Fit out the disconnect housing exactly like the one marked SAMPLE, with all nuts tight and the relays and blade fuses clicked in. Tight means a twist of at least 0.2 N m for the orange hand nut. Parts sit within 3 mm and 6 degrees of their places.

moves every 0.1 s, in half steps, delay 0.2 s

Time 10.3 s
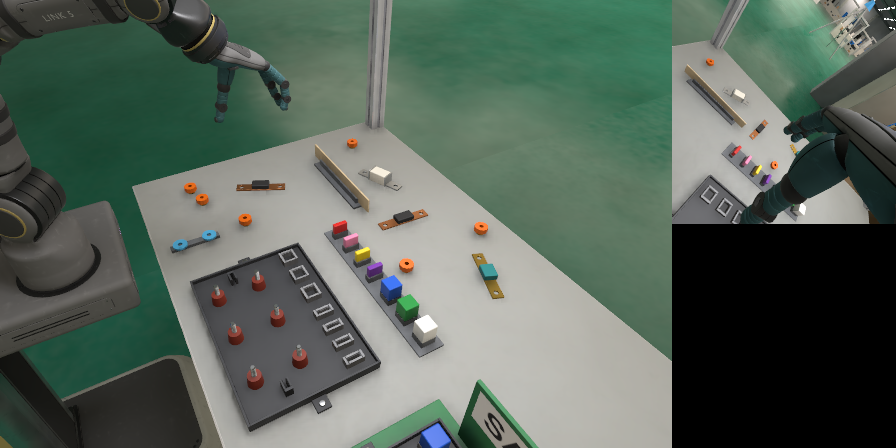C541 R467586418500600500588500547081t513490603i518589604m503590605e370561411

hold
R502506501
R502518501e500518500
R502538501e500536500
R501554498e500552500
R501564498e497556501
R501562498e497556501
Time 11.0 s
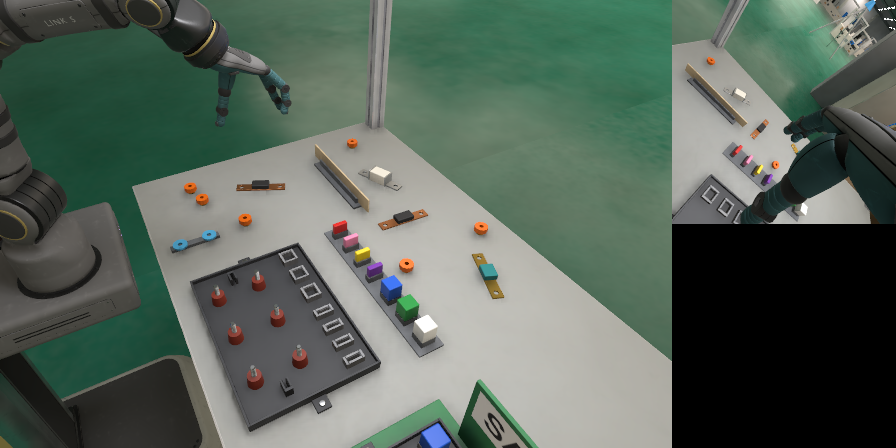C541 R467590418500600500588500547081t513490603i518589604m503590605e370565411

R502556501e500554500
R502544501e503554499
R502528501e503540499
hold
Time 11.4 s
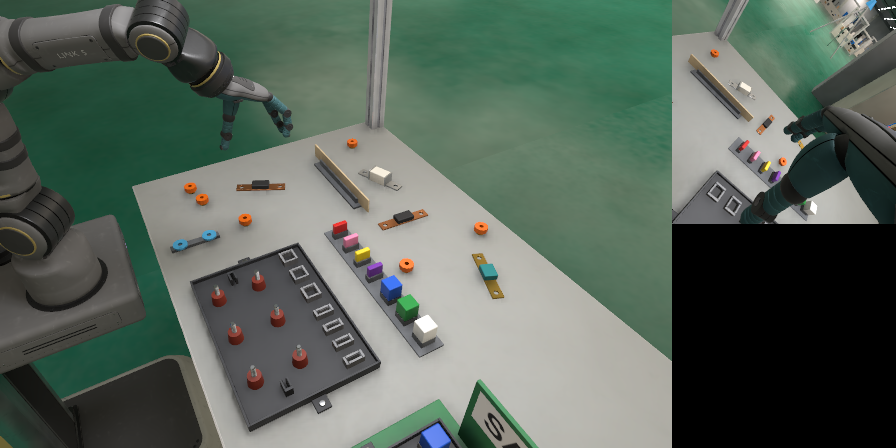C541 R467600418500600500588500547081t513490603i518589604m503590605e370574411

hold
hold
hold
hold
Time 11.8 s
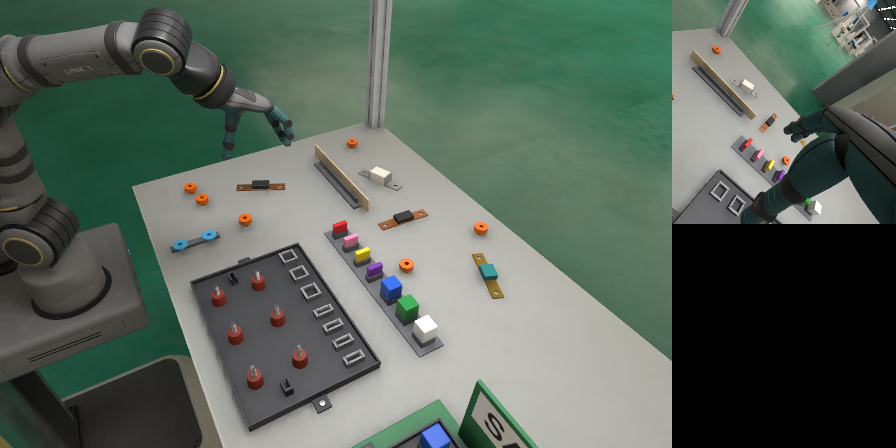C541 R467602418500600500588500547081t513490603i518589604m504590605e370577411

hold
Ri501500500m501500500
Ri502500500m502500500
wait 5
R500518522500484500500t500504501i500492501m500495500
R498538544500470500500t500510501i500487501m500489500
R492562571500456500500t500511501i500487500m500488500
R486576587500454500500t500513500i500489500m500488500
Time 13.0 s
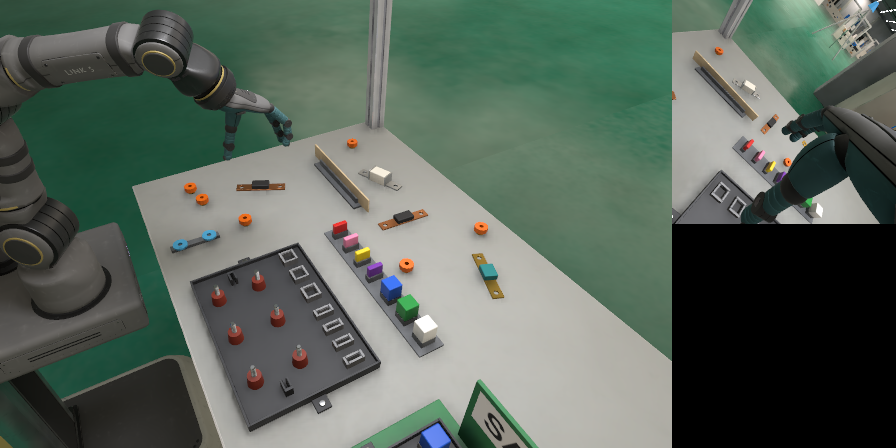C541 R466605421500600500585500553076t513494604i520581606m505585605e370577411

R479586598500452500500t500511500i500489500m500488500
R474590602500452500500t500511500i500495500m500488500
R473590604502452501500t500505500i500495500m500495500
R474590602502452501500t500504500m500496500
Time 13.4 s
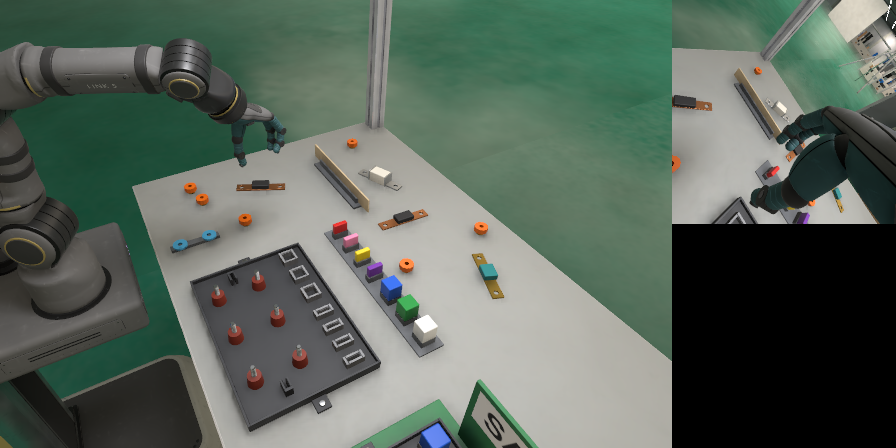C541 R463618436500600500567500574048t513508605i520568605m505569605e370577412

R476590602502454501500t500499500i500499500m500499500
R478592603500452500500t500508499i500496500m500495499
R478592603500452500500t500501500i500499500m500499500
R478592603500452500500t500506500i500497500m500497500
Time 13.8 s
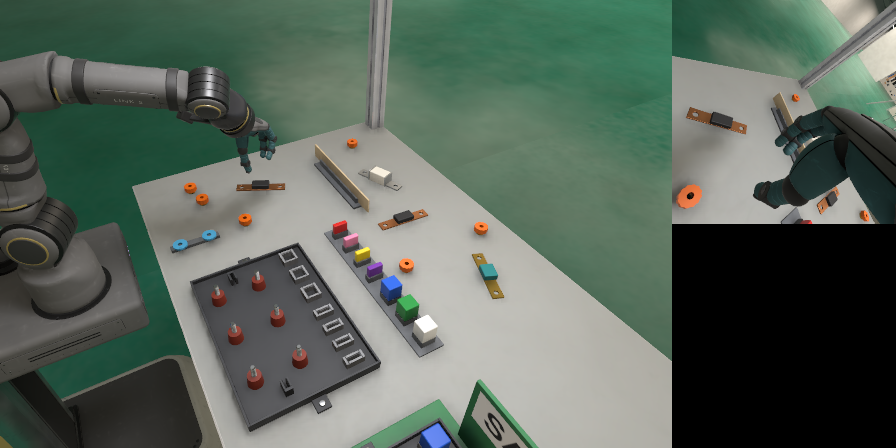C541 R460631451500600500548500588043t513511605i520566605m505566605e373577413

R478592600500452500500t500499500i500501500m500501500
R479592594502452501500
R484584576502452501500
R488570554502456501500
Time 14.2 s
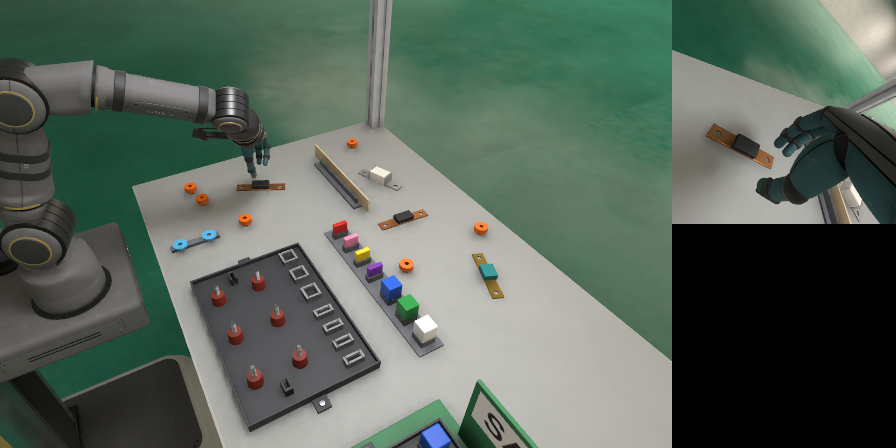C541 R456649470500600499518501598037t513514604i520565605m505564605e384580417

R495544530501468498500
R497522515
hold
hold
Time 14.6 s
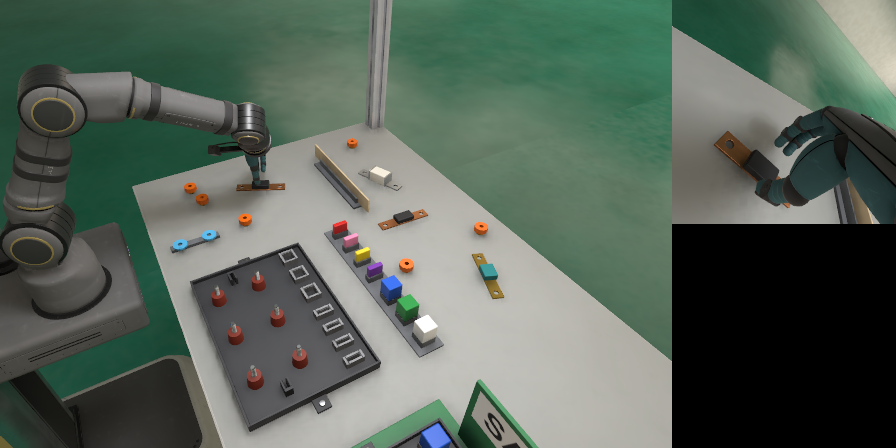C541 R454658477500600500497500600039t513514604i520565605m505565605e392583420

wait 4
R502498497
hold
hold
hold
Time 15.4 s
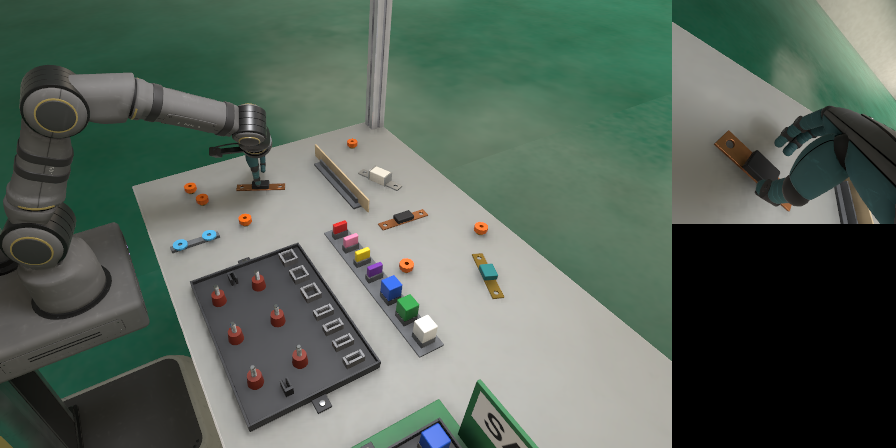C541 R454658477500600500497500600039t513514604i520565605m505565605e392583419

hold
R502516501t500505500i500495500m500496500
R503532502
R503538502t500505500i500495500m500496500
R502532501t500504500i500495500m500496500
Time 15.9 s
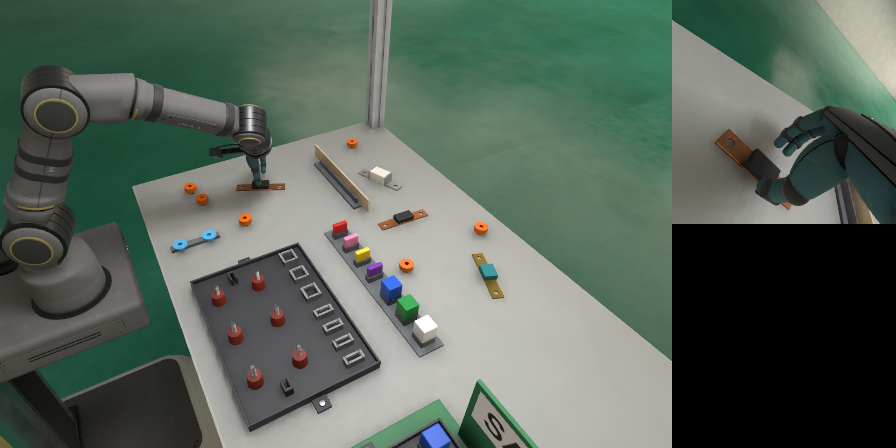C541 R455659477500600500497500600035t513515604i520563605m505563605e392583420

R500520500t500504500i500495500m500496500
Rt500504500i500495500m500496500
Rt500504500i500495500m500496500
Rt500504500i500499500m500496500
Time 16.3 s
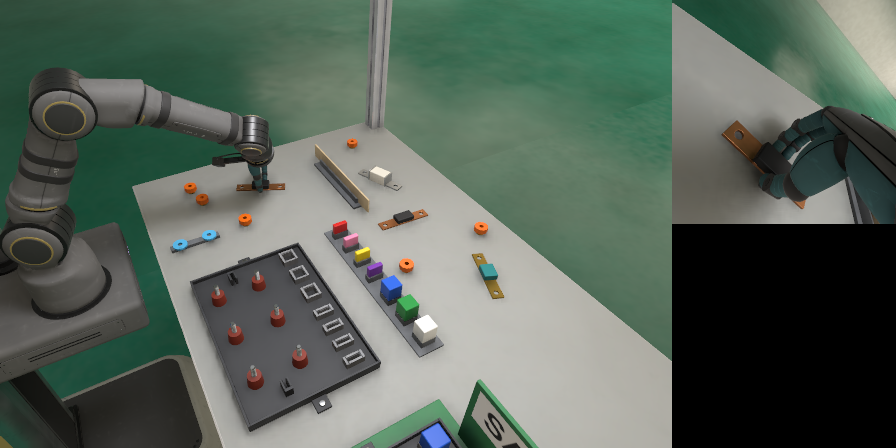C541 R455664477500600500497500600023t513521604i520556606m505557605e395585420

Rt500499500m500496500
Rt500503499i500496499m500499499
Rt501511497i499492498m500496498
Rt502519494i499489497m500493497
R502490494500504500500t502520494i499489497m500492497
R500474486500512500500
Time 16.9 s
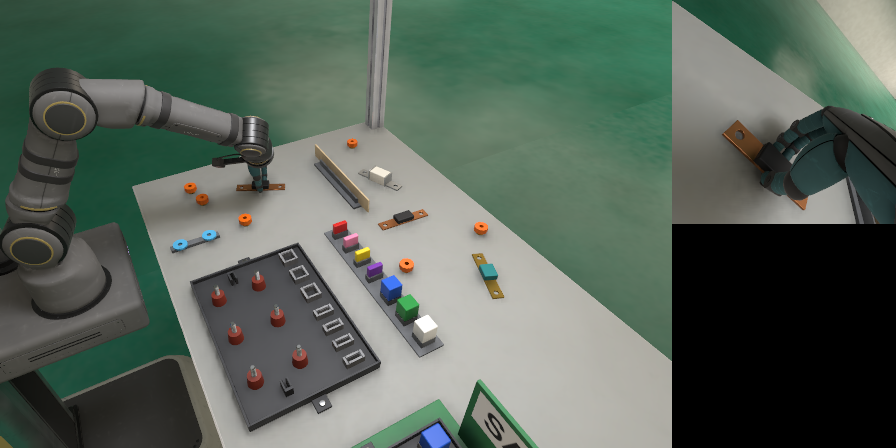C541 R455664477500600500497500600018t513523604i520554605m505554605e395585420

R500456457500524500500m499492497
R500442416500534500500i498489496
R499438377500540500500t502519493
R498440350499544502500
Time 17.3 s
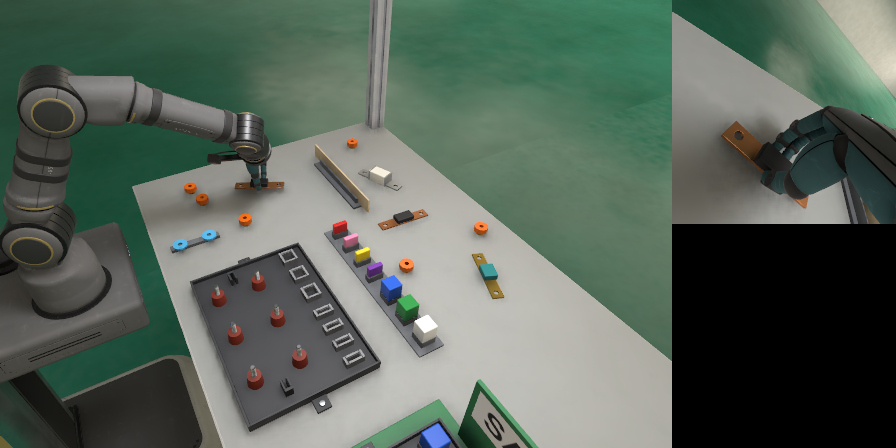C541 R455659471500600500508500600018t513524604i521554606m505554605e389582418

R498444336499544502500
R497448329499546502500
R497450326499546502500
R497450326499546502500
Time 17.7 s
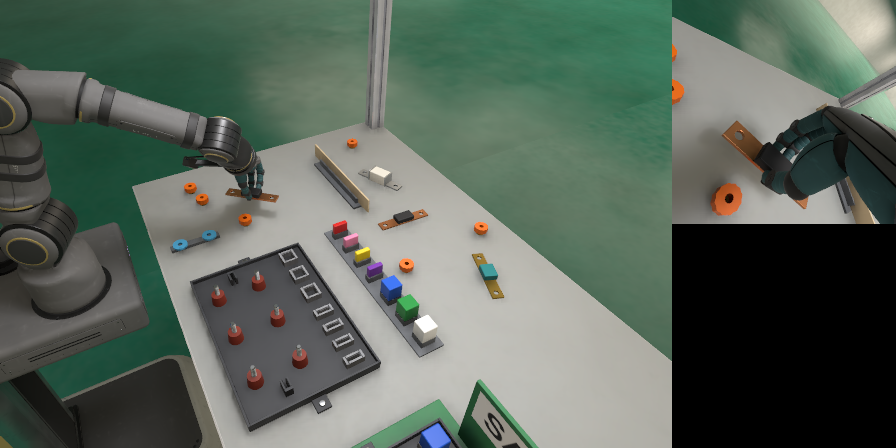C541 R454649446500600500533500594018t513524604i520554605m505554605e375578413

R498450324499546502500
R498450324499546502500
R498454324499546502500
R498460324499548502500
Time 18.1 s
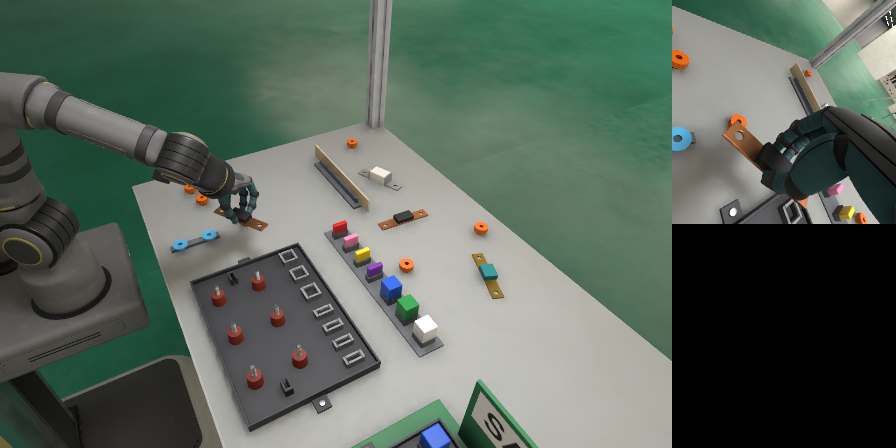C541 R453641417500600500557500582018t513524604i520554605m505554605e367577411

R498488331499546502500
R498530346500546500500
R498562382498544499500
R498576427497542501500
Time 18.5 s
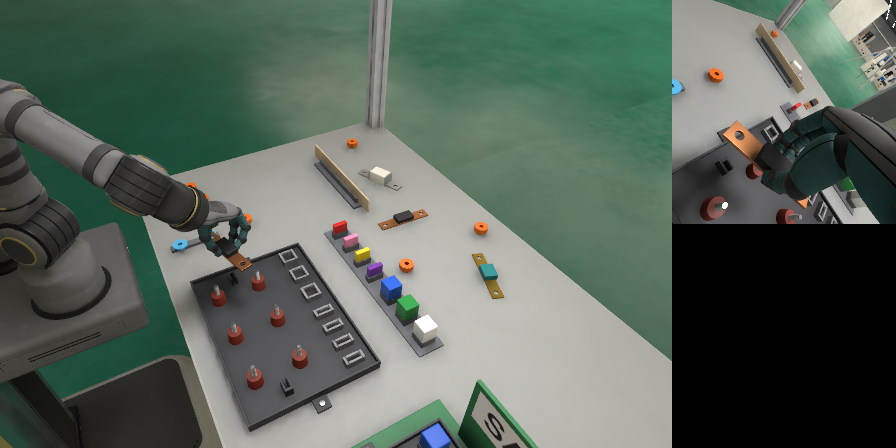C541 R453638389500600501576500565018t513524604i520554605m505554605e369577408

R499562466497534501500
R499538487
hold
hold
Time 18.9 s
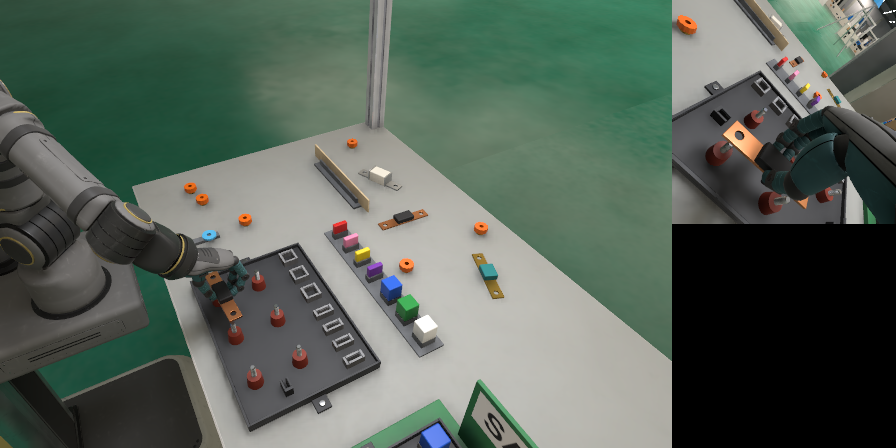C541 R452649380500600500588500548018t513524604i520554605m505554605e370577407

R502500501
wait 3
R503500502
hold
hold
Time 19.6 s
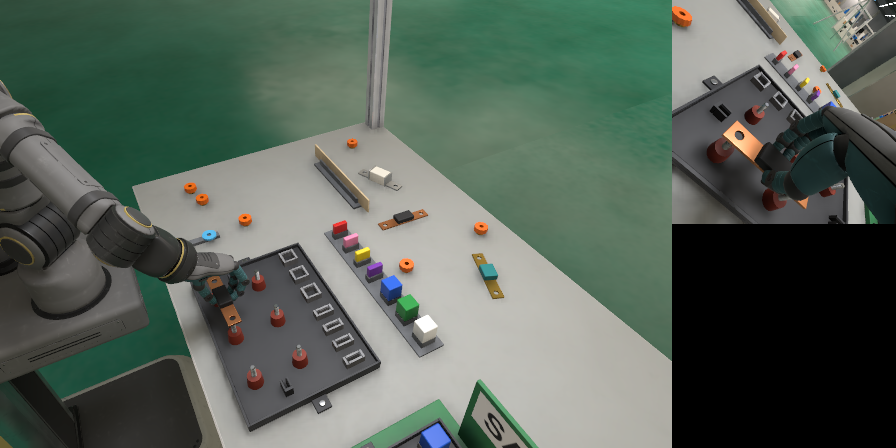C541 R452649380500600500588500547018t513524604i520554605m505554605e370577407

hold
hold
R498502499502502497500
R497506498503506495500
R497512498
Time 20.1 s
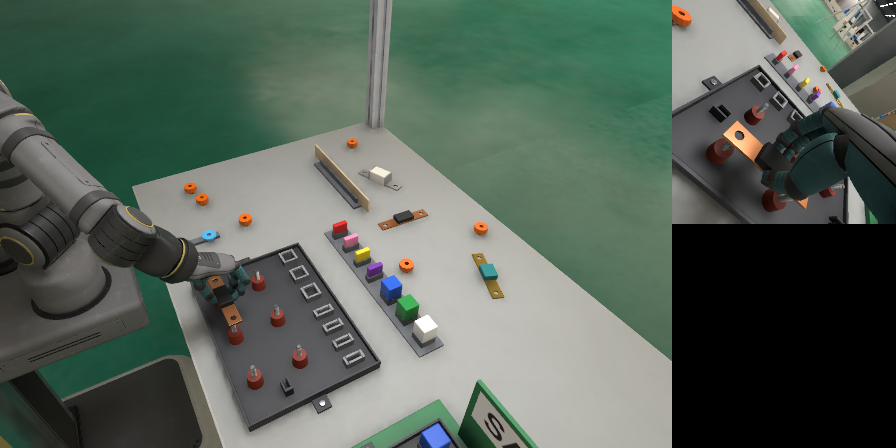C541 R452650380500600500588500547018t513524604i520554605m505554605e370577407

R498518499
R500524500
R500528500
R500528500
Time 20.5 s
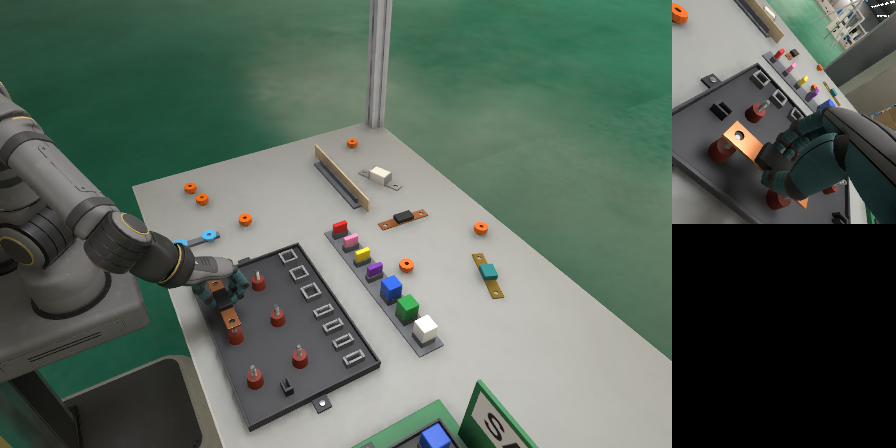C541 R452652379502600501589497545018t513524604i520554605m505554605e370577407

R502524501
R502516501
hold
hold
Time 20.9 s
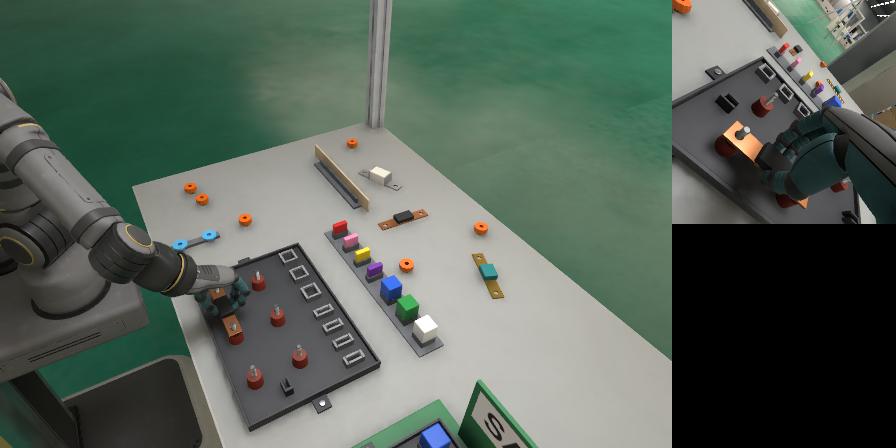C541 R452656379502600501589498545018t513524604i520554605m505554605e372577407

hold
Rt502515496i498491497m500494498
R502498501t501505499i499497499m500498499
R502494501t500499500i500501500m500501500
R501490503500498500500t500499500
R495472516500486500500t500499500i500502500m500502500
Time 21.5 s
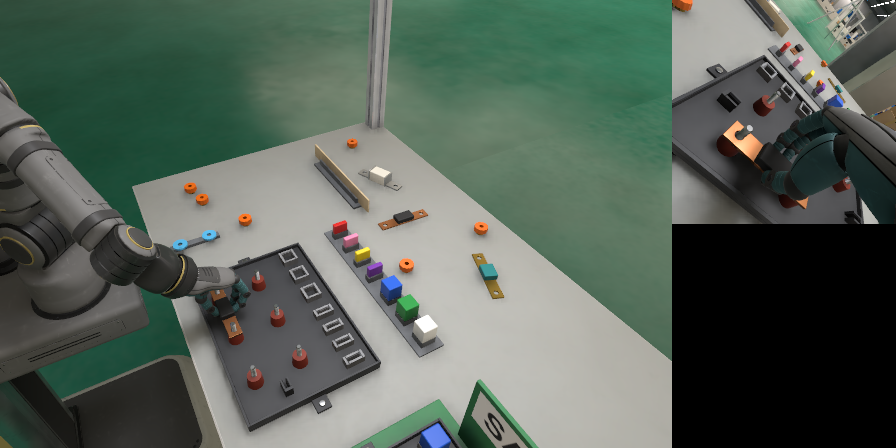C541 R452657379502600501589498545019t513523604i520554605m505555605e372577407

R489458536500470500500t500498500i500502500m500502500
R476456573500452500500t500495500i500507500m500506500
R464468606499440502500t500489500i500512500m500511500
R455482631499432502500t500491500
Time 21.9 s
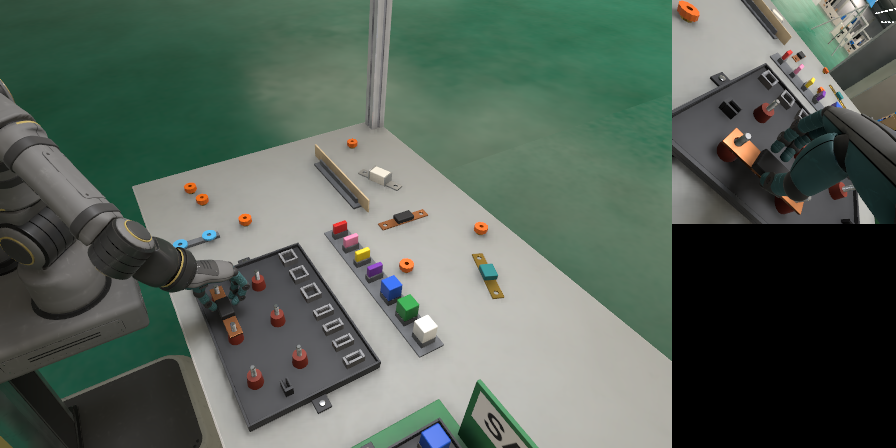C541 R451652383502600502585497553024t513521604i520557606m505557605e369577408

R451492640499428502500
R450498642499428502500
R448504641499428502500
R450514639501428503500
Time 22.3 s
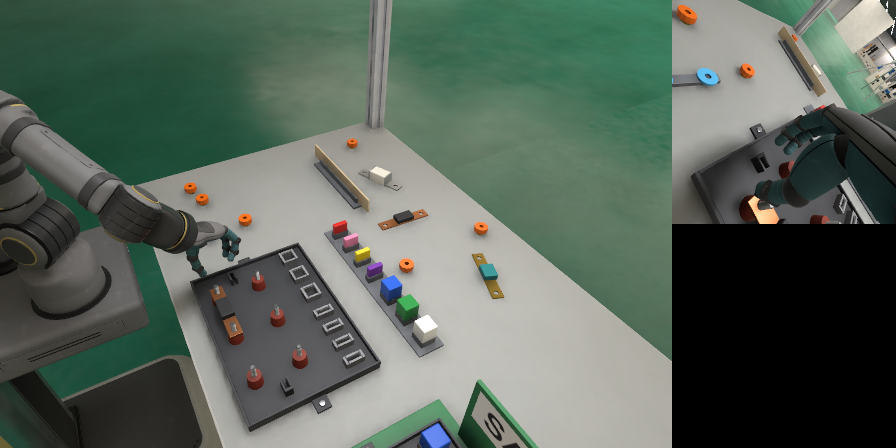C541 R444649404501600501559498581044t512511604i520568606m505567605e362577410

R452528631501428503500
R463542605499428502500
R475550572499432502500
R488540537500452500500
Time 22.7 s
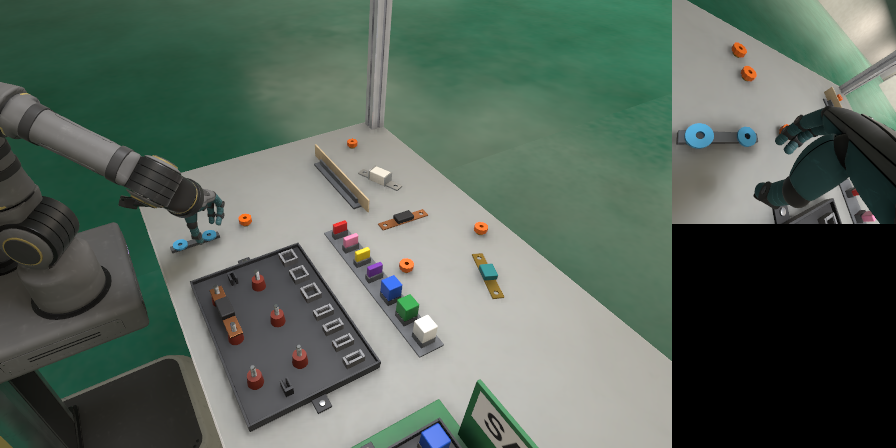C541 R435652426500600500521500598044t513511604i520568606m505568605e362577411

hold
hold
hold
hold
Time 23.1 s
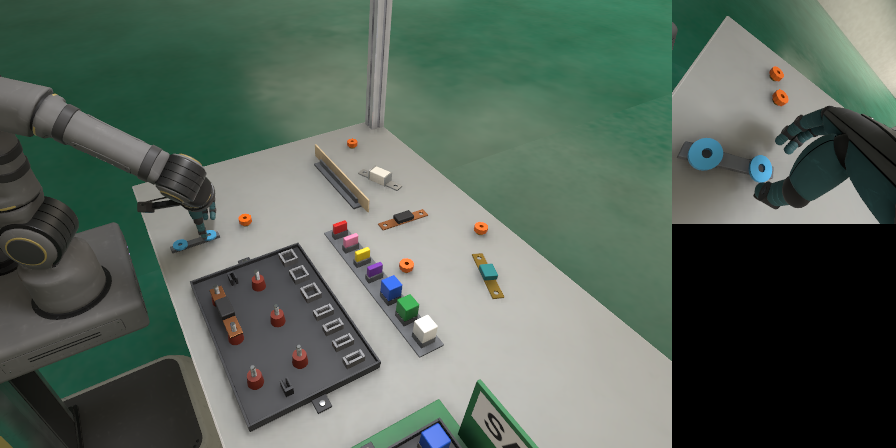C541 R433658433500600500495500600044t513511604i520568606m505568605e367577411

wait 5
R501516498t500506500i500495500m500495500
R503530499
R503536499i500495500
R502532501t500504500i500494500m500496500
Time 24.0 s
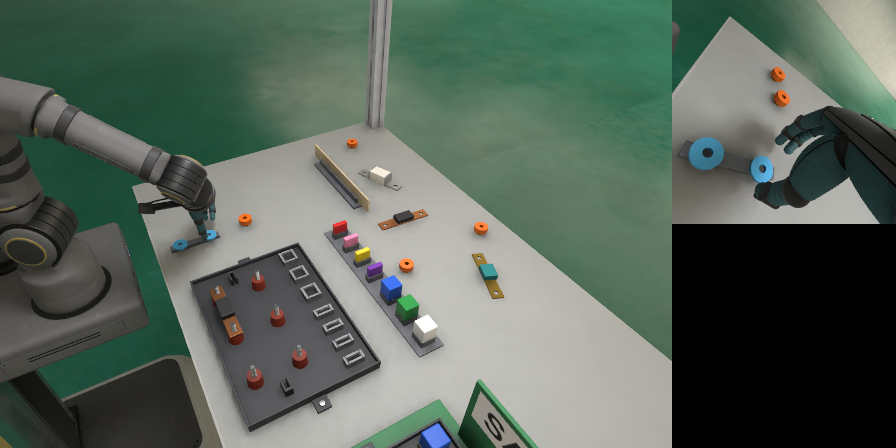C541 R433659433500600500495500600040t513513604i520566606m505565605e368577411

R500520500t500504500i500494500m500496500
Ri500494500m500496500
Rt500504500i500494500m500496500
Rt500504500i500494500m500496500
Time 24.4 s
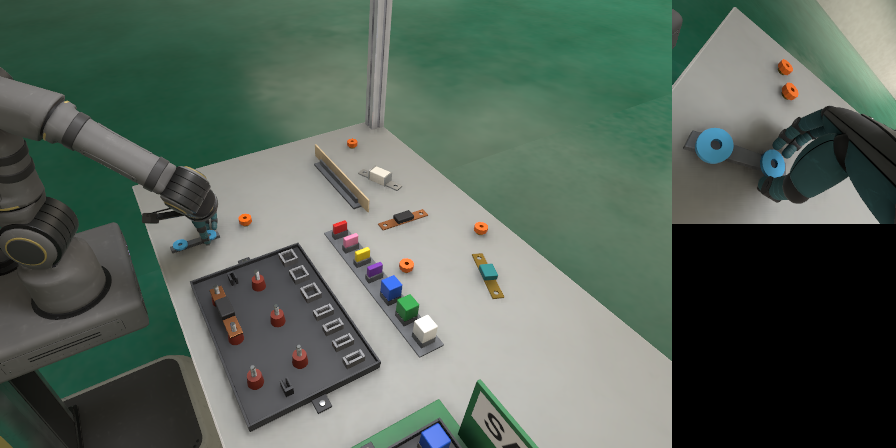C541 R433664433500600500495500600028t513518604i520559606m505560605e371577411

Rt500499500i500499499m500496500
Rt500501500i499497499m500501500
Rt501506499i499495499m500499500
Rt501512498i499493499m500497499
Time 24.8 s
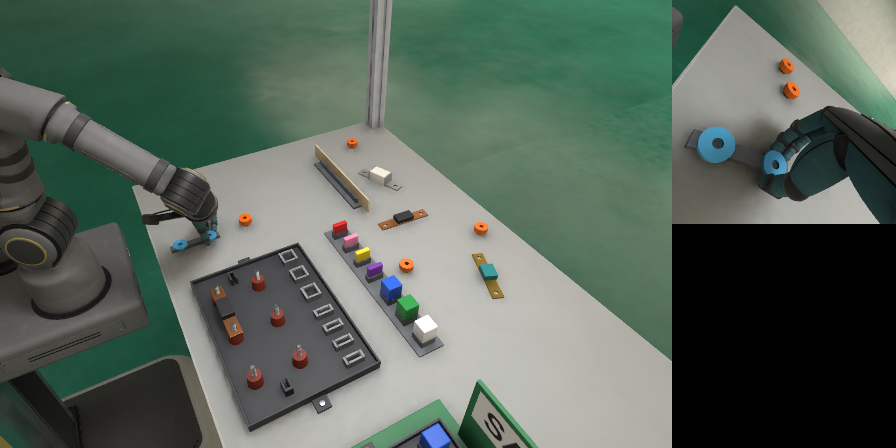C541 R433664433500600500495500600025t512519605i520556605m505557605e370577411

R502490497500502500500t502515496i499492498m500494498
R504470493500506500500
R513446473500512500500t502512497i499491497
R527424441499518502500t502509498i499491498m500496499
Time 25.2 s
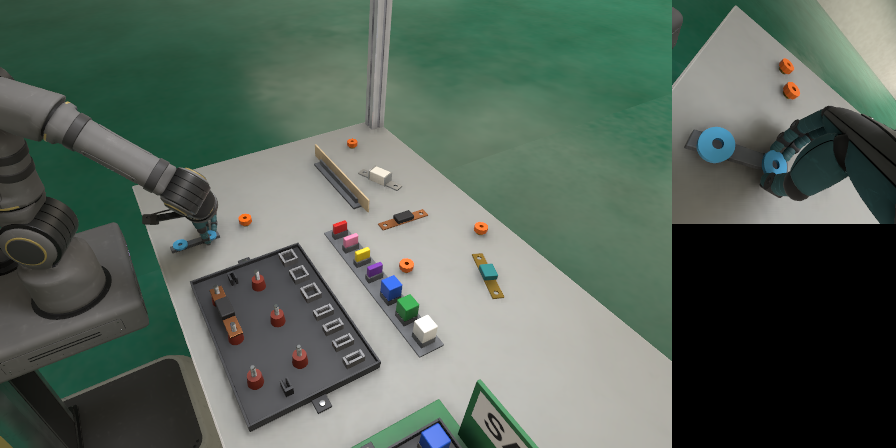C541 R433663433500600500496500600021t512522604i520555606m505556605e370577411

R542418403499520502500
R556424374499522502500t502510498
R564434355500522500500t502512497
R566444347498524499500t502514496i498491497m500496498
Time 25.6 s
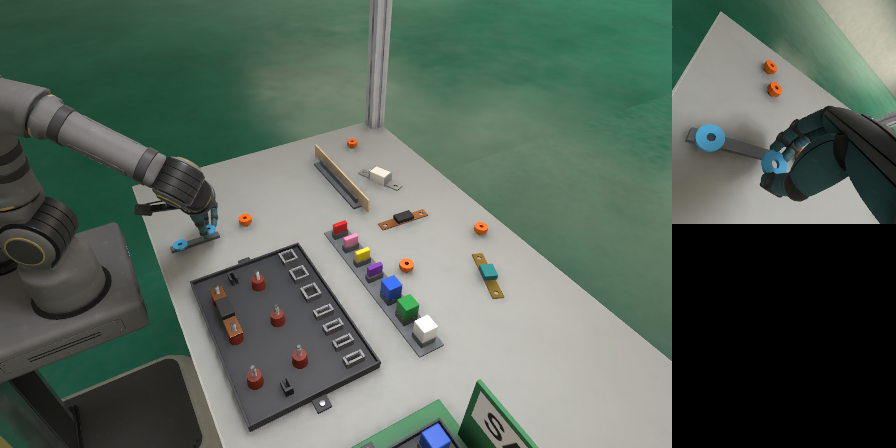C541 R438651422500600500505500600021t512521604i521555606m505555605e369577410

R567450343498524499500i498490497m500495498
R566452340497524501500e584524459
R568452341497524501500
R568452341497524501500
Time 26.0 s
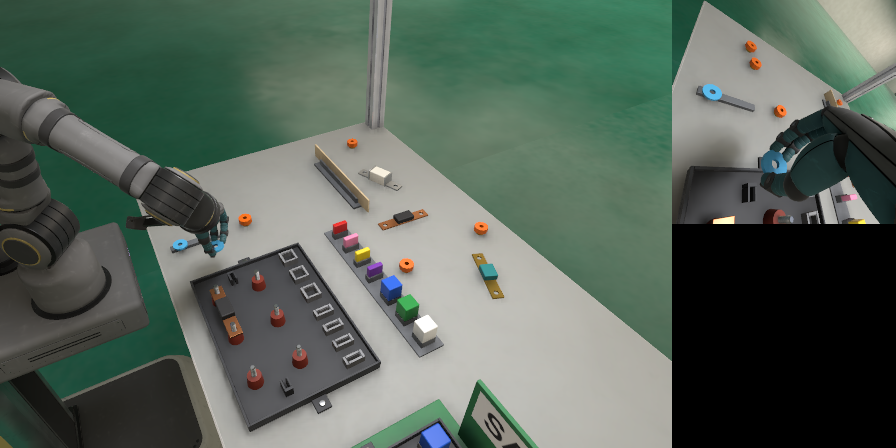C541 R448641397500600500519500598021t512521604i521555606m505555604e381579406

R568462341498524499500
R569480340498524499500
R562520354498524499500
R552568381498522499500
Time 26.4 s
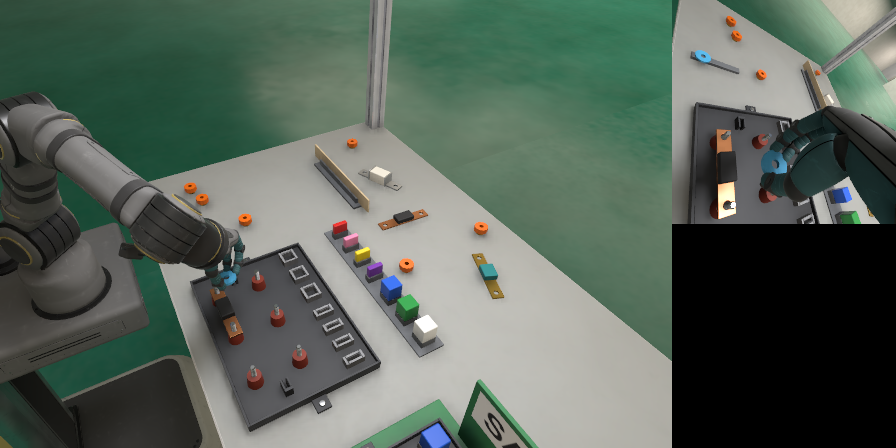C541 R459634371499600499532501595021t512521604i521555606m505555604e397588394

R537596419498522499500
R522596455498522499500
R510572481498518499500
R503542495
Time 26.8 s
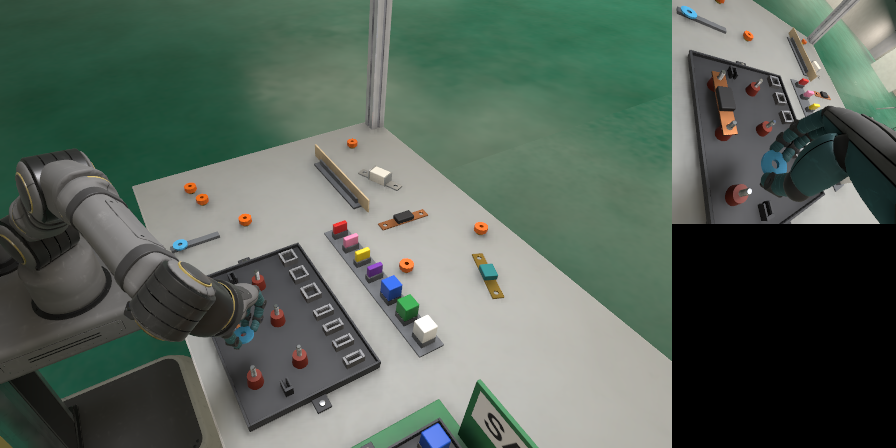C541 R467644351499600499544502590021t512521604i521555606m505555604e405599383

hold
Rt503510498i498492498m500498500
hold
hold
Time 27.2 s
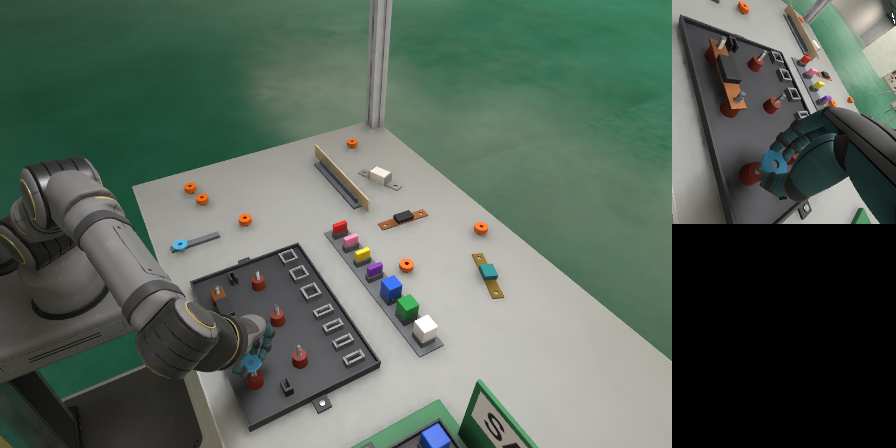C541 R467651350499600498550502587021t512521604i521555606m505555604e405599384

hold
hold
R501498503
hold
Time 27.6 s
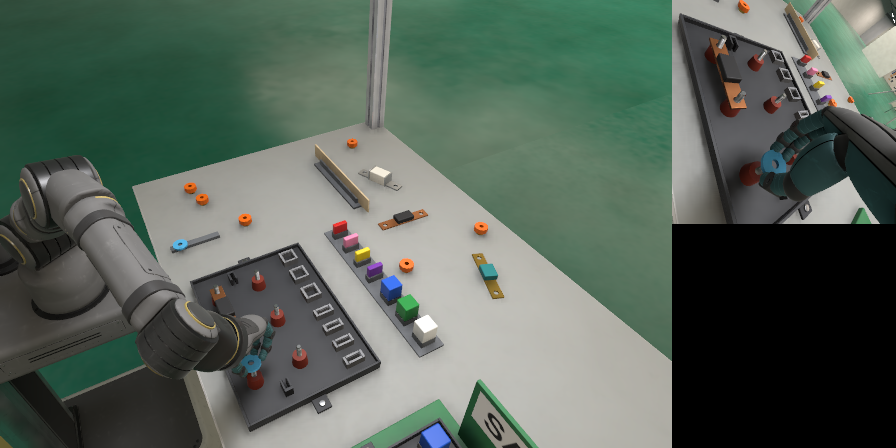C541 R467651350499600498550502587022t513521604i520555606m505555605e405599384

hold
R502500501
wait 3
R500502500506500502500
R501506498511500502500
R502512497511500502500
R501518498t501510498m500497499
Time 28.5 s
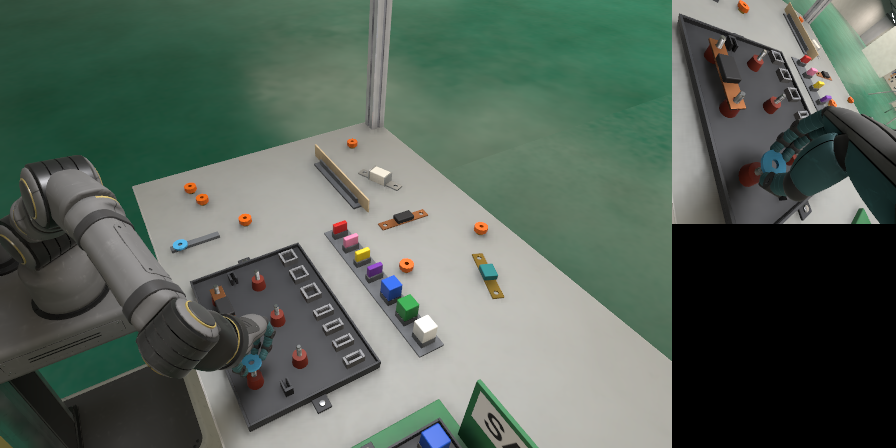C541 R467651350499600499549501587022t513521604i520555606m505555605e405600383

R502524501
R501528503
R502528501
R500526500
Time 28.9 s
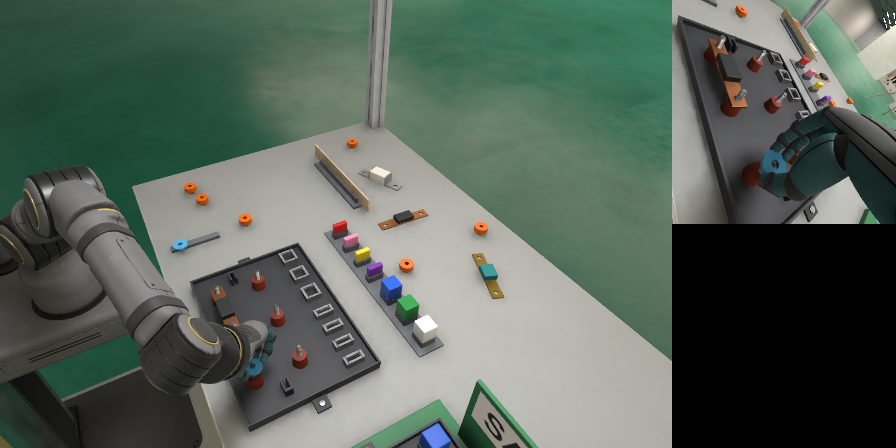C541 R468654350498600503549498587022t513521604i520555606m505555605e406601382

R500518500
hold
hold
hold
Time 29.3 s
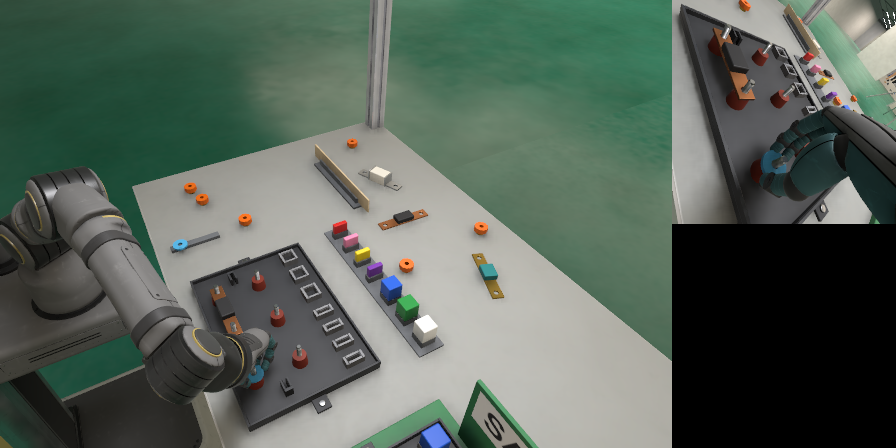C541 R468658350498600503549498587022t513521604i520555606m505555605e406602381

R502498501t500508498i499494498m500498499
R502496501t500503500i500498500m500499500
R502494501t500499500i500501500m500501500
R499488502t501499500i500501500m500501500
R499466502t501498500i500502500m500502500
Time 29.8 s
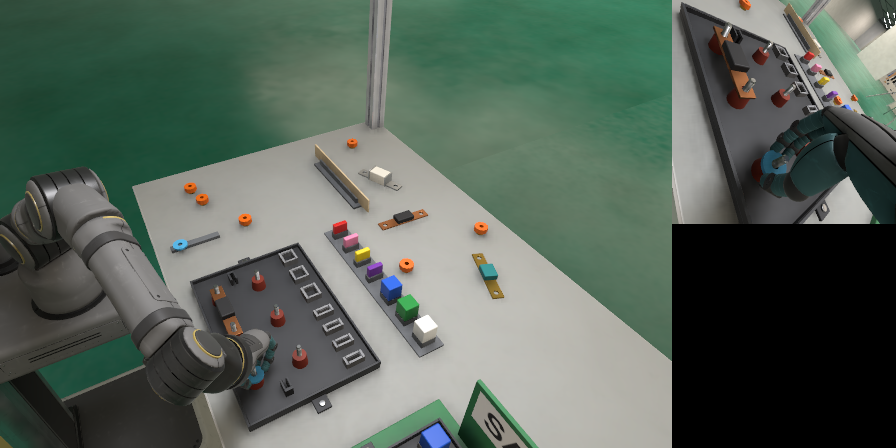C541 R468658350498600503549498587023t512520605i520555606m505555605e406602381

R499440502t500498500i500503500m500503500
R502416501t500495500i500507500m500506500
R502406501t500494500i500509499m500507500
R500428500t500496500i500506499m500506500
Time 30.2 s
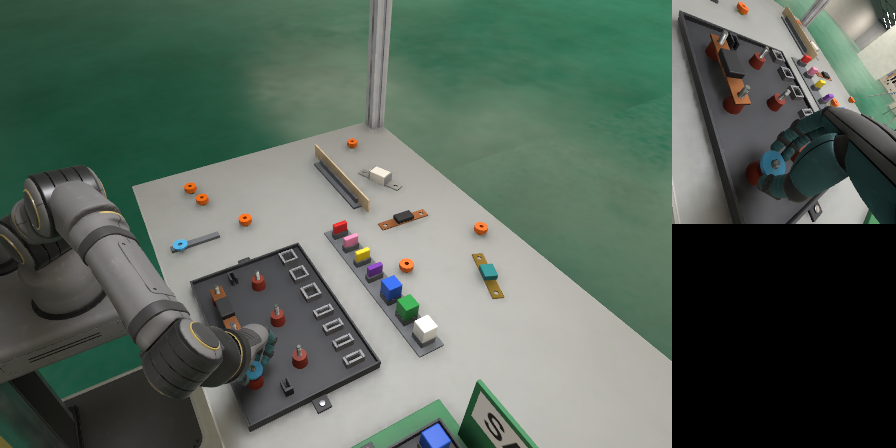C541 R468652350498600503549498587028t513518605i520558606m505558605e405601381

R499460502
hold
hold
hold
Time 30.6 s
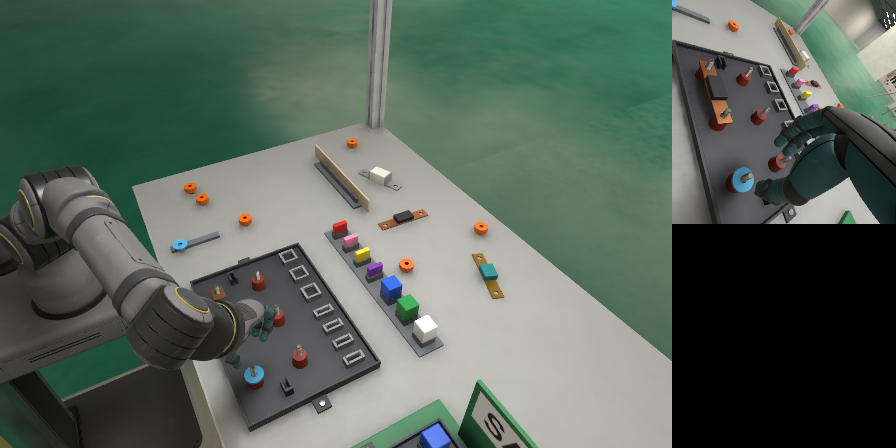C541 R467641350498600503550498587039t513513605i520565605m506565605e405601381

Rt500501500 B499500500
B491500500
B479500500
B472500500
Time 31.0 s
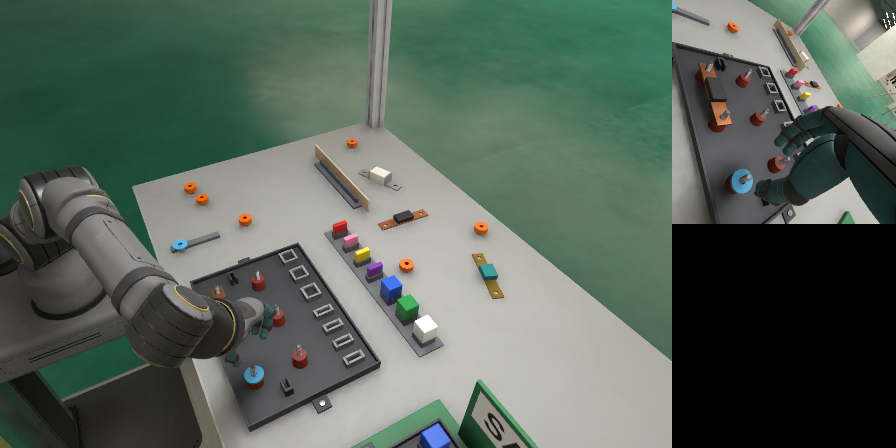C541 R467641350498600503549498587039t513514605i520565605m506565605e404601380

B476500500
B490499500
B503492500
B513481500
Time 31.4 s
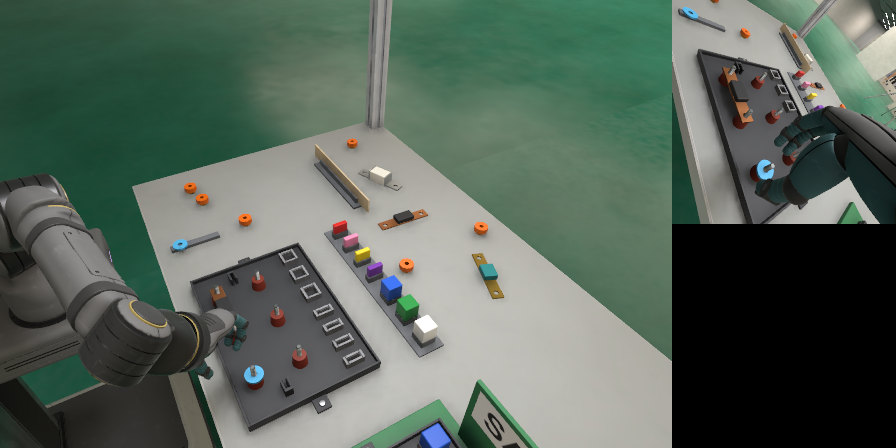C541 R458641345498600503550498587039t513514605i520565605m506565605e396601376

B519470500
B525460500
B529452499
B533447499
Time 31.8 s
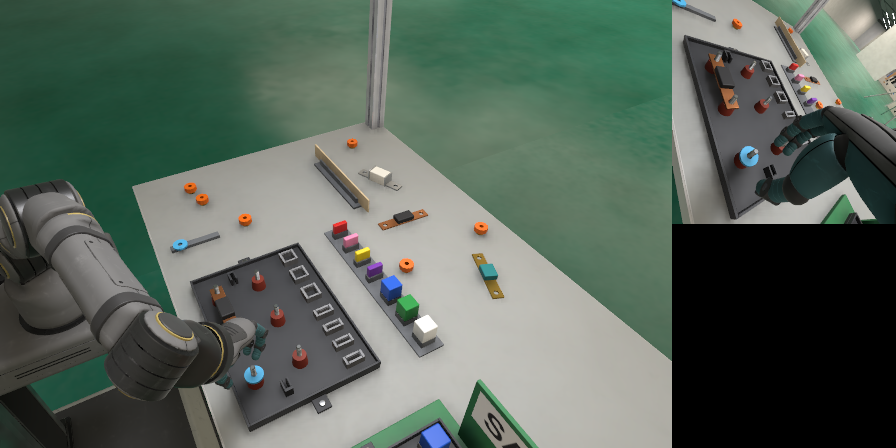C541 R470641339498600503549498587039t513514605i520565605m506565605e408601369

B534445499
B533446500
B530450500
B526457500
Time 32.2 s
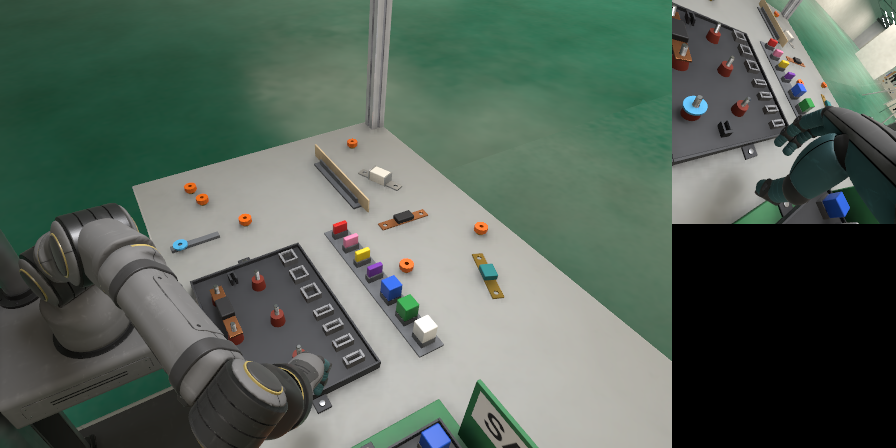C541 R493641325498600503550498587039t513514605i520565605m506565605e430601356

B521467499
B514478500
B506490500
hold
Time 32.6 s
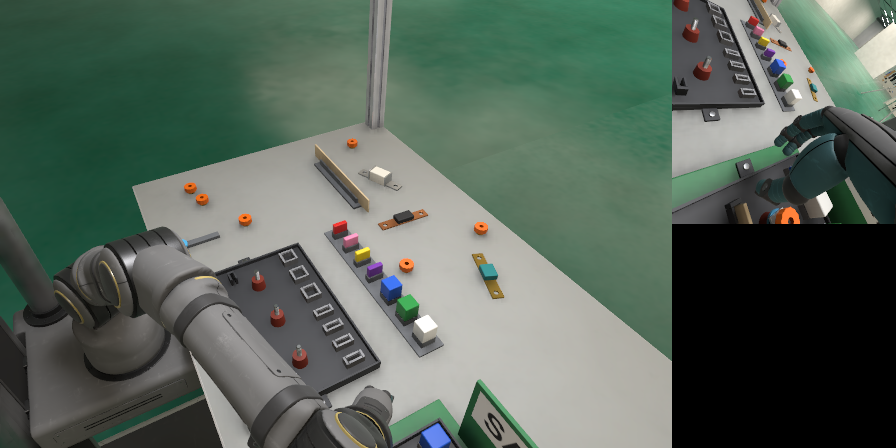C541 R508641316498600503550498587039t513514605i520565605m506565605e445601347

hold
hold
hold
R506502530501520503500
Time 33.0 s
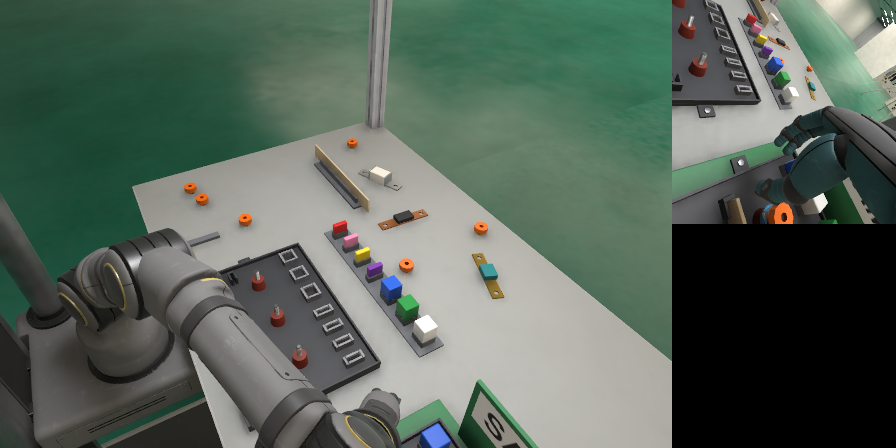C541 R508641316498600503550498587039t513514605i520565605m506565605e446601347

R513506564502542504500
R519508606505560508500
R522512634506566506500
R524514650507568507500
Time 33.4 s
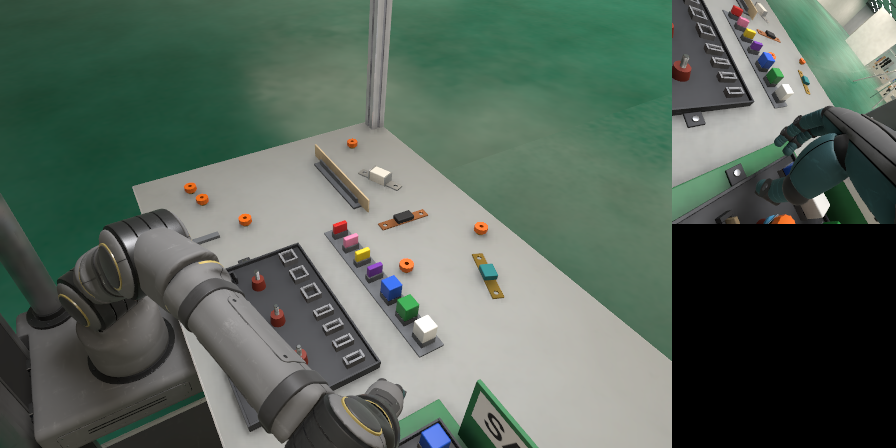C541 R510642324497600505565498576039t513514605i520565605m505565605e442593355

R524516657508570505500
R524516657508570505500
R527516656508570505500
R527516656509570504500
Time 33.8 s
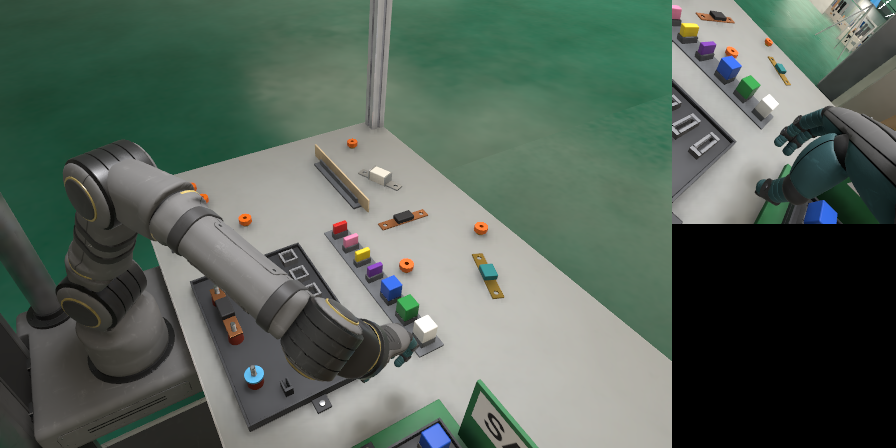C541 R515644349496599511589499545039t513514605i520565605m505565605e429582370

R528516655509570501500
R525516652509568501500
R525514648508566498500
R524512645508564498500
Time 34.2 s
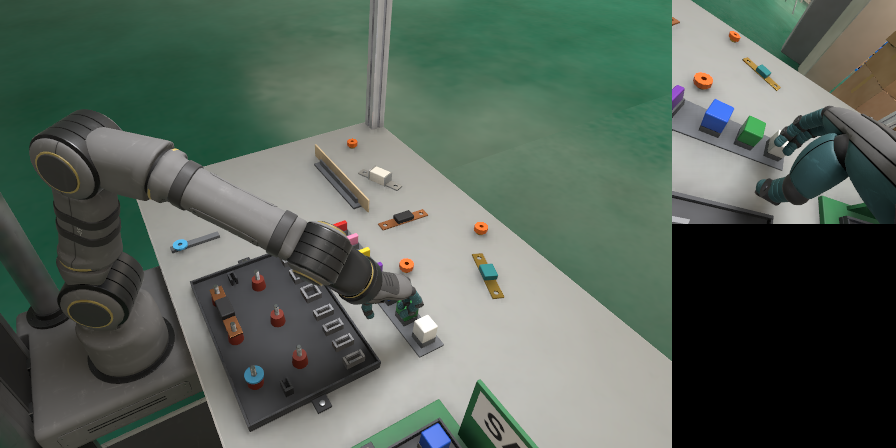C541 R519648375499599516600500506039t513514605i520565605m505565605e420579377

R527512642509564497500
R526512643510564495500
R526514646510568495500e537518572
R527514652509570494500
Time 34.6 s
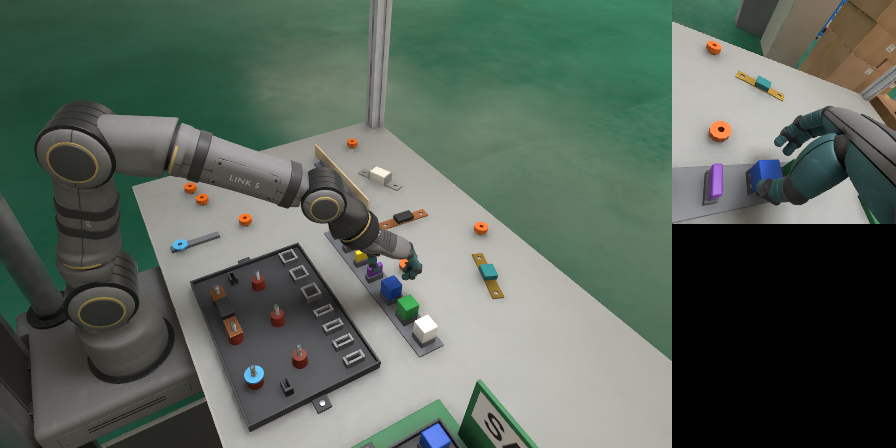C541 R523650399506598520596501471039t513514605i520565605m505565605e422579383

R527514656507572493500
R528516657508572491500
R528520655508572491500
R526526636508570491500
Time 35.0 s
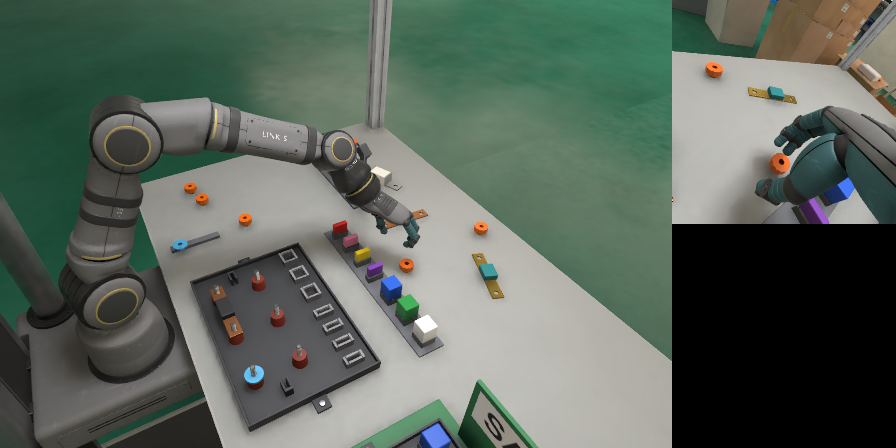C541 R528652424517597520576500436039t513514605i520565605m505565605e430585399

R521532610505566492500
R514530574504554493500
R508520539
R503508514502514497500
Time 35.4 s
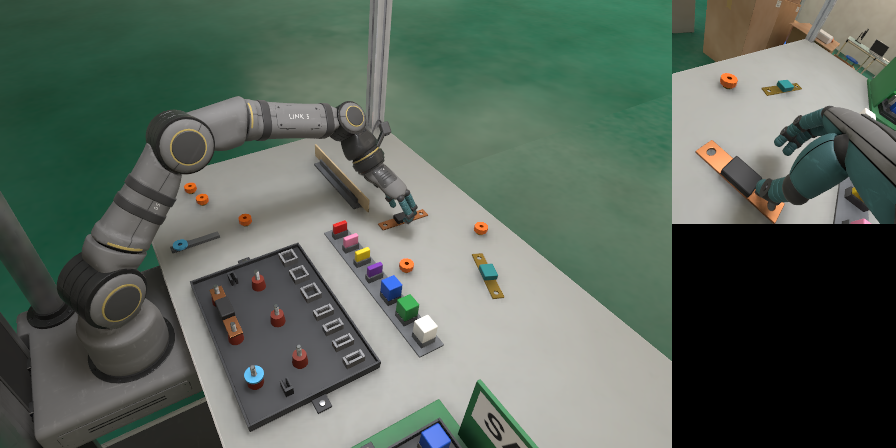C541 R533657444527595514547500412039t513514605i520565605m505565605e440602417

hold
hold
hold
hold
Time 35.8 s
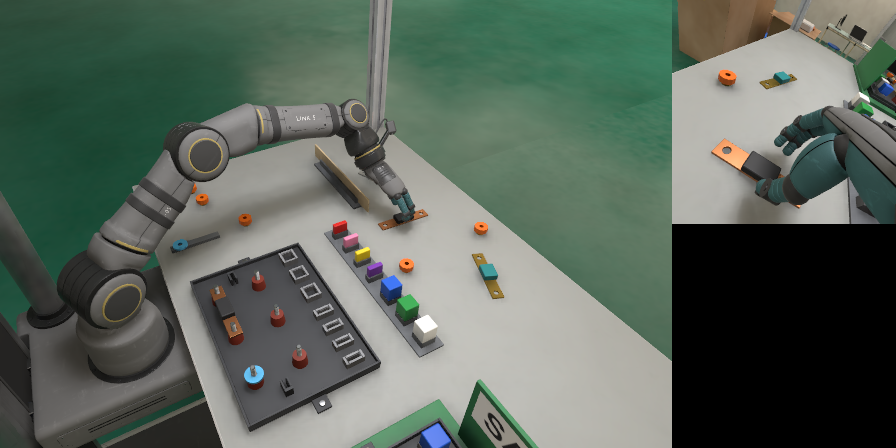C541 R533658446530595513541500409039t513514605i520565605m505565605e442605419

hold
hold
R501500496
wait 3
R501498498
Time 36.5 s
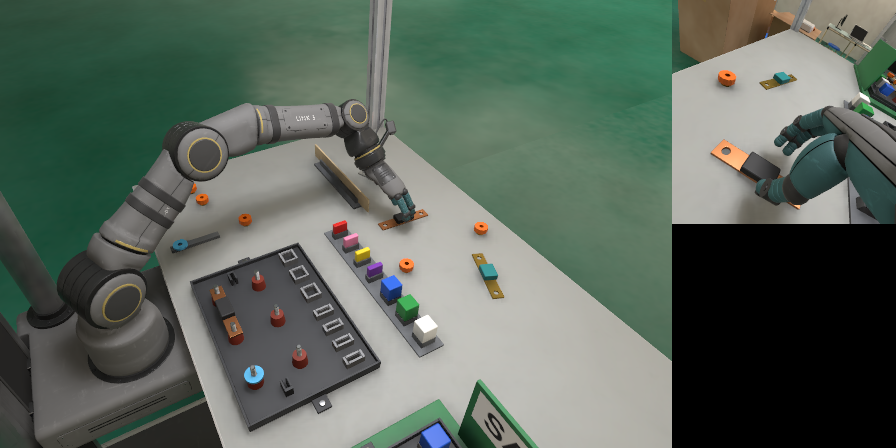C541 R533658446530595513541500409039t513514605i520565605m505565605e441605419

hold
R501500498t500503500i500497500m500497500
R504514501t500505500i500495500m500495500
R507526504t500505500m500495500
R510532507t500505500i500495500m500495500
R509528504t500505500i500495500m500495500
R506518502t500505500i500495500m500495500
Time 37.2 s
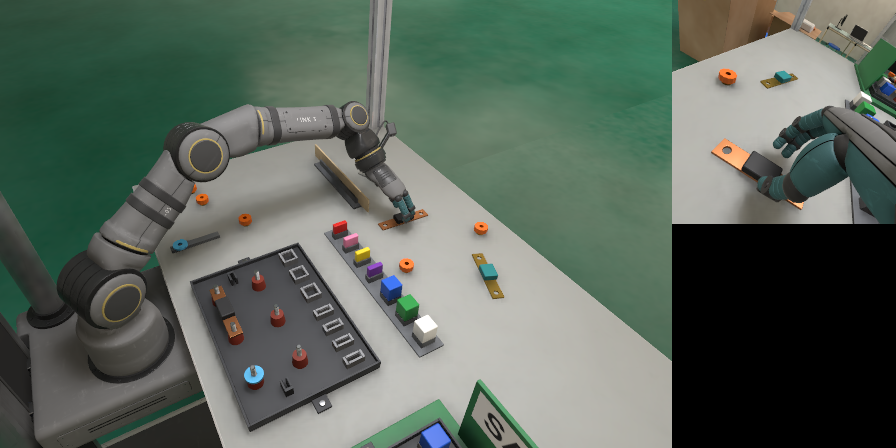C541 R534660446530595513541500409031t513518605i520561605m505561605e442606419

Rt500505500i500495500m500495500
Rt500505500i500495500m500495500
Rt500503499i499498499m500498499
Rt501511496i499495498m500495497
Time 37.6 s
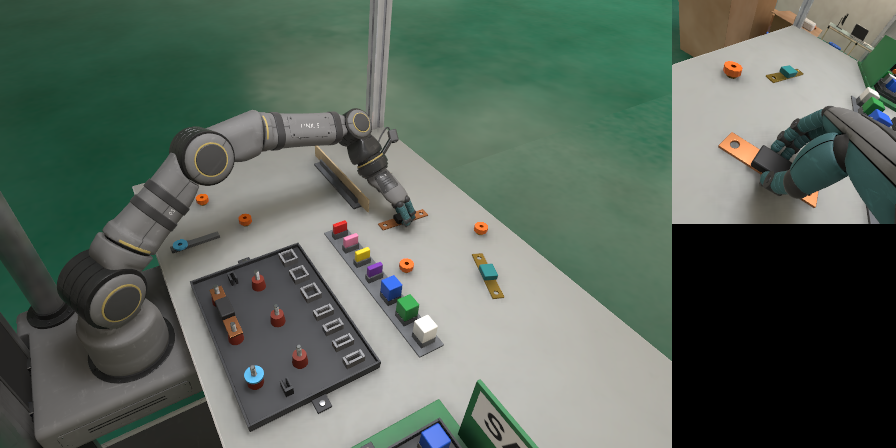C541 R535663446530595513541500409020t513523605i521555606m506555606e443608420

Rt501519493i498492497m499492496
Rt502520493i498491497m499491496
Ri498490497
R499490497500494500500m500490497
R498470492500480500500
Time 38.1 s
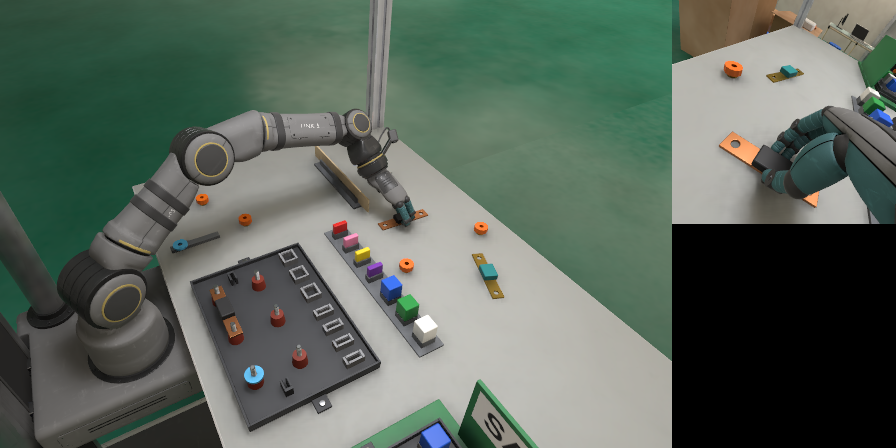C541 R535664447530595513541500409018t513525604i520555605m505555605e443608420

R486448474500464500500
R466430442500452500500
R443430408500442500500
R424440383500436500500
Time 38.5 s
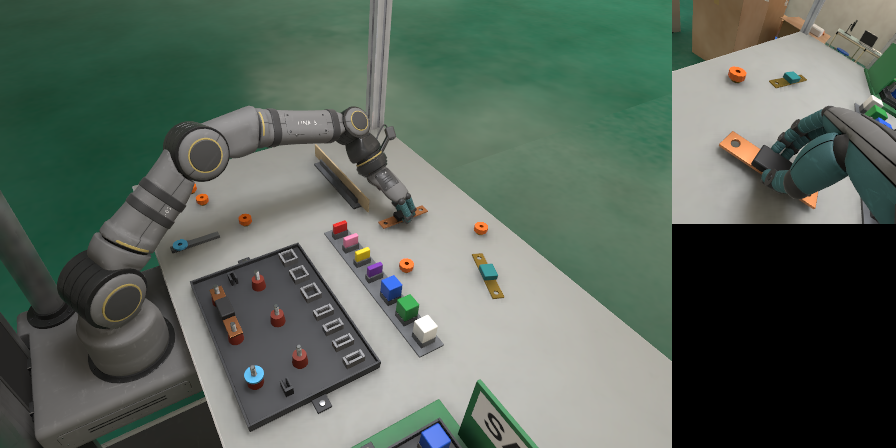C541 R534659445528595517552500415018t513524604i519555605m506555605e438598415

R442458381499432502500
R485472395499430502500
R528480403499432502500
R549480396498436499500
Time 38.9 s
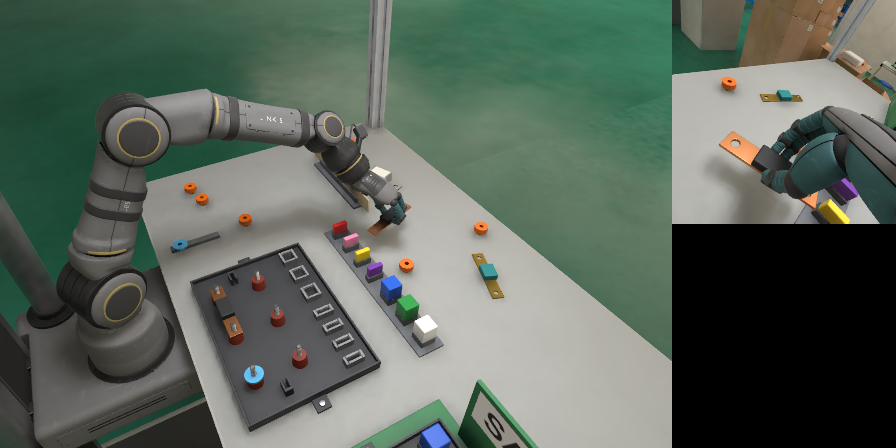C541 R524650429522594525576499435018t513524604i519555605m506554605e425583398

R547478378499440497500
R528478356499444497500
R498478343499448497500
R458478346499452497500
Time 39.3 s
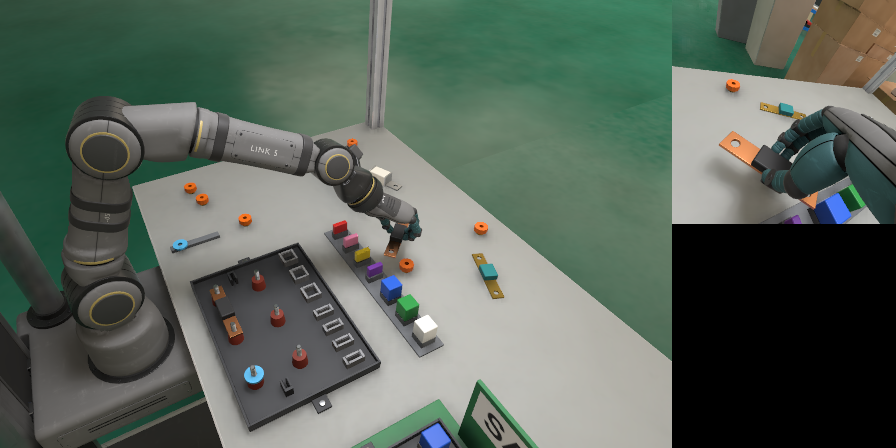C541 R529646410509595531596500472018t513524604i519555605m506554605e425580384

R421482358499454497500t501519494i500491498m499491496
R394484373499456497500
R376490386501458498500
R362494400501458498500
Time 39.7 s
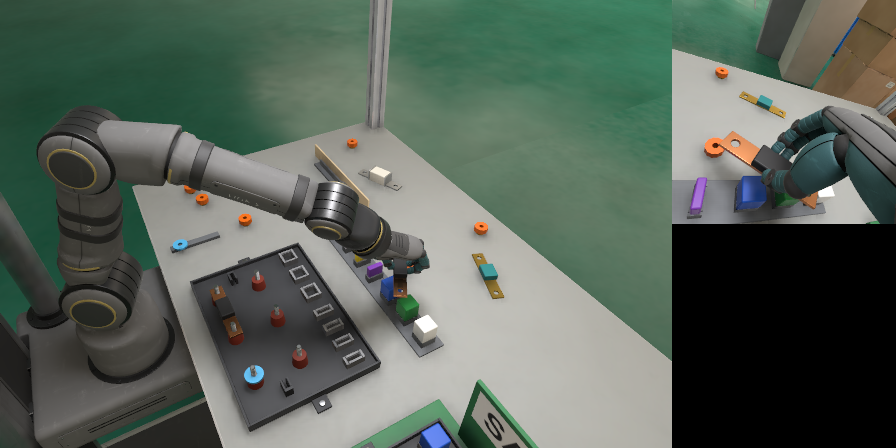C541 R521643385502595532600498499018t513524604i520555605m505555605e418578377

R353502418500458500500
R351516443500456500500
R362528467501454503500
R390534493501456503500
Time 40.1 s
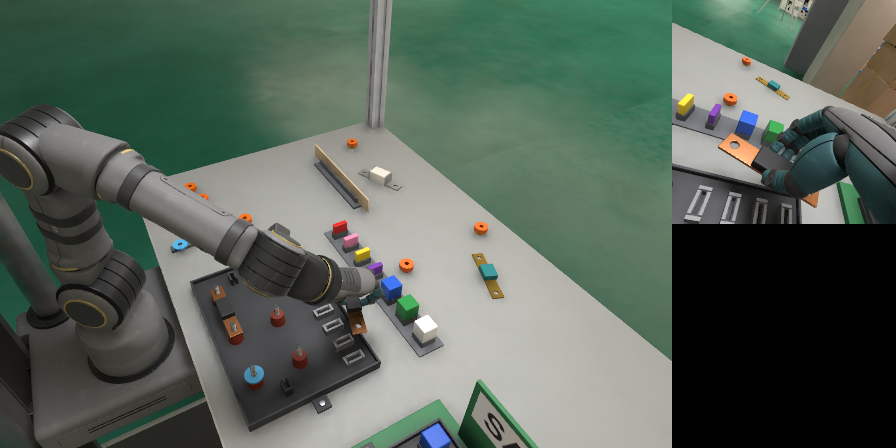C541 R498643368497595532598496522018t513524604i521554605m505555605e405577376

R422530509501464503500
R458520513501476503500
R480510508
hold
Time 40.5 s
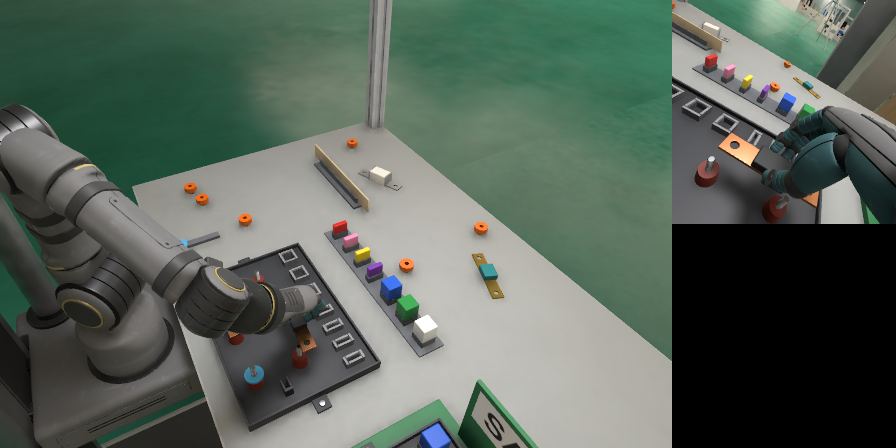C541 R481647367490595530590496543018t513524604i521554605m505555605e400577376

hold
hold
hold
hold
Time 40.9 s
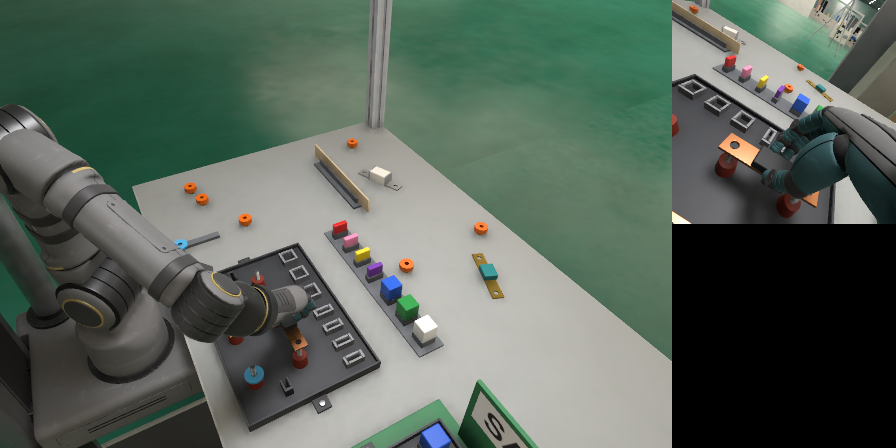C541 R479648368488595530589497546018t513524604i521554605m505555605e400577376

R502500501
hold
R503502502
hold
R502500501
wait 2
R500502500
R500506500501502503500
R500512500
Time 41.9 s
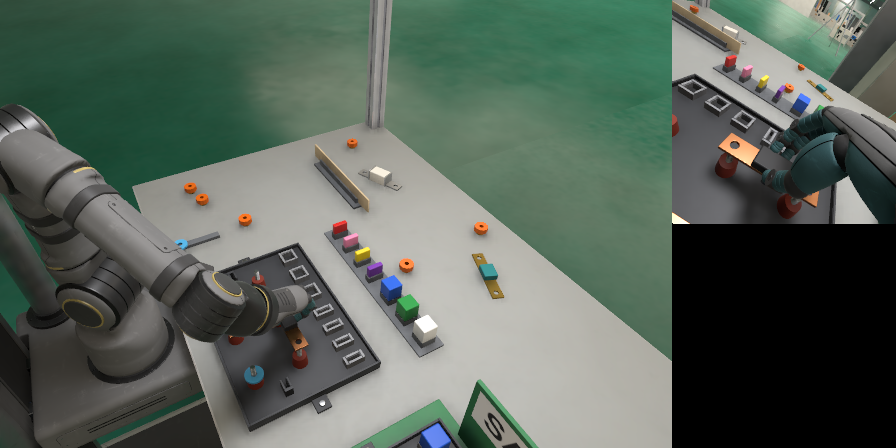C541 R479649368488595530589497546018t513524604i521554605m505555605e400577376

R502518501
R503524499
R502528501
R500528500
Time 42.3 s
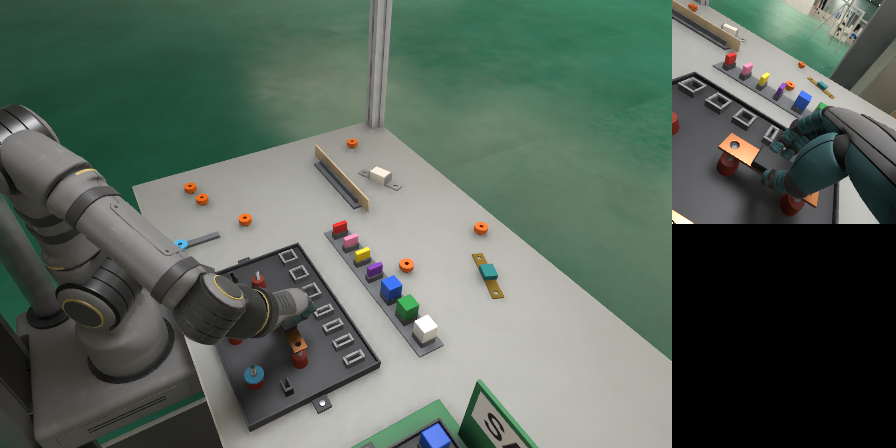C541 R479651368487594530589497545018t513524604i521554605m505555605e402577376

R500524500
R501516498
hold
hold
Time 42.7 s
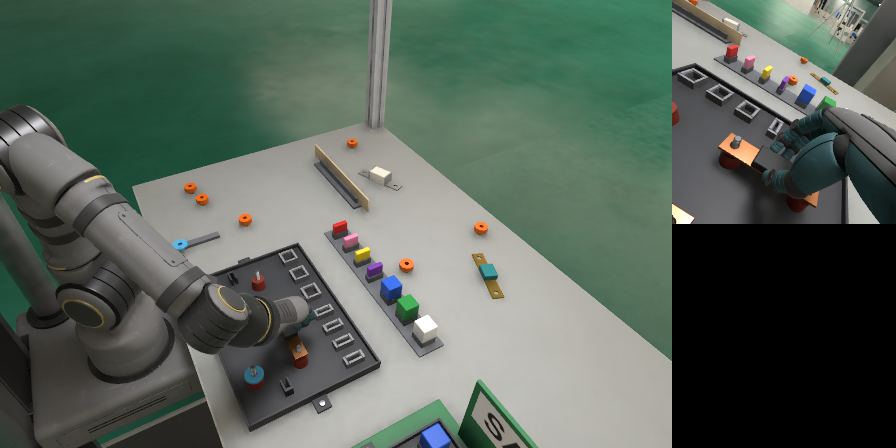C541 R479655368487594531589498545018t513524604i521554605m505555605e404577375

R502500501
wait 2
R502498501t501510497i499495498m500495498
R502496501t501500500i500499500m500499500
R502494501t500499500i500501500m500501500
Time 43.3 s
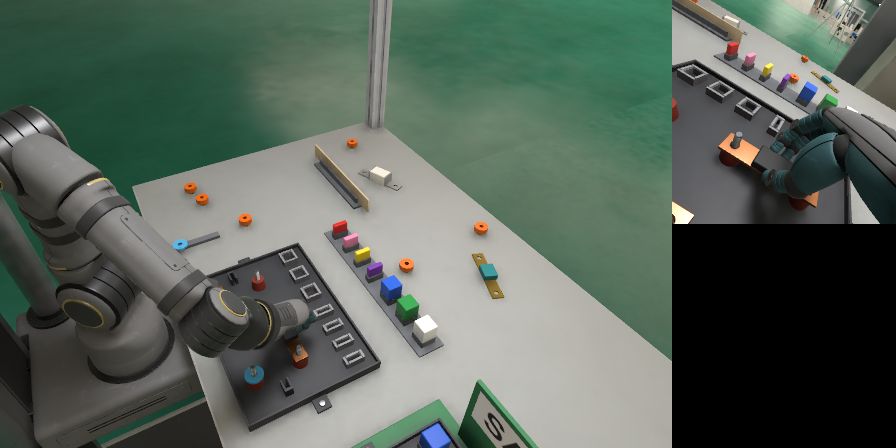C541 R479656368487594530589498545018t513524604i521554605m505555605e404577375

R503488499t500499500i500502500m500502500
R504464501498502499500t500499500i500503500m500502500
R511436502497506498500t500498500i500503500m500503500
R537410517494510494500t500492500i500508500m500508500
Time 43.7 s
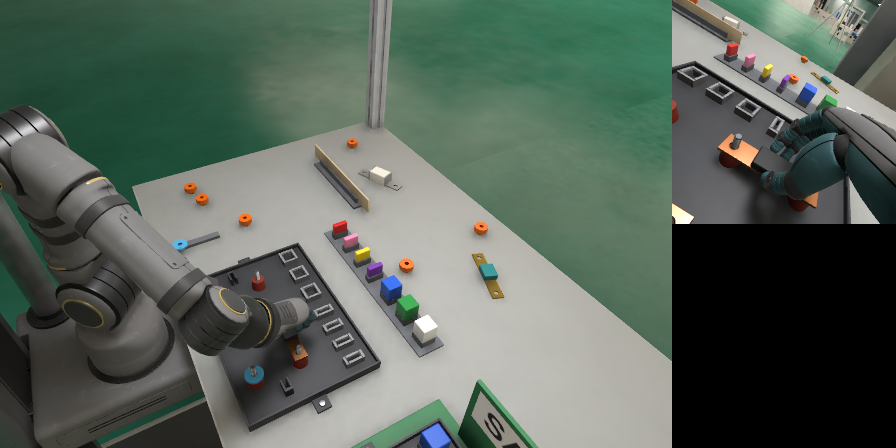C541 R479655368487594530589498545022t513522605i521556605m505557605e403577376

R569402533491512492500t500491500i500509500m500509500
R609426550489514491500
R635464560488516492500i499503500
R651502568488516492500t500498500
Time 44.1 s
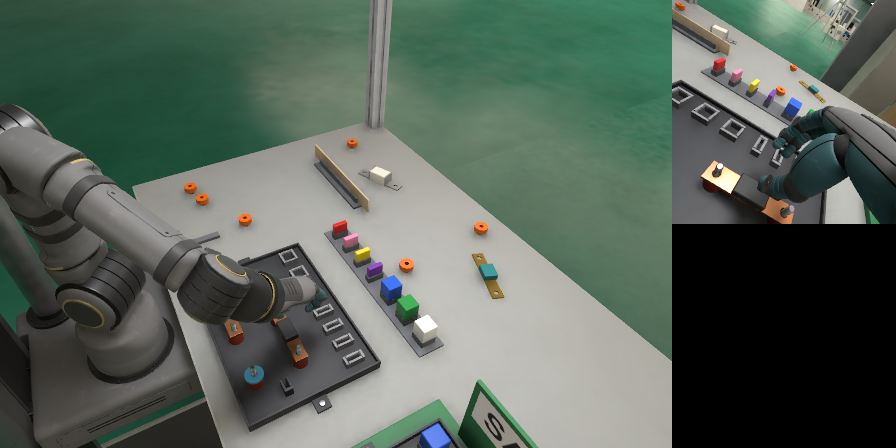C541 R486641370492596527591496540037t513515605i521565605m505565606e400577377

R656524571489516491500
R656534571488516490500
R656538571488518490500
R658538570488518490500
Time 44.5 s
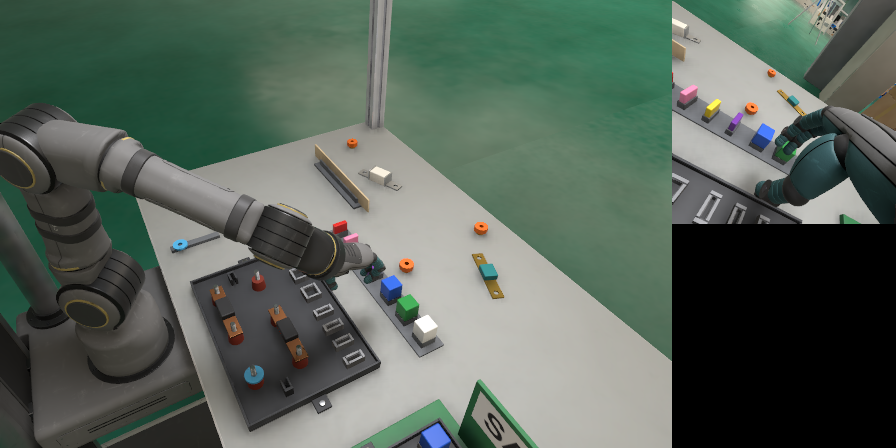C541 R510640381497598521594496533042t513512605i520566605m505566606e416578376

R658538570488518490500
R658540570488516490500
R655542570487516491500
R651544568487516491500
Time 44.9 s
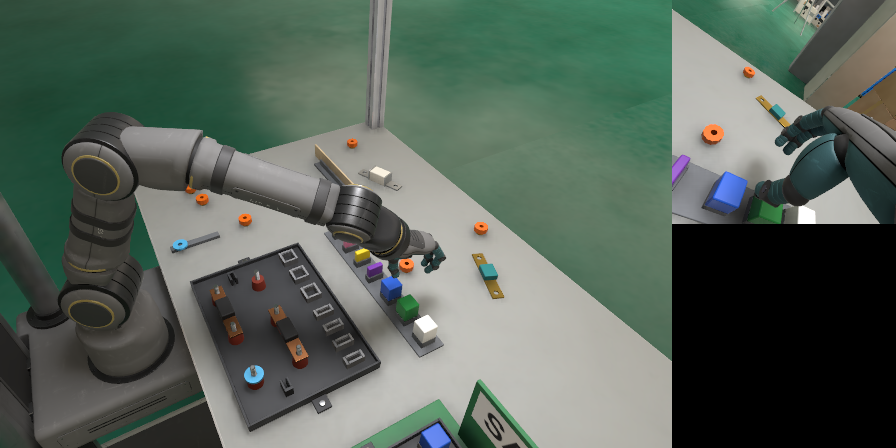C541 R537646392503599514597494524042t513512605i520566605m505566606e437585380

R643546563487516491500
R615548551487514491500
R583546538488512492500
R548532522492510495500
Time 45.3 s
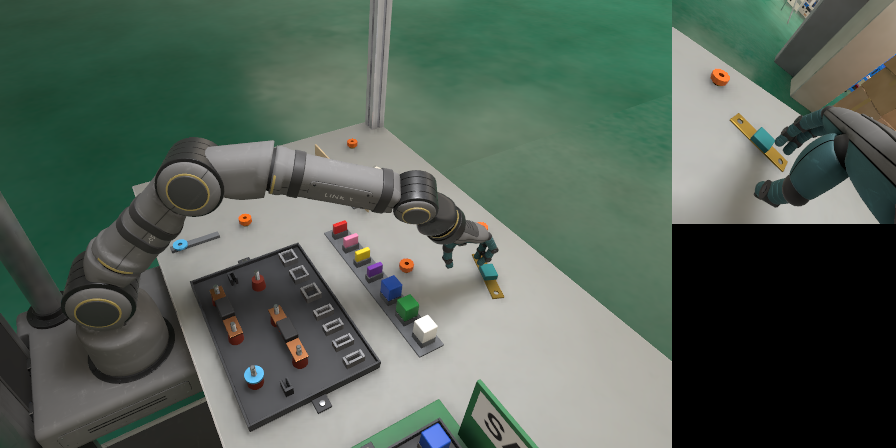C541 R561653402507600506598492515042t513512605i520566605m505566606e457602389

R522518510
hold
hold
hold
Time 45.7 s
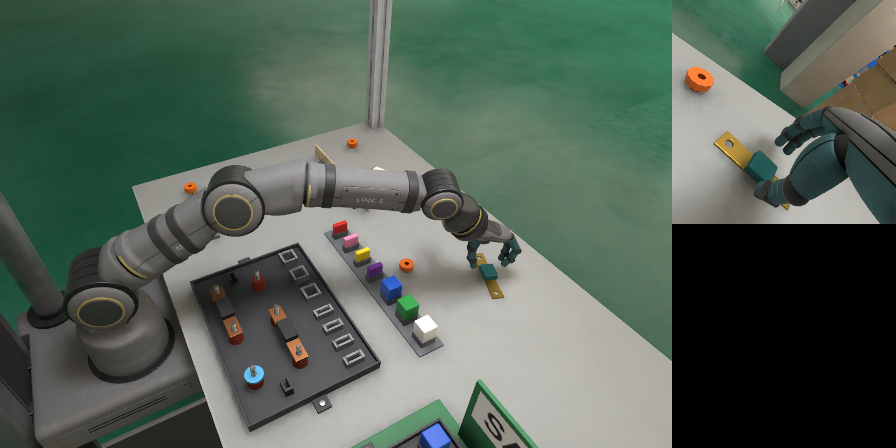C541 R570658406510600501599490511042t513512605i520566605m505566606e461610392

hold
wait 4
R501514498t500506500i500495500m500495500
R502528497
R504536498i500495500m500494500
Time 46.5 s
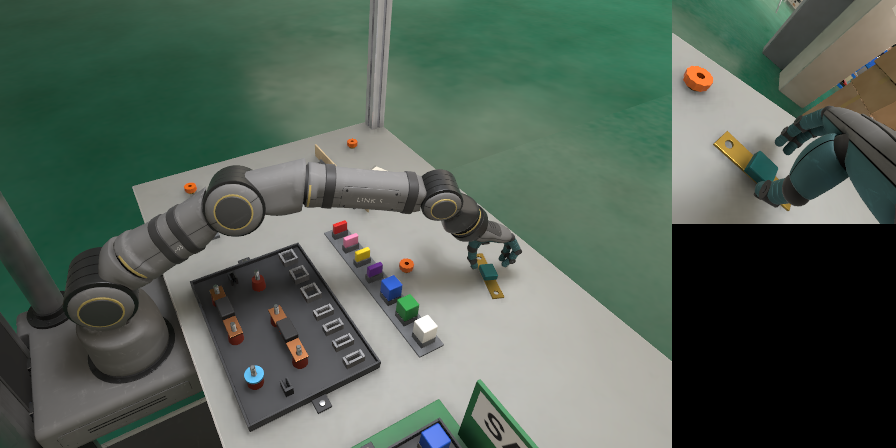C541 R570658406510599501599490511042t513512605i520566605m505566606e461610392

R504532498t500505500i500495500m500494500
R503520499t500505500i500495500m500494500
Ri500495500m500494500
Rt500505500i500494500m500500499
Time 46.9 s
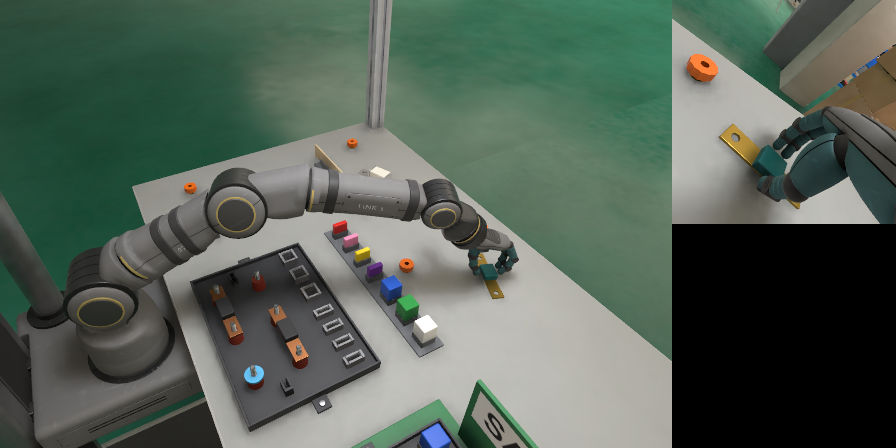C541 R570663405510599501599490511028t513519605i520559605m505559606e462612392

Rt500503499i500498499m500498499
Rt501511497i499495498m500494498
Rt501518494i499491497m500490496
Rt502520493i499490497m499489496
Ri499490497
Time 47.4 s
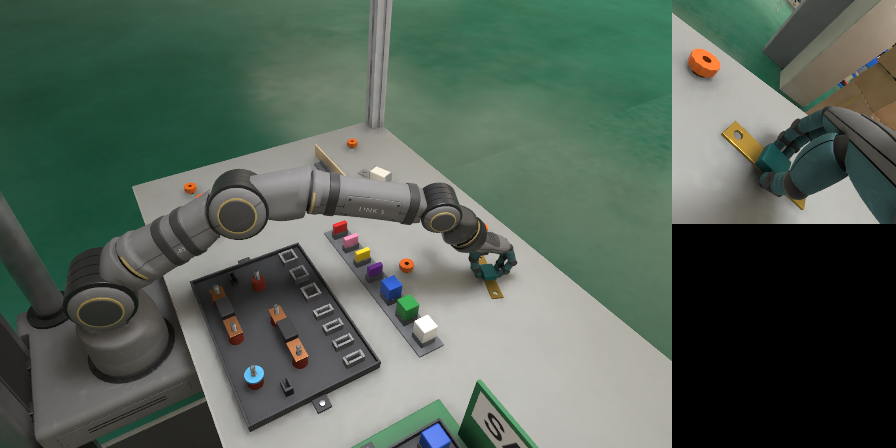C541 R570664405510599501599490511021t513523604i520556605m506556605e462612392

R500484500
R500458500t502519494
R500430500
R500408500
R500416500
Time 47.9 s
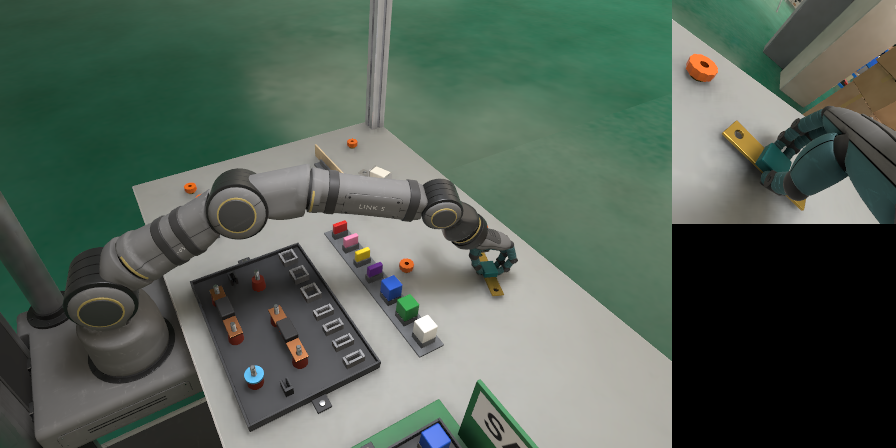C541 R570659405510599501599490511021t513523604i520556605m505556605e462611392

R499444497
hold
hold
hold
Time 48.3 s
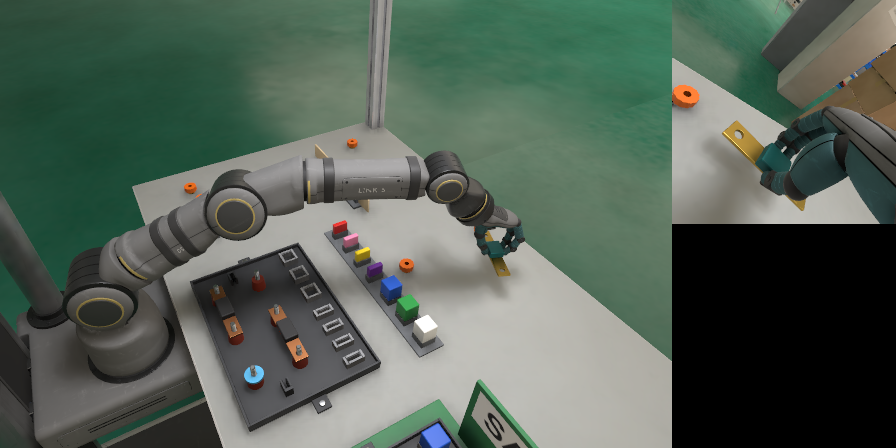C541 R570649405510599501599490511021t513523604i520556605m505556605e462611391

R500498500
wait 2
B496506500
B490516500
B482528500
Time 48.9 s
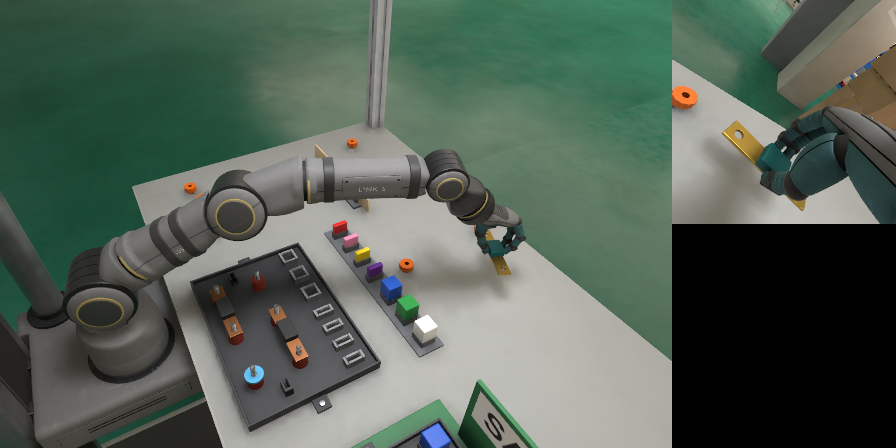C541 R570649405510599501599490511021t513523604i520556605m505556605e461611391

B476537500
B470545500
B467551500
B465554501
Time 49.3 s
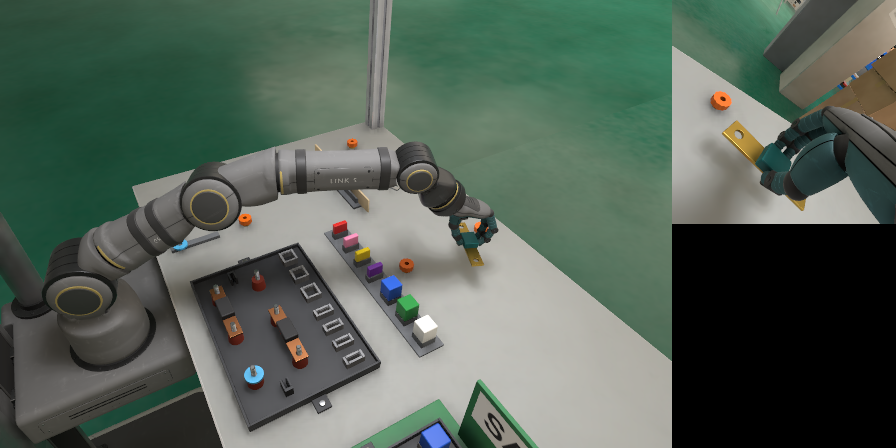C541 R555649414510599501599490511021t513523604i520556605m505556605e446611400

B465554501
Rt501519494m500490497 B467551500
B471545500
B476537500
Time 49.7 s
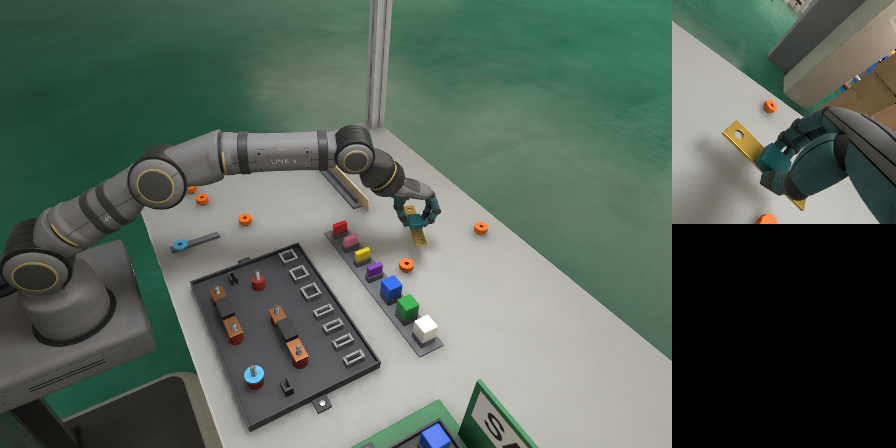C541 R531648427510599501599490511021t513523604i520556605m505556605e423611413

B483527500
B490516500
hold
hold
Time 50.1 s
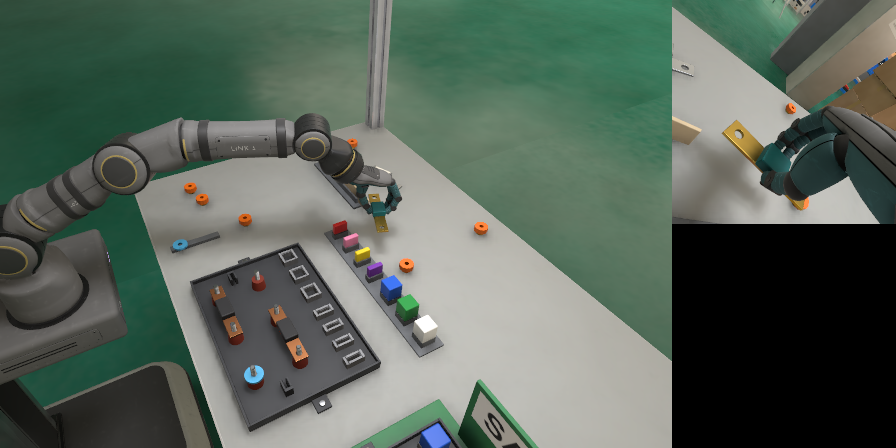C541 R518648434510599501599489511021t513523604i520556605m505556605e411611420

hold
hold
hold
hold
R495480492500496500500
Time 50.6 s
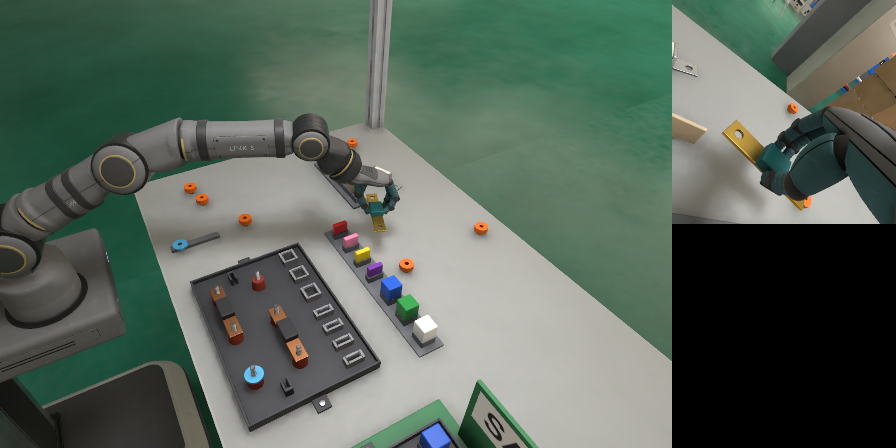C541 R519648434510599501599490511021t513523604i520556605m505556605e411611420

R485460478500490500500
R461448446500486500500
R435454412500484500500
R412470383500484500500
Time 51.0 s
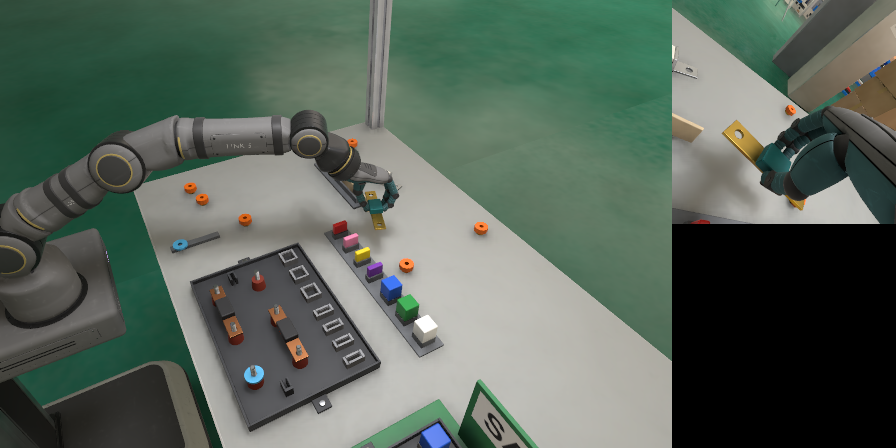C541 R517644431510599501598490515021t513523604i520556605m505556606e409607418

R399488367500482500500
R393502361502482501500
R391510357501482503500
R392512355501482503500
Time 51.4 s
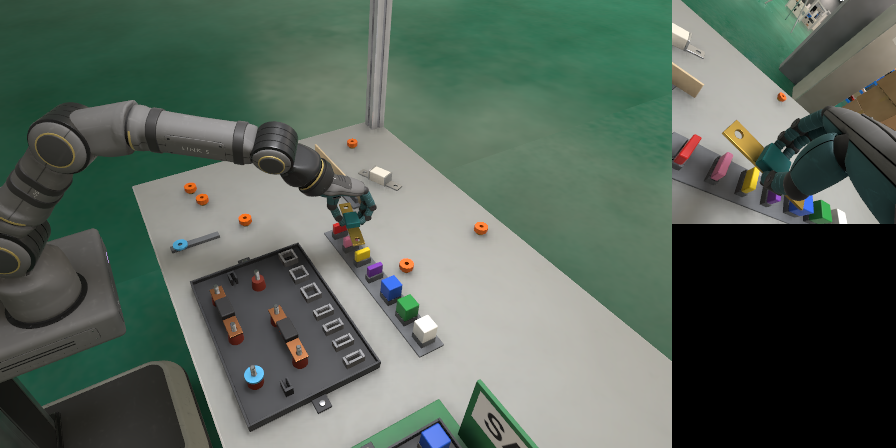C541 R501641411511599503596489524021t513523604i520556605m505556606e394590407

R392512355499482502500
R393512356499482502500
R393512356499482502500
R395516357502482501500
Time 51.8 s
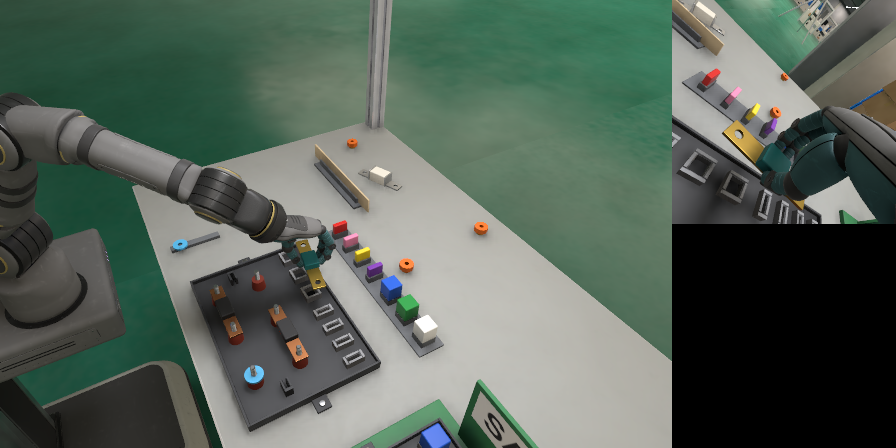C541 R483643387510599503593489534021t513523604i520556605m505556606e382584398

R402520364502484501500
R420528388502484501500
R441530418501486503500
R467524452499490502500
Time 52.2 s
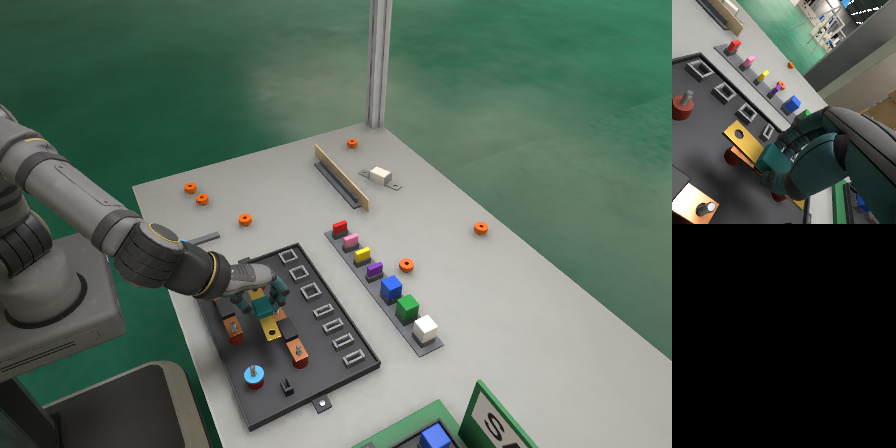C541 R468645367510599505590489542021t513523604i520556605m505556606e378583394

R485512478
R496504495500498500500
R498500499
hold
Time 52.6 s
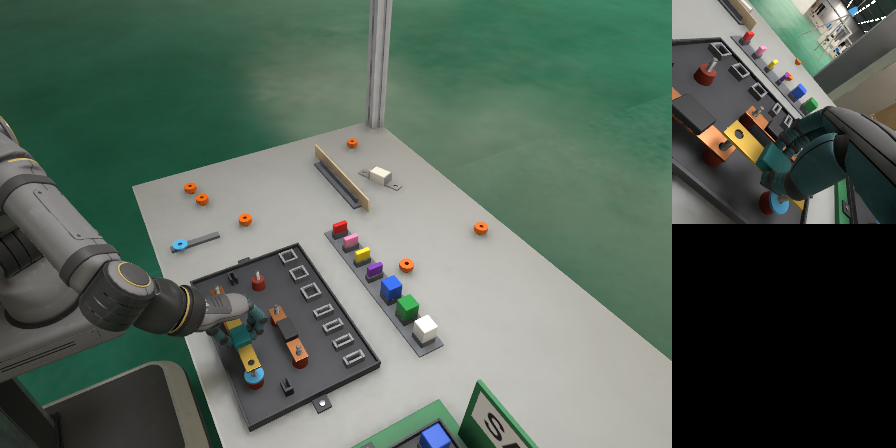C541 R462649359509599505588490547021t513523604i520556605m505556606e378584390

hold
R502502501497500501500
R503506502494498498500
R503512502
R502516501
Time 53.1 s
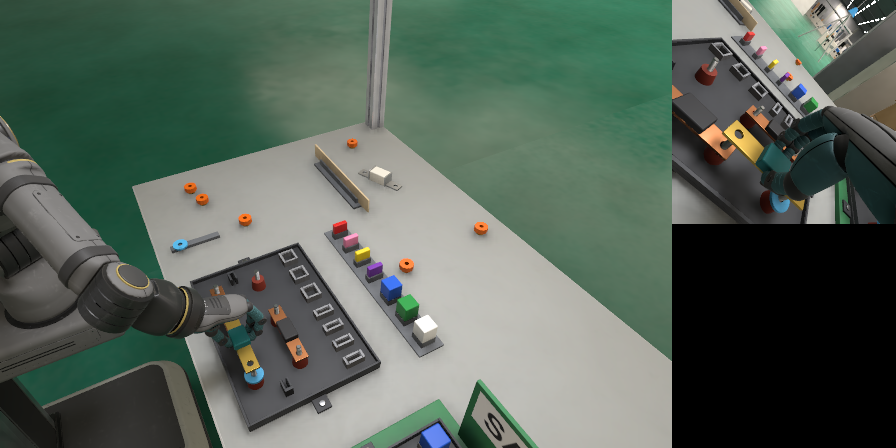C541 R462649359509599505588490547021t513523604i520556605m505556606e378584390

R500522500
R500524500
R502524501
R502520501
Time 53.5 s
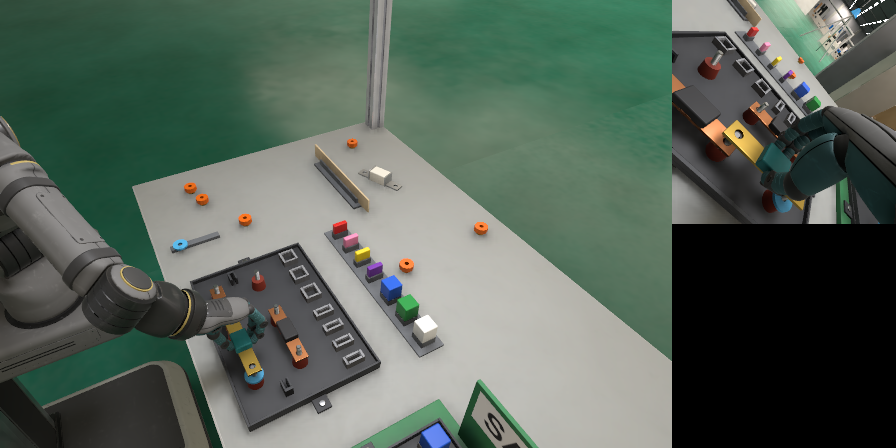C541 R462652359510599503587490548021t513523604i520556605m505556606e379584389

R502514501
hold
hold
hold
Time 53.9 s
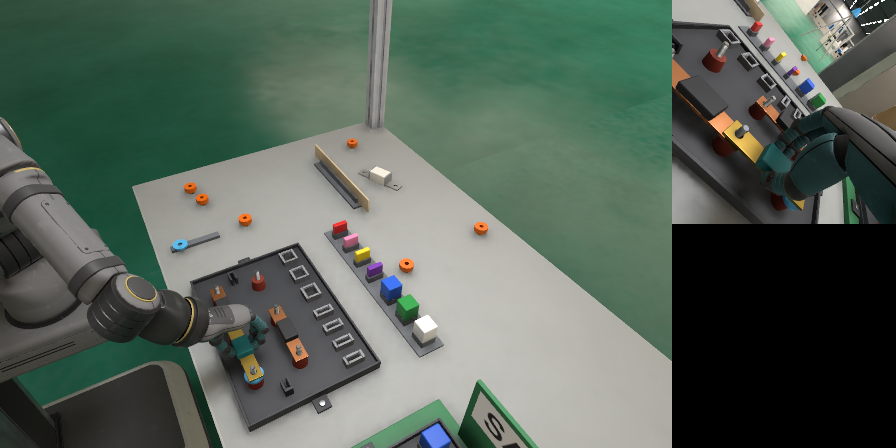C541 R462655359510599503587490548021t513523604i520556605m505556606e379585389

hold
R499500502
R501500503
hold
R501500503
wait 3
Rt500514496i499492498m500492497
R502498501t500505499i500497500m500497499
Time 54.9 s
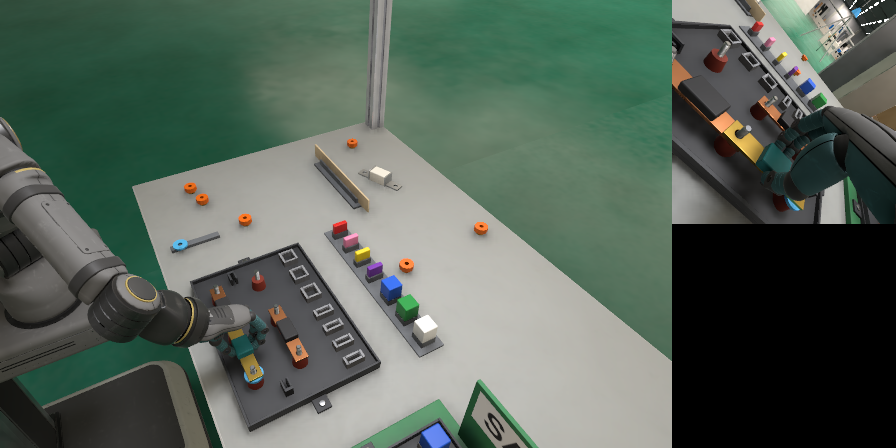C541 R462655359510599503587490548021t513522604i520556605m505556605e379584389

R502494501t500499500i500501500m500501500
R501490503500498500500t500499500i500501500
R497474512500488500500t500499500i500502500m500502500
R490460529499476502500t500498500i500503500m500502500
R469462568498458503500t500495500i500506500m500506500
R447478606498444506500t500490500i500510500m500510500
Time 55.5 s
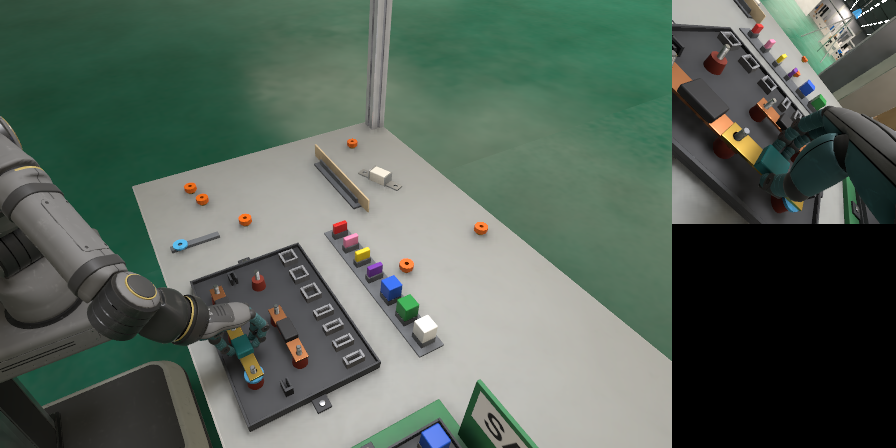C541 R462653360510599503586490551025t513520604i520558605m505558606e378584390

R428496635498434506500t500492500i500507500
R420508648498432506500i500504500
R416514653496432507500
R414514657496434507500i500501500
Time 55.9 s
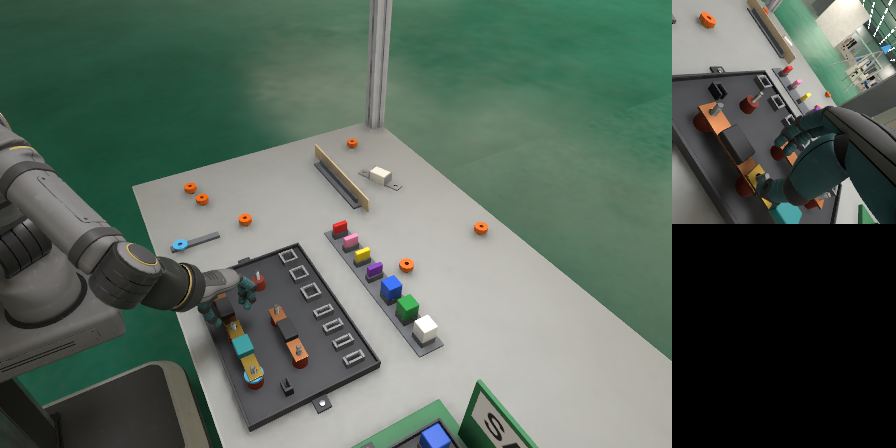C541 R453650377506600504566493575043t512512604i520567605m505567606e372580396

R411516654497436505500
R407516649497440505500
R402520642495442504500
R403524630495444504500
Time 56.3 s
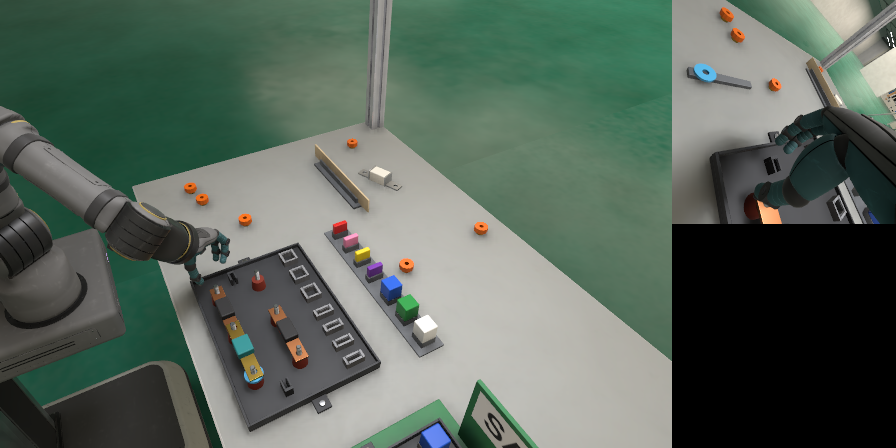C541 R439652403503600503535496594045t512511604i520568605m505568606e363578404

R413528601496450502500
R429528568498458503500
R455520535499472502500
hold
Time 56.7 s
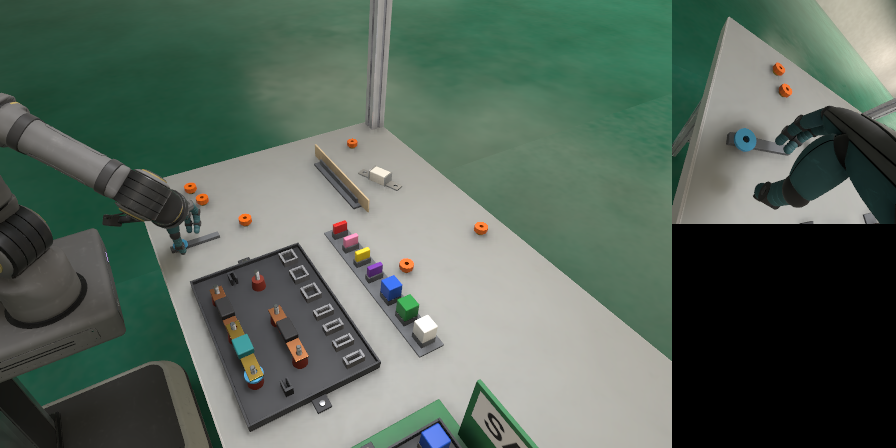C541 R424656423501600500505500600045t512511604i520568605m505568606e355577408

hold
hold
hold
R502516501t500503500i500497500m500496499
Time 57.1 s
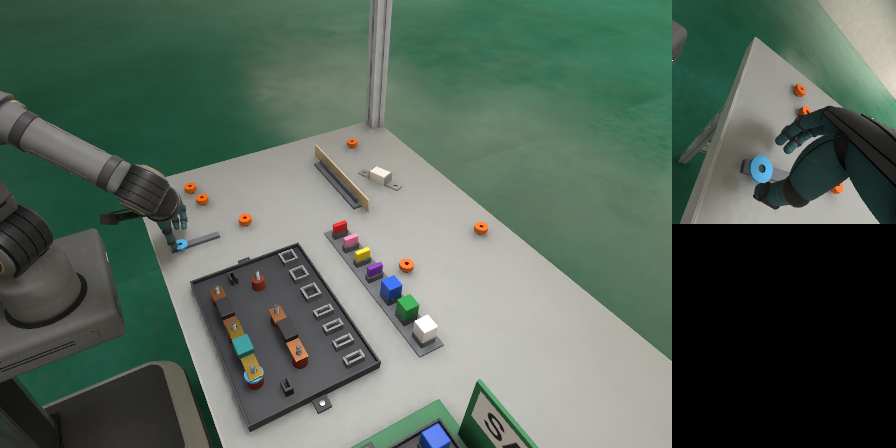C541 R420658426500600500495500600045t512511604i520568605m505568606e354577409

R503530499t500505500i500495500m500494499
R503538499t500505500i500495500
R501532498t500505500i500495500m500495500
R500520500t500504500i500495500m500496500
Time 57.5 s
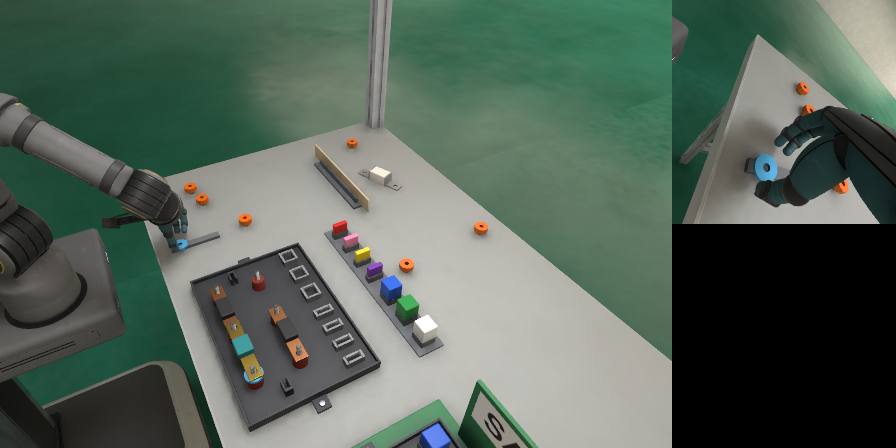C541 R420661426500600500495500600037t513514604i520564605m505563605e356577408

Rt500504500i500495500m500496500
Rt500504500i500495500m500496500
Rt500504500i500495500m500496500
Rt500504500i500495500m500496500
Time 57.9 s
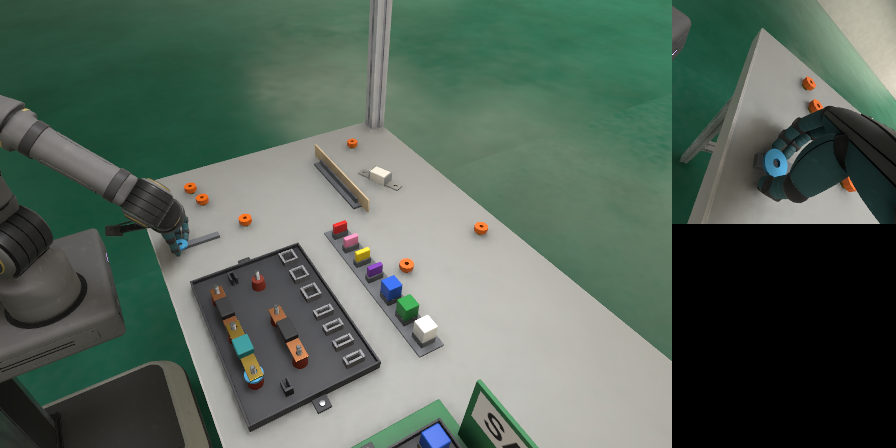C541 R420664426500600500495500600027t513519605i520558605m505558605e358577408

Rt500501500i500499500m500501500
Rt500506499i499498499m500498499
Rt501511497i499496498m500496498
R504490498499504502500t501514496i499493498m500494498
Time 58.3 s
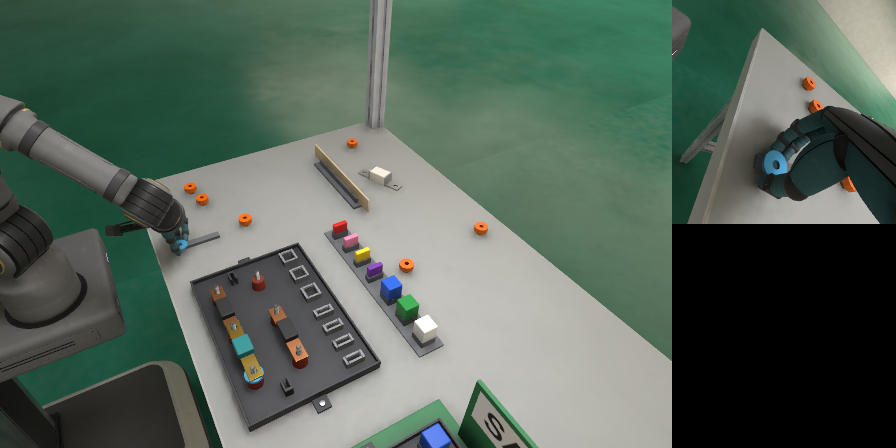C541 R420664426500600500495500600024t513519605i520556606m505557605e357577408

R508470495499510502500
R526452486500520500500i499492498m500494498
R551438469500528500500t501508499i499494499m500496499
R581440450502532501500
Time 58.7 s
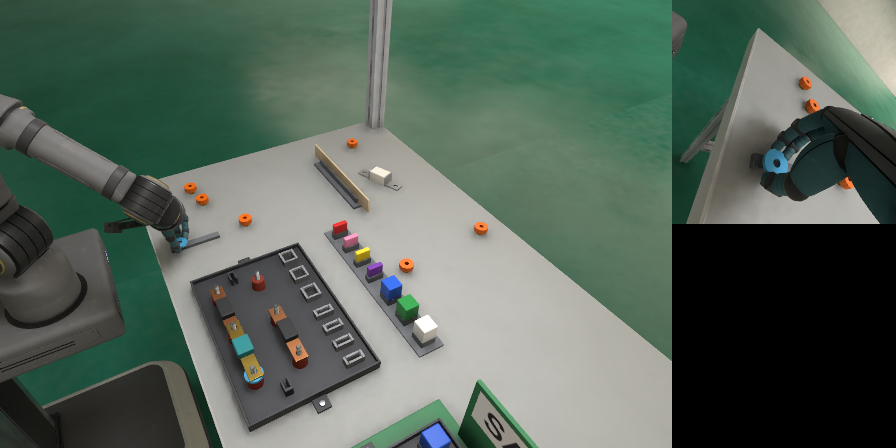C541 R421660425500600500500500600021t512522604i520556605m506556605e356577408

R604450436502534501500
R616464428500534500500t502510498
R620474426500534500500t502511497i499494498m499495499
R621484424500534500500t502513496i499493498
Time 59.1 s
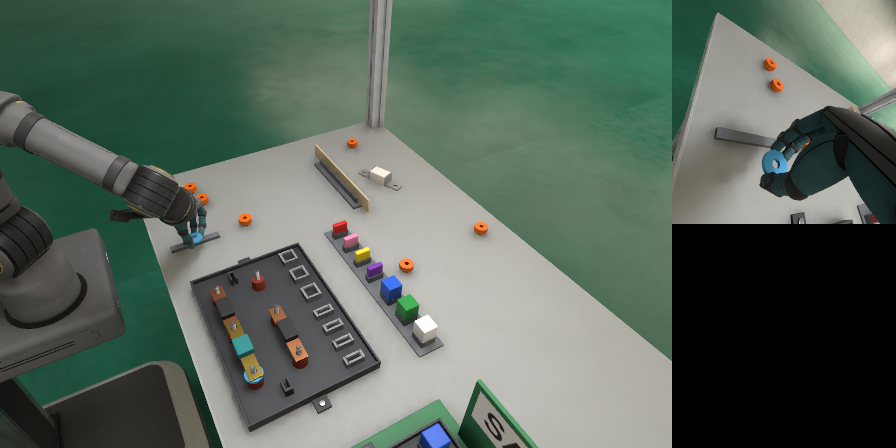C541 R436651416499600500519500598022t512521605i520556605m506556605e363578405

R621490424500534500500
R610500431498536499500m500495498
R589510444498536499500i499492498
R561516461498530499500
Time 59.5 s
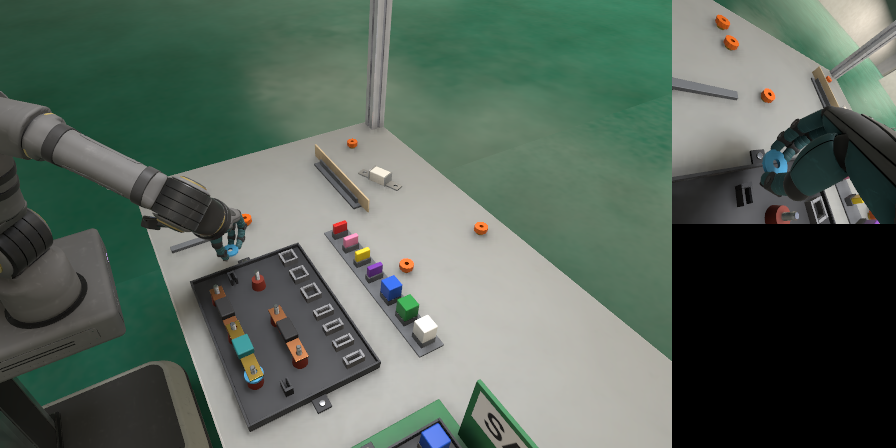C541 R455649404498600501538500593021t513522604i520556605m505556605e377581399

R535512480
hold
hold
hold
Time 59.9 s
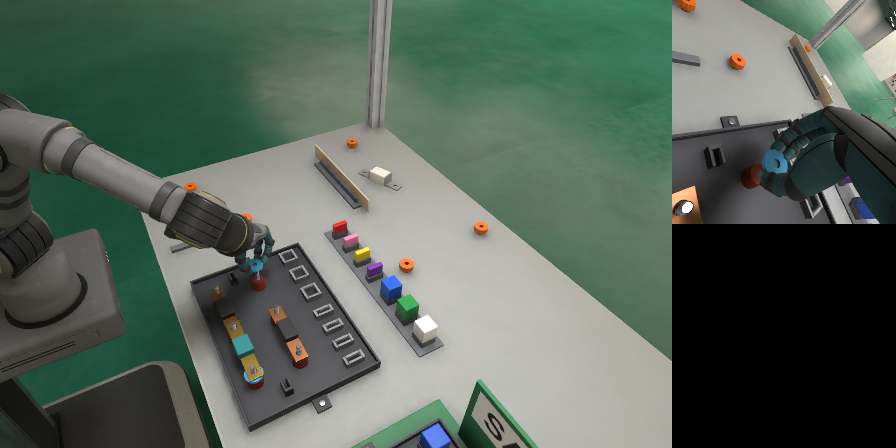C541 R463651399498600500549501587021t513522604i521556605m505555605e382584397

hold
R498504499502500497500
R499508497505500496500
R499514497505500496500
R501520498
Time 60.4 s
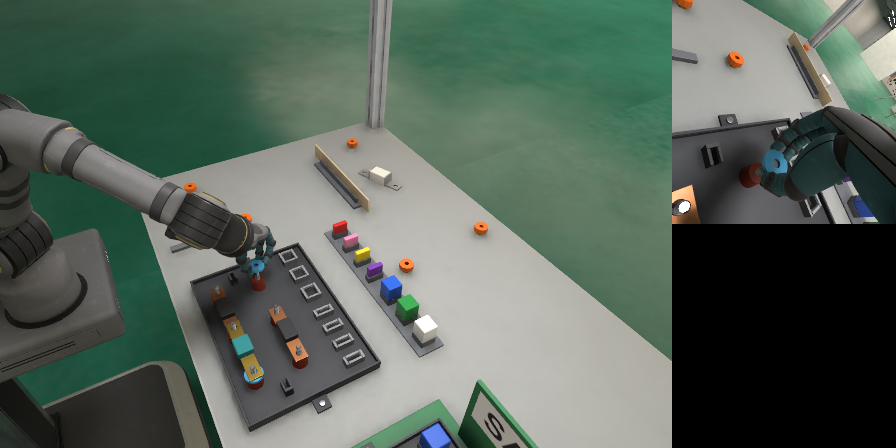C541 R463652398500600501550499587021t513522604i521556605m505555605e381584397

R500526500
R500528500
R500528500
R500524500
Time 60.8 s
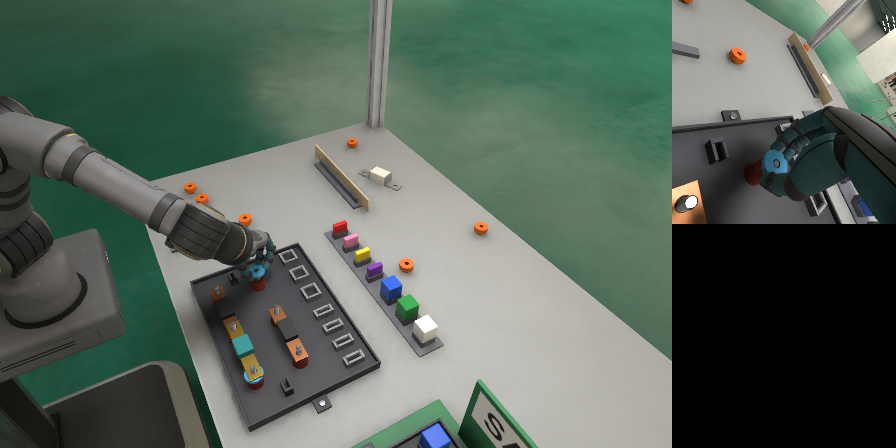C541 R463655398501600502549497587021t513522604i521556605m505555605e382584396

R500516500
hold
hold
hold
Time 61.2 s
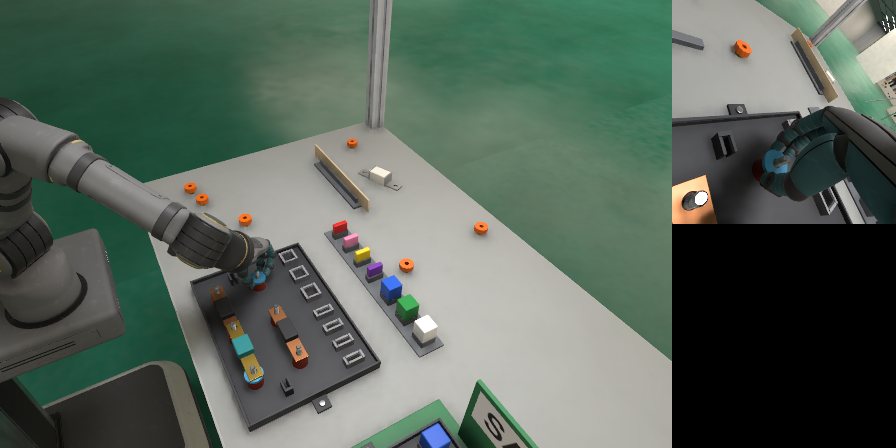C541 R463659398501600502549497587021t513522604i521556605m505555605e383585396

Rt501509498i499494499m500496499
R502498501t500503500i499498500m500499500
R502494501t500499500i500501500m500501500
R502490501t500499500i500501500m500501500
R500474500t500499500i500502500m500502500
R500456500t500498500i500503500m500502500
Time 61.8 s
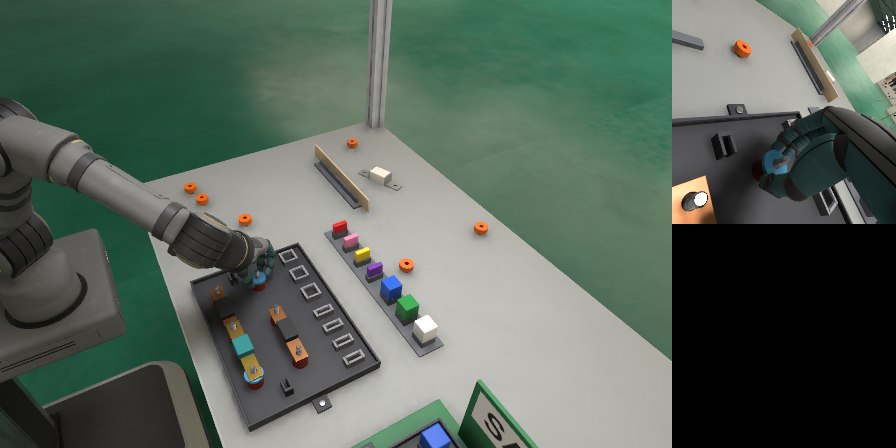C541 R463658398501600502549497587024t512520605i521557606m505557605e383585396

R500438500t500495500i500507500m500506500
R500432500t500492500i500510500m500509500
R502450501m500508500
R500472500
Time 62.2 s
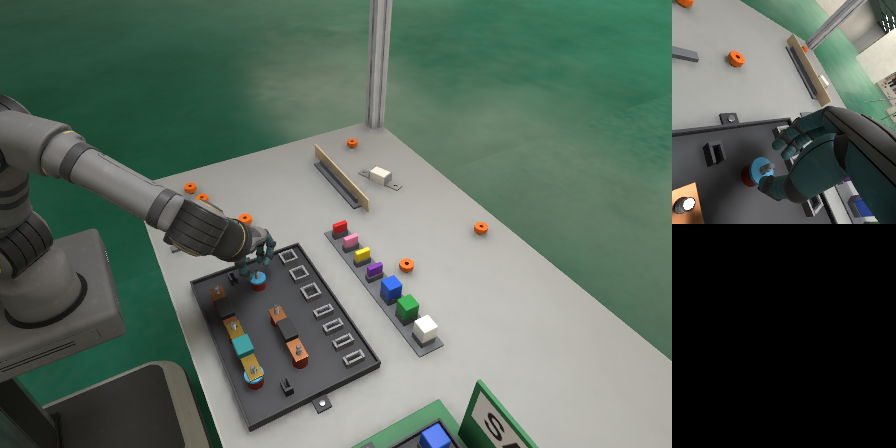C541 R463649398501600502549497587035t512515605i521564606m505563605e381583397

hold
hold
hold
hold
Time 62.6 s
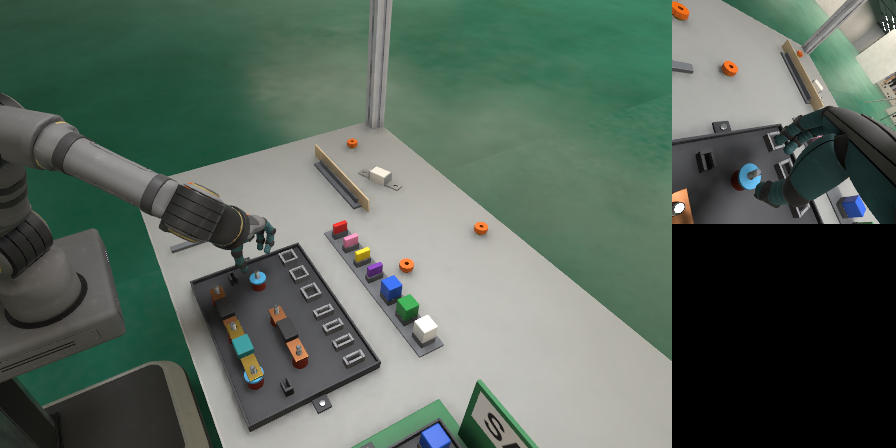C541 R463646398501600502549497587044t512511604i521568606m505567605e380583397

B501500503
B503498510
B506495522
B509491534
B512489545
B515487554
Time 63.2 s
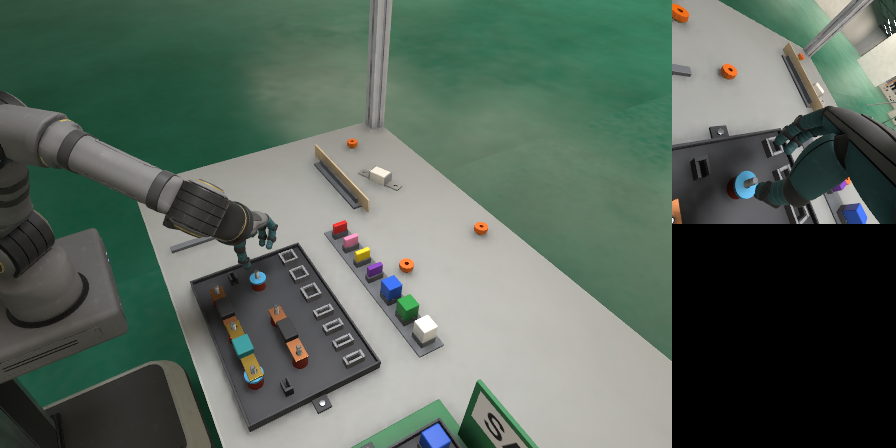C541 R465646403501600502546497589044t512511604i521568606m505567605e383583399

B517485563
B519484570
R503500499 B521483576
B523482580
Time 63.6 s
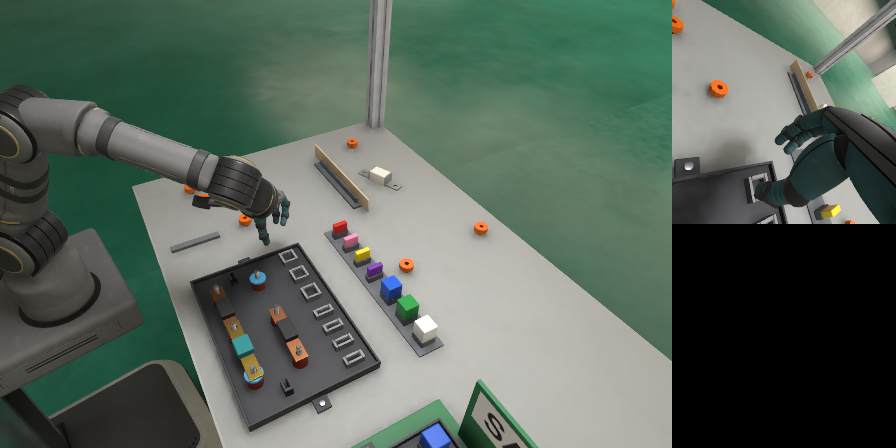C541 R471646422500600503530497595044t512511604i521568606m505567605e391583405

B523481581
B523481581
B522482579
B521483575
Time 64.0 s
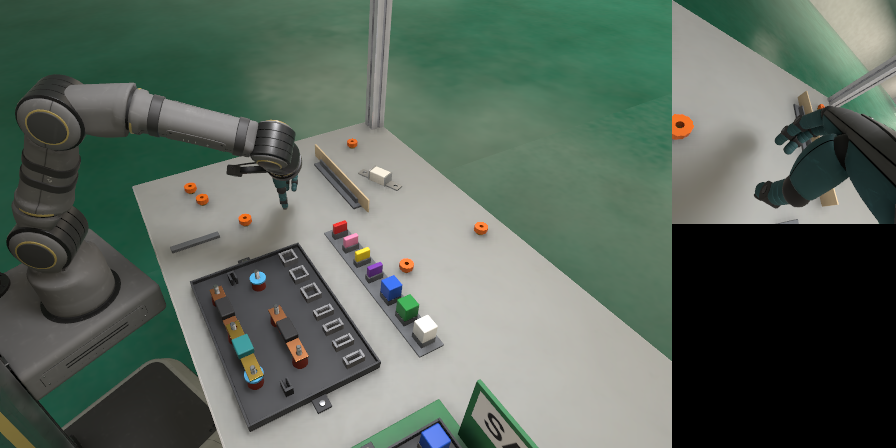C541 R475646446500600503511498599044t512511604i521568606m505567605e399583412

B519484569
B517486562
B515488554
B512490544
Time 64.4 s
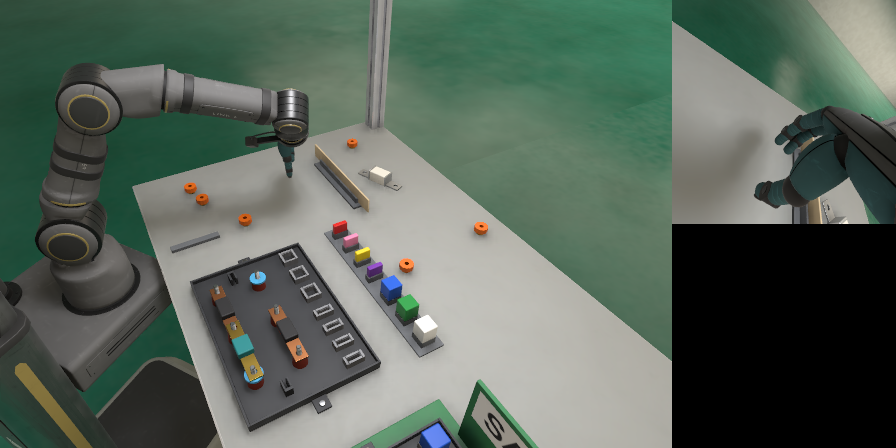C541 R472646474499600502486498599044t512511604i521568606m505567605e407583425

B509492532
B505495520
hold
hold
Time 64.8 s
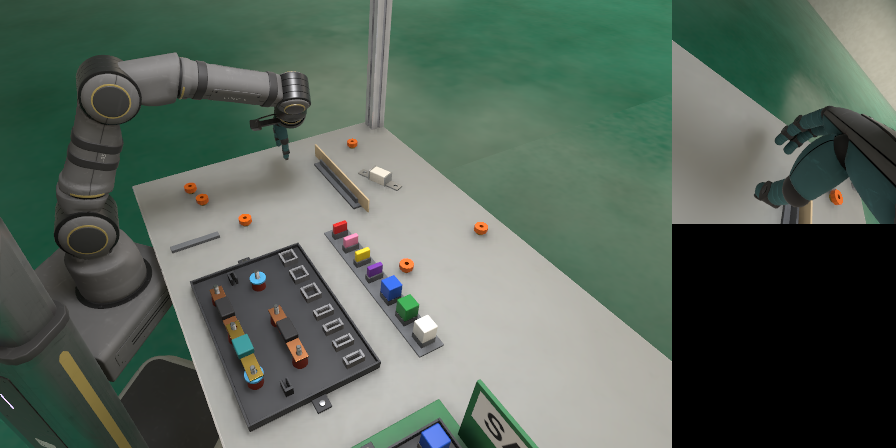C541 R468646488499600502475498597044t512511604i521568606m505567605e410583430

hold
hold
R523502498500514500500
R547506497500530500500
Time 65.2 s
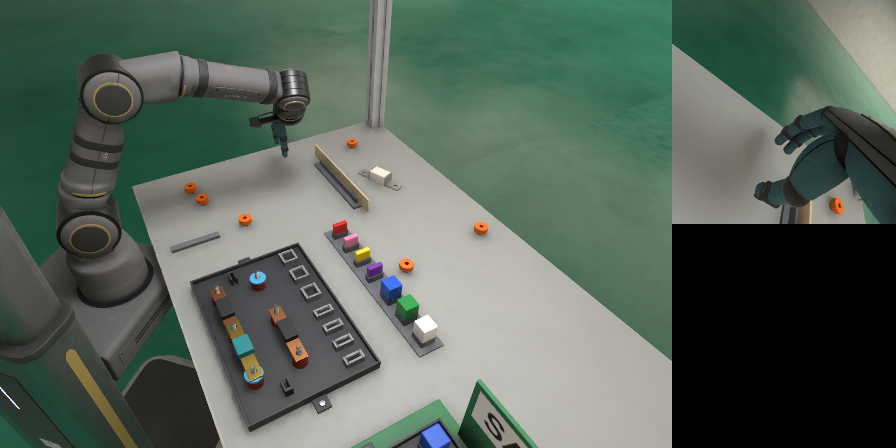C541 R468646489499600502474497597044t512511604i521568606m505567605e410583430

R578510494498542499500
R598512493498546499500
R613512492498546499500
R618514491498546499500
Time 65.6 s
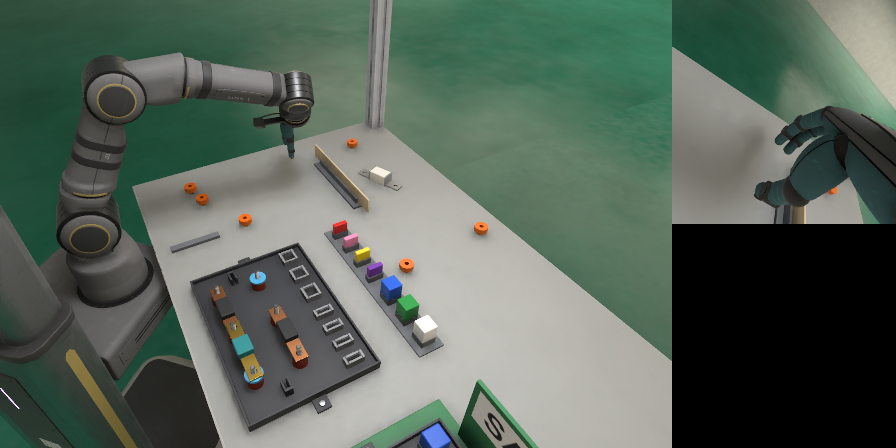C541 R476647488499600502490498599044t512511604i521568606m505567605e413585431

R620514492498546499500
R618514491498546499500
R618514491500548500500
R618516491500548500500
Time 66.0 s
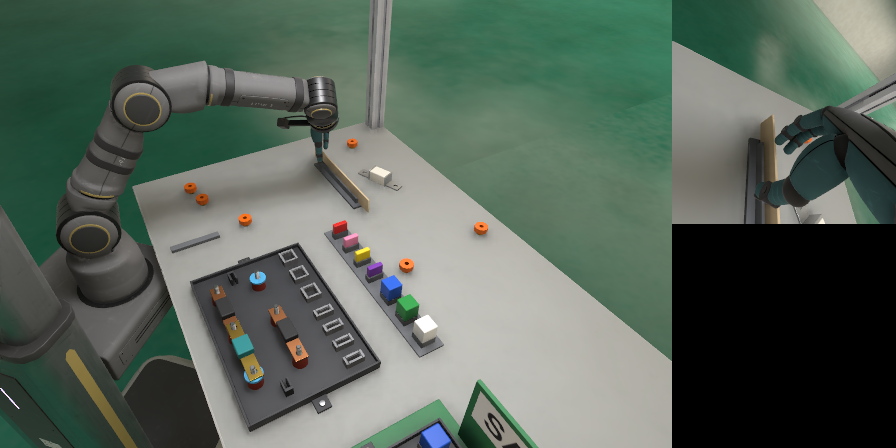C541 R495649486499600501516499599044t512511604i521568606m505567605e423592434

R615520492499548497500
R610524493499546497500
R588528493499546497500
R564528497498544499500
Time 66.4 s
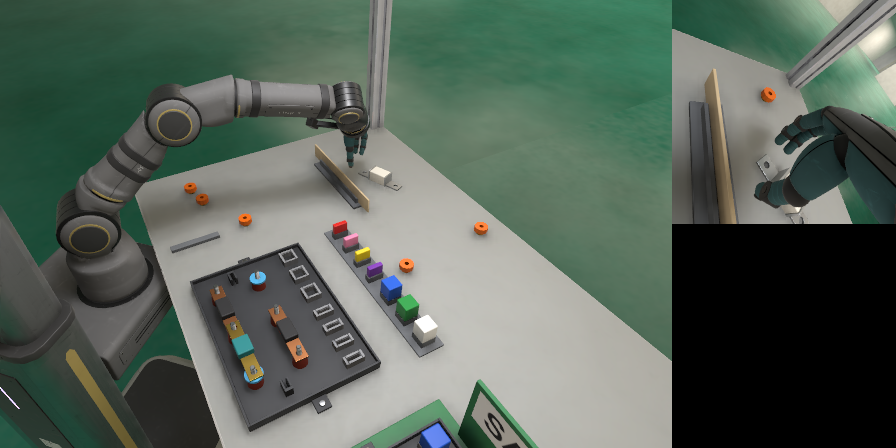C541 R515652485499600500542500591044t512511604i521568606m505567605e433603438

R537520498498532499500
hold
R506504502501506498500
hold
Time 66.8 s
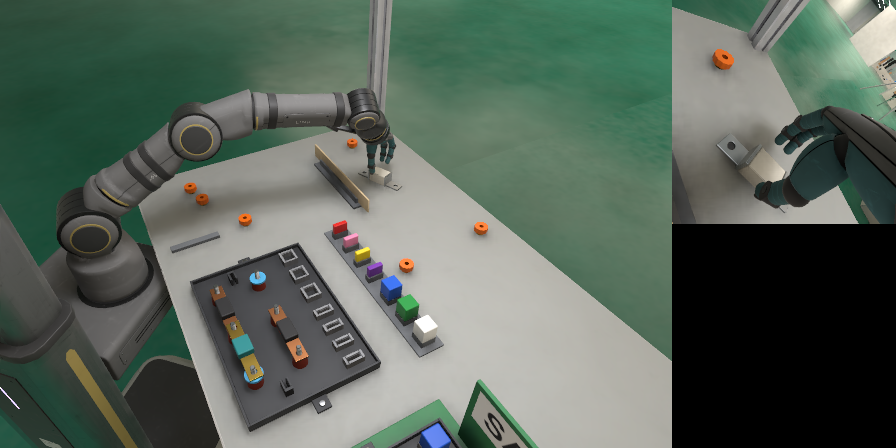C541 R525656484499600500561501579044t512511604i521568606m505567605e436609440

hold
hold
R500514500t500506500i499495500m500495500
R499528497
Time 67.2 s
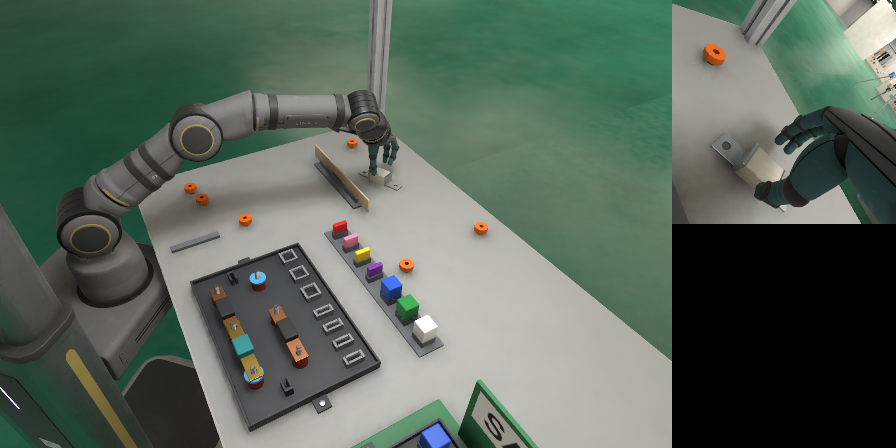C541 R526657484500600500562500578044t512511604i521568606m505567605e436608440

R499536497t500506500i500494500m500495500
R500530500t500505500i500493500m500495500
R500520500t500504500i500493500m500495500
Rt500504500i500493500m500495500
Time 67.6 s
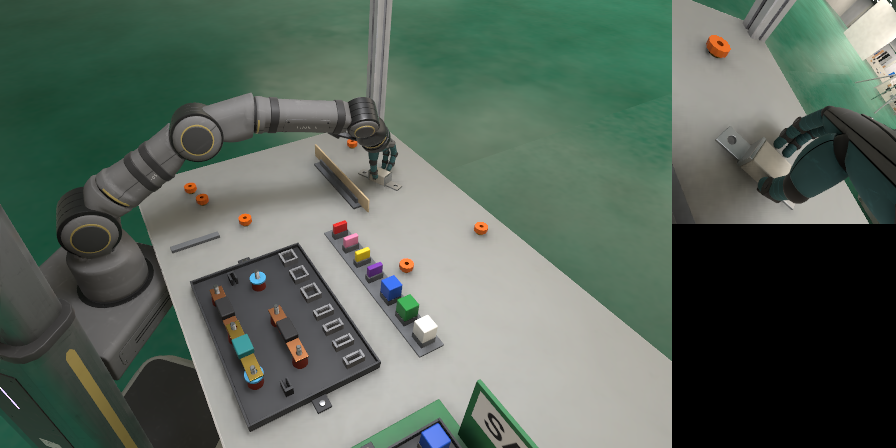C541 R526661483500600500562500578031t512518605i520561606m505561605e436609440

Rt500504500i500493500m500495500
Rt500501500i500497499m500499500
Rt501508498i499494498m500497498
Rt502516495i499491497m500493497
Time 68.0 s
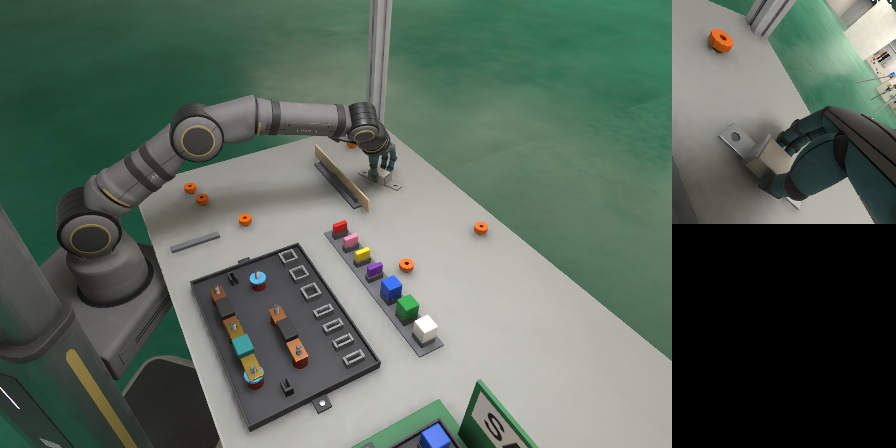C541 R526663484500600500562500578025t512519605i520557606m505558606e437609440

Rt502521493i498488496m500491496
Rt502520494
R499488502500502500500i498487496m499491497
R498470499500504500500
R489442483500508500500t502520494
R474420456500510500500
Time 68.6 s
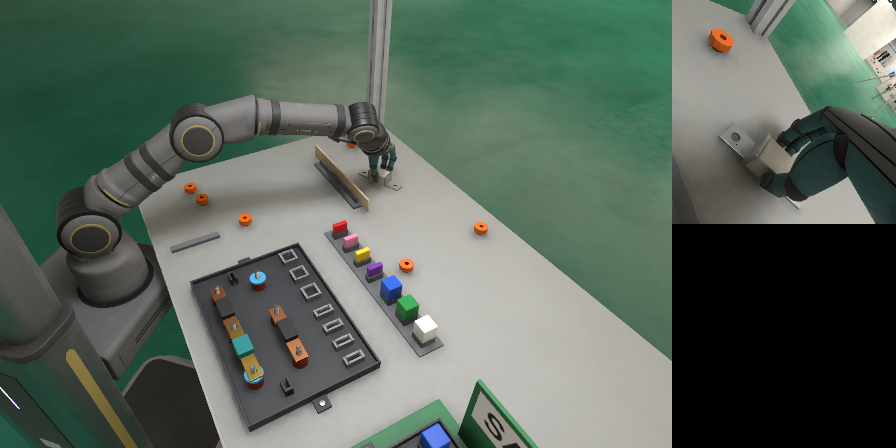C541 R526661483500600500563500578023t512521604i520556605m505557605e436608440

R453414422500514500500
R436428389500516500500
R422452368499516502500
R415474356499516502500
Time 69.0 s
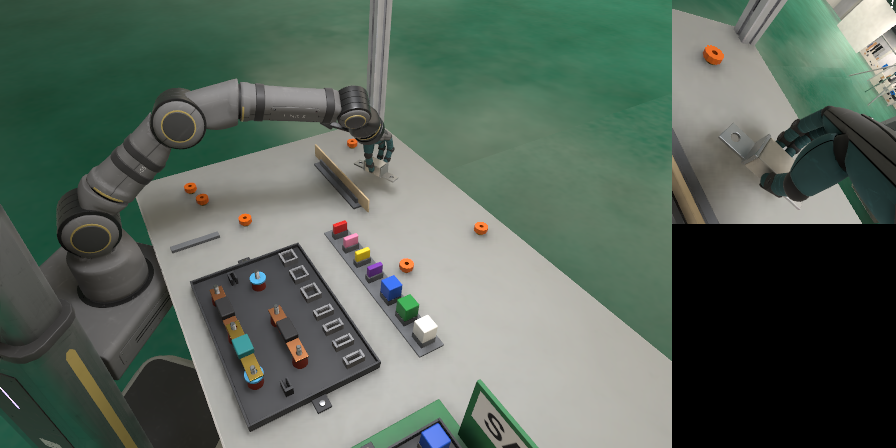C541 R520649473500600500568500573023t512521604i520556605m505556605e427596435

R411488351499514502500
R411494351499514502500
R411494351499516502500
R411494351499516502500
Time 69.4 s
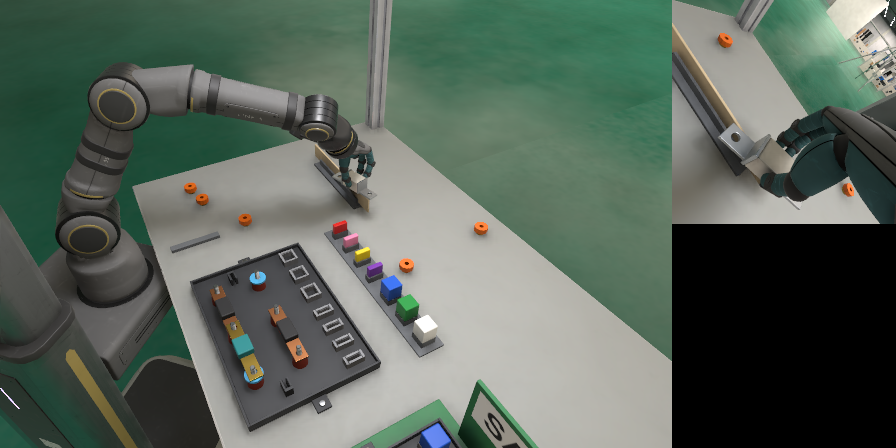C541 R507646452500600501574499567023t512521604i520556605m505556605e415585428

R411494351499516502500
R414496350499516502500
R419496349501516503500
R431496342501516503500
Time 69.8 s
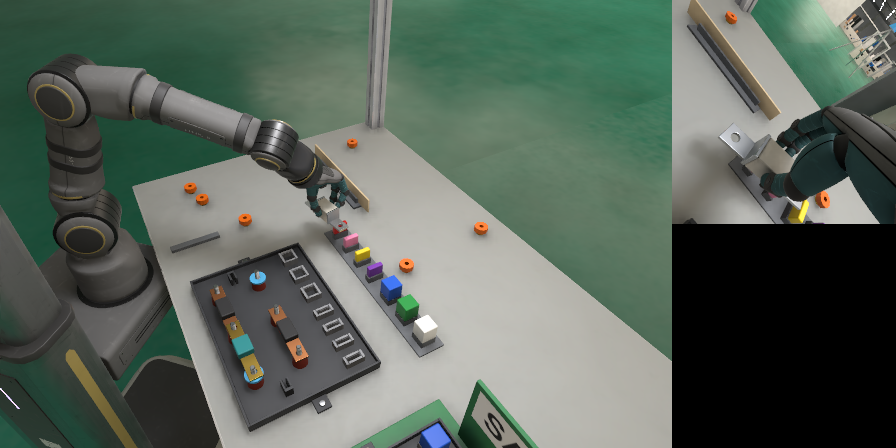C541 R490645424500600500580499559023t512521604i520556605m505556605e396578418

R436498346499514502500
R429502356499514502500
R426510382499514502500
R431516416499514502500
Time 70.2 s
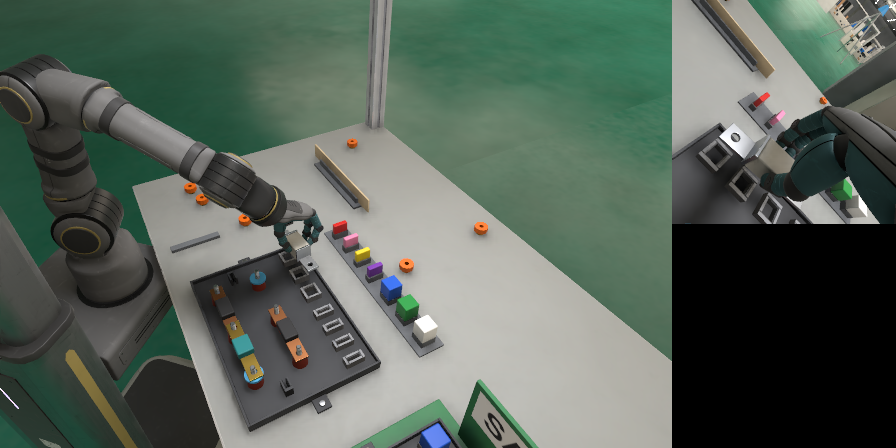C541 R479645399500600501585500552023t512521604i520556605m505556605e390577415

R449518450499510502500
R472512477
R488506492
hold
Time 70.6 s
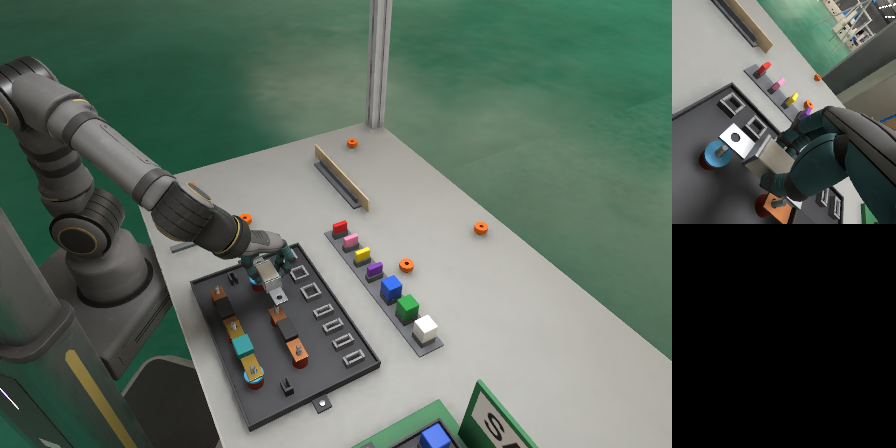C541 R469647388500600501588500547023t512521604i520556605m505556605e385577414

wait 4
R502498501
R503498502
hold
hold
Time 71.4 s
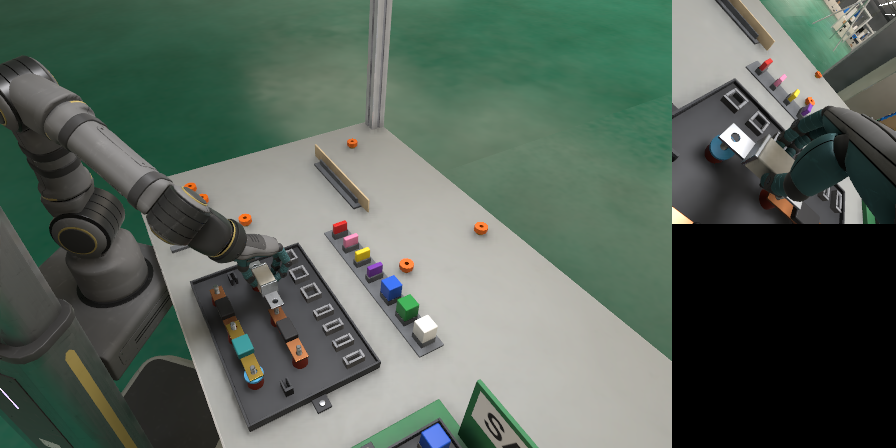C541 R469648388499600501588500547023t512521604i520556605m505556605e385577414

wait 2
R499500502
R499504502500502500500
R499510502
R501516503
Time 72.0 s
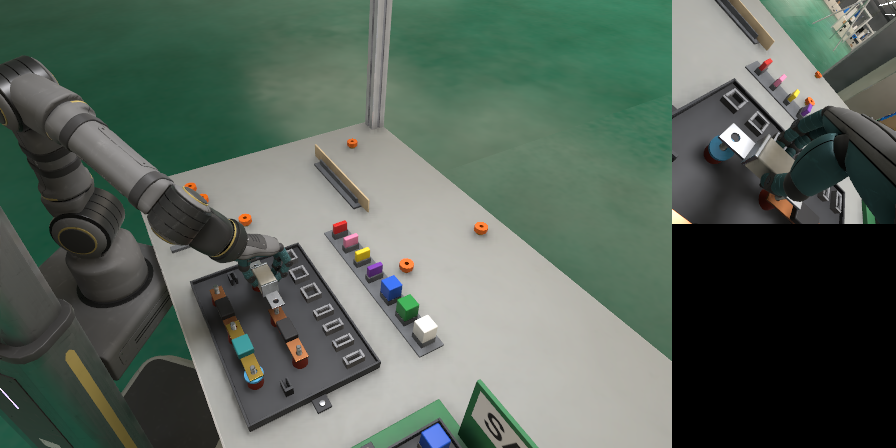C541 R469648388499600501589500546023t512521604i520556605m505556605e385577414

R501520503
R501524503
R501524503
R499522502
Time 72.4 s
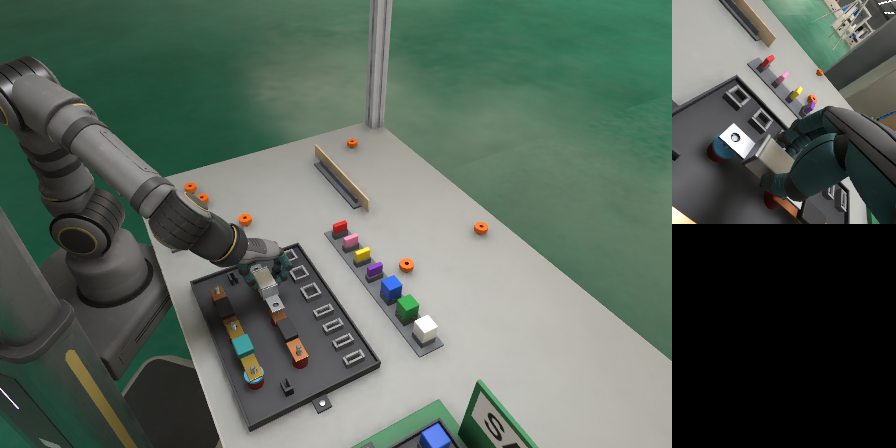C541 R469651388499600501589500546023t512521604i520556605m505556605e386577414

hold
hold
R502500501
hold
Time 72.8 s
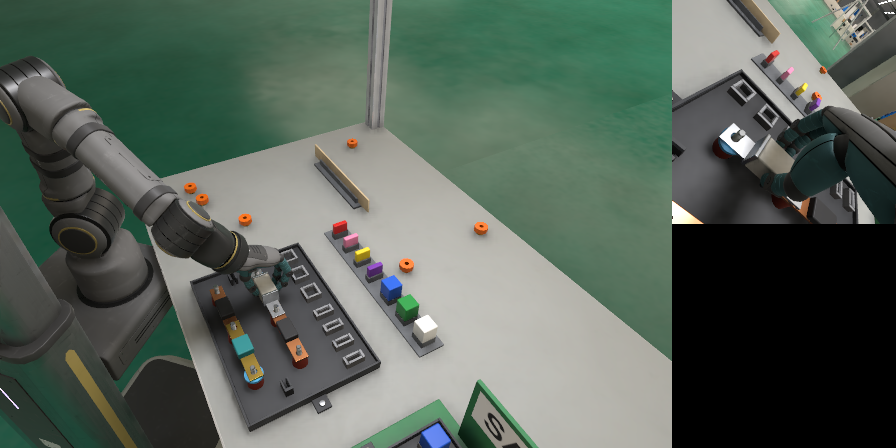C541 R468654388499600501589500546023t512521604i520556605m505556605e387577414

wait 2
Rt501511498i499494499m500496499
R502496501t499500500i500499500m500499500
R502494501t500499500i500501500m500501500
R502488501t500499500i500502500m500502500
R505468503t500499500i500502500m500502500
R516450508t500498500i500503500m500503500
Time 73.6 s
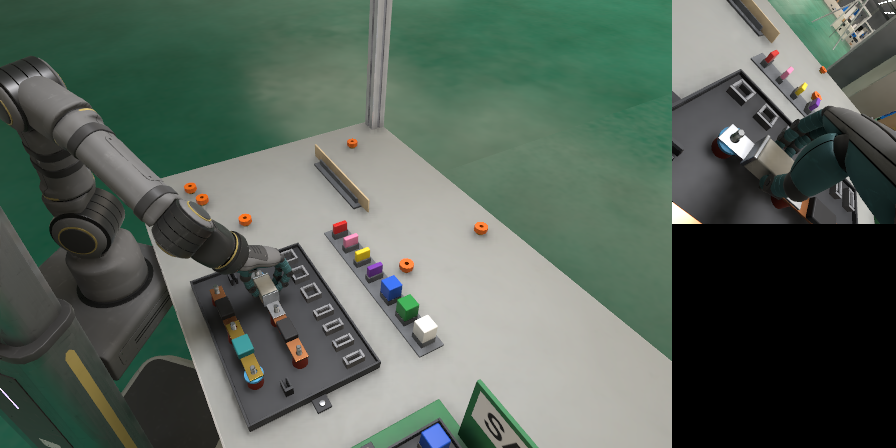C541 R469654388499600501589500546026t512519605i520557606m505558605e387577414

R547442519t501492500i500509500m500508500
R580450531
R608470540t501496500
R621488546
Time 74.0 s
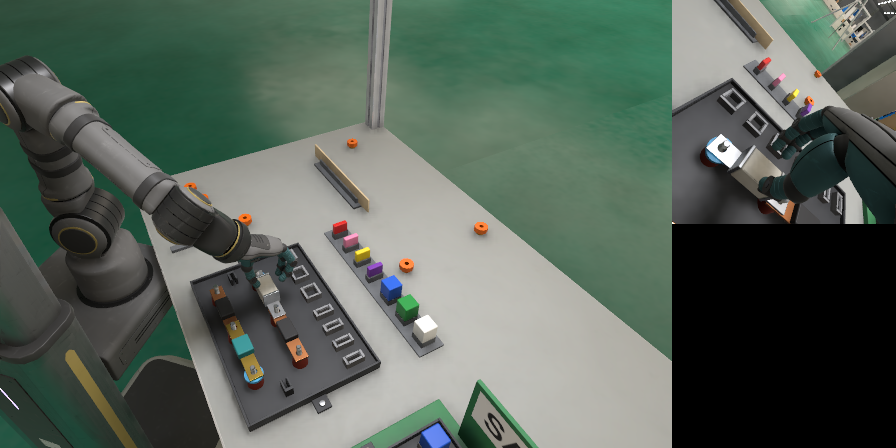C541 R473646389499600501589500546037t512514605i520564606m505563605e389577414

R625502546m501501500
R626510549
R625514546499500497500i500499500
R625516546
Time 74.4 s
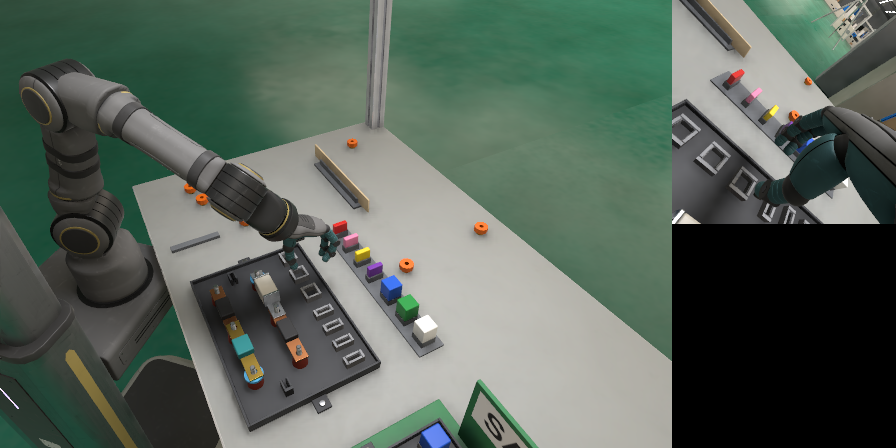C541 R492644396499600501589501546042t513512605i520567606m505567605e405580416

R624518545
R624524545
R619534545499500497500
R610544541
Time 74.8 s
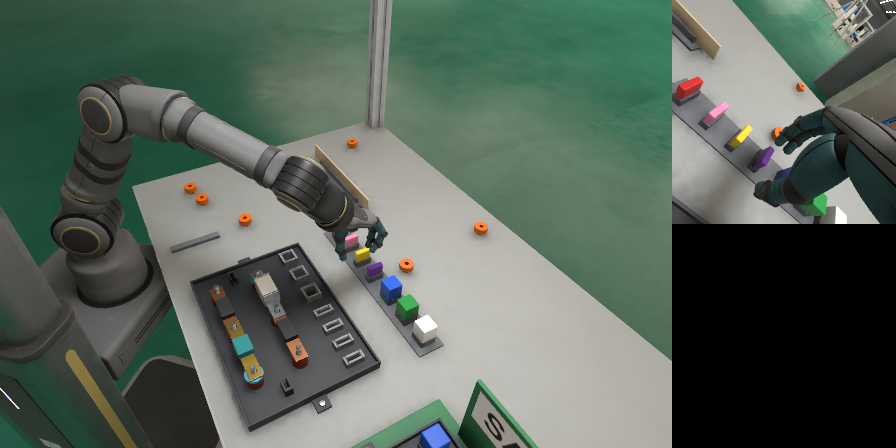C541 R513646403499600500589501546042t513512605i520566606m506567605e422589418

R583552530
R555552519
R527538510
R511520505
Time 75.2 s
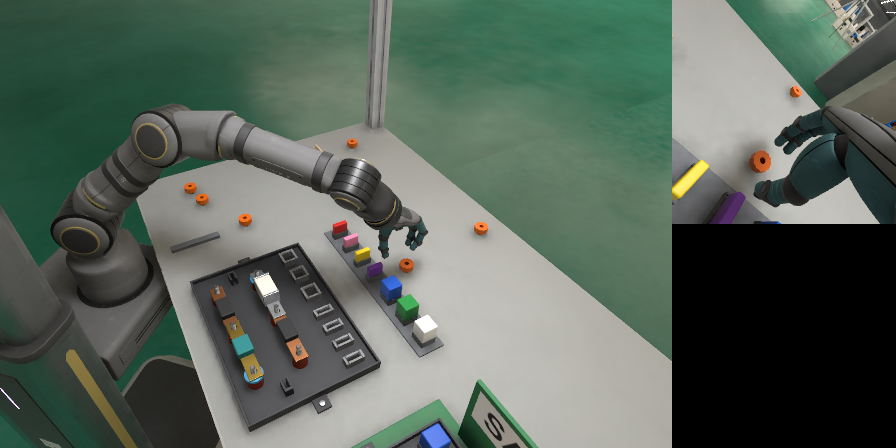C541 R530653409499600500589501546042t513512605i520566606m506567605e435601418

hold
hold
hold
hold
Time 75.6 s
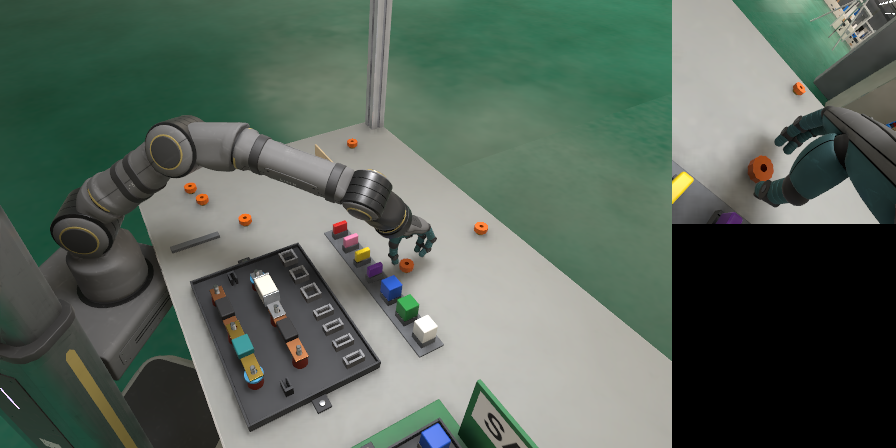C541 R532657410500600500589500546042t513512605i520566606m506567605e436602418

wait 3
R499498502
hold
hold
R499516502t500505500i500494500m500495500
R496530502
R496538502t500505500i500493500m500495500
R499532502t500505499i500493499m500495500
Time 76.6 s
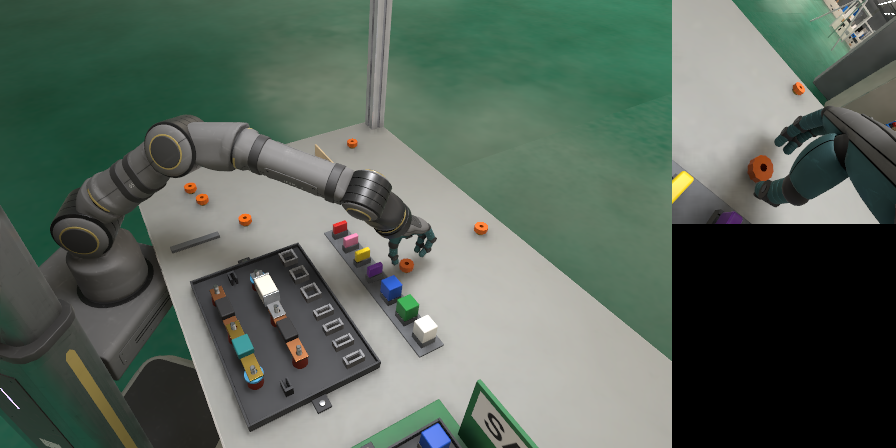C541 R532658410500600500589500546037t513514605i520563606m506564605e436602418

R499520502t500505499i500493499m500495500
Rt500504500i500494500m500495500
Rt500503500i500495500m500495500
Rt500498500i500501500m500495500
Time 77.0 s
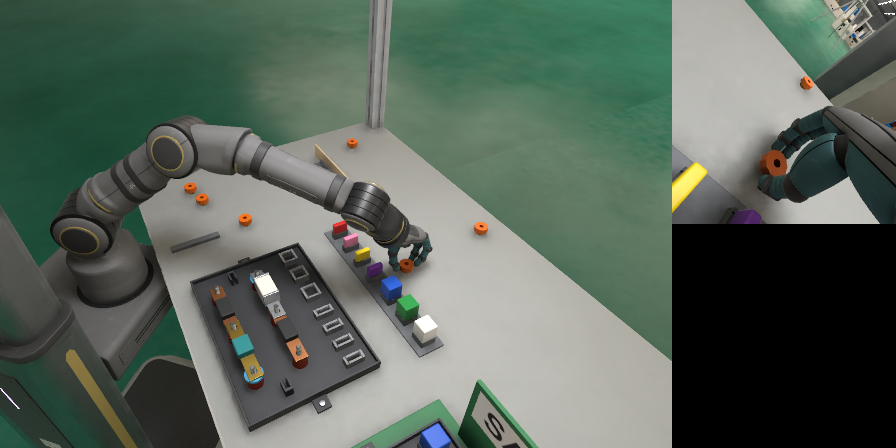C541 R532663410500600500589500546024t513520604i520555605m506558605e436603418

Rm500495500
Rt500507499i499495499m500498499
Rt501515497i499492498m499497498
Rt500512498i499494499m499499499
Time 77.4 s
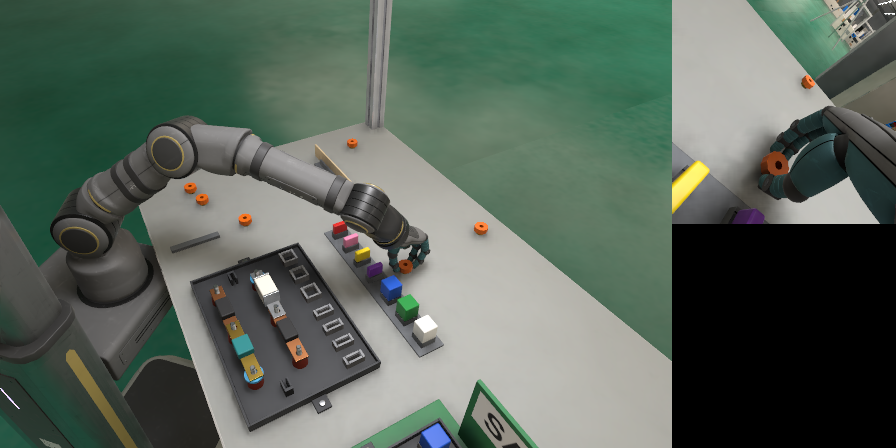C541 R532663410500600500589500546023t513518604i520555605m506554606e436603418

R500488500t501511498i499495499m500497499
R498468499t501512497i499494498m500495498
R485440486t501513497i499492498
R463414466t501514496i499491497m500493497
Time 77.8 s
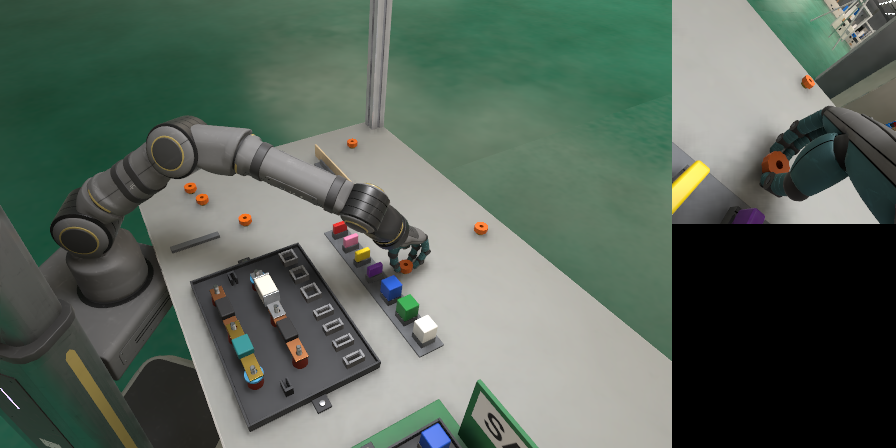C541 R532663410500600500589500546020t513522604i520553606m505555605e436602418

R443408434
R430416402t502515496
R427436374t502517495i498491497m499492497
R428454355t502519494i498490497m499491497
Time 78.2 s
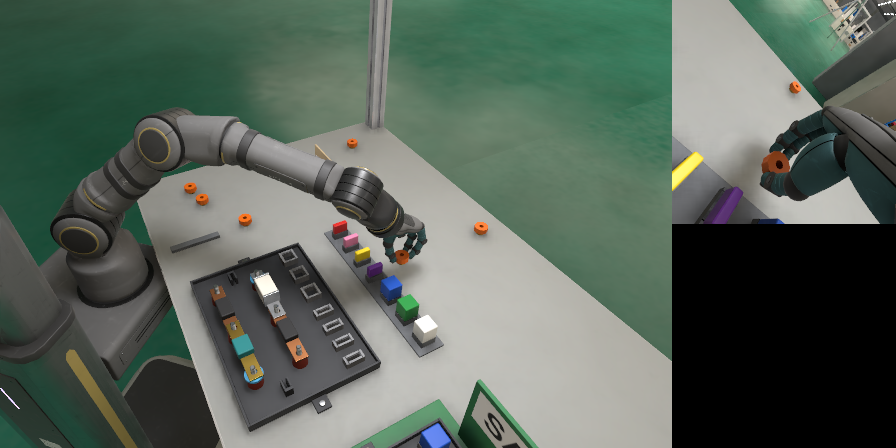C541 R526650403500600500589500546019t512522604i520552605m506555605e430595415

R426466346499498502500
R420472345t503519494
R408474356i498489496
R393476368
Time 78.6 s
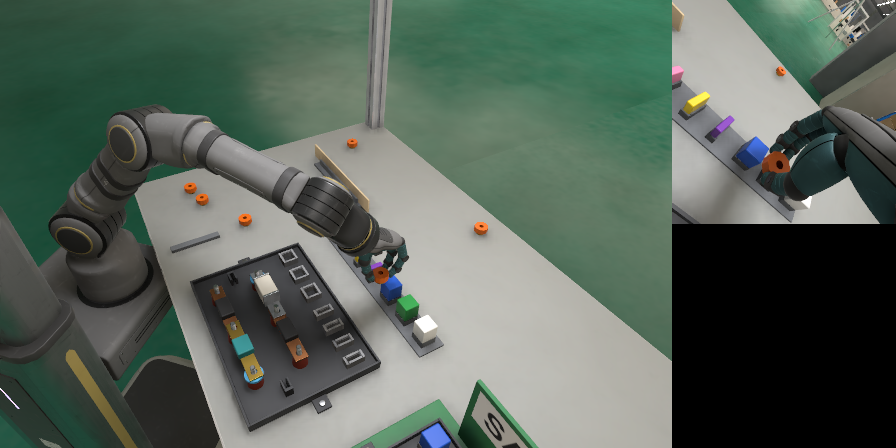C541 R513642379500600500589500546019t512522604i520552606m505554605e426593406

R373480391
R355486415
R346502440
R347524460
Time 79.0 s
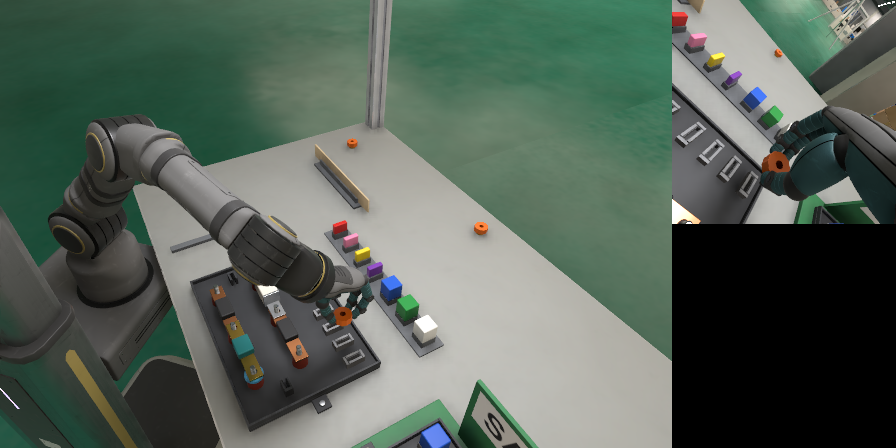C541 R495638357500600500588500547018t513522604i520552605m505554605e418590400

R372546476
R414560489
R454554496
R483534501
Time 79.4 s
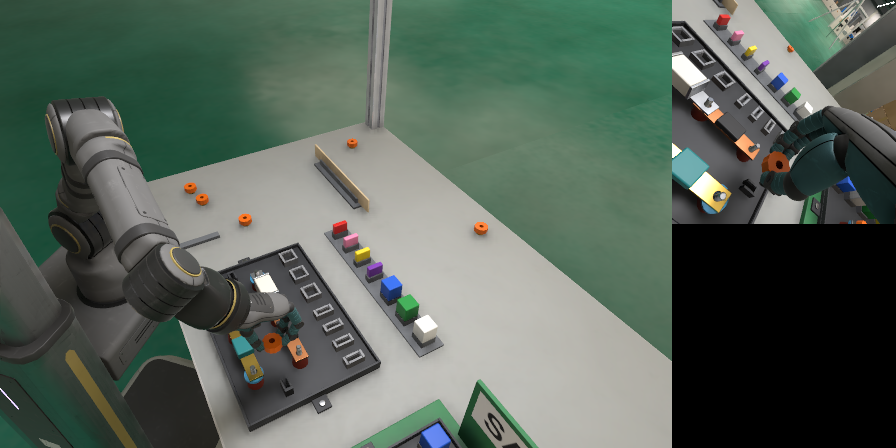C541 R471642350501600500588500547018t513522604i520552605m505554605e408584402

hold
hold
hold
R501500503
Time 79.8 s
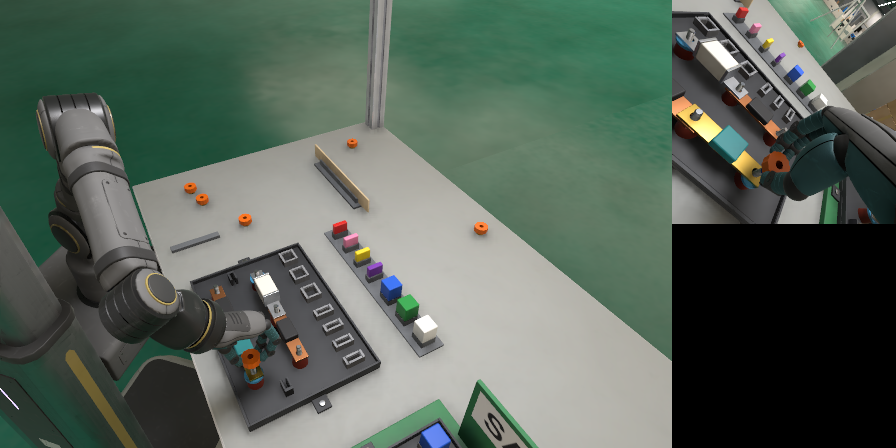C541 R467648350500600500588500547018t513522604i520552605m505554605e408584402

hold
R501504503504500501500
R502506501507500500500t501519494
R500512500
R502516501504500501500
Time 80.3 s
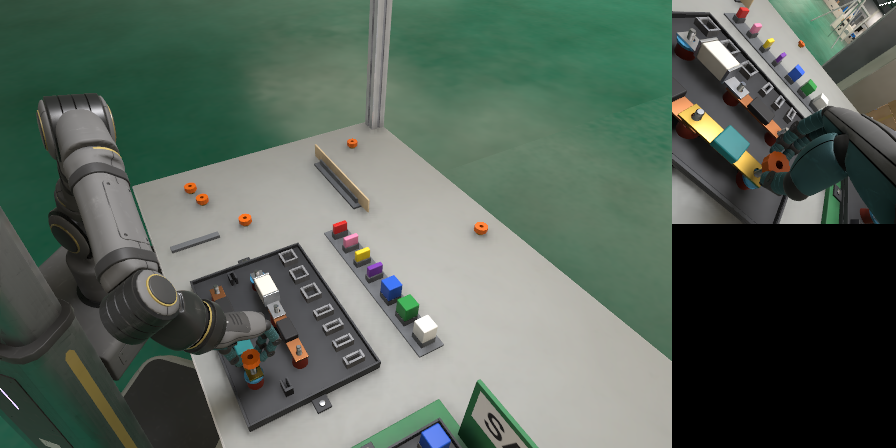C541 R467649350500600501588500547018t513522604i520552605m505554605e408584401

R501520503
R501522503
R499516502
hold
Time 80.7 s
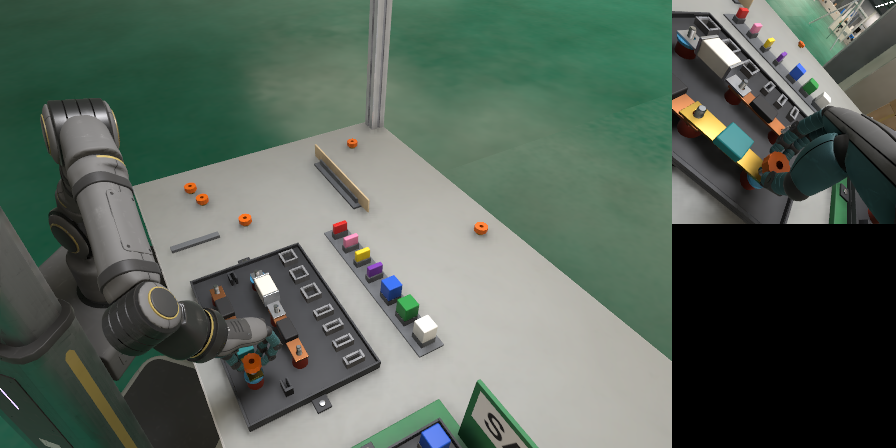C541 R467652350500600504588499547018t513522604i520552605m505554605e410585400

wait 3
R502500501
R502502501
hold
hold
Rt501510498i499494499m500496499
R503502502t499500500i500500501m500499500
Rt500499500i500501500m500501500
R502504501t500499500i500502500m500502500
Rt500499500i500502499m500503500
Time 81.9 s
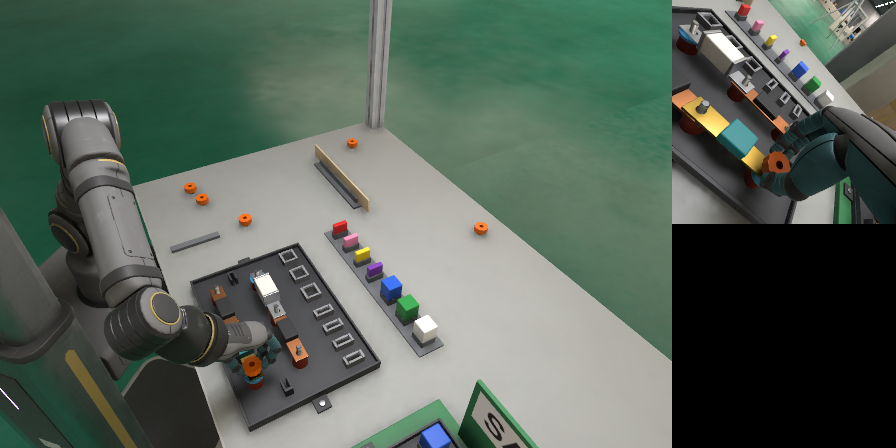C541 R467653350500600503588499547021t512520605i520553606m505554605e410585400

Rt500498500i500503500m500503500
Rt500497500i500504500m500504500
R501498503i500503500
Rt500499500i500504500
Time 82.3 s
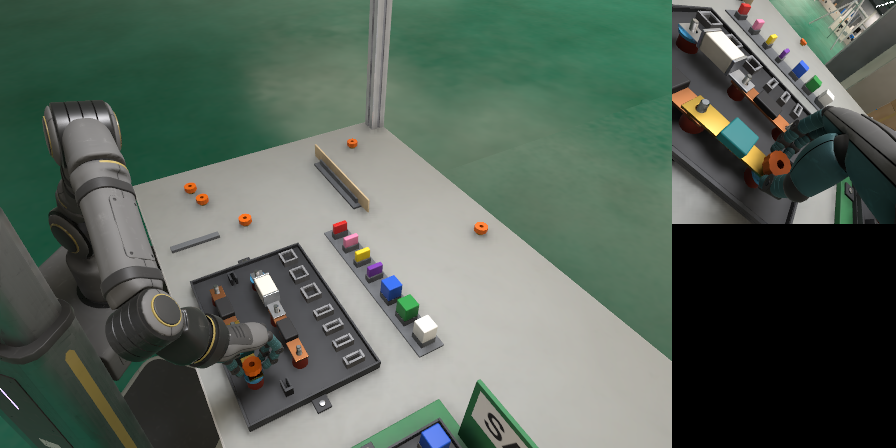C541 R468654350500600504588499547026t512518605i520555606m505558605e410585400

Rt500501500
R505500518497500501500
R512502544494500498500t500502500
R495502544494500498500
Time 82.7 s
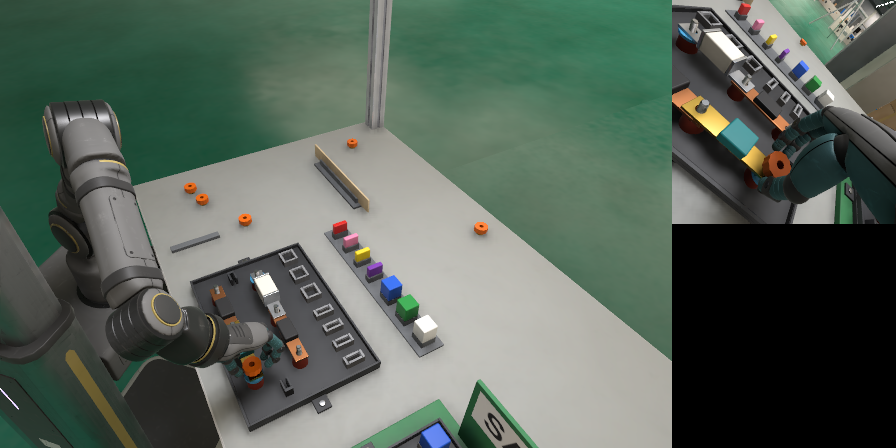C541 R468653350500600503588499547030t512517605i520560606m505560605e410585400

R459500516494500498500
R452500464t501505500
R485498416t501501500
R537500421
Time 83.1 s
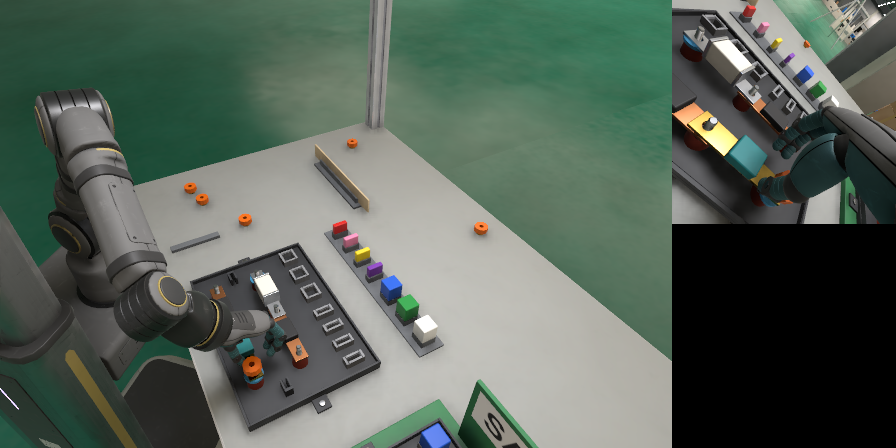C541 R467654355500600500588500547030t512517605i520560606m505560605e406583404

R576502461
R564502523i498492499m499493499
R523498585m500498500
R467498583
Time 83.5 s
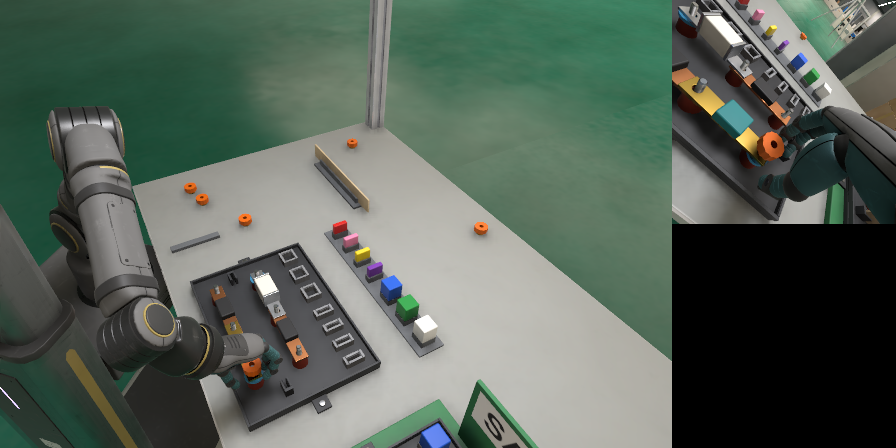C541 R470654344500600500588500547030t513518605i520562606m505561606e414588397

R423498541m500501500
R432498484t514509501
R478498424i500501500
R535500420t501503500
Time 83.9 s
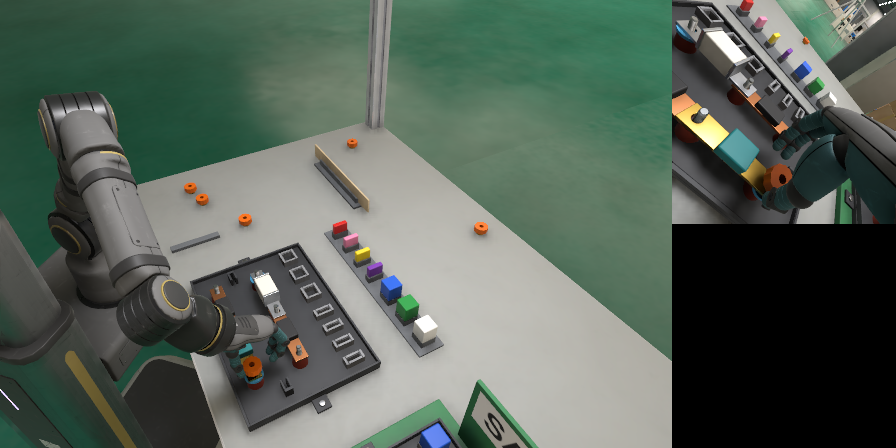C541 R465654354500600499588500547032t510515605i520560605m505560606e406582403

R576502461t499500500
R564502523i498492499m500494498
R522500584m500498500
R465498582
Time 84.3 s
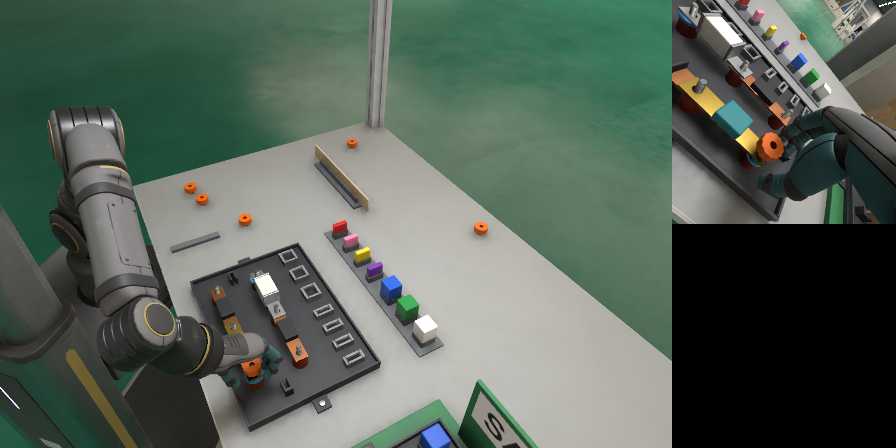C541 R470654345500600500588500547030t513519605i520562606m505561606e414588398

R422498539
R432498484t515509501
R478498424
R537500421t502503499
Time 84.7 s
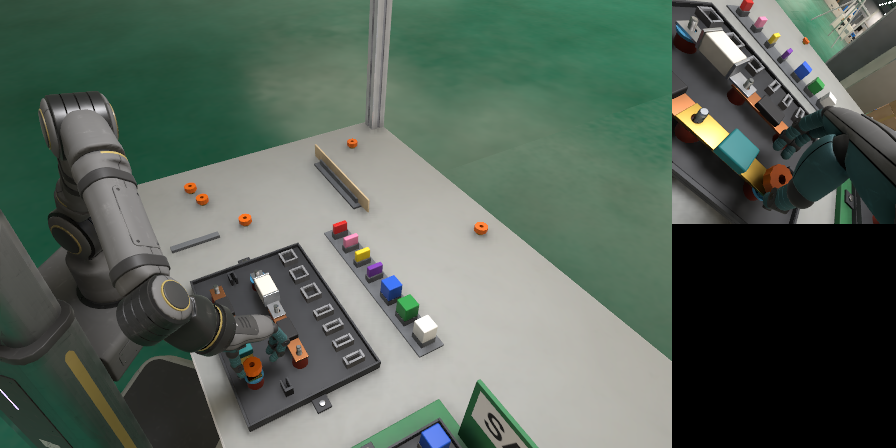C541 R465654354500600499588500547032t509515605i520560605m505560606e406582404

R576502461t499500500m499493498
R564502523m499494498
R522500584m500499499
R465498582
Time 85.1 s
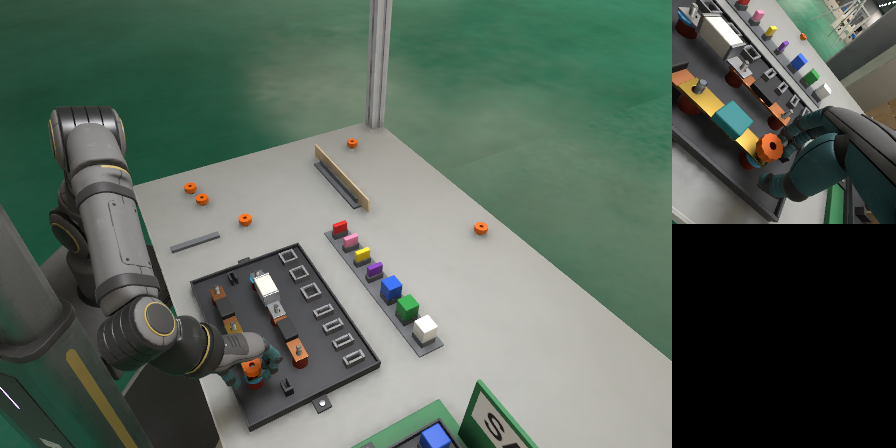C541 R470654345500600500588500547029t513519604i520561605m505560605e414588398

R423498538
R432498484t515509500
R478498424t510509499
R535500420t502502499
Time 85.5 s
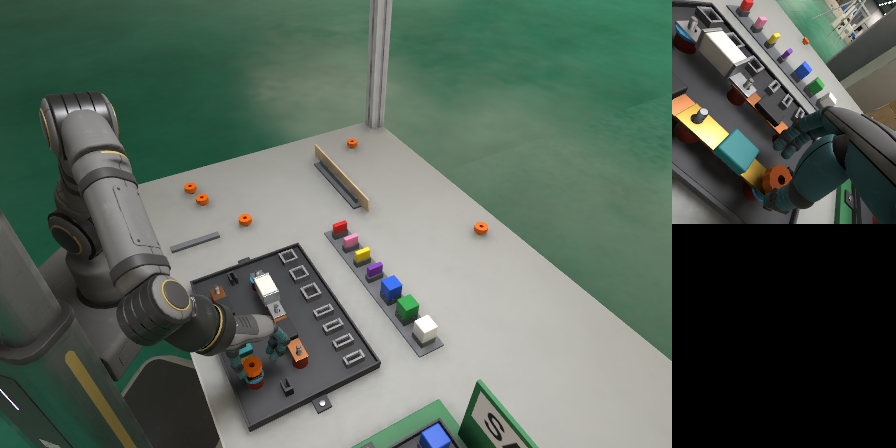C541 R465654354500600499588500547032t509515605i520560605m505560605e406583404

R574502460t499500500
R564502523m499494499
R522500584t499499501m500498500
R465498582
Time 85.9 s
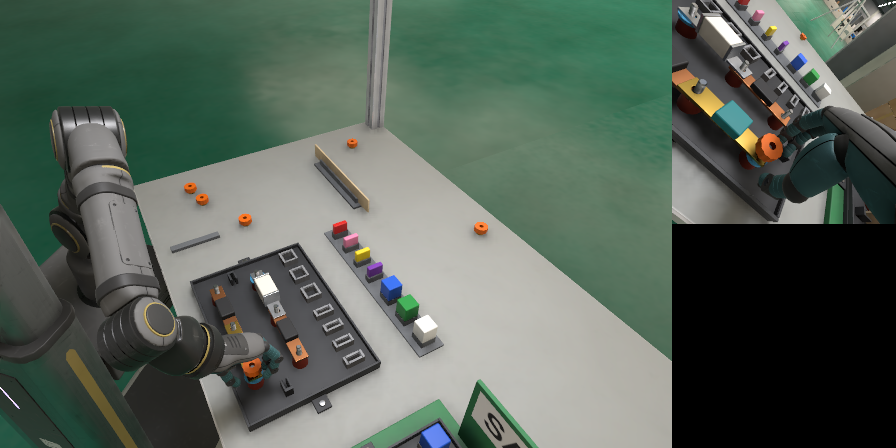C541 R470654345500600500588500547029t513519604i520561605m506561605e414588398

R422500539m500501500
R432498484t515508501
R480498425t509508500
R535500420t502503499
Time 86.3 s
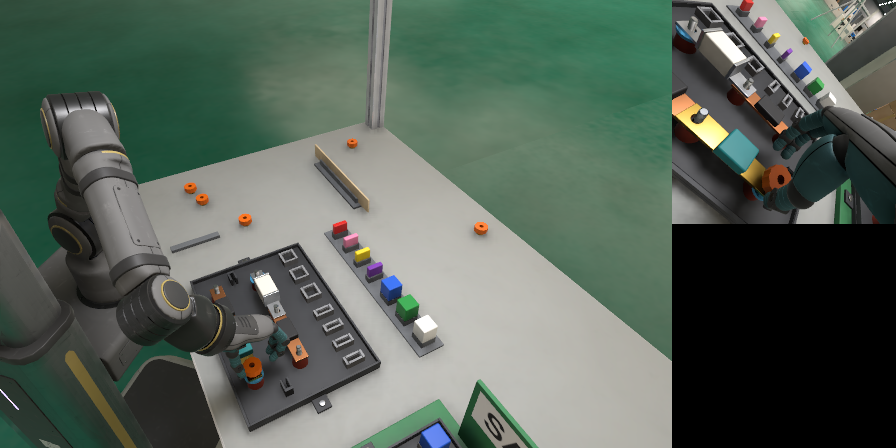C541 R465654354500600499588500547033t509515605i520560605m506560605e406583404

R576502461t499500500m499493499
R564502523m499494499
R522500584m500498500
R465498582
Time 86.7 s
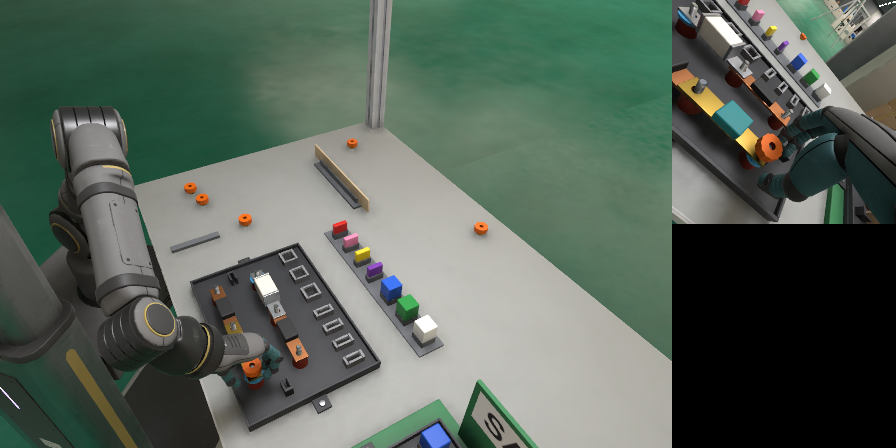C541 R470654345500600500588500547029t513519604i520561605m506561605e414588398

R422498539
R432498484t515509501
R478498424t510509500
R535500420t502503500e568546451
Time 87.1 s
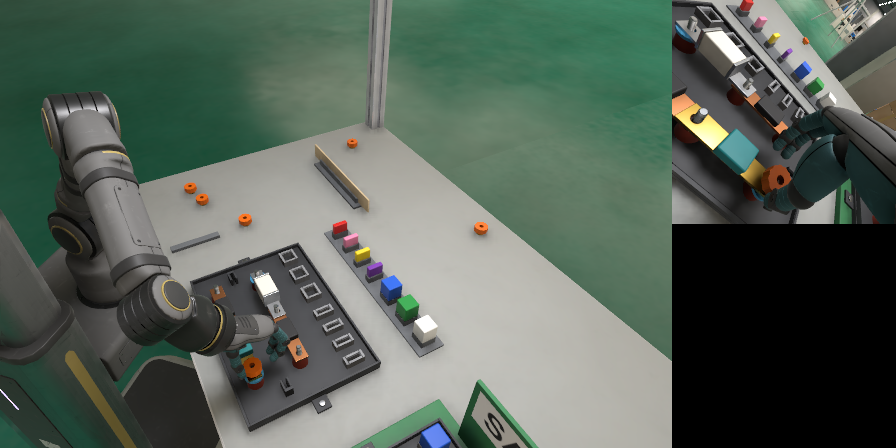C541 R466654354501600499588500547033t509514605i520560605m506560605e406583404

R574502460t499500500
R564502523m499494499
R522500584m499499500
R465498582
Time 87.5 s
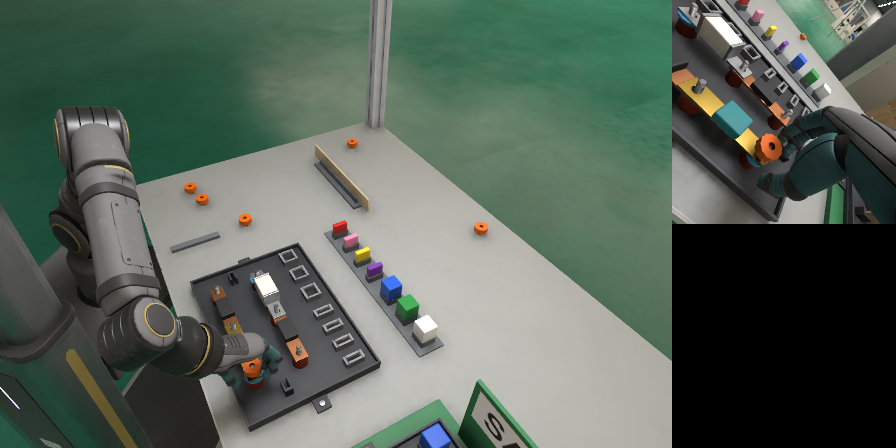C541 R469654344500600500588500547030t514519605i520563605m506561605e414588398

R422500539m500501500
R432498501t515507501
R485498471t511508500
R524500468t503503500
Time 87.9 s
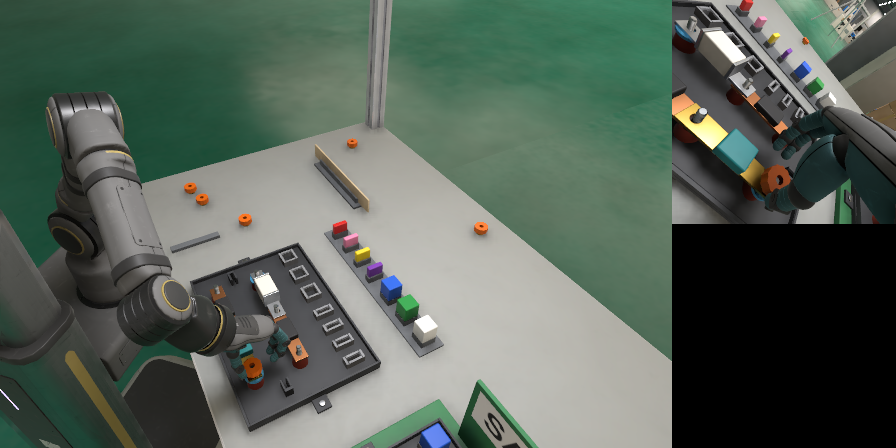C541 R467654354500600500588500547035t505512604i520560605m505560605e409583404

R530500479t500501500i500499500
Rt498500500m500498499
Rm500499500
Rt499499500
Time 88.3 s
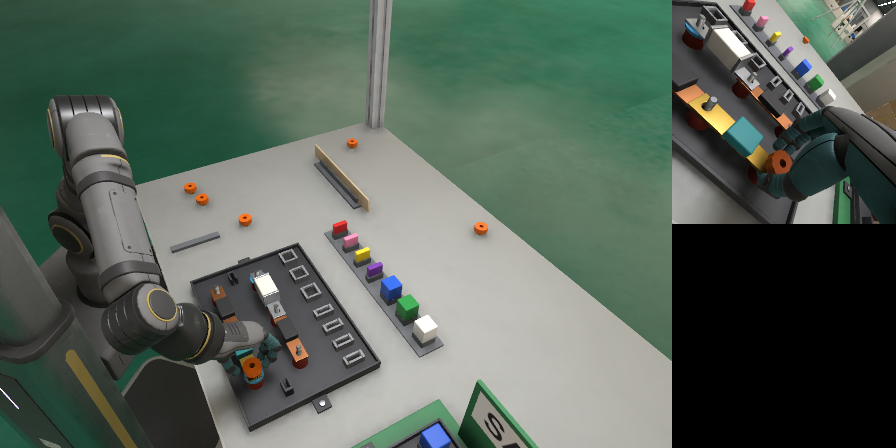C541 R467654350500600500588500547028t514519605i520560605m505561605e411585402

hold
R503500507
R510498533
R510498554
R479496536
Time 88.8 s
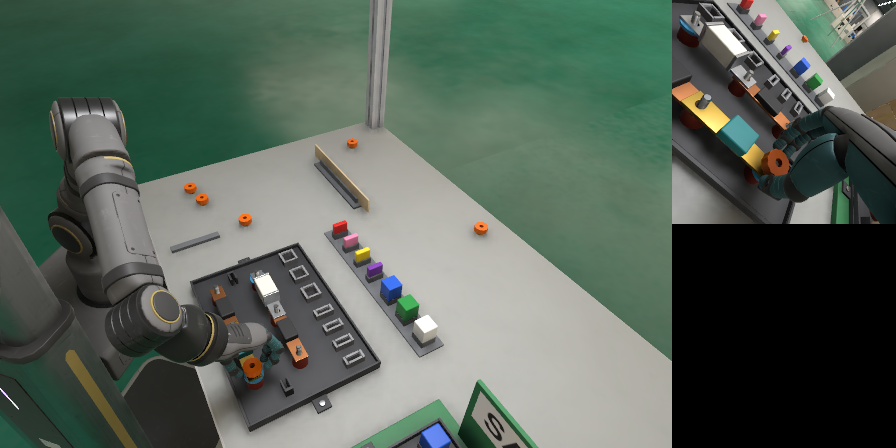C541 R468654351500600500588500547029t513518605i520560605m506560605e411585402

R449498493t501504500
R465498436
R509498410
R560500441
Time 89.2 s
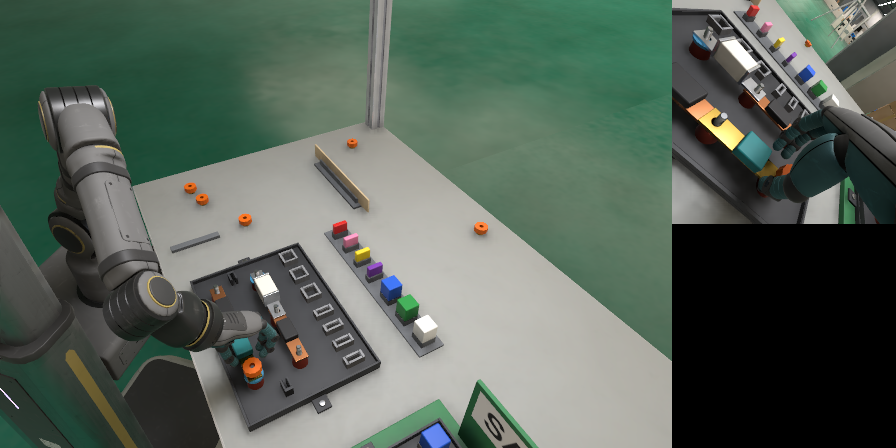C541 R463653352501600500588500547031t512518605i520560605m506563606e408583404

R577502488m498490498
R545502556i498492499m499496499
R495500592i500498500m500499500
R441498562
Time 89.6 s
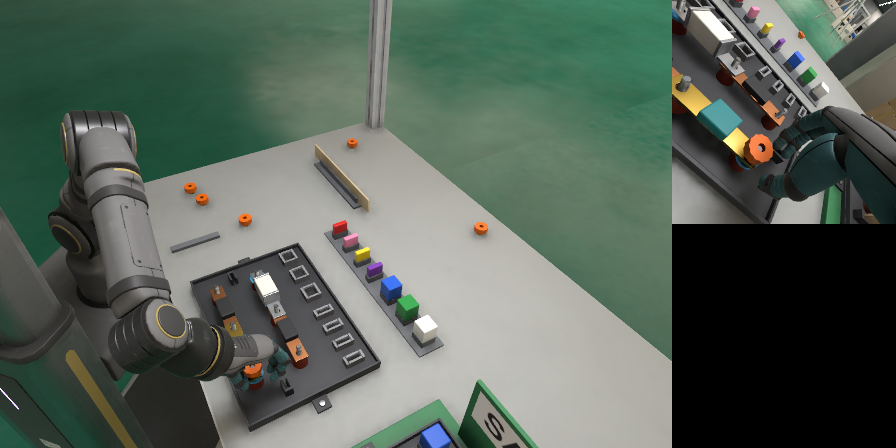C541 R472654345500600500588500547029t513519605i520561605m505560605e415588398

R419498514t510503500m500501500
R453498455t516509501
R507498413t505504500
R558502437t501501500
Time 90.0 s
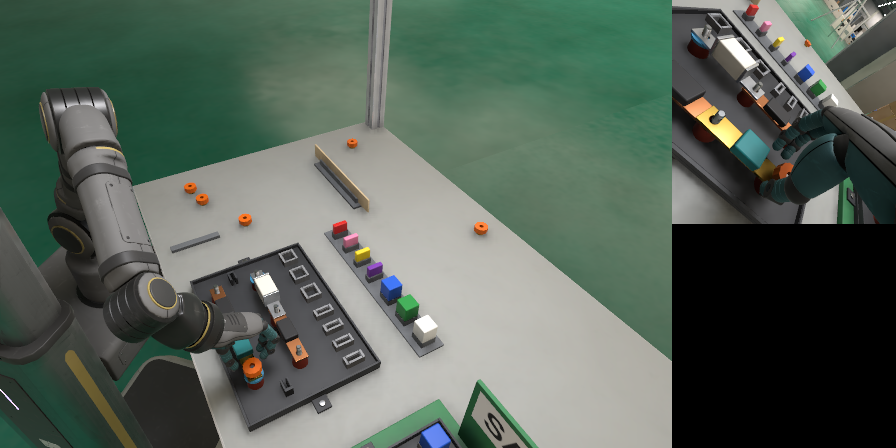C541 R463653352501600500588500547031t512517605i520561606m506563606e408583404

R576502483499500502500t499500500m499490498
R538502522500486500500i497492499
R486500539500466500500m500499500
R461498527500440500500i499500500
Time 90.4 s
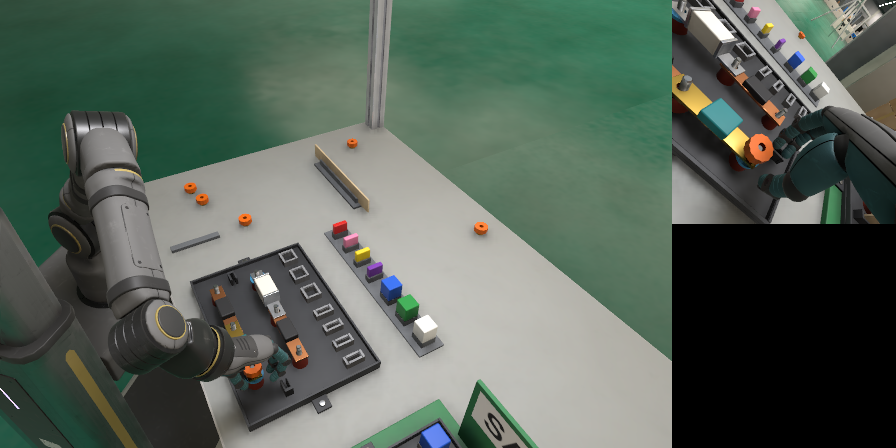C541 R472654346500600500587500549028t513519605i520560605m506560605e416589399

R471498515500426500500i500501500
R488500507500440500500
R498500503500464500500
hold
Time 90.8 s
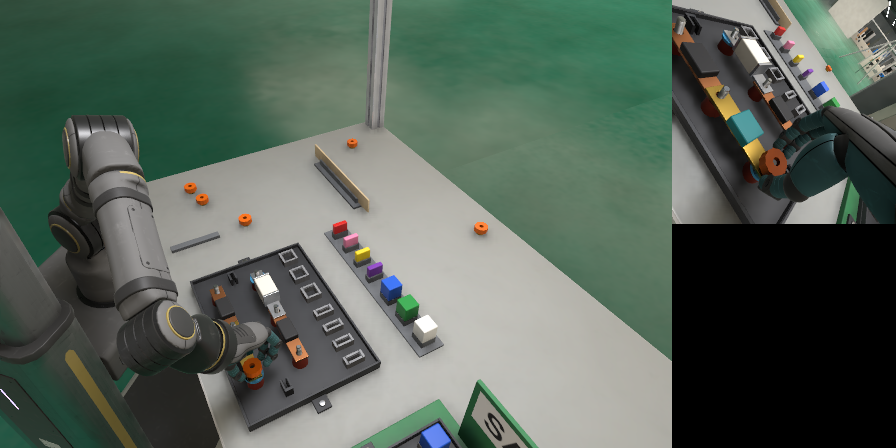C541 R467654349500600500565500576029t513519605i520560605m505560605e417591396

hold
hold
R499498502500474500500
R499498502500452500500
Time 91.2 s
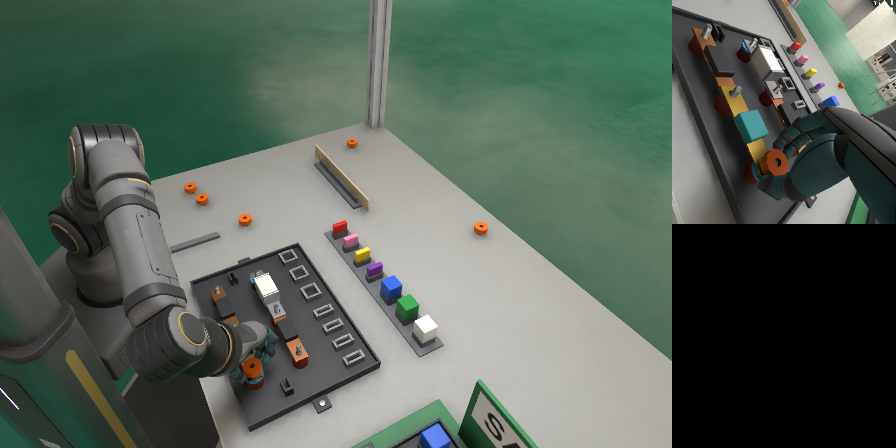C541 R467654349500600500560500580029t513519605i520560605m505560605e418592395

R500500500500452500500
hold
hold
hold
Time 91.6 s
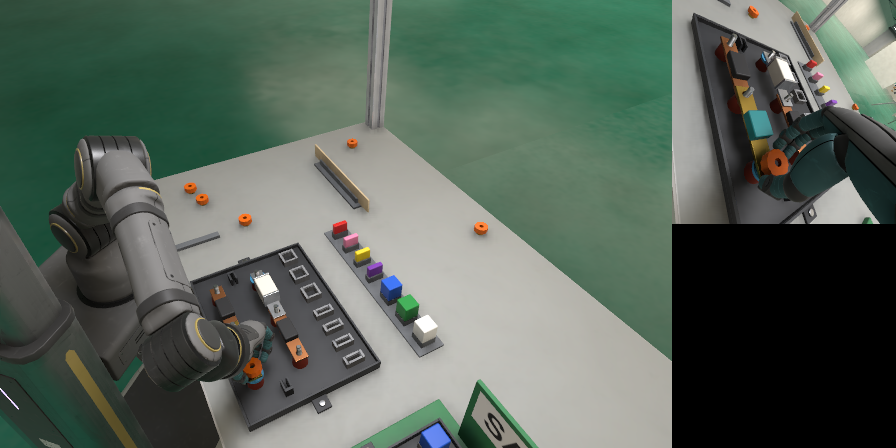C541 R467654349500600500541500591029t513519605i520560605m505560605e421595391

hold
Rt500505500i500495500m500495500
hold
Rt500505500i500495500m500495500
Rt500502500i500500499m500501500
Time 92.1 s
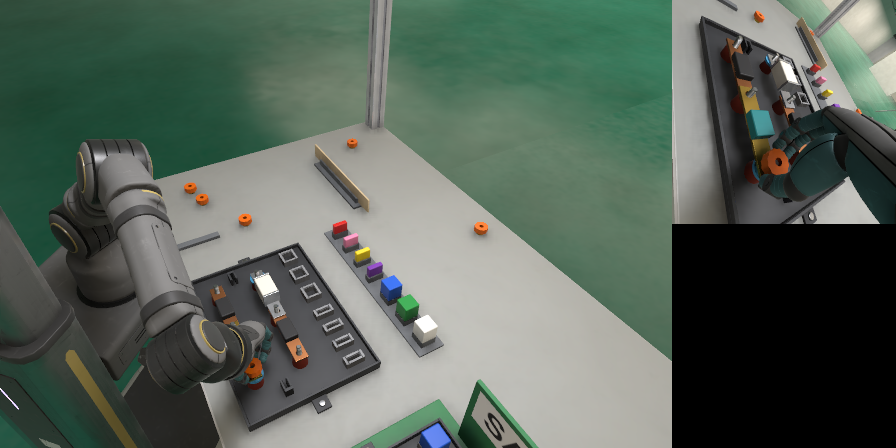C541 R467654349500600500540500592023t513522605i520558605m505557605e421596391

Rt501512497i499494499m500494498
Rt502524491i498488496m499488495
Rt504532485i498483494m499483492
Rt504530486i498483494
R501498503500508500500t504530486i498483494m500484493
R501498503500524500500
R501498503500538500500
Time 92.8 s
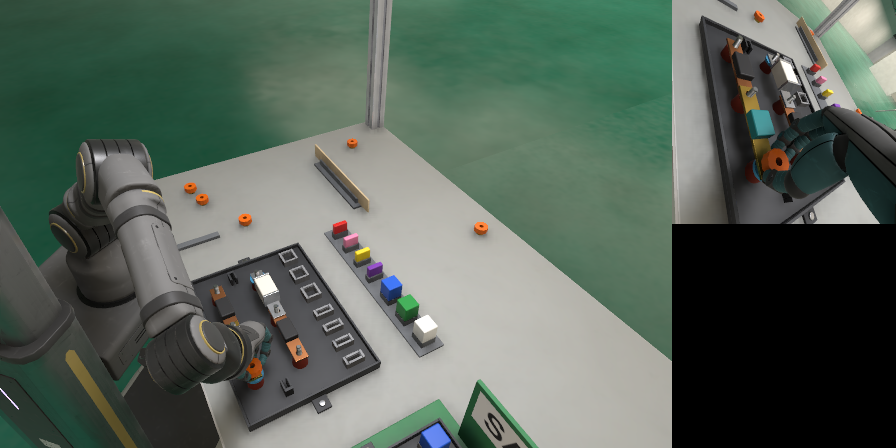C541 R467654349500600500540500592018t512525604i521556605m505555605e421596391

R501498503500548500500
R501498503500550500500
R501498503500552500500t508531486
R502498501500552500500
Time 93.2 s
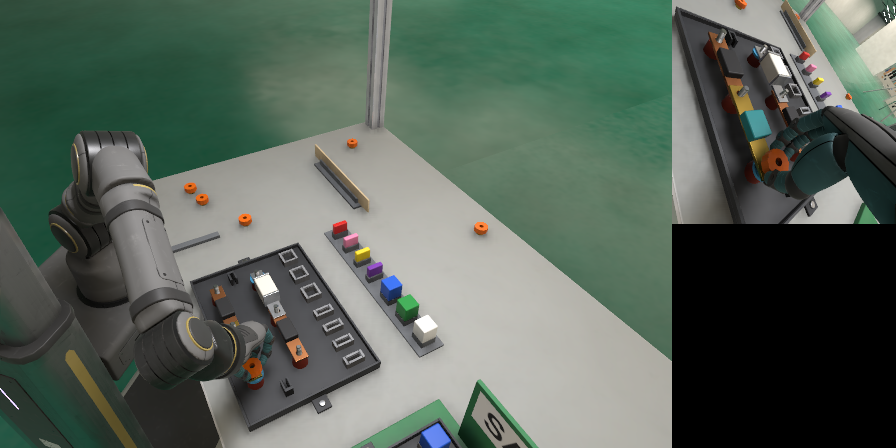C541 R467654349500600500558500581018t509525604i522555605m506556605e418592395

R500498500500552500500t511531486m498483492
R500498500500552500500
R500498500500552500500t514531485i496486495m498482492
R501498498500546500500
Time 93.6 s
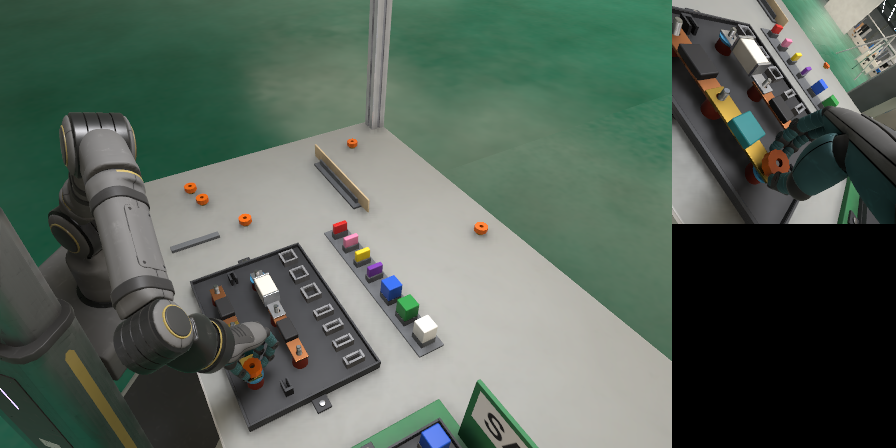C541 R467654350500600500577500564017t506525604i522553605m507556605e415588398

R503498499498536499500
R502500501500500500500t516531485
hold
Rt518532485m497481491
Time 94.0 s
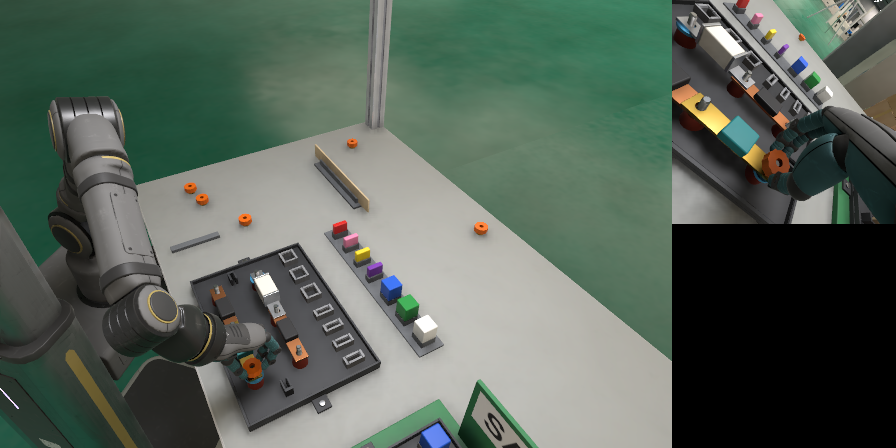C541 R467654350500600501591499541017t506525603i521553605m507556605e410585402

hold
hold
Rt515531485m500485493
R499498504t508516495i498492497m501494497
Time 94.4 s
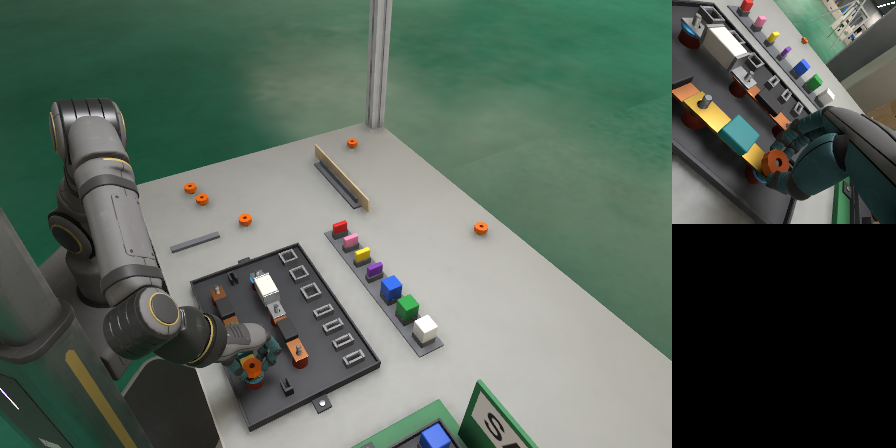C541 R467654349500600501588499547017t508525604i521554605m504554605e412585401

R499496504t499500500i500499500m501501500
R499494504t500499500i500501500m500502500
R499488504t501499500i500502500m500502500
R501466510500500500500t501499500i500502500m500502500
R505444525500498500500t501498500i500503500m500503500
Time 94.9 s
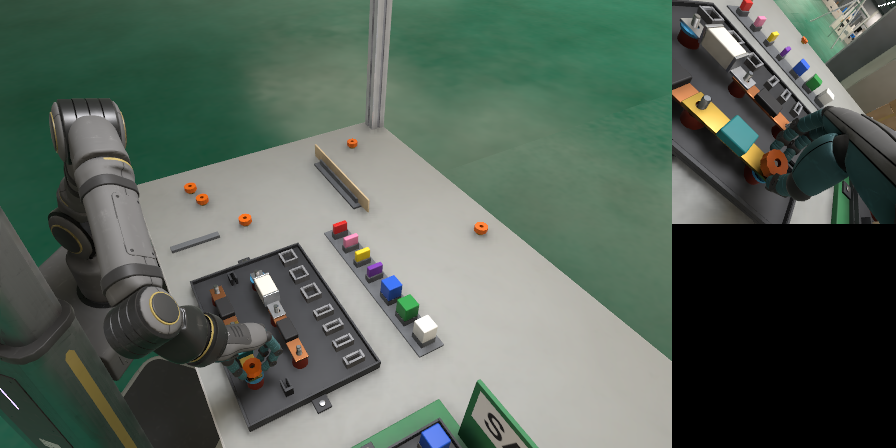C541 R467653350500600501588500547022t507522604i521556605m504557605e411585402

R516436568500496500500t503491500i500509500m500509500
R528446611500494500500t504489500i499510500m501510500
R535468647500494500500t504492500i499507500m501506500
R538488661500494500500
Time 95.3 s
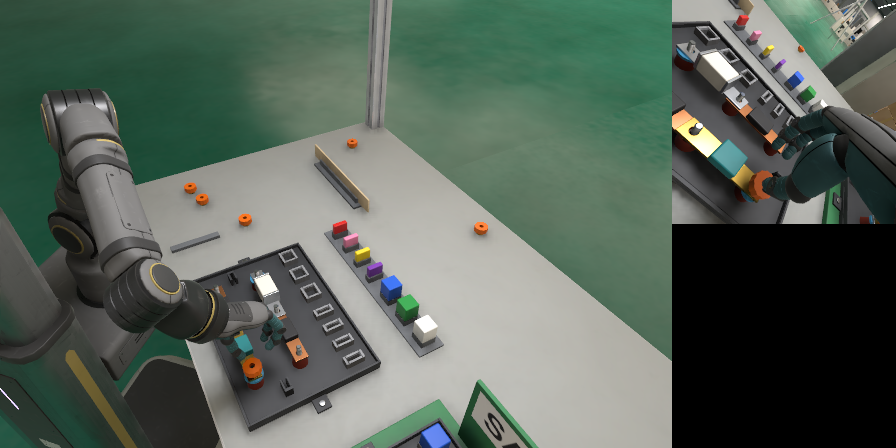C541 R469644358500600501588499548036t510515604i521564605m504564605e406582407

R539502667500492500500
R540508669500492500500t501500500
R541510671500492500500
R541510671500494500500
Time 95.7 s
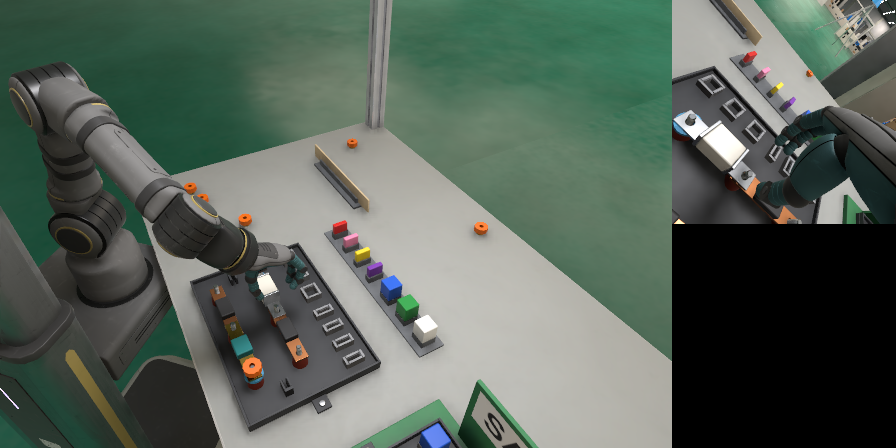C541 R476643385500600500586500552042t512512604i520567605m505567605e394578414

R540512669500494500500
R540512669500494500500
R540512669500492500500
R540512669501492498500
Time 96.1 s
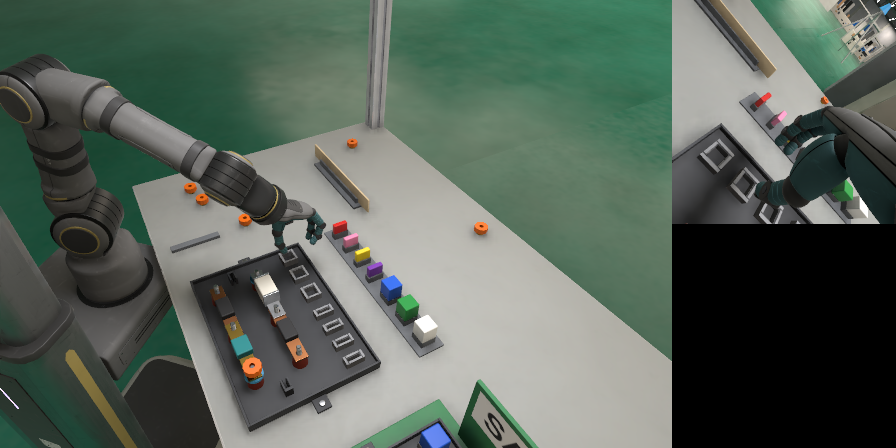C541 R483645413500600500584500555042t512512604i520567605m505567605e391577416

R541512671501492498500
R541512671501494498500
R541512671500494500500
R540512669501494498500
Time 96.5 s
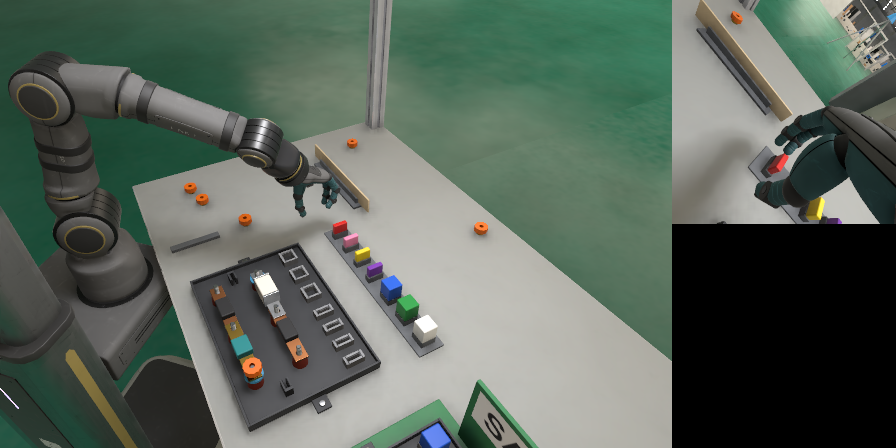C541 R490647441500600500581501558042t512512604i520567605m505567605e396578420

R540512669503492499500
R542512669501492498500
R542514669
R542514669500494500500
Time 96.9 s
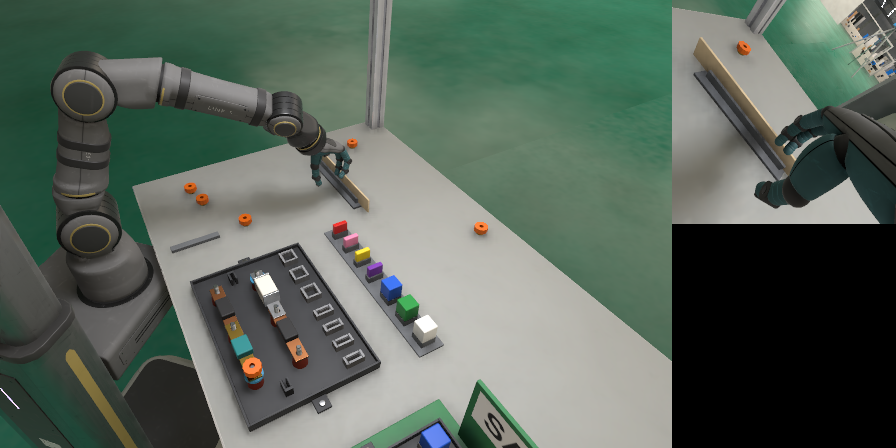C541 R497649469499600500579500561042t512512604i520567605m505567605e406581428

R541514668501494498500
R541514668501492498500
R541518663501494498500
R538522654501494498500
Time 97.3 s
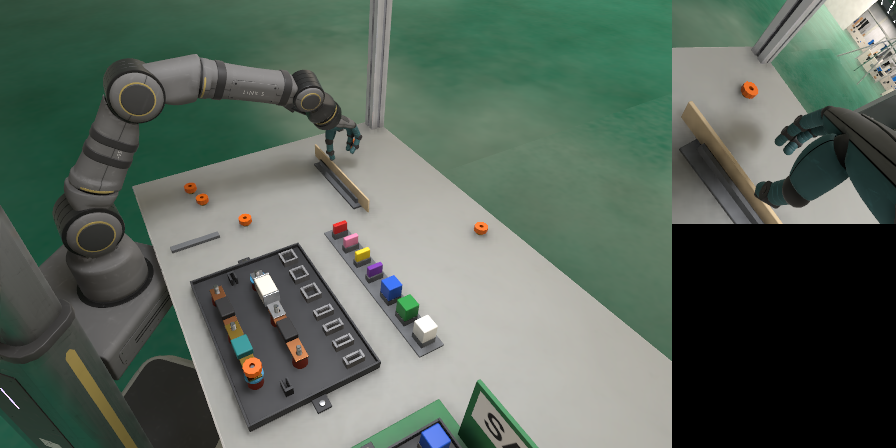C541 R504651497499600500577501564042t512512604i520567605m505567605e418591442

R532528623501494498500
R523532589501494498500
R516524549
hold
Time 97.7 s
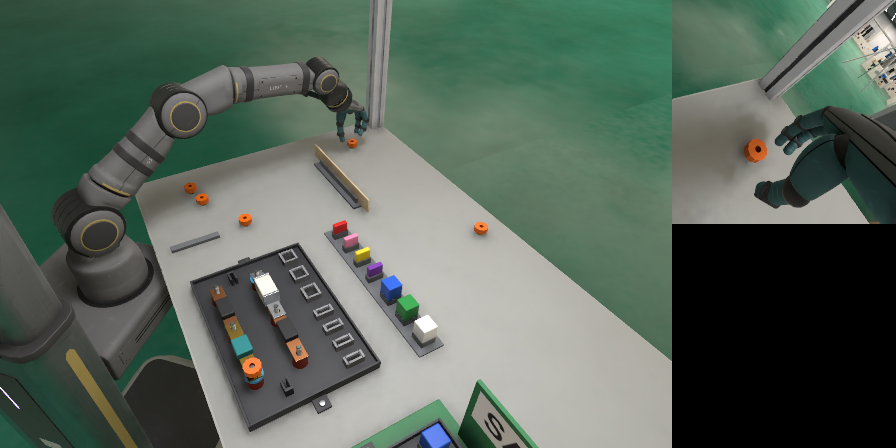C541 R509656519499600500574501567042t512512604i520567605m505567605e428608455

R503504507
hold
hold
hold
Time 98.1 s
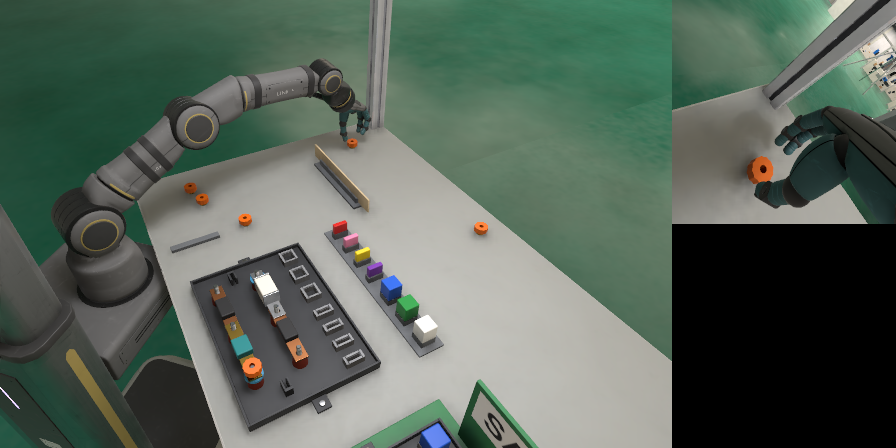C541 R510657522500600500574500567042t512512604i520567605m505567605e429613456

hold
hold
R499498497
hold
R499498497
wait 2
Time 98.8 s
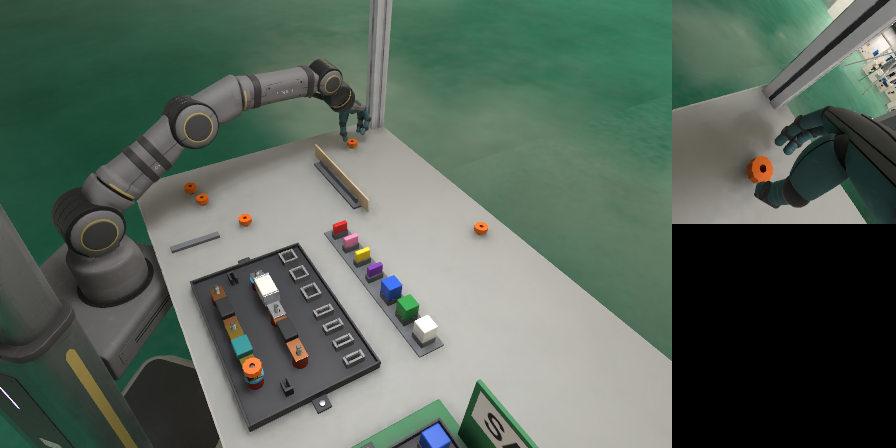C541 R510657521500600500574500567042t512512604i520567605m505567605e429612456

R498516499t500503500i500497500m500497500
R496530499t500505500i500495500m500495500
R496536499t500505500i500495500m500495500
R497530501t500504500i500495500m500495500
R500518500t500504500i500495500m500495500
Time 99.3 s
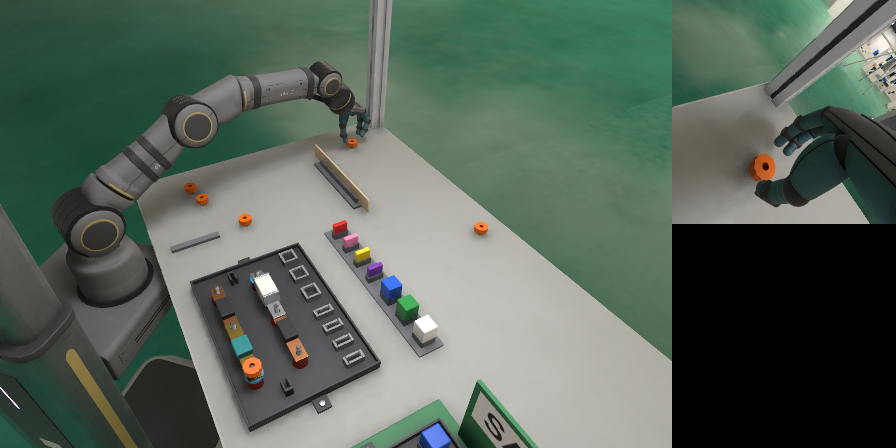C541 R510660521500600500574500567036t513515604i520563605m505563605e429611456

R500510500i500495500m500495500
Rt500504500i500495500m500495500
Rt500504500i500495500m500495500
Rt500504500i500495500m500495500
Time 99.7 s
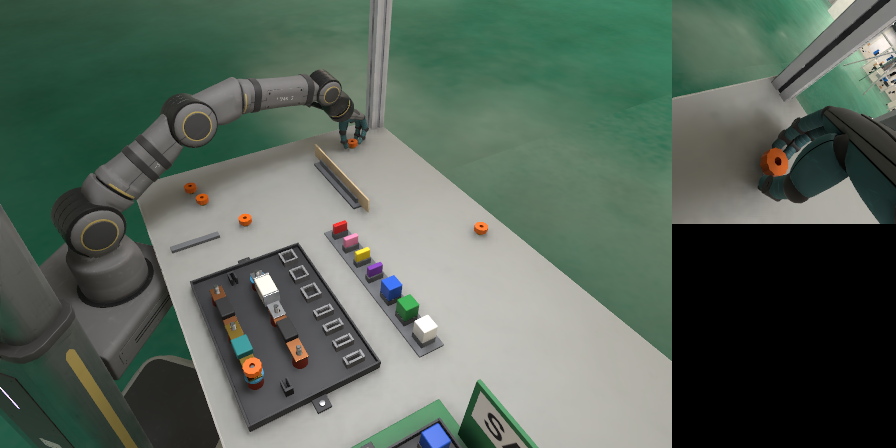C541 R510663521500600500574500567026t513519604i520557605m505557605e429611456

Rt500502500i499498500m500499500
Rt501510498i499496499m500496498
Rt502517495i499493497m500493496
R500486500t502519494i499491497m500492496
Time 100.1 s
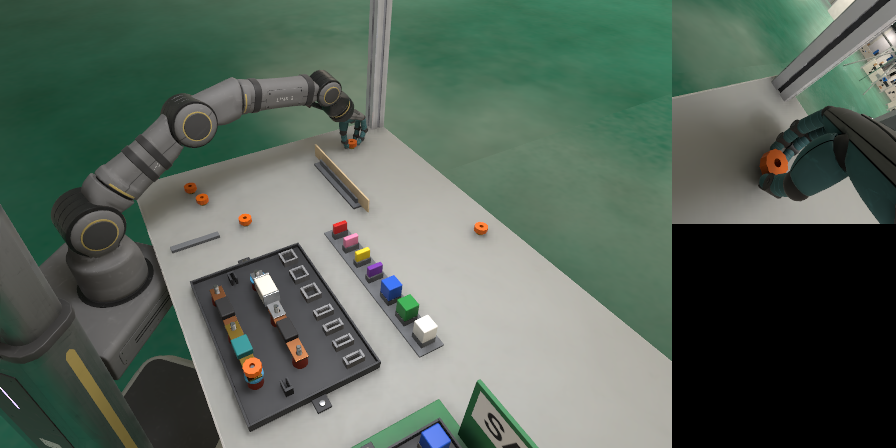C541 R510663521500600500574500567022t513520605i520555606m505554605e429611456

R500462500t501520494i498489497m500491497
R498434499t501513497i499492498m500494498
R493414496
R493420496
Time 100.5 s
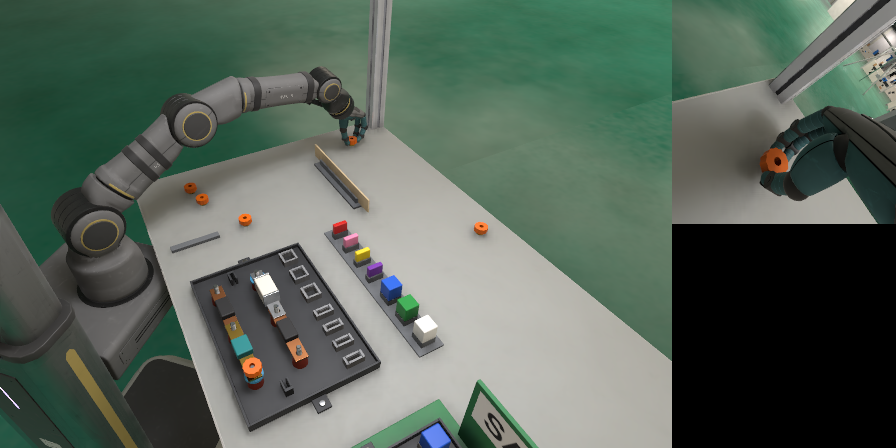C541 R510659521500600500574500567019t513522604i520554606m506553605e429611456

R496448495
hold
R500494500
hold
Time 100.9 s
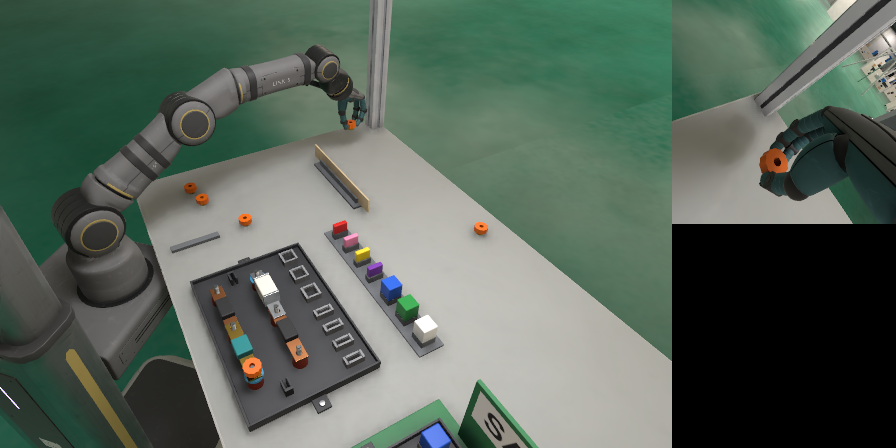C541 R509649521500600500574500567020t513522604i521554605m506553605e428610455

hold
hold
B499503494
B497507484
R498498499 B495513472
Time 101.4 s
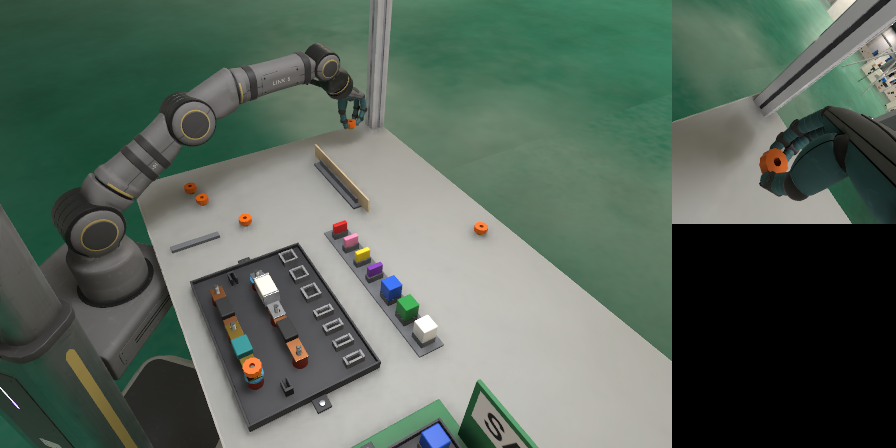C541 R510649520500600500574500567020t513522604i521554605m506553605e428610455

B494518461
B492524451
B491528442
B490531434
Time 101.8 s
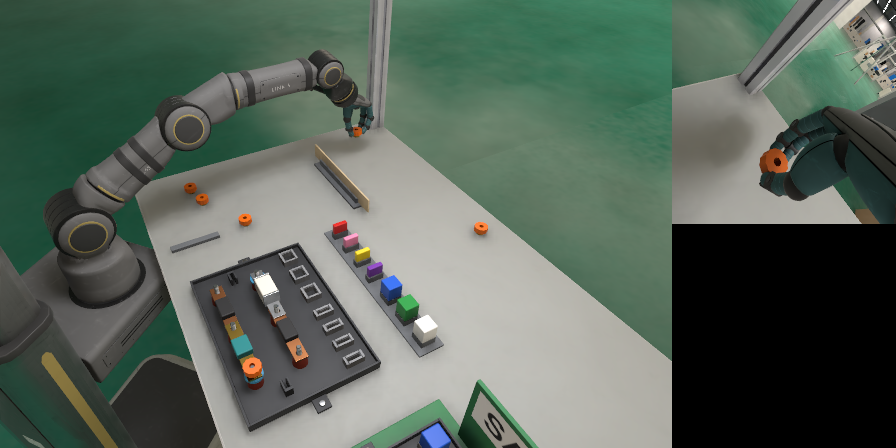C541 R514649505500600500581500559020t513522604i521554605m506553605e426610449

B490534427
B489537422
B488538419
B488539418
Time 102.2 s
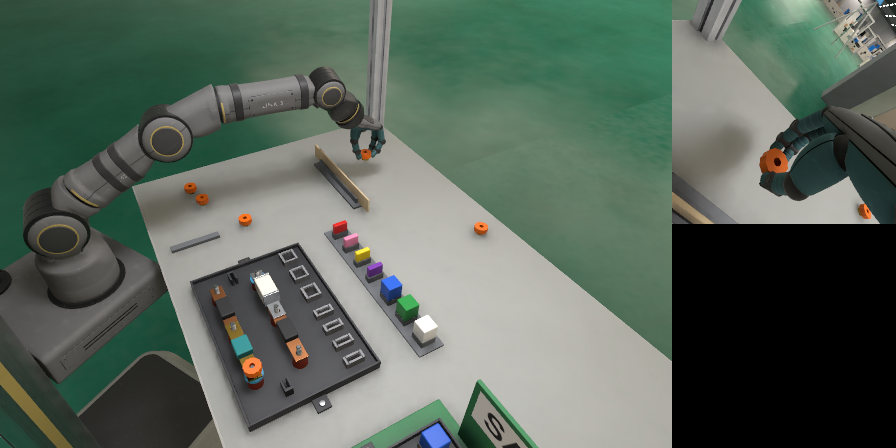C541 R517649476500600500591500541020t513522604i521554605m506553605e420610440

B488538419
B489537421
B489535426
B490532432
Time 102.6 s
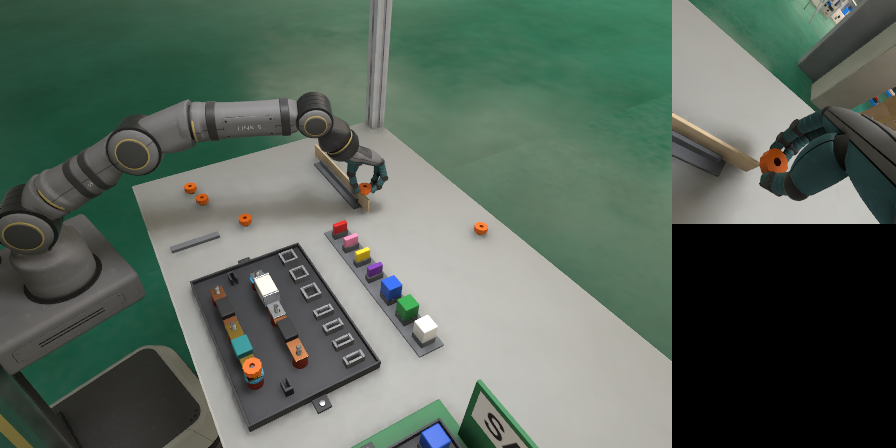C541 R513648443500600500598500518020t513522604i521554605m506553605e410610430

B491529439
B492524448
B493520458
B495514469
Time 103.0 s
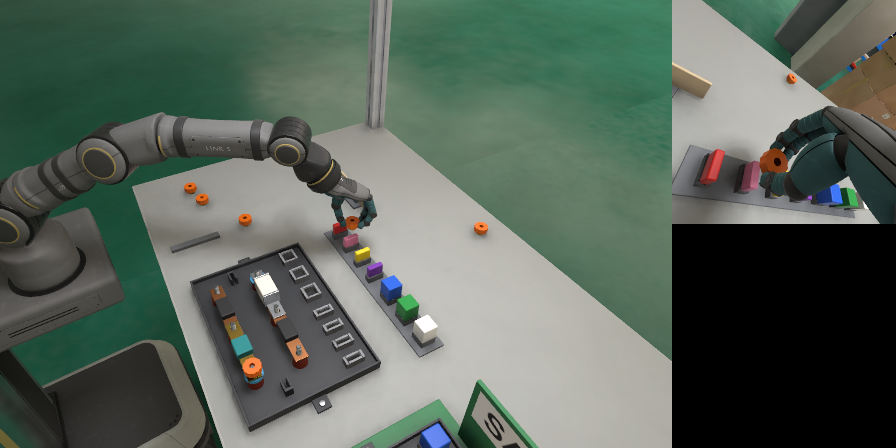C541 R505648419500600500600500500020t513522604i521554605m506553605e401610425

B497509481
hold
hold
hold
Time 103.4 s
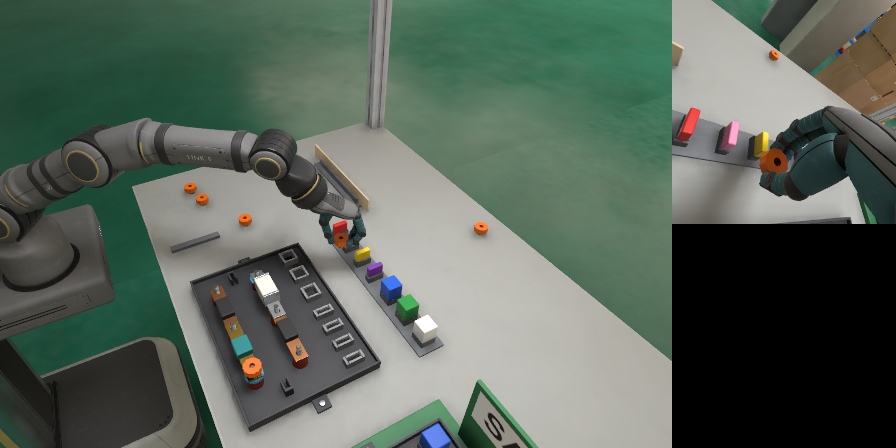C541 R501648411500600500600500494020t513522604i521554605m506553605e398610423

hold
R498498499
R490494489500494500500
R479488474500488500500
R461478450500482500500
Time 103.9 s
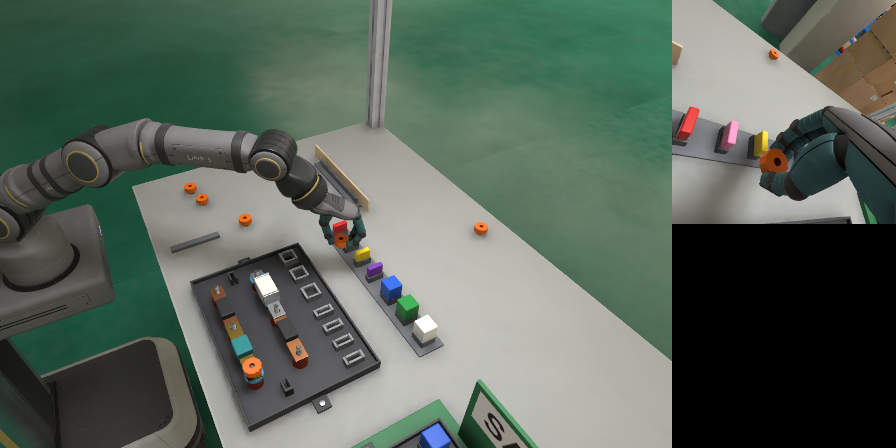C541 R501648411500600500600500494020t513522604i521554605m506553605e398610423

R446470433500480500500t502514496m499495498
R434464418500480500500
R427464411500480500500
R423466406500480500500
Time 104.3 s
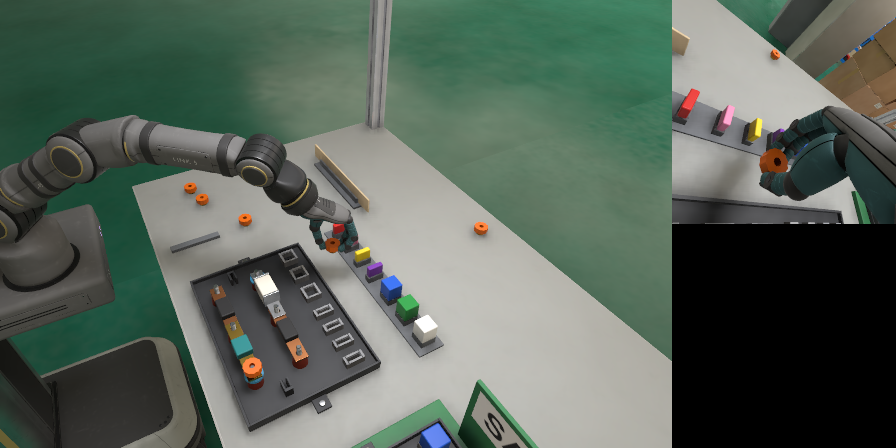C541 R496646405500600500600500502020t513522604i521554605m506553605e394604420

R421474405499482502500t502516495i498491497m500494498
R425498410499482502500t502515496
R434524418499482502500
R453544443500480500500t502513497i498492498
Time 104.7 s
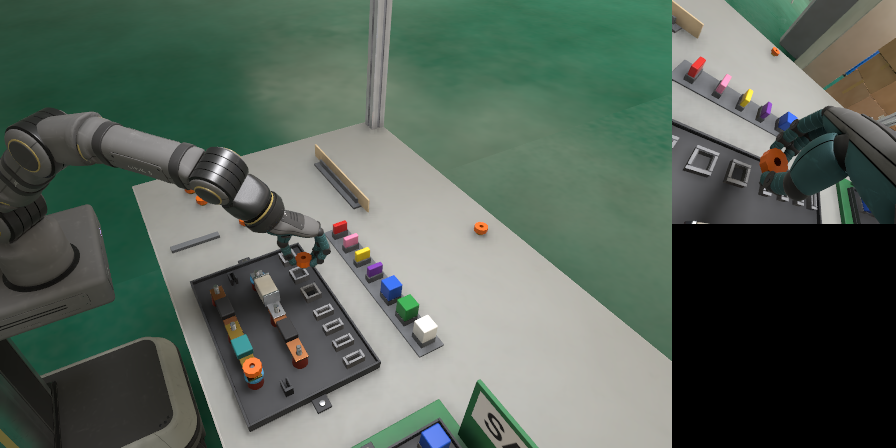C541 R482640388500600500599500515019t513522604i521554605m505554605e383596411

R473550465500482500500
R489538488502486501500t501514496m500495498
hold
hold
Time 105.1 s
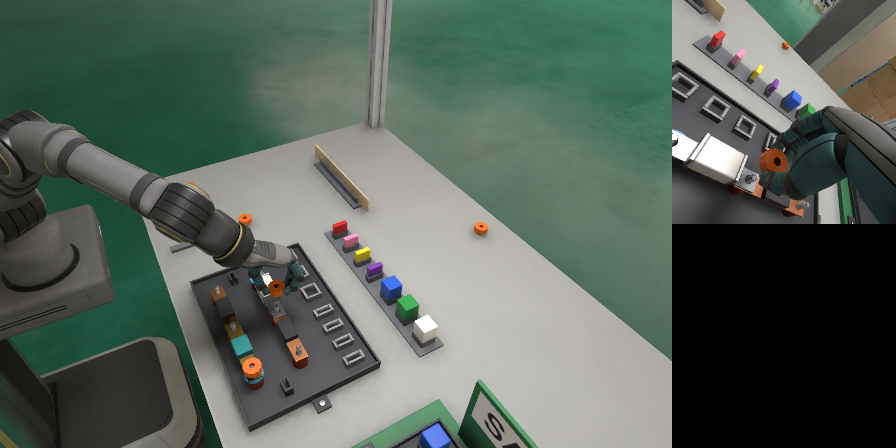C541 R474647378501600499597500525019t514522604i520555606m505553605e381595406

hold
R500500500
Rt499513496
R501502498
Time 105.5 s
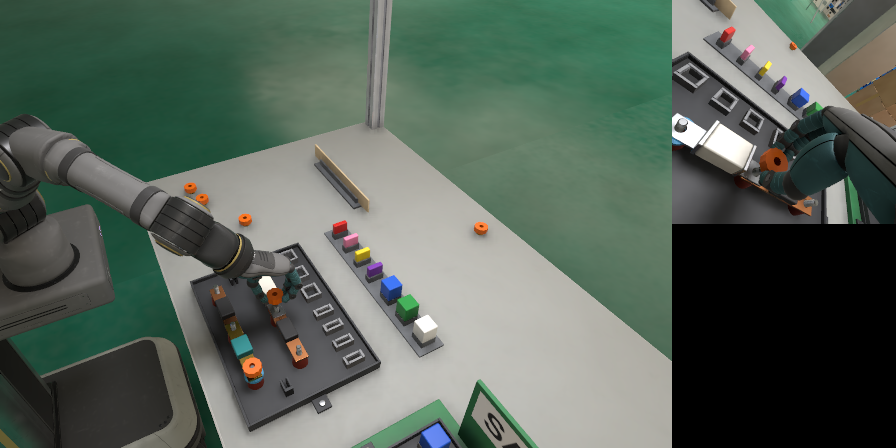C541 R474648378500600500596500528019t514522604i520555606m505553605e381596406

R501506496504500501500
R501510496507500500500
R499514497
R500518500
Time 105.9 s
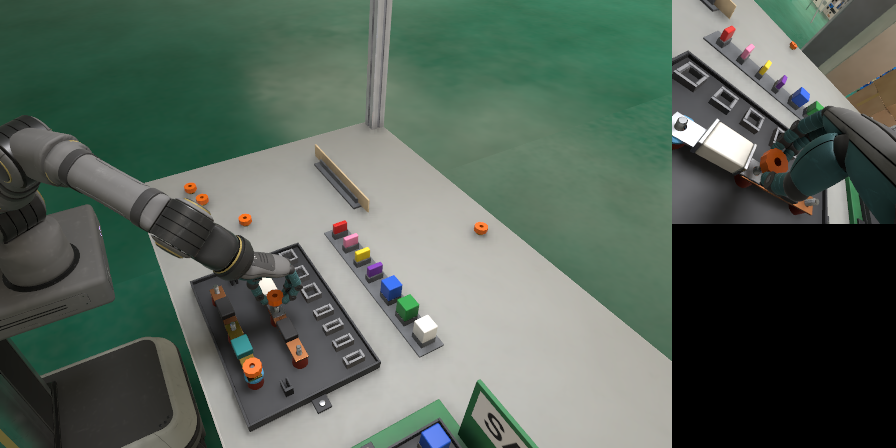C541 R474649378500600502596500528019t513522604i520555606m505553605e381597405

R500522500
R500520500
R500514500
hold
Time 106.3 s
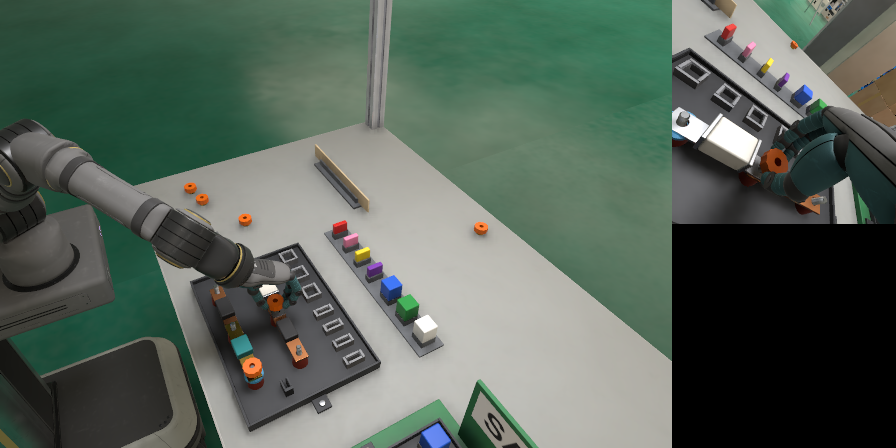C541 R474652378500600503596499528019t513522604i520555606m505553605e382597404

hold
Rt501515496i499490497m500494498
Rt501517495m500493498
Rt501514496i499492497m500495498
Rt500504499i499497499m500498499
R500502500t500499500i500501500m500501500
Rt500499500i500501500m500501500
Rt500498500i500502500m500502500
Rt500498500i499502500m500502500
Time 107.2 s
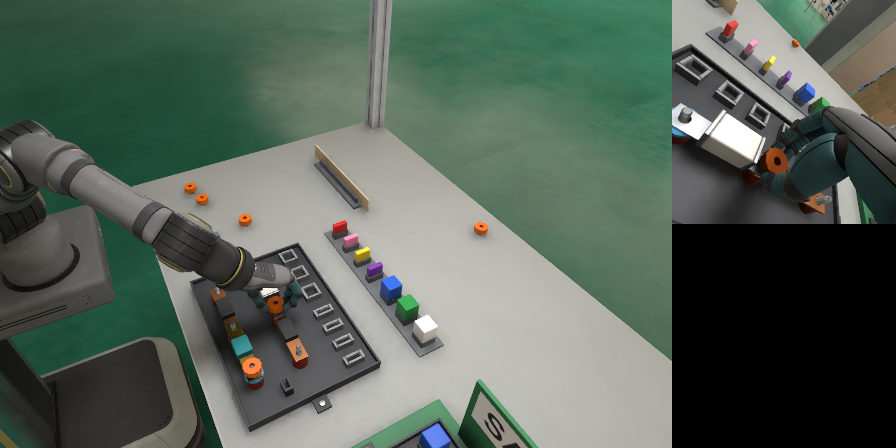C541 R474653378500600503596499527023t513520604i520557606m505555605e382597404

Rt500497500i499503500m500503500
Rt500498500
Rt500499500i500503500m500503500
Ri501501500
R504500505m500502500
R515500529496500499500
R519500548493500500500
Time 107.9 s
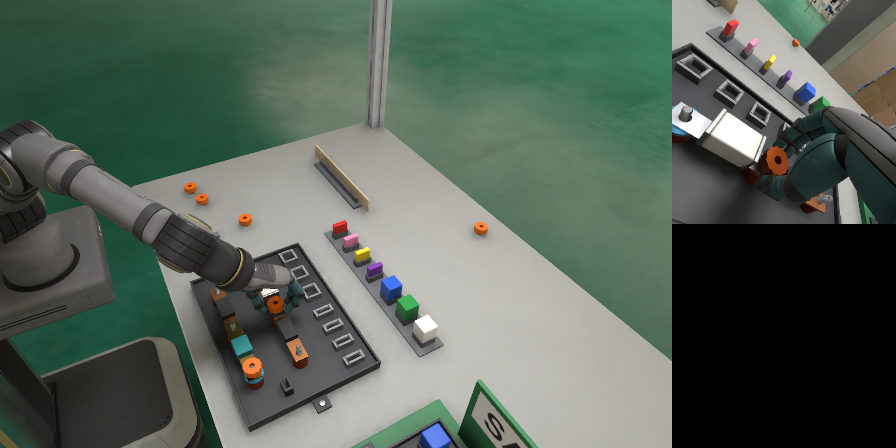C541 R474654378500600503596499528029t513518604i520560606m506559605e382597404

R485500538493500500500t500501500
R449500505
R451500454t502505500
R486498424t504502501
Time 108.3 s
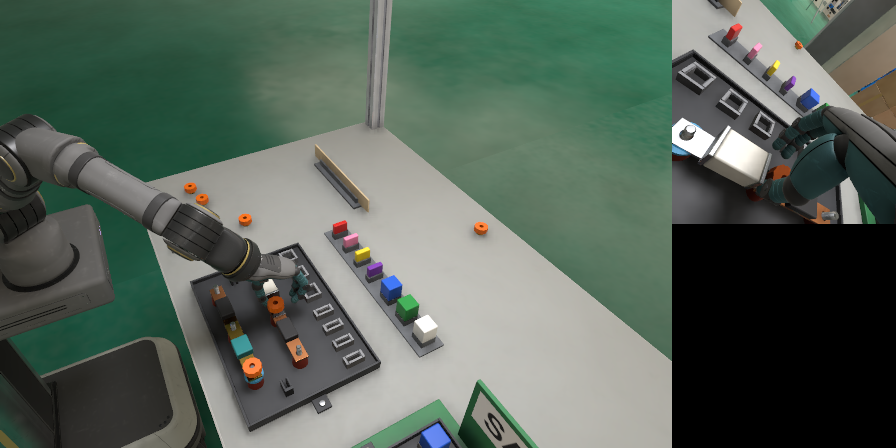C541 R475654382500600500596500528033t511515604i520560606m506560605e381596407

R541500434t501501500
R572502471i499497499m498490498
R555502536t500499500i498492499
R516502578i499497499m499500500
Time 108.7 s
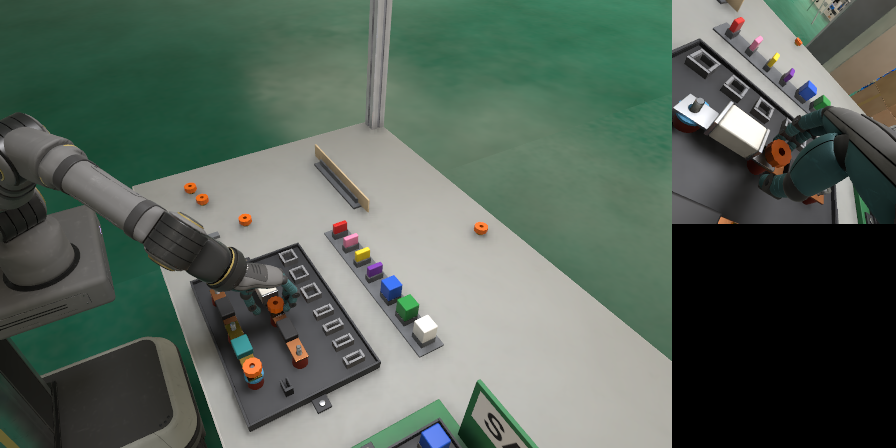C541 R473653374500600500596500528030t513520604i521564606m506561605e383600403

R456498564i500499500
R424498529i500501500
R443498470t513509500
R484500422t505505500
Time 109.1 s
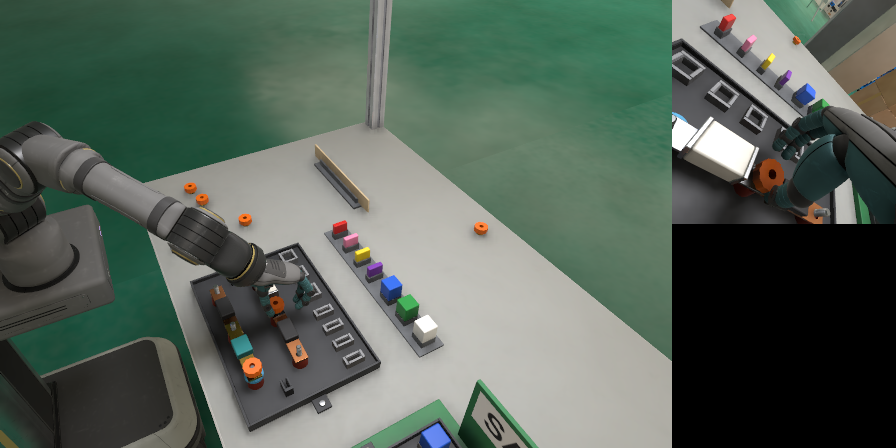C541 R474654382500600500596500528034t507513605i520559605m505560605e380594407

R542502432t501501500m500496499
R572502471t499500500m499490498
R555502536i498492499m500496499
R514500581i500498500m500499500
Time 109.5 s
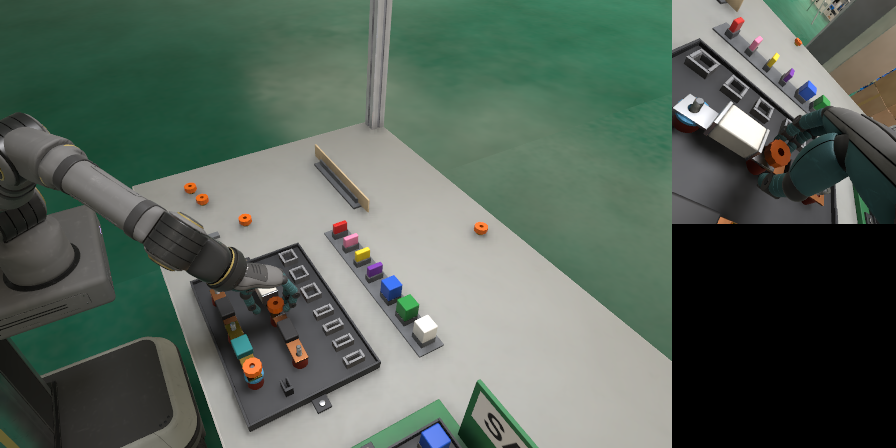C541 R473653374500600500596500528031t514519605i521564606m505561605e384600403

R454498566m500501500
R424498529
R442498472t513509500
R484500422
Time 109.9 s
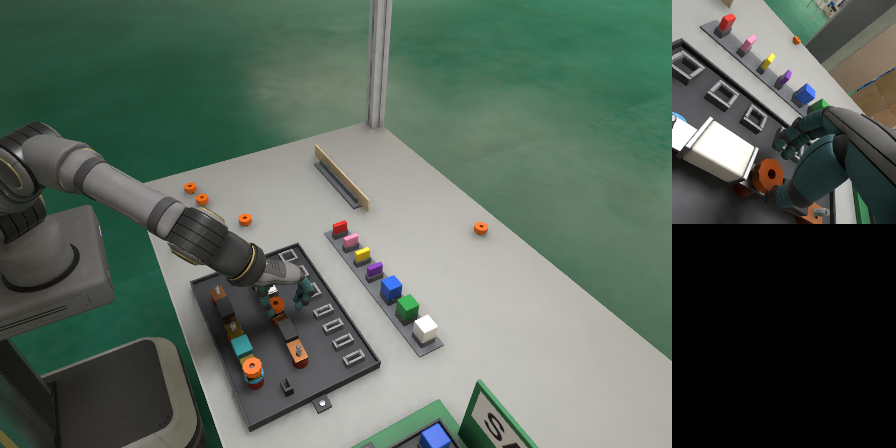C541 R476654380500600499596500527036t503511604i520560605m505559605e383597406

R541502434t501501500m500496500
R572502471m499490499
R555502536t498499500i498492499
R515502579i499497500
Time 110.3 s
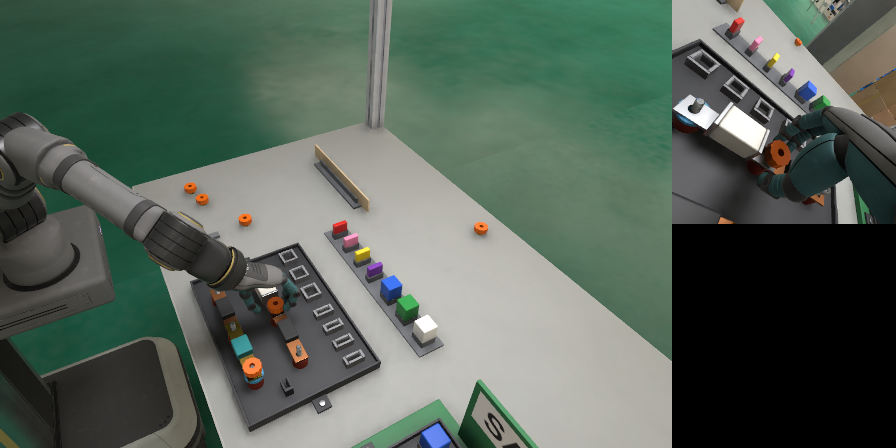C541 R472653375500600500596500528033t515520604i522567606m506563606e381597404

R456500564t499500500i499500500m500501500
R424498529t508504501i500501500
R443498470t512509501
R484498422
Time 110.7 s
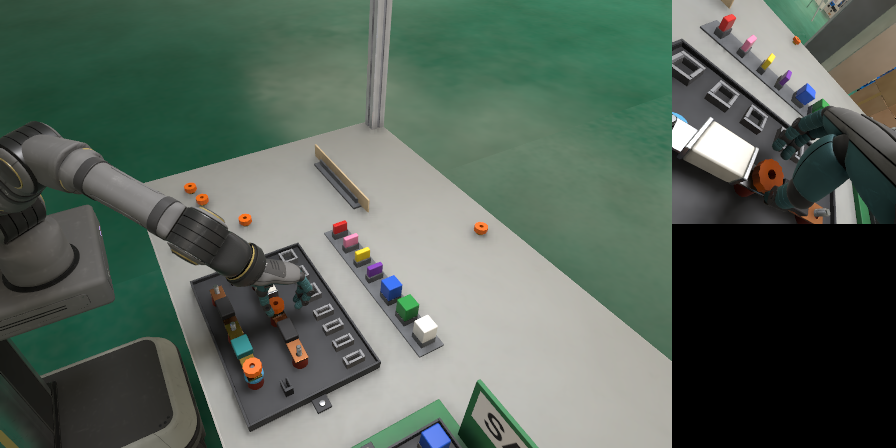C541 R474654382500600500596500528034t507513604i520560605m506559605e380594407

R541502434t501501500
R572502471t499500500i499497500m498490498
R555502536i498492499
R515502579t499499500i499497500m499499500
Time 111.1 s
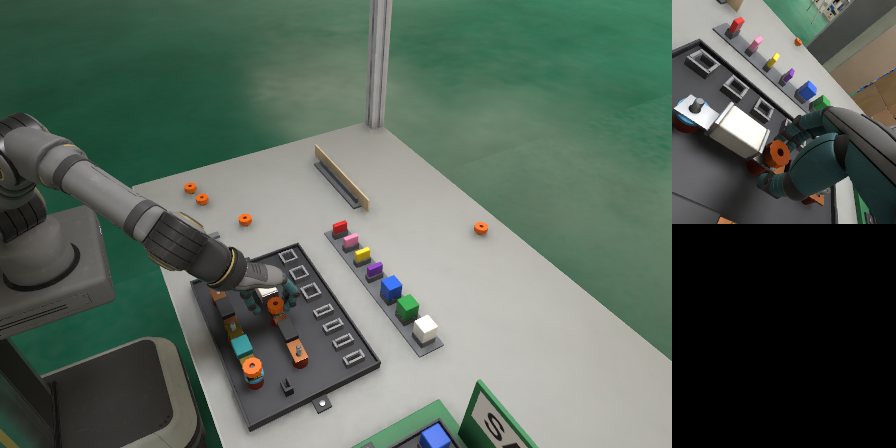C541 R473653374500600500596500528031t514519605i521564606m506561605e384600403

R456498564m500501500
R424498529t508503500i500501500
R443498470t512509500
R486500424
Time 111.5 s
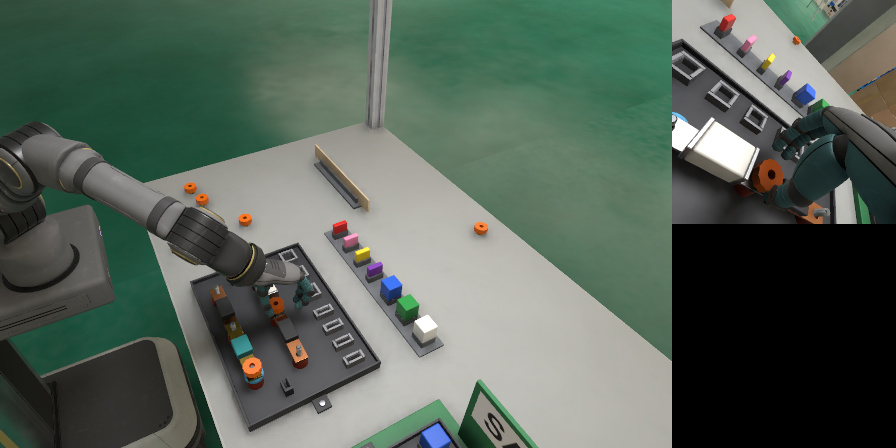C541 R474654382500600500596500528034t507513605i519559605m505560605e380594407

R542502432t501501500
R572502471t499500500m499490498
R555502536i499492499
R514502581i500498500m500499500
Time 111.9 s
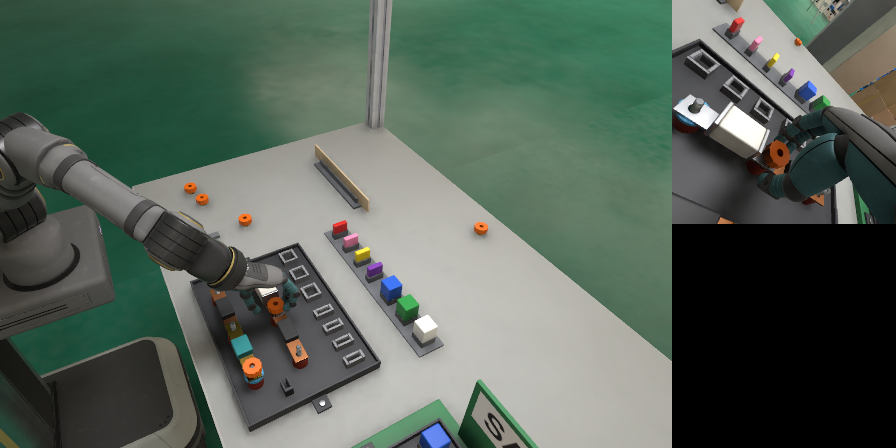C541 R473653374500600500596500528031t514519604i520564606m505562605e384600403

R456500564
R424498529
R442498472t513508501
R484500422
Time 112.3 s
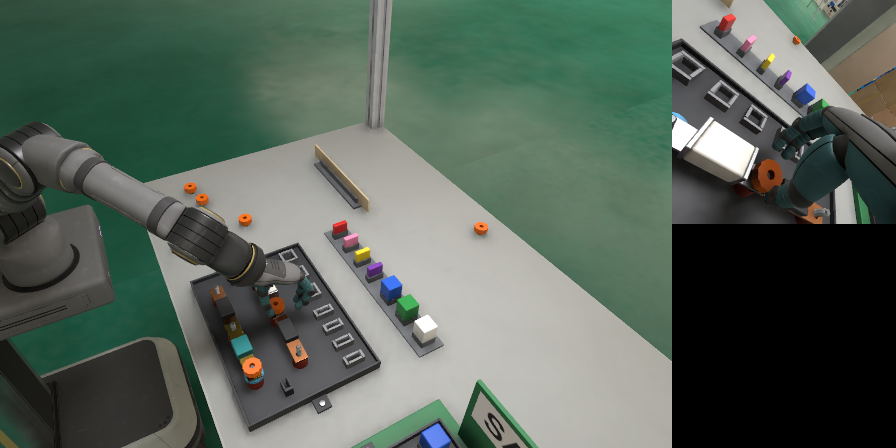C541 R476654380500600499596500527036t502511604i520560605m505559605e383597406

R542502432t501501500
R572502471m499490499
R555502536t498500500i498492499
R514502581i499498500m500499500
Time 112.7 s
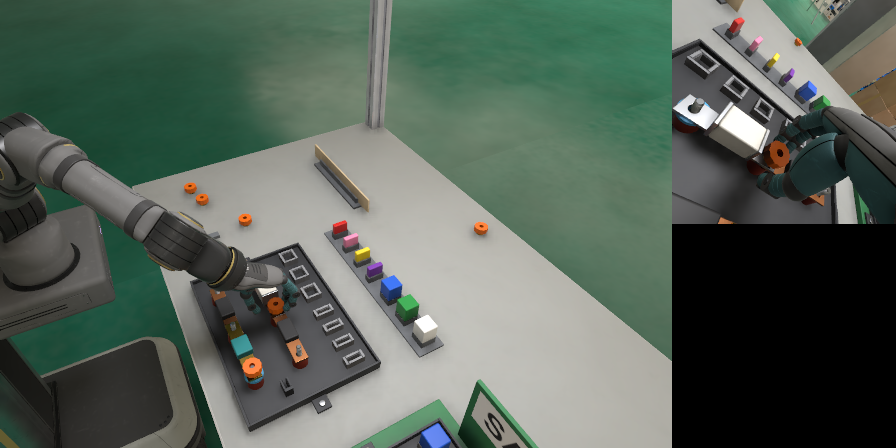C541 R473653374500600500596500528031t514519605i521564606m506561605e384600403

R456498564m500501500
R422498528t508503500i500501500
R443498470t513509500
R484500422
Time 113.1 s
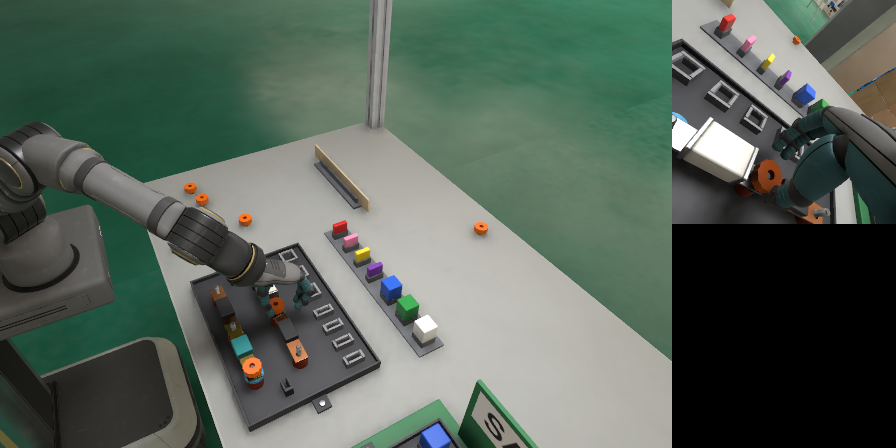C541 R476654380500600500596500527035t502511604i520560606m506559605e383597406

R541502434t501501500
R570502467i500497500m498490498
R540502512t498499500i499492499m499496499
R494502534i500497500
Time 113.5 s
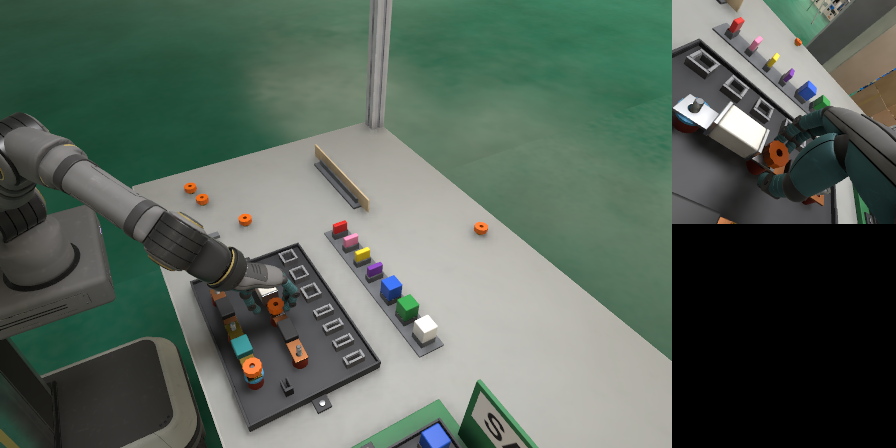C541 R473653374500600500596500528030t514519604i520564606m507560605e384600403

R468500531i500499500m500501500
R474498519i500501500
Rt501500500
hold
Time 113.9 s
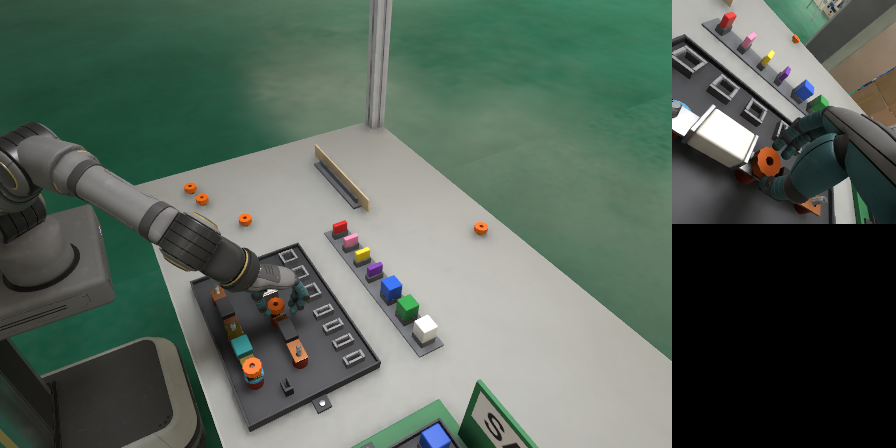C541 R474654378500600500596500527029t512518604i520559605m505560605e381596405

hold
R516498527
R521498548
R489498538
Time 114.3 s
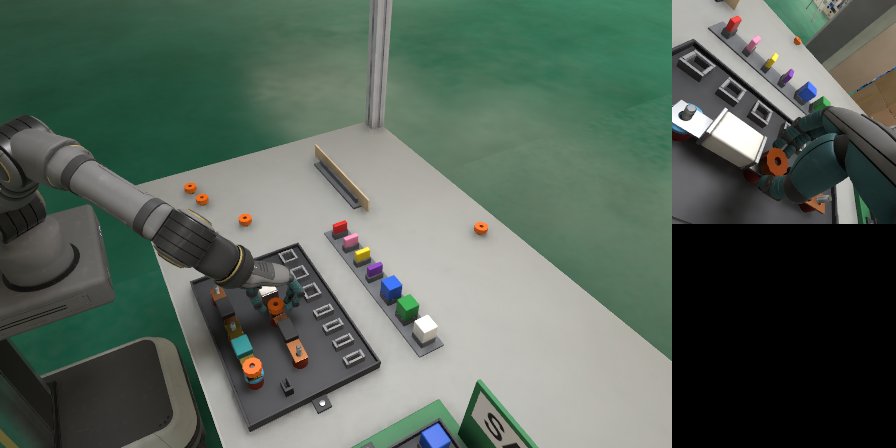C541 R474654378500600500596500527029t513518604i520560605m505560605e381596406

R449500505t501504500
R451500454
R484500425t505500501
R541500434t502500500
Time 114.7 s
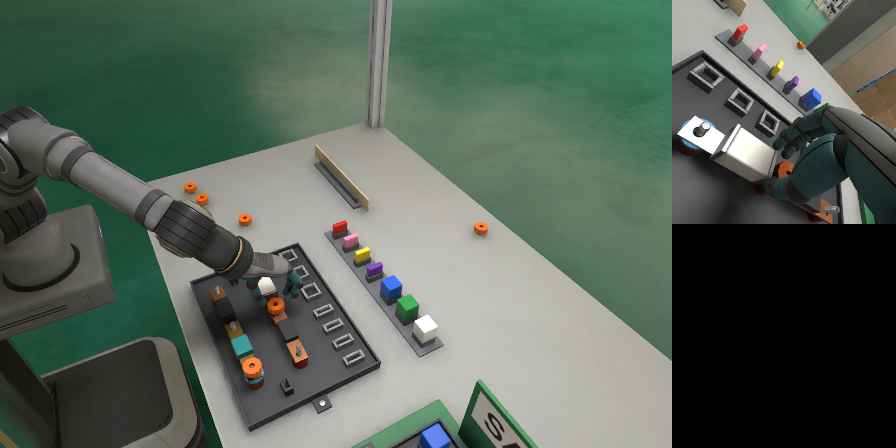C541 R470653381500600500596500528031t511519604i520562605m506564606e378592408

R574502472i499497500m498489498
R556502534t500499500i498492499
R514500581i499497500m500499500
R456498564
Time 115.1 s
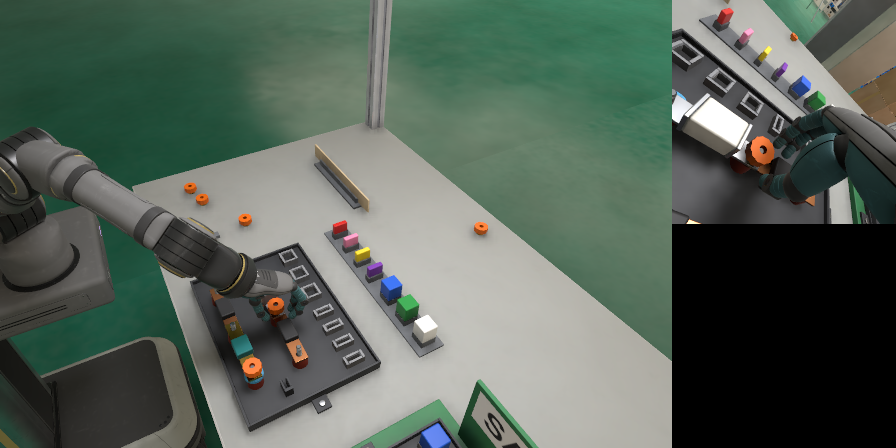C541 R478654375500600500596500528028t513519604i520560605m505559605e386602403

R422498528i500501500
R443498470t513509500
R484500422t505505500
R541502434t501502500
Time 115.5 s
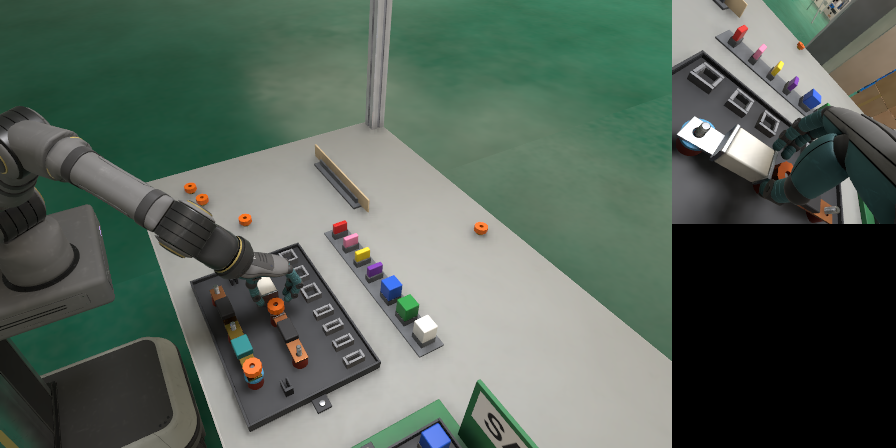C541 R470653381501600500596499528033t512517605i520562606m506564606e378592408

R572502471t499500500i500498500m498490498
R555502533i498493499
R515500579t499499500m500499500
R456498564i500499500
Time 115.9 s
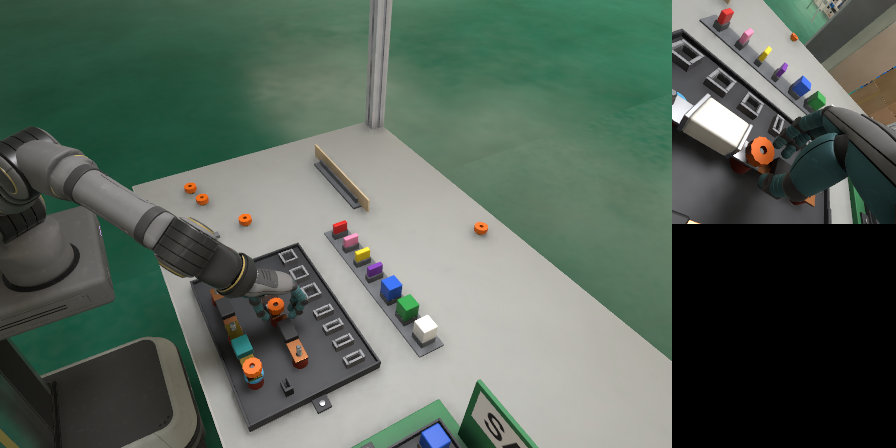C541 R478654375500600500596500528029t513519604i520560605m505559605e385602403

R426500533501498498500t509504500i500501500m500501500e440434530
R453498498500484500500t515508501
R499500468500466500500
R524502470501440503500t501501500i500499500
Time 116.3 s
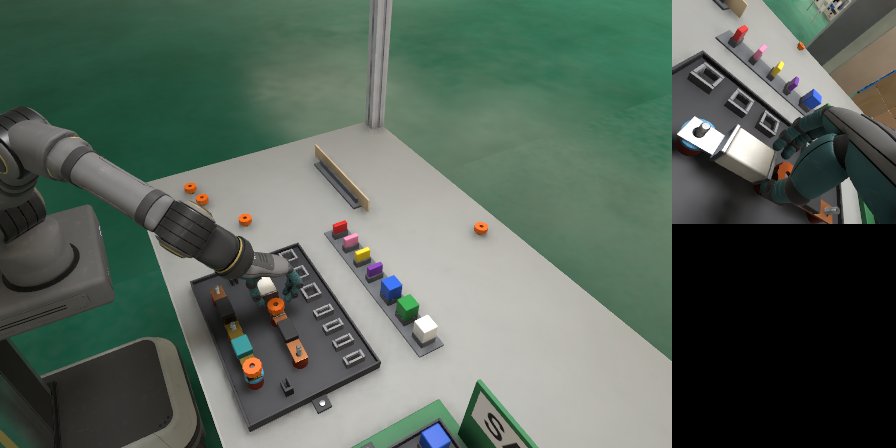C541 R470653382501600499595499530031t513518604i520561605m505561605e378593408

R519502479502426501500t498500500
R505500492500440500500t498499500
R499500497500466500500
hold
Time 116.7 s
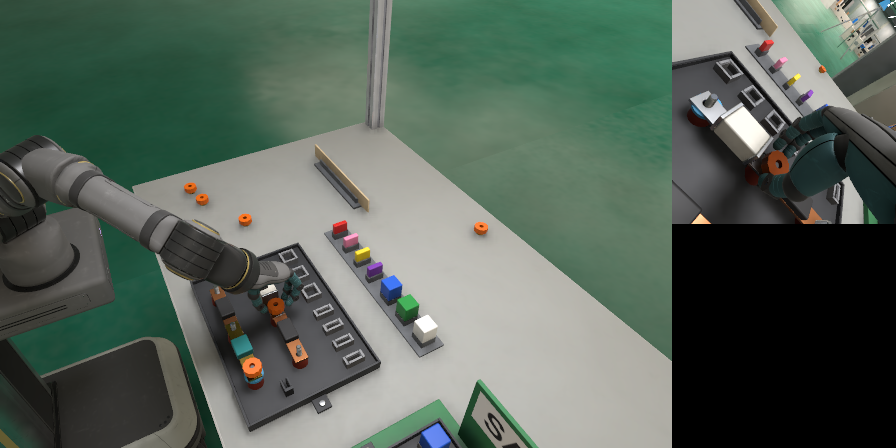C541 R473654378500600500579500561029t513519604i520560605m505560605e387606400

R499500502500496500500
hold
hold
hold
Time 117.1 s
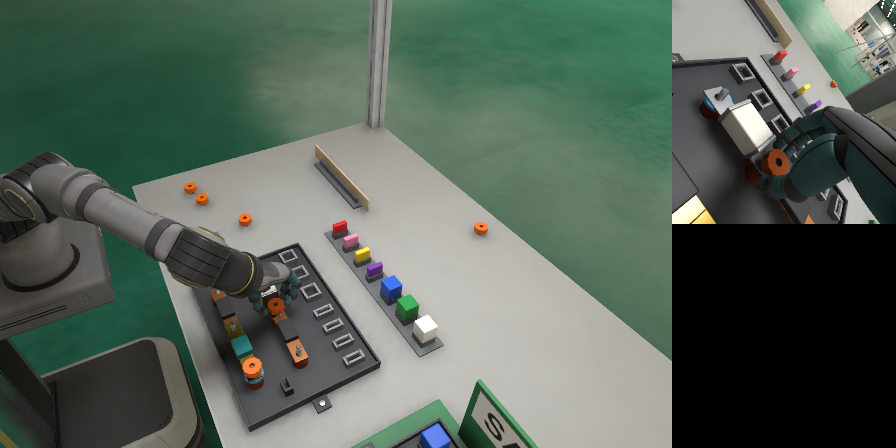C541 R473654378500600500576500566029t513519604i520560605m505560605e388608399

R502500501t500505500i500496500m500496500
hold
Ri500495500m500496500
Rt500499500i500495500
Rt501511497i499495499m500495498
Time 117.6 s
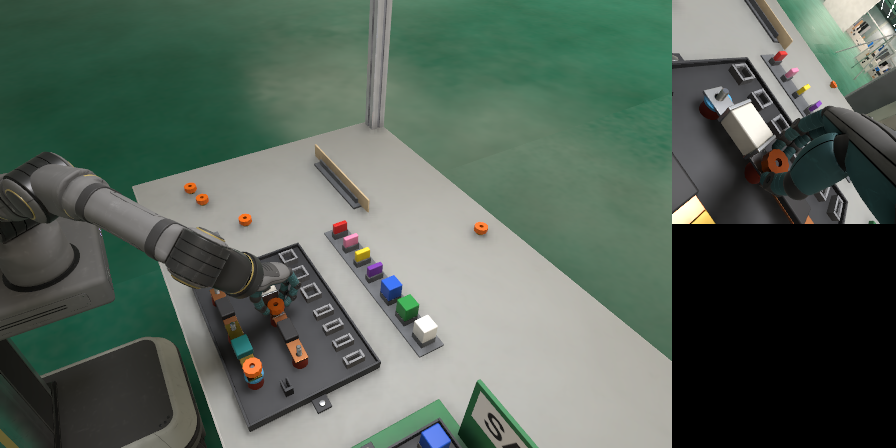C541 R473654378500600500576500565023t513521605i520556606m505557605e388608399

Rt502524492i499490497m500490496
Rt503533485i498485494m499486493
Rt502528488i498487495m499487495
R500498500500508500500t501522491i498489496m500490496
R502498501500524500500t501524490i498488496m500488496
R502498501500540500500t502527488i498486495m500487494
R502498501500548500500t502526489m500487495
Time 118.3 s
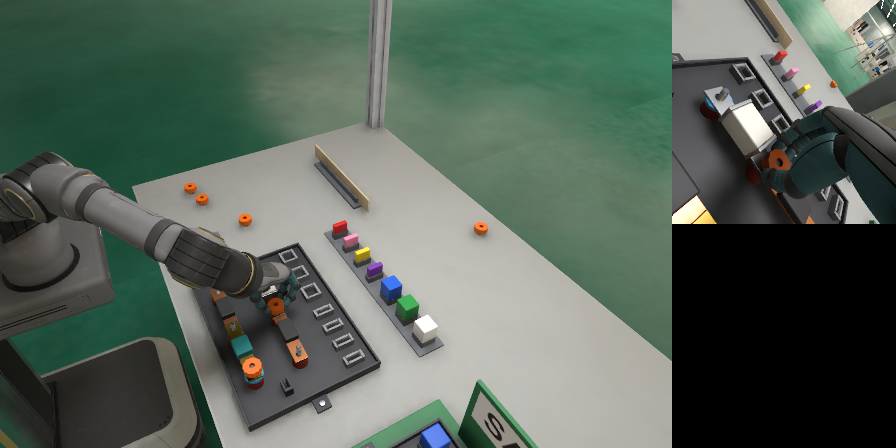C541 R473654378500600500577500564018t514525604i520556605m505556605e387606399

R501498498500550500500t503527488m500486494
R501498498500552500500t504529487
R501498498500552500500t505529487
R501498498498552499500t506529487
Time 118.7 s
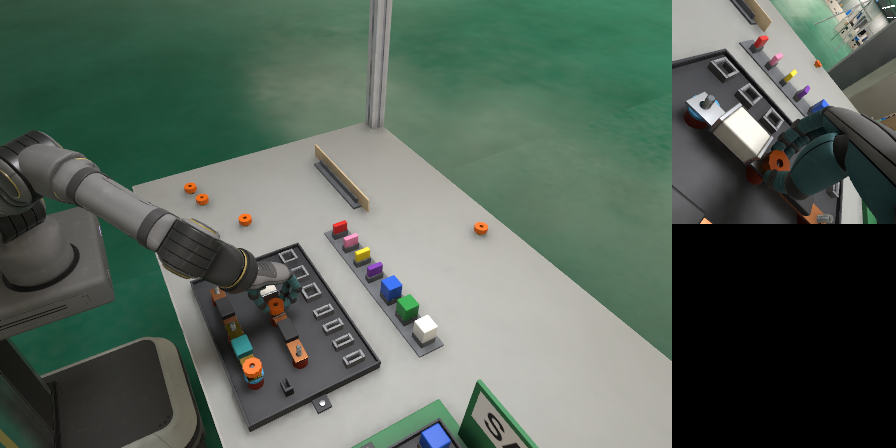C541 R473654379500600500591500542018t511525604i519555605m506557605e383598404

R502498497498546499500
R502498497498536499500
R501498496500528500500
R502498494500522500500t509529487m499484493
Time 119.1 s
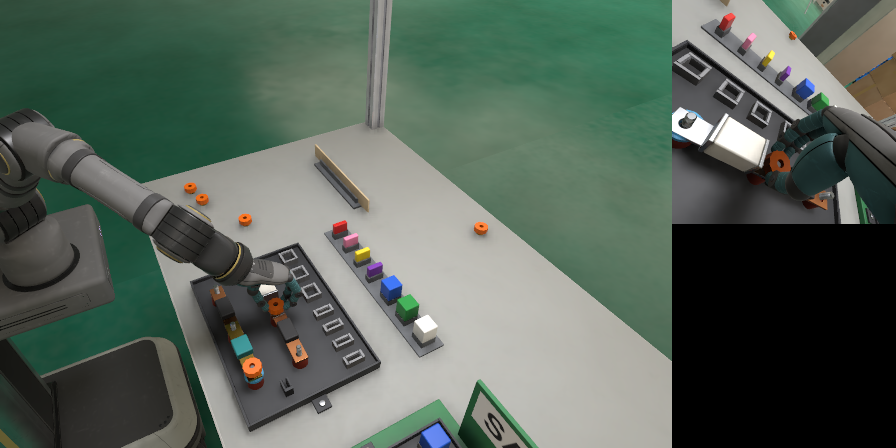C541 R473654379500600500599500516018t509525604i520554604m506557605e380593409

R502498494500520500500
R502498494500518500500t511529487
R501498496498518499500
R501498496498520499500
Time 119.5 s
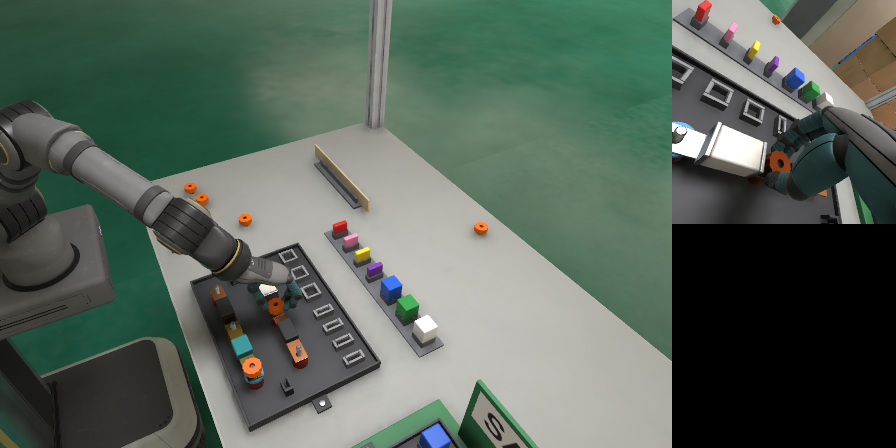C541 R473654379500600500600500505018t509525604i520554604m506557605e380592411

R501498496500520500500
R501498496500520500500
R502498494500518500500
R500498493500520500500t511529486m498483493
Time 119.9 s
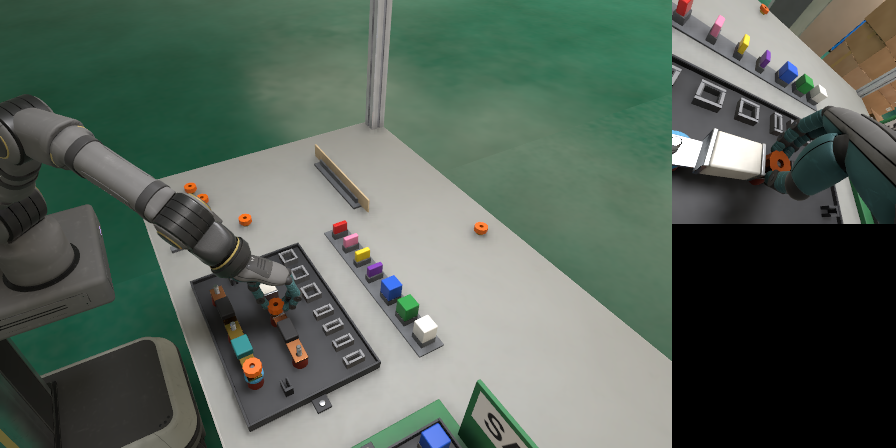C541 R473654379500600500600500494018t510525604i520554604m506557605e379591414

R500498493500520500500
R499498494500520500500
R499498494498520499500
R501500498500498500500
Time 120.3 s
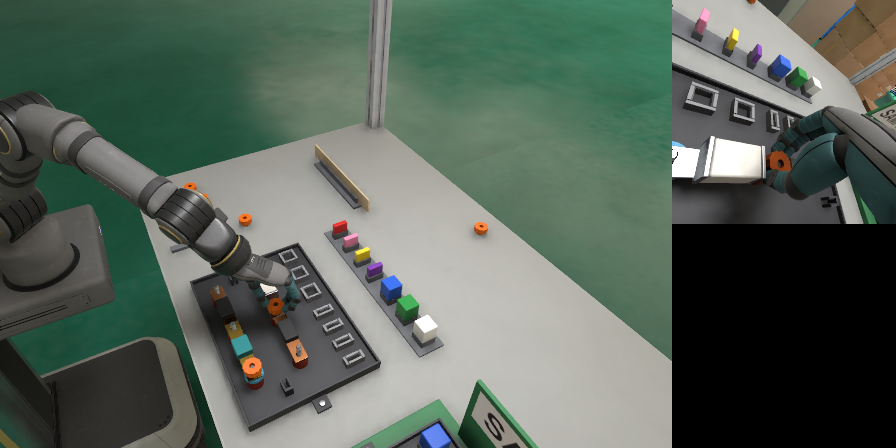C541 R473654379500600501599500485018t512525604i520554604m506557605e379591416

hold
hold
hold
hold
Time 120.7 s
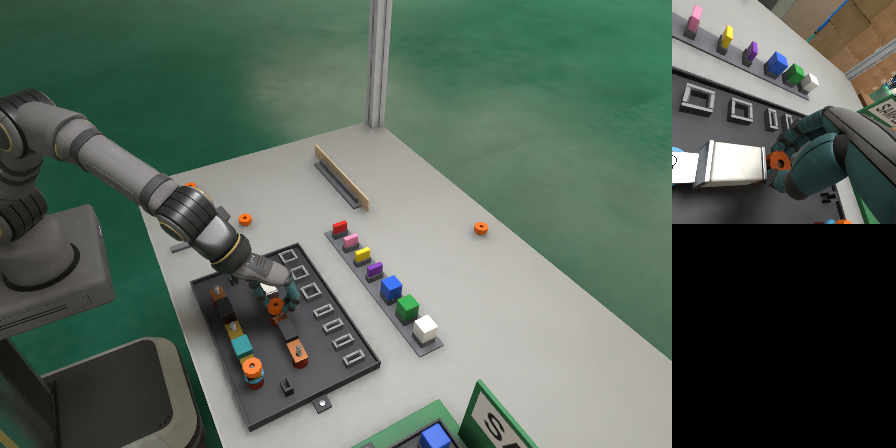C541 R473654379500600501599500484018t512525604i520554604m506557605e379591416

R501498498t508524490i499490497m499486494
R501496498t503510497i499496499m499494498
R501494498t500499500i500501500m500501500
R500488500t500499500m500501500
R497468505500494500500t501499500i500502500m500502500
R493448517500484500500t500499500i500502500m500502500
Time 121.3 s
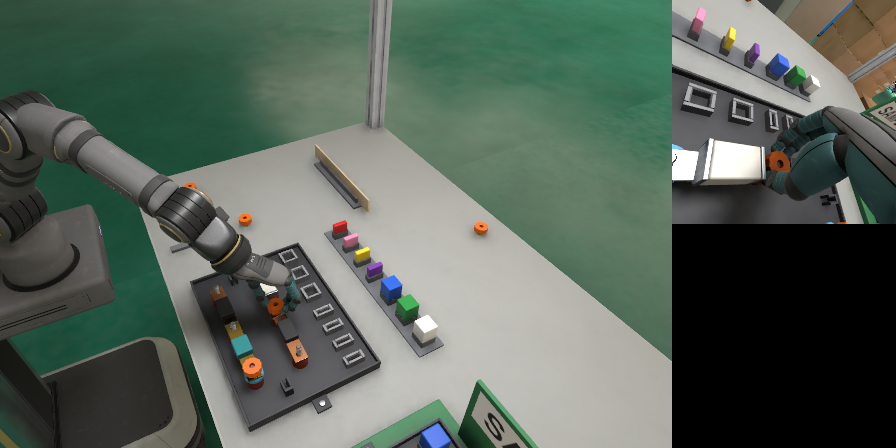C541 R473653379500600501599500485022t512523604i520555605m506559605e379591416

R483446548500474500500t500495500i500505500m500505500
R472456582500466500500t500489500i500510500m500509500
R463478607500462500500m500506500
R457496620500458500500
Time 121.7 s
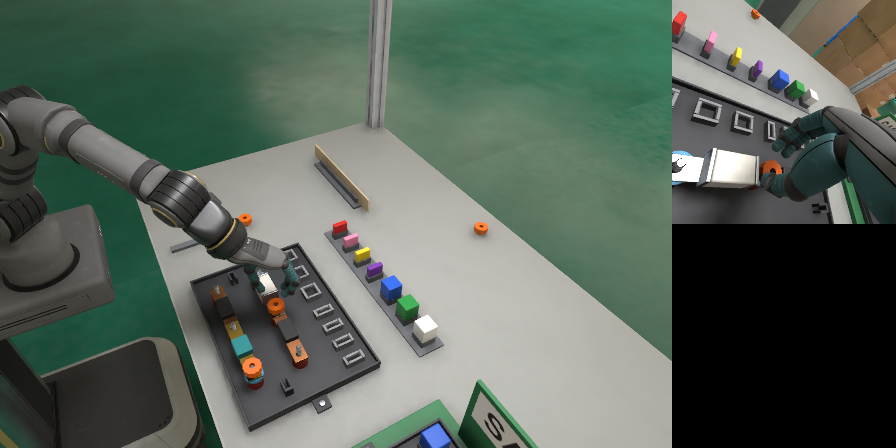C541 R471645385500600500600500496031t512518604i520561605m506564605e375587417

R456510622500458500500
R456518622501458503500
R456522622501460503500
R458524623501460503500
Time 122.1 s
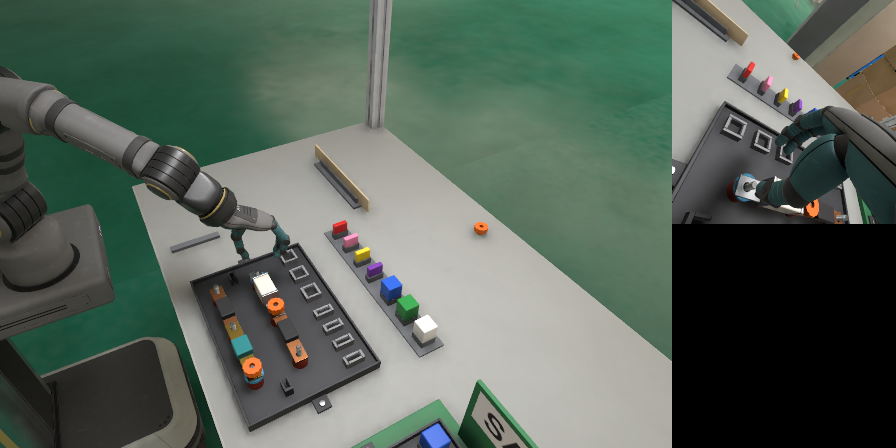C541 R464646405501600500598499520042t512512604i520566605m506567605e366582422

R458524623500458500500
R456526622500458500500
R458528618500458500500
R460532612502460501500
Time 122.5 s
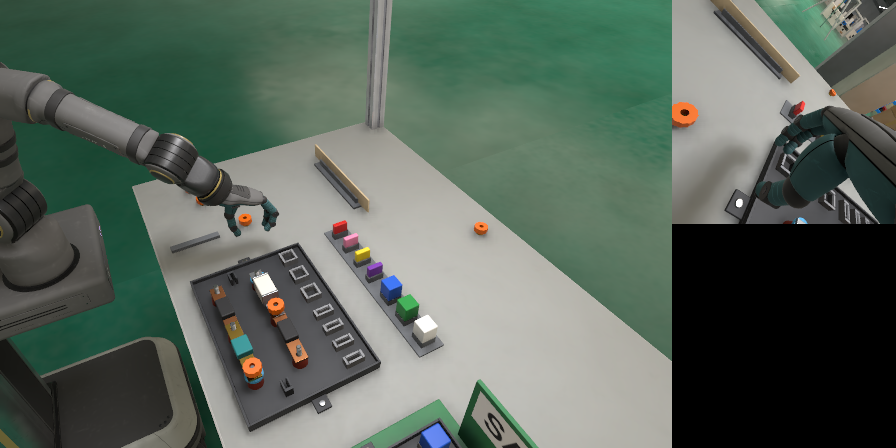C541 R457650426500600500590500543042t512512604i520566605m506567605e361580425

R467536593502460501500
R476534570502462501500
R486526539500472500500
hold
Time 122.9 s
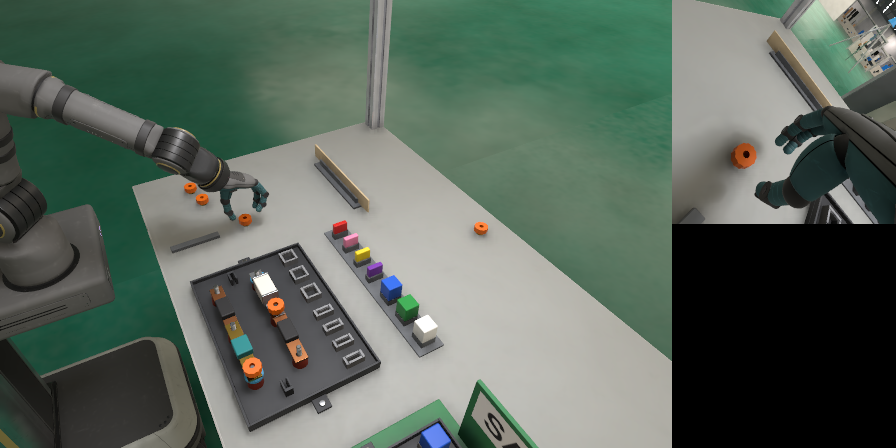C541 R451655442500600500578500562042t512512604i520566605m506567605e360580427

hold
hold
hold
hold
hold
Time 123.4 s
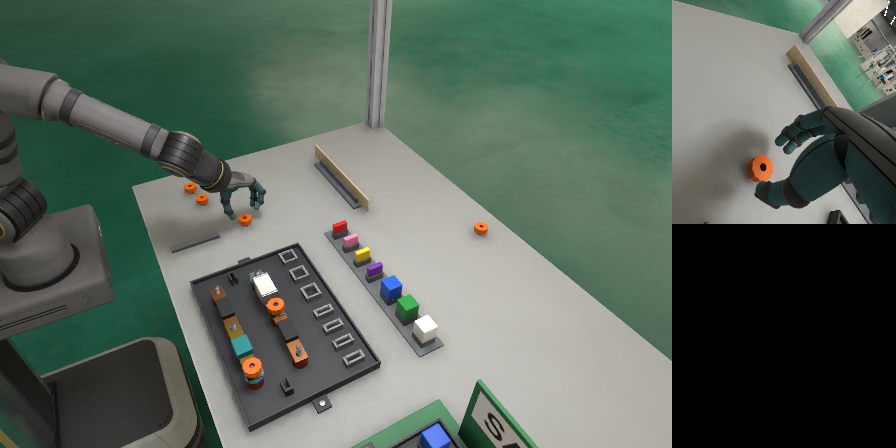C541 R450657444500600500574500567042t512512604i520566605m506567605e361580427

R499516502t500505501i500496501m500495500
R499530502
R499538502t500505500i500495500m500495500
R500532500t500505500i500494500m500495500
R500520500t500505500i500494500m500495500
Ri500495500m500495500
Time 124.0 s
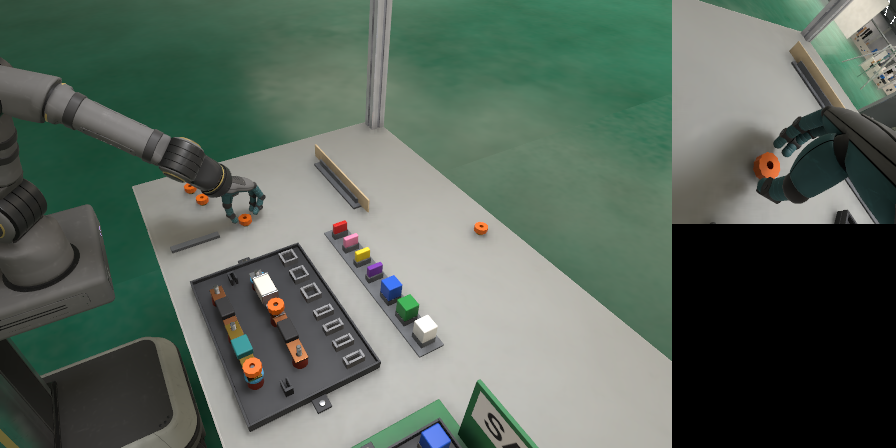C541 R450662445500600500574500567032t512517605i520562605m506562605e363581426

Rt500504500i500494500m500495500
Rt500505500i500494500m500495500
R500500500t500500499i500499500m500497500
Rt501507498i499497499m500497499
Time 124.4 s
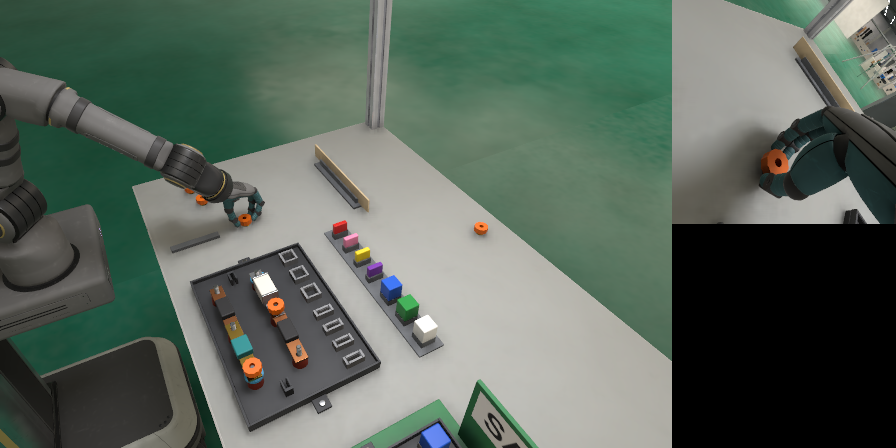C541 R450663445500600500574500567023t513521605i520556606m506557605e363581426

Rt502515495i499494497m499494497
Rt502521494i498491497m499492496
R502492497t502519494
R505476489i498490498m500492497
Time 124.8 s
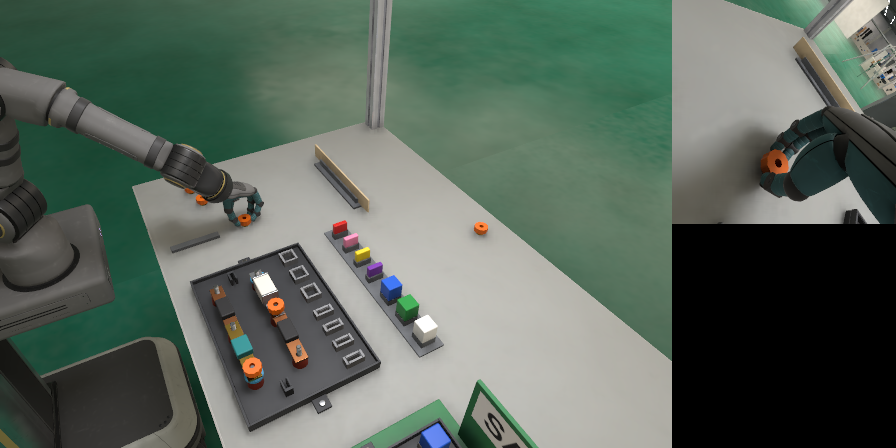C541 R450663445500600500574500567020t513522604i520554605m505555605e363581426

R511462469500502500500i499490497
R518452440502504501500
R525452411502506501500
R532454389500506500500
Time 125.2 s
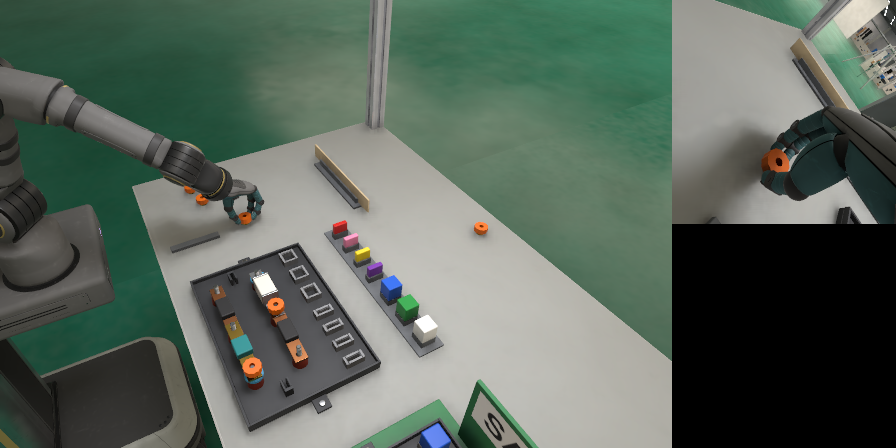C541 R451659442500600500574500567019t513523604i520554606m505555605e362580426

R536458380500506500500
R536462375
R536468375500506500500
R536472375
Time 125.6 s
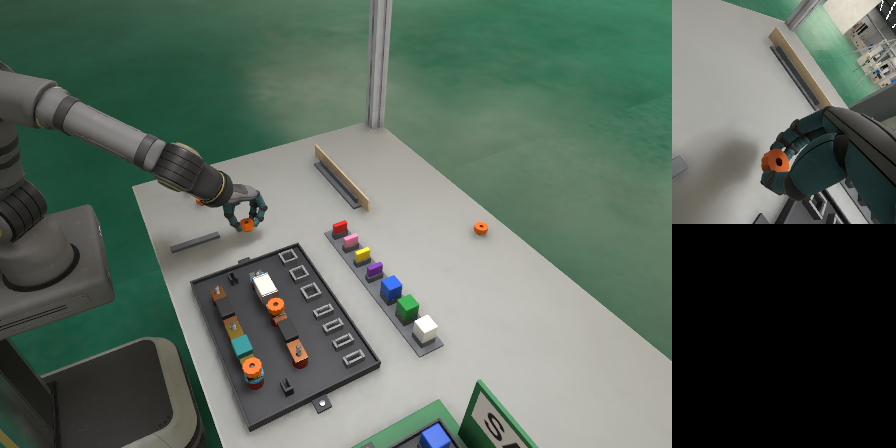C541 R456652424500600501576500564019t513523604i521554605m505555605e366582422

R532482389498506499500
R527496408498506499500
R519504438
R510506466
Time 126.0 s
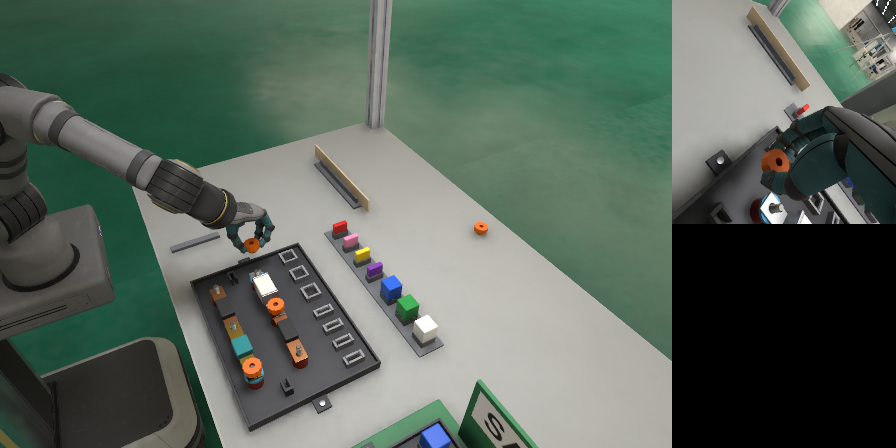C541 R461648404500600500578500562019t513523604i521554605m505555605e373587415

hold
hold
hold
Rt501517495
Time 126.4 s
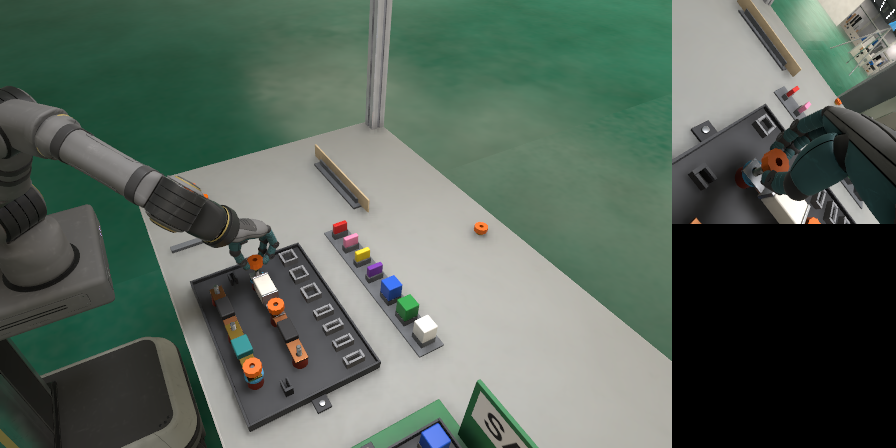C541 R463648398500600500579500561019t513523604i521554605m505555605e375588413

hold
hold
hold
R501500503
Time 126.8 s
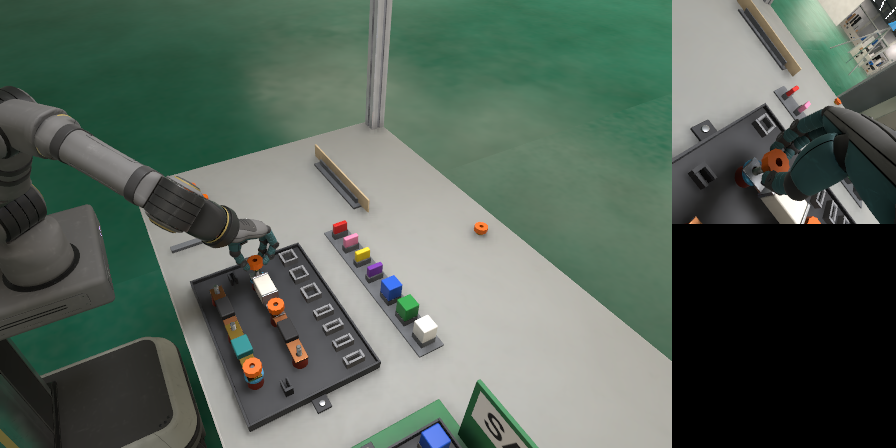C541 R463648398501600500579500561019t512523604i521554605m505555605e375588413

hold
hold
R502500501
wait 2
R500502500502500501500
R499506497504500501500
R499510497
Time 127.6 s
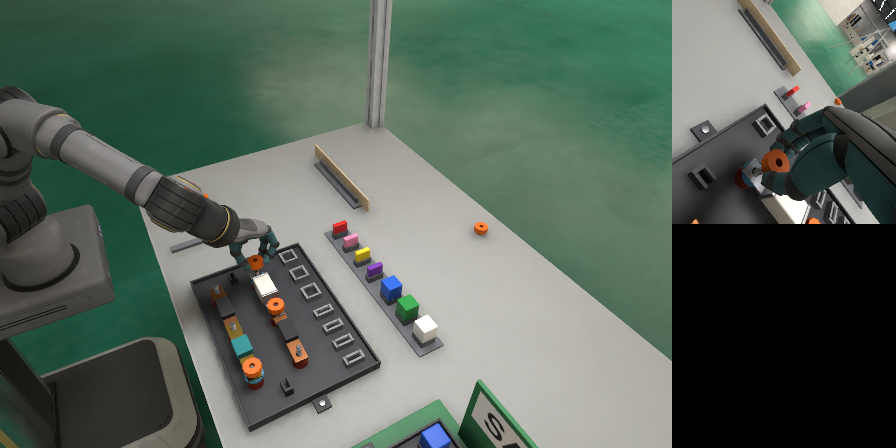C541 R463649398500600500579500561019t512523604i521554605m505555605e375588413

R501516498
R500520500
R502522501
R499516502
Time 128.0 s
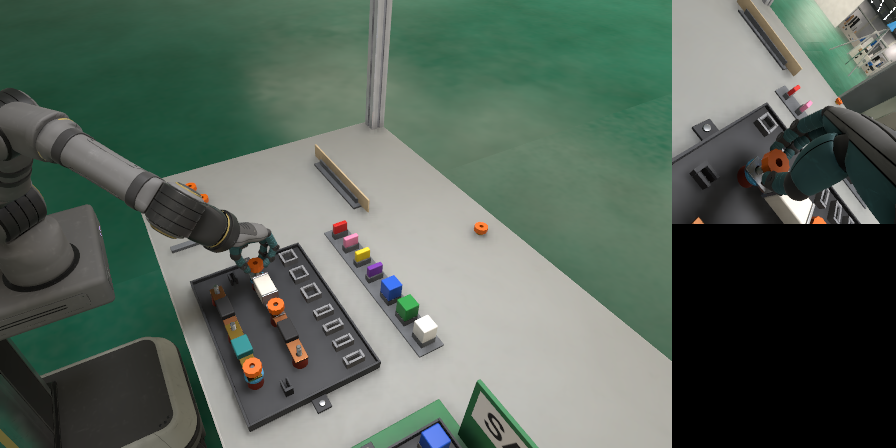C541 R463651398500600502579499561019t512523604i521554605m505555605e375589413

hold
hold
R502500501
hold
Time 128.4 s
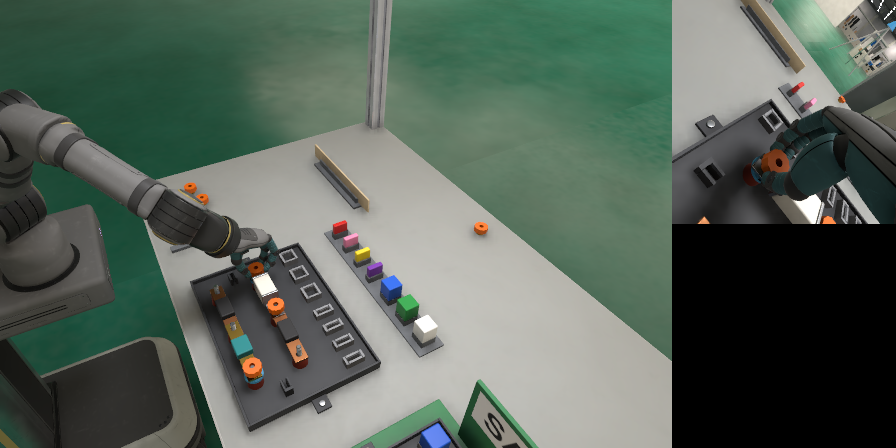C541 R463653398500600502579498561020t512522604i521554605m505555605e375589412

hold
Rt501509498i499495499m500496499
Rt500501500i500501500m500501500
R500502500t500499500
Rt500499500i500502500m500502500
Rt500498500i500502500m500502500
Rt500498500i500503500m500503500
Rt500497500m500503500
Rt500499500i500503500
Rt501499500
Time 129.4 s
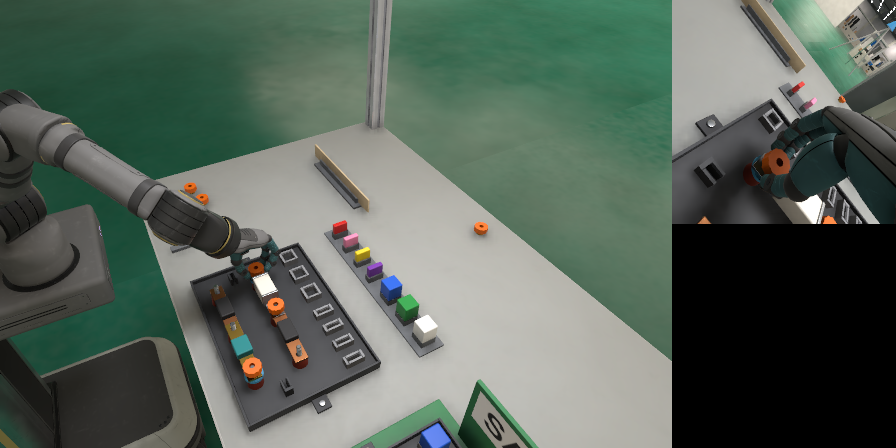C541 R463653398500600502579498561026t512519604i521558605m505558605e376589412

Rt501500500
R503500517i499500500
R505500547497500501500
R489500546496500502500
R457498510
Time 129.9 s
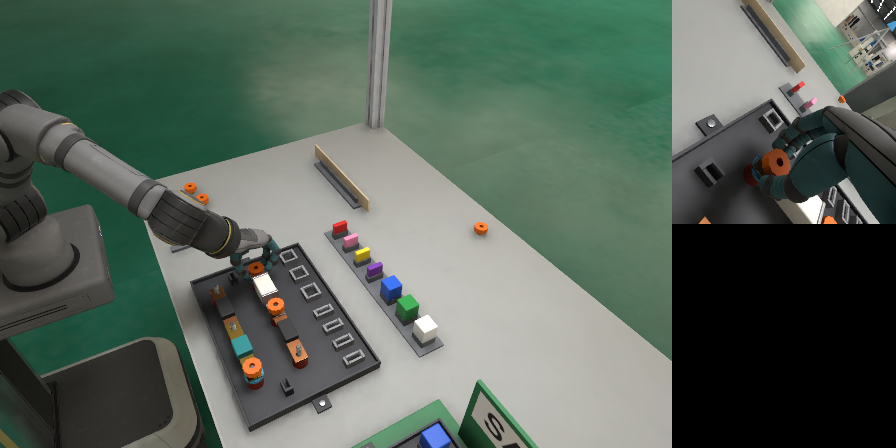C541 R463653399500600502579499561029t512518604i520560605m505560605e375589413

R459500461t501504500
R494498422
R546500437500500500500
R581502474
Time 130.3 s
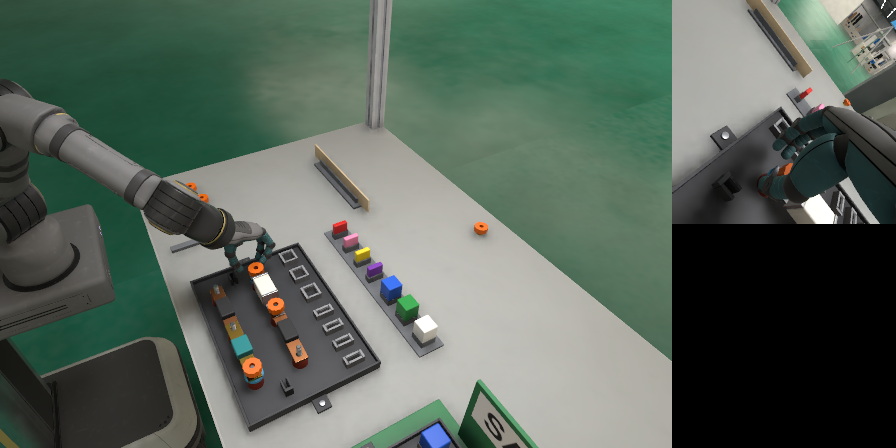C541 R458653400500600501579500561030t513518605i520560605m506562606e372587414

R563502524m499491498
R513502575m500498499
R461498570
R425500523t499510499m500501500
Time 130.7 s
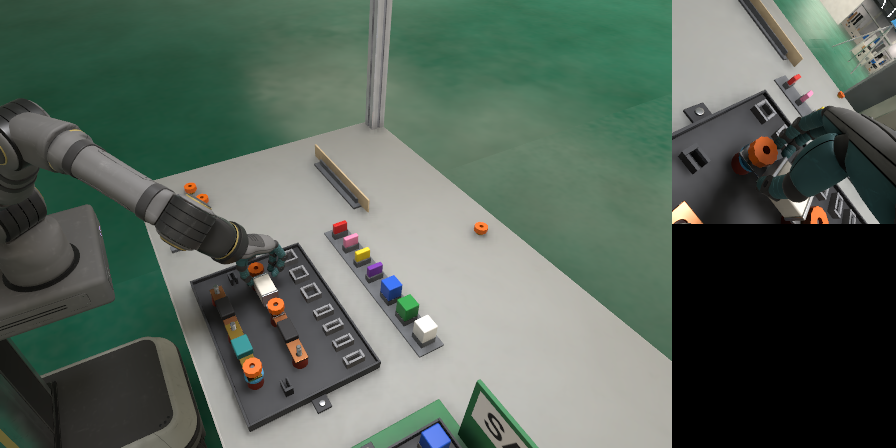C541 R467653396499600500579501561039t513509605i520560606m505560605e379592412

R440498471t505515499
R489500426t502507499
R543500438t501501500
R580502476t500498500m499493499
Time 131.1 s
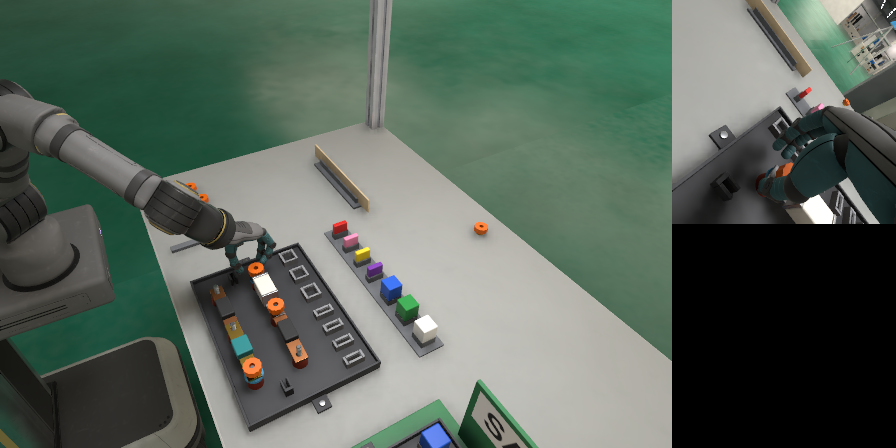C541 R458653400500600500579500561029t512520604i520560605m506563605e372587414

R562502526m499491498
R514502574m500498500
R462500569
R426500521t500510500
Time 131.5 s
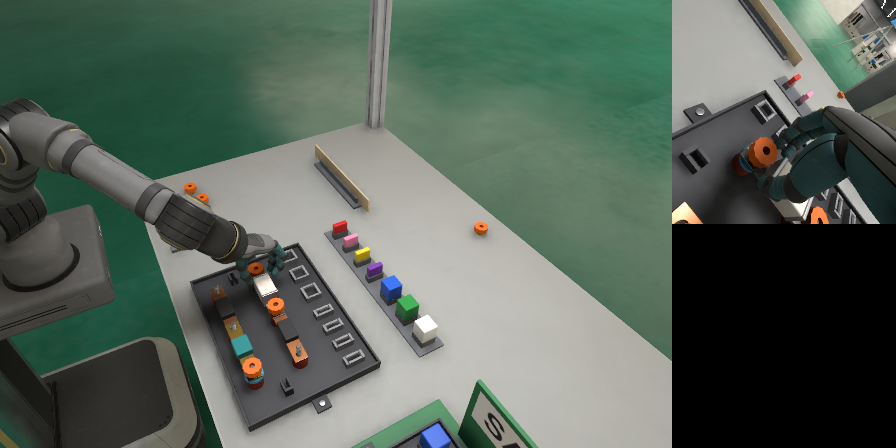C541 R467653396499600500579501561038t513509605i520560606m505559605e379592412

R439498472t506514500
R488500427
R543500438t501501500
R579502475
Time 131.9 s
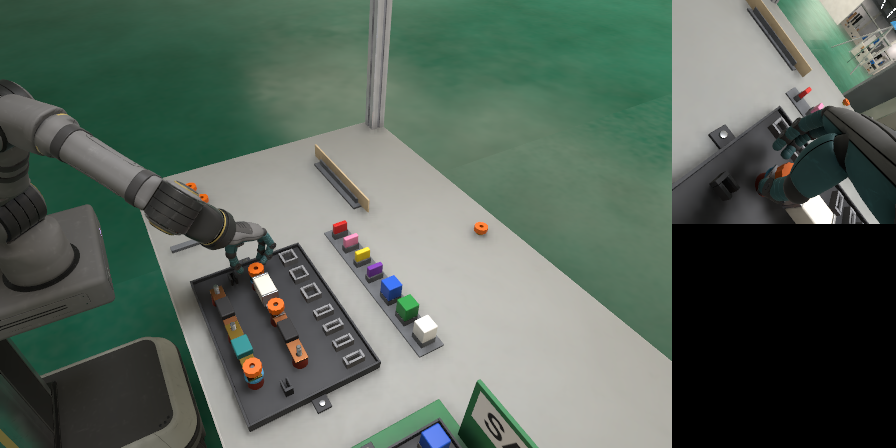C541 R458653400500600500579500561029t512519605i520560605m506563606e372587414

R563502524t500498500m498491498
R513502575m499498499
R461500570
R425500523t499510499
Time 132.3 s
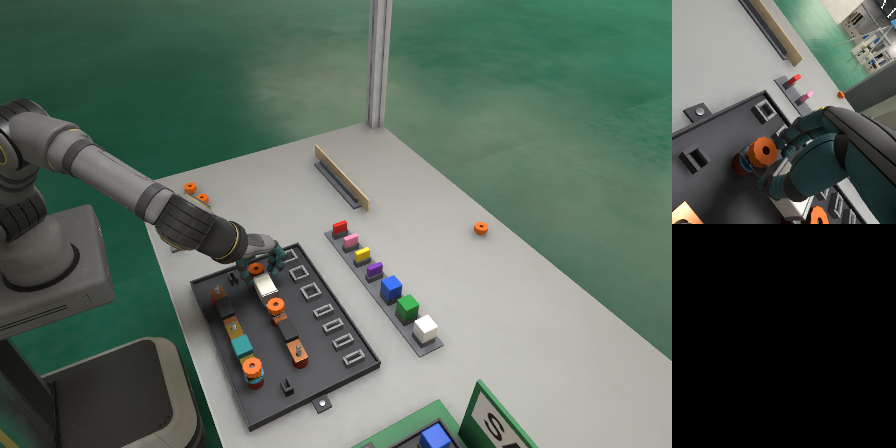C541 R467653396499600500579501561038t513509605i520560606m505559605e379592412

R439498472t505514499
R489500426t503507500
R543500438t501501500
R580502473
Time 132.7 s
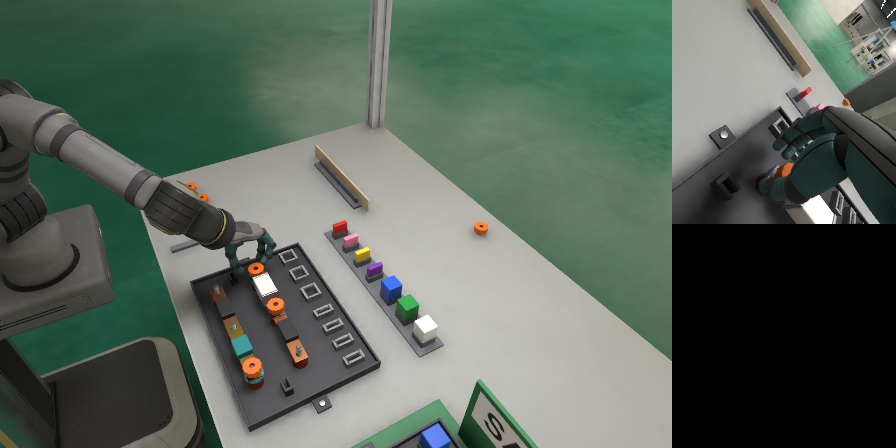C541 R458653400500600500579500561029t512519604i520560605m505563605e372587414

R562502526t500498500m500491499
R514502574m500497500
R461500570m500500501
R425500523t500510499m500501500
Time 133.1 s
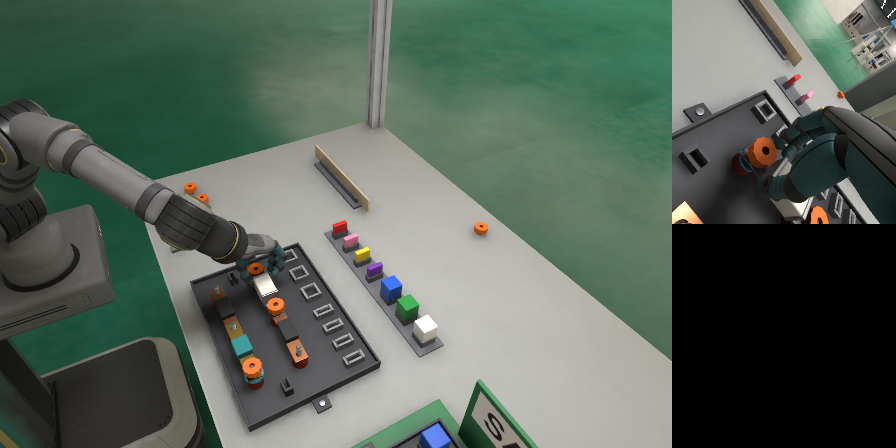C541 R467653396499600500579501561038t513509605i520560606m505559605e379592412

R439498472t505514500
R489498426t502507500
R543500438t501501500
R579502475
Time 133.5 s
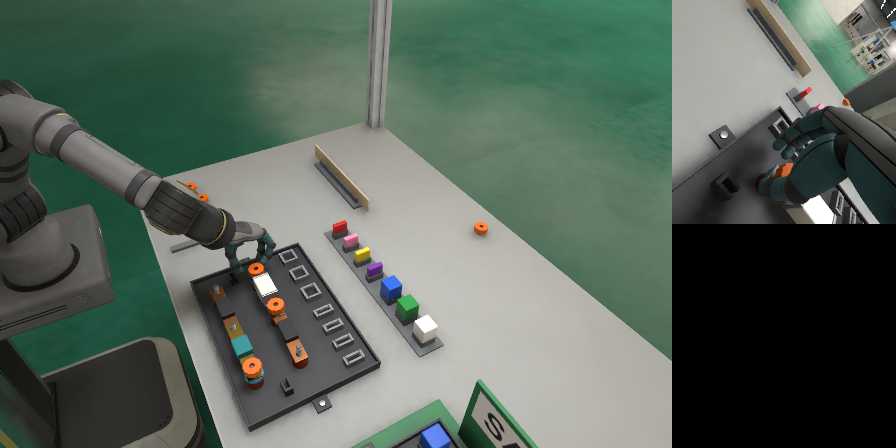C541 R458653400500600500579500561029t512519604i520560605m506563606e372587414

R562504526t500498500m499491498
R514502574m500497499
R462498569t498506499m500499500
R425498523t500510499m500501501
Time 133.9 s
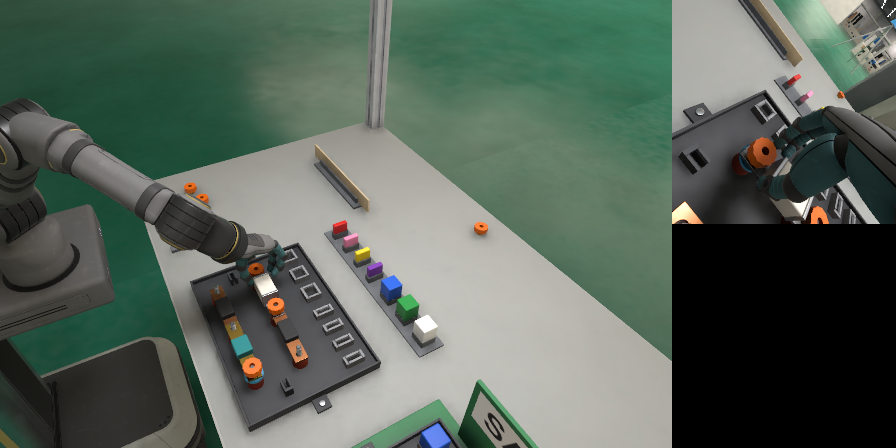C541 R467653396499600500579501561038t513509605i520560606m505559605e379592412

R439498472t506514500
R488500427m500501500
R543500438t501501500
R579502475m499494499
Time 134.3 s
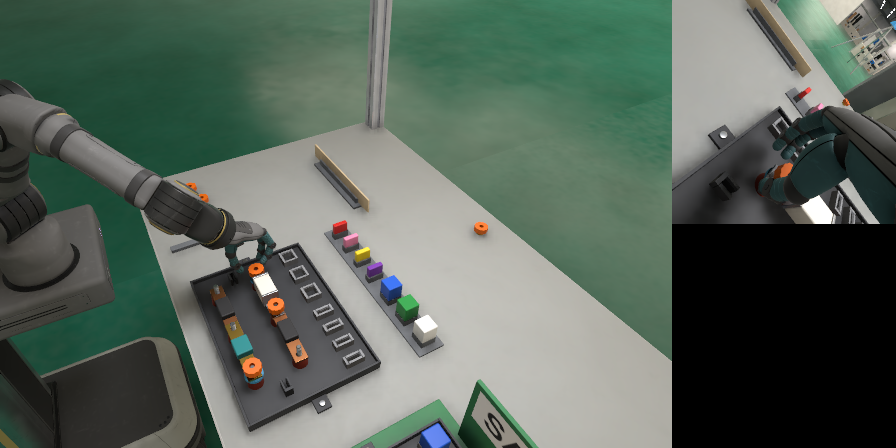C541 R458653400500600500579500561029t513519604i520560605m506563606e372587414

R562504526t500498500m499491498
R513502575m499497499
R461500570m499500500
R425500523t499510499m500501500
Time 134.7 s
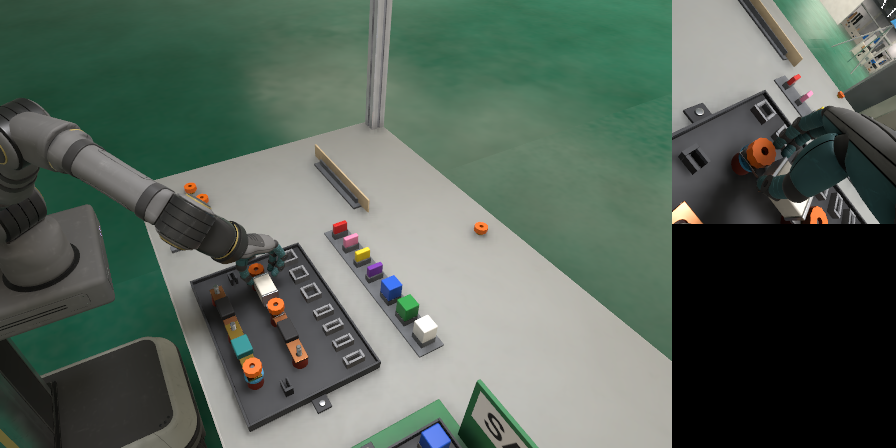C541 R467653396499600500579501561038t514509605i520560606m505559605e379592412

R439498472t505515499
R489500426t502507499
R543500438t501501500
R579502475t501498501
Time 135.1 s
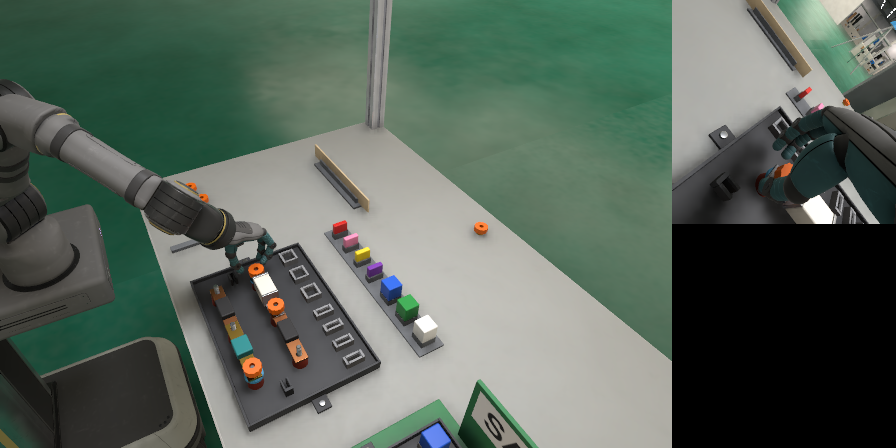C541 R458653400500600500579500561029t512520604i520560605m506563605e372587414

R560502511m499491499
R507502529m500497500
R472500525t498505499m500499500
R469500515t499510499m500501500
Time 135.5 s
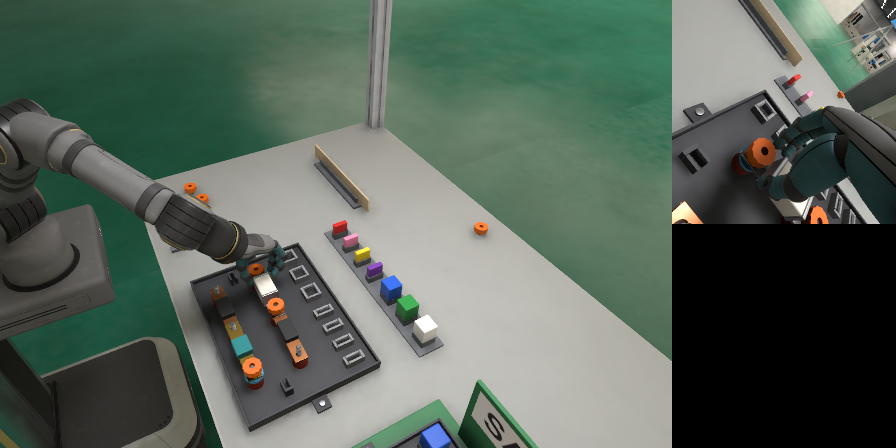C541 R467653396499600500579500561036t514511605i520560606m505559605e379592412

Rt499505499
R494500501t500501500
hold
hold
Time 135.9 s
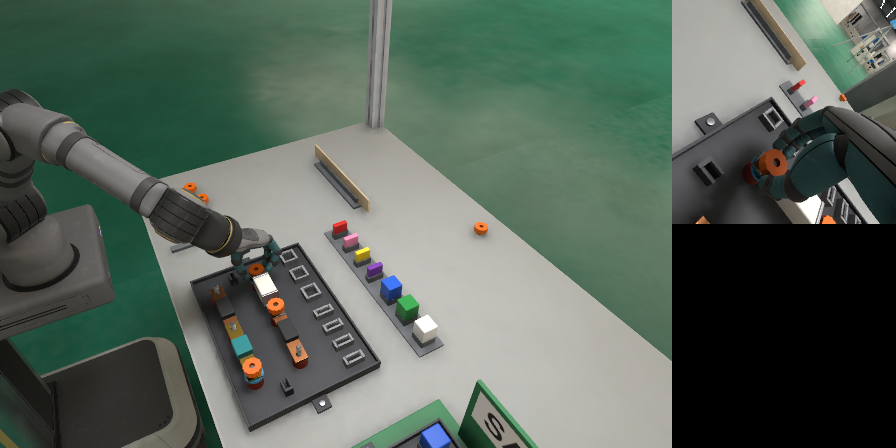C541 R463653398500600500579500561028t512519604i520560605m505560605e376589413

R504500531
R501500553
R474500533
R449498486
R472498436
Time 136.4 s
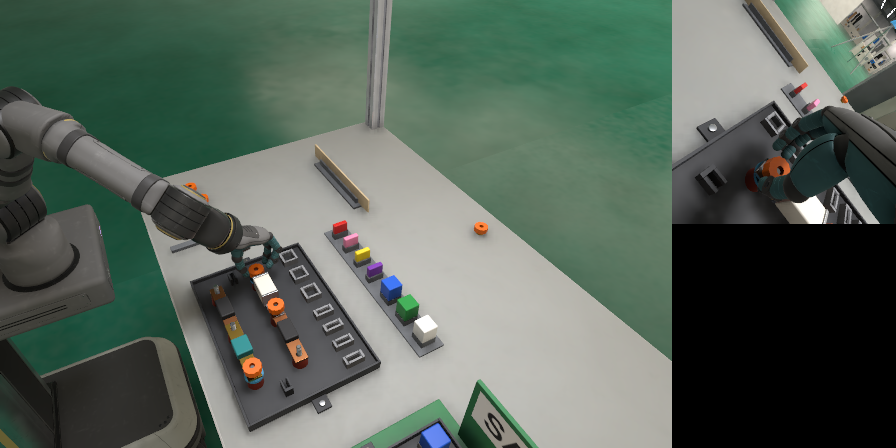C541 R463654403500600500579500561031t512516605i520560605m505560605e374587415

R518498421
R567502456
R579504499m498490498
R541502551m499494499
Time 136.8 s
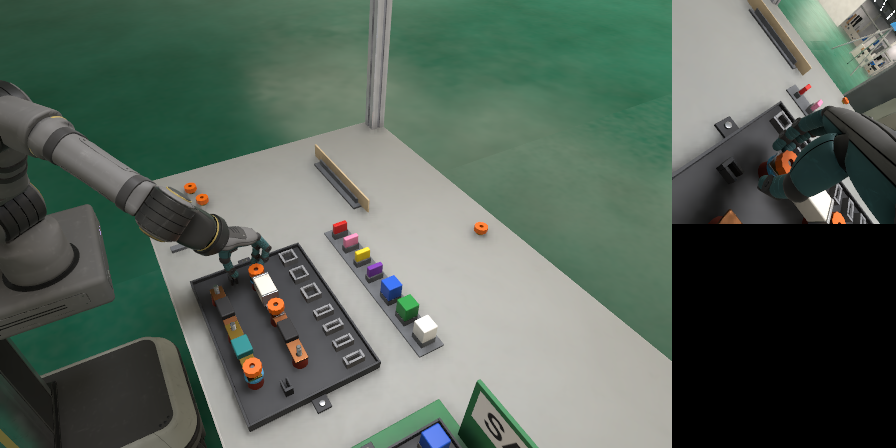C541 R460653396500600501579500562035t513518605i521564606m507568607e376590412

R486500579m500499500
R441500550t500510499
R425500498t504512499
R461498446t505513499
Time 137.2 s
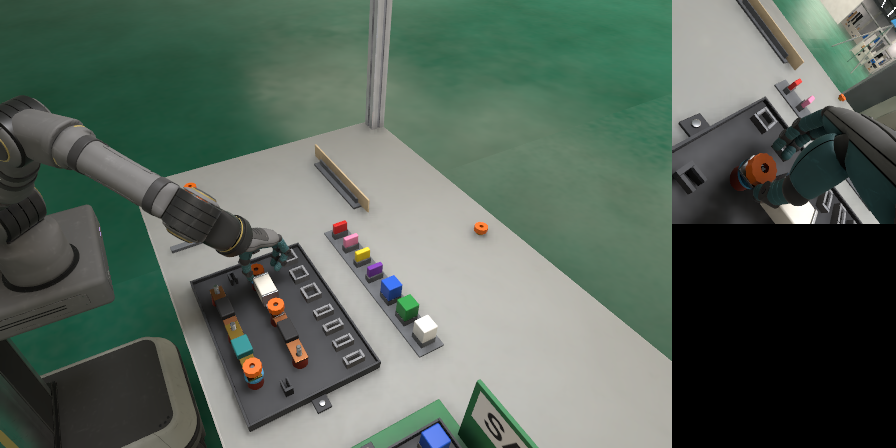C541 R465654401500600500579500561039t507508605i520560605m505559605e375588415

R514500423t501503500
R566500455t500499500
R579502492497500501500m498491498
R540502516498486499500m499493498
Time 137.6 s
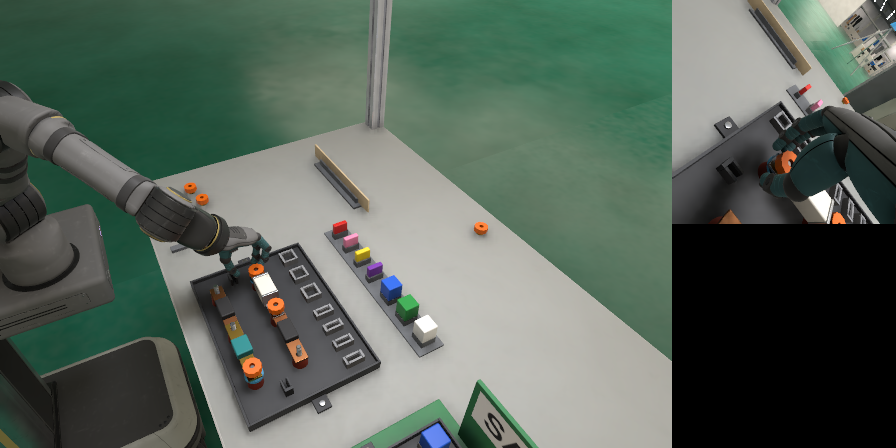C541 R460653397500600501578500562032t513521604i521562606m507568607e376590412

R485500526500466500500m499499500
R467500517501440498500t498508500
R476502508500424500500t500509500
R489500502500438500500t500503500
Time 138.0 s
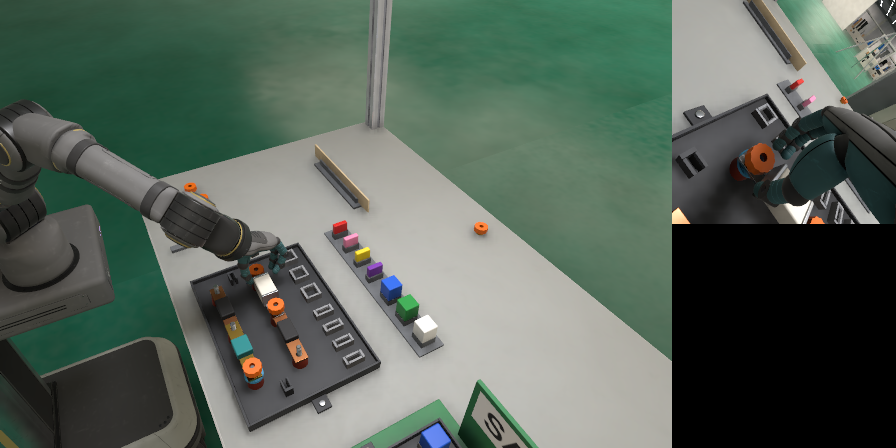C541 R465653397500600500572500570032t513515605i520560605m505559605e379593410

R497500501
R499500502t500499500
hold
hold
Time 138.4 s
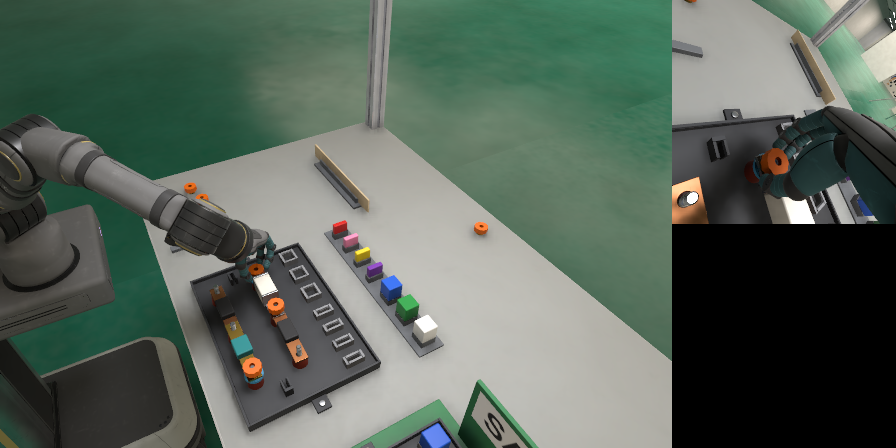C541 R463653398500600500547500588028t513520605i520560605m505560605e383597407

Rt500505500i500495500m501495500
hold
Rt500506500i500494500m500495500
Rt500501500i500499500m500499500
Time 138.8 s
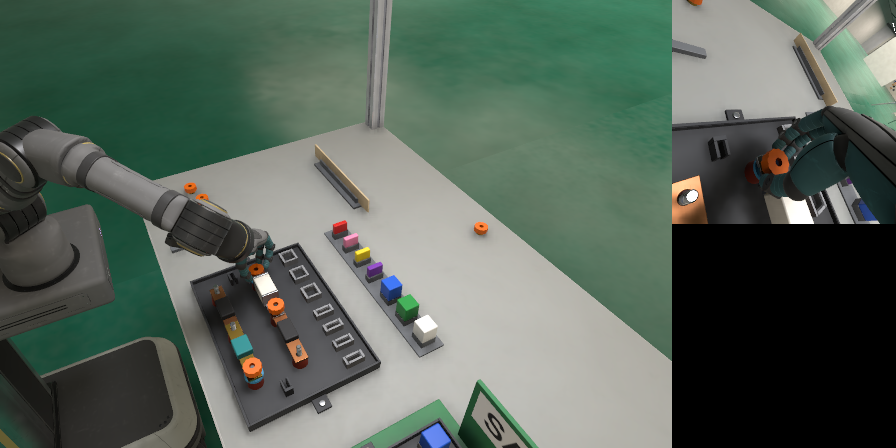C541 R463654398500600500546500589023t513522605i520557606m506558606e384598407

Rt501513496i499494498m499493497
Rt502525490i498488495m499488494
Rt504532485i498483494m499483492
hold
R502498501500508500500t503530486
R502498501500524500500i497483494
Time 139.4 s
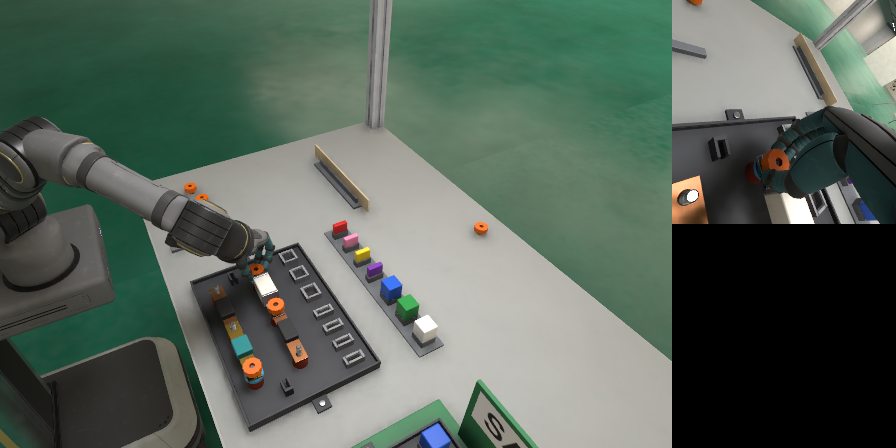C541 R463654398500600500546500589018t513525604i520555605m504556605e384598407

R502498501500538500500
R502498501500546500500
R502498501500550500500
R502498501500552500500
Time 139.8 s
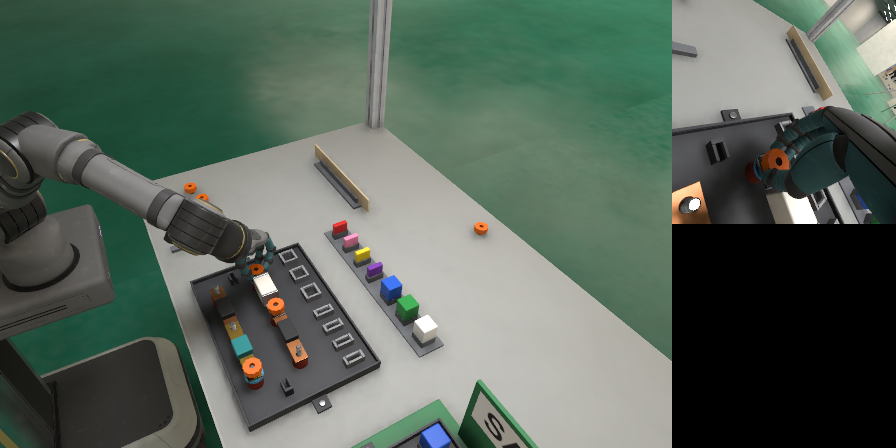C541 R463654398500600500555500583017t512525604i521555605m504556605e382595408

R503498499500552500500
R504498498498552499500t510531486
R504498498498552499500
R502498497498552499500
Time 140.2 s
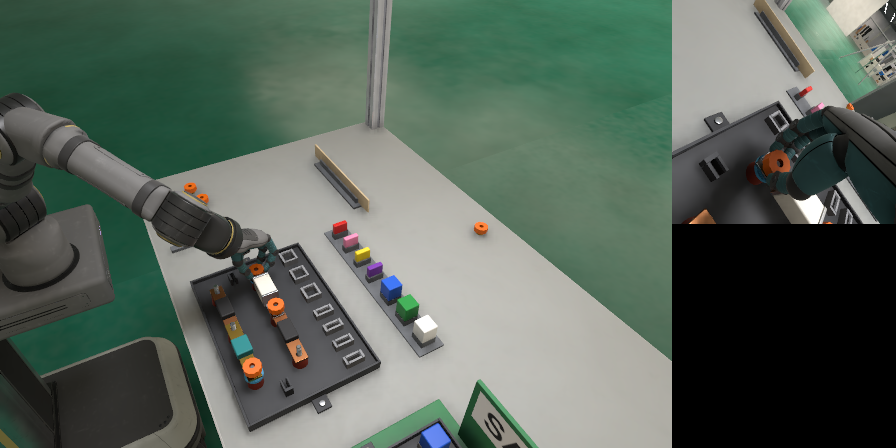C541 R462654398499600501579500562016t506525604i521553605m505556605e375589413

R502498497500548500500t513531485
R503498495500538500500
R503498495500528500500t515531485
R503498495498522499500
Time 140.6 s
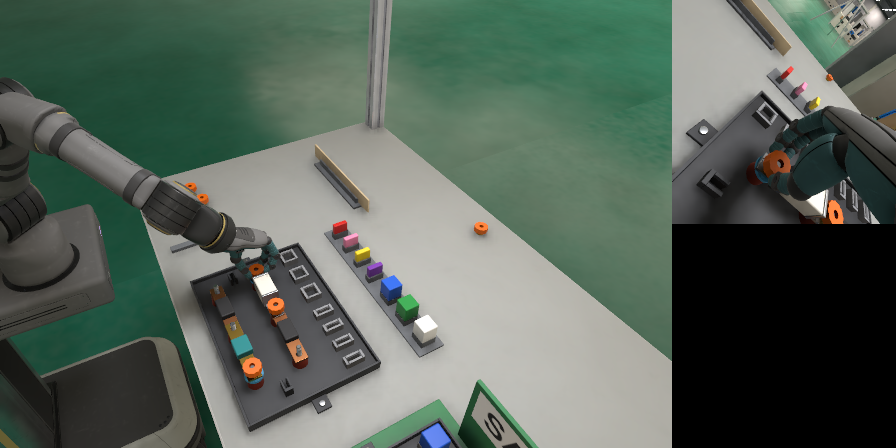C541 R462654399500600501592500538016t505525603i521552605m505556605e371585417

R501500498500496500500t516531485m499483493
hold
Rt517531485
hold
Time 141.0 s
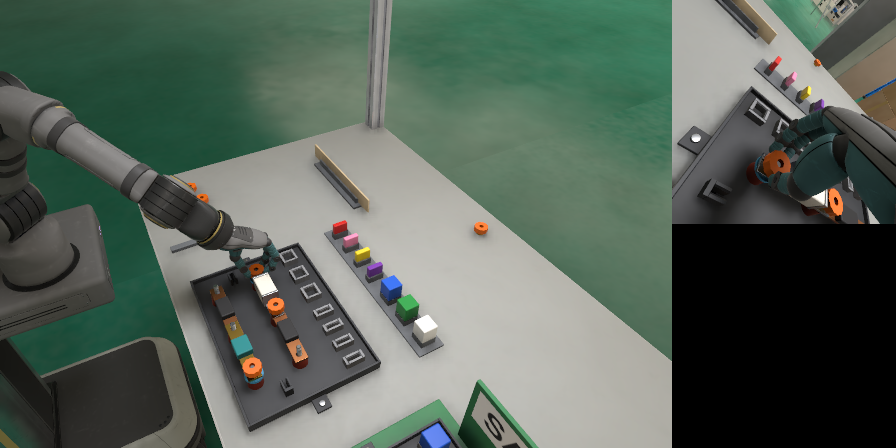C541 R462654399500600501595500532016t506526603i521552605m504556605e371585418

hold
R503498499t512522492i497490496m501489495
Rt503505499i499498499m500497499
R503494499t500499500i500501500m500501500
R499490502500500500500t500499500i500501500m499501500
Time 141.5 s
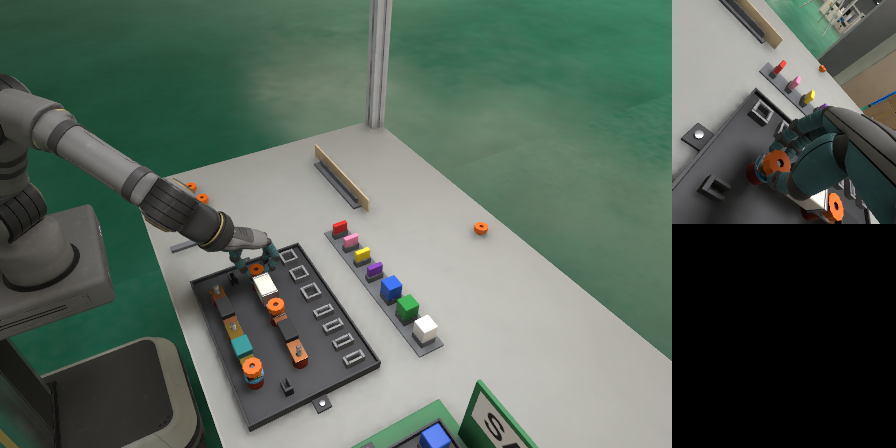C541 R462654399500600501593500535018t507525604i522553605m505556605e371585417

R492474512500492500500t501499500i500502500m499502500
R483462530500478500500t501499500i500502500m500502500
R462464566500462500500t502493500i500506500m500507500
R440478599500448500500t504489500i499511500m501511500
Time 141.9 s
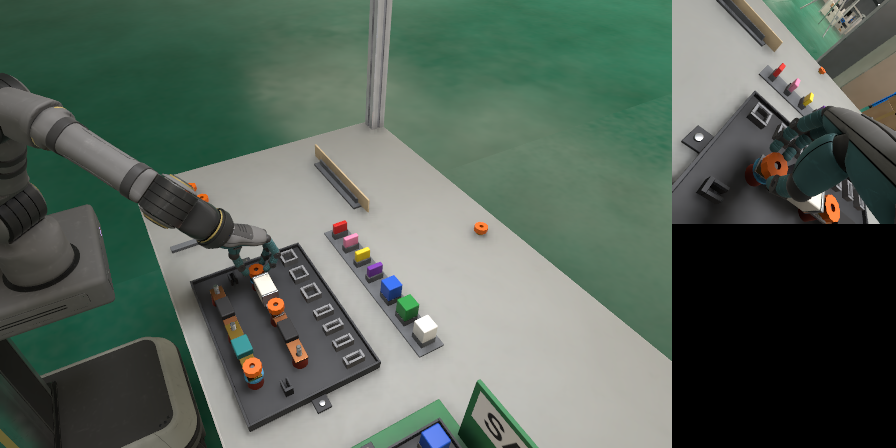C541 R461650400500600501592500539022t506523604i522555605m503559605e370584418

R424494627500440500500t504491500m501508500
R416506639500436500500t504495500m501502499
R414514642499434502500m501499500
R414516642499434502500i499501500
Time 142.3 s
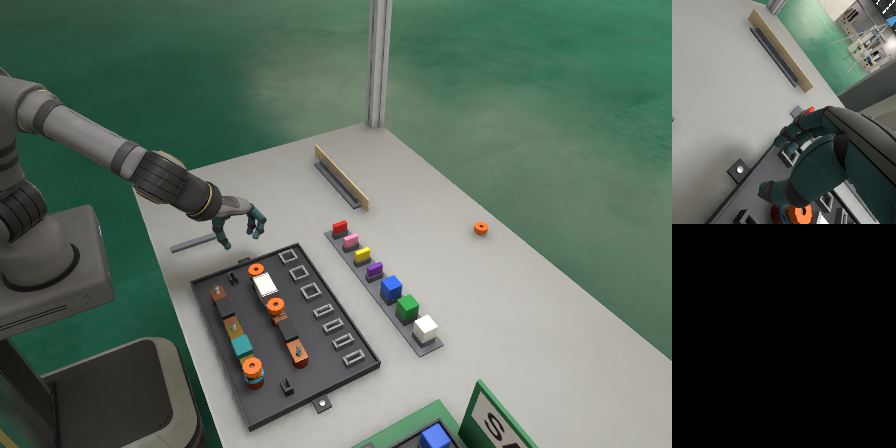C541 R451648418500600500576500566041t511513604i521566605m505568605e361580422

R414518642501434503500
R412520641502434501500
R416522636502436501500
R422526626502438501500
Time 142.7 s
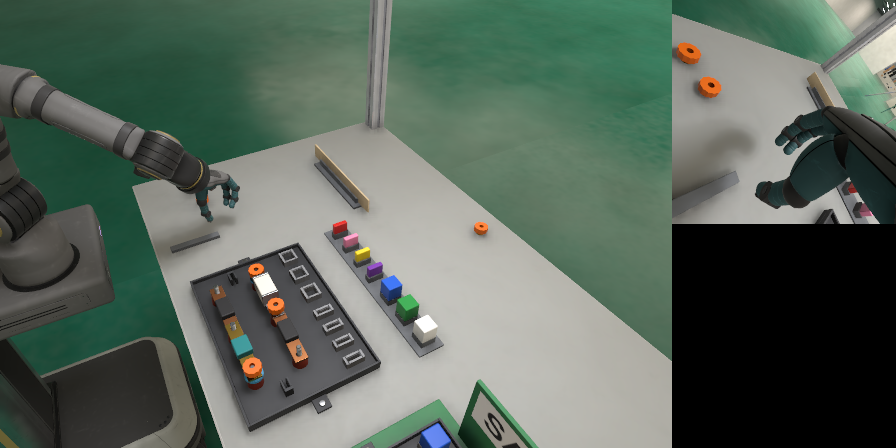C541 R437651442500600500546500589042t512512604i520567605m505567605e354578427

R438530603500440500500
R455532573500446500500
R474524543500462500500
hold
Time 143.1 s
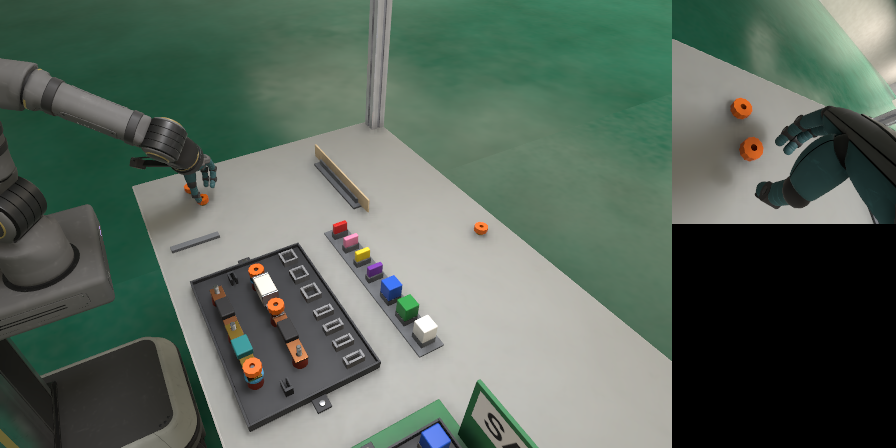C541 R425656460500600499513501599042t512512604i520567605m505567605e353578429

R498504506502492501500
R500500500
hold
hold
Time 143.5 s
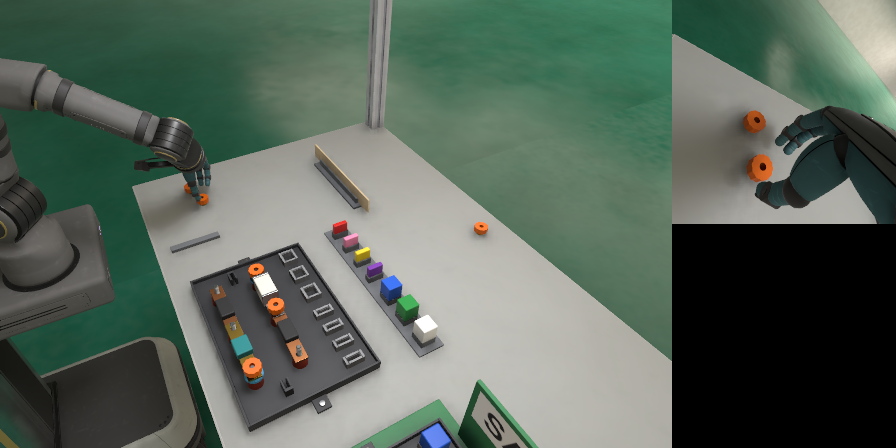C541 R424657463500600500504500600042t512512604i520567605m505567605e355578429

R498516499t501505501i500495501m500495500
R498530499
R498536499t501505500i500495500m500495500
R498530499t500505500i500494500m500495500
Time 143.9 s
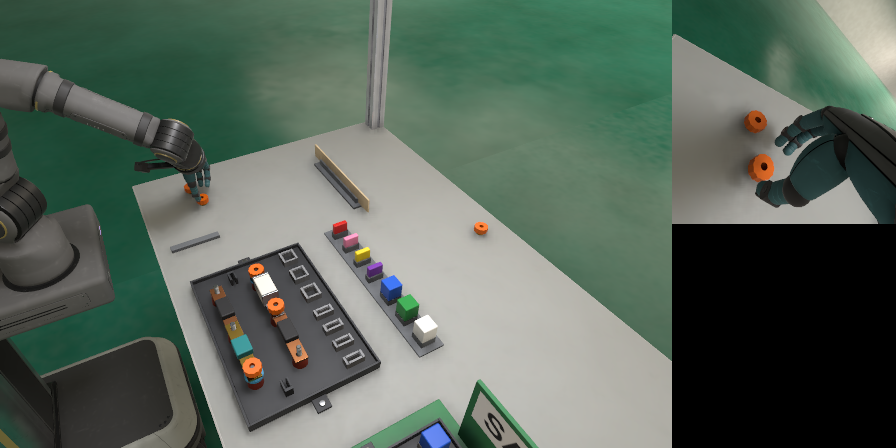C541 R424659463500600500504500600035t512515605i520563606m505563605e356579429

R498520499t500505500i500493500m500495500
R500510500i500494500m500495500
Rt500504500i500493500m500495500
Rt500505500i500498500m500495500
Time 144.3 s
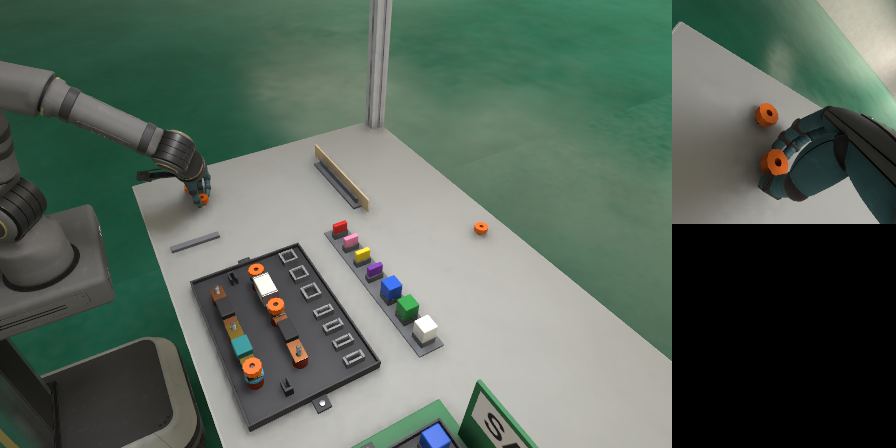C541 R423663462500600500504500600024t513520605i520556606m505558605e357579429

Rt500500499m500494500
Rt501507498i499494498m500497498
Rt501514496i499491497m500495497
Rt501516496
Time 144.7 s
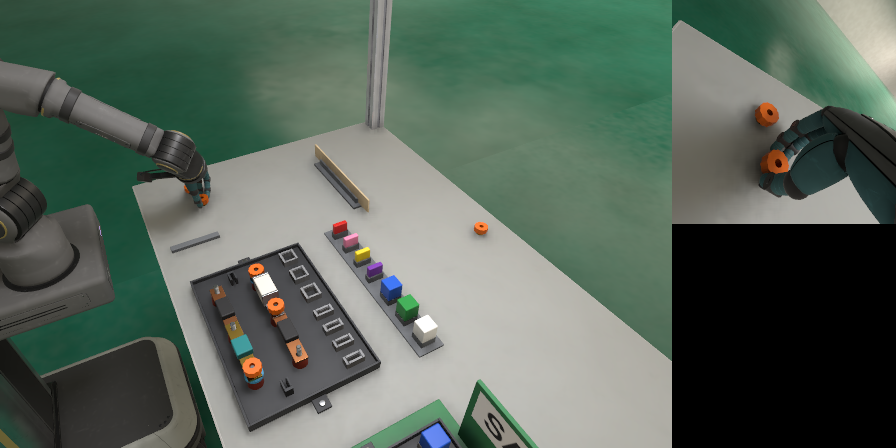C541 R423663463500600500504500600022t513520605i520555606m505554606e357579429

hold
R503498499499502502500
R513486494499508502500m500495498
R529472485499516502500
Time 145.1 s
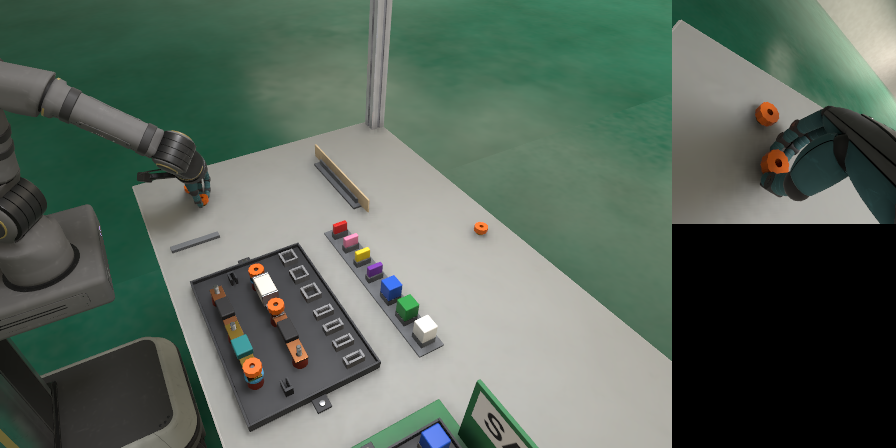C541 R424663463500600500505500600020t512522604i521554605m505554605e357579429

R553458459500526500500
R573450428500534500500
R588448395502540501500
R592450374502542501500
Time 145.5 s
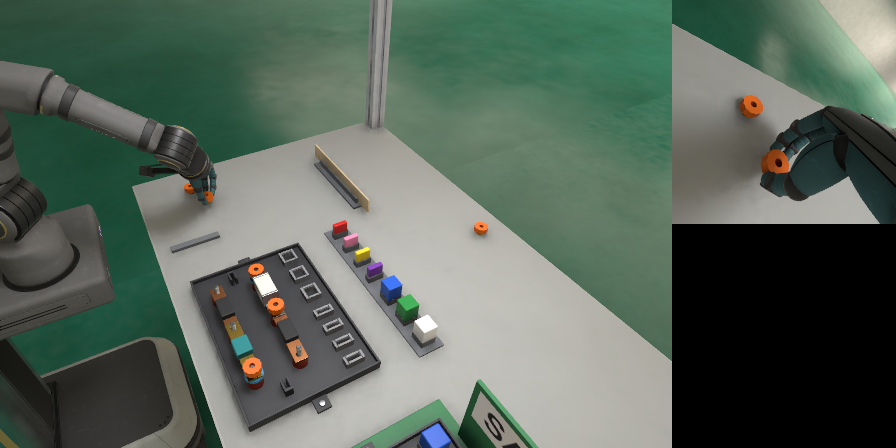C541 R431658457499600500517500599020t512522604i521554605m506554605e358579428

R589456357501542503500t503515496i498491498
R581458350499542502500t503517495i498490497m499493497
R572460346499542502500t503519494
R560458343500544500500i498489496m499492497
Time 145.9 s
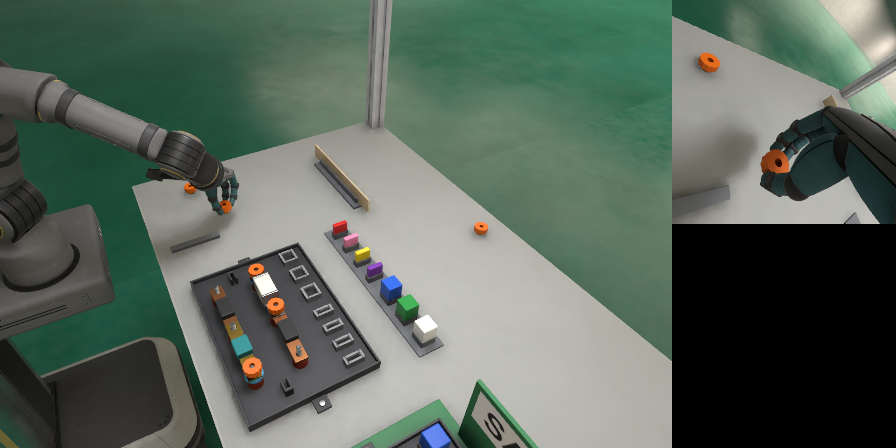C541 R445650435498600501540500592020t513522604i520554606m505554605e365582424

R534456338500550500500
R506456337500554500500
R474474349500560500500
R458500370500560500500
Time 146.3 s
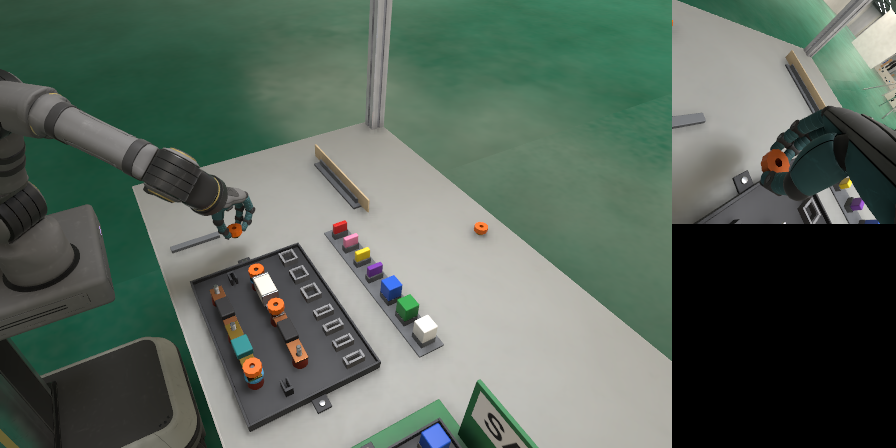C541 R452643408497600502563500577019t513522604i520554605m504554605e369584418

R464532409502558501500
R481548445501550503500
R495542475499532502500
R501524491499516502500
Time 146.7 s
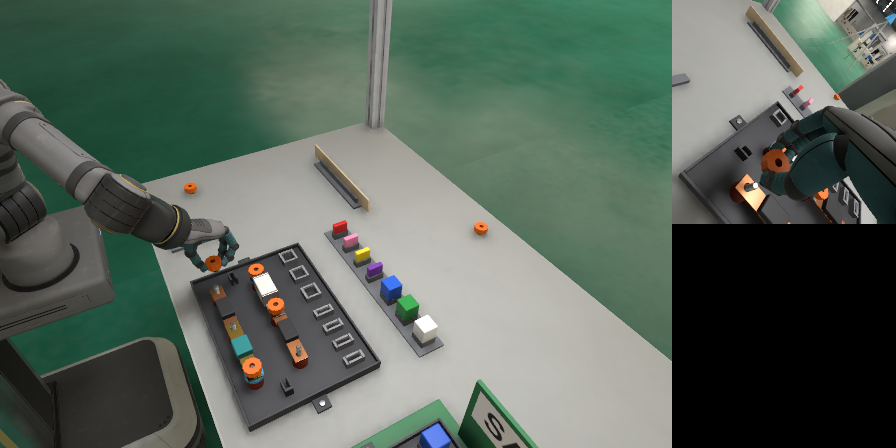C541 R446645390498600504585500552019t513522604i520554605m504554605e364582416

hold
hold
hold
hold
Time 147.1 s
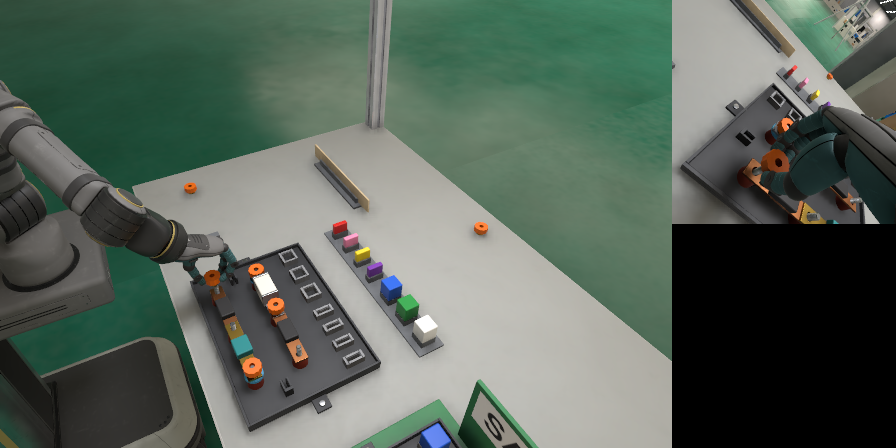C541 R446648389497600503589501546019t513522604i520554605m504554605e364582417

R502502501501500498500t501519494m501494498
R503506502504500498500
R503512502
R503518502t501516495i499490497m500494498
R502520501t501513497i499491498m499495499
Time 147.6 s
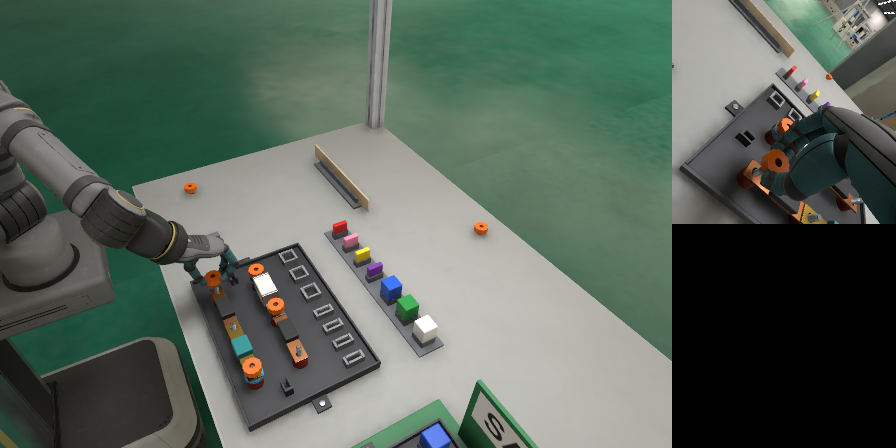C541 R446649389498600505589499546019t512522604i520554605m506554605e364582416

R500522500m499495498
R500516500
hold
hold
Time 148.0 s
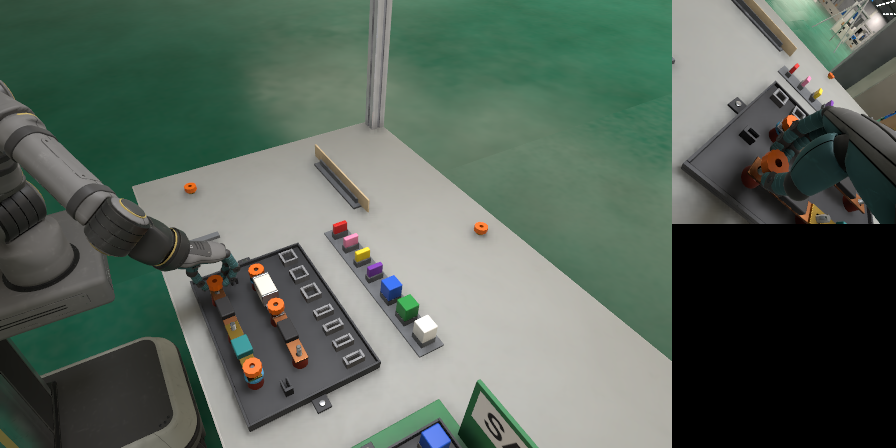C541 R447653389498600505589499546020t512522604i520554606m505554605e365583416

hold
R502502501t501507498i499496499m500498499
R503502507t500501500i500500501m500499500
R508502532494500498500t500499500i500501500m500501500
R508502553491500496500t500499500i500502500m500502500
R478502538491500496500t501500500i500503499m500503500
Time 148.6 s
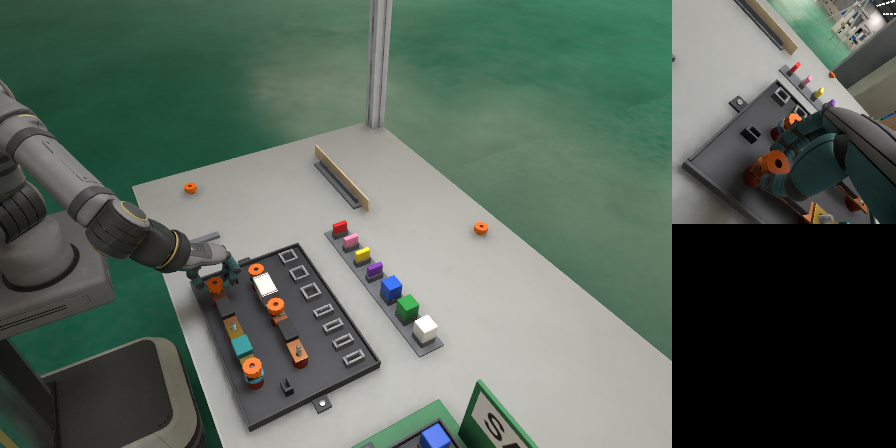C541 R447653390499600504589499546023t511518605i520554606m505554605e365583416

R449502498t502502500i500504500m500504500
R465500441i500506500m500504500
R510500411t501500500i500504500
R562500435
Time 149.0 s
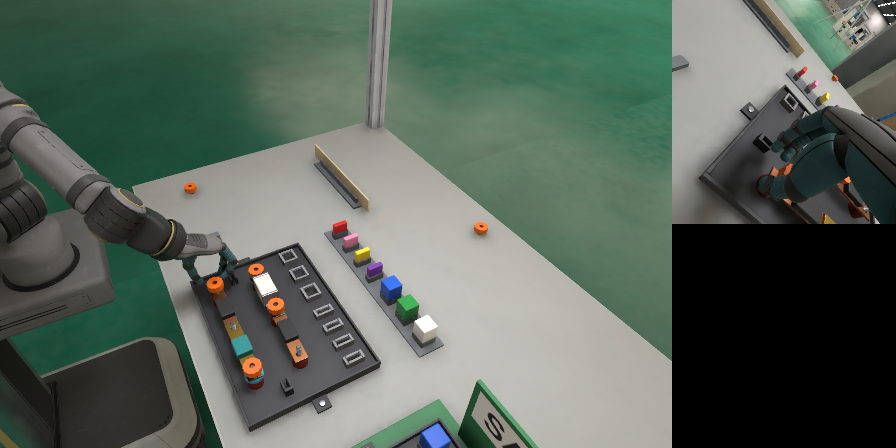C541 R442653392501600500589499546030t512517605i520559606m505561606e359580419

R580502483m499490498
R546502550i498494499m500496499
R496500590t500501500m500499500
R441498562
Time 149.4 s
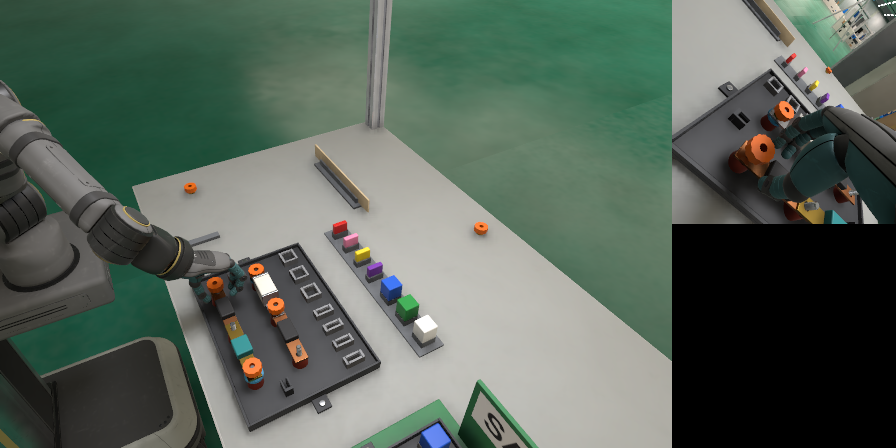C541 R452653387500600500589500546030t513517605i520561606m505559605e368584415

R417498517t509505500m500501500
R454498453t512511500
R507500413t504504499
R562502438499500502500t500501500
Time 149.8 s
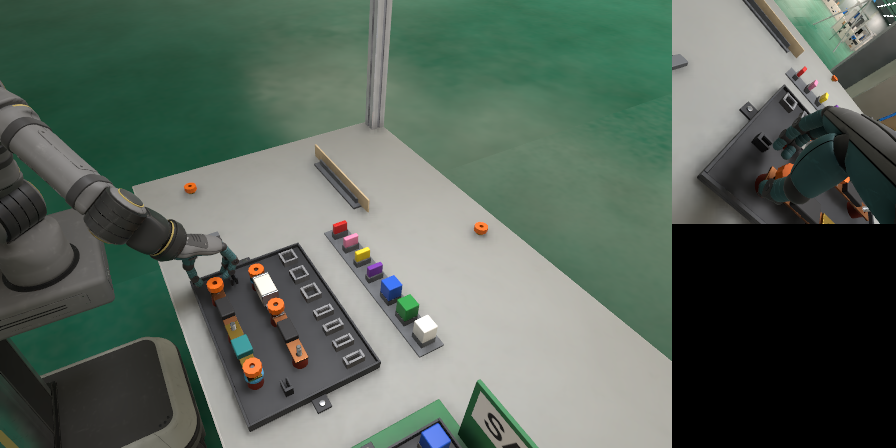C541 R442653392501600500589499546031t513518605i520560605m506562605e359580419

R580504483i500499500m498490499
R546502550i499493499
R495500588i500498500m500499500
R441498562
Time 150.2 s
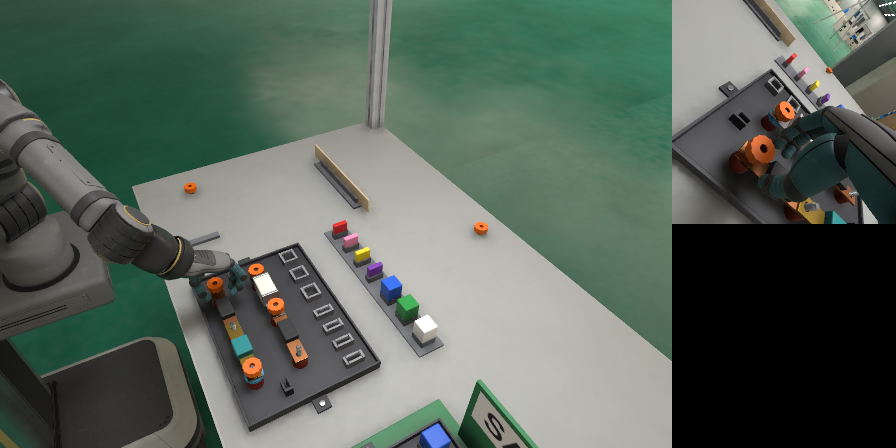C541 R452654387500600500589500546029t513519605i520561605m505559605e368584415

R417498517t509504500
R455498456t513510500
R507500413t504504500
R561502437t500501500
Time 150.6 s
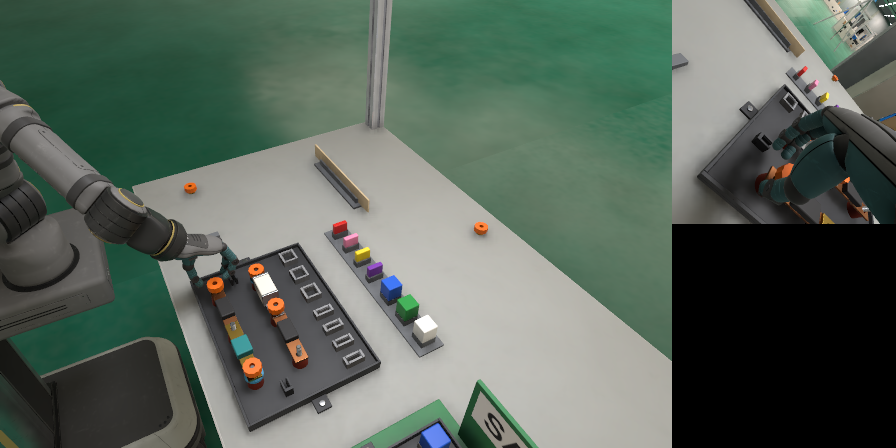C541 R442653392501600500589500547031t513518604i520560606m506562606e360580419

R580502483m498491498
R546502550i498493499
R495500588i499498499m500499500
R441498562
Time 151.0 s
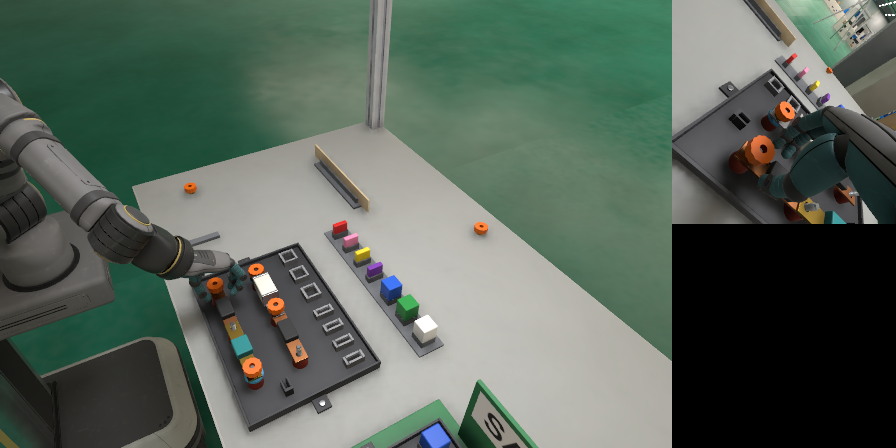C541 R452653387500600500589500546029t513519604i520560606m505560605e368584415

R417500517t510504500
R453498455t514510500
R507500413t504504500
R561500437t500501500
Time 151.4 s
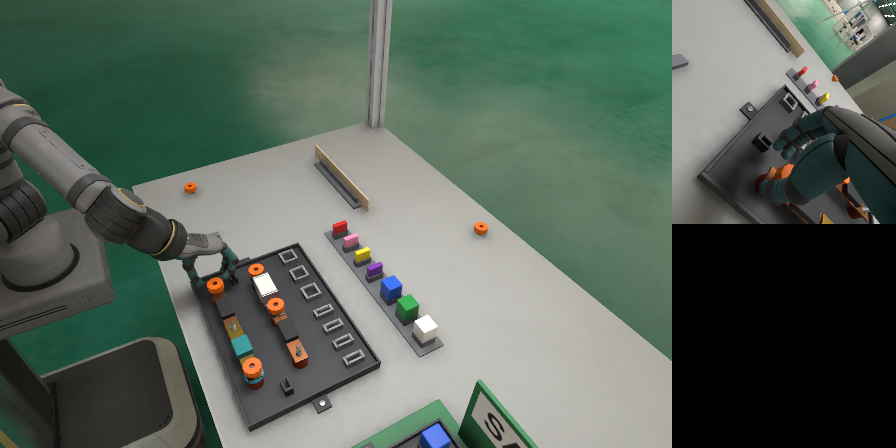C541 R442653392501600500589500546030t513518604i520560605m506562606e360580420

R580502483i500499500m498491498
R546502550
R495500588
R441500562
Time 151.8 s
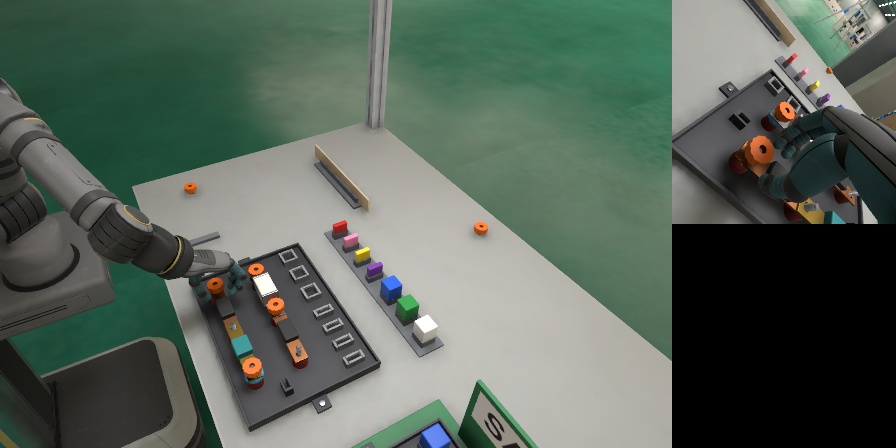C541 R452653387500600500589500547029t513519604i520560605m505560605e368584416

R418500516
R453500455t513510501
R507500413t504504500m500501500
R561500437t500501500m500498500
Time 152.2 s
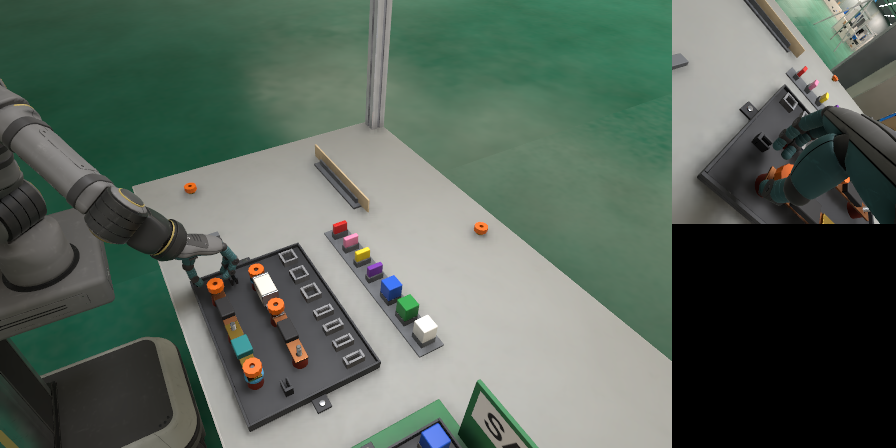C541 R442653392501600500589500547031t513518604i520560605m505562605e360580420

R580502483m499491499
R546502550
R497500589m500499500
R441498562
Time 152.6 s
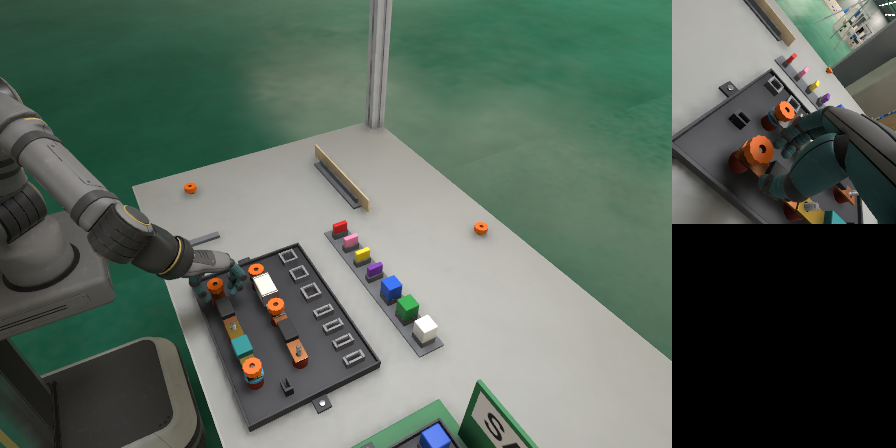C541 R452653387500600500589500547029t513519604i520560605m505560605e369584416

R418500516t510504501
R452498457t514510501
R507500413t505504500
R561502437t500501499
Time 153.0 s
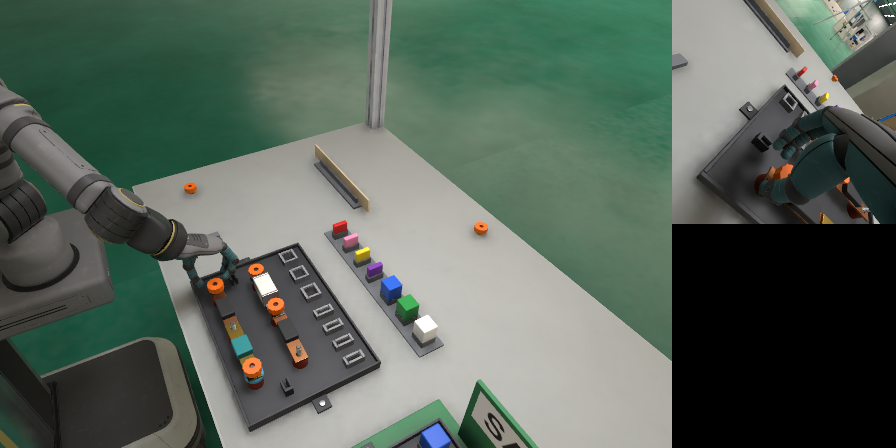C541 R442653392501600500589500546031t513517605i520560605m506562606e360580420

R580504483t498500500m498491498
R546502550i498493500
R495500588i499498500
R441498562
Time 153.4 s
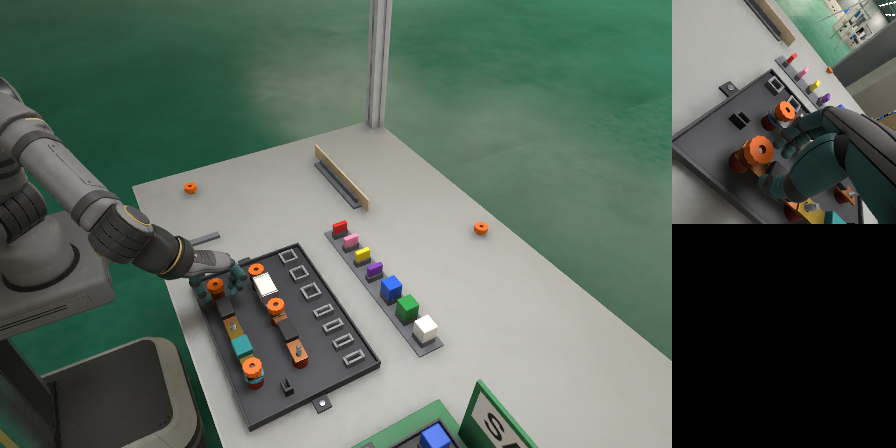C541 R451654386500600500589500546029t513519604i520561605m505560605e368584415

R417500517t510504500
R447498460t520506502
R505498415t508504500
R562500435t502501500m500498500
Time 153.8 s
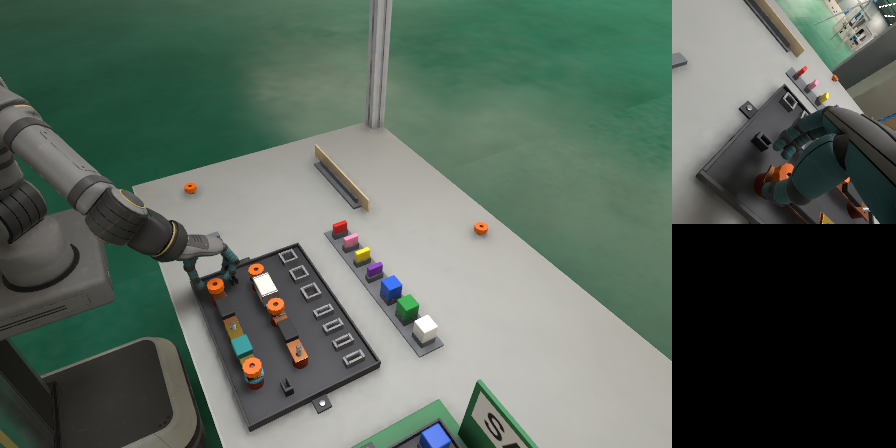C541 R442653392501600500588500547030t512518604i519559605m505562606e360580420

R581502482t499500500m498490498
R547502545
R495500588m500499500
R439500560
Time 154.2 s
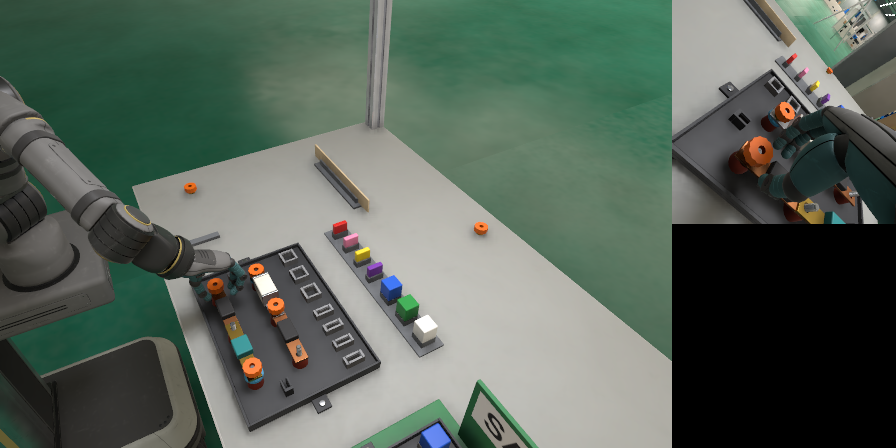C541 R452653387500600500588500547028t513519604i520560605m505559605e369584416

R417500517t510504500
R450500460t517508502
R505498415t506504500
R562500435t501501500
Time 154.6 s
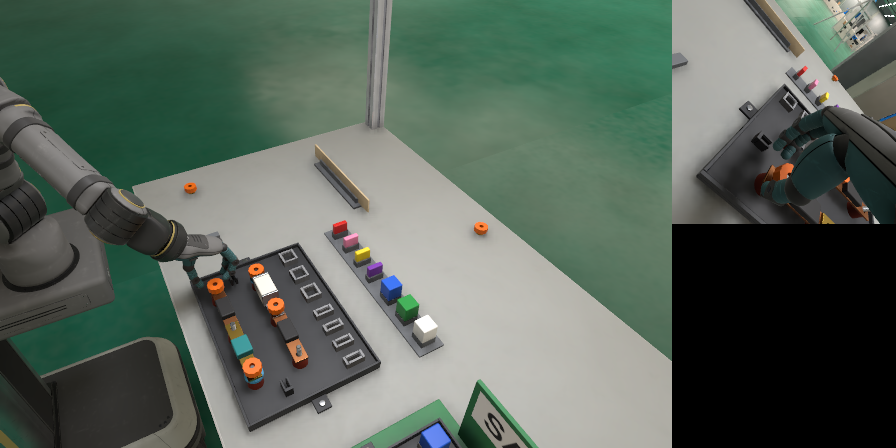C541 R442653392501600500588500547030t512518604i519560605m506562606e360580420

R579502478499500502500m498491498
R538502515500486500500t499499500
R486500536500466500500
R462500525500440500500
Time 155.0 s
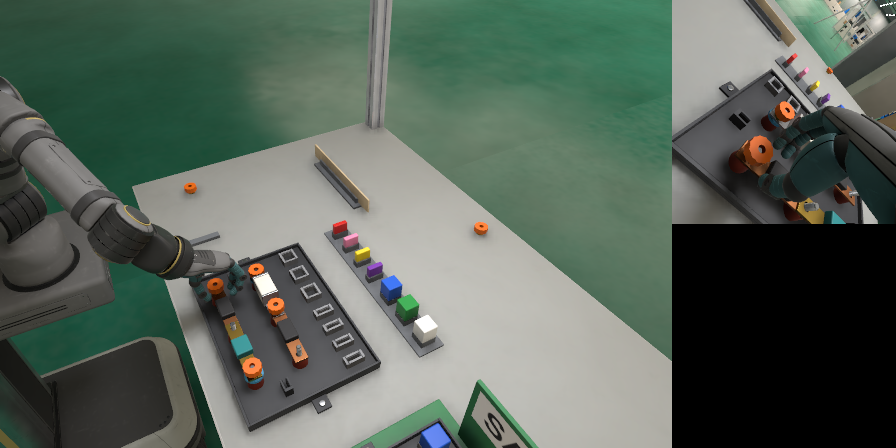C541 R451653386499600500587501549028t513519604i520560605m505560605e369585416

R471500512500426500500
R491500503500438500500
hold
hold
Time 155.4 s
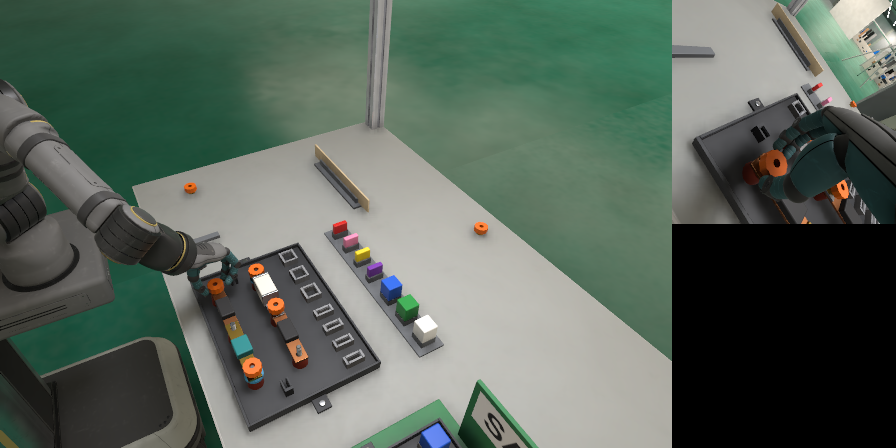C541 R446653389500600499565500576029t512518604i519560605m505560605e371586413

hold
hold
Rt500502500i501498500m500498500
Rt500504500i501496500m500495500
Rt500504500i500496500
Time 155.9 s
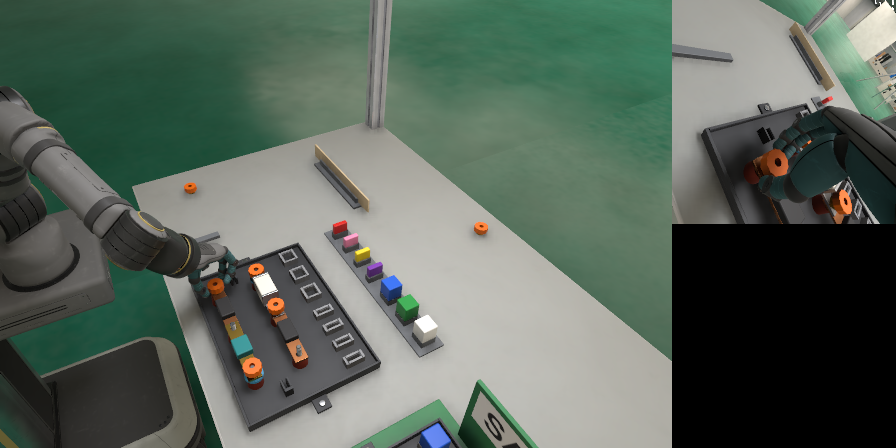C541 R446653389500600500561500579028t512518604i520559605m505559605e372587412

Rt500504500i500495500m500495500
Rt500504500i499500500m500501500
Rt501506499i499497499m500497499
Rt502519494i499491497m499491496
Rt503529488i498484495m499485493
R502500501500502500500t504530486i498484494m499484493
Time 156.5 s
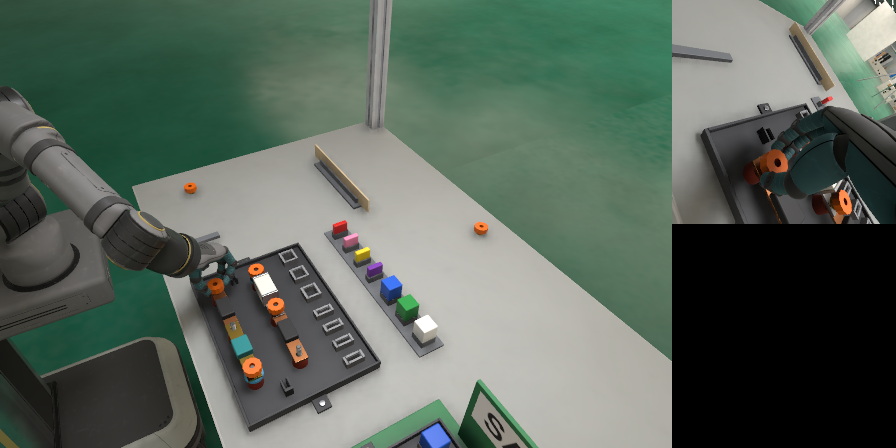C541 R446653389500600500561500579019t513524604i520556605m505555605e372587412

R502498501500516500500t504530486i497483494m500484493
R502498501500532500500
R502498501500544500500
R502498501500550500500
R502500501500552500500
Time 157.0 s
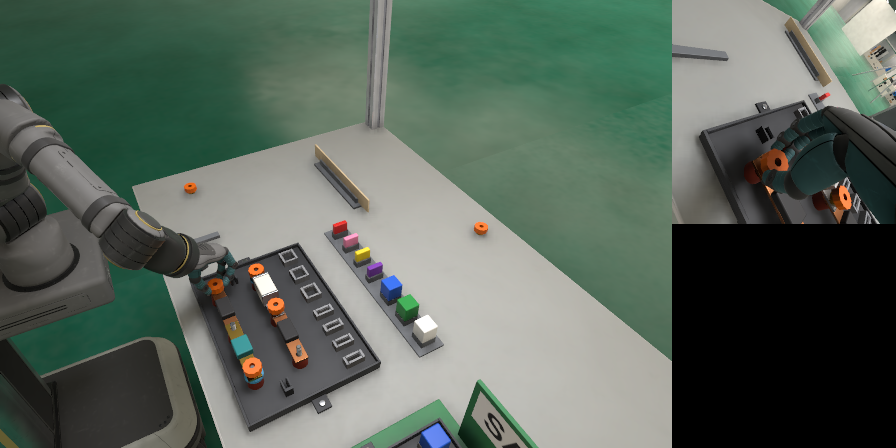C541 R446653389500600500569500573018t511524604i520555605m505555605e370585414

R501500498500552500500
R501498498500552500500t509531486i498485495
R501498498500552500500
R501498498500552500500t513531486m498483492
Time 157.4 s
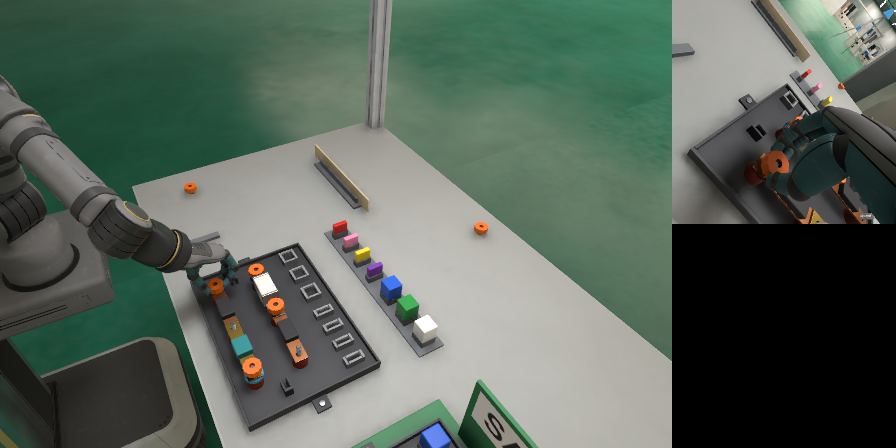C541 R446653390500600500587500550017t506524603i520553605m507555605e364582418

R501498498498550499500
R501498498498540499500t516531486
R501498498500530500500
R501498498500522500500t518531486m497482492
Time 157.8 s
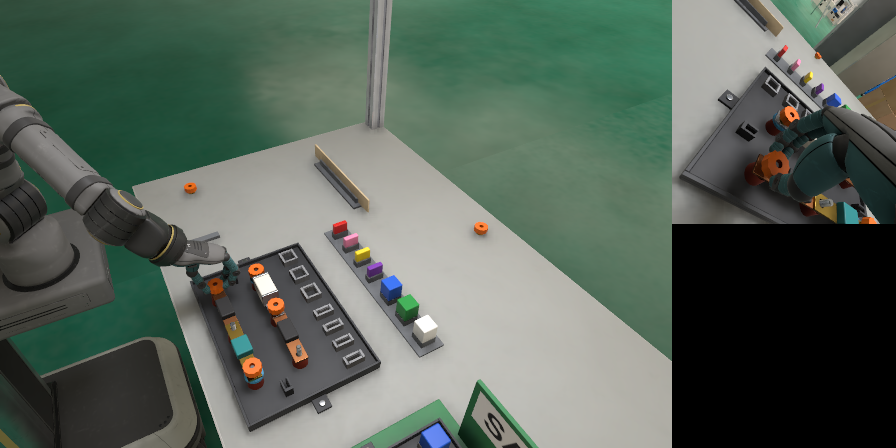C541 R446654390500600500597500523016t504525603i521552605m507555605e360580421

R501498498500520500500
R500500500500498500500t519532485
Ri496484494m501486494
hold
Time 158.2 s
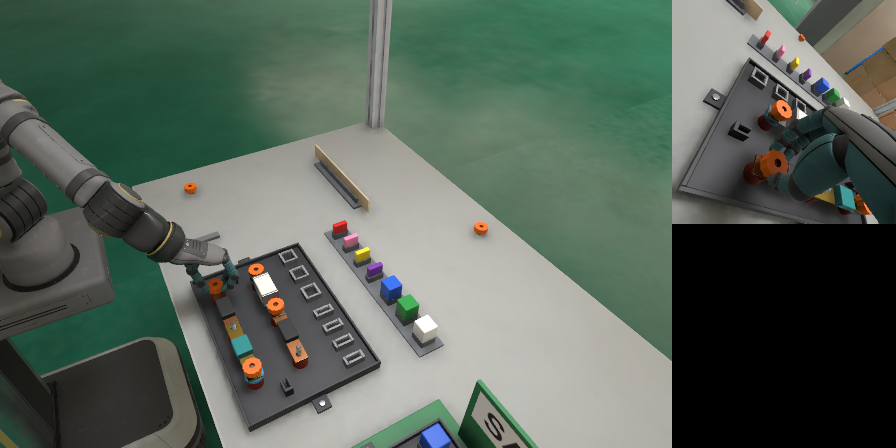C541 R446653389500600500599500511015t506525603i522553605m503552604e358580422

hold
Rt516531485i495482493m500486493
R500500507t513524490i496486495m499489495
Rt505509498i499495499m500496499
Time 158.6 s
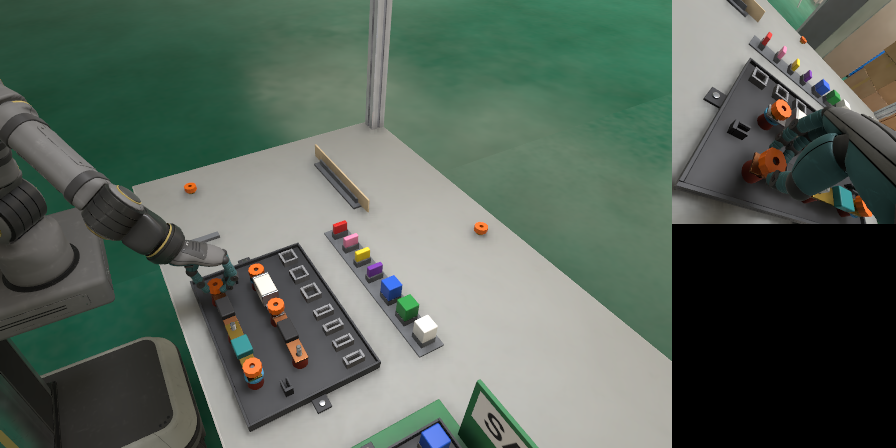C541 R446653389501600500599499516016t508525604i521555606m505553605e359580422

R500498507t500499500i501500500m500501500
R501494506i501501500
R500490507500498500500t501499500i500502500m500502500
R495474518500488500500t502499500i500503500m500502500
R488462537500476500500t503495500i500505500m500505500
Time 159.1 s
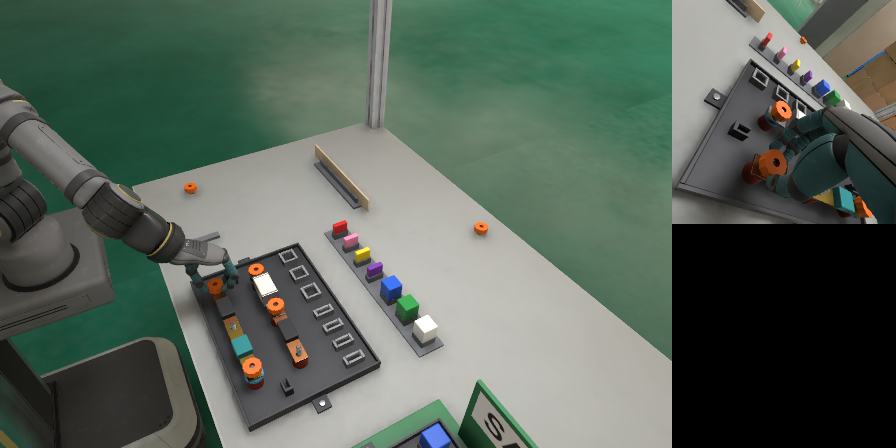C541 R446653389501600500599499515021t506522604i522556606m505555605e359580422

R472464575499460502500t505489500i499510500m501511499
R457478613499448502500t504490501
R446494641502440501500i498506500m501506500
R441504652502436501500t501498500
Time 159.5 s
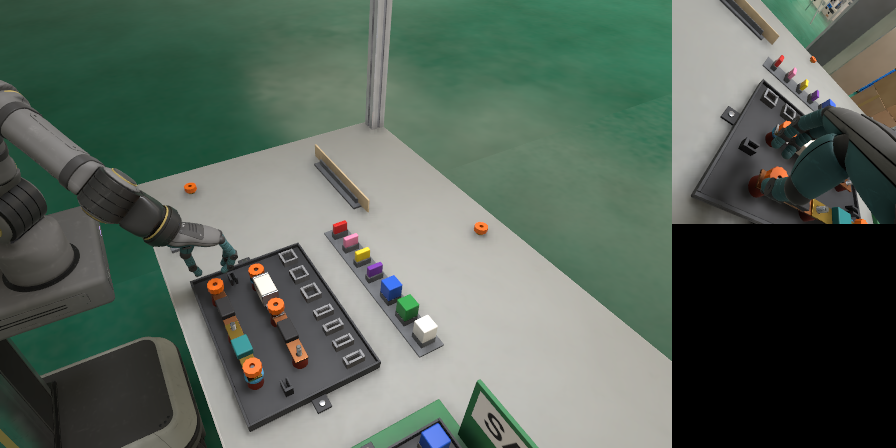C541 R443647400500600500594500534039t511514604i521565606m505565605e353578424

R439510656502434501500t501500500
R439514656502434501500
R439514656501432503500
R439516659501432503500
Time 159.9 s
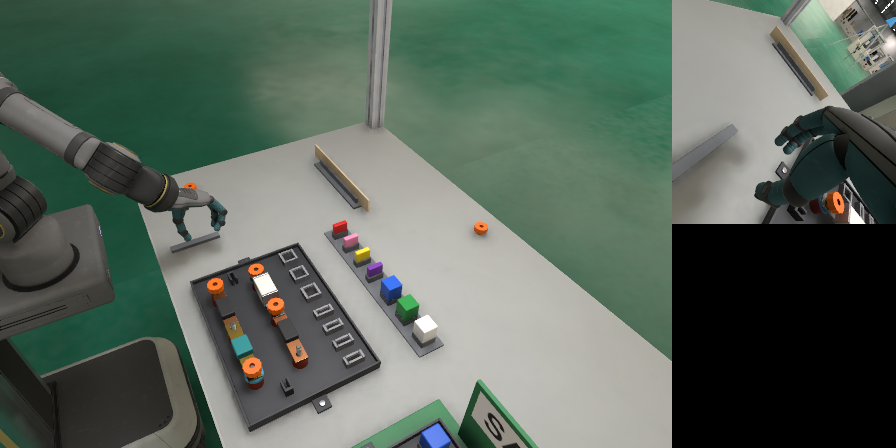C541 R433648425501600500576500565043t512512605i520567606m506567605e344577428

R439516659502432501500
R439516656502434501500
R441518652502436501500
R443524642502436501500
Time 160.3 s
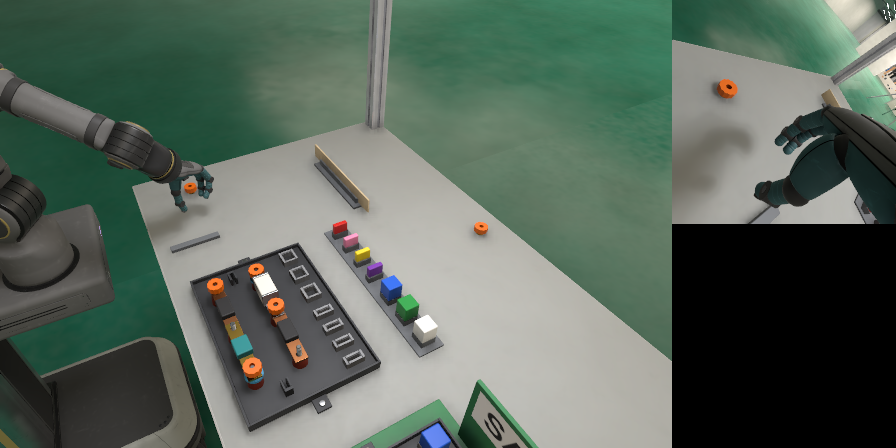C541 R423651451500600500546500589043t512512605i520567606m506567605e341577429

R456530615502440501500
R468530582502446501500
R483522548502462501500
hold
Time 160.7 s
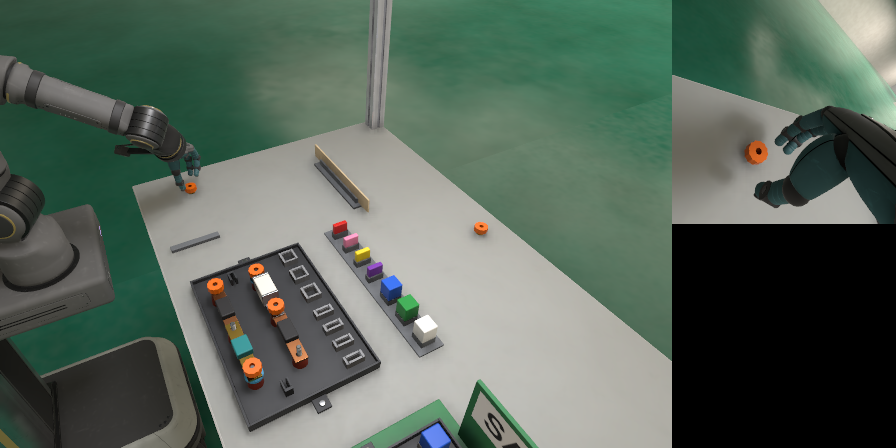C541 R415655471500600500513500599043t512512605i520567606m506567605e345577431

R498504506
R500502500500498500500
hold
hold
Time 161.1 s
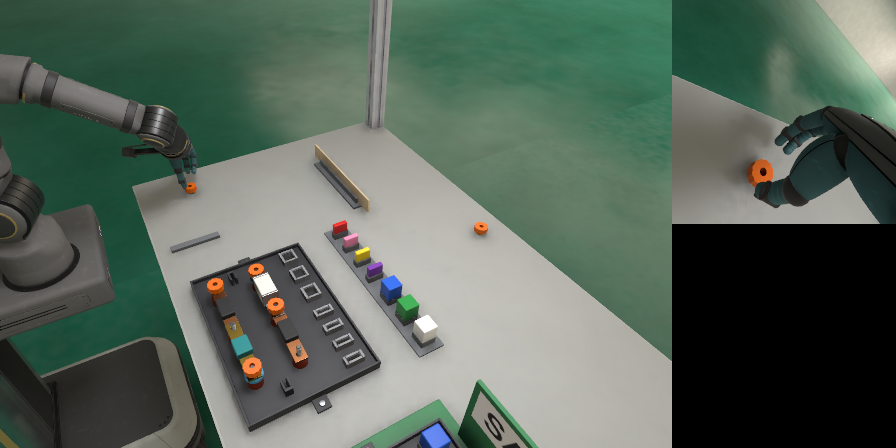C541 R414657474499600500504500600043t512512605i520567606m506567605e348577431

R503516495t500505500i500494500m500495500
R504532493
R504538493t500505500i500494500m500495500
R505534496t500505500i500493500m500495500
Rt500505500i500493500m500495500
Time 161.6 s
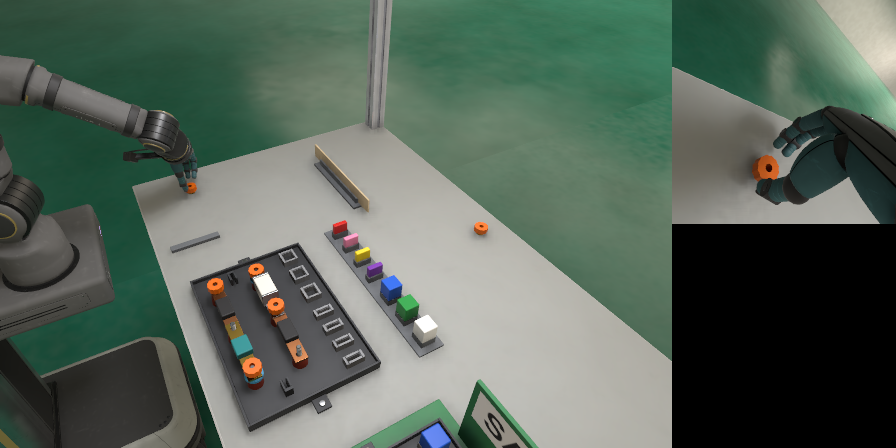C541 R414661474499600500503500600033t513516605i520561606m506562605e350578431

R501510498t500505500i500493500m500495500
Rt500505500i500493500m500495500
Rt500501500i500498499m500495500
Rm500495500
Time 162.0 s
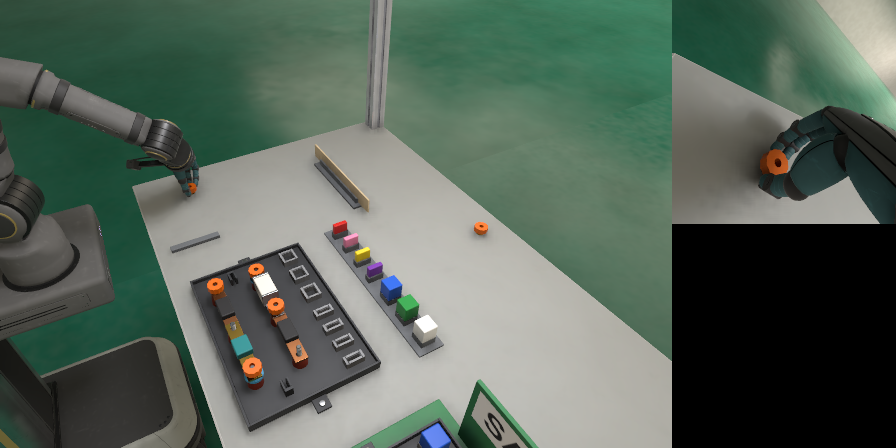C541 R414663473499600500504500600022t512520605i520555606m506556605e351578432

Rt501503499i499495499m500499500
Rt501511497i499492498m499497498
Rt502518495i498489497m499494497
Rt502522493i498488496m499492496
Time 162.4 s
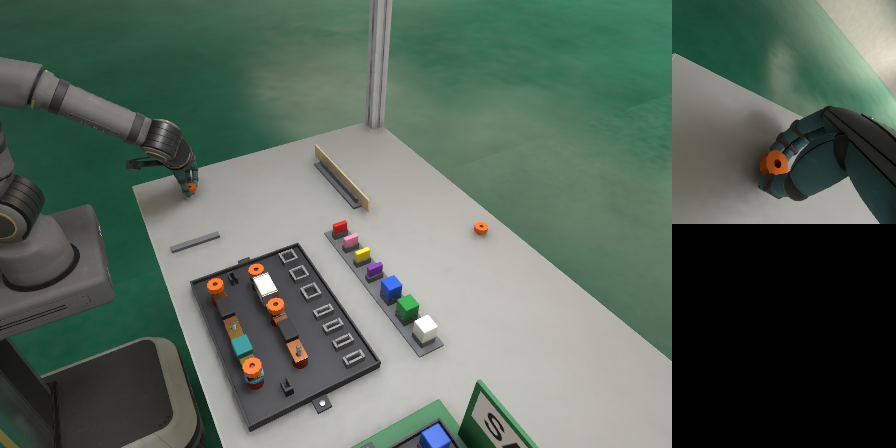C541 R414663473499600500504500600021t512520605i520553606m506554605e351578432

R501498498500502500500
R505484492500508500500t503520494i498487496
R511468479500516500500
R526454445500524500500
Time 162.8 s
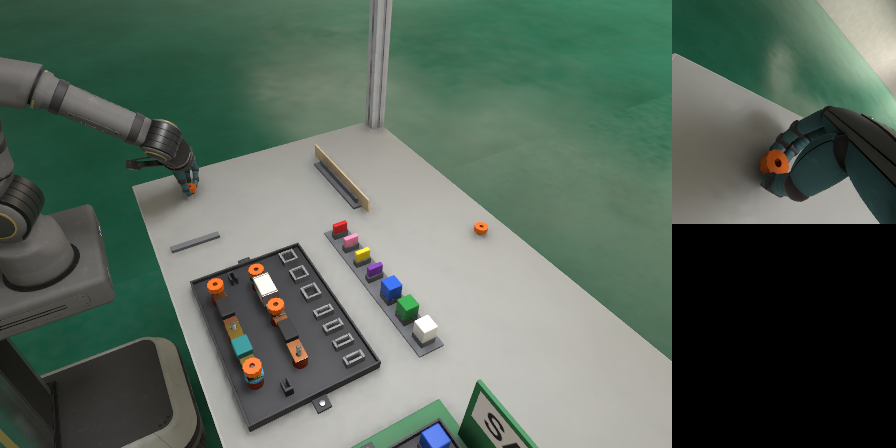C541 R414663473499600500505500600019t512522604i520553606m505553605e350578431

R540450409500530500500
R555452376500534500500
R561458356500536500500
R566462347500538500500
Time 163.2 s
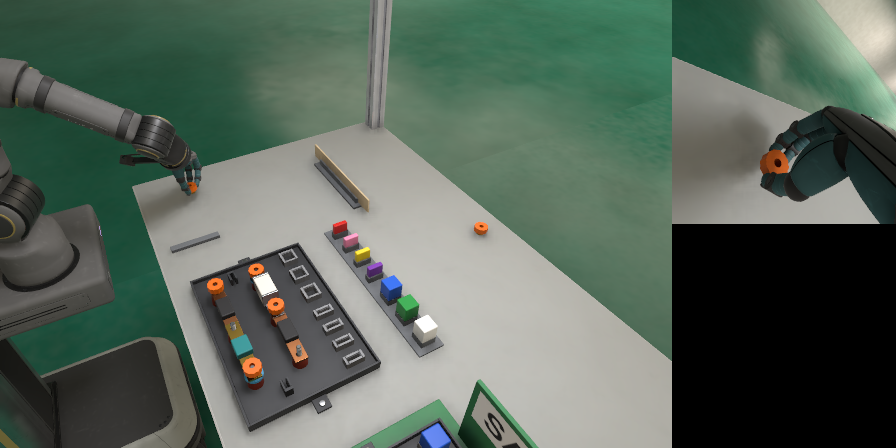C541 R420655461500600500520500598019t512522604i521553606m505553604e347577430

R567464343500540500500
R567466343500540500500
R567466343499540502500
R567466343497540501500
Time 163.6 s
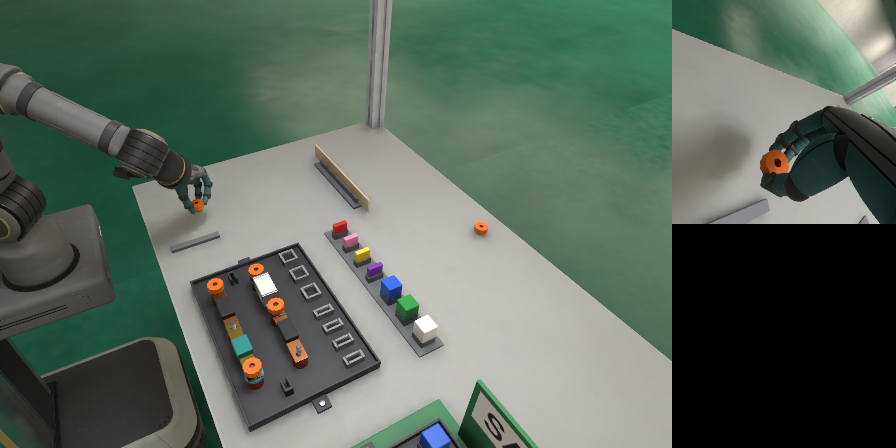C541 R429650438500600501539499592019t512522604i521553606m505553604e349577428

R567466343497538501500
R567466343498538499500
R567468343498538499500
R569470344498540499500
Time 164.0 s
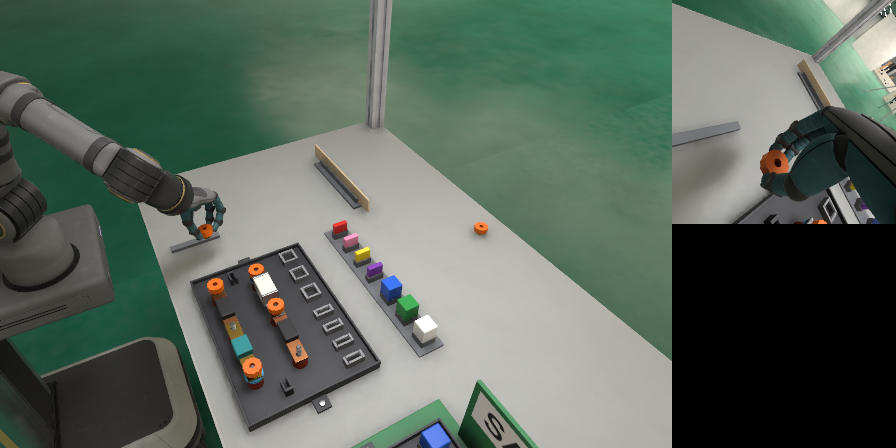C541 R441643409499600501561500580019t512522604i521553606m505553604e362581423

R568478346500540500500
R566502352500540500500
R559528366499538497500
R542550403499536497500
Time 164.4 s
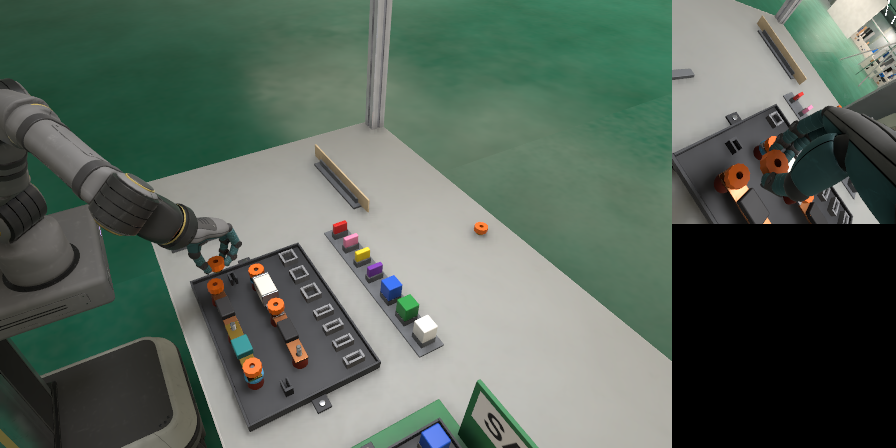C541 R452639383499600501577500564019t512522604i521553606m505553604e375588413

R526558443499532497500
R513544477498522499500
R506524494498512499500
hold
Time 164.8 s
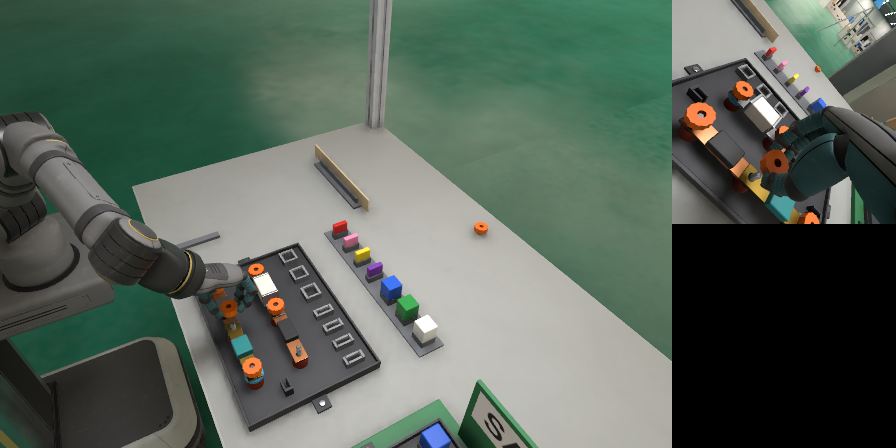C541 R457648370499600501587500549019t512522604i521553606m505553604e380594408

hold
hold
R500502500505500503500
R498506499510500507500
R498512499511500505500
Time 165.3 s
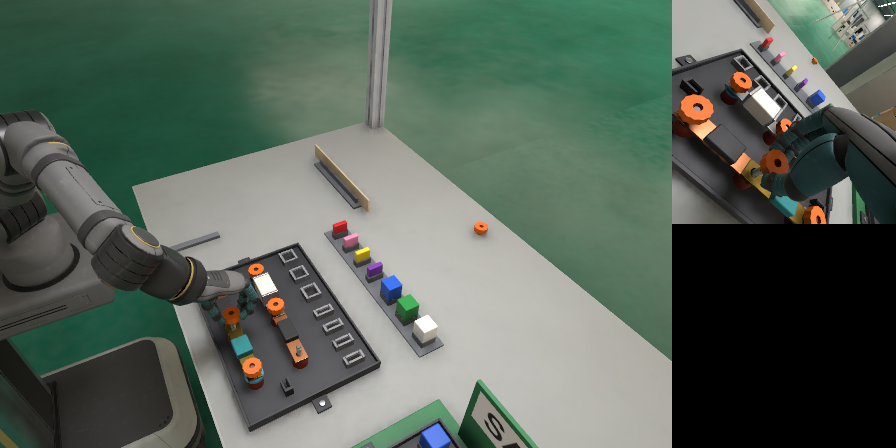C541 R458649370500600501588500547019t512522604i521553606m505553604e380594408

R500514500508500503500
R500520500
R500520500
R500516500
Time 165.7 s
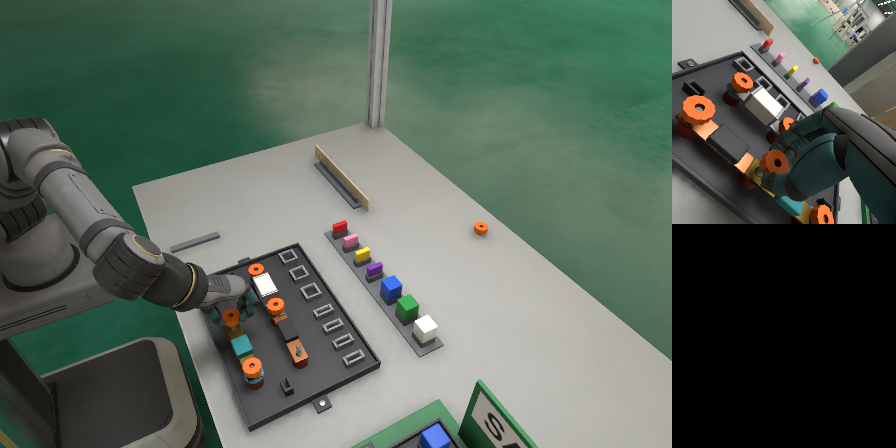C541 R457651369497600506588499547019t512522604i521553606m505553604e381596406

hold
hold
Rm500494498
hold
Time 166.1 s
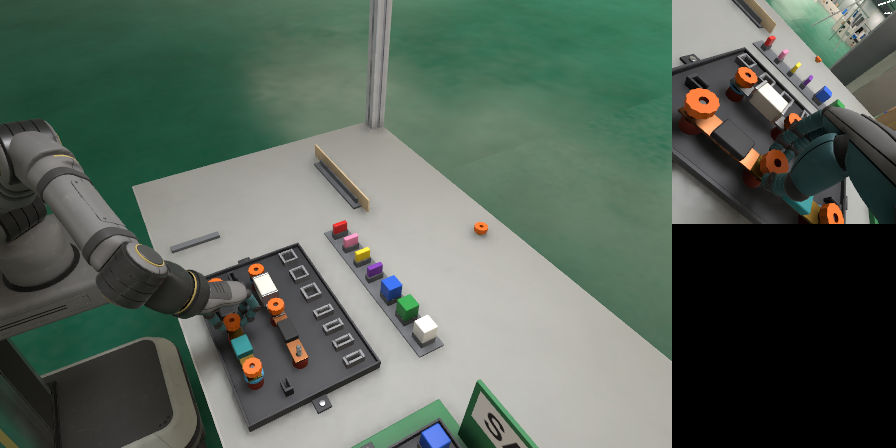C541 R457653369497600506588499547019t512521604i521553606m505553605e382596406

hold
R502500501t502511498i499493498m500497499
R503502507t500499500i500499500m500499500
R508502532492500497500i500501500m500501500
R505502554487500494500t500499500i500502500m500502500
R475502538487500494500t501500500i500503500m500503500
R448502499t502503500i500504500m500503500
R465500441t501501499i500507499m500505500
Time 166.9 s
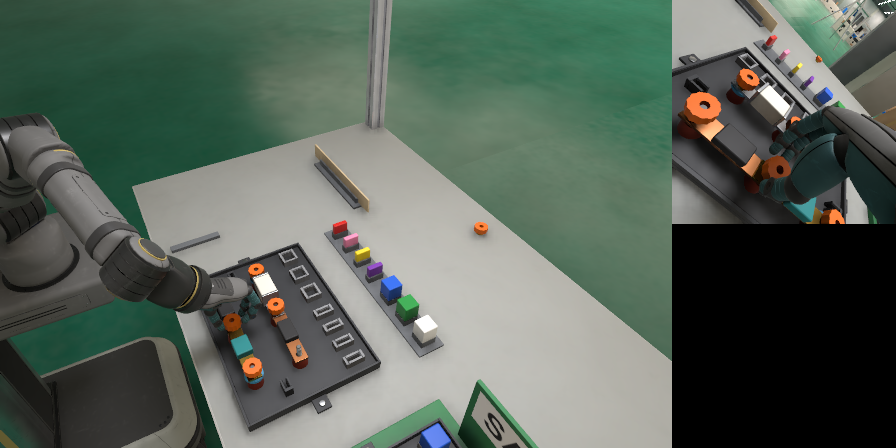C541 R458653374499600502589500546027t510514605i521554606m505554605e379592411

R509498413t501501499i499505499
R559502436t501501500
R578504487
R547502552i498493499
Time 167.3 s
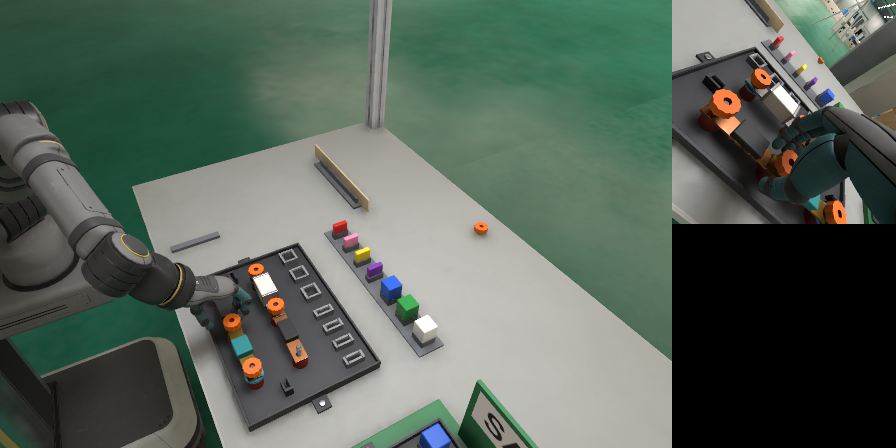C541 R455653367500600500588499547036t512518604i522566606m506565606e381596406

R497500589i500497500
R439498560i500499500
R416498515t509504500
R452496457t514510500
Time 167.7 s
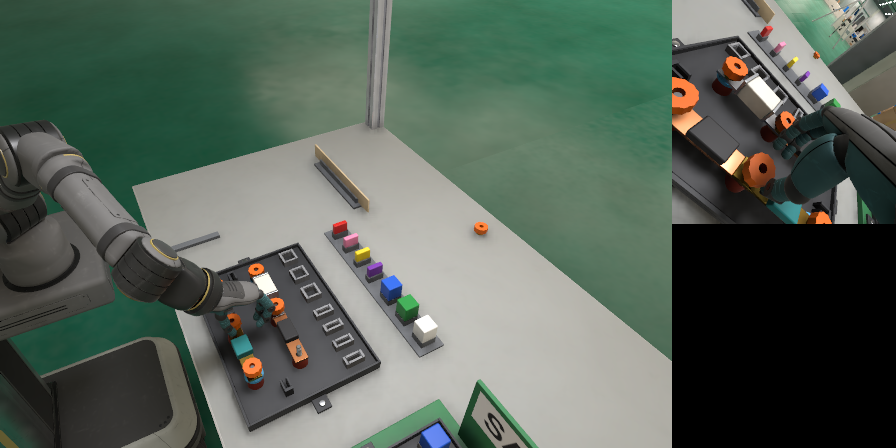C541 R460654371500600499589500546035t501512604i520560605m505560605e380593410

R505498415t505504500
R559502438t500501500
R579504485m499491498
R545502551i498493499
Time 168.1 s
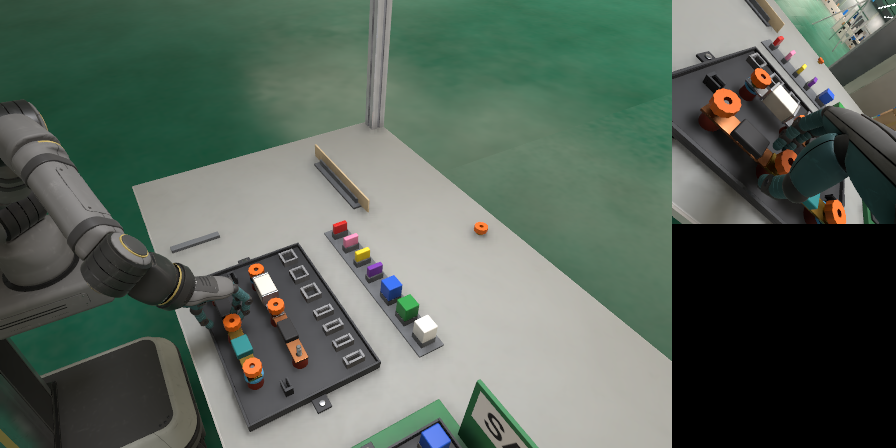C541 R455653367500600500588499547034t514519604i522566606m506566606e380595406

R495500588i500498500m500499500
R439498560
R418498516t509503501m500501501
R455498456t514510500
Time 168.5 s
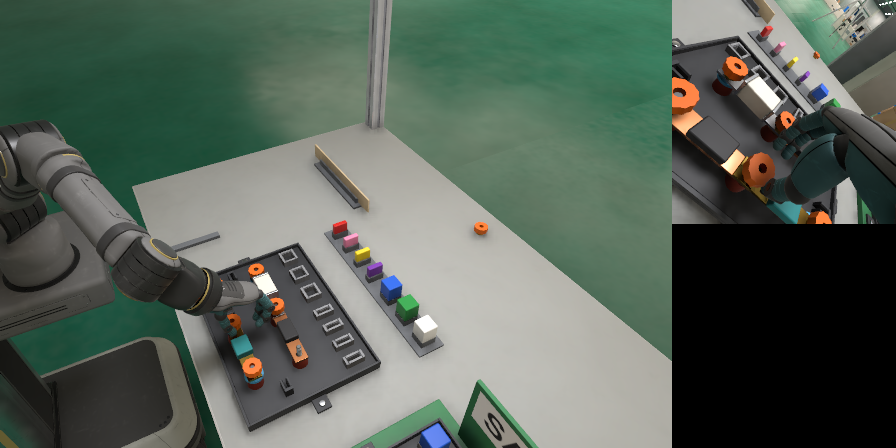C541 R460654371500600499589500546035t501512603i520560605m505560605e379593410

R505500415t504504500
R559502438t500501500
R576504486m499491498
R545502551i498493499
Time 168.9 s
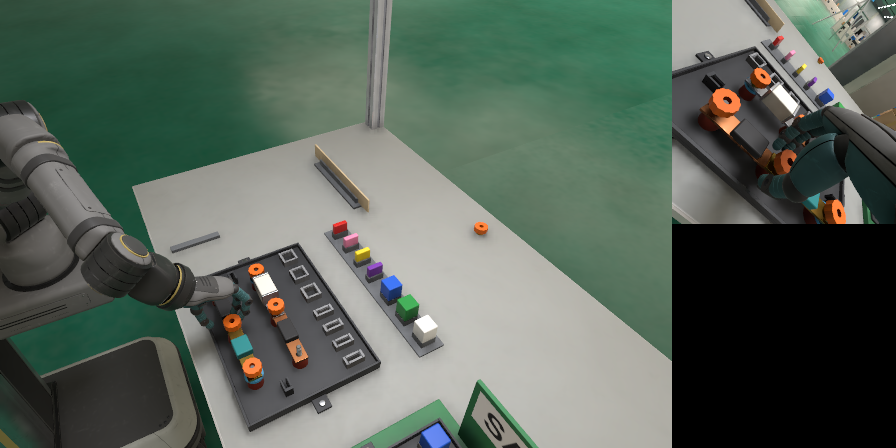C541 R455653367500600500588499547034t514519604i522566606m506566607e380595406

R495500588i499498500m500499500
R441498562
R418498516t509504500
R453498455t513510500
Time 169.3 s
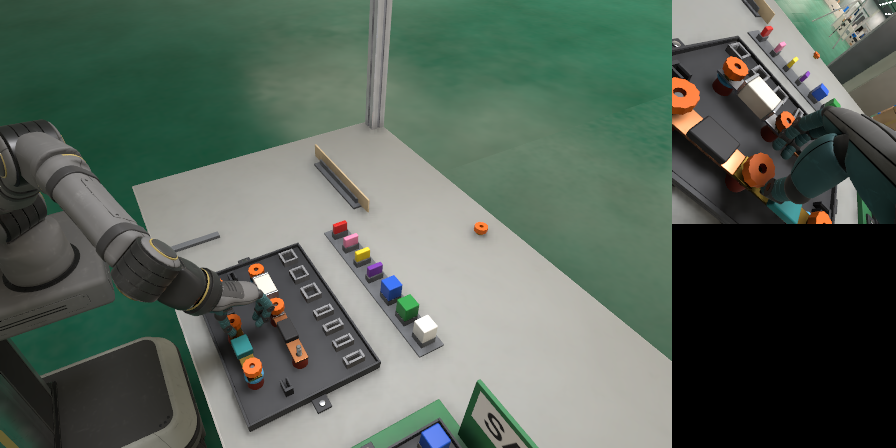C541 R460654371500600499589500546035t501512604i520560605m506560605e379593410

R507500413t504504500
R559502438t500501500
R578504484i500499500m498491498
R545502551i498493499
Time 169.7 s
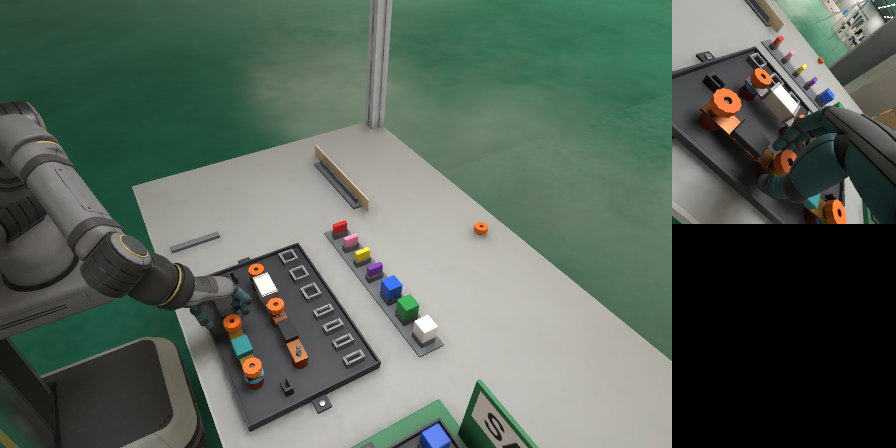C541 R455653367500600500588499547034t514519604i522566606m506566607e380595405

R497498589i500498499m500499499
R441498562
R418498516t510504501i500501500m500501500e450452529
R452498457t514510501
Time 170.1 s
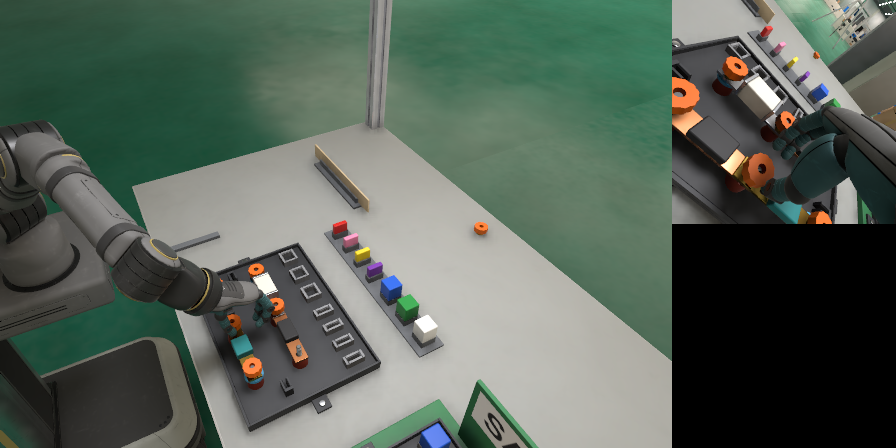C541 R460654371500600499589500546035t500512603i520559605m505559605e379593409

R505500415t505504500
R559502438t500501500
R578504484m499491499
R545502551i499493500
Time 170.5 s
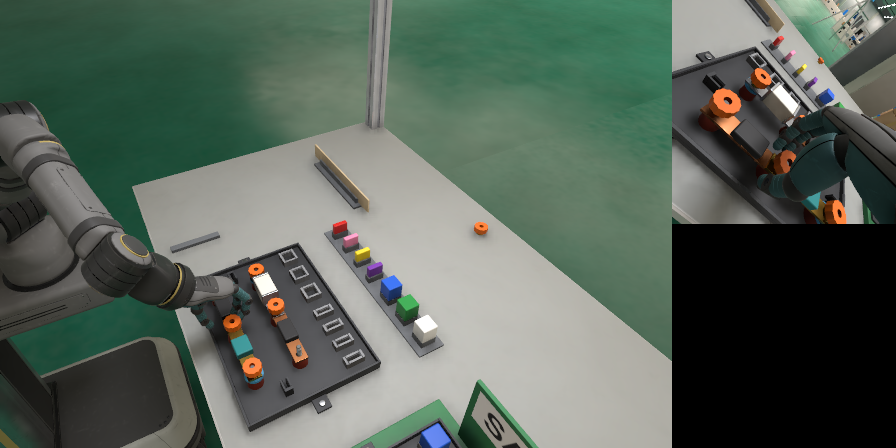C541 R455653367500600500588499547034t514519605i521566606m506566606e381596406

R495498588i500498500m500499500
R440498559
R418498516t509504500
R453498455t513510500
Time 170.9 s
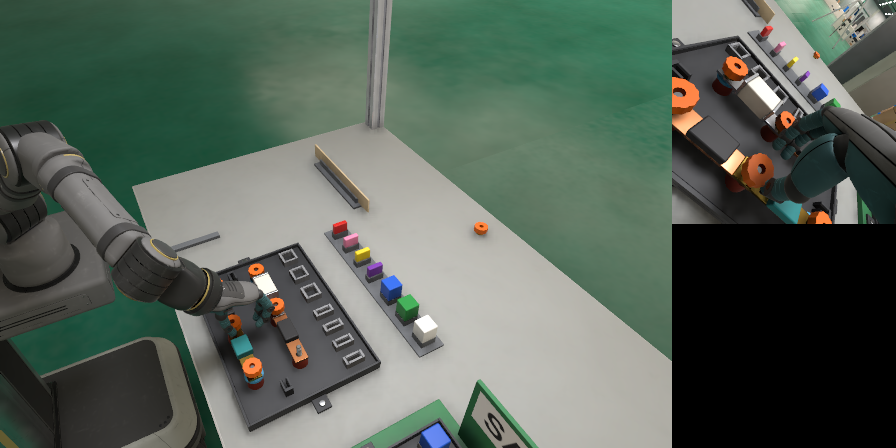C541 R460654371500600499589500546035t501512604i520560605m505559605e380593410

R505500415t504504500
R559502438t500501500
R576504486m498491498
R545502551i498493499
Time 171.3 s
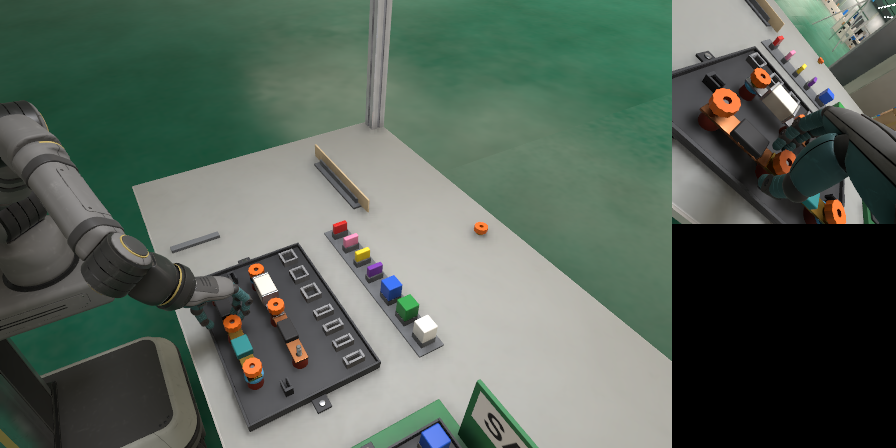C541 R455653367500600500588499547034t514519605i522566606m506566606e381596406

R495498588i499498500m500499500
R440498559
R418498520t510503500m500501500
R457498486t515509501
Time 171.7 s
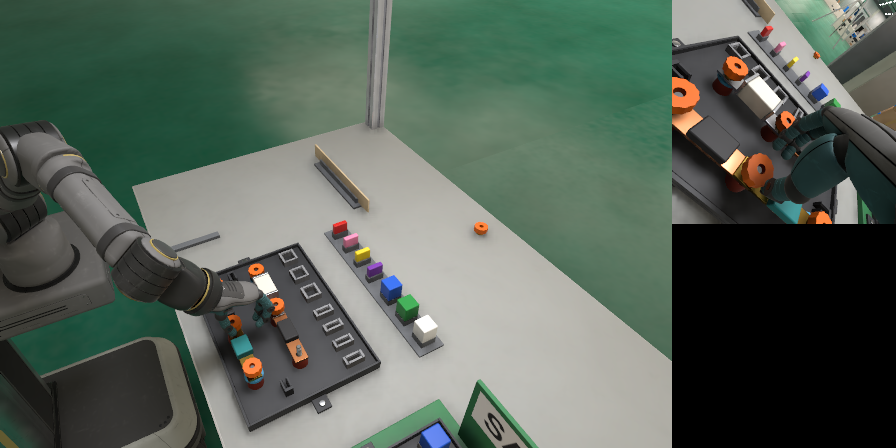C541 R462654370500600499589500546031t504516604i520560605m505559605e382596408

R509500465t505504500
R534502474t500501500
R526502481m500498500
Rm500498500
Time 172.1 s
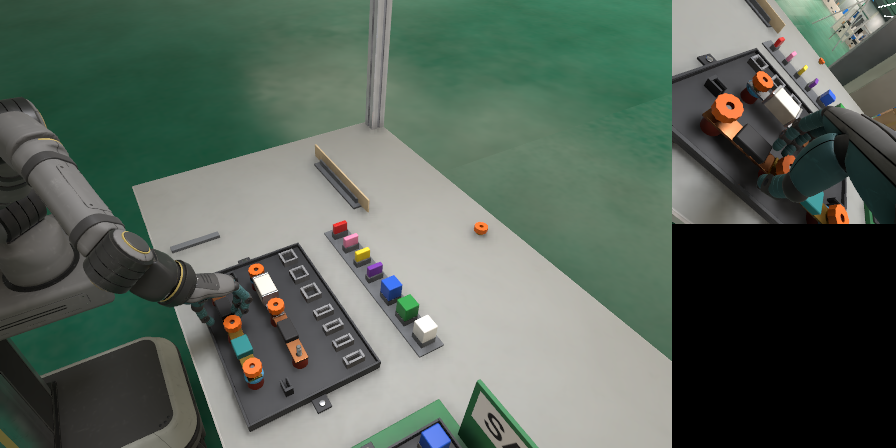C541 R455653371500600500588500547029t515519605i520560605m506562605e379593409

R503498499500500500500m500499500
hold
hold
hold
R508500532
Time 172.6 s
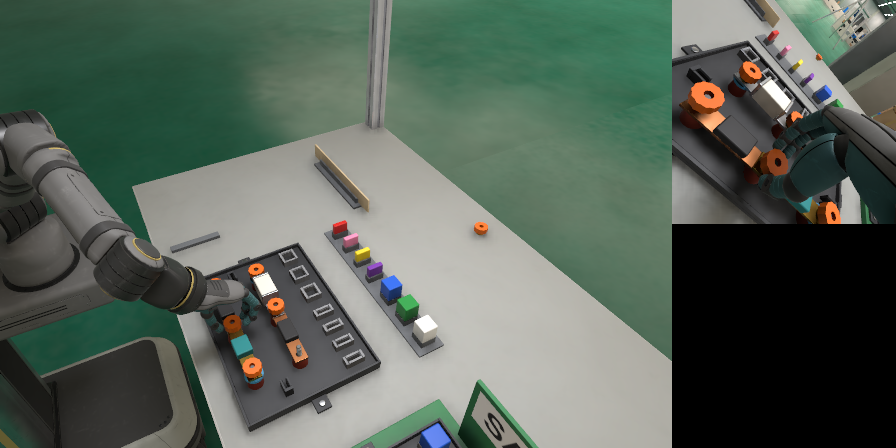C541 R457654369500600500588500547029t513519604i520560605m505560605e380594408

R510498554
R479498539e480472530
R448498495
R464498438
R510498411
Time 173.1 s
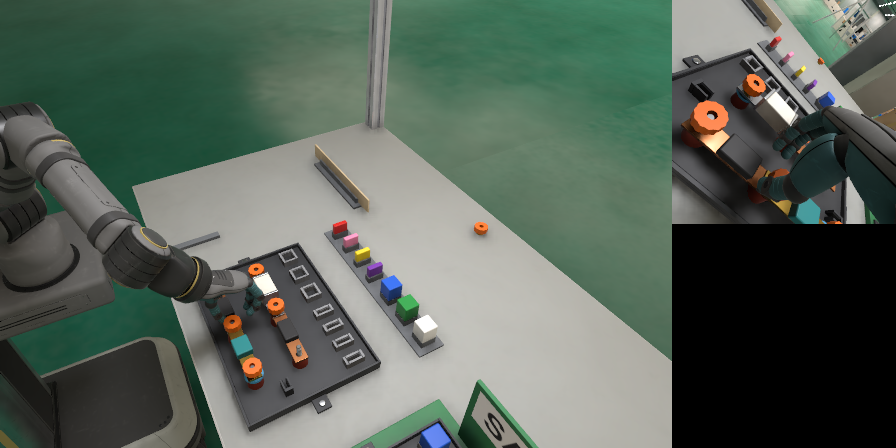C541 R456654375500600500588500547030t513518605i520560605m505560605e377590412

R561502437
R577504477499500502500m498490498
R538504515500486500500m499495499
R486500536498466499500m500499500
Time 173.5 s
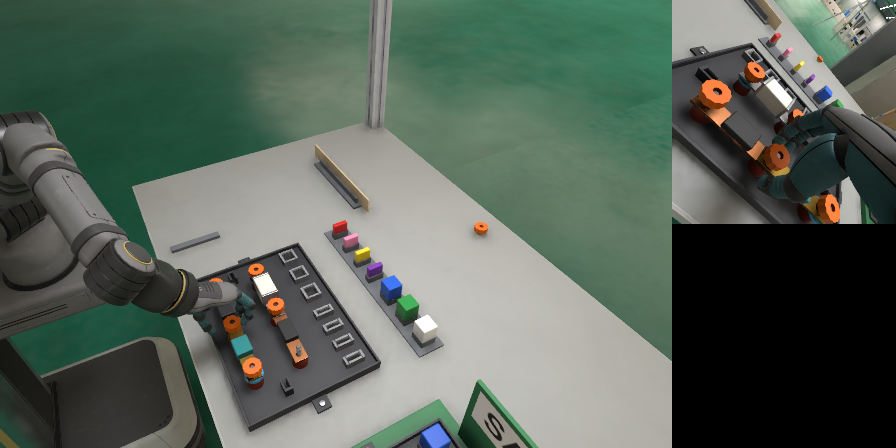C541 R457653365500600500588500547032t513518604i521564606m506562606e383598405

R462498525498440499500
R472498513500426500500
R490500505502440501500
R497502501502464501500
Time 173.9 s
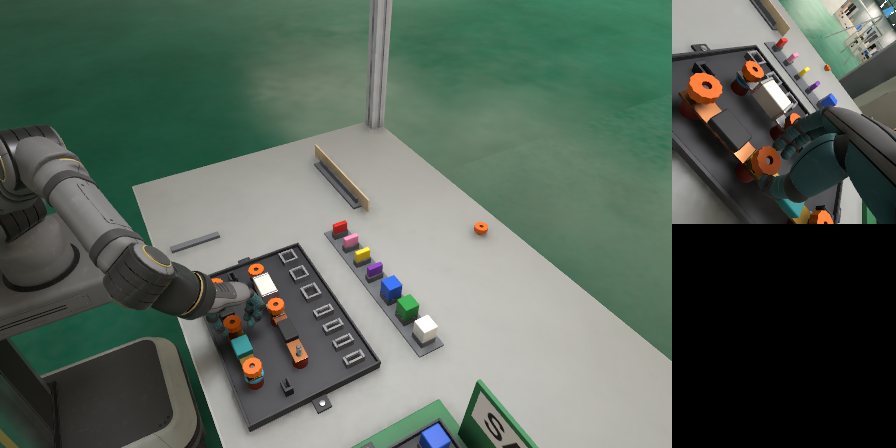C541 R457653369500600499576500565029t513518604i520560606m505560605e384600403

hold
R499500502500496500500
hold
hold
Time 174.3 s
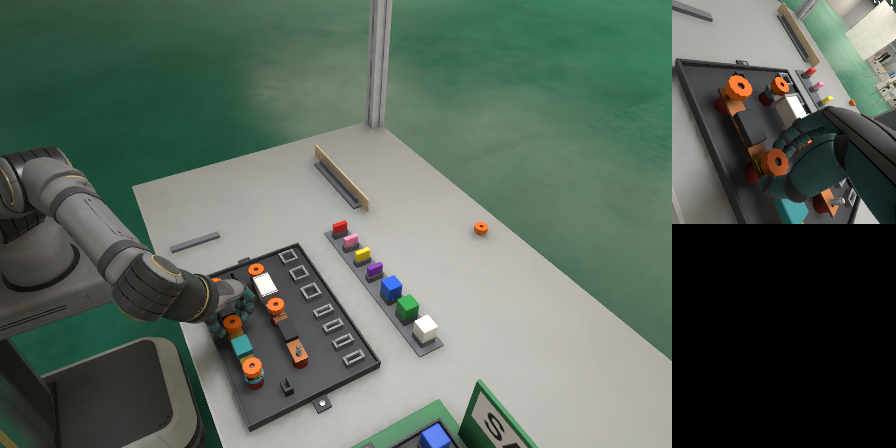C541 R456654369500600500560500580029t513518604i520560606m506560605e386605399

hold
R502500501500520500500
R503500502500536500500
R501498503500536500500
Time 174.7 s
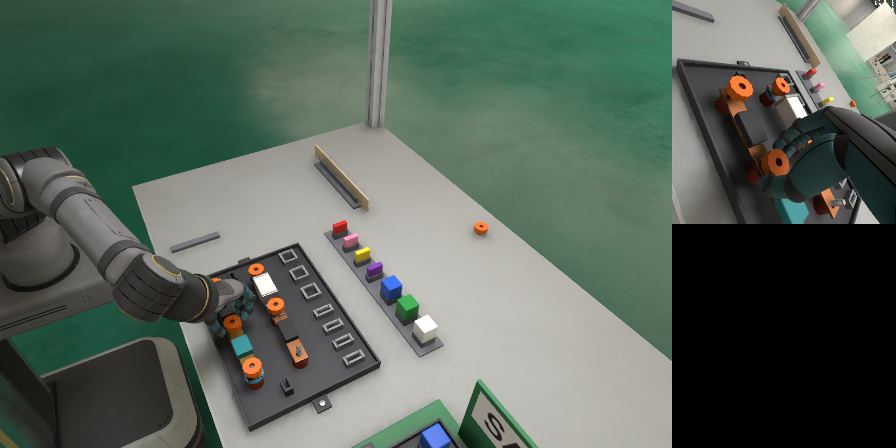C541 R457654369500600500562500578029t513518604i520560606m506560605e386604400

hold
R500498500
hold
hold
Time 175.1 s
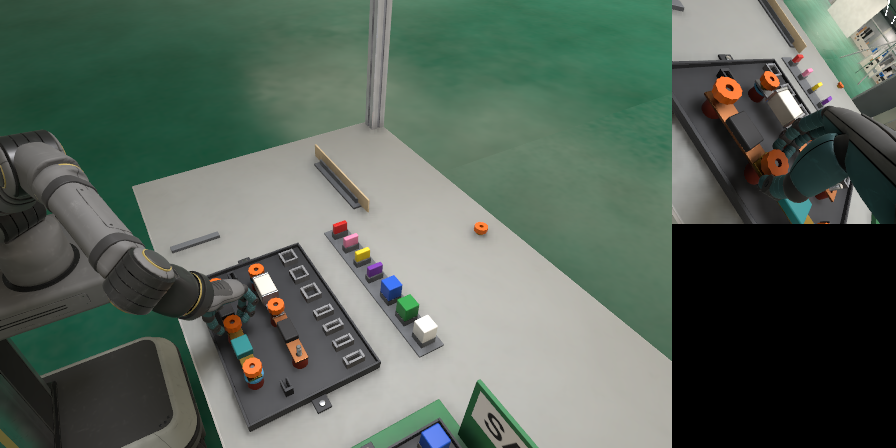C541 R457654369500600500573500568029t513518604i520560606m506560605e383600403

Rt500502500i500497500m500497500
Rt500504500i500494500m500495500
Rt500505500m500495500
Rt500504500i500499500m500499500
Rt500501500i500498500m500499500
Rt501512496i499492497m500493497
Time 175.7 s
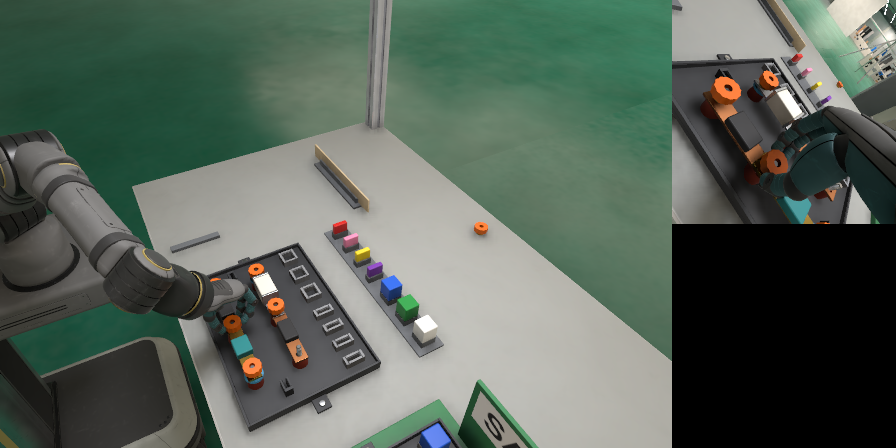C541 R457653369500600500573500568021t513522604i520556606m506556606e383600403

Rt502524491i498485495m499487494
Rt503531486i498482493m499483492
R500498500500502500500m499485493
R502498501500516500500m499484493
R502498501500532500500
R502498501500544500500
R502498501500550500500
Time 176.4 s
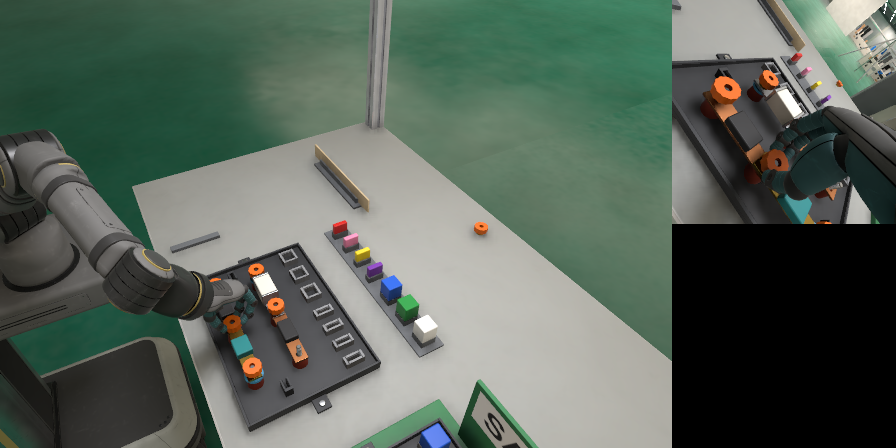C541 R457654369500600500576500565017t513524604i521554605m505555605e382598404

R502498501498550499500
R502498501498550499500t508530486
R501498498498540499500
R501498498500532500500
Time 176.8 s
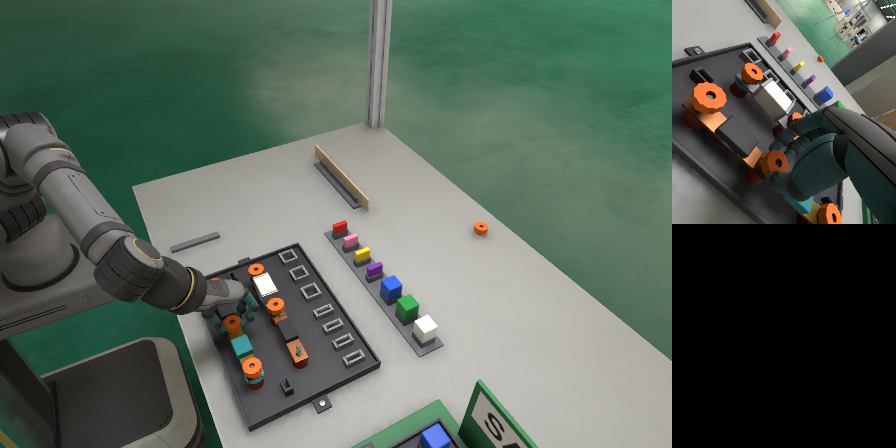C541 R457654370500600500591500542017t508524603i522553605m504555605e378592410

R502498497500524500500t513530487
R502498497500520500500
R501498498500518500500t514531486i495485494
R501498498500518500500
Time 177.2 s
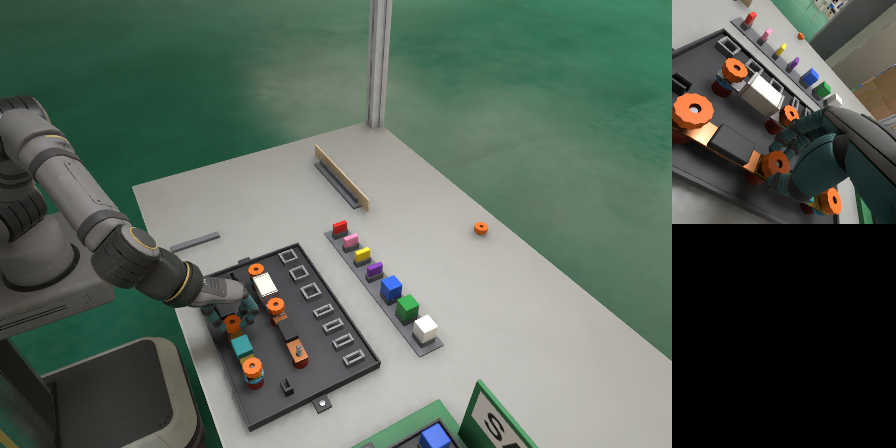C541 R457654370500600500597500525017t506524603i522552605m505555605e377590413

R500498500500518500500
R500498500500518500500t515531485i497483493
R500498500499518502500
R500498500499518502500
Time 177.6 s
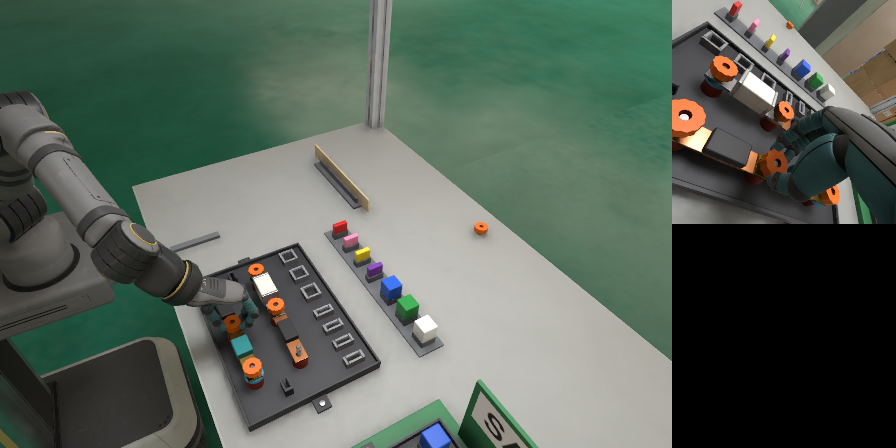C541 R457654369500600500599500517017t507525603i520554605m504554605e376589414

R501498503499518502500
R501498503500518500500t516530486i496482493
R501498503500518500500
R501498503500518500500t517531485
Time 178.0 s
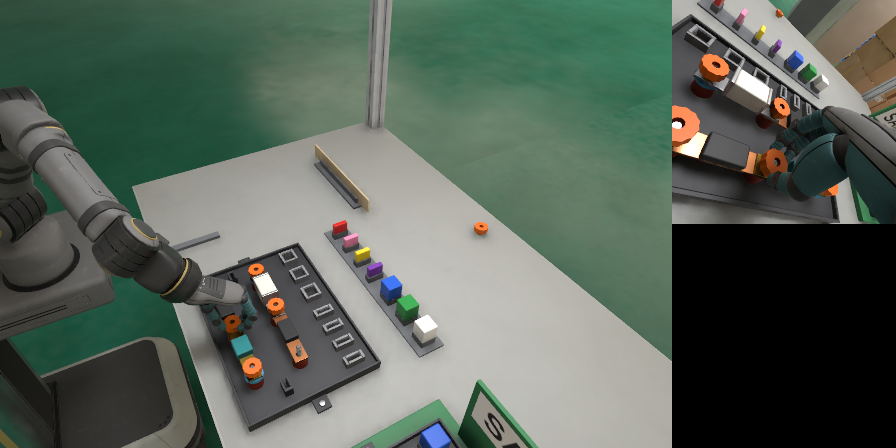C541 R457654369500600500600500506016t507525603i521554605m504553605e375588416

R502500501500498500500
hold
hold
Rt518531485i496480492m501487494
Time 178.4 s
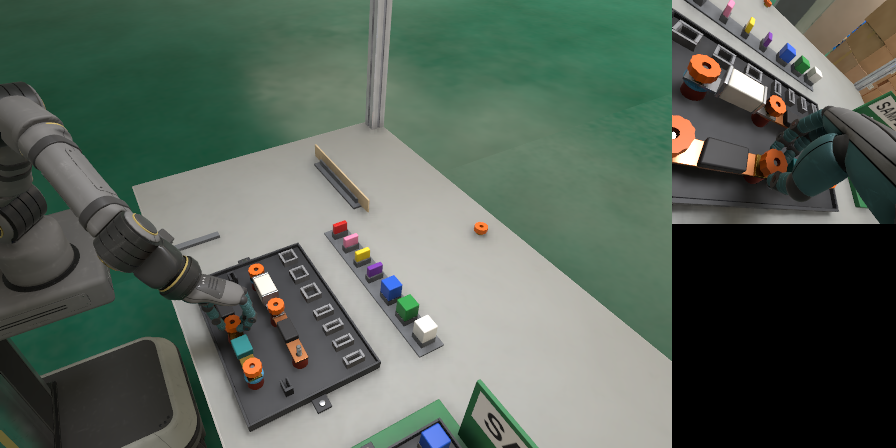C541 R457654369500600500600500501016t508525603i521554605m504553605e375587416

R501500503
Rt513528488i497483494m500489495
R500498507t506512497i500492498m499496499
R499496509t497500500i502499500m499502501
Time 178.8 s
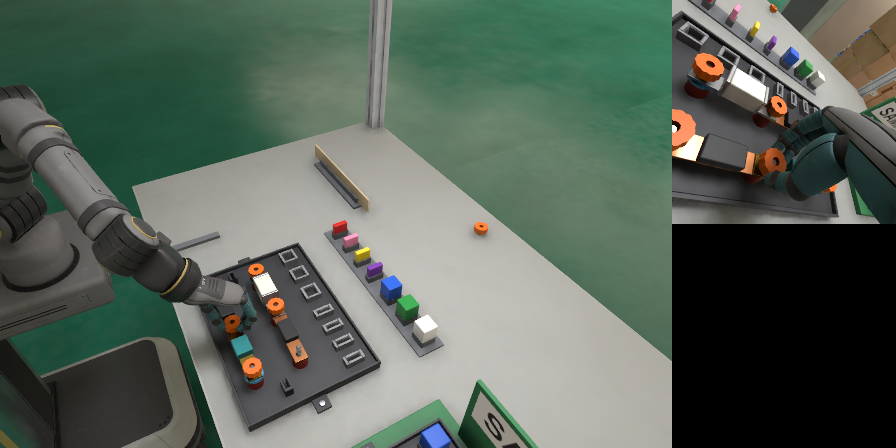C541 R457654368500600500600500504016t511524604i518555605m506552604e375588416

R499494509t498499500i501500500m499503501
R500492507t499499500i501501500m499503500
R499478504t500498499i501501499m500503499
R501460503t501496499i501503499m500505499
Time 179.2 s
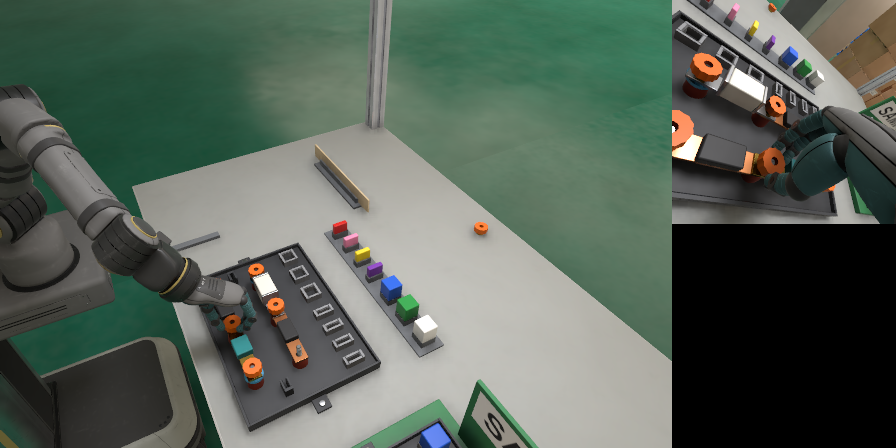C541 R457653369500600500600500503021t508522604i520557606m504554605e374587416

R500442500t503490500i500509500m501511500
R500432500t504491501
R500444500
hold
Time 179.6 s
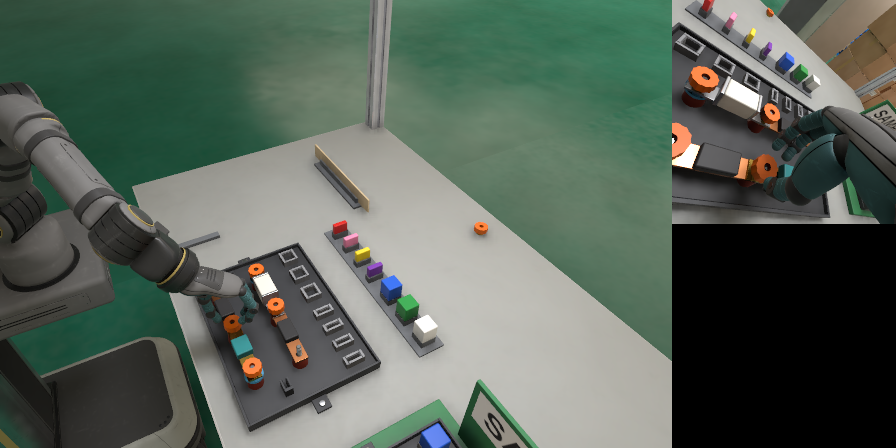C541 R457647369500600500600500503034t510516604i520563606m504562605e373586417

hold
Rt501500500
hold
hold
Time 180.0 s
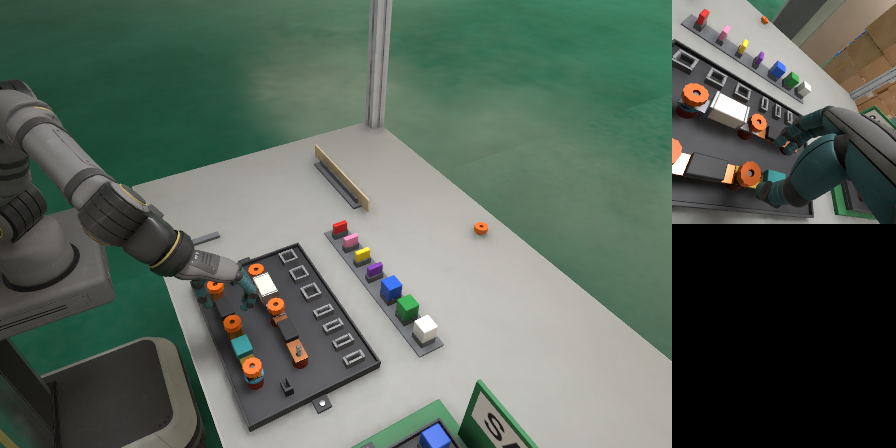C541 R457641369500600500600500503042t512512604i520566606m505566605e373586417

B500499500
B502493500
B506485500
B509475500
B512466500
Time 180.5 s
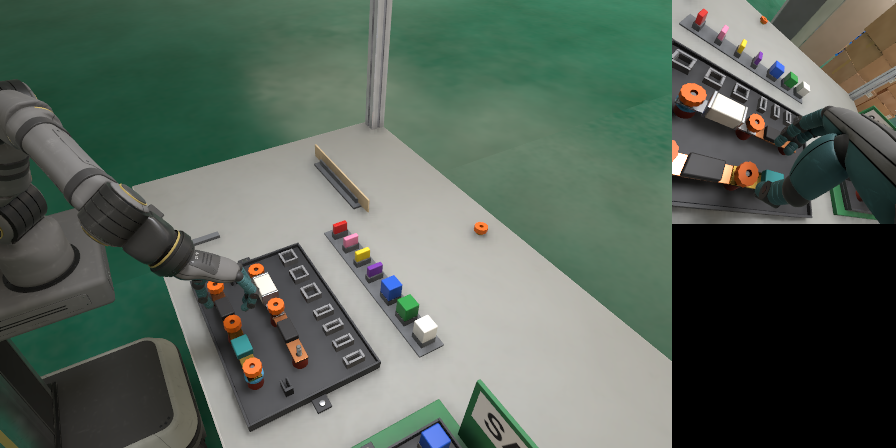C541 R459641367500600500600500503042t513512604i520566606m505566605e375586415

B514458499
B517451499
B519445500
R503500499 B521440500
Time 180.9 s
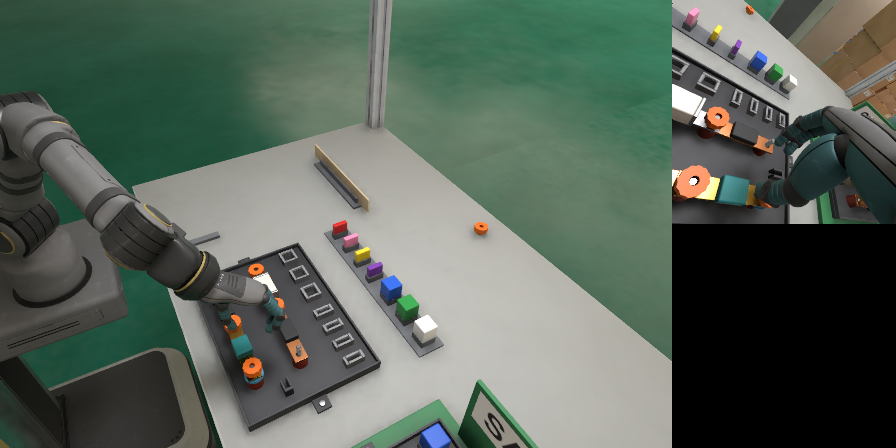C541 R471641355500600500600500503042t513512604i520566606m505566605e387586403

B523436500
B524433499
B524432499
B523432499
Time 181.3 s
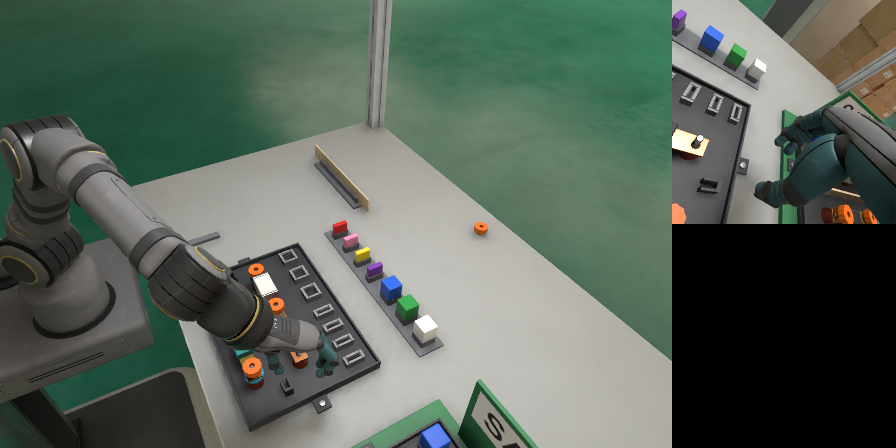C541 R492641335500600500600500503042t513512604i520566606m505566605e408586383

B523434500
B522436500
B521440500
B519446500
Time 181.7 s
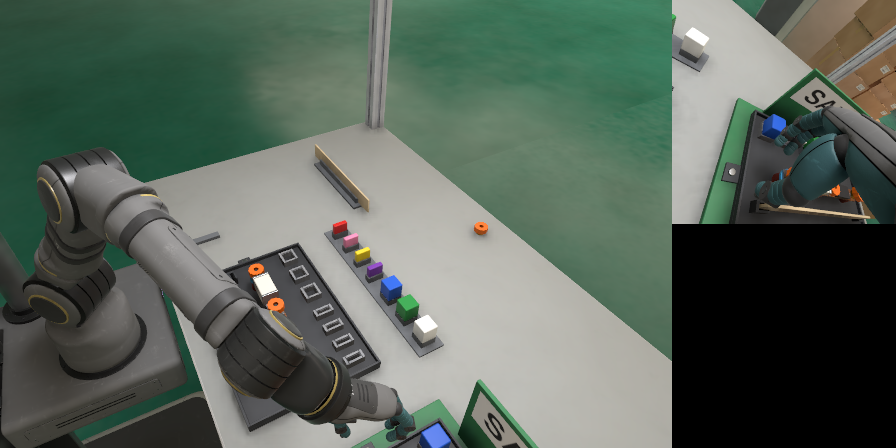C541 R510641317500600500600500503042t513512604i520566606m505566605e424586368

B517453499
B514460499
B511468500
B508476500
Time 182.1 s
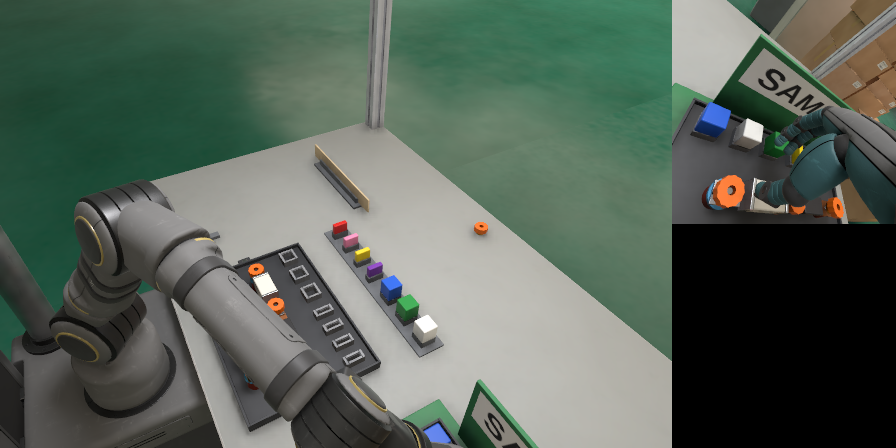C541 R528641299500600500600500503042t513512604i520566606m505566605e444586348

B505486500
hold
hold
hold
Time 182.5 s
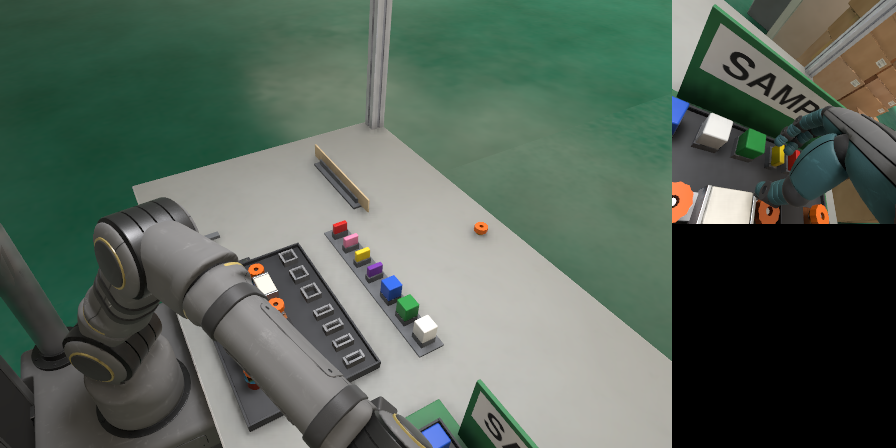C541 R534641294500600500600500503042t513512604i520566606m505566605e450586343

hold
R502468501503500499500
R503432507506500499500
R506392523507502497500
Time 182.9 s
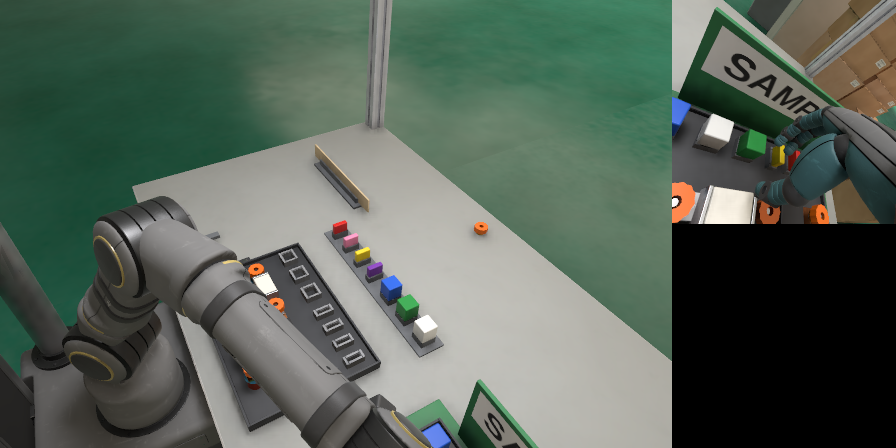C541 R533640295500600501600500503042t513512604i520566606m505566605e449586343

R511376548509502497500
R524392587509502497500
R534428620509500497500
R539476645509500497500
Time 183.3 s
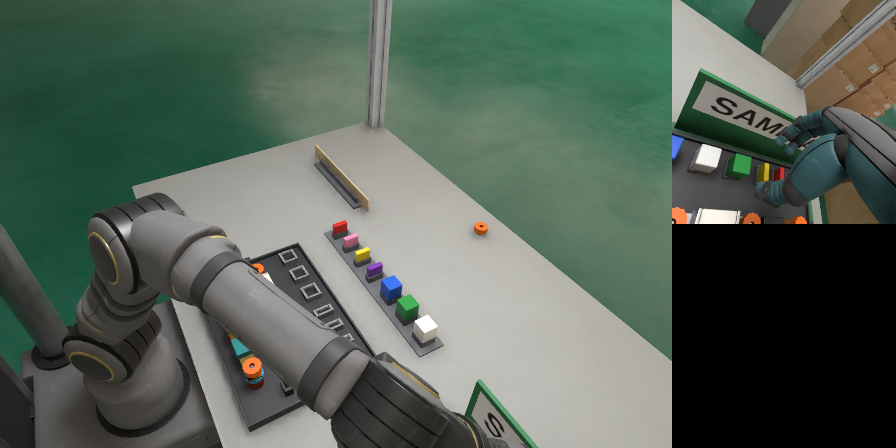C541 R535622301502600505600498502042t513512604i520566606m505566605e448585344

R542512654509500497500
R543536657509502497500
R543546657509502497500
R541550656509502497500
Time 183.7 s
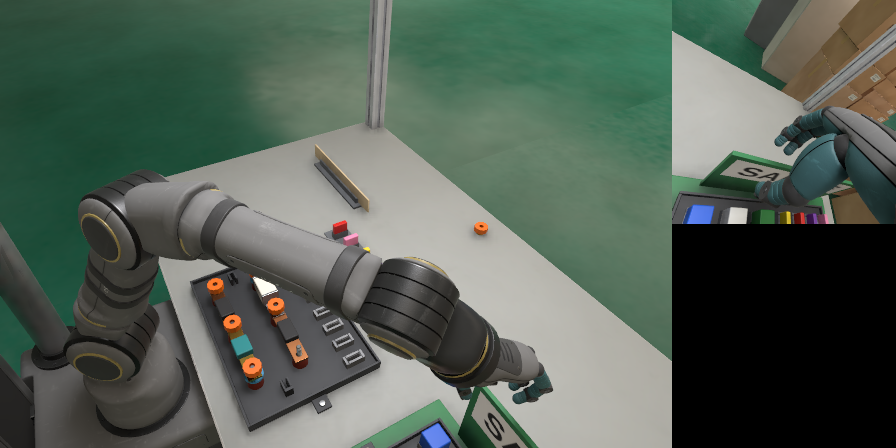C541 R542621326504599510600496501042t513512604i520566606m505566605e444582351

R541550656510500495500
R543550657510500495500
R543550657510500495500
R543550657509500497500
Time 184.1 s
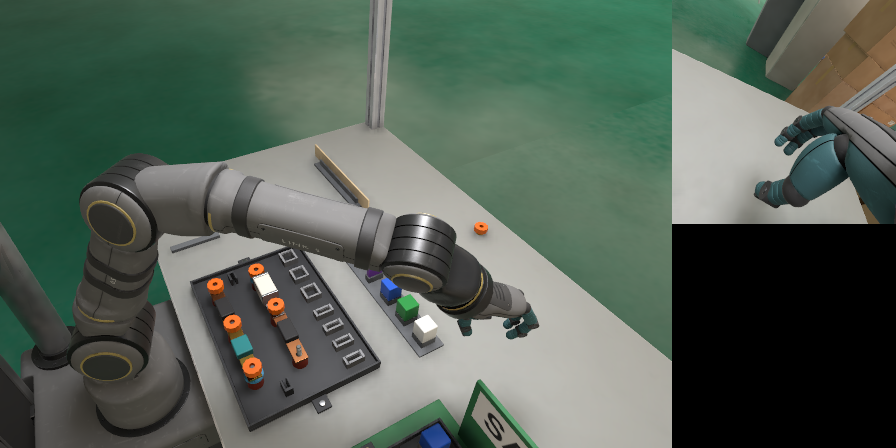C541 R550629352506599516600493500042t513512604i520566606m505566605e444582357

R541548656509502497500
R541548656510502495500
R541548656510502495500
R543550657510500495500
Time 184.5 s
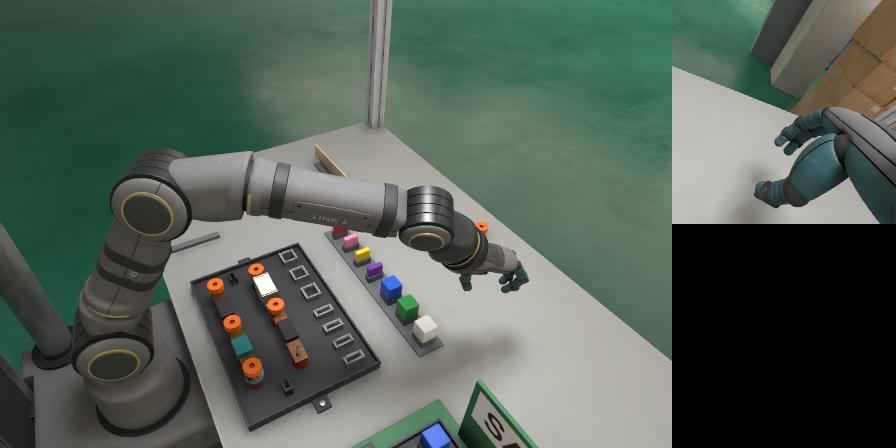C541 R557637378508597521600492499042t513512604i520566606m505566605e449585364

R543550657510500495500
R541550656510500495500
R541550653510502495500
R541552649510502495500
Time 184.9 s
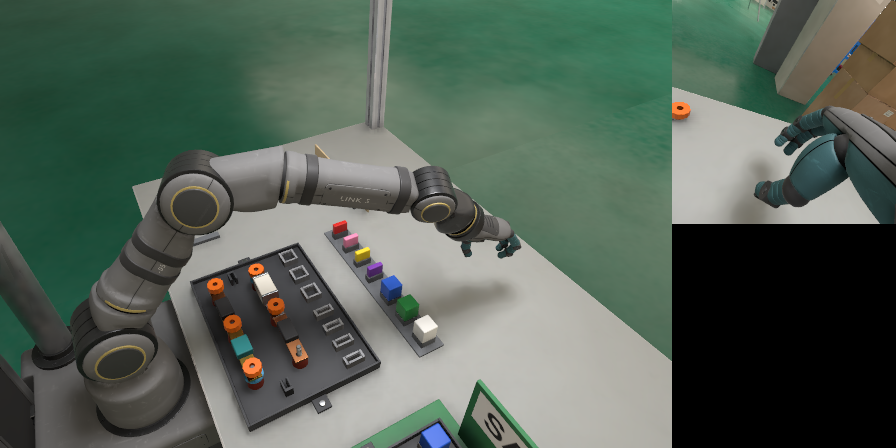C541 R564645404511596526599490498042t513512604i520566606m505566605e457593375

R539554641510502495500
R531552613510500495500
R523544582508500495500
R514528545507500497500
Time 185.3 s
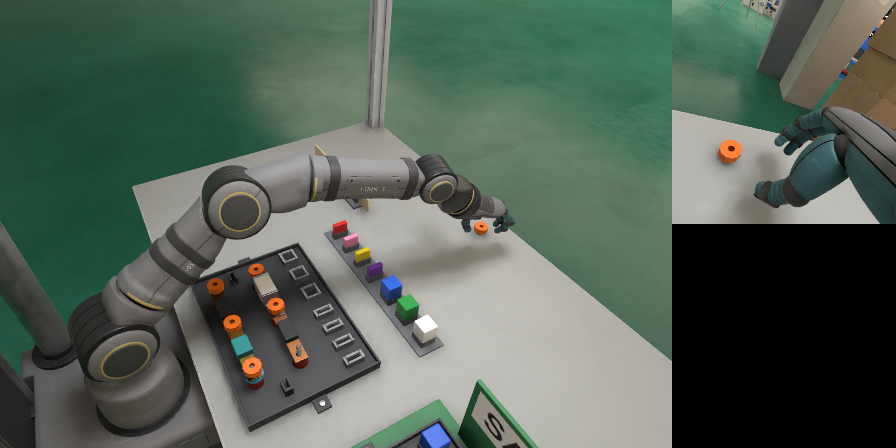C541 R571654428513594531599488497042t513512604i520566606m505566605e465608386

hold
hold
hold
R501500498
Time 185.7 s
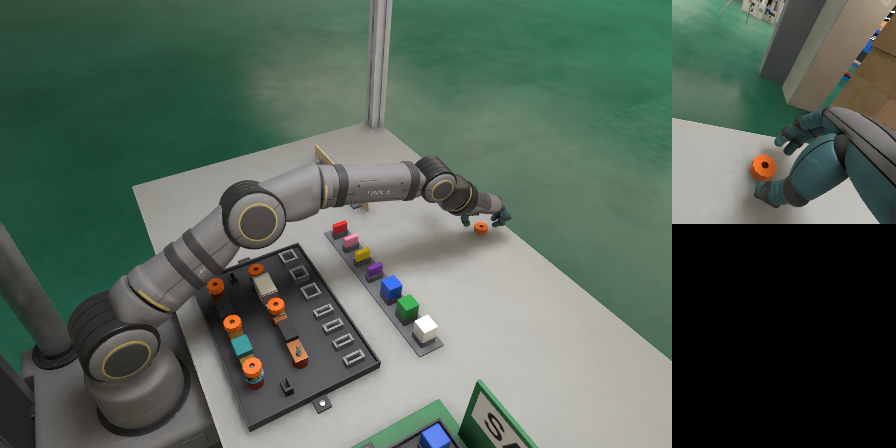C541 R573658434514593534599486496042t513512604i520566606m505566605e467613388

hold
R502508501t500505500i500494499m501496500
R507520504
R507530507t500505500i500495500m500496501
R509530508t500504500i500496500m500496500
R506524506t500504500i500496500m500495500
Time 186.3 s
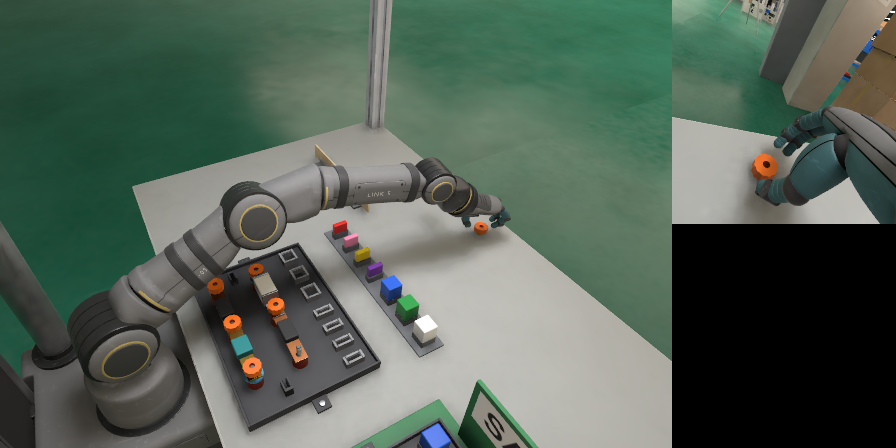C541 R573660435514593534599486496034t513516604i520561605m506563605e468615388

Rt500504500i500495500m500495500
Rt500504500i500496500m500495500
Rt500504500i500496500m500495500
Rt500499500i500501500m500495500
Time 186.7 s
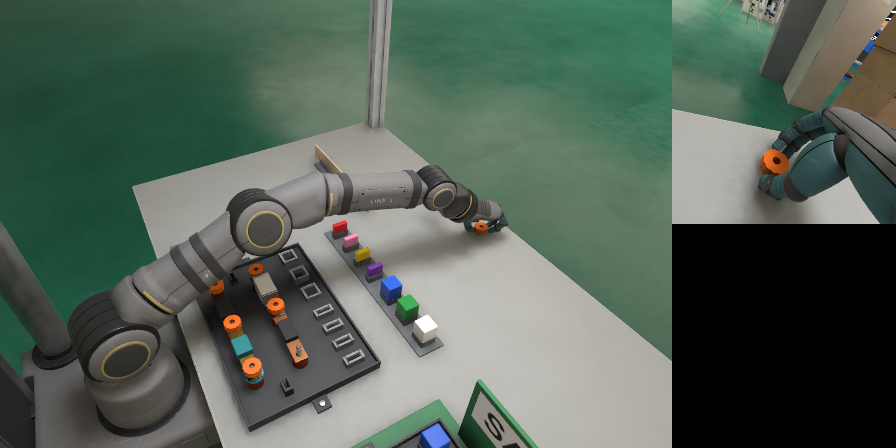C541 R574664436514593534599486496025t513520604i520557605m505557605e469618389

Rt500501500i500499500m500499500
Rt500509498i499496499m500498499
Rt501516496i499492498m500495497
Ri499493498
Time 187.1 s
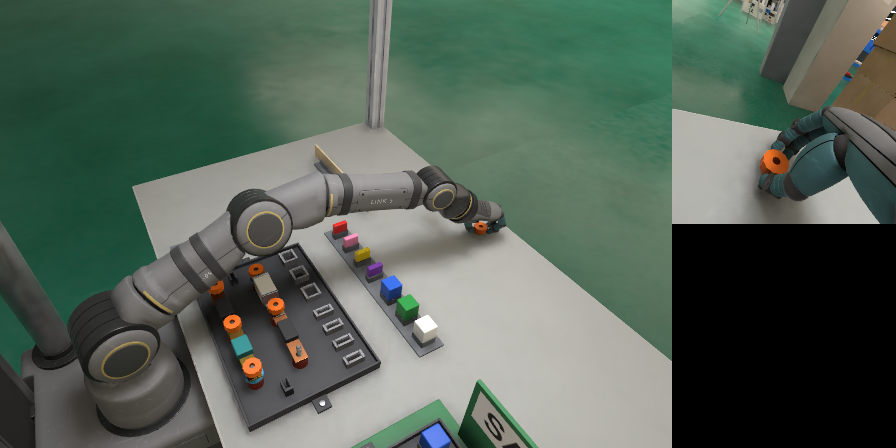C541 R574664436514593534599486496023t513520605i520556605m505555606e469618389

Ri499492498m499494497
hold
R499498497t501514496m500494498
Rt501515496
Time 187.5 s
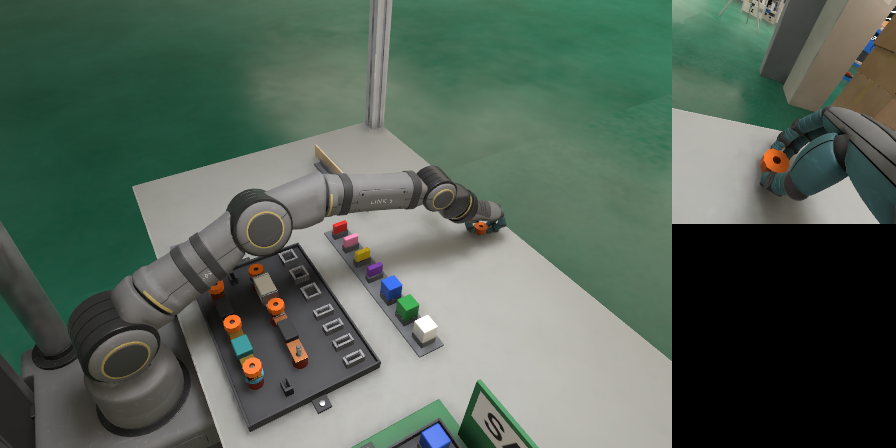C541 R574664436514593534599486496020t513522604i520555605m505554604e469618389

Ri499492498m500494498
Rt502515496m499493498
Rt502516496
Ri498491498
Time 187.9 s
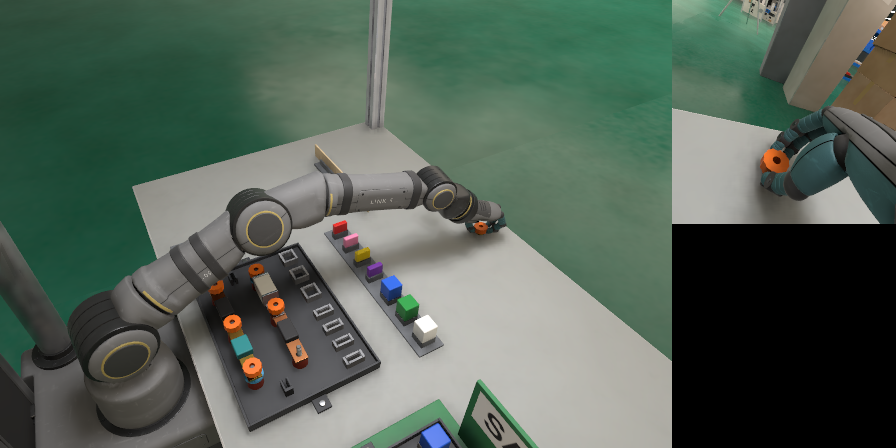C541 R574663436514593534599486496020t512522604i520555605m505554605e469617389

R501496498t502517495i498491497
R499474497m500493497
R498448496i499490497
R492420495t502518494m500492497
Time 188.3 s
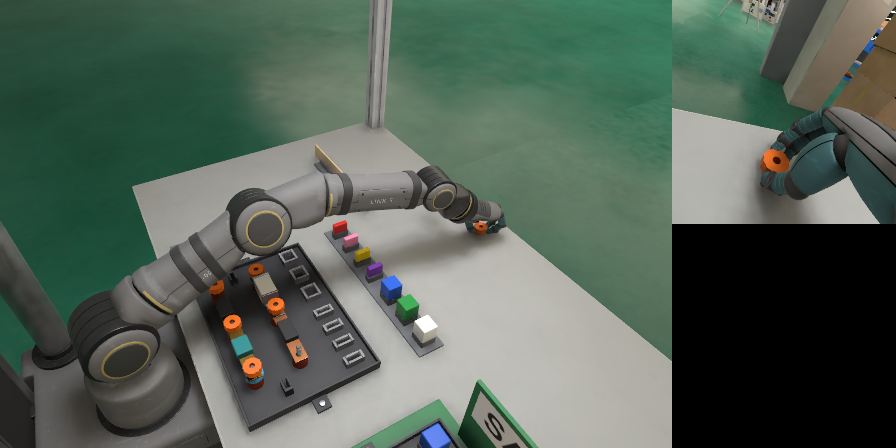C541 R574663436514593534599486496019t512522604i520555605m505554605e469617388

R488412492
R490432493
R493462496t502518494
hold
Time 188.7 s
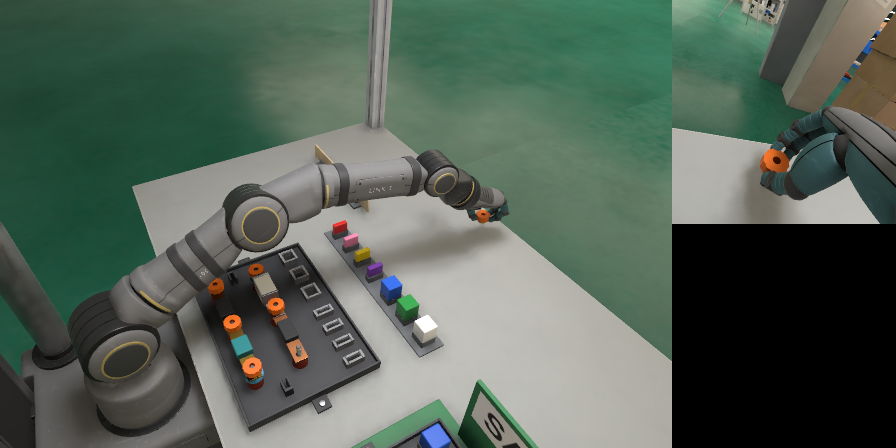C541 R573651435514593534599486496019t512523604i520555605m505554605e467613387

hold
hold
hold
B498503500
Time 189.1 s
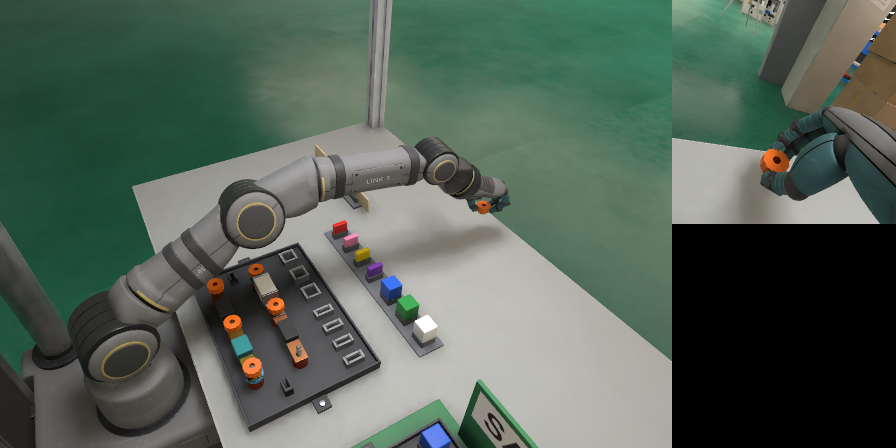C541 R572649435514593534599486496019t513523604i520555605m505554605e467612387

B493513500
B486526500
B480538500
B475547501
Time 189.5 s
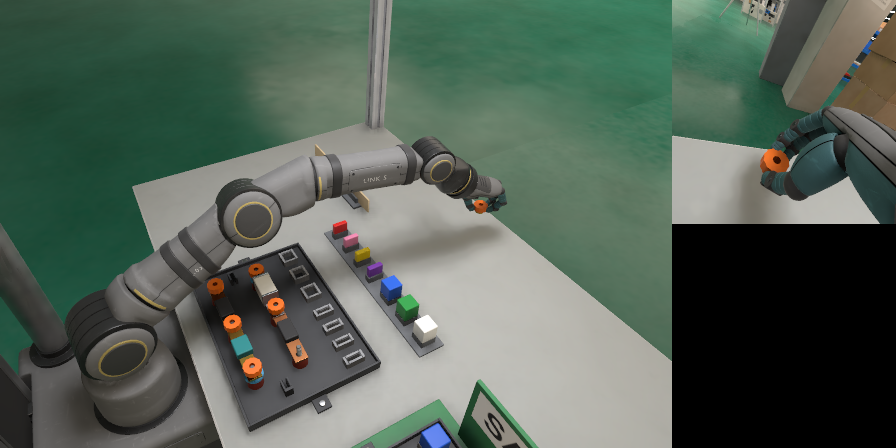C541 R568649438514593534599487496019t513523604i520555605m505554605e462612390

B473552501
B473552500
B475547500
B480538500
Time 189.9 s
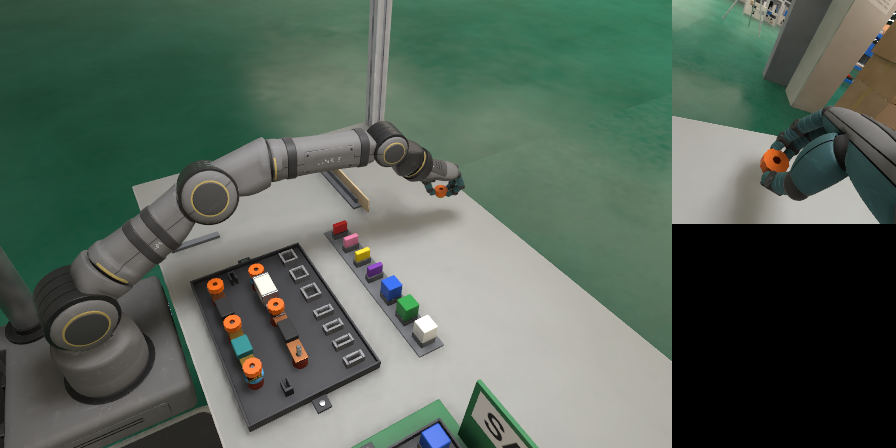C541 R548648452514593534599486496019t513523604i520555605m505554605e443612404

B486526500
B493512500
hold
hold
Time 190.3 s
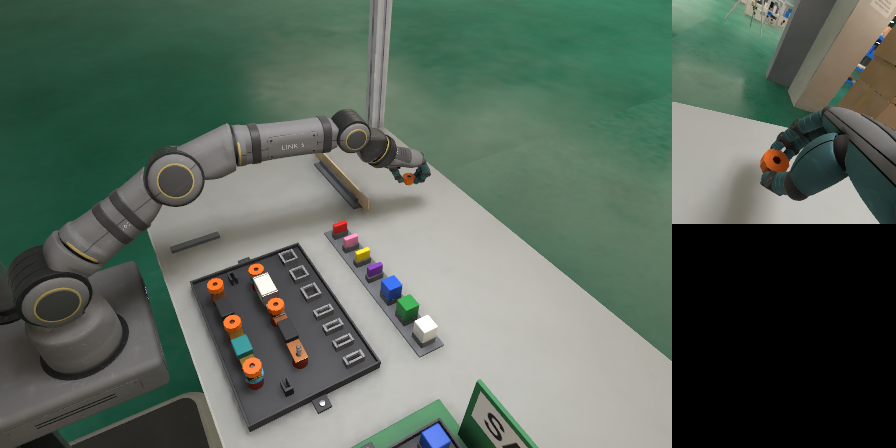C541 R537648460514593534599486496019t513523604i520555605m505554605e433612412

hold
hold
hold
hold
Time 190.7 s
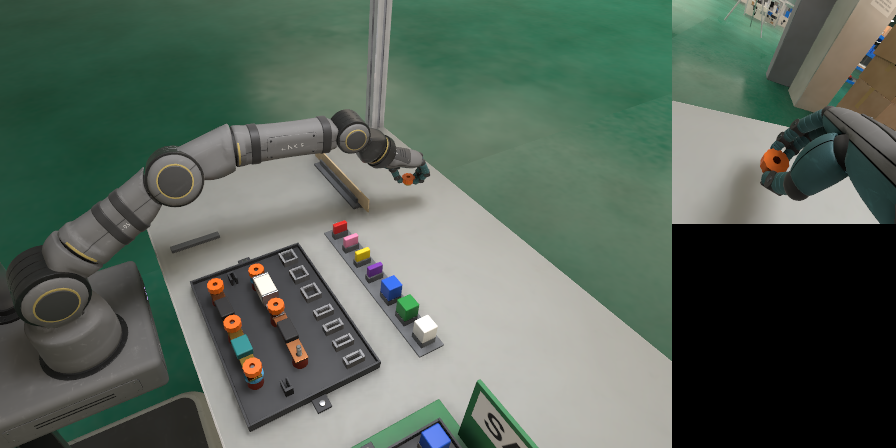C541 R538649459514593534599486496019t513523604i520555605m505554605e433612411

R492498480500494500500
R481496459500490500500i498489497
R463492421502486501500
R447490391501482503500
R432488367501480503500
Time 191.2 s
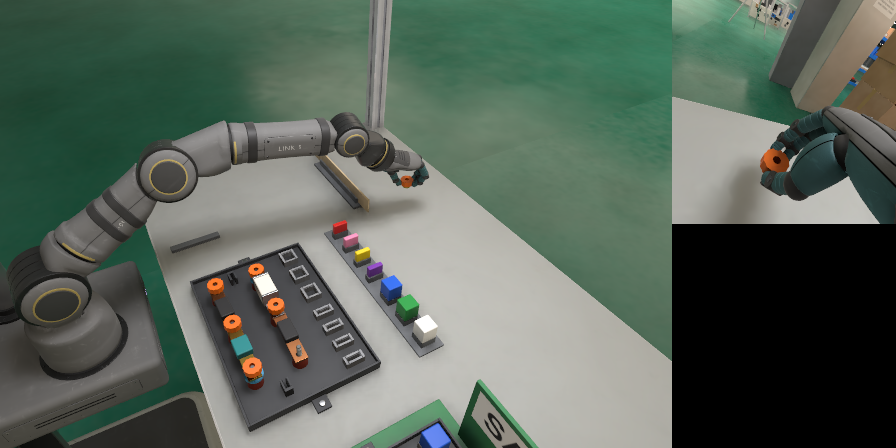C541 R535648454513593535599486501019t513523604i520555606m505554605e430605408

R425486355499480502500
R428486347499480502500
R437484341499478502500
R455484335499478504500
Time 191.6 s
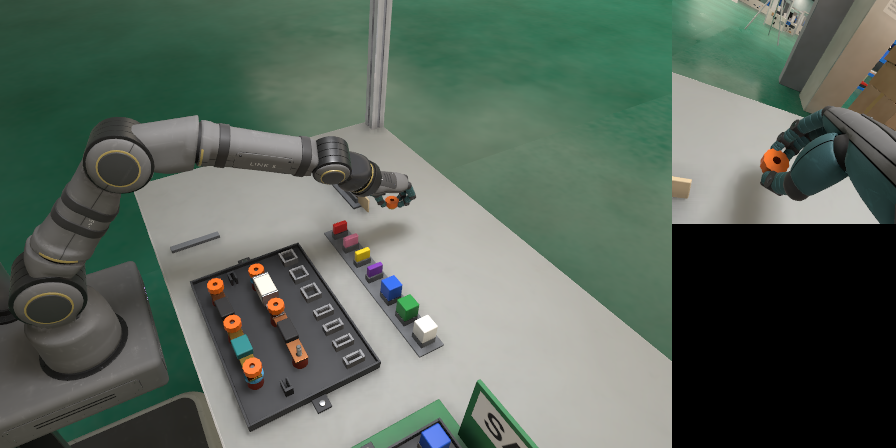C541 R524646431508593536598487511019t512523604i520555606m505554605e420589391

R470484330499478504500
R475486326501478503500
R471486326501478503500
R460486328501480503500
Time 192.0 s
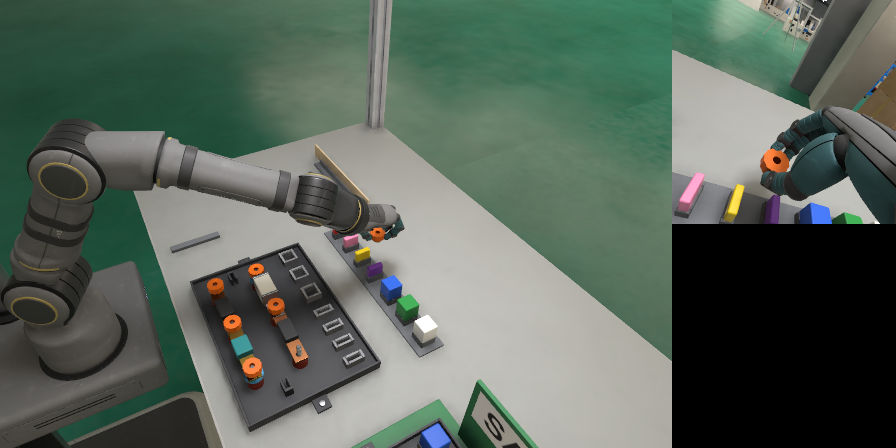C541 R516644403503593536597488523019t512523604i520555606m505554605e415585378

R449488333501480503500
R433490339501482503500
R418496351501482503500
R397508375501484503500
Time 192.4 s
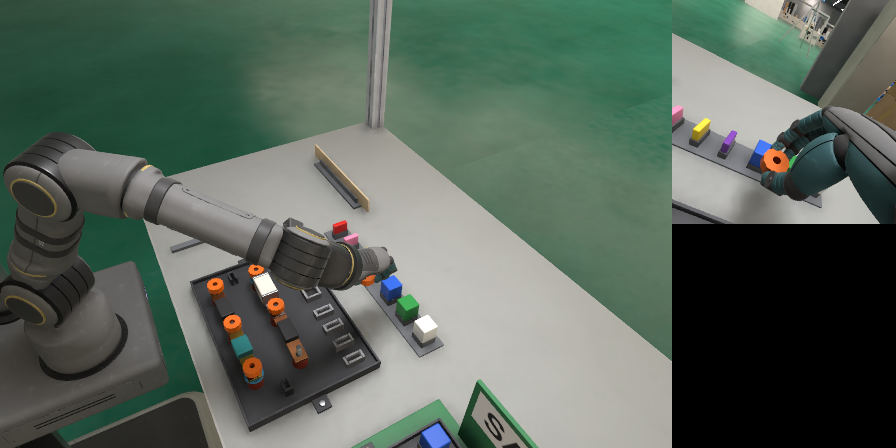C541 R508642376498593536593489534019t512523604i520555606m505554605e413585370

R383520404501484503500
R394534443501484503500
R420540472499484502500
R456532490
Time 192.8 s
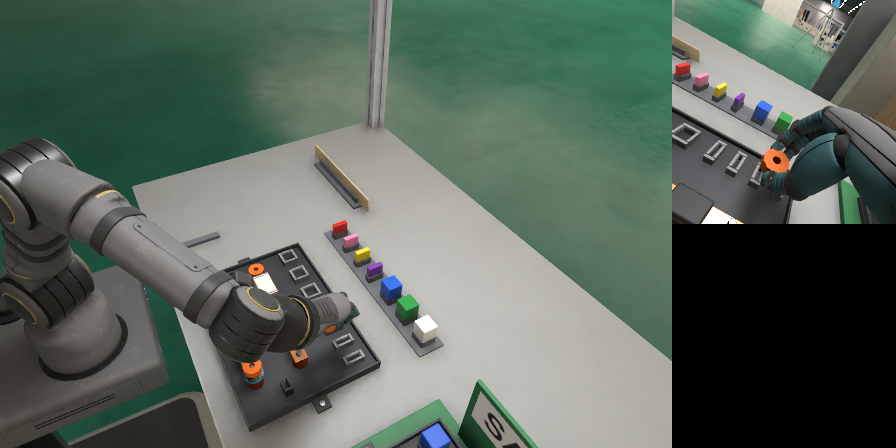C541 R490645359494593536590489542019t512523604i520555606m505554605e407582367

R481518497
hold
hold
R502500501501500503500
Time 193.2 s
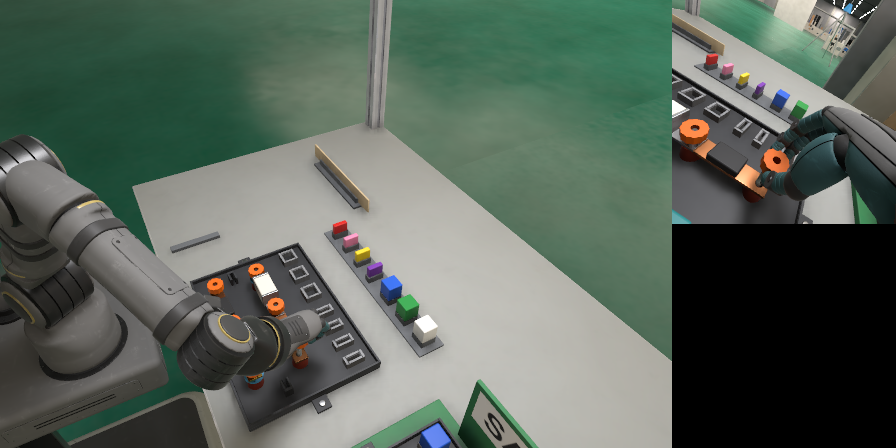C541 R485649357492593535588490546019t512523604i520555606m505554605e405582367

R502500501
hold
hold
hold
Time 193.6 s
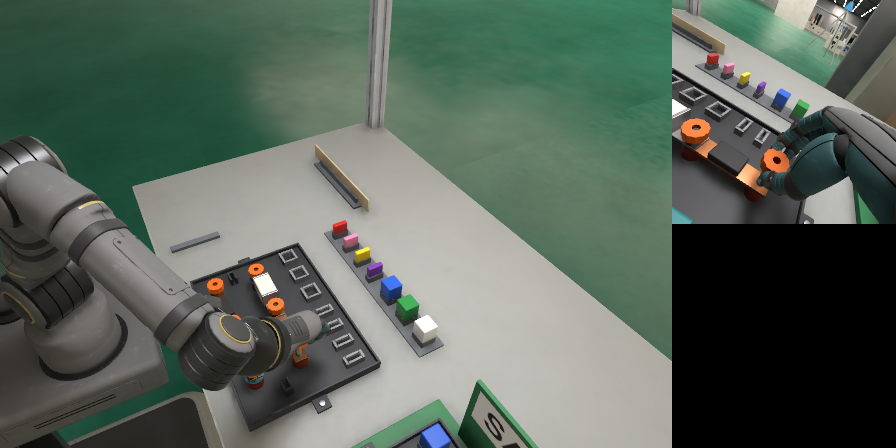C541 R485649357491593536588491546019t512523604i520555606m505554605e406582366

hold
hold
R502502501
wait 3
R499500502499500497500
R496504502501500496500
R496508502
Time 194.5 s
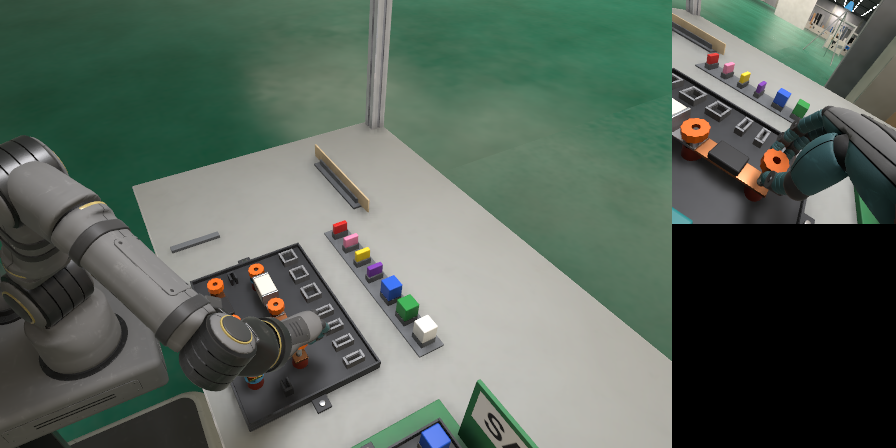C541 R485649357492593536588490546019t512523604i520555606m505554605e406582366

R498514503
R499518502
R502522501
R502516501
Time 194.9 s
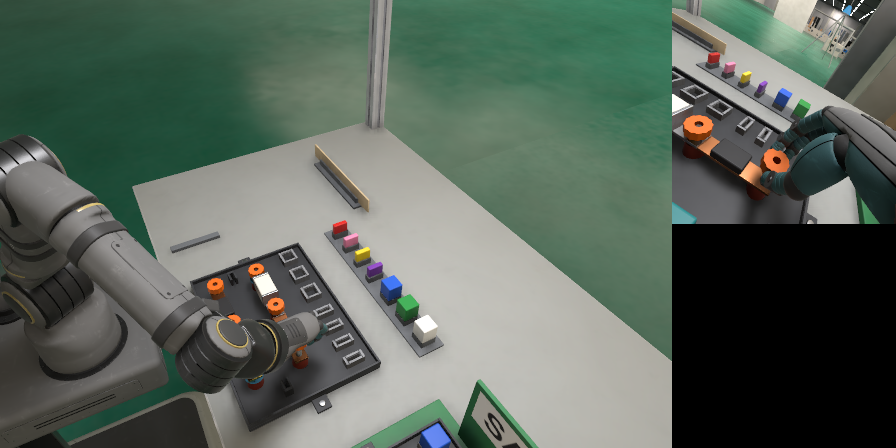C541 R484651358493593536588489546019t512523604i520555606m505554605e405582366

hold
hold
hold
hold
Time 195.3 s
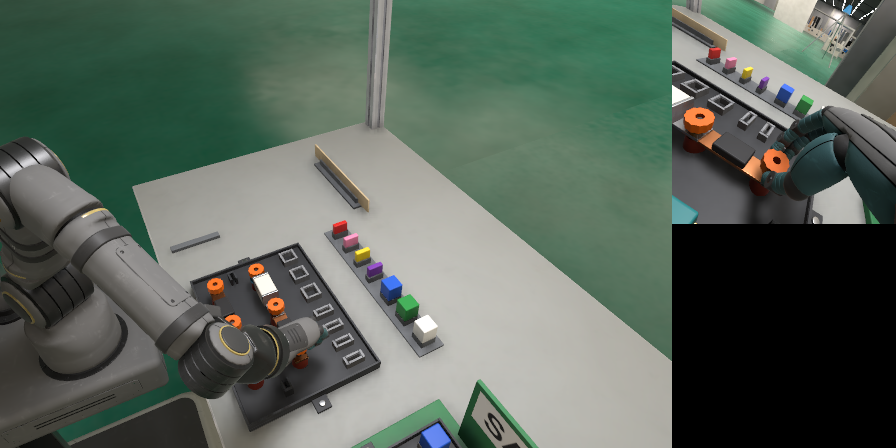C541 R484653358493593536588489546019t512522604i520555606m505554605e406582366

R499500502488500497500t502514496i499491497m500494497
R499500504473502494500t501505499i500497499m500498499
R498500506462502492500t500499500i500501500m500501500
R497500508458502491500t500499500i500502500m500501500
R497500508457502493500t500498500i500502500m500502500
R500500512459502493500t500498500i500502500m500502500
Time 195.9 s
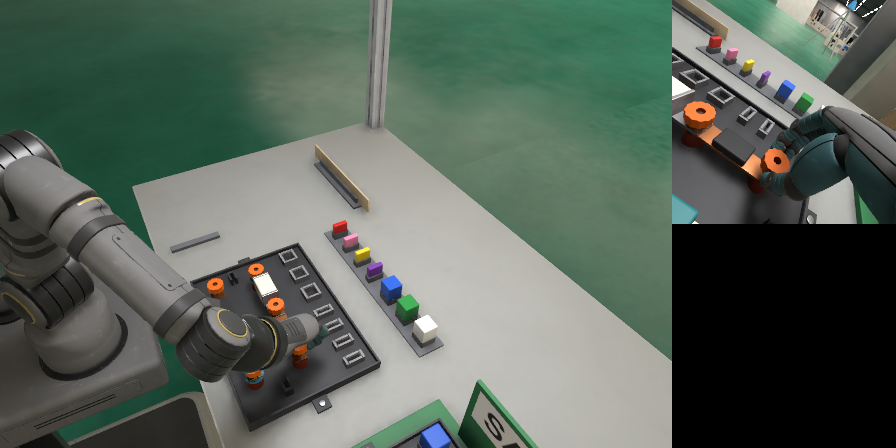C541 R484653358496597522588493547022t513521604i520556606m505555605e401580370

R508500536470502495500t500496500i500503500m500503500
R509498556t500498500m500503500
R479498536m500502500
R449500493
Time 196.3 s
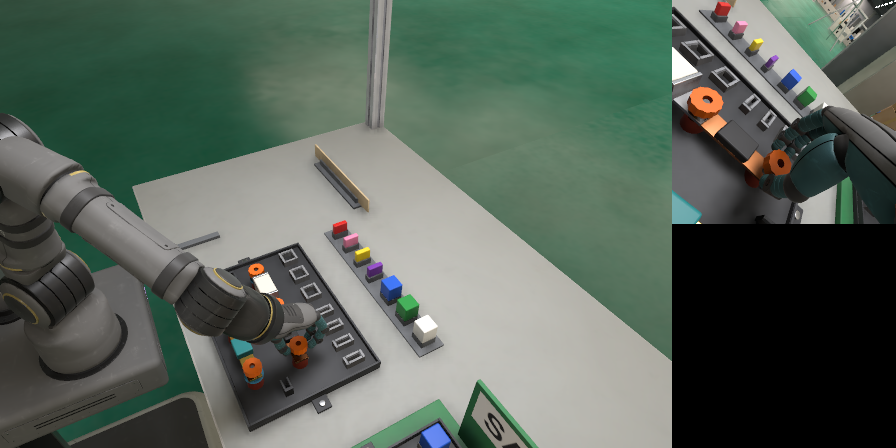C541 R484653361500600501588499547029t512517604i520559606m505558605e396578375

R465500436i500501500
R511500409t500501500m500501500
R563500436
R582502484m498489498
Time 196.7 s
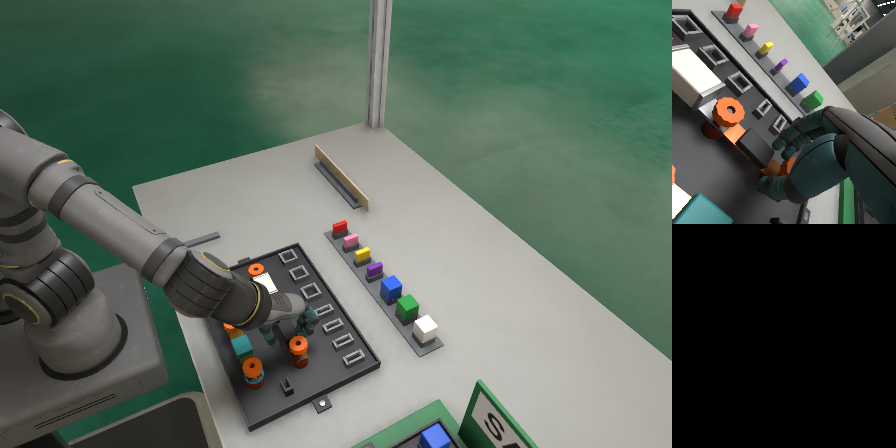C541 R479653360501600500588499547033t513517604i520560606m507566606e393578375

R546502550i497492499
R494500589i499497500m500499500
R442498560i500499500
R419500514t510505500
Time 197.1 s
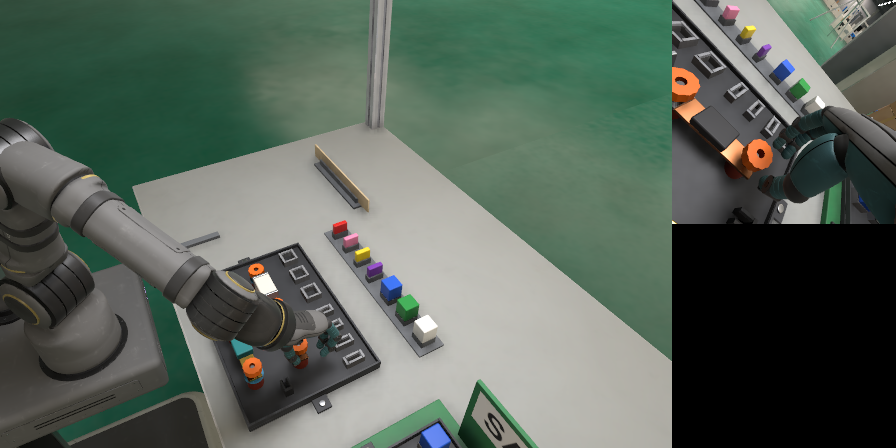C541 R489653358500600500589500547031t509516604i520560605m505559605e399579374

R455500452t512511500
R508500412t503504500
R561500437
R579502485t499499500m498489498
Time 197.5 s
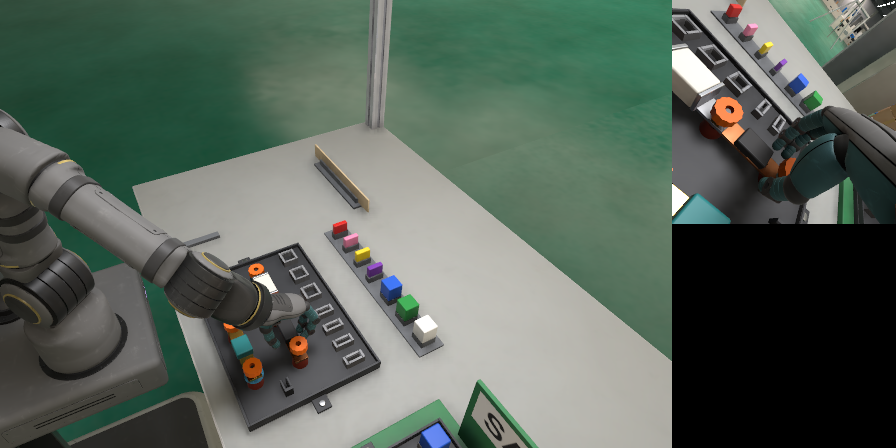C541 R479653360501600500588499547032t514519604i520560606m507566606e394578375

R545502551i497492499
R495500588i499498500m500499500
R442498560
R419500514t509506501
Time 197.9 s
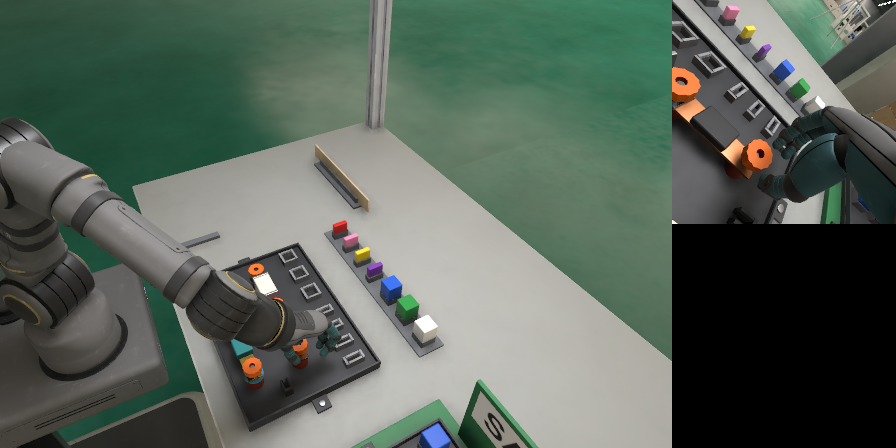C541 R489653358500600500589500547031t509516604i520560605m505559605e399579374

R455500452t511511501m500501500
R508500412t503504500
R561500437t500501500
R579502485m498489498
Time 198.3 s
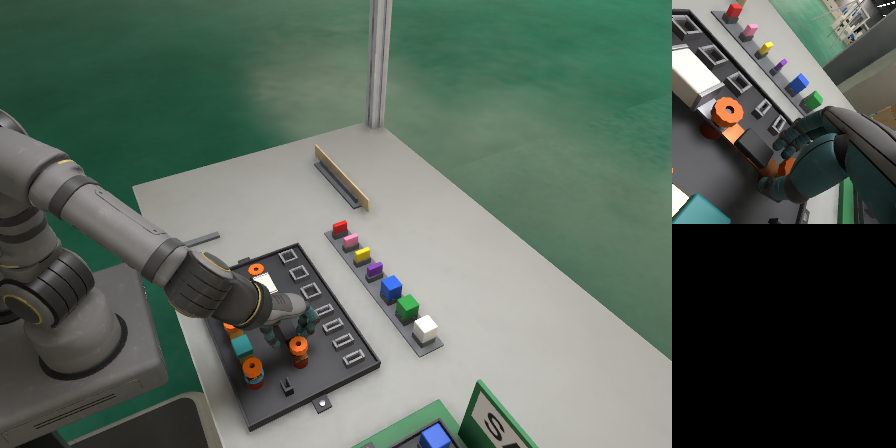C541 R479653361501600500588499547031t513518605i520560606m506562606e392577376

R545502551t499499500i498492499m500495499
R495500588i500498499m500499500
R442498560
R419500514t510505500
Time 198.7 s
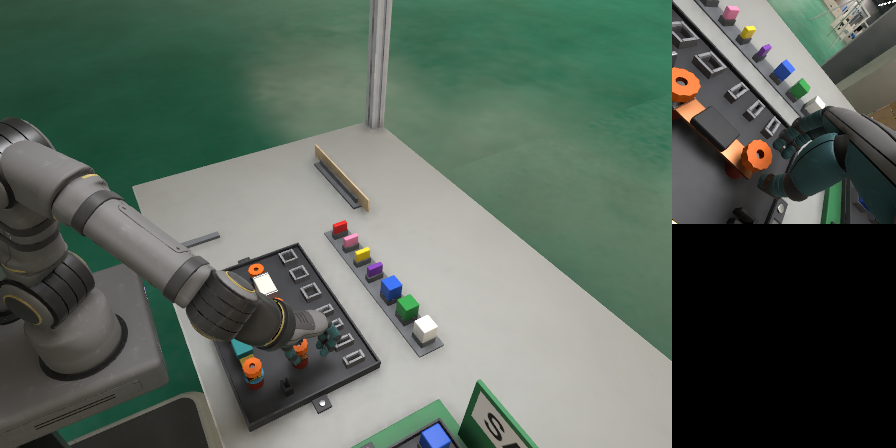C541 R489653358500600500589500547031t509516605i520560606m505559605e399579374

R454500453t512511500
R508500412t503504500
R561500437t500501500
R580502483m498490498
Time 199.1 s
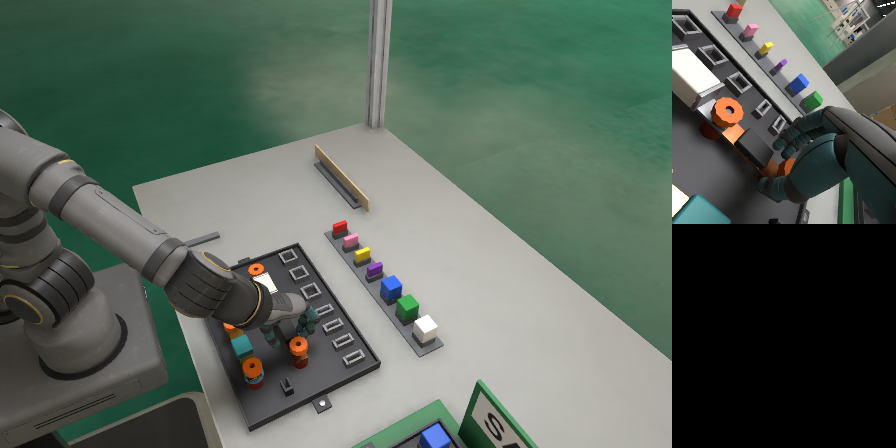C541 R479653360501600500588499547032t514519604i520560605m507566606e394578375

R546502550i497493500
R495500588i499498500m500499500
R441498562
R418500516
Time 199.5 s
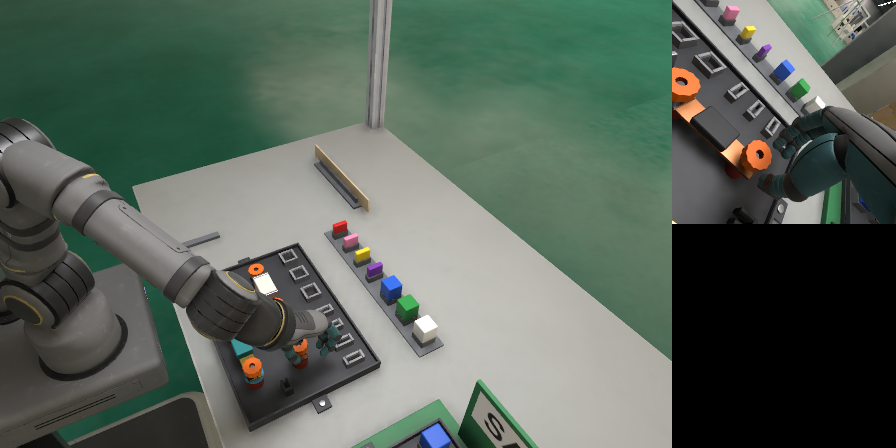C541 R489653358500600500589500547031t509517604i520560605m505560605e399579374

R454500453t513511500
R508500412t504504500
R561500437t500501500
R580502483m498490498
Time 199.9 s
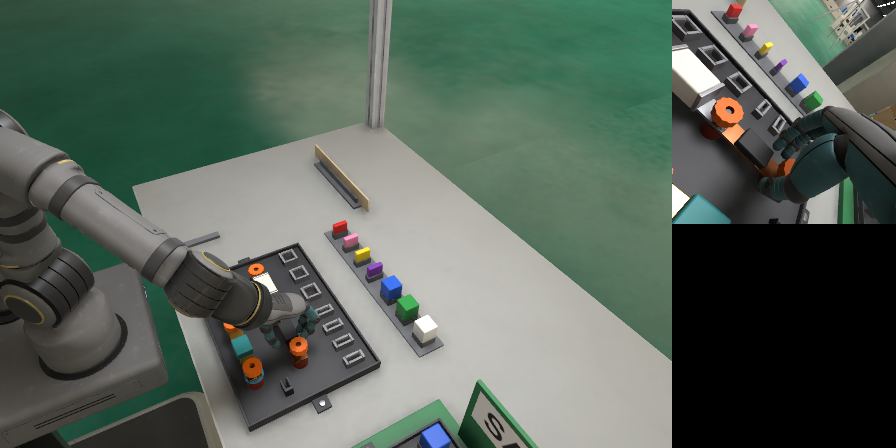C541 R479653360501600500588499547032t514519604i520560605m507566607e394578375

R546502550i498493499
R495500588t499499500
R441498562m500501500
R418500516t510504500m500501500
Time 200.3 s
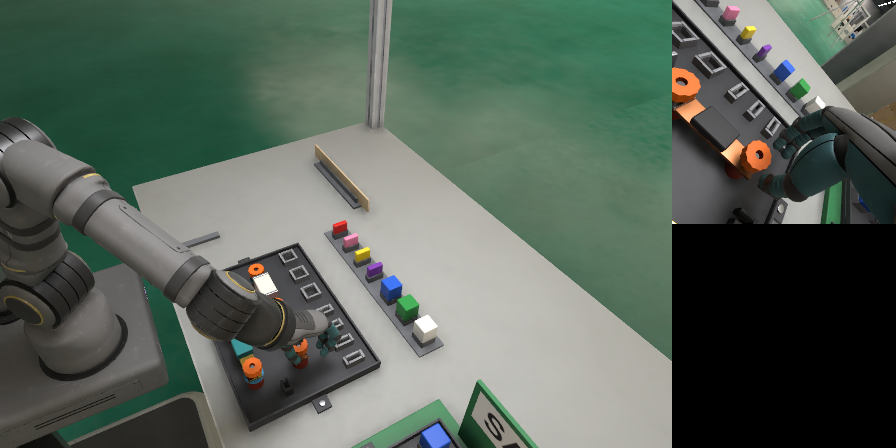C541 R489653358500600500589500547031t509517604i520560605m505560605e399579374

R454500453t513511500
R508500412t504504500
R561500437t500501500
R580502483i500499500m498489498
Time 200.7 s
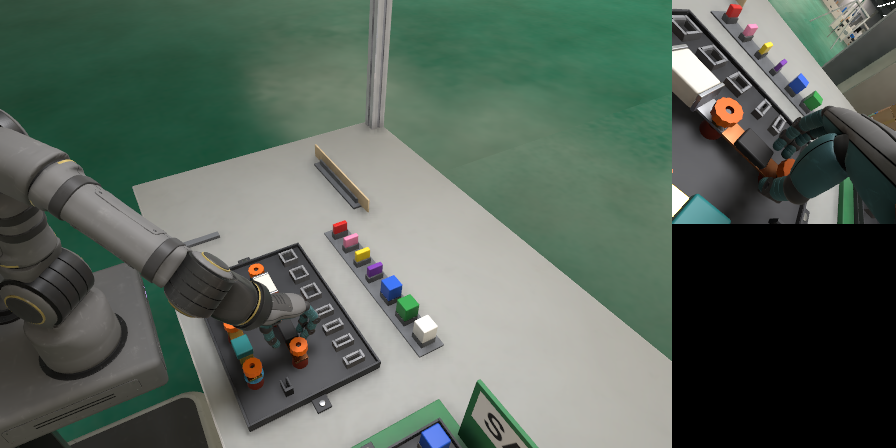C541 R479653360501600500588499547032t514519604i520560605m507566606e394578375

R546502550i498493499
R495500588i500498500m500499500
R441498562
R416500515
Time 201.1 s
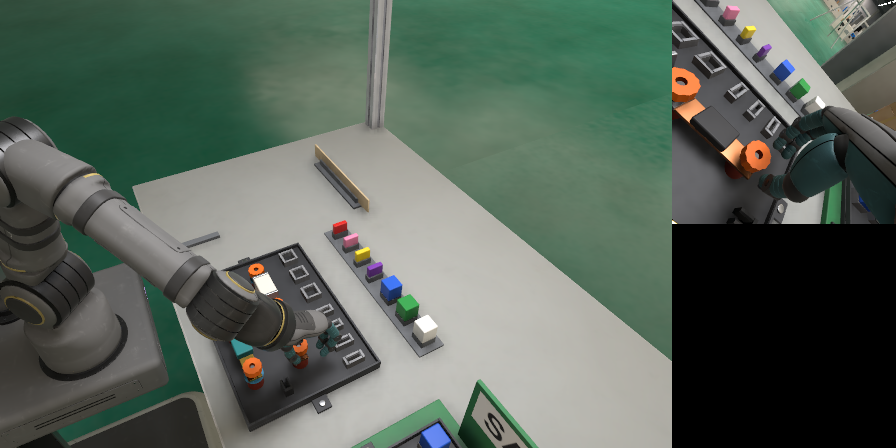C541 R489653358500600500589500546030t509517604i520560605m505559605e399579374

R453500455t515511501
R508500412t504504500
R562502438
R580502483t499499500m498489498
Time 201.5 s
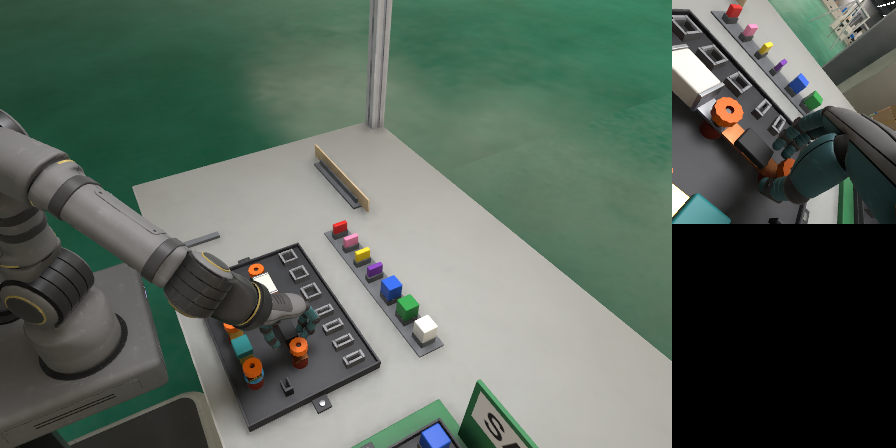C541 R479653360501600500588499547032t514519604i520560605m507566606e394578375

R547502545t499499500m499494499
R495500588i499498500m500499500
R441498562
R419500514t509505500
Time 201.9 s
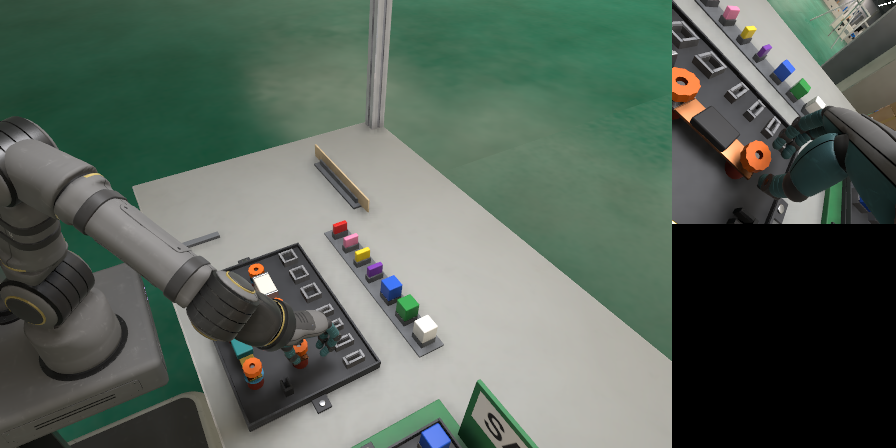C541 R489654358500600500588500547031t509516604i520560605m505559605e399579375

R450498455t517509501
R507500413t506504500
R561500437t501501500
R579502478499500502500m498489498
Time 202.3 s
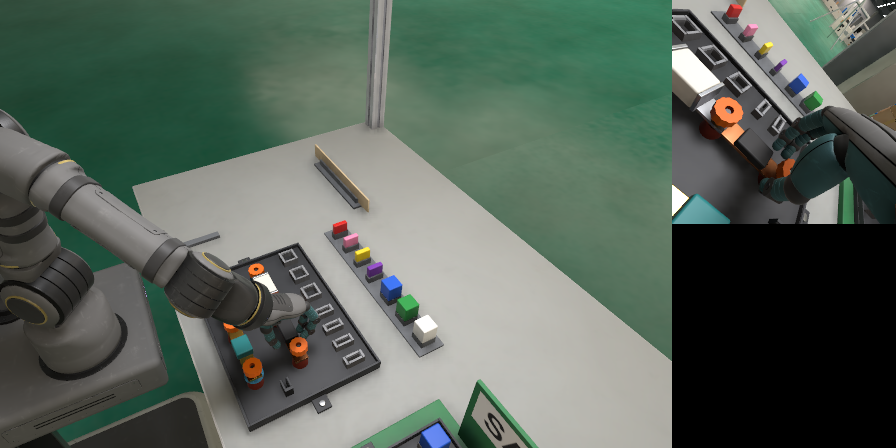C541 R479653360501600500588499547032t513519604i520560605m507567607e394578375

R539502514500486500500i497493499m499494498
R485500533500466500500m500499499
R462500525500440500500i500500499m500501500
R472500513500426500500i500501500
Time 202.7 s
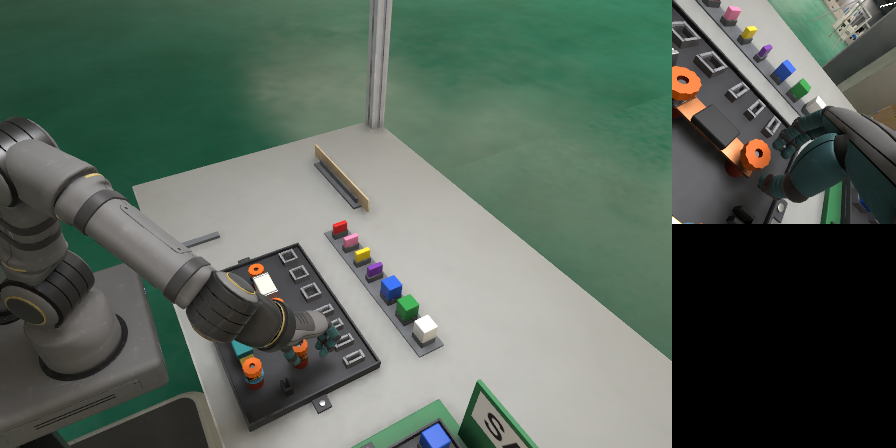C541 R488653356500600500586500551028t513519604i520560605m506559605e401580373

R490500505500438500500i500501500
hold
hold
hold
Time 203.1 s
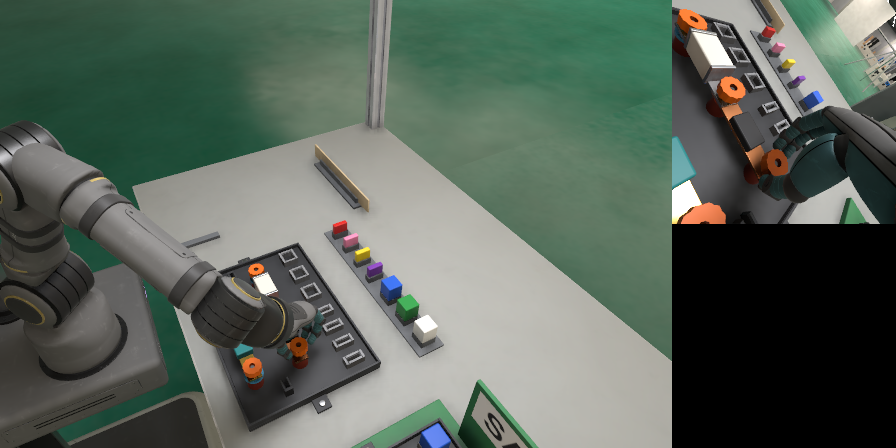C541 R484653358500600500563500578029t513519604i520560605m506560605e405581372

hold
R503500499t500502500i500498500m500498500
Rt500504500i500496500m500496500
Rm500496500
Rt500504500i500496500m500496500
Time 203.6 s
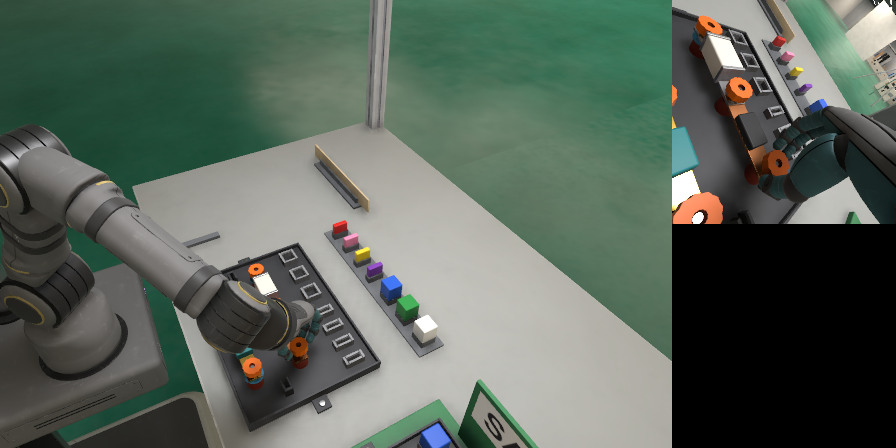C541 R484653358500600500560500580027t513520604i520559605m506559605e406581371

Rt500499500i500496500m500501500
Rt499500500i500501500m500499500
R500500500t501512497i499495499m499494498
Rt502523493i498490497m499489496
R500500500500502500500t502519494i499491497
R502500501500516500500t502521493i499490497m500489496
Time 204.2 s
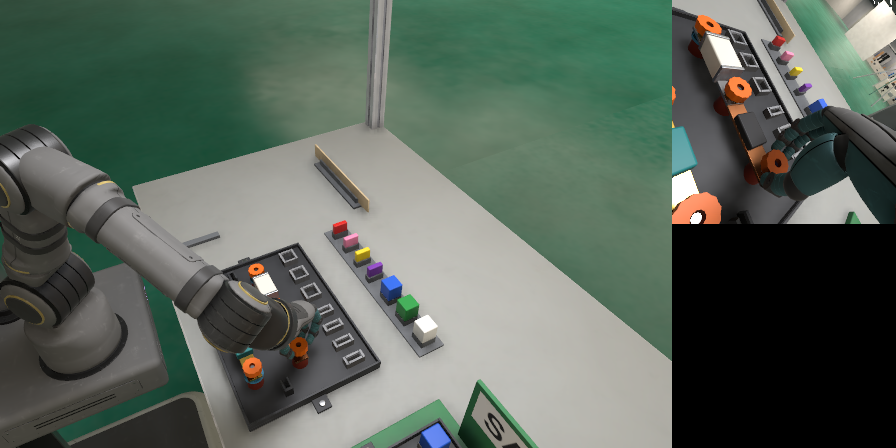C541 R484653358500600500561500580019t513524604i520556605m505556605e406581371

R502500501500532500500
R502500501500544500500m500490496
R500500500500550500500t503521492
R503498499500552500500t505524490i498490496m499488495
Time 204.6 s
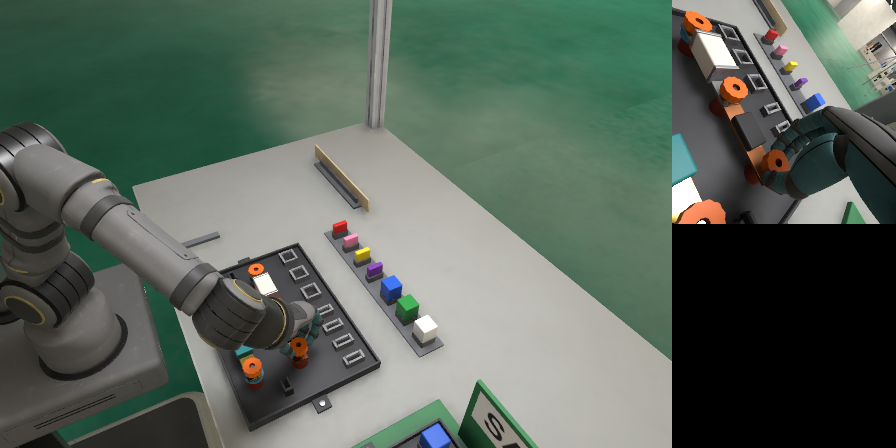C541 R484653358500600500571500571019t511524604i521555605m505556605e403580373

R503498499500552500500t507527489i497488496m499486494
R503498499500552500500t509529487i497487495m499485493
R503498499500550500500t510529487
R501498498500540500500t512529487
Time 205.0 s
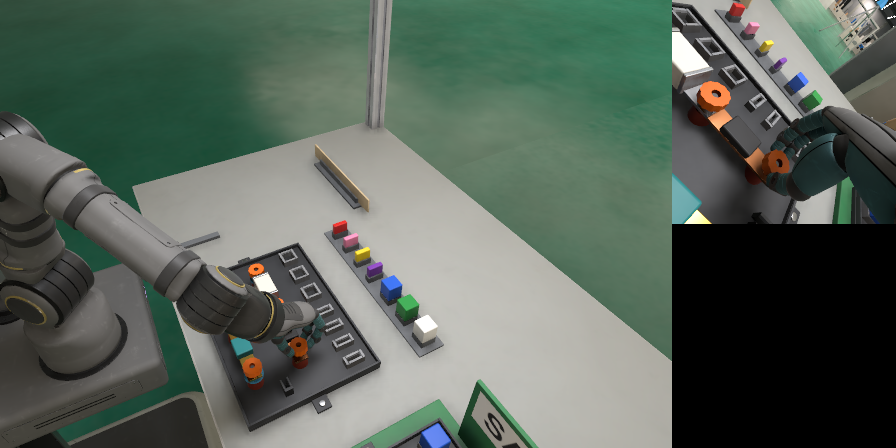C541 R483653358500600500588500547018t507525603i520554605m505556605e396578375

R501498498500530500500t513529487
R501498498498522499500
R501498498498520499500
R501498498500518500500t515529487m499484493
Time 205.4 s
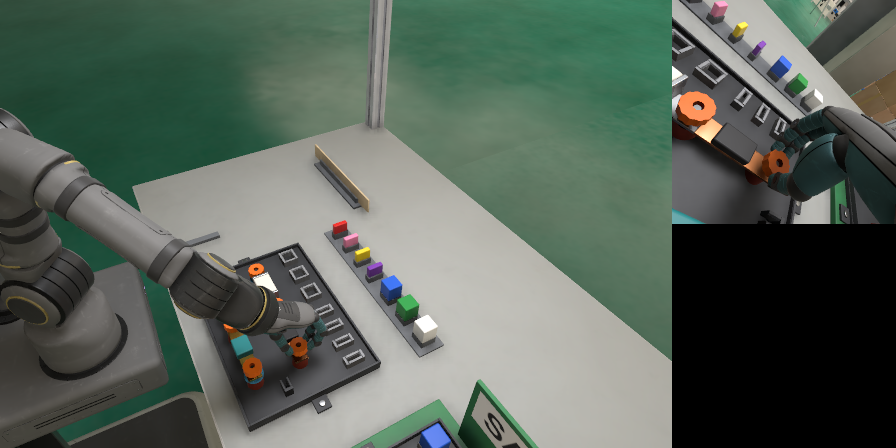C541 R483653359500600500596500529017t506525603i520554604m506556605e393578376

R501498498500518500500
R500500500500496500500
R500500500t516529486i497486495
hold
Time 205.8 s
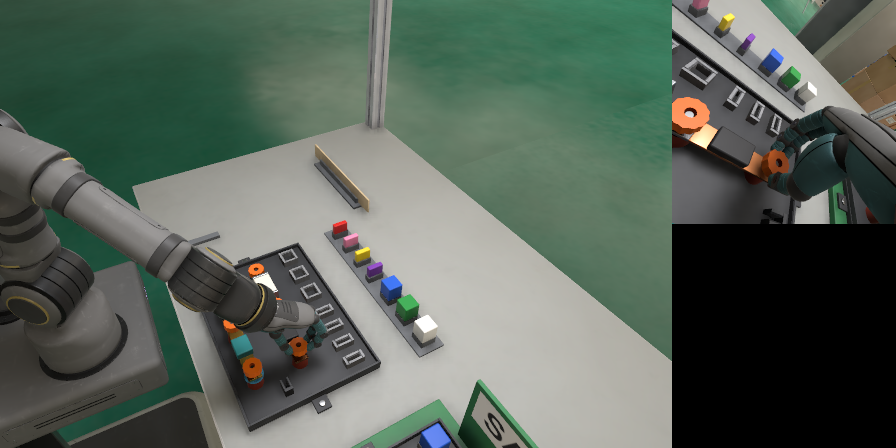C541 R484653359500600500598500522017t506525603i520554604m507556605e391577377

hold
Rt516530486
Rt511519494i498491497m498490496
R500498500t502503500i500498500m500498500
R500496500t500499500i500501500m500501500
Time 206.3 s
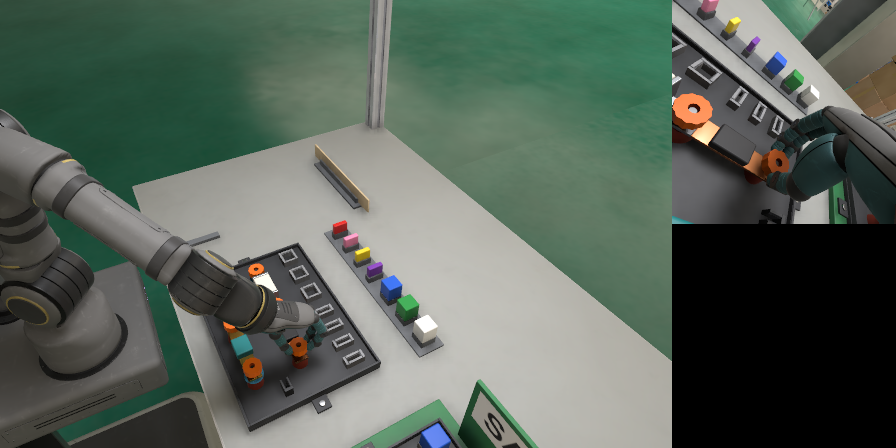C541 R484653358500600500596500527018t507525604i520555605m506557605e392578376

R500494500t500499500i500502500m501501500
R505486503t501498500i500502500m500502500
R514470512500498500500t501498500i500502500
R531460525500494500500t503491500i500507500m500507500
R558462550500490500500t505488500i500511500m499510500
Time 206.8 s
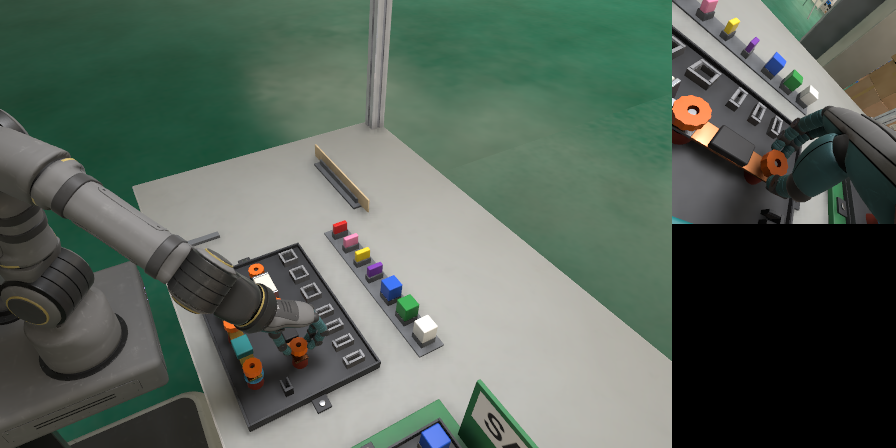C541 R484652359500600500597500526024t506522604i520557605m507559605e391577377

R581474570500488500500t504491500i500508500m499507499
R597488582500488500500t503495500
R602496586500486500500
R603502587500486500500
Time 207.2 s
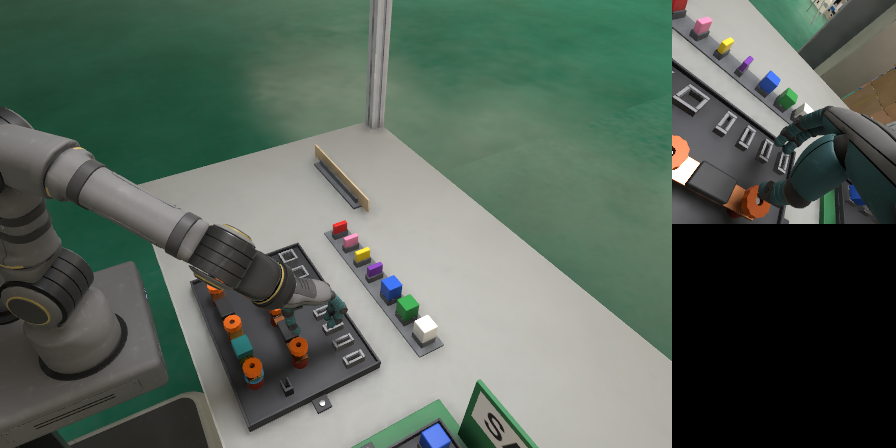C541 R493646367500600500595500531043t511512604i521567605m506568605e399579377

R602506586500486500500
R600510585500488500500t501500501m500500501
R592516579501488498500
R574524565501486498500
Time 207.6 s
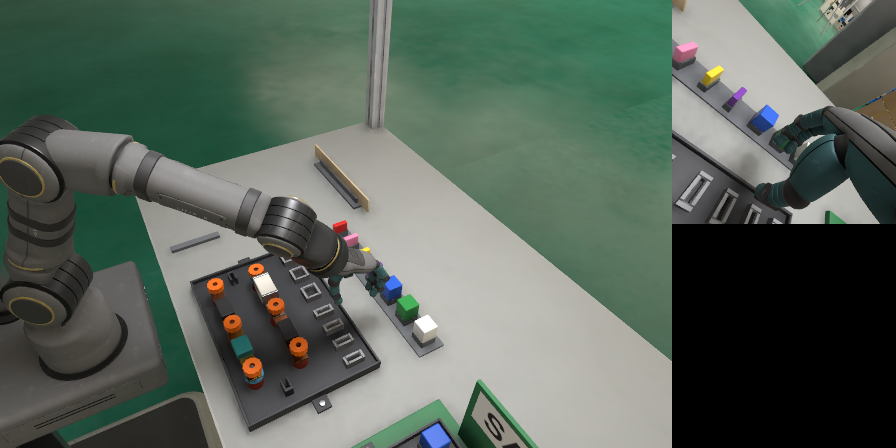C541 R510646381499600500592501539044t512510604i521567605m506568605e414584378

R553524544499488497500t500501500
R530518524
hold
hold
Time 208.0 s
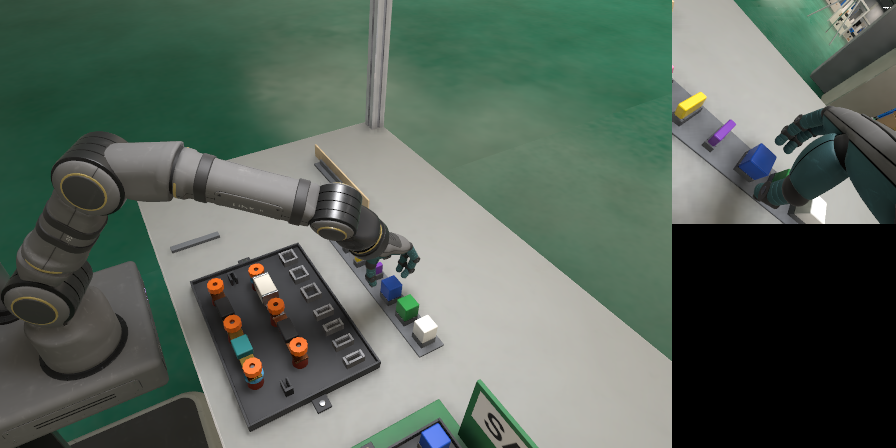C541 R522650391499600500589501545044t513511605i521567605m506568606e424590380

hold
hold
R498514499t500504500i499496500m500495500
R498528499t500505500i499495500
R498534499502498501500t500505500i500495500m500494500
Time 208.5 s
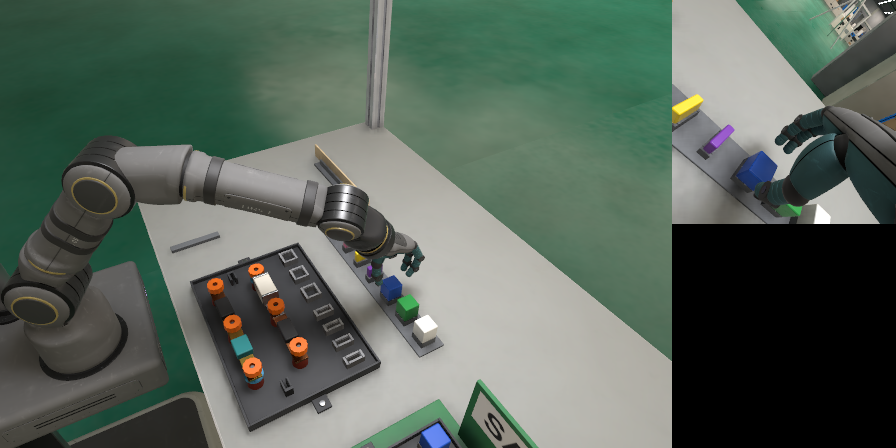C541 R523651391500600499589500546043t513511605i521567605m506568606e424591380

R498530499t500505500i500496500m500494500
R500520500t500504500i500496500m500494500
R500510500500500500500t500504500i500496500m500494500
Rt500505500i500496500m500494500
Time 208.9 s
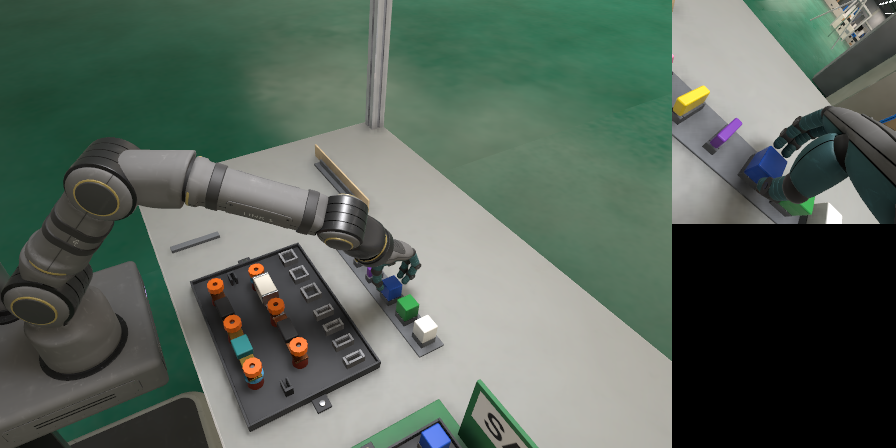C541 R523655391500600500589500546032t513516605i520562605m506561606e425591380

Rt500505500i500496501m500500499
Rt500501500i500501500m500498499
Rt501510498i499496499m499493498
Rt502519494i499491497m499488496
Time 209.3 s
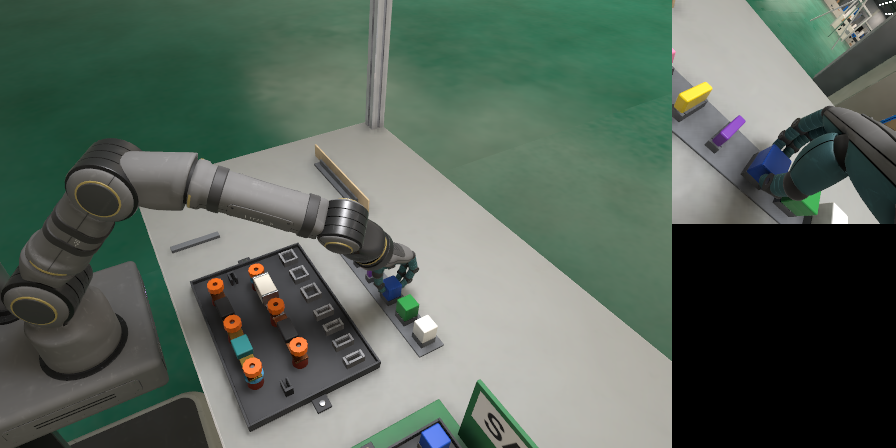C541 R523656391500600500589500546025t513520605i520558606m506558606e425591380

Rt502526490i499487496m499485494
R501492498
R500474500t502525491i498487496m499485494
R488452504
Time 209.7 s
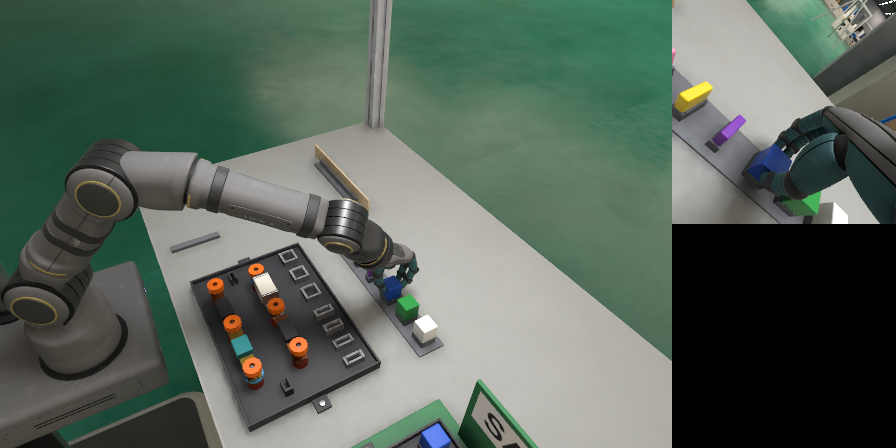C541 R523657391500600500589500547022t513522604i520557605m505557605e425591380

R469436515
R440436530
R415452542
R396472549
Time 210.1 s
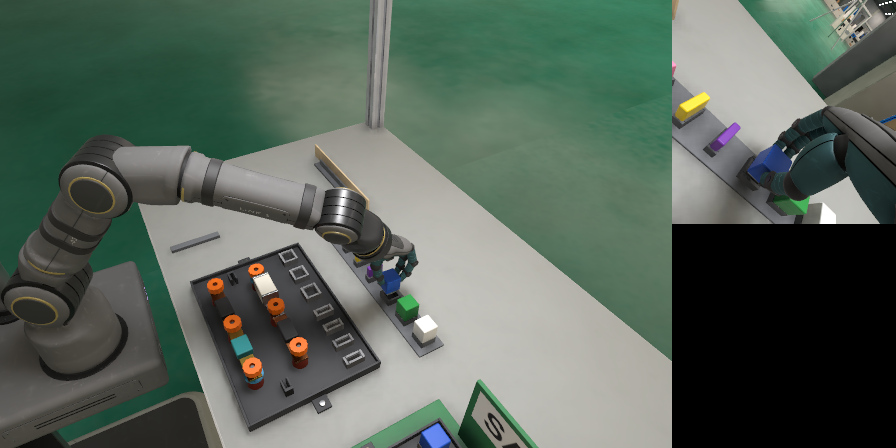C541 R520649393500600500589500546022t513522604i519557605m504556605e420588381

R387488555499498502500
R385500556
R385508556
R386512554501498503500
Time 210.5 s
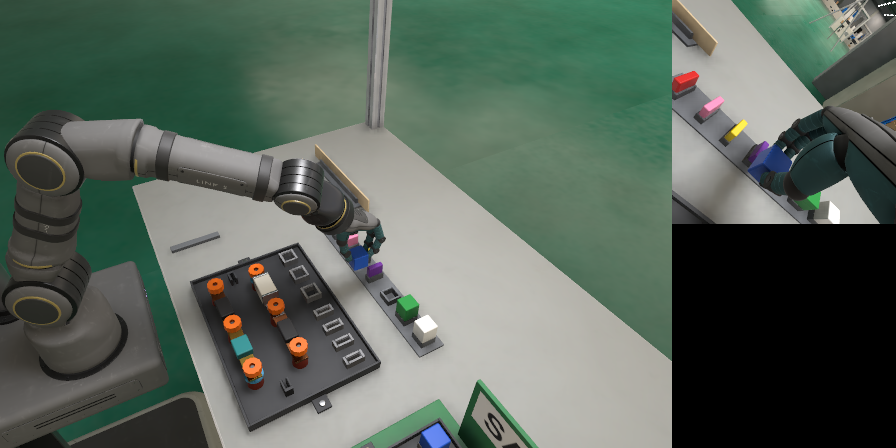C541 R503644401500600500588500547022t513522604i519557605m504556605e403580382

R388516554
R402522548
R423526538
R449524524
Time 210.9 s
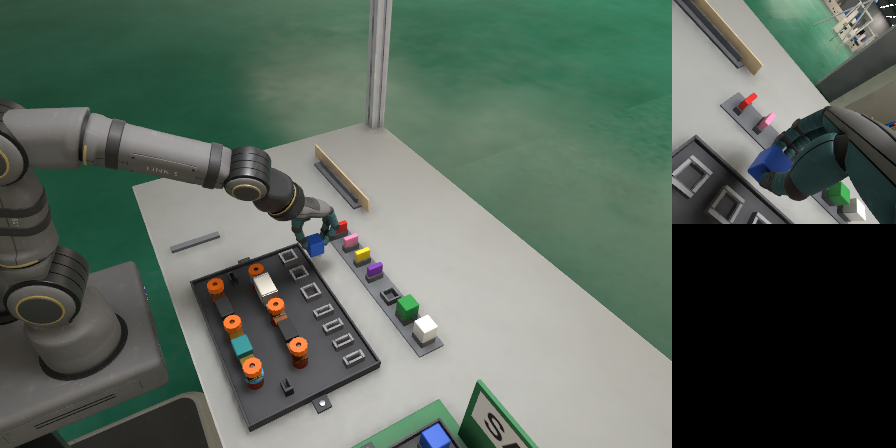C541 R484646410500600500588500547022t513522604i519557605m504556605e388577381

R473516511
R490508505t501525491
R499502502
hold
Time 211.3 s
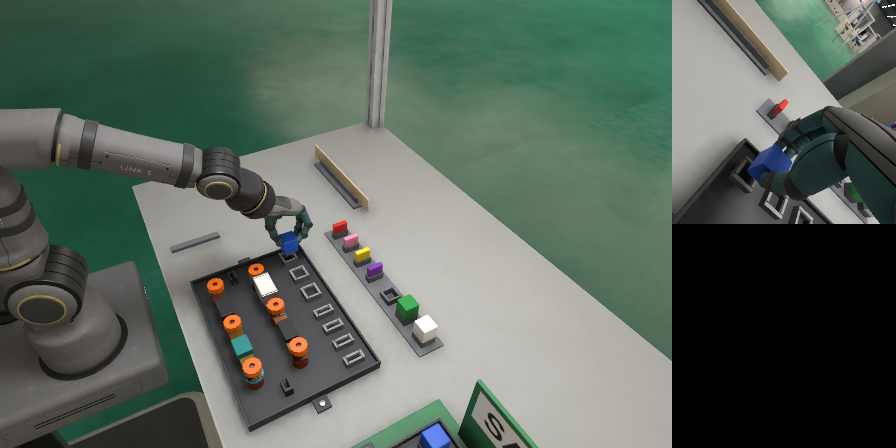C541 R476650414499600500588501548022t513522604i519557605m504556605e383577380

hold
R503520499
R503538499
R503544499
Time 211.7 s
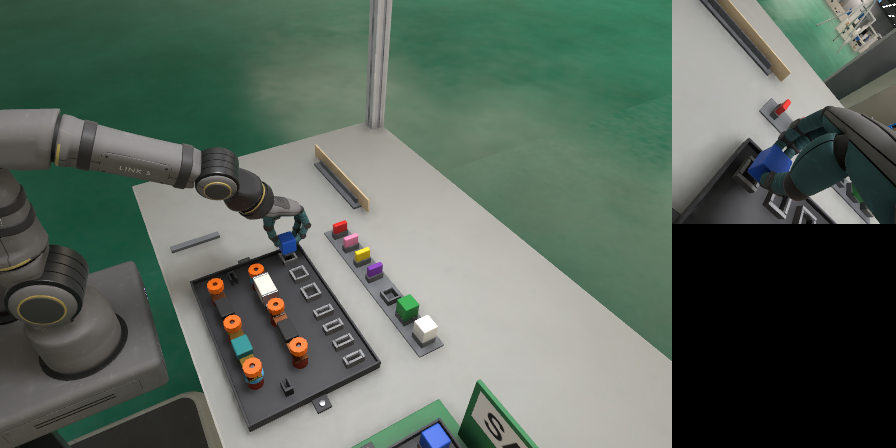C541 R476650415499600500588501548022t513522604i519557605m504556605e384577380

R500534500
R500526500499498502500
hold
R501508498t501526491i499489497m500487496
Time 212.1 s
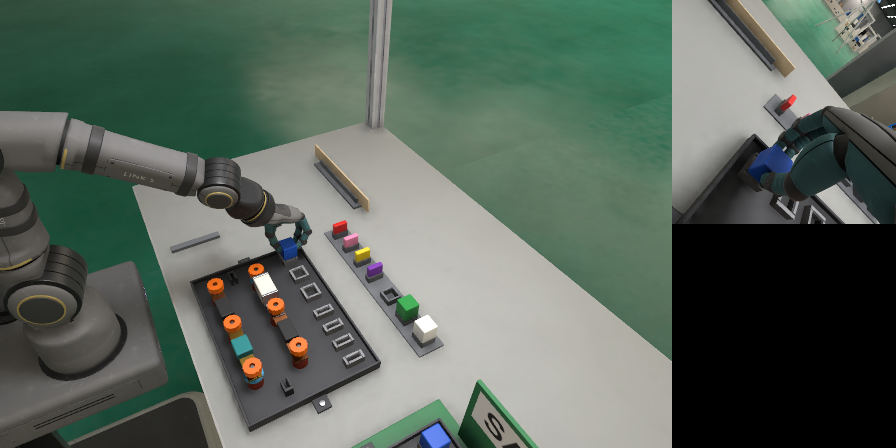C541 R476655415500600500588500548022t512521604i519556605m504556605e385577380

R501504498
hold
hold
hold
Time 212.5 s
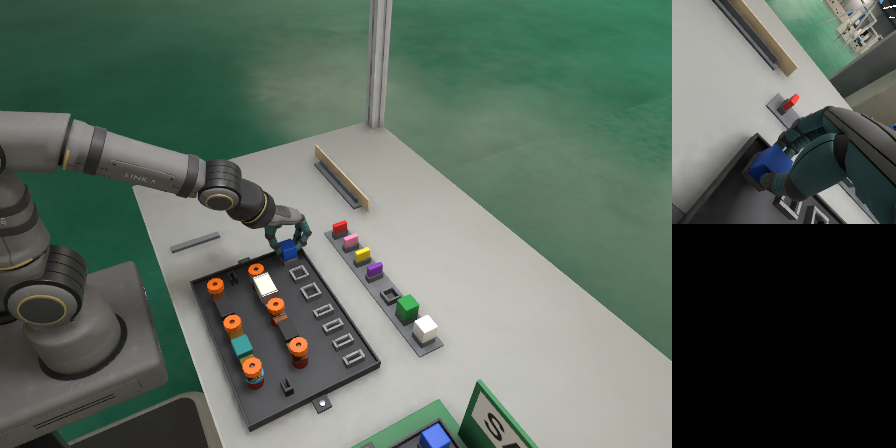C541 R476655415499600500588501548022t512521604i519556605m505556606e386577380

R501502498t500514497i500494499m500493498
R501500498t500499500i500499500m500499500
R501498498i500501500m500501500
R504492498t500499500i500502500m500502500
R511476490t500499500i500502500m500502500
R526460481t500498500i500502500m500502500
R552458460500502500500t500492499i500508500m500509499
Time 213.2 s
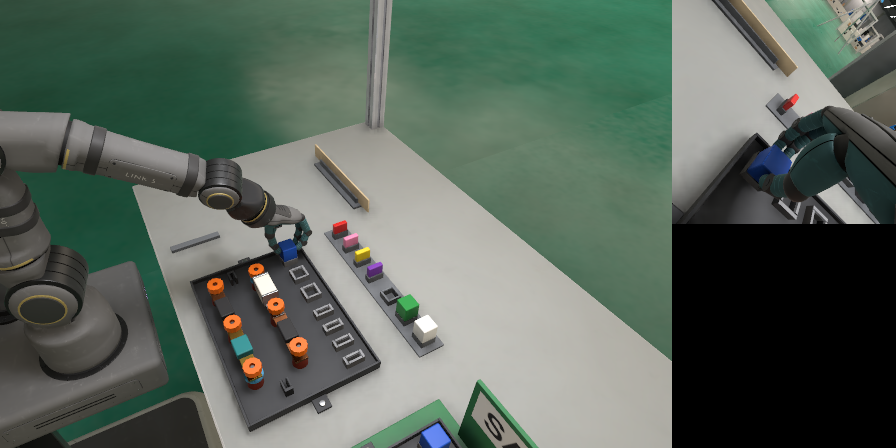C541 R476655415499600499587501548027t513519605i520558605m505558606e385577380

R579466442t500491499i500509500m500509499
R598480428t500494500i500506500
R606488421t500498500
R609494418
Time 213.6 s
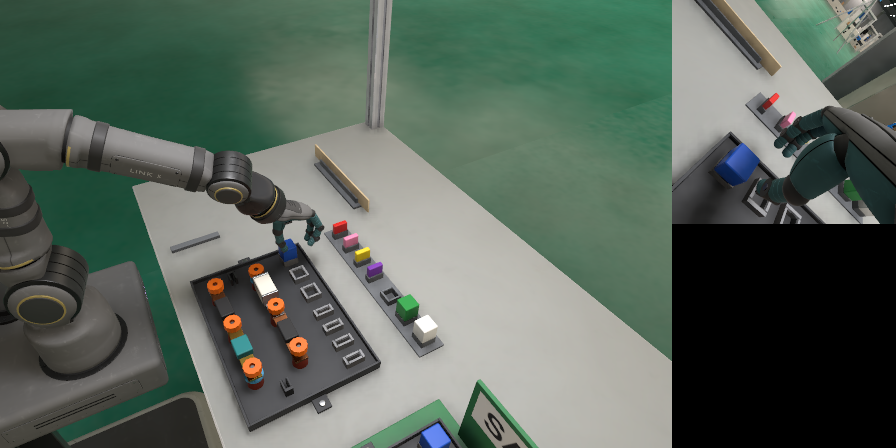C541 R485648408498600500588502548042t513511604i520566605m505566605e392577381

R609496418501502498500t500501500
R607498417
R607500417
R607500417
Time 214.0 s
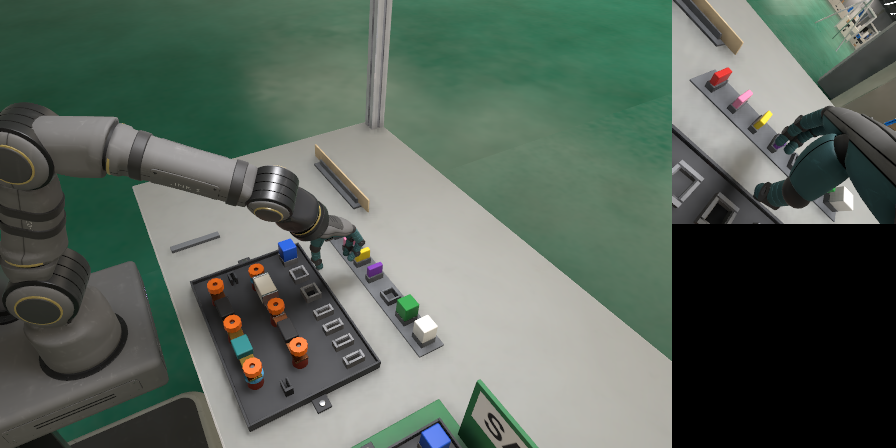C541 R502647394498600500588502547044t513511604i520567605m505568605e408581381

R608502420
R606504421
R603508424499502497500
R585516436
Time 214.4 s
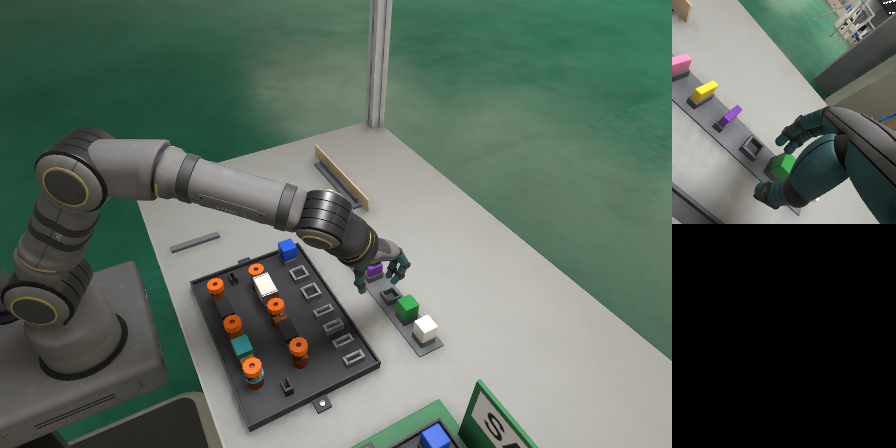C541 R520647381498600500588502547044t513511604i520567605m505568605e425591377

R563522451
R537518472
hold
hold
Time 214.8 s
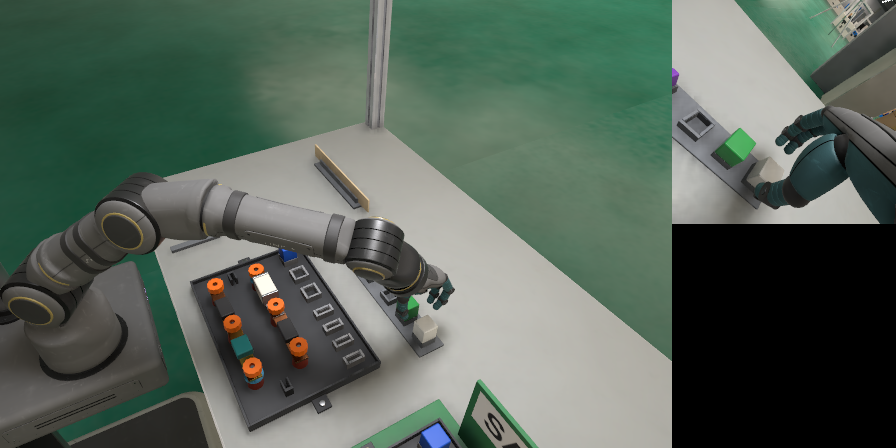C541 R533650370499600500588501547044t513511604i520567605m505568605e436604372

hold
hold
R500514500t500505500i500495500m501495500
R497528501501500498500
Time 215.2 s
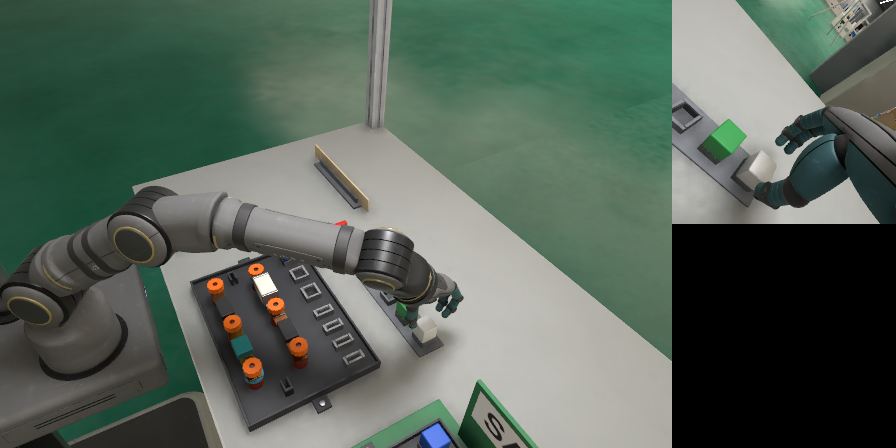C541 R535651369499600500589501546044t513511604i520567605m505568605e437605372

R497536501t500505500i500495500m500495500
R499530502t500504500i500495500m500495500
R500520500t500504500i500495500m500495500
Rt500504500i500495500m500495500
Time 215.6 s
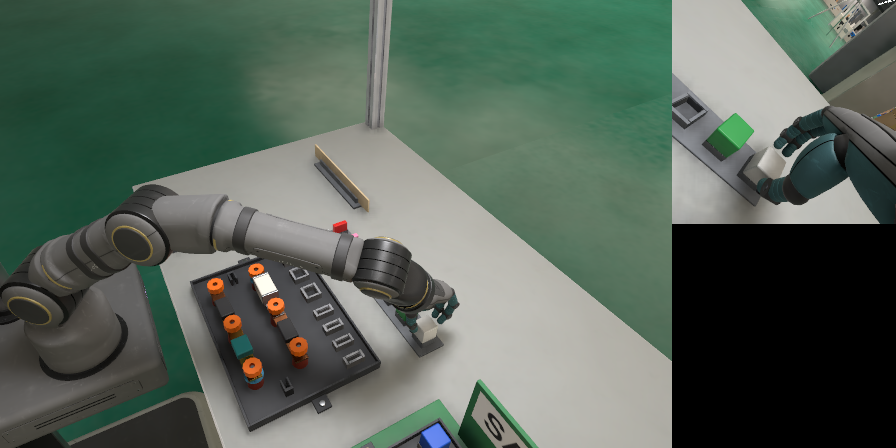C541 R534655369500600500589500546033t513516604i520561605m505562605e437604372

Rt500504500i500495500m500495500
R500500500t500504500i501500500m500495500
Ri500498499m500498499
Rt501513497i499493498m499494498
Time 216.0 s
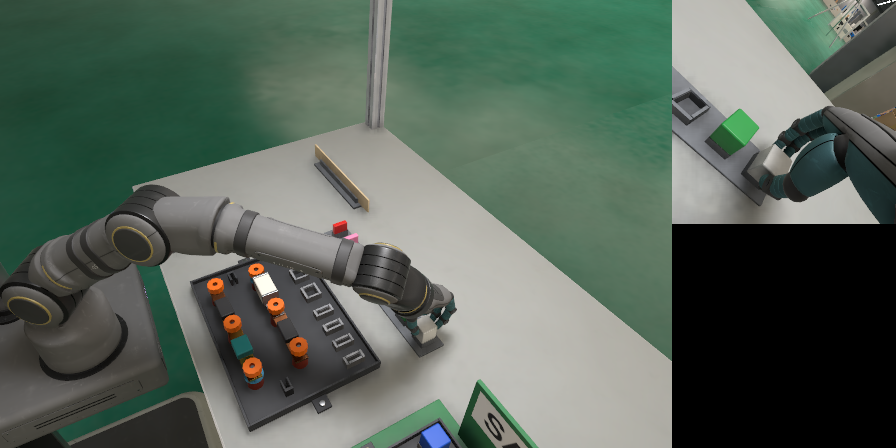C541 R535657369500600500589500546025t513519605i520557606m506557606e437604372

Rt502522493i498488497m499490496
Rt502525491i498487496m499488495
R500488500t502525491i499486496m500487495
R500472500
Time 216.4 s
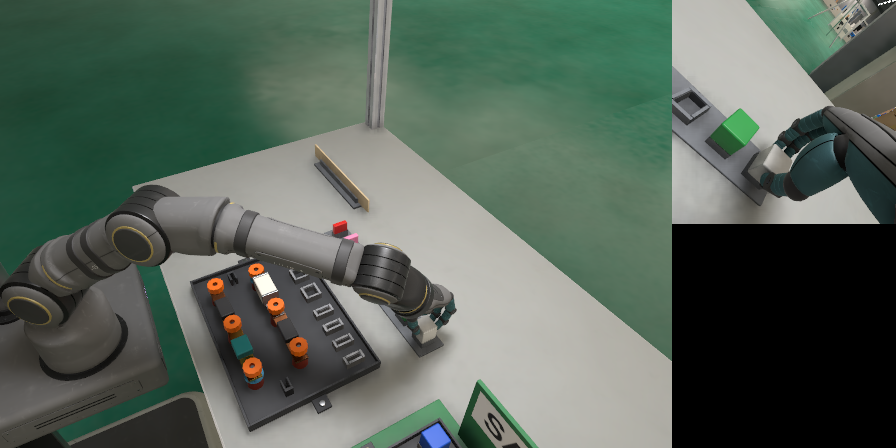C541 R535657369500600500589500546022t513522604i519557605m505557605e437604372

R492446505
R478422515i498486496
R454416530
R426432547499500502500
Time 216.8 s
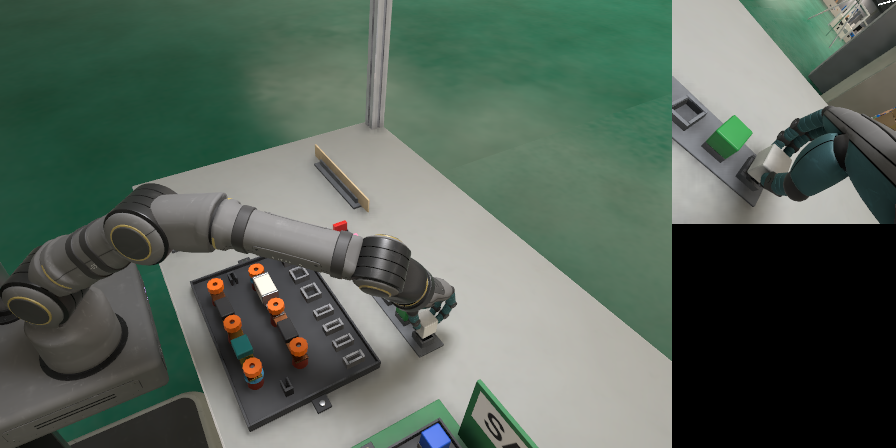C541 R533650370500600500589500546022t512521604i521556605m506557605e435602372

R405458562
R391484567
R387502570499500502500
R386512571
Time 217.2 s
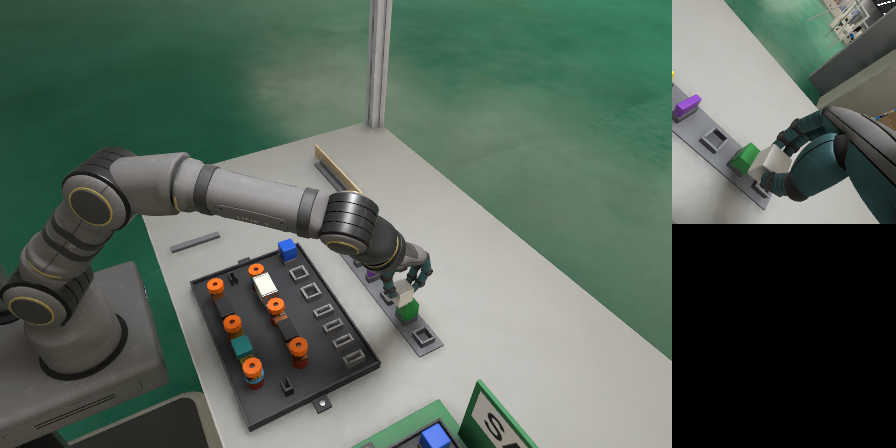C541 R520641379500600500589500546022t512521604i521556605m506557605e421589377

R388518572t504525491
R388520572
R389522571
R392526570498500503500
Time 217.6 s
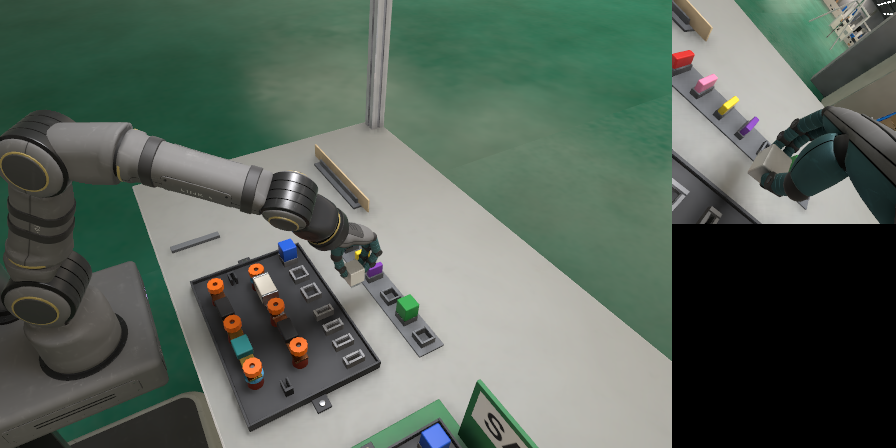C541 R501643391500600499589500546022t513521604i521556605m506556605e403580380

R404530559
R423534548
R451528530
R475518517
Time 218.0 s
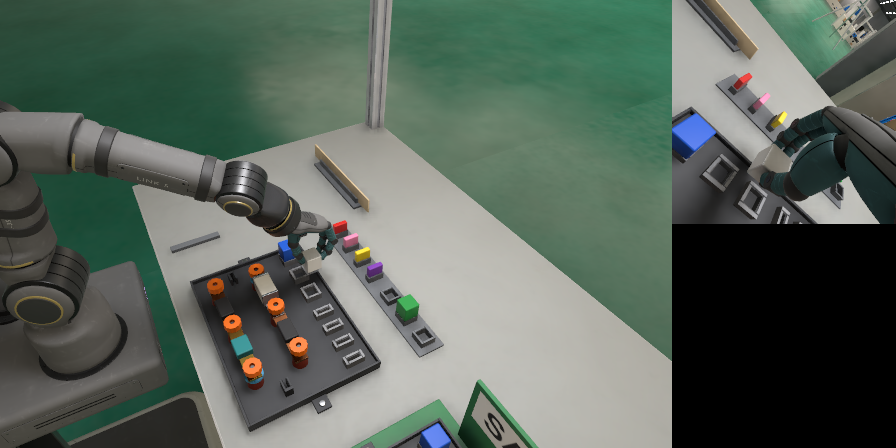C541 R485648401500600498589501546022t513521604i521556605m506556605e389577380

R491508506
hold
hold
hold
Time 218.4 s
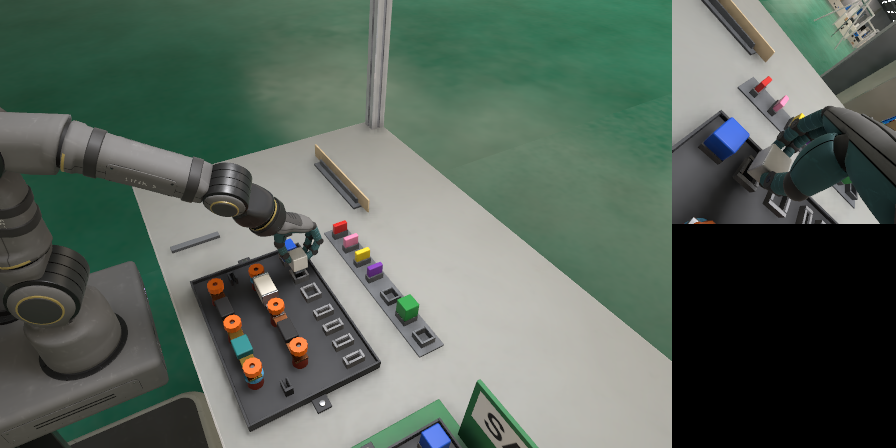C541 R481651404499600498589502546022t513521604i521556605m506556605e387577380

R503520499
R503540499
R503544499
R500534500
R500526500
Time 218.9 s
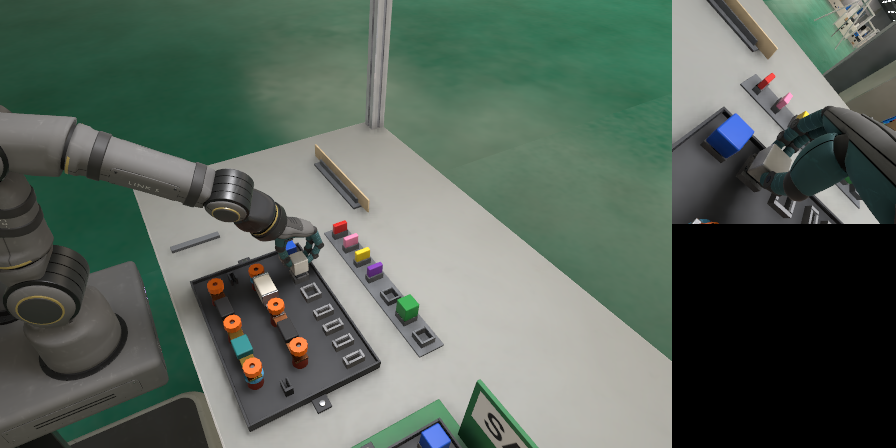C541 R482654404499600498589501546022t513521604i521556605m506556605e389577380

hold
R500510500
R500506500
hold
R500506500
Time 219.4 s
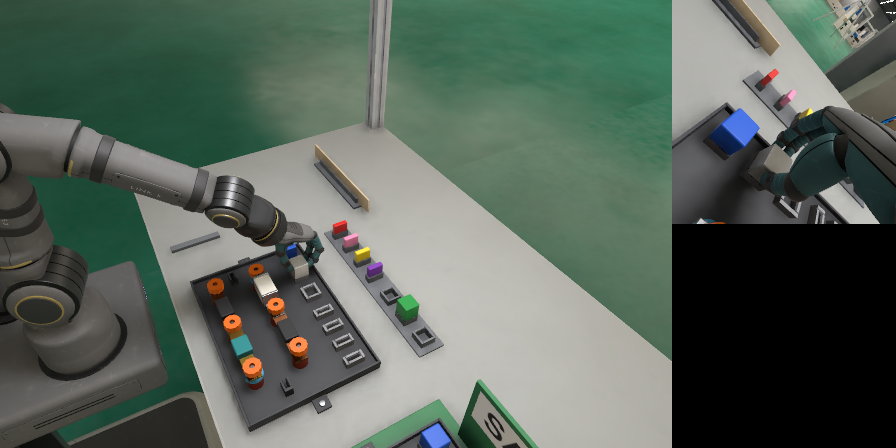C541 R482656404499600499589501546022t513521604i521555605m506556605e389577380

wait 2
R500504500t502513496i499493498m499494498
R500502500t500501500i500499500m500499500
R500500500t500499500i500501500m500501500
R500492500t500499500i500502500m500502500
R507470497t500499500i500502500m500502500
R520448492t500498500i500502500m500502500
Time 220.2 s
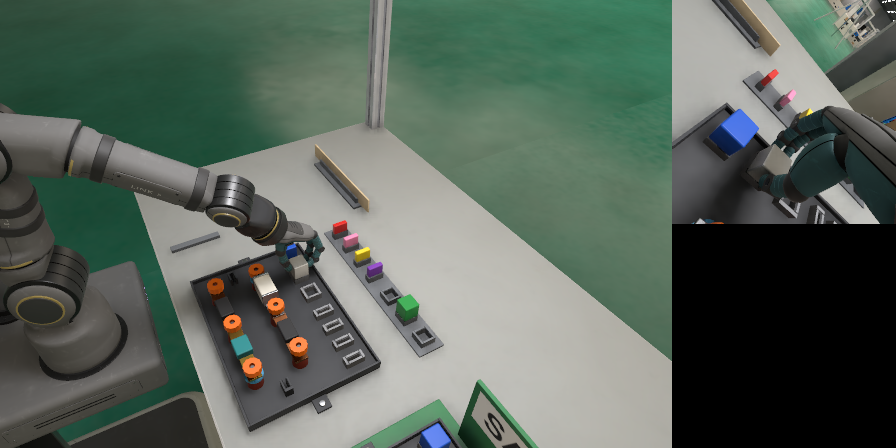C541 R482655404499600498589502546026t513519604i521557605m506558605e389577380

R552438475t500492500i500508500m500508500
R585448458t500491500i499509500m500509500
R612468446503500499500t500494500
R622486441t500498500
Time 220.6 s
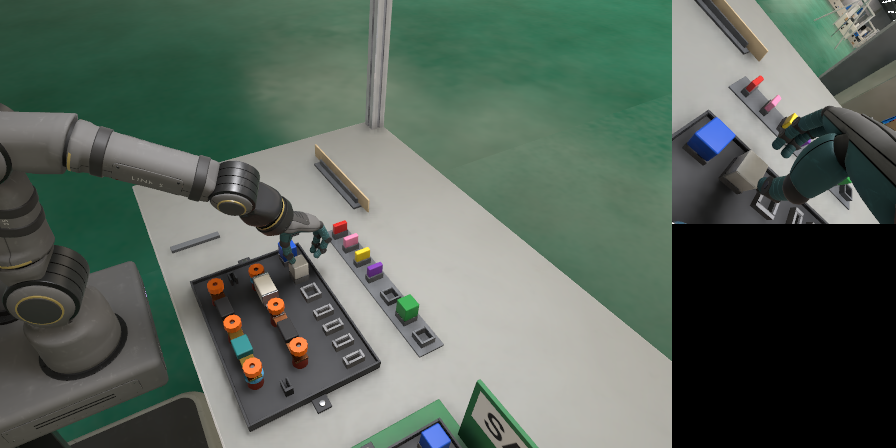C541 R488647400499600498589502546039t513513605i521564605m506565605e392577380

R626500439m499501500
R627508437
R626514439
R621520443
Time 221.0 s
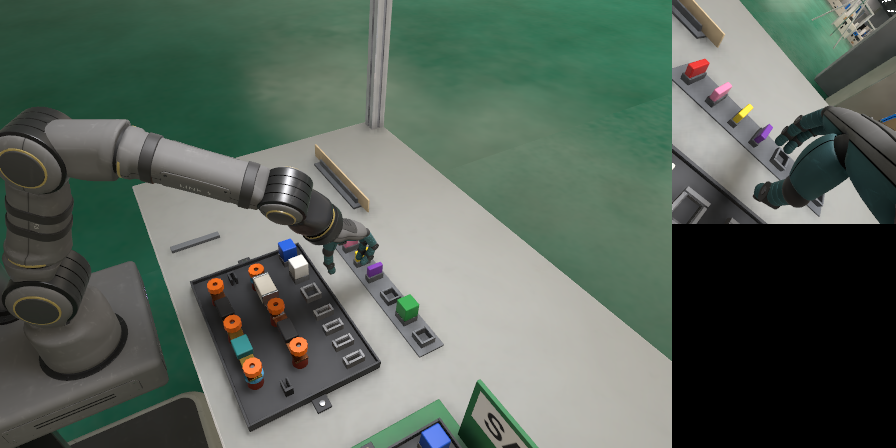C541 R508645390498600499589502546044t513510605i520567605m505568605e411583381

R601526451501500496500
R576530464
R546522477
hold
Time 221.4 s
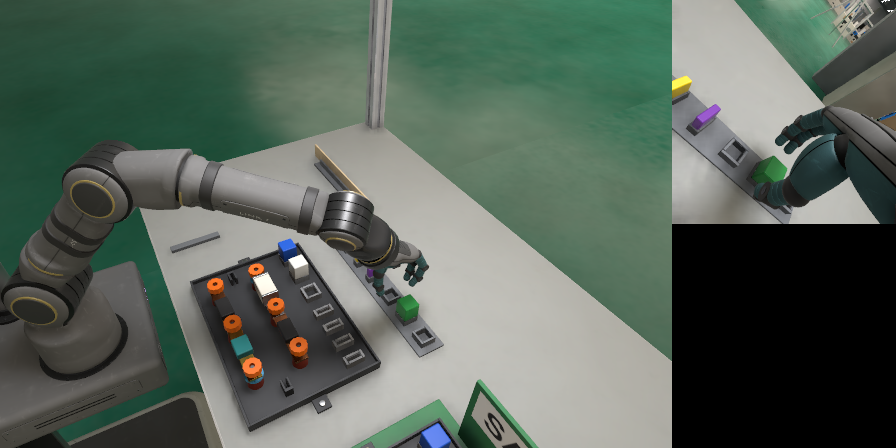C541 R526649382499600500589501546044t513510605i520567605m505568605e428594378

R507504497501500498500
hold
R500500500
hold
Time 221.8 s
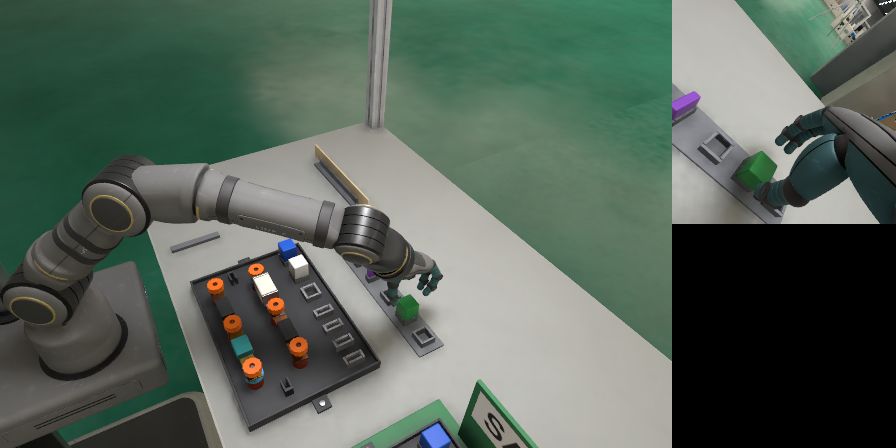C541 R529651380500600500589500547044t513510605i520567605m505568605e430596377

R500508500t500505500i500495500m500495500
R501522498
R501534498t500505500i500495500m500495500
R500534500t500505500i500495500m500495500
R502526501t500504500i500495500m500495500
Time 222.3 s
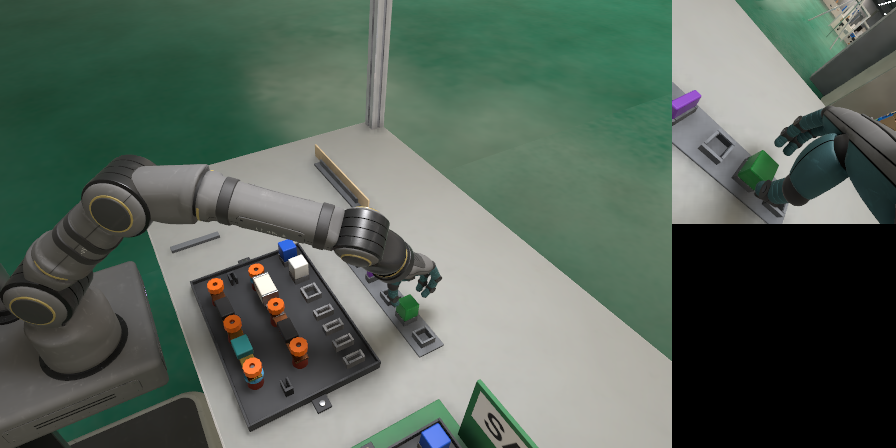C541 R529652380500600500589500547037t513514605i520563605m505564605e430596377

Rt500504500i500495500m500495500
Rt500504500i500495500m500495500
Rt500505500i500495500m500495500
Rt500504499i500498499m500499499
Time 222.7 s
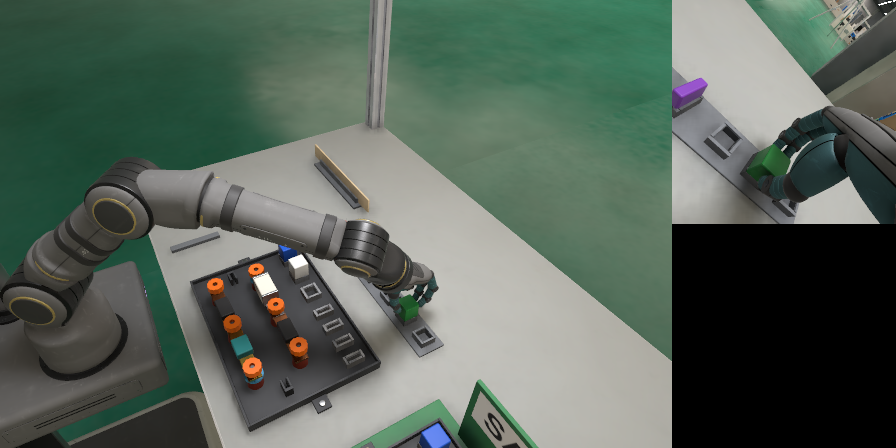C541 R529657380500600500589500547027t513518605i520558606m505558605e431597377

Rt501514497i499494498m500495498
Rt502523493i498489497m500490496
Rt502525491i498487496m500489495
R500496500t502526491i498486496m499487495
R500482500m499487495
R494466501
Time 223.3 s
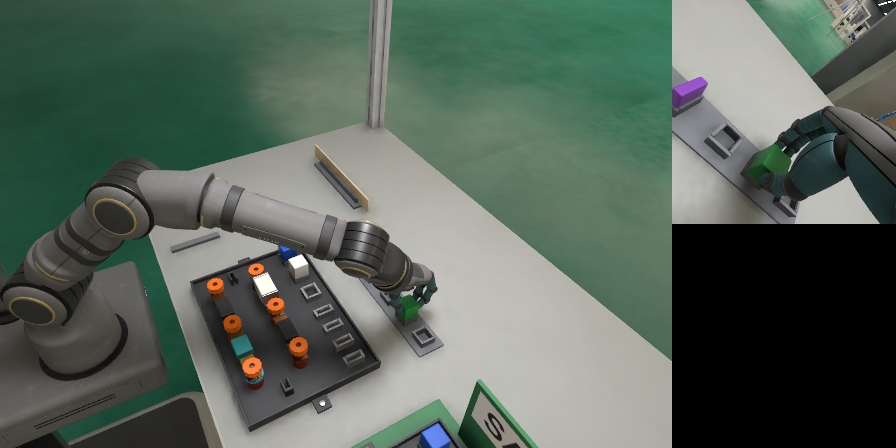C541 R529657380500600500589500547022t513521604i520556605m506556605e431597377

R470454509
R441452517
R410462525500502500500
R392474530
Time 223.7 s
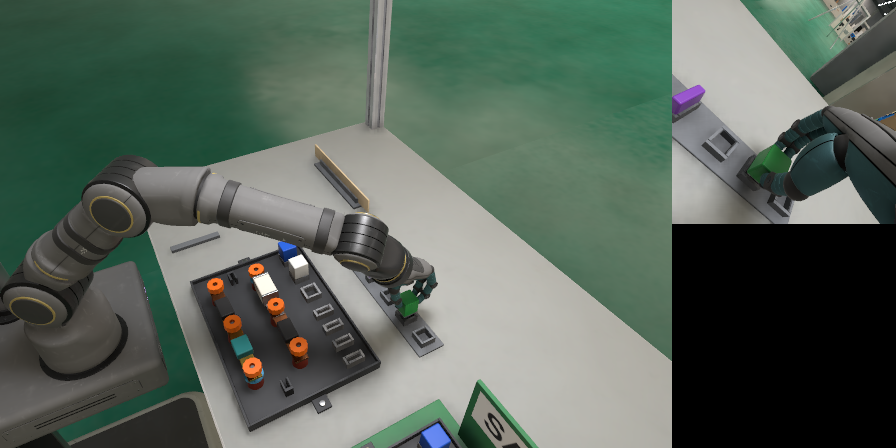C541 R527652381500600500589500547022t513521605i519556605m505556605e426593378

R382486535
R379494535500500500500
R379500535
R385508533
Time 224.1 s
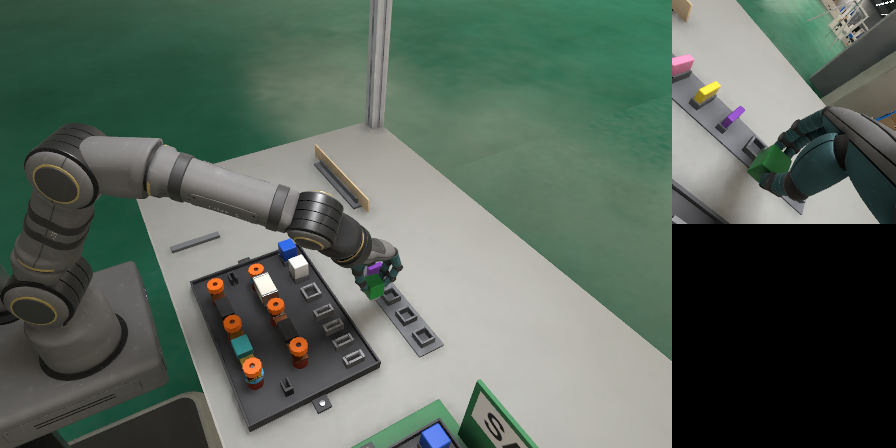C541 R509647386501600500589499546022t513521605i519556605m505556605e409582379

R404516526
R429522521
R459518511
R481510507500500500500
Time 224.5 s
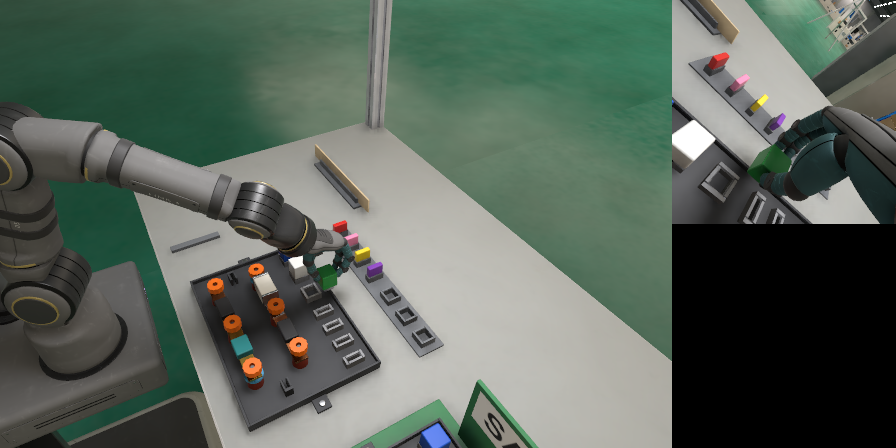C541 R491649391502600500589498546022t513521605i519556605m505556605e393578380

hold
hold
hold
R501522498
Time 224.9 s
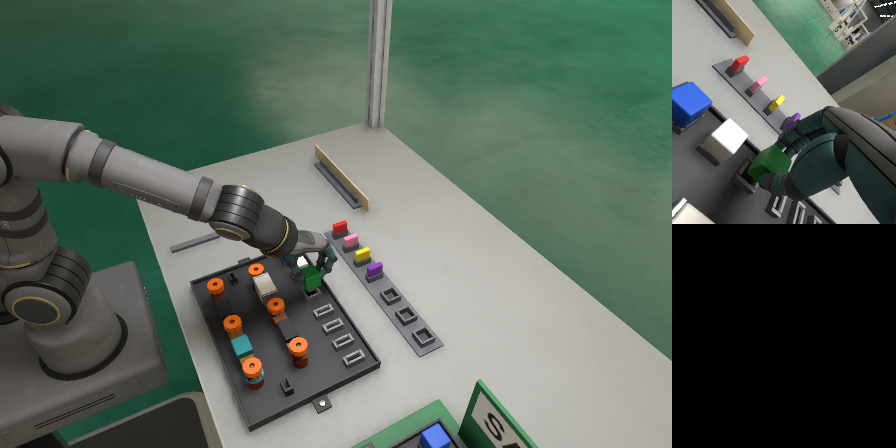C541 R487650393502600500589498546022t513521605i519556605m505556605e391577379

R501540498
R501544498
R501534498
R503526499501500503500
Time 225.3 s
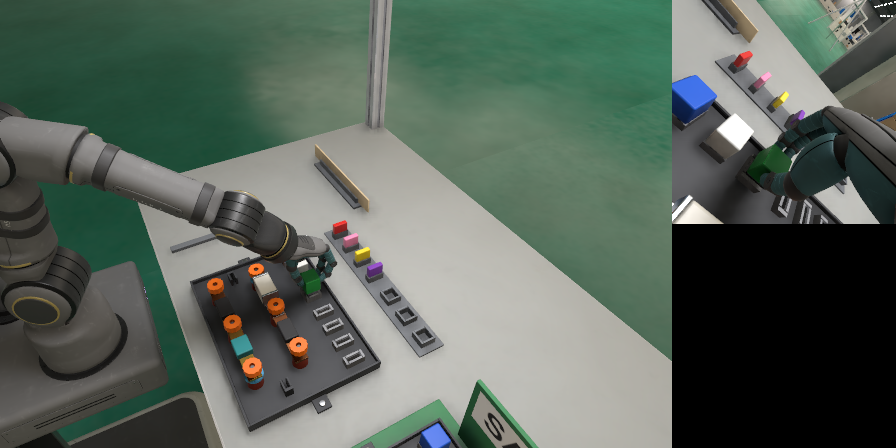C541 R487654392502600500589498546022t513521605i519556605m505556605e393577380

R502522501
R500510500
R500506500
hold
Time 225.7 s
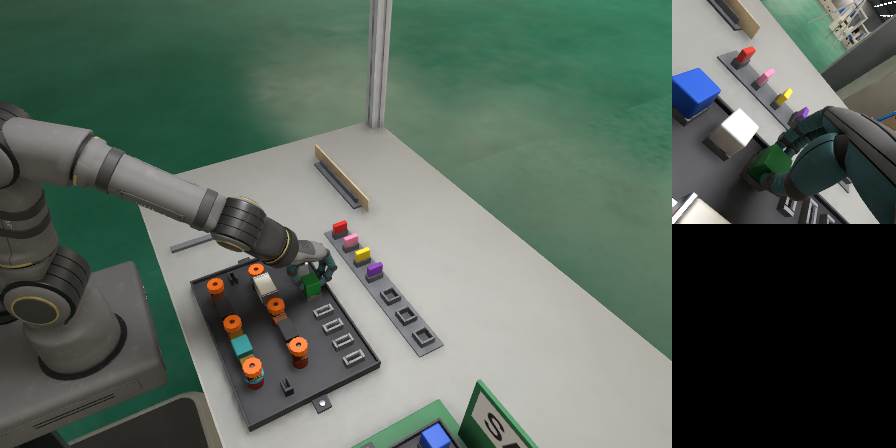C541 R487656392501600501589499545022t513521604i519556605m505556605e394578380

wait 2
R501504498500500500500t502520494i499490497m500491497
R501502498t501507498i500496499m500497499
R501498498t500499500i500501500m500501500
R503492499500502500500t500499500i500501500m500501500
R513470502500510500500t500498500i500502500m500501500
R525444502501522498500t500498500i500502500m500502500
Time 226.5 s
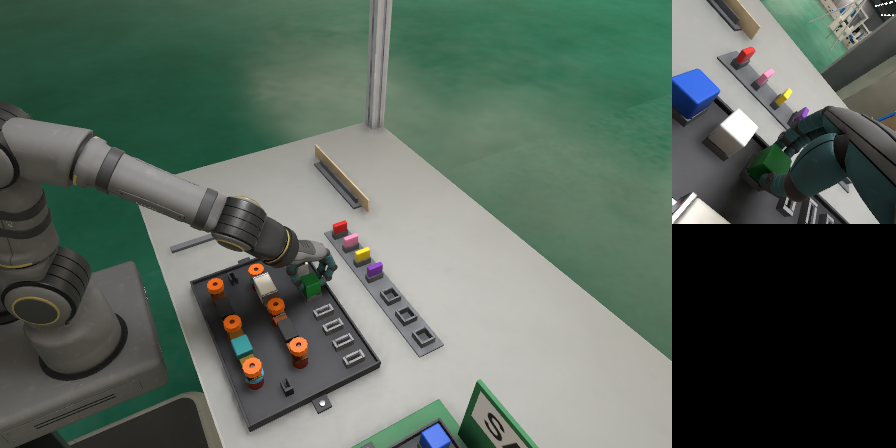C541 R487655392501600501589499546025t513519605i519557606m505557605e393578380

R544410505501538498500t500495500i500505500m500505500
R556386510501552498500i500505500m500505500
R562370519499560497500t500498500
R560366529501564496500m500502500
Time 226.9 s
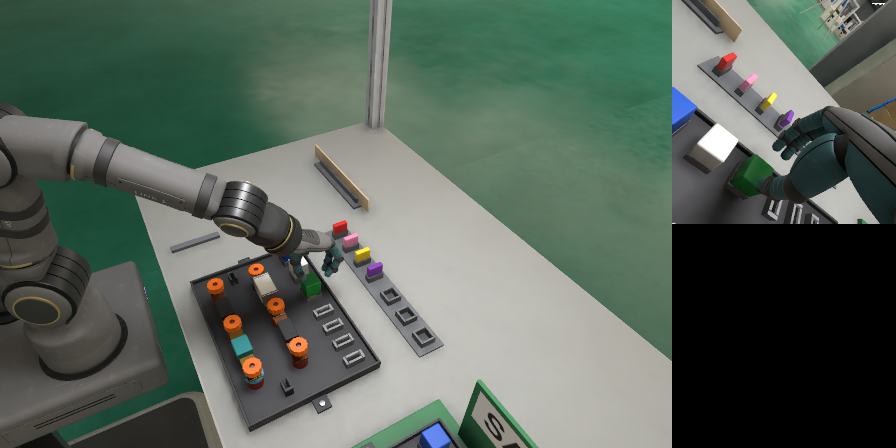C541 R492645393501600501594498533033t513515605i519561606m505561605e392577380

R553372544501566496500t500501500
R543388559501568496500
R521426566499568497500
R504472567498566496500
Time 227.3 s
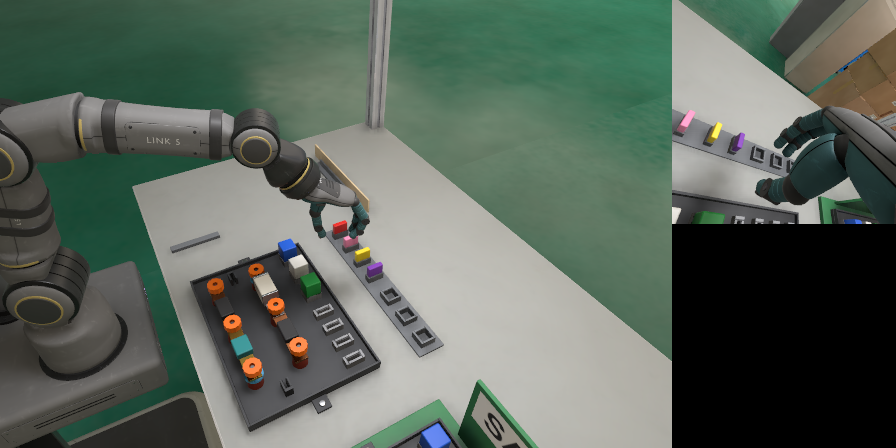C541 R501624398503600500600497498036t513514605i520563606m505563605e398578383

R512528565499566494500
R533570560499566494500
R543604547498566496500
R540622534498564496500
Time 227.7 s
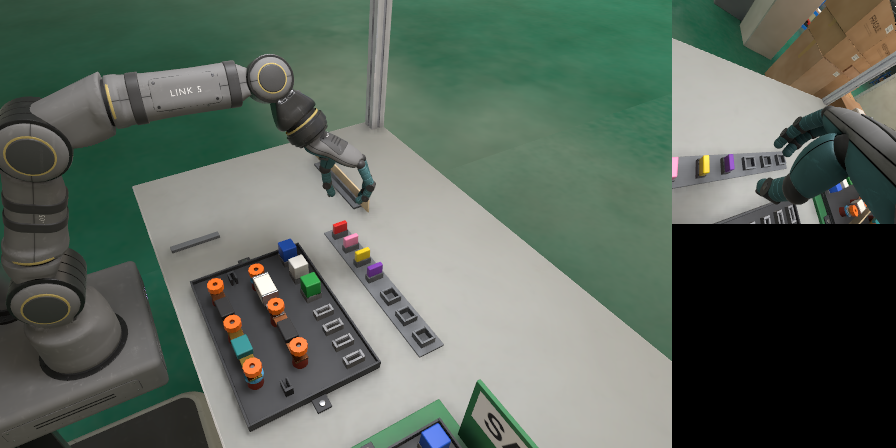C541 R504620409504600498592495461036t513515605i520563606m505564605e406582389

R528628519498564496500
R519622508498562496500
R512602500498562496500
R507578497497558498500
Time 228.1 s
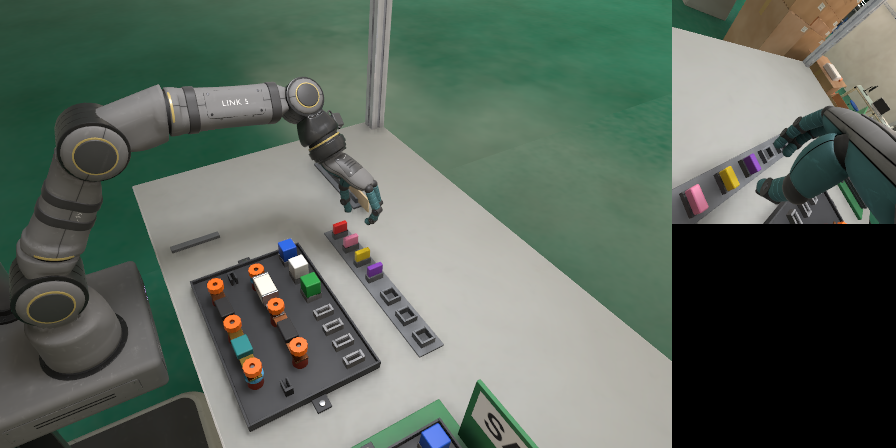C541 R510640414504600495571493430036t513515605i520563606m505564605e418590399

R504546498498542499500
R501522498
hold
hold
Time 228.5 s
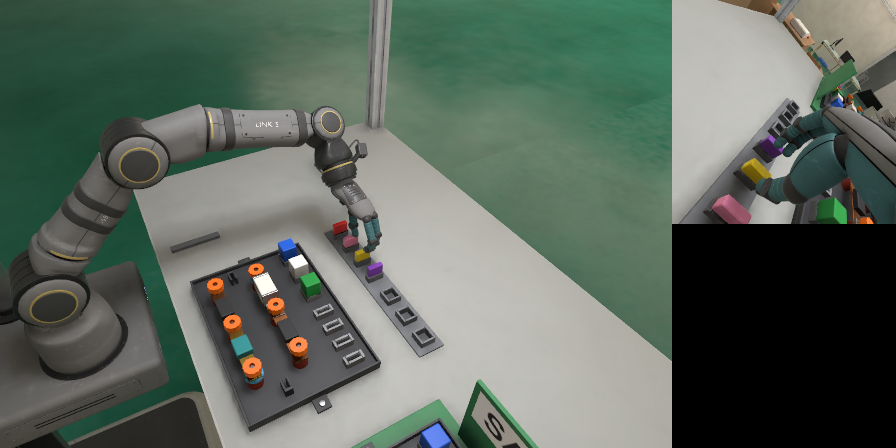C541 R511652414504600493547492412036t513515605i520563606m505564605e425598405

hold
R500508500t500504500i500497500m500497500
R498516499t500506500i500494500m500495500
R499522497
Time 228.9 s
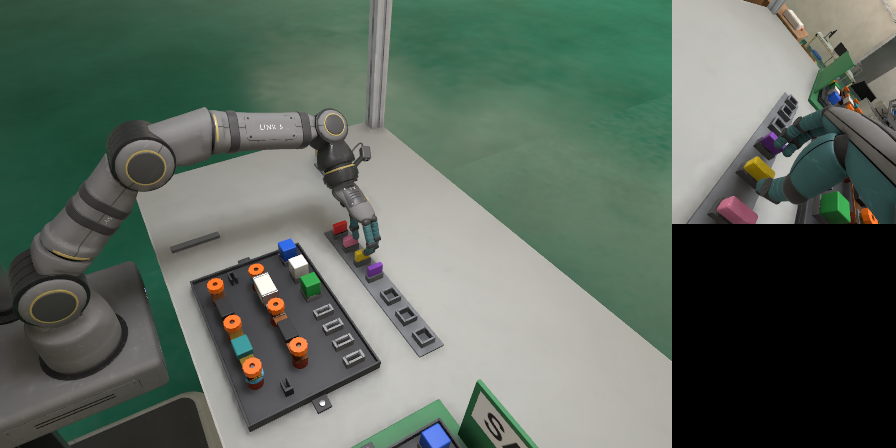C541 R511653414504600492546492411035t513515605i520563606m505563605e425598405

R501522498t500505500i500494500m500495500
R502520497t500505500i500494500m500495500
R501518498t500505500i500494500m500495500
R501514498t500505500i500494500m500495500
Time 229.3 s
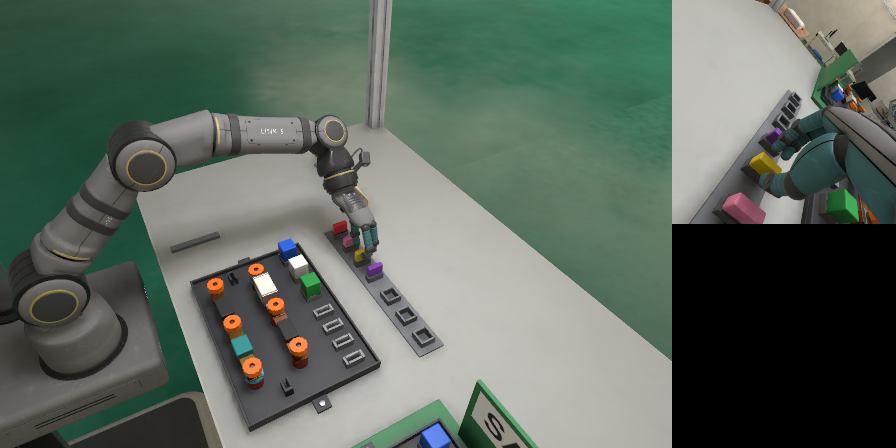C541 R511656414503600492546492411021t513522605i520555606m505557605e426599405

R501512498t500505500i500494500m500495500
Rt500505500i500494500m500495500
Rt500505500i500494500m500495500
Ri500498500m500495500
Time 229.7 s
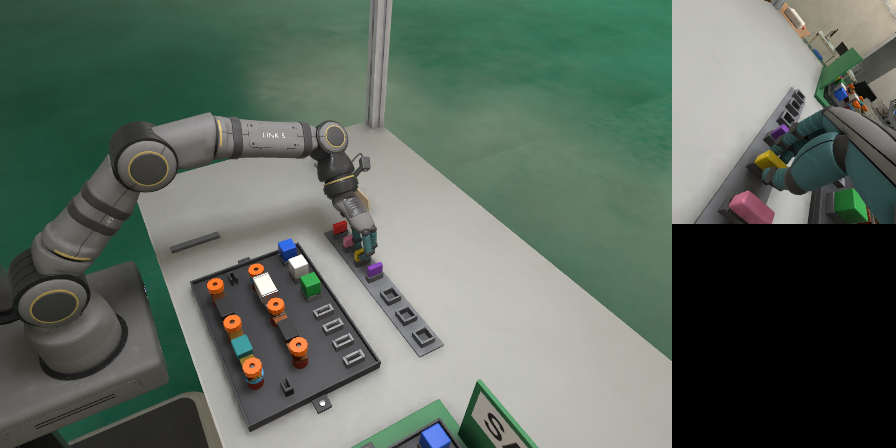C541 R511659414503600492546492411009t513528605i520549606m505551605e426599405

Rt500500499i500499499m500495500
Rt500509497i499493497m500497498
Rt501517494i498490496m500495496
Rt502523491i497488496m499492495
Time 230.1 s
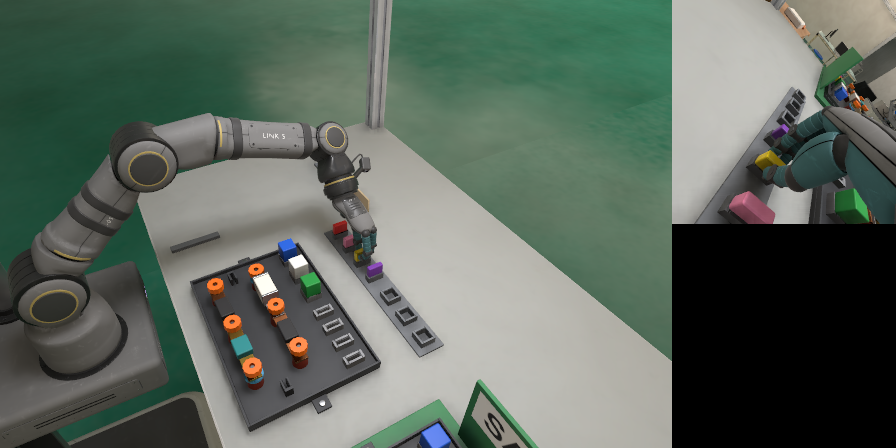C541 R511659414504600492546492411007t513528605i520547606m505547606e426599405

hold
R499488497i498488495
R499468497i498487495
R488450478
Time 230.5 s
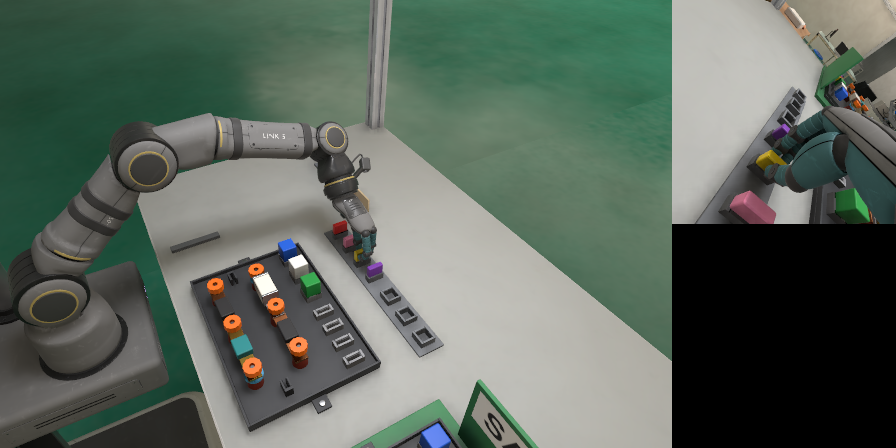C541 R511658414503600492546492411005t513530604i520547606m504548605e426599405

R471442445504502501500
R454446410506502502500
R440456387507502504500
R435472376507502504500
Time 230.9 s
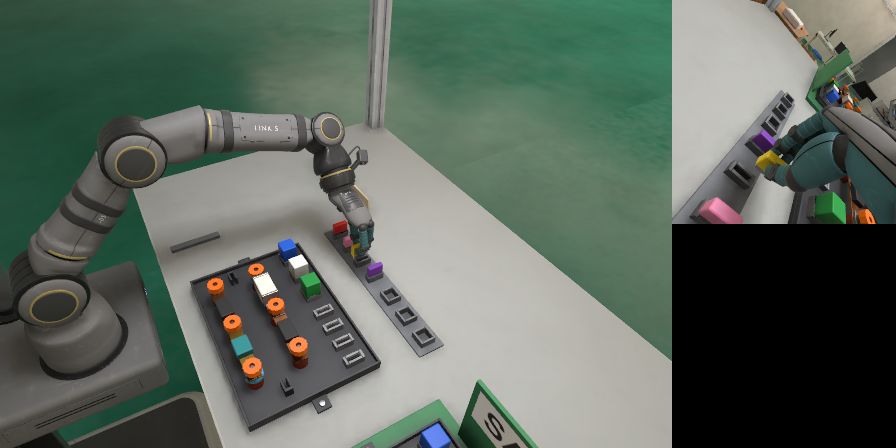C541 R507650407504600494545493411005t512530604i520547606m504548605e420592401

R432492374
R441514390505502503500
R456536418507502504500
R474540452
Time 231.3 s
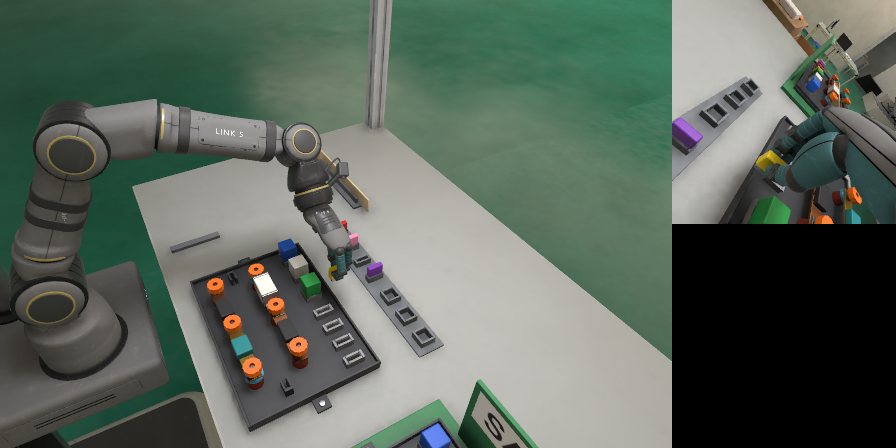C541 R496648387502600498545497411005t512530604i520547606m504548605e408582390

R489528476
hold
hold
hold
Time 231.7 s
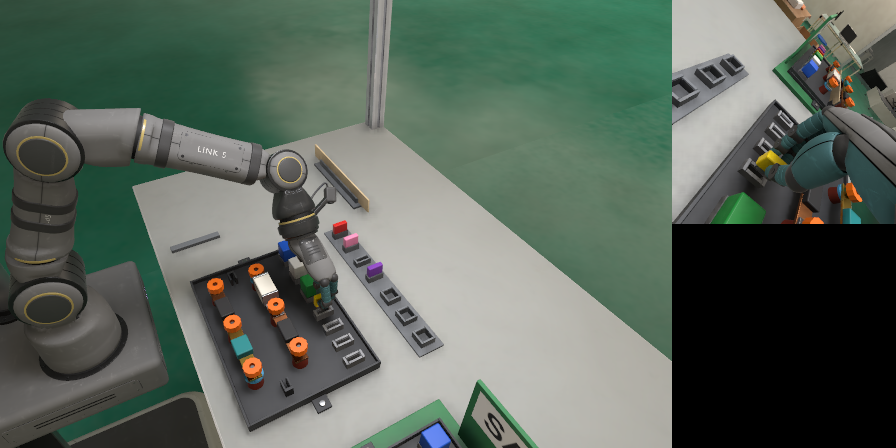C541 R493653381501600500544500410005t512530604i520547606m504548605e406581388

hold
R502520501
R502538501
R502544501
R500534500
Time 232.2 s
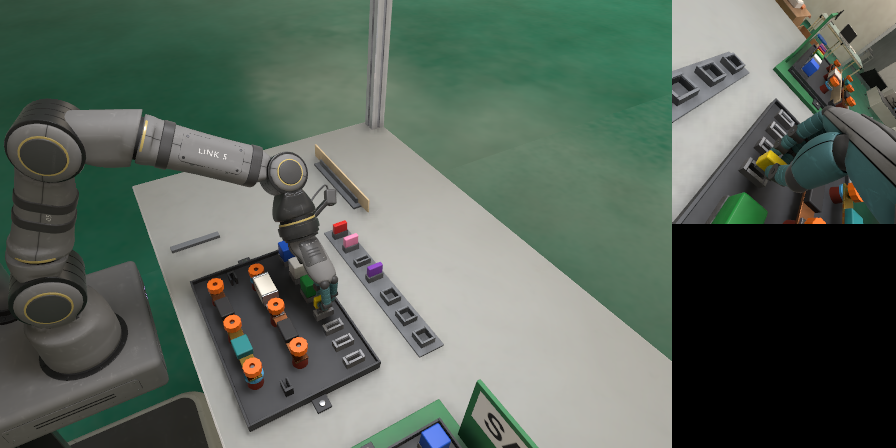C541 R493655381500600500544500410004t512530604i520547606m504548605e407582388

R500526500
hold
R500510500
R500506500
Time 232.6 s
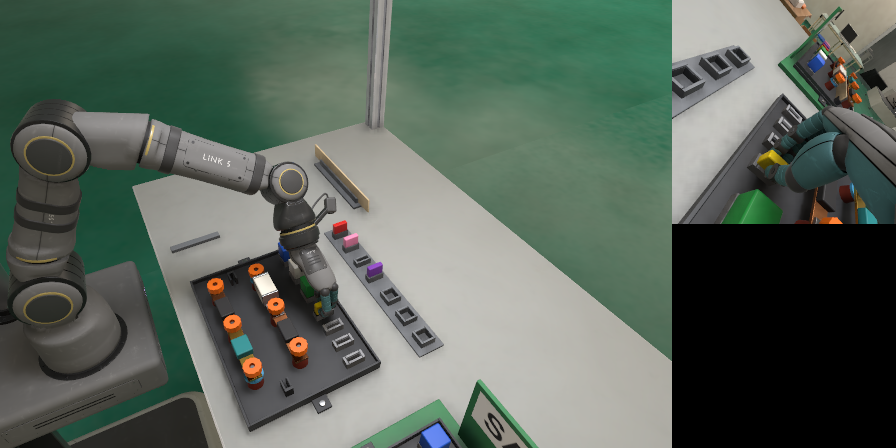C541 R493658381501600500544499410004t512530604i520546606m504547605e407582389

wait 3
R501504498t502511496i499493497m500496498
R501500498t499500500i500499500m500499500
R500498500t500499500i500501500m500501500
R502492501t500499500i499502500m500502500
R501472506499500502500t500499500i499503500m500503500
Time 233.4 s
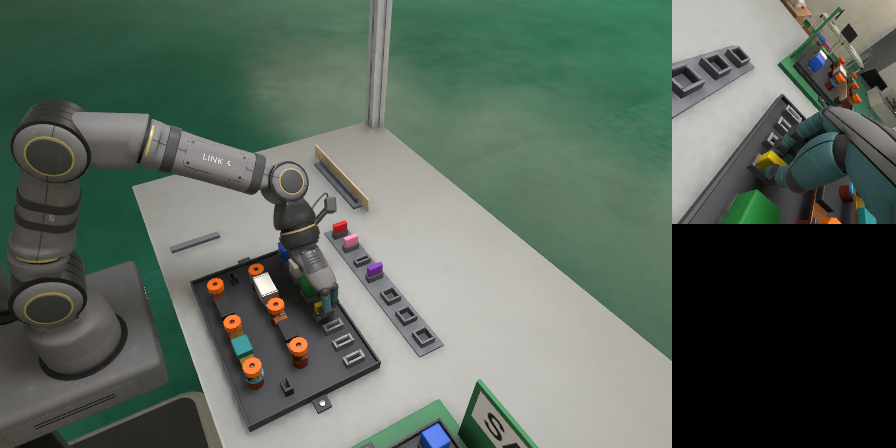C541 R493657381501600500544500410007t512528605i520547606m504548605e407582389

R502450516t500498500i500503500m500503500
R505438544498500499500t500493499i500510499m500508500
R510440576497500498500t501494500i500508499
R514454603497500498500t501496500i500506499m501504500
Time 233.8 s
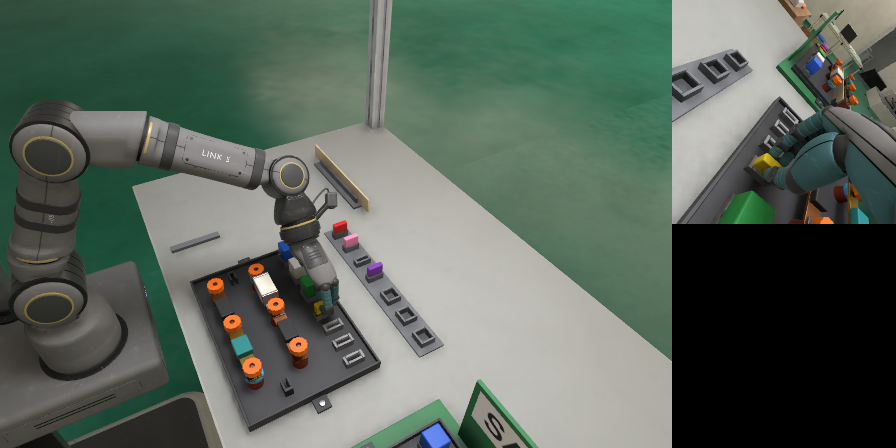C541 R493653382500600499544499410012t512526605i519551606m504551605e406582389

R516468618496498499500
R516482625496498499500i501500500
R515492627497498498500
R515500627497498498500
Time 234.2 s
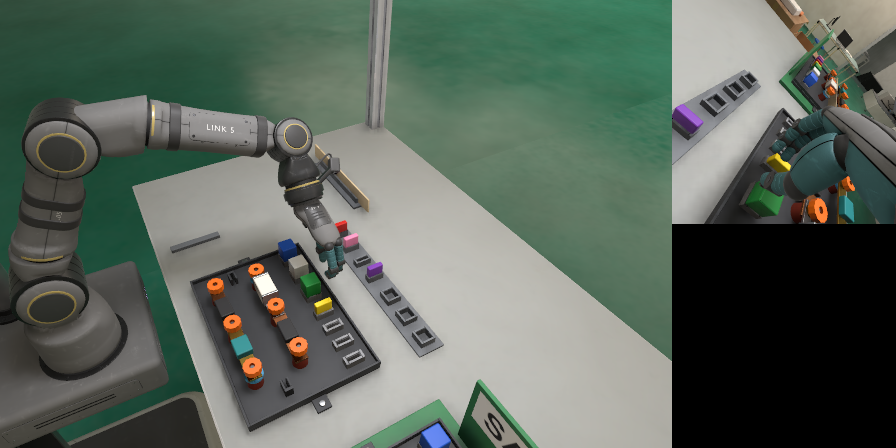C541 R495645396501600498544497410023t513521605i519558605m505557605e409583393

R516506625497498498500
R517516621497498498500
R515528612497498498500
R512540584497498498500
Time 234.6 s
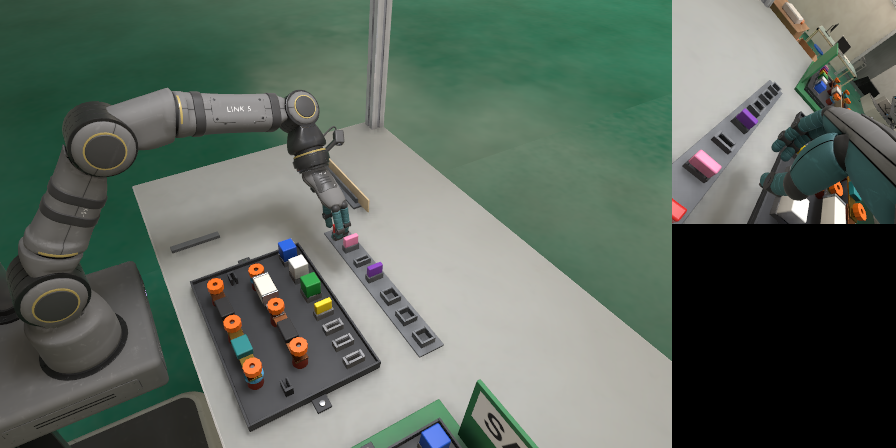C541 R498645420502600495545494411023t513521605i520557605m505557605e417592405

R507544555497498498500
R505534525
hold
R502506501
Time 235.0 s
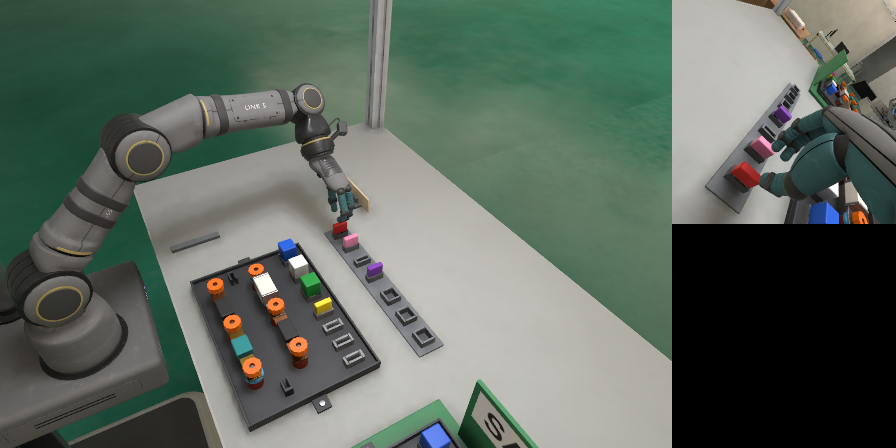C541 R500651434503600493546492412023t513521605i520557605m505557605e422600412

hold
hold
hold
hold
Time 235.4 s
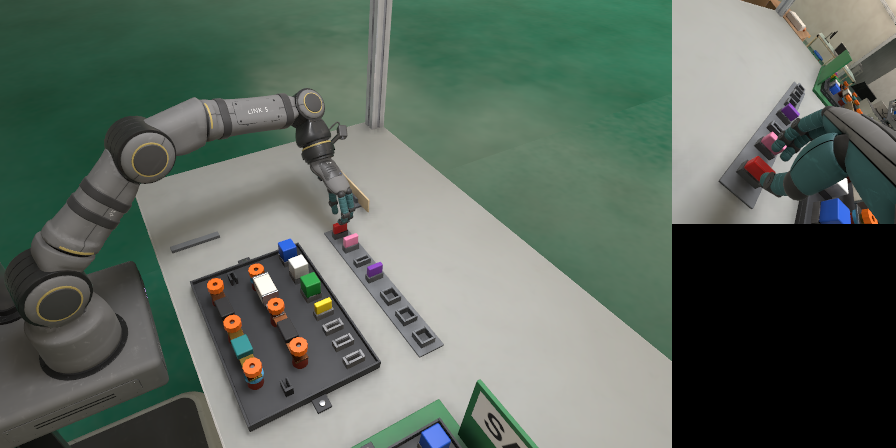C541 R500652434503600493546492412023t513521605i520557605m505557605e422600412

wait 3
R501514496t500505500i500495500m500496500
R502528494
R502536494t500505500i500495500m500496500
R501532496t500505500i500495500m500496500
Rt500505500i500495500m500496500
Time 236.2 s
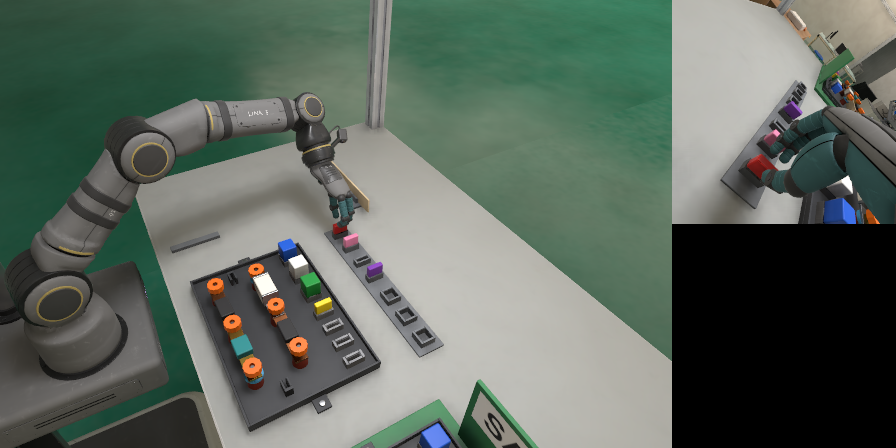C541 R501656434503600492546492412015t513526605i520553605m505553605e422600413

R501508498t500505500i500495500m500496500
R501502498t500505500i500494500m500496500
Rt500502499i499498499m500499500
Rt501509497i499496498m500497499
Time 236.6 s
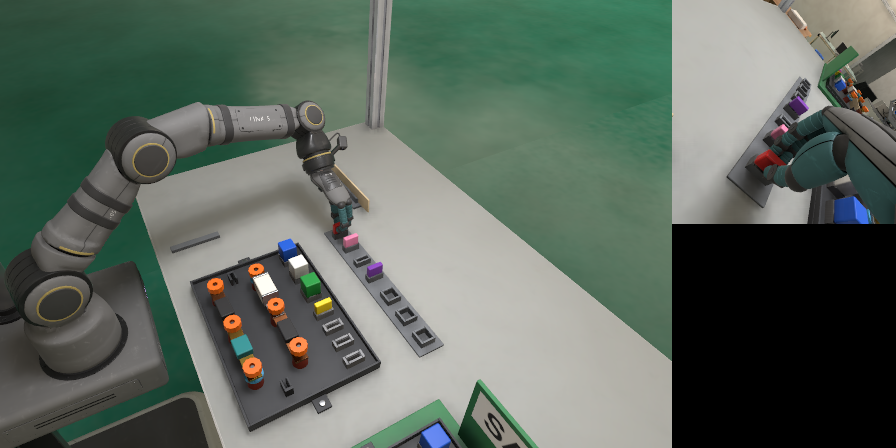C541 R501658433504600492546492412007t513529605i521548606m505549605e422601413

Rt502517493i498493496m499494496
R501500498498500499500t502521491i498490496m499492495
R501500498
Rt502519492i498489496m500491496
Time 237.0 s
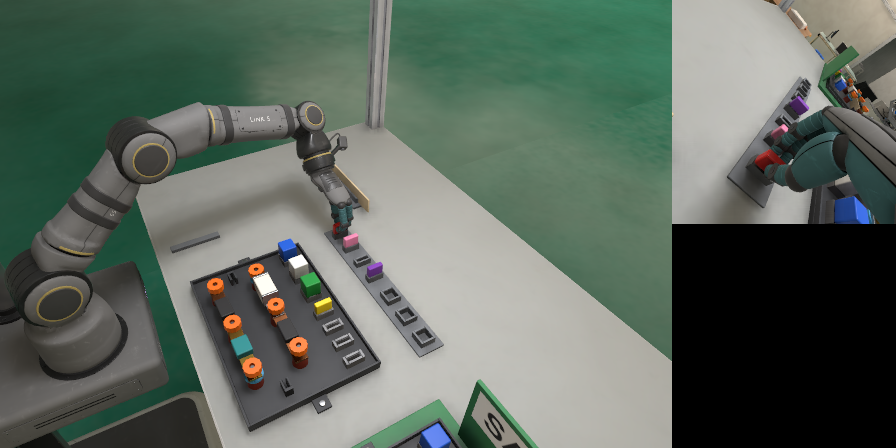C541 R501659433504600492546492412005t513531604i520548605m505549605e422601413

hold
R501490498
R501472498
R499452480
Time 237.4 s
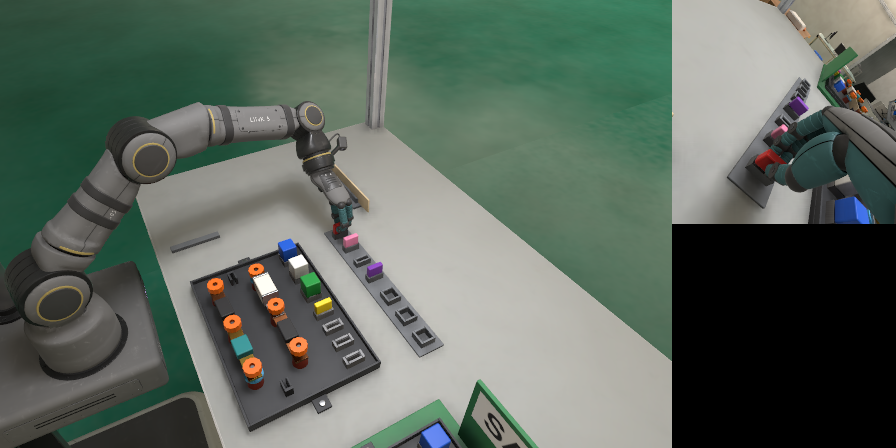C541 R501658434504600492546491412005t513531604i521548605m506549605e422601413

R498440448
R497438414e474444445
R493444390
R493452376501502498500
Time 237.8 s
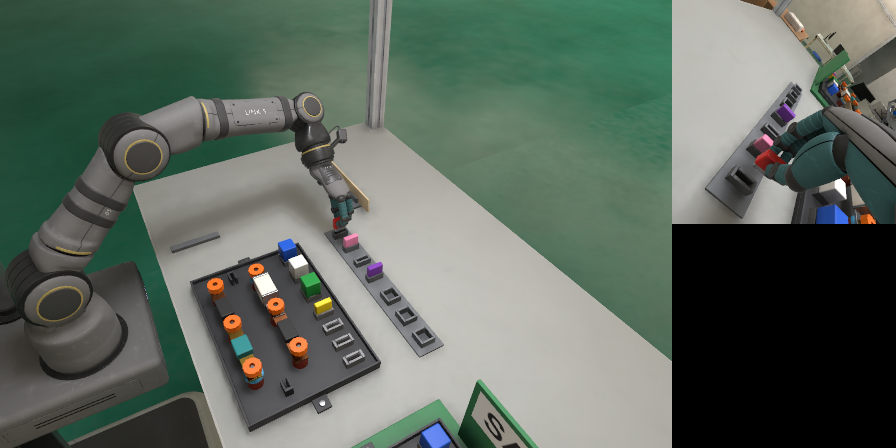C541 R500650427504600492546491412005t513531604i521548605m506549605e420596409

R492458370
R493462369
R493464369
R494474367
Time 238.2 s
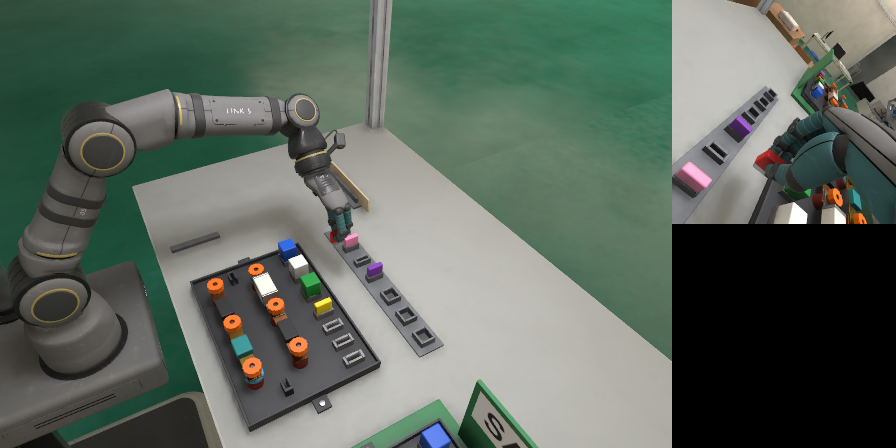C541 R499642406505600493545491411005t513531604i521548605m506549605e413586397

R493486364
R492512373
R493544390
R495568420
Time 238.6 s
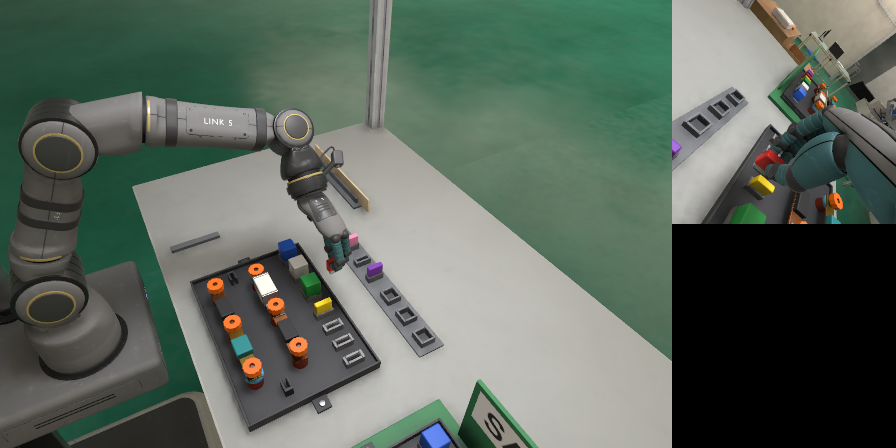C541 R498639387505600492545491411005t513531604i521548605m506549605e408582391

R498574451
R499558476t503519492
R499534490
R499514497
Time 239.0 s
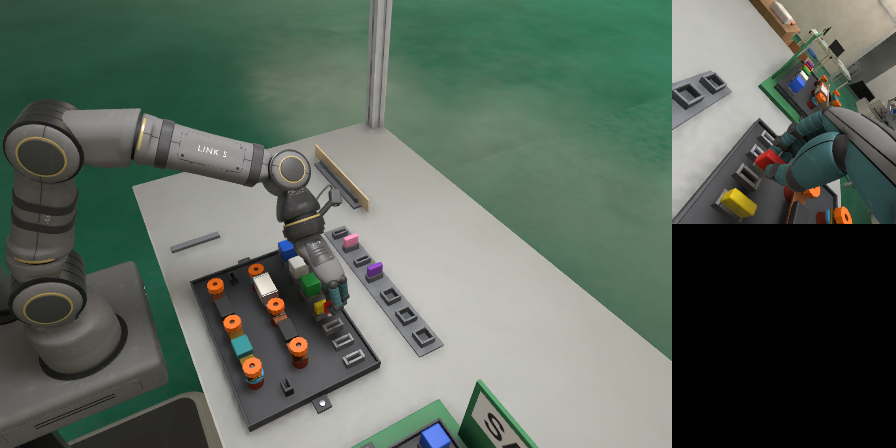C541 R497651374505600492545491411005t513531604i521548605m506549605e407581387

hold
hold
hold
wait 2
R502500501501502498500
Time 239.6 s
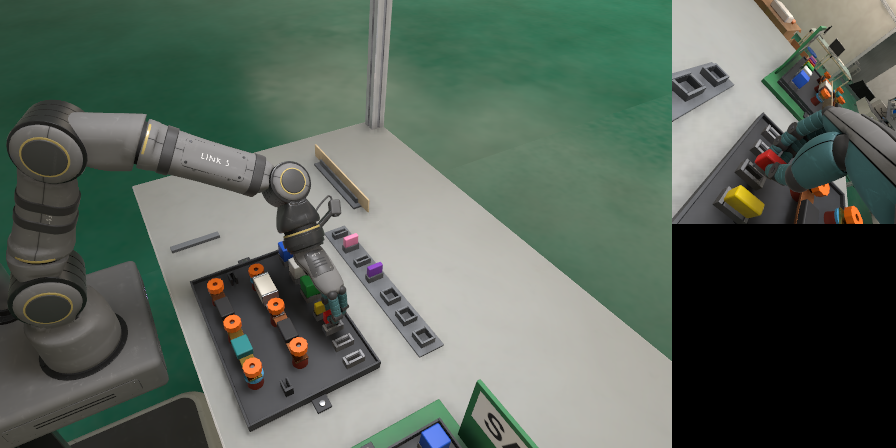C541 R497652373505600492545491411005t513531604i521548605m506549605e407582388

hold
hold
R502500501500500500500
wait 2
R502518501t504519492
R502536501
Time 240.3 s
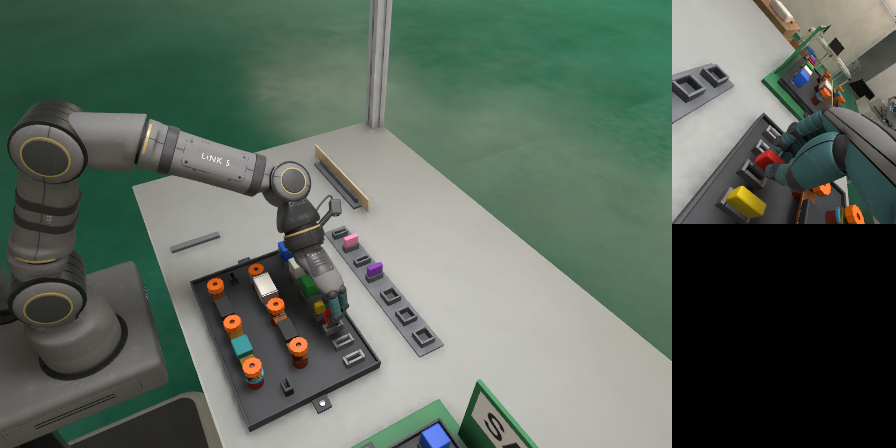C541 R497653374505600493545491411005t513531604i521548605m506549605e407582388

R502542501
R500534500
R500526500
hold
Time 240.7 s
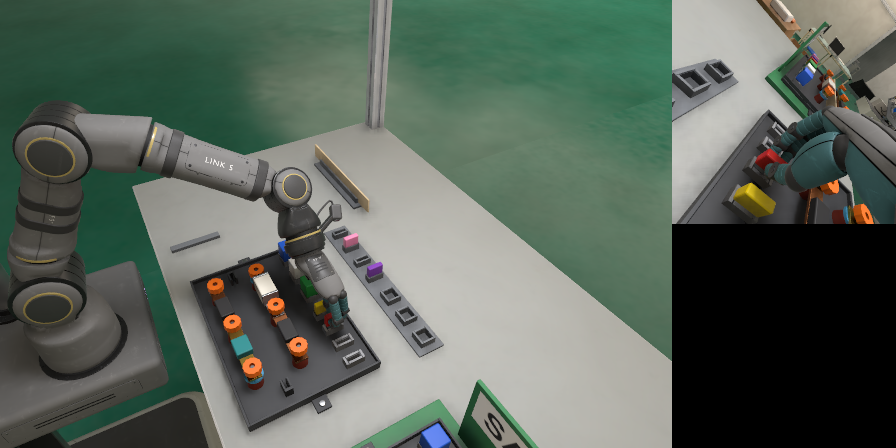C541 R497656374506600492545491411004t513531604i521548605m506549604e409582388

R502510501
R502506501
R502504501
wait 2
R502504501t503514495i497491497m499493497
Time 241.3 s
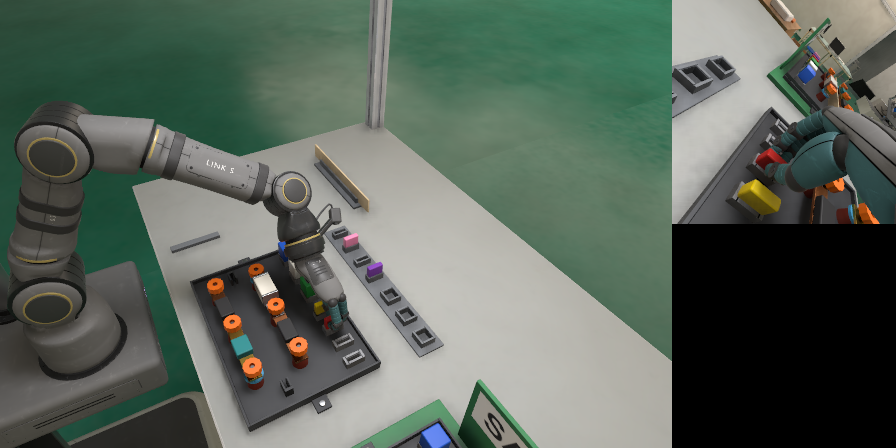C541 R497657374506600492545491411005t513531604i521548606m506549605e409582389

R502502501t501505499i499497499m500498499
R502498501t500499500i500501500m500501500
R502494501t500499500m500501500
R506476509t500498500i500502500m500502500
R514456523t500498500i500502500m500502500
R529446550t500495500i500506500m500505500
R547450578499498502500t500494500i500507499m500507500
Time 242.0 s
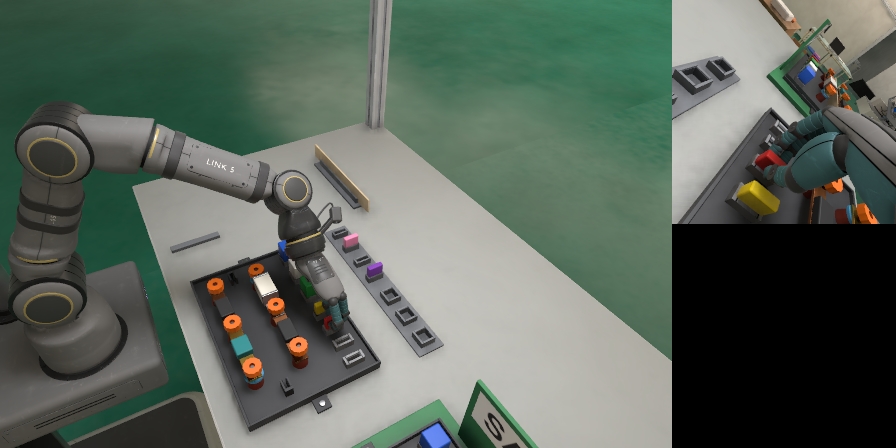C541 R497655374505600493545491411010t513529604i521551606m506551605e408582389

R560462599t500495500i499505500m500504500
R566474608
R565492609t500498500
R562508603
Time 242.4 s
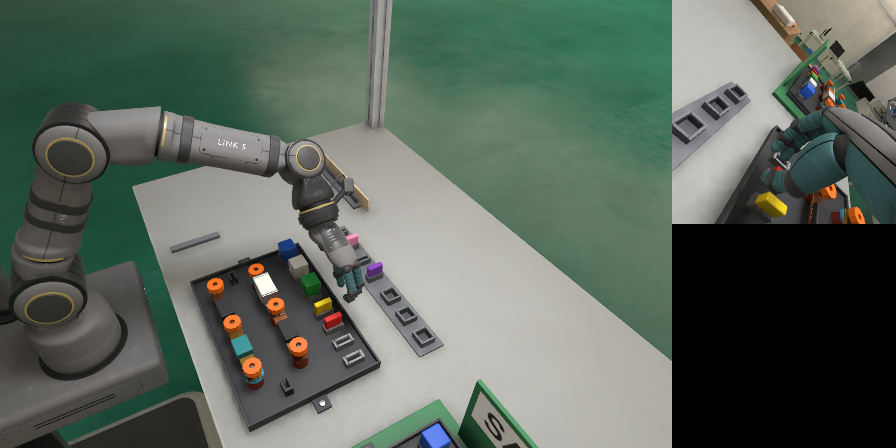C541 R505647387505600492545491411021t513523604i520557605m506557605e416587394

R549528578500498500500
R535540549
R517534521
R507520507
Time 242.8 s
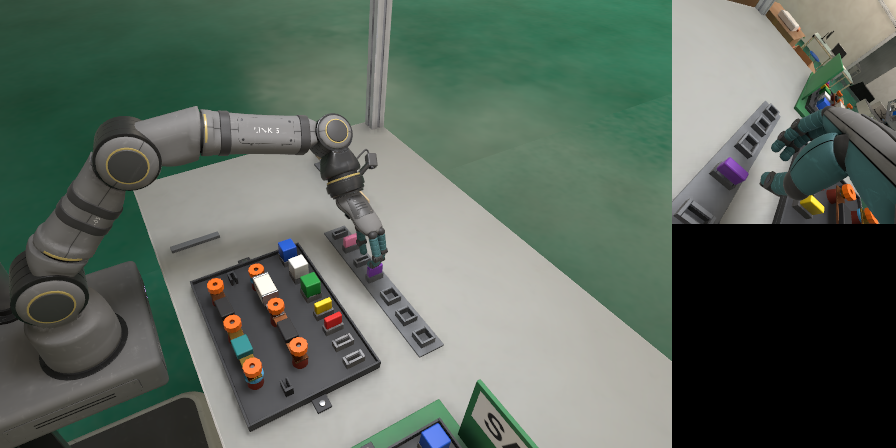C541 R515649403504600492546491412023t513522604i520557606m506557605e426597401

hold
hold
hold
hold
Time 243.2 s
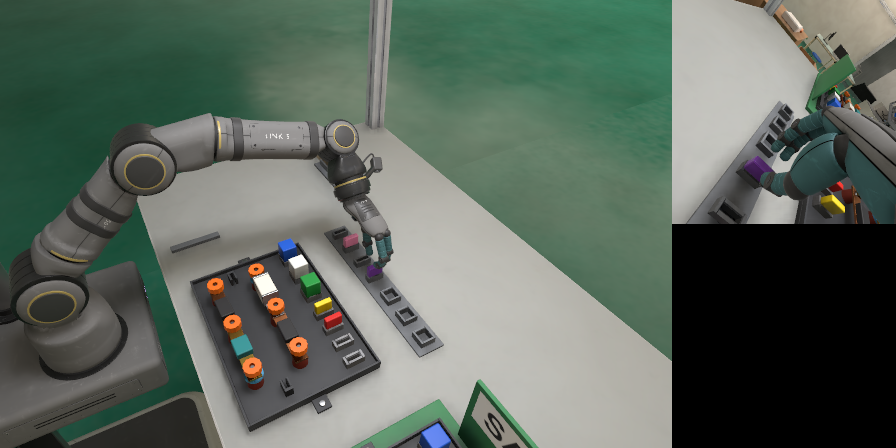C541 R516652405504600492546491412023t513522604i520557606m506557605e427598402

hold
hold
hold
R499498497
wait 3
R501516498t500503500i500496500m500498500
R502530497t500505500i500494500m500496500
R502538497t500505500i500494499m500496500
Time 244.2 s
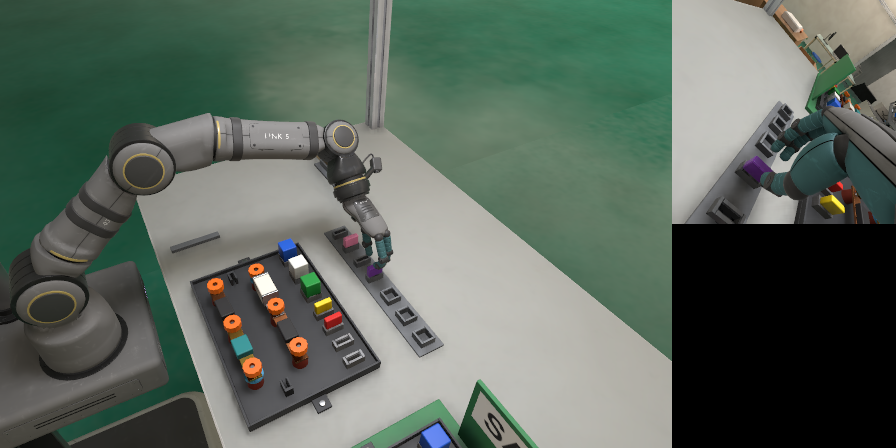C541 R516653404505600492546491412022t513522604i520556606m506557605e427598402

R502534497t500505500i500493499m500495500
Rt500504500i500494500m500495500
R501510498t500504500m500495500
Rt500501500i500501500m500495500
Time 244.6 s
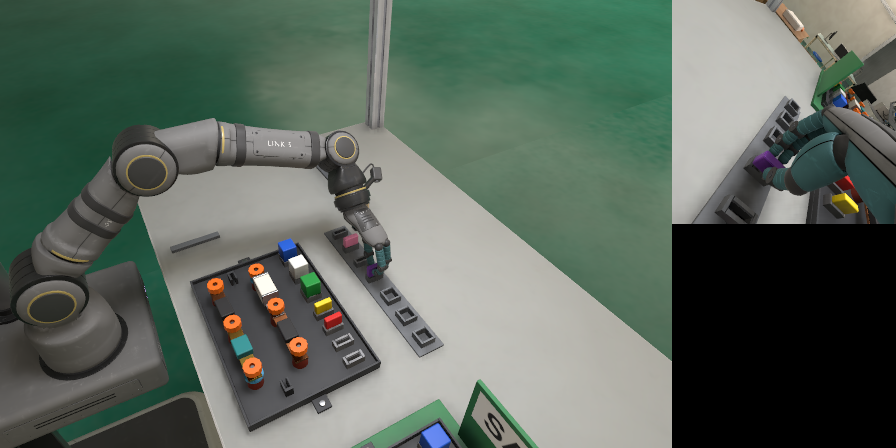C541 R516658404504600492546491412009t513528605i520549605m506551605e427599402

Ri500499500m500499500
Rt501508497i499494498m499497498
Rt501516495i498490497m499494497
Rt502521492i497488496m499491496
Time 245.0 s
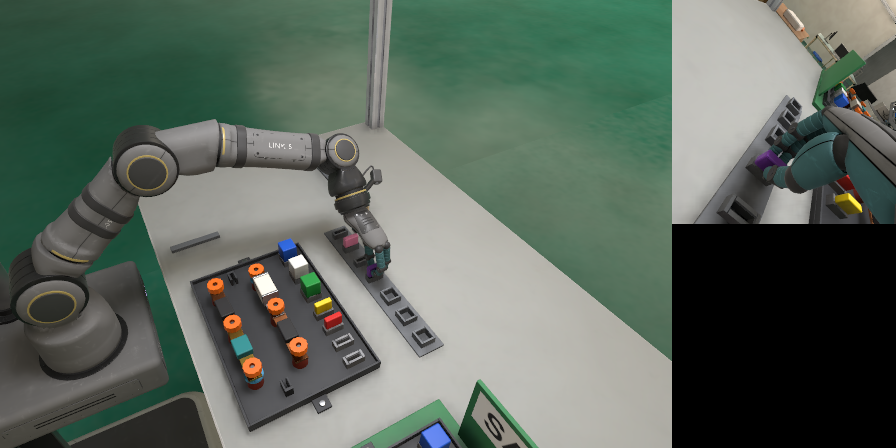C541 R516659404505600492546491412007t513529605i520548606m506549605e427599402

Rt502520492
R500490500i498488495m499491496
R501472498i498488495
R495452482
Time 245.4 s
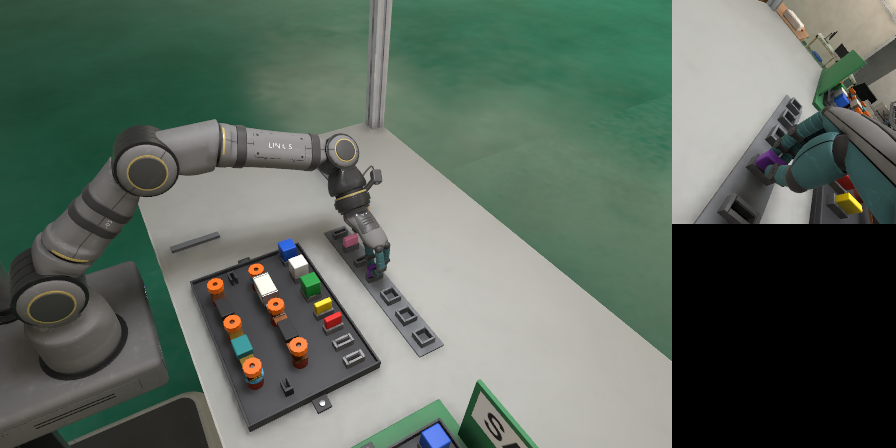C541 R516659404504600492546491412005t512530604i520547606m505548605e427599402

R483438453502502501500
R471436421
R460444397
R454454384501502503500
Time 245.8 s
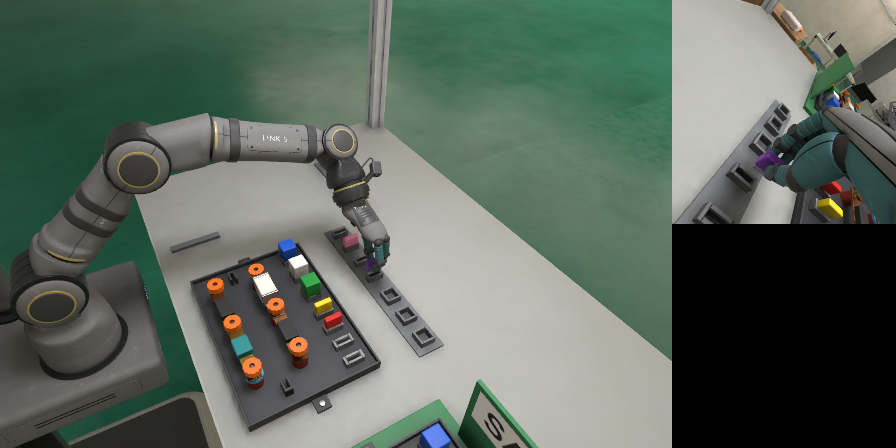C541 R514650398504600493545491411005t512530604i521546606m505548605e424594399

R451466377501504503500
R452486380
R456512385
R463538407502502501500
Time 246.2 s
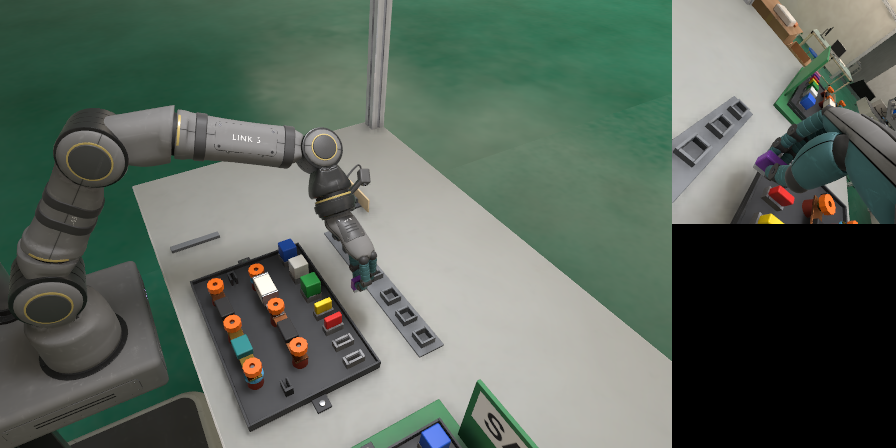C541 R506644378503600493544492411004t512530604i521546606m505548605e414585391

R476554439
R488550468502502501500
R496532488
hold
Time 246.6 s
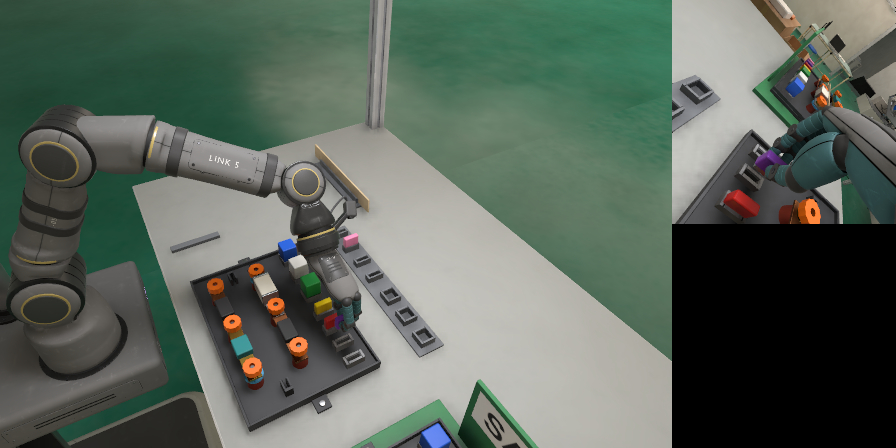C541 R501651366503600494544493410004t512530604i521546606m505548605e411583387

hold
hold
hold
R500520500
R500538500
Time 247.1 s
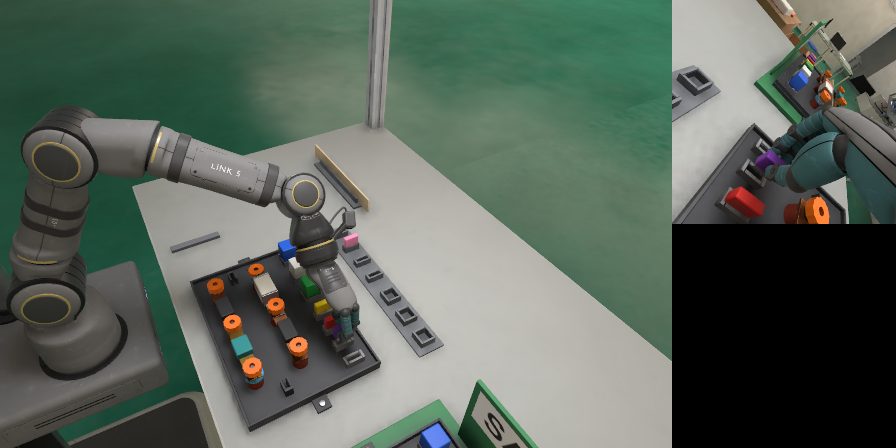C541 R501653366503600494543493410004t512530604i521546606m505548605e411583387

R500544500
R500534500
R500526500
hold
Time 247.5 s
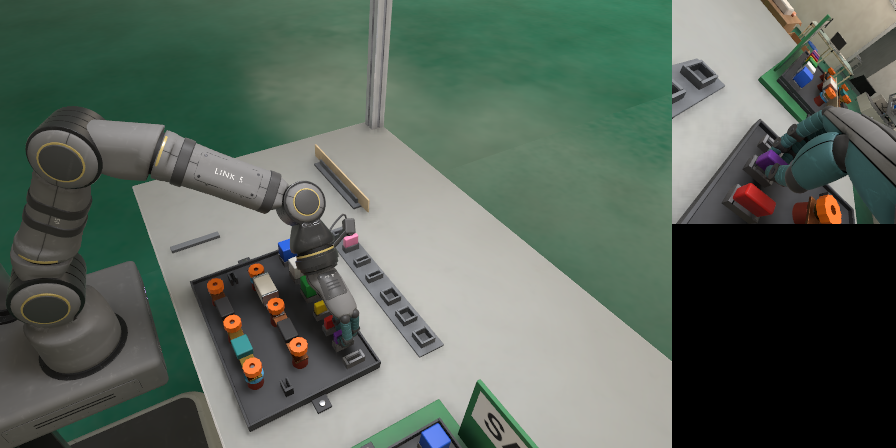C541 R501657366503600494543493410004t512530604i521546606m505548605e413584388

R500510500
R500506500499502502500
hold
R500506500
hold
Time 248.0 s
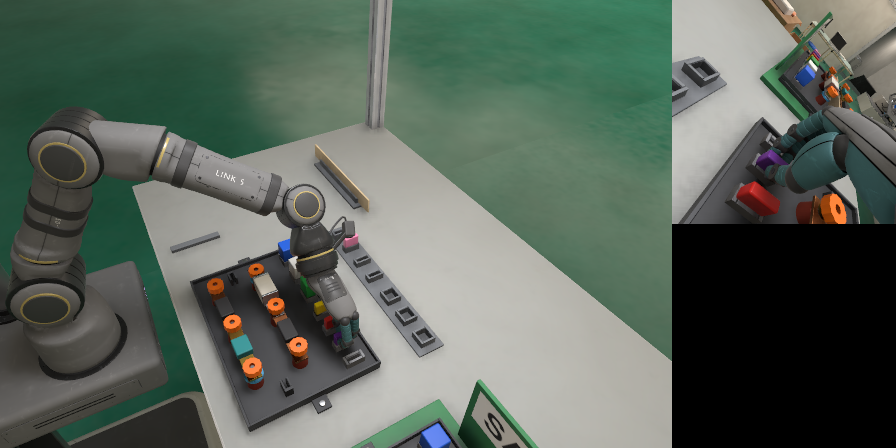C541 R501657366503600494543493410004t512530604i521546606m505548605e413584388

hold
R500504500t502510497i498494498m500496498
R500502500t501500500i500499500m500499500
R500498500t500499500i500501500m500501500
R499492502t500499500i500502500m500502500
R500472507t500498500i500502500m500502500
R502450518500498500500t500498500i500503500m500503500
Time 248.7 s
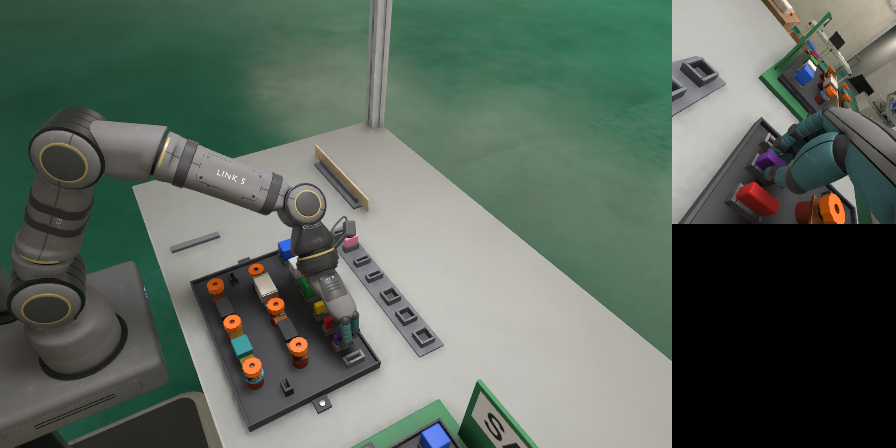C541 R501657366503600493543493410008t512528604i521548606m505550605e413584388

R504440548t500493500i500510499m500508500
R506446583t500495500
R509464611500498500500i499506500m500504500e508508520
R509482625i499501500
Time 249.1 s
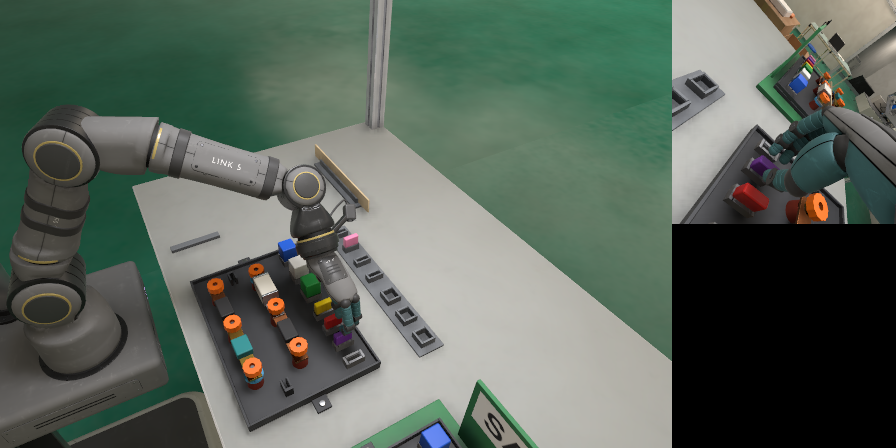C541 R501649372503600493543493410021t512523605i521556605m505557605e411583389

R509496628498498499500t501499500
R508504630i500499500
R510508631
R510510631500498500500
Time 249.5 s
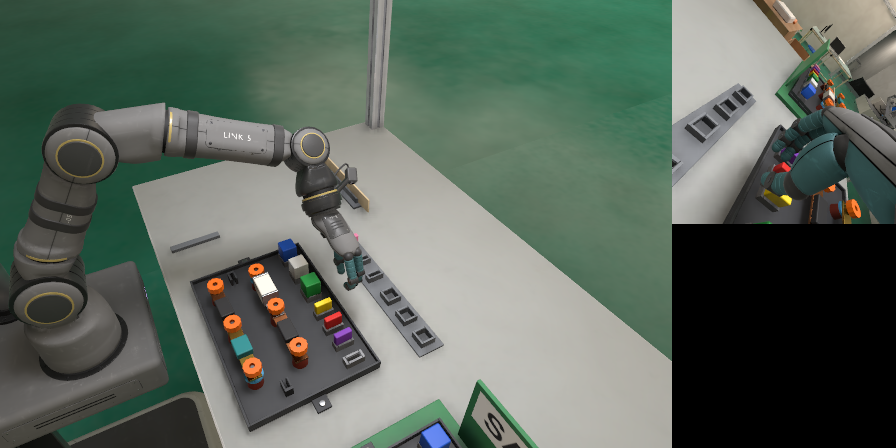C541 R503647393504600493544492411023t513522604i520557605m505557605e414586394

R509514628500496500500
R509518621
R508524601
R507528574500498500500
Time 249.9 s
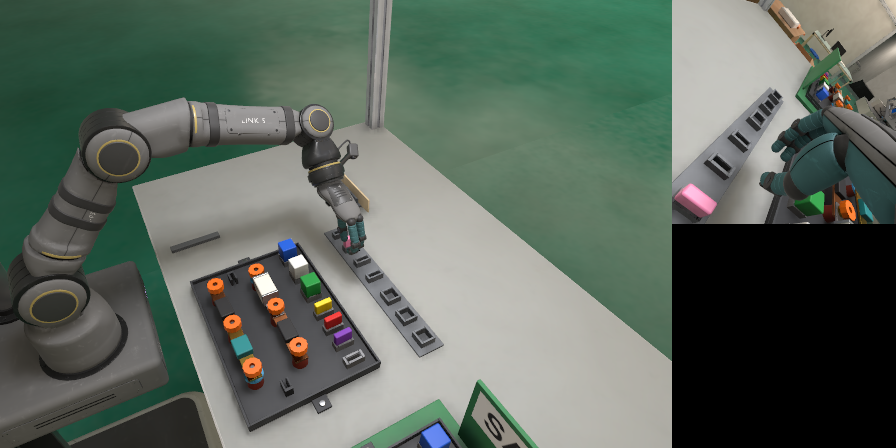C541 R505649414504600492545491411023t513522604i520557606m505557605e420593403

R503522543
hold
hold
hold
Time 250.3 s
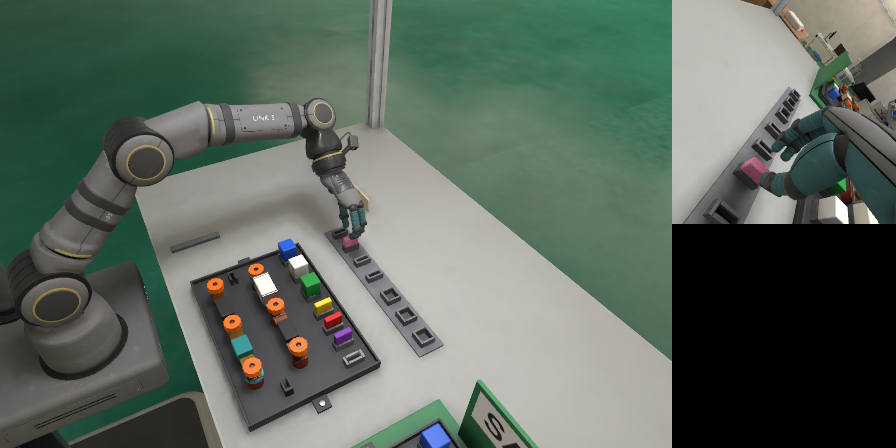C541 R506652424503600492546491412023t513522604i520557606m505557605e423599408

hold
R502514497t500505500i500494500m501495500
R503528495
R503536495t500505500i500494500m500495500
R503532495t500504500i500494500m500495500
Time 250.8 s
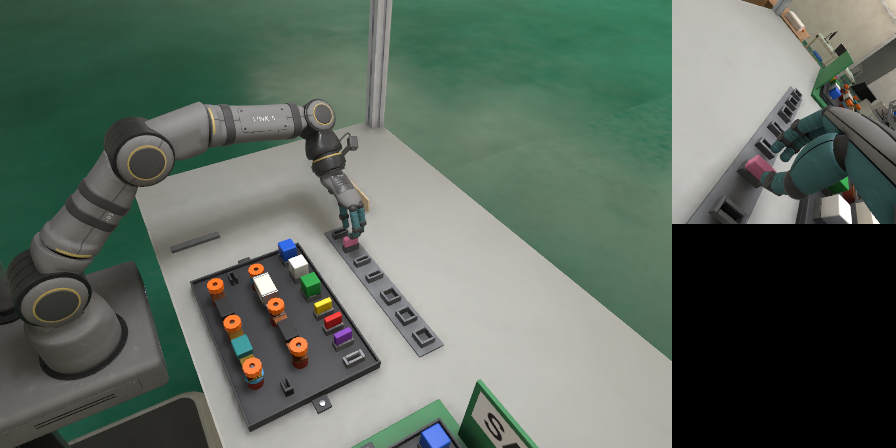C541 R506654424504600492546491412016t513525605i520553606m506554605e424599408

R502520497t500504500i500494500m500495500
Rt500504500i500494500m500495500
Rt499500500i500498499m500494500
Rt500504499i499496499m500498499
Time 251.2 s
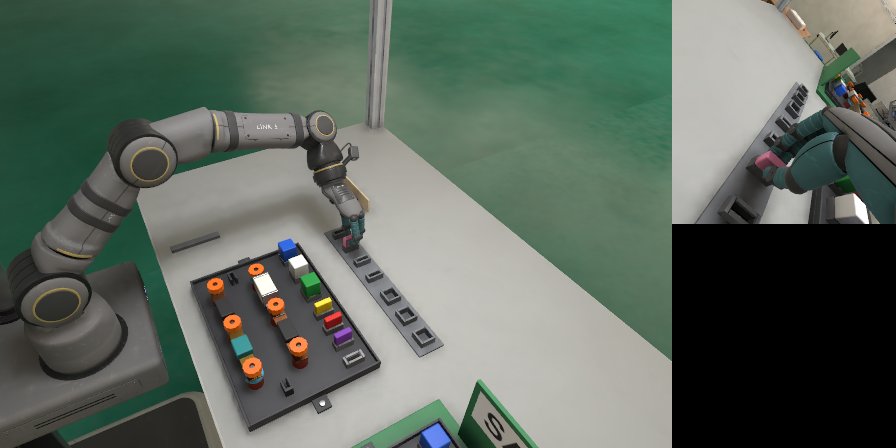C541 R506659424504600492546491412007t513528605i520548606m506549606e424600409

Rt501512496i498493497m499496497
Rt502520492i498490496m499493495
Rt502521491i498489495m499492495
Rt502520492m499491496
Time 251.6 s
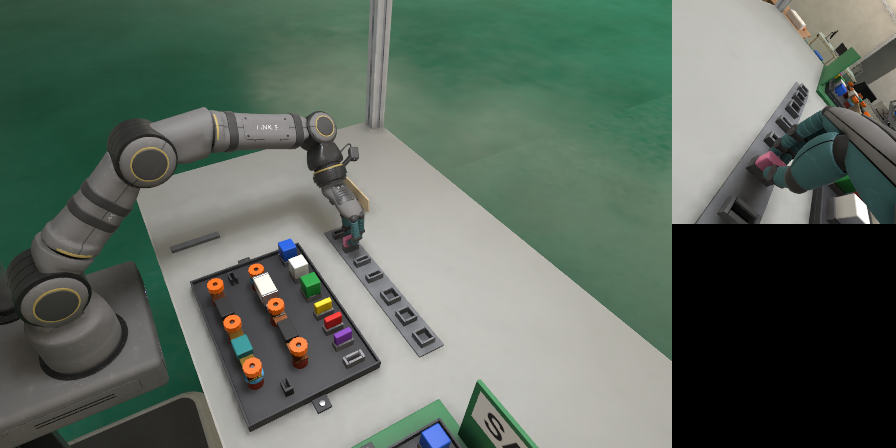C541 R506659424504600492546491412005t513529604i520546606m505547605e424600409

R501490498
R499470497i497489496
R500452478
R500442445
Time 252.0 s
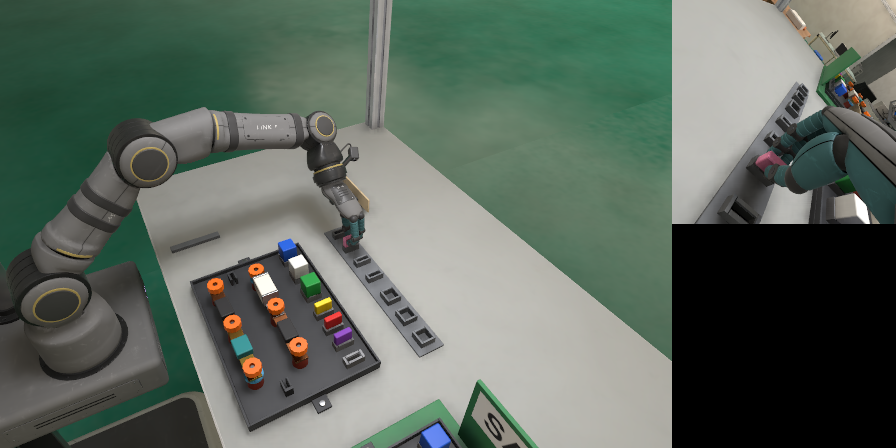C541 R506657424504600492546491412005t513530604i521546605m504547605e424599409

R501446407
R500454383502502501500
R499464370
R501470364
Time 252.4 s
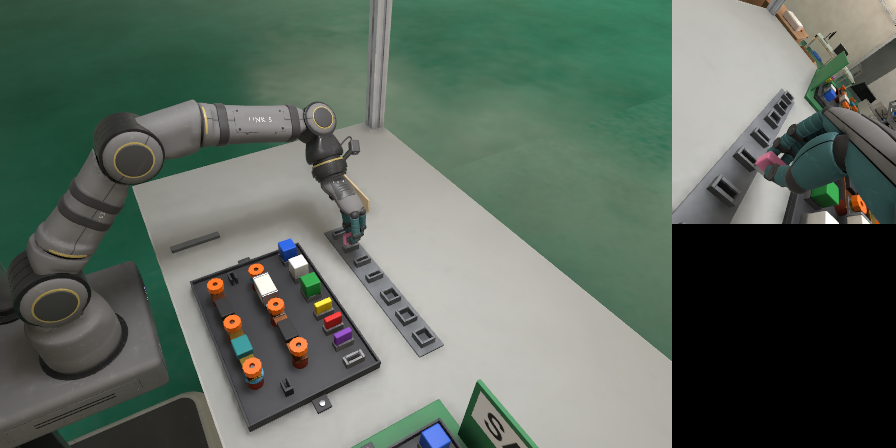C541 R506649412504600492546492412005t513529604i521546606m504547605e420593402

R500474361
R500476361502502501500
R500480361
R502486362
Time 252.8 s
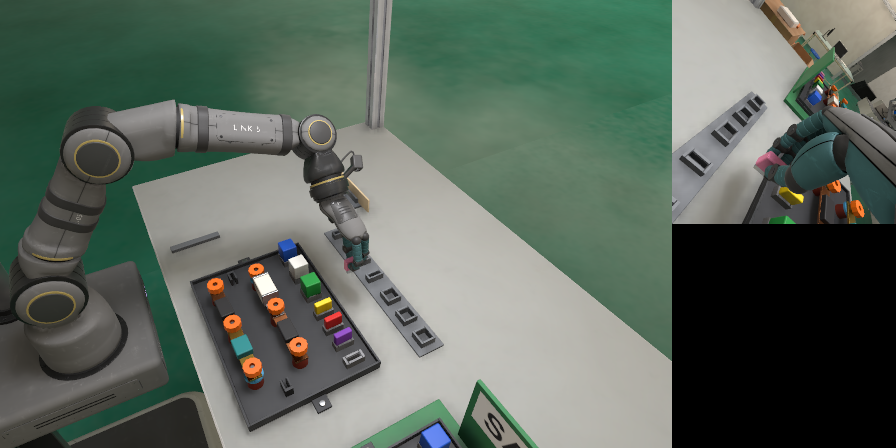C541 R506644389503600493545493411005t513529604i521546606m504547605e415587393

R501502367
R501526374i496488495
R500546397502502501500
R500558431
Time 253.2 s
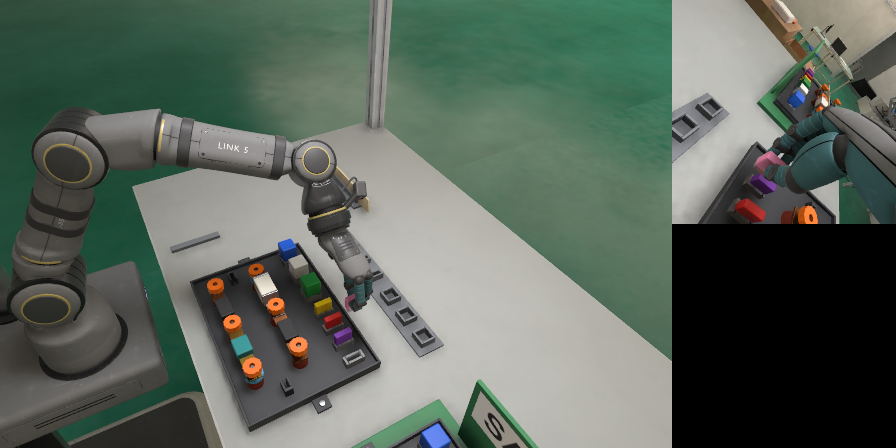C541 R506644367503600494545493411005t512530604i520546606m504547605e413584387

R500552464
hold
hold
hold
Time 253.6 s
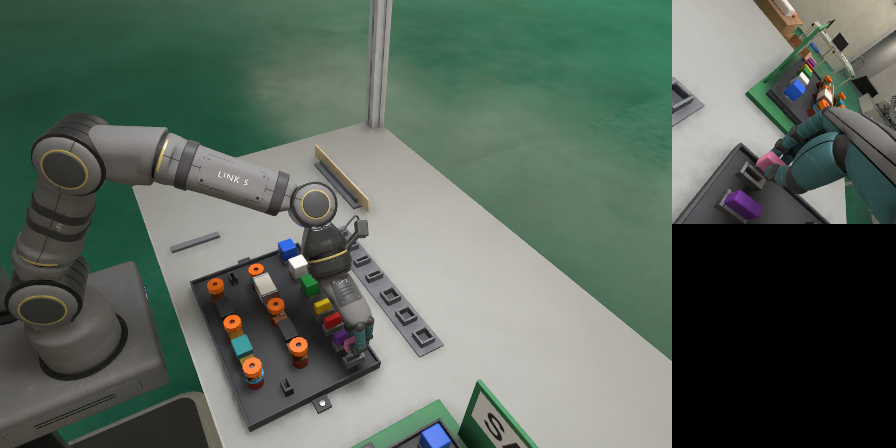C541 R505652358502600495544494410005t512530604i519546606m504547605e415585385

R500500500
hold
R500504500
R500520500
R500538500
R500542500
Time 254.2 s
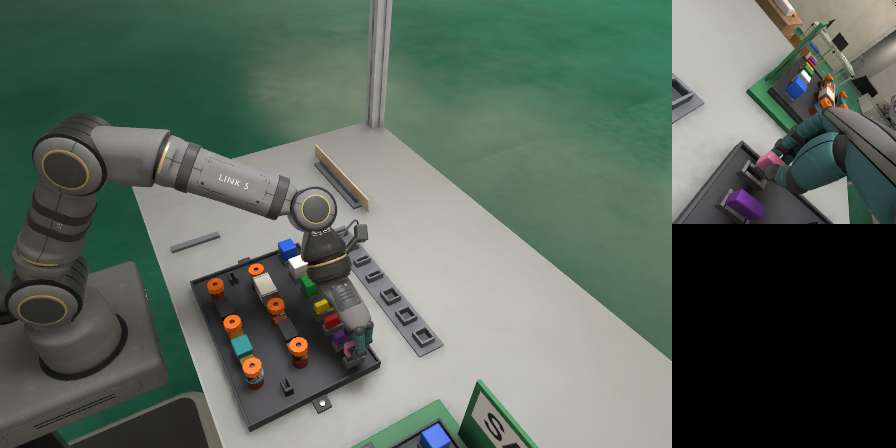C541 R505653358502600495544494410004t512530604i519546606m504547605e415585386

R500534500
R500528500500500500500
R500522500
R500510500
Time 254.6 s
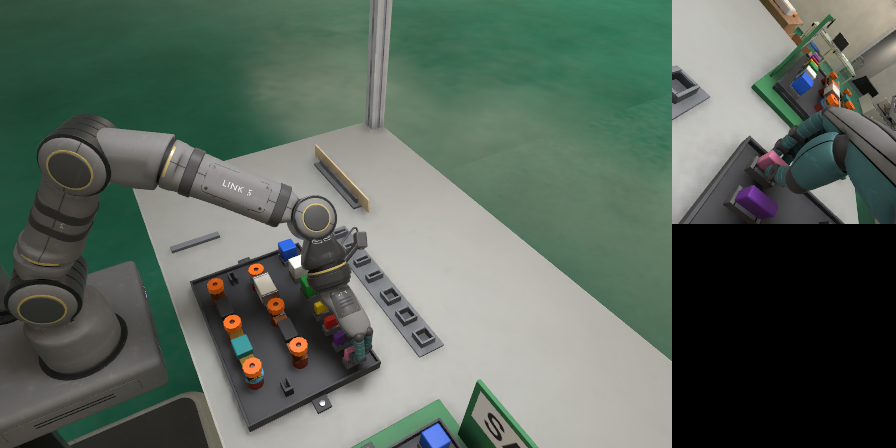C541 R505658358503600495544494411004t512530604i519546606m504547605e416586386

R500506500
hold
R500506500
hold
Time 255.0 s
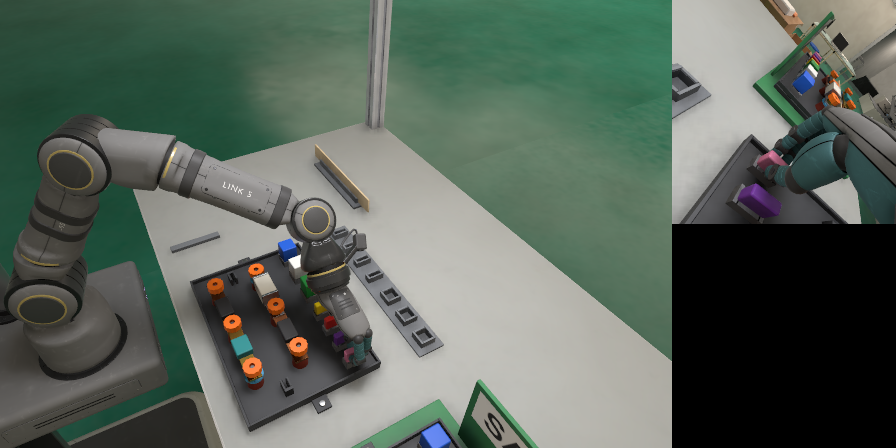C541 R505657358503600495544494410005t512529604i519547606m504547605e416586386

hold
R500504500t501510497i500494498m500496498
R500502500t500501500i500499500m500499500
R500500500t500499500i500501500m500501500
R500492500502498501500t500499500i499502500m500502500
R500472507500490500500t500498500i499502500m500502500
R499448521500480500500t500498500i499502500m500503500
R498436561500464500500t500495500i500507499m500505500
R499440604500452500500t500497500i501507499m501505500
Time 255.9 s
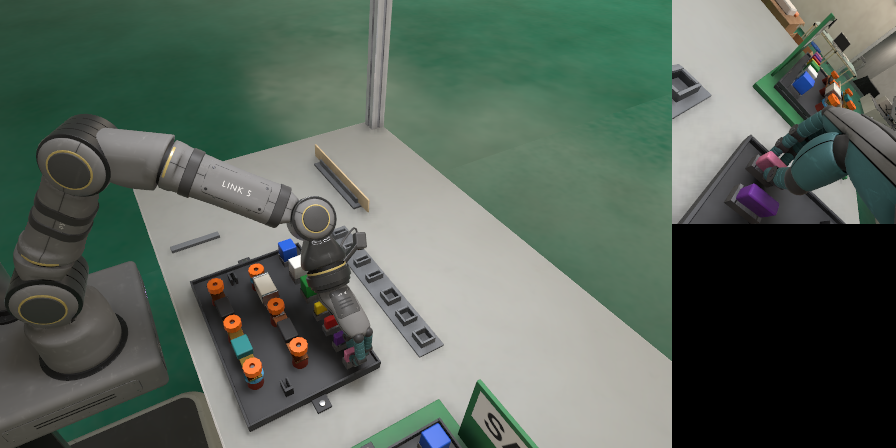C541 R505655358503600495547494412010t512527605i518550606m504550605e414585385

R499460640500444500500i502505499
R498478656500442500500i501501500
R496494663500442500500i501499500
R497500665500440500500
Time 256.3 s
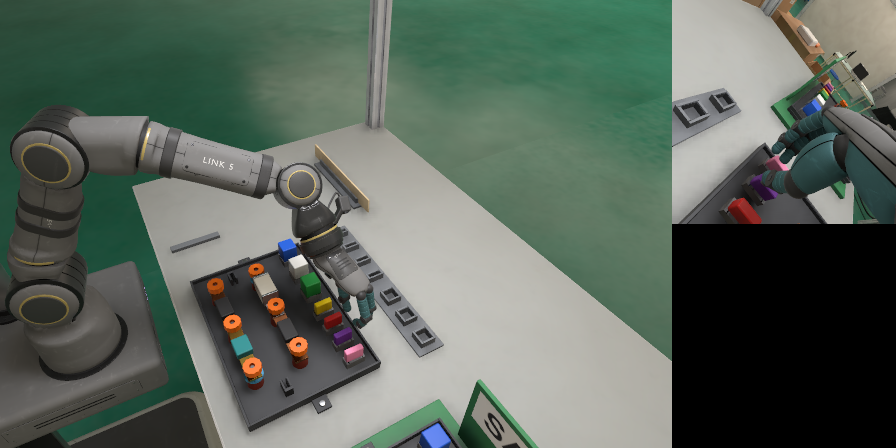C541 R505646375504600496568494427019t512524605i519556605m505555605e407582386

R497504665500440500500
R497504665500440500500
R498504664500440500500
R499504666501440498500e522512521
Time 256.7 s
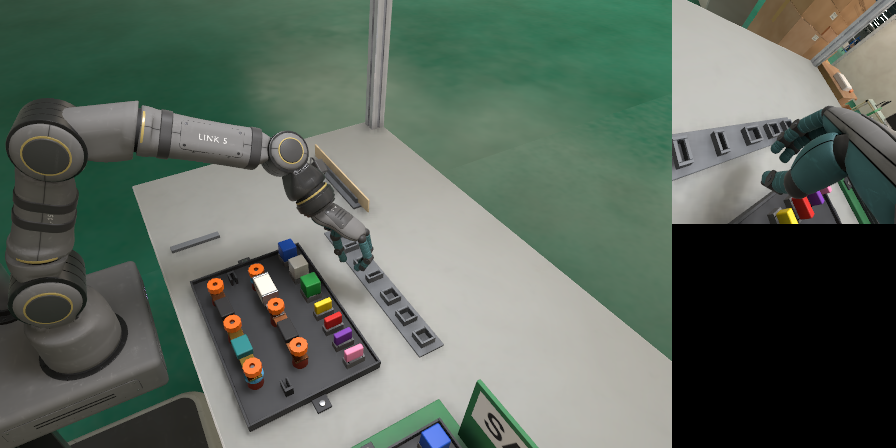C541 R505646403506600497589494454019t512523605i520555605m505555605e406582390

R497504665501440498500
R498504664503440499500
R498504664502440501500
R498506664502440501500
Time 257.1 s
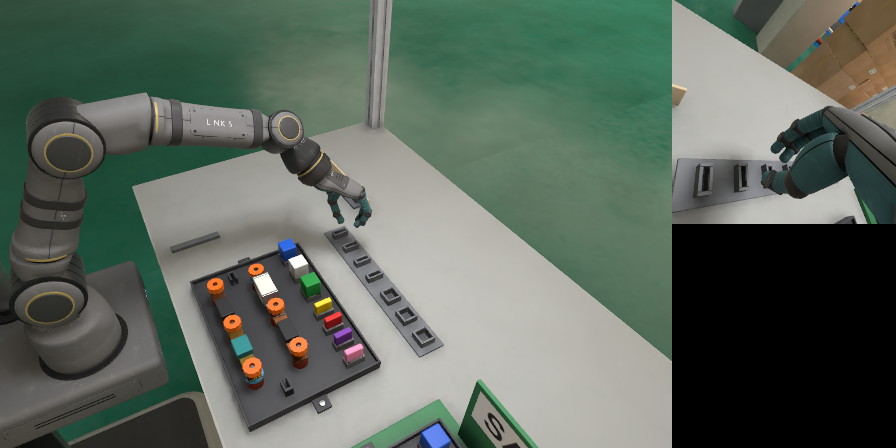C541 R505647431507600498599493487019t512523605i520555605m505555605e410584394

R499510659501442498500
R501514649501444498500
R500520620503446499500
R502524588503450499500
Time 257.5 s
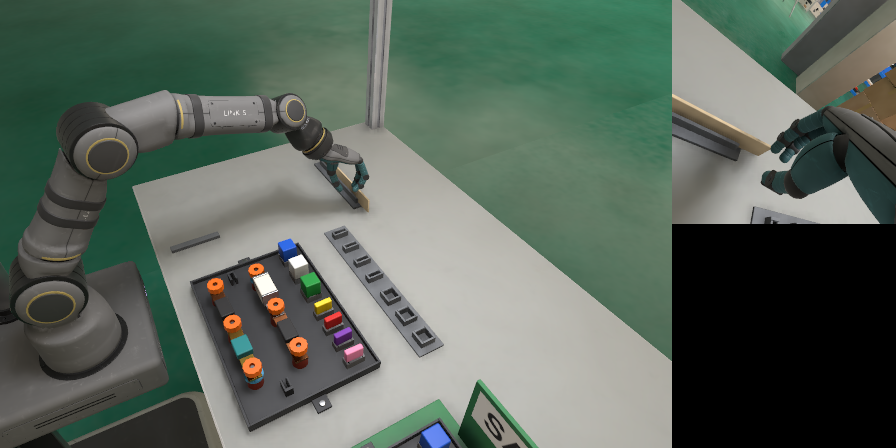C541 R505648458507600501598493521019t512523605i520555605m505555605e418591401

R503518547503466499500
hold
hold
hold
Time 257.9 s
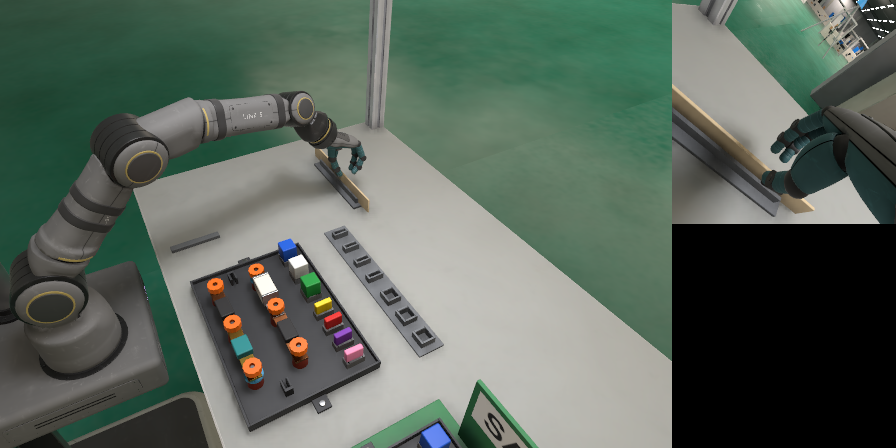C541 R505651472506600503589493545019t512523605i520555605m505555605e424596403

R501500498
hold
R503510499t500505500i500495500m500495500
R504524498
R504536498t500505500i500495500m500495500
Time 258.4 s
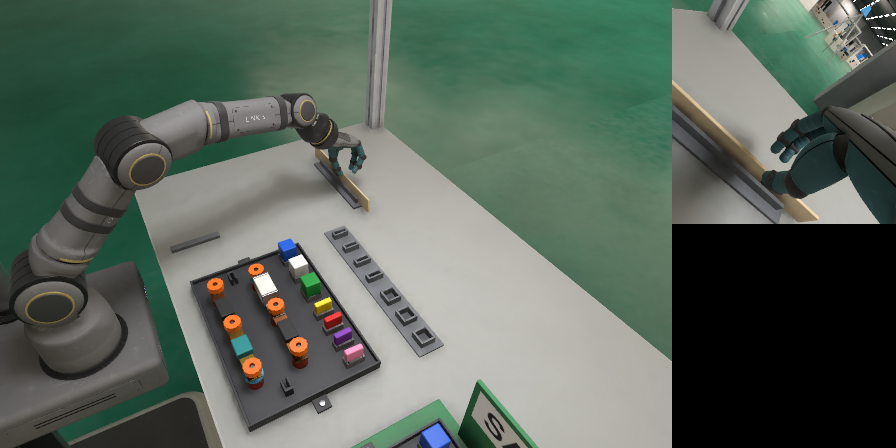C541 R505652472506600503588493546019t512524605i520555605m505555605e424596403

R503534499500498500500t500505500i500495500m500495500
R503526499t500505500i500495500m500495500
Rt500505500i500494500m500495500
Rt500505500i500494500m500494500
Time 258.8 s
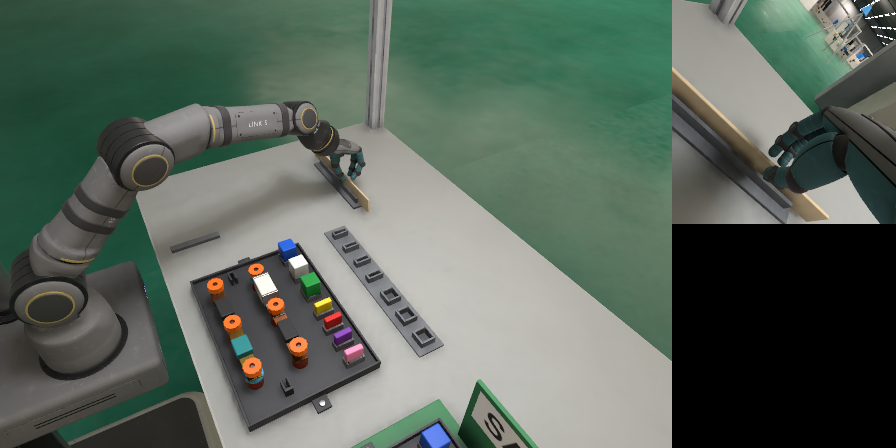C541 R505657472506600503588493546006t512530605i520548606m505548606e425597403

Rt501503499i499498499m500498499
Rt501509497i498496498m500497498
Rt502514494i498494496m499495496
Rt502516493m499494496
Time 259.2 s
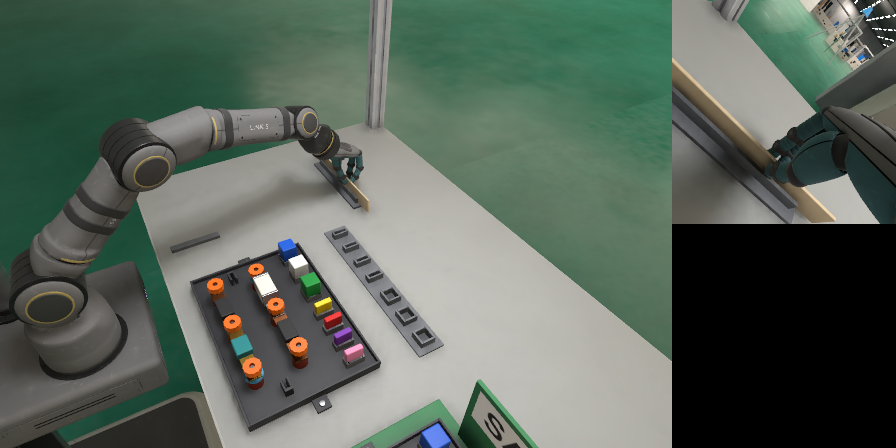C541 R506658472506600503588493547001t513532605i520545606m505545606e425597403

Rt502517493i498492496m499492496
R501496498
R500476500t501515495
R499452494
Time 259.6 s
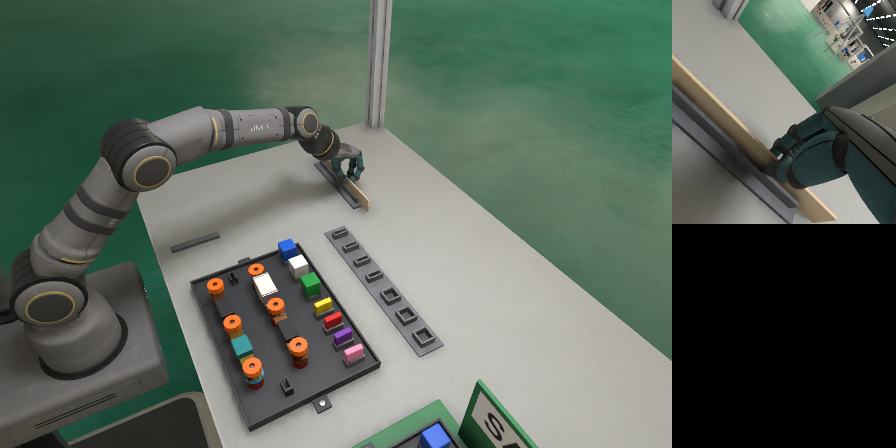C541 R506658472506600503588493547000t513534604i520545606m505545605e425597403

R494420477
R485400450502502501500
R472404408
R459424373503502502500
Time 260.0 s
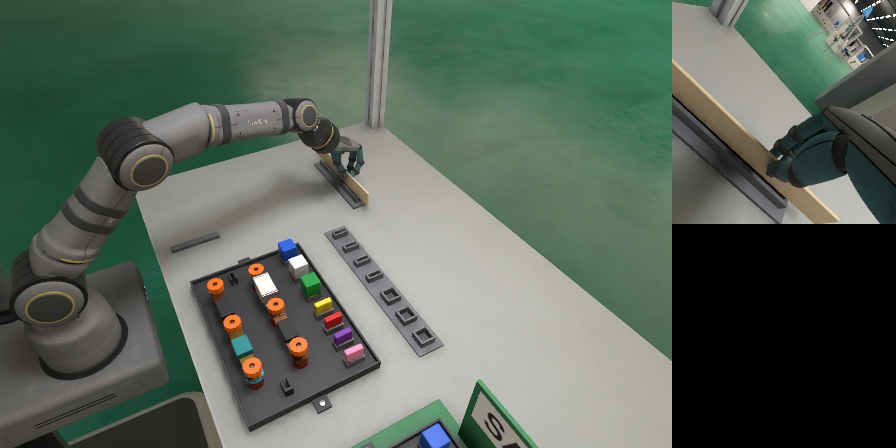C541 R505650471506600503588493547000t512533605i519545606m504545605e422594400

R449450347
R446466338502500504500
R445476332
R445480332501502503500
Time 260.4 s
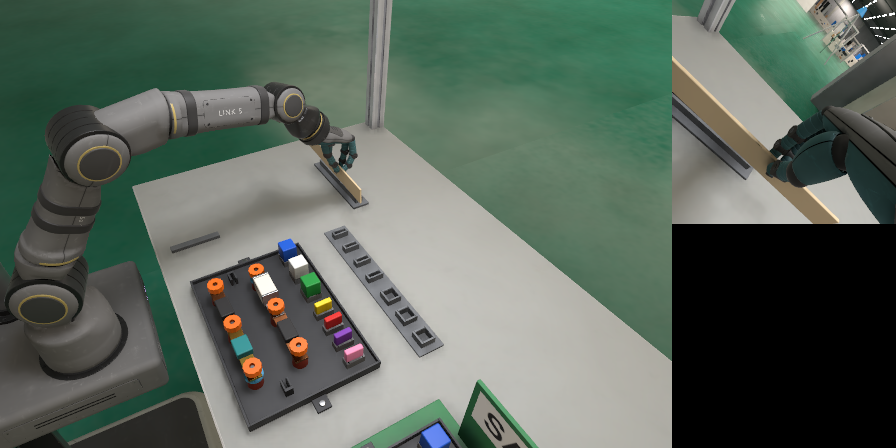C541 R498638450506600505589492546000t512533605i519545606m504545605e408582387

R446482331501502503500
R446482331502502504500
R448482332
R447480333502500504500
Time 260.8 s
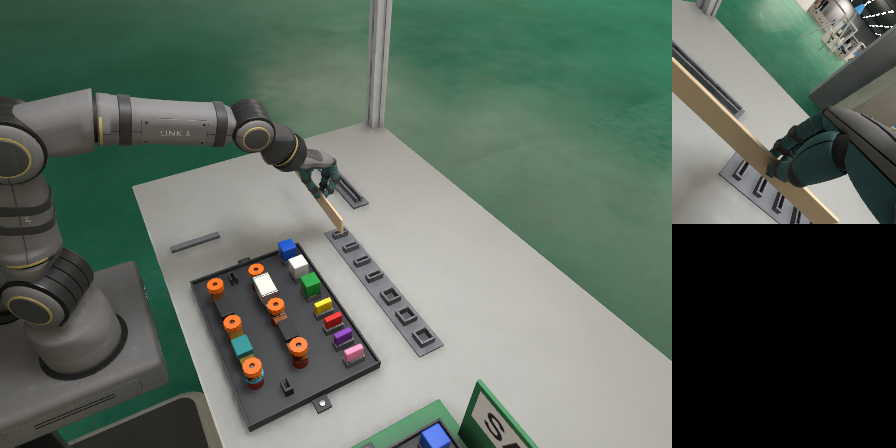C541 R489634423505600506589493545000t512533605i519545606m504545605e389577383

R447480333502502504500
R447486333
R448504335502502504500
R451532341
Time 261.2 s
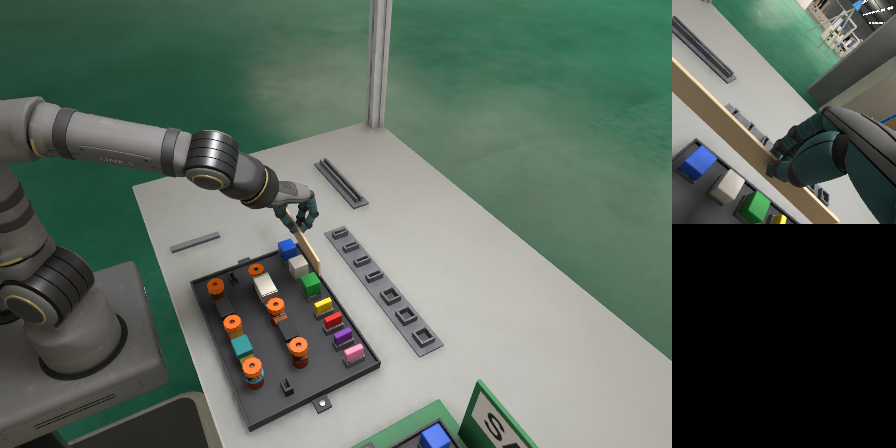C541 R480631396504600507589493544000t512533605i519545606m504545605e378577383

R460570368502500504500
R469600401
R482604440502502504500
R489588469i499491496m500493497
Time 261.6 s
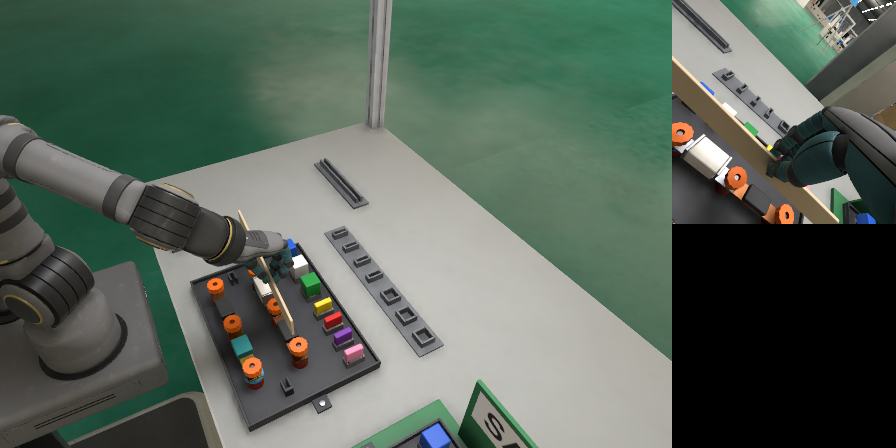C541 R472637371503600509589494544000t512533605i519545606m504545605e378577381

R496556488
hold
hold
hold
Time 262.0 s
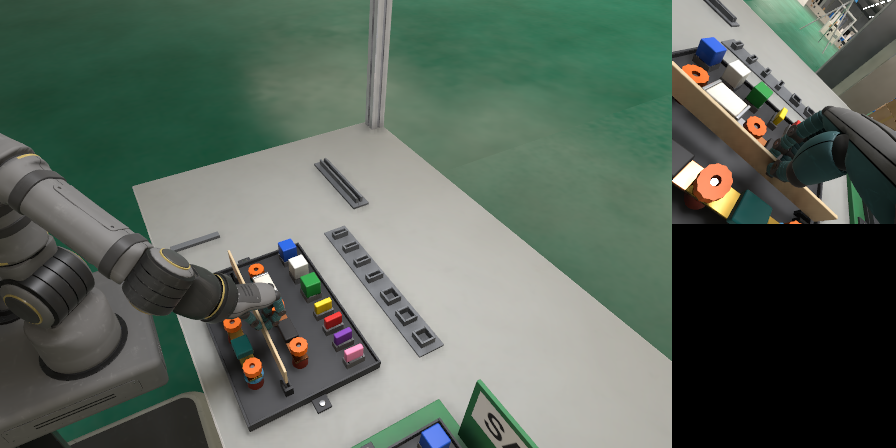C541 R469651366502599510590494543000t512533605i521544605m505545606e382577379

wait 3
R502500501
R503500502
hold
hold
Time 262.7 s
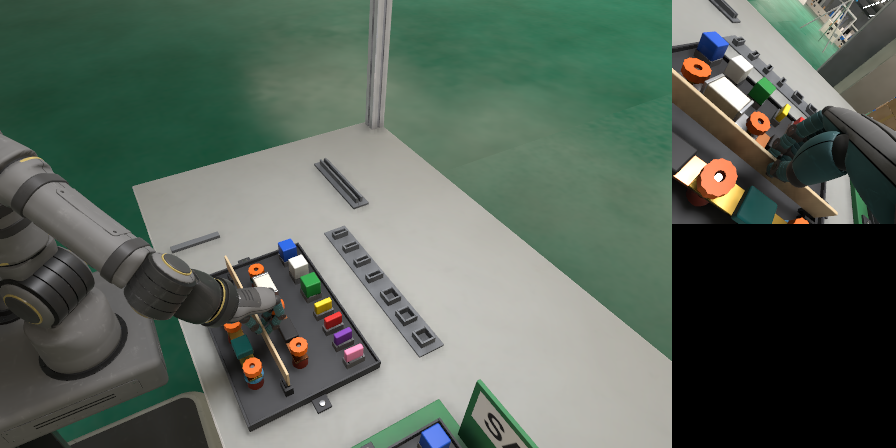C541 R470652366502600509590495543000t512533605i521544605m505545606e382577379

hold
R500498500494502498500
R499498502487502498500
hold
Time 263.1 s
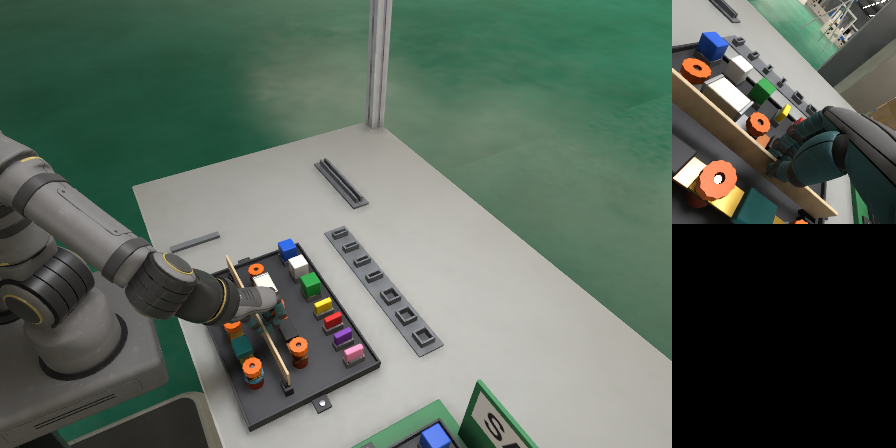C541 R470652366502600509590495543000t512533605i521544605m505545606e382577379

hold
hold
hold
R500498500493502496500t502517493i497492497m500492496
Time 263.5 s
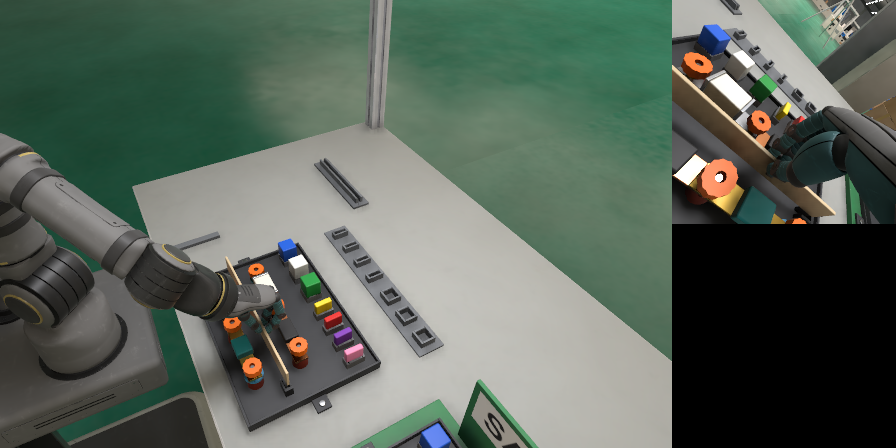C541 R469651366502600504590496543000t512533605i521544605m505545606e380577380

R500498500487504494500
R499502502487504494500
R501508503
R499510504
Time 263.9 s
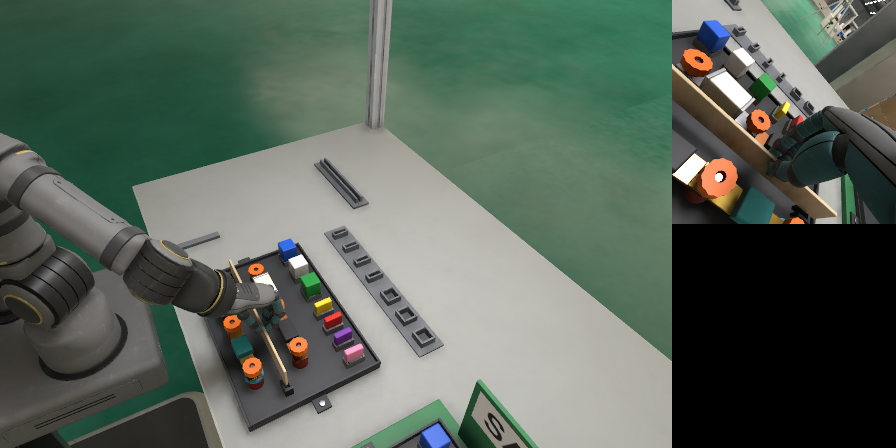C541 R469651366505600498591496541000t512534605i520545606m506545606e377577381

R499510504
R499508504
R501510503502500501500
R503514499503500502500
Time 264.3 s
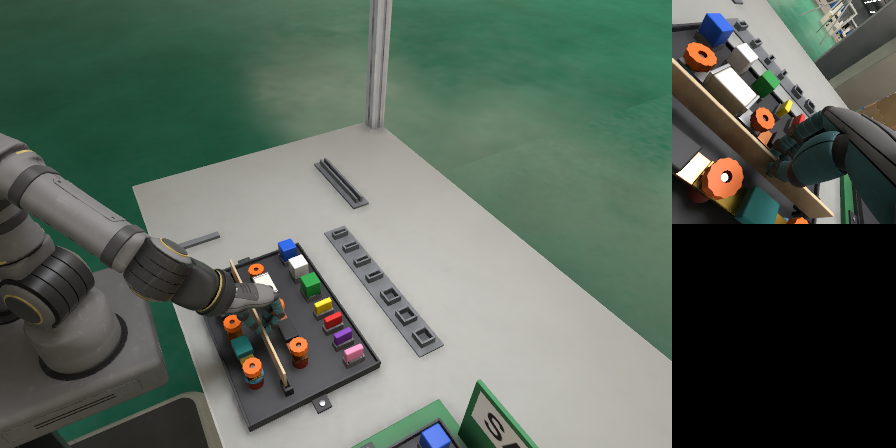C541 R469653366505600497591496541000t512534605i520545606m506545606e377577381

R502520497
R502524497503500502500
R502528497
hold
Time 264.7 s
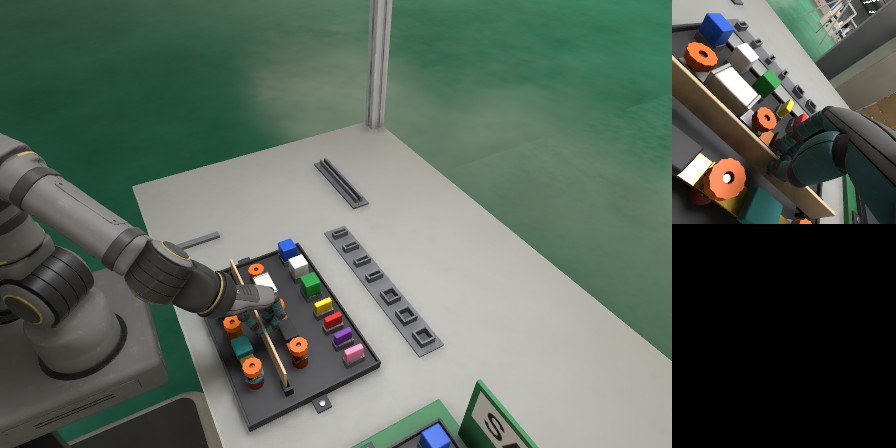C541 R469654366505600499591496541000t512534604i520545606m506546605e378577381

hold
hold
R499506497
R499496497501500503500
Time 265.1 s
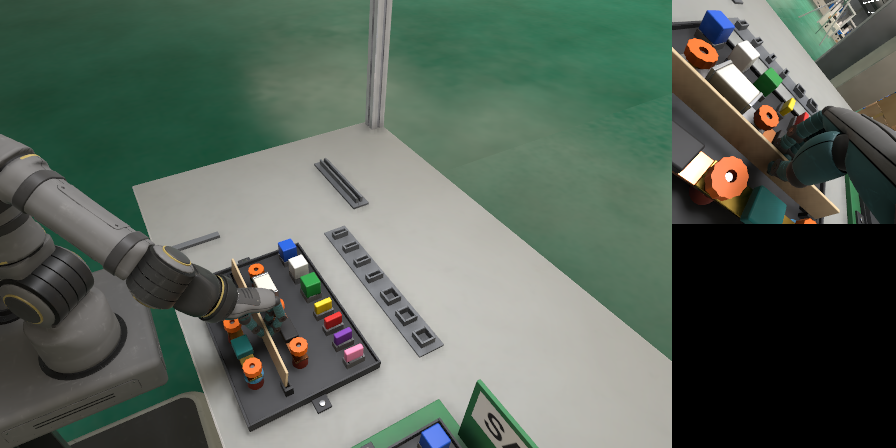C541 R470655366505600499591496541000t512535604i520545606m506546606e379577380

R499484497
R501476498
R503476499e495500511
hold
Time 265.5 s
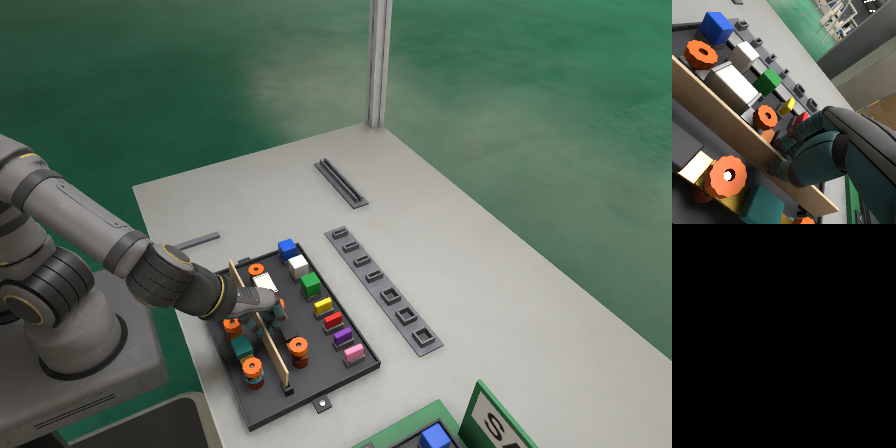C541 R469653366504600500591496541000t512535604i521546606m506547606e378577381

hold
hold
hold
R498504496507498486500
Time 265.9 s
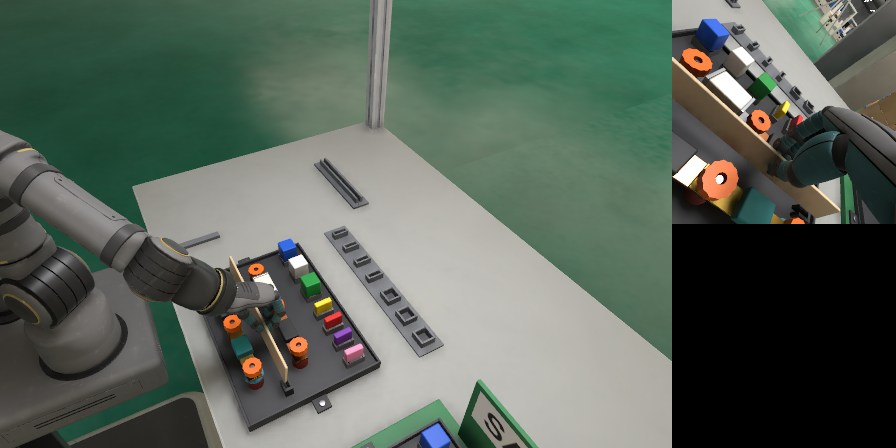C541 R469651366504600500591496541000t512535604i521546606m506547606e378577382

R494510494512496474500
R494514494512498474500
R498514496
R499512502
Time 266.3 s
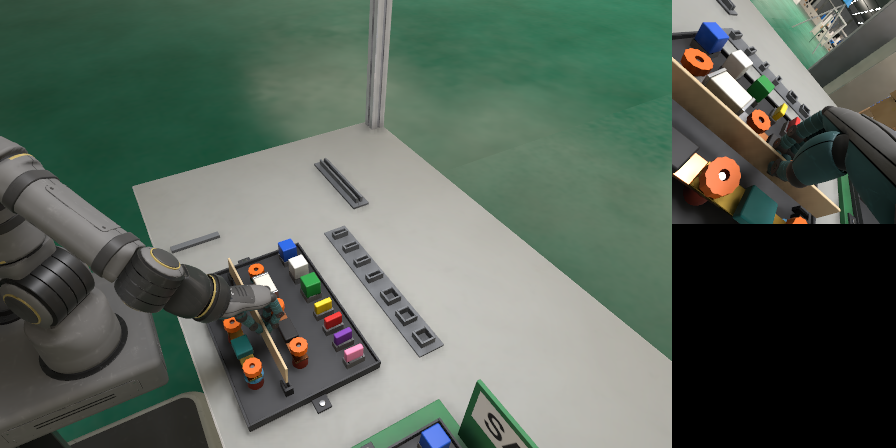C541 R469652365514599504590485542000t512535604i521546606m506547606e377577381

R499510504
R499510504
R501510503502500501500
R500514500503500502500
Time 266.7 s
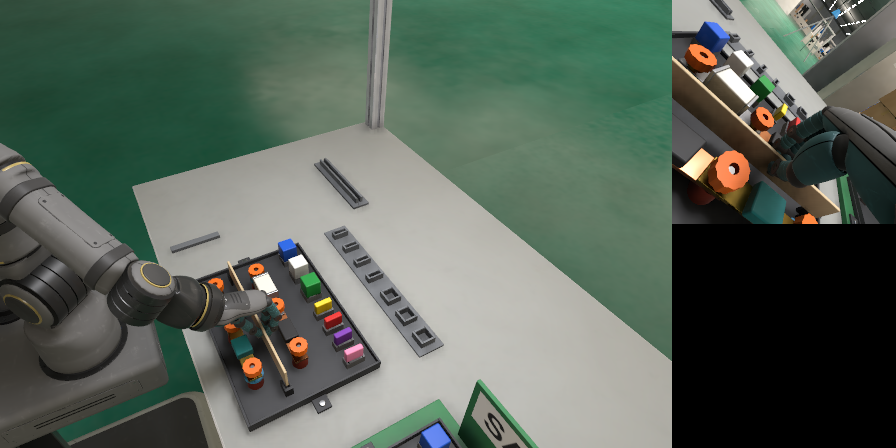C541 R469654366517598505589482541000t512535604i520546606m506547606e377577381

R501518498
R501520498503500502500
R503518499
hold
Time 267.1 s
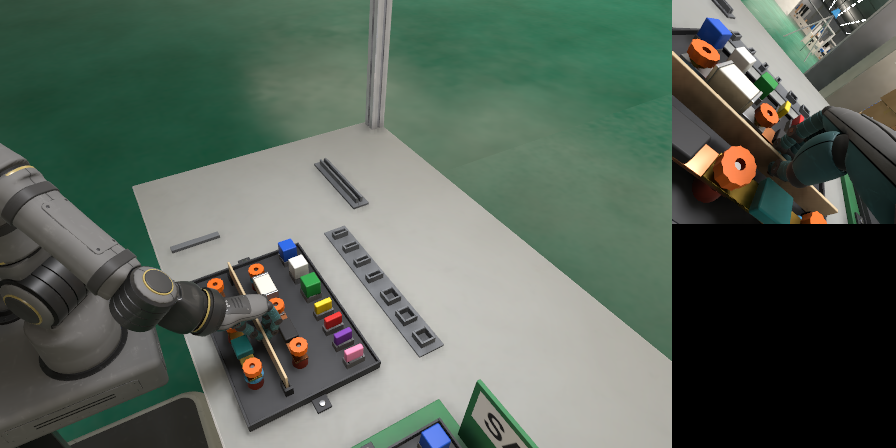C541 R469657365516598507590482541000t512535604i520546606m506547606e379577380

R501506498502500501500
hold
hold
hold
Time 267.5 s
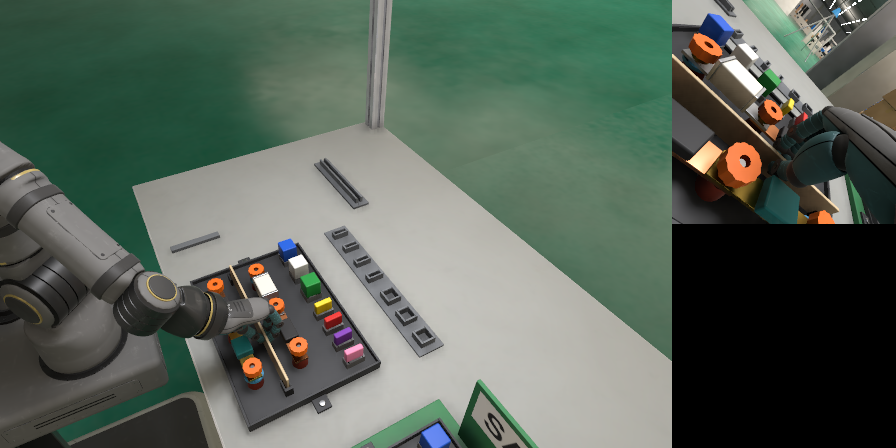C541 R469658366515599508590483541000t512535604i521546606m506547606e380577380

Rt501507498i499495499m499495498
Rt500499500i500499500m500499500
R500500500i500501500m500501500
R500498500t500498499i499501499m500501499
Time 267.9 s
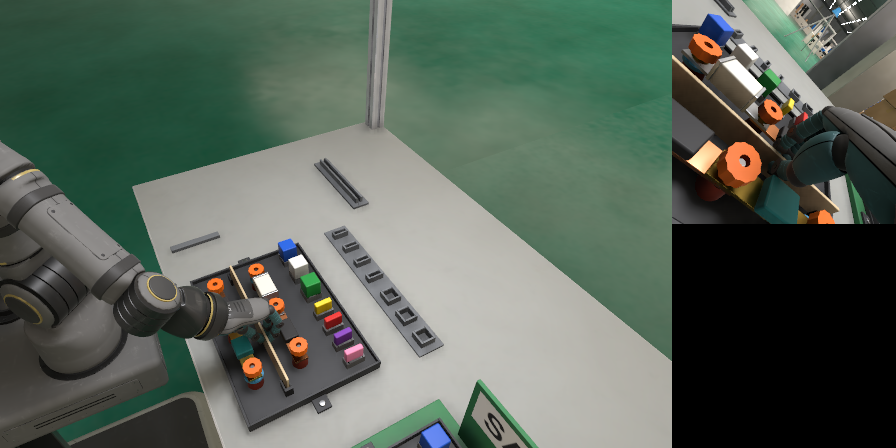C541 R469658366515599508590483541000t512535604i521547607m506547607e380577380

R498494499t500497500i499502499m500502499
R498488499t500496500i500503499m500503499
R499466497t500492501i500505500m500506500
R499440497t501490501m500505500
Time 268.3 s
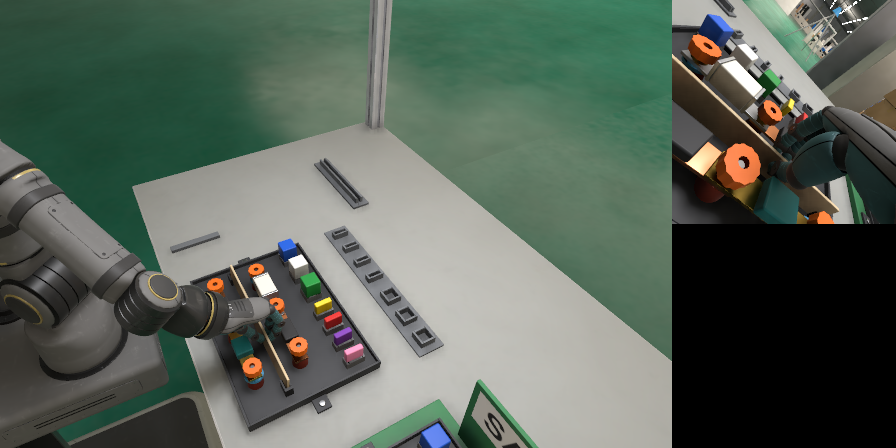C541 R469657366515599508590483541002t512534604i520549606m506549606e379577380

R501406498t501491501i500502500m500502500
R500386500t501497500m500499500
R500380500t500501500
R500390500
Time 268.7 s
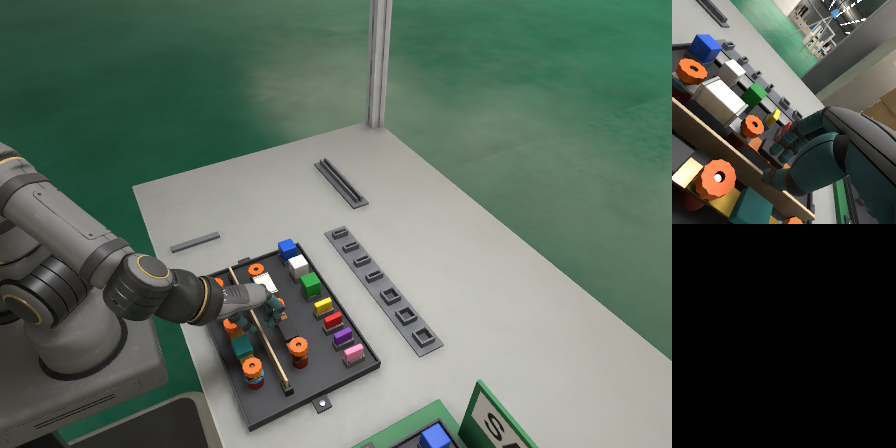C541 R469644365516598508590482541015t513525605i520552606m506553606e374578382

R502424501
R502460501
hold
hold
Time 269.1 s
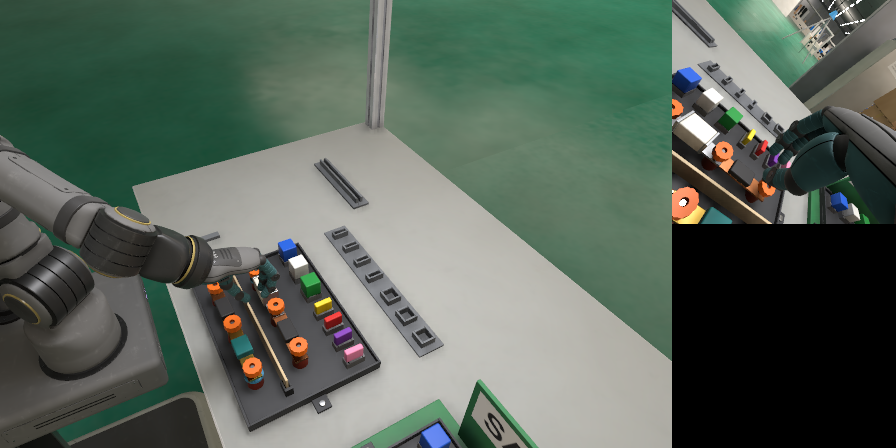C541 R469630365515598508590483541013t513527605i520552605m506552606e371578384

hold
hold
hold
hold
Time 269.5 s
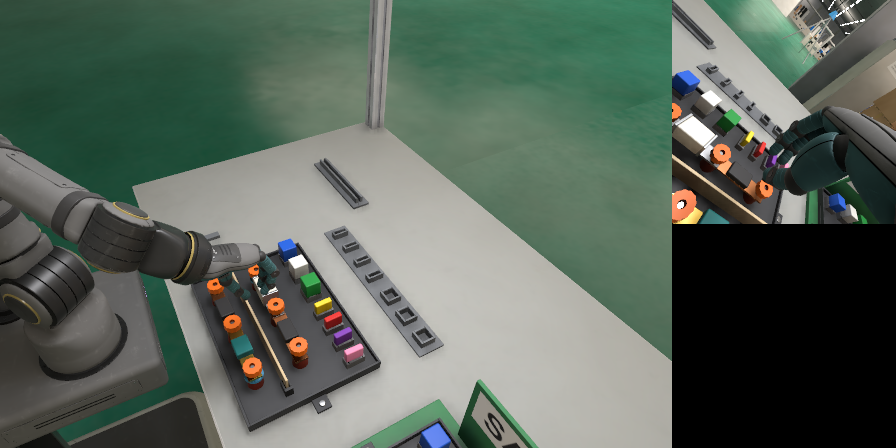C541 R469630365515598508590483541013t513527605i520552605m506552606e371578384

hold
hold
hold
hold
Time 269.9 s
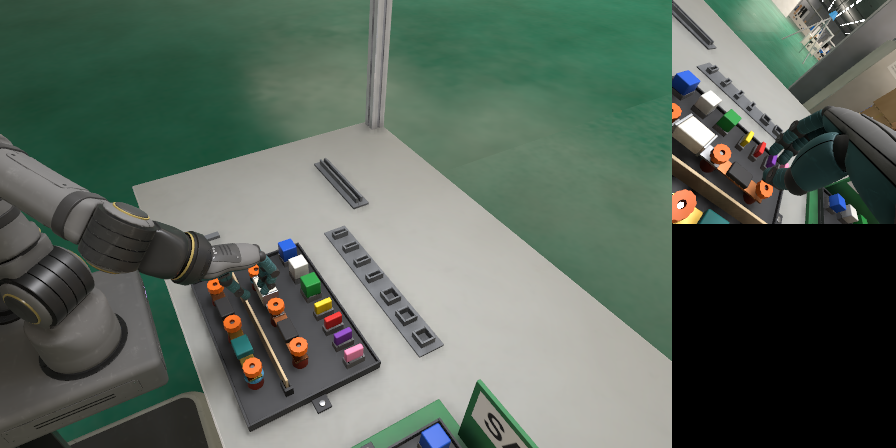C541 R469630366515598508590483541013t513527605i520552605m506552606e371578384

done
